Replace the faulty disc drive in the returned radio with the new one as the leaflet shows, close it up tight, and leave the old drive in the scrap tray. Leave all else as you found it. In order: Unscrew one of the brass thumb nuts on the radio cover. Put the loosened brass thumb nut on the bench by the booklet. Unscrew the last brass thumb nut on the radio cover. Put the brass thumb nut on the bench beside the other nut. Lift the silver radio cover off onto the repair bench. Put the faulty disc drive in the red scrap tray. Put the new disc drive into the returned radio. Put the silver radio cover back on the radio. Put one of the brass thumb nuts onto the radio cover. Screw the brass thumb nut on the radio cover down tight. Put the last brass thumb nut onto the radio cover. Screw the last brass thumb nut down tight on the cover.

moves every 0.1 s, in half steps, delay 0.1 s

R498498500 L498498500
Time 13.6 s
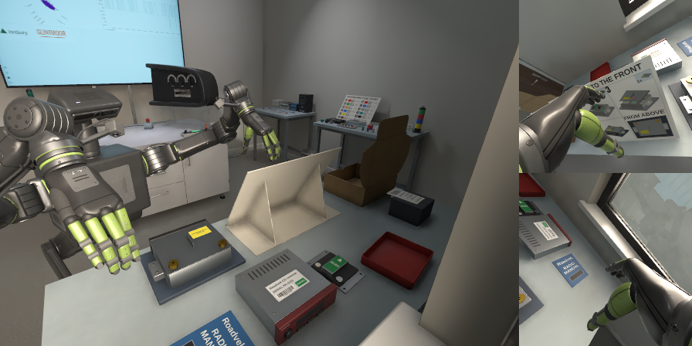C522 R433566333500600501581501441096t515488623i521606624m504606625r487607622l472604602e354563334 L496563448500600500418500558096t515512623i521394624m504394625r487393622l472396602e459560521

hold
Ri501500500r500489501l500498501
Ri502500500m501500500r500458494l502476507
Rm502500500r502436467l506446496
Rm502500500r503448447l507438468
Ri501500500r502475456l504461454
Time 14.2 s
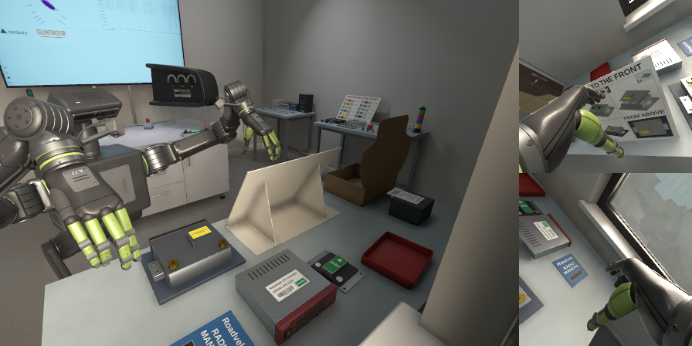C522 R433566333499600501581501441096t515488623i523605624m505606625r488564615l474578609e354562334 L496563448500600500418500558096t515512623i521394624m504394625r487393622l472396602e459560521

Rl502488462
hold
Rt500501500i500499500m500499500r500501495l501500494
Rt500512501i500485501m500488500l500500498 L491496505
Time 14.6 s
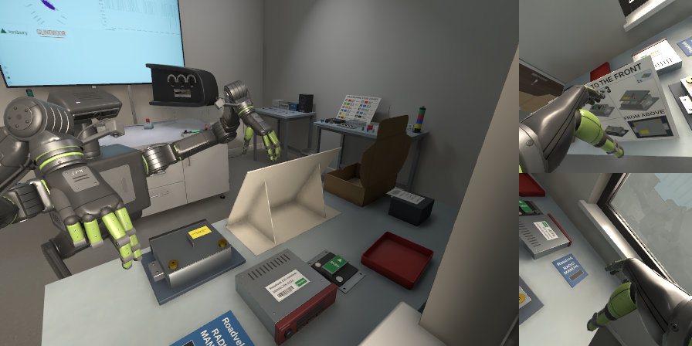C522 R433566333499600501581501441096t515488623i524605624m506606625r490539571l479539562e354562334 L496563448500600500418500558096t515512623i521394624m504394625r487393622l472396602e459560521

Ri500485501 L482498512
Rt500515501i500487500m500488500 L469498522
R496496501t500513500i500489500m500488500 L453496532
Rt500514500i500488500m500488500 L453496532
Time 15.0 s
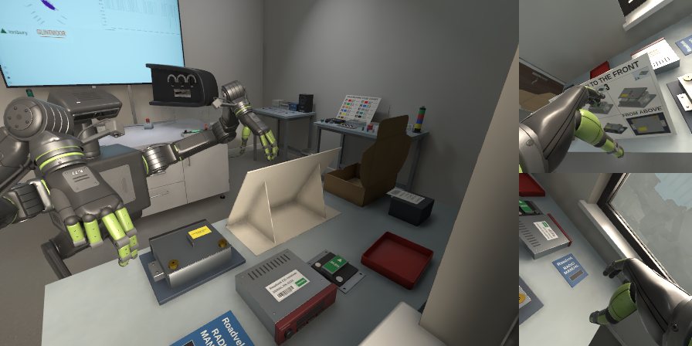C522 R433566333499600501581501442077t515500624i524590625m506594625r490540567l478539560e354562334 L492563451500600500418500558096t515512623i521394624m504394625r487393622l472396602e458561524

Rt500513500i500488500m500488500 L464498523
Rt500511500i500495500m500488500 L480498511
Rt500503500i500495500m500495500 L491498505
Rt500502500m500495500
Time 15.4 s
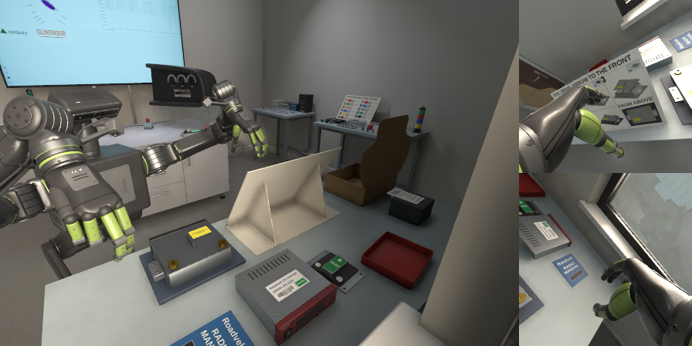C522 R432565333500600501581501442047t515516624i524577625m506580625r490540567l478539560e354562334 L485563456500600499418501558096t515512623i521394624m504394625r487393622l472396602e456563529

Rt500499500i500499500m500499500
Rt500505499i500498499m500496499r500500498l501500499
Rt500499500i500499500m500499500r500500499l501500500
Rt500504500i500497500m500498500
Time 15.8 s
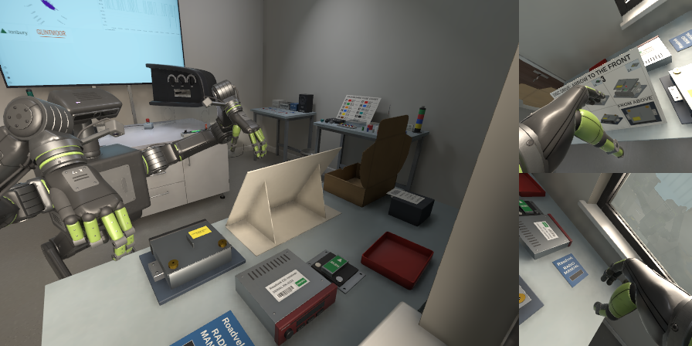C522 R432566333499600501581501442040t515519624i524574625m506574625r490540566l479539559e354562334 L485563456500600499418500558096t515512623i521394624m504394625r487393622l472396602e456563529

R496496499t500499500i500501500m501500500 L496494499
Rt500505500i500499500m500498500l500500499
Rt500499500i500501500m500501500l500500501 L496496499
Rl500500501
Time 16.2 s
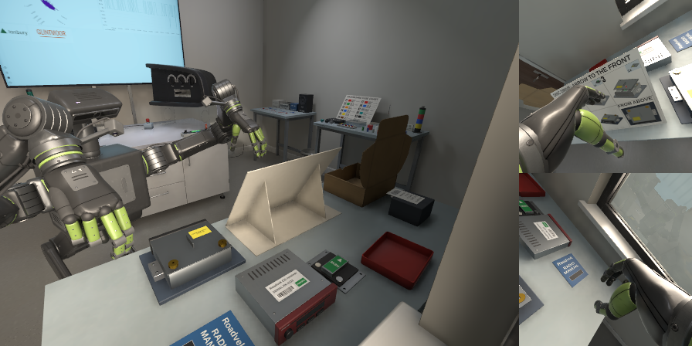C522 R432565333499600501581501442038t515521624i524574625m506573625r490540566l479539559e353562334 L485563456500600499418500558096t515512623i521394624m504394625r487393622l472396602e456562529

Rt500498500m500501500l500500501
hold
R498498502500500498500
R501500506503500496500
R509502511507500495500
R514504518511500491500e496498499
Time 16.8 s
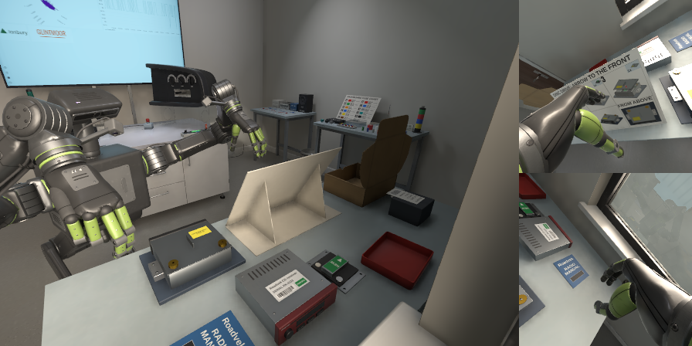C522 R433565334501600502581500442040t515519624i524574625m506574625r490540566l479539560e353563334 L485563456500600499418500558096t515512623i521394624m504394625r487393622l472396602e456562529

R519506525516500488500e490500497
R520506531520500487500e492502497
R523508538527500483500e493506495
R526508544531500482500e491508495
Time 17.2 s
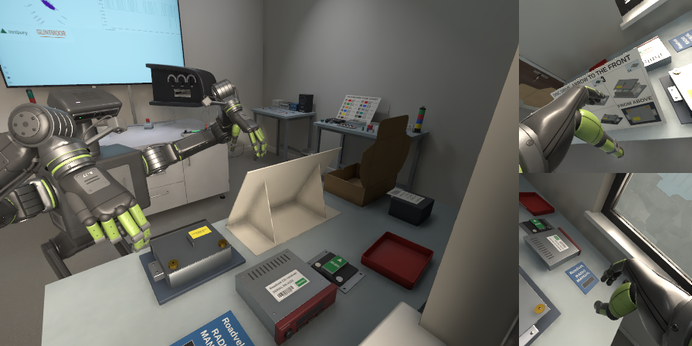C522 R438567341510598515581501442040t515519624i524574625m506574625r490540566l479539560e353563333 L485563456500600499418500558096t515512623i521394624m504394625r487393622l472396602e456562529

R527508552537500481500e491506495
R526506560545502482500e489508494
R525502564551506483500e489506494
R523498568559508484500e487512492
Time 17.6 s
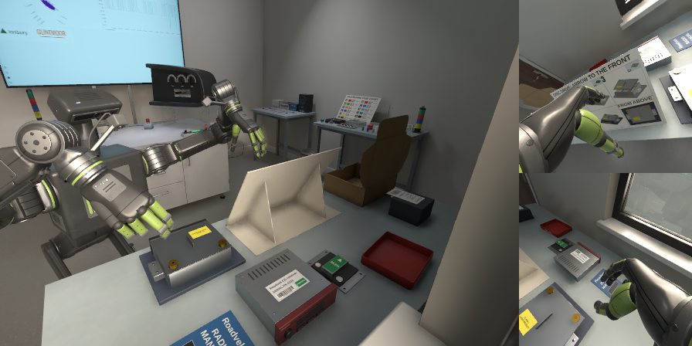C522 R445568354522588543581508442040t515519624i524574625m506574625r490540566l479539560e350564332 L485563456500600499418500558096t515512623i521394624m504394625r487393622l472396602e456563529

R521494569567508485500e487512492
R519488567574510488500e485512492
R515480565582514493500e483508494
R512472558589516498500e483510494
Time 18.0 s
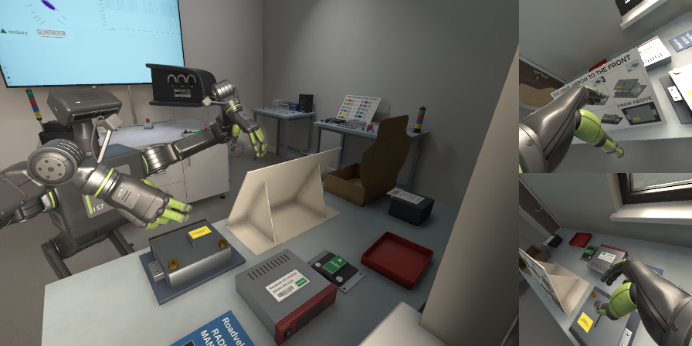C522 R450566370533553578578531445040t515519624i524574625m506574625r490540566l479539560e348566331 L485563456500600499418500558096t515512623i521394624m504394625r487393622l472396602e456562529

R510468546596520503500e483510494
R510464530604522508500e481514491
R511464510609524513500e479516491
R512468488615526518500e479512493
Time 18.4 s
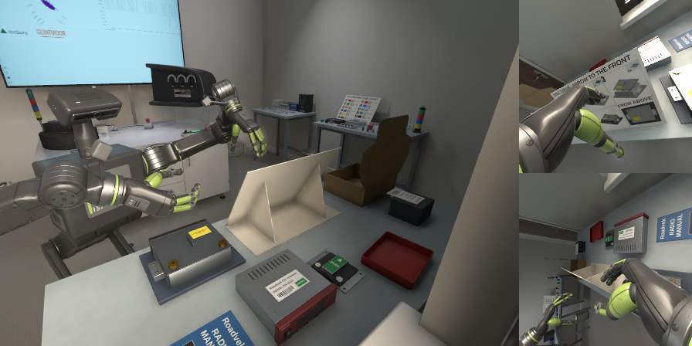C522 R453556379546491588568567471040t515519624i524574625m506574625r490540566l479539560e344568329 L485563456500600499418500558096t515512623i521394624m504394625r487393622l472396602e456562529

R515472468620528523500e480508495
R513478449624530525500e478508495
R511488435623530527500e478506495
R509498422621530527500
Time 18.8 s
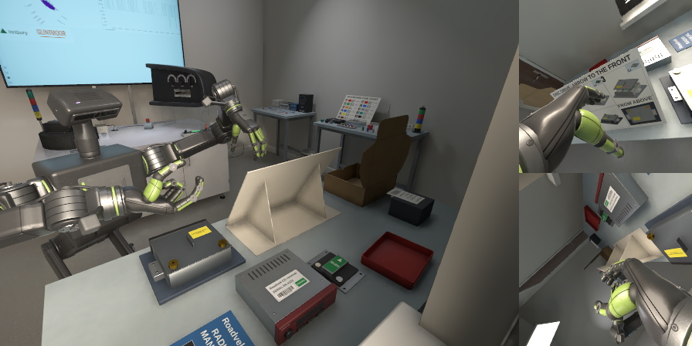C522 R458549369569440541553580528040t515519624i524574625m506574625r490540566l479539560e339570328 L485563456500600499418500558096t515512623i521394624m504394625r487393622l472396602e456563529

R505504420614530526500
R498508425606528523500
R491508434598528522500
R487510446592526521500e487476504
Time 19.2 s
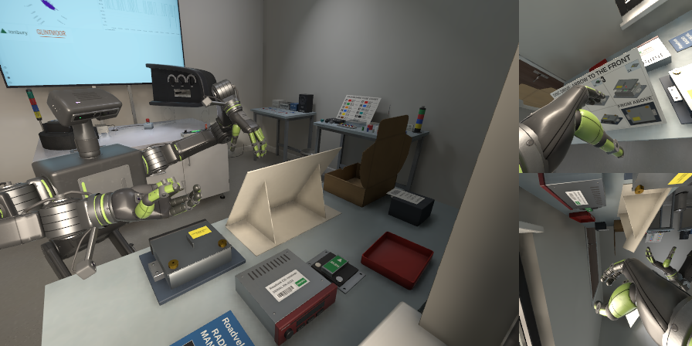C522 R460552350582450474551546572040t515519624i524574625m506574625r490540566l479539560e335569327 L485563456500600500418500558096t515512623i521394624m504394625r487393622l472396602e456562529

R484510455584524518500
R481516465580524519500
R477516475576522519500
R474520484572522520500
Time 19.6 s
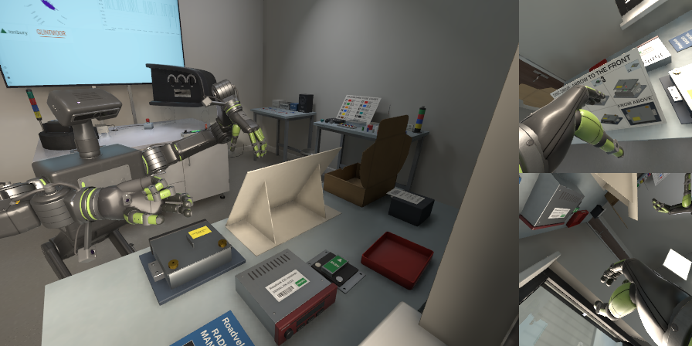C522 R456556339579491439562506578040t515519624i524574625m506574625r490540566l479539560e332563328 L485563456500600500418500558096t515512623i521394624m504394625r487393622l472396602e456563529

R469524492570522522500
R465526501568522521500
R462530509563522523500e487476508
R460532515561520523500e484472510
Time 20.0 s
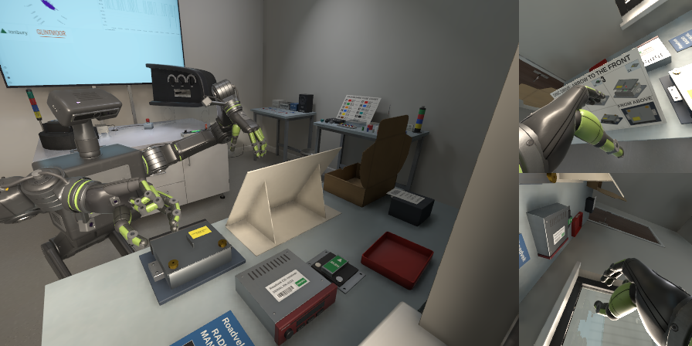C522 R449564338565537434575480563040t515519624i524574625m506574625r490540566l479539560e329558330 L485563456500600499418500558096t515512623i521394624m504394625r487393622l472396602e456563529

R457532522557520524500e485476508
R454530526553520526500e487478508
R453528532551518525500e487480508
R451526536547518525500e487482508
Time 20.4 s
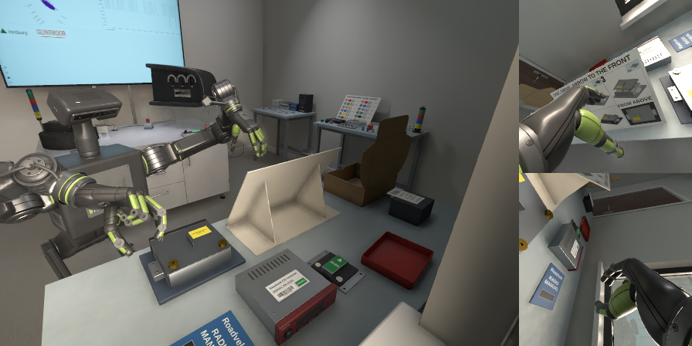C522 R439573343546573449587473541040t515519624i524574625m506574625r490540566l479539560e326553332 L485563456500600499418500558096t515512623i521394624m504394625r487393622l472396602e456562529

R451522536543516524500e489484509
R453518536539514526500e489484509
R454514538535514523500e491484509
R457512536531512522500e491486507
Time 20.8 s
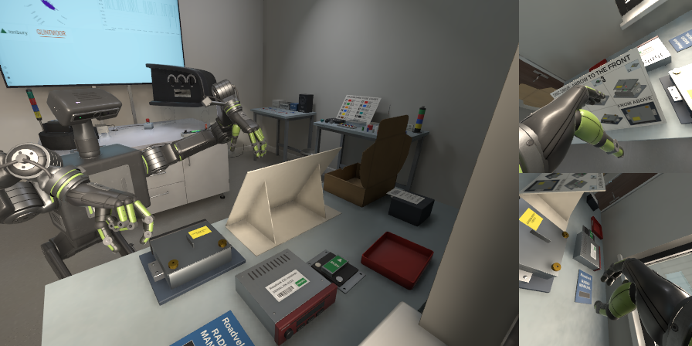C522 R428578352526592471595481523040t515519624i524574625m506574625r490540566l479539560e323549333 L485563456500600499418500558096t515512623i521394624m504394625r487393622l472396602e456563529

R459510533530510520500e491488507
R463506531526510518500e493490507
R466504530522508517500e495492505
R470502526518506515500e495494503
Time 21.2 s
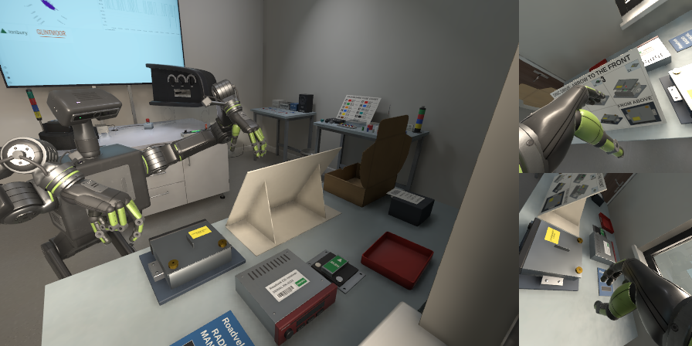C522 R419581360510599489599491512040t515519624i524574625m506574625r490540566l479539560e321547335 L485563456500600499418500558096t515512623i521394624m504394625r487393622l472396602e456563529

R477500521514506512500e495492503
R482500516511504510500e497494504
R486498510507502507500 L498498500
R491500507505502505500
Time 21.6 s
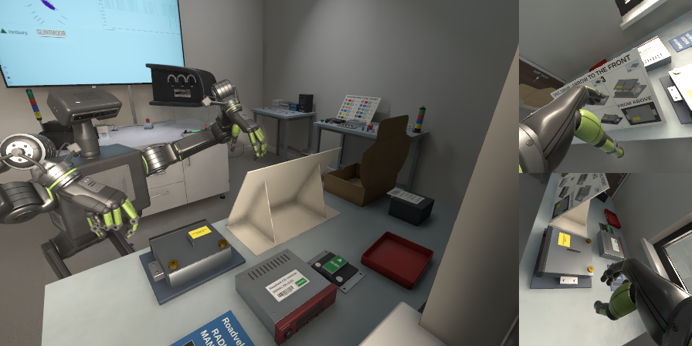C522 R414581365501600499600499508040t515519624i524574625m506574625r490540566l479539560e320545335 L485563456500600499418500558096t515512623i521394624m504394625r487393622l472396602e456562529

R495498503
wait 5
R500500500
hold
hold
hold
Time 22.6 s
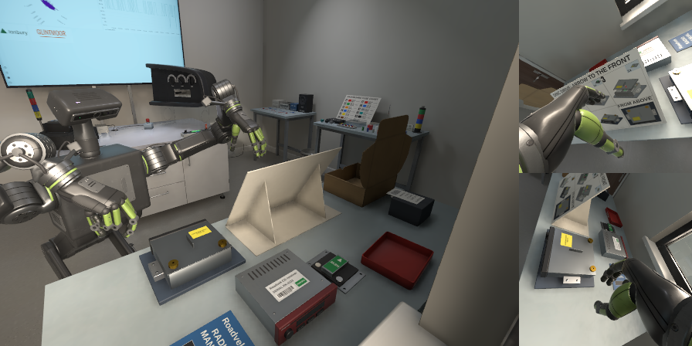C522 R414582365500600500600500507040t515519624i524574625m506574625r490540566l479539560e320545335 L485563456500600499418500558096t515512623i521394624m504394625r487393622l472396602e456562529

B503503508
B509509523
B515515541
B520520554
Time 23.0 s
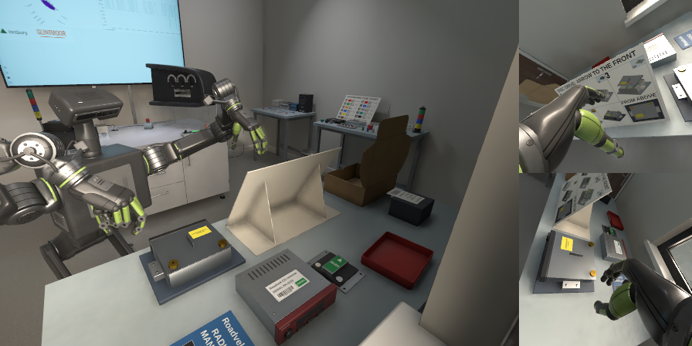C522 R420581368501600500599499512040t515519624i524574625m506574625r490540566l479539560e326545335 L486562462500600500416500554096t515512623i521394624m504394625r487393622l472396602e456562532

B522523560
B521522558
B518518549
B512513535
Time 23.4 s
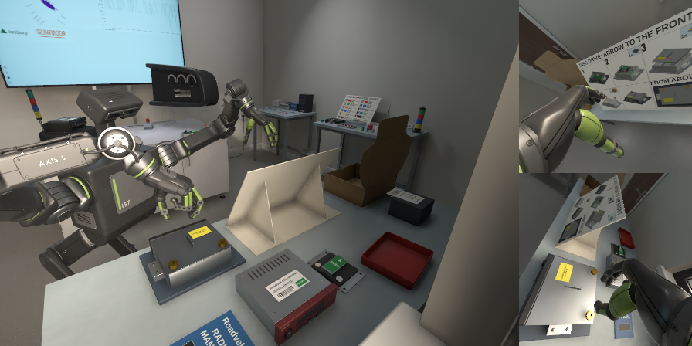C522 R448582386499600500596500529040t515519624i524574625m506574625r490540566l479539560e359545336 L498563489500600499408500539096t515512623i521394624m504394625r487393622l472396602e454562552

B505506516
hold
hold
hold
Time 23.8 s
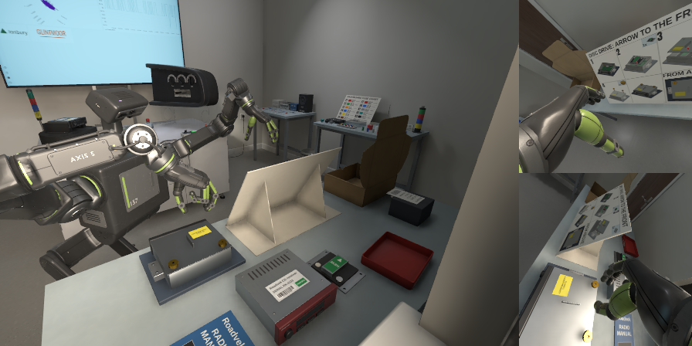C522 R453581391500600500594500533040t515519624i524574625m506574625r490540566l479539560e371545337 L498562496500600499406500535096t515512623i521394624m504394625r487393622l472396602e452562559

R504500501
hold
hold
hold
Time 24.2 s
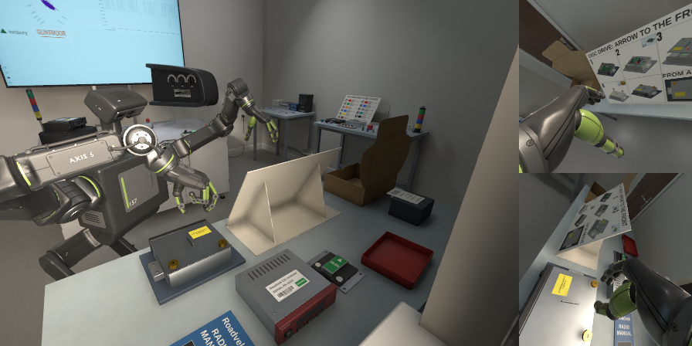C522 R454582390500600500594500533040t515519624i524574625m506574625r490540566l479539560e371545337 L499563496500600499406500535096t515512623i521394624m504394625r487393622l472396602e452562559

hold
R498502500 L498502500
R498514500e500516500 L498514500e500516500
R498532500e500534500 L498530500e500532500
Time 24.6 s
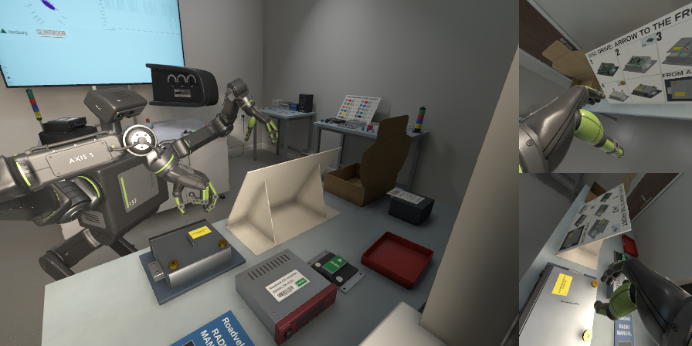C522 R454582390500600500594500533040t515519624i524574625m506574625r490540566l479539560e371545337 L498563496500600499406500535096t515512623i521394624m504394625r487393622l472396602e452563559

R498544500e500544500 L498544500e500544500
R498548500e500546498 L498548500e500546502
R498546500e500544498 L500546500e500546502
R500538500e500540500 L500536500e500540500
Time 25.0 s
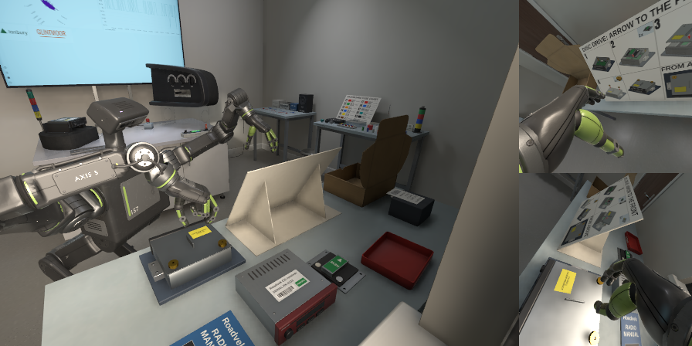C522 R454592390500600500594500533040t515519624i524574625m506574625r490540566l479539560e371554337 L498573496500600499406500535096t515512623i521394624m504394625r487393622l472396602e452571560

R500522498e499532504 L498522498e503530494
hold
R498498500
hold
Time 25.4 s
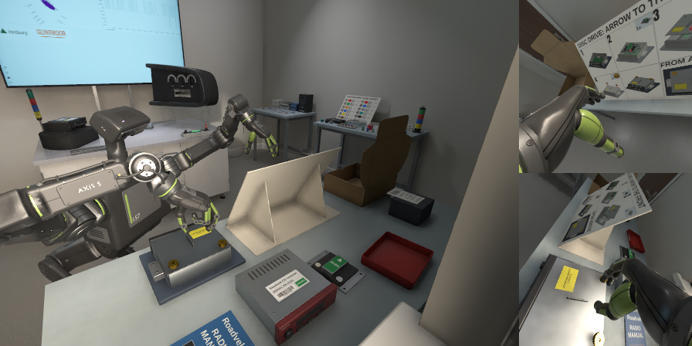C522 R454596390500600500594500533040t515519624i524574625m506574625r490540566l479539560e371561337 L498577496500600499406500535096t515512623i521394624m504394625r487393622l472396602e452578559

hold
hold
R495500495500508500500
R491500489500520500500
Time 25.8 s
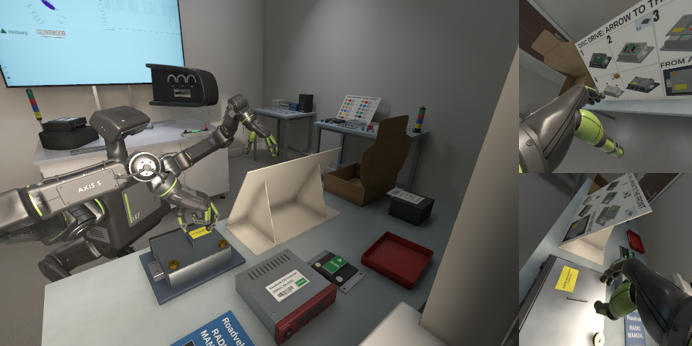C522 R454596390500600500595500532040t515519624i524574625m506574625r490540566l479539560e371560337 L499578496500600499406500535096t515512623i521394624m504394625r487393622l472396602e452577559

R487498480500540500500
R480498471500558500500
R473498462500574500500e472470516
R470498455500588500500e479464521
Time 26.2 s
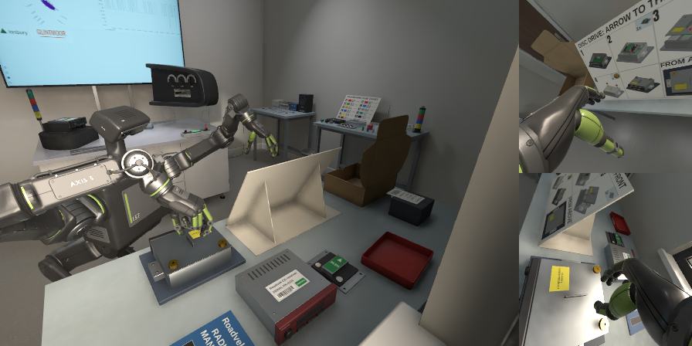C522 R450597385500600501600500498040t515519624i524574625m506574625r490540566l479539560e367558338 L498578496500600499406500535096t515512623i521394624m504394625r487393622l472396602e452577559

R470498455500594500500e500474518
R472500456498592500500e516482514
R475504458498582500500e523488511
R478508467498568500500
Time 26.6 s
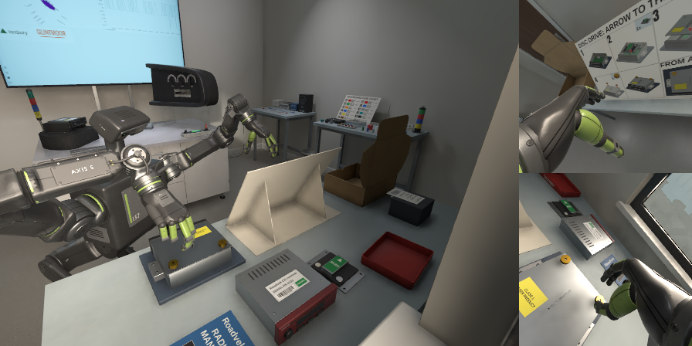C522 R444597375501600500577500436040t515519624i524574625m506574625r490540566l479539560e365553341 L498578496500600499406500535096t515512623i521394624m504394625r487393622l472396602e452578559

R483514477500548502500
R490516486500528502500
R495510493500514502500
hold
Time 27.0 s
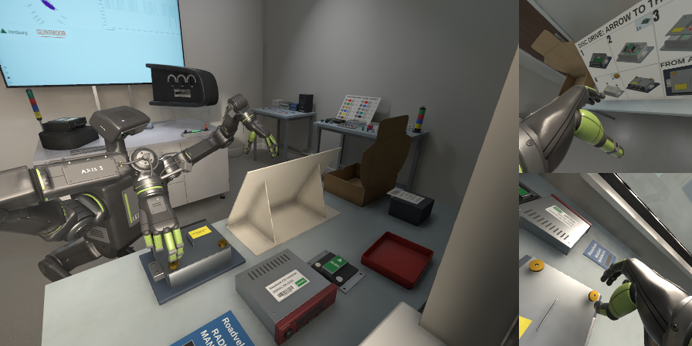C522 R442600371500600500553500415040t515519624i524574625m506574625r490540566l479539560e368551343 L498578496500600499406500535096t515512623i521394624m504394625r487393622l472396602e452577559

R500500500500500500500
R500500500
hold
R498504500t500505500i500498500m500498500l500500499
R498512500t500503500m500497500
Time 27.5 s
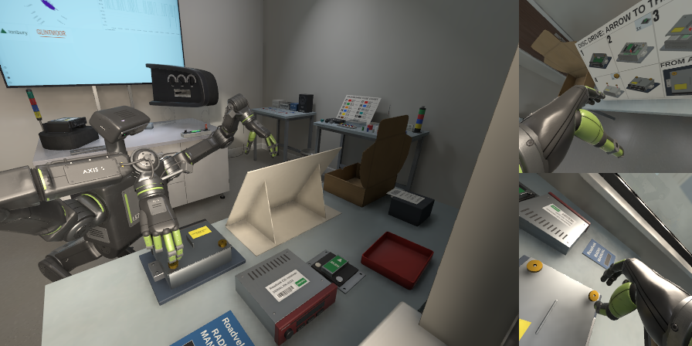C522 R442600371500600500553500415040t515519624i524574625m506574625r490540566l479539560e369551343 L498578496500600499406500535096t515512623i521394624m504394625r487393622l472396602e452577559

R498524502t500504500m500498500
R498534502t500499500i500501500m501500500l501500500
R498538502t500504500i500498500m500498500
R498536502t500499500i500499500m500499500
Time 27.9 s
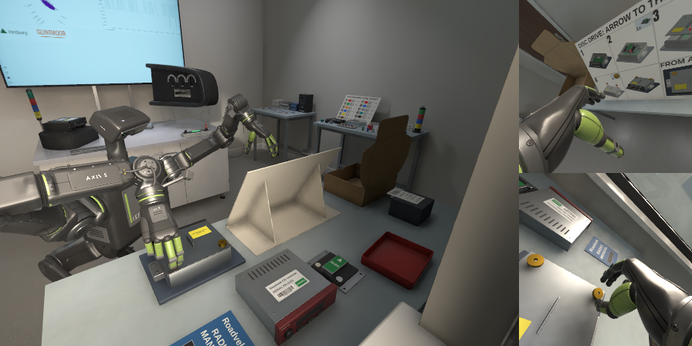C522 R441606371500600500553500415035t515523624i524573625m507572625r490540566l479539559e370552342 L498578496500600499406500535096t515512623i521394624m504394625r487393622l472396602e452577559

R498526500
R498516500
R498508500e500496502
hold
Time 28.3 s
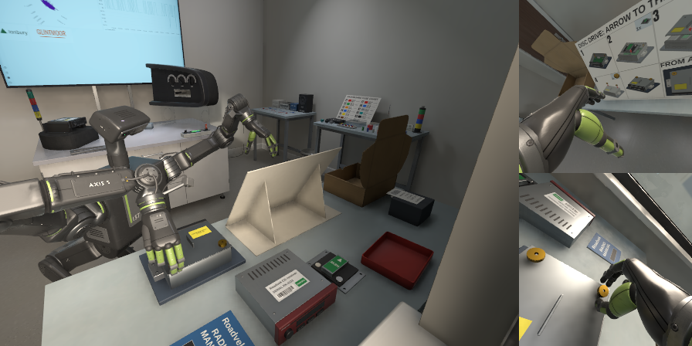C522 R441610372500600500553500415032t515523624i523571625m506571625r490540566l479539559e371554341 L498577496500600499406500535096t515512623i521394624m504394625r487393622l472396602e452577559

Rt500498501
hold
R500506498
R498500498
R498492500t500504500i500496500m500495500
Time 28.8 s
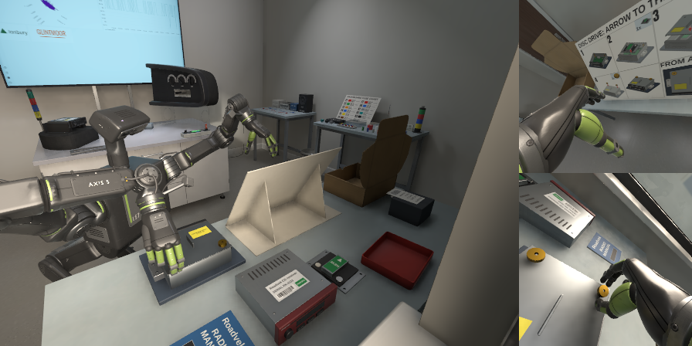C522 R441610372500600501553500415033t515523624i523571625m506571625r490540566l479539559e371553342 L498578496500600499406500535096t515512623i521394624m504394625r487393622l472396602e452577559

hold
R500494500t500505500i500496500m500495500
Rt500504500i500496500m500495500
Rt500504500i500496500m500495500
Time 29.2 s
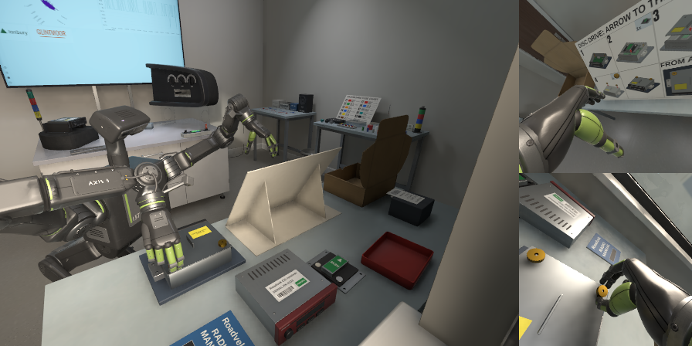C522 R441609372500600500553500415024t515527624i523567625m506566625r490540566l479539559e371553342 L498578496500600499406500535096t515512623i521394624m504394625r487393622l472396602e452577559

Rt500504500i500496500m500495500
Rt500499500i500496500m500500499
Rt500499500i500495500m500501500
Rt500507498i500498499m500496498
Rt501513497i499495498m500493498r500500497l500500498
Rt501511497i499497498m500494498
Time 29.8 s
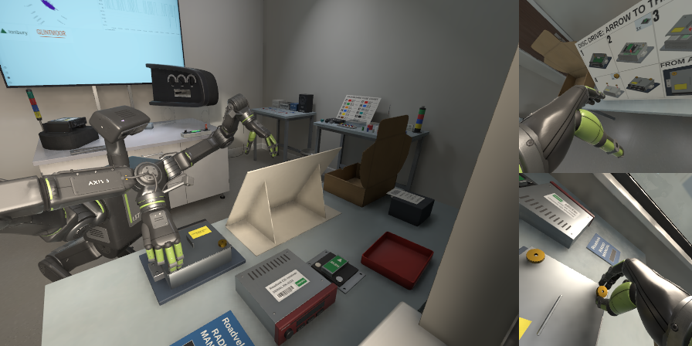C522 R441609371500600500553500415019t515529624i524563626m506563625r490540566l479539559e371553342 L498578496500600499406500535096t515512623i521394624m504394625r487393622l472396602e452577559

Rt501511497i499495498m500494498r500500497l501500497
Rt501511497r500500497l501501497
Rt500511497
Rr500500497l500500498
R500498500500492500500r500501497l500500498
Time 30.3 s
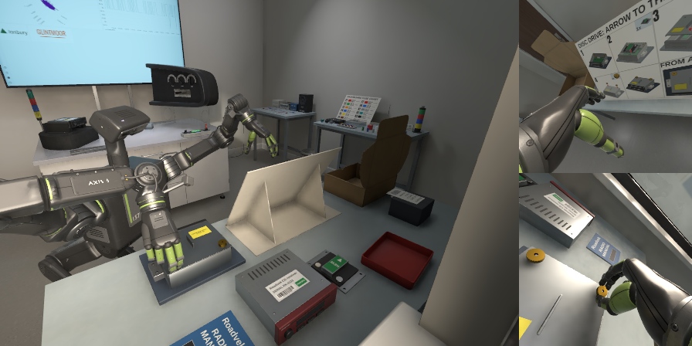C522 R441609372500600500553500415017t516530624i524563625m507562625r490540561l479540555e371553342 L498578496500600499406500535096t515512623i521394624m504394625r487393622l472396602e452577559

R500500500500452500500
R500500500500408500500r500501497l500501498
R498500500500392500500e424582451
R498500500500392500500m499493498r500501498l500501498
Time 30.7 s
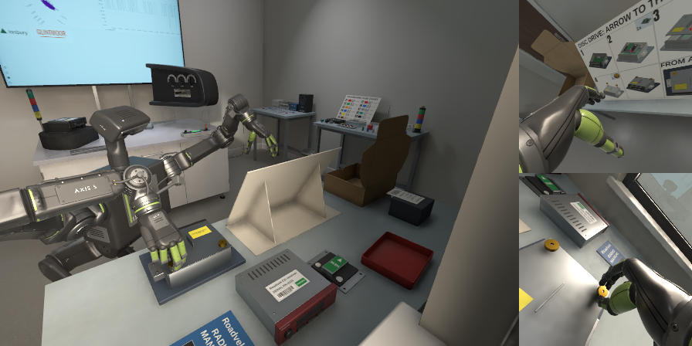C522 R441609372500600500579500438017t515531624i524563625m507562625r490541558l479540553e364561336 L498578496500600499406500535096t515512623i521394624m504394625r487393622l472396602e452577559

R500500500500398500500t502513496i499494499m499493497
R500500500500404500500t502515495i499493498m499491496r500501499l500501499
R500500500500436500500t502516495r499502499
R500500500500474498500m500492497e494506499
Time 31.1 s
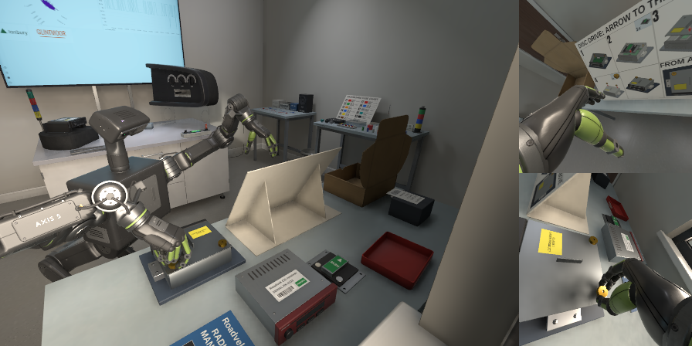C522 R441609371500600500600500509016t515531624i524562625m506562625r490542556l478541551e354575330 L498577496500600499406500535096t515512623i521394624m504394625r487393622l472396602e452578559

Rt500515496m500493498 L500500502
R500498500500500500500t500516495
Rt500511497i499496499m500495498
R500500500500496500500
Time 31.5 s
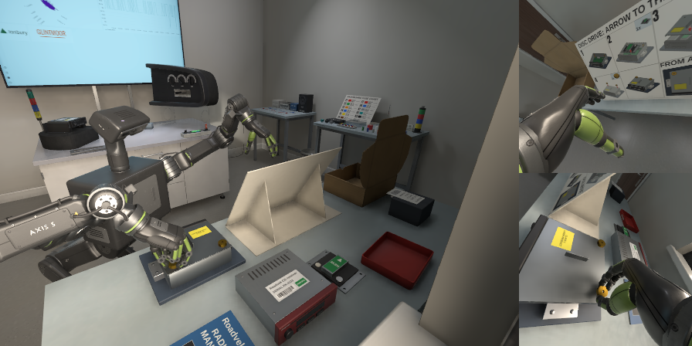C522 R441609371500600500598500521016t515531624i524562625m506561625r490543556l478542551e353576329 L498578496500600499406500535096t515512623i521394624m504394625r487393622l472396602e452578559

R500500502500468500500
R498500502500432502500
R500500500500406502500
R500500500500394500500t501512497m500493498
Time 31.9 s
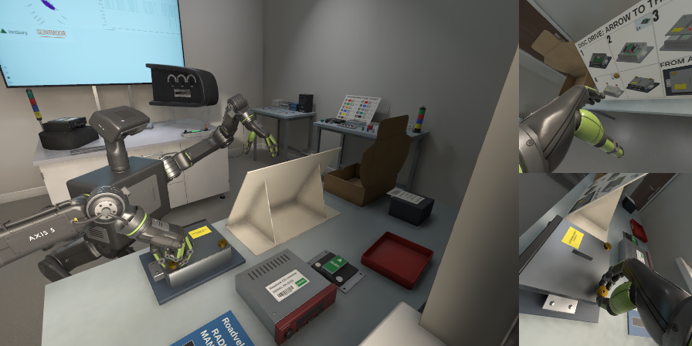C522 R441609372500600500590500544017t515531624i523562625m506562625r489543556l478542551e354578329 L498578496500600499406500535096t515512623i521394624m504394625r487393622l472396602e452578559

R500500502500388500500t501514496i500495498m500493497
R500500502498386500500t501516495i499494498m500492497
R500500502500416500500
R500500502500462500500t501517495
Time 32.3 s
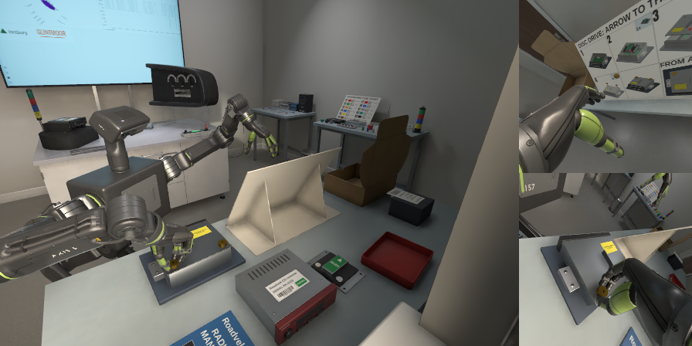C522 R441609371500600500530500595016t515530624i524562625m506561625r489543556l478542551e368578329 L498578496500600500406500535096t515512623i521394624m504394625r487393622l472396602e452578559

hold
hold
R498500500500504500500t500516495
R498500500500514500500t500507498i500498499m500497499
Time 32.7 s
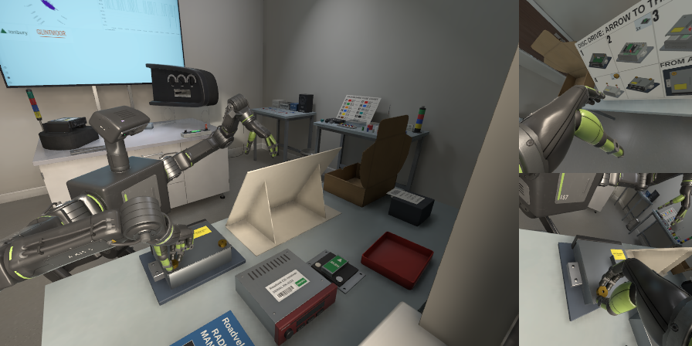C522 R441609371500600500513500599016t515530624i523562625m506561625r489543556l478542551e372578330 L498578496500600500406500535096t515512623i521394624m504394625r487393622l472396602e452578559

R498500498504550499500t500499500i500501500m500501500
R498498498509588495500t501497500i500503500m500503500e419514489
R496498499507602495500t501496500i500505500m500505500
R496496501505602495500t501494500i500507500m500507500r500499502l500499501
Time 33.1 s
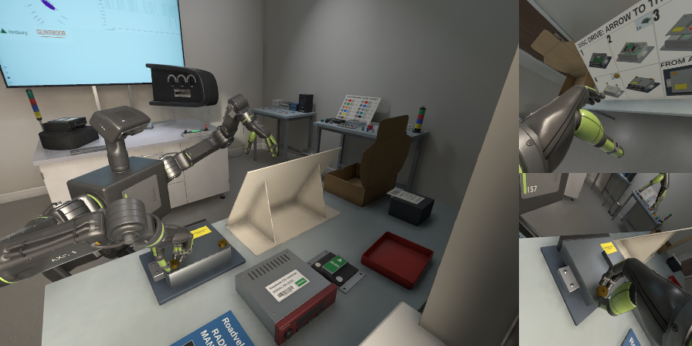C522 R441609371501600503547497588020t515529624i523564625m506563625r489543556l478542551e363580328 L499578496500600499406500535096t515512623i521394624m504394625r487393622l472396602e452578559

R498496502503598494500t500496500i500505501m500506500r500498506l501498505
R500496502503594496500r500499504l500499504
R499498504500590500500m501501500r501497504l501498504e493474507
R500498502499590504500r501498504l501498503
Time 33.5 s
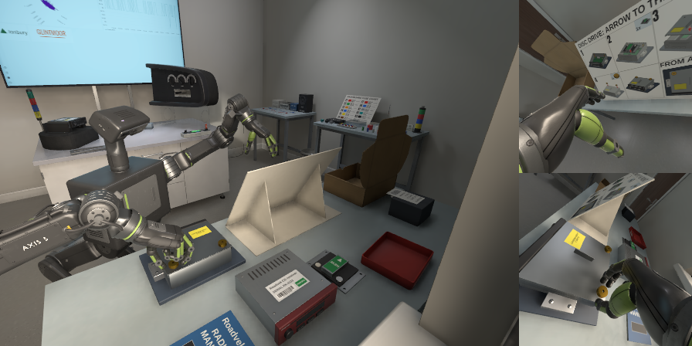C522 R441609371506600502594493534031t515524624i523570625m506570625r490541560l478540555e351582328 L498578496500600499406500535096t515512623i521394624m504394625r487393622l472396602e452578559

R502498502501594504500l501499503
R504500501503602506500r500500502
R504500501503606506500t500505500i500495500m500496500r499501503l500501502e576414537
R502500500503612505500
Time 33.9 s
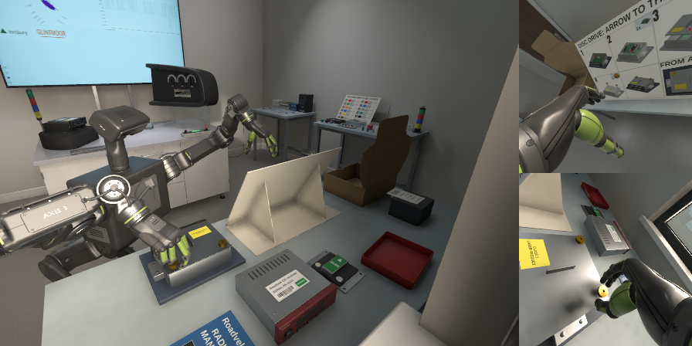C522 R441609372503600500594497465031t515523624i523570626m507570625r491539564l479539558e358571331 L498578496500600499406500535096t515512623i521394624m504394625r487393622l472396602e452577559

R500498500502598502500i500494500m500496500
R500498500500556502500t500504500i500494500m500496500
Rt500504500i500494500m500496500
Ri500494500m500495500
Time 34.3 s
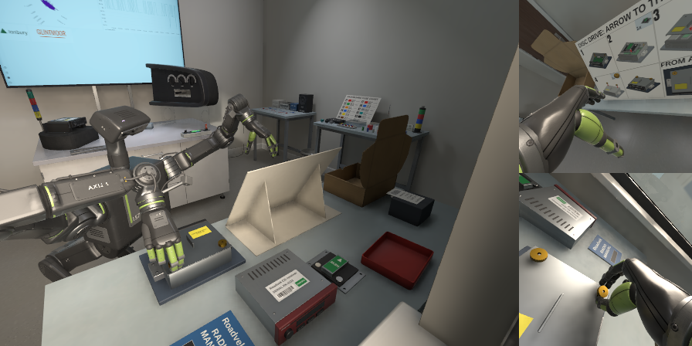C522 R441609372501600500554499416021t515529624i523564626m507565625r490540566l479539559e372557339 L499578496500600499406500535096t515512623i521394624m504394625r487393622l472396602e452578559

Rt500502499i500498499m500499499
Rt500509497i499496498m499497498r500500498l500500499
R498500500500496502500t501515495i499493497m499495497r500500497l501500497
R498500500502462502500e466518481
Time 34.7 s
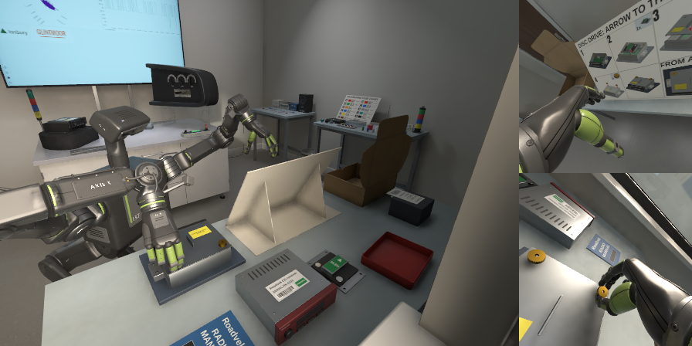C522 R441609372500600500553500415018t516529624i524562626m506564625r490540566l478539559e373557340 L498578496500600499406500535096t515512623i521394624m504394625r487393622l472396602e452578559

R498500500502416500500t501513497r500500497
R496498497500394498500t501511497r500500497l501500498
R496498497500392500500t500509498m500495499l501500498
R498498498500396500500t500510497r500500497l500500498e445564476
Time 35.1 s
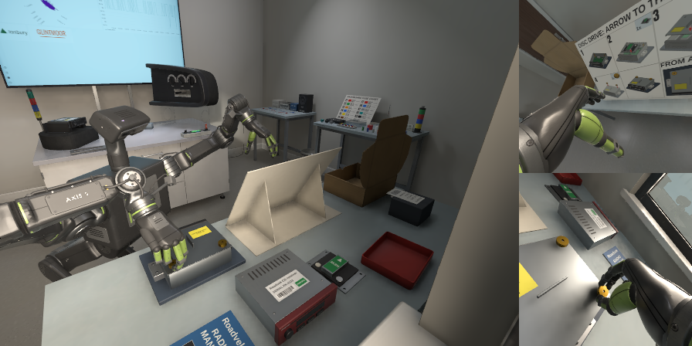C522 R441609372500600500587500451016t516531624i524561625m506563624r490540562l479539556e362567333 L498578496500600499406500535096t515512623i521394624m504394625r487393622l472396602e452578559

R500500500500400500500l500500498
R498498500500402500500t499510497r500501497l500500498
R500500498500402500500r500501497l500501498
R500500498500398500500
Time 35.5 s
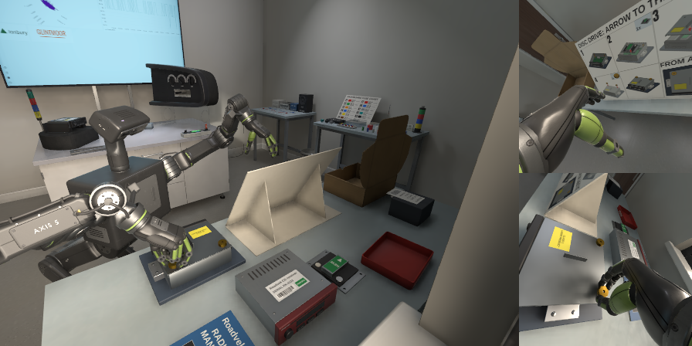C522 R441609372499600500597501525016t516531624i524561625m506563625r490540559l479539554e354578329 L498578496500600499406500535096t515512623i521394624m504394625r487393622l472396602e452578559

R500500498500392500500
R500500498502388500500t499510497m501496498r500501499l500501499
R500500498500384502500
R500500498500384502500
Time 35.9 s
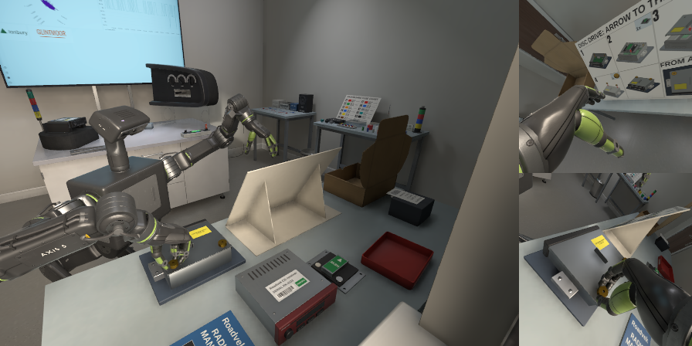C522 R441609371500600500551500586016t516531624i524561625m506563625r490541557l478541552e363581328 L498578496500600499406500535096t515512623i521394624m504394625r487393622l472396602e452578559

R500500498500382502500t499509498i498494498r500501499l500501499e602490524
R500500500500414502500t500504499i499497499m500498499
R500500500t500499500i500501500m499500500r500499500l500500501
R500500500502522502500t500498500i500502500m500503500r500499501l500499501
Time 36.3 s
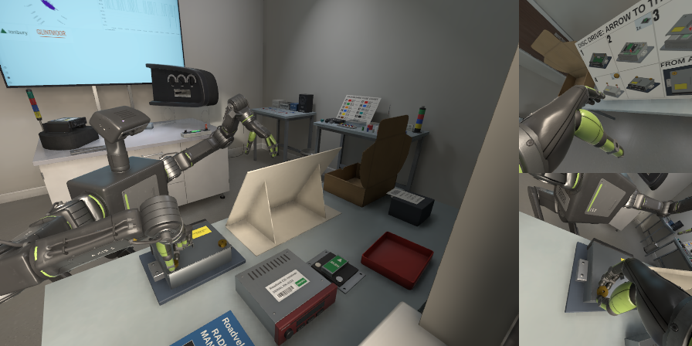C522 R441609371500600501476500597017t516531624i524561625m507563624r490542556l478542551e381579332 L499578496500600499406500535096t515512623i521394624m504394625r487393622l472396602e452578559

R498498500508574501500t499496500i500504500m500505500e436506481
R496496497510604499500t499494500i500508500m500506500r500499502l500500501
R494496499508612497500t499494500r500498503l500500501
R496496501505612497500t499497500i500504500m500502501r500499506l501498505
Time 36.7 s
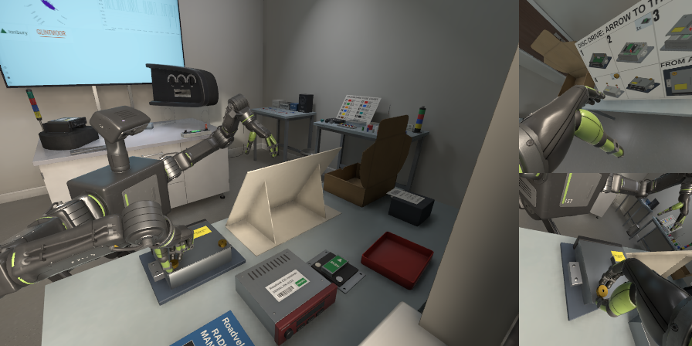C522 R441609371501600504519495598025t516526624i524566625m506568625r490541557l478541552e370581329 L499578496500600499406500535096t515512623i521394624m504394625r487393622l472396602e452578559

R497496504502606498500r500500504l501499504
R497496504502600498500r500500503e441500502
R499498504500598498500r500500502l500500502
R499498504500596500500r500500502
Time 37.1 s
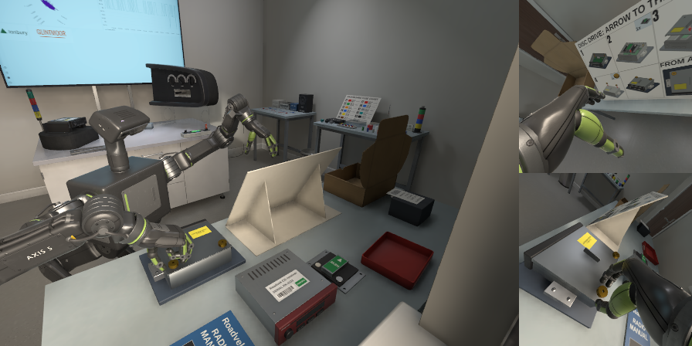C522 R441609371505600504583494555032t515523624i524570625m506570625r490540563l478540556e354584327 L498578496500600499406500535096t515512623i521394624m504394625r487393622l472396602e452577559

R500498502500596502500r500500502l500500502
R502498502501596504500r500500502
R502500502501602506500e558430520
R502500500503606508500t500504500i500494500m500495500r500501501l501499501
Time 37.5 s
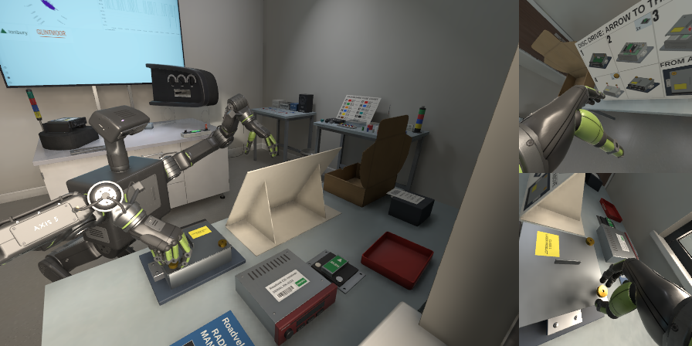C522 R441609372505600500599495488032t515523624i524570625m506570625r490540565l478540558e355578329 L498578496500600500406500535096t515512623i521394624m504394625r487393622l472396602e452577559

R502498498503612506500
R502500498501604504500t500504500i500494500m500494500e584426546
R500500500500564502500t500504500i499494500m500494500
Ri500494500m500494500
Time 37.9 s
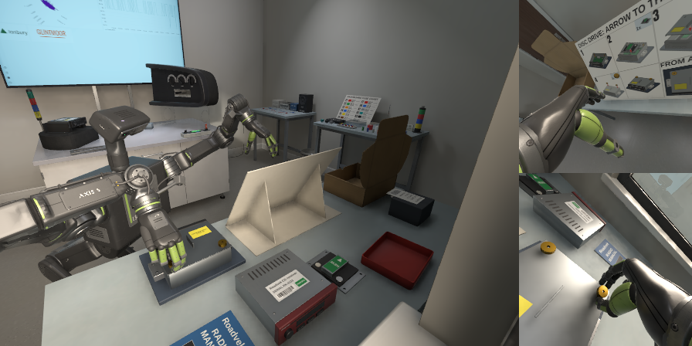C522 R441609372501600500561500421023t515527624i524565626m506565626r490540566l479539559e372562337 L498578496500600499406500535096t515512623i521394624m504394625r487393622l472396602e452578559

R496500497500504502500t500504500i500494499m500499499
Rt500501500i500498500m500497499
R498500502500490500500t500506499i499497499m500496498r500500499l500500499
R498500502500446500500t501510497i498495498m499494498r500500497l500500497
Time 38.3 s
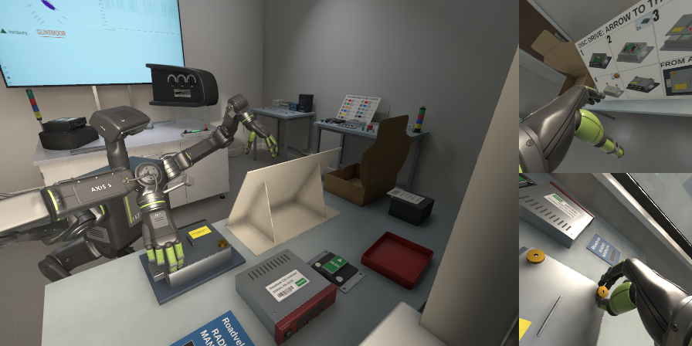C522 R441609371500600500553500415018t515528625i525561626m507563626r490540566l479539559e374560338 L498578496500600499406500535096t515512623i521394624m504394625r487393622l472396602e452578559

R498500500502406502500t501511497i498494498m499493497
R496498499500392502500r500500497e421570461
R498498500500392500500r500500497l501501498
R498498500500394498500t498509498i499493498l501501498
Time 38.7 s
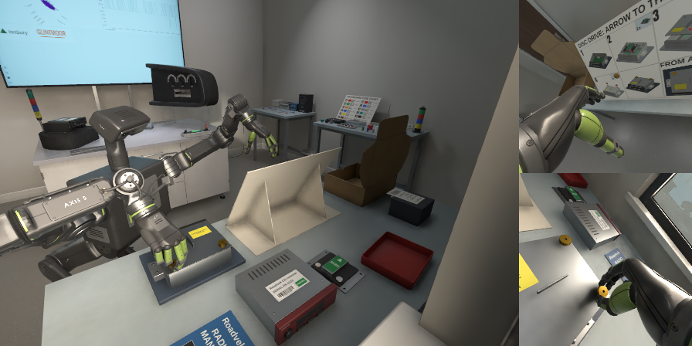C522 R441609372499600500590501457016t517530624i524562626m506562625r491540563l479539557e362570331 L498578496500600499406500535096t515512623i521394624m504394625r487393622l472396602e452578559

R498498500500398498500r500500497l501501498
R498498500500400500500t498509497r499500497l500500498
R498498500502398500500
R498498500502396500500r500501497l500500498
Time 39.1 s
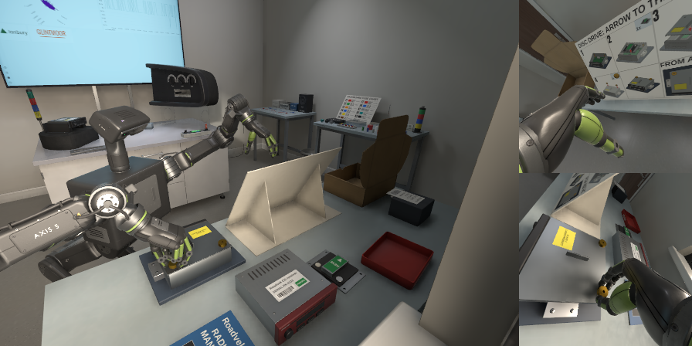C522 R441609372499600499595501532016t516530624i524561626m506562625r490540560l479540554e356581328 L498578496500600499406500535096t515512623i521394624m504394625r487393622l472396602e452578559

R500498498500392500500
R500500498500388500500
R500500498500384500500r499501499l500501499
R500500498500382502500e596490519
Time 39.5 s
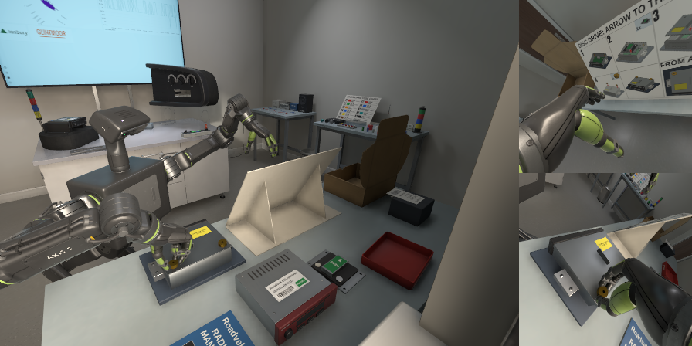C522 R441609371500600499543500590016t516530624i524561626m506562625r491541557l479540552e366583328 L498578496500600499406500535096t515512623i521394624m504394625r487393622l472396602e452578559

R500500498500392502500t499507498i499495498m500496499r500501499
R500500498500434502500t500502500i500498500m500499500r501500500
R500498498500486500500t500499500i500501500m500501500l500499501
R498498498506544501500t500497500i500503500m500504500
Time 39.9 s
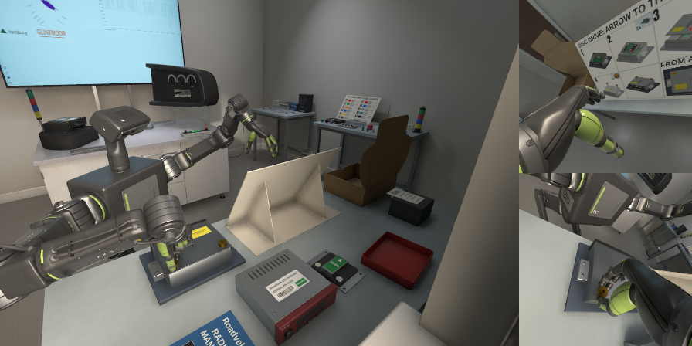C522 R441609371500600501474499596017t516530624i524561626m506562625r490542556l478541551e383582332 L499578496500600499406500535096t515512623i521394624m504394625r487393622l472396602e452578559

R496498497514588500500t500495500i500505500m500505500e414512476
R496496497514610498500t500493500i499509499m500507500r499500503l501499502
R496494499510614497500t499496500r499499504l501499505
R496496501506608497500t499499501i500504500r499499507
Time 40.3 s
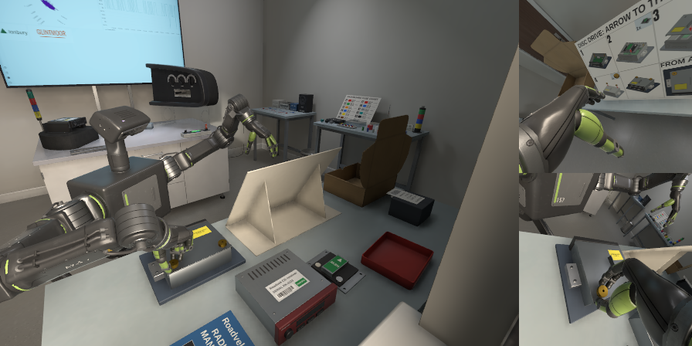C522 R441609371502600507526493596027t516525624i524567626m506567626r491541557l478540553e368584328 L499578496500600499406500535096t515512623i521394624m504394625r487393622l472396602e452578559

R497498504503602496500t500501500m501501500
R497498504500596498500t500501500i500499500r500500504l500500502e445500502
R499496504500592498500i500499500l500500502
R499496504500592500500r500500502
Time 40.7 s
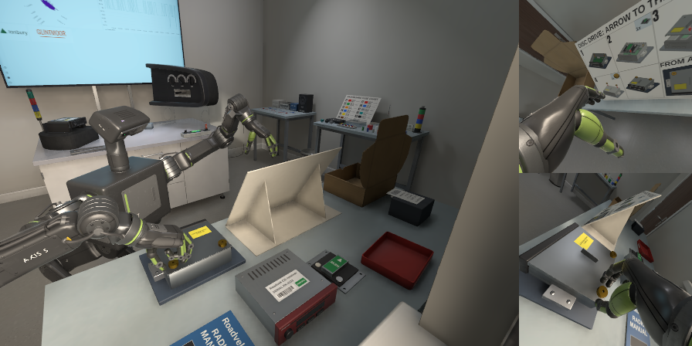C522 R441609371508600505586490551032t515524624i524571626m506570625r490540564l479539557e352587327 L498578496500600499406500535096t515512623i521394624m504394625r487393622l472396602e452578559

R500498502501592504500
R502500502501594506500l500500501e545450508
R504500501503600510500
R504500501505604511500t500504500i500494500m500495500
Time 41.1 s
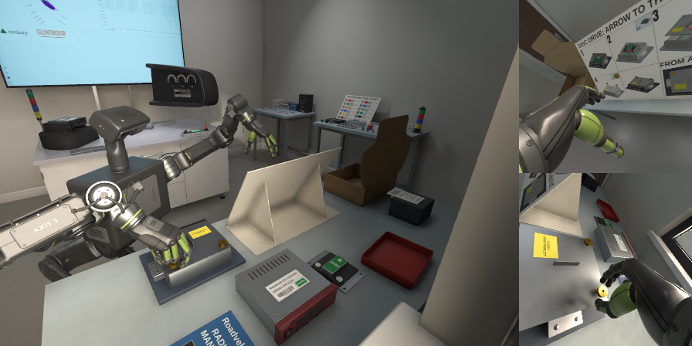C522 R441609372507600500599493485031t515524624i524570626m507570625r490540566l479539559e356580328 L498578496500600500406500535096t515512623i521394624m504394625r487393622l472396602e452578559

R504500501505612509500e595418539
R502500498503602506500t500504500i500494500m500494500
R500498498499560504500t500504500i500494500m500494500
R498500500500520502500t500504500i500494500m500494500
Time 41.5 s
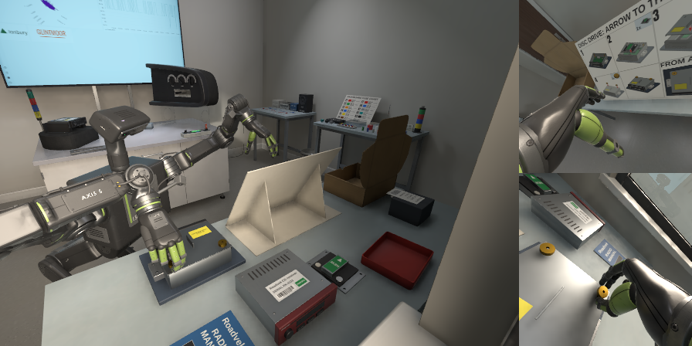C522 R441609372501600500560500420022t515527624i524565626m507565626r490540566l478539560e374565335 L498578496500600499406500535096t515512623i521394624m504394625r487393622l472396602e452577559

Rt500501500i500494499m500499499
Rt500501499i500498499m500497498
R498500500500486502500t500506499i499497499m499495498r500500499l501500499
R498500502500442502500t500511497i499495498m499493498r500500497l501500497
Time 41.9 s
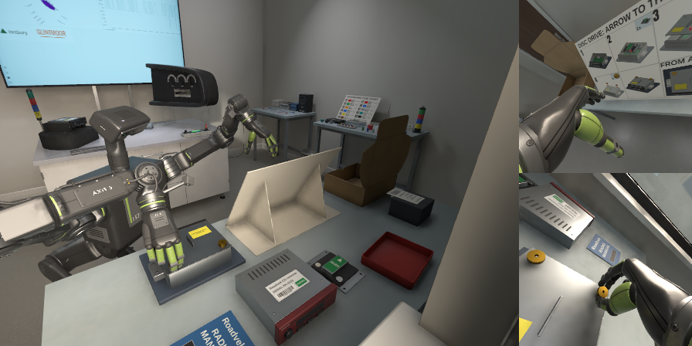C522 R441609371500600500553500415019t515528624i524561626m507563625r490540566l478539560e376564337 L498578496500600499406500535096t515512623i521394624m504394625r487393622l472396602e452578559

R496498501500404500500t500512497i499494498
R496498499500392500500t500510497r500500497e416566464
R496498499500392500500m500493497r500500497l501501497
R498498500500394500500
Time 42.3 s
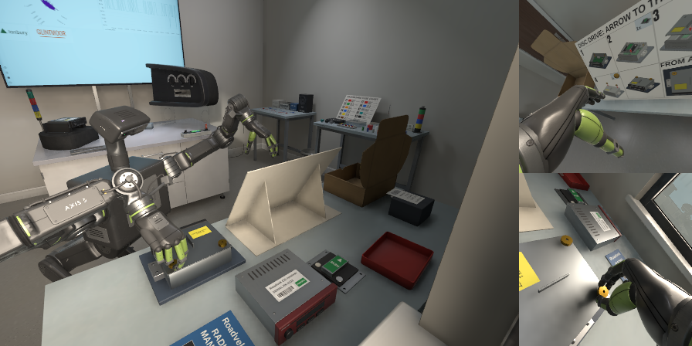C522 R441609372499600500591501458016t516530624i524561625m506563626r490540563l479539557e364574330 L498578496500600499406500535096t515512623i521394624m504394625r487393622l472396602e452578559

R498498498500398500500r500500497
R498498498502400500500r500500497l500500498e485524494
R498498498502398500500
R498498498502398500500t499509498r500501497l500500498
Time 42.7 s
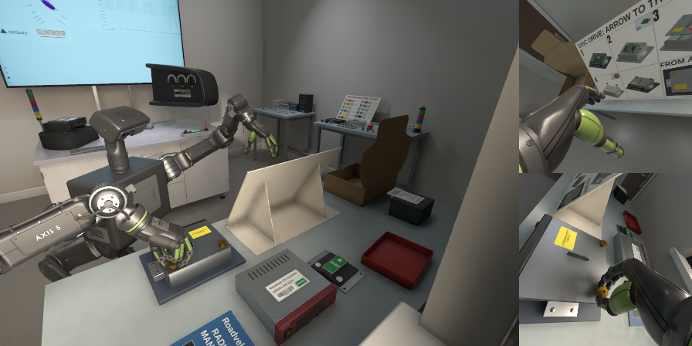C522 R441609372499600499594501533016t516530624i524560625m506562625r490540560l479540554e357583328 L498578496500600499406500535096t515512623i521394624m504394625r487393622l472396602e452578559

R500500498502394500500
R500500498500390500500e570494506
R500500498500386500500t498510497m500494498r500501499l500501499
R501500496500382502500
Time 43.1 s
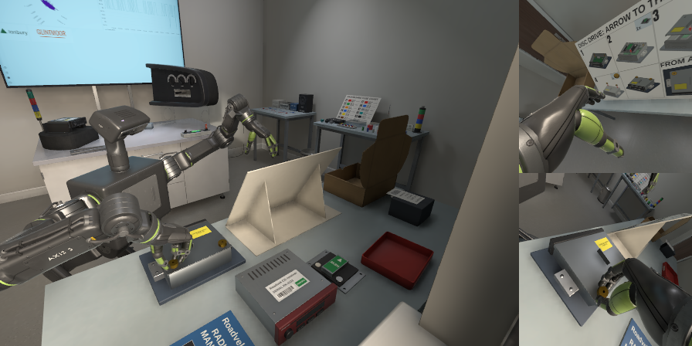C522 R441609371500600499544501590016t516530624i524560625m506562625r490541557l479540552e366583328 L498578496500600499406500535096t515512623i521394624m504394625r487393622l472396602e452577559

R501500496502390502500t498507498i499496499m500496499e595492525
R500500498502434502500t500502499i500498499m500498499
R500500498502486500500t500499500i500501500m500501500r500499500l500499501
R498498498508544501500t500497500i500503500m500503500
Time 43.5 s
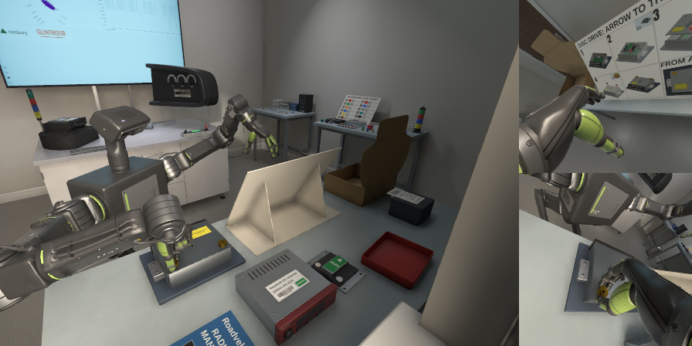C522 R441609371500600500474500597017t516530624i524561625m506562626r490542557l479541551e383582332 L499578496500600499406500535096t515512623i521394624m504394625r487393622l472396602e452578559

R498496498514588500500t500495500i500505500m500505500
R496496497514608498500t500493500i499509499m500507499r500500503l500500502e392514477
R496494501510614497500t499496501i499507500m500505500r500499504l501499505
R495494503506610497500t499499500i499504500r499501505
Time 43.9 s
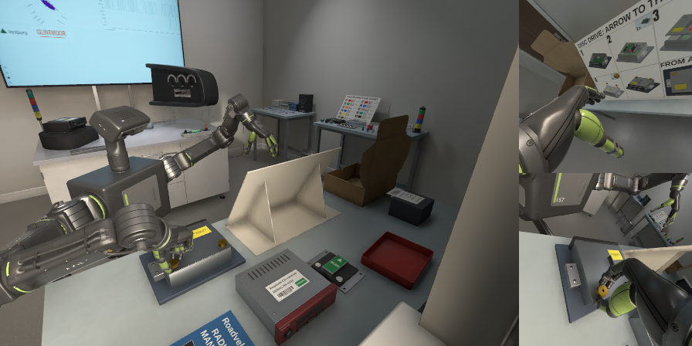C522 R441609371502600507526493596027t516525624i524567625m506567625r490541557l478540552e369585328 L499578496500600499406500535096t515512623i521394624m504394625r487393622l472396602e452578559

R497496504503604496500r500500505l500500502
R497498504500598498500i500499500r500500504l500500502
R499498504500592498500r500499503
R499498504502590500500r500500502e497478506
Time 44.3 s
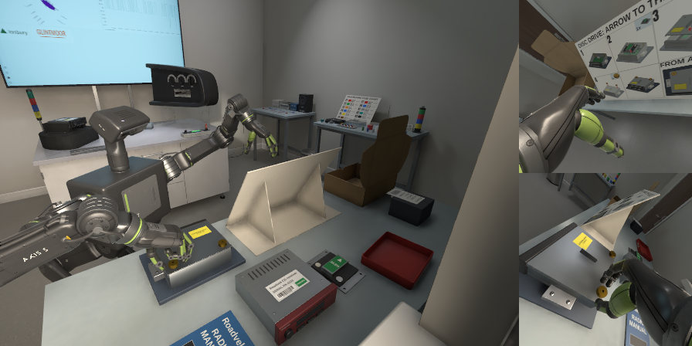C522 R441609371508600505586490549031t515524624i524571625m506570625r490541564l478539557e352587327 L498578496500600499406500535096t515512623i521394624m504394625r487393622l472396602e452578559

R500498502501592504500l500500502
R502498502501596508500r500500501
R504500501503600510500
R504500501505606511500t500504500i500495500m500495500e589424528
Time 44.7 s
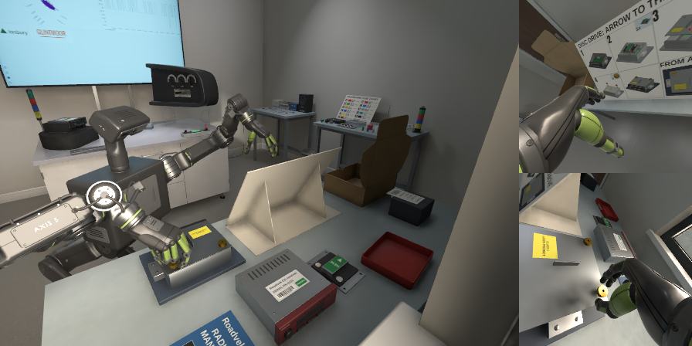C522 R441609372507600500598494483031t515524624i524570625m506570625r490540566l478539559e356580328 L498578496500600500406500535096t515512623i521394624m504394625r487393622l472396602e452578559

R502500500505612509500
R502498498501598504500i500495500m500495500
R500498500500556502500t500503500i500495500m500494500
R498500500t500503500i500495500m500495500
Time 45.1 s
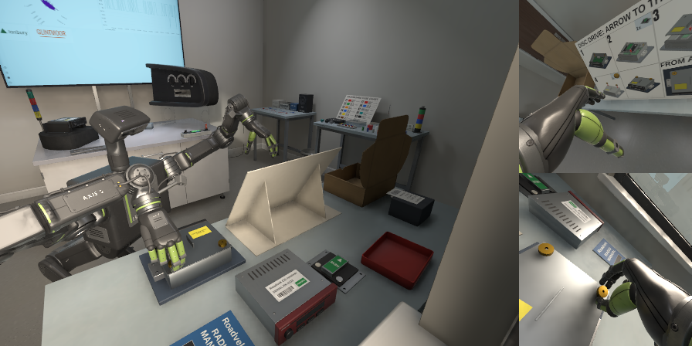C522 R441609372501600500559499419023t515528624i524565625m506566626r490540566l478539559e374566335 L498578496500600499406500535096t515512623i521394624m504394625r487393622l472396602e452578559

Ri500495500m500497500
Rt499500500i500499500m500498499
R498500500500482502500t500504499i499498499m500497498r500500499l501500499
R498500500502438502500t500509498i499496499m500494498r500500497l501501498e449532475
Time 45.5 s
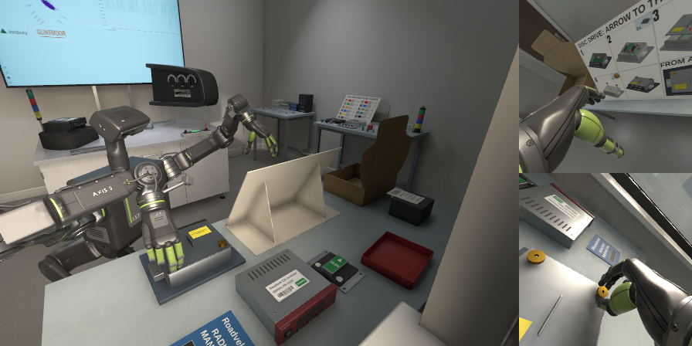C522 R441609371501600500553499415019t516529624i524562626m506563626r490540566l478539559e377565336 L498578496500600499406500535096t515512623i521394624m504394625r487393622l472396602e452578559

R496500499502402502500l501501497
R496498499500390500500t500509498i499495499m500494498r500500497
R498498500500392498500t499509497i499495498r500500497l500500498
R498498500500396498500r500500497l500500498e442550484
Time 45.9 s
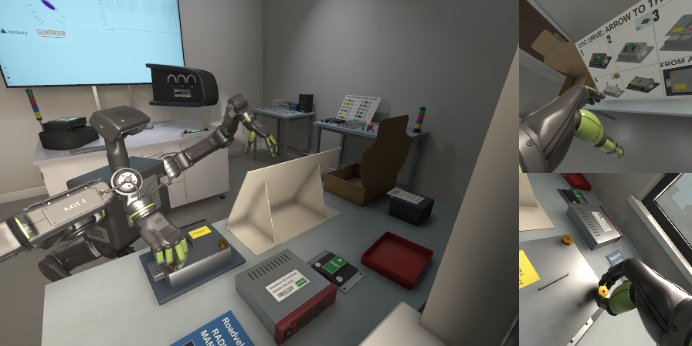C522 R441609372499600500592501460017t517530624i524562626m506562626r490540563l479540557e364575330 L498578496500600499406500535096t515512623i521394624m504394625r487393622l472396602e452578559

R498500500500398500500r500500497l500500498
R498498500500400500500
R498498498502400500500r500501497l500501498
R500498498502396500500
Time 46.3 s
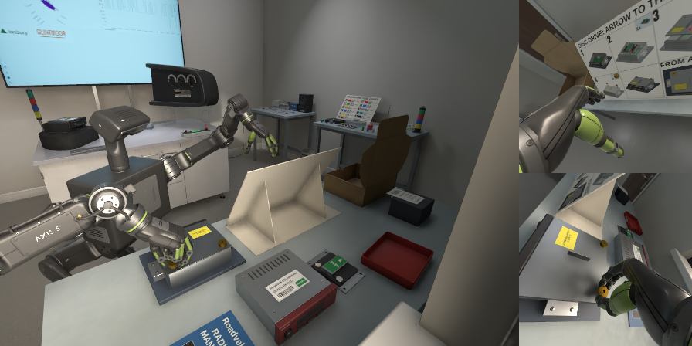C522 R441609372499600499594501535016t517530624i524562625m506562626r490540560l479540554e357583327 L498578496500600499406500535096t515512623i521394624m504394625r487393622l472396602e452578559

R500500498502394500500e550496503
R500500498502390500500t498509498r499501498l500501498
R500498498500386500500
R500500498500382500500
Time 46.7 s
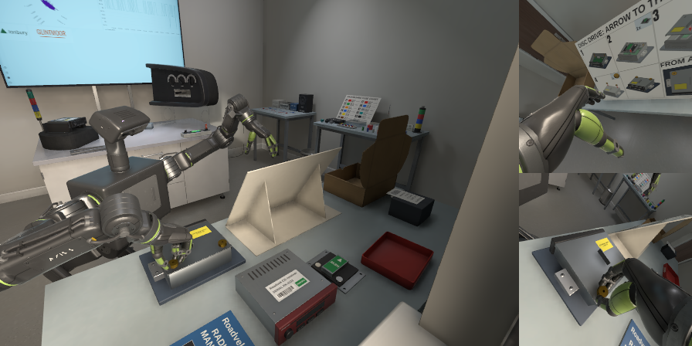C522 R441609371500600500541500591017t517530624i524562625m506562625r490541558l478541553e367584328 L498578496500600499406500535096t515512623i521394624m504394625r487393622l472396602e452578559

R500500498500394500500t498506499i500496499m500496499e589490525
R500500498500438502500t500502500i500499500m500499500
R498498498500492502500t500499500i500501500m500501500r500500501l500500501
R498498498506550501500t500496500i499503500m500504500
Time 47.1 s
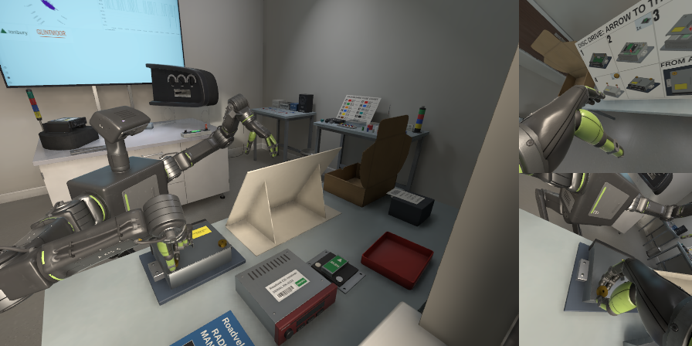C522 R441609371500600500473500596017t516530624i524562625m506562626r490542556l478542551e383582332 L499578496500600499406500535096t515512623i521394624m504394625r487393622l472396602e452578559

R496498497510592499500t500494500i499506500m500507500
R496496499508610499500t499494500i500507500m500508500r500500503l501498503e394512477
R496494501506614497500t499497500m500505500r500499504l500499503
R497496504505610497500i500502500m500501500l501498505
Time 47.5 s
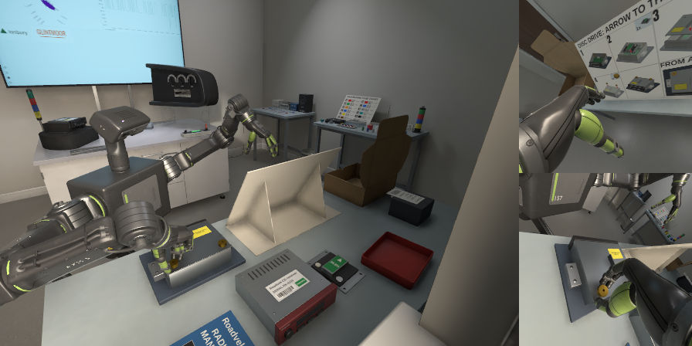C522 R441609371501600504529495596029t516525624i523568626m506569626r490541558l478541553e369585328 L498578496500600499406500535096t515512623i521394624m504394625r487393622l472396602e452578559

R497498504502604498500r501498504l501499504
R497498504500598498500
R500496502500596498500r500499503l500500502e471490502
R500496502500596500500
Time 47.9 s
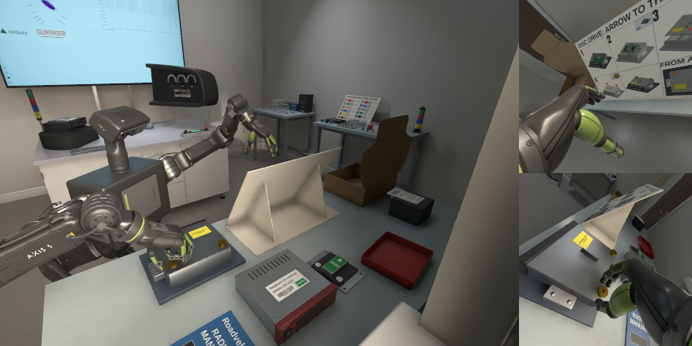C522 R441609371505600503588494548031t515524624i523570626m506570626r491539563l479539558e354586327 L498578496500600499406500535096t515512623i521394624m504394625r487393622l472396602e452578559

R502498502500596502500l500500501
R502500502501600504500r500501501e551448511
R502500502503604506500t500501500i500498500m500498500r500501502
R502500500503610506500t500505500i500495500m500494500r500501501e587426530
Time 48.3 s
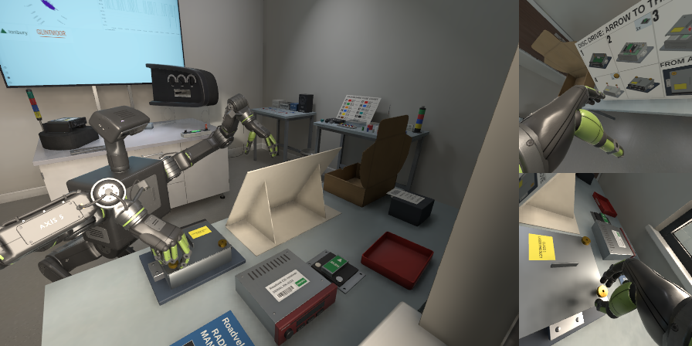C522 R441609372504600500597496478031t515524624i523570626m506570626r490539565l478539559e358579328 L498578496500600500406500535096t515512623i521394624m504394625r487393622l472396602e452577559

R502500498503612506500i500494500
R502498498501586504500i500494500m500494500
R500498500500540502500t500504500i500494500m500494500
Rt500504500i500494500m500494500
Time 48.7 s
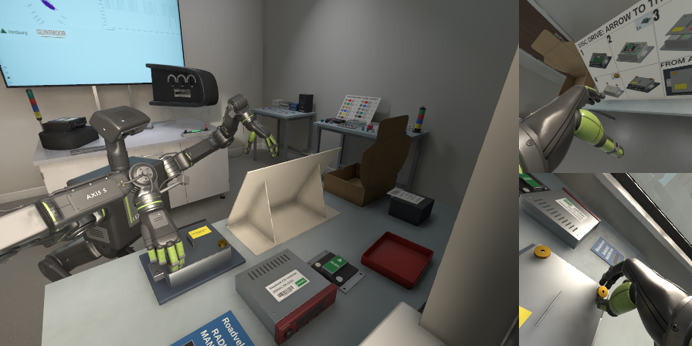C522 R441609371501600500557500418021t515528624i523564626m506564626r490540566l478539559e375566335 L499578496500600499406500535096t515512623i521394624m504394625r487393622l472396602e452578559

Rt500499500i500494500m500499499
Rt500504499i500498499m500497498
R498500502500470502500t500508498i499497498m500495497r500500498l500500498
R498500502500424502500t500513496i499495497m500493497r500500497l501500497e438540469
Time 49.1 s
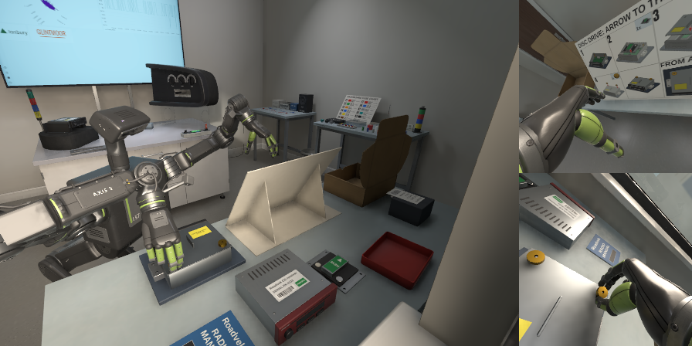C522 R442609371500600500553500415019t516528625i524561626m506562626r490540566l478539559e377565336 L498578496500600499406500535096t515512623i521394624m504394625r487393622l472396602e452578559

R496500499500396500500t500511497
R496498499500390500500r500500497l501501497
R496498499500392500500r500500497e434554481
R498498500500398500500l500500498
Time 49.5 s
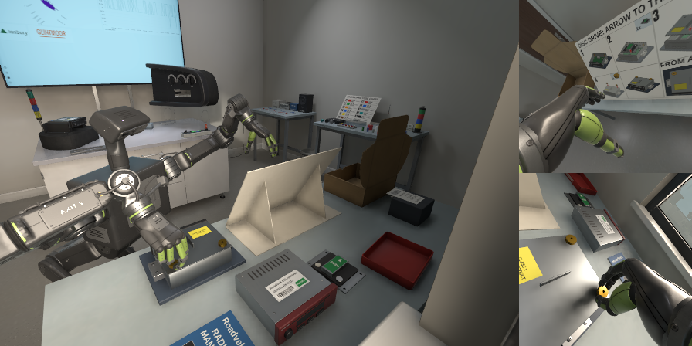C522 R441609372499600500594501467016t517530624i524561625m506562625r490540563l479539556e363577329 L498578496500600499406500535096t515512623i521394624m504394625r487393622l472396602e452578559

R498498500502400500500r500500497l500500498
R498498498502400500500
R498500498502398500500r500501497l500501498
R498500498502396500500
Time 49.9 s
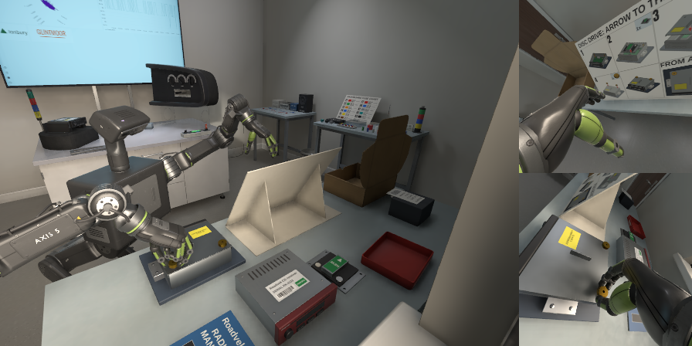C522 R441609372499600499592501540016t517530624i524561625m506562625r490540559l479540553e357584327 L498578496500600499406500535096t515512623i521394624m504394625r487393622l472396602e452578559

R500500498500394500500e556494504
R500500498500388500500t498509498r500501499l500501499
R500500498500384502500
R500500498500382502500e598494522
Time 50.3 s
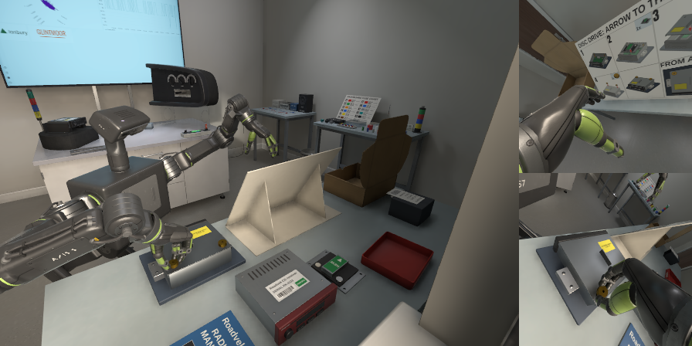C522 R441609371501600499535501594016t517530624i524561625m506562625r490541557l478541552e368584328 L498578496500600499406500535096t515512623i521394624m504394625r487393622l472396602e452578559

R500500498502406502500t499505499i499497500m500496499
R500500498502454502500t500501500i500499500m500499500
R498500498500510502500t500498500i500502500m500502500
R496498497502564502500t500496500i500504500m500504500
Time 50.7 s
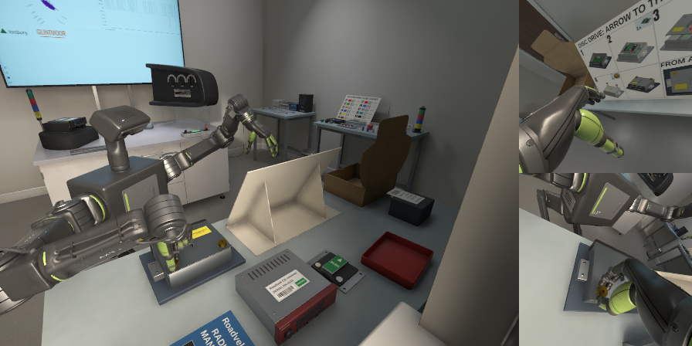C522 R441609371501600501473499596017t517530624i524562626m507562626r490542557l478542552e384583332 L499578496500600499406500535096t515512623i521394624m504394625r487393622l472396602e452577559

R496498497504598501500t500494500i500507500m500508500r500499502l500499501e410506477
R498496500504612499500t499495500i499507500m500507500
R498496502504616499500t499497500r500499506l501497504
R497496504503610496500i500501500m500501500r500500504l501498505
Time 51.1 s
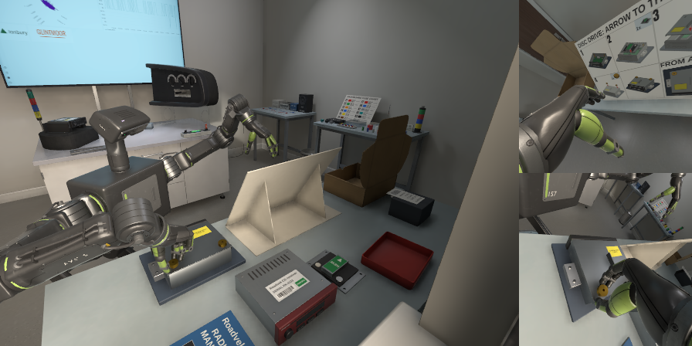C522 R441609371500600502535498594030t517524624i524569626m507569626r491541558l478541552e368584328 L498578496500600499406500535096t515512623i521394624m504394625r487393622l472396602e452578559

R497498504502606498500t499500500r500500503e436498499
R497498504502602498500r500500502l500500503
R500498502500600498500l500500503
R500498502500600500500r500500502l500500502
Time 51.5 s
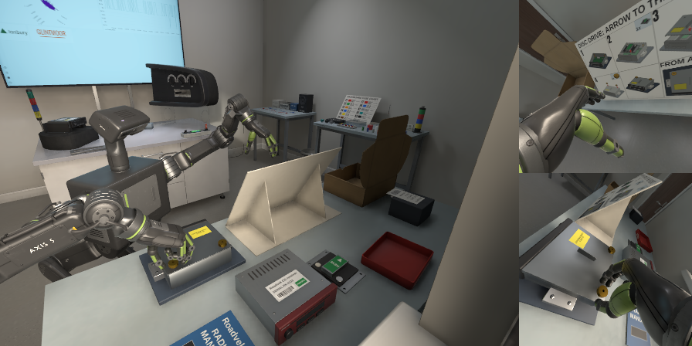C522 R441609371503600501591497541032t515523624i524570626m507571626r491540563l479539557e355585327 L498578496500600499406500535096t515512623i521394624m504394625r487393622l472396602e452577559

R502498502502602502500r500500502
R502498502501606504500e558440516
R502498500501608504500t500505500i500494500m500494500r499500502
R502498498502612502500
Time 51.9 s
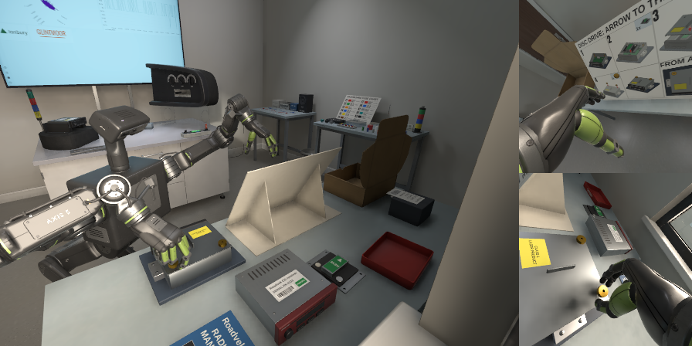C522 R441609372501600500594499467032t515523624i524570626m507570626r491540565l479539559e361577329 L498578496500600500406500535096t515512623i521394624m504394625r487393622l472396602e452578559

R500500498500602502500t500505500i500494500m500494500e583436540
R500498500498560502500t500505500i500494500m500494500
R500498500500520502500i500494500m500494500
Rt500499500i499493500m500499500
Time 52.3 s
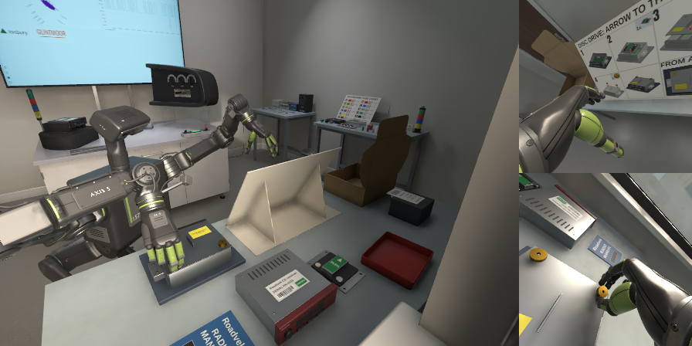C522 R441609372501600500554499416020t515528625i524563626m507564626r490540566l479539559e376565336 L499578496500600499406500535096t515512623i521394624m504394625r487393622l472396602e452577559

Rt500504499i499498499m500497498
R498500502500486502500t500509497i499497498m499496497r500500498l500501499
R498500502500442502500t501514496i499495497m499494497r500500497l501500497
R496500501500404500500t501512497l501501497
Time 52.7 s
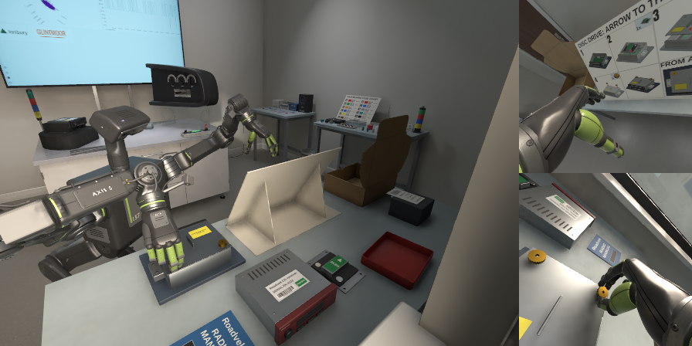C522 R442609371500600500556500417018t515529624i524561626m506563626r490540566l478539559e376565336 L499578496500600499406500535096t515512623i521394624m504394625r487393622l472396602e452577559

R496498499500392500500t500510498r500500497
R498498498500392500500m500493498r500500497l501501498e427558476
R498498498500396500500t499510497l500500498
R498498500500398498500r500500497l500500498
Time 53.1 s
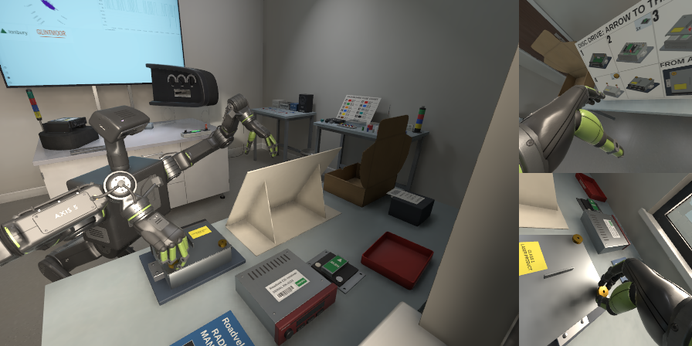C522 R441609372499600500597501477016t516530624i524560625m506562625r490540562l479540556e361578329 L498578496500600499406500535096t515512623i521394624m504394625r487393622l472396602e452577559

R498498498502400500500l500500498
R500498498502400500500r500501497l500501498
R500500498502398500500e530504500
R500500498500394500500
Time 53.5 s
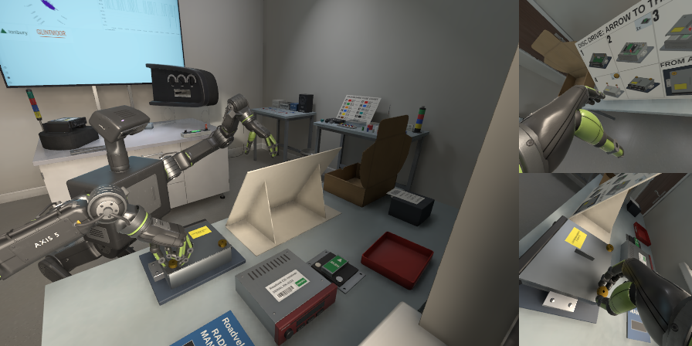C522 R441609372499600499586501550016t516530624i524561625m506562626r490540559l478540553e358584327 L498578496500600499406500535096t515512623i521394624m504394625r487393622l472396602e452577559

R500500498500390500500t498511497r500501498l500501498
R500500498502386502500
R500500498500382502500e598490520
R500500498500390502500t498508498i499495499m500495498r500501499
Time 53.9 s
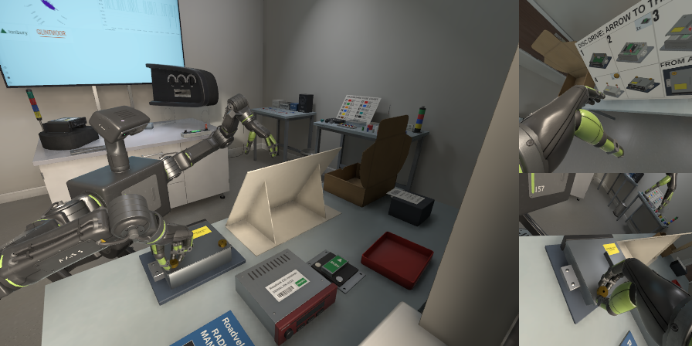C522 R441609371500600500523500597016t516530624i524561625m506562626r490541557l478542551e372584328 L498578496500600499406500535096t515512623i521394624m504394625r487393622l472396602e452578559

R500500498500434502500t499503499i500498499m500498499r500500501
R500500498502488502500t500499500i500501500m500501500l500500501
R498498498506544501500t500497500i500503500m500504500
R498498498510588501500t500495500i500505500m500505500e418506479
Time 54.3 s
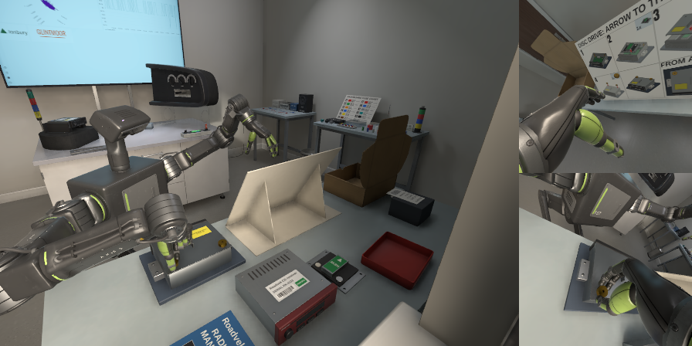C522 R441609371500600500475500597018t516530624i525562625m506563626r490542557l478542551e383583332 L499578496500600499406500535096t515512623i521394624m504394625r487393622l472396602e452577559

R496496499508610499500t500493500i499508500m500508500r500500503l500500502
R496496501506614497500t499496500m500505500r500500504l501498505
R497496504505610497500i499504500r500499503l501499503
R497496504502604498500i500501500r500500502l501497504
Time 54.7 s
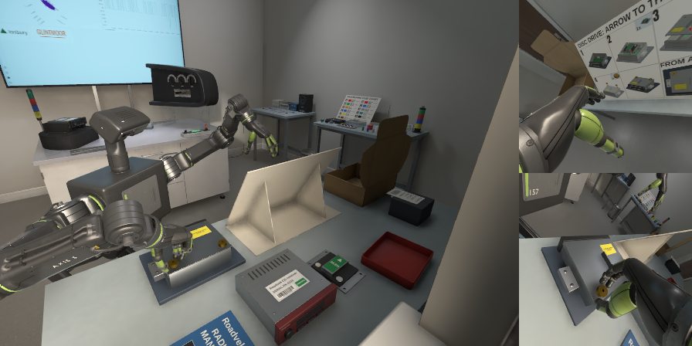C522 R441609371503600505546495588031t516523624i524570625m506570626r490541560l478541554e364586327 L498578496500600499406500535096t515512623i521394624m504394625r487393622l472396602e452578559

R497496504502600498500i500499500r500500502l501498503
R500498502500596498500r500500502e471490502
R500498502500596500500r500500502
R502498502500594502500m501500500r500500502l500501501
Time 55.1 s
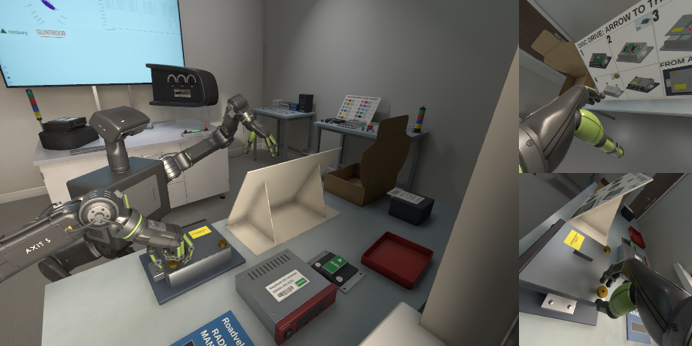C522 R441609371506600502594494533032t515523624i524570625m506570626r490541563l479538558e353586327 L498578496500600499406500535096t515512623i521394624m504394625r487393622l472396602e452578559

R502500502501598506500r500500502e549448511
R502500502503604508500l500501501
R502498500503608506500t500505500i500495500m500494500r500499502
R502500498503612505500e594430539
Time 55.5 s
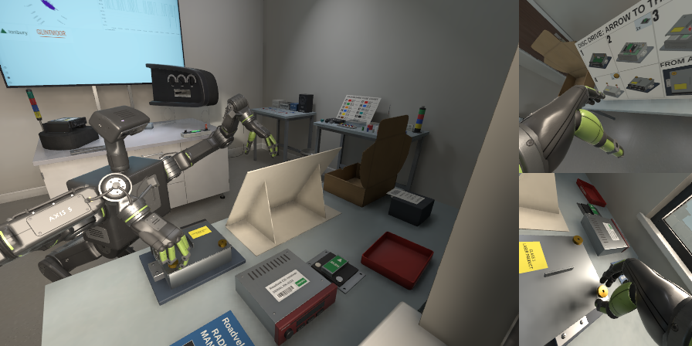C522 R441609372503600500592498461032t515523624i524570625m507570626r490541565l479539559e362576329 L498578496500600500406500535096t515512623i521394624m504394625r487393622l472396602e452578559

R500498498502592502500i500494500m500494500
R500498500500546502500t500504500i500494500m500494500
Rt500504500i500494500m500494500
Ri500494500m500499499
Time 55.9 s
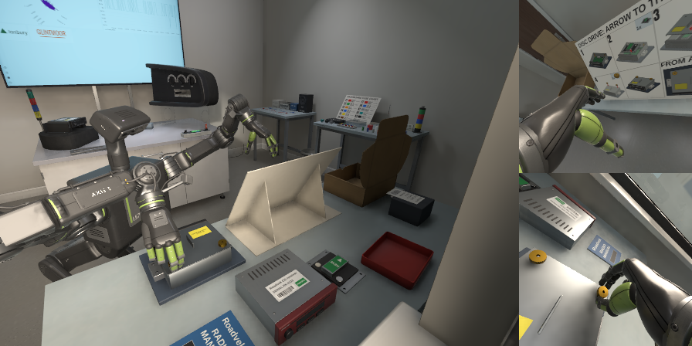C522 R442609372501600500553500415020t515528624i524563626m507564626r490540566l479539559e376566336 L499578496500600499406500535096t515512623i521394624m504394625r487393622l472396602e452578559

R496500499500500502500t500501500i499498500m500497499
Rt500506499i499497499m499495498r500500499l500500499
Rt500510497i499495498m499493498r500500497l500500497
R498500500500474500500t500512496i499494497m499493497l501500497
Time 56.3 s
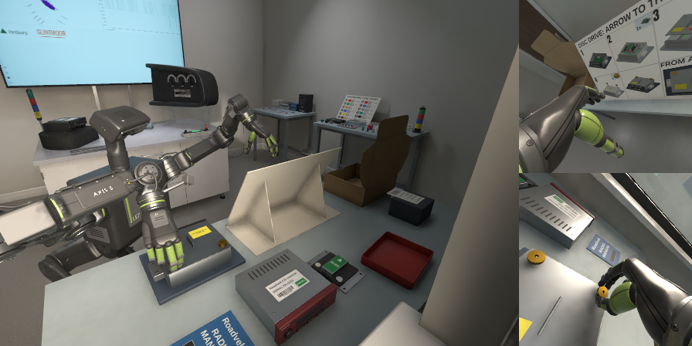C522 R442609371500600500553500415018t516529625i524561626m507563626r490540566l479539559e377566336 L499578496500600499406500535096t515512623i521394624m504394625r487393622l472396602e452578559

R496500499500428502500r500500497
R494500499500398502500t500510497m500493497r500500497l501501498e416558462
R496498499500390500500r500500497l500500498
R496498499500392500500t498509498r500500497l500500498
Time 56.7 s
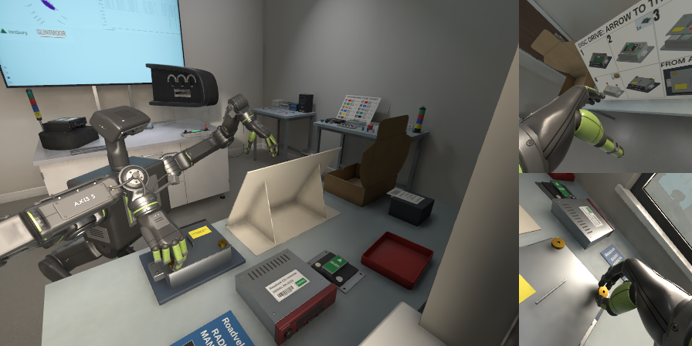C522 R441609372499600500584501446016t517531624i524560625m506562626r490540563l479540556e367573331 L499578496500600499406500535096t515512623i521394624m504394625r487393622l472396602e452578559

R496498497500396500500r500500497l500500498
R498498498502400498500
R498498498502400498500r500501497l500501498e488520496
R498498498500398500500
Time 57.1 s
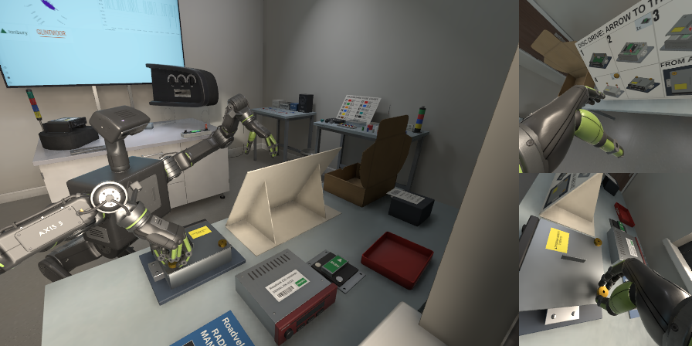C522 R441609372499600500598501521016t517530624i524560625m506562626r491540559l479540553e357583327 L498578496500600499406500535096t515512623i521394624m504394625r487393622l472396602e452578559

R498498498500396500500
R501500496502394500500t497509497r499501499l500501499
R501500496502388500500
R501500496500384500500e589490514
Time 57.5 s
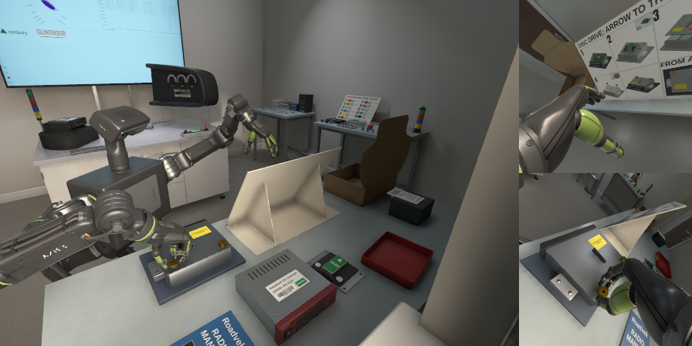C522 R441609371500600499556501583016t517530624i524560625m506562626r490541557l479541552e364585327 L498578496500600499406500535096t515512623i521394624m504394625r487393622l472396602e452578559

R501500496500382502500r500502499
R500500498500402502500t498506498i499497499m500496498r500501499
R502500498500448502500t500501500i500499500m500499500r500499500
R500500498500504500500t500498500i500502500m500502500r500499501
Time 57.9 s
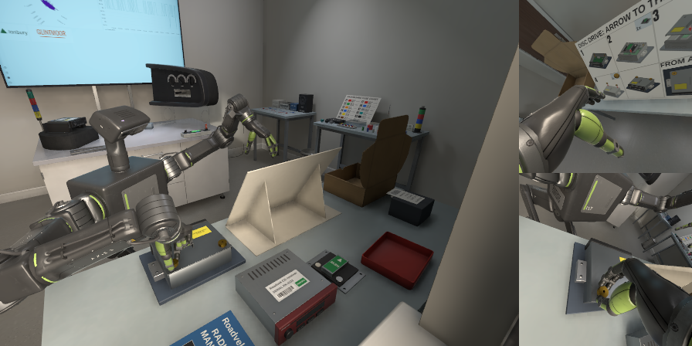C522 R441609371500600500479500598016t516530624i524560625m506562625r490542556l478542551e382584331 L498578496500600499406500535096t515512623i521394624m504394625r487393622l472396602e452578559

R498498498504560501500t500496500i500504500m500504500e448500485
R498498500506596501500t500494500i500508500m500507500r500500502l500499501
R498496500504612499500t499495500i499508500m500507500r500498503l500500503
R498496502502614498500t499497500i500505500m500504500r500499506l500499504
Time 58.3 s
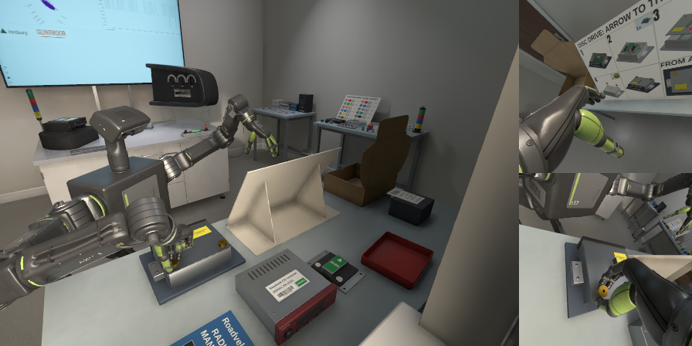C522 R441609371500600502512498599024t516526624i524565625m506567626r490541557l478541552e374584329 L499578496500600499406500535096t515512623i521394624m504394625r487393622l472396602e452578559

R497496504502610498500l500499502e418500495
R497496504502608498500r500500503l501498504
R500496502501604496500r500500502
R500498502500600498500m500499499r500500502l501499504
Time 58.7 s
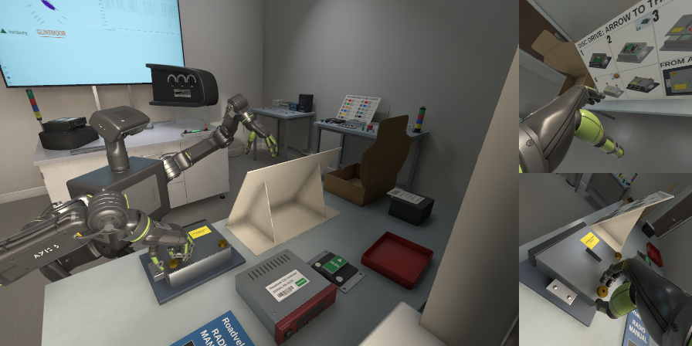C522 R441609371502600502581498558032t515524624i524570625m506571626r490540563l478540555e357585327 L498578496500600499406500535096t515512623i521394624m504394625r487393622l472396602e452578559

R500498502502600500500r500500502l500500502
R502498502502602502500m500499500r500500502
R502498500502604502500e554444516
R502498500501606504500t500504500i500495500m500496500
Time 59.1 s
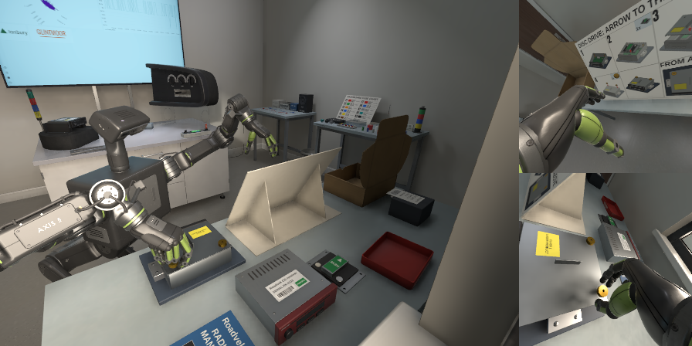C522 R441609372502600500599498487032t515523624i524570625m506570625r490540565l479539559e358581328 L498578496500600500406500535096t515512623i521394624m504394625r487393622l472396602e452578559

R500498500501610504500m500495500
R500500500500604502500m500495500e587436540
R500500500498564502500t500503500i499495500m500496500
R500498500498524502500t500503500i500495500m500495500
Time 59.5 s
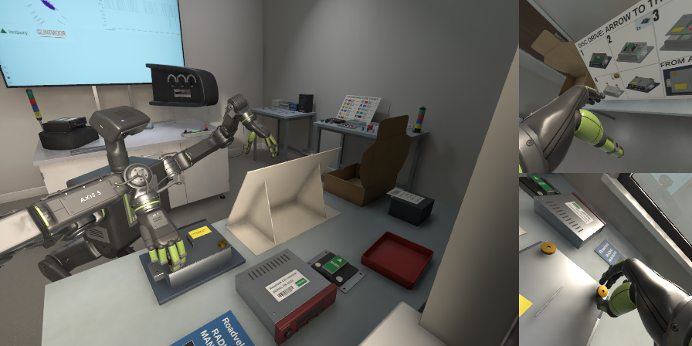C522 R441609372501600501561500421024t515527624i524566625m506565625r490540566l478539559e374567334 L498578496500600500406500535096t515512623i521394624m504394625r487393622l472396602e452577559

Ri500495500m500495500
Rt500503500i500495500m500501500
Ri499499499m500499499
Rt500507498i499497498m500497498r500501498l500500499
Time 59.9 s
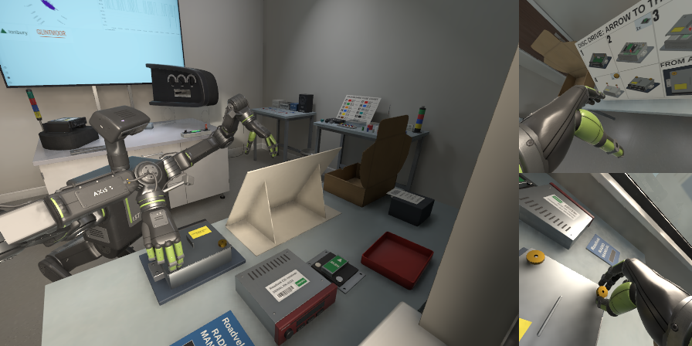C522 R441609371500600499553499415019t515529624i524561626m506563626r490540566l478539559e377565336 L498578496500600499406500535096t515512623i521394624m504394625r487393622l472396602e452578559

R498500500502470500500m500495498r500500497l501500497
R498500500502422500500i499496499
R496498499500396500500i499495500m500495499r500500497e414560462
R496498499500392500500t501507499r500500497l501501498
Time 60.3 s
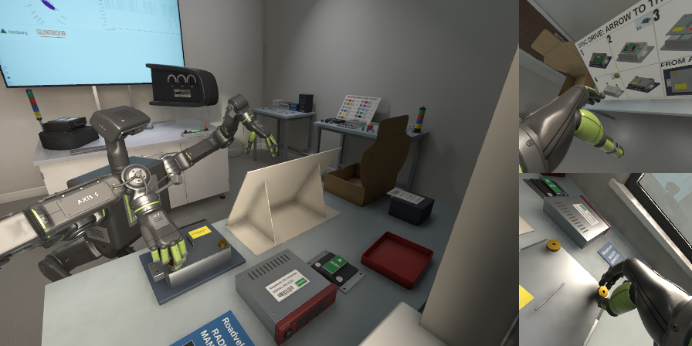C522 R441609372500600500580501440017t515530624i524562625m506562625r490540563l479539557e371570333 L498578496500600499406500535096t515512623i521394624m504394625r487393622l472396602e452578559

R498498500500394500500t500508498i499494498m500495498l501501498
R498500500500398500500t500509498i499493498m500494498r500500497l500500498
R498500500500398500500l500500498
R498498500500400500500i499494498r500501497l500500498e496516497
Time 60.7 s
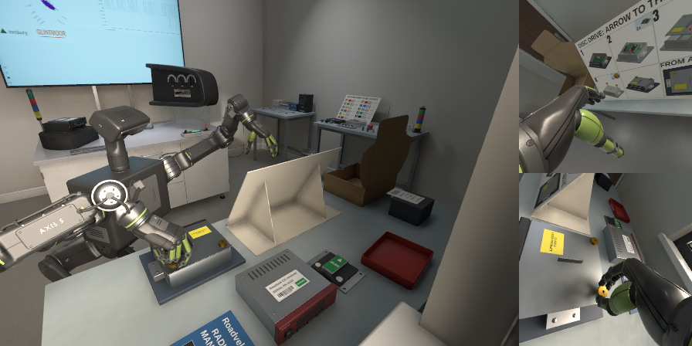C522 R441609372499600499599501514017t516530624i524562626m506562625r490540560l479540554e358582328 L498578496500600499406500535096t515512623i521394624m504394625r487393622l472396602e452578559

R498500500502400500500l500501498
R498500500502396500500
R498500498500392502500t500510497r499501498l500501499
R498500498500388502500e578492509
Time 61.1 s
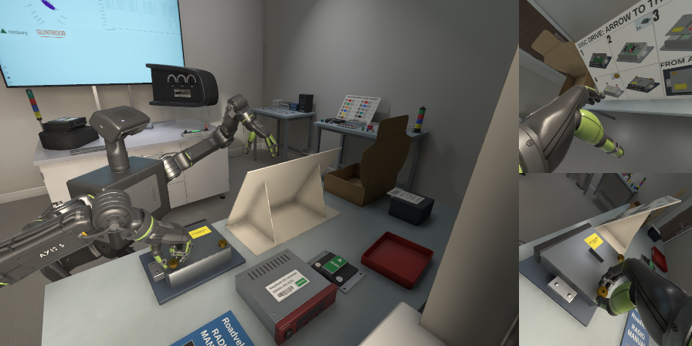C522 R441609371500600500562500578016t516530624i524561625m506562625r490541558l479540552e361585327 L498578496500600499406500535096t515512623i521394624m504394625r487393622l472396602e452578559

R498500498500384500500
R498500498500384500500r500502499l500501499
R500500498500406500500t500505499i500496499m500497499r500501500e582492523
R500500498500454500500t500501500i500499500m500499500r500499500l500500501
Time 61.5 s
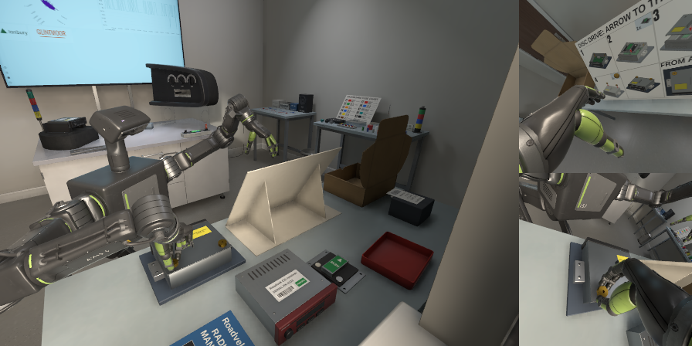C522 R441609371500600500483500599016t516530624i524562625m506562625r490542556l478542551e379584330 L499578496500600499406500535096t515512623i521394624m504394625r487393622l472396602e452578559

R498500498500512500500t500498500i500502500m500502500l500499501
R496500497502566500500t500496500i499504500m500504500r500499500
R496498499504600501500t500494500i499508500m500508500r500500502l500500501
R498496500504612499500t499495500r500499504l501498503e398508480
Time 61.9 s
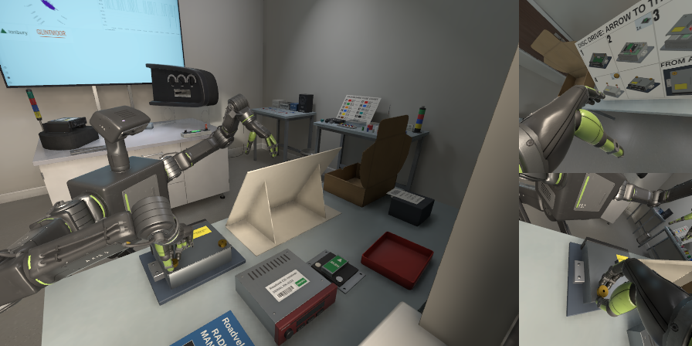C522 R441609371500600501504499600022t516527624i524565626m506565626r490541557l478541552e379584330 L499578496500600499406500535096t515512623i521394624m504394625r487393622l472396602e452578559

R498496502503614496500i500504500r500498504
R497496504503612496500m500501499r500499506l501499505
R497496504503606496500
R500496502500602498500l500500503
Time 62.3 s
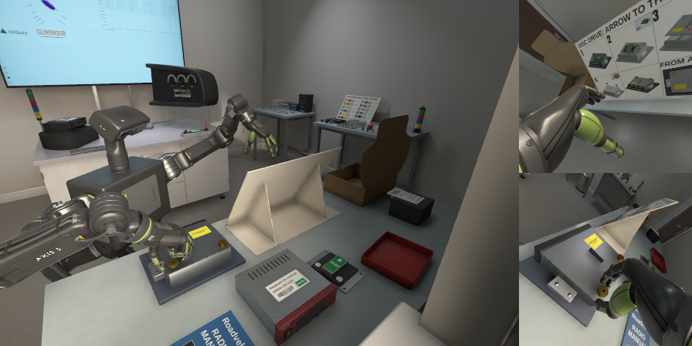C522 R441609371502600502576497565032t515524624i523570626m506570625r490539562l479539556e360586327 L498578496500600499406500535096t515512623i521394624m504394625r487393622l472396602e452577559

R500498502500600500500r500500502l500500502e483480504
R502498502500600500500r500500502
R502498502500602500500
R502498502502604502500r500501501
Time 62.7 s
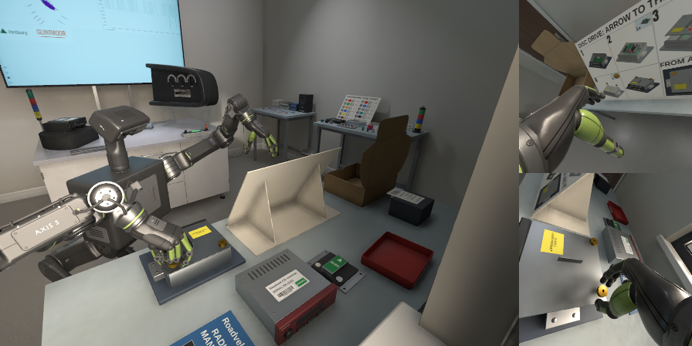C522 R441608371502600500600498495032t515523624i523570626m506570625r490540566l478539559e356582328 L498578496500600499406500535096t515512623i521394624m504394625r487393622l472396602e452577559

R502498500502606502500t500504501i500494500m500496501e573432526
R500500500502612502500
R500498500502602502500t500504500i500494500m500495500
R500498500500560502500t500506500i500494500m500494500
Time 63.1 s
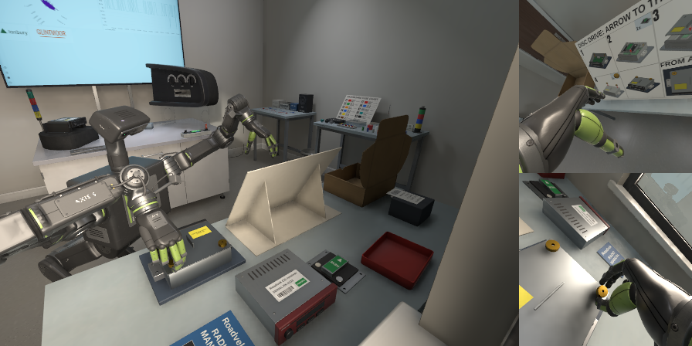C522 R441608371501600500566499425025t515526625i523565626m506567626r490540566l478539559e370570333 L498578496500600499406500535096t515512623i521394624m504394625r487393622l472396602e452578559

Rt500506500i500494500m500494500
Rt500505500i500494500m500495500
Rt500503499i500497499m500499499
R498500500500486502500t500507497i499496498m500497498r500500499
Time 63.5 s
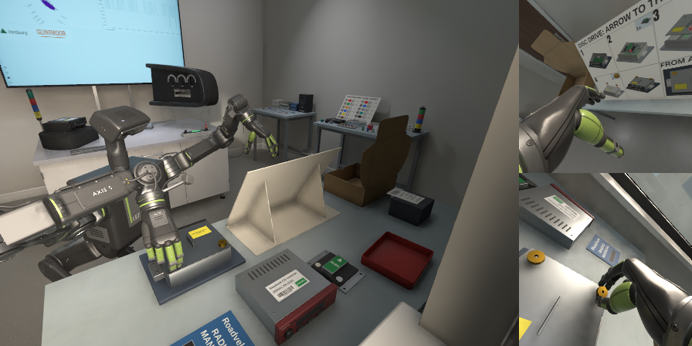C522 R441608371501600500553500415018t515529625i524561626m506562626r490540566l478539559e377566336 L498578496500600499406500535096t515512623i521394624m504394625r487393622l472396602e452578559

R498500500500444502500t501512496i499494497m500495497r500500497l501500497e453526477
R496500499502404500500t501513497i499493498m500494498
R496498499500392500500t500512497r500500497
R498498500500392500500r500500497l501501498
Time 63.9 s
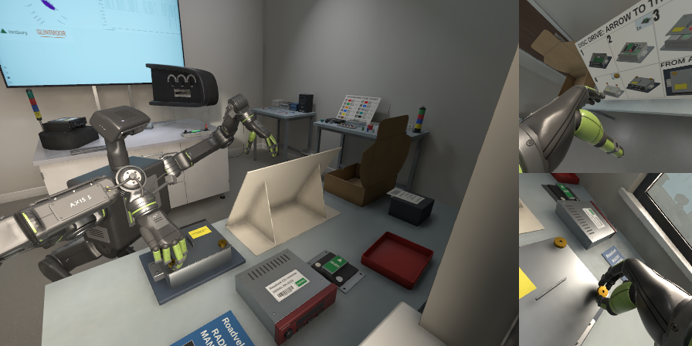C522 R441608371499600500586501450016t516531624i524562626m506562625r490540563l479539557e368571332 L498578496500600499406500535096t515512623i521394624m504394625r487393622l472396602e452578559

R498498500500394500500i498492498l501501498
R498498500500398500500r500500497l500500498e463536491
R498498500502400500500i498492497r500500497l500500498
R498498498502400500500
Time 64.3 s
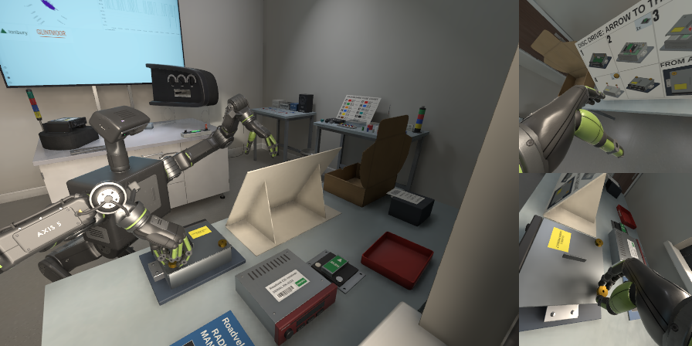C522 R441608371499600499597501524016t516531624i524561626m506563626r490540560l479540554e357582328 L498578496500600499406500535096t515512623i521394624m504394625r487393622l472396602e452578559

R498498498502396500500r500501497l500501498
R500498500502394500500e548500501
R500498498502390500500
R500498498500386500500t501511497i499493498r500501499l500501499
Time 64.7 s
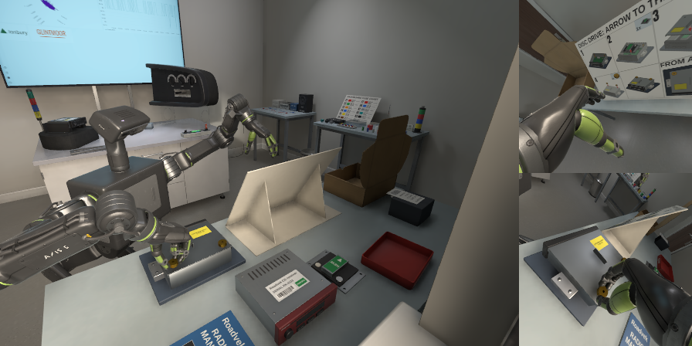C522 R441608371500600500553501585016t515531624i524561625m506563626r490541557l479541552e363584327 L498578496500600499406500535096t515512623i521394624m504394625r487393622l472396602e452577559

R500500498500382500500e596492519
R500498498500392500500
R498492498500432502500m500494497r499501499
R498486500
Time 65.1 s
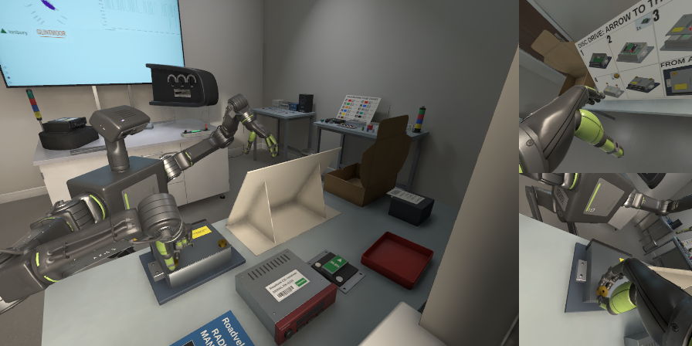C522 R441608371500600501475500597016t515531624i524561626m506563626r490542557l478542551e382583331 L499578496500600499406500535096t515512623i521394624m504394625r487393622l472396602e452577559

R498474500
R498466498
R500470498500506500500
R503478494500516500500e492486501
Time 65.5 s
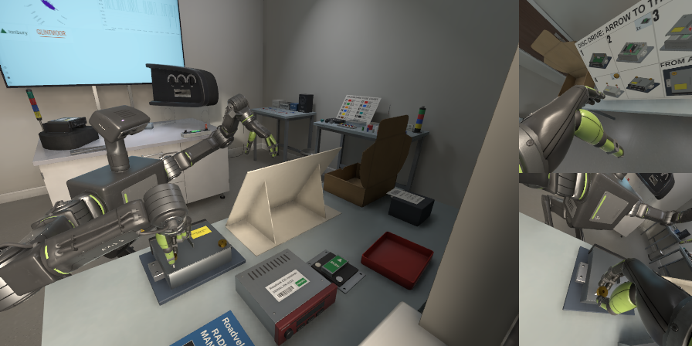C522 R441603371500600500472500596016t515531624i524561626m507562625r490542556l478542551e386581333 L498578496500600499406500535096t515512623i521394624m504394625r487393622l472396602e452577559

R508488483498534500500e477492495
R512494473498552500500e465498489
R517498462500570498500e452502485
R522498457500584498500
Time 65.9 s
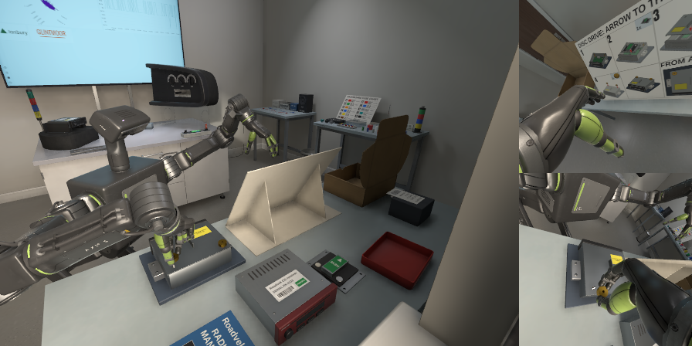C522 R444601366499600500501500600016t515531624i524561626m507562625r490542556l478542551e382580332 L499578496500600499406500535096t515512623i521394624m504394625r487393622l472396602e452577559

R525500453500592498500
R527506453500592498500
R524518459500582498500
R519530466500568498500e461510493
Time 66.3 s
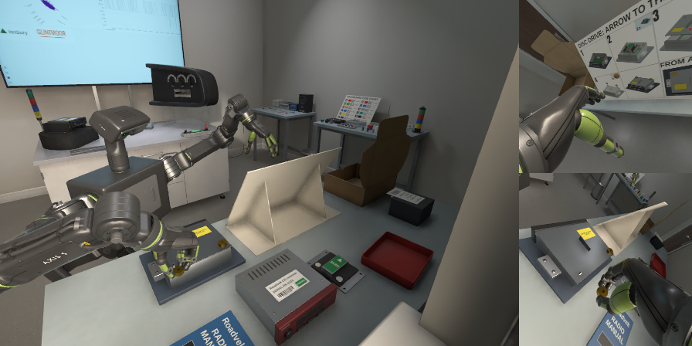C522 R450602356499600500563500578016t515531624i524561626m507562625r490542556l478542551e370581329 L498578496500600499406500535096t515512623i521394624m504394625r487393622l472396602e452578559

R513544476500550498500e467514493
R508556485500530498500t502512497e475518494
R503566494500514500500e480520495
R500566498
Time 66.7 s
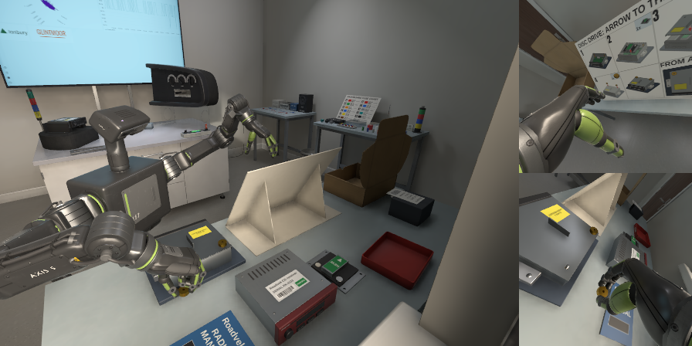C522 R452613352500600501584500554016t515530624i524561626m507562625r490542556l478542551e363585327 L498578496500600499406500535096t515512623i521394624m504394625r487393622l472396602e452577559

R500556500
R498544500
R498528502
R498516502
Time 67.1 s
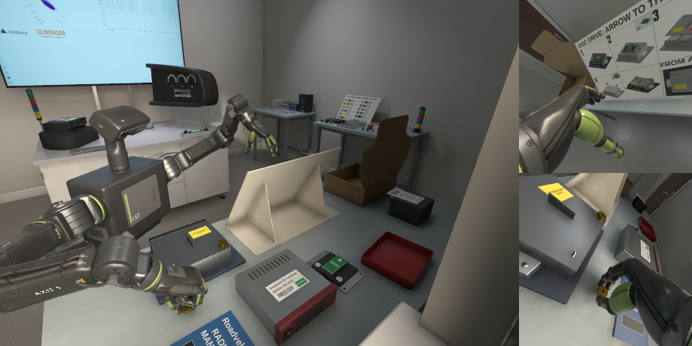C522 R452625352500600500585500553016t516530625i524561626m507562625r490542556l478542551e361589327 L498578496500600499406500535096t515512623i521394624m504394625r487393622l472396602e452577559

R500506500
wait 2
Rt501509497i499495498m500496499
Rt500503500i500498500m500499500
Rt500499500i500501500m500501500
Rt500497500i500503500m500503500
Rt500495500i500505500m500505500
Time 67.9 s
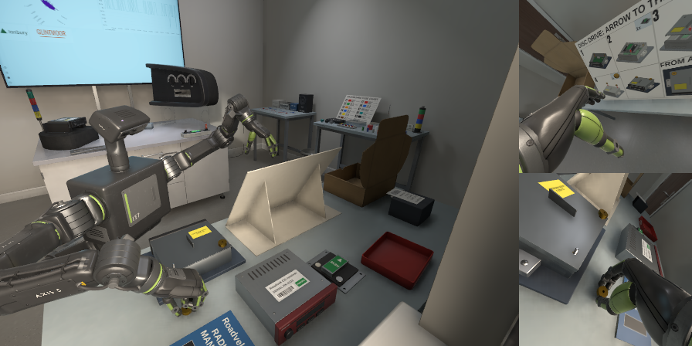C522 R453626352500600500585500553018t516529625i525561626m507563625r490542556l478542551e361589326 L498578496500600499406500535096t515512623i521394624m504394625r487393622l472396602e452577559

Rt500493500i500510500m500509500r500500503l501498502
Ri499508500m500506500r500499504l501498503
Rt499495499i499504499m500503500r500500505l501498506
Rr500500504l500499505
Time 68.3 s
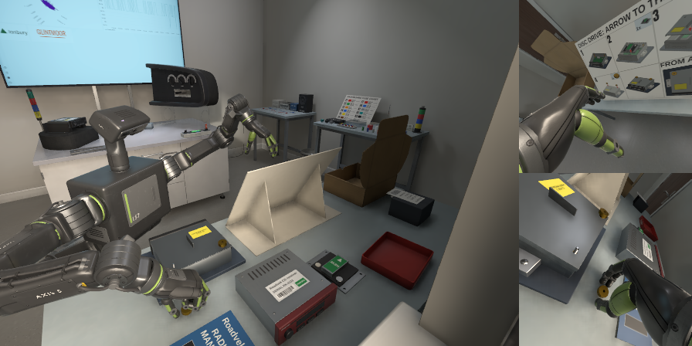C522 R452626352500600500585500553032t516523625i524570626m507571625r490542559l479540553e361589326 L498578496500600499406500535096t515512623i521394624m504394625r487393622l472396602e452577559

Rt499500500r500500504
Rt500502500r500500502l500500502
R498492502r500500502l500500502
R498482502t500498500i500504500m500504500
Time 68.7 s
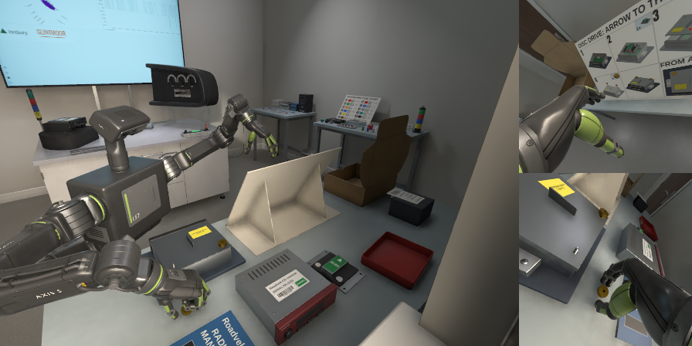C522 R453626352500600500585500553034t515522624i524570625m507571625r490542563l478539558e361589326 L498578496500600499406500535096t515512623i521394624m504394625r487393622l472396602e452577559

R500464500r500499501
R500448500m500503500r500499501
R499434504500504500500
R503424510500510500500r500499501l501500500e513470506
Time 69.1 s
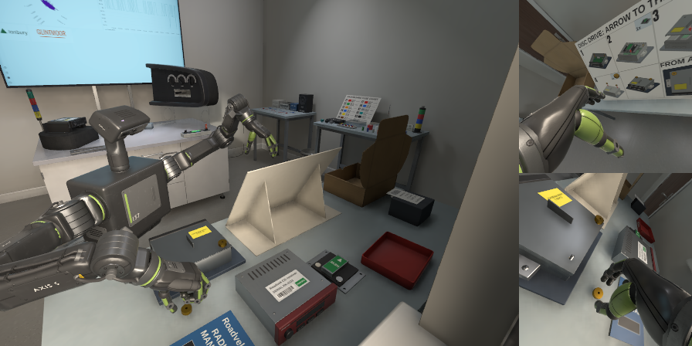C522 R452619352500600500585500553039t515520624i524574625m507574625r490541565l478539559e362588327 L498578496500600500406500535096t515512623i521394624m504394625r487393622l472396602e452577559

R509430523500524500500e511464508
R515444538500540500500
R523462556498560500500
R529480567500576500500
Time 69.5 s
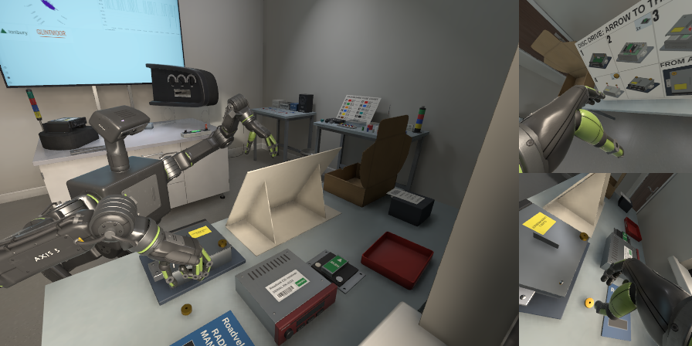C522 R454605356500600501593500537039t515520624i524574625m507574625r490540566l479539559e364581328 L498578496500600500406500535096t515512623i521394624m504394625r487393622l472396602e452577559

R532490573500582500500
R532494575500584500500e567430540
R534498577500588498500e585420558
R535498582500592498500e602420579
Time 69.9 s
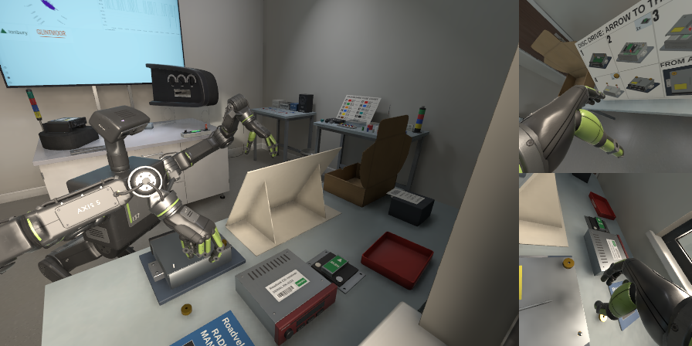C522 R461602372499600500598501479039t515520624i524574625m507574625r490540566l479539559e375569334 L498578496500600500406500535096t515512623i521394624m504394625r487393622l472396602e452578559

R532498575500586498500e604430591
R527500564500576498500e591448589
R519498549502556498500e566468574
R512498530502536500500
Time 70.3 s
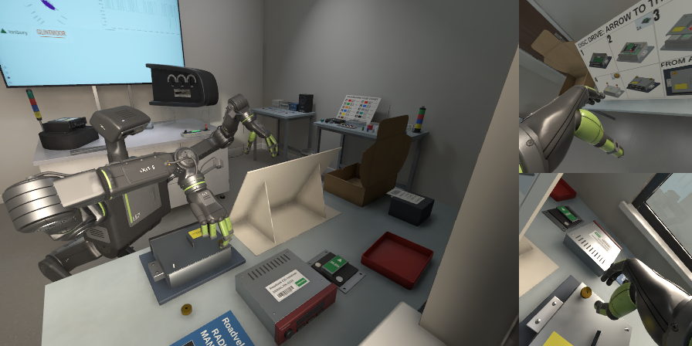C522 R468602388500600499567500426039t515520624i524574625m507574625r490540566l479539559e396554352 L499578496500600499406500535096t515512623i521394624m504394625r487393622l472396602e452577559

R504498513500520500500
hold
hold
R498500500t500501500m500499500
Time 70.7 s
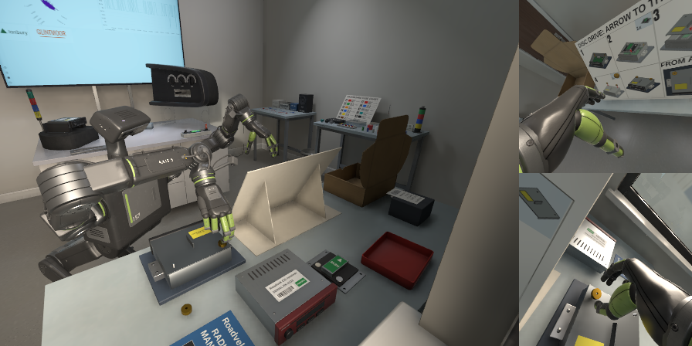C522 R470602392500600500552500415039t515520624i524574625m507574625r490540566l479539559e402552360 L499578496500600499406500535096t515512623i521394624m504394625r487393622l472396602e452578559

R498504500t501502500i500501501
R498510500t501508499i500498500m500497499r500500499l500500499
R498522500t500501500i500501500m500499500r501500500l500500501
R498528500t500507499i500496500m500496500r500500499l500500499
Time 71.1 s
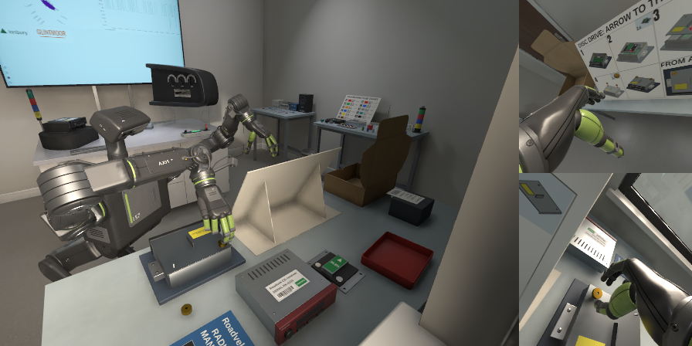C522 R470604392500600500553500415037t515522624i524575625m507573625r490540566l479539559e402552359 L499578496500600499406500535096t515512623i521394624m504394625r487393622l472396602e452578559

R498526500t500498501m500499501r500500501l500500501
R498516498t500504500i500497500m500499500r499500500l500500499
R498506498t500497500i500499500r500500501l500500501
Rt500498500
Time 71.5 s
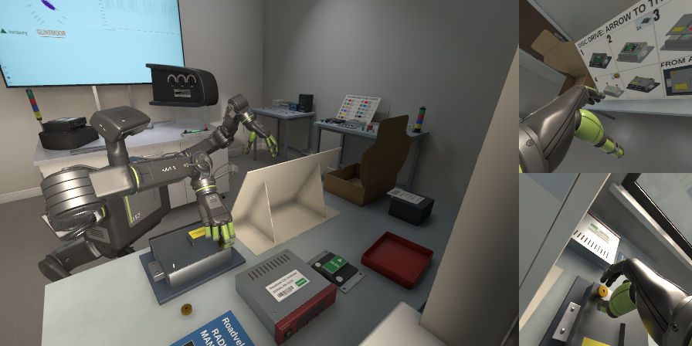C522 R470609392500600500553500415031t515525624i524571625m507571625r490540566l478539559e403554359 L499578496500600499406500535096t515512623i521394624m504394625r487393622l472396602e452578559

Rt500503500i500496500m500496500
Rt500503500
Rt500504500i500496500m500496500
Rt500503500i500496500m500496500
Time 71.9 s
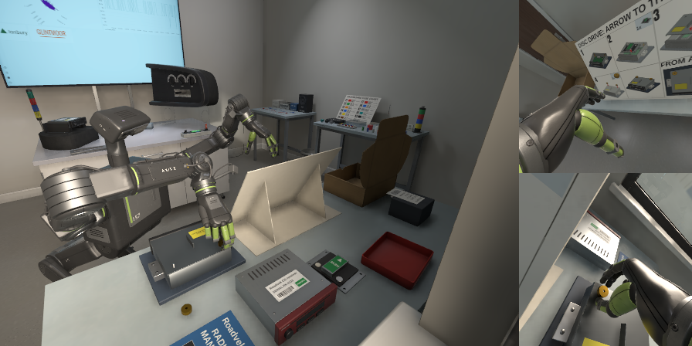C522 R470609392500600500553500415026t515527624i524568625m507568625r490540566l478539560e403555359 L499578496500600499406500535096t515512623i521394624m504394625r487393622l472396602e452578559

Rt500503500i500496500m500496500
Rt500503500i500496500m500496500
Rt500503500i500496500m500501500
Rt500503500i500495500
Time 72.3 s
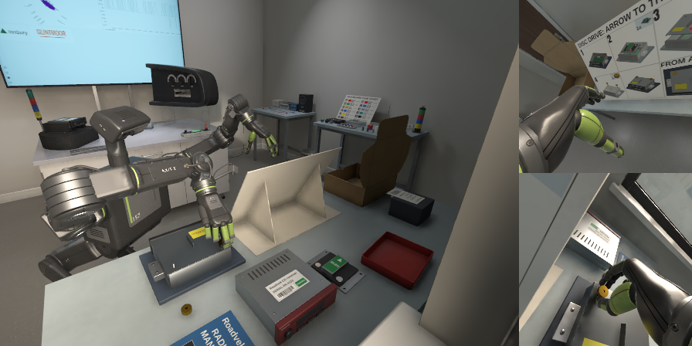C522 R470609392500600500553500415020t515530624i524564625m507565625r490540566l478539560e403555359 L499578496500600499406500535096t515512623i521394624m504394625r487393622l472396602e452578559

Rt500503499i500499499m500497499l501500499
Rt500508497i499496498m499494498r500500497l501500497
Rt500506498i499497499
Rt500507498i499496499r500500497
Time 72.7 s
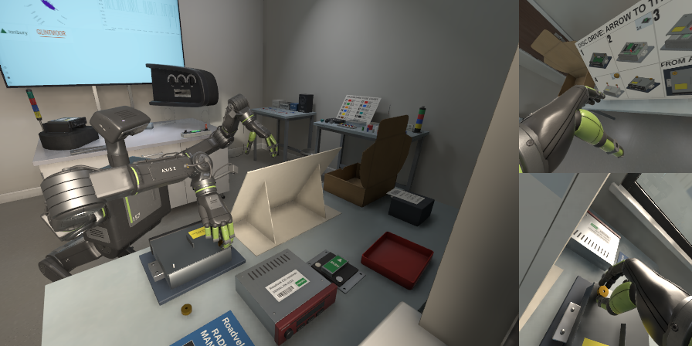C522 R470609392500600500553500415018t515531624i524563625m507565625r490540566l479539559e403555359 L499578496500600499406500535096t515512623i521394624m504394625r487393622l472396602e452578559

Rt501509498i499495499r500500497l501500497
Rm500494498r500500497
Rt501510497r500500497
Ri499495498r500500497l500500498
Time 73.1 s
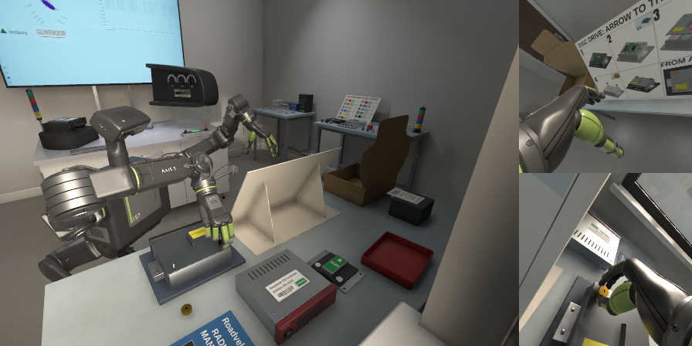C522 R470609392500600500553500415017t515532624i524562625m506564625r490540561l479539555e403555359 L499578496500600499406500535096t515512623i521394624m504394625r487393622l472396602e452578559

Rl500500498
hold
R494498497r500501498l500501498
hold
Rt500510497m500494498
Rt500512497i499493498m500493498r499501499l500501499
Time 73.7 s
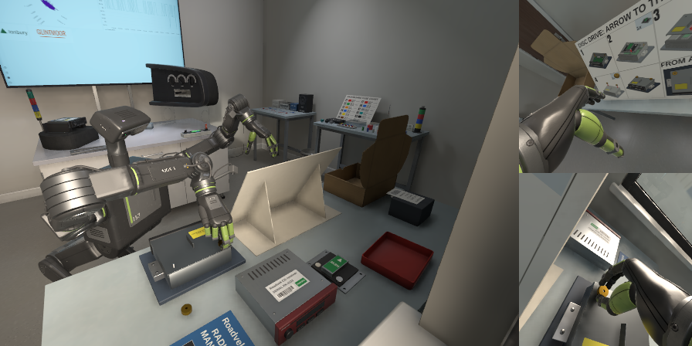C522 R470609392500600500553500415016t516532624i524562625m506564625r491540557l479540552e403555358 L499578496500600499406500535096t515512623i521394624m504394625r487393622l472396602e452578559

Rt500514496i499492498m500492498
R496498497500474500500r499501499
R497498495502428500500m500492497r500502499l500501500e457520446
R495498495502396500500
R495498495500384500500
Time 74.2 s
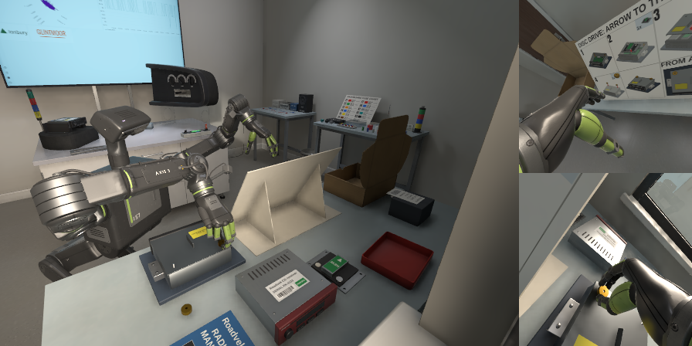C522 R470609392499600500572501430015t516532624i524561625m506564625r490542556l478541551e399556353 L499578496500600499406500535096t515512623i521394624m504394625r487393622l472396602e452577559

R496498497498386500500e446558436
R496498497500394500500
R498498498500416498500t497514495
R499498496503456496500
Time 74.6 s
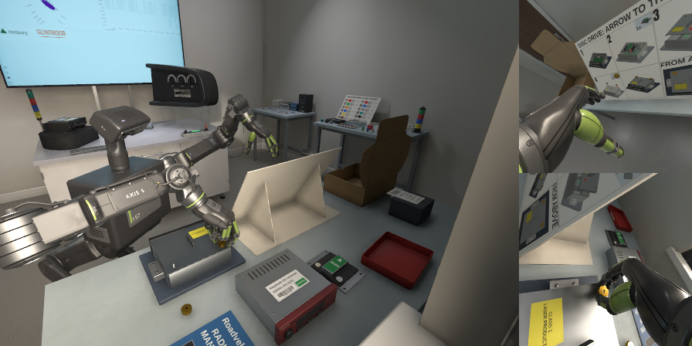C522 R469609392499600499600501505015t517532624i524562625m506564625r490543556l478542551e389568339 L499578496500600499406500535096t515512623i521394624m504394625r487393622l472396602e452578559

hold
R498498498500498500500
hold
hold
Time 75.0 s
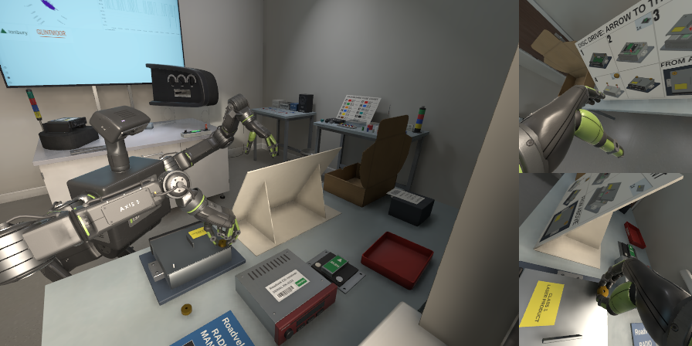C522 R469609392500600500597500524015t516532624i524561625m506564625r490543556l478542551e388572337 L499578496500600499406500535096t515512623i521394624m504394625r487393622l472396602e452578559

R498498498500460500500
R500498498500420500500
R501498496500402500500
R500498498500394500500
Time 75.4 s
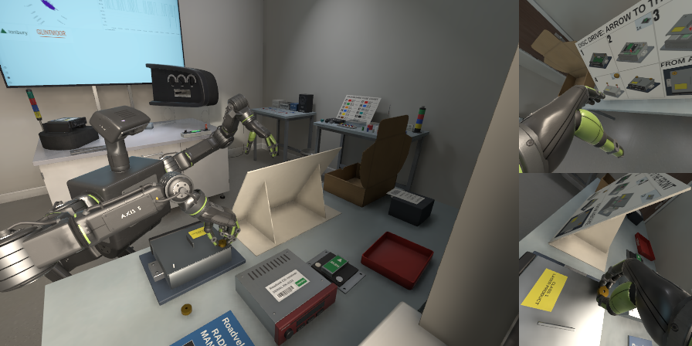C522 R469609392499600500586501550015t515532624i524561625m506564625r490543556l478542551e389576336 L498578496500600499406500535096t515512623i521394624m504394625r487393622l472396602e452578559

R500498498500388500500
R500498500502392500500
R500498500502432500500
R500498502502474500500
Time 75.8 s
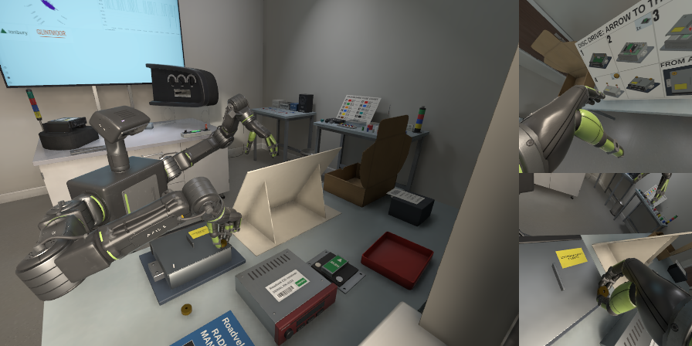C522 R469609391500600500525500597016t515532624i524561625m506564625r490543556l478542551e402584341 L499578496500600499406500535096t515512623i521394624m504394625r487393622l472396602e452578559

R500498502
hold
Rt499512497i499496499m500495498
R500498500498502498500t500504499i500499499m500498499
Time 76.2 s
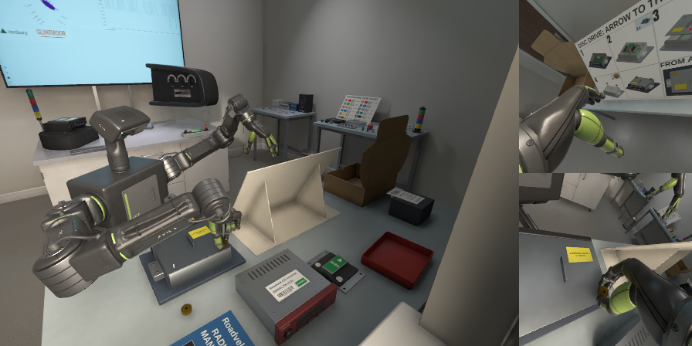C522 R469609391499600501514500599016t515531624i524561625m506563625r490543556l478542551e404585343 L498578496500600499406500535096t515512623i521394624m504394625r487393622l472396602e452578559

R500498500500512498500t500499500i500501500m500501500
R500496498509550495500t500497500i500503500m500503500
R498496498519588493500t500495500i500505500m500505500
R494496497517596490500t499495500i500508500m500505500r500499502l501498502e411492455
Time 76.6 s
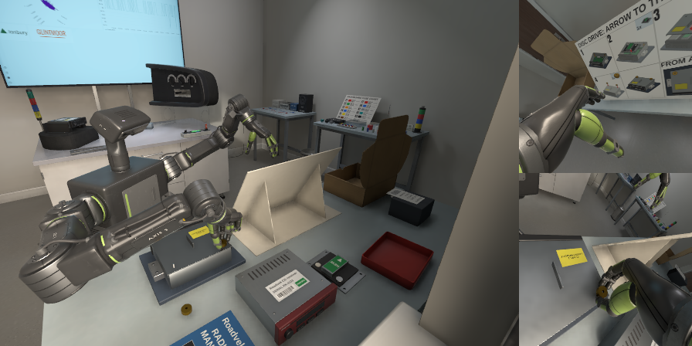C522 R470609391502600504539496592021t516528624i524563625m506565625r490543556l478542551e400585340 L499578496500600499406500535096t515512623i521394624m504394625r487393622l472396602e452578559

R494496499512590489500t499495500r500498506l500499503e419468471
R496496501507588493500t500498500r500499504l501498506
R495496503503584496500i500501500m500501500r500499503l500499505
R497498504500584500500r500500502l500500503
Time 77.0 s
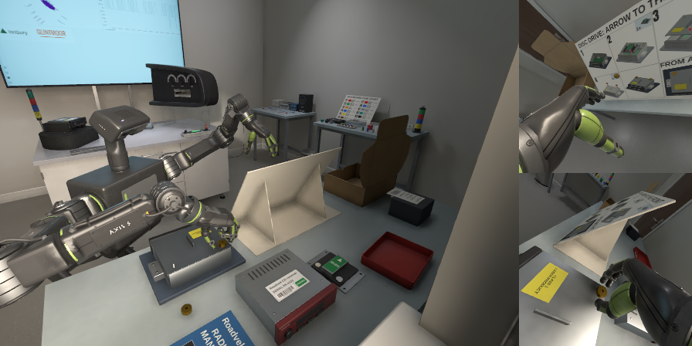C522 R469609391512599506587487547031t515524624i524570625m506569625r490541561l479540556e384580333 L498578496500600499406500535096t515512623i521394624m504394625r487393622l472396602e452577559

R499498504499588504500l500500502
R500498502501592508500r500500502e543440542
R502498500504602513500r500500502
R502500500506612515500t500504500i500496500m500496500r500499503l501500502e576434575
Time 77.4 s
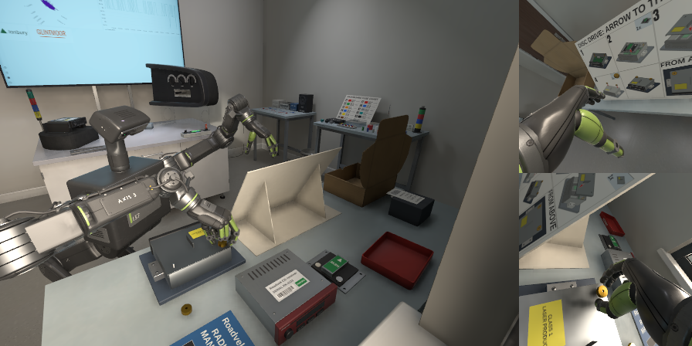C522 R469609392509600499598491483031t515524624i524570625m506570625r490541563l478539558e387570338 L499578496500600499406500535096t515512623i521394624m504394625r487393622l472396602e452578559

R502500500506618513500r500499503
R500498500505610509500t500504500m500496500
R496498499501570504500t500503500i500496500m500495500
R496498499t500503500
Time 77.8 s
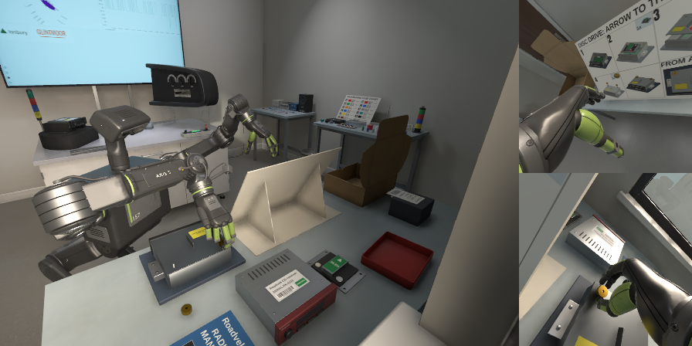C522 R470609392501600500557500418023t515528624i524566625m506566625r490540566l479539560e402559354 L499578496500600499406500535096t515512623i521394624m504394625r487393622l472396602e452577559

R496500497500504502500t500503500i500496500m500495500
Rt499503500i500496500m500501500
Rt499500500i499501500m500499500
Rt500506498i499498499m500497498r500500499l500500499
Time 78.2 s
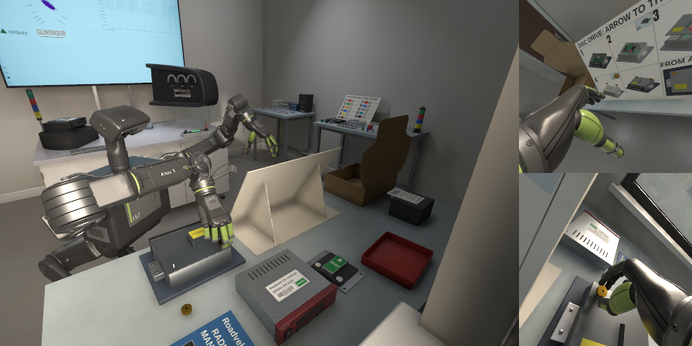C522 R470609392500600500553500415019t515529624i524563625m507563625r490540566l479539560e405558356 L499578496500600499406500535096t515512623i521394624m504394625r487393622l472396602e452577559

Rt501512496i499495498m499493497r500500497l500500497
R498500500t502514496i499493498m499492497
Rr500500497
Rr500500497l501500498
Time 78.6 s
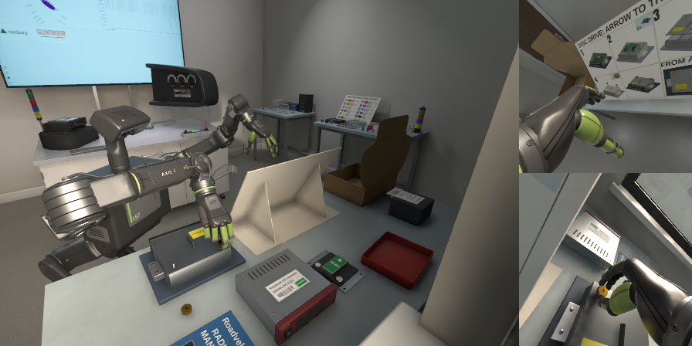C522 R470609392500600500553500415016t515531624i524563625m506562625r490540563l479540557e405558356 L499578496500600499406500535096t515512623i521394624m504394625r487393622l472396602e452577559

Rl501501498
Rt502513496r500500497l501501498
R498500500500474500500t501512497r500500497l500500498e482500485
R498500500500428500500
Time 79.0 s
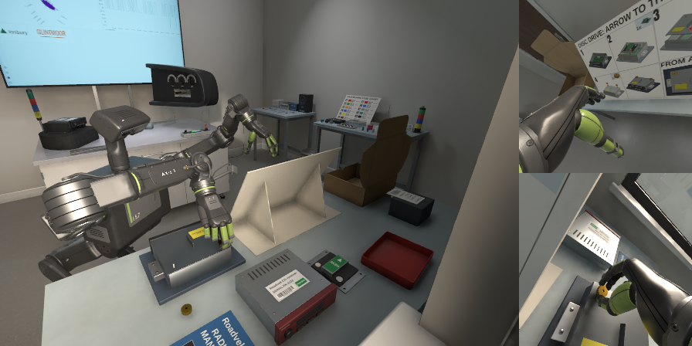C522 R470609392500600500555500416016t515531624i524563625m506562625r490540560l479540555e405558356 L499578496500600499406500535096t515512623i521394624m504394625r487393622l472396602e452577559

R498500500502396500500t501511497i499495499m500494498r500501497l500500498
R498500500502386500500t501510497l500501498e439554427
R498500500500388500500t501509497l500501498
R498500502500394500500r499501499l500501498
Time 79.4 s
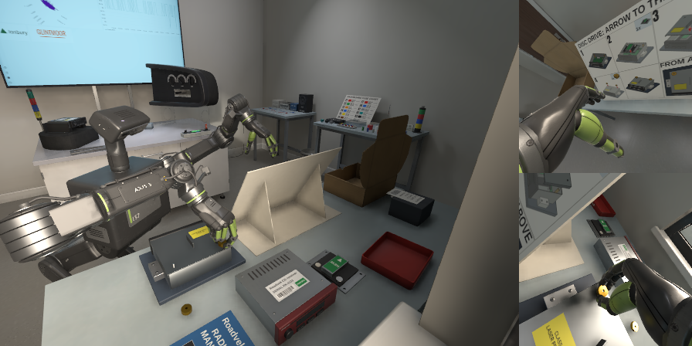C522 R469609392499600500597501476016t516531624i523563625m505562625r490541557l479541553e394565344 L498578496500600499406500535096t515512623i521394624m504394625r487393622l472396602e452578559

R500500502500398500500m501495498e478548469
R498500502500402500500
R498500502500402500500t500510498i500496499r500502499e517554490
R498500502500398500500
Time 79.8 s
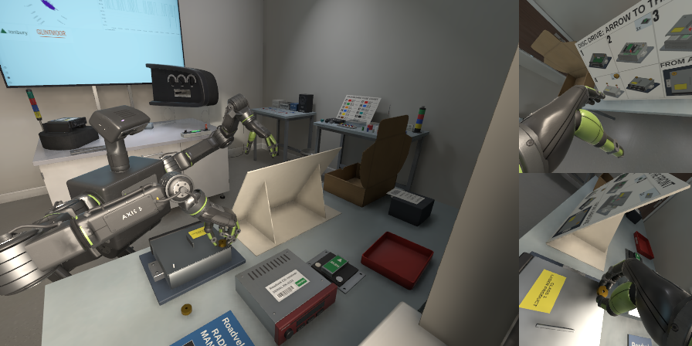C522 R470609392500600499587501548016t516531624i523562625m506562625r490541557l478541551e389576336 L499578496500600499406500535096t515512623i521394624m504394625r487393622l472396602e452577559

R498500500500392500500
R498500502500388502500t500510497i499497499
R498500502500384502500
R498500502500382502500e588500567
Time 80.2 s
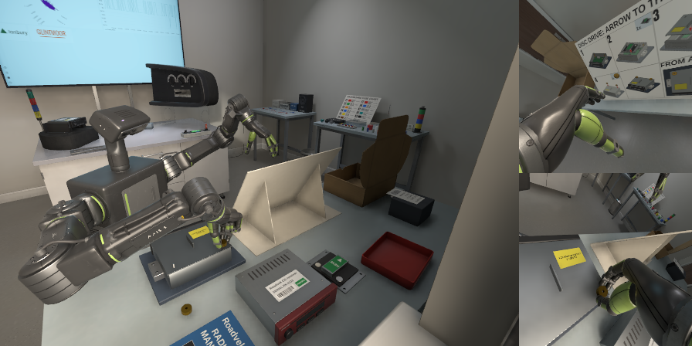C522 R470609391500600500526500597016t515530624i524562625m506562625r490543556l478541551e400585340 L499578496500600500406500535096t515512623i521394624m504394625r487393622l472396602e452577559

R498500502500404502500t500506498i500498499m500498499
R498498502498452502500t500501500i500499500m500499500
R496498499502510500500t499498500i500502500m500502500
R496498497514564500500t499497500i500504500m500505500e443512448
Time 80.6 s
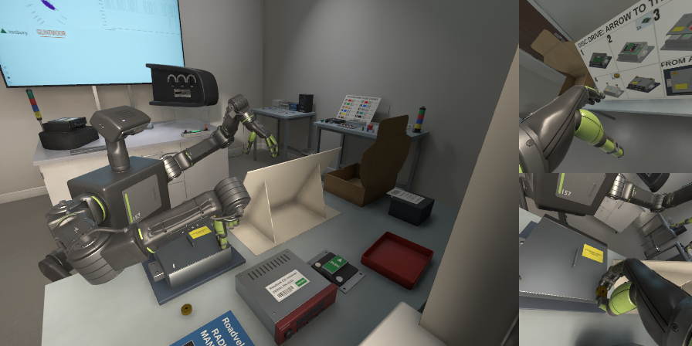C522 R470609392500600501474499597018t516529624i524562625m507561625r490543556l478541551e413585351 L499578496500600499406500535096t515512623i521394624m504394625r487393622l472396602e452577559

R497498495520600501500t499495500i500507500m500508500r500499502l500499501
R495496495518614499500t500496500r500498504l500499503
R494494499511610495500m500504501r500499503l500499503e397494443
R494496501505600497500t500499500r500499506l501499505e416468466
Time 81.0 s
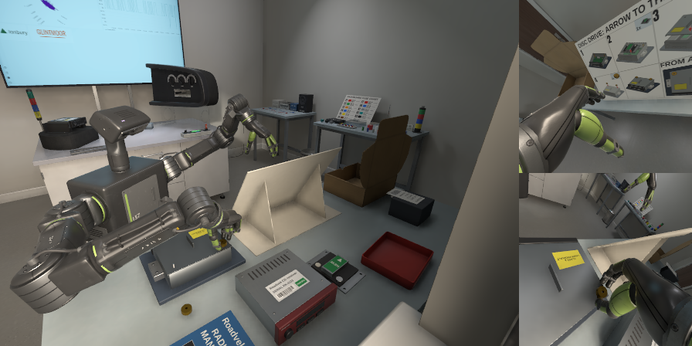C522 R470609391505599511544488589030t515524624i524569625m507569625r490541559l478540553e398588338 L498578496500600499406500535096t515512623i521394624m504394625r487393622l472396602e452578559

R496496501502592498500r500499505
R496498501502586498500r500500504l500500503e460454496
R498498502500584498500r500500502l500500502
R498498502500586502500r500500502l500500502
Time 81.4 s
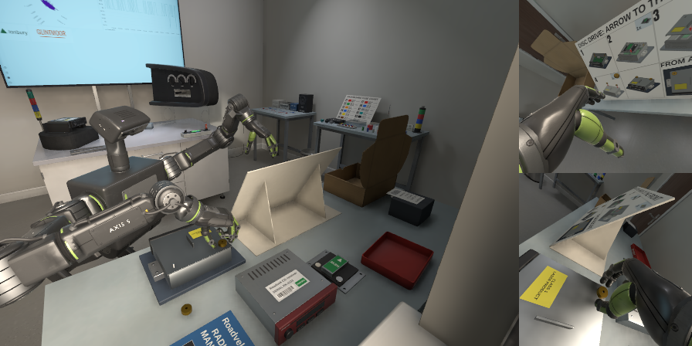C522 R469609392512599506590487542031t515523624i524569625m507570625r490541564l478540557e384580333 L498578496500600499406500535096t515512623i521394624m504394625r487393622l472396602e452578559

R500498502499588506500
R502498502501596510500e552438548
R502498502502606514500l501500501
R502500500504614515500t500505500i500496500m500495500r500500501e578438579
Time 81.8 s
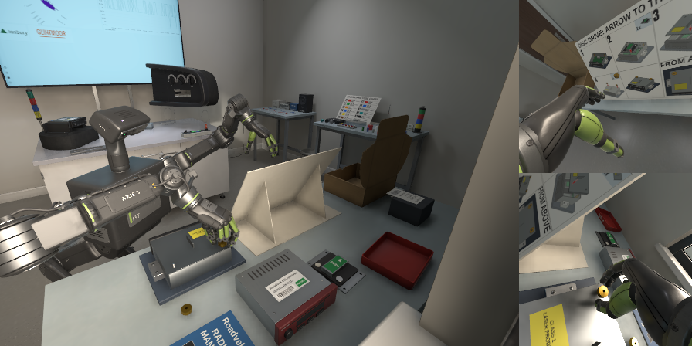C522 R469609392507600499597493475031t515523624i524569625m507570625r490541565l478540559e389569339 L498578496500600500406500535096t515512623i521394624m504394625r487393622l472396602e452578559

R500500498507616511500
R498498498503596506500m500495500
R496498499500550502500t500504500i500496500m500495500
R496498499500516502500t500504500m500495500
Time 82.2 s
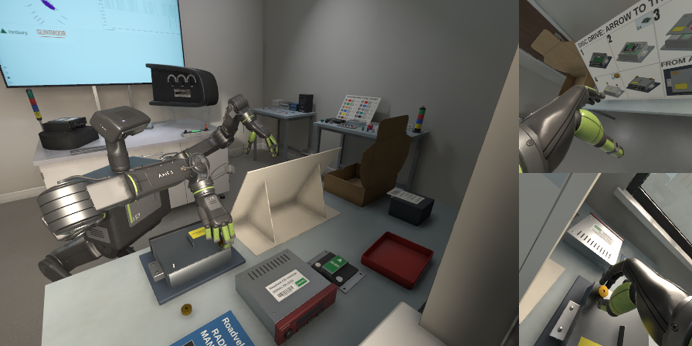C522 R470609392501600500555500416022t515528624i524566625m507565626r490541566l479539560e404559355 L499578496500600499406500535096t515512623i521394624m504394625r487393622l472396602e452578559

Rt500504500i500496500m500499499
Rt500501500i500501500m500498499
R498498500500476500500t500505498i499499499m499496498r500500499l500500499e486500486
R498500500500432500500t501509497i499496499m499493498r500500497l500500497
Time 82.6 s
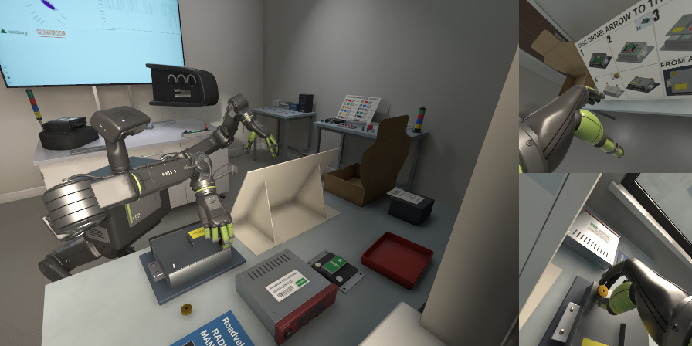C522 R470609392500600500554500416020t515530625i524564625m507564626r490541566l479539560e405559356 L499578496500600499406500535096t515512623i521394624m504394625r487393622l472396602e452578559

R496498499500398500500
R498498500500386500500t500506499i500497500r500500497e437548429
R498498500500386500500r500500497l501500498
R498498500500394500500t498507498i499497499l501500498
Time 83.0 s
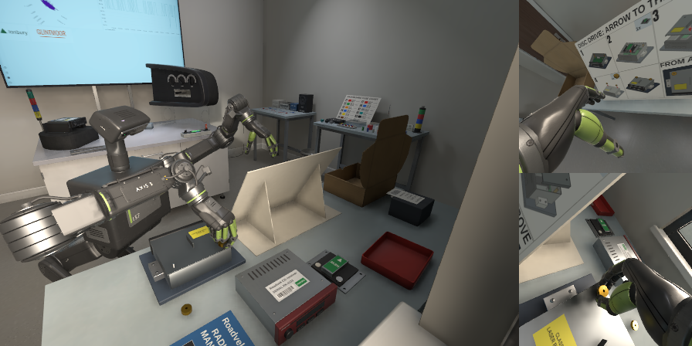C522 R470609392499600500597501474017t516531624i524563625m506562625r490540563l479540557e395565344 L498578496500600499406500535096t515512623i521394624m504394625r487393622l472396602e452578559

R498498500500398500500t499509497r500500497l500500498
R498498500500402500500i499497499r500500497l500500498
R500498500500402500500l500500498
R500498500500398500500r500501497l500501498e536552503
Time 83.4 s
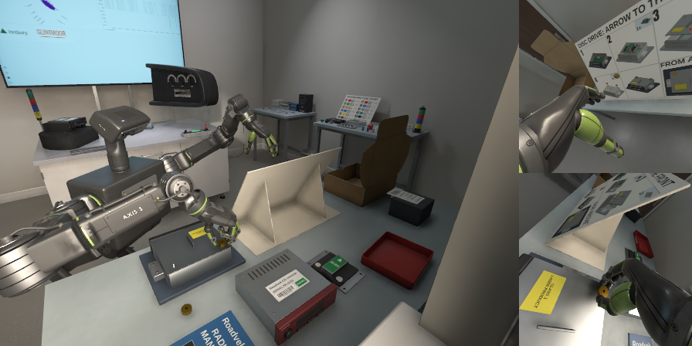C522 R469609392499600500588501547017t516531624i523562625m506562625r490540559l479540554e390577336 L499578496500600499406500535096t515512623i521394624m504394625r487393622l472396602e452578559

R500498500500394500500
R500498500500388500500
R500498500500384500500t498510497r499501499l500501499e578512549
R500498502500382500500e582496564
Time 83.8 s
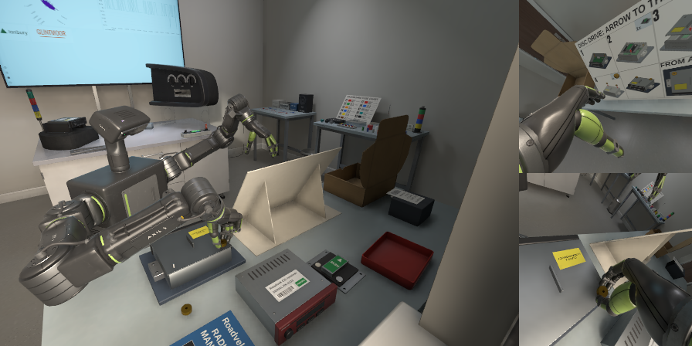C522 R470609391500600500527500596016t517530624i523562625m506562625r490541557l479541552e400586340 L499578496500600500406500535096t515512623i521394624m504394625r487393622l472396602e452578559

R498498502498402500500t498506498i500498499m500498499r500501499
R498498502498448502500t500501500i500499500m500499500r501500500l500499500
R498498502502504502500t500498500i500502500m500502500l500499501
R498496498512558502500t500497500i500504500m500504500r500499501e450512455
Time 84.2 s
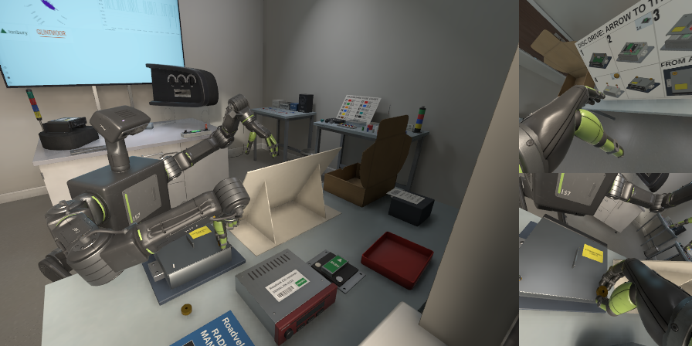C522 R470609392500600501474499597018t517529624i523563625m506561625r491542557l478541552e413586350 L499578496500600499406500535096t515512623i521394624m504394625r487393622l472396602e452577559

R497496495518596500500t499496500i500506500m500508500r500499502l500500502
R493496495516612498500t499496500m500507500r500498503l500500503e395506427
R492498499511612495500t499496500i500504500r500499506l500500503e395492441
R494498501507602495500t499499500l500500503e412474462
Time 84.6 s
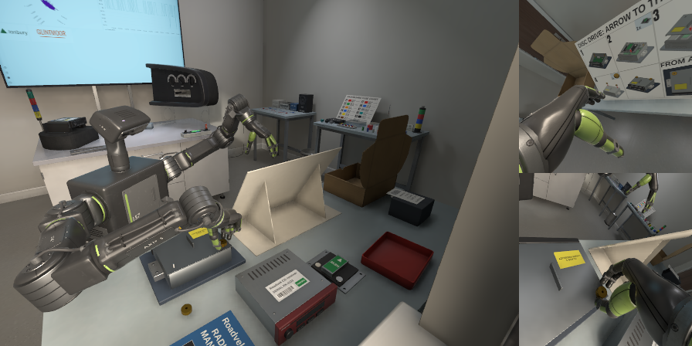C522 R470609391505599511542488590030t516524624i523568625m506569625r491540559l478540554e399588338 L499578496500600499406500535096t515512623i521394624m504394625r487393622l472396602e452578559

R496496501503592496500m501501500r499499503
R496498501500588498500r499500502l501499503
R497498504500586500500r500500503l501499503e479452505
R498498502500586502500r500500502
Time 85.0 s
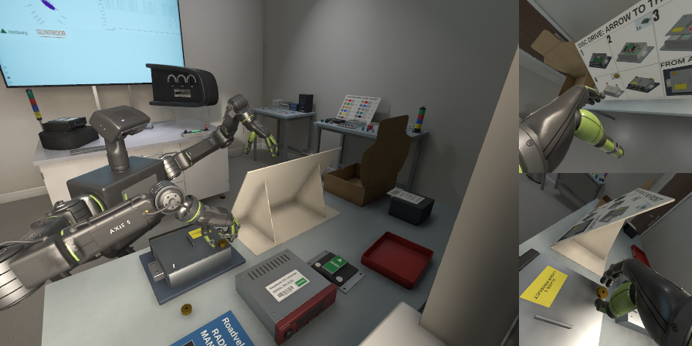C522 R469609392512599506589487543031t515524624i523570625m507570625r490539564l478540558e384581333 L499578496500600499406500535096t515512623i521394624m504394625r487393622l472396602e452577559

R500498502499590506500r500501501
R502500502501598510500
R502500500504608515500e572432566
R502500500506616515500t500505500i500497500m500495500
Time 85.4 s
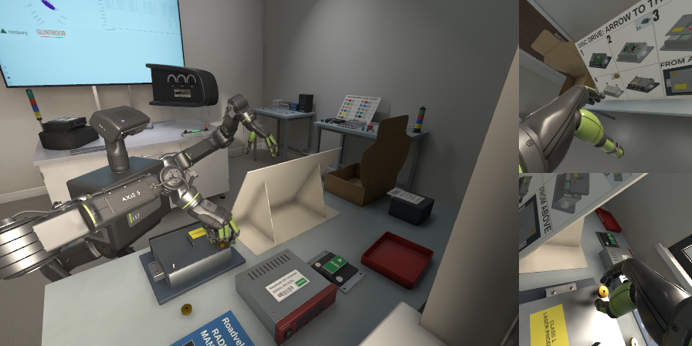C522 R470609392508600499597493475031t515524624i523570625m507570625r490540566l479539559e390570339 L498578496500600499406500535096t515512623i521394624m504394625r487393622l472396602e452578559

R500498498505618511500
R498498500503594506500m500495500e559468571
R496498499501550504500t499504500i500497500m500495500
R496498497500516502500t499503500i500497500m500495500
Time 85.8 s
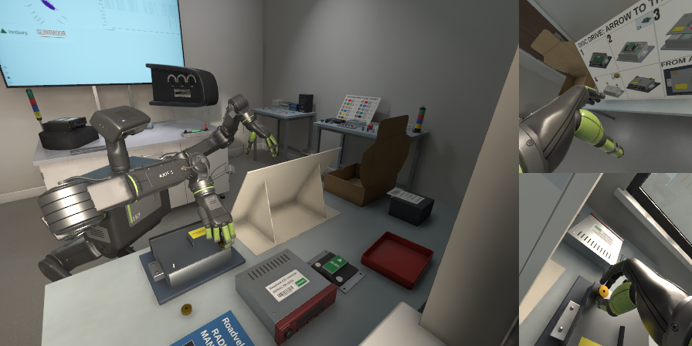C522 R470609392501600500555500416023t516528624i523567625m507566625r490540566l479539559e404560354 L499578496500600499406500535096t515512623i521394624m504394625r487393622l472396602e452578559

Rt500504500i500497500m500499499
Rt500499500i500497500
R498500502500478500500i500497501
R498500500500432500500t500502499i500501500m500499500
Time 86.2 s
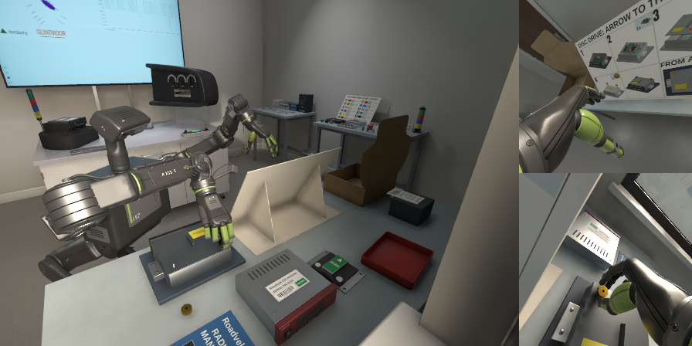C522 R470609392500600500554500416020t515529625i523564625m507565625r490540566l479539559e405559356 L499578496500600499406500535096t515512623i521394624m504394625r487393622l472396602e452578559

R498498500500396502500t500507498i500500499m499497499r500500499e441536429
R496498499500386500500t501511498i500498499m499494499r500500497l500500497
R498498500500388500500t500512497i500496499m499494498l501500497
R498498498500392500500m500494498r500500497e458552454
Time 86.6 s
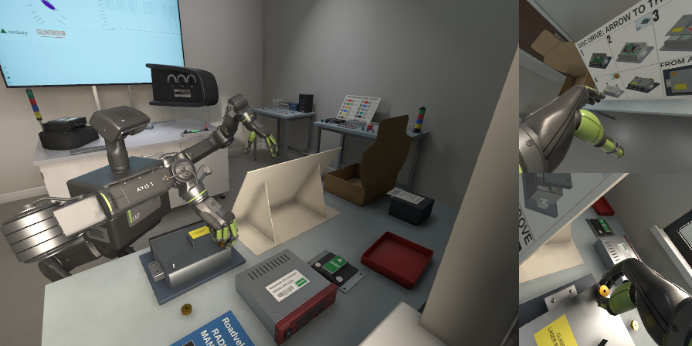C522 R469609392499600500597501474017t516532624i524563625m506564625r490540564l479540558e395566344 L498578496500600499406500535096t515512623i521394624m504394625r487393622l472396602e452577559

R500498498502400498500r500500497l501501498
R500498498502402498500l500500498
R502498498502402500500t498510497r500500497l500500498
R502498500502398500500r500500497l500500498e538554503
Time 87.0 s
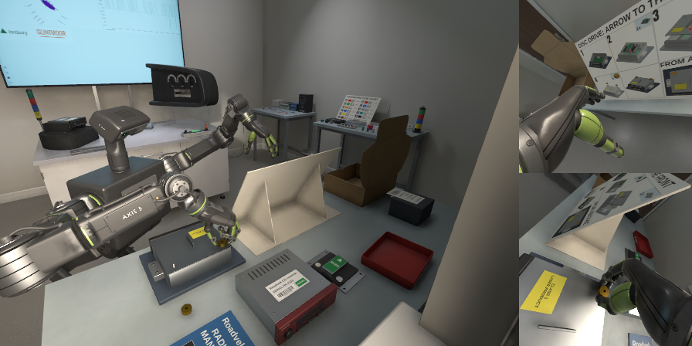C522 R469609392500600499588501547016t517532624i524562625m506564625r490540561l479540555e390577336 L498578496500600499406500535096t515512623i521394624m504394625r487393622l472396602e452578559

R502498500502394500500
R502498500500388500500r500501498l500501498
R502498502500384502500e582512552
R502498502502382502500
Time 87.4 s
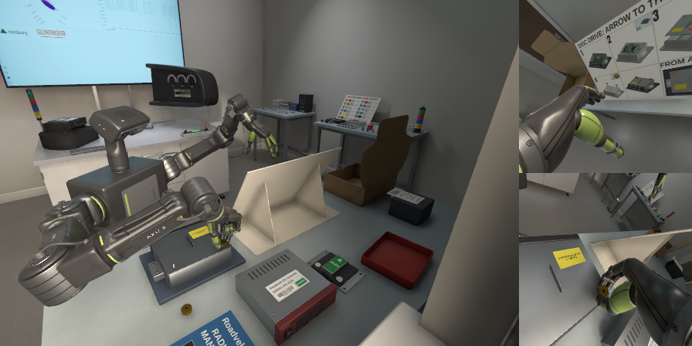C522 R470609391500600499527501596016t516531624i524563625m506563625r490541558l479541553e400586340 L498578496500600500406500535096t515512623i521394624m504394625r487393622l472396602e452578559

R500496502502402502500t498507498i499498499m500498499e574492565
R499496504500448500500t500501500i500499500m500499500
R497496504504504501500t500498500i500501500m500502500l500500501
R496496499514558502500t500496500i500504500m500504500
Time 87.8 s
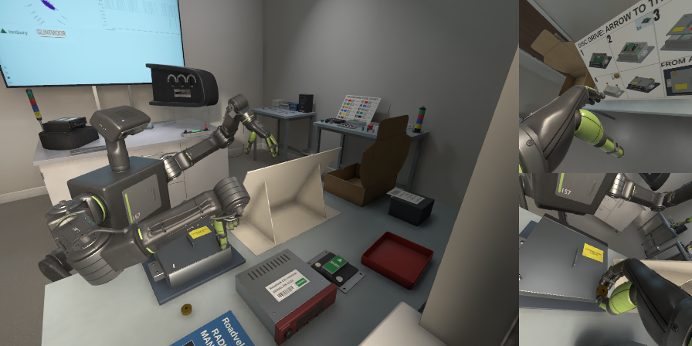C522 R470609391501600500474500597018t517530624i524563625m506563625r490541558l478541552e413586350 L499578496500600499406500535096t515512623i521394624m504394625r487393622l472396602e452577559

R496496497520596501500t499495500i500506500m500507500r500499502e417516430
R494496497519612497500t499496499r500499504l500500502
R494494499513612496500t499497500l500500503
R494496501508600497500r500499503l501498505e414476462
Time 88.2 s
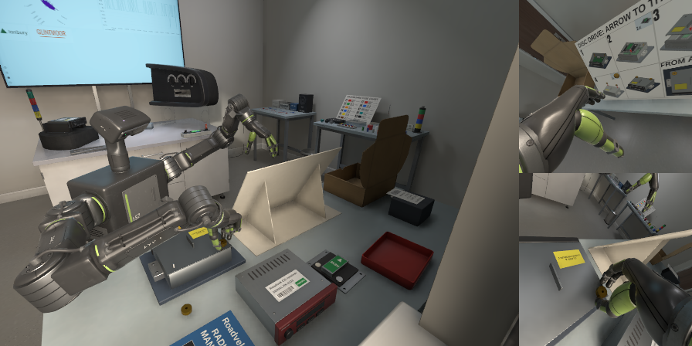C522 R470609391505599510542489590029t516525624i524569625m506569625r490540560l478541554e398588338 L498578496500600499406500535096t515512623i521394624m504394625r487393622l472396602e452578559

R495496503505592497500r500500502
R497498504500586498500r500500502e458454494
R497498504500584498500r500500502l500500502
R497498504500586502500r500500502
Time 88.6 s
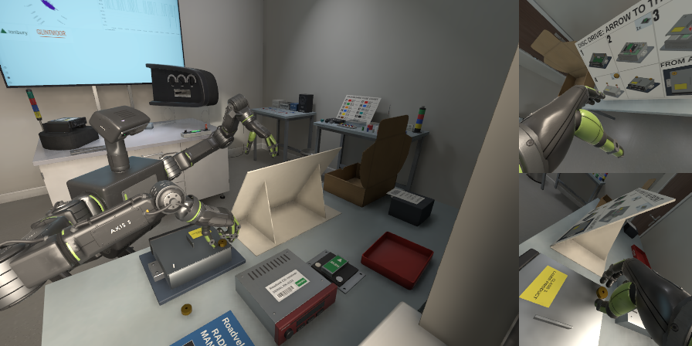C522 R470609392512599505589487543031t516523624i524569625m506570625r490540563l479539558e385581333 L498578496500600499406500535096t515512623i521394624m504394625r487393622l472396602e452578559

R498498502501592506500
R502498500501600510500r500501501e552436548
R504498501504608515500r500501501
R502498500506616515500t499505500i500496500m500496500
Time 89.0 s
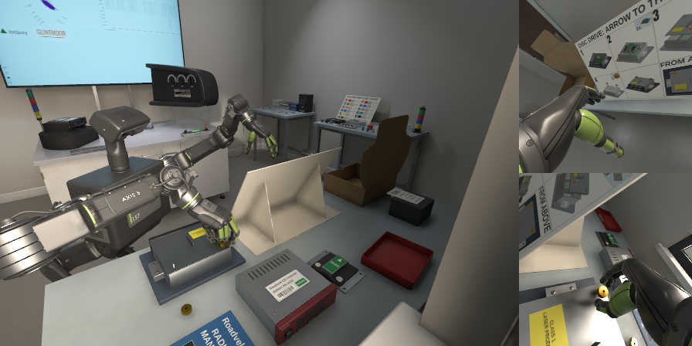C522 R470609392508600499597492475031t516523624i524569625m506570625r490540565l479539560e390570339 L498578496500600500406500535096t515512623i521394624m504394625r487393622l472396602e452578559

R500500500507618511500e579450584
R498498500503596506500t500505500m500496500
R496498499499550504500t500505500i500496500m500496500
R496500499500514502500t500504500m500496500
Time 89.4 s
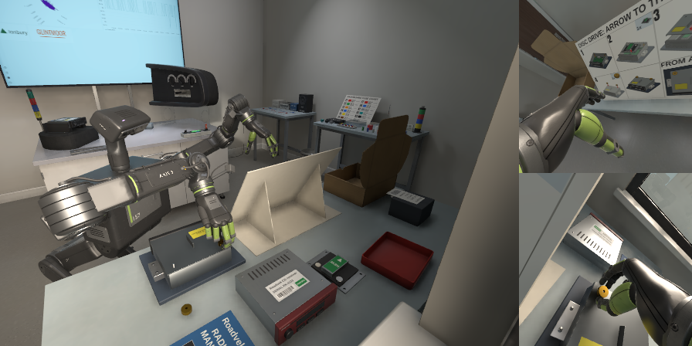C522 R470609392501600500555500416022t515528624i524566625m506566625r490540566l479539560e404560354 L499578496500600499406500535096t515512623i521394624m504394625r487393622l472396602e452577559

Rt500504500i500496500m500501500
Rt500499500i500498500
R498498500500478500500t500505499i499499500m500498500
R498500500500434500500t501509497i499497499m500495499r500500498l500500498
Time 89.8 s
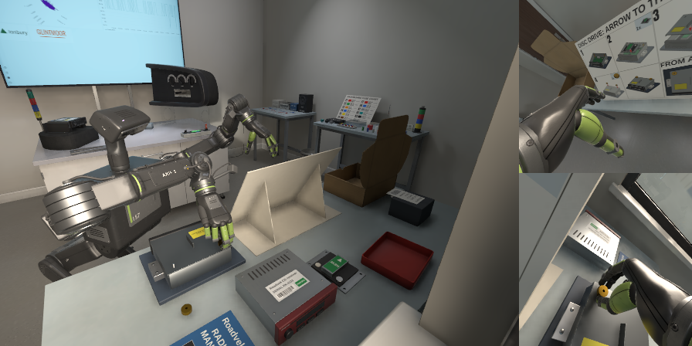C522 R470609392500600500555500416020t515530625i524563625m506566625r490540566l479539560e406560356 L499578496500600499406500535096t515512623i521394624m504394625r487393622l472396602e452577559

R496500497500398502500t500507498i499498499m500496499r500500497l501500497e439534431
R496498497500384500500t500507498i499497499m500496498
R498498498500386500500t499507498r500500497l501501497
R500498498500394500500t499508498i499496499m500496499r499500497
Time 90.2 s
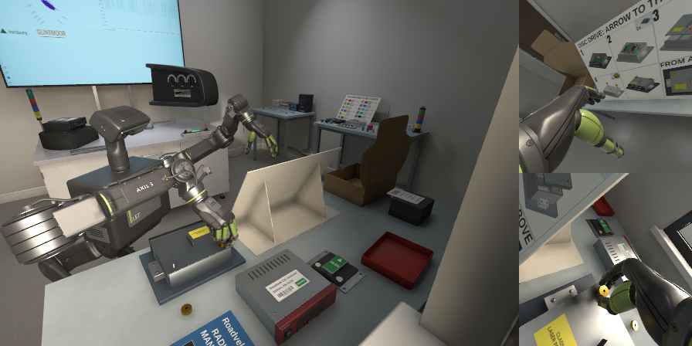C522 R469609392499600500597501475017t516532624i523563625m506564625r491540563l479539557e395567344 L498578496500600499406500535096t515512623i521394624m504394625r487393622l472396602e452578559

R500498498502400500500t499510497i500495499m500495499l500500498e474548468
R500498498502402500500i500496499r500500497l500500498
R500498500502402498500t499511497l500500498
R500498500502402500500r500501497l500501498
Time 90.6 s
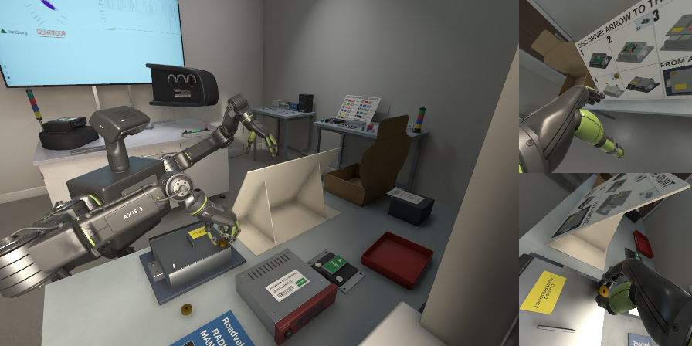C522 R469609392499600499588501548016t516531624i524562625m506563625r490540560l479540554e390577336 L498578496500600499406500535096t515512623i521394624m504394625r487393622l472396602e452578559

R502498500500398500500
R502498500500390500500e564524531
R502498500502386502500t498511497r500501499l500501498
R502498502502384502500
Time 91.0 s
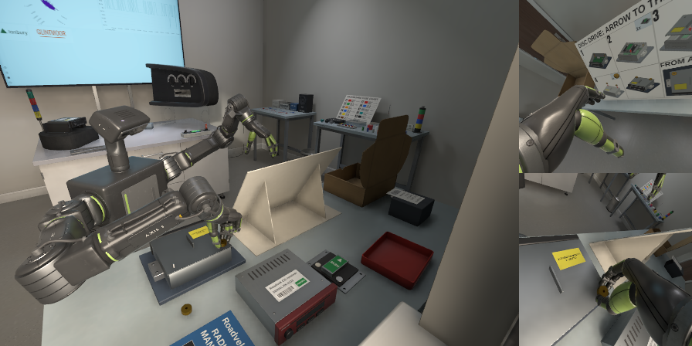C522 R470609391500600499529501596016t517531624i524562625m506563625r490541557l478541553e399585339 L498578496500600499406500535096t515512623i521394624m504394625r487393622l472396602e452578559

R502498502500398502500t498507498i499498499m500498499l500500499e578498567
R500498502500444502500t500502500i500499500m500499500l500499501
R500496502504498501500t500498500i500501500m500502500r500499501
R498496502512554502500t500496500i500503500m500504500
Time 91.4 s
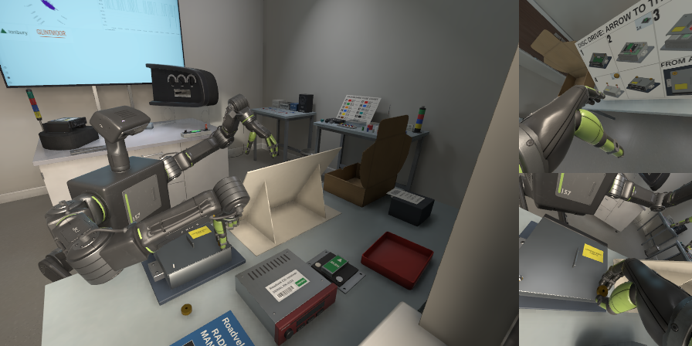C522 R470609391500600500474500597018t517530625i524563625m506563625r490542557l478541552e413585350 L499578496500600499406500535096t515512623i521394624m504394625r487393622l472396602e452578559

R496496497520594501500t499494500i500506500m500507500r500499501l501500501e419514430
R494496497519610497500t498495499r500499503l501499504
R492496499515612496500r500499506l500499503
R494494501508602497500t499499500e411478459
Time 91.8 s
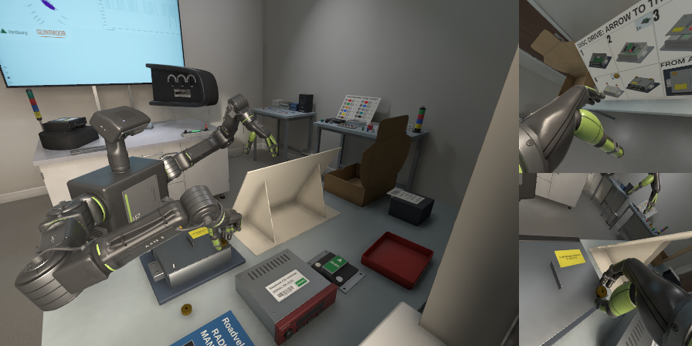C522 R470609392505599510540489591030t516524624i524569625m506569625r490540559l479540554e399588338 L498578496500600499406500535096t515512623i521394624m504394625r487393622l472396602e452578559

R495496503504592499500l500500502
R497498504502588498500r500500502e456454494
R497500504500584498500r500500502
R496498501500586502500l500500502
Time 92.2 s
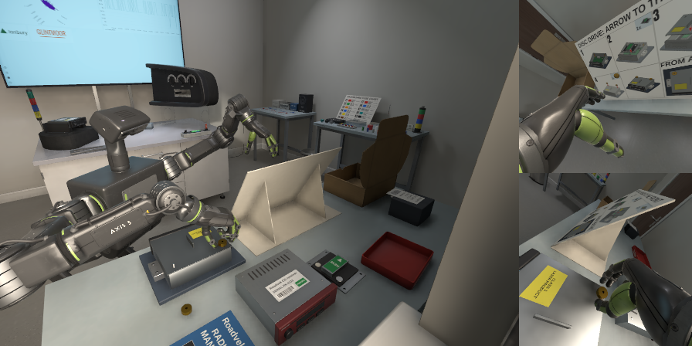C522 R470609392512599506589487544031t516523625i524569625m506570625r490540564l478539557e385581333 L499578496500600499406500535096t515512623i521394624m504394625r487393622l472396602e452578559

R498498502499592506500
R502498502501598510500r500501501
R504498503504606515500l501500501e570432564
R502500500506614515500t499506500i500495500m500495500l501500501
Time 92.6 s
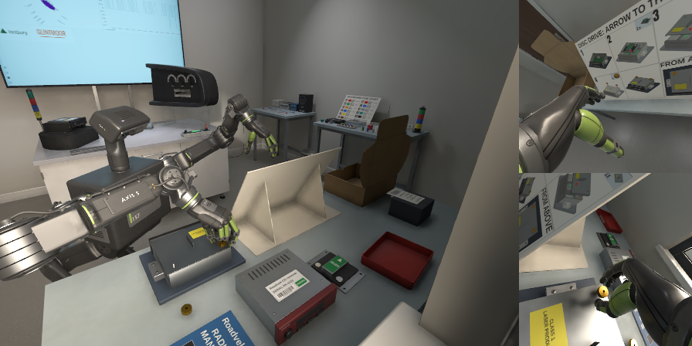C522 R470609392508600499597492477031t516524625i524569625m506570625r490540566l478539558e389570338 L498578496500600500406500535096t515512623i521394624m504394625r487393622l472396602e452578559

R500498498505618511500
R498498498503600506500t500506500i500495500m500495500e563466573
R498498500501556504500t500505500i500495500m500495500
Rt500505500i500495500m500495500
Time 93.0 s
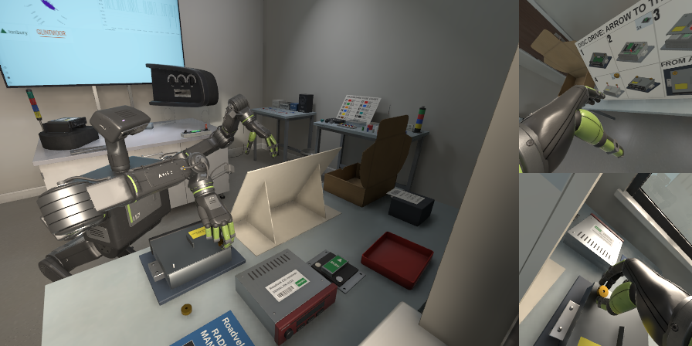C522 R470609392501600500555500417020t515529625i524564625m506565625r491540566l479539559e404560354 L499578496500600499406500535096t515512623i521394624m504394625r487393622l472396602e452577559

Rt500499500i500495500m501500500
Rt500504499i499499500m500498499
R496500499500482500500t501509497i499498499m500497498r500500498l500500499
R496500499500438500500t501511497i499497498m500495498r500500497l500500497
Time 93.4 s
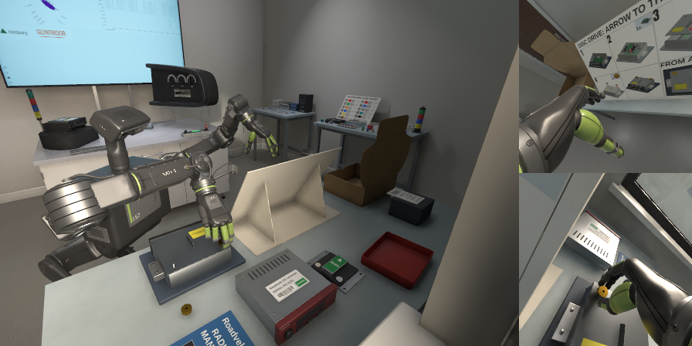C522 R470609392500600500554500416018t515530625i524562626m506564626r491540566l479539559e405559356 L499578496500600499406500535096t515512623i521394624m504394625r487393622l472396602e452577559

R498500500500400500500t501509497i499496498e443534433
R498498500500384500500t500508498i499495499r499500497
R498498500500386500500t500510497r499500497l501501498
R498498500500394500500t500511497i499494498m500495498l501501498
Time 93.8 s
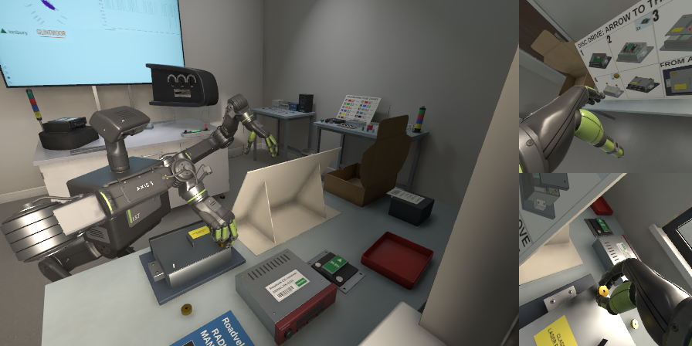C522 R470609392499600500596501473017t516531624i524562625m506564625r490540563l479540556e395566344 L498578496500600499406500535096t515512623i521394624m504394625r487393622l472396602e452578559

R498500500500400500500r500500497l501501498e474546468
R500500500500402500500i499495498l500500498
R500498500500402500500t500512497r500501497l500500498
R500498500500398500500e536558501
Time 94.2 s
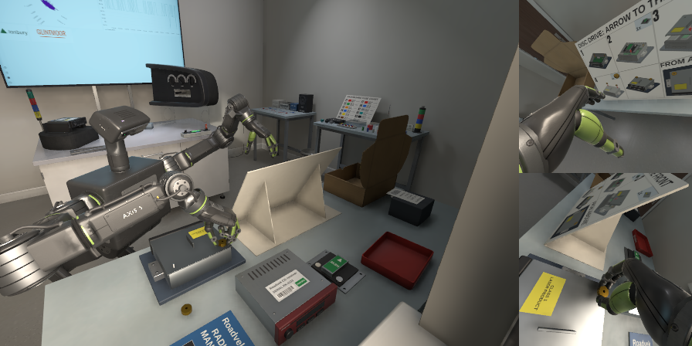C522 R469609392499600500589501546016t515531624i524561625m506563625r490540560l479540554e390576336 L498578496500600499406500535096t515512623i521394624m504394625r487393622l472396602e452578559

R500498500500394500500r500501498l500501498
R500500500500390500500
R500500500500384500500e580510549
R500498500500382500500r500501499
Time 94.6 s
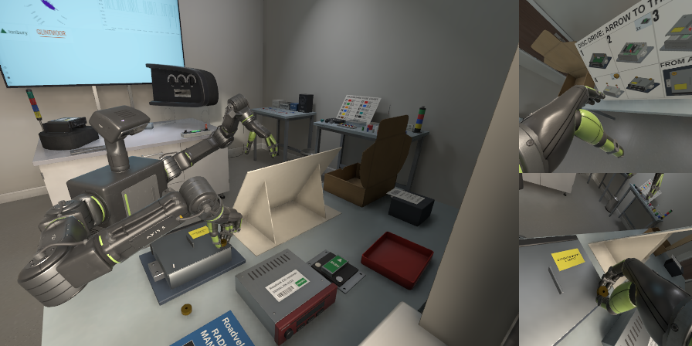C522 R470609391500600500530500595016t516531625i524562625m506562625r490541557l478541552e400586339 L498578496500600500406500535096t515512623i521394624m504394625r487393622l472396602e452577559

R500498502498398500500t499508498i500497499m500497499e574490565
R500498502498444502500t499502500i500499500m500499500r499500500
R500498502502496502500t499498500i500501500m500502500r500499501
R498498500512554502500t499497500i499503500m500504500
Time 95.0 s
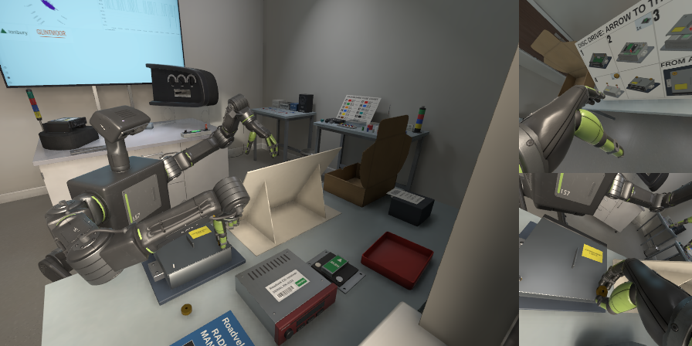C522 R470609392500600501474499597018t517530625i524562625m507562625r490542557l478541551e413585350 L499578496500600499406500535096t515512623i521394624m504394625r487393622l472396602e452577559

R496496497518594500500t499494499i500507500m500507500l500500501e415520428
R493496495516610498500t499495499i500506500r500498503l500499504
R492496499513612496500r500499506l500499503
R494496501507604495500t499499500l501497504e411476459
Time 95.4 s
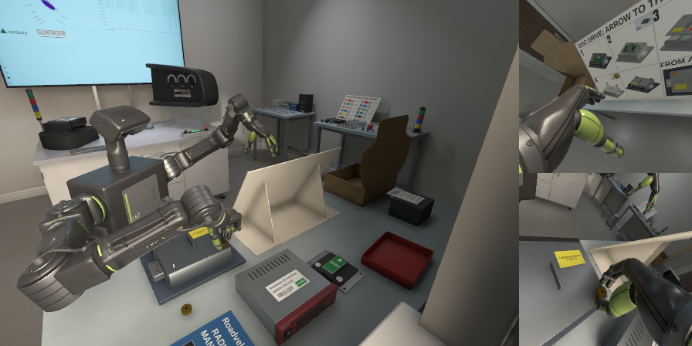C522 R470609392505599510540489591030t515523624i524569625m507569625r490540559l478541554e399588339 L498578496500600499406500535096t515512623i521394624m504394625r487393622l472396602e452577559

R494498501502592498500t500501500i500501500l501498503
R496498501500586500500r500500502l501499503e456452494
R498498502500584498500t500501500r500500502
R497498504500586500500r500500502l500500502
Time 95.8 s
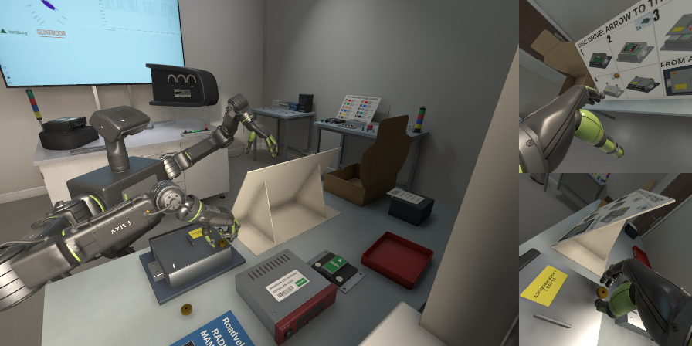C522 R470609392512599506589487545031t515523624i524570625m507569625r490540564l479539557e385582333 L499578496500600499406500535096t515512623i521394624m504394625r487393622l472396602e452578559

R497498504499592506500
R500498502501598510500
R502500500504606515500e568434564
R502500498506614515500t500505500i500496500m500496500
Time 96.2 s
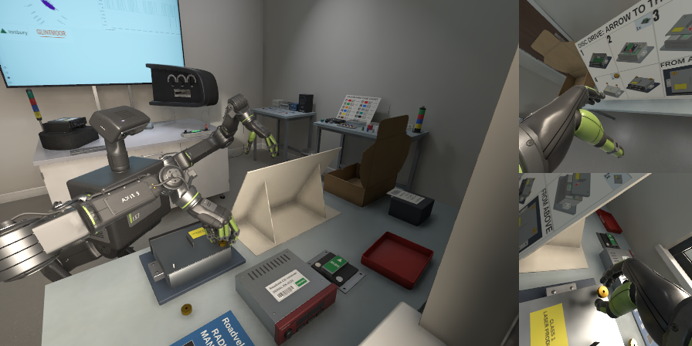C522 R469609392508600499597492477031t515524624i524570625m507569625r490540566l479539559e390571338 L498578496500600499406500535096t515512623i521394624m504394625r487393622l472396602e452578559

R500498498505618511500
R498498500503600506500t500505500i500496500m500496500e565464574
R498498500501554504500t500504500i500495500m500496500
R496498499500518502500t500504500m500496500
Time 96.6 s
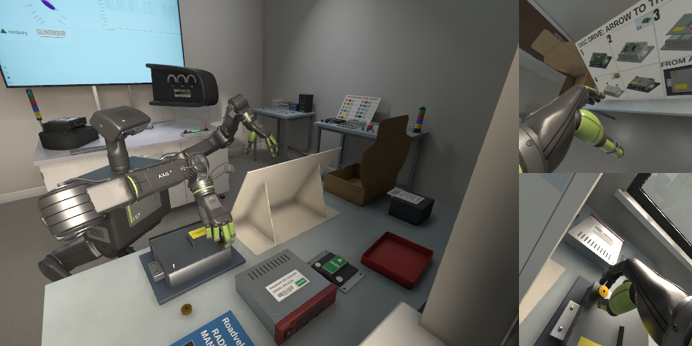C522 R470609392501600500555500417022t515529624i524566625m507566625r490540566l479539559e404560354 L499578496500600499406500535096t515512623i521394624m504394625r487393622l472396602e452578559

Rt500504500i500495500m500501500
Rt500499500i500497500
R498500500500482502500t500504499i499498499m500497499
R498500500500436502500t500508498i499496499m500495499r500501498l500501498
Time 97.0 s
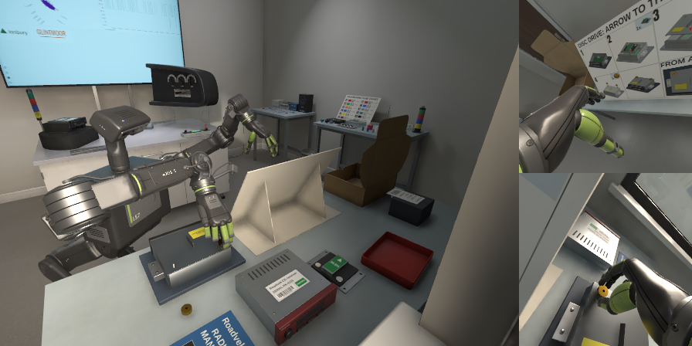C522 R470609392500600500554500416020t515530625i524563626m507566625r490540566l479539559e405560356 L499578496500600499406500535096t515512623i521394624m504394625r487393622l472396602e452577559

R496500499500400500500t500507498i499497499r500500497l501500497e443536432
R496498497500386500500t500507498l501501497
R498498500500386500500t500508498i499496499m500496499r500500497l501501498
R498500500500392500500t500509497i499495498m499495498r500500497l501501498e454552451
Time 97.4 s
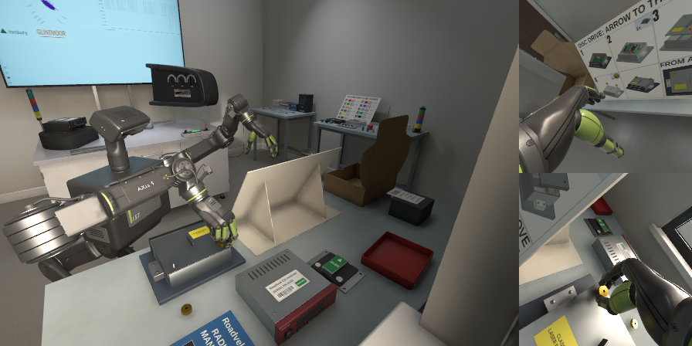C522 R470609392499600500596501472017t516531624i524562625m507564625r490540563l479539556e396566344 L498578496500600499406500535096t515512623i521394624m504394625r487393622l472396602e452578559

R498500500502398500500t500510497l500500498
R500498500502402500500r500500497l500500498
R500498498500402500500t499510497l500500498
R500498498500402498500r500501497l500501498
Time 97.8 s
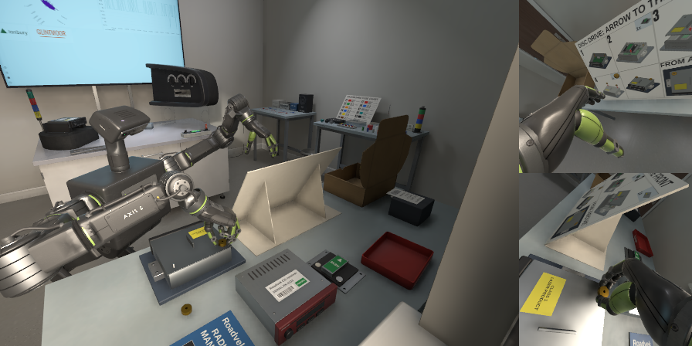C522 R469609392499600500589501546016t516531624i523561625m506563625r490540560l479540554e390577336 L498578496500600499406500535096t515512623i521394624m504394625r487393622l472396602e452578559

R500498500500400500500e542530514
R502498500500392500500
R502498500500386500500r499501499l500501499
R502498500500382500500e586506562
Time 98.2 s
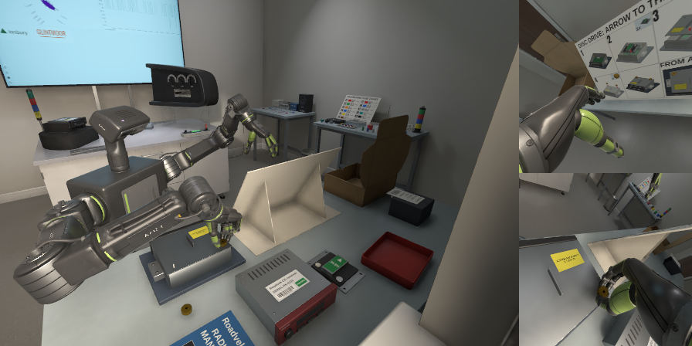C522 R470609392500600500532500595016t517531624i523562625m506562624r490541557l479541552e399584339 L498578496500600499406500535096t515512623i521394624m504394625r487393622l472396602e452577559

R502498502498394500500t498508498i500497499m500498499r500501499
R500498502498438500500t499502500i500499500m500499500r501500500
R500498502502492502500t499498500i500501500m500501500l500499501
R498496500510548501500t499497500i499503500m500504500r500499501
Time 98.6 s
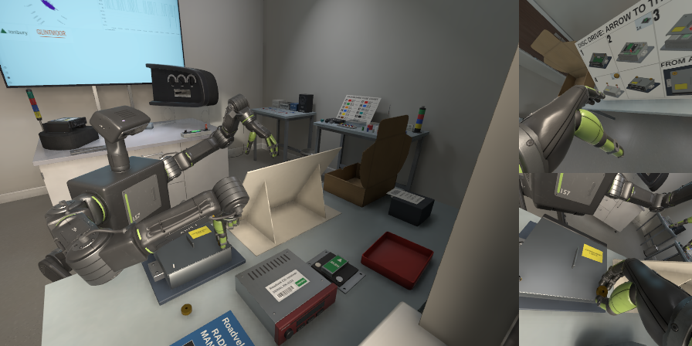C522 R470609392501600501474499597018t517529625i524562625m506562624r491541557l478542551e413585350 L499578496500600499406500535096t515512623i521394624m504394625r487393622l472396602e452578559

R496496497518590500500t499495500i500505500m500506500e419516430
R495496495518610499500t499496499i500506500m500506500r500498503l501499504
R492496497512614498500t499497500m500504501r500499506l500499503
R494496501506604497500t499499500m501502501e413478460
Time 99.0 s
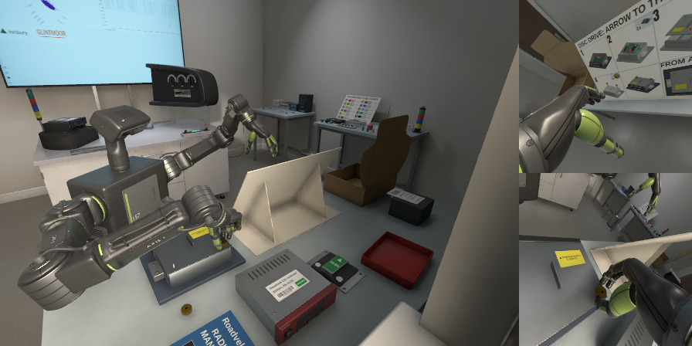C522 R470609392504599510538489592029t516524624i524568625m506568624r491540559l479540554e400588339 L498578496500600499406500535096t515512623i521394624m504394625r487393622l472396602e452577559

R495496503503594496500i500501500l500500502e430458478
R495498503500588498500r500500502
R496498501500584498500r500500502
R498498502500584500500l500500502
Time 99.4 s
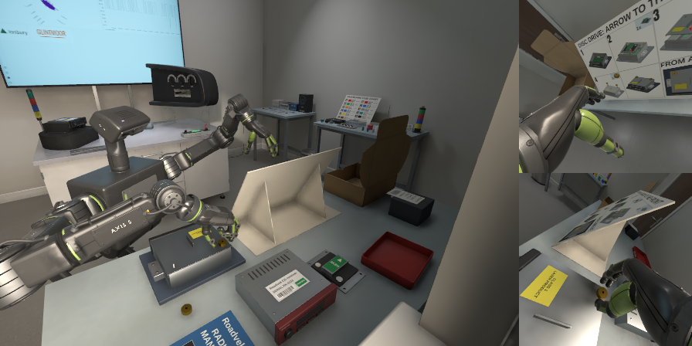C522 R470608392512599506588487545031t515523624i524569625m507570625r491540564l478540556e385581333 L498578496500600499406500535096t515512623i521394624m504394625r487393622l472396602e452578559

R498500502501590506500e524444528
R500500502501596510500r499501501l500500502
R502498502502606512500l501499502
R502500500504614515500t500506500i500496500m500495500e578438577
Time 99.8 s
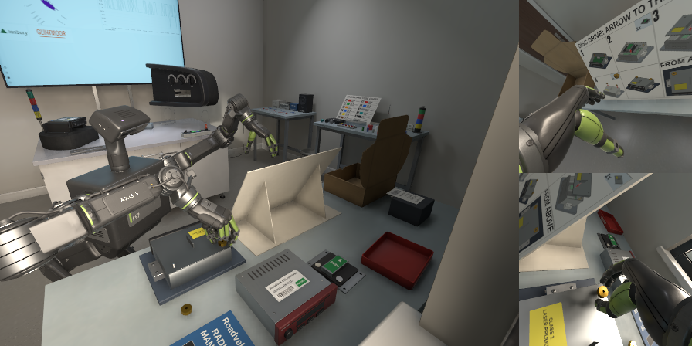C522 R469609392508600499598492480031t515523624i524569625m507569625r490540565l478540558e389570338 L498578496500600499406500535096t515512623i521394624m504394625r487393622l472396602e452577559

R502500498506618513500
R498498498505604507500m500495500e564462578
R496498499501560504500t500505500i500496500m500495500
Rt500504500m500499500
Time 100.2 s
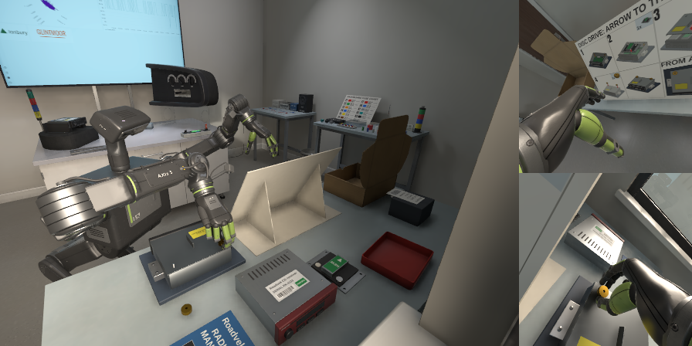C522 R470609392501600500555500417021t515529625i524565625m507565626r490540566l479539560e403560354 L499578496500600499406500535096t515512623i521394624m504394625r487393622l472396602e452578559

Rt500504500i500496501
Rt500500499i500498500m500500499
R498500500500486500500t500505498i500499499m500495498
R498500500500442500500t500509497i499497498m499493498r500500497l500500498
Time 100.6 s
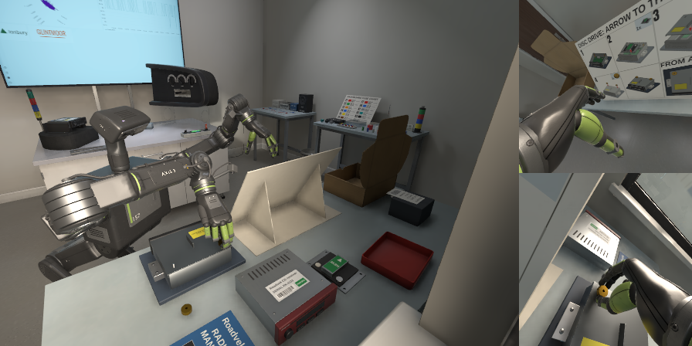C522 R470609392500600500554500416019t515530625i524563626m507565626r490540566l479539560e405559356 L499578496500600499406500535096t515512623i521394624m504394625r487393622l472396602e452578559

R498498500500402500500t500511497i499496498l501500497
R498498500500386500500t500508498i499497499r500500497e437544429
R498498500500386500500t500508498r500500497l501501497
R498498500500394500500t500510498r500500497
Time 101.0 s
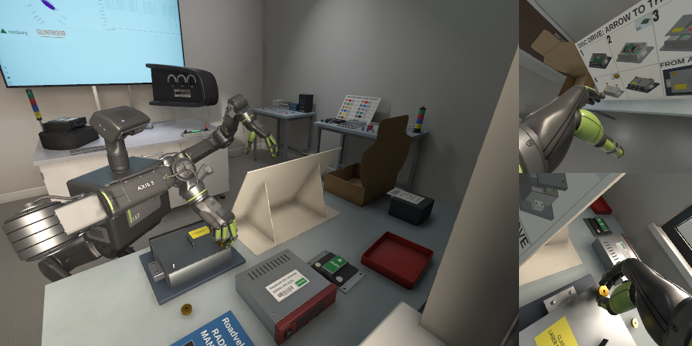C522 R470609392499600500596501471017t516531624i523563625m506563625r490540563l479539557e396566344 L498578496500600499406500535096t515512623i521394624m504394625r487393622l472396602e452578559

R498498500500400500500t500511497i500496499l500500498
R500498500500402498500t500512497r500500497l500500498
R500498500502402498500m501494498l500500498e506540489
R500498500500400500500r500501497l500501498
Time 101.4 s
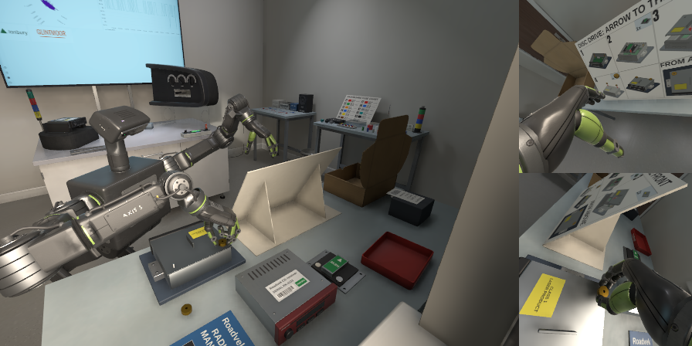C522 R469609392500600500590500544016t516531624i524562624m506563625r490540560l479539554e390577336 L498578496500600499406500535096t515512623i521394624m504394625r487393622l472396602e452578559

R502498500500398500500
R502498502500392500500
R500498502500386500500t498512496m499496498r500501498l500501499e579518545
R500498502500384502500
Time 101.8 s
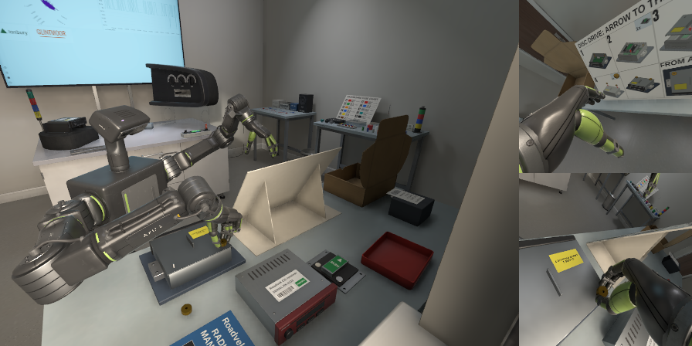C522 R470609391500600500534500594016t517531625i524562625m507562625r490541558l479540552e399584339 L498578496500600500406500535096t515512623i521394624m504394625r487393622l472396602e452577559

R500498502498392502500t498509498i499498500m500497499r500501499
R499498504498432500500t499503500i500499500m501499500r500500501
R499498504500484500500t500498500i500501500m501501500r500499501l500499501
R498496500510544501500t500497500i500503500m500504500e466504467
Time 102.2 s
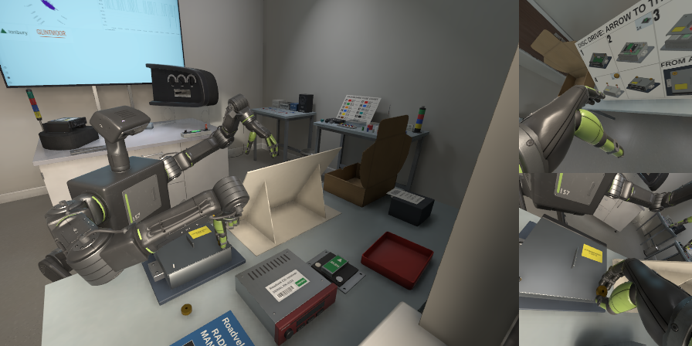C522 R470609392501600501474499596018t517530625i524563625m507562625r490542557l478541552e413586350 L499578496500600499406500535096t515512623i521394624m504394625r487393622l472396602e452578559

R496496497518588502500t499496500i500505500m500506500
R493496495518610499500t498495499i500505500m500507500r500500502l501499503e398510423
R492498497515614496500t498496499i500504500r500501505l501499504e392498435
R492496501508604497500r500500505l501499503e405482455
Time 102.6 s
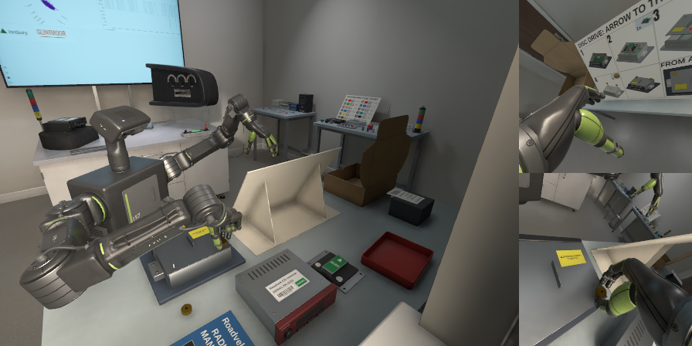C522 R470608392505599510537489592029t516524625i524568625m507569625r490541559l478540554e400588339 L499578496500600499406500535096t515512623i521394624m504394625r487393622l472396602e452578559

R494498503504594499500t499500500e432462479
R497498504500588498500i500501500r500500502l500500502
R497498504500584498500r500500502
R497498504500586500500
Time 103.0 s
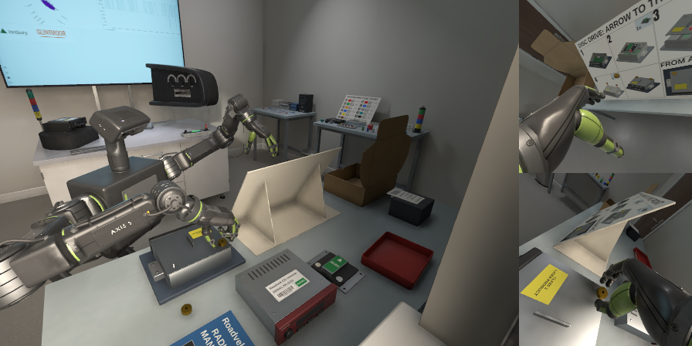C522 R470608392512599506587487547032t515523624i524569625m507570625r490541563l479539557e385581333 L498578496500600499406500535096t515512623i521394624m504394625r487393622l472396602e452578559

R498498502499590504500r500500502l500500502
R500498502501596510500e545436543
R502500500504606515500
R502500500504614515500t500505500i500496500m499495500r500499501e576434577
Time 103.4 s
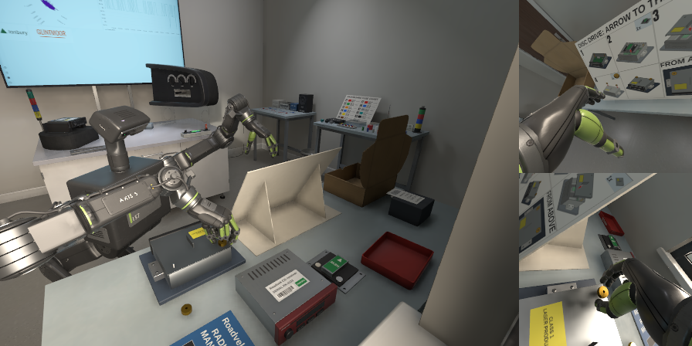C522 R470608392508600500598492481032t515523624i524570625m507570625r490541565l478539559e388570338 L498578496500600500406500535096t515512623i521394624m504394625r487393622l472396602e452578559

R500500498504616513500
R498498498505606509500t500505500i500496500m500495500
R498498500501566504500t500504500i500496500m500495500
Rt500504500i500496500m500495500
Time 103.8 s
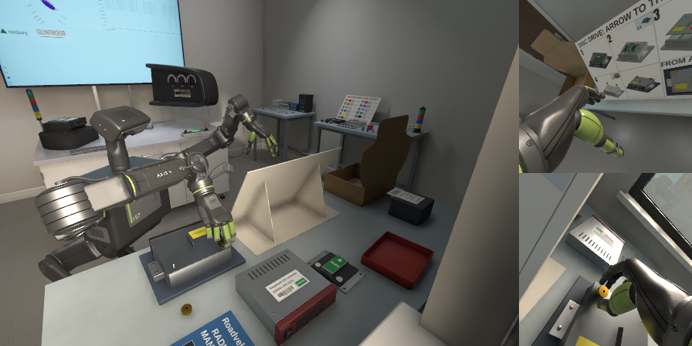C522 R470609392501600500556500417022t515528624i524566625m506565625r490540566l478539559e403559354 L499578496500600499406500535096t515512623i521394624m504394625r487393622l472396602e452578559

Rt500504500i500496500m500500499
Rt500499500i500496500m500501499
R496498499500490500500t500501499i499500500m500498499
R498500500500448500500t500505498i499499499m500495499r500500499e468510465
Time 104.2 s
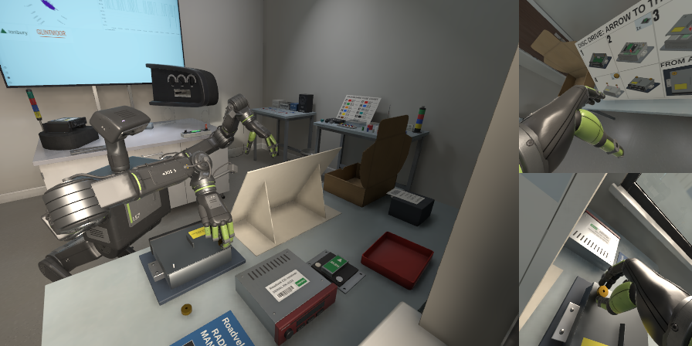C522 R470609392500600500554500416019t515529625i524562626m506565625r490540566l478539559e405559356 L499578496500600499406500535096t515512623i521394624m504394625r487393622l472396602e452578559

R498500500502406502500t500509498i499497499m500494499r500500497l501500497
R496498499502386502500t500505499i500498499m500496499
R498498500500384500500t500506499i500498500m500496499r500500497e443554433
R498498500500392498500t500507498i499497499m500495498r500500497l500500498
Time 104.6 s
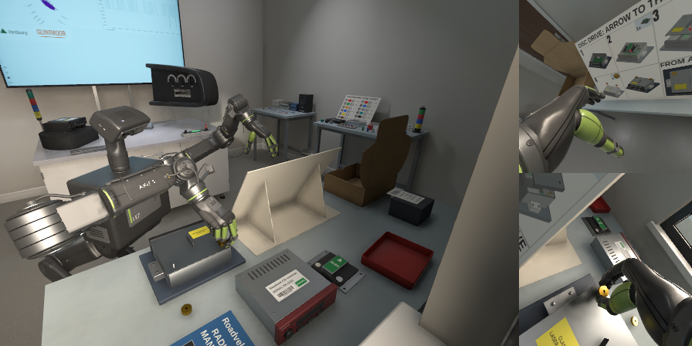C522 R470609392499600500595501468017t516531624i524563625m506564625r490540563l479539557e396565345 L498578496500600499406500535096t515512623i521394624m504394625r487393622l472396602e452578559

R498498500500398498500t500509498m500495498l500500498
R500498500500400500500t500510497i499496499m500494498r500500497l501501498
R500498500500402500500t500512497r500500497l501501498
R500498500500400500500l500501498
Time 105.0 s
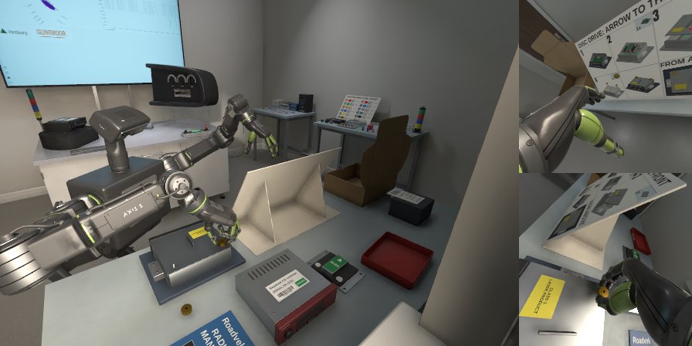C522 R470609392499600500590501543017t516530624i523561625m506562625r491540560l479540554e390576337 L498578496500600499406500535096t515512623i521394624m504394625r487393622l472396602e452578559

R500498500500396500500t499512497i500497499r499501498l500500498
R500500500500390500500r499501498l500501498
R500500500500384500500
R502498500500382502500e586506562
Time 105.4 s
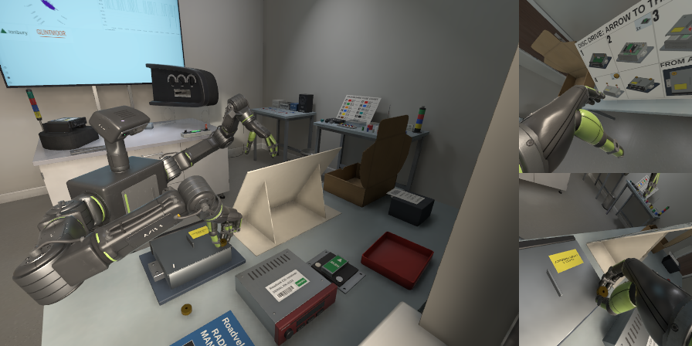C522 R470609392500600500534500594016t517530624i524562625m506562625r490541558l479541552e399585339 L498578496500600499406500535096t515512623i521394624m504394625r487393622l472396602e452578559

R502498502500390502500t498509498i500497500m500497499r500501499
R500498502498434500500t499503500i500499500m500499500r500501500
R498498502500486500500t499499500i500501500m500501500r500500501
R498498500508544501500t499497499i499503499m500504500r500499501e464506467
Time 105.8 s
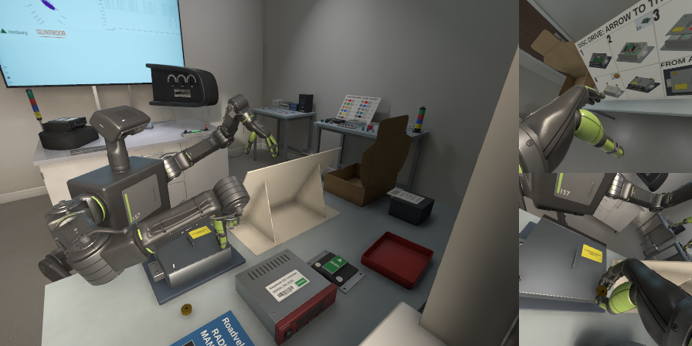C522 R470609392500600501474499596018t517530625i524563626m506562625r490541557l479541551e413586351 L499578496500600499406500535096t515512623i521394624m504394625r487393622l472396602e452577559

R496496497518588502500t499495500i499505500m500506500
R495496495518608499500t498495499i500506500m500507500r500499504l500499504
R492496497515612496500l500499503e394498435
R492496501509604495500t499498500r500499504l500499506e407478455
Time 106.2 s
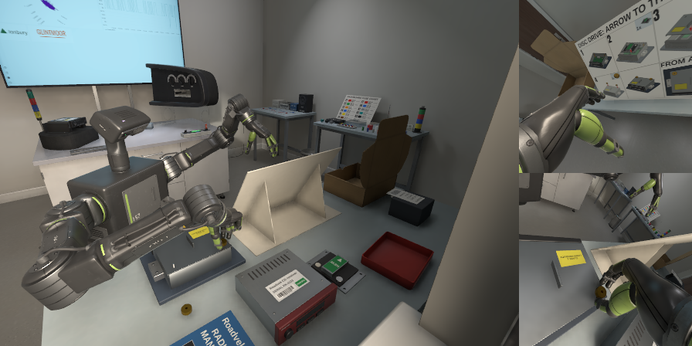C522 R470608392504599510536489593029t516524624i524568625m506568625r490540560l479540553e401588339 L499578496500600499406500535096t515512623i521394624m504394625r487393622l472396602e452578559

R494496503503596496500t499500500i500501500l500499504e429460476
R497500504500590500500r500500502l500499504
R498500502500584500500r500500502l500500502
R498498502500584500500r500500502
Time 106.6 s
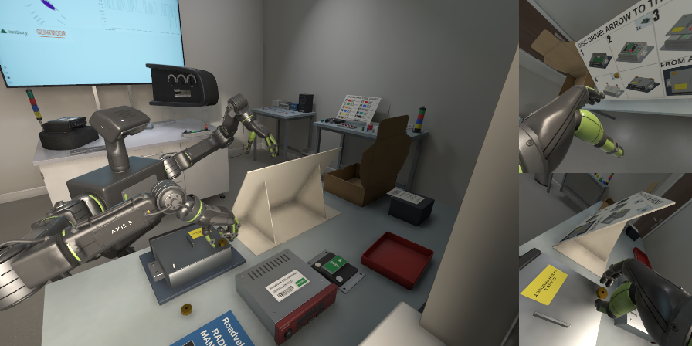C522 R470608392511599506587487547032t515523624i524569625m506570625r490539563l478539558e385581333 L498578496500600499406500535096t515512623i521394624m504394625r487393622l472396602e452578559

R498498502499590504500r500500502e520442527
R500498502501596508500
R502498502502606512500r500501501
R502500500506614515500t500505500i500496500m500495500r500501501e576436577
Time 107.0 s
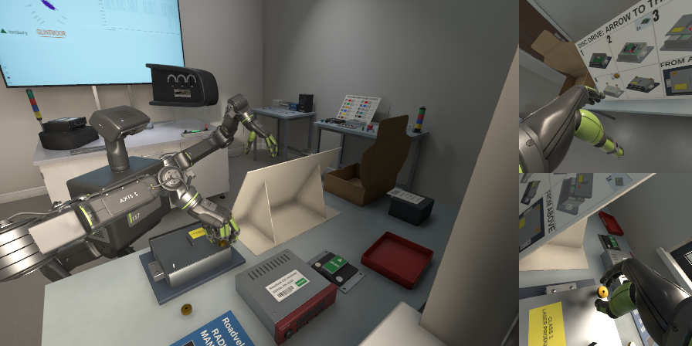C522 R470608392509600499598491481031t515523624i524569625m506570625r490539565l478539559e388570338 L498578496500600499406500535096t515512623i521394624m504394625r487393622l472396602e452577559

R502500500506616513500
R498498500505606509500i500496500
R496498499501564504500t500504500i500496500m500495500
Rt500504500i500496500m499500500
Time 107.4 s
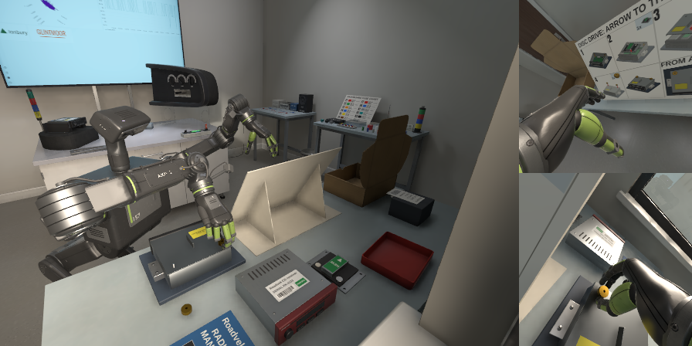C522 R470609392501600500556500417023t515528624i524565625m506566625r490540566l478540559e403560354 L499578496500600499406500535096t515512623i521394624m504394625r487393622l472396602e452578559

R496498497500504502500t500504500i500496500m500501500
Rt500499500i500495500m500501500
Rt500503499i500499499m500497499
R498498500500488500500t500507498i499497499m500494499r500500498l501500499
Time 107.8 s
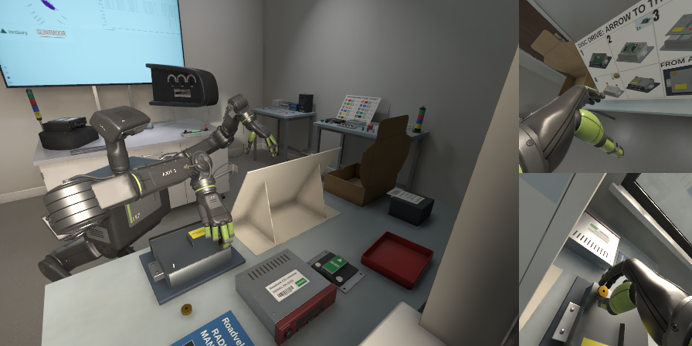C522 R470609392500600500553500415020t515529625i524562626m506566625r490540566l478540559e405559356 L499578496500600499406500535096t515512623i521394624m504394625r487393622l472396602e452578559

R496498499500446500500t500508498r500500497l501500497e469510463
R496498499500406500500t500506499m500497499
R496498497500388500500i499496499m500496499r500500497
R498498498500386500500t500507498m500496498r500500497l500500498e442552437
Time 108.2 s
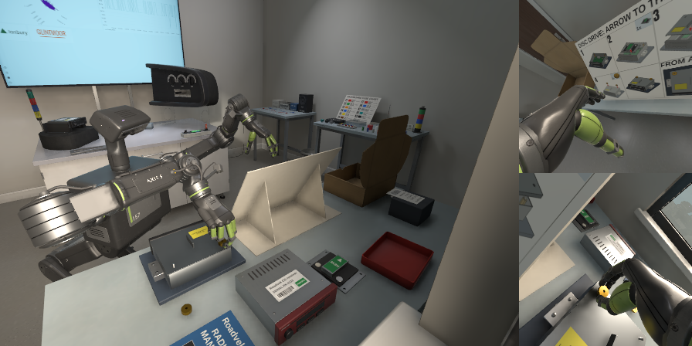C522 R470609392499600500586500449017t515531624i524562625m506564625r490540563l479540557e399562349 L498578496500600499406500535096t515512623i521394624m504394625r487393622l472396602e452577559

R498498500500390500500t500509497m500495498l500500498
R498498500502398500500t500510497i500495498r500500497l500501498
R500498498502402500500l501501498
R500498498500402498500r500501497l500501498
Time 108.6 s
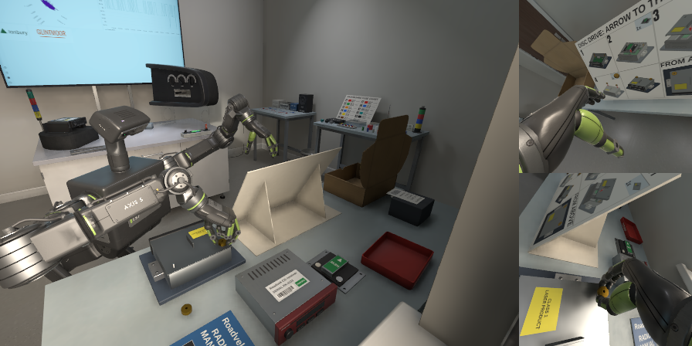C522 R470609392499600500597501525016t516531624i524561625m506563625r490540560l479540554e390574338 L498578496500600499406500535096t515512623i521394624m504394625r487393622l472396602e452578559

R500496500500402498500t499510497i499497499l500501498e522538499
R500496500500400500500
R500496500500394502500r499501499l500501498
R502496500500386502500e579518545
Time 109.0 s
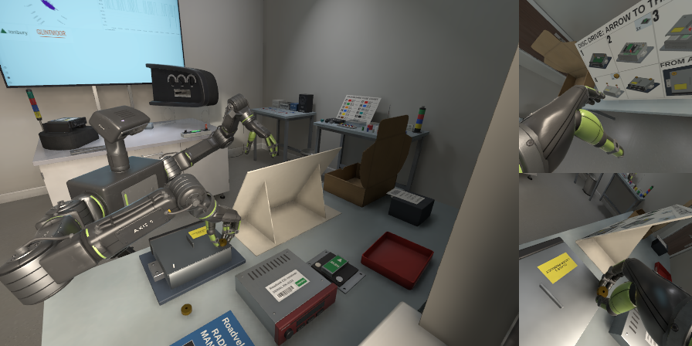C522 R470609392500600499554501584017t516531624i524562625m506563625r490541557l478541552e395582337 L498578496500600499406500535096t515512623i521394624m504394625r487393622l472396602e452578559

R502496500500382500500
R500494502500388500500t498510497m500497499r500501499
R500490502500426502500e555490554
R498486502500472502500
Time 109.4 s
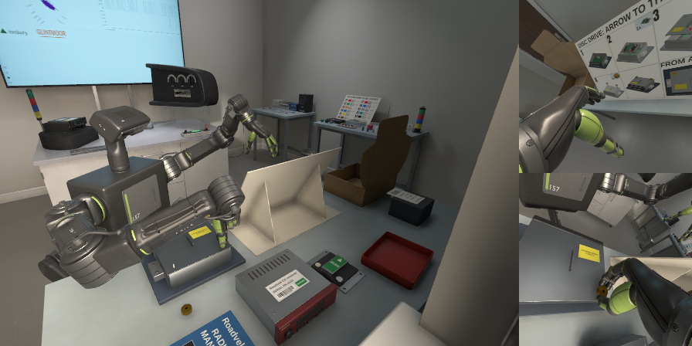C522 R470608391500600500477500597017t516531624i524562625m506563625r490542557l478542551e412586349 L499578496500600500406500535096t515512623i521394624m504394625r487393622l472396602e452578559

R498474502
R496466499t499508498r500501499
R491468491498508500500t500506499i500497500
R483478479498516500500r500501500
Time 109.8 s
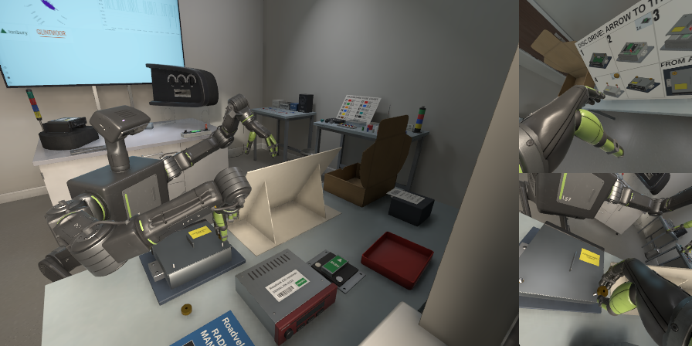C522 R470603392500600500472500596017t514531624i524562625m506564625r490543556l478542551e415582353 L499578496500600499406500535096t515512623i521394624m504394625r487393622l472396602e452577559

R469488459500532500500
R458494442500546500500
R448498426500558500500e401510428
R443498417502566500500e388508432
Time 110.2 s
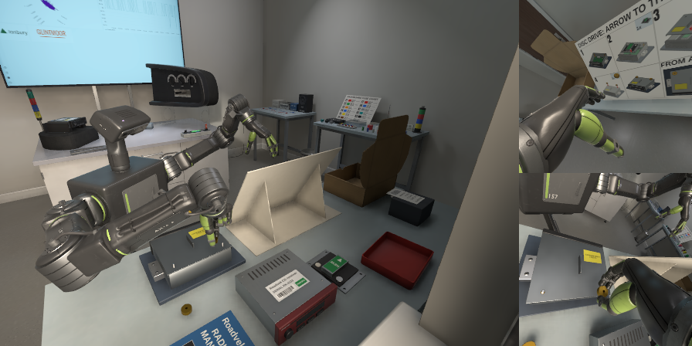C522 R463601382500600499499501600017t514531624i524562626m506564625r490543556l478542551e405583344 L499578496500600499406500535096t515512623i521394624m504394625r487393622l472396602e452577559

R441496415502568500500e383512441
R439498415500568500500t501508498i499497499e383514454
R441502417500568500500t501509497i499496498m500495498e384514466
R441506417500568500500t502510497
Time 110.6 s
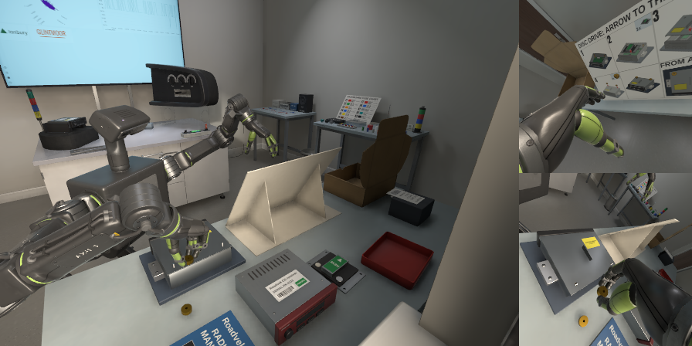C522 R451601363500600500548500588017t514531624i524562626m506564625r490543556l478542551e380585330 L498578496500600499406500535096t515512623i521394624m504394625r487393622l472396602e452577559

R446516424500562500500
R454528437500552500500
R468544455500536500500
R482556471500522500500t500507498
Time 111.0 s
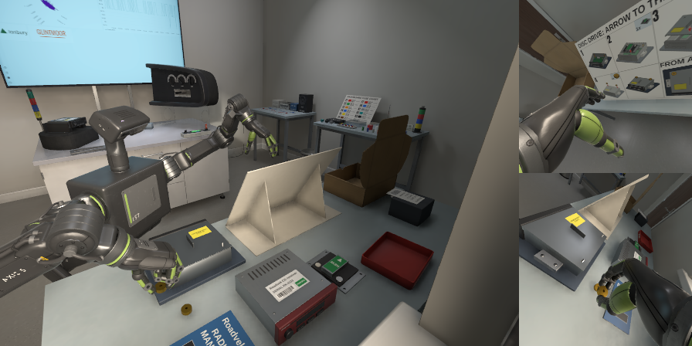C522 R440606348500600500581500559016t515531624i524562625m506563625r490543556l478542551e358590326 L498578496500600499406500535096t515512623i521394624m504394625r487393622l472396602e452578559

R492564487500512500500t500506498i499497499m500496498
R497564495t500506499
R500556500m500497499
R500544502
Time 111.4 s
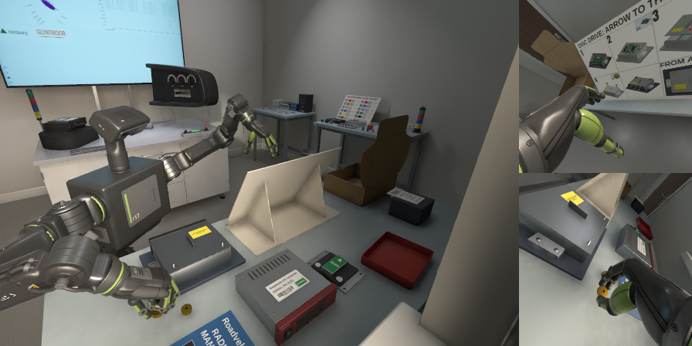C522 R439620345500600500585500553017t515530624i524562625m506563625r490543556l478542551e350595326 L498578496500600499406500535096t515512623i521394624m504394625r487393622l472396602e452578559

R500530500
R500518500
R500508502
hold
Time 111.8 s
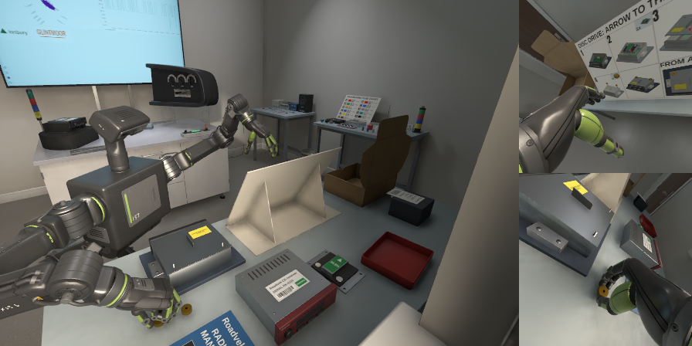C522 R439626345500600500585500553017t515531624i524562625m506563625r490543556l478542551e348596326 L498578496500600499406500535096t515512623i521394624m504394625r487393622l472396602e452578559

Rt501509498m500496499
Rt501510497m500496498
Rt501508498m500496499
Rt500503499i500499500m500499500
Rt500499500i500501500m500501500
Rt500497500i500503500m500503500
Rt500495500i500505500m500505500
Rt500493500i500507500m500507500r500500503l500499501
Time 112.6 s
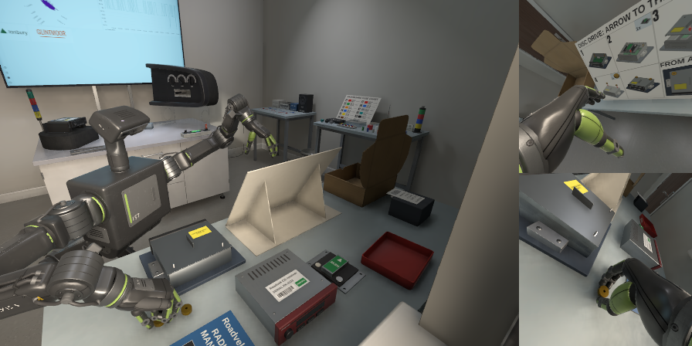C522 R439626345500600500585500553020t514529624i524563625m506564625r490543556l478542551e348596326 L498578496500600499406500535096t515512623i521394624m504394625r487393622l472396602e452578559

Rt501492500m500504500r500500504l501498505
Rt501493500r500499503l500498504
R500498500r500498506l501498506
R500492500r500499504l500499504
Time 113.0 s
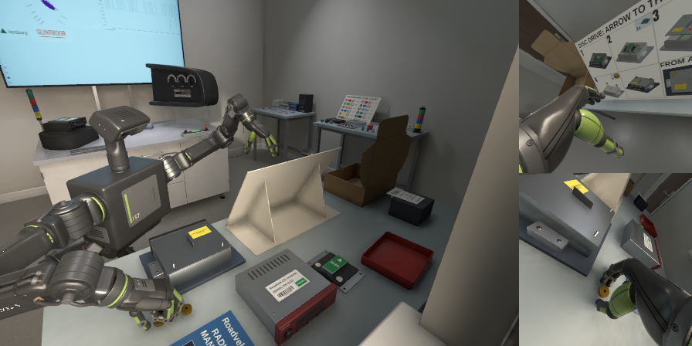C522 R439626345500600500585500553033t515522624i524570625m506570625r490543560l479540554e348596326 L498578496500600499406500535096t515512623i521394624m504394625r487393622l472396602e452578559

R500480500t500503501i500497501m500497501r500498505l501500504
R500462500t500505500r500499503l500500502
R500444502m500497500
R500428502t500503499i500498499m500498499e516476500
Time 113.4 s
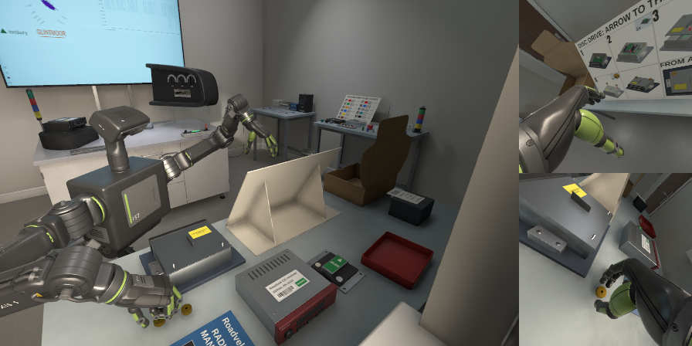C522 R439622345500600500585500553030t515523625i524568626m506568626r490540565l479539559e349596326 L498578496500600500406500535096t515512623i521394624m504394625r487393622l472396602e452578559

R499422504t500507499i500496499m500496499r500500499l500500499
R502428516t499500500i500499500m500499500r499500500l501500500
R504444533t500503500i500498500m500498500r500500499l500500499
R508464558500498500500t500499501i500502501m500502501r500500501l500500501
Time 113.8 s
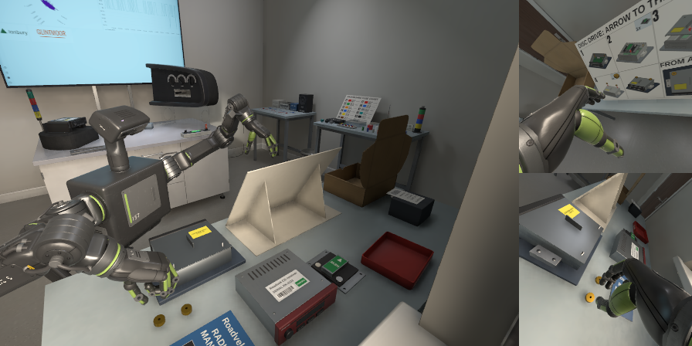C522 R439607346500600500585500553021t515528624i524565625m506565625r490540565l479539559e353591326 L498578496500600500406500535096t515512623i521394624m504394625r487393622l472396602e452577559

R513482581500496500500i500502500m500502500
R517492597500496500500i500502500
R516496605500496500500t500499500m500501500
R517498609500496500500e546476506
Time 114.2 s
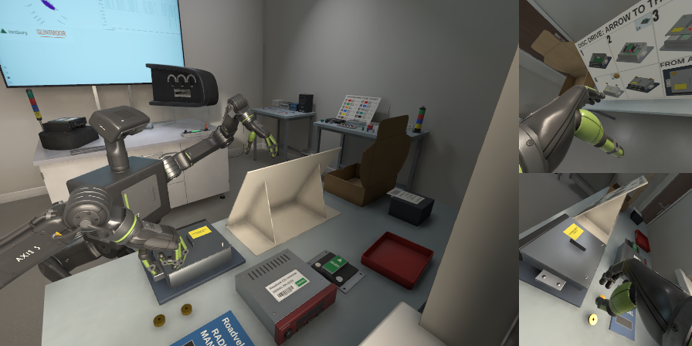C522 R441602362500600500584500555024t515527625i524567625m506567625r490540566l478539560e360588327 L498578496500600500406500535096t515512623i521394624m504394625r487393622l472396602e452578559

R515500607500496500500e549474509
R515500597500496500500e551474511
R513498585
R508498560
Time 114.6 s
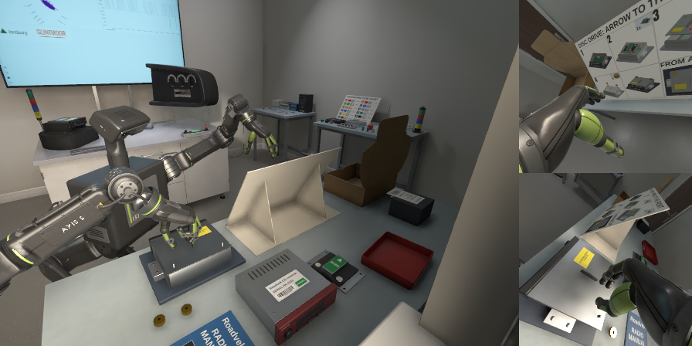C522 R445602385500600499582501557025t515527624i524567625m506567625r490540566l478539560e371582329 L498578496500600499406500535096t515512623i521394624m504394625r487393622l472396602e452578559

R503500537502498498500
R502498516
R499498504
R498498500500500500500
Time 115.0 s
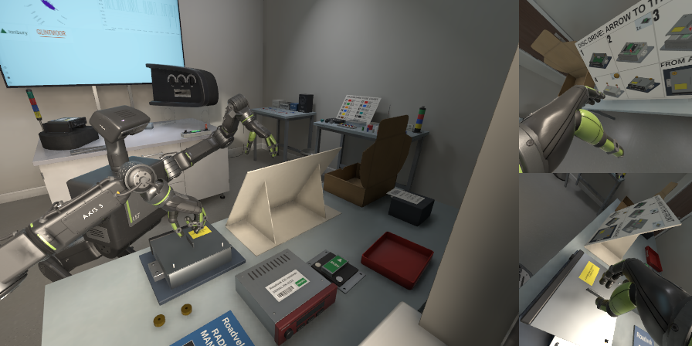C522 R446602395500600500581500558025t515527624i524567625m506567625r490540566l478539560e376580330 L498578496500600499406500535096t515512623i521394624m504394625r487393622l472396602e452577559

hold
Rt500505500i500495500m500495500
R500504498
R500512498t500505500i500495500m500495500
R500524498t500504499m500498499r500500499
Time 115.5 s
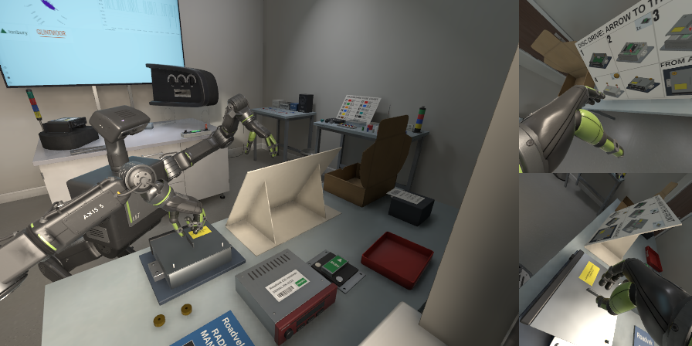C522 R446603394500600500581500558017t515531624i524563625m506563625r490540566l478539560e377580330 L498578496500600499406500535096t515512623i521394624m504394625r487393622l472396602e452577559

R498530498t500501500m500499500r499500500
R498526498t500503499i500498499m500498499r500500499l501500499
R500518498t500506498i499496499m500496499r500500498l501501498
R500510500t500500501i500501500m500500501r501500500l501500500
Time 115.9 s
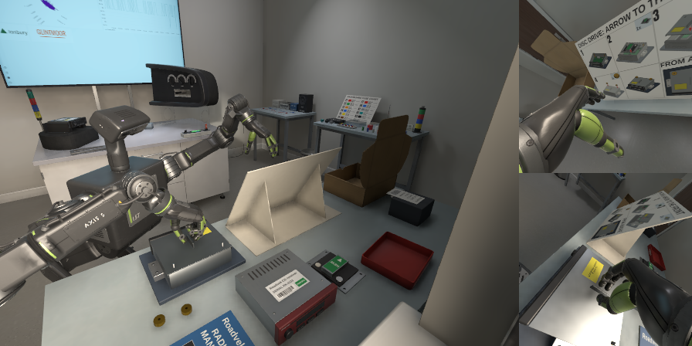C522 R446608394500600500581500558012t515533624i524560625m506561625r490540566l479539559e376583330 L498578496500600499406500535096t515512623i521394624m504394625r487393622l472396602e452577559

Rt500498501i500502501m500501501r500500501l500500501
hold
Rt500504500i500496500m500495500
Ri500494500
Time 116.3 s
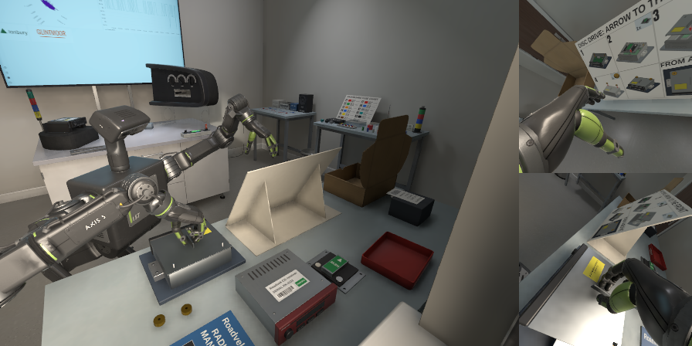C522 R446609394500600500581500558013t515533624i524561626m506561626r490540566l479539560e376583329 L498578496500600499406500535096t515512623i521394624m504394625r487393622l472396602e452577559

Rt500505500i500494500m500494500
Rt500504500i500495500m500494500
Rt500504500i500494500m500497500
Rt500505500m500500499
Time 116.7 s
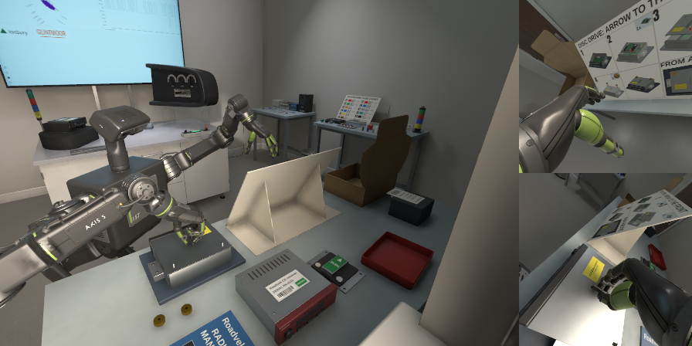C522 R446609394500600500581500558001t515538625i524555626m506554626r490540566l479539560e376583329 L498578496500600499406500535096t515512623i521394624m504394625r487393622l472396602e452577559

Rt500504499i499498499m500497498
Rt501508496i498496497m500495497r500500498l500500498
Rt501511495i498494497m499493497r500500497l501500497
hold
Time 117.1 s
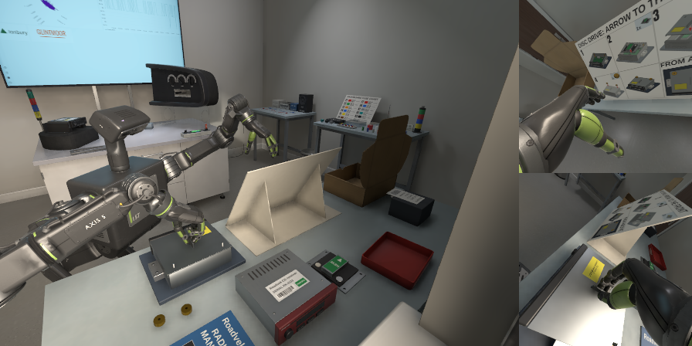C522 R446609394500600500581500558000t515540624i524554626m507554625r490540565l478539559e376583329 L498578496500600499406500535096t515512623i521394624m504394625r487393622l472396602e452577559

Rr500500497l501501497
Rr500500497
Rl500500498
Rr500500497l500500498
hold
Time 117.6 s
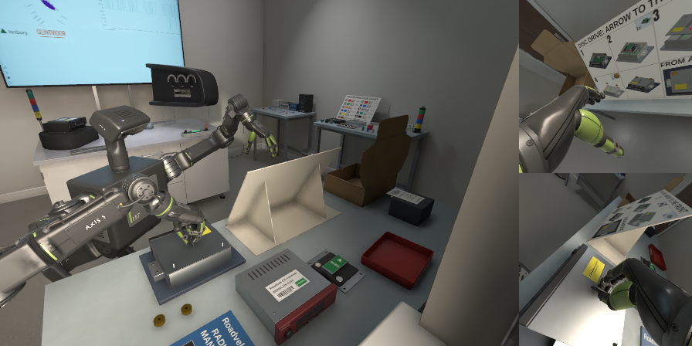C522 R446609394500600500581500558000t515540624i524553626m506553625r490540560l479540555e376583329 L498578496500600499406500535096t515512623i521394624m504394625r487393622l472396602e452577559

R498496498r500501497l500501498
hold
R498496498
Rr500501498l500501498
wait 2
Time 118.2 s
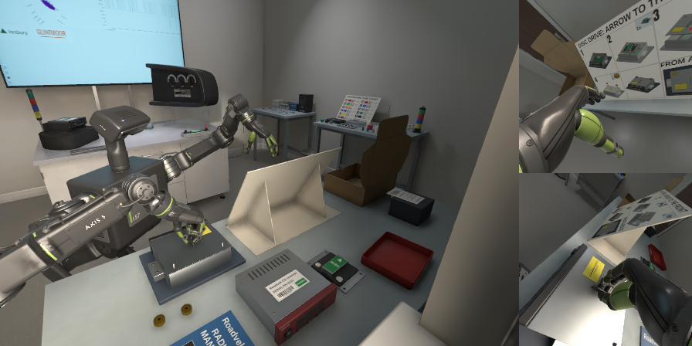C522 R446609394500600500581500558000t515540624i524554626m506554625r490541557l478541552e376583329 L499578496500600499406500535096t515512623i521394624m504394625r487393622l472396602e452577559

R498494498r499502499
R498488498
R498478500
R496470499
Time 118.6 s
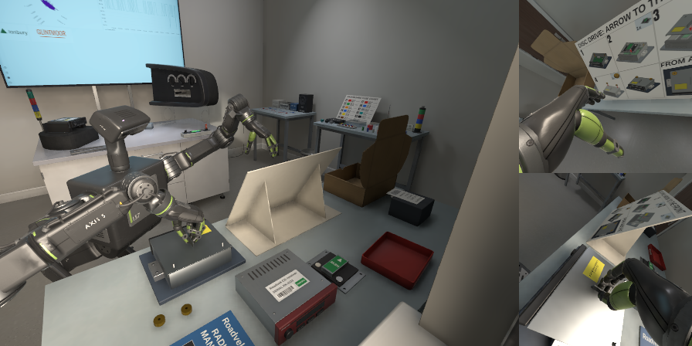C522 R446608394500600500581500558000t515540624i524554626m506554625r490543556l478542551e376583330 L499578496500600499406500535096t515512623i521394624m504394625r487393622l472396602e452577559

R496462499
R498456500
R498456500e507476509
R498462500
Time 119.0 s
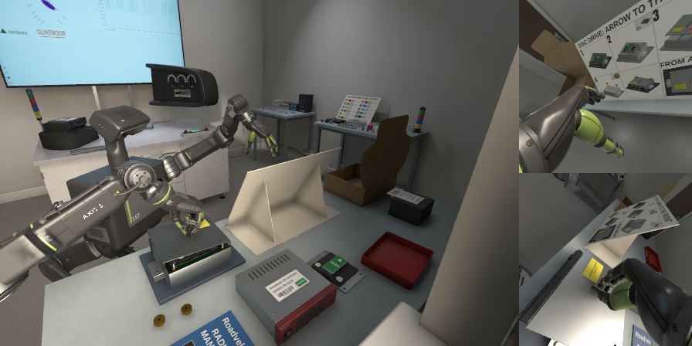C522 R446600394500600500581500558000t515540624i524553626m506553625r490543556l478542551e377580330 L498578496500600499406500535096t515512623i521394624m504394625r487393622l472396602e452577559

R487474492
R474482482
R454490467
R438494455
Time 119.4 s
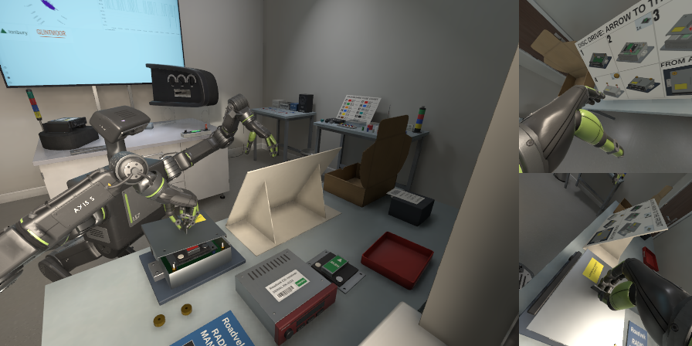C522 R443595391500600500581500558000t515540624i524553626m506553625r490543556l478542551e375578331 L499578496500600499406500535096t515512623i521394624m504394625r487393622l472396602e452578559

R423498445
R415498440
R413498440500498502500
R413498440
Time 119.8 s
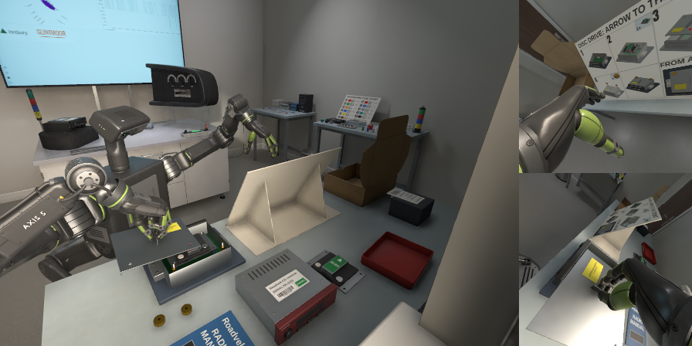C522 R426595379501600500581499558000t515540624i524553626m506553625r490543556l478542551e358585327 L498578496500600499406500535096t515512623i521394624m504394625r487393622l472396602e452578559

R414498438
R414498438
R421502443
R430508450
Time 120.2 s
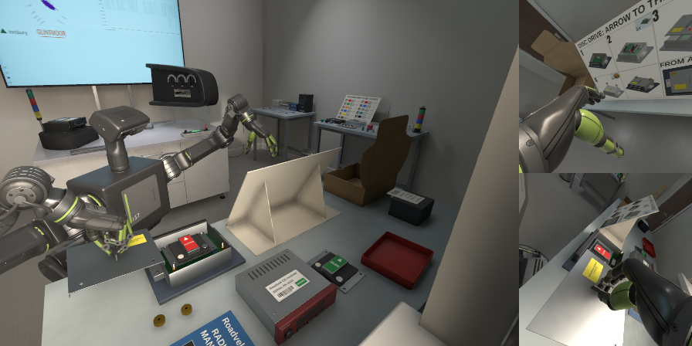C522 R408595365500600500581499559000t515540624i524553626m506553625r490543556l478542551e338593328 L498578496500600499406500535096t515512623i521394624m504394625r487393622l472396602e452578559

R450516465500498502500
R469524478i498493497m500495498
R488534488
R497542495e474520513
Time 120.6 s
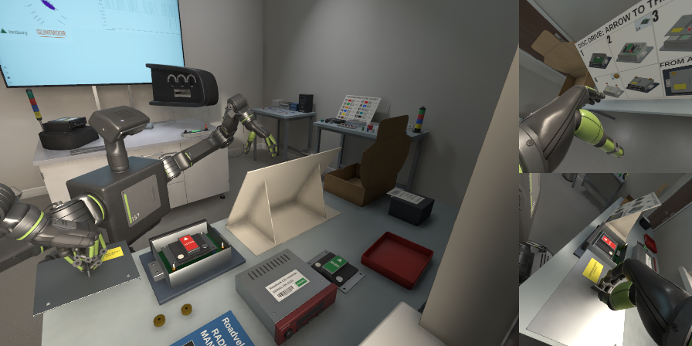C522 R398600358500600500581500559000t515540624i523553625m506553626r490543556l478542551e326599332 L498578496500600499406500535096t515512623i521394624m504394625r487393622l472396602e452578559

R500546500e478520513
R502544500e478518513
R502536500
R500528502
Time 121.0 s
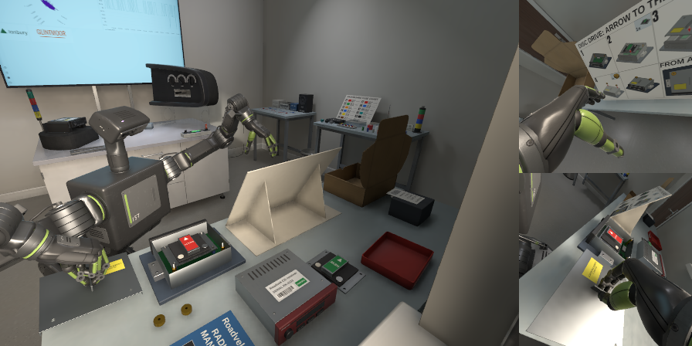C522 R398610358500600500580500559000t515540624i523553625m506553626r490543556l478542551e320603335 L498577496500600499406500535096t515512623i521394624m504394625r487393622l472396602e452578559

R500518500
R502510500
hold
hold
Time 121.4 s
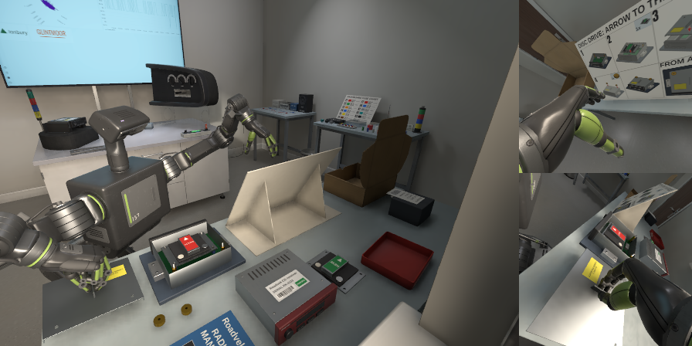C522 R398614358500600500581500559000t515540624i523553625m506553626r490543556l478542551e318604337 L498578496500600499406500535096t515512623i521394624m504394625r487393622l472396602e452578559

hold
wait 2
R504498501
hold
hold
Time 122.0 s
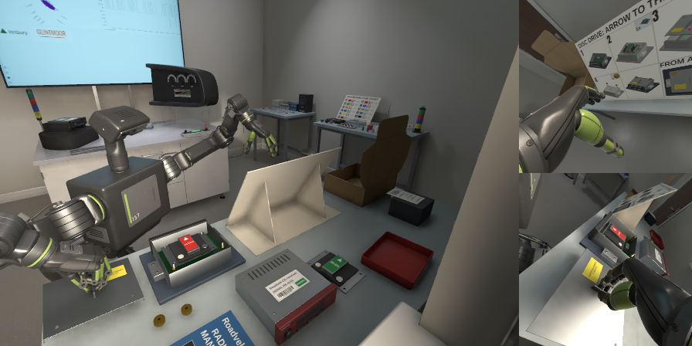C522 R398614358500600500581500559000t515540624i523553625m506553626r490543556l478542551e318604337 L498578496500600499406500535096t515512623i521394624m504394625r487393622l472396602e452578559

hold
R500502502501500496500
R500508502501500494500
R498516500504502488500
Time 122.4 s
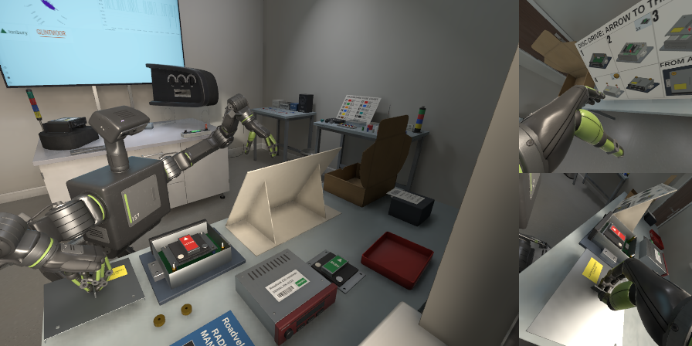C522 R398614358501600500581499559000t515540624i523553625m506553626r490543556l478542551e317605337 L498578496500600499406500535096t515512623i521394624m504394625r487393622l472396602e452578559

R498524500504502484500
R500528500502500488500
R500526500501500494500t500510497i499494498
R502518500
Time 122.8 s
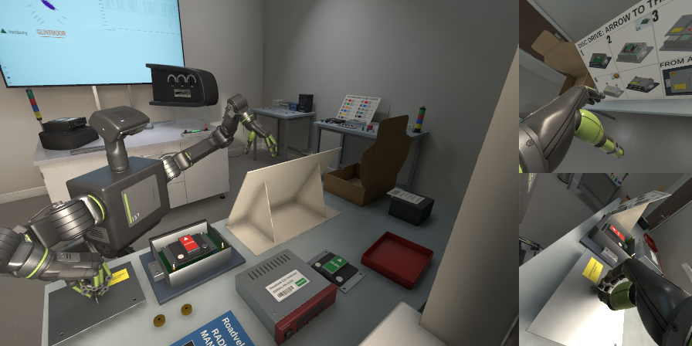C522 R398620358510600502581491559000t515540624i523553625m506553626r490543556l478542551e311608342 L498577496500600499406500535096t515512623i521394624m504394625r487393622l472396602e452578559

R502512500t500508497i499496498m500496498
Rt500503499i500499499m500499499
Rt500499500i500501500m500501500
Rt500497500i500503500m500503500
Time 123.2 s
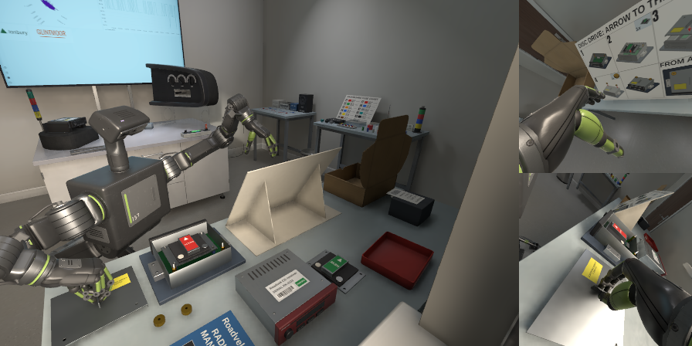C522 R398623358511599503581490558000t514539624i523554625m506554626r490543556l478542551e309609343 L498577496500600499406500535096t515512623i521394624m504394625r487393622l472396602e452578559

Rt500495500i500505500m500505500
Rt501493500i500507500m500507500r500498504l500499504
Rt501496500i500505500m500505500r500499503l500499503
Rr500498507l501498506
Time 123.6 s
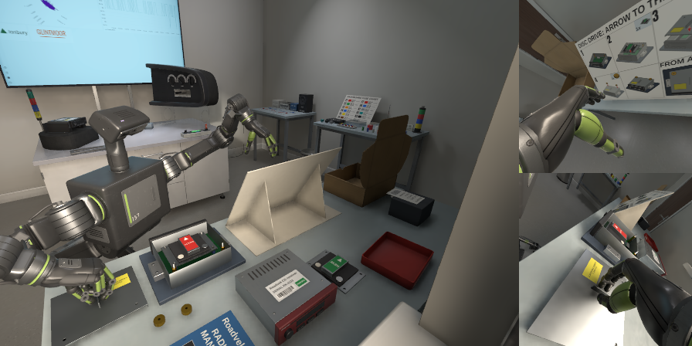C522 R398623358510599503581490558011t515533624i523559625m506560626r490542558l478541553e309609343 L498578496500600499406500535096t515512623i521394624m504394625r487393622l472396602e452578559

Rr500500504l501499503
R502492500r500500504l500500503
R502480500t500494500i500506500m500506499r500500502l500500502
R502462502t500482500i500518500m500518499r500500502
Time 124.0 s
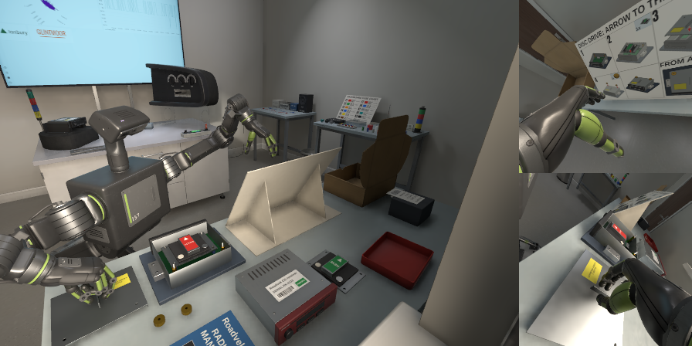C522 R398622358511599503581490558014t515533624i523561625m506561626r490541563l478540557e309609343 L498577496500600499406500535096t515512623i521394624m504394625r487393622l472396602e452578559

R507446505t500481500i500520500m500519500r500500502
R520432515500500502500l501500501
R536428529499500504500r500499501
R556440546499500504500
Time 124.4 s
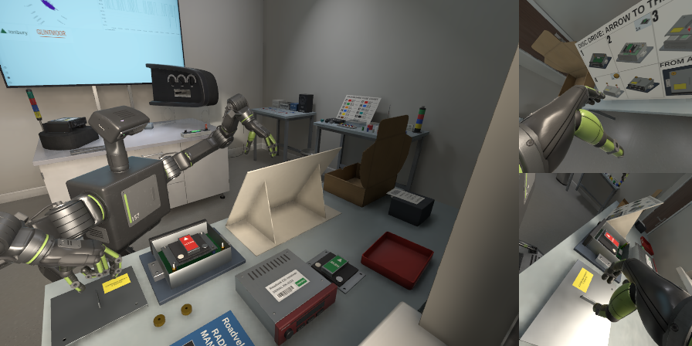C522 R401609361510599502581491558052t515514624i523581625m506580625r490541565l478539559e315605338 L498577496500600499406500535096t515512623i521394624m504394625r487393622l472396602e452578559

R573454559499500504500t500499500r500499501
R580474566499500506500
R583488568499500506500
R585496570499500504500e607448485
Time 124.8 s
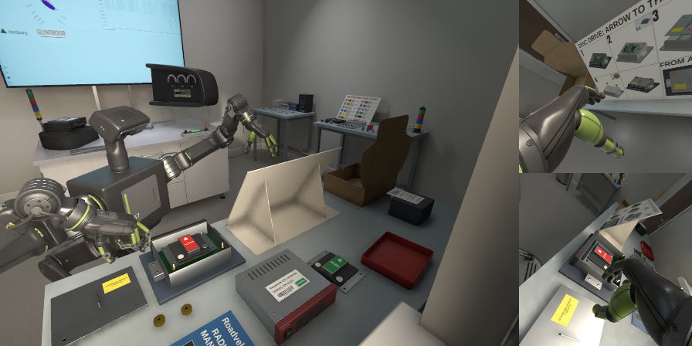C522 R416601374505600502581495559054t515512624i523582625m506581625r490540566l479539559e336595329 L498578496500600500406500535096t515512623i521394624m504394625r487393622l472396602e452578559

R583498570499502504500
R581498568497502504500
R580500566
R569500556500500502500
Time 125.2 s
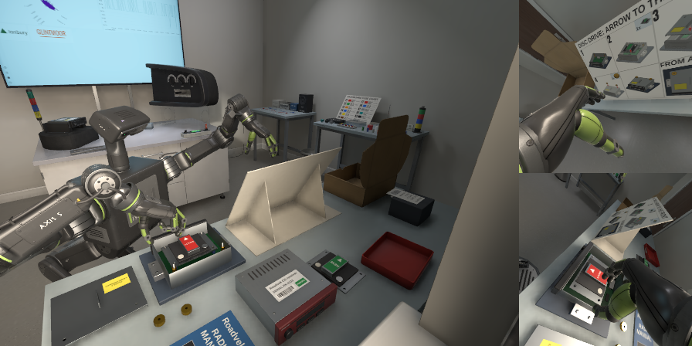C522 R434601389501600500581499558054t515512624i523582625m506581625r490540566l479539559e360584327 L498578496500600500406500535096t515512623i521394624m504394625r487393622l472396602e452578559

R553502544500500502500
R531510524
R514520512
R504522503
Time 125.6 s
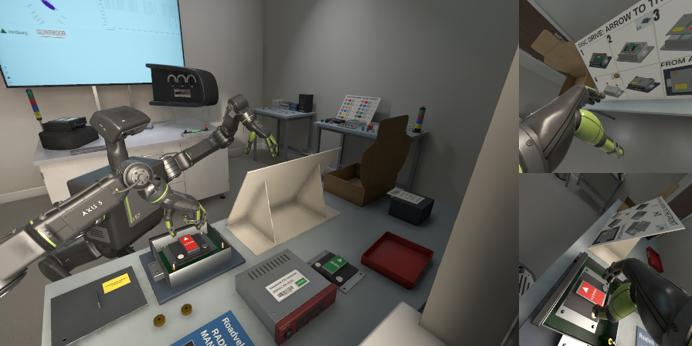C522 R444603397500600500581500558054t515512624i523582625m506581625r490540566l479539559e376579331 L499578496500600499406500535096t515512623i521394624m504394625r487393622l472396602e452578559

R500518500500500500500
R498510500
hold
hold
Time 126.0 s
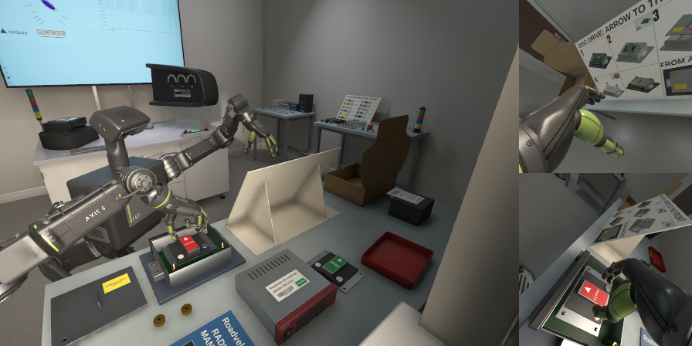C522 R444606398500600500581500558054t515512624i523582625m506581625r490540566l479539559e376581330 L498578496500600499406500535096t515512623i521394624m504394625r487393622l472396602e452578559

hold
hold
hold
R498498498
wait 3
R498504500t500503500i500499500m500499500
R498510500t500509500i500496500m500496499r500500499l500500499e494498499
R498518500t500503500i500499500m500499500r501500500l500499500
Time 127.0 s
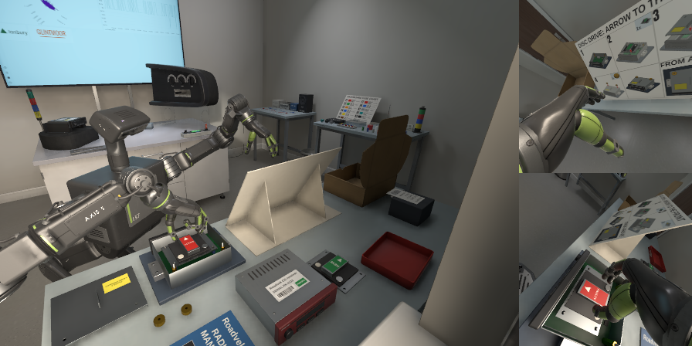C522 R444606397500600500581500558053t515513624i523582625m506581625r490540566l479539559e376581330 L498578496500600499406500535096t515512623i521394624m504394625r487393622l472396602e452578559

R498524502t500508499i500495500m500495499r500500498l500500499
R498530502t500498500i500498500m500499500r500500501l500500501
R498530500
R500520500r500500501
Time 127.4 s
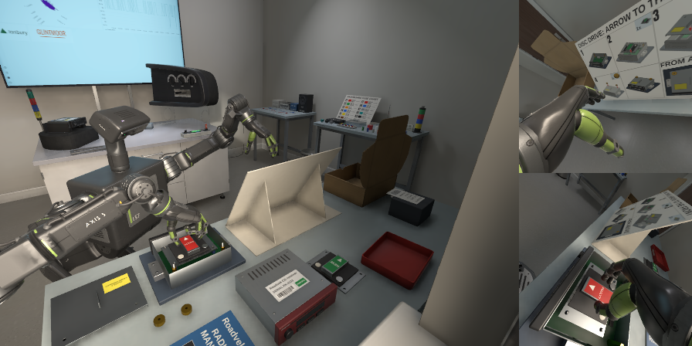C522 R444612398500600500581501558042t515520624i523577625m506577625r490540565l478539559e375583330 L498578496500600499406500535096t515512623i521394624m504394625r487393622l472396602e452578559

R498512500
hold
hold
R500500500t500505500i501496500m500496500
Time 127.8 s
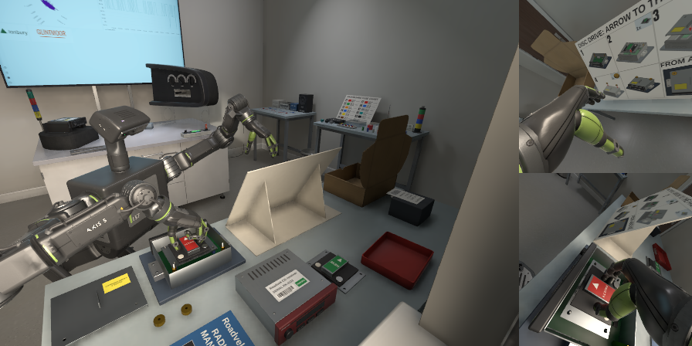C522 R444615398500600500581500558046t515516624i523577625m506577625r490540566l478539560e375584329 L498578496500600499406500535096t515512623i521394624m504394625r487393622l472396602e452578559

hold
Ri500496500m500496500
Rt500504500i500495500m500496500
Rt500504500m500496500
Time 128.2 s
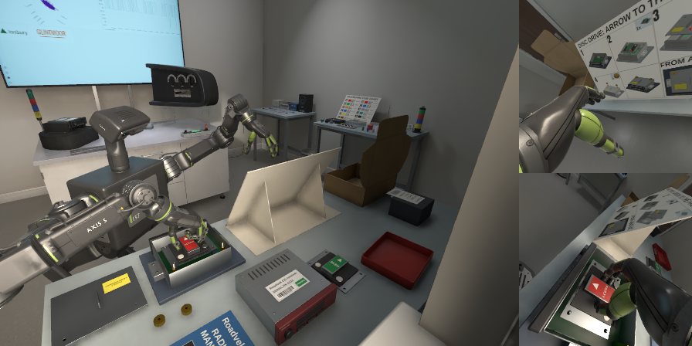C522 R444615398500600500581500558039t515520624i524574625m506573625r490540566l478539560e375584329 L498578496500600499406500535096t515512623i521394624m504394625r487393622l472396602e452578559

Ri500496500m500496500
Rt500504500i500501500m500501500
Rt500504500
Ri499498500m500498500
Rt501509498i499493499m500494499r500500498l501500498
Rt501515496i499489498m500491498r500500497
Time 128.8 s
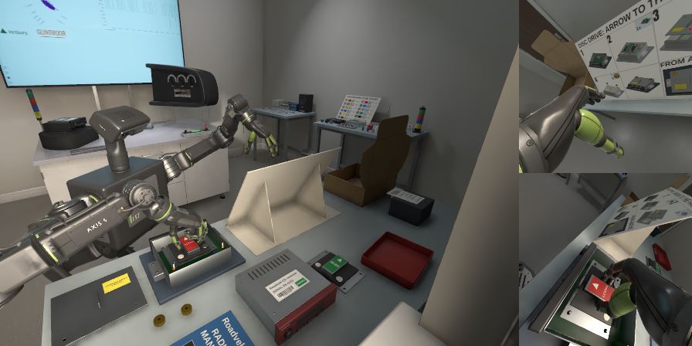C522 R444615398500600500581500558034t515523625i524572626m506572625r490540566l478539560e375584329 L498578496500600499406500535096t515512623i521394624m504394625r487393622l472396602e452578559

Rt501516496m499491497r500500497l501500497
Rt501517496i499490498m499491497r500500497
Rr500500497l501500498
Rr500500497l501500498
Rr500500497l500500498
hold
Rr500501497l500500498
R498496498
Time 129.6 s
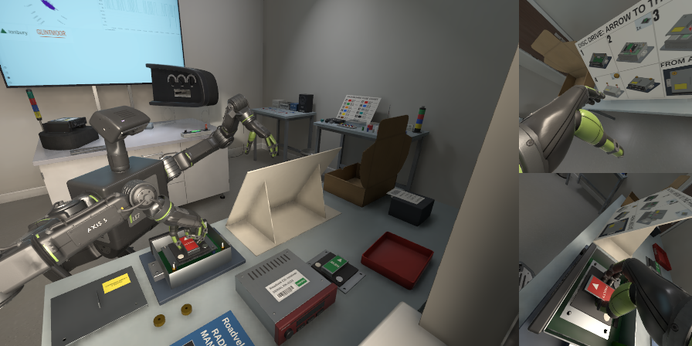C522 R444615398500600500581500558031t515524624i524570625m506570625r490540560l479539554e375584329 L498578496500600499406500535096t515512623i521394624m504394625r487393622l472396602e452578559

R498492498
R498484500r499501498l500501498
R498474500
R498464500
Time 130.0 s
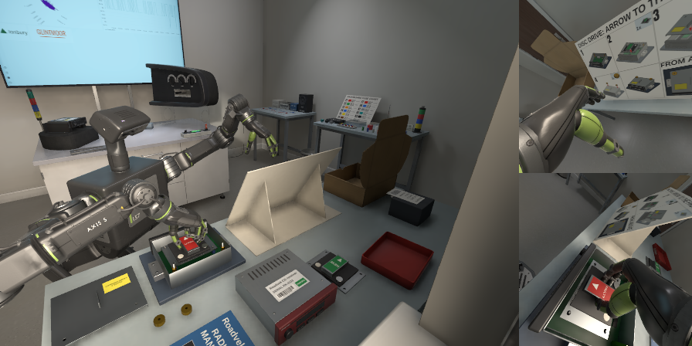C522 R444614398500600500581500558031t515524624i524570625m506570625r490541557l479540552e375584329 L499578496500600499406500535096t515512623i521394624m504394625r487393622l472396602e452578559

R498458500r500502499l500501499
R498456500
R498454502
R500460500
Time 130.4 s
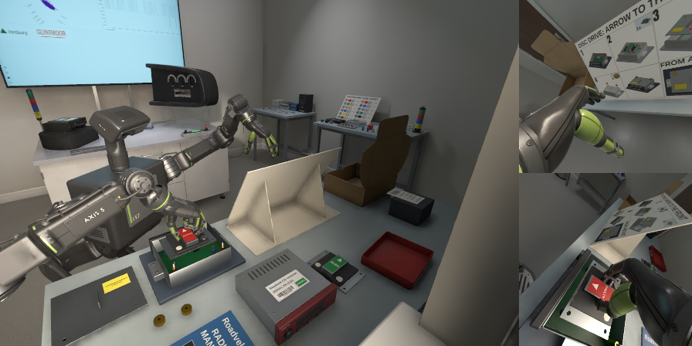C522 R444606398500600500581500558031t515524624i524570625m506570625r490542556l478541551e376581330 L498578496500600499406500535096t515512623i521394624m504394625r487393622l472396602e452578559

R500470500
R498480500e498488502
R498486500
hold
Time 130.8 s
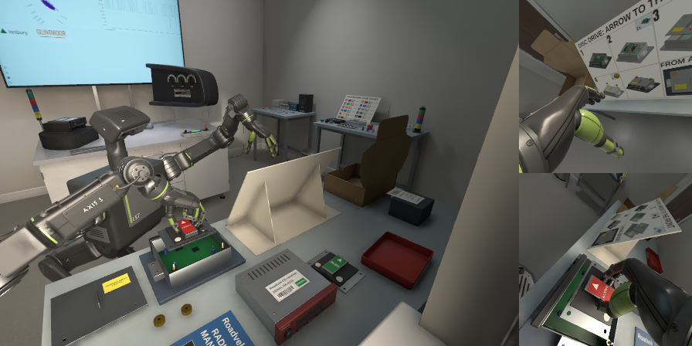C522 R444600398500600500581500558031t515524624i524570625m506570625r490543556l478541551e377578331 L499578496500600499406500535096t515512623i521394624m504394625r487393622l472396602e452578559

hold
hold
R498496500 L498496500
R498490500e500492500 L498490500e500492500
R498480500e500482500 L498480500e500482500
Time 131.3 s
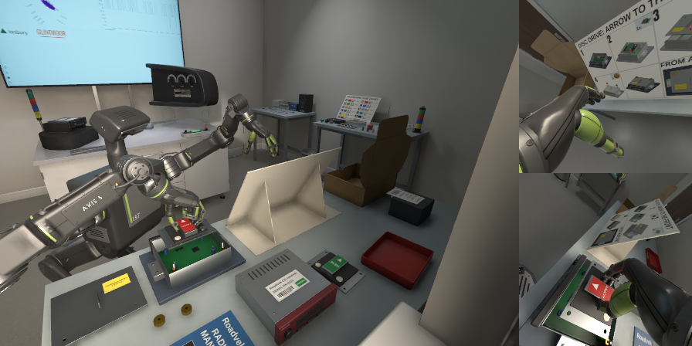C522 R444599398500600500581500558031t515524624i524570625m506570625r490543556l478541551e377577331 L498577496500600499406500535096t515512623i521394624m504394625r487393622l472396602e452577559

R500472500e500472500 L498472500e500474500
R500466500e500466500 L498466500e500466500
R498458500e500460500 L498460500e500460500
R498450500e500454500 L498450500e500454498
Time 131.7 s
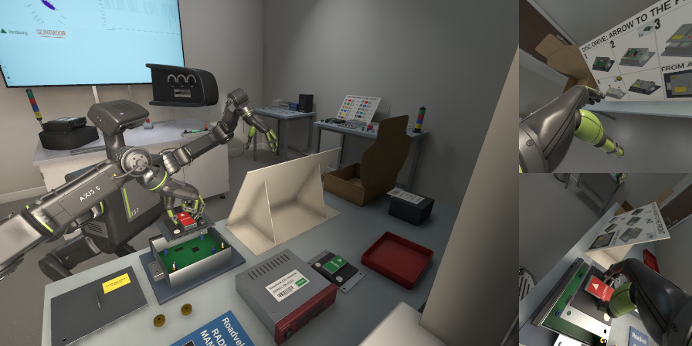C522 R444593398500600500581500558031t515524624i524570625m506570625r490543556l478541551e377572331 L498571496500600499406500535096t515512623i521394624m504394625r487393622l472396602e452572559

R498444500e502452502 L498444500e501452496
R498446500e502454502 L498446500e501454496
R498452500e500458500 L498456500e500460498
R498460500e500462500 L498462500e500462500
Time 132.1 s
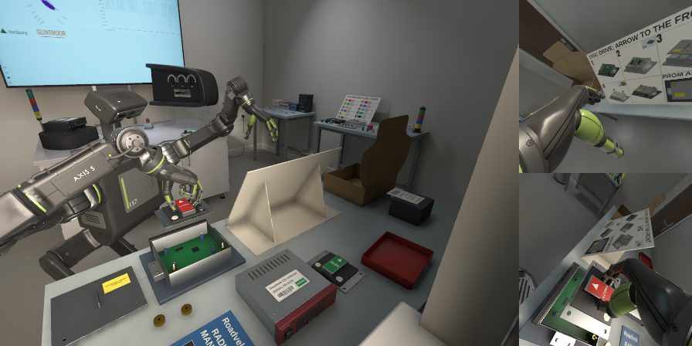C522 R444582397500600500581500558031t515524624i524570625m506570625r490543556l478541551e377562332 L498560496500600499406500535096t515512623i521394624m504394625r487393622l472396602e453562559

R498460502e500462500 L500462500e500462500
R498460500e500462500 L500460500e500462500
R498458500e500462500 L498460500e500462500
R498460500e500464500 L496462499e500464500
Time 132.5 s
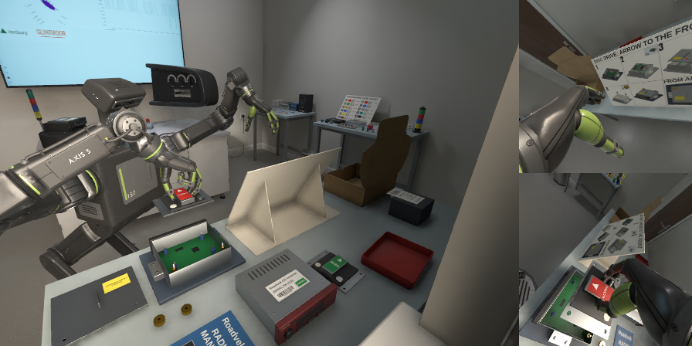C522 R444573398500600500581500558031t515524624i524570625m506570625r490543556l478541551e377554332 L499552496500600499406500535096t515512623i521394624m504394625r487393622l472396602e453554558

R498464500e500466500 L496464499e500466502
R498464500e498464500 L498462500e500464500
R496460499e498464500 L498462500e500464500
R496458501e500464500 L498460500e500464500
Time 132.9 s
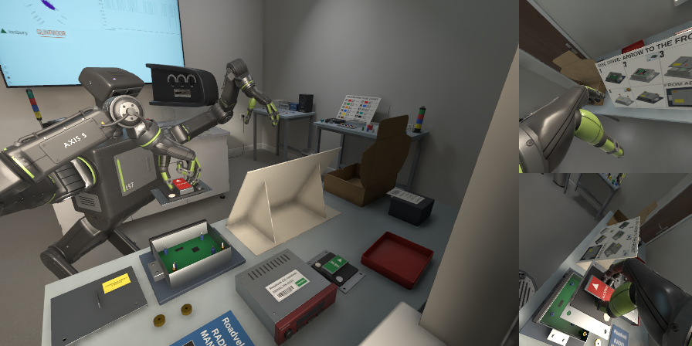C522 R444566397500600500581500558031t515524624i524570625m506570625r490543556l478541551e377546332 L499544496500600499406500535096t515512623i521394624m504394625r487393622l472396602e452546559

R498462502e500464500 L496462499e500464500
R498462500e500464500 L498462500e500466500
R498464500e500466500 L498466502e500466502
R498462500e500464500 L498464502e500464502
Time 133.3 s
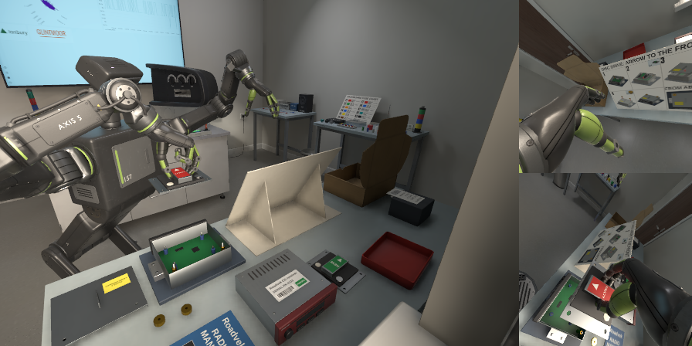C522 R444558398500600500581500558031t515524624i524570625m506570625r490543556l478541551e377538332 L499536496500600499406500535096t515512623i521394624m504394625r487393622l472396602e452538558

R496462499e500462500 L496462499e500464500
R496456499e500460500 L496456499e502460498
R496454501e500458500 L496456499e500460500
R498456502t500517496l500501500e500460500 L498458500e500460500
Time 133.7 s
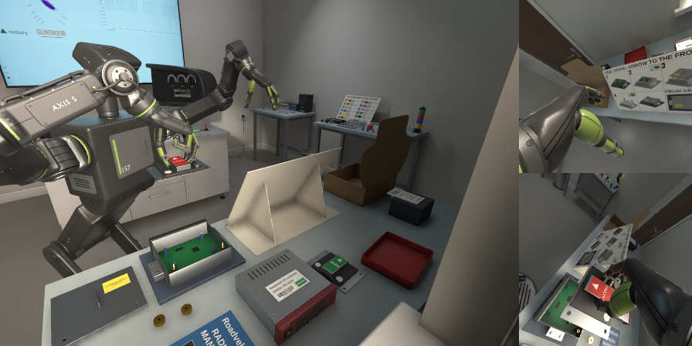C522 R444550397500600500581500558031t515524624i524570625m506570625r490543556l478541551e377530332 L499528496500600499406500535096t515512623i521394624m504394625r487393622l472396602e453530559

R498460500e500462500 L498460502e500462500
R498460500e500462500 L498460502e500462500
R498460500e500462500 L496460499e500462500
R498458500e500462500 L496460499e500462500
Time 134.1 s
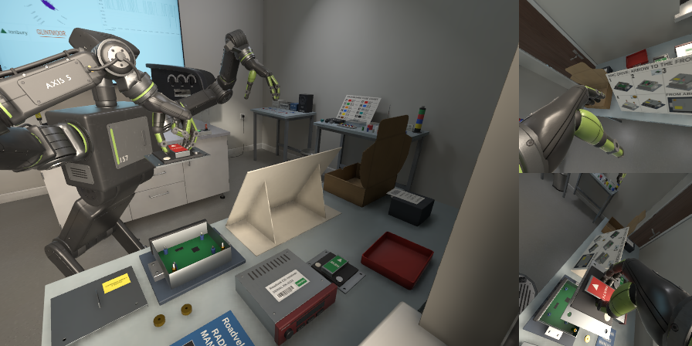C522 R444541398500600500581500558031t514524624i524570625m506570625r490543556l478542551e377521332 L499520496500600499406500535096t515512623i521394624m504394625r487393622l472396602e452521559

R496458499e500462500 L496460499e500462500
R496458501e500462500 L498460500e502462500
R498460502e500462500 L498460500e502462500
R498462500e500462500 L498462500e500462502
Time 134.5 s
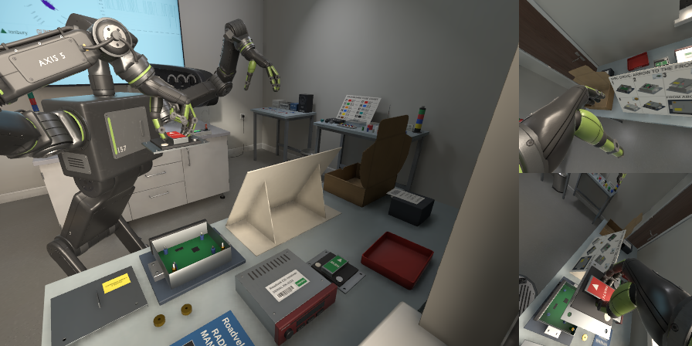C522 R444533398500600500581500558031t514524624i524570625m506570625r490543556l478542551e377513332 L499511496500600499406500535096t515512623i521394624m504394625r487393622l472396602e452513559

R498468500e498464498 L496470501e499466504
R496476499e498474498 L496478501e499474504
R496484499e498486500 L498486500e500486502
hold
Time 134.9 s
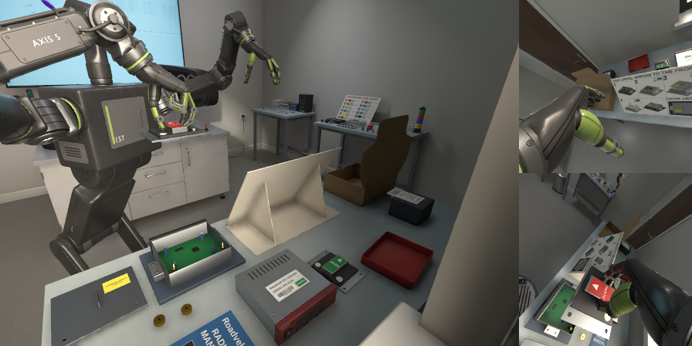C522 R444528397500600500581500558031t514524624i524570625m506570625r490543556l478542551e377506331 L499506496500600500406500535096t515512623i521394624m504394625r487393622l472396602e452506559

hold
Rt502517496
hold
hold
B501501501
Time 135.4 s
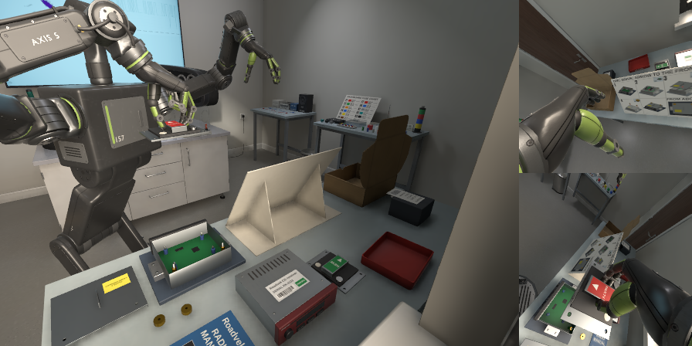C522 R444527397500600500581500558031t514524624i524570625m506570625r490543556l478542551e376505331 L499506496500600499406500535096t515512623i521394624m504394625r487393622l472396602e452506559

B506504503
B515509505
L504500503 B524515509
B532521512
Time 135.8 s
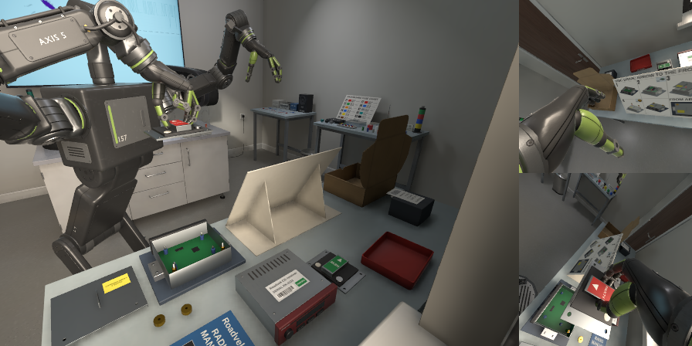C522 R448527399500600500581500559031t514524624i524570625m506570625r490543556l478542551e381505332 L501505498501600500406501534096t515512623i521394624m504394625r487393622l472396602e455505561

B539526515
R507498505 B545530517
B549533520
B553536521
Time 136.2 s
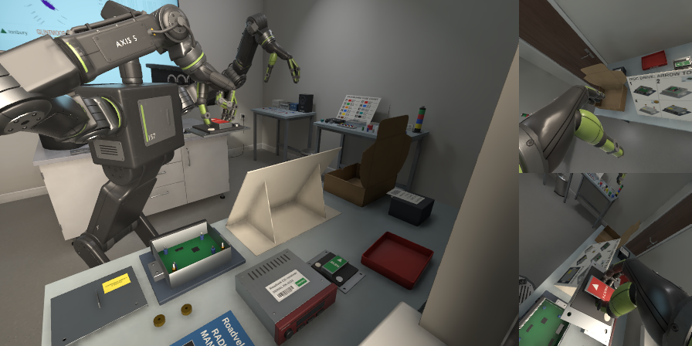C522 R473527408500600500578500563031t514524624i524570625m506570625r490543556l478542551e406505337 L522506510500600500404500529096t515512623i521394624m504394625r487393622l472396602e469506569

B555537522
B556537522
Rt503517496 B556537522
B553536520
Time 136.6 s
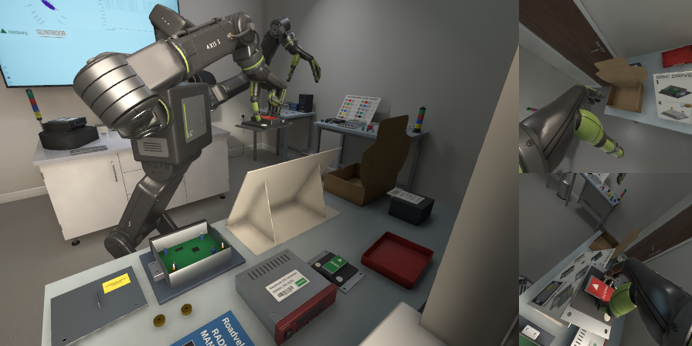C522 R504527422500600500573500568031t514524624i524570625m506570625r490543556l478542551e441505347 L546506527500600500403500523096t515512623i521394624m504394625r487393622l472396602e489505582

B549534519
B545530518
B539526516
B533521512
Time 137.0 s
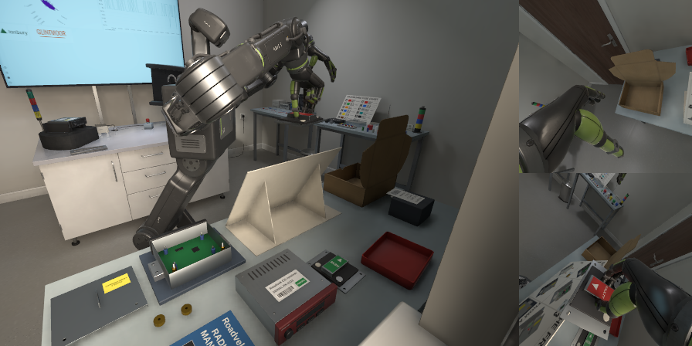C522 R531527437500600499569501572031t515524624i524570625m506570625r490543556l478542551e473505358 L567506544500600499401500517096t515512623i521394624m504394625r487393622l472396602e507505596

B525516509
B516510506
B507505503
hold
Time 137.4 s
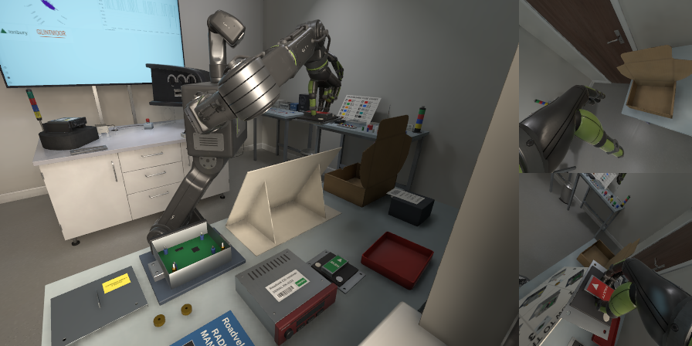C522 R542527443499600500568501574031t515524624i524570625m506570625r490543556l478542551e488505364 L576506551500600499401500515096t515512623i521394624m504394625r487393622l472396602e516505603

R492496497
hold
hold
hold
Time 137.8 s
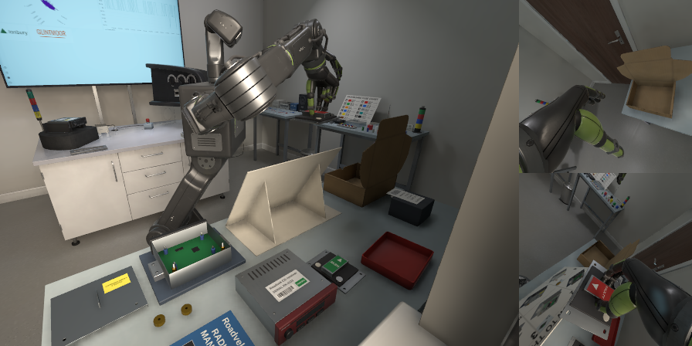C522 R541527443500600500568500574031t515524624i524570625m506570625r490543556l478542551e489505364 L574505551500600499401500515096t515512623i521394624m504394625r487393622l472396602e516505603

hold
Rt501517495m500492498
hold
hold
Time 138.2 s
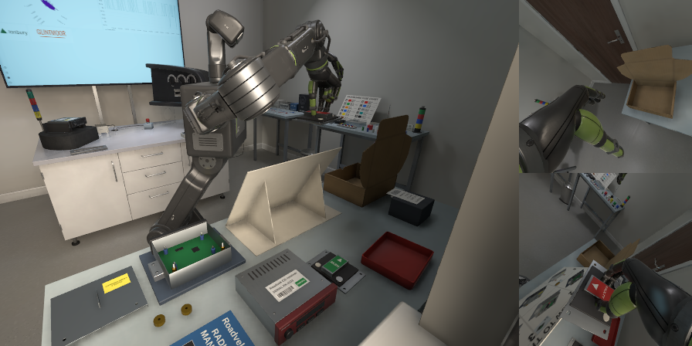C522 R542527443500600500568500574031t515524624i524570625m506570625r490543556l478542551e490505364 L575506551500600499401500515096t515512623i521394624m504394625r487393622l472396602e517505603

R505502491
R519508480
R537516465500502500500
R553524451
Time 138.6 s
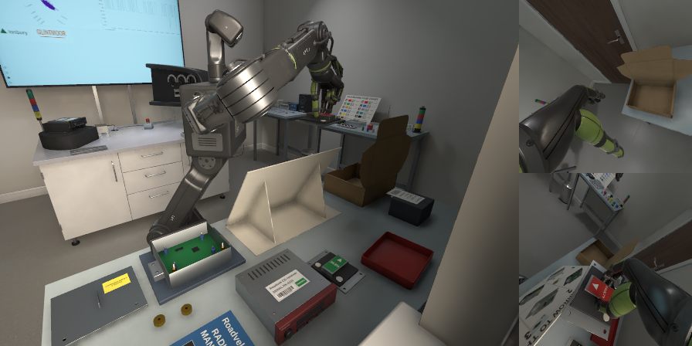C522 R545529440500600500568500574031t515524624i524570625m506570625r490543556l478542551e489506364 L575506551500600499401500515096t515512623i521394624m504394625r487393622l472396602e517505603

R567534437500504500500
R575544428
R577556424500504498500e506528497
R577564424500504498500e510528499
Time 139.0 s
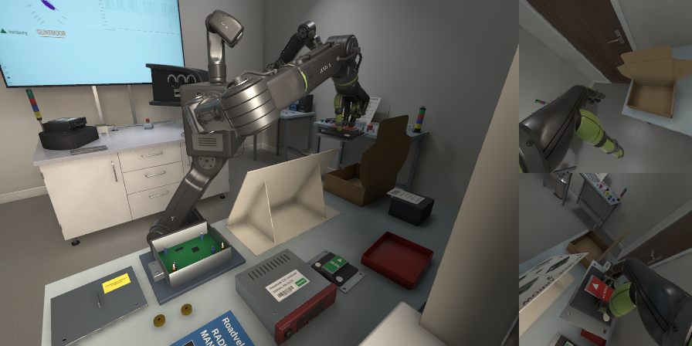C522 R560538427499600500569501572031t515524624i524570625m506570625r490543556l478542551e490512363 L575506551500600499401500515096t515512623i521394624m504394625r487393622l472396602e517505603

R579574426500504498500e520530505
R579582426500504500500
R579584426500504498500
R579586428498504498500
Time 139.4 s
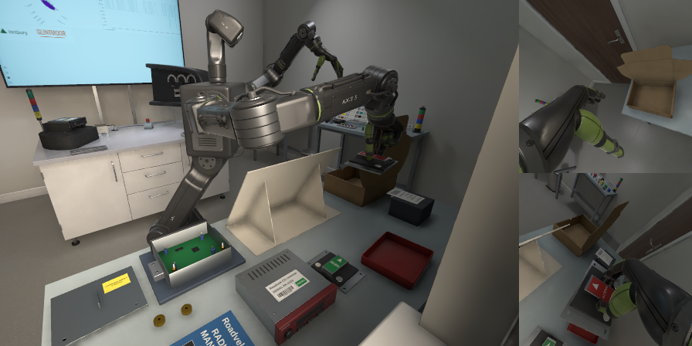C522 R578555410499600500572500570031t515524624i524570625m506570625r490543556l478542551e494519364 L575506551500600499401500515096t515512623i521394624m504394625r487393622l472396602e516506603

R574588434498504498500
R567588441
R548586456500502498500e541534528
R532586472
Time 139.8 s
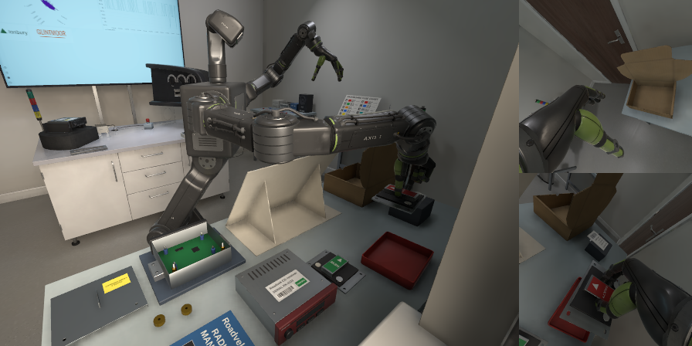C522 R594576396499600500573500568031t515524624i524570625m506570625r490543556l478542551e503528369 L575506551500600500401500515096t515512623i521394624m504394625r487393622l472396602e516505603

R516584486
R505580497
R500576502
R498568502t500517496m500492497
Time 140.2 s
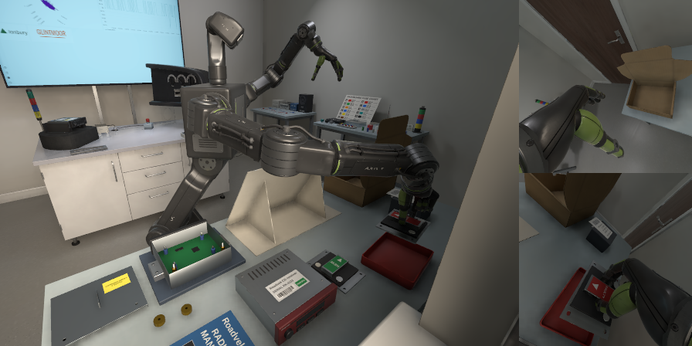C522 R597595393500600500573500568031t515524624i524570625m506570625r490543556l478542551e507537373 L575505551500600499401500515096t515512623i521394624m504394625r487393622l472396602e517506603

R498558502
R498550502e508520515
R498538502
R498528500
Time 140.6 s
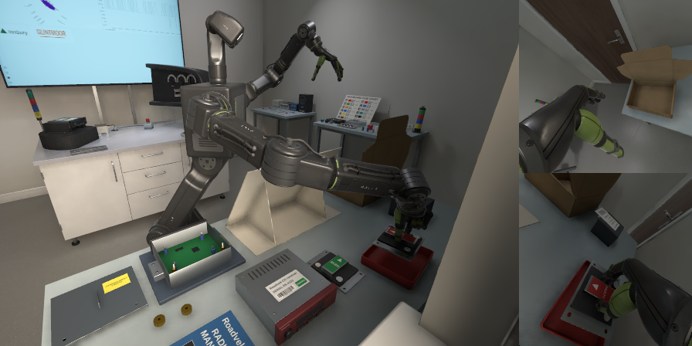C522 R597608393500600500573500568031t514524624i524570625m507570625r490543556l478542551e508543375 L575505551500600500401500515096t515512623i521394624m504394625r487393622l472396602e517506603

R498518502
R498506502
R498500502
hold
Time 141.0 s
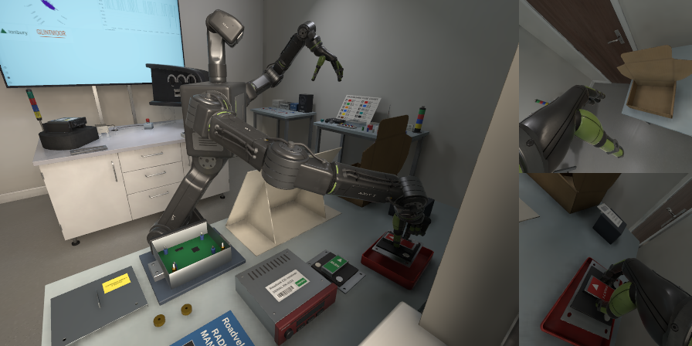C522 R597612394500600500574500568031t514524624i524570625m507570625r490543556l478542551e509546377 L575506551500600499401500515096t515512623i521394624m504394625r487393622l472396602e516505603

R498496500
hold
Rt502517496
R498498500500502500500
R500504498500504500500
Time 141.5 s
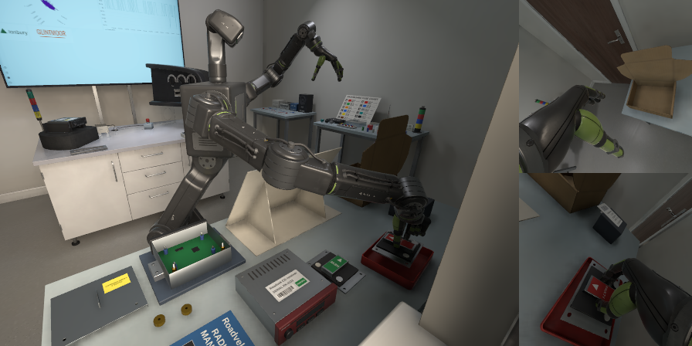C522 R597612393500600500574500568031t514524624i524570625m507570625r490543556l478542551e509546377 L575506551500600499401500515096t515512623i521394624m504394625r487393622l472396602e516505603

R503512496500506500500
R505518495500508500500
R505526497
R500530498
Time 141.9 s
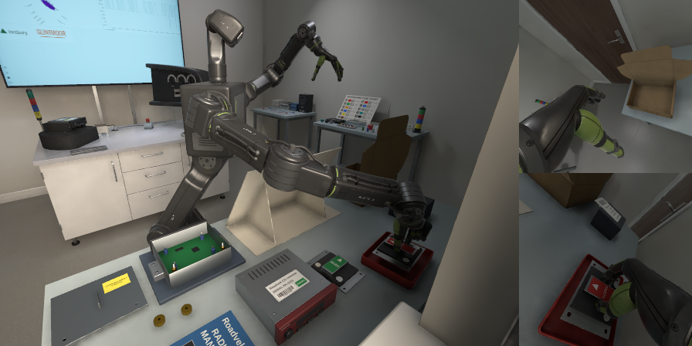C522 R599616393500600500577500564031t514524624i524570625m507570625r490543556l478542551e510547378 L575506551500600499401500515096t515512623i521394624m504394625r487393622l472396602e516505603

R498528500
R498522500
R498512500
R496508501t502513497i500494499m499494498
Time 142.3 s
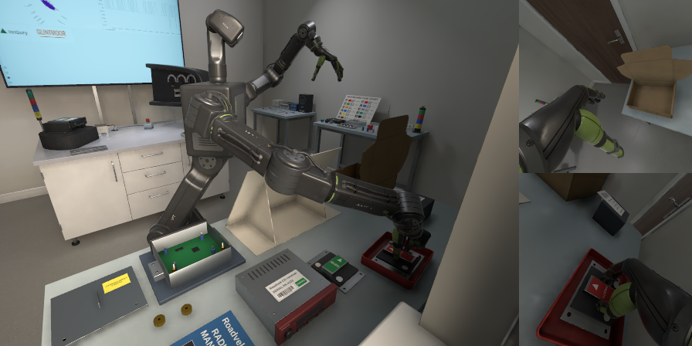C522 R599622392500600500577500564031t514524624i524570625m507570625r490543556l478542551e511551381 L575506551500600499401500515096t515512623i521394624m504394625r487393622l472396602e516505603

R498502502t501504499i500498499m500498499
Rt500499500i500501500m500501500
R498500500500502500500t500497500i500503500m500503500
R496500499t500495500i500505500m500505500
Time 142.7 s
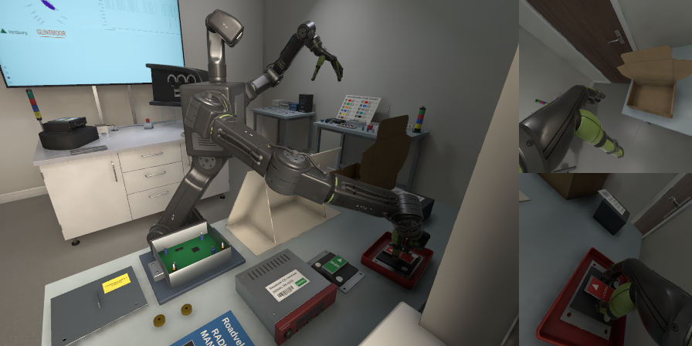C522 R599623392500600500577500564034t514522624i524570625m506571625r490543556l478542551e511552382 L575506551500600499401500515096t515512623i521394624m504394625r487393622l472396602e516505603

Rt500494500i500506500m500506500r500498504l501498503
Rt501494500m500504500r500499504l501497505
Ri500503500r500498507l500499503
Rt501496500i500502500l500499505
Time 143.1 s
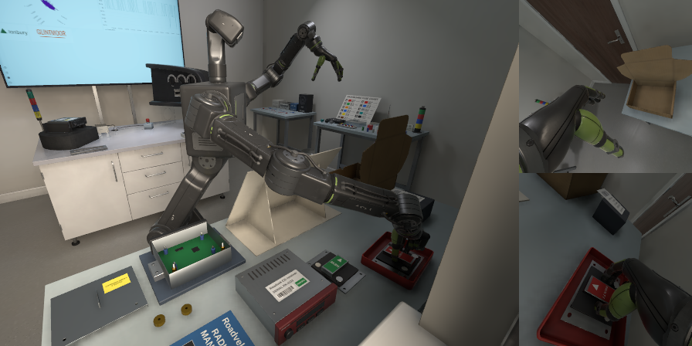C522 R599623392500600500577500563044t514517624i524576625m506577625r490542559l478540554e511552381 L575506551500600499401500515096t515512623i521394624m504394625r487393622l472396602e516505603

R498492500i500502500r500500504
R498482500t501492500i500508500m500506500r500500502l501499504
R498466500t500483500i500518500m500519500r500500502
R494458499t500480500i500521500m500522500
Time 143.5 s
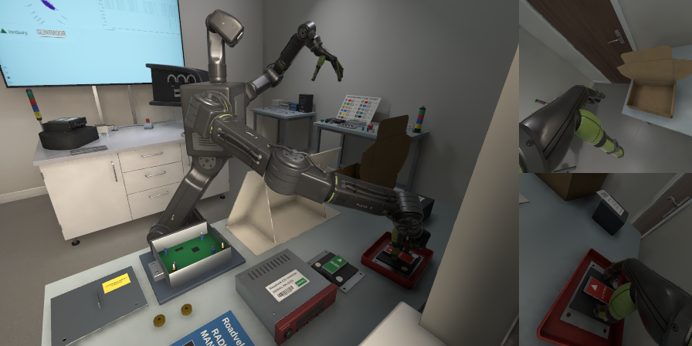C522 R599621392500600500577500563054t515511624i524581625m506580625r490541564l478539559e511551381 L575506551500600499401500515096t515512623i521394624m504394625r487393622l472396602e516505603

R480464497r500500502
R462478497t500493500e467480463
R434492493e445480448
R415496490m500501500
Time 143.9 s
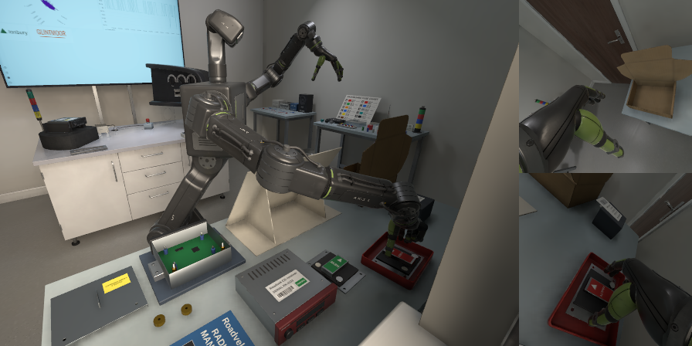C522 R593615392500600500577500563091t515493624i524600625m506599625r490541566l479539559e506547374 L575506551500600499401500515096t515512623i521394624m504394625r487393622l472396602e516505603

R399498486
R393498487
R391500487
R392498489
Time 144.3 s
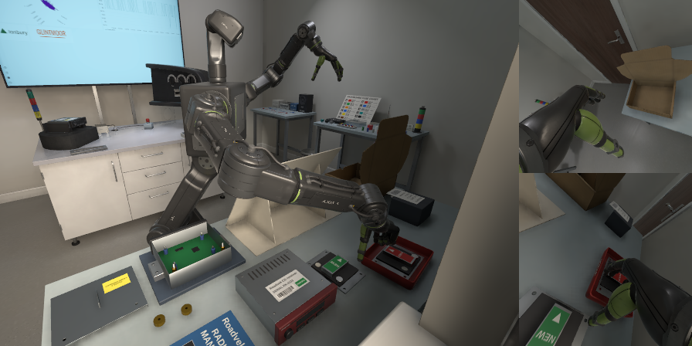C522 R572615389500600500577500563091t515493624i524600625m506600625r490541566l479539559e487543361 L575506550500600499401500515096t515512623i521394624m504394625r487393622l472396602e516505603

R402498491
R419498491
R440500494
R462500497
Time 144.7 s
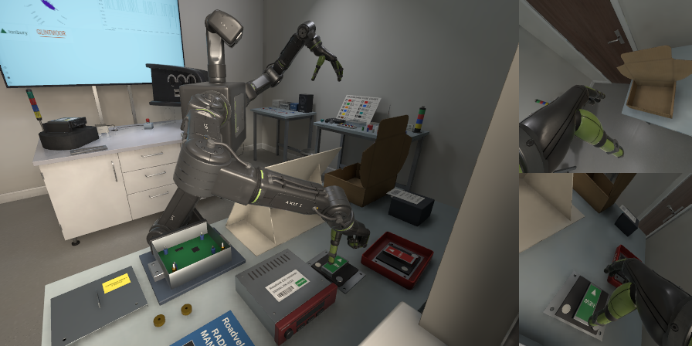C522 R552615386500600500578500563091t515493624i524600625m506600625r490541566l479539559e468539355 L575506551500600499401500515096t515512623i521394624m504394625r487393622l472396602e517505603

R484498500
hold
hold
R498498500
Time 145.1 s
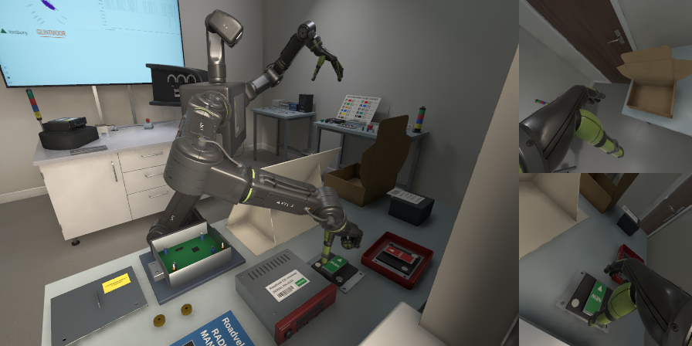C522 R549615386500600500577500563091t515493624i524600625m506600625r490541566l479539559e465538354 L575506551500600500401500515096t515512623i521394624m504394625r487393622l472396602e517505603

Rt500502500i500499500m500499500
R498502498t500501500
R498508498
R499518496500502500500
R497526492
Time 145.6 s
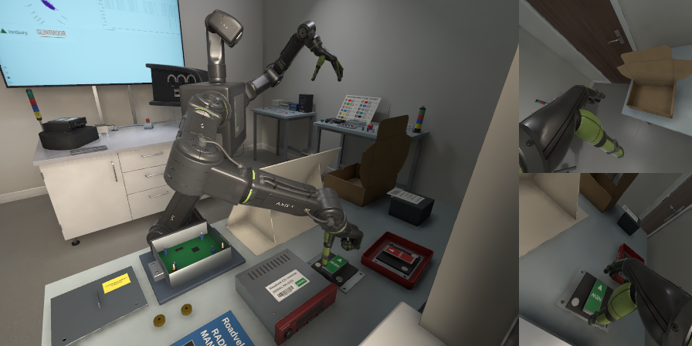C522 R549616385500600500577500563089t515495624i524599625m506599625r490541566l479539559e465538354 L575506551500600500401500515096t515512623i521394624m504394625r487393622l472396602e517505603

R499528494500502500500e510504501
R498526498
R500518500
R498512500
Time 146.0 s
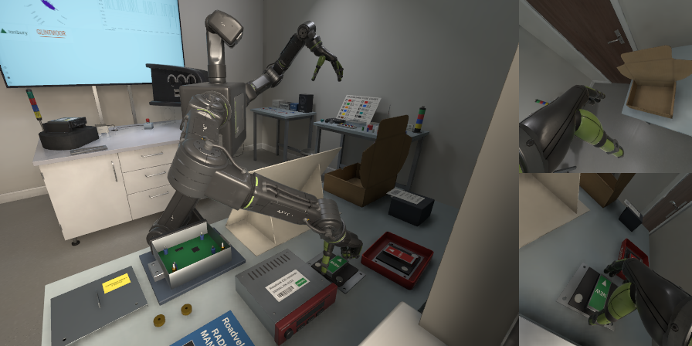C522 R549622384500600500578500562089t515495624i524599625m506599625r490541566l479539559e467539355 L575506550500600500401500515096t515512623i521394624m504394625r487393622l472396602e517506603

hold
hold
Rt500505500i500495500m500495500
hold
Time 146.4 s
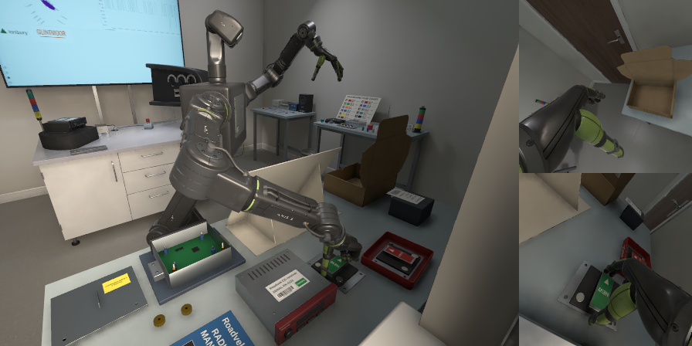C522 R549624384500600500578500562089t515495624i524599625m506599625r490541566l479539559e467540355 L575506550500600500401500515096t515512623i521394624m504394625r487393622l472396602e517506603

Rt500505500i500495500m500495500
Rt500505500i500495500m500495500
Rt500505500i500499500m500495500
Rt499500500m500499500
Rt500507501i500497501m500498500r500500499
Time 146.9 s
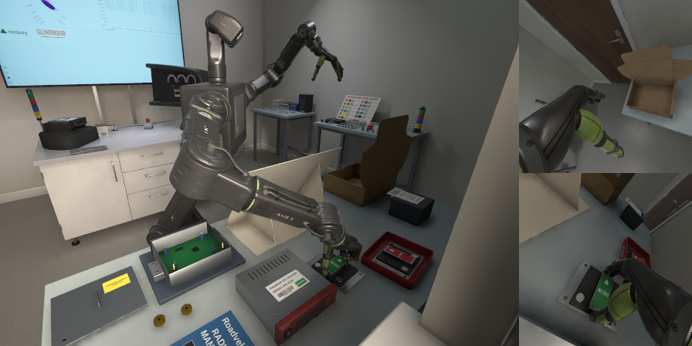C522 R549624384500600500578500562078t515500624i524593625m506593625r490541566l479539559e467540355 L575506551500600500401500515096t515512623i521394624m504394625r487393622l472396602e517506603

Rt500514501i499492501m500494500r500500497l500500498
Rt501519500i499490500m500491499l501500497
Rr500500497
Rr500500497l501501497
Rr500500497
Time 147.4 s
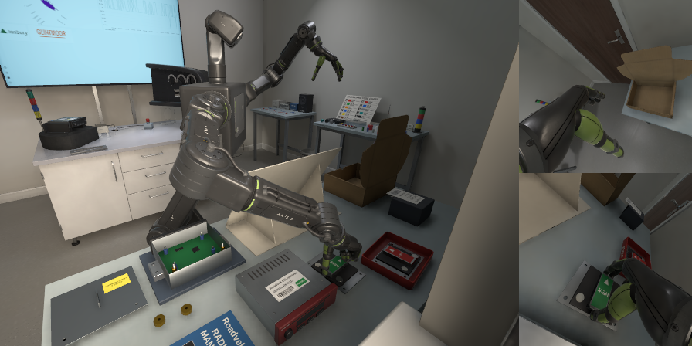C522 R549624384500600500578500562075t515502625i524592625m506593625r490541563l479539556e467540355 L575506551500600500401500515096t515512623i521394624m504394625r487393622l472396602e517506603

Rm500491500r500500497l500500498
Rr500500497l500500498
hold
R498498502r500501497l500501498
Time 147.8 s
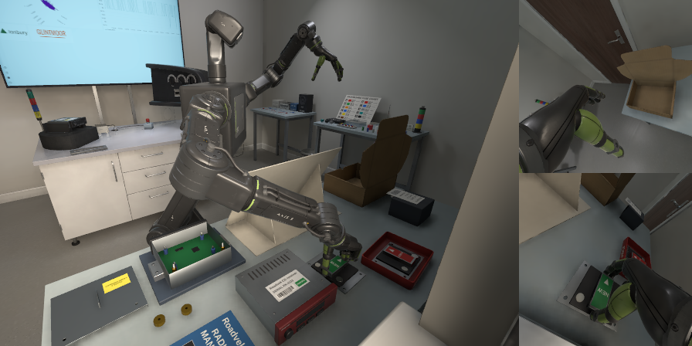C522 R549624384500600500578500562075t515502625i524592625m506593625r490540559l479540553e467540355 L575506551500600500401500515096t515512623i521394624m504394625r487393622l472396602e517506603

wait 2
R498494502i500491501r499501499l500501499
R498488502
R500478502
R500470502r500501499
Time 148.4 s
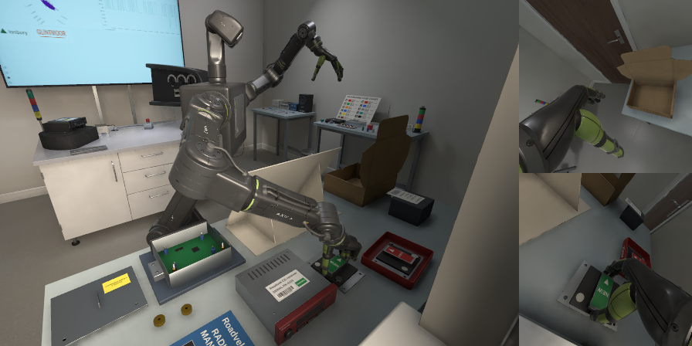C522 R549623384500600500578500562075t515502625i524592625m507592625r490542557l478541551e467540355 L575506550500600500401500515096t515512623i521394624m504394625r487393622l472396602e517506603

R498460502
R498452502
R498442500
R498436500
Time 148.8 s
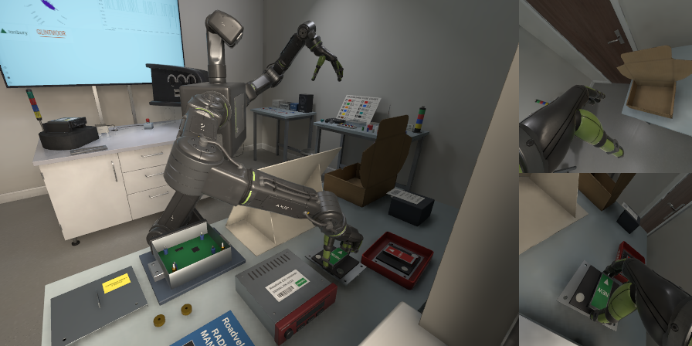C522 R549615384500600500578500562075t515502625i524592626m507592625r490543556l478541551e464537354 L575506550500600500401500515096t515512623i521394624m504394625r487393622l472396602e517506603

R500426500
R498418502
R498412502
R500412502
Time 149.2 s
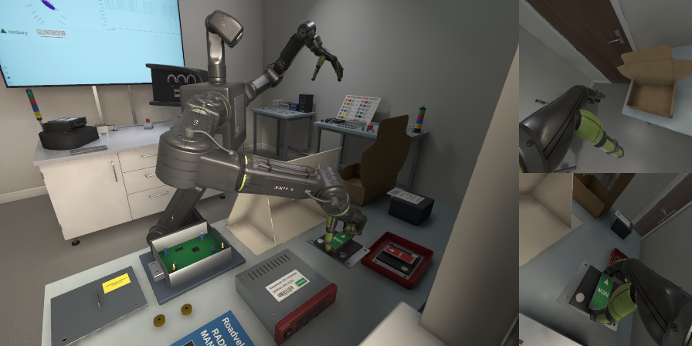C522 R549601384500600500578500562075t515502625i524592626m507592625r490543556l478541551e460533354 L575506550500600500401500515096t515512623i521394624m504394625r487393622l472396602e517506603

R500410502
R498410500
R498410502
R498410502
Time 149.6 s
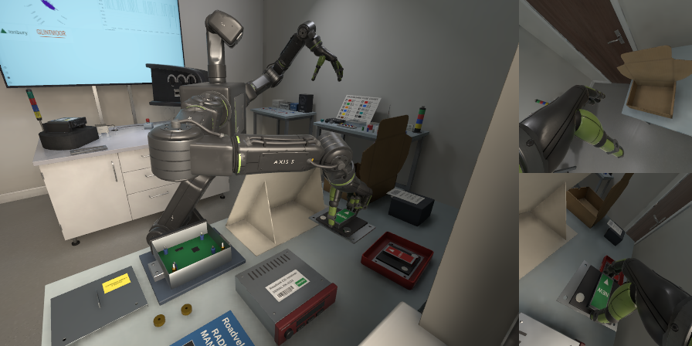C522 R549582384500600500578500562075t515502625i524592626m507592625r490543556l478541551e458530353 L575506550500600500401500515096t515512623i521394624m504394625r487393622l472396602e517506603

R498410502
R498410502e512484498
R498410502e516484502
R498410502e520484503
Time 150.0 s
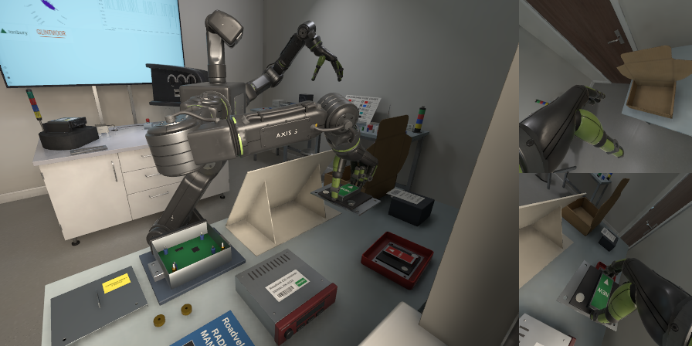C522 R549563384500600500578500562075t515502625i524592626m507592625r490543556l478541551e460528353 L575506550500600500401500515096t515512623i521394624m504394625r487393622l472396602e517505603

R498414502e524488503
R498416502e524482503
R498424502e524482503
R500430502e528484504
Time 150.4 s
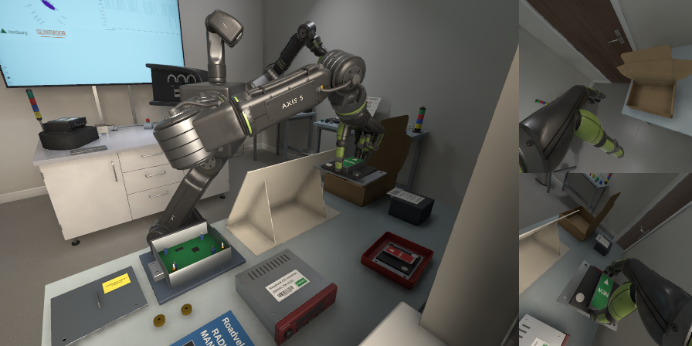C522 R549545384500600500578500562075t515502625i524592626m507592625r490543556l478541551e464524354 L575506551500600500401500515096t515512623i521394624m504394625r487393622l472396602e517506603

R498442502
R498448502
R498458502
R498468502
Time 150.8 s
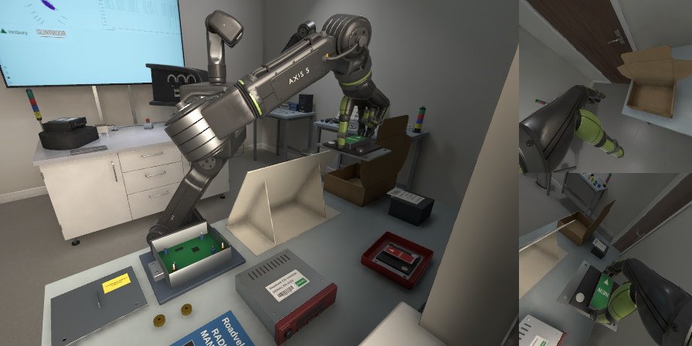C522 R549532384500600501578500562075t515502625i524592626m507592625r490543556l478541551e469521355 L575506550500600500401500515096t515512623i521394624m504394625r487393622l472396602e517505603

R498478502
R498484502
hold
hold
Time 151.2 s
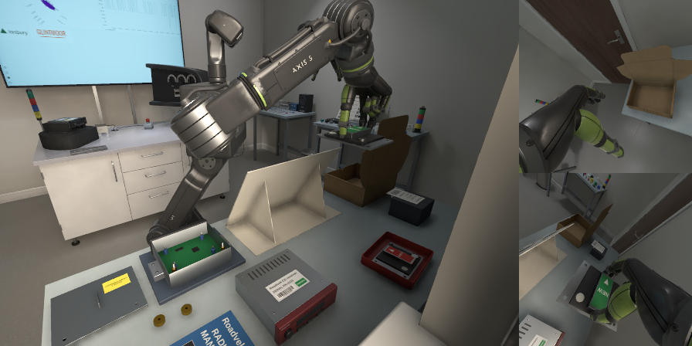C522 R549528384500600500578500562075t515502625i524592626m507592625r490543556l478541551e471520355 L575506550500600500401500515096t515512623i521394624m504394625r487393622l472396602e517506603

hold
R498496502 B498499499
B492495497
B483489494
B474483490
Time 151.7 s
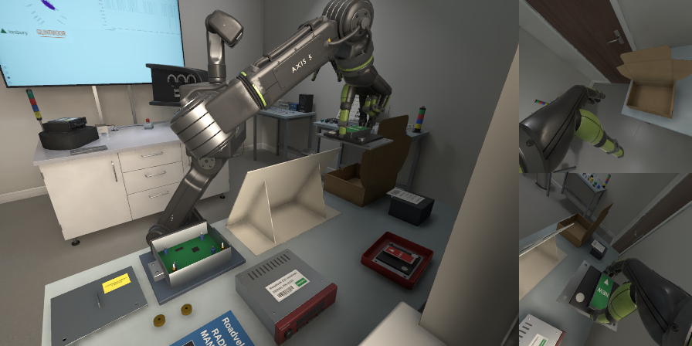C522 R548528384499600500578500562075t515502625i524592626m507592625r490543556l478541551e469520355 L575506550500600499401500515096t515512623i521394624m504394625r487393622l472396602e516506602

B466479486
Rt502518500i499491500 B459474484
B452470482
B448468480
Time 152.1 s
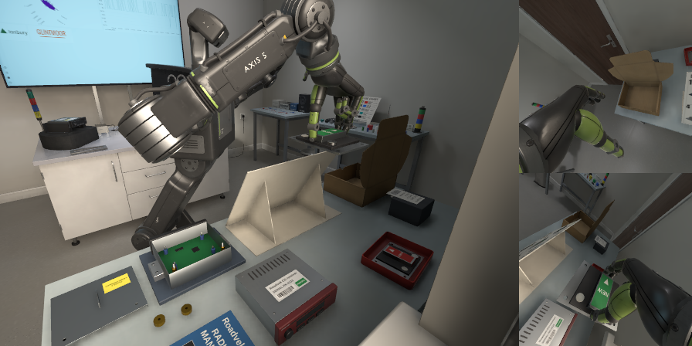C522 R528527373500600500581500559075t515502625i524592626m507592625r490543556l478541551e448520347 L561505539500600499402500519096t515512623i521394624m504394625r487393622l472396602e504505594

B445467478
B443465477
B442464477
B443465478
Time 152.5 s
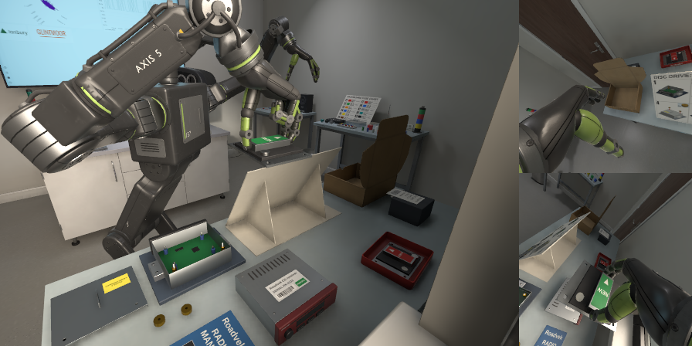C522 R495527358500600500584500554075t516502625i524592625m507592625r490543556l478541551e414520338 L538506521500600499403500525096t515512623i521394624m504394625r487393622l472396602e486506579

B446467479
B450469480
B455472483
B461476485
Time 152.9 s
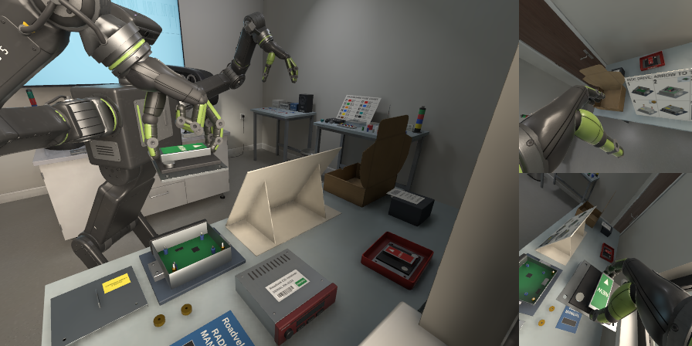C522 R460527345500600501588499548075t516502625i524592625m507592625r490543556l478541551e379520330 L514505504500600500405500531096t515512623i521394624m504394625r487393622l472396602e466506566

Rt500518500 B469481488
B478486491
B487491495
hold
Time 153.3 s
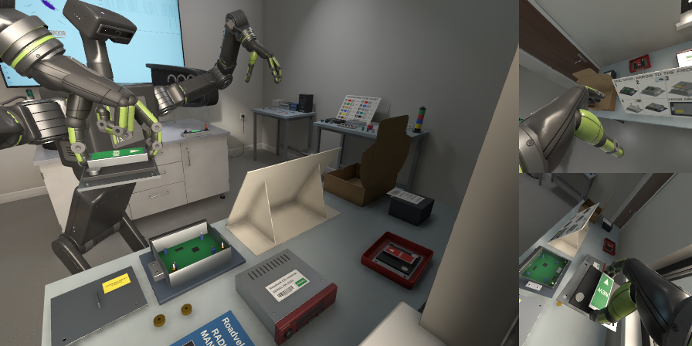C522 R439527339500600501589499545075t516502625i524592625m507592625r490543556l478541551e358520327 L499505496500600500406500535096t515512623i521394624m504394625r487393622l472396602e454506560

hold
hold
hold
hold
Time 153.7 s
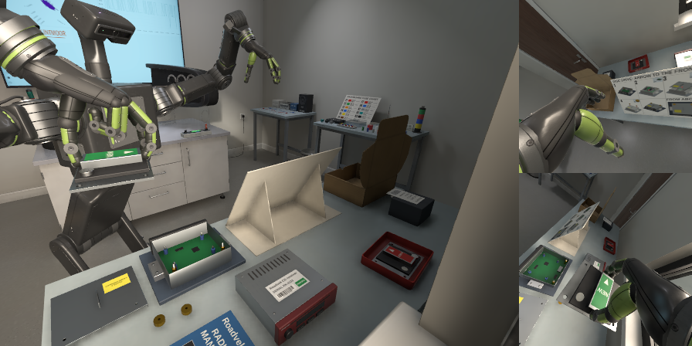C522 R439527338500600500590500544075t516502625i524592625m507592625r490543556l478541551e356520326 L499506495500600499406500535096t515512623i521394624m504394625r487393622l472396602e452506559

hold
hold
Rt499518500
hold
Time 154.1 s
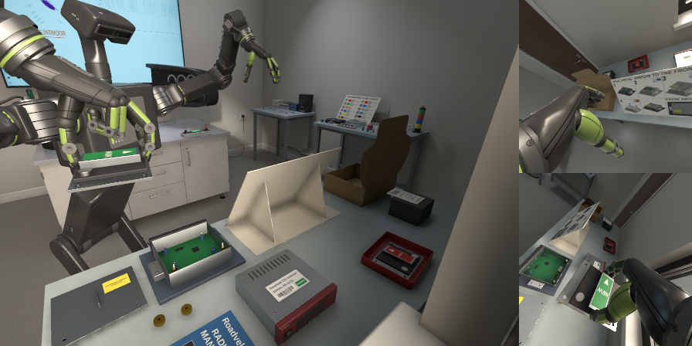C522 R438527338500600500590500544075t516502625i524592625m507592625r490543556l478541551e356520326 L498505495500600500406500535096t515512623i521394624m504394625r487393622l472396602e452506559

hold
hold
R496500501 L495502503
R496508501e502512500 L495510503e500512500
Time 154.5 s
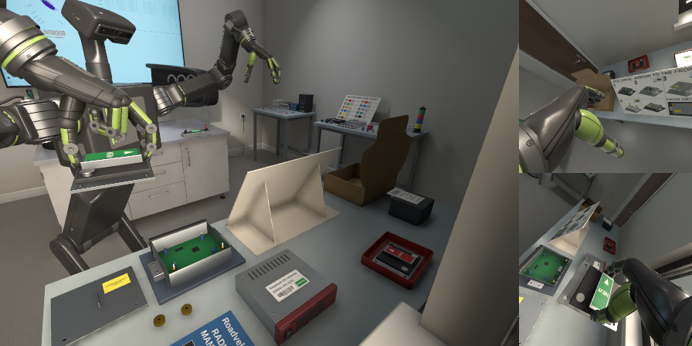C522 R438527338500600500590500544075t515502625i524592625m507592625r490543556l478541551e356520326 L499506495500600500406500535096t515512623i521394624m504394625r487393622l472396602e452506559

R498518502e504524501 L498520502e500524498
R498526502e504532501 L498528502e503532496
R498532502e502536500 L498534502e502538498
R499540504e500542500 L498542502e500542500
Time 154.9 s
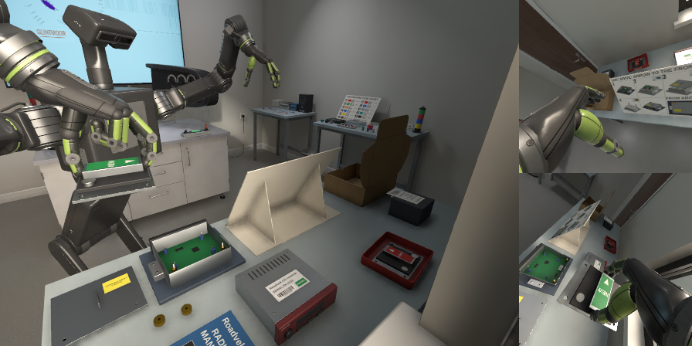C522 R438532338500600500590500544075t515502625i524592625m507592625r490543556l478541551e356524326 L499510495500600500406500535096t515512623i521394624m504394625r487393622l472396602e452510559

R498548502e498546500 L500550502e500548502
R498548502e498546500 L498550502e500548502
R498544502e500544500 L498546502e500546502
R498540502e502544500 L498542502e500542500
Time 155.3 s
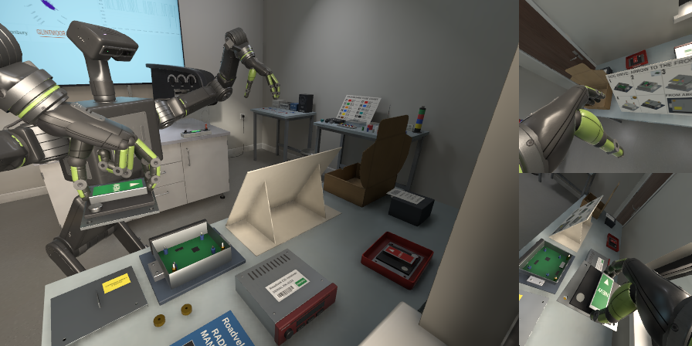C522 R438543338500600500590500544075t515502625i524592625m507592625r490543556l478541551e355534326 L499521495500600500406500535096t515512623i521394624m504394625r487393622l472396602e452520559

R500538502e502542500 L498540502e500542500
R500538502t502518500m499492499e502540500 L498540502e500542500
R498538502e500542500 L498540502e500544500
R498540502e500544500 L498542502e500544500
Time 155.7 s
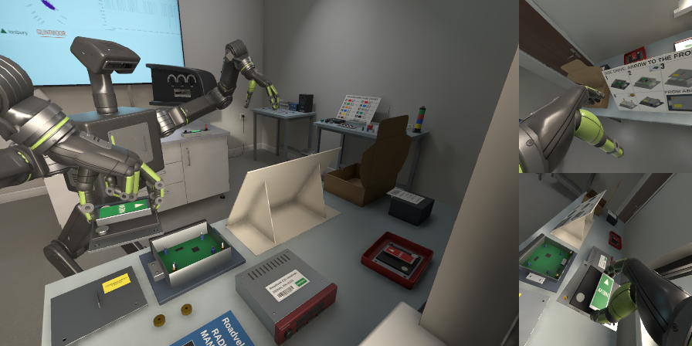C522 R438552338500600500590500544075t515502625i524592625m506592625r490543556l478541551e355543326 L499530495500600500406500535096t515512623i521394624m504394625r487393622l472396602e452529560

R498538502e502544500 L498538502e500542498
R498538502e502544500 L500540502e500544498
R500540502e502544500 L500542502e500544500
R500542502e500544500 L498544502e500546500
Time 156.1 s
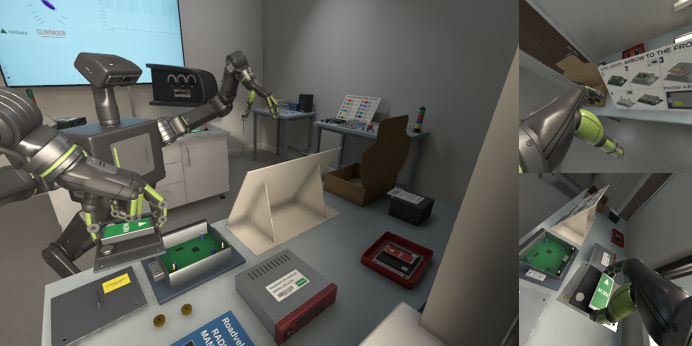C522 R438562338500600500590500544075t516502625i524592625m506592625r490543556l478541551e355553326 L499540495500600500406500535096t515512623i521394624m504394625r487393622l472396602e452539559

R498540502e500544500 L498542502e500546500
R498540502t500518500i500491501e500546500 L498544502e500546500
R498540502e500546500 L498542502e500544500
R498540502e500544500 L498540502e500544500
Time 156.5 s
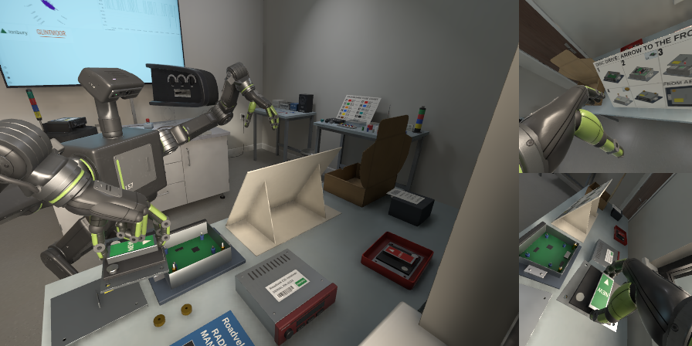C522 R438571338500600500590500544075t516502625i524592625m506592625r490543556l478541551e355563326 L499550495500600500406500535096t515512623i521394624m504394625r487393622l472396602e452549559

R498542502e500544500 L498542502e500544500
R500540502e500544500 L498542502e500544500
R500538502e502542500 L500542502e500544500
R498540502e500544500 L500544502e500546500
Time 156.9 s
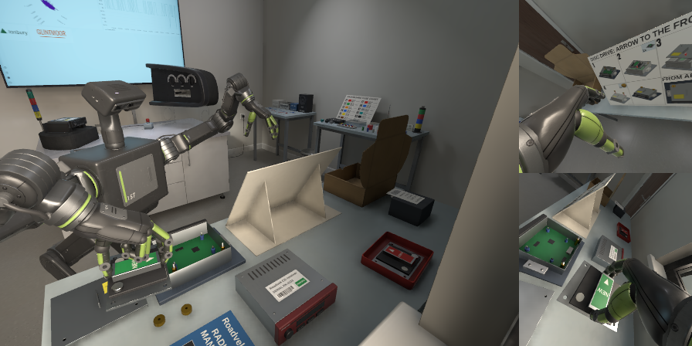C522 R438581338500600500590500544075t516502625i524592626m506592625r490543556l478541551e355572326 L498559495500600500406500535096t515512623i521394624m504394625r487393622l472396602e452558559

R498542502e500546500 L498544502e500546500
R498542502e500546500 L498542502e500544500
R500540502t499518500m500492500e500544500 L500542502e500544500
R500536502e502542500 L500538502e500542498
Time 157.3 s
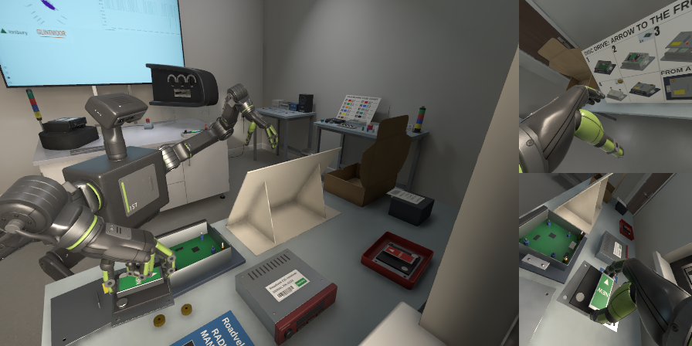C522 R438591338500600500590500544075t516502625i524592626m506592625r490543556l478541551e355582326 L498569495500600500406500535096t515512623i521394624m504394625r487393622l472396602e452568559

R500528502e506540501 L500532502e503538496
R500520500e506532501 L498524502e503530496
R498512500e502518500 L498514502e500518498
R498504502
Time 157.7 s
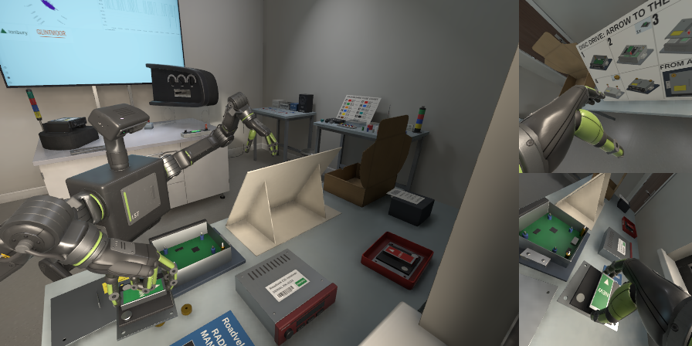C522 R438598338500600501590500544075t514502625i524592626m506592625r490543556l478541551e356590326 L499576495500600499406500535096t515512623i521394624m504394625r487393622l472396602e453576559

hold
R500498502 L500500500
hold
Rt502517500
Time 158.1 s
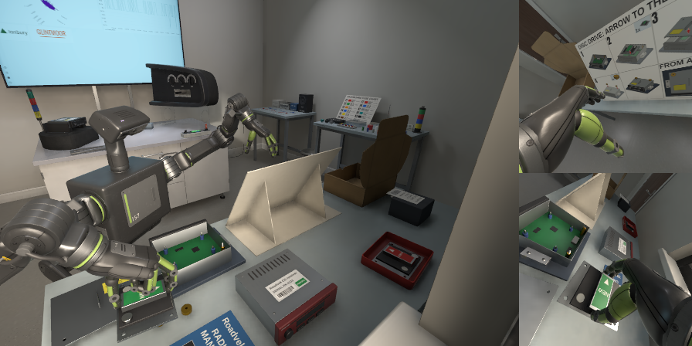C522 R438599338500600500590500544075t514502625i524592626m506592625r490543556l478541551e356591326 L498577495500600499406500535096t515512623i521394624m504394625r487393622l472396602e453577559

hold
R501498510500492500500
R503498525500480500500
R506498547500462500500 L500500502
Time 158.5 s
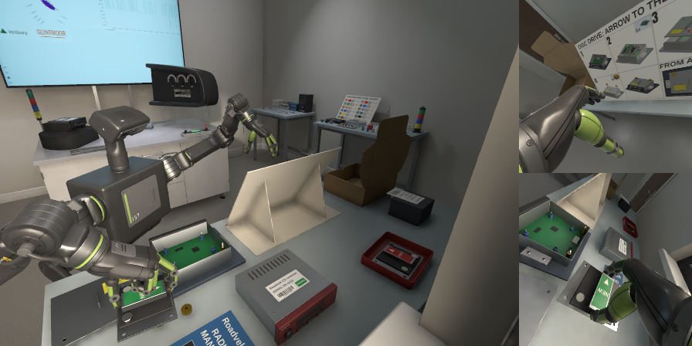C522 R438599339500600500589500546075t515502625i524592626m506592625r490543556l478541551e356591326 L498577495500600500406500535096t515512623i521394624m504394625r487393622l472396602e453577559

R507496568500444500500
R507496580500434500500
R508498586500430500500
R508498588500428500500e569494510
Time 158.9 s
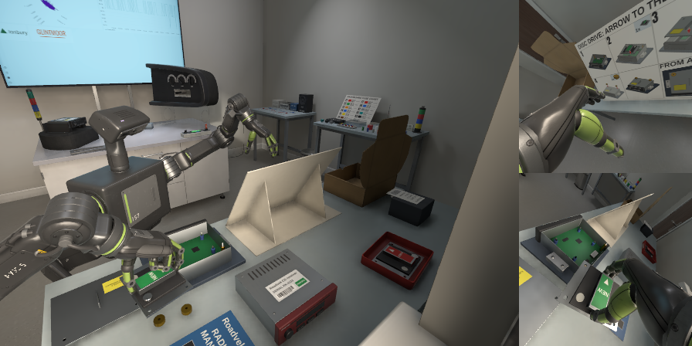C522 R439599352500600500565500576075t515502625i524592626m506592625r490543556l478541551e365591327 L499577495500600500406500535096t515512623i521394624m504394625r487393622l472396602e453577559

R508498588500428500500e571492514
R508498588500428500500e580488521
R508498586500430500500
R508496586500430500500
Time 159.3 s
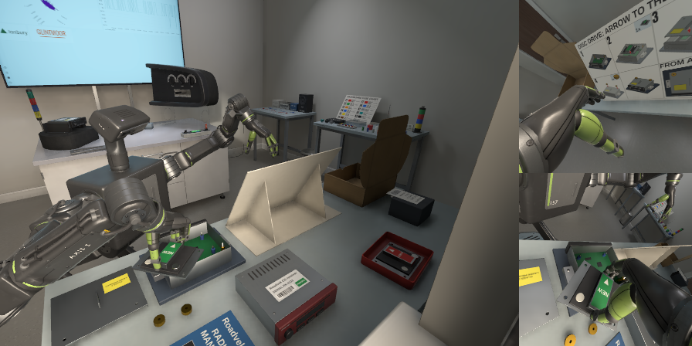C522 R441599371500600500516500599075t515502625i524592626m506592625r490543556l478541551e380589330 L499577495500600500406500535096t515512623i521394624m504394625r487393622l472396602e453577559

R508496586500428500500
R507498582500432500500
R506498574500438500500e576490549
R504498555500454502500e553490540
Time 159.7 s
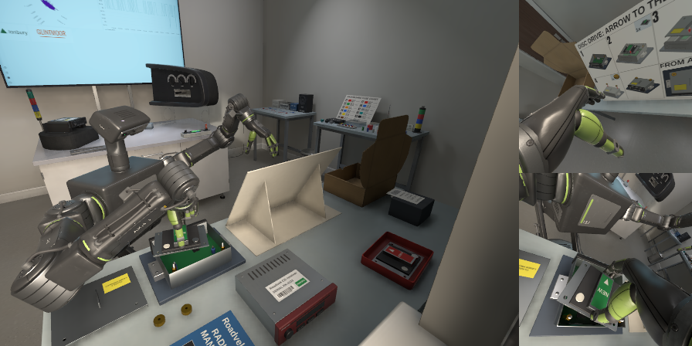C522 R443599389500600500464500593075t515502625i524592626m506592625r490543556l478541551e400588339 L499577496500600499406500535096t515512623i521394624m504394625r487393622l472396602e453577559

R501500535500472500500
R498506516500486500500
R498512502500496500500
R498512498
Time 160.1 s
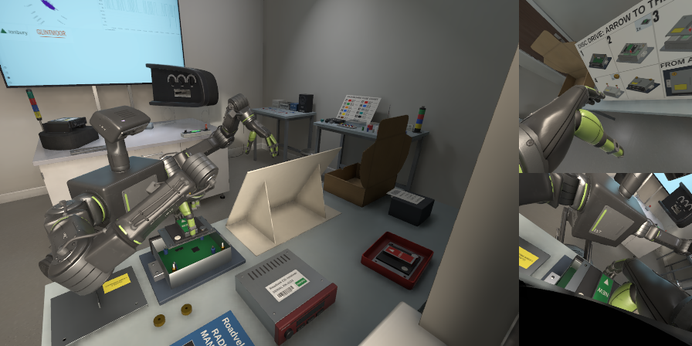C522 R444600398500600500442500581075t515502625i524592626m506592625r490543556l478541551e408587346 L499577496500600499406500535096t515512623i521394624m504394625r487393622l472396602e453577559

R498508498
R498504500
hold
hold
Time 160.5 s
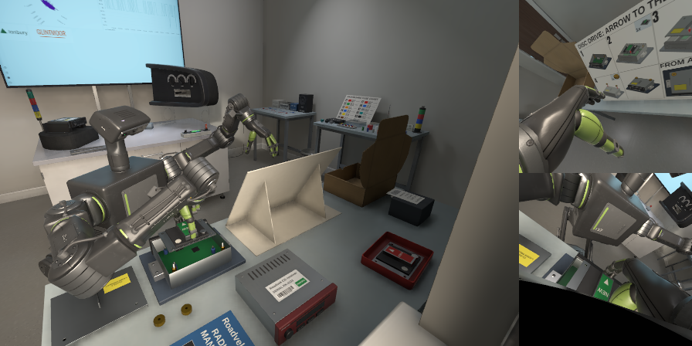C522 R444602398500600500442500581075t515502625i524592626m506592625r490543556l478541551e408589345 L499577496500600499406500535096t515512623i521394624m504394625r487393622l472396602e453577559

hold
hold
hold
R496498497
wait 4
L496494499
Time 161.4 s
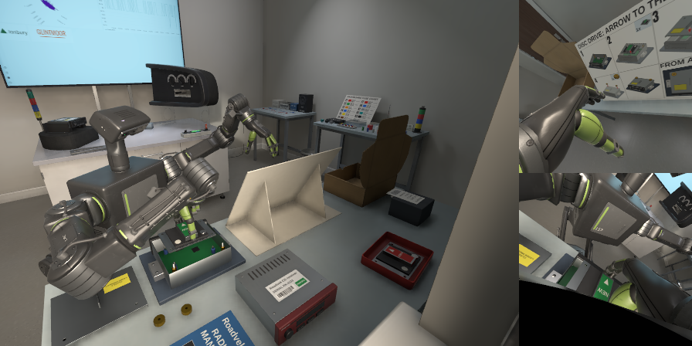C522 R444602398500600500442500581075t515502625i524592626m506592625r490543556l478541551e408589345 L499577496500600499406500535096t515512623i521394624m504394625r487393622l472396602e453577559

Re498494498 L496492499e500494500
L498488500e500488500
Re497494495 L498484500e500486502
Re497494495 L498480500e500482500
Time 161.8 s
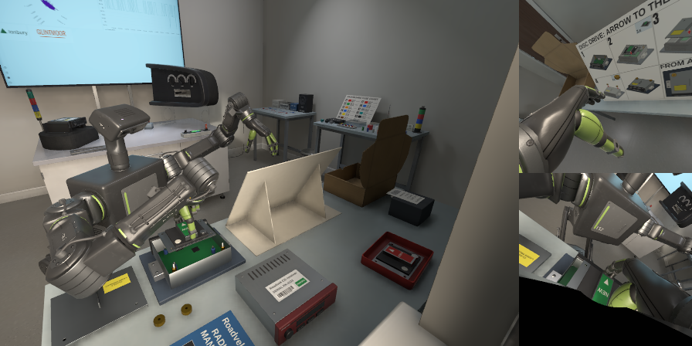C522 R444602398500600500442500581075t515502625i524592626m506592625r490543556l478541551e407588345 L499576496500600499406500535096t515512623i521394624m504394625r487393622l472396602e453576559

Re497490495 L498478498e500480500
Re497490495 L496474497e500476500
Re495488495 L496472499e500474500
R498498498e495486495 L496468499e500472500
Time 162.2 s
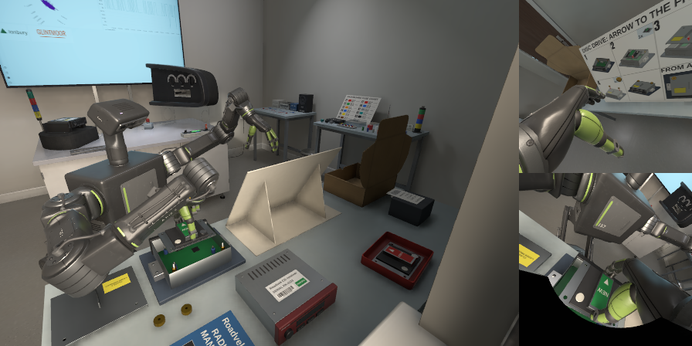C522 R444602398500600500442500581075t515502625i524592626m506592625r490543556l478541551e407586344 L499571496500600499406500535096t515512623i521394624m504394625r487393622l472396602e453571559

Re495486495 L498466500e500468500
Re495484495 L498462500e500464500
R498498500e495482495 L498462500e500464500
Re495482495 L496460499e500462500
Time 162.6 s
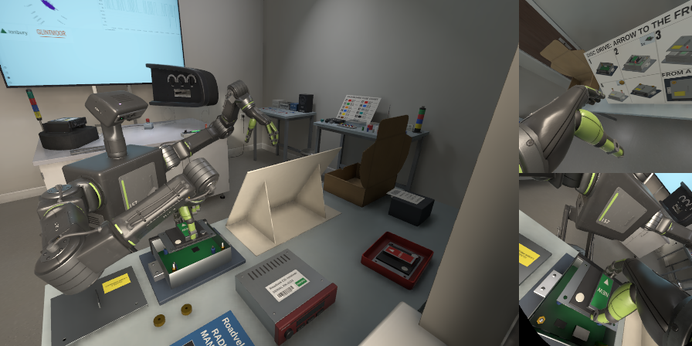C522 R444603398500600500442500581075t515502625i524592626m506592625r490543556l478541551e406583342 L499564496500600499406500535096t515512623i521394624m504394625r487393622l472396602e453565559

Re495480495 L496458499e500460500
Re493480495 L496456499e500458500
Re495480495 L498454500e500458498
Re494482497 L498452500e503458496
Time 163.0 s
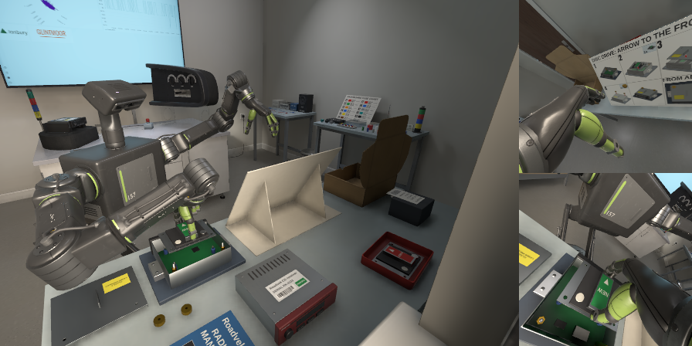C522 R444603398500600500442500581075t515502625i524592626m506592625r490543556l478541551e404579341 L499555496500600499406500535096t515512623i521394624m504394625r487393622l472396602e452556559

Re494480497 L498452498e503458496
Re494478497 L498452498e500456498
Re494480497 L496456499e500460500
Re494480497 L496458499e500460500
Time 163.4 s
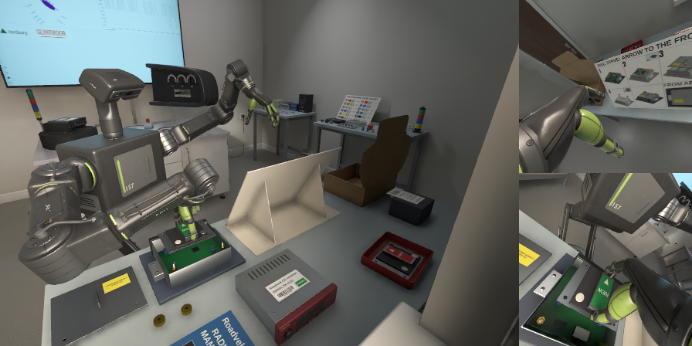C522 R444603398500600500442500581075t515502625i524592626m506592625r490543556l478541551e403575341 L499545496500600499406500535096t515512623i521394624m504394625r487393622l472396602e453547558

Re494478499 L498458500e500460500
Re494478499 L498456500e500460500
Re496478499 L496456499e502460500
Re496476499 L496456499e500460500
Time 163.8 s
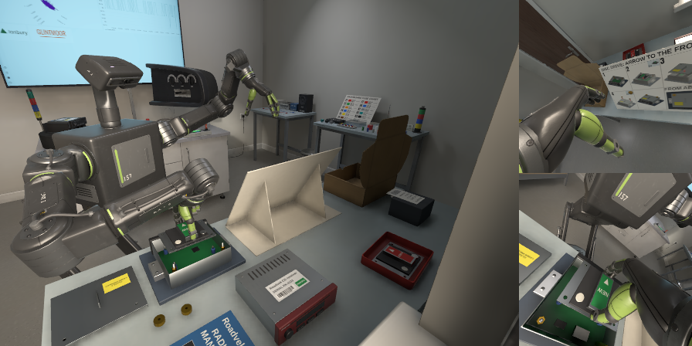C522 R444603398500600500442500581075t515502625i524592626m506592625r490543556l478541551e402570340 L499536496500600499406500535096t515512623i521394624m504394625r487393622l472396602e453538558

R498496500e496478499 L496458499e500460500
Re496478501 L496458499e500460498
Re496478501 L498458500e502462498
Re496476501 L498460500e500460500
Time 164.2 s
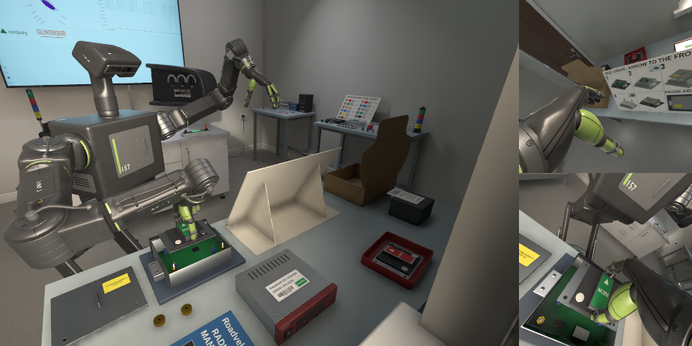C522 R444603398499600500442500581075t515502625i524592626m506592625r490543556l478541551e401565340 L499527496500600499406500535096t515512623i521394624m504394625r487393622l472396602e453529558

Re496476501 L496464497e500462502
R498496500e496476501 L496464499e499462504
Re498476502 L498466500e499466504
Re498480502 L498470500e500470502
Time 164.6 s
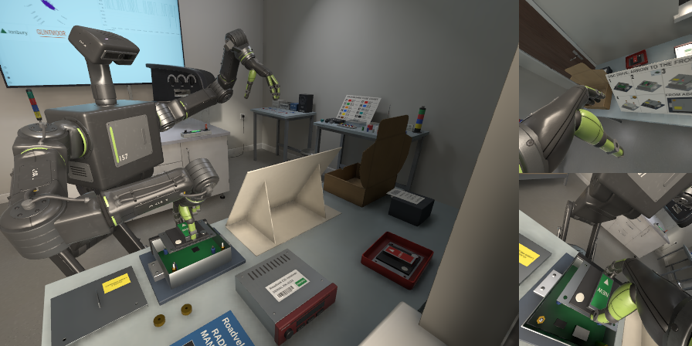C522 R444603398500600500442500581075t515502625i524592626m506592625r490543556l478541551e400560340 L499519496500600499406500535096t515512623i521394624m504394625r487393622l472396602e453521559

Re498486502 L496474499e500476500
Re498488502 L496476499e500480500
L496478499e500480498
R498494498 L496482499e500486500
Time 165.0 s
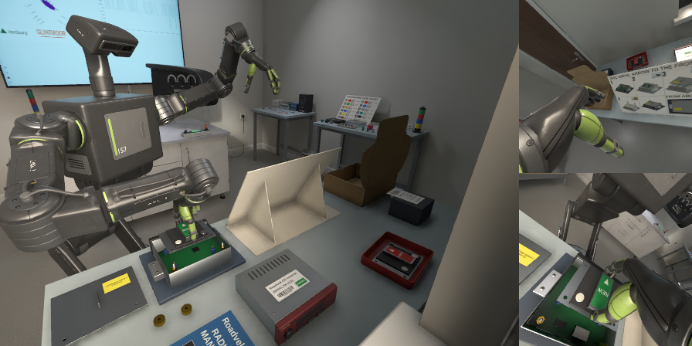C522 R444603398500600500442500581075t515502625i524592626m506592625r490543556l478541551e399557341 L499515496500600499406500535096t515512623i521394624m504394625r487393622l472396602e452515559

L496486499e502490498
L496490499e502494498
hold
L498496500
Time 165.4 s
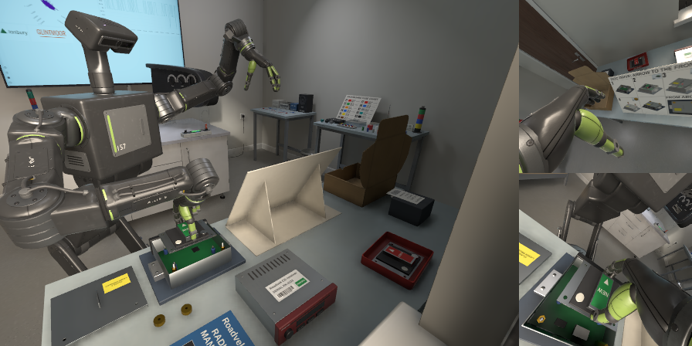C522 R444603397500600500442500581075t515502625i524592626m506592625r490543556l478541551e399555341 L499513496500600499406500535096t515512623i521394624m504394625r487393622l472396602e452512559

hold
hold
L496496499
Re504486499
Re507466495
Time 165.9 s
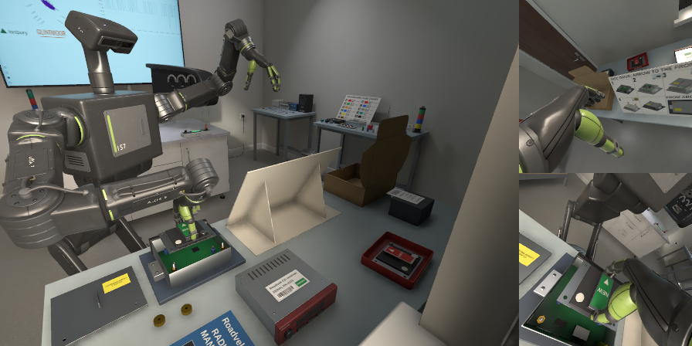C522 R444603398500600500442500581075t515502625i524592626m506592625r490543556l478541551e399555341 L499513496500600499406500535096t515512623i521394624m504394625r487393622l472396602e452512559

R498496500e507454493
Re505452493
Re510450497
Re510450499
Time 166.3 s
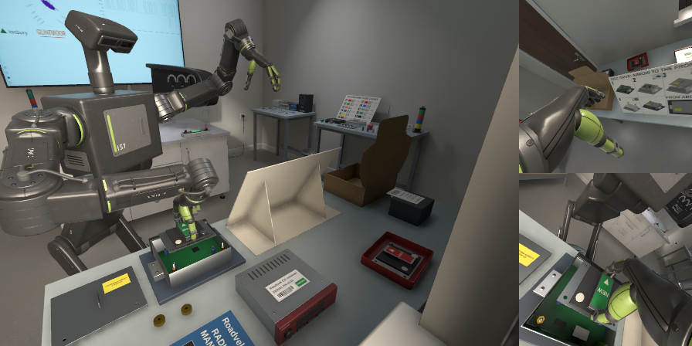C522 R444603398500600500442500581075t515502625i524592626m506592625r490543556l478541551e400547340 L499512496500600499406500535096t515512623i521394624m504394625r487393622l472396602e452512559

Re510450501
Re510456503
hold
hold
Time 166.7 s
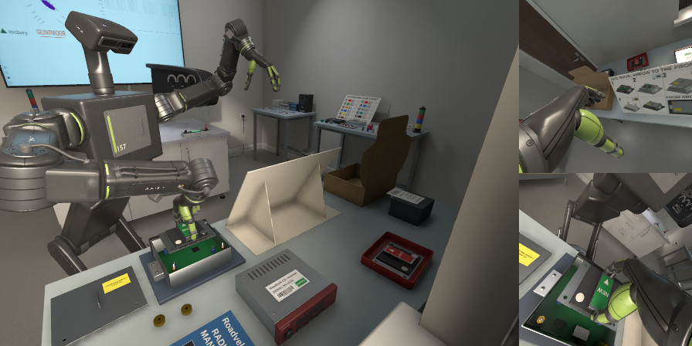C522 R444603398500600500442500581075t515502625i524592626m506592625r490543556l478541551e402536340 L499512496500600499406500535096t515512623i521394624m504394625r487393622l472396602e453513559

hold
hold
R496498499
R496502499
R498510500
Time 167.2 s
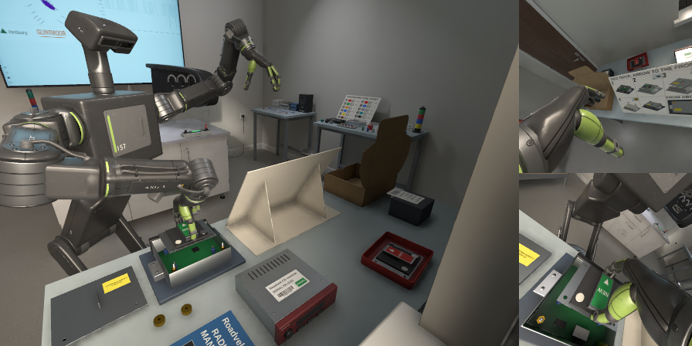C522 R444603398500600500442500581075t515502625i524592626m506592625r490543556l478541551e402536340 L499512496500600499406500535096t515512623i521394624m504394625r487393622l472396602e452512559

R498516500500500498500
R498522502e504508503
R498528502502500498500e507508505
R498530502e505516505
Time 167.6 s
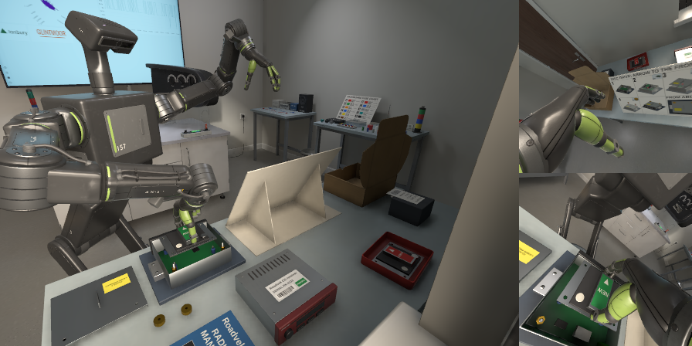C522 R444607398500600500442500581075t515502625i524592626m506592625r490543556l478541551e402538340 L499512496500600499406500535096t515512623i521394624m504394625r487393622l472396602e452512559

R498528500e505516505
R498522500
R498520500
R498512500t500518500i498491500m501492499
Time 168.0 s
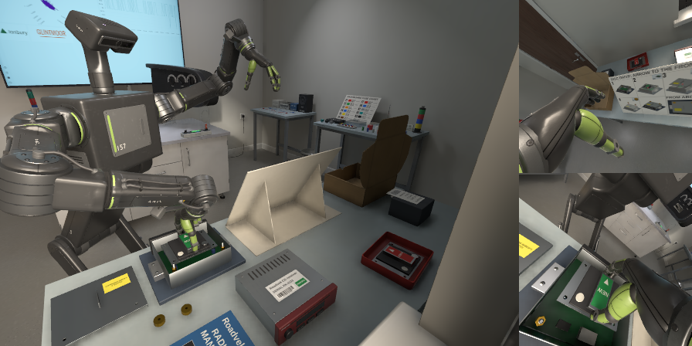C522 R444613398500600501442499581075t515502625i524592626m506592625r490543556l478541551e403540341 L499512496500600499406500535096t515512623i521394624m504394625r487393622l472396602e452512559

R498506500
R496504499
hold
hold
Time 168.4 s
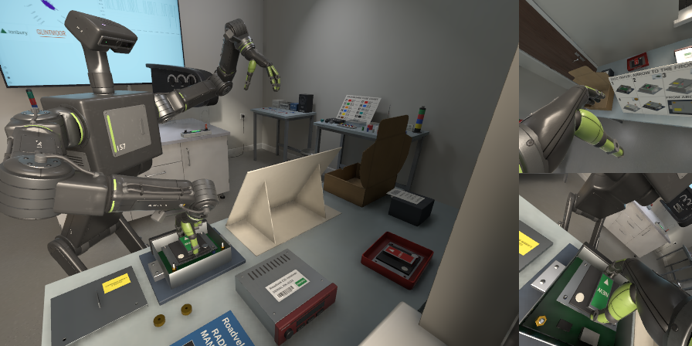C522 R444615398500600502442499581075t516502625i523592625m507592625r490543556l478541551e403542341 L499512496500600499406500535096t515512623i521394624m504394625r487393622l472396602e452512559

Rt500509500i500496500m500496500
Rt501500500i500499500m500501500
Rt500498500i500502500m500502500
Rt500496500i500504500m500505500
Rt500495500i500506500m500507500r500499502l500499502
Rt500496500i500504500m500508500r500499504l501497503
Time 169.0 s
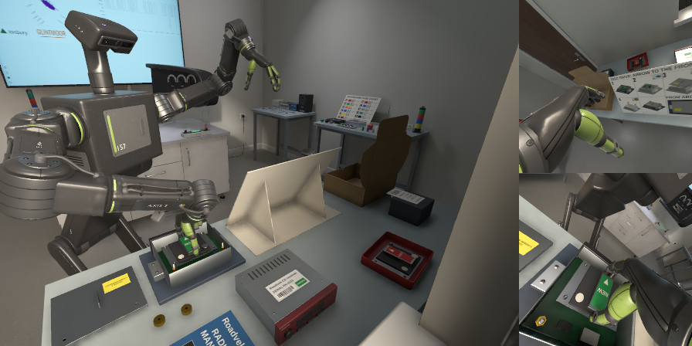C522 R444615398500600502442499581079t516499624i524594625m507592625r490543556l478541551e403542341 L499512496500600499406500535096t515512623i521394624m504394625r487393622l472396602e452512559

R496502501m499508499l500498505
Rt499500500m499508499r500499506l500499503
R495498503m499509499l500500502
R494490503m499509499r500499505l501500502
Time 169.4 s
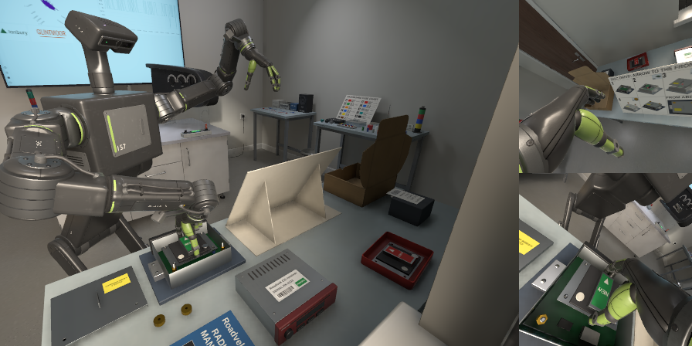C522 R444615398501600502442499582086t515495624i524598625m507594625r490541561l478539555e403542341 L499512495500600500406500535096t515512623i521394624m504394625r487393622l472396602e452512559

R494474503t500512500i500487500m500502500l501500504
R496454501t500512500
R496444499498502500500t500511500i500488500m500499500
R491446495498506500500t500511500i500488500
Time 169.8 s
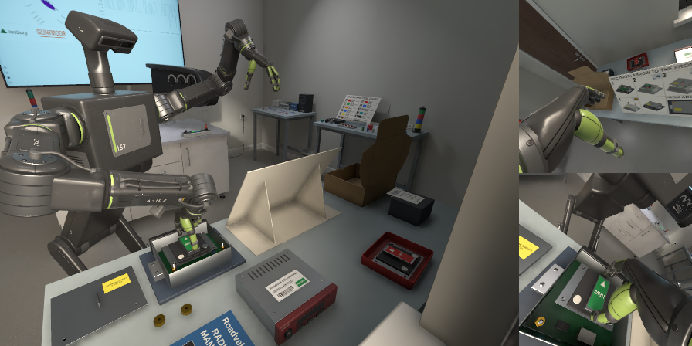C522 R444610398501600501442499581074t515504625i524588625m506598625r490540566l479539559e402539340 L499512496500600499406500535096t515512623i521394624m504394625r487393622l472396602e452512559

R480460483500518500500t500511500i500488500e465476477
R464476469500534500500t500511500i500488500e436482463
R444488454500550500500t500509500i500489500e399488454
R428494439502566500500t500509500i500495500e363494451
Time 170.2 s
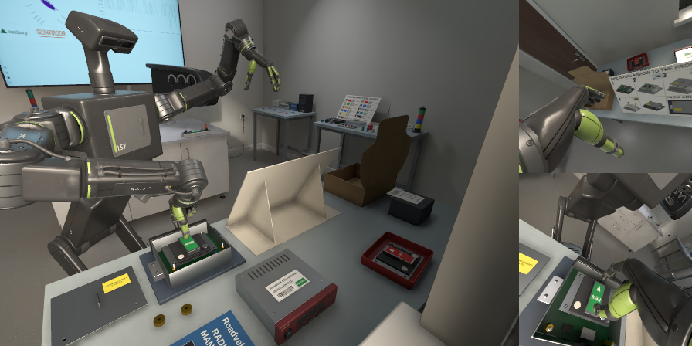C522 R440601395501600500454500589055t515517625i524574625m506598625r490540566l479539560e394534335 L499512496500600499406500535096t515512623i521394624m504394625r487393622l472396602e452512559

R419498432502576500500t500505500m500499500e336498459
R415498430500578500500t500502499i500498499m500495500l500500499
R415500430500580500500t500502500i500498500l501500500
R417504432502580502500t500503500m500488500l501500500
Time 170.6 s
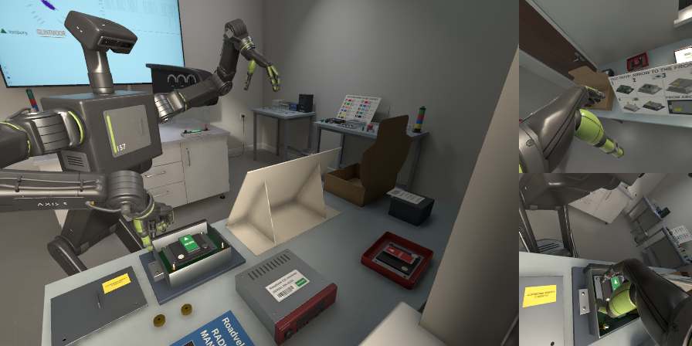C522 R424601381501600500506500600044t515524624i524569625m506597625r490540566l479539560e360534326 L499512495500600499406500535096t515512623i521394624m504394625r487393622l472396602e452512559

R418516434500578502500t500502500m500488500l500500501
R422530435500574500500t500502500m500488500
R429544442500566500500m500488500
R446552456500552500500m500488500
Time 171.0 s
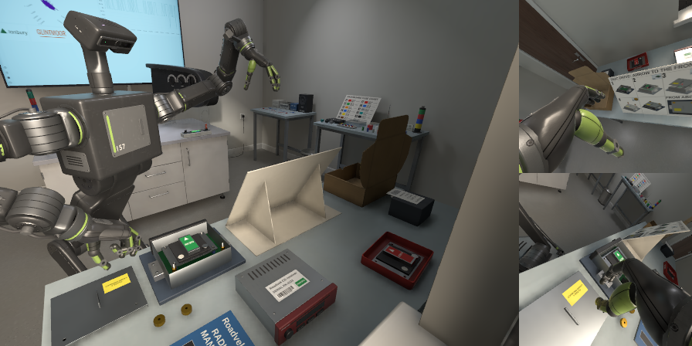C522 R406604366501600500561500580034t515526624i524567625m506583625r490540566l479539560e323537333 L499512495500600499406500535096t515512623i521394624m504394625r487393622l472396602e453512559

R466548471498534500500m500488500
R482532485498516502500t500502500i500498500m501500500l500500499
R493518493t501510498i500495499m500500499r500500498l500500498e497504504
R498506498500500500500t500502500i500499500m500498500r500500501l501500500
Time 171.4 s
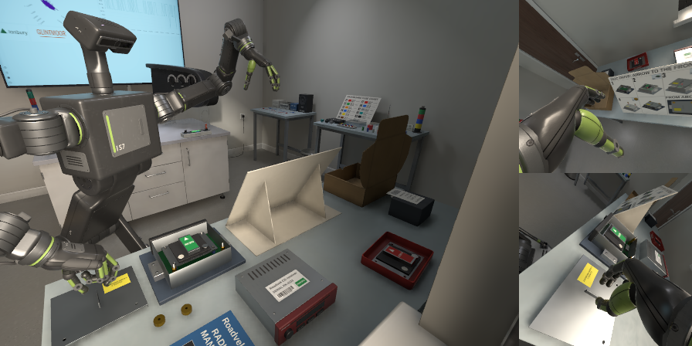C522 R398614359500600500580500560027t515527624i524567625m506571625r490540566l479539560e312536340 L498512496500600499406500535096t515512623i521394624m504394625r487393622l472396602e453512559

Rt500506498i500497499m500493499r500500499l501500499
R500498502t499494501i500503501m500496501r500500501l500500501
Rm500497500
R500502502t500500501i500497500m500496500
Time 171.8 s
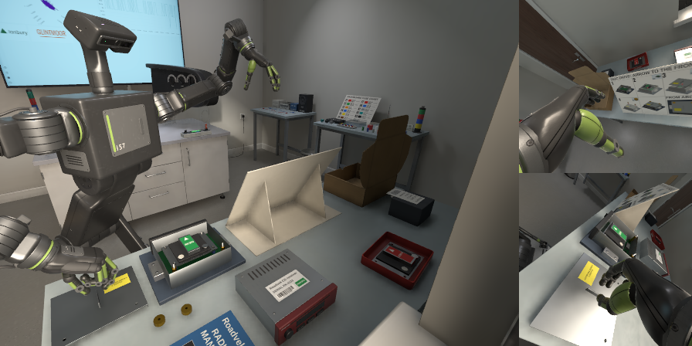C522 R398615358500600500580500560018t515533623i524564625m506568625r490540565l479539559e312536340 L499512495500600500406500535096t515512623i521394624m504394625r487393622l472396602e453512559

R500508500i500495500m500495500
R500516500m500495500
R500526502t500501500i500499500m500499500
R500528502t500506499i500497499m500498499r500500499l501500499
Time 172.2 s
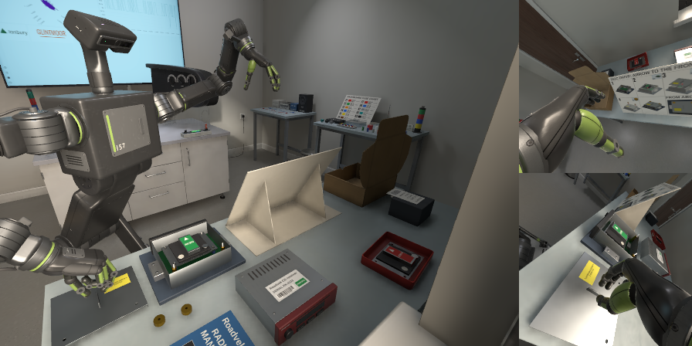C522 R398617358500600500580500560015t515532624i524561626m506563625r490540566l478539560e313536339 L498512495500600499406500535096t515512623i521394624m504394625r487393622l472396602e453512559

R500522500t500502500i500499500m500499500r499500500l501500500
R500512500t500505498i500497499m500497499r500500499l501500499
Rt500497501i500501501m500499501r500500501l500500501
hold
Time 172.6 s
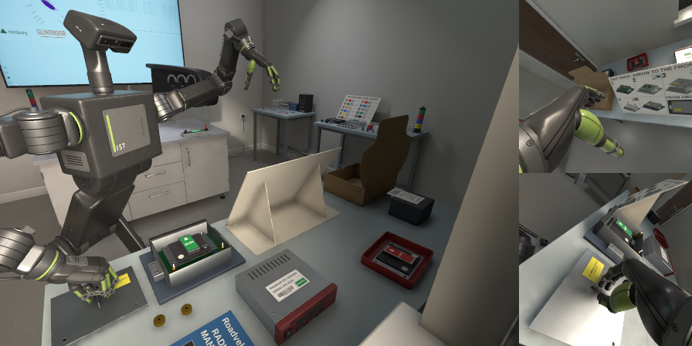C522 R398622358500600500580500560010t515535624i524559625m506561625r490540565l479539559e316536337 L499512495500600500406500535096t515512623i521394624m504394625r487393622l472396602e453512559

Rt500501501i500496501m500497501
Rt500505500i500494500m500495500
Rt500506500i500493500m500494500
Rt500505500i500494499m500494500
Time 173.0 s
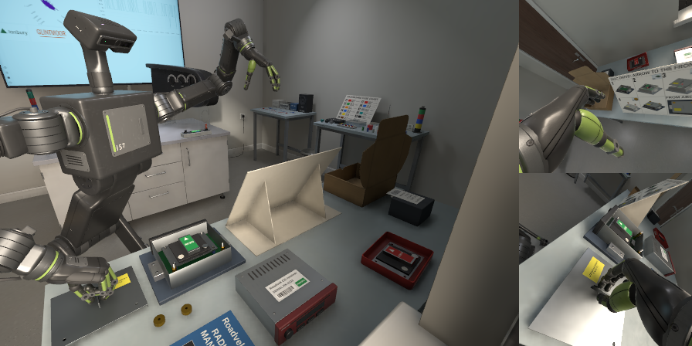C522 R398622358500600500580500560007t515536624i524557626m506558626r490540566l479539560e316536337 L498512495500600499406500535096t515512623i521394624m504394625r487393622l472396602e453512559

Rt500504500i500496499m500495500
Rt500502499m500499499
Rt500506497i499496498m500498498r500500499l500500499
Rt501511496i498494498m500496497r500500497l501500497
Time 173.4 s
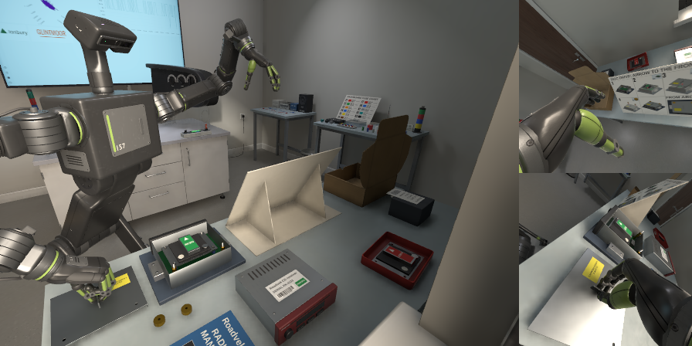C522 R398622358500600500580500560000t515538625i524553626m506554626r490540566l479539560e316536337 L499512495500600499406500535096t515512623i521394624m504394625r487393622l472396602e453512559

Rt501513496i498493498
Rt501512496r500500497
Rm499496498r500500497l501500497
R502498502i498493497
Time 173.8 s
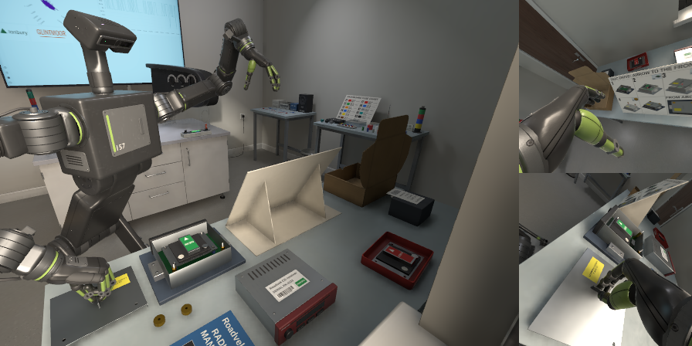C522 R398622358500600500580500560000t515540624i524553626m507554625r490540563l479539557e316536337 L498512495500600500406500535096t515512623i521394624m504394625r487393622l472396602e453512559

Rr500500497
Rr500500497l500500498
R500498502
Rr500501497l500500498
hold
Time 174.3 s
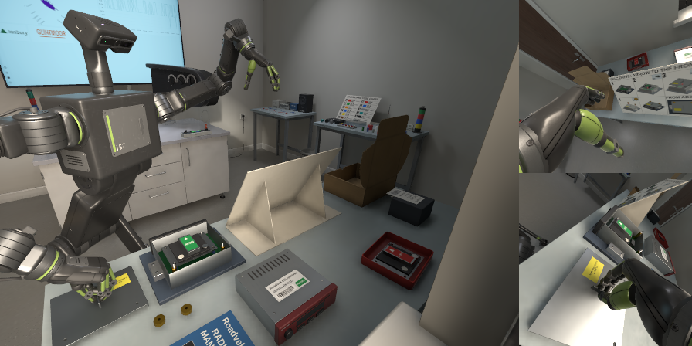C522 R398622359500600500580500560000t515540624i524553626m506554625r490540559l479539554e316536337 L499512495500600500406500535096t515512623i521394624m504394625r487393622l472396602e453512559

R500496502
R500492500r500501499l500501499
R500484500
R500476502
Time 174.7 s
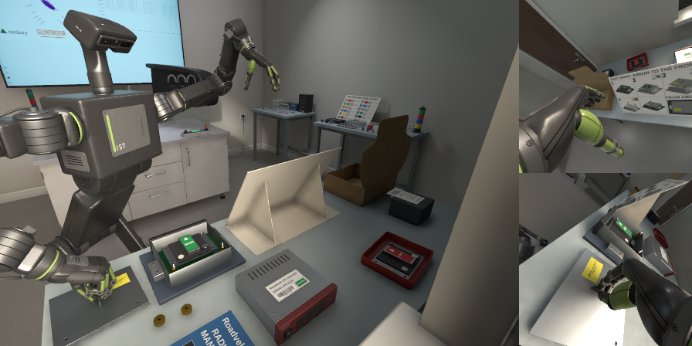C522 R398622359500600500580500560000t515540624i524553626m506554625r490541557l479540552e316536337 L499512495500600500406500535096t515512623i521394624m504394625r487393622l472396602e453512559

R498468502r499501499l500501499
R498458502
R500448500
R500440500e477506517
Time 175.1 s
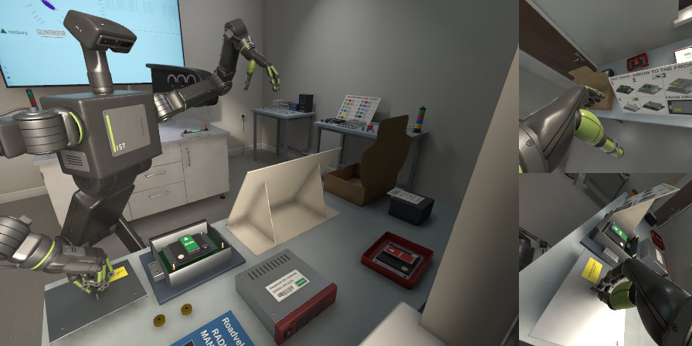C522 R398614359500600500580500560000t515540624i524553626m506554625r490542556l478541551e313536339 L499512495500600500406500535096t515512623i521394624m504394625r487393622l472396602e453512559

R500438500e477510517
R500442502
R502448502
R505458507
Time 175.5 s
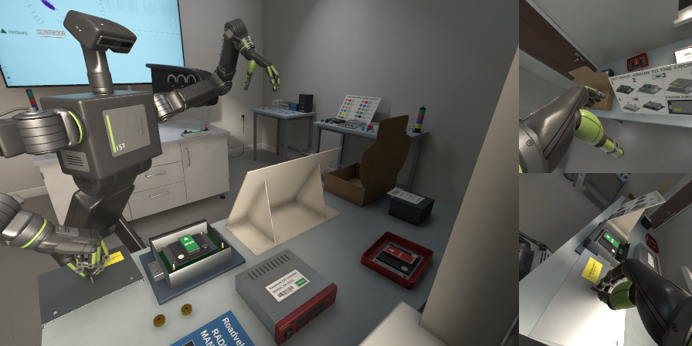C522 R398602359500600499580500560000t515540624i524553626m506554625r490542556l478541551e308537343 L498512495500600499406500535096t515512623i521394624m504394625r487393622l472396602e453512559

R518466515
R535474525
R553482540
R570490552500502500500
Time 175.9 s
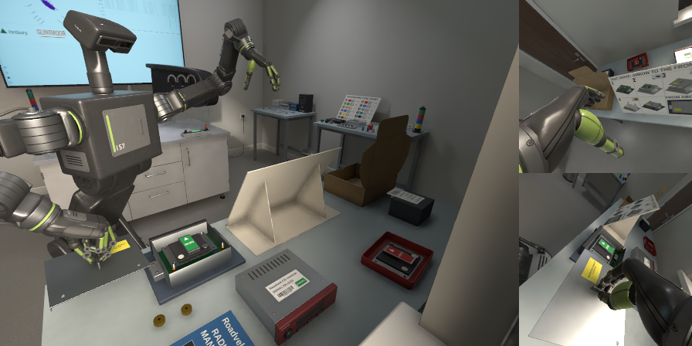C522 R403596363500600500580500560000t515540624i524553626m506554625r490542556l478541551e311537341 L498512495500600500406500535096t515512623i521394624m504394625r487393622l472396602e453512559

R579494559
R582496562
R584498562
R584496562500502498500
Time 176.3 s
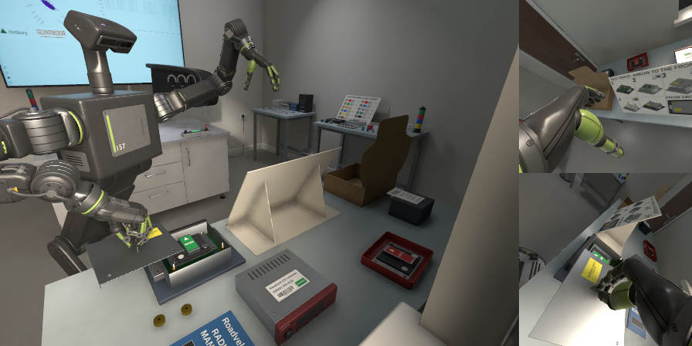C522 R421595375500600500580501559000t515540624i524553626m506554625r490542556l478541551e332535330 L499512495500600500406500535096t515512623i521394624m504394625r487393622l472396602e453512559

R580496564e626494479
R578496561e624490493
R571498554500502498500
R556500544
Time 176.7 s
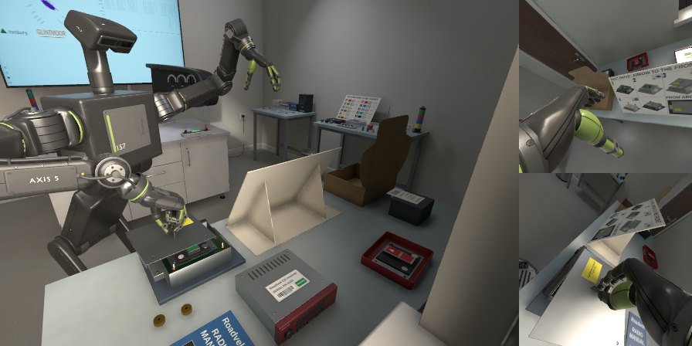C522 R438595389500600500581500559000t515540624i524553626m506554625r490542556l478541551e359534326 L499512495500600500406500535096t515512623i521394624m504394625r487393622l472396602e453512559

R538506530
R520512517
R507514507
R500510500
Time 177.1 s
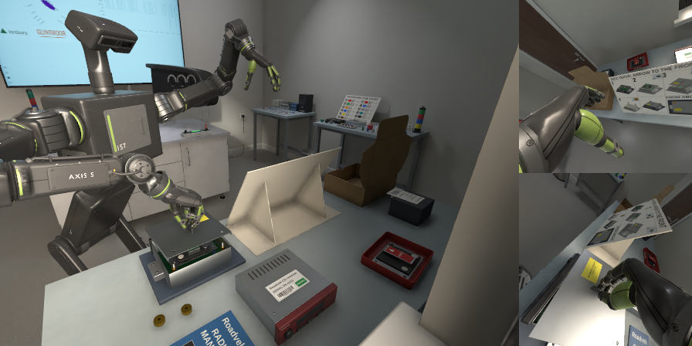C522 R446597395500600500581500558000t515540624i524553626m506554625r490542556l478541551e374535328 L499512496500600499406500535096t515512623i521394624m504394625r487393622l472396602e452512559

R496506497
hold
hold
hold
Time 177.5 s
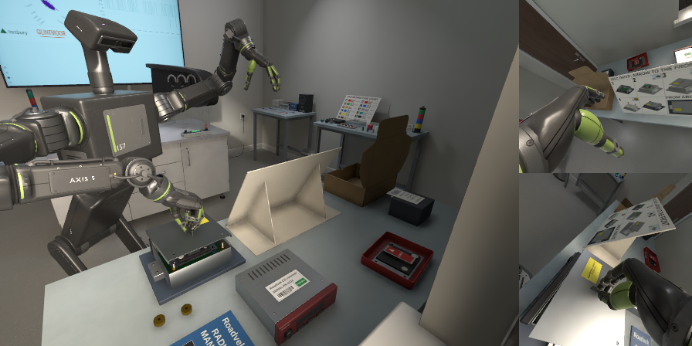C522 R446599395500600500581500558000t515540624i524553626m506554625r490542556l478541551e374536328 L499512496500600499406500535096t515512623i521394624m504394625r487393622l472396602e452512559

hold
hold
Rt503511496r500501499l500501500
R496496499
hold
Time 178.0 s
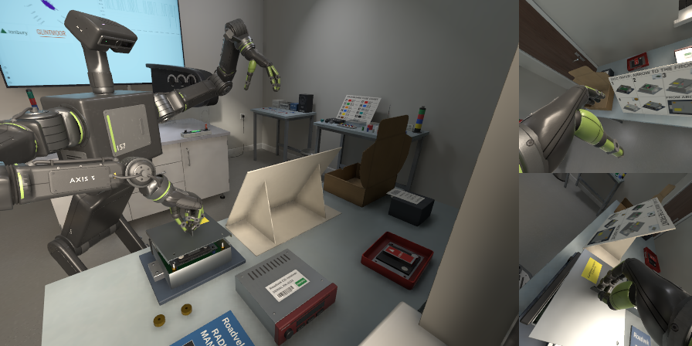C522 R446599395500600500581500558000t515540624i524553626m506554625r490542556l478541551e374536328 L499512496500600499406500535096t515512623i521394624m504394625r487393622l472396602e452512559

hold
hold
R498502500500502500500
R498506500502504498500
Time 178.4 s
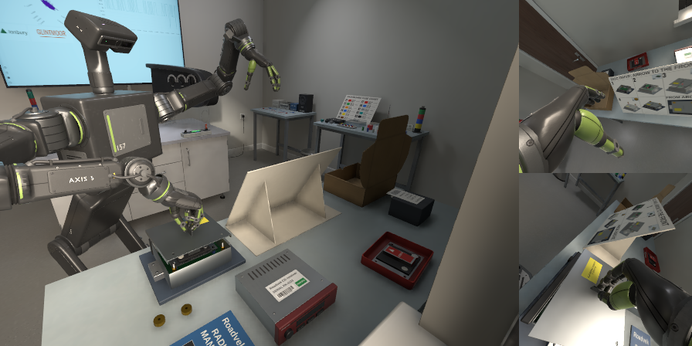C522 R446599394500600500581500558000t515540624i524553626m506554625r490543556l478542551e373536328 L499512496500600499406500535096t515512623i521394624m504394625r487393622l472396602e452512559

R498514500503508494500
R498518500503510492500
R498514500503506494500
R498508500502504498500
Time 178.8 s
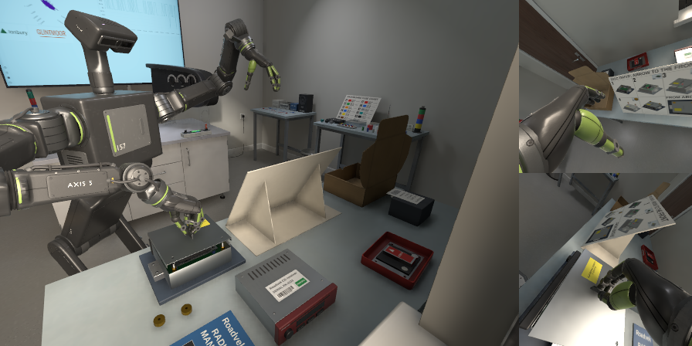C522 R446602394503600501584496554000t515540624i524553626m506554625r490543556l478542551e372538327 L499512496500600499406500535096t515512623i521394624m504394625r487393622l472396602e452512559

hold
hold
hold
R498500502
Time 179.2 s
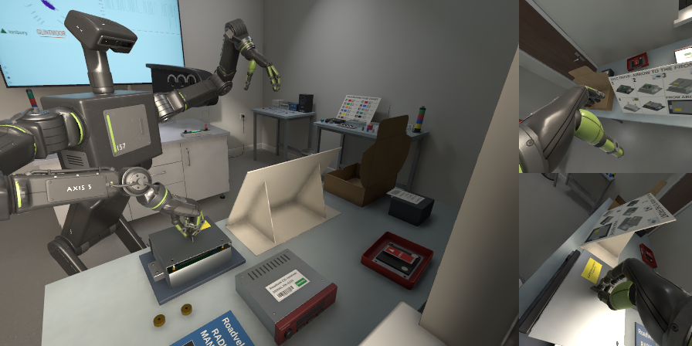C522 R446604394504600502585495552000t515540624i524553626m506554625r490543556l478542551e372539327 L499512496500600499406500535096t515512623i521394624m504394625r487393622l472396602e452512559

R498504502500500498500
R498510500
R496514499
R496518501
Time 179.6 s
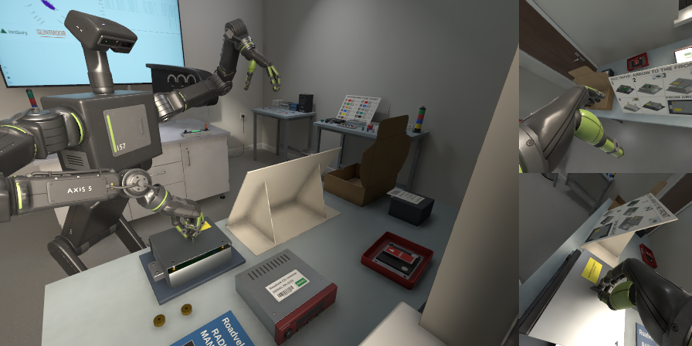C522 R446605395505600502585495552000t515540624i524553626m506554625r490543556l478542551e372540327 L499512496500600499406500535096t515512623i521394624m504394625r487393622l472396602e452512559

R498518502
R498512500
R498506500
hold
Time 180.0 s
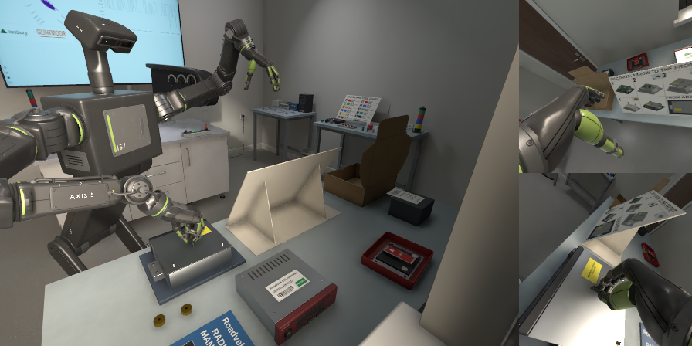C522 R446609395505600502585495552000t515540624i524553626m506554625r490543556l478542551e372542328 L499512496500600499406500535096t515512623i521394624m504394625r487393622l472396602e452512559

hold
Rt501506498i499497499m500498499
Rt500499500i500499500m500499500
Rt500498500i500502500m500502500
R498500500t500496500i500504500m500504500
Rt500494500i501509500m500507500r500499502l500499501
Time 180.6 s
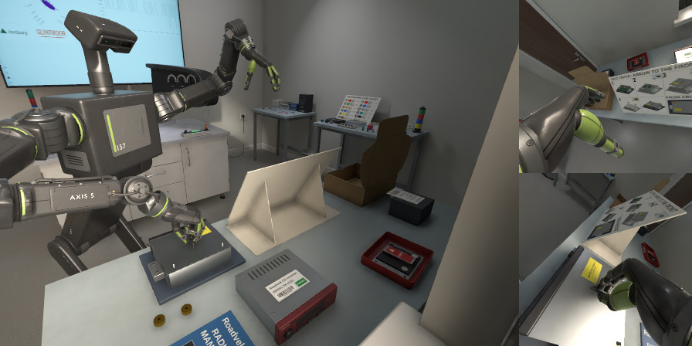C522 R446609395505600502585495552002t515538624i524554626m506555625r490543556l478542551e372542328 L499512496500600499406500535096t515512623i521394624m504394625r487393622l472396602e453512559

Ri500508500r500498506l501498505
Rt500497500i500505500m500503500r500499504l501499503
Ri499501500r500497504l501499506
R498494502r500499505
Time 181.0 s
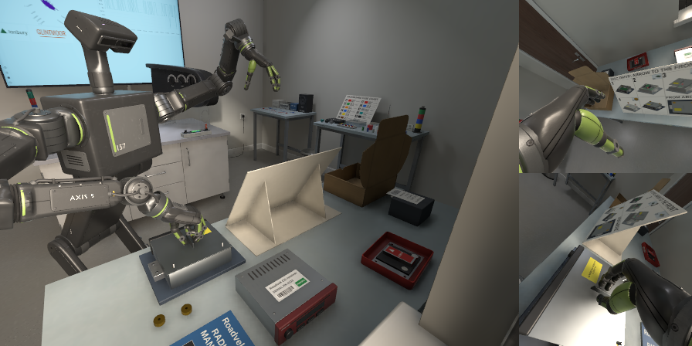C522 R446609395505600502585495552014t515533624i524562626m506561625r490541560l478540555e372542328 L499512496500600499406500535096t515512623i521394624m504394625r487393622l472396602e453512559

R498486502l500499504
R498474500t500488500i500511499m500512500e498484498
R498462498t500487500i500513499m500513500r500500502e498474498
R497462492i500511500r500500501l501500501e490478497
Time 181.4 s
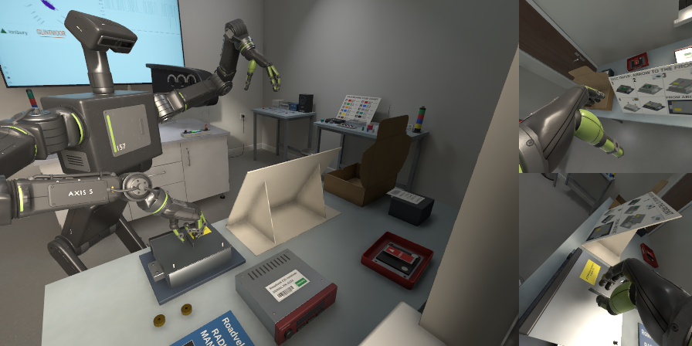C522 R446606395505600503585494552024t515527624i524566625m506567625r490540565l478539559e372541328 L499512496500600499406500535096t515512623i521394624m504394625r487393622l472396602e453512559

R495472477
R492484456500500502500
R489492432
R486498413498500502500
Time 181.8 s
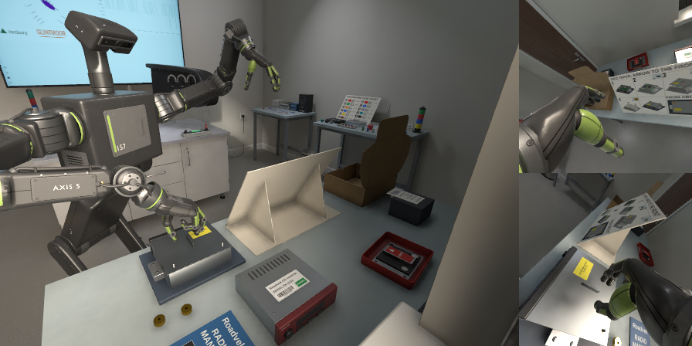C522 R445601388504600502585495552039t515520624i524574626m506574625r490540566l479539560e367537327 L499512496500600499406500535096t515512623i521394624m504394625r487393622l472396602e453512559

R483500401497500504500
R482498397
R482498395498500502500
R484502399497500504500
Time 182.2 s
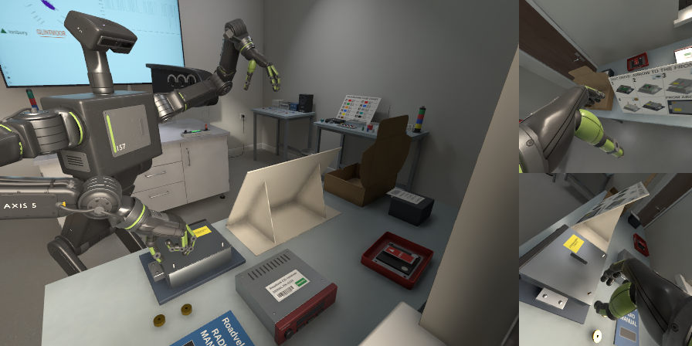C522 R442601366502600501585497552040t515519624i524574626m506574625r490540566l479539560e354536326 L499512495500600499406500535096t515512623i521394624m504394625r487393622l472396602e453512559

R486510409497498504500
R488524428
R491542448498500502500
R494552469e512504498
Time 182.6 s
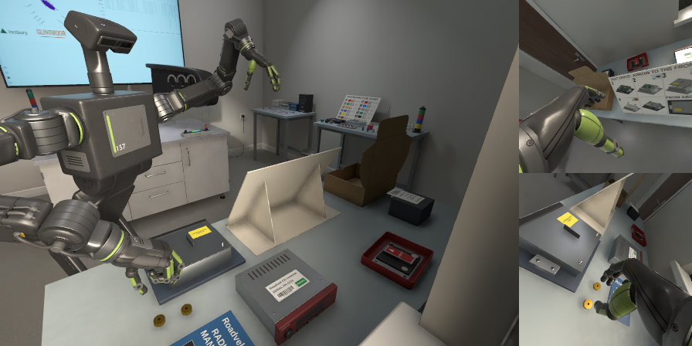C522 R440605348501600500585499553040t515519624i524574626m506574625r490540566l479539560e348537326 L499512495500600499406500535096t515512623i521394624m504394625r487393622l472396602e453512559

R498556488
R498546498 L498498502
R498532502
R498516502
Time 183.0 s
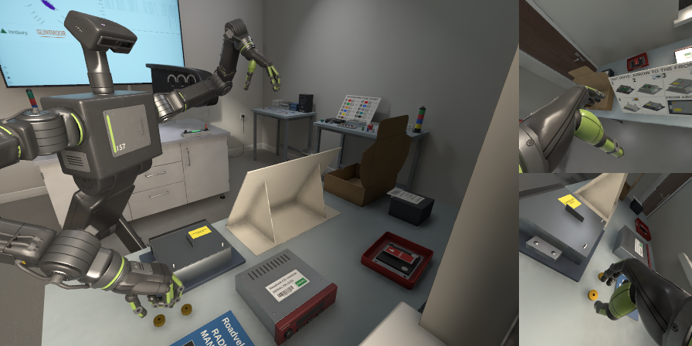C522 R439616345500600500585500553040t515519624i524574626m506574625r490540566l479539560e351538326 L499512495500600500406500535096t515512623i521394624m504394625r487393622l472396602e453512559

hold
hold
hold
hold
R498502502i500499500
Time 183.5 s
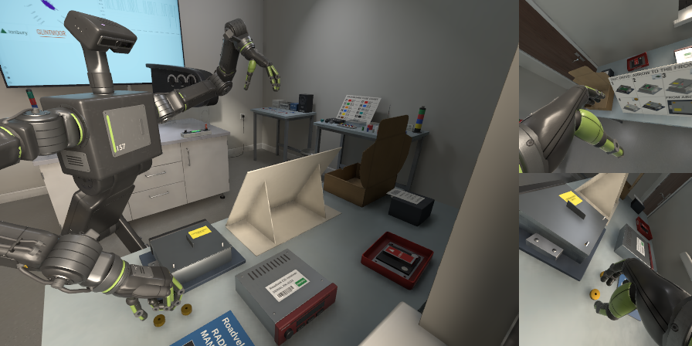C522 R439617345500600500585500552040t515519624i524574626m506574625r490540566l479539560e352539326 L499512495500600500406500535096t515512623i521394624m504394625r487393622l472396602e453512559

R498508502t500505500i500497500m500498500l500500499
R496520501t500503500l500499500
R496528501t500504500l500500499
R498532502t500499500m500499500l500500501
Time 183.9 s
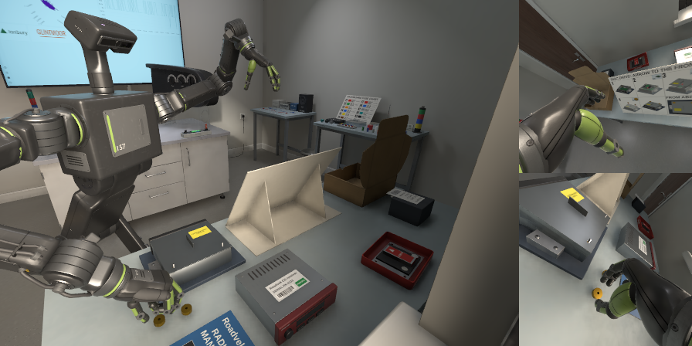C522 R439621345500600500585500552034t515523624i524571626m506572625r490540566l479539559e352540326 L499512495500600499406500535096t515512623i521394624m504394625r487393622l472396602e453512559

R500528502t500499500
R498520502
R498512502
hold
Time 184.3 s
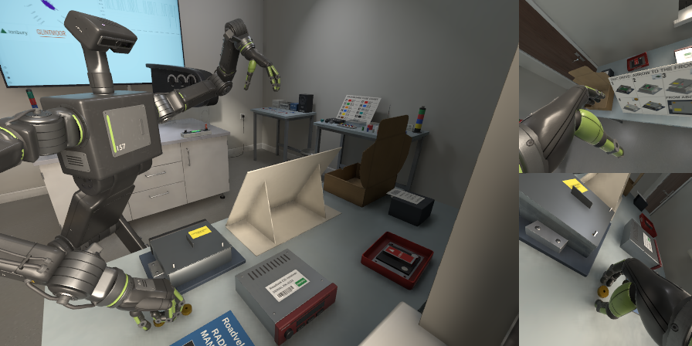C522 R439626345500600500585500552034t515522624i524571625m506572625r490540566l479539560e354542326 L499512495500600500406500535096t515512623i521394624m504394625r487393622l472396602e453512559

Ri500501500
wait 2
R498498500i500502500
R498492500t500505500i500496500m500495500
hold
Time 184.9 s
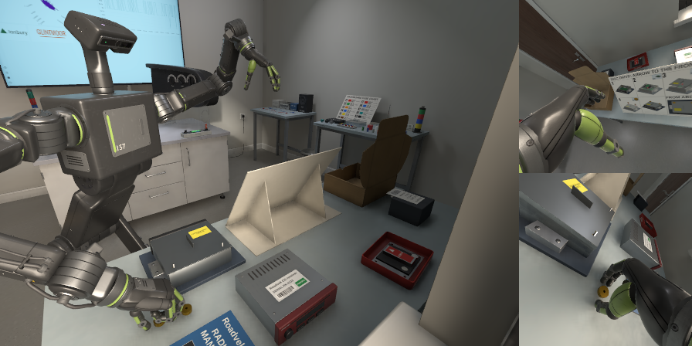C522 R439626345500600500585500552034t515522624i524571625m506572625r490540566l479539560e354542326 L499512495500600499406500535096t515512623i521394624m504394625r487393622l472396602e453512559

Rm500495500
R498496502t500503500i500495500m500495500
Rt500503500i500496500m500495500
Rt500503500i500495500m500495500
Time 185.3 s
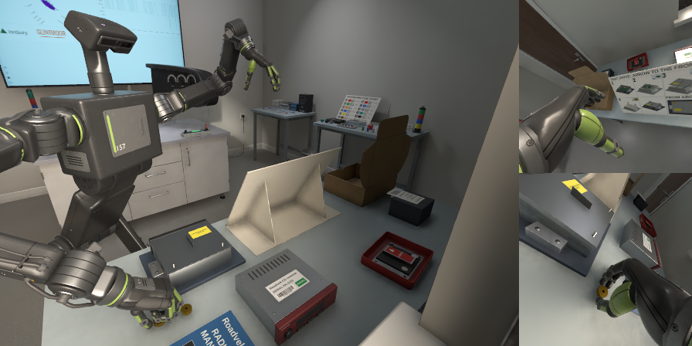C522 R439625345500600500585500552024t515527624i524566625m506566625r490540566l479539560e354541326 L499512495500600500406500535096t515512623i521394624m504394625r487393622l472396602e453512559

Rt500504500i500495500m500495500
Rt500499500i500495500m501500500
Rt500501500i500499500m500499500l500500499
Rt500506499i500499499m500498499r500501499
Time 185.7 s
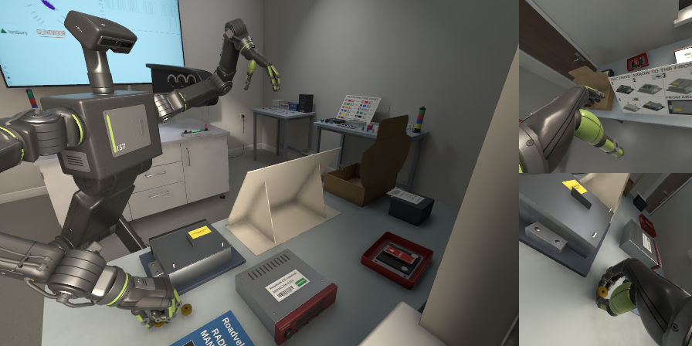C522 R439625345500600500585500552018t515528625i524561626m506562626r490540566l479539560e354541326 L499512495500600500406500535096t515512623i521394624m504394625r487393622l472396602e453512559

Rt501512497i499497498m499495498r500500497l501500497
Rt501509498i499497499m500496498
Rt501508498i499496499m500495498r500500497l501501497
Ri499495499r500500497l501500497
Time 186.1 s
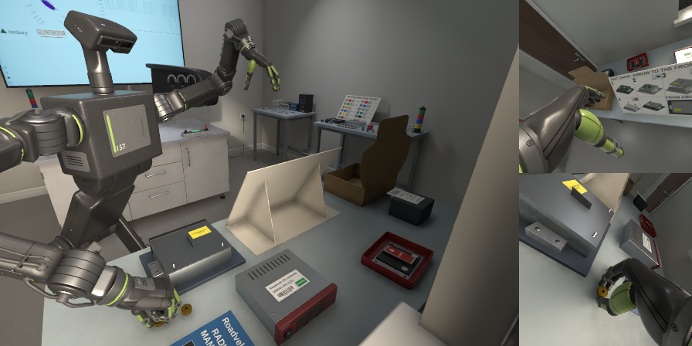C522 R439625345500600500585500552017t515530624i524562625m506562625r490540564l479539558e354541326 L499512495500600500406500535096t515512623i521394624m504394625r487393622l472396602e453512559

Rt500508498
Rr500500497l500500498
Rt500509498r500501497l500500498
Rl500500498
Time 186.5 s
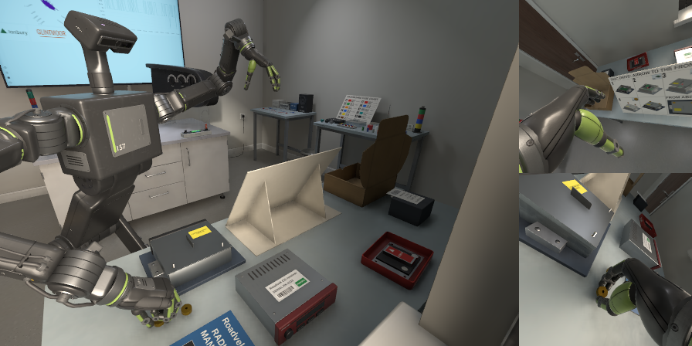C522 R439625345500600500585500552017t515530624i524561625m506561625r490540560l479540554e354541326 L499512495500600500406500535096t515512623i521394624m504394625r487393622l472396602e453512559

R498490500m500495498r500501498l500501498
R498482502t500510497r500501498
R500468502l500501499
R500456502r500501499l500501499
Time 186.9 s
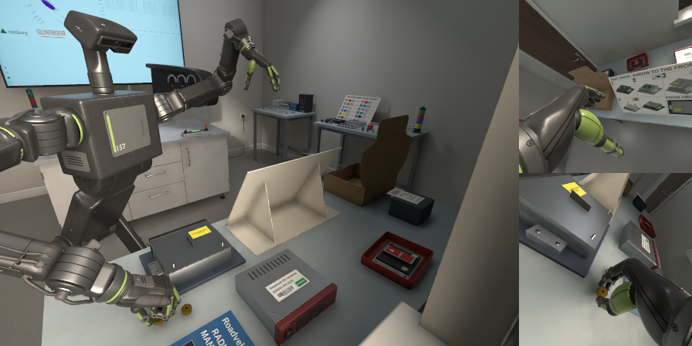C522 R439623345500600500585500552017t515530624i524561625m507561625r490541557l478540552e353541326 L499512495500600500406500535096t515512623i521394624m504394625r487393622l472396602e453512559

R500440502500498500500i499495498r499501499l500501499
R499430506500494500500t501510497i499494498m499494498
R498430514500480500500t501511497r499501499
R500436528500462500500e515482496
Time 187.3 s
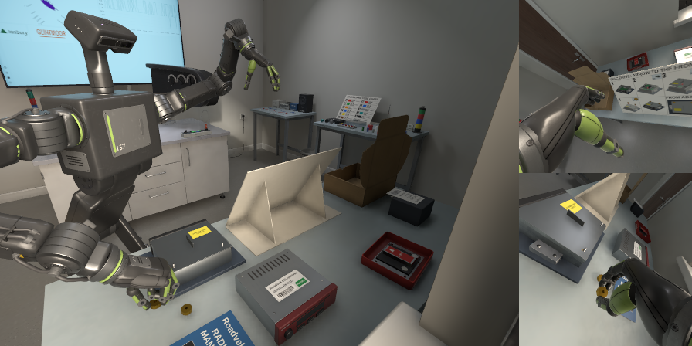C522 R439610346500600499583500556016t515530624i523561625m506561625r490542556l478542551e350538326 L499512495500600500406500535096t515512623i521394624m504394625r487393622l472396602e453512559

R504450543500438500500e539488497
R506464555500420502500e563496497
R505482565500408502500e585500500
R505490569500404500500
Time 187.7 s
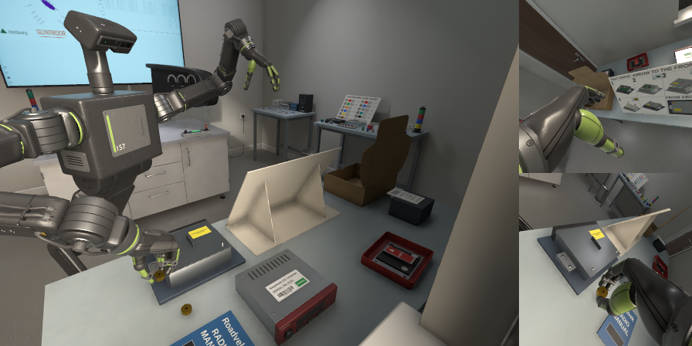C522 R440601356500600499547500588016t515530624i523561625m506561625r489543556l478542551e357536326 L499512495500600500406500535096t515512623i521394624m504394625r487393622l472396602e453512559

R503496565500408500500
R502498557500420502500
R502504543500440502500
R500510530500460500500
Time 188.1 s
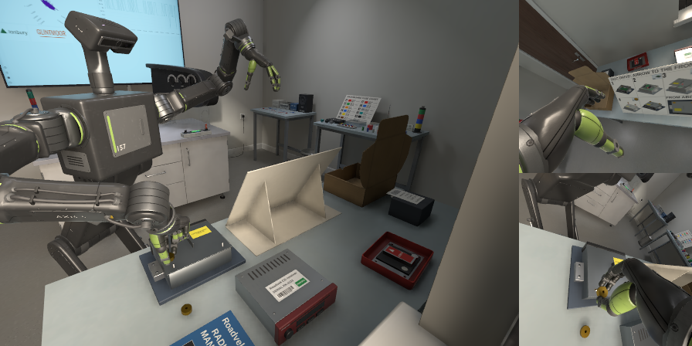C522 R441600369500600500484500599016t515530624i523561625m506561625r489543556l478542551e376537328 L499512495500600500406500535096t515512623i521394624m504394625r487393622l472396602e453512559

R500512516500480500500
R497512506500492500500
hold
R498502500
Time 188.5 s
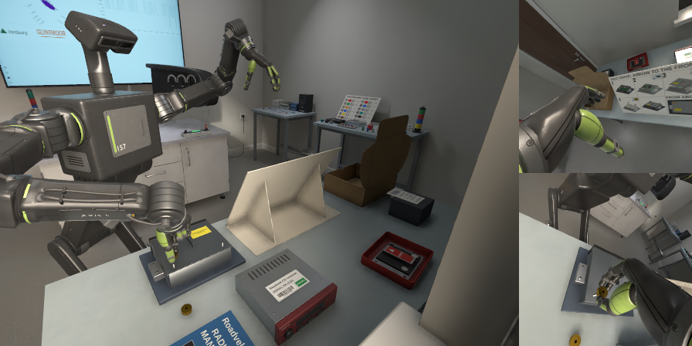C522 R441603372500600500470500595016t515530624i523561625m506561625r489543556l478542551e382539330 L499512496500600499406500535096t515512623i521394624m504394625r487393622l472396602e453512559

hold
hold
R500500500
R498504500
R498510500
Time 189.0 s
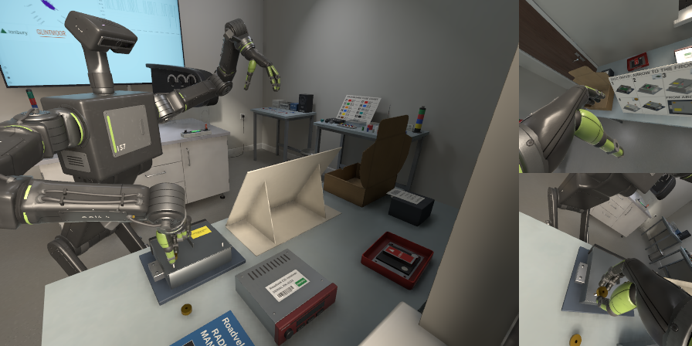C522 R441604372500600500471500596016t515530624i523561625m506561625r489543556l478542551e382539330 L499512496500600499406500535096t515512623i521394624m504394625r487393622l472396602e453512559

R498516500e508502503
R500518500e508502503
R498518502e508506503
R496514501e500504500
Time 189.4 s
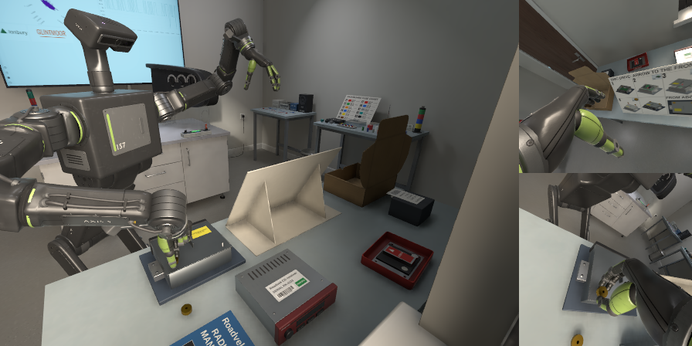C522 R441608372500600500471500596016t515530624i523561625m506561625r489543556l478542551e383539330 L499512495500600499406500535096t515512623i521394624m504394625r487393622l472396602e452512559

R498504500e502502500
R498502500
Rt499511497
hold
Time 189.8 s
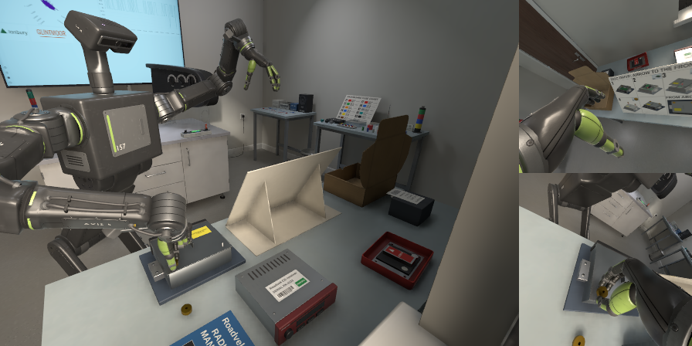C522 R441609372500600500471500596016t515529624i523561625m506560625r489543556l478542551e383540330 L499512496500600499406500535096t515512623i521394624m504394625r487393622l472396602e453512559

hold
R500502500500548500500
R500502498500596500500
R498502498500614498500e404486479
R498502498500612498500
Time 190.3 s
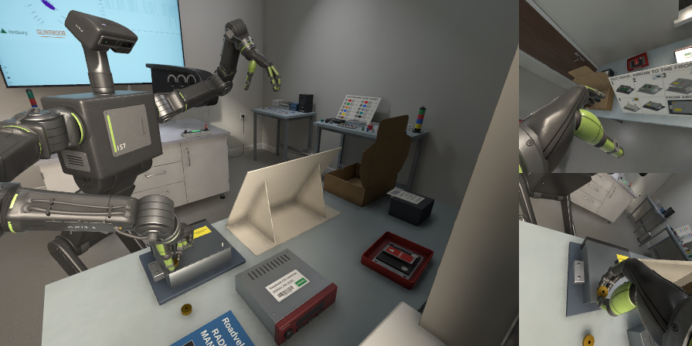C522 R441609372500600499504501600016t514530624i524561625m506560625r489543556l478542551e375540328 L499512496500600499406500535096t515512623i521394624m504394625r487393622l472396602e453512559

R498502498500596498500e434482493
R500502498500578498500
R498502498502568498500t502511497m501494498
R498500498502548498500
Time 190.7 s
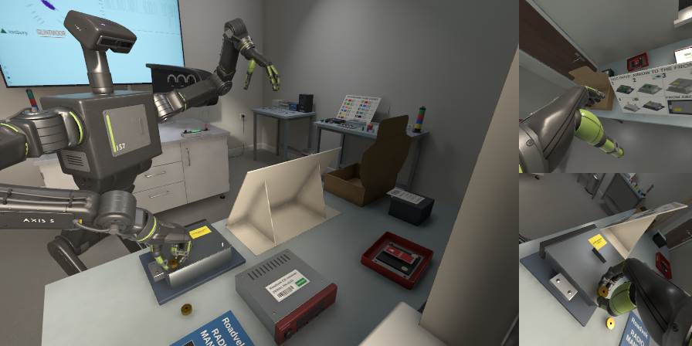C522 R441609372500600499568501573016t513530624i524560625m506561625r489543556l478542551e361536326 L498512496500600499406500535096t515512623i521394624m504394625r487393622l472396602e453512559

hold
hold
hold
R498502498500528500500
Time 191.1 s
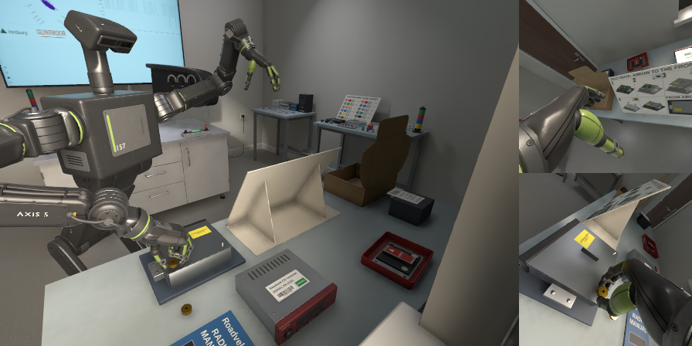C522 R441609372500600500582500557016t514530624i524560625m507561625r489543556l478542551e358536326 L499512496500600499406500535096t515512623i521394624m504394625r487393622l472396602e453512559

R498500498500554500500
R496500497500564500500
R496500497500568500500
R498500500500572500500
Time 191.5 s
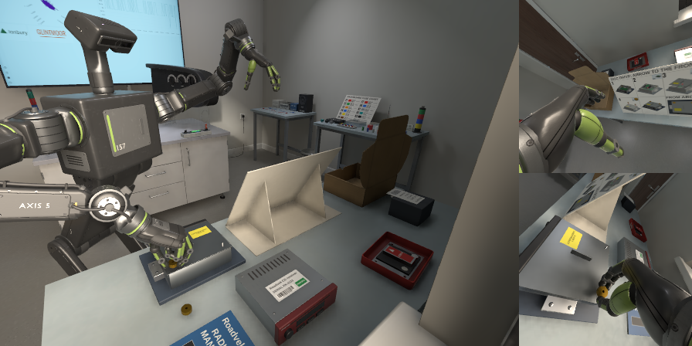C522 R441609371500600500596500530016t514530624i524561625m507561625r489543556l478542551e357537326 L499512496500600499406500535096t515512623i521394624m504394625r487393622l472396602e453512559

R498500500500576500500t502511497
R498500500500588500500
R498500500500602500500e587524510
R498500500500612500500
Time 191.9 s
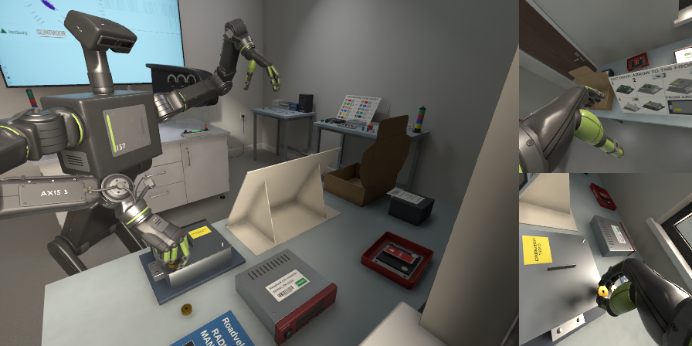C522 R441609371499600500596501473016t515530624i524561625m507561625r489543556l478542551e363541326 L499512495500600499406500535096t515512623i521394624m504394625r487393622l472396602e453512559

R498500500498610500500
R498498500498574500500e579524527
hold
Rt504512498m499494498
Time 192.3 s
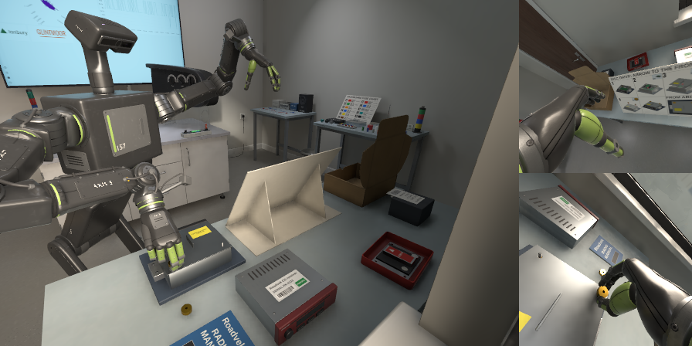C522 R441609371500600500555500416016t514529624i524560625m507561625r489543556l478542551e383547331 L499512496500600500406500535096t515512623i521394624m504394625r487393622l472396602e453512559

hold
R498500500t503510498i499496499m499495498
R498500502500498500500t500504499i500498500m500499500
R498500500500492502500t499499499i500501500m501501500
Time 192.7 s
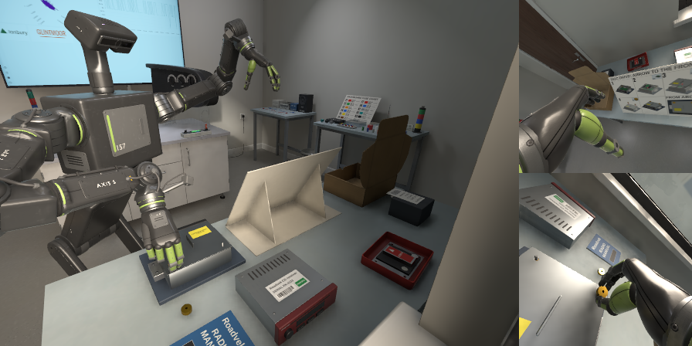C522 R441609371500600500554500416016t516529625i524561625m506561626r489543556l478542551e383547331 L499512496500600499406500535096t515512623i521394624m504394625r487393622l472396602e453512559

R500498500507456509500t499497500i500502500m501503500
R500498498514416514500t499495500i500505500m501505500
R498496498512398514500t499493500i500508500m500509499r500498503l500500502e412460476
R498494500507396511500t500495500r500498506l500499503
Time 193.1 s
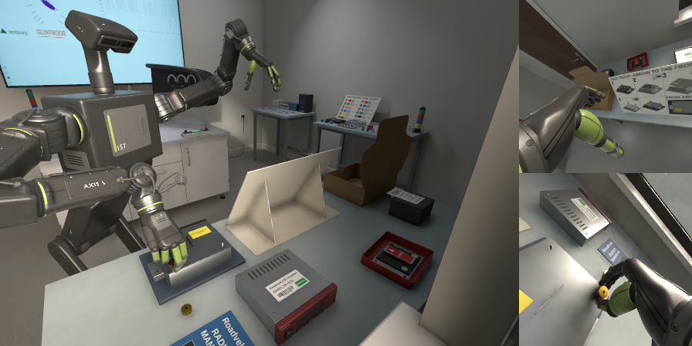C522 R441609371493600504577508437022t515527624i524563625m507564626r489543556l478542551e375544329 L499512496500600499406500535096t515512623i521394624m504394625r487393622l472396602e453512559

R500494502503400506500t500499500i500504500m499504500r501498506l501497504e453470491
R502496502502406502500t501501500r500500503l501498505
R500496500502410500500m500499500r500500502l500500503
R498498500502414498500r500500502l500500503
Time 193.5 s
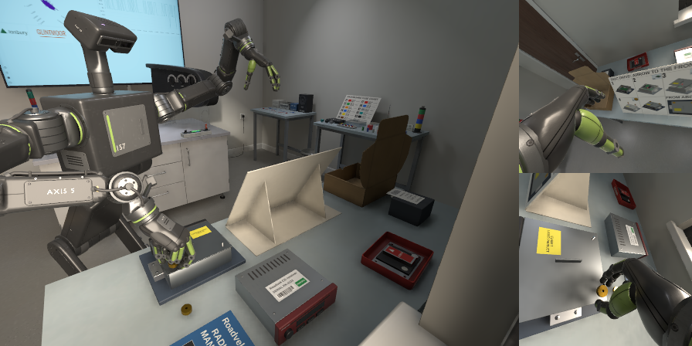C522 R441608371485599498599515506033t515523624i524570626m506571626r490540562l478539556e365538326 L499512495500600499406500535096t515512623i521394624m504394625r487393622l472396602e453512559

R498498500500416498500
R498500502503418496500r500500502
R498500502505418495500r500500502l501500501
R496500499507416493500r500500502
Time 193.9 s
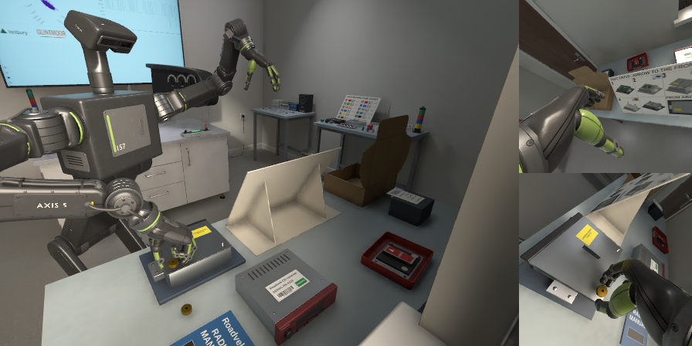C522 R441608371490599491576513563032t515523624i524570626m507570625r490540564l478539558e365537326 L499512495500600499406500535096t515512623i521394624m504394625r487393622l472396602e453512559

R496500499511412493500e529538506
R496502499513406496500t500504500i500495500m500495500l500500501
R496504501512398498500
R498500502508394499500t500504500i500494500m500495500
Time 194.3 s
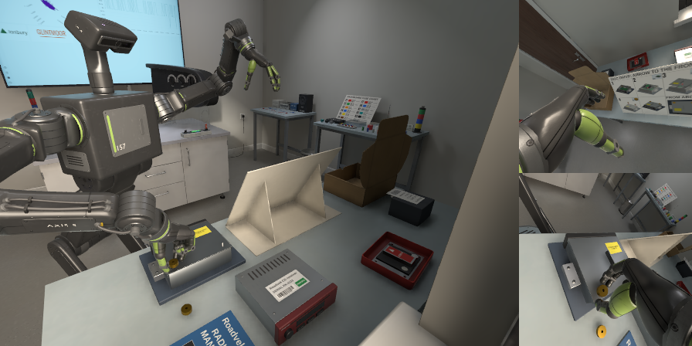C522 R441609371499600495522505597030t515524624i524569626m507569625r490540566l479539559e371543327 L499512495500600499406500535096t515512623i521394624m504394625r487393622l472396602e453512559

R500498502504428501500t500504500i500494500m500495500
R500498502502472500500t500504500i500494500m500495500
R496498499500494500500t500504500i500496500m500495500
Rt500499500i500500499m500495500
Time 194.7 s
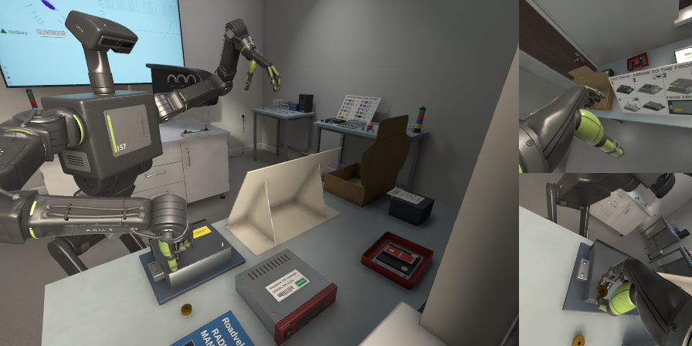C522 R441609372500600501471499596019t515528624i524563626m507562625r490540566l479539560e382546331 L499512496500600499406500535096t515512623i521394624m504394625r487393622l472396602e453512559

R498500498498506500500t500502500i499497499m500499500
R498498498498544500500t501507498i499494498m499498498r500500499l500500499
R498496498500588500500t501512497i499492498m499496497r500500497l501500497
R496496497500608500500t502513496i499492498m499495497
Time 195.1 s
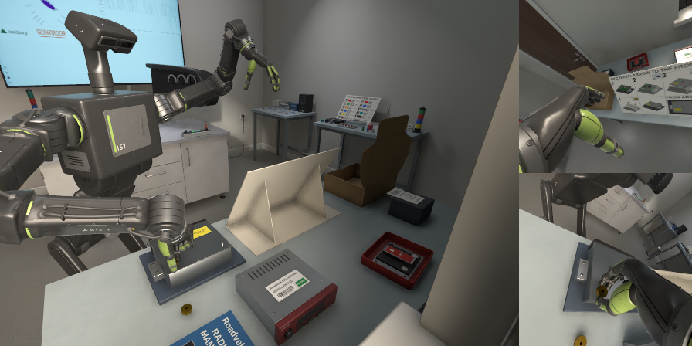C522 R441609372500600500483500599018t515528625i524562626m507561626r490540566l479539560e379546330 L499512496500600499406500535096t515512623i521394624m504394625r487393622l472396602e452512559

R496496497500608498500t502511497r500500497e415480486
R498494498500598498500m500494498r500500497l501500497
R498494500500584498500
R498496500500576498500r500500497
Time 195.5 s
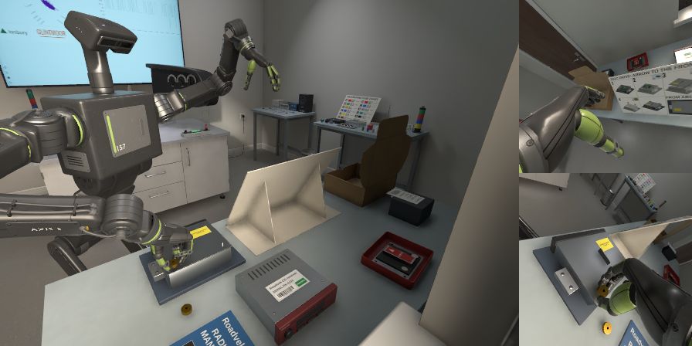C522 R441609371499600499556501583016t514531624i525562626m506561625r490540562l479539556e362543326 L499512496500600499406500535096t515512623i521394624m504394625r487393622l472396602e453512559

R498496500500572498500r500500497l500500498
R498494500500570498500
R498494502500570498500
R498496502500572498500i498491497r500501498l500501498
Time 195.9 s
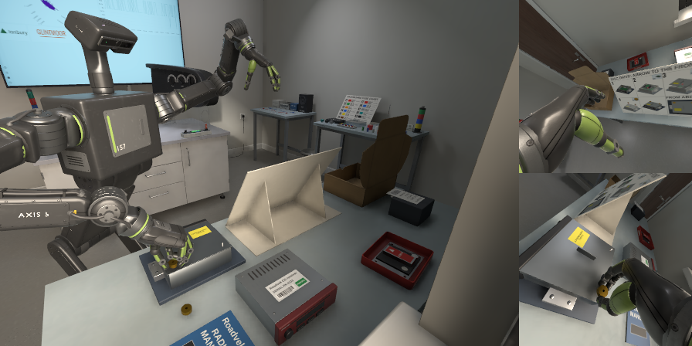C522 R441609371499600499591501542016t514530624i525561626m506561625r490540559l479539553e355542326 L499512496500600499406500535096t515512623i521394624m504394625r487393622l472396602e453512559

R498496502500574498500
R498494502500578498500
R500494502500590500500t503510497r499501499l500501499
R500496502500602500500
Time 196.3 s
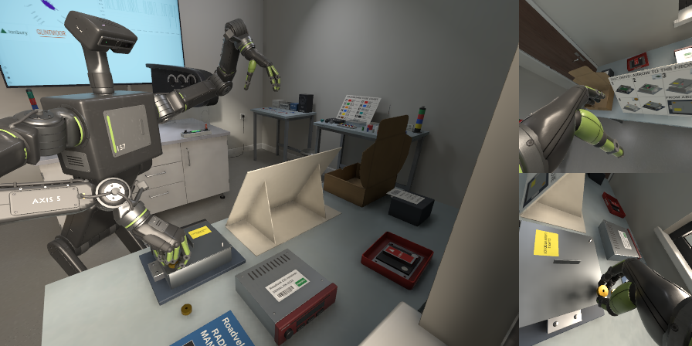C522 R441609371499600500599501488016t514530624i525561626m506561625r490541557l479540552e358545327 L499512495500600500406500535096t515512623i521394624m504394625r487393622l472396602e453512559

R500496502500612500500e606546523
R498494502498608500500t502508498i498494498m500496498r500501500l500501500
R498494502498564500500t501503500i499498500m500499500l501500500
R500494502500512502500t500499500i500501500m500501500r500499500l500499500
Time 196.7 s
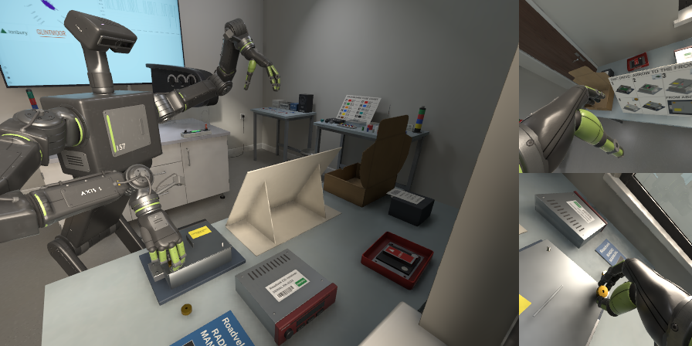C522 R441609371500600501562501422016t514529624i524561626m506560625r490541556l478541551e377555331 L499512495500600500406500535096t515512623i521394624m504394625r487393622l472396602e453512559

R500494500507456509500t500497500i501504500m500504500r500499500l500499500
R500494500512412514500t500496500i501506500m500505500e429454474
R498494500510396514500t500493500i500509500m500509500r500500504l501499503
R500496500507392511500t501497500i499506500m500506500r500499504e438454483
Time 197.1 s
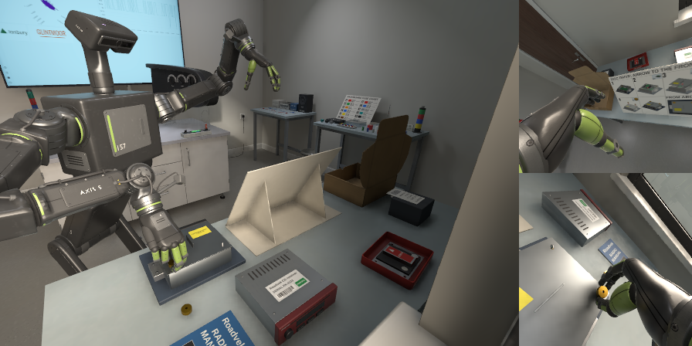C522 R441609371493600504579508439023t514526624i525564626m506564625r490541556l478541551e372551329 L499512496500600499406500535096t515512623i521394624m504394625r487393622l472396602e452512559

R502496500503396506500r500499507l501499506
R502496500502402502500r500500505
R498498502502408500500t500501500r500500504
R498498502500410498500l500500502
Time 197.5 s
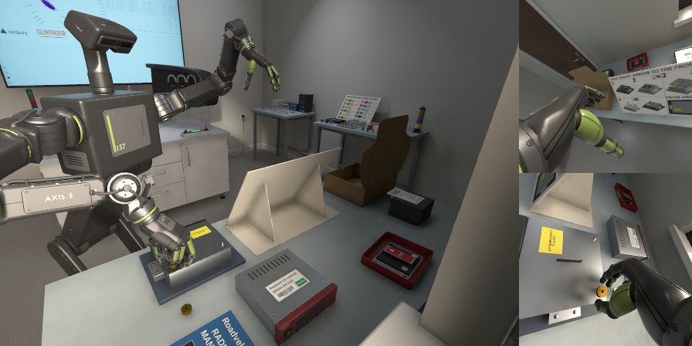C522 R441608371485599498598515510032t515523624i524570626m506570625r490540563l479539557e362544327 L499512495500600499406500535096t515512623i521394624m504394625r487393622l472396602e453512559

R498498502500412498500r500500502l500500502
R498498502505414497500
R496500501507414493500
R496502499509412493500
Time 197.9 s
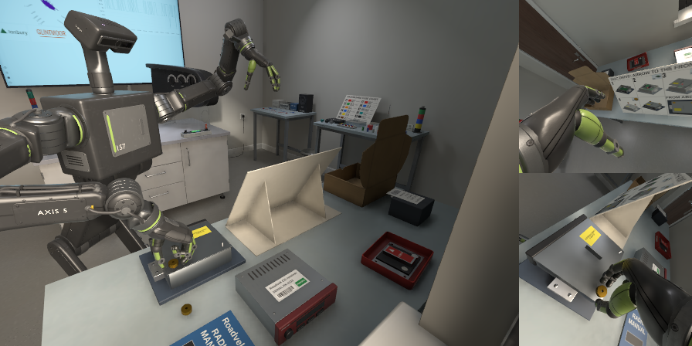C522 R441608371490599491572513568031t515524624i524570626m506570625r490540566l479539559e363543327 L499512495500600499406500535096t515512623i521394624m504394625r487393622l472396602e453512559

R496502499511408493500e541532510
R498500500513402496500t500505500i500494500m500495500
R498502500510392499500
R500500500506408501500i500493500m500495500
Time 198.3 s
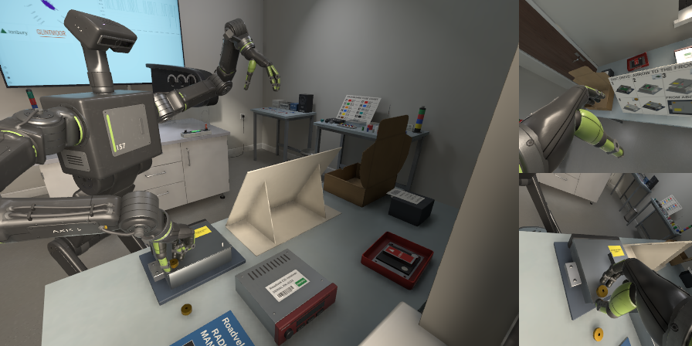C522 R441609371500600497512503599030t515525624i524569626m506569625r490540566l479539559e371549329 L499512495500600499406500535096t515512623i521394624m504394625r487393622l472396602e453512559

R500498502504452501500t500504500i500493500m500495500
R498498502500486500500t500504500i500493500m500495500
R496498499t500499500i500499499m500495500
Rm500495500
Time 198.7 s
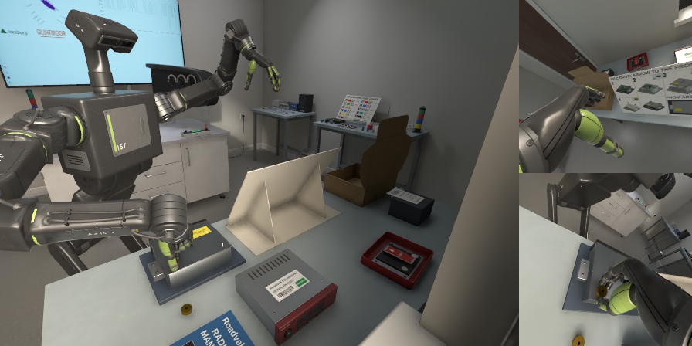C522 R441609372500600501471500596019t515528625i524562627m506562626r490540566l479539559e381551331 L499512496500600499406500535096t515512623i521394624m504394625r487393622l472396602e452512559

Rt500502500i499498499m500499500
R498500498500506500500t501508499i499493499m500498499r500500499
R498500498500544500500t501509498i499492499m500497498r500500497l500500497
R498498498500588500500t501509498m500496498l501500497e424482477
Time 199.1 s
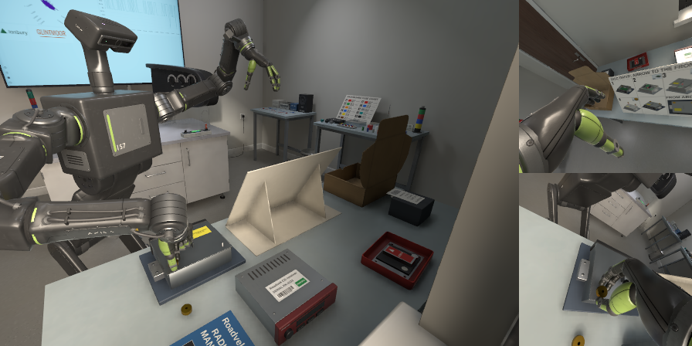C522 R441609372500600500472500596018t515528625i524562626m506561626r490540566l479539559e381551331 L499512496500600499406500535096t515512623i521394624m504394625r487393622l472396602e452512559

R496498497500610498500t501510498i498492498m500496498r500500497
R496498497500612498500t502511497i498491497m500495497r500500497l501501498
R498496498500600498500t503512497m500494497l500500498
R498498498500586498500m500493497r500500497l500500498
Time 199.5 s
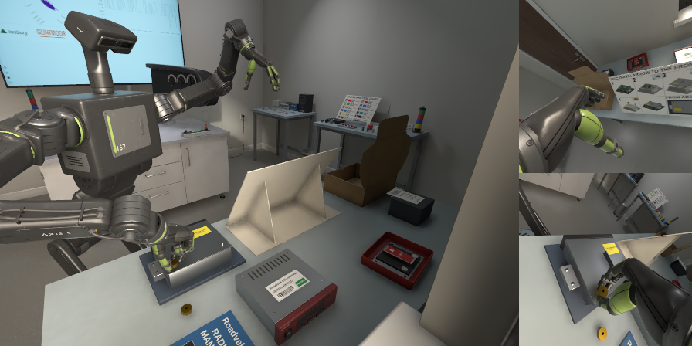C522 R441609371500600499543501590016t513530625i524561626m506561625r490540562l479539556e364547327 L498512496500600499406500535096t515512623i521394624m504394625r487393622l472396602e453512559

R498498500500578498500i498490497r500500497l500500498
R498496500502574498500l500501498
R498496500502572498500
R496498501500572500500r500501498l500501498
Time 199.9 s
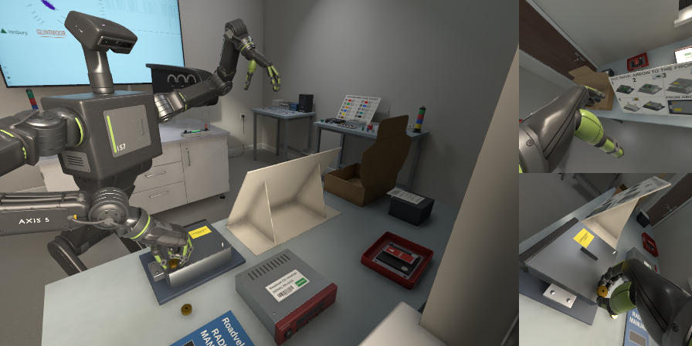C522 R441609371500600499586501550016t514530625i525561626m506561625r490540559l479540554e355545327 L499512496500600499406500535096t515512623i521394624m504394625r487393622l472396602e453512559

R498498502500574500500
R498498502500576500500
R498496502500586500500t504512497m499494498r500501499l500501499
R498498502500600500500
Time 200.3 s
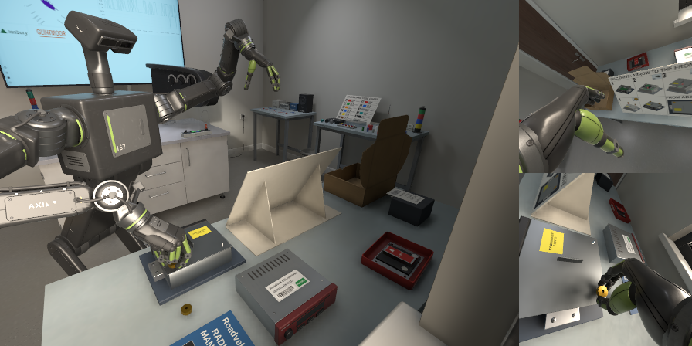C522 R441609371499600500600501498016t514530625i525560626m506561625r490541557l478541552e356548327 L499512495500600500406500535096t515512623i521394624m504394625r487393622l472396602e453512559

R498498502500610500500
R498498502500614500500m500495498r499501499e610558533
R498496502498590500500t502506499i499495499m500498499r500501500
R498496502498542502500t500501500i500501500m500501500r500499500
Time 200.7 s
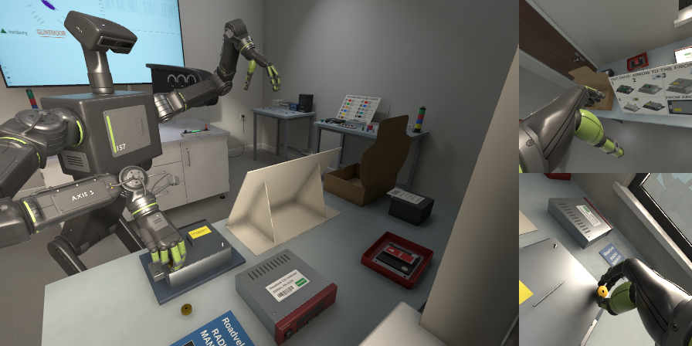C522 R441609371500600501569501428016t514529625i525560626m506560625r490542556l478542551e372559331 L499512495500600500406500535096t515512623i521394624m504394625r487393622l472396602e453512559

R500496502503482506500t500498500i500503500m500502500r500499500
R500496500510430514500t500496500i500505500m500504500
R500496498512400516500t501492499i500511499m500509499r500500502l500499501
R500496500508390515500t501494499i499508499m500509499r500499503l501497503
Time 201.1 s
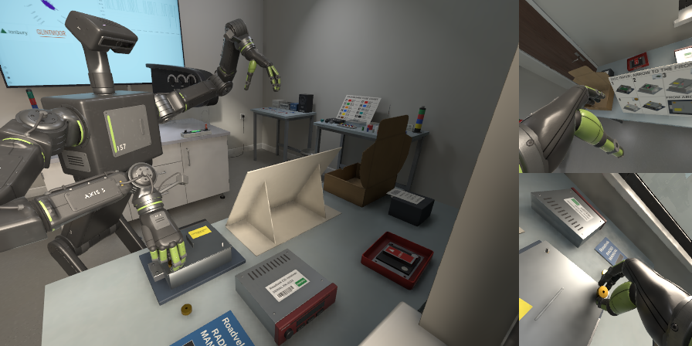C522 R441609371495600503573506432021t514527625i525563626m506563626r490541556l478542551e372558331 L499512496500600499406500535096t515512623i521394624m504394625r487393622l472396602e453512559

R500496502505392509500t501498500m501505500r500499507l500499504e452450485
R500496502503398505500t500501500i499500500l500499503
R500496502502406500500t500502500l500500502
R498498502500408500500r500500502l500500503
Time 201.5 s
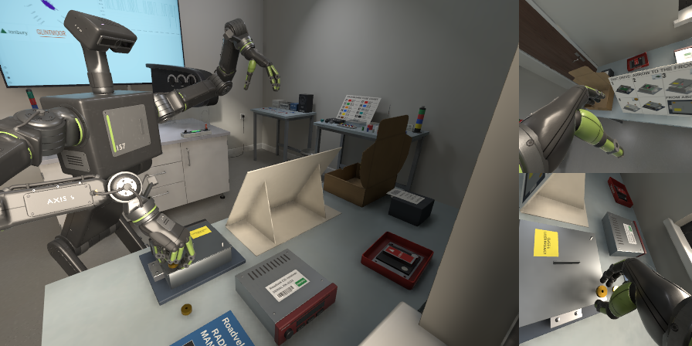C522 R441608371485599499599515503033t515522624i524571625m506571625r490540562l478540555e362548327 L499512495500600499406500535096t515512623i521394624m504394625r487393622l472396602e453512559

R496500501500410498500r500500502
R498500502505412497500r500500502l500500503
R498500502507412495500
R496500499509410493500l501500501
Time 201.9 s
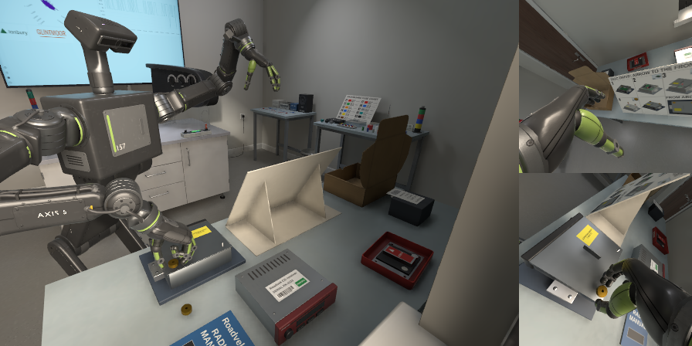C522 R441608371490599491576513564032t515523624i523570625m507570625r490540565l478540558e362547327 L499512495500600499406500535096t515512623i521394624m504394625r487393622l472396602e453512559

R496502499511406493500r500500501l501500501
R496502499513400494500t500505500i500495500m500495500l501499501e557516510
R498500500510392497500
R500498500508400499500i500495500m500495500
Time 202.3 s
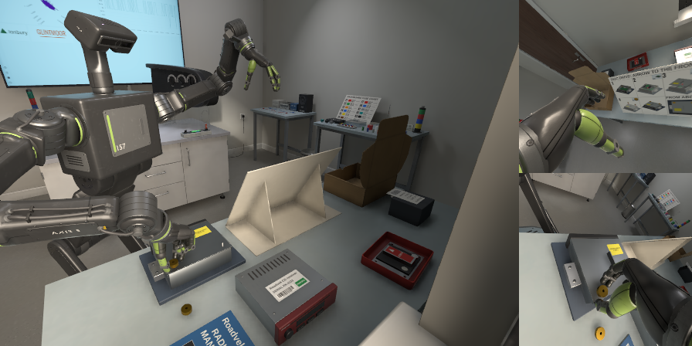C522 R441609371499600496517504598030t515524624i523569626m507569625r490540566l479539559e370550329 L499512495500600499406500535096t515512623i521394624m504394625r487393622l472396602e453512559

R500498502504442501500t500504500i500494500m500494500
R498498502500482500500t500504500i500495500m500495500
Rt500501500m500494500
Rt500499500i500500499m500494500
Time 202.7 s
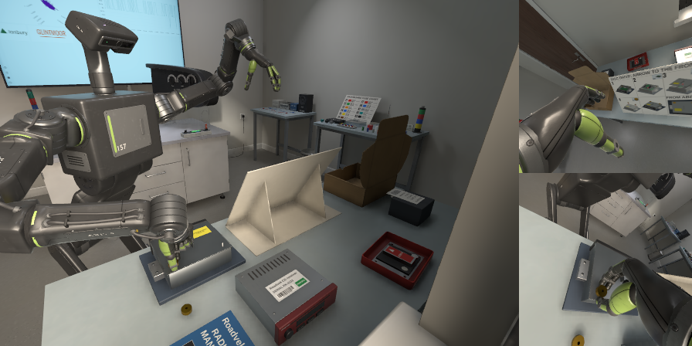C522 R441609372501600501471500596019t515528625i524563626m507562626r490540566l479539560e381553332 L499512496500600499406500535096t515512623i521394624m504394625r487393622l472396602e453512559

Rt500503499i500497499m500499499
R498500498t501509498i499495499m500498498r500501498l500501499
R498500498500534502500t501513497i499493499m499496497r500500497l500500497
R496500497500582500500t501511497l501500497e432486480
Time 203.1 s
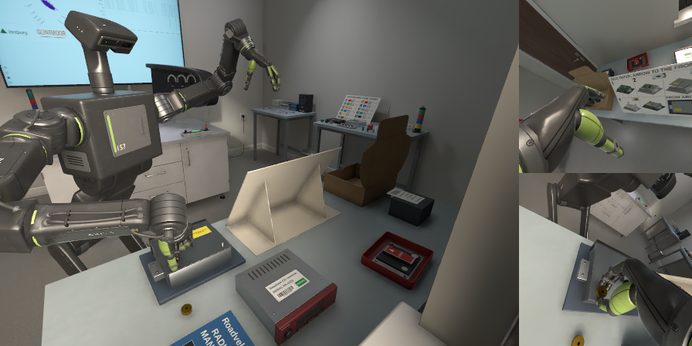C522 R441609372501600500471500596018t515528624i524562626m507561626r490540566l479539560e381553332 L499512496500600499406500535096t515512623i521394624m504394625r487393622l472396602e453512559

R496498497500608498500t502511497i499493498r500500497l501500497
R496498497500612498500t503511497m500495498r500500497l501501497
R496498499502602500500i499492497r500500497
R498498500502590498500r500500497l500500498
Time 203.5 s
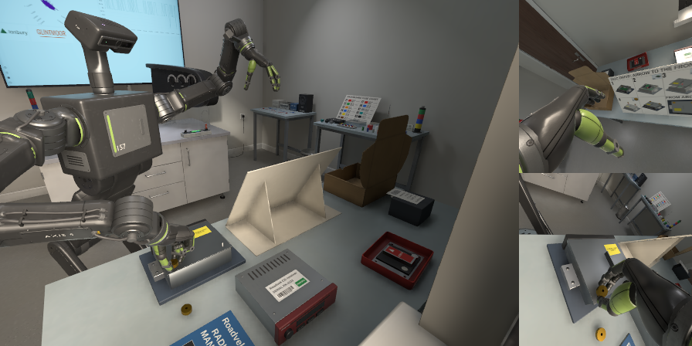C522 R441609371500600499539501592016t514530624i524562626m506560625r490540562l479539556e364549328 L498512496500600499406500535096t515512623i521394624m504394625r487393622l472396602e453512559

R498498500500580498500r500500497l500500498
R496496501500576500500
R496498501500572500500
R496498501500574498500t504511497i498492498r499501498l500501498
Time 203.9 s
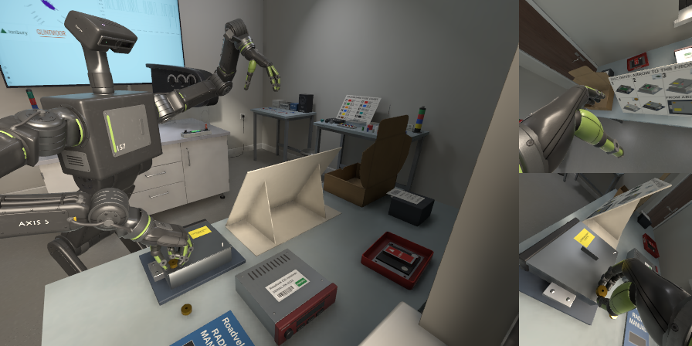C522 R441609371499600499586501552016t514530624i525562626m506560625r491540559l479540553e354546327 L499512495500600499406500535096t515512623i521394624m504394625r487393622l472396602e453512559

R498496502500576498500
R497498504500578500500
R497498504500588500500
R499496504500602500500r500502499l500501499
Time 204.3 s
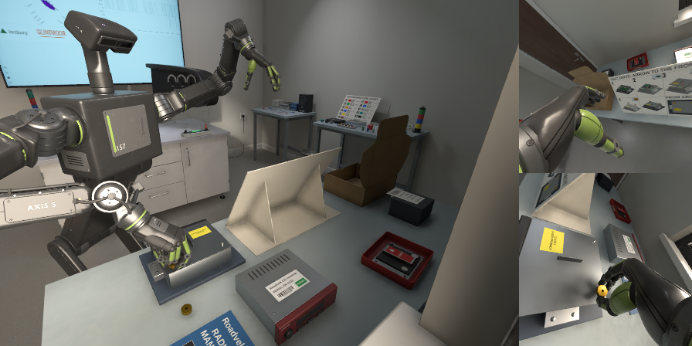C522 R441609371499600500600501498016t514530624i524562626m506560625r490540557l479541551e355549327 L499512495500600500406500535096t515512623i521394624m504394625r487393622l472396602e453512559

R499496504500610498500
R499498504500614500500e608564535
R499496504498590500500t502506499i499496499m500498499
Rt500501500i500501500m500501500r500499501l500499501
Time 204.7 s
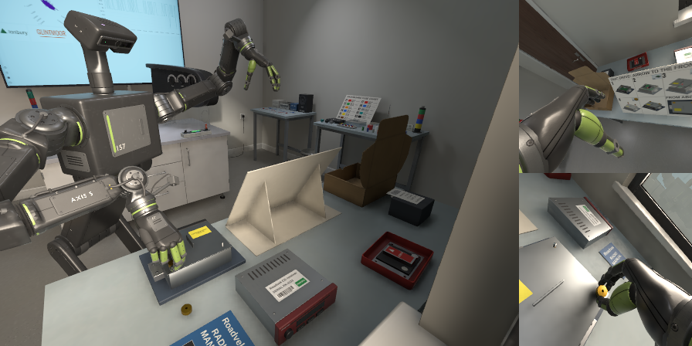C522 R441609371500600501569501428016t514530624i524562626m506560625r490542556l478542551e372561332 L499512495500600500406500535096t515512623i521394624m504394625r487393622l472396602e453512559

R500496502501484504500t500498500i500503500m500502500
R502496500509432509500t501496500i500505500m500504500
R500496498511400512500t501493500i500509500m500509500r500499502l500500501
R500496500507390509500i500506500m500509500r500499504l501499504e427440474
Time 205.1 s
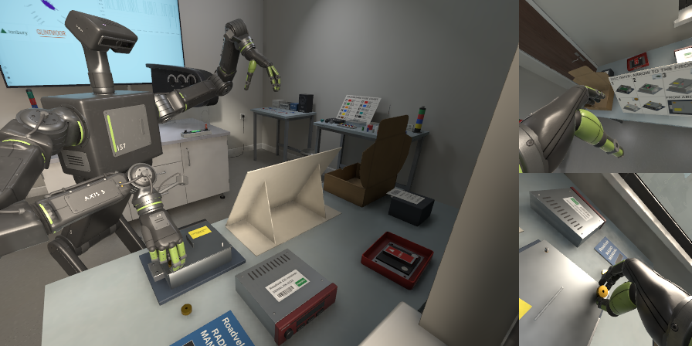C522 R441609371496600502572505431021t514527624i524564626m506563625r490541557l478541551e371560332 L499512496500600499406500535096t515512623i521394624m504394625r487393622l472396602e453512559

R500494500503392506500t500498500m500505500l501499503
R500496500502398502500t500501500r500500506l501499505
R500498502500404498500l500499504e477472495
R498498502500408498500r500500504l500499504
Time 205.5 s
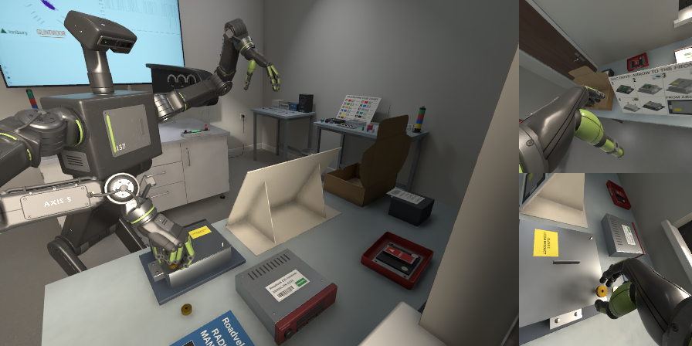C522 R441609371488599499599512503033t515523624i524570626m506571625r490540561l479540555e360550327 L499512495500600499406500535096t515512623i521394624m504394625r487393622l472396602e453512559

R498498500500412498500l500500502
R498498500502412498500
R498500502505412497500r500500501
R498500502507408495500l500500501
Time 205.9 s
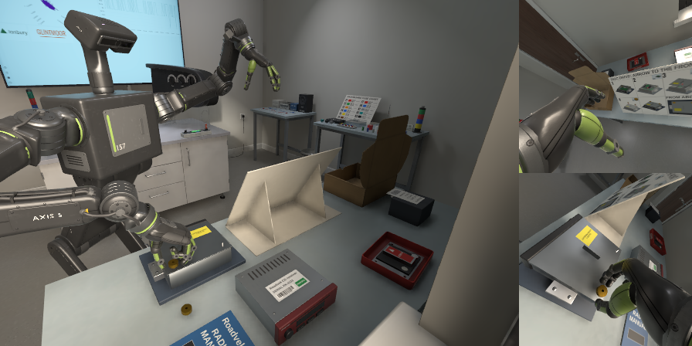C522 R441609371492599493576510564032t515524624i524570626m506570625r490540565l478539559e360548327 L499512495500600499406500535096t515512623i521394624m504394625r487393622l472396602e453512559

R496500499509404495500
R498500500511398495500t500505500i499493499m500495500
R498500502508390497500e586516518
R498500502506402501500t500505500i500493500m500495500
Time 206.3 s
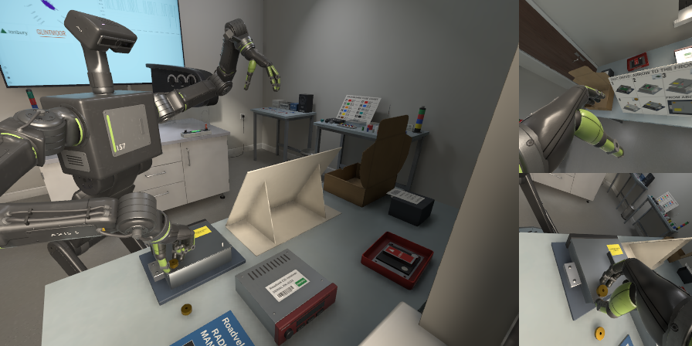C522 R441609371500600497516503599030t515524624i524569626m506569625r490540566l478539560e370552329 L499512495500600500406500535096t515512623i521394624m504394625r487393622l472396602e453512559

R498498502502444500500t500504500i500495500m500495500
Rt500504500i500501500m500495500
Rt500499500m500495500
Rm500495500
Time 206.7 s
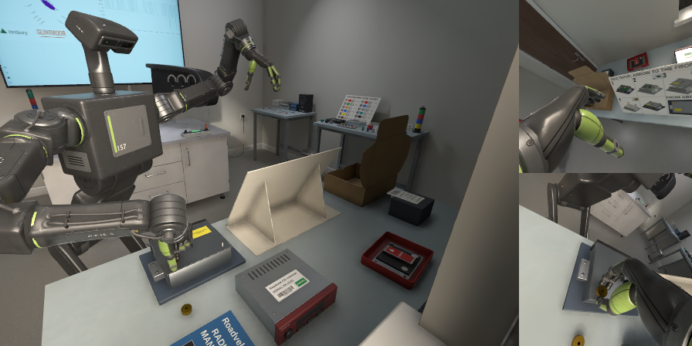C522 R441609371501600501471500596019t515529625i524563626m506563625r490540566l478539560e380553332 L499512496500600499406500535096t515512623i521394624m504394625r487393622l472396602e453512559

R498500500t501505499i500496500m500498499
R500500498500504502500t501510498i500494499m500498498r500500498l501500498
R498500498500540500500t501508498i500495499r500500497
R496498497500584500500l501500497
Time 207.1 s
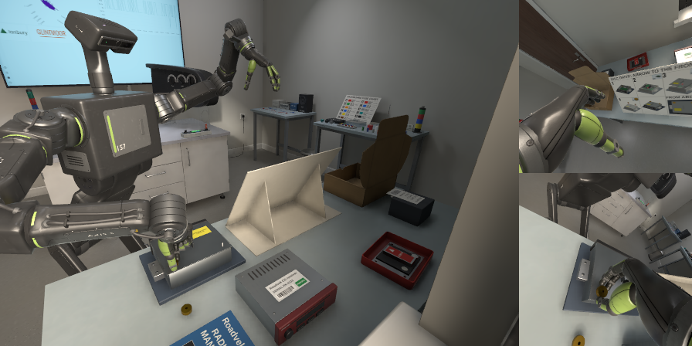C522 R441609371500600500472500596018t515529625i524563626m506562625r490540566l478539560e381553332 L499512496500600499406500535096t515512623i521394624m504394625r487393622l472396602e453512559

R494498499500608500500t501507498i499496499m500498499r500500497e408480479
R496498499500612498500t502508498i499495499m500496499r500500497l500500497
R496496499500602498500t503510498r500500497
R498496500502590498500i498494498m500494498r500500497l501501498
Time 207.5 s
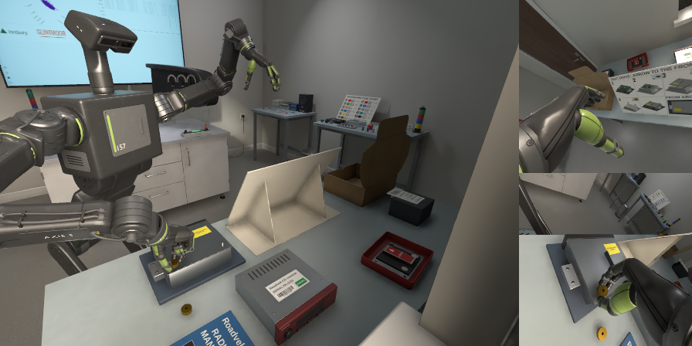C522 R441609371500600499541501591017t514530624i524563626m506562625r490540562l479539556e364550328 L499512495500600499406500535096t515512623i521394624m504394625r487393622l472396602e452512559

R498498502502580498500t504511498i498493498r500500497l501501498
R498498502500576500500l500501498
R498498502500574500500t503511497r500501498l500500498
R498498502500576498500l500501498
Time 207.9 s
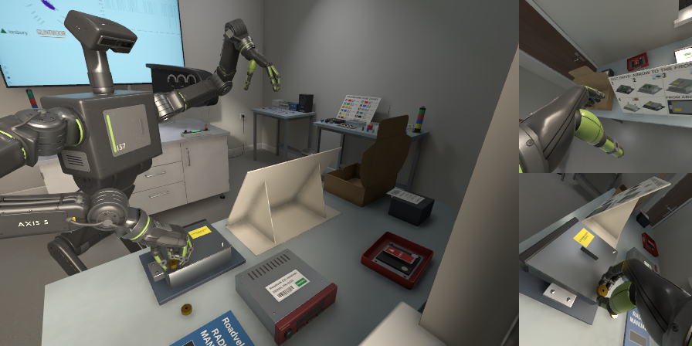C522 R441609371499600499586501550016t514531624i524563626m506561625r491540559l479540553e354547327 L499512495500600499406500535096t515512623i521394624m504394625r487393622l472396602e453512559

R497498504500578498500
R497496504500580500500r499501499l500501499
R500496502500590500500
R500498502500604500500
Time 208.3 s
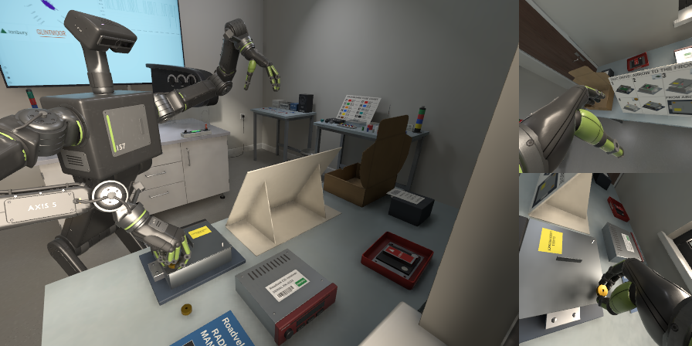C522 R441609371499600500600501495016t514531624i524563626m506561625r490541557l479541552e355550327 L499512495500600500406500535096t515512623i521394624m504394625r487393622l472396602e453512559

R500496502498612500500t503511497r500501499
R500496502498614500500t503510497m500496498e610566537
R500496502498580500500t501505499i500497499m500498499
Rt500499500i500501500m500501500r500499500
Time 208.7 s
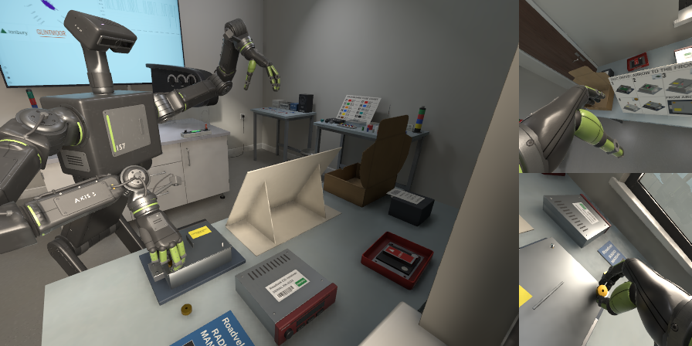C522 R440609371499600501566501425016t514530624i524563626m506561625r490542556l478541551e372563333 L499512495500600500406500535096t515512623i521394624m504394625r487393622l472396602e453512559

R500496500502472502500t500498500i500503500m500503500
R500496500505422507500t501496500i500505500m500505500
R500496500505396509500t501494500i500507500m500508500r500500503l500499502
R500496500503390506500t501495500i500505500r500499504l500498505
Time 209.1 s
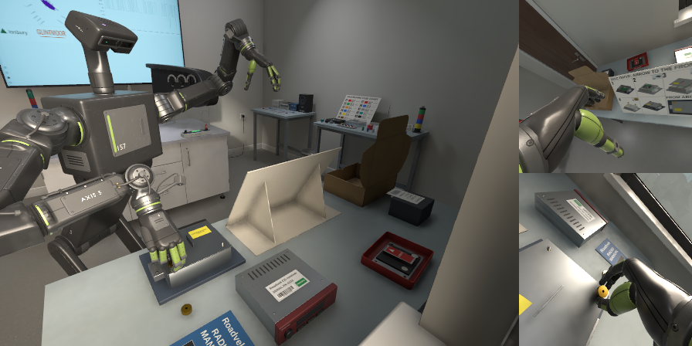C522 R441609371497600502575504434022t514528624i524565626m506564625r490541557l478541551e370561332 L499512496500600499406500535096t515512623i521394624m504394625r487393622l472396602e453512559

R500496500502396502500t500498500m500504500e440442482
R500496500502404500500r500499506
R500496498502412498500l500500502
R498498500500414498500r500501503
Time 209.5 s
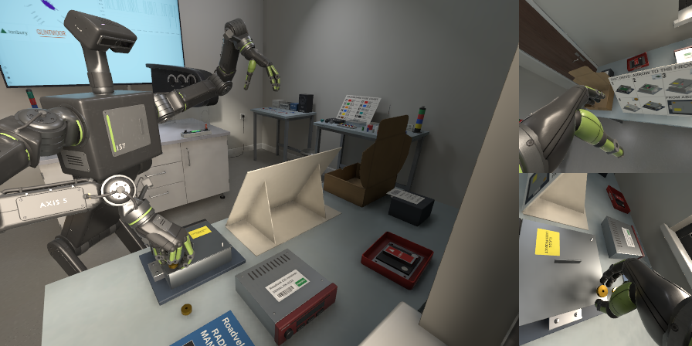C522 R441609371492600499600508505032t515523625i524570626m506570625r490540561l478539556e358550327 L499512495500600499406500535096t515512623i521394624m504394625r487393622l472396602e453512559

R498498500500414498500r500500502l501500502
R498498500502416498500r500500502
R498498502503416496500l500500502
R498500502503412496500l500500502
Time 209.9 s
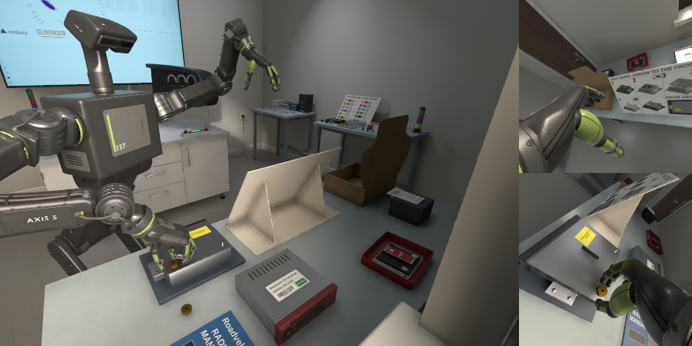C522 R441609371495600496578507563031t515524625i524570626m506570625r490540565l479539558e358548327 L499512495500600499406500535096t515512623i521394624m504394625r487393622l472396602e453512559

R498500500505402497500l500500501
R498500500506394497500t500506500i500494500m500496500e577520513
R500500502506388499500
R500500502504398501500i500494500m500496500
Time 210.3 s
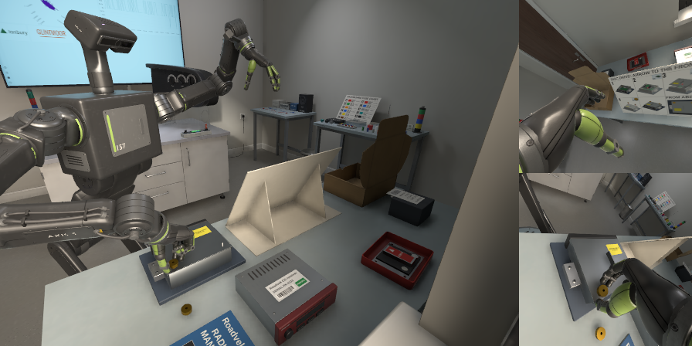C522 R441609371500600498518502598030t515525625i524569626m506570625r490540566l479539560e369552329 L499512495500600500406500535096t515512623i521394624m504394625r487393622l472396602e453512559

R498498502502440502500t500505500i500494500m500495500
Rt500505500i500496500
Rt500500499i500499499m500495500
Rm500495500
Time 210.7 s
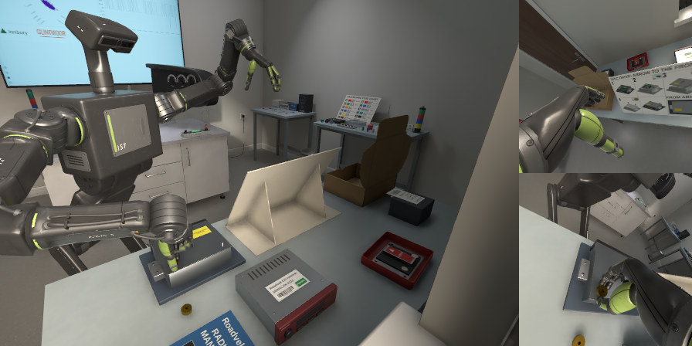C522 R441609371500600501471499596019t515530625i524563626m506563625r490540566l479539560e380554332 L499512496500600499406500535096t515512623i521394624m504394625r487393622l472396602e452512559

Rt501505499i499496499m500499500
Rt501510498i499494499m500499499r500501499l500500499
R498500498t502512498i499494499m500498498r500500497l501500497
R498502500
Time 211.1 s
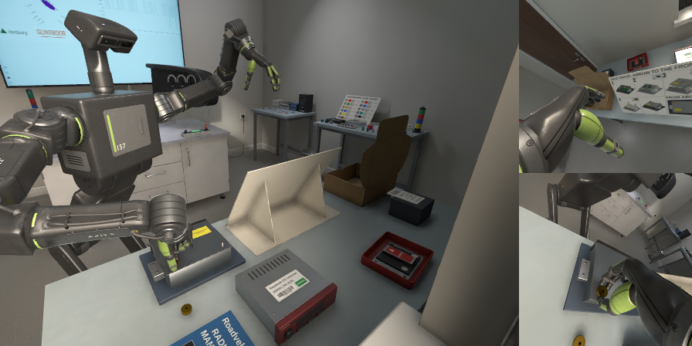C522 R441609371500600500471500596018t514530625i524562626m506562626r490540566l479539559e381554332 L499512496500600499406500535096t515512623i521394624m504394625r487393622l472396602e452512559

Rt501510498m500496499r500500497
Ri499494499r500500497l500500498
R498500500t501511497i499493498m500496498r500500497l500500498
Rt502513497i499492498m499495498r500500497l500500498
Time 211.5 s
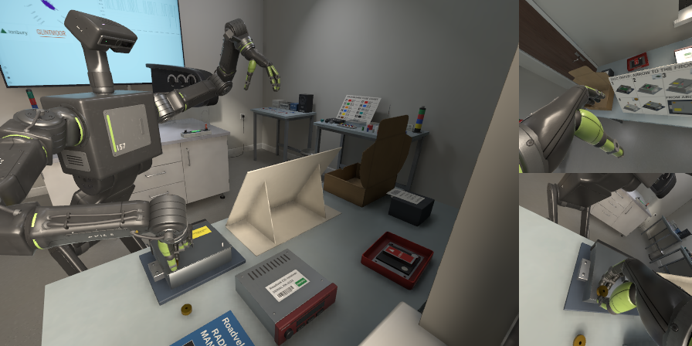C522 R441609371500600500471500596017t514531625i524562626m507562625r490540563l479539556e381554332 L499512496500600499406500535096t515512623i521394624m504394625r487393622l472396602e452512559

R498500500500534500500r500500497l501501498
R498500500500580500500t502513496l501501498e430488480
R498500500500608498500r500501497l500501498
R498500498500612498500l500500498
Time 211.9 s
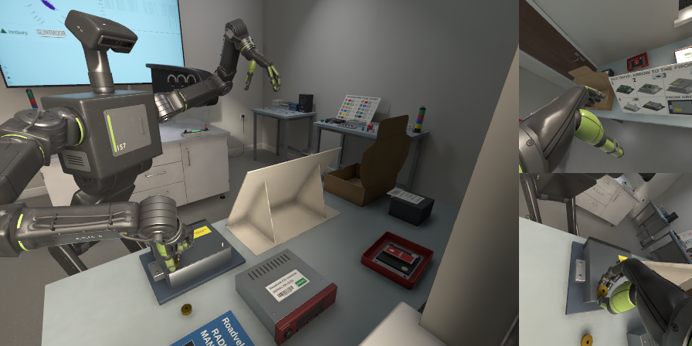C522 R441609371500600500499500600016t514531625i524562626m506562625r491540559l479540554e374553330 L499512496500600499406500535096t515512623i521394624m504394625r487393622l472396602e453512559

R498498500502604498500
R498498500502592498500t502512497r499501499l500501499
R498498500500582498500
R498500500500576498500
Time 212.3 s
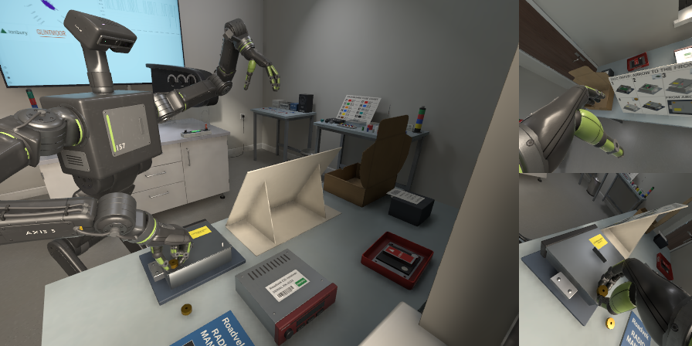C522 R441609371499600500568501573016t514531624i525562626m506562625r490541557l479540552e357549327 L499512496500600499406500535096t515512623i521394624m504394625r487393622l472396602e453512559

R498500500500574500500i498491497r500502499
R498498500500574500500
R498500500500578500500
R500500500500580498500
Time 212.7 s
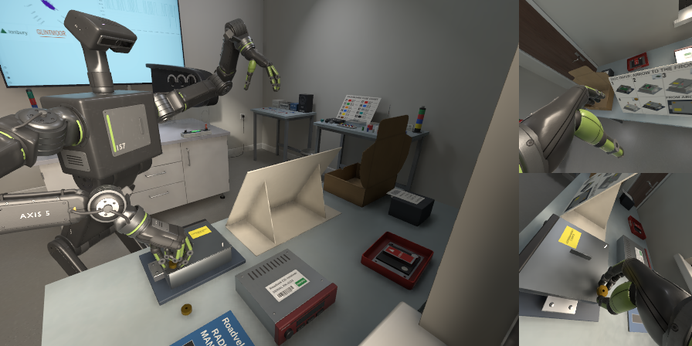C522 R441609371499600499597501526016t514531625i524562626m506562625r490543556l478541551e353548327 L499512496500600499406500535096t515512623i521394624m504394625r487393622l472396602e453512559

R500498500500590498500
R498498500500602500500e569550514
R500498498500612500500
R500498498500616500500i498492498
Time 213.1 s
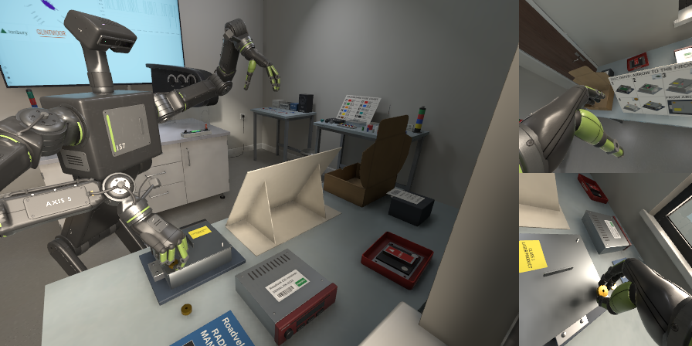C522 R441609371500600500592501461016t514531625i524561626m506562625r490543556l478541551e361556329 L499512495500600500406500535096t515512623i521394624m504394625r487393622l472396602e453512559

R498498500498586500500t501506498i499497499m500498499
Rt500501500i500501500m500501500
R498498498499476504500t500498500i500503500m500503500
R498498498503426505500t501496500i500505500m500505500e438450467
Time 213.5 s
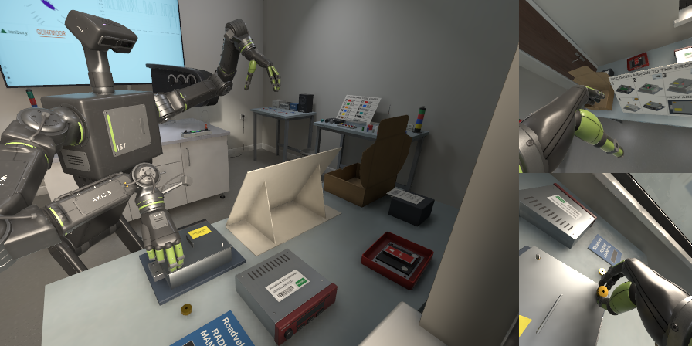C522 R441609371500600500555500416017t513529625i524562626m506562625r490543556l478541551e376567335 L499513496500600499406500535096t515512623i521394624m504394625r487393622l472396602e453512559

R498498498503398505500t501494499i500509500m500507500r500499502l500499502
R498498500501390504500t501494499i500507500r500497504l501497503
R498496500502392502500t501497500i500504500r500498506l500498505
R500496500502404500500t501500500m501501500r500499503l500499503e453448487
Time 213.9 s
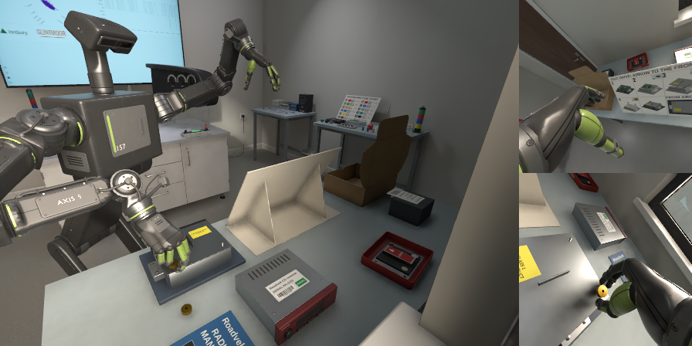C522 R441609371496600500594504467030t514524624i524570626m506569625r490542558l478540553e361556329 L498512495500600499406500535096t515512623i521394624m504394625r487393622l472396602e453512559

R500496502502414498500r500500502l500500502
R500498502500418498500r500500502l501500502
R498498500500422498500
R498496500502422498500r500500502
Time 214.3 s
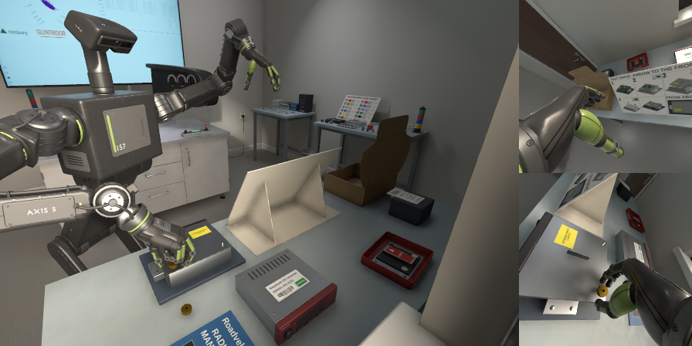C522 R441609371496600498594505533031t515523624i524570626m507570625r490540562l478539556e355548327 L499512495500600499406500535096t515512623i521394624m504394625r487393622l472396602e453512559

R500496500502422498500r500500502l500500502
R500498500502418498500r500500502
R500500502502408498500r500500502
R498500502504400499500t500502500i500497500m500498500
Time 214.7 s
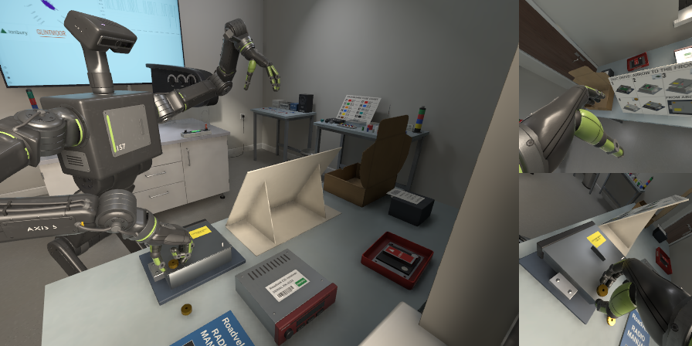C522 R441609371498600497561504580031t515524624i524570626m507570625r490540565l479539559e360549327 L499512495500600500406500535096t515512623i521394624m504394625r487393622l472396602e453512559

R498498502504392499500t500505500i500494500m500496500
R498500502502388498500m500496500e596514521
R500500502500418500500t500504500i500494500m500496500
R498498500500464502500t500504500i500494500m500496500
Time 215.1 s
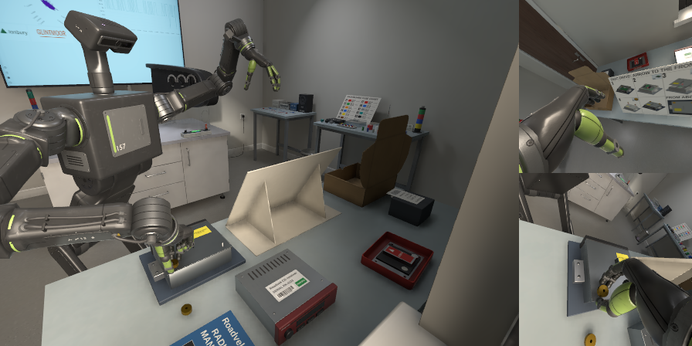C522 R441610371501600500486500599024t515527624i524566626m507566625r490540566l479539559e376553331 L499512495500600500406500535096t515512623i521394624m504394625r487393622l472396602e453512559

R496498499t500504500i500494499m500496500
Rt500499500i499499499m500496500
R498500500498502500500m500495500
R498500498498534500500t501504499i499496499m500499499
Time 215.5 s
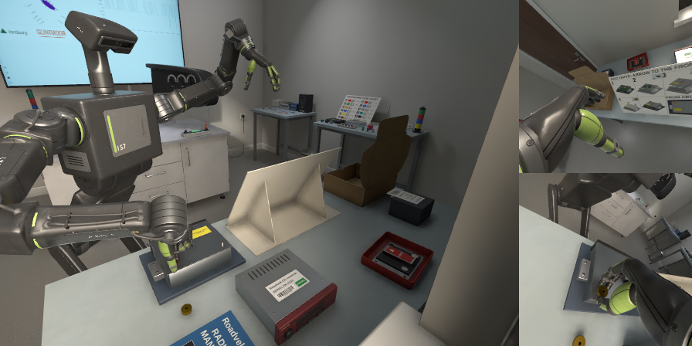C522 R441610371500600501471499596018t515529625i525562626m507563625r490540566l479539559e381554332 L499512496500600499406500535096t515512623i521394624m504394625r487393622l472396602e453512559

R498498498500582500500t501509498i499493499m500498498r500500498l500500498
R498498498500608498500t501511498m499497498r500500497l501500497
R498496498500614498500t501511497i499493498m499496498e409476483
R498496498500604498500t502511497i499492497m499495498r500500497l501501497
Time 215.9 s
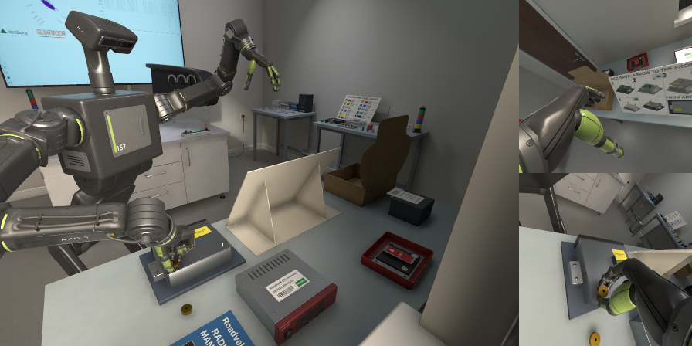C522 R441610371500600499519501598017t515530624i524562626m507562625r490540564l479539558e369552329 L499512496500600499406500535096t515512623i521394624m504394625r487393622l472396602e453512559

R498496498500590498500r500500497
R498496498500582498500l500500498
R498496500500578498500r500500497l500500498
R498496500500574498500
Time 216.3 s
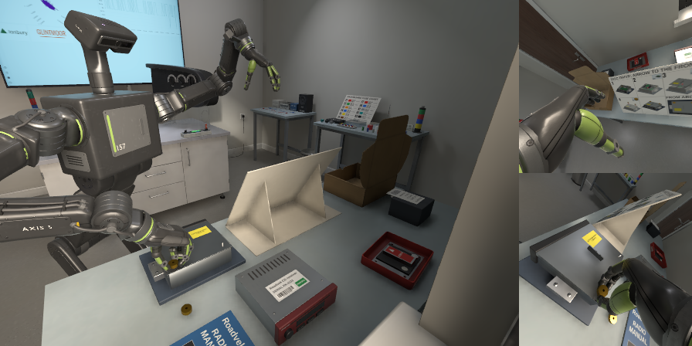C522 R441610371499600499578501563016t515531624i525562625m506562625r490540561l479540555e356548327 L499512496500600499406500535096t515512623i521394624m504394625r487393622l472396602e453512559

R498496500500574498500i497491498r500501497l500501498
R498496500500578498500
R500496502500580498500
R500496500500590500500m501496499r499501499l500501499
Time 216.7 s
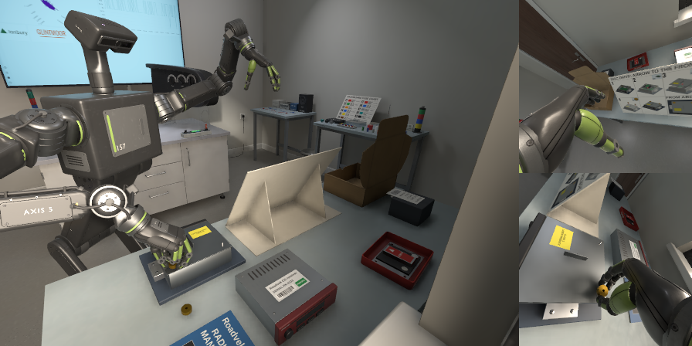C522 R441610371499600499599501512016t515531624i524562626m506562625r490541558l479540552e354549327 L499512495500600499406500535096t515512623i521394624m504394625r487393622l472396602e453512559

R500496500500604500500
R500498500500612498500
R498498500500614498500i499492497m500497499r500501499l500501499e604564537
R498496500500584500500t501505499i499496499m500499500
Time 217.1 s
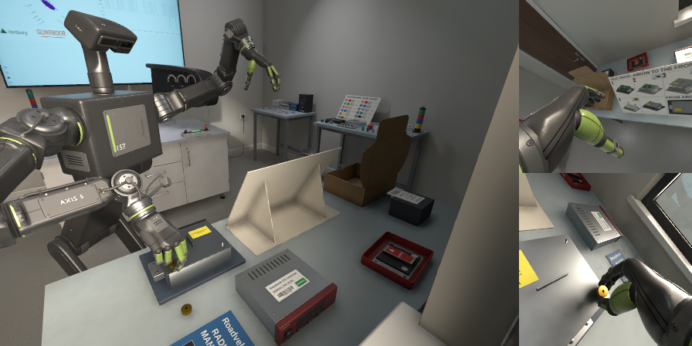C522 R441610371500600500581500442016t515530624i524561626m507561625r490542557l478541552e366560331 L499512495500600500406500535096t515512623i521394624m504394625r487393622l472396602e453512559

Rt501500500i500501500m500501500r500499500l500499500
R500496500501478506500t501498500i500503500m500503500r500499501l500499501
R500496498509426511500t501497500i500505500m500505500
R498496498510398514500t500494500i500509500m500507500r500500502l501500501
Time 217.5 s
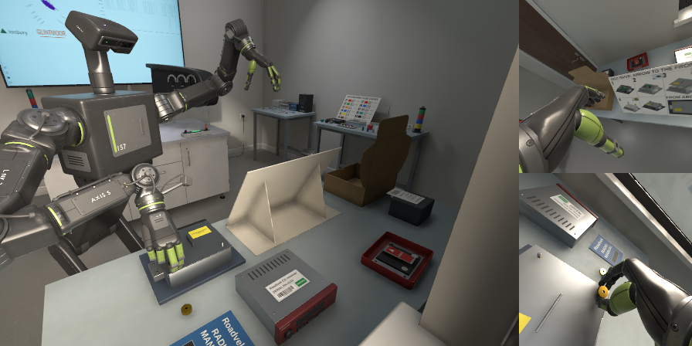C522 R441609371499600501561501421020t515528625i524562626m507563625r490541557l478541551e374565334 L499512496500600499406500535096t515512623i521394624m504394625r487393622l472396602e453512559

R498496500507390511500t500494500i500507500r500498503l500500503
R500496502503392505500t500498500r500499505l501499503
R502496502502398500500l501497504e461452487
R500498502502404500500r500499503l501498503
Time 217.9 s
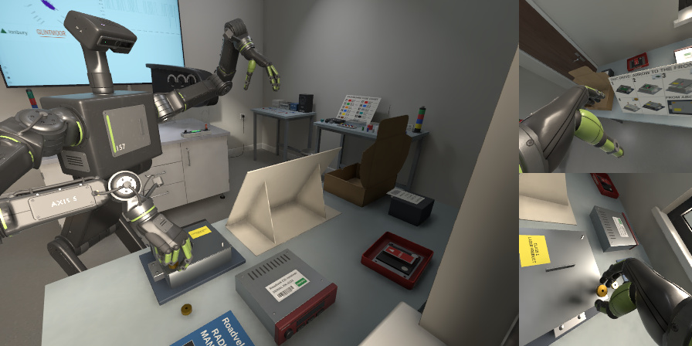C522 R441609371489599500598511486032t515522624i524570626m507569625r490540560l478541554e361554328 L498512495500600499406500535096t515512623i521394624m504394625r487393622l472396602e453512559

R500498500502410500500r500500502l501499503
R498500502502412498500i500499500r500500502
R498498500503412496500r500500502l500500502
R498498500505412495500r500500502
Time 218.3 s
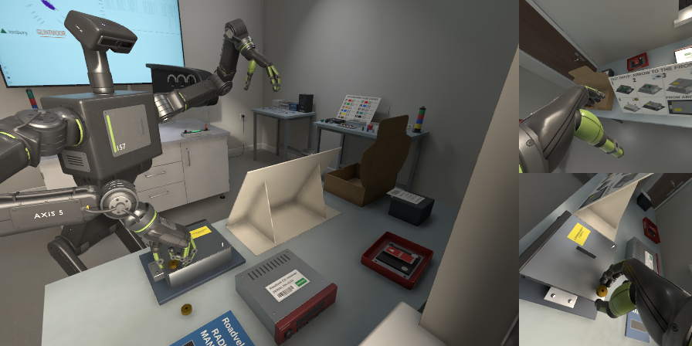C522 R441609371490599494585511552032t515523624i524570626m507570625r490540564l479539558e359549327 L499512495500600499406500535096t515512623i521394624m504394625r487393622l472396602e453512559

R498500500507408495500
R496502501511402495500r500501501
R498500502511394495500t500505500i500493500m500495500l500501501
R498500500508390497500e586518520
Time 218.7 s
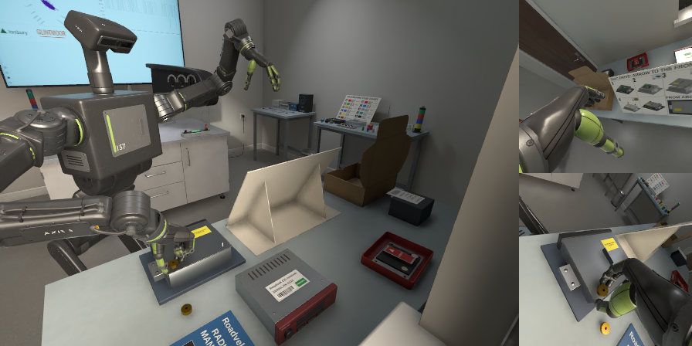C522 R441610371498600495532505594031t515523624i524570626m507570625r490540566l479539559e367552328 L499512495500600500406500535096t515512623i521394624m504394625r487393622l472396602e453512559

R498500500504408501500t500505500i500493499m500495500
R498498502502450500500t500505500i500493499m500495500
Rt500504500i500498499m500495500
Rt500499500m500495500
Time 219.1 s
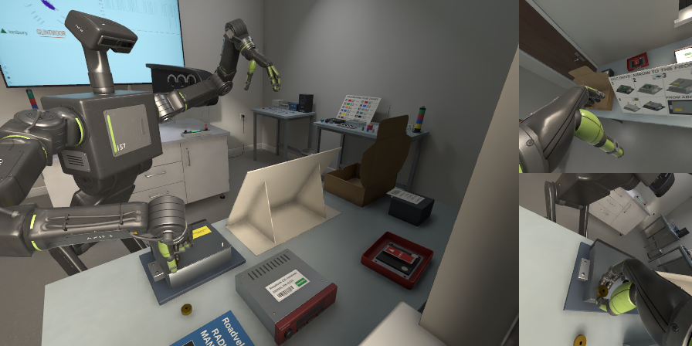C522 R441610371501600501471500596020t515529625i524563626m507564625r490540566l478539560e380555332 L499512496500600499406500535096t515512623i521394624m504394625r487393622l472396602e453512559

Rt500502500i499498500m500499500
Rt500507498i499496499m500498499r500500499l501500499
R500500498498506502500t501511497i499494499m499497498r500500497l501500497
R498500498500544500500
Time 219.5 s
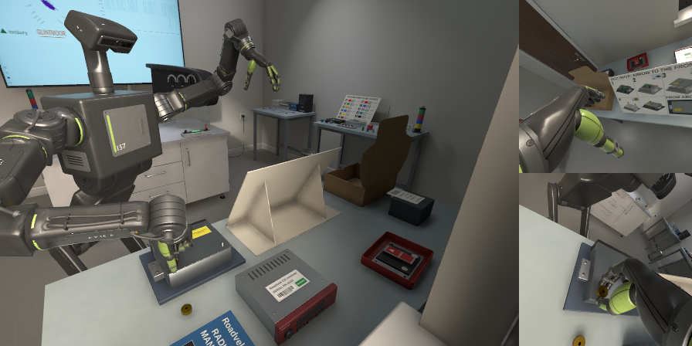C522 R441610371501600501471500596018t515529625i524562626m507562626r490540566l479539560e380555332 L499512496500600499406500535096t515512623i521394624m504394625r487393622l472396602e452512559

R498498498500588500500m500496498r500500497
R498498498500612500500r500500497l500500498e406480479
R498498500500616498500t502509498i498493498m500495498l500500498
R498496500500604498500t502510498i498492498m500494498r500500497l500500498
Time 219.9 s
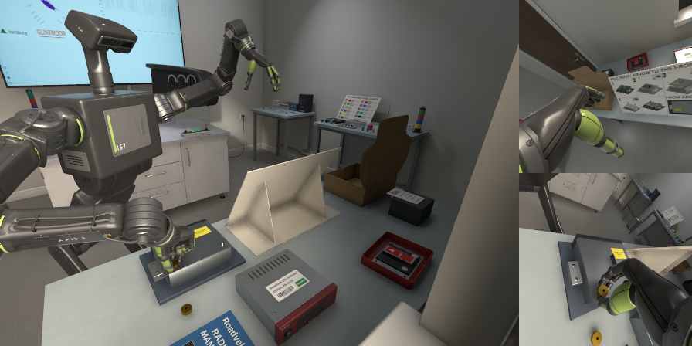C522 R441610371499600499524501597016t515531624i524562626m506562625r490540562l479539557e368553329 L499512496500600499406500535096t515512623i521394624m504394625r487393622l472396602e452512559

R498496500500590498500t502511497r500500497l501501498
R498498500500582498500l501501498
R498498500500576498500r500501497l500501498
R498498500500574498500l500500498
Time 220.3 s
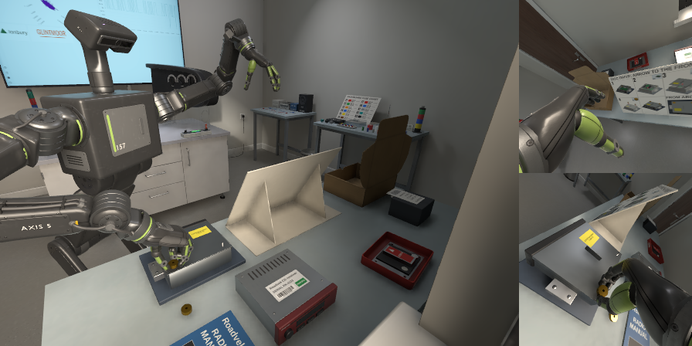C522 R441610371499600499581501558016t515531624i524562626m507562625r490540559l479540554e355549327 L499512496500600499406500535096t515512623i521394624m504394625r487393622l472396602e453512559

R498498500500576498500
R498498500500578500500r499501499l500501499
R498496500500582500500
R500496500500596498500
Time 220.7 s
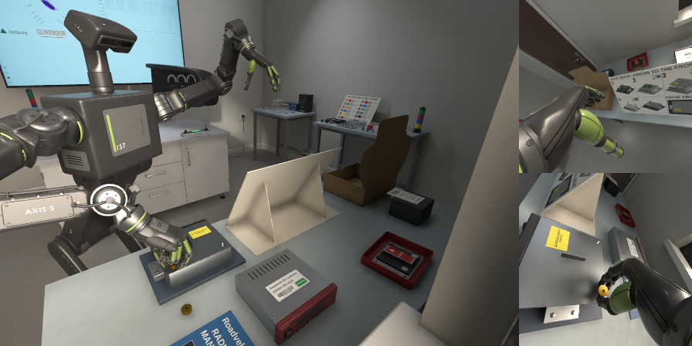C522 R441610371499600499600501506016t515531624i524562626m507562625r490541557l479541552e354551328 L499512496500600499406500535096t515512623i521394624m504394625r487393622l472396602e453512559

R500498500500606498500r500502499l500501499
R500498500500614500500e599566528
R500496500500608500500t501509498i499495498m499496498r500501500
R500496500498566500500t500503499i500498499m500499499r500499500l500499500
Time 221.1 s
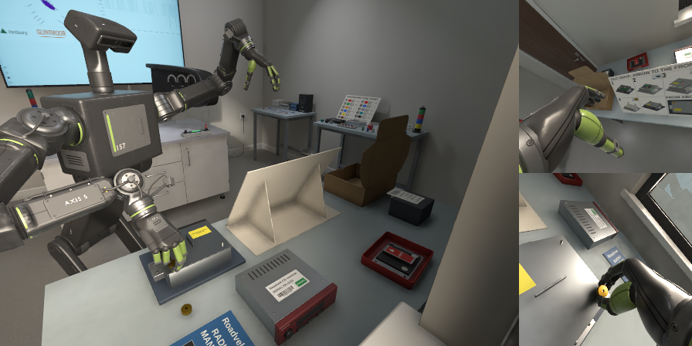C522 R441610371500600501576500435016t515530624i524561626m507561625r490543556l478542551e368563332 L499512495500600500406500535096t515512623i521394624m504394625r487393622l472396602e453512559

R498496500500514502500t500499500i500502500m500501500l500499501
R498496500501454504500t501497500i500504500m501504500r500499500
R498496498503410505500t501496500i500506500m500505500
R498498498503392505500t501493500i500509500m500508500r500498503l501499504
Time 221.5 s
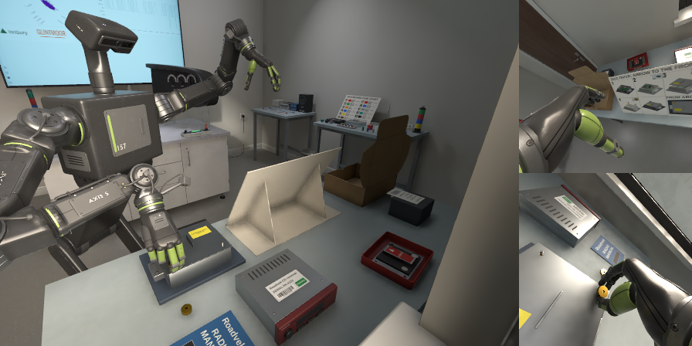C522 R441609371499600500566501425020t514528625i524563626m507563625r490542556l478541551e372565334 L499512496500600499406500535096t515512623i521394624m504394625r487393622l472396602e453512559

R498498500502390502500t501496500i500506500r500499506
R500498502500398500500t500499500m500503500r500499505l501497504e444440482
R500498502502410500500t500501500l501498503
R500498500502416500500r500500502l501499503
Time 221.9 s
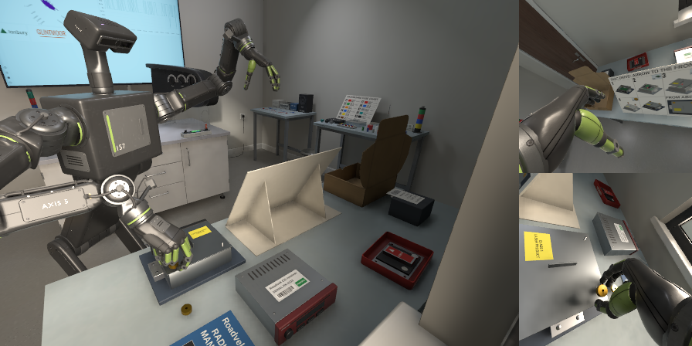C522 R441610371495600499600505493033t515523625i524570626m507570625r490540561l478540555e357553328 L498512495500600499406500535096t515512623i521394624m504394625r487393622l472396602e453512559

R498496500502420498500i500499500r500500502
R498496500503422496500r500500502
R500498500502422498500r500500502l500500501
R500498500502420498500r500500502l500500501
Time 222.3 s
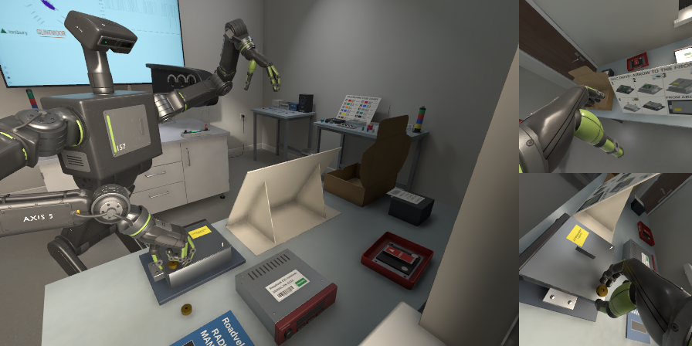C522 R441609371497600497586504551031t515523625i524570626m507570625r490540564l479539558e355549327 L499512495500600500406500535096t515512623i521394624m504394625r487393622l472396602e453512559

R500500500502414498500r500500502
R498500502502402498500
R500498502502392498500t500506500i500494500m500495500e579522513
R500500502502386498500
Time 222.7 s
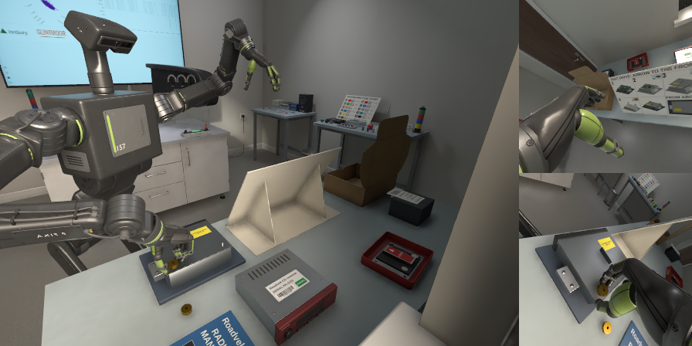C522 R441610371499600498538502592031t515523625i524570626m507570625r490540566l479539559e364552328 L499512495500600500406500535096t515512623i521394624m504394625r487393622l472396602e453512559

R498500502502398500500i500494500m500495500
R498498502502440500500t500505500i500494500m500495500
Rt500505500i500493500m500495500
Rt500500499i499499499m500495500
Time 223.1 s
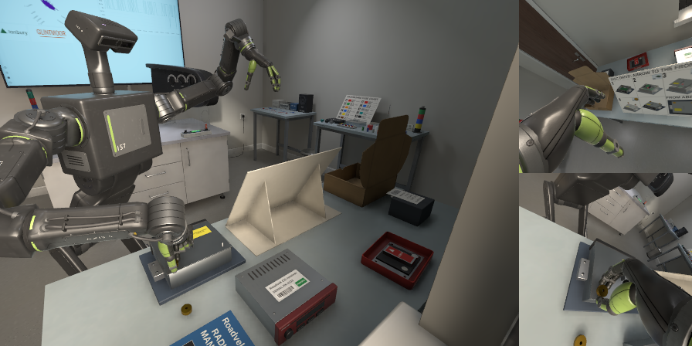C522 R441610371501600501472499596020t515529625i524564626m507564625r490540566l479539559e380555332 L499513496500600499406500535096t515512623i521394624m504394625r487393622l472396602e453512559

Rt500503499i499497499m500499500
R496500497498514502500t501508498i499494498m500498499e493492495
R498500498498558502500t501512497i499492498m500497498r500500497l500501498
R498498498500598500500t501512497i499492498m499496498l501500497
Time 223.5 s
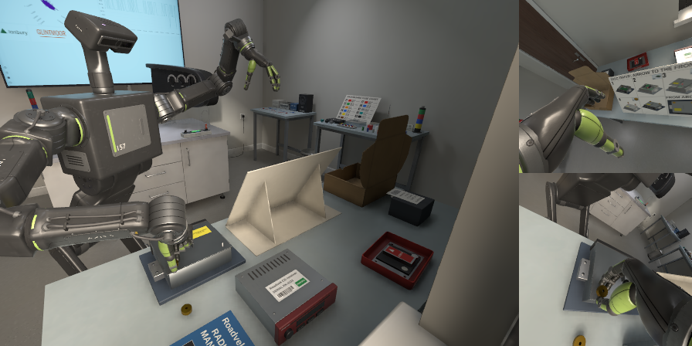C522 R441610371500600500474500597018t515529625i524562626m507562626r490540566l479539559e380555332 L499512496500600499406500535096t515512623i521394624m504394625r487393622l472396602e453512559

R496498497500614498500t502512497i498492498m499495498r500500497
R496498497500612498500t503513497i498491498m499494498r500500497l501501497
R498498500500600498500r500500497l501500498e429468490
R500498500500588498500l500500498
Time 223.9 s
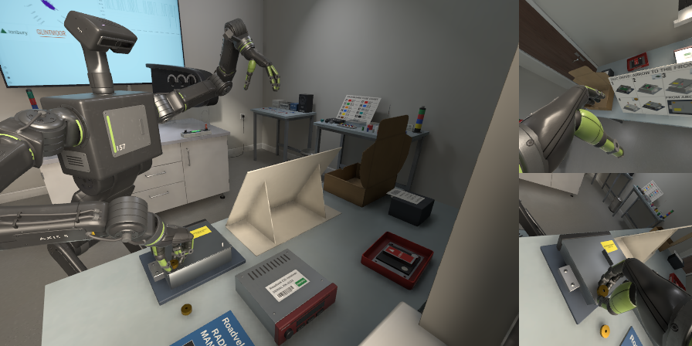C522 R441610371499600499549501587016t514531624i525562626m506562625r490540562l479539556e362551328 L498512496500600499406500535096t515512623i521394624m504394625r487393622l472396602e453512559

R500498500500580498500i498491497m500494497r500500497l500500498
R498498500500576498500l500500498
R498498500500574498500
R498498500500576500500r500501498l500501498
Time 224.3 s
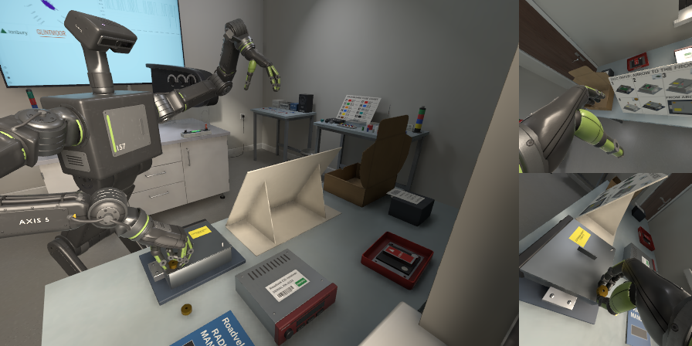C522 R441610371499600499590501543016t514531625i525561626m506561625r490540559l479540553e354548327 L499512496500600499406500535096t515512623i521394624m504394625r487393622l472396602e453512559

R498498500500580500500
R498498500500586498500
R498498500500598498500m500495498r499501499l500501499
R500498500500610500500
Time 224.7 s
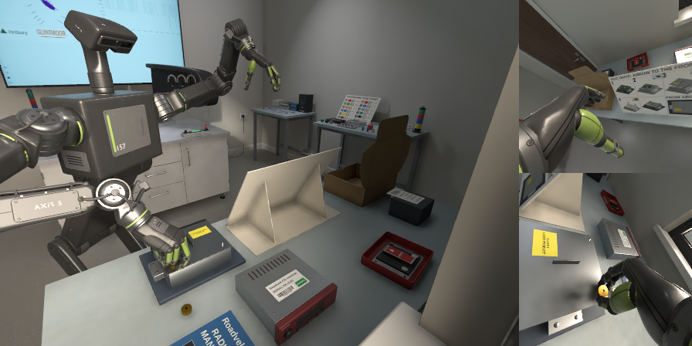C522 R441610371499600500599501485016t514531625i525561626m506561625r491541557l479540551e356552328 L499512496500600499406500535096t515512623i521394624m504394625r487393622l472396602e453512559

R500498500500614500500
R500496500500598500500t502508498i499495499m500497499
R498496500498550500500t501502500i500499500m500499500
R498496500500494502500t500499500i500502500m500502500
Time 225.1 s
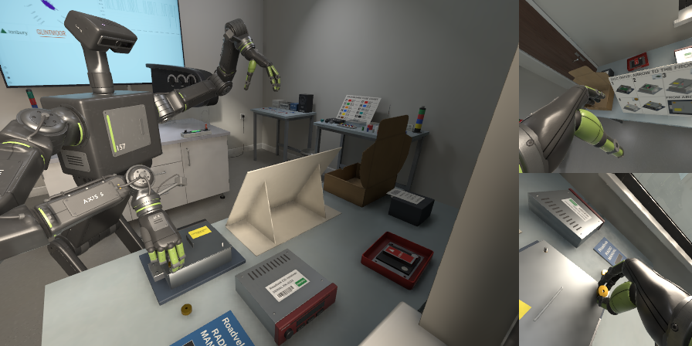C522 R441610371500600501559501419016t514530625i524561626m506561625r490541556l478541551e374566335 L499512496500600499406500535096t515512623i521394624m504394625r487393622l472396602e453512559

R500498498501440504500t501497500i500505500m500504500
R500498498503404505500t501493499i500510499m500509499r500499502l500499501
R498498500501390504500t501494499i499508499m500508500r501498503l501497503
R498496500502392502500t501496499m500505500r500499506l501498505
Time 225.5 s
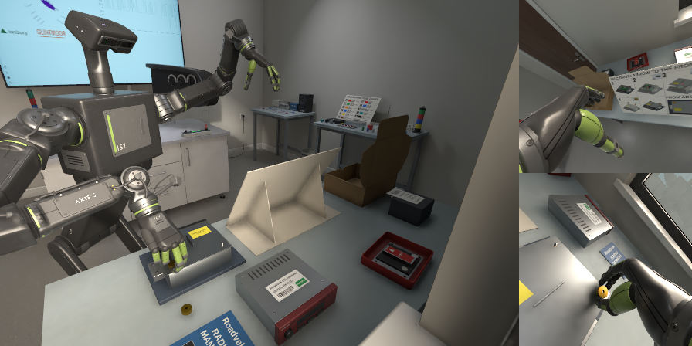C522 R441610371497600501582503443024t514526625i525566626m506565625r490541557l478541551e366561331 L499512496500600499406500535096t515512623i521394624m504394625r487393622l472396602e453512559

R498498500502402500500t501500500i499501500e448442485
R500498502502412498500t500501500r500499503
R500498502502418498500i500499500r500500502l500500502
R498496500502422498500t500501500r500500502
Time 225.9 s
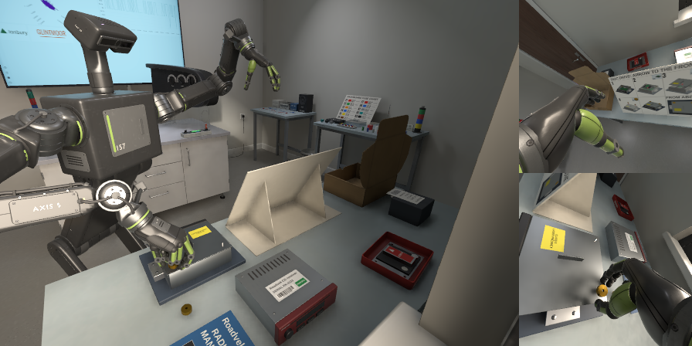C522 R441610371495600498599505514033t515523624i523571625m506570625r490540562l479539556e355550327 L499512495500600499406500535096t515512623i521394624m504394625r487393622l472396602e453512559

R498496498502422498500r500500502l500500502
R500498500502420498500r500500502l500500502
R500500502502420498500
R500500500502412498500r500501501l500500502
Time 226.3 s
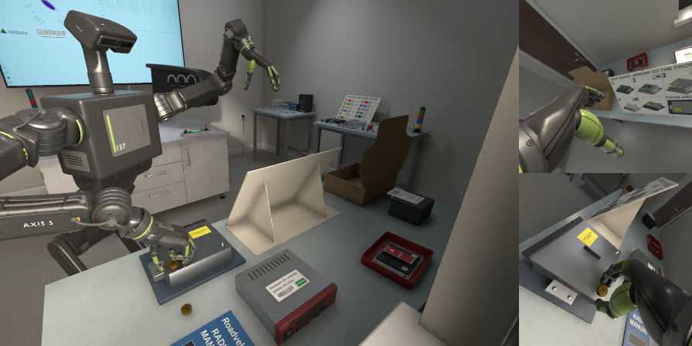C522 R441610371497600497575504566031t515524624i524570625m506570625r490539565l479539558e357549327 L499512495500600500406500535096t515512623i521394624m504394625r487393622l472396602e453512559

R498498500502400498500
R498498502502390498500t500504500i500496500m500496500e585518514
R498500502502384498500
R500500502502408500500t500504500i500496500m500496500
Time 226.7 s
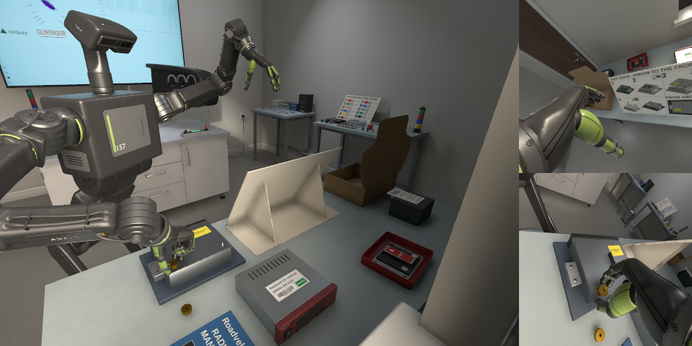C522 R441610371500600499512501599030t515524624i524569625m506570625r490540566l478539560e370553329 L499512495500600500406500535096t515512623i521394624m504394625r487393622l472396602e453512559

R500498502500456502500t500504500i500495500m500496500
Rt500504500m500496500
Rt500504500i500495500m500496500
R496500499500500500500t500499500i500501500m500496500
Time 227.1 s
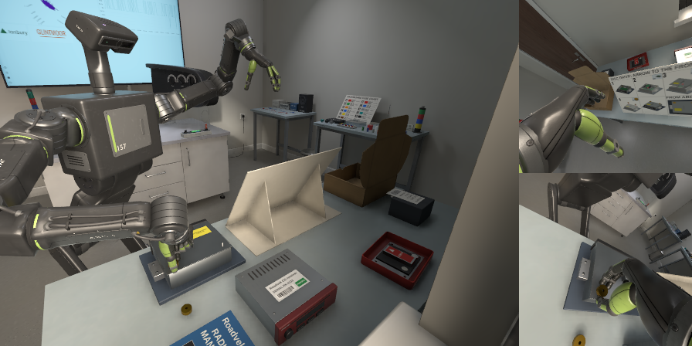C522 R441610371500600500471500596020t515529624i524564626m506564625r490540566l478539560e381555332 L499512496500600499406500535096t515512623i521394624m504394625r487393622l472396602e453512559

Rt500501499i500499499m500501500
Rt501506499i499497499m500499500l501500499
R498498500500526500500t501510498i499495499m500498499r500500497l501500497
R498498500500572500500t501507498
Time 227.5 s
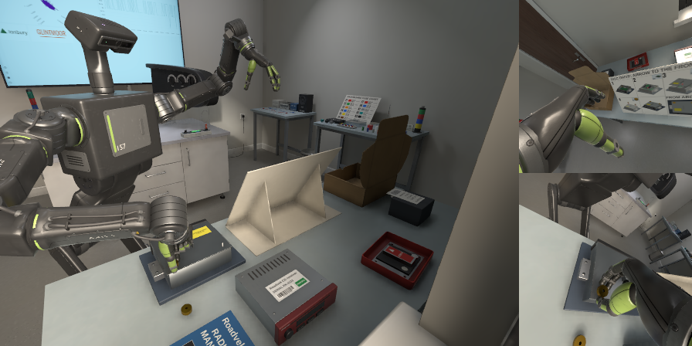C522 R441610371500600500471500596019t515529624i524564625m506563625r490540566l478539560e381555332 L499512496500600499406500535096t515512623i521394624m504394625r487393622l472396602e453512559

R496498499500606498500t501508498r500500497e408480477
R496498497500616498500i499495499m500497499r500500497l501500497
R498496500500608498500t502509498
R500496500500594498500t502509498i499494498m500495498r500500497
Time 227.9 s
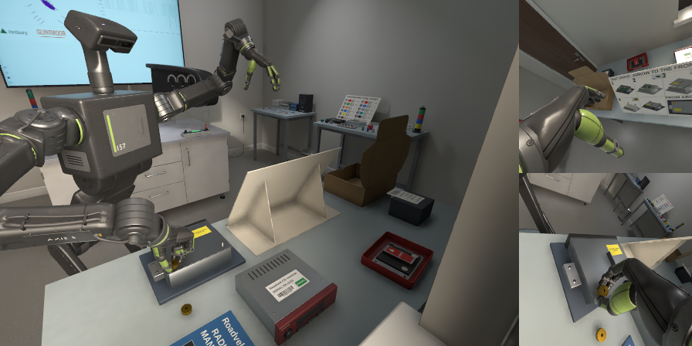C522 R441610371500600499537501593017t514531624i524563626m506563625r490540562l479539557e364551328 L498512495500600499406500535096t515512623i521394624m504394625r487393622l472396602e453512559

R500498500500584498500r500500497l500500498
R498498500500580498500t503508498m500496498l500500498
R498496500502576498500t502506498i499496499m500498499r500501497l500501498
R498496500502574500500
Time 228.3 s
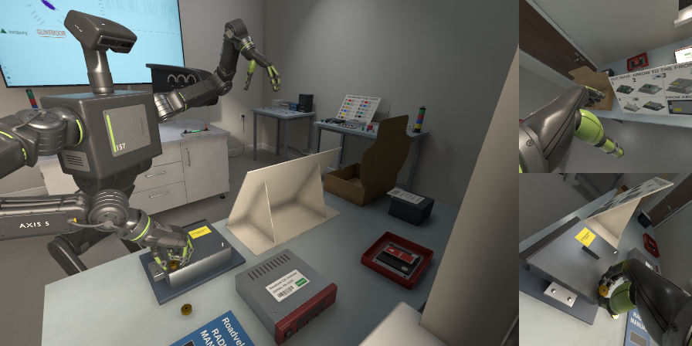C522 R441610371500600499586501551016t514531624i524563625m506562625r490540559l479539554e354548327 L499512496500600499406500535096t515512623i521394624m504394625r487393622l472396602e453512559

R498496500500578500500t502507498l500501499
R500496500500580500500m500497499r499501499l500501499
R500496500500590498500
R500496500500604498500t503508498i499495498m500496498r499501499l500501499
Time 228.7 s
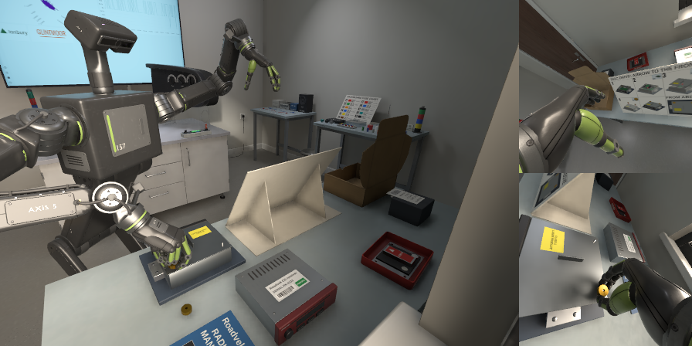C522 R441610371499600500600501497017t514531624i524563625m506563625r490541557l479540552e354551328 L499512495500600500406500535096t515512623i521394624m504394625r487393622l472396602e453512559

R500498500500612500500t503509498i499494498r500502499
R500498500500616500500m500496498r500501499e610570539
R500496502498586500500t503505499i500498500m500499500
R502496502498534502500t502500500i500501500m500502501r500499501
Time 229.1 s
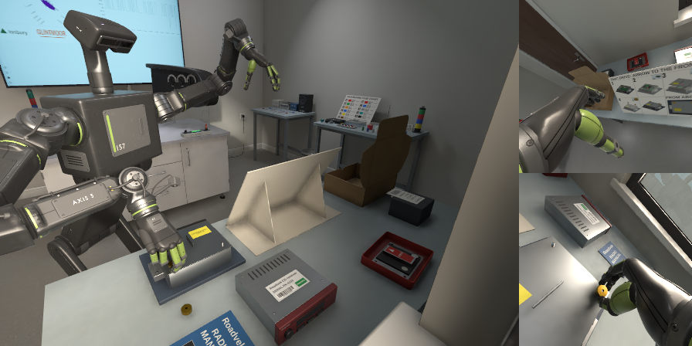C522 R440610371500600501567501426016t511531624i524562625m506561624r490543556l478541551e371565333 L499512495500600500406500535096t515512623i521394624m504394625r487393622l472396602e453512559

R500498502498482502500t503498500i500503500m500504501
R500498500500440502500t502496500i500505500m500506501
R498498498500416502500t502495500i500507500m500507500r500499502l500499501
R497500495500406500500t502498500i500502500m500502500r500499506l500498505
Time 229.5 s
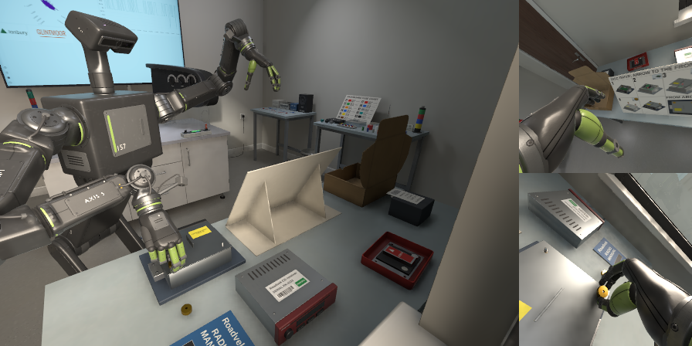C522 R441610371500600500570500429022t513528624i524565625m506565625r490542557l478541551e371564333 L499512496500600499406500535096t515512623i521394624m504394625r487393622l472396602e453512559

R495500495500428500500t502501500i500496500m500496500r500499509l501498508
R496498497500466498500t501501500i500496500m500496500l501499507
Ri500496500m500496500
R500498502502498500500i500496500m500496500
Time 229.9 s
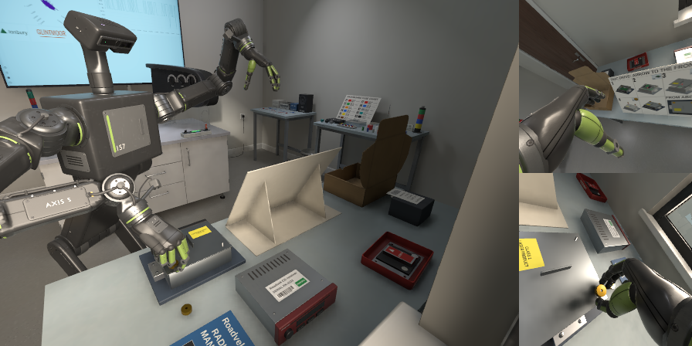C522 R441609370500600499596500470024t515526624i524565625m506564625r490540565l479539558e358556329 L498512495500600499406500535096t515512623i521394624m504394625r487393622l472396602e453512559

R498498500i500496500m500496500
R496498499500500500500i500495500m500496500
Ri499500500m500496500
Rm500496500
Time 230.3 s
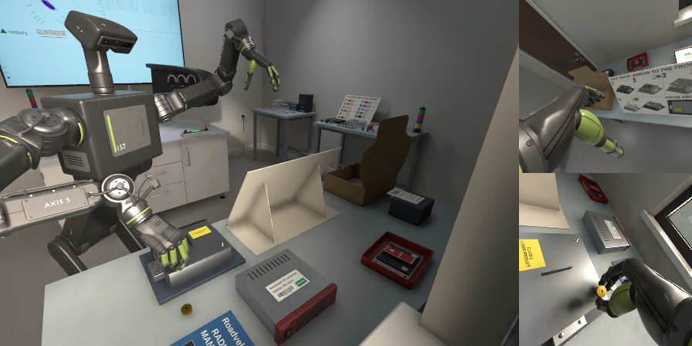C522 R441609370500600500596500471020t515526624i524562626m506560625r490540566l479539559e358555329 L499512495500600499406500535096t515512623i521394624m504394625r487393622l472396602e453512559

Ri499498499m501500500
Rt500505499i499495499m500499499r500500499
Rt501509498i499493498m500497498r500500497l500500498
Rt501511498i499492498m499495498l501500497
Ri499492498r500500497
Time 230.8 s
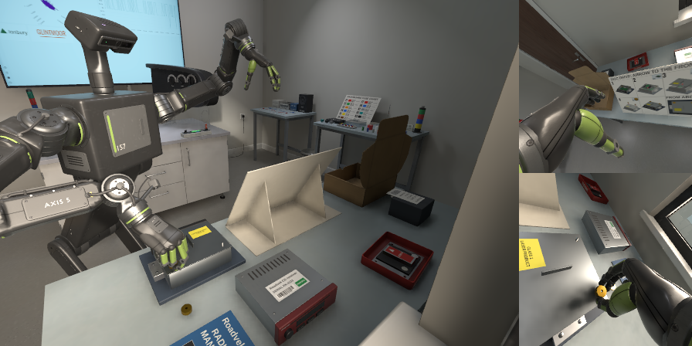C522 R441609370500600500596500471017t515528624i524562626m506559625r490540564l479539558e358555329 L499512495500600499406500535096t515512623i521394624m504394625r487393622l472396602e453512559

R498498500m500495498r500500497l501501497
Ri499491498r500500497
Rr500500497l500500498
Rt500505499i499493498m500497499r500500497l500500498
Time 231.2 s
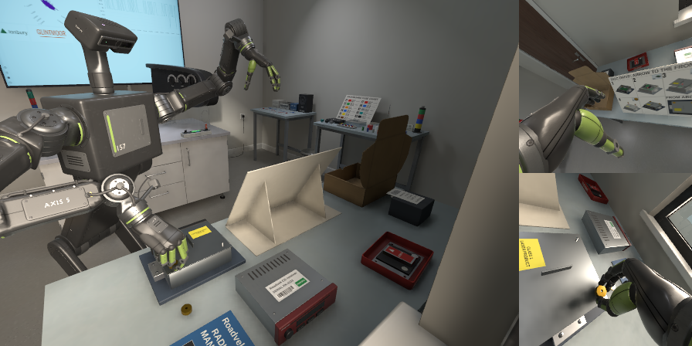C522 R441609370500600500596500471016t515529624i525562626m507558625r490540561l479540555e358555329 L499512496500600499406500535096t515512623i521394624m504394625r487393622l472396602e453512559

Rt501507499i498493498l500500498
Rt501509498m499496499r500501497l500501498
R498500502500524500500t502514496i498490497m499494497
R498500502500564500500t502515495i498490496l500501499e555532512
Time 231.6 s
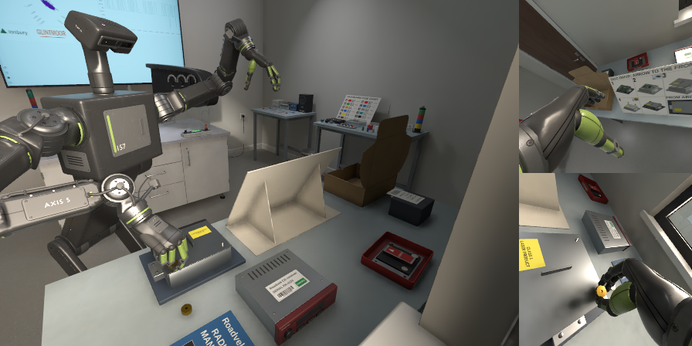C522 R441609370500600500595500469016t515529624i524562626m506558625r490541558l479540552e358555329 L499512496500600499406500535096t515512623i521394624m504394625r487393622l472396602e453512559

R498500500500588500500t502517495i498487496m500492497r499501499l500501499
R500498500500596500500i497487496
R500498502500572500500t506516496r500501499l500501499
R500498502498534500500t509516496r500501499
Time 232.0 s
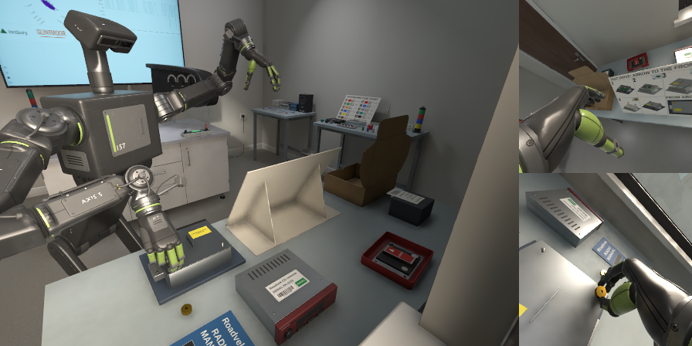C522 R441610370500600500560500420012t509530623i525559626m506556625r490542557l478542551e372564333 L499512495500600500406500535096t515512623i521394624m504394625r487393622l472396602e453512559

hold
Rt512516496
Rm500496498r500501500
Rt505507498i499494498m500499499
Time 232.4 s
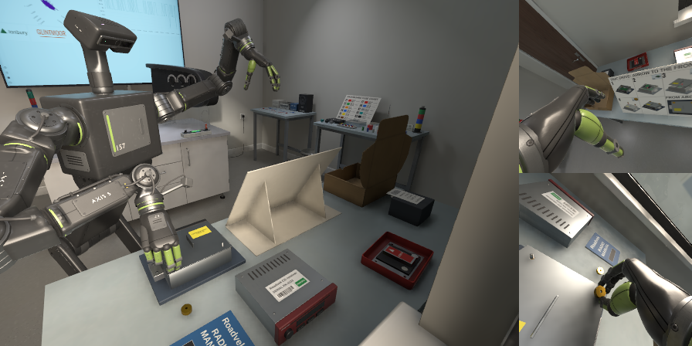C522 R440610370500600499553500415011t511531624i524560626m506554624r490542556l478542551e376567336 L498512495500600500406500535096t515512623i521394624m504394625r487393622l472396602e453512559

Rt499500500i500500499m500501500r500499500
Rt499497500i500502500m500503501r500499500
Rt500496500i500504500m500505501
Rt502489500i500513500m500516501r500499502l500499502
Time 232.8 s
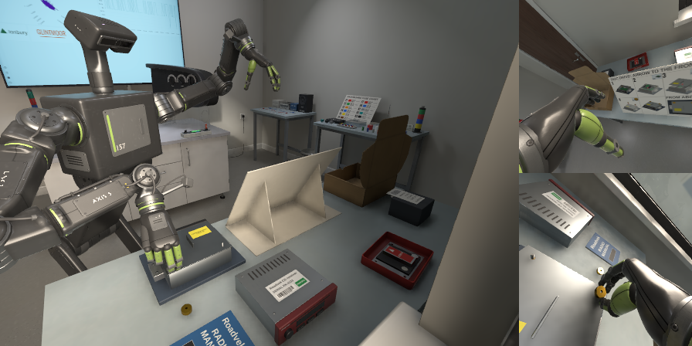C522 R440610370499600499553500415015t509528624i524562626m506556624r490542556l478542551e376567336 L499512495500600499406500535096t515512623i521394624m504394625r487393622l472396602e453512559

Rt505489500i500511499m500518500r500499504l500499503
Rt505494501i500507500l501498506
Rt504501501m500504500r500499506l500499504
R498494500i500499500r500499505
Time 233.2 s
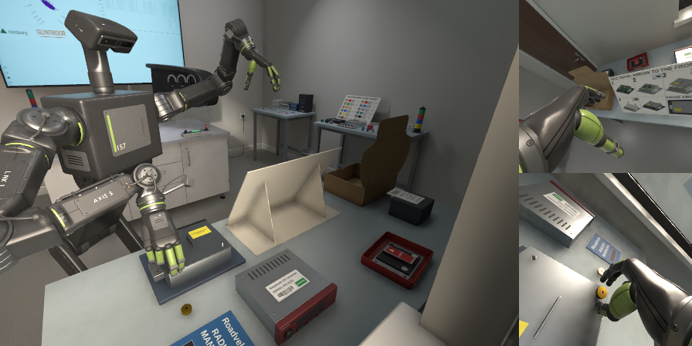C522 R441610370500600499553500415040t514518624i524573626m506574625r490541560l478540555e376567336 L499512496500600499406500535096t515512623i521394624m504394625r487393622l472396602e453512559

R498486500t501501500i500501500m500500501r500500504l500500502
R498474500r500500502
R498464500502498500500r500500502
R501466494500488500500t500499500m500501500l500500501
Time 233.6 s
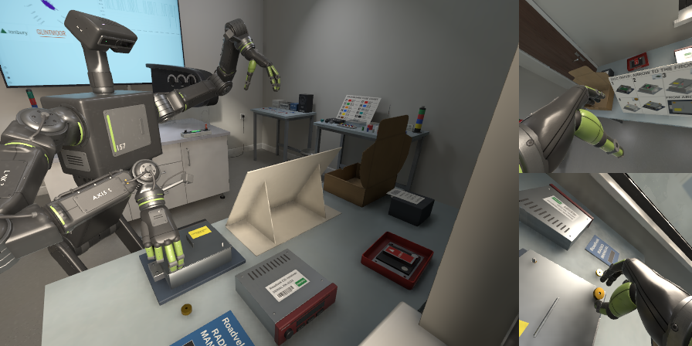C522 R441606370500600500553500415038t515520624i524573626m506573626r490540565l478540558e377567335 L499512496500600499406500535096t515512623i521394624m504394625r487393622l472396602e453512559

R506476487500476500500
R511488477500458500500
R517496468500438500500l501499501
R520498460500422500500e421442473
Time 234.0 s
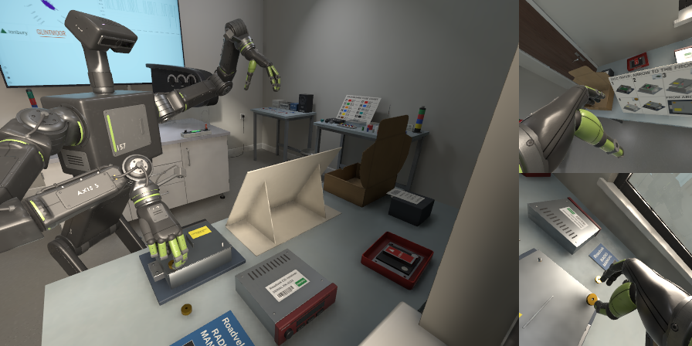C522 R443602367499600500572500431039t515520624i524573626m506574626r490540566l478540558e372562332 L499512496500600499406500535096t515512623i521394624m504394625r487393622l472396602e453512559

R522498455500412500500
R524502455500412498500
R524510459500420498500
R521520465500430498500
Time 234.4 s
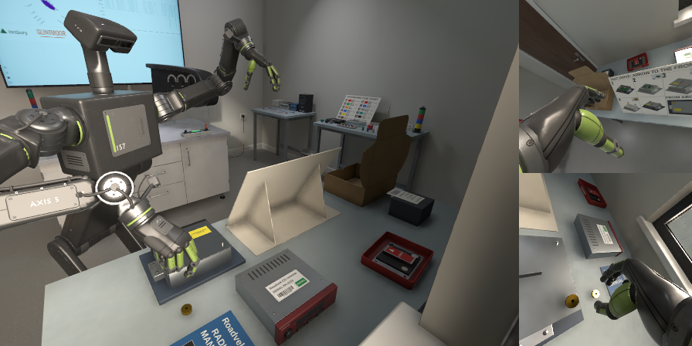C522 R448603358499600499599501486039t515520624i524573626m506574626r490540566l479539559e357551328 L499512495500600499406500535096t515512623i521394624m504394625r487393622l472396602e453512559

R518536470502440498500e502494498
R513550476502454498500
R508554485501472496500
R501548494498488498500
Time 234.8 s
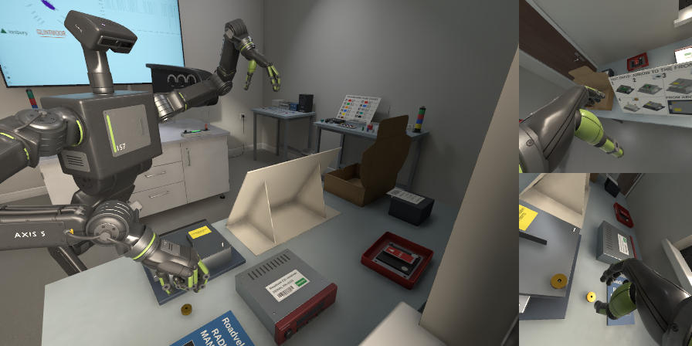C522 R453612352499600500597501526039t515520624i524573626m506574626r490540566l479539559e357550327 L499512495500600500406500535096t515512623i521394624m504394625r487393622l472396602e453512559

R498534498498496500500
R498518502
R498508502
hold
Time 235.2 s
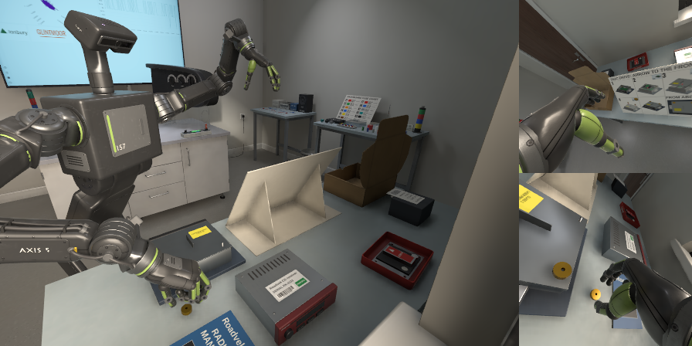C522 R453618352500600499596500529039t515520624i524573626m506574626r490540566l479539559e359553328 L499512495500600499406500535096t515512623i521394624m504394625r487393622l472396602e453512559

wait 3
R498496502
hold
R500496502
hold
hold
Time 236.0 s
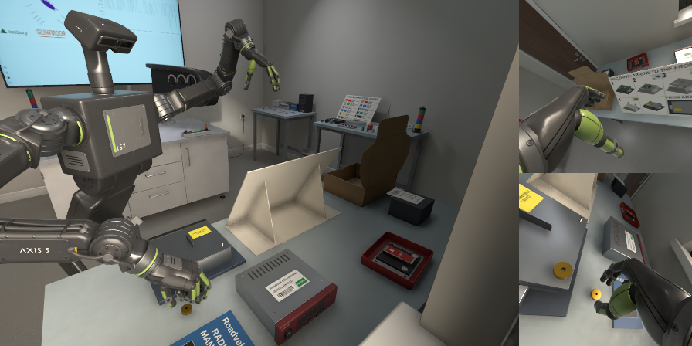C522 R453618352500600499596500529039t515520624i524573626m506574626r490540566l479539559e359553328 L499512495500600499406500535096t515512623i521394624m504394625r487393622l472396602e453512559

hold
R498502502t500502500i499498500m500499500
R496508501t501508499i499495499m500496499r500500499l500500499
R496518499t500504499i499497499m500498499r499500500l500500501
R496526499t501510498i500495499m500495499r500501498l500500499
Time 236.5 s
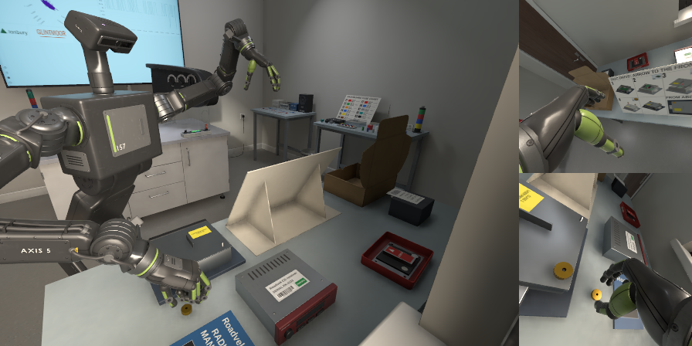C522 R452619352500600499596500529035t515522624i523571626m506573625r490540566l479539559e359553328 L499512495500600499406500535096t515512623i521394624m504394625r487393622l472396602e453512559

R496530499t500497501i500502501m500500501r500500501l500500501
R498528500
R498522500r500500501
R500512502i500501500m500501500
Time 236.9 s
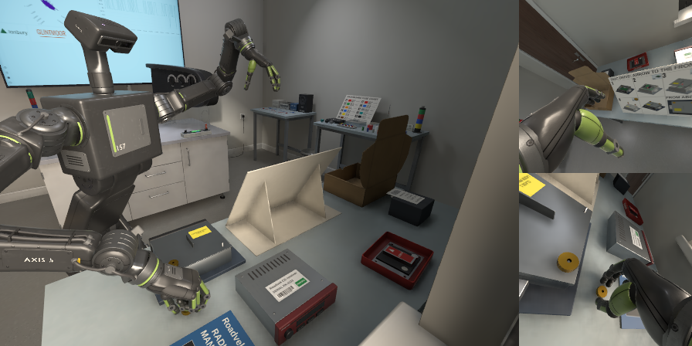C522 R452626352500600499596501529031t515524624i523570626m506571625r490540566l479539559e359555329 L499512495500600499406500535096t515512623i521394624m504394625r487393622l472396602e453512559

R498510502
hold
Rt500499500i501502500
hold
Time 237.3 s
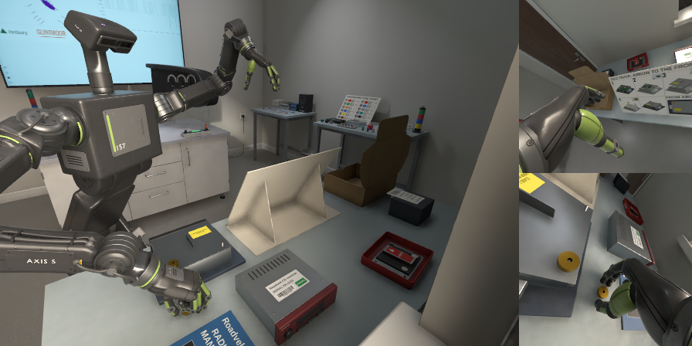C522 R453626352500600499596500529034t515522625i523570625m506572626r490540566l479539560e360556329 L498512496500600499406500535096t515512623i521394624m504394625r487393622l472396602e453512559

hold
R494500501
R494492501t500505500i500496500m500495500
R496490499
Rt500505500i500495500m500495500
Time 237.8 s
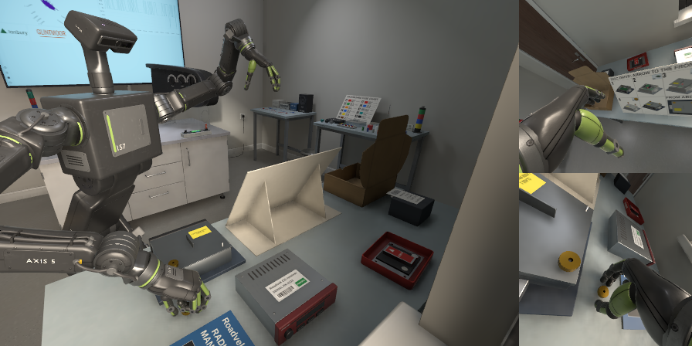C522 R452626352499600499596501529034t515522624i524571625m506571625r490540566l479539560e359556329 L499512495500600500406500535096t515512623i521394624m504394625r487393622l472396602e453512559

Rt500504500i500495500m500495500
Rt500504500i500495500m500495500
Rt500504500i500495500m500495500
Rt500504500i500495500
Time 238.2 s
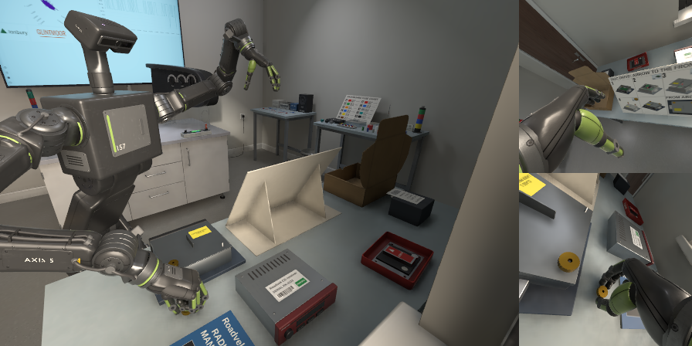C522 R452625352500600499596500529021t515528624i524564625m506564626r490540566l479539560e359555329 L499512495500600499406500535096t515512623i521394624m504394625r487393622l472396602e453512559

Rt500501500i500499500m500499500
Rt500505498i499498499m500497498r500500499l500500499
Rt500510497i499497498m500495497r500500497l501500497
Rt501511497i499496499
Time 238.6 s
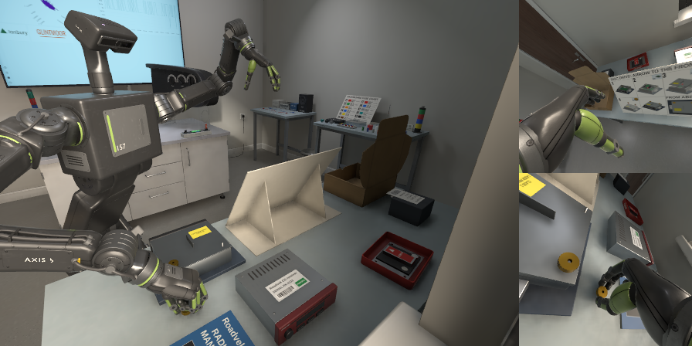C522 R452625352500600499596500529019t515528625i524562626m506563626r490540566l479539560e359555329 L499512495500600499406500535096t515512623i521394624m504394625r487393622l472396602e453512559

Ri499496499r500500497
Rr500500497l501500497
Ri499495499
Rr500500497
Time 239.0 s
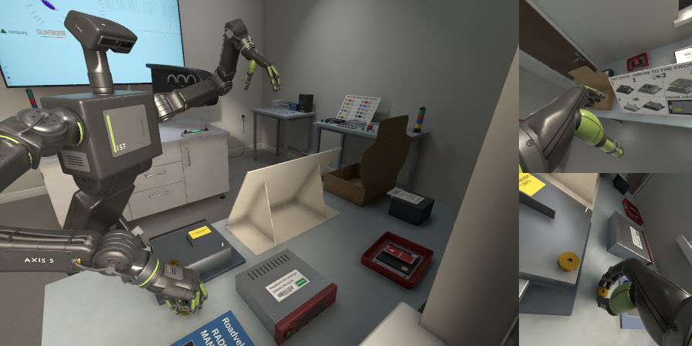C522 R452625352500600499596500529017t515530624i524562625m507563625r490540562l479539556e359555329 L499512495500600499406500535096t515512623i521394624m504394625r487393622l472396602e453512559

Rr500500497l500500498
R500492502t500508498i500497499m500495499l500500498
R500484502r500501498l500501498
R498470500
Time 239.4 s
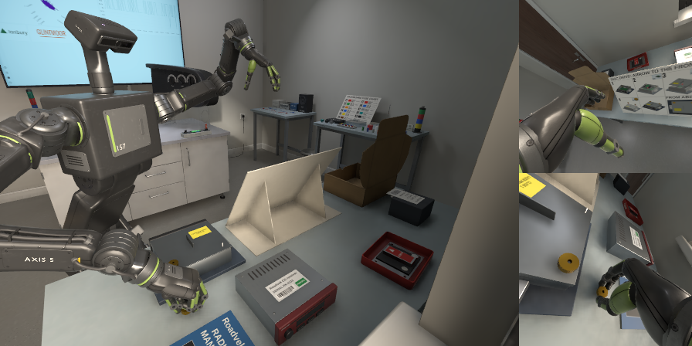C522 R452624352500600499596500529017t515530624i524562626m507563625r490540559l479539553e359555329 L499512495500600500406500535096t515512623i521394624m504394625r487393622l472396602e453512559

R498460500500498500500r499501499l500501499
R499444504500492500500
R502434512500484500500r499501499l500501499
R509434523500468500500
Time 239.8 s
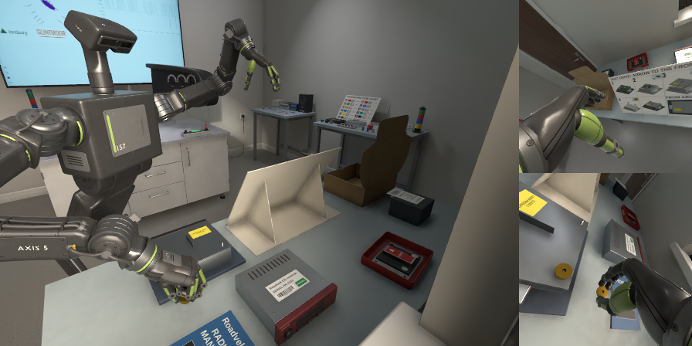C522 R452615352500600499594500533017t515530624i524562625m507563626r490541558l479540552e358552328 L499512495500600500406500535096t515512623i521394624m504394625r487393622l472396602e453512559

R513440534500448500500
R522450547500428500500t501508498i499496499m499495498r500501499
R524462558500414500500t501509498e583510512
R528478562500406500500t501510497i499495498m499494497r500501499e600512520
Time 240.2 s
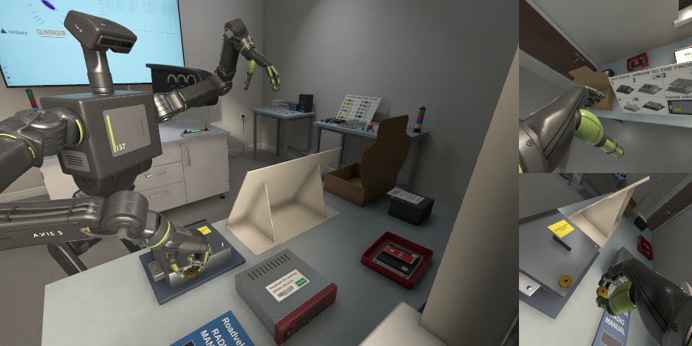C522 R456603361500600499572500570017t515530624i524562626m506563626r490542557l478541551e365552328 L499512495500600500406500535096t515512623i521394624m504394625r487393622l472396602e453512559

R528490562500406500500t501511497r500501499
R527494564500404500500
R527496564498404500500
R525498564498404500500l500501500
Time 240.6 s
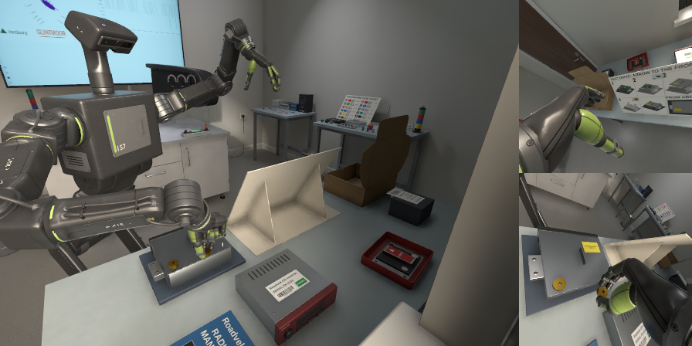C522 R462601374501600500508500600017t515530624i524561625m506562625r490543556l478541551e388555335 L499512495500600500406500535096t515512623i521394624m504394625r487393622l472396602e453512559

R524498560498406500500e613486572
R523498556498414500500
R520498547500426500500
R513502536500444500500
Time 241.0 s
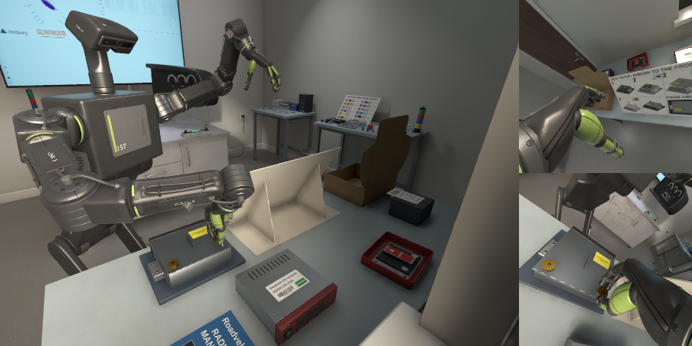C522 R468601387501600500445500583017t515530624i524561625m506562625r490543556l478542551e411553350 L499512496500600499406500535096t515512623i521394624m504394625r487393622l472396602e452512559

R507508521498464500500
R503512510498482500500
R500512502
hold
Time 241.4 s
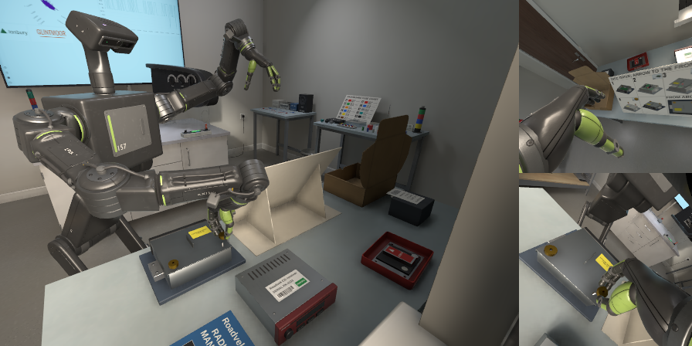C522 R470603392500600500427500568017t515530624i524561625m506562625r490543556l478542551e420553360 L499512496500600499406500535096t515512623i521394624m504394625r487393622l472396602e452512559

hold
R496498499
hold
hold
R496500499
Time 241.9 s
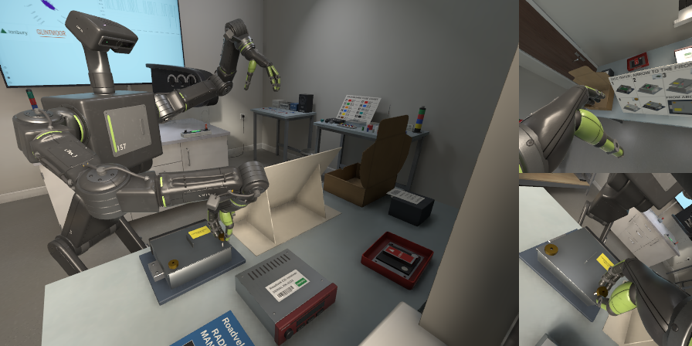C522 R470604392500600500427500568017t515530624i524561625m506562625r490543556l478542551e419553360 L499512496500600499406500535096t515512623i521394624m504394625r487393622l472396602e452512559

R496504499
R494510497
R492514497
R494514497
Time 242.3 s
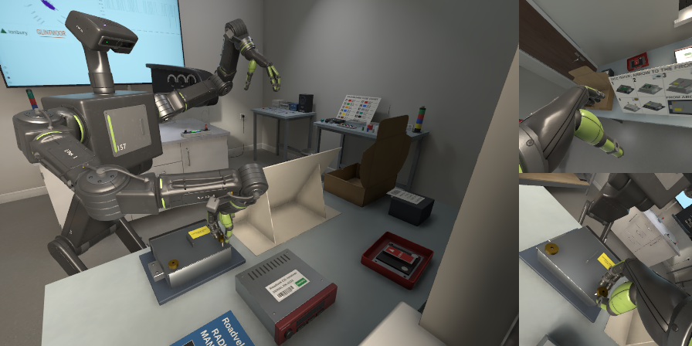C522 R469606392500600500427500568017t515530624i524561625m506562625r490543556l478542551e419554360 L499512496500600499406500535096t515512623i521394624m504394625r487393622l472396602e453512559

R496514499
R496512499
R496506499
hold
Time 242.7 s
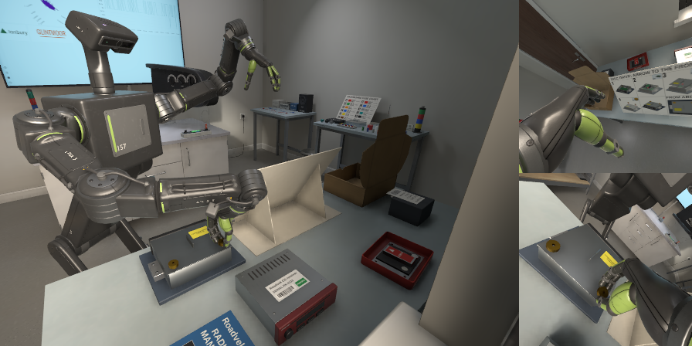C522 R469609391500600500427500568016t515530624i524560625m506562625r490543556l478542551e419555360 L499512496500600499406500535096t515512623i521394624m504394625r487393622l472396602e453512559

hold
R498502500500548500500
R498502502502596500500e440518439
R498500500502616498500t500512497m501496499
R498500500502618498500
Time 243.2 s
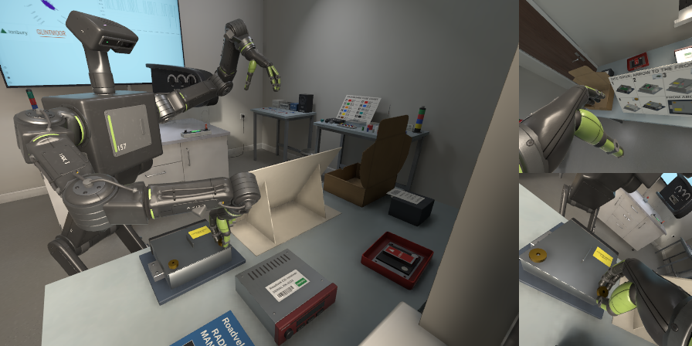C522 R469609392500600499454501589016t515530624i524561625m506561625r490543556l478542551e413557353 L499512496500600499406500535096t515512623i521394624m504394625r487393622l472396602e453512559

R498500500502614498500
R498500500502606498500e422502451
R498500500502572498500
R498500500502530498500t503511497m499494498
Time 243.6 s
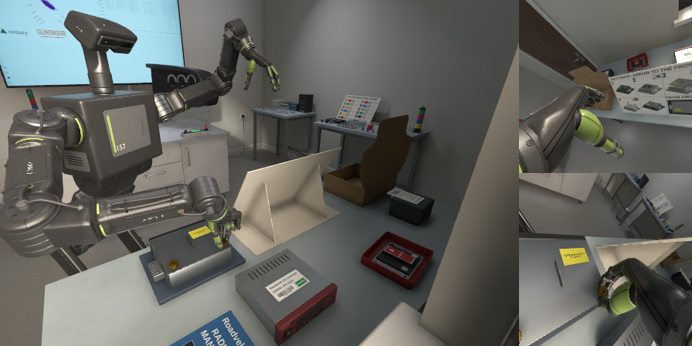C522 R469609392500600499534501594016t513530624i524561625m507563625r490543556l478542551e395560340 L499512496500600499406500535096t515512623i521394624m504394625r487393622l472396602e452512559

R498500500502506500500
hold
R498500500500504500500
R498500500500530500500
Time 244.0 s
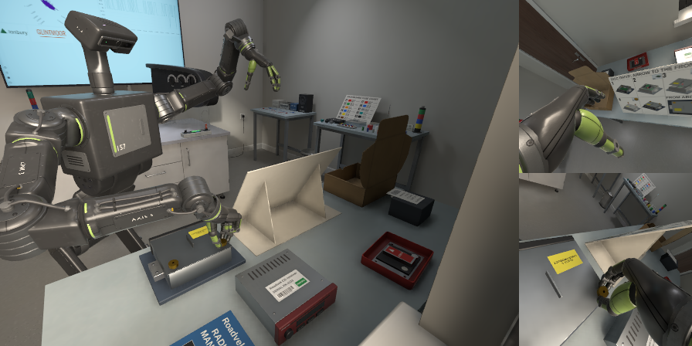C522 R469609392500600500546500589016t514530624i524561625m506562625r490543556l478542551e392559339 L499512496500600499406500535096t515512623i521394624m504394625r487393622l472396602e453512559

R496500499500564500500t504511497
R496500501500582500500e465518491
R496500499500588500500e471544506
R496500499500594500500e485560520
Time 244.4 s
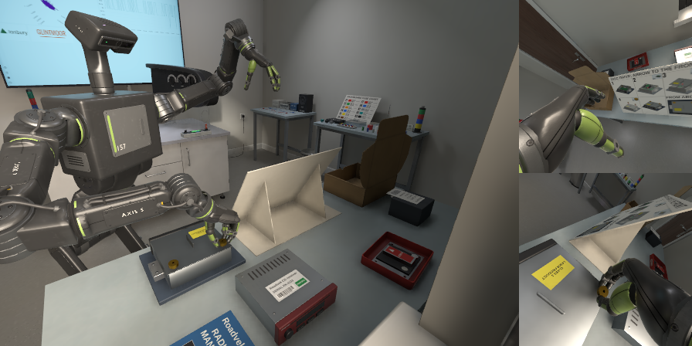C522 R469609392500600499576501564016t514531624i524561625m506562625r490543556l478542551e388561337 L499512496500600499406500535096t515512623i521394624m504394625r487393622l472396602e453512559

R496500499500602500500e504564533
R496500499500612498500
R498500500500616498500
R498498500500598500500t502509498i498493499e556528550
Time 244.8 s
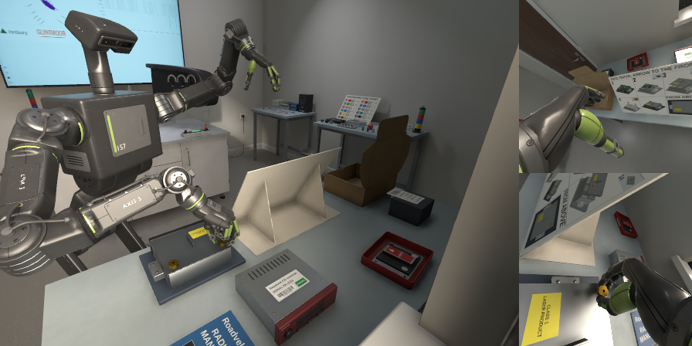C522 R469609392499600500600501496016t515531624i524562625m506563625r490543556l478542551e388573343 L499512496500600499406500535096t515512623i521394624m504394625r487393622l472396602e453512559

R496498499500552500500
hold
hold
hold
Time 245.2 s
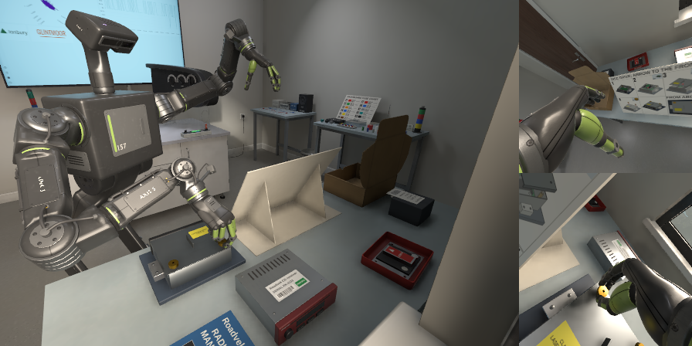C522 R469609392500600500588500453016t516531624i524562626m506562625r490543556l478542551e394577349 L499512496500600499406500535096t515512623i521394624m504394625r487393622l472396602e453512559

R498500500498498500500t501505499i499496499m500497499
R498500500500488502500t500501500i500499500m500499500
R498498500501450506500t500498500i500502500m500502500
R498498500503412510500t500496500i500504500m500504500
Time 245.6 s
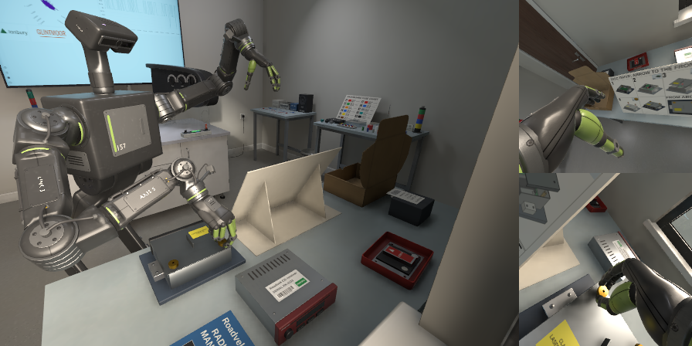C522 R469609392500600500590500457017t516530624i524562626m506563626r490543556l478542551e394576349 L499512496500600499406500535096t515512623i521394624m504394625r487393622l472396602e453512559

R498498500501396510500t500493500i500509500m500507500r500499502l500499501
R498496500499394506500t499495500i500508499m500507499r500497503l500498503e485448464
R498494500500398502500i500504499m500504499r500498506l501498506
R498494498502404500500i500500499m500501500r500499504l501499503
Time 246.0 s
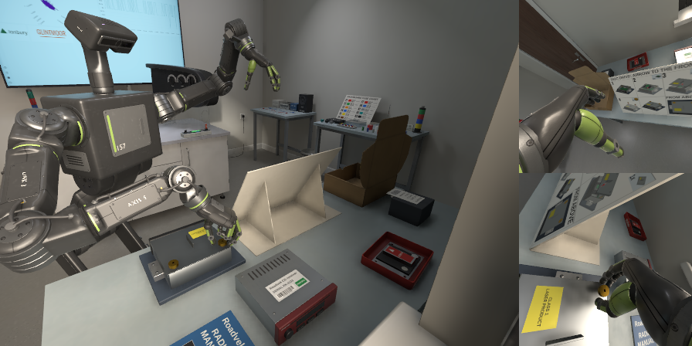C522 R469609392493600497596508526030t516524624i524570626m506569626r490542558l478541552e389568341 L499512495500600499406500535096t515512623i521394624m504394625r487393622l472396602e453512559

R498496500502406500500r500500503
R500496500502404498500i500499500r500500502l500500502
R498498500502398498500r500500502l500500502
R498498500504392499500r500500502
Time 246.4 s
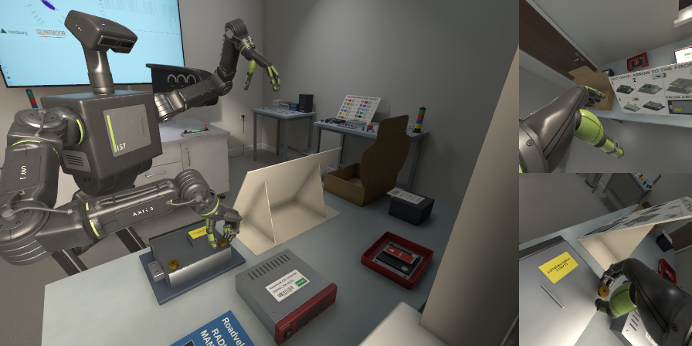C522 R469609392496600493556508583032t515524624i524571625m506571625r490540562l478540556e393563341 L499512496500600499406500535096t515512623i521394624m504394625r487393622l472396602e453512559

R498498500506388499500r500500502l500500502
R498500500508386499500t500502500i500498500m500497500r500500503l501499502e581480554
R498500500506382501500t500505500i500496500m500495500r500500502
R498498498504384503500i500496500m500495500
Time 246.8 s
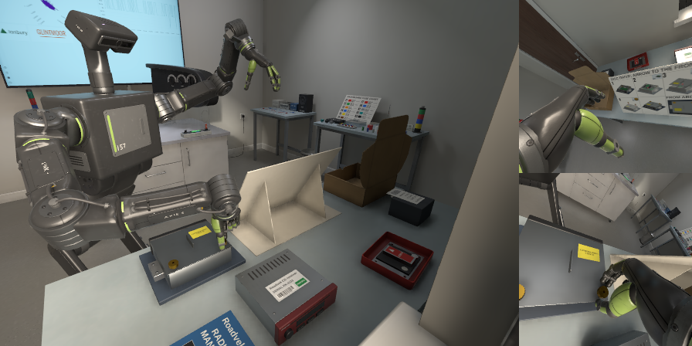C522 R469609392501600498477503597031t515524624i524570625m506570625r490540565l478540559e407561350 L499512496500600500406500535096t515512623i521394624m504394625r487393622l472396602e453512559

R498498500502418502500t500504500i500496500m500495500
R498498500500464502500t500499500i500496500m500495500
Ri500496500m500495500
Ri500495500m500495500
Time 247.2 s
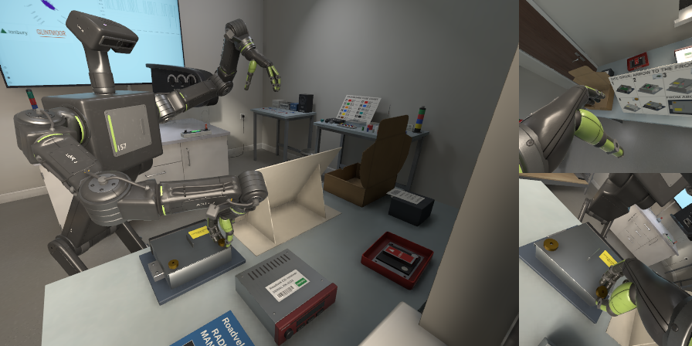C522 R469609392500600501427499568022t515527625i524565625m506563626r490540566l479539560e419558361 L499513496500600499406500535096t515512623i521394624m504394625r487393622l472396602e452512559

R496498497498500500500i500495500m500494500
Ri500495500m500499499
Rt500504500i500499500m500498499
R499500494t501508499i499498499m500496498r500500499l500500499
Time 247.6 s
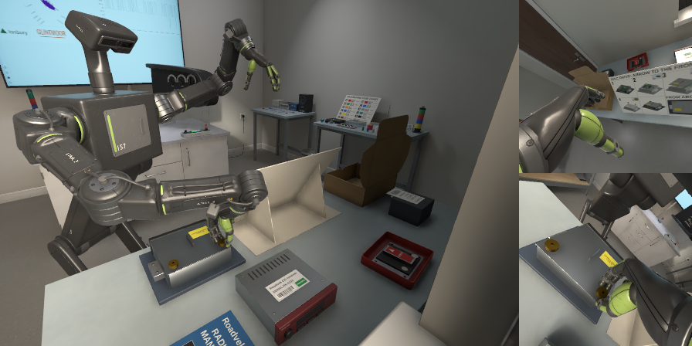C522 R469609392500600501427499568019t515526624i524560626m506560626r490540566l479539560e419558361 L499512496500600499406500535096t515512623i521394624m504394625r487393622l472396602e452512559

Rt501511497i499496498m500494497r500500497l500500497
R497500495t501508498m500494497l501500497
Rt501508498i499495498m500493497r500500497
Rt501509498i499495498r500500497l501501497
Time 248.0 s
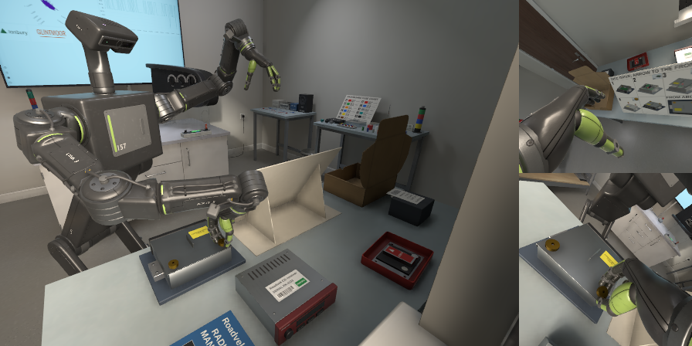C522 R469609392500600500427500568017t515528624i524561625m506560625r490540563l479539557e419558361 L499512496500600499406500535096t515512623i521394624m504394625r487393622l472396602e453512559

R497498495500514498500e494494487
R497498495500558498500t501510497r500500497
R497496495500598500500r500500497l500500498
R497496495500614500500l500500498
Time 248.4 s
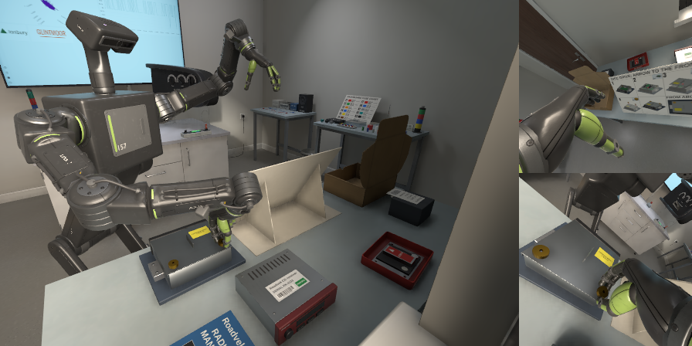C522 R469609392501600500448500586017t514529624i524561625m506561626r490540560l479540554e415558357 L499512496500600499406500535096t515512623i521394624m504394625r487393622l472396602e453512559

R497498495500618500500
R497498495502616498500t502508498i499494498m500491496r500501498l500501498e410510439
R497496495502612498500
R494496497502604498500
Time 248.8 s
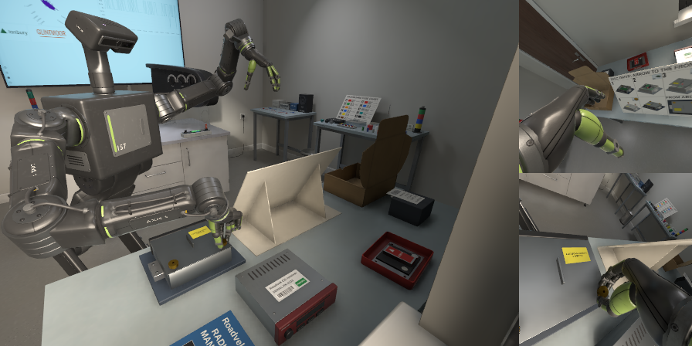C522 R469609392500600499530501595017t514530624i524561625m507562626r490541558l479541552e398562343 L499512496500600499406500535096t515512623i521394624m504394625r487393622l472396602e453512559

R494498497502596498500t503508498r499501499l500501499e446508478
R494498497502592498500e461524493
R494496497500592498500
R494496497500598500500r500502499e493548521
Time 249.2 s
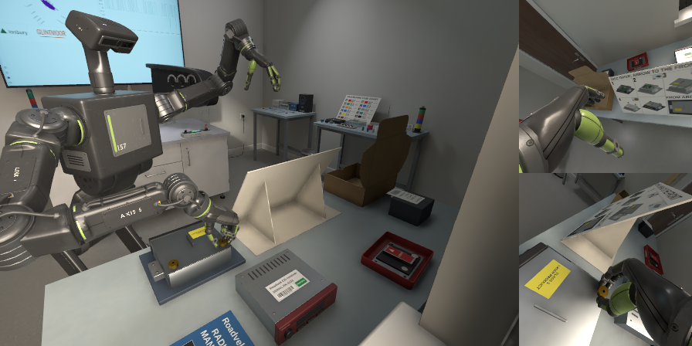C522 R469609392500600500585500553016t515530624i524561625m507562626r490542556l478542551e386564338 L499513496500600499406500535096t515512623i521394624m504394625r487393622l472396602e452512559

R496496497500606500500
R496498497500614500500
R496496499500614498500t501506498i498494498m499492497
R496496499500578498500t500503499i499498499m500497499e545522541
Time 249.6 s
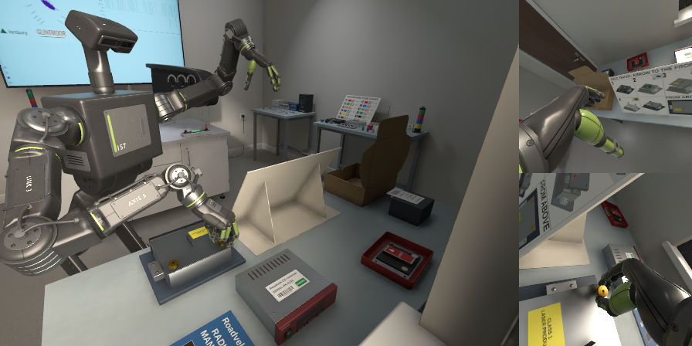C522 R469609391499600500597501477016t516530624i525561625m507561626r490543556l478542551e389574344 L499512496500600499406500535096t515512623i521394624m504394625r487393622l472396602e452512559

R496496499500526498500t499500500i500501500m500501500r500499500
R494496499498468498500t500498500i501503500m500504500
R494496499497420495500t500496500i501505500m500505500
R494496499499400496500t500494500i500507500m500509499r500500503l501498502
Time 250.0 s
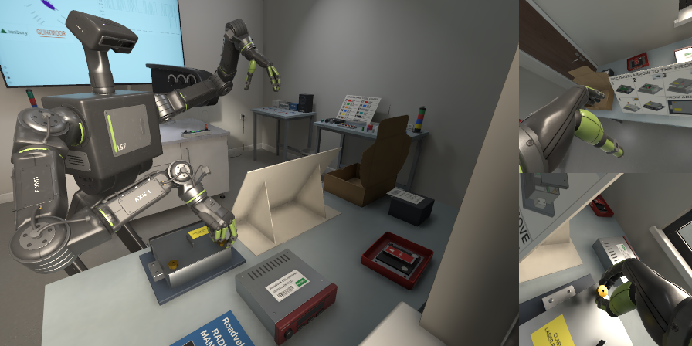C522 R469609391501600499596499473021t516528624i525564625m507564626r490542556l478542551e392576347 L499512496500600499406500535096t515512623i521394624m504394625r487393622l472396602e453512559

R496498499500400498500t500497500i499506500r500499504l501498505e462446452
R498498500502404498500t500499501m500504500r500498507l500499504
R500496498502410498500i499501500l500499503
R498496498502414498500m500499500r500500504l500500503
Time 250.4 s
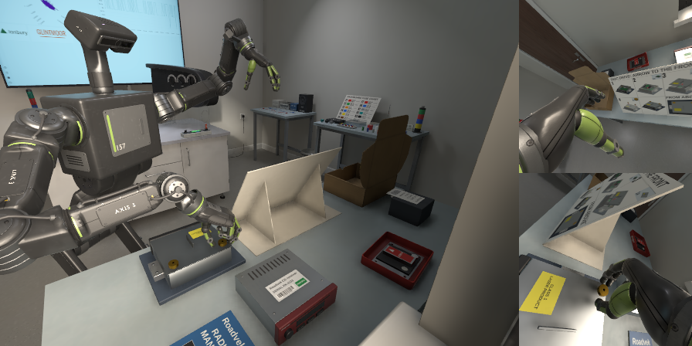C522 R469609391502600500590498544032t515524624i524570625m507571625r490541561l479540555e384566338 L499512495500600499406500535096t515512623i521394624m504394625r487393622l472396602e453512559

R498496498502416498500r500500502l500500503
R500496500502414498500r500500502l500500503
R500498500500406500500r500500502
R500498502498396500500r500500502
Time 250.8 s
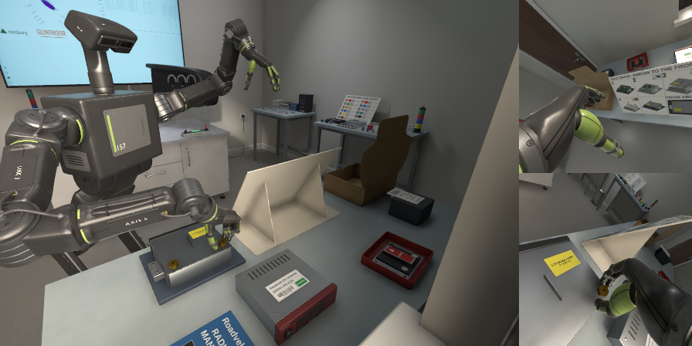C522 R469609391501600502545497589031t515524625i524570625m507570625r490540565l478540558e389563339 L499512496500600499406500535096t515512623i521394624m504394625r487393622l472396602e453512559

R500498502496388499500l501500501
R498498502496384499500t500504500i500497500m500497500e600472562
R498498500496382499500t500506500i500496500m500495500
R498498498496386499500i500496500
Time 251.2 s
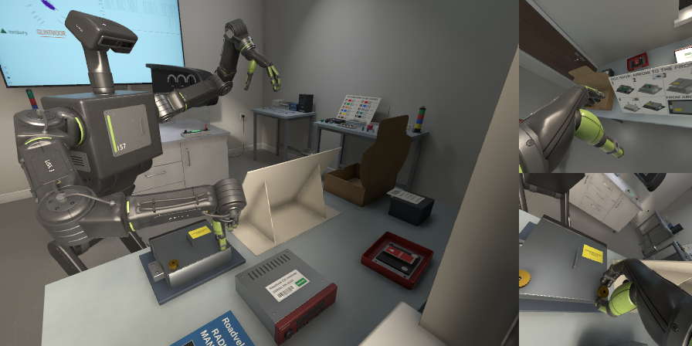C522 R469609391500600502465499594028t516526625i524569625m507569625r490540566l479539559e407561349 L499512496500600500406500535096t515512623i521394624m504394625r487393622l472396602e453512559

R498498500496422499500t499505500i500496500m500495500
R498498500496468499500t499500499i500496500m500495500
Rt499500499i500496500m500495500
Ri500496500m499500500
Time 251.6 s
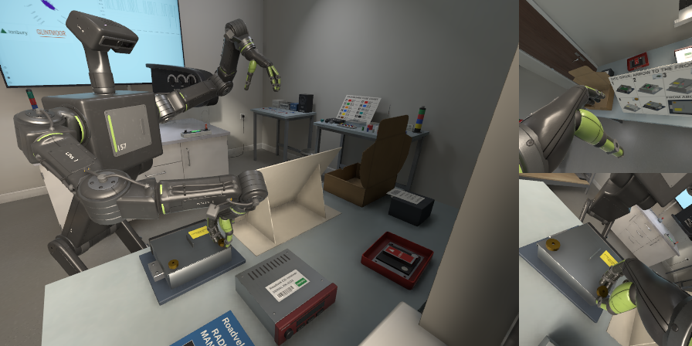C522 R469609391501600501427500568020t515529625i524564625m507563625r490540566l479539559e419557360 L499512496500600499406500535096t515512623i521394624m504394625r487393622l472396602e452512559

R496500497498504500500i500496500
R496500497500540500500i500495500e478502473
R496500497500584500500t501503499i500499499m500497499
R496498497500610500500t501508499i499498499m500495499r500500498l500500498
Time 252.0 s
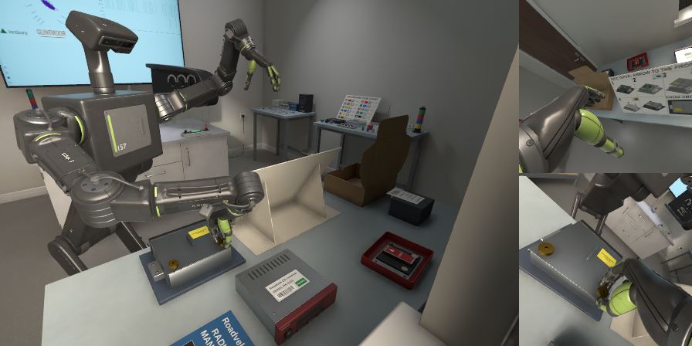C522 R469609391500600500442500581019t515528624i524561626m506564625r490540566l479539559e417557358 L499512496500600499406500535096t515512623i521394624m504394625r487393622l472396602e452512559

R498496498502618498500t501511497i499496498m500493497r500500497
R498496498502616498500t501510498l500500497e410512437
R498496498502610498500i499494498m500492497r500500497
R498496498502604498500r500500497l501501498
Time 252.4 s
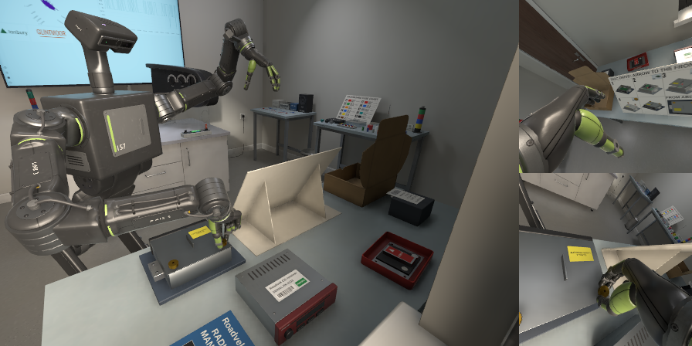C522 R469609391500600499522501598016t515531624i524561625m506564625r490540563l479539557e400561344 L499512496500600499406500535096t515512623i521394624m504394625r487393622l472396602e452512559

R498496498502594498500r500500497l501501498
R498496498500590498500r500500497l501501498e458514486
R498496498500592498500e467542504
R499496496500596498500r500500497l500500498e482554516
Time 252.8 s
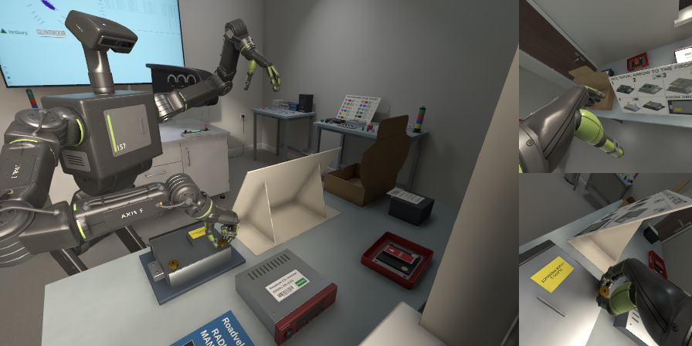C522 R469609392499600499580501560016t515531624i524561625m506564626r490540560l479541554e387562337 L499512496500600499406500535096t515512623i521394624m504394625r487393622l472396602e452512559

R499496496500600498500
R499496496500606500500r500501498l499500498
R501496496498612500500
R499496494498602498500t500505499i499496499m500494498
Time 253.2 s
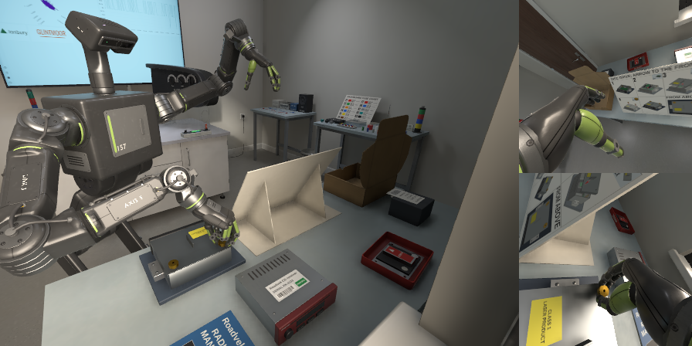C522 R469609392499600501599501489016t516531624i524561625m506563626r491541558l478541552e387572342 L499512496500600499406500535096t515512623i521394624m504394625r487393622l472396602e453512559

R499496496498558498500t499502500i500499500m500499500r500499500l501500501
R497496495498502500500t499499500i500502500m500503500r500499501
R496498497498444502500t499498499i500504500m500505500
R496498497500406502500t499495499i500507500m500508500r500500501l500500501
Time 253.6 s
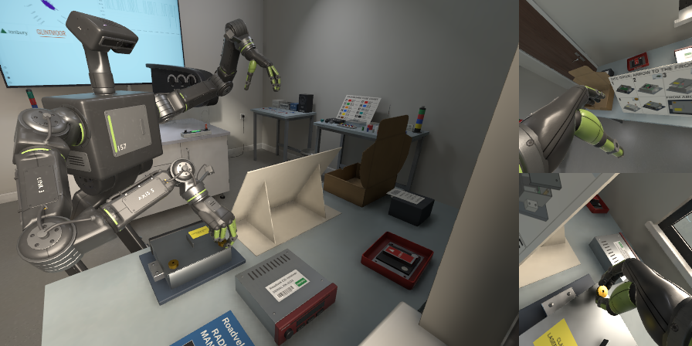C522 R469609391500600499593500462020t516529625i525563625m506564625r491540558l479541553e393577349 L499512496500600499406500535096t515512623i521394624m504394625r487393622l472396602e453512559

R496498499500392500500t499494500i499507500m500506500r500500502l500499502
R496498501502392498500t500496500m500503500r499501504e471448460
R498496502502398498500r499501504l501498503
R500494500502406498500r500500504l501498503
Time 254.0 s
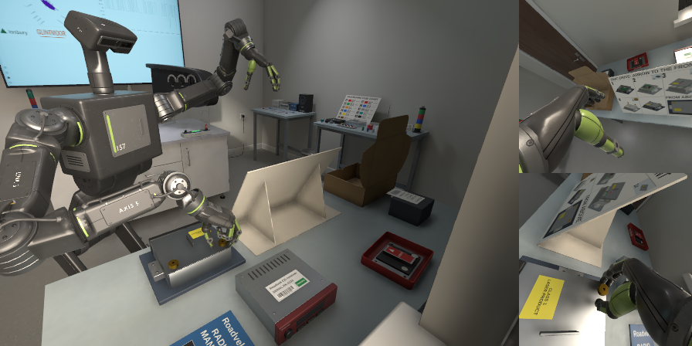C522 R469609391499600498593502537032t515524624i524570625m507570626r490541561l479540555e386569339 L499512495500600499406500535096t515512623i521394624m504394625r487393622l472396602e453512559

R498496500502408498500i500499500r500500502
R498496502502408498500r500500502l500500502
R498498500502402500500r500500502
R500498500502394500500
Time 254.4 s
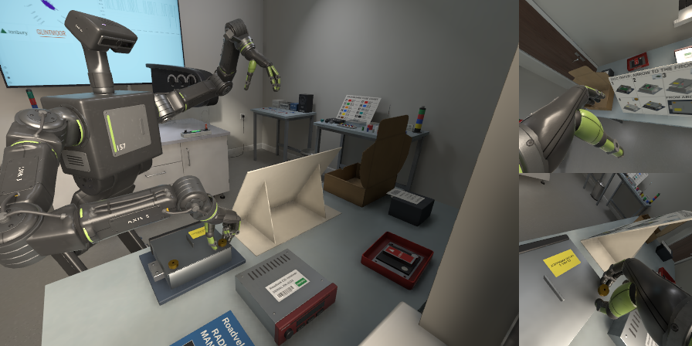C522 R469609391500600499548501588031t515524624i524570625m507570626r490541564l479538558e390564339 L499512496500600499406500535096t515512623i521394624m504394625r487393622l472396602e453512559

R500496502500388500500l500501501
R500496502500384500500t500501501i500498500m500497500r500500501l500501501e595472560
R500498502500384500500t500503501i500495500m500494500
R498498498498386500500t500504500
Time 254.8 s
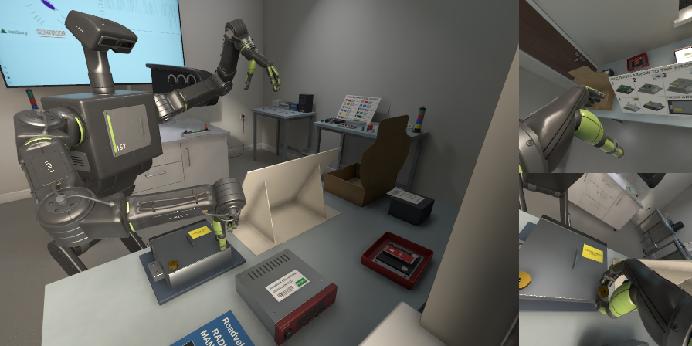C522 R469609391500600500466500594030t515524624i524569625m507569626r490540566l479539559e407561350 L499512496500600500406500535096t515512623i521394624m504394625r487393622l472396602e453512559

R498498500498418500500t500505500i500495500m500494500
R498496498498464500500t500505500i500495500m500494500
Ri500495500m500494500
Rt500499500i500495500m500499499
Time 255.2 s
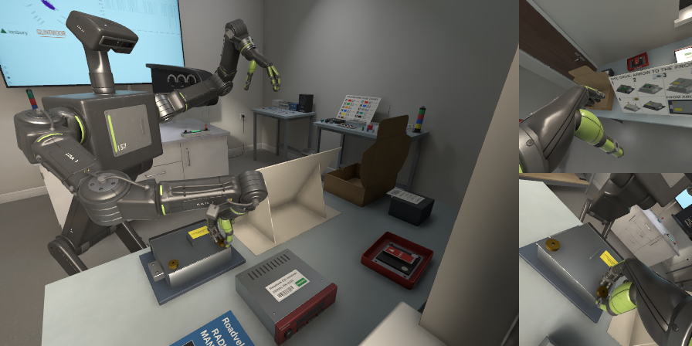C522 R469609391500600501427500568019t515529625i524563626m507563626r490540566l479539559e418557360 L499512496500600499406500535096t515512623i521394624m504394625r487393622l472396602e452512559

Rt500504499i500499499m500497498
R498500498498534500500t501509497i499498498m500495497r500500498l500500499e483502479
R498500498500582500500t501513496i499496498m499492497r500500497l501500497
R496498497500610500500
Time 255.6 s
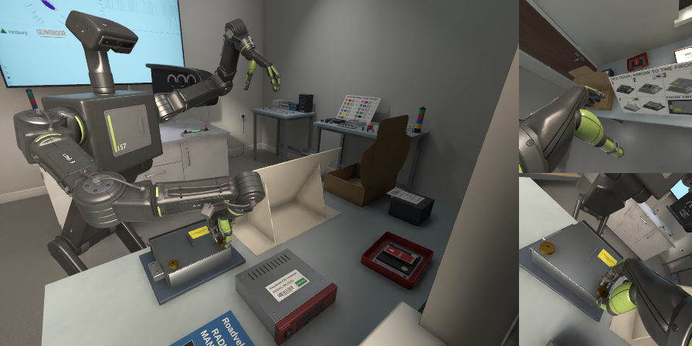C522 R469609391500600500440501580017t515530624i524562625m507563626r490540565l479539559e417557359 L499512496500600499406500535096t515512623i521394624m504394625r487393622l472396602e453512559

R494498497500618498500t501510498i499495499r500500497e411522429
R496498497502618498500r500500497l501500498
R496498497502614498500l500500498
R498498498502606498500r500500497l500500498
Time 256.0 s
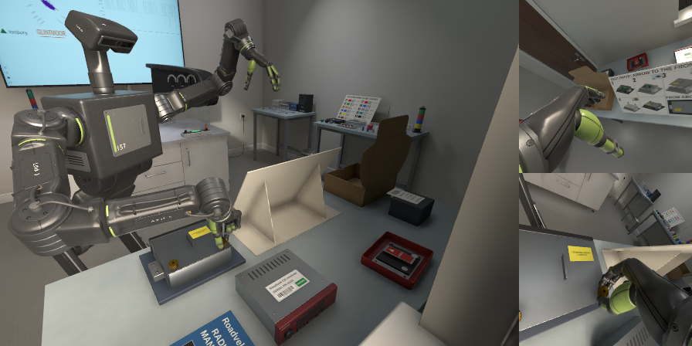C522 R469609391500600499520501598016t514531624i524562625m506563626r490540562l479539556e400562344 L499512496500600499406500535096t515512623i521394624m504394625r487393622l472396602e452512559

R498498498502598498500t502509497i499494498r500500497l500500498
R496498497502592498500e456510484
R496498497500590498500r500501497l500501498e468530500
R498498498500592498500
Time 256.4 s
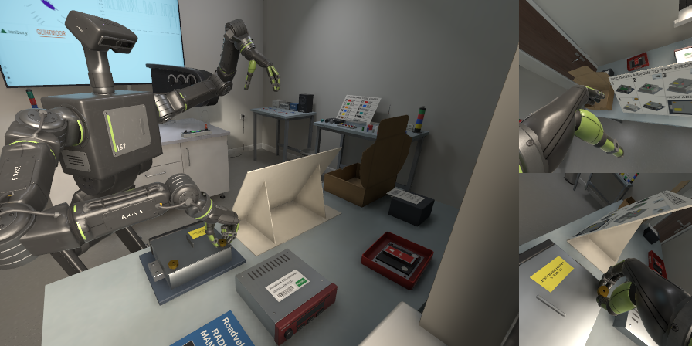C522 R469609391500600499579501561016t515532624i524562625m506563626r491540559l479539553e387563338 L499512496500600499406500535096t515512623i521394624m504394625r487393622l472396602e453512559

R498498498500594498500
R499498496500598498500r499501499l500501499
R499498496500606500500
R498498498500608500500t500507499i499495499m500494498
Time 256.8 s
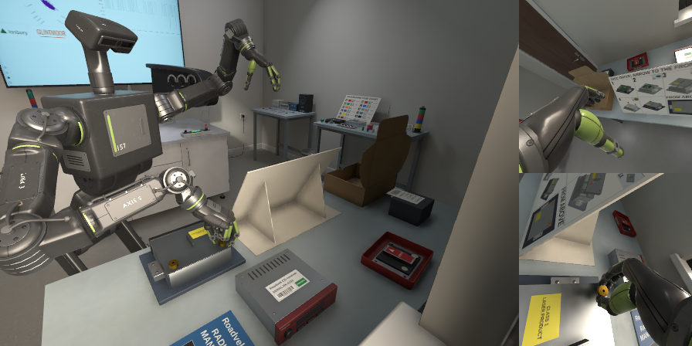C522 R469609391499600500600501495016t516531624i524562625m506562626r490541557l478541552e387571341 L499512496500600499406500535096t515512623i521394624m504394625r487393622l472396602e453512559

R498496498500572498500t500503499i500498499m500498499
R498496498500520498500t499500500i500501500m500502500r501499500l500499501
R496498497498460498500t500498499i500504500m500504500
R494498497497414495500t500496499i500506500m500506500
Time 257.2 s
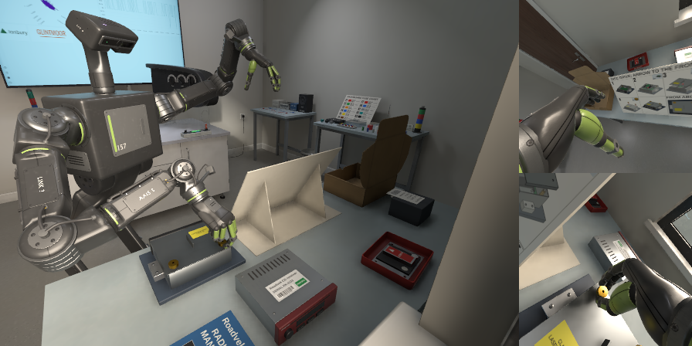C522 R469609392500600500591500459019t516529624i524563625m506563625r490541557l478541552e393577349 L499512496500600499406500535096t515512623i521394624m504394625r487393622l472396602e453512559

R494496497499398496500t500494500i500507500m500508500r500499502l501499503
R496496499500398498500t499496500m500505500r499501505l501499504e466444453
R498498502500404498500t499498501i500502500r499499505l500500503
R498496500502410498500l500501504
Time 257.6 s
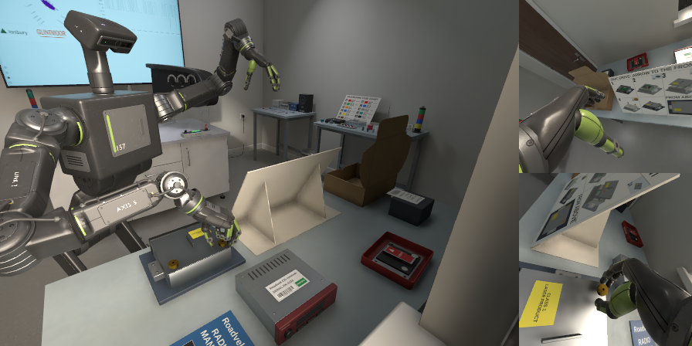C522 R469609391502600499595499530031t515524624i524570625m506570626r490541560l479539555e385568339 L499512495500600499406500535096t515512623i521394624m504394625r487393622l472396602e453512559

R498496500502414498500r500500502l500500504
R498496500502416498500r500500502l501499503
R498496500502414498500r500500502l500500501
R500496500500404500500r500500502l500500501
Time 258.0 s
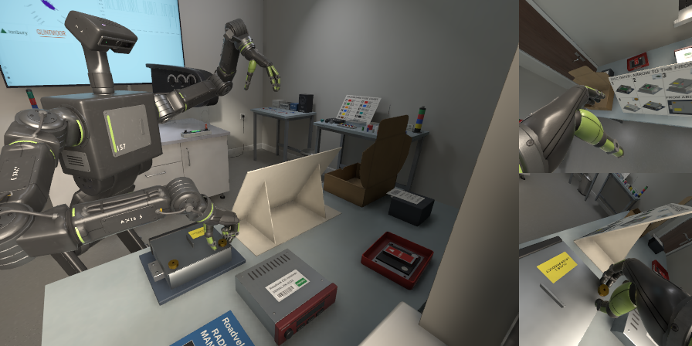C522 R469609391502600501559498581031t515524625i524570625m506570626r490540563l479539559e387563337 L499512496500600499406500535096t515512623i521394624m504394625r487393622l472396602e453512559

R500498500498394500500r500500502
R500498502498388500500
R500498502496384499500t500506500i500496500m501495500e600470564
R500498502494384499500r500500501
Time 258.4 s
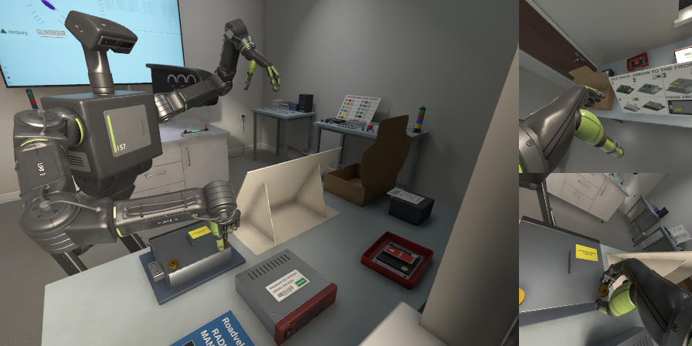C522 R469609391501600502483498599031t515524625i524570625m506570626r490540565l478539560e402562346 L499512496500600500406500535096t515512623i521394624m504394625r487393622l472396602e453512559

R498498500494388499500t500506500i500496500m500495500
R496498499496426501500t500505500i500496500m500494500
R498496498498472502500t500500499i500496500m500494500
R496498497t500500499i500496500m500494499
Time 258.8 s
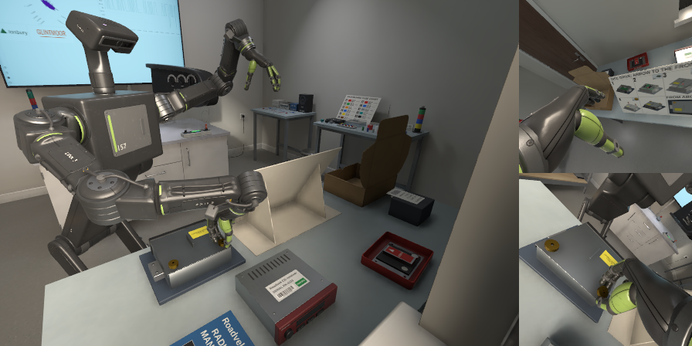C522 R469609391500600501427499569020t515529625i524564625m506564626r490540566l478539560e418557360 L499513496500600499406500535096t515512623i521394624m504394625r487393622l472396602e452512559

Ri500496500m500500499
R496500497498506500500i500495500
R498500498498544498500i500495500e474506470
R498500498500588498500t500502500i499500500m500497499
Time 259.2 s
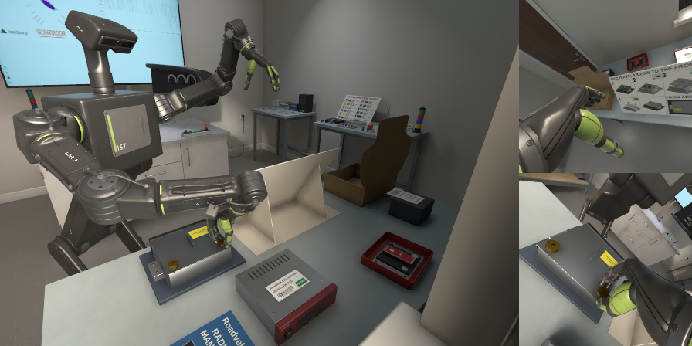C522 R469609391500600500430500572019t515528624i524560626m507564626r490540566l478539560e419557360 L499512496500600499406500535096t515512623i521394624m504394625r487393622l472396602e452512559

R496498497502612498500t500507499i499498499m500495499r500501498l501500498e417520426
R496498497502618500500t501511498i498496498m499492498r500500497
R498496498502614500500t501510497i499495498m499492497l501500497
R500498498500610498500i499495498m499491497r500500497
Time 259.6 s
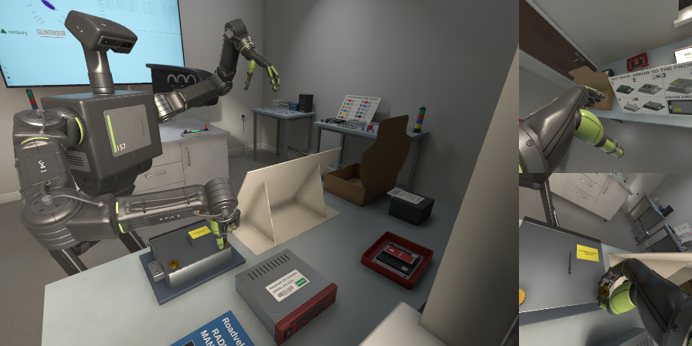C522 R469609391499600499504501600016t515531624i524560625m506564626r490540564l479539558e403560346 L499512496500600499406500535096t515512623i521394624m504394625r487393622l472396602e453512559

R500496498500602498500t500507498m500491496r500500497l501500497
R499496496502594498500r500500497
R499496496503592496500r500500497l500500498e458512486
R499496496500592498500r500500497l500500498e467538502
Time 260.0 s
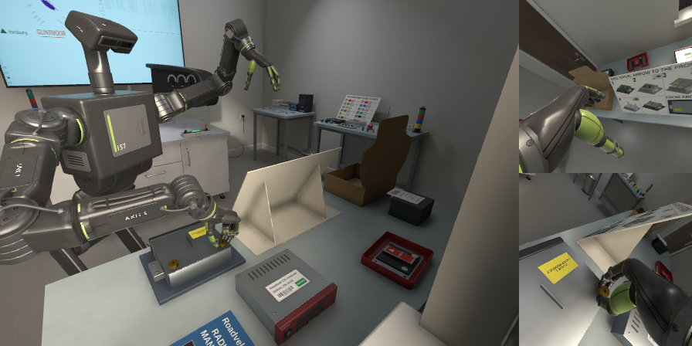C522 R469609392499600500570501572016t516531624i524560625m506564626r490540561l479539555e389561338 L499512496500600499406500535096t515512623i521394624m504394625r487393622l472396602e453512559

R499496496500596498500e485556520
R499496494498606498500r500501498l500501498e503562535
R499496494498612500500
R499496494500616500500
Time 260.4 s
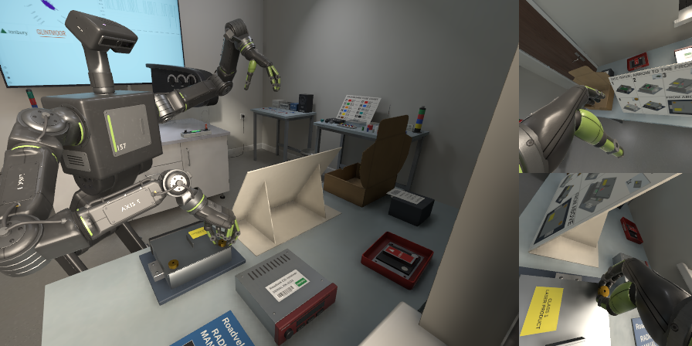C522 R469610392499600500600501506016t516531624i524561625m507564626r490540558l479540553e386571341 L499512496500600499406500535096t515512623i521394624m504394625r487393622l472396602e453512559

R499496494498596498500t499504499i499497499m500495498e552528546
R497496494498548498500t499501500i500499500m500499500r500499500l500499501
R497496494498490502500t499498500i500502500m500503500
R495496493499436506500t500497500i500504500m500505500
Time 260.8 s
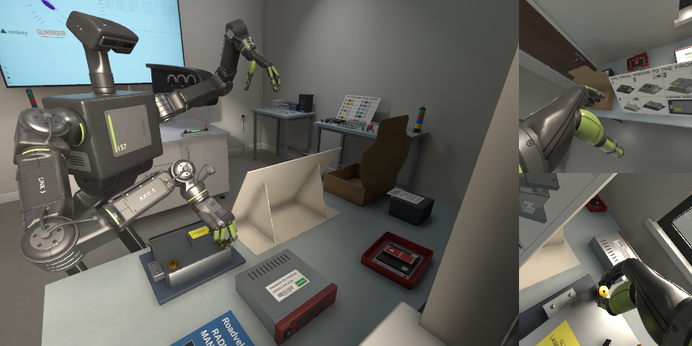C522 R469609392500600500590500456018t517530624i524561625m507564626r491540558l478540553e393578350 L499513496500600499406500535096t515512623i521394624m504394625r487393622l472396602e453512559

R497496495499402506500t499494500i500508500m500507500r500500502l500500501
R496496497499390504500t499495500i499508500m500505500r500500503l501499502
R498498502502392502500t499497500i499507500r500499504l501499503e483446463
R500496502502400498500i499502500r499501505l501499503
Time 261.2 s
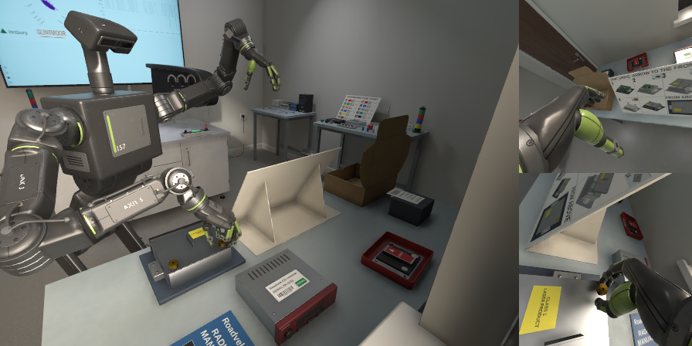C522 R469609391495600498597505523031t516524624i524570626m507570626r491540560l479539555e387571342 L499512495500600500406500535096t515512623i521394624m504394625r487393622l472396602e453512559

R500494500502404498500i500499500
R498496502502404498500m500499500r500501503l500500502
R498496502502402498500r500500502
R498496500502396498500r500500502
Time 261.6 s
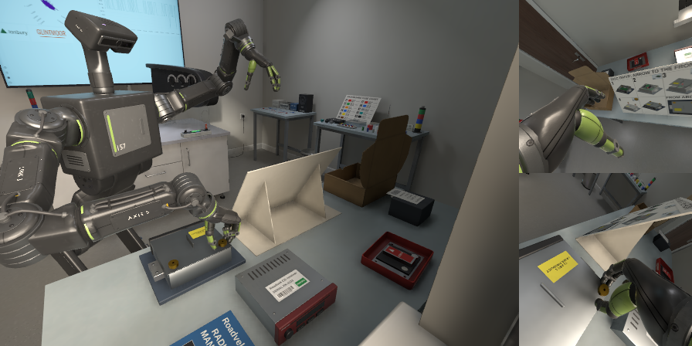C522 R469609391498600496557505582031t515524624i524570626m507570625r490540565l479538558e390564339 L499512496500600499406500535096t515512623i521394624m504394625r487393622l472396602e453512559

R498498500502390498500l500500501
R500498500504386499500
R500498500504384501500t500504500i500495500m500495500l500501501e590472561
R498500500502384502500
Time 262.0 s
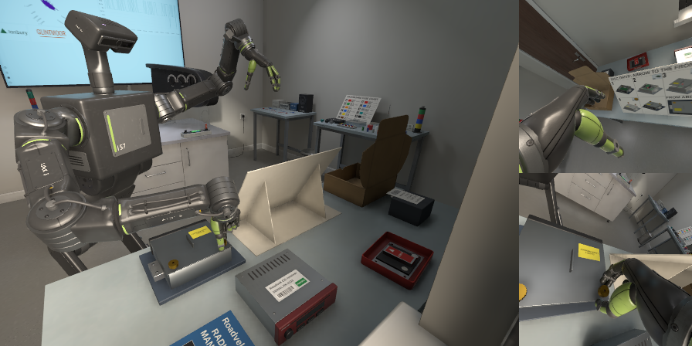C522 R469609391501600499479501598031t515524624i524570626m507570625r490540566l479538559e404563348 L499512496500600500406500535096t515512623i521394624m504394625r487393622l472396602e453512559

R498498498500394502500t500504500i500494500m500494500
R498498500500436500500t500504500i500494500m500494500
Rt500504500i500494500m500494500
Rt499499500i500494500m500497500
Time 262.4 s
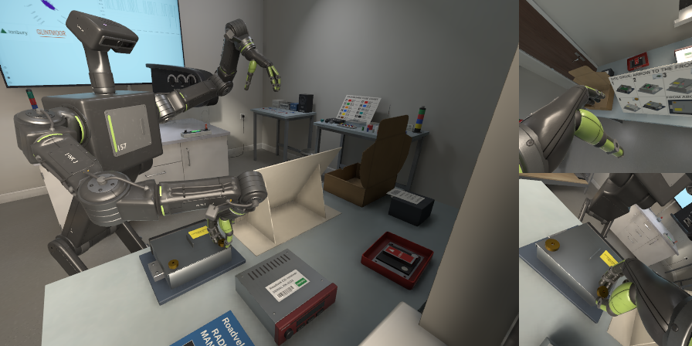C522 R469609391500600501427499568019t516528624i524562626m507563626r490540566l478539559e418558360 L499513496500600499406500535096t515512623i521394624m504394625r487393622l472396602e452512559

Rt499500500i500498500
R498498498498510500500t500505499i499498499m499496498r500500499
R498500498498552500500t501511497i499497498m499494497r500500497l501500498e470508468
R498500498500596500500t502513497i499495498m499493497
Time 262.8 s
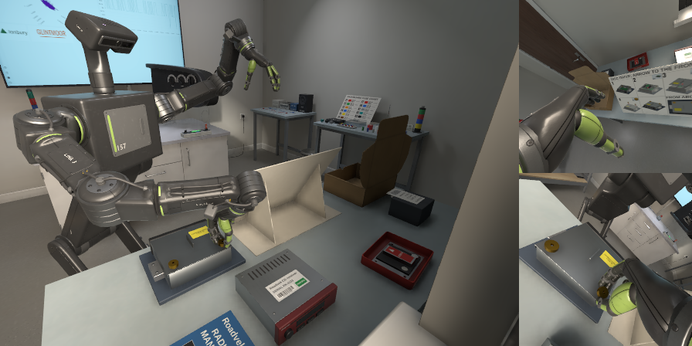C522 R469609392501600500432500573018t515528625i524561626m506562626r490540566l478539559e418558360 L499512496500600499406500535096t515512623i521394624m504394625r487393622l472396602e452512559

R497498495502614500500i499494498r500500497l501500497
R497498495502618498500r500500497e411518431
R496498497500616498500t502510497l501500498
R496498497500612500500m500492497r500500497l500500498
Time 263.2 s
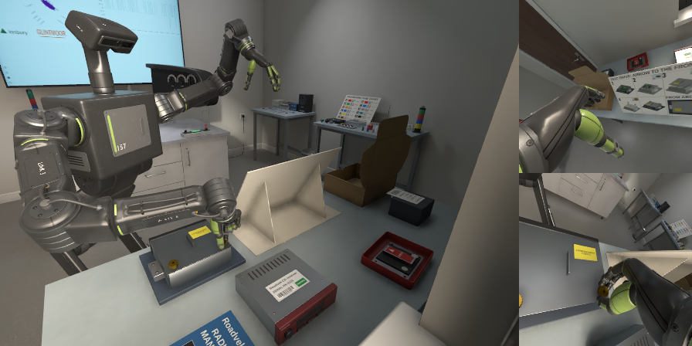C522 R469609391500600499508501600016t515531624i524561626m506563626r490540562l479539556e402562346 L499512496500600499406500535096t515512623i521394624m504394625r487393622l472396602e453512559

R496498497502606498500
R496498497502596498500r500501497l500500498
R496498497502592498500e461522493
R497498495500590498500t501509498r500501497l500501498
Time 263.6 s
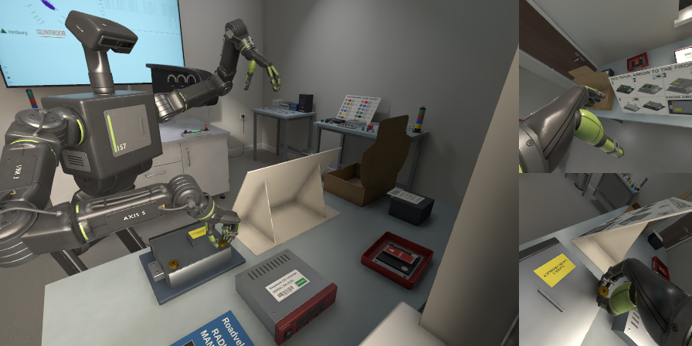C522 R469609392499600499574501567016t515531624i524561626m506562626r490540559l479539554e388562338 L499512496500600499406500535096t515512623i521394624m504394625r487393622l472396602e453512559

R496498497500596498500e491550521
R496498497500606500500
R499498496500614500500i498492498r500501499l500501499
R499498496500616500500t501508498i498493498m500492497
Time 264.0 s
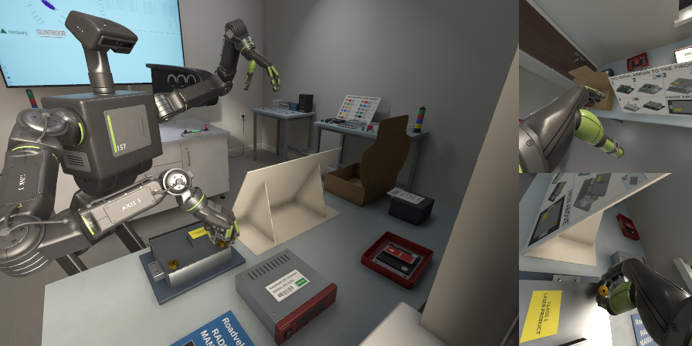C522 R469609392499600500600501500016t516531624i524562626m506562626r490541557l478540552e386572341 L499512496500600499406500535096t515512623i521394624m504394625r487393622l472396602e453512559

R499496496498584498500t500504499i499497499m500497499e546526545
R496498497498530498500t499500500i500501500m500501500r500499500l500499501
R496498497498470498500t499498500i501503500m500504500
R494498497498422498500t499497500i500505500m500506500
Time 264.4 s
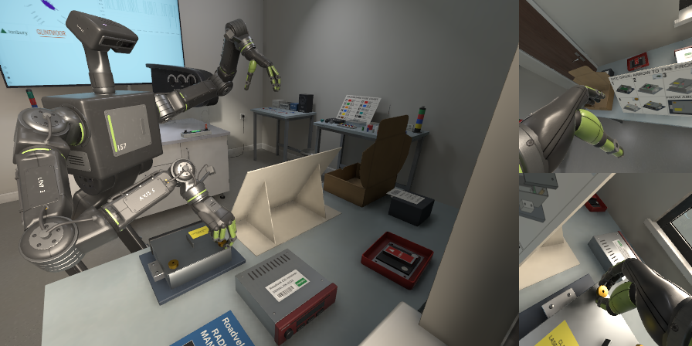C522 R469609392500600500590500457018t516529624i524562626m506563626r490541557l478541552e393578349 L499512496500600499406500535096t515512623i521394624m504394625r487393622l472396602e453512559

R494496497499400496500t499493500i500509500m500508500r500500503l500500502
R496496499501396496500t499495500r500499504e460446450
R498496502501400496500t500497500i499505500m500503500r499501505l501499505
R500496500503410496500i500500499r500500505l501500503
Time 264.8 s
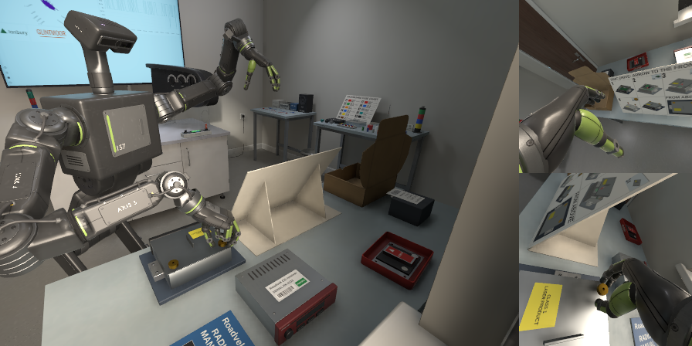C522 R469610391501600500596499526032t515523624i524571626m506570626r490540560l478540554e385570340 L499512495500600499406500535096t515512623i521394624m504394625r487393622l472396602e453512559

R500494500503414496500r500500504l500500503
R500494500503414496500i500498500r500499503l500500502
R500494500502414498500m500499499r500500502
R500496500500406500500
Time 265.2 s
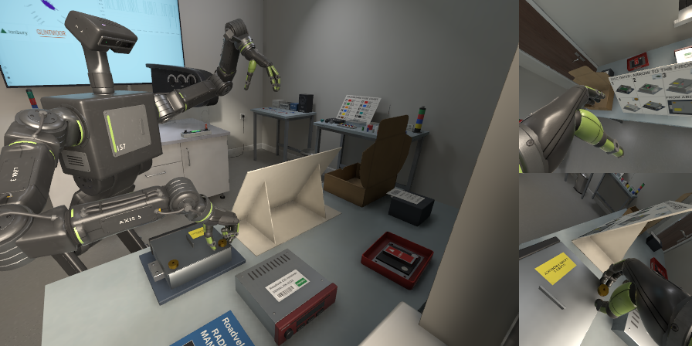C522 R469610391502600502561498579032t515523624i524570625m506571626r490540565l478540558e386564338 L499512496500600499406500535096t515512623i521394624m504394625r487393622l472396602e453512559

R500498500498396500500r500500501l501500501
R500498502498388500500
R500498502496384499500t500503500i500497500m500498500e598470562
R500498502494384499500t500505500i500494500m500496500
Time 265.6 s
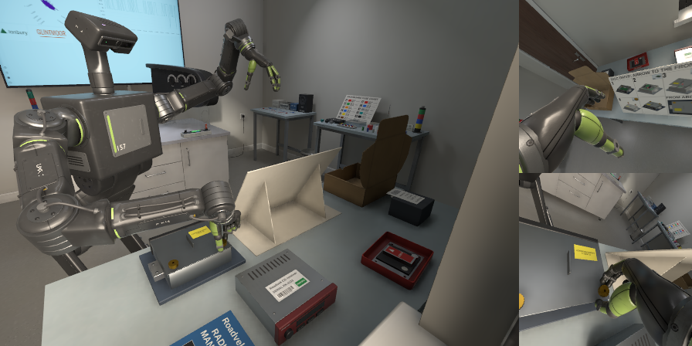C522 R469609391500600502487498599031t515523624i524570626m506569625r490540566l479539559e402563346 L499512496500600500406500535096t515512623i521394624m504394625r487393622l472396602e453512559

R498498500494386499500t500505500i500494500
R498500500498416500500t500505500i500494500m500496500
R498498498498464500500t500505500i500494500m500496501
Rt500499500i500494500m500496501
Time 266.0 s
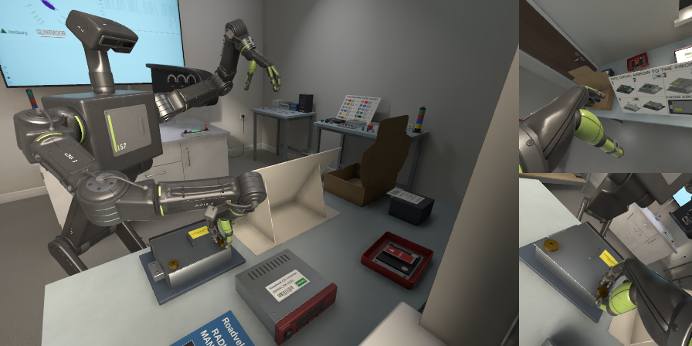C522 R469609391500600501427499569020t516529625i524563626m506565625r490540566l479539559e418557360 L499513496500600499406500535096t515512623i521394624m504394625r487393622l472396602e452512559

R496498497i500499499m500495500
Rt500505499i499497499m500498499
R498500500500534500500t500510498i499495498m500497498r500500498l500500499e483500477
R498500500500582500500t501513497i499494498m500496497r500500497l500500497
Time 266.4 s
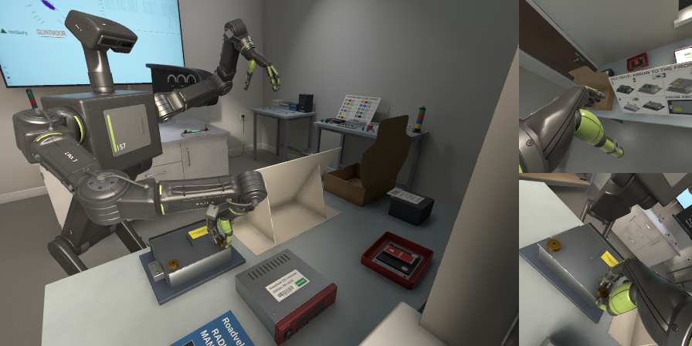C522 R469609391500600500429500570018t515529625i524561626m506563626r490540566l479539559e419557360 L499512496500600499406500535096t515512623i521394624m504394625r487393622l472396602e452512559

R498498498500610500500i499493498m500495497
R498498498500616498500r500500497
R498498498502614498500m500493498r500500497l501501498e410514437
R498498498502610498500l501501498
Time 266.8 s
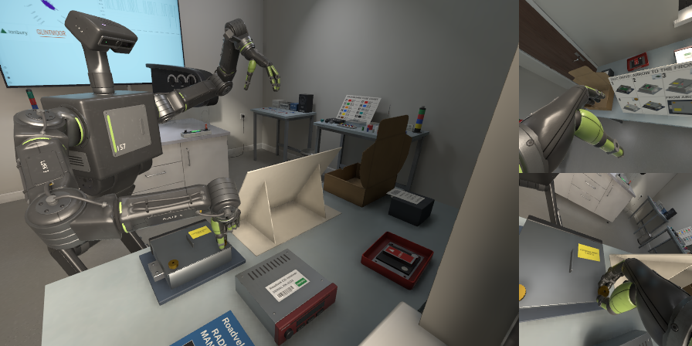C522 R469610391500600499500501600016t515531624i524560626m506564625r490540562l479540556e404561347 L499512496500600499406500535096t515512623i521394624m504394625r487393622l472396602e453512559

R498498498500604498500r500500497l500501498
R498498498500596498500
R498498498502590498500i498492497r500501497l500500498e458512486
R498498498500590498500e467540504
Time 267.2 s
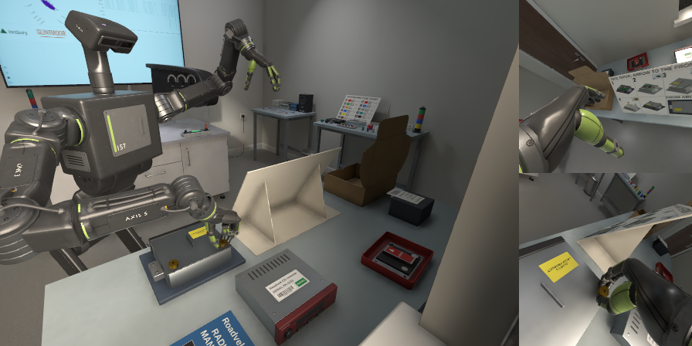C522 R469609392499600500568501573016t515531624i524561626m506564626r490540559l479541554e390561338 L499512496500600499406500535096t515512623i521394624m504394625r487393622l472396602e453512559

R499498496498592498500r500501498l500501498e481554518
R499498496500600500500
R499498496500608500500r499501499
R501498494500612500500
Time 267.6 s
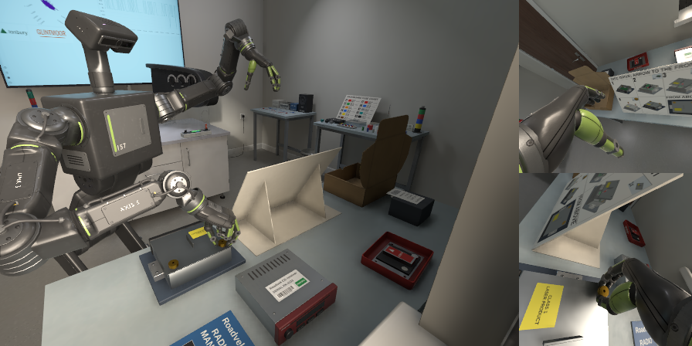C522 R469610392499600500599501511016t516531624i524561626m506564626r490541557l478542552e385570340 L499512496500600499406500535096t515512623i521394624m504394625r487393622l472396602e453512559

R499498494498604500500t500507498i499494498m500495498r500501499
R499498496498562500500t500502500i500499500m500499500r501500500
R497498495498508500500t499499500i500502500m500502500
R497498495498450500500t499498500i500504500m500505500
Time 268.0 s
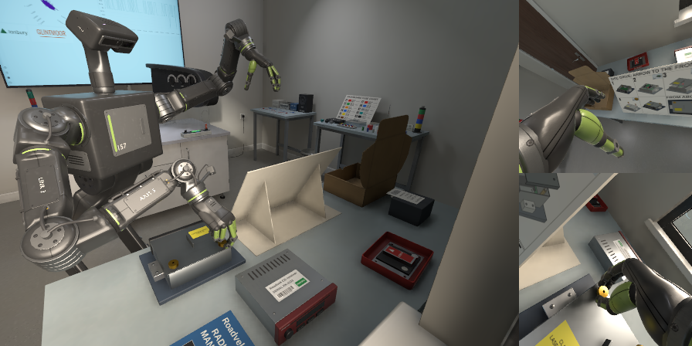C522 R470610392500600500589500455018t516529625i525561626m507563626r491542557l478542552e393578350 L499513496500600499406500535096t515512623i521394624m504394625r487393622l472396602e453512559

R494498497500408500500t499496500i500507500m500507500r500499501l500500501
R494498499500392500500t499494500i499509500r500498503l500500503
R498496502500392500500t499496500i499508500m500503500r499499506l500498505e474450458
R500496502502398498500i499503500r499500504l500499503
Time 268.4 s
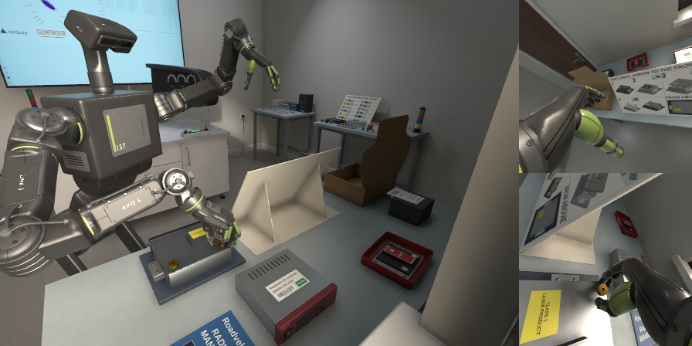C522 R469610391499600498598501517030t516525625i524570626m507570626r491540559l478542553e386572342 L498512495500600500406500535096t515512623i521394624m504394625r487393622l472396602e453512559

R500496500502406498500i500499500r500499503l501497504
R498496500502408498500r500500502l501499503
R500494502502408498500r500500502l501499503
R500496500502402500500r500500502
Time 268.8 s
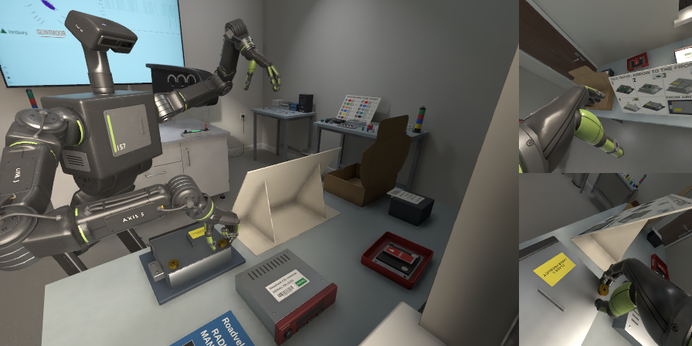C522 R469610391500600499564501577032t515524625i524570626m507570626r490540563l479539558e387565339 L499512496500600499406500535096t515512623i521394624m504394625r487393622l472396602e453512559

R498498500502394500500r500500502l500500501
R500496502500390500500
R500496502500386498500t500502500i500498500m500498500r500501501e593474557
R500498500500384500500t500506500i500494500m500494500
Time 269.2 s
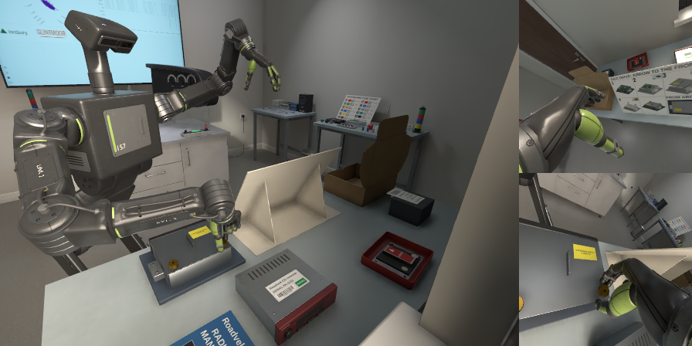C522 R469610391500600500490500599032t515524625i524570626m507570626r490540565l479539559e402564346 L499512495500600500406500535096t515512623i521394624m504394625r487393622l472396602e453512559

R498498498498384500500
R498498500498412500500t500506500i500494500m500494500e562474559
R498496500498460502500t500505500i500494500m500494500
R496498497t500500499i500494500m500494500
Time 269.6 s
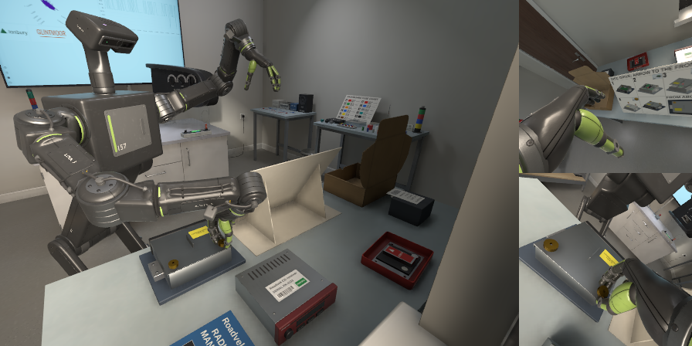C522 R469610391500600501427500569020t515529625i524563626m507564626r490540566l479539559e418558360 L499513496500600499406500535096t515512623i521394624m504394625r487393622l472396602e452512559

Rt500502499i499497499m500498499
Rt500507498i499497499m500497498
R498500498498530498500t501512497i499497498m499495497r500500497l500500498
R498500500500576498500t501515496i499495498m499493497l501500497
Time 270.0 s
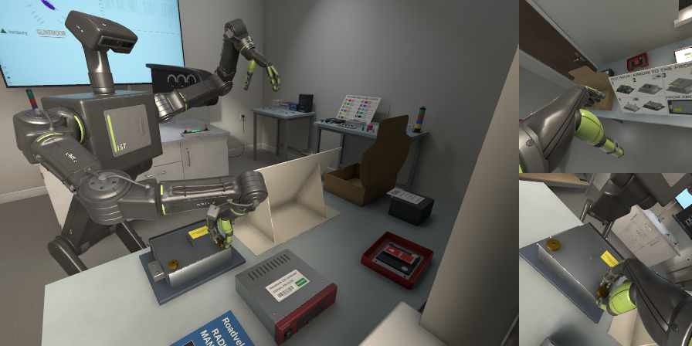C522 R469610391500600500428500570018t515529624i524561626m507563626r490540566l479539559e419557361 L499512496500600499406500535096t515512623i521394624m504394625r487393622l472396602e452512559

R496498497500608498500t501511497m499494497e427524431
R496498497502616500500t501512497r500500497l501501497
R496498499502616498500i499494498m500493497
R498498500500614498500r500500497l500500498e415508446
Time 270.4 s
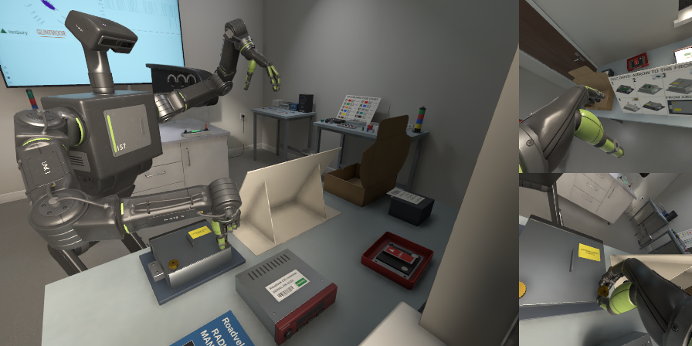C522 R469610391500600499498501600016t515531624i524562625m506563625r491540562l479540556e405562348 L499512496500600499406500535096t515512623i521394624m504394625r487393622l472396602e453512559

R498496498500606498500r499500497l500500498
R498496498502596498500
R498498500502590498500r500501497l500501498e456514486
R498498498500588498500e469532502
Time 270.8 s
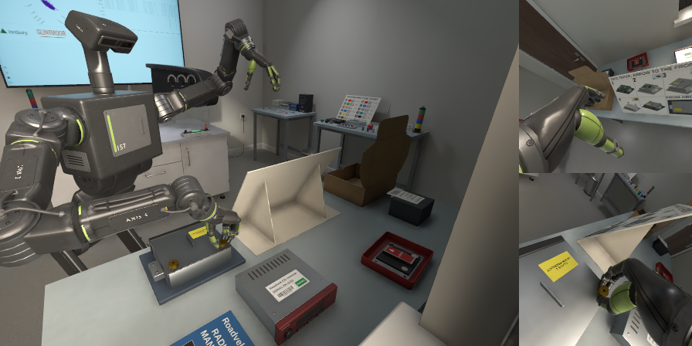C522 R469610391499600500568501573016t515531624i524562625m506563625r490540559l479540553e389563338 L499512496500600499406500535096t515512623i521394624m504394625r487393622l472396602e452512559

R498498498500588498500
R498496498500592500500i498493498r499501499l500501499
R500496498500598500500
R500498498500604500500
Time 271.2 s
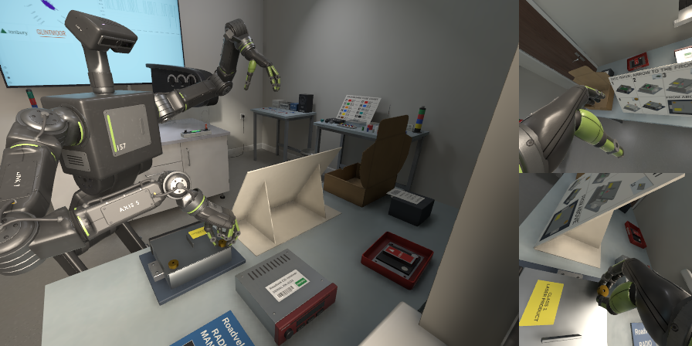C522 R469610392499600500599501515016t515532624i524562626m506563625r490541557l478541552e385569340 L499512496500600499406500535096t515512623i521394624m504394625r487393622l472396602e453512559

R501498496500608498500t501509498m500494498r500501499
R501496496498576498500t500504499i500497499m500498499
R499496496498526500500t499500500i500501500m500501500r500499500
R497498495498466500500t500498499i500504500m500504500r500499501
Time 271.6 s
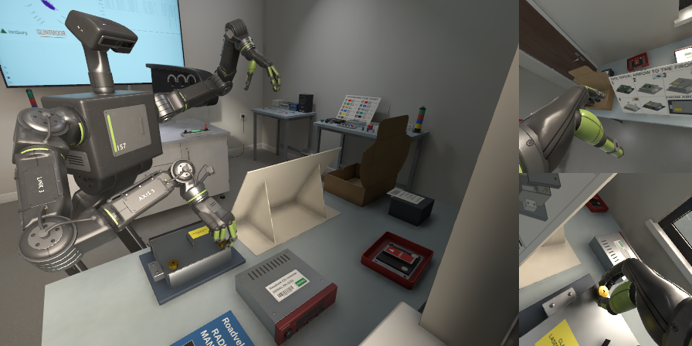C522 R469610392500600500589500455017t516530625i524562625m506563625r490542556l478541551e393577349 L499512496500600499406500535096t515512623i521394624m504394625r487393622l472396602e453512559

R496498497500418500500t500497499i500506500m500506500
R496498497500398500500t500494499i500508500m500507500r500500502l501498502
R496496499500398500500i500505500m500504500r500499506l501498503e470448455
R496498501500402500500t500497500l500498506
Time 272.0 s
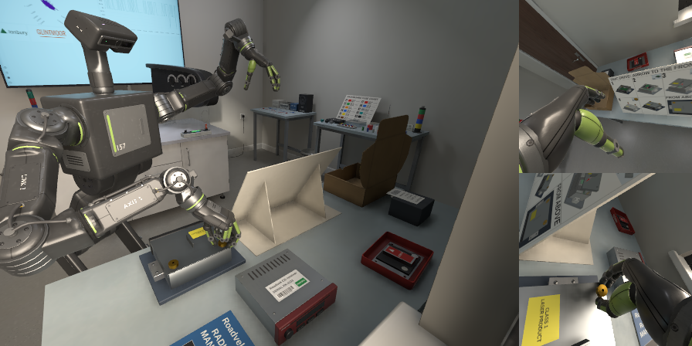C522 R469610391499600499599501510029t515525624i524569625m506569625r490541558l479540553e387572342 L499512495500600500406500535096t515512623i521394624m504394625r487393622l472396602e453512559

R498496502502406498500
R500496502502410498500r500500502
R500496500502412498500r500500502l501500502
R498498500502410500500r500500502l501500502
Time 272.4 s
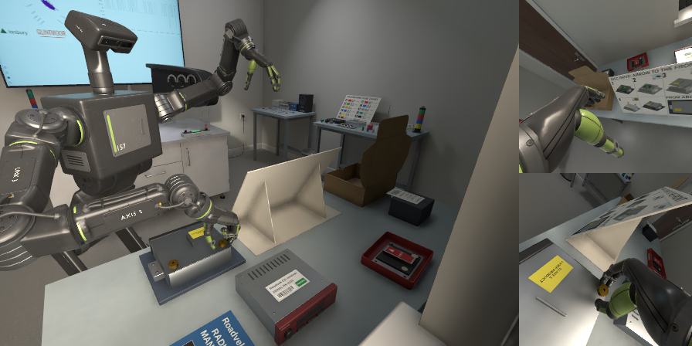C522 R469610391500600498571501571031t515523624i524570625m506570625r490540563l478539558e387564338 L499512496500600499406500535096t515512623i521394624m504394625r487393622l472396602e453512559

R498498500502402500500r500500502
R498498500500392500500r500500502
R500496500500386498500
R500498502500384500500t500504501i500495500m500495500e594468562
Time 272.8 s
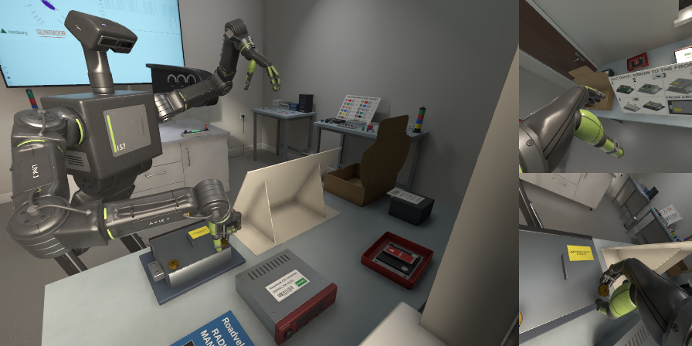C522 R469610391500600499503501600031t515523624i524570625m506570625r490540566l479539560e399563344 L499512496500600500406500535096t515512623i521394624m504394625r487393622l472396602e453512559

R500498500498384500500
R498496498498392500500i500495500m500495500
R496498499498432502500t500505500i500495500m500495500
R496498499498476502500t500506500i500495500m500495500
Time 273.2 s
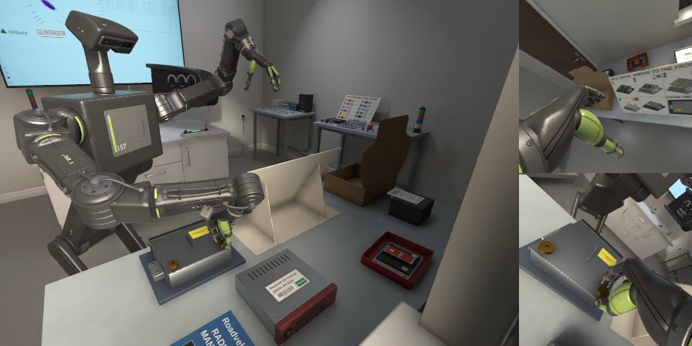C522 R469610392500600501430499571023t515527625i524565625m506565625r490540566l479539560e417558358 L499512496500600499406500535096t515512623i521394624m504394625r487393622l472396602e453512559

R497500495498496500500i500495500m500495500
Rt500500499m500500499
Rt500506498i499498499m500497498r500500499
R498500498500508500500t501510497i499496498m500495497r500500497l500500498
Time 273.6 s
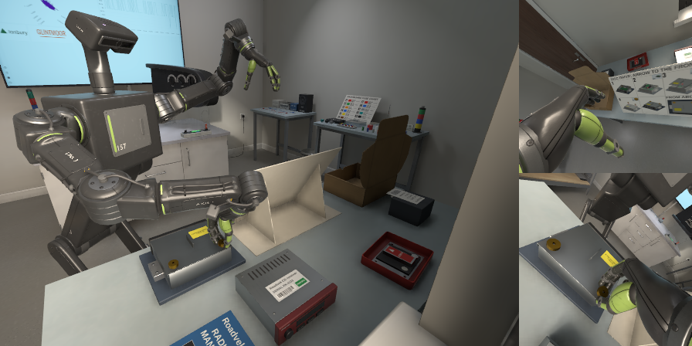C522 R469609391500600500427500568019t515529625i524562626m506563626r490540566l479539560e419557361 L499512496500600499406500535096t515512623i521394624m504394625r487393622l472396602e453512559

R498500498500548500500t501514497i499495498m500493498l501500497
R496498497500592500500i499494498r500500497e440518439
R496498497500614498500t501512497r500500497l501501497
R496498499500618498500t502511497m500493497r500500497
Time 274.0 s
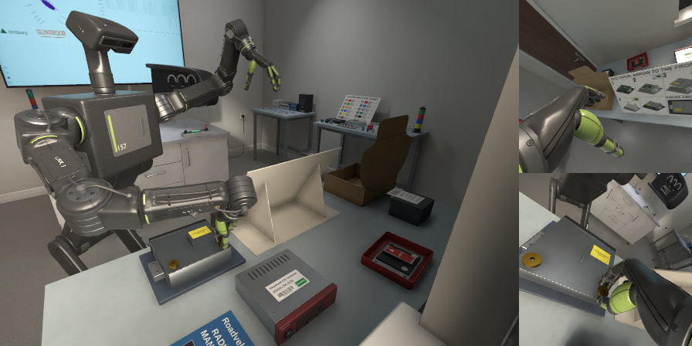C522 R469610391500600499464500593016t514531624i524562625m506563626r490540563l479539557e413559354 L499512496500600499406500535096t515512623i521394624m504394625r487393622l472396602e453512559

R496498499502614498500m500492497r500500497l500500498e411512439
R498498498502608498500t503511497r500500497l500500498
R498498498502602498500
R496498497502594498500r500501497l500501498
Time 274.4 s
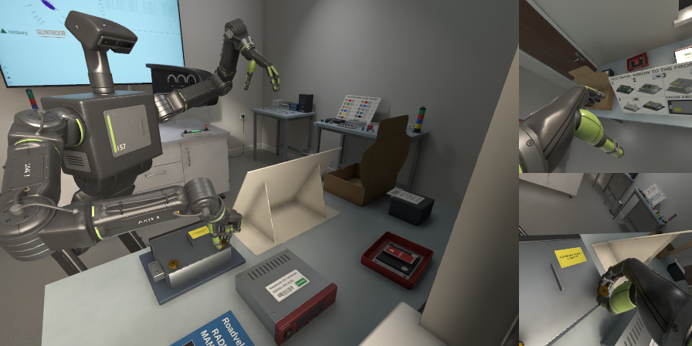C522 R469610391500600499544501590016t515531624i524562625m507563626r490540559l479540554e395562341 L499512496500600499406500535096t515512623i521394624m504394625r487393622l472396602e452512559

R496498499502588498500e461520491
R498498500500588500500e473536504
R498498498500590500500r500501499l500501499
R498498498500594498500
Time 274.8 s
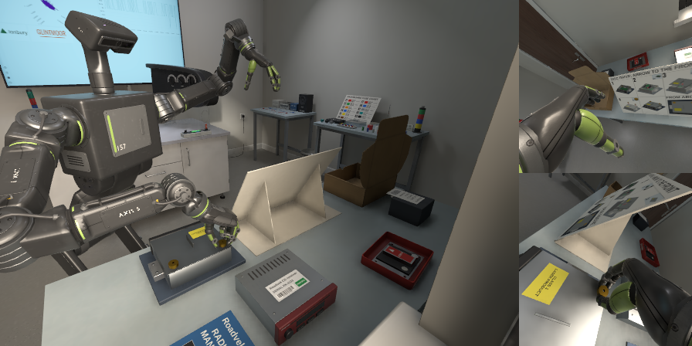C522 R469610391499600500590501543016t515531624i524562625m507563626r490541557l479540552e386565338 L499512496500600499406500535096t515512623i521394624m504394625r487393622l472396602e453512559

R498498498500598498500
R498498498500606500500i498493498r499501499l500501499
R500498498500602500500t501507498i499495499m499495498
R500496498498562500500t500502500i500499500m500499500r500501500l500499500
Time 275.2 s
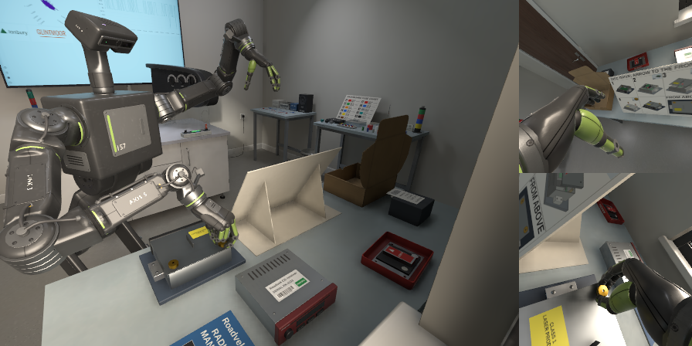C522 R469610391500600500596501471016t516531625i524562625m507562625r490542556l478542551e390573344 L499512496500600499406500535096t515512623i521394624m504394625r487393622l472396602e453512559

R498498498498508500500t500499500i500502500m500502500r501499501l500499501
R496498497500450500500t500498500i500504500m501504500
R494498497500410500500t500496499i500506500m500506500
R496498497500398500500t499494499i500507500m500507500r500499504l500500503
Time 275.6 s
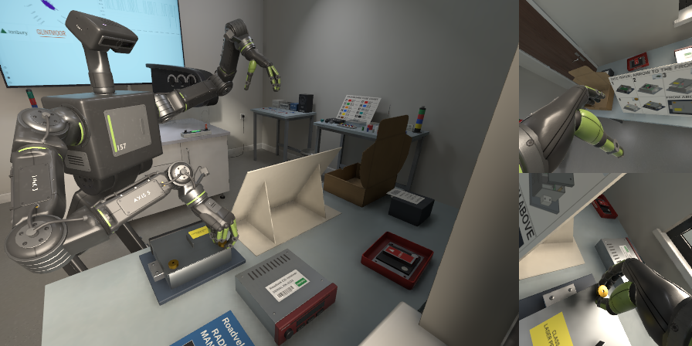C522 R469610391499600500598501478022t516528625i524565626m507565625r491541557l478541552e391575346 L499512496500600499406500535096t515512623i521394624m504394625r487393622l472396602e453512559

R496498499500400500500t499495500l501499503e475446460
R498496502500404498500t499498500i500502500m500502500r499501505
R500496502502408498500r499500505l501498503
R500496502502412500500l501498503
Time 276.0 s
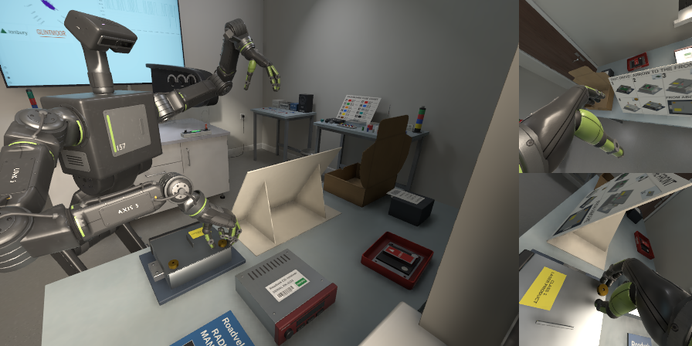C522 R469610391499600498587501549032t515523624i524570626m507570625r490541562l479540555e386565338 L499512495500600499406500535096t515512623i521394624m504394625r487393622l472396602e453512559

R498496500502412498500r500499503
R498496500502408498500r500500502l500500502
R500498500500398500500
R500498500500390500500
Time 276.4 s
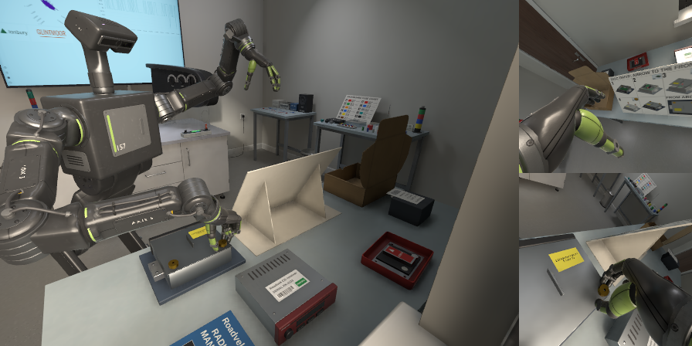C522 R469610391500600499538501593031t515523624i524570626m507570626r490540566l479538558e392563340 L499512496500600499406500535096t515512623i521394624m504394625r487393622l472396602e453512559

R498498502500386500500l500501501
R498498502500384500500t500505500i500494500m500494500e594470566
R500498500498382500500l500500501
R498496498498400500500t500505500i500494500m500494500
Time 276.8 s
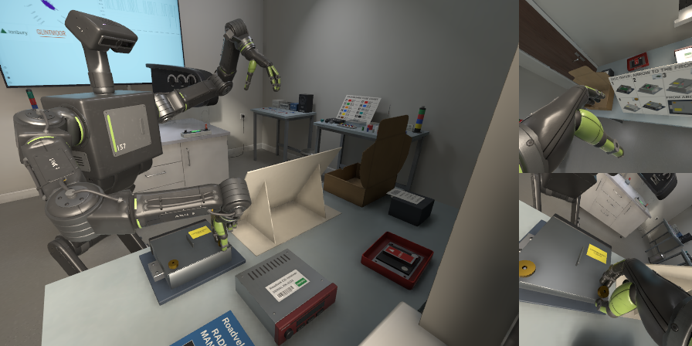C522 R469610391501600501455500589026t515526624i524567626m507567626r490540566l479539559e410560351 L499512496500600500406500535096t515512623i521394624m504394625r487393622l472396602e453512559

R496498499498444502500t500504500i500494500m500494500
R496498497t500504500i500494500m500494500
Rt500499500i499494500m500499500
Rt500503499i499498499m500497498
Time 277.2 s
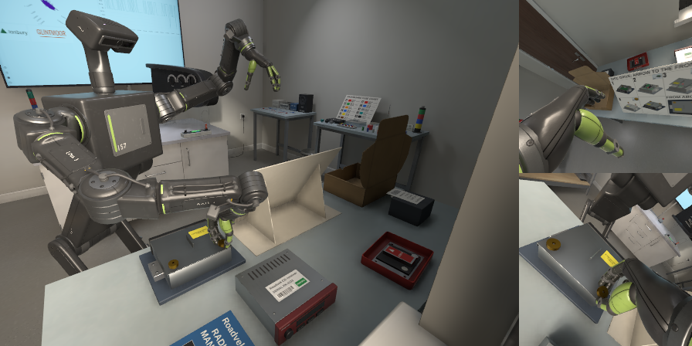C522 R469610391500600501427500568018t515528625i524561626m507562627r490540566l478539560e419556360 L499512496500600499406500535096t515512623i521394624m504394625r487393622l472396602e452512559

R498500498500518500500t501508498i499497499m499495498r500500498l501500498
R498500498500562500500t501513497i499496498m499493497r500500497e463508459
R498498498500600498500t501512497i499495498l501501497
R496498497500616498500i499494498m500493497r500500497l501500497
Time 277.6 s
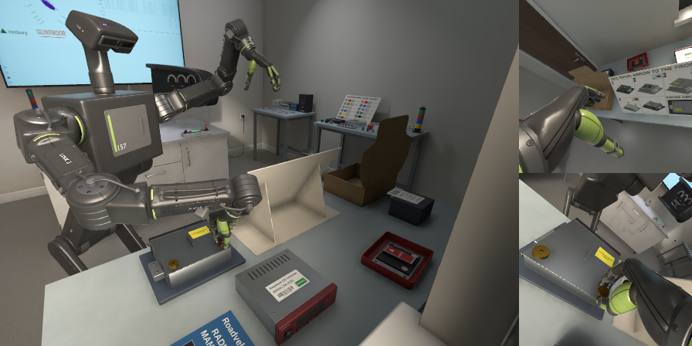C522 R469610391500600500450500587016t515530624i524561626m506563626r490540564l479539558e415557357 L499513496500600499406500535096t515512623i521394624m504394625r487393622l472396602e453512559

R498498498500616498500m500492497r500500497l501500497
R498498498502612500500l500500498
R498498498502608498500r500500497l500500498e424500453
R498498498502600498500
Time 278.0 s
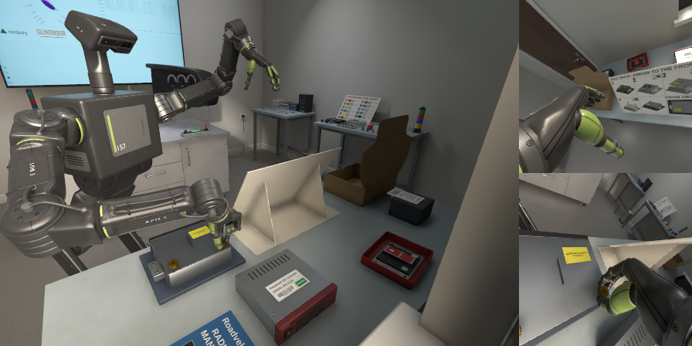C522 R469610391499600499531501595016t515531624i524561626m506563626r490540561l479539555e398562343 L499512496500600499406500535096t515512623i521394624m504394625r487393622l472396602e452512559

R498498498502592498500r500501497l500501498
R498498498500590498500e462528495
R498498498500592498500e474550511
R499498496500600498500t500509497r500501498l500501498e488568529
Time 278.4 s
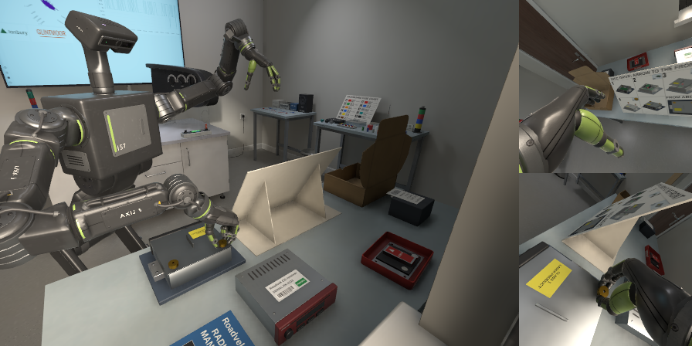C522 R469610392500600500585501553016t515531624i524561626m506563626r490541558l479540553e387563337 L499512496500600499406500535096t515512623i521394624m504394625r487393622l472396602e453512559

R499496496500608500500
R499498496500614500500t501508498i498495498
R501498496500612500500t502507498i498495498m500493497r500501499l500501500
R498496498498578500500t502503499i499498499m500498499e547520541
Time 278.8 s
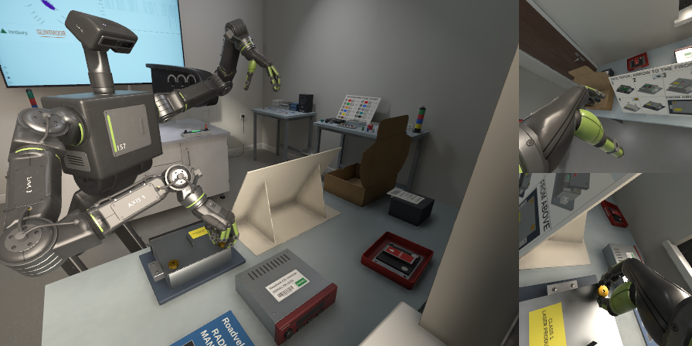C522 R469610392499600500597501476016t513530624i524561626m506562626r490542556l478541551e388576345 L499512496500600499406500535096t515512623i521394624m504394625r487393622l472396602e453512559

R496496497498526500500t502500500i501501500m500502500r500500501l500500501
R496496497498472500500t502498500i501503500m500504500r500499501
R496498499500432500500t502497500i500504500m500507501l500499500
R496498497500412500500t501493500i499509500m500508500r500499502l500500501
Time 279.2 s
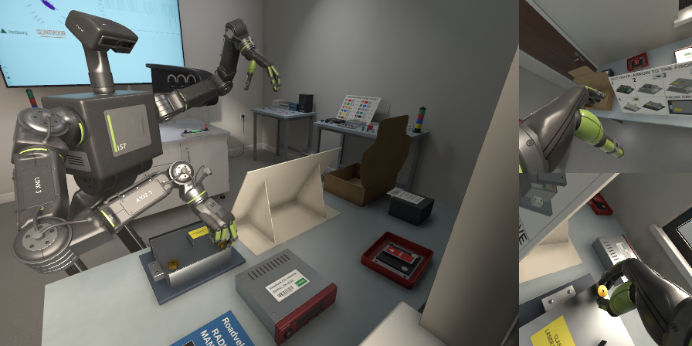C522 R469610391500600499595500470021t513528624i525564626m506564626r490542557l478541552e392577348 L499512496500600499406500535096t515512623i521394624m504394625r487393622l472396602e453512559

R499498496500408500500t502503501i499500500m500496500r500499509l501498508
R501496496500436498500i499494500
Rt501506500i500494499m500494499
R498498502502494498500t500506500i500496500m500494500
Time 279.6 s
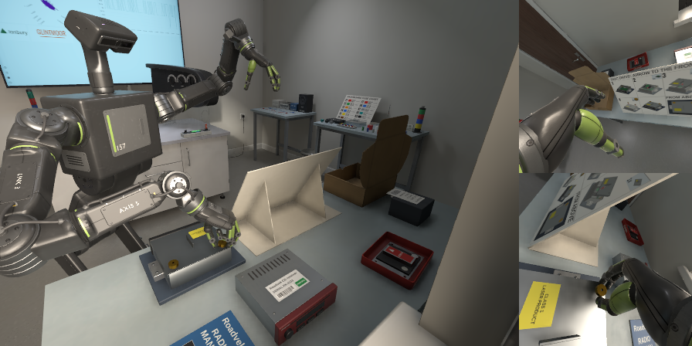C522 R469610390500600499598500522020t515529625i524565626m506563626r491540565l479539559e385571340 L499512495500600499406500535096t515512623i521394624m504394625r487393622l472396602e453512559

Rt500501500i500499500m500494500
hold
Rt501505499i499496499m500499499
Rt501509497i499494498m500498497r500500498l500500498
R496498499t501514496i499492498m500496497r500500497
Rt501509497i499494498m500496498l501500497
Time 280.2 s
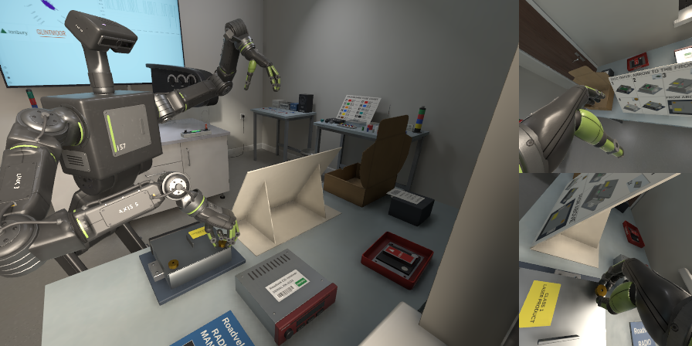C522 R469610391500600500597500523016t515531625i524564626m506560626r490540566l479539559e385570340 L499512496500600499406500535096t515512623i521394624m504394625r487393622l472396602e453512559

Rr500500497
Rr500500497l501501497
hold
R498496500500502500500t501510497i499493498r499500497l500500498
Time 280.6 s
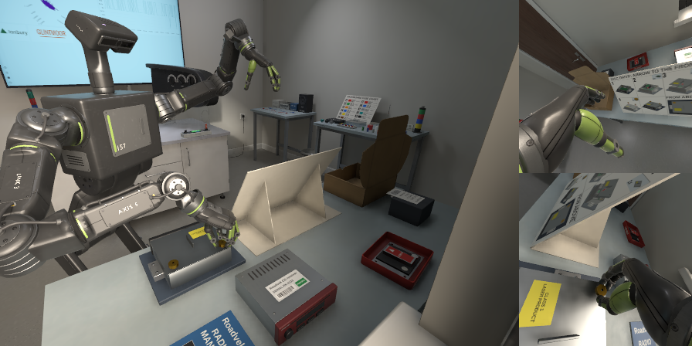C522 R469610391500600500597500523016t515531624i524564626m507560625r491540561l479540555e384570340 L499512496500600499406500535096t515512623i521394624m504394625r487393622l472396602e453512559

R498498502500532502500t502514496i499491497m499494497r499500497l500500498
R498498502500570502500l500500498
R498498500500590500500t503515495i498491497m499494497r500501497l500501498e539530538
R498496500500594498500t505517495i498491497m500493497l500501498
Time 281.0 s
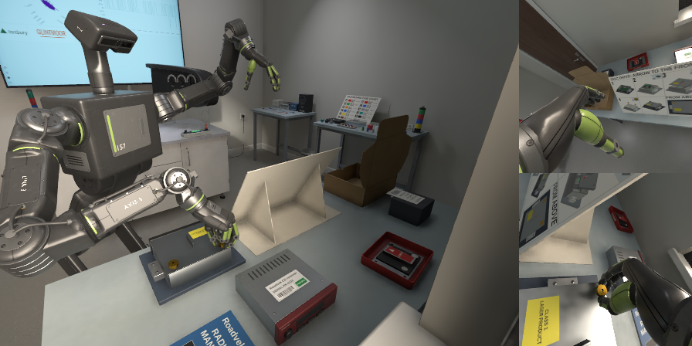C522 R469610391499600500599501490014t512532624i525563625m506559625r490540558l479540553e387573343 L499512496500600499406500535096t515512623i521394624m504394625r487393622l472396602e453512559

R498496500498566498500t507516495m500494498
R500496502498528500500t509516495i498490497m500497499r500501499l500501499
Rr500502499
hold
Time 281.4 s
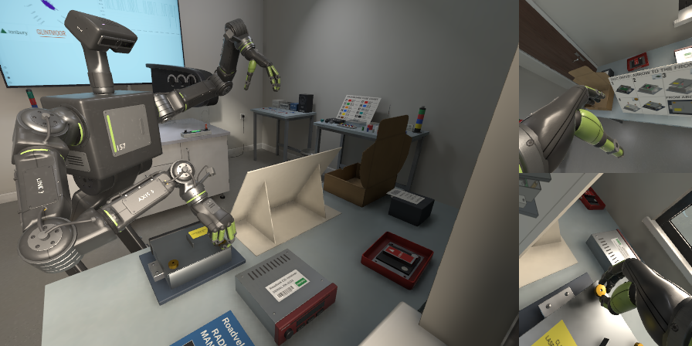C522 R469610390500600499588500453010t510534623i525562625m506555623r490541556l478541551e393578350 L499512495500600499406500535096t515512623i521394624m504394625r487393622l472396602e453512559

Rt509513497i498491498m500499500
Rt504505499i499496499r500499500
Rt500499500i500501500m500501500
Rt500497500i500503500m500503500
Rt501496500i500505500m500505500
Rt504490500i500510500m500514501r500498502l501498502
Rt506490500i500506500m500515501r500499506l501498503
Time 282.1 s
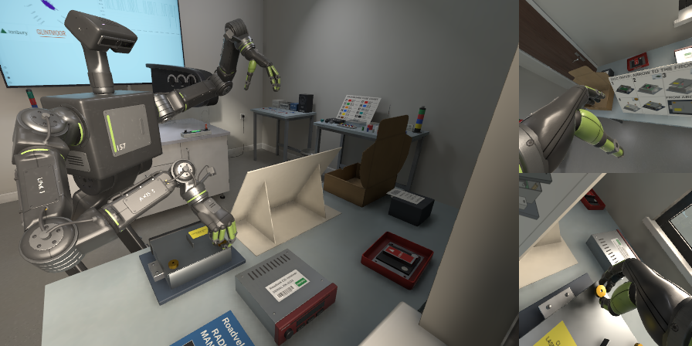C522 R469610390500600499588500453017t508530624i525565625m506558624r490542556l478542551e394578350 L499512496500600499406500535096t515512623i521394624m504394625r487393622l472396602e453512559

R498498500t505492500i499503500m500510501r500500505l500498506
Rt503498501r500500504
hold
Rr500500502l500500502
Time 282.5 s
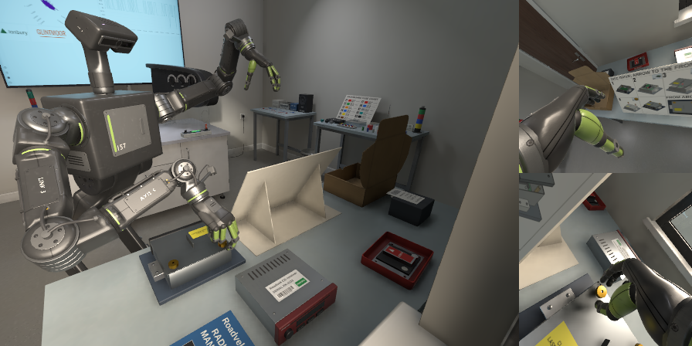C522 R469610391500600499588500453036t514521624i524571625m506572625r490541562l478539556e394578350 L499512496500600499406500535096t515512623i521394624m504394625r487393622l472396602e453512559

R498492500r500500502
R498482500t500497500i500504500m501503501l501500502
R498464498t500486500i500514500m501514501r500500502
R503446494i500514500r500500502
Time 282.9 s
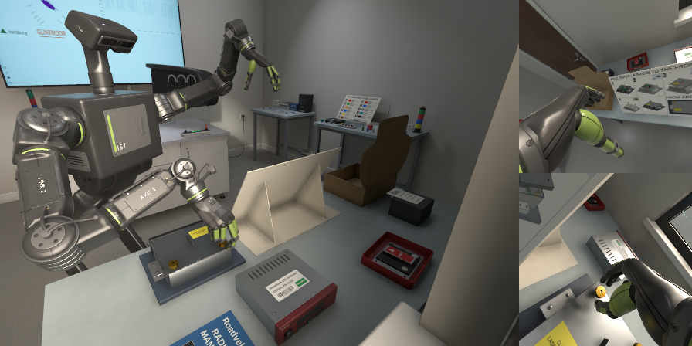C522 R469608391499600499588500453035t515521625i524572625m506572625r490540564l478539558e394577350 L499512496500600499406500535096t515512623i521394624m504394625r487393622l472396602e453512559

R514428488
R527416480e533456493
R525418479
R516430484
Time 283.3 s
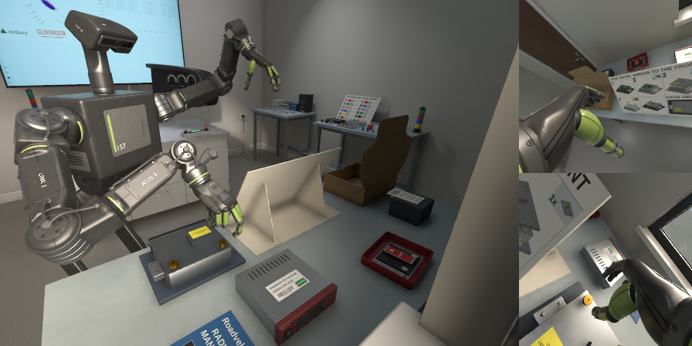C522 R473594388500600499588500453062t515508625i524585625m507585626r490540566l479539559e400571349 L499512496500600499406500535096t515512623i521394624m504394625r487393622l472396602e453512559

R507450493
R500468498
R496484499
hold
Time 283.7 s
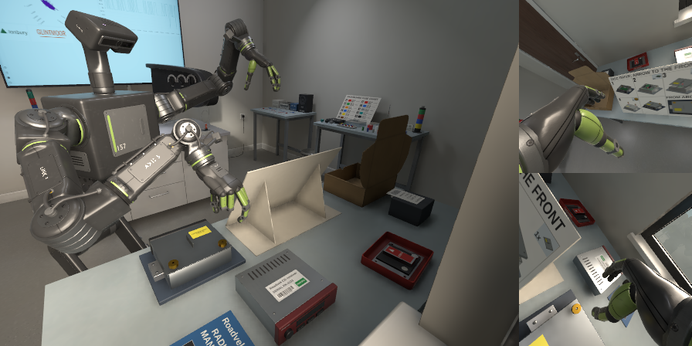C522 R476583387499600499588500453063t515508625i524586625m507585626r490540566l479539559e404565349 L499512496500600499406500535096t515512623i521394624m504394625r487393622l472396602e453512559

hold
R498498498
hold
hold
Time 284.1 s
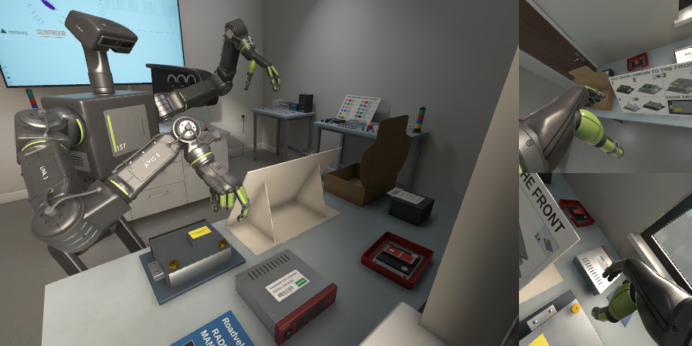C522 R476582387499600499588500453063t515508625i524586625m507585626r490540566l479539559e404565349 L499512496500600499406500535096t515512623i521394624m504394625r487393622l472396602e453512559

hold
hold
hold
hold
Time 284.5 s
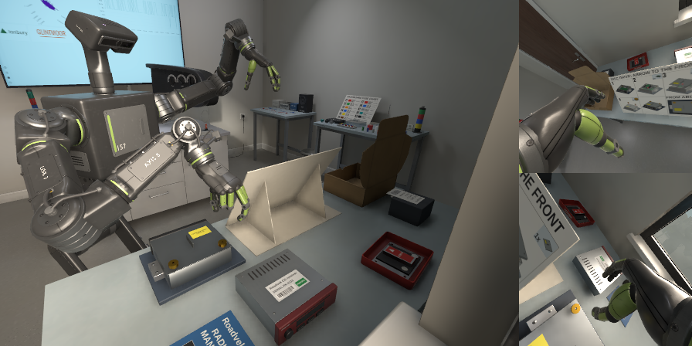C522 R476582386500600499588500453063t515508625i524586625m507585626r490540566l479539559e404565349 L499512496500600499406500535096t515512623i521394624m504394625r487393622l472396602e453512559

done
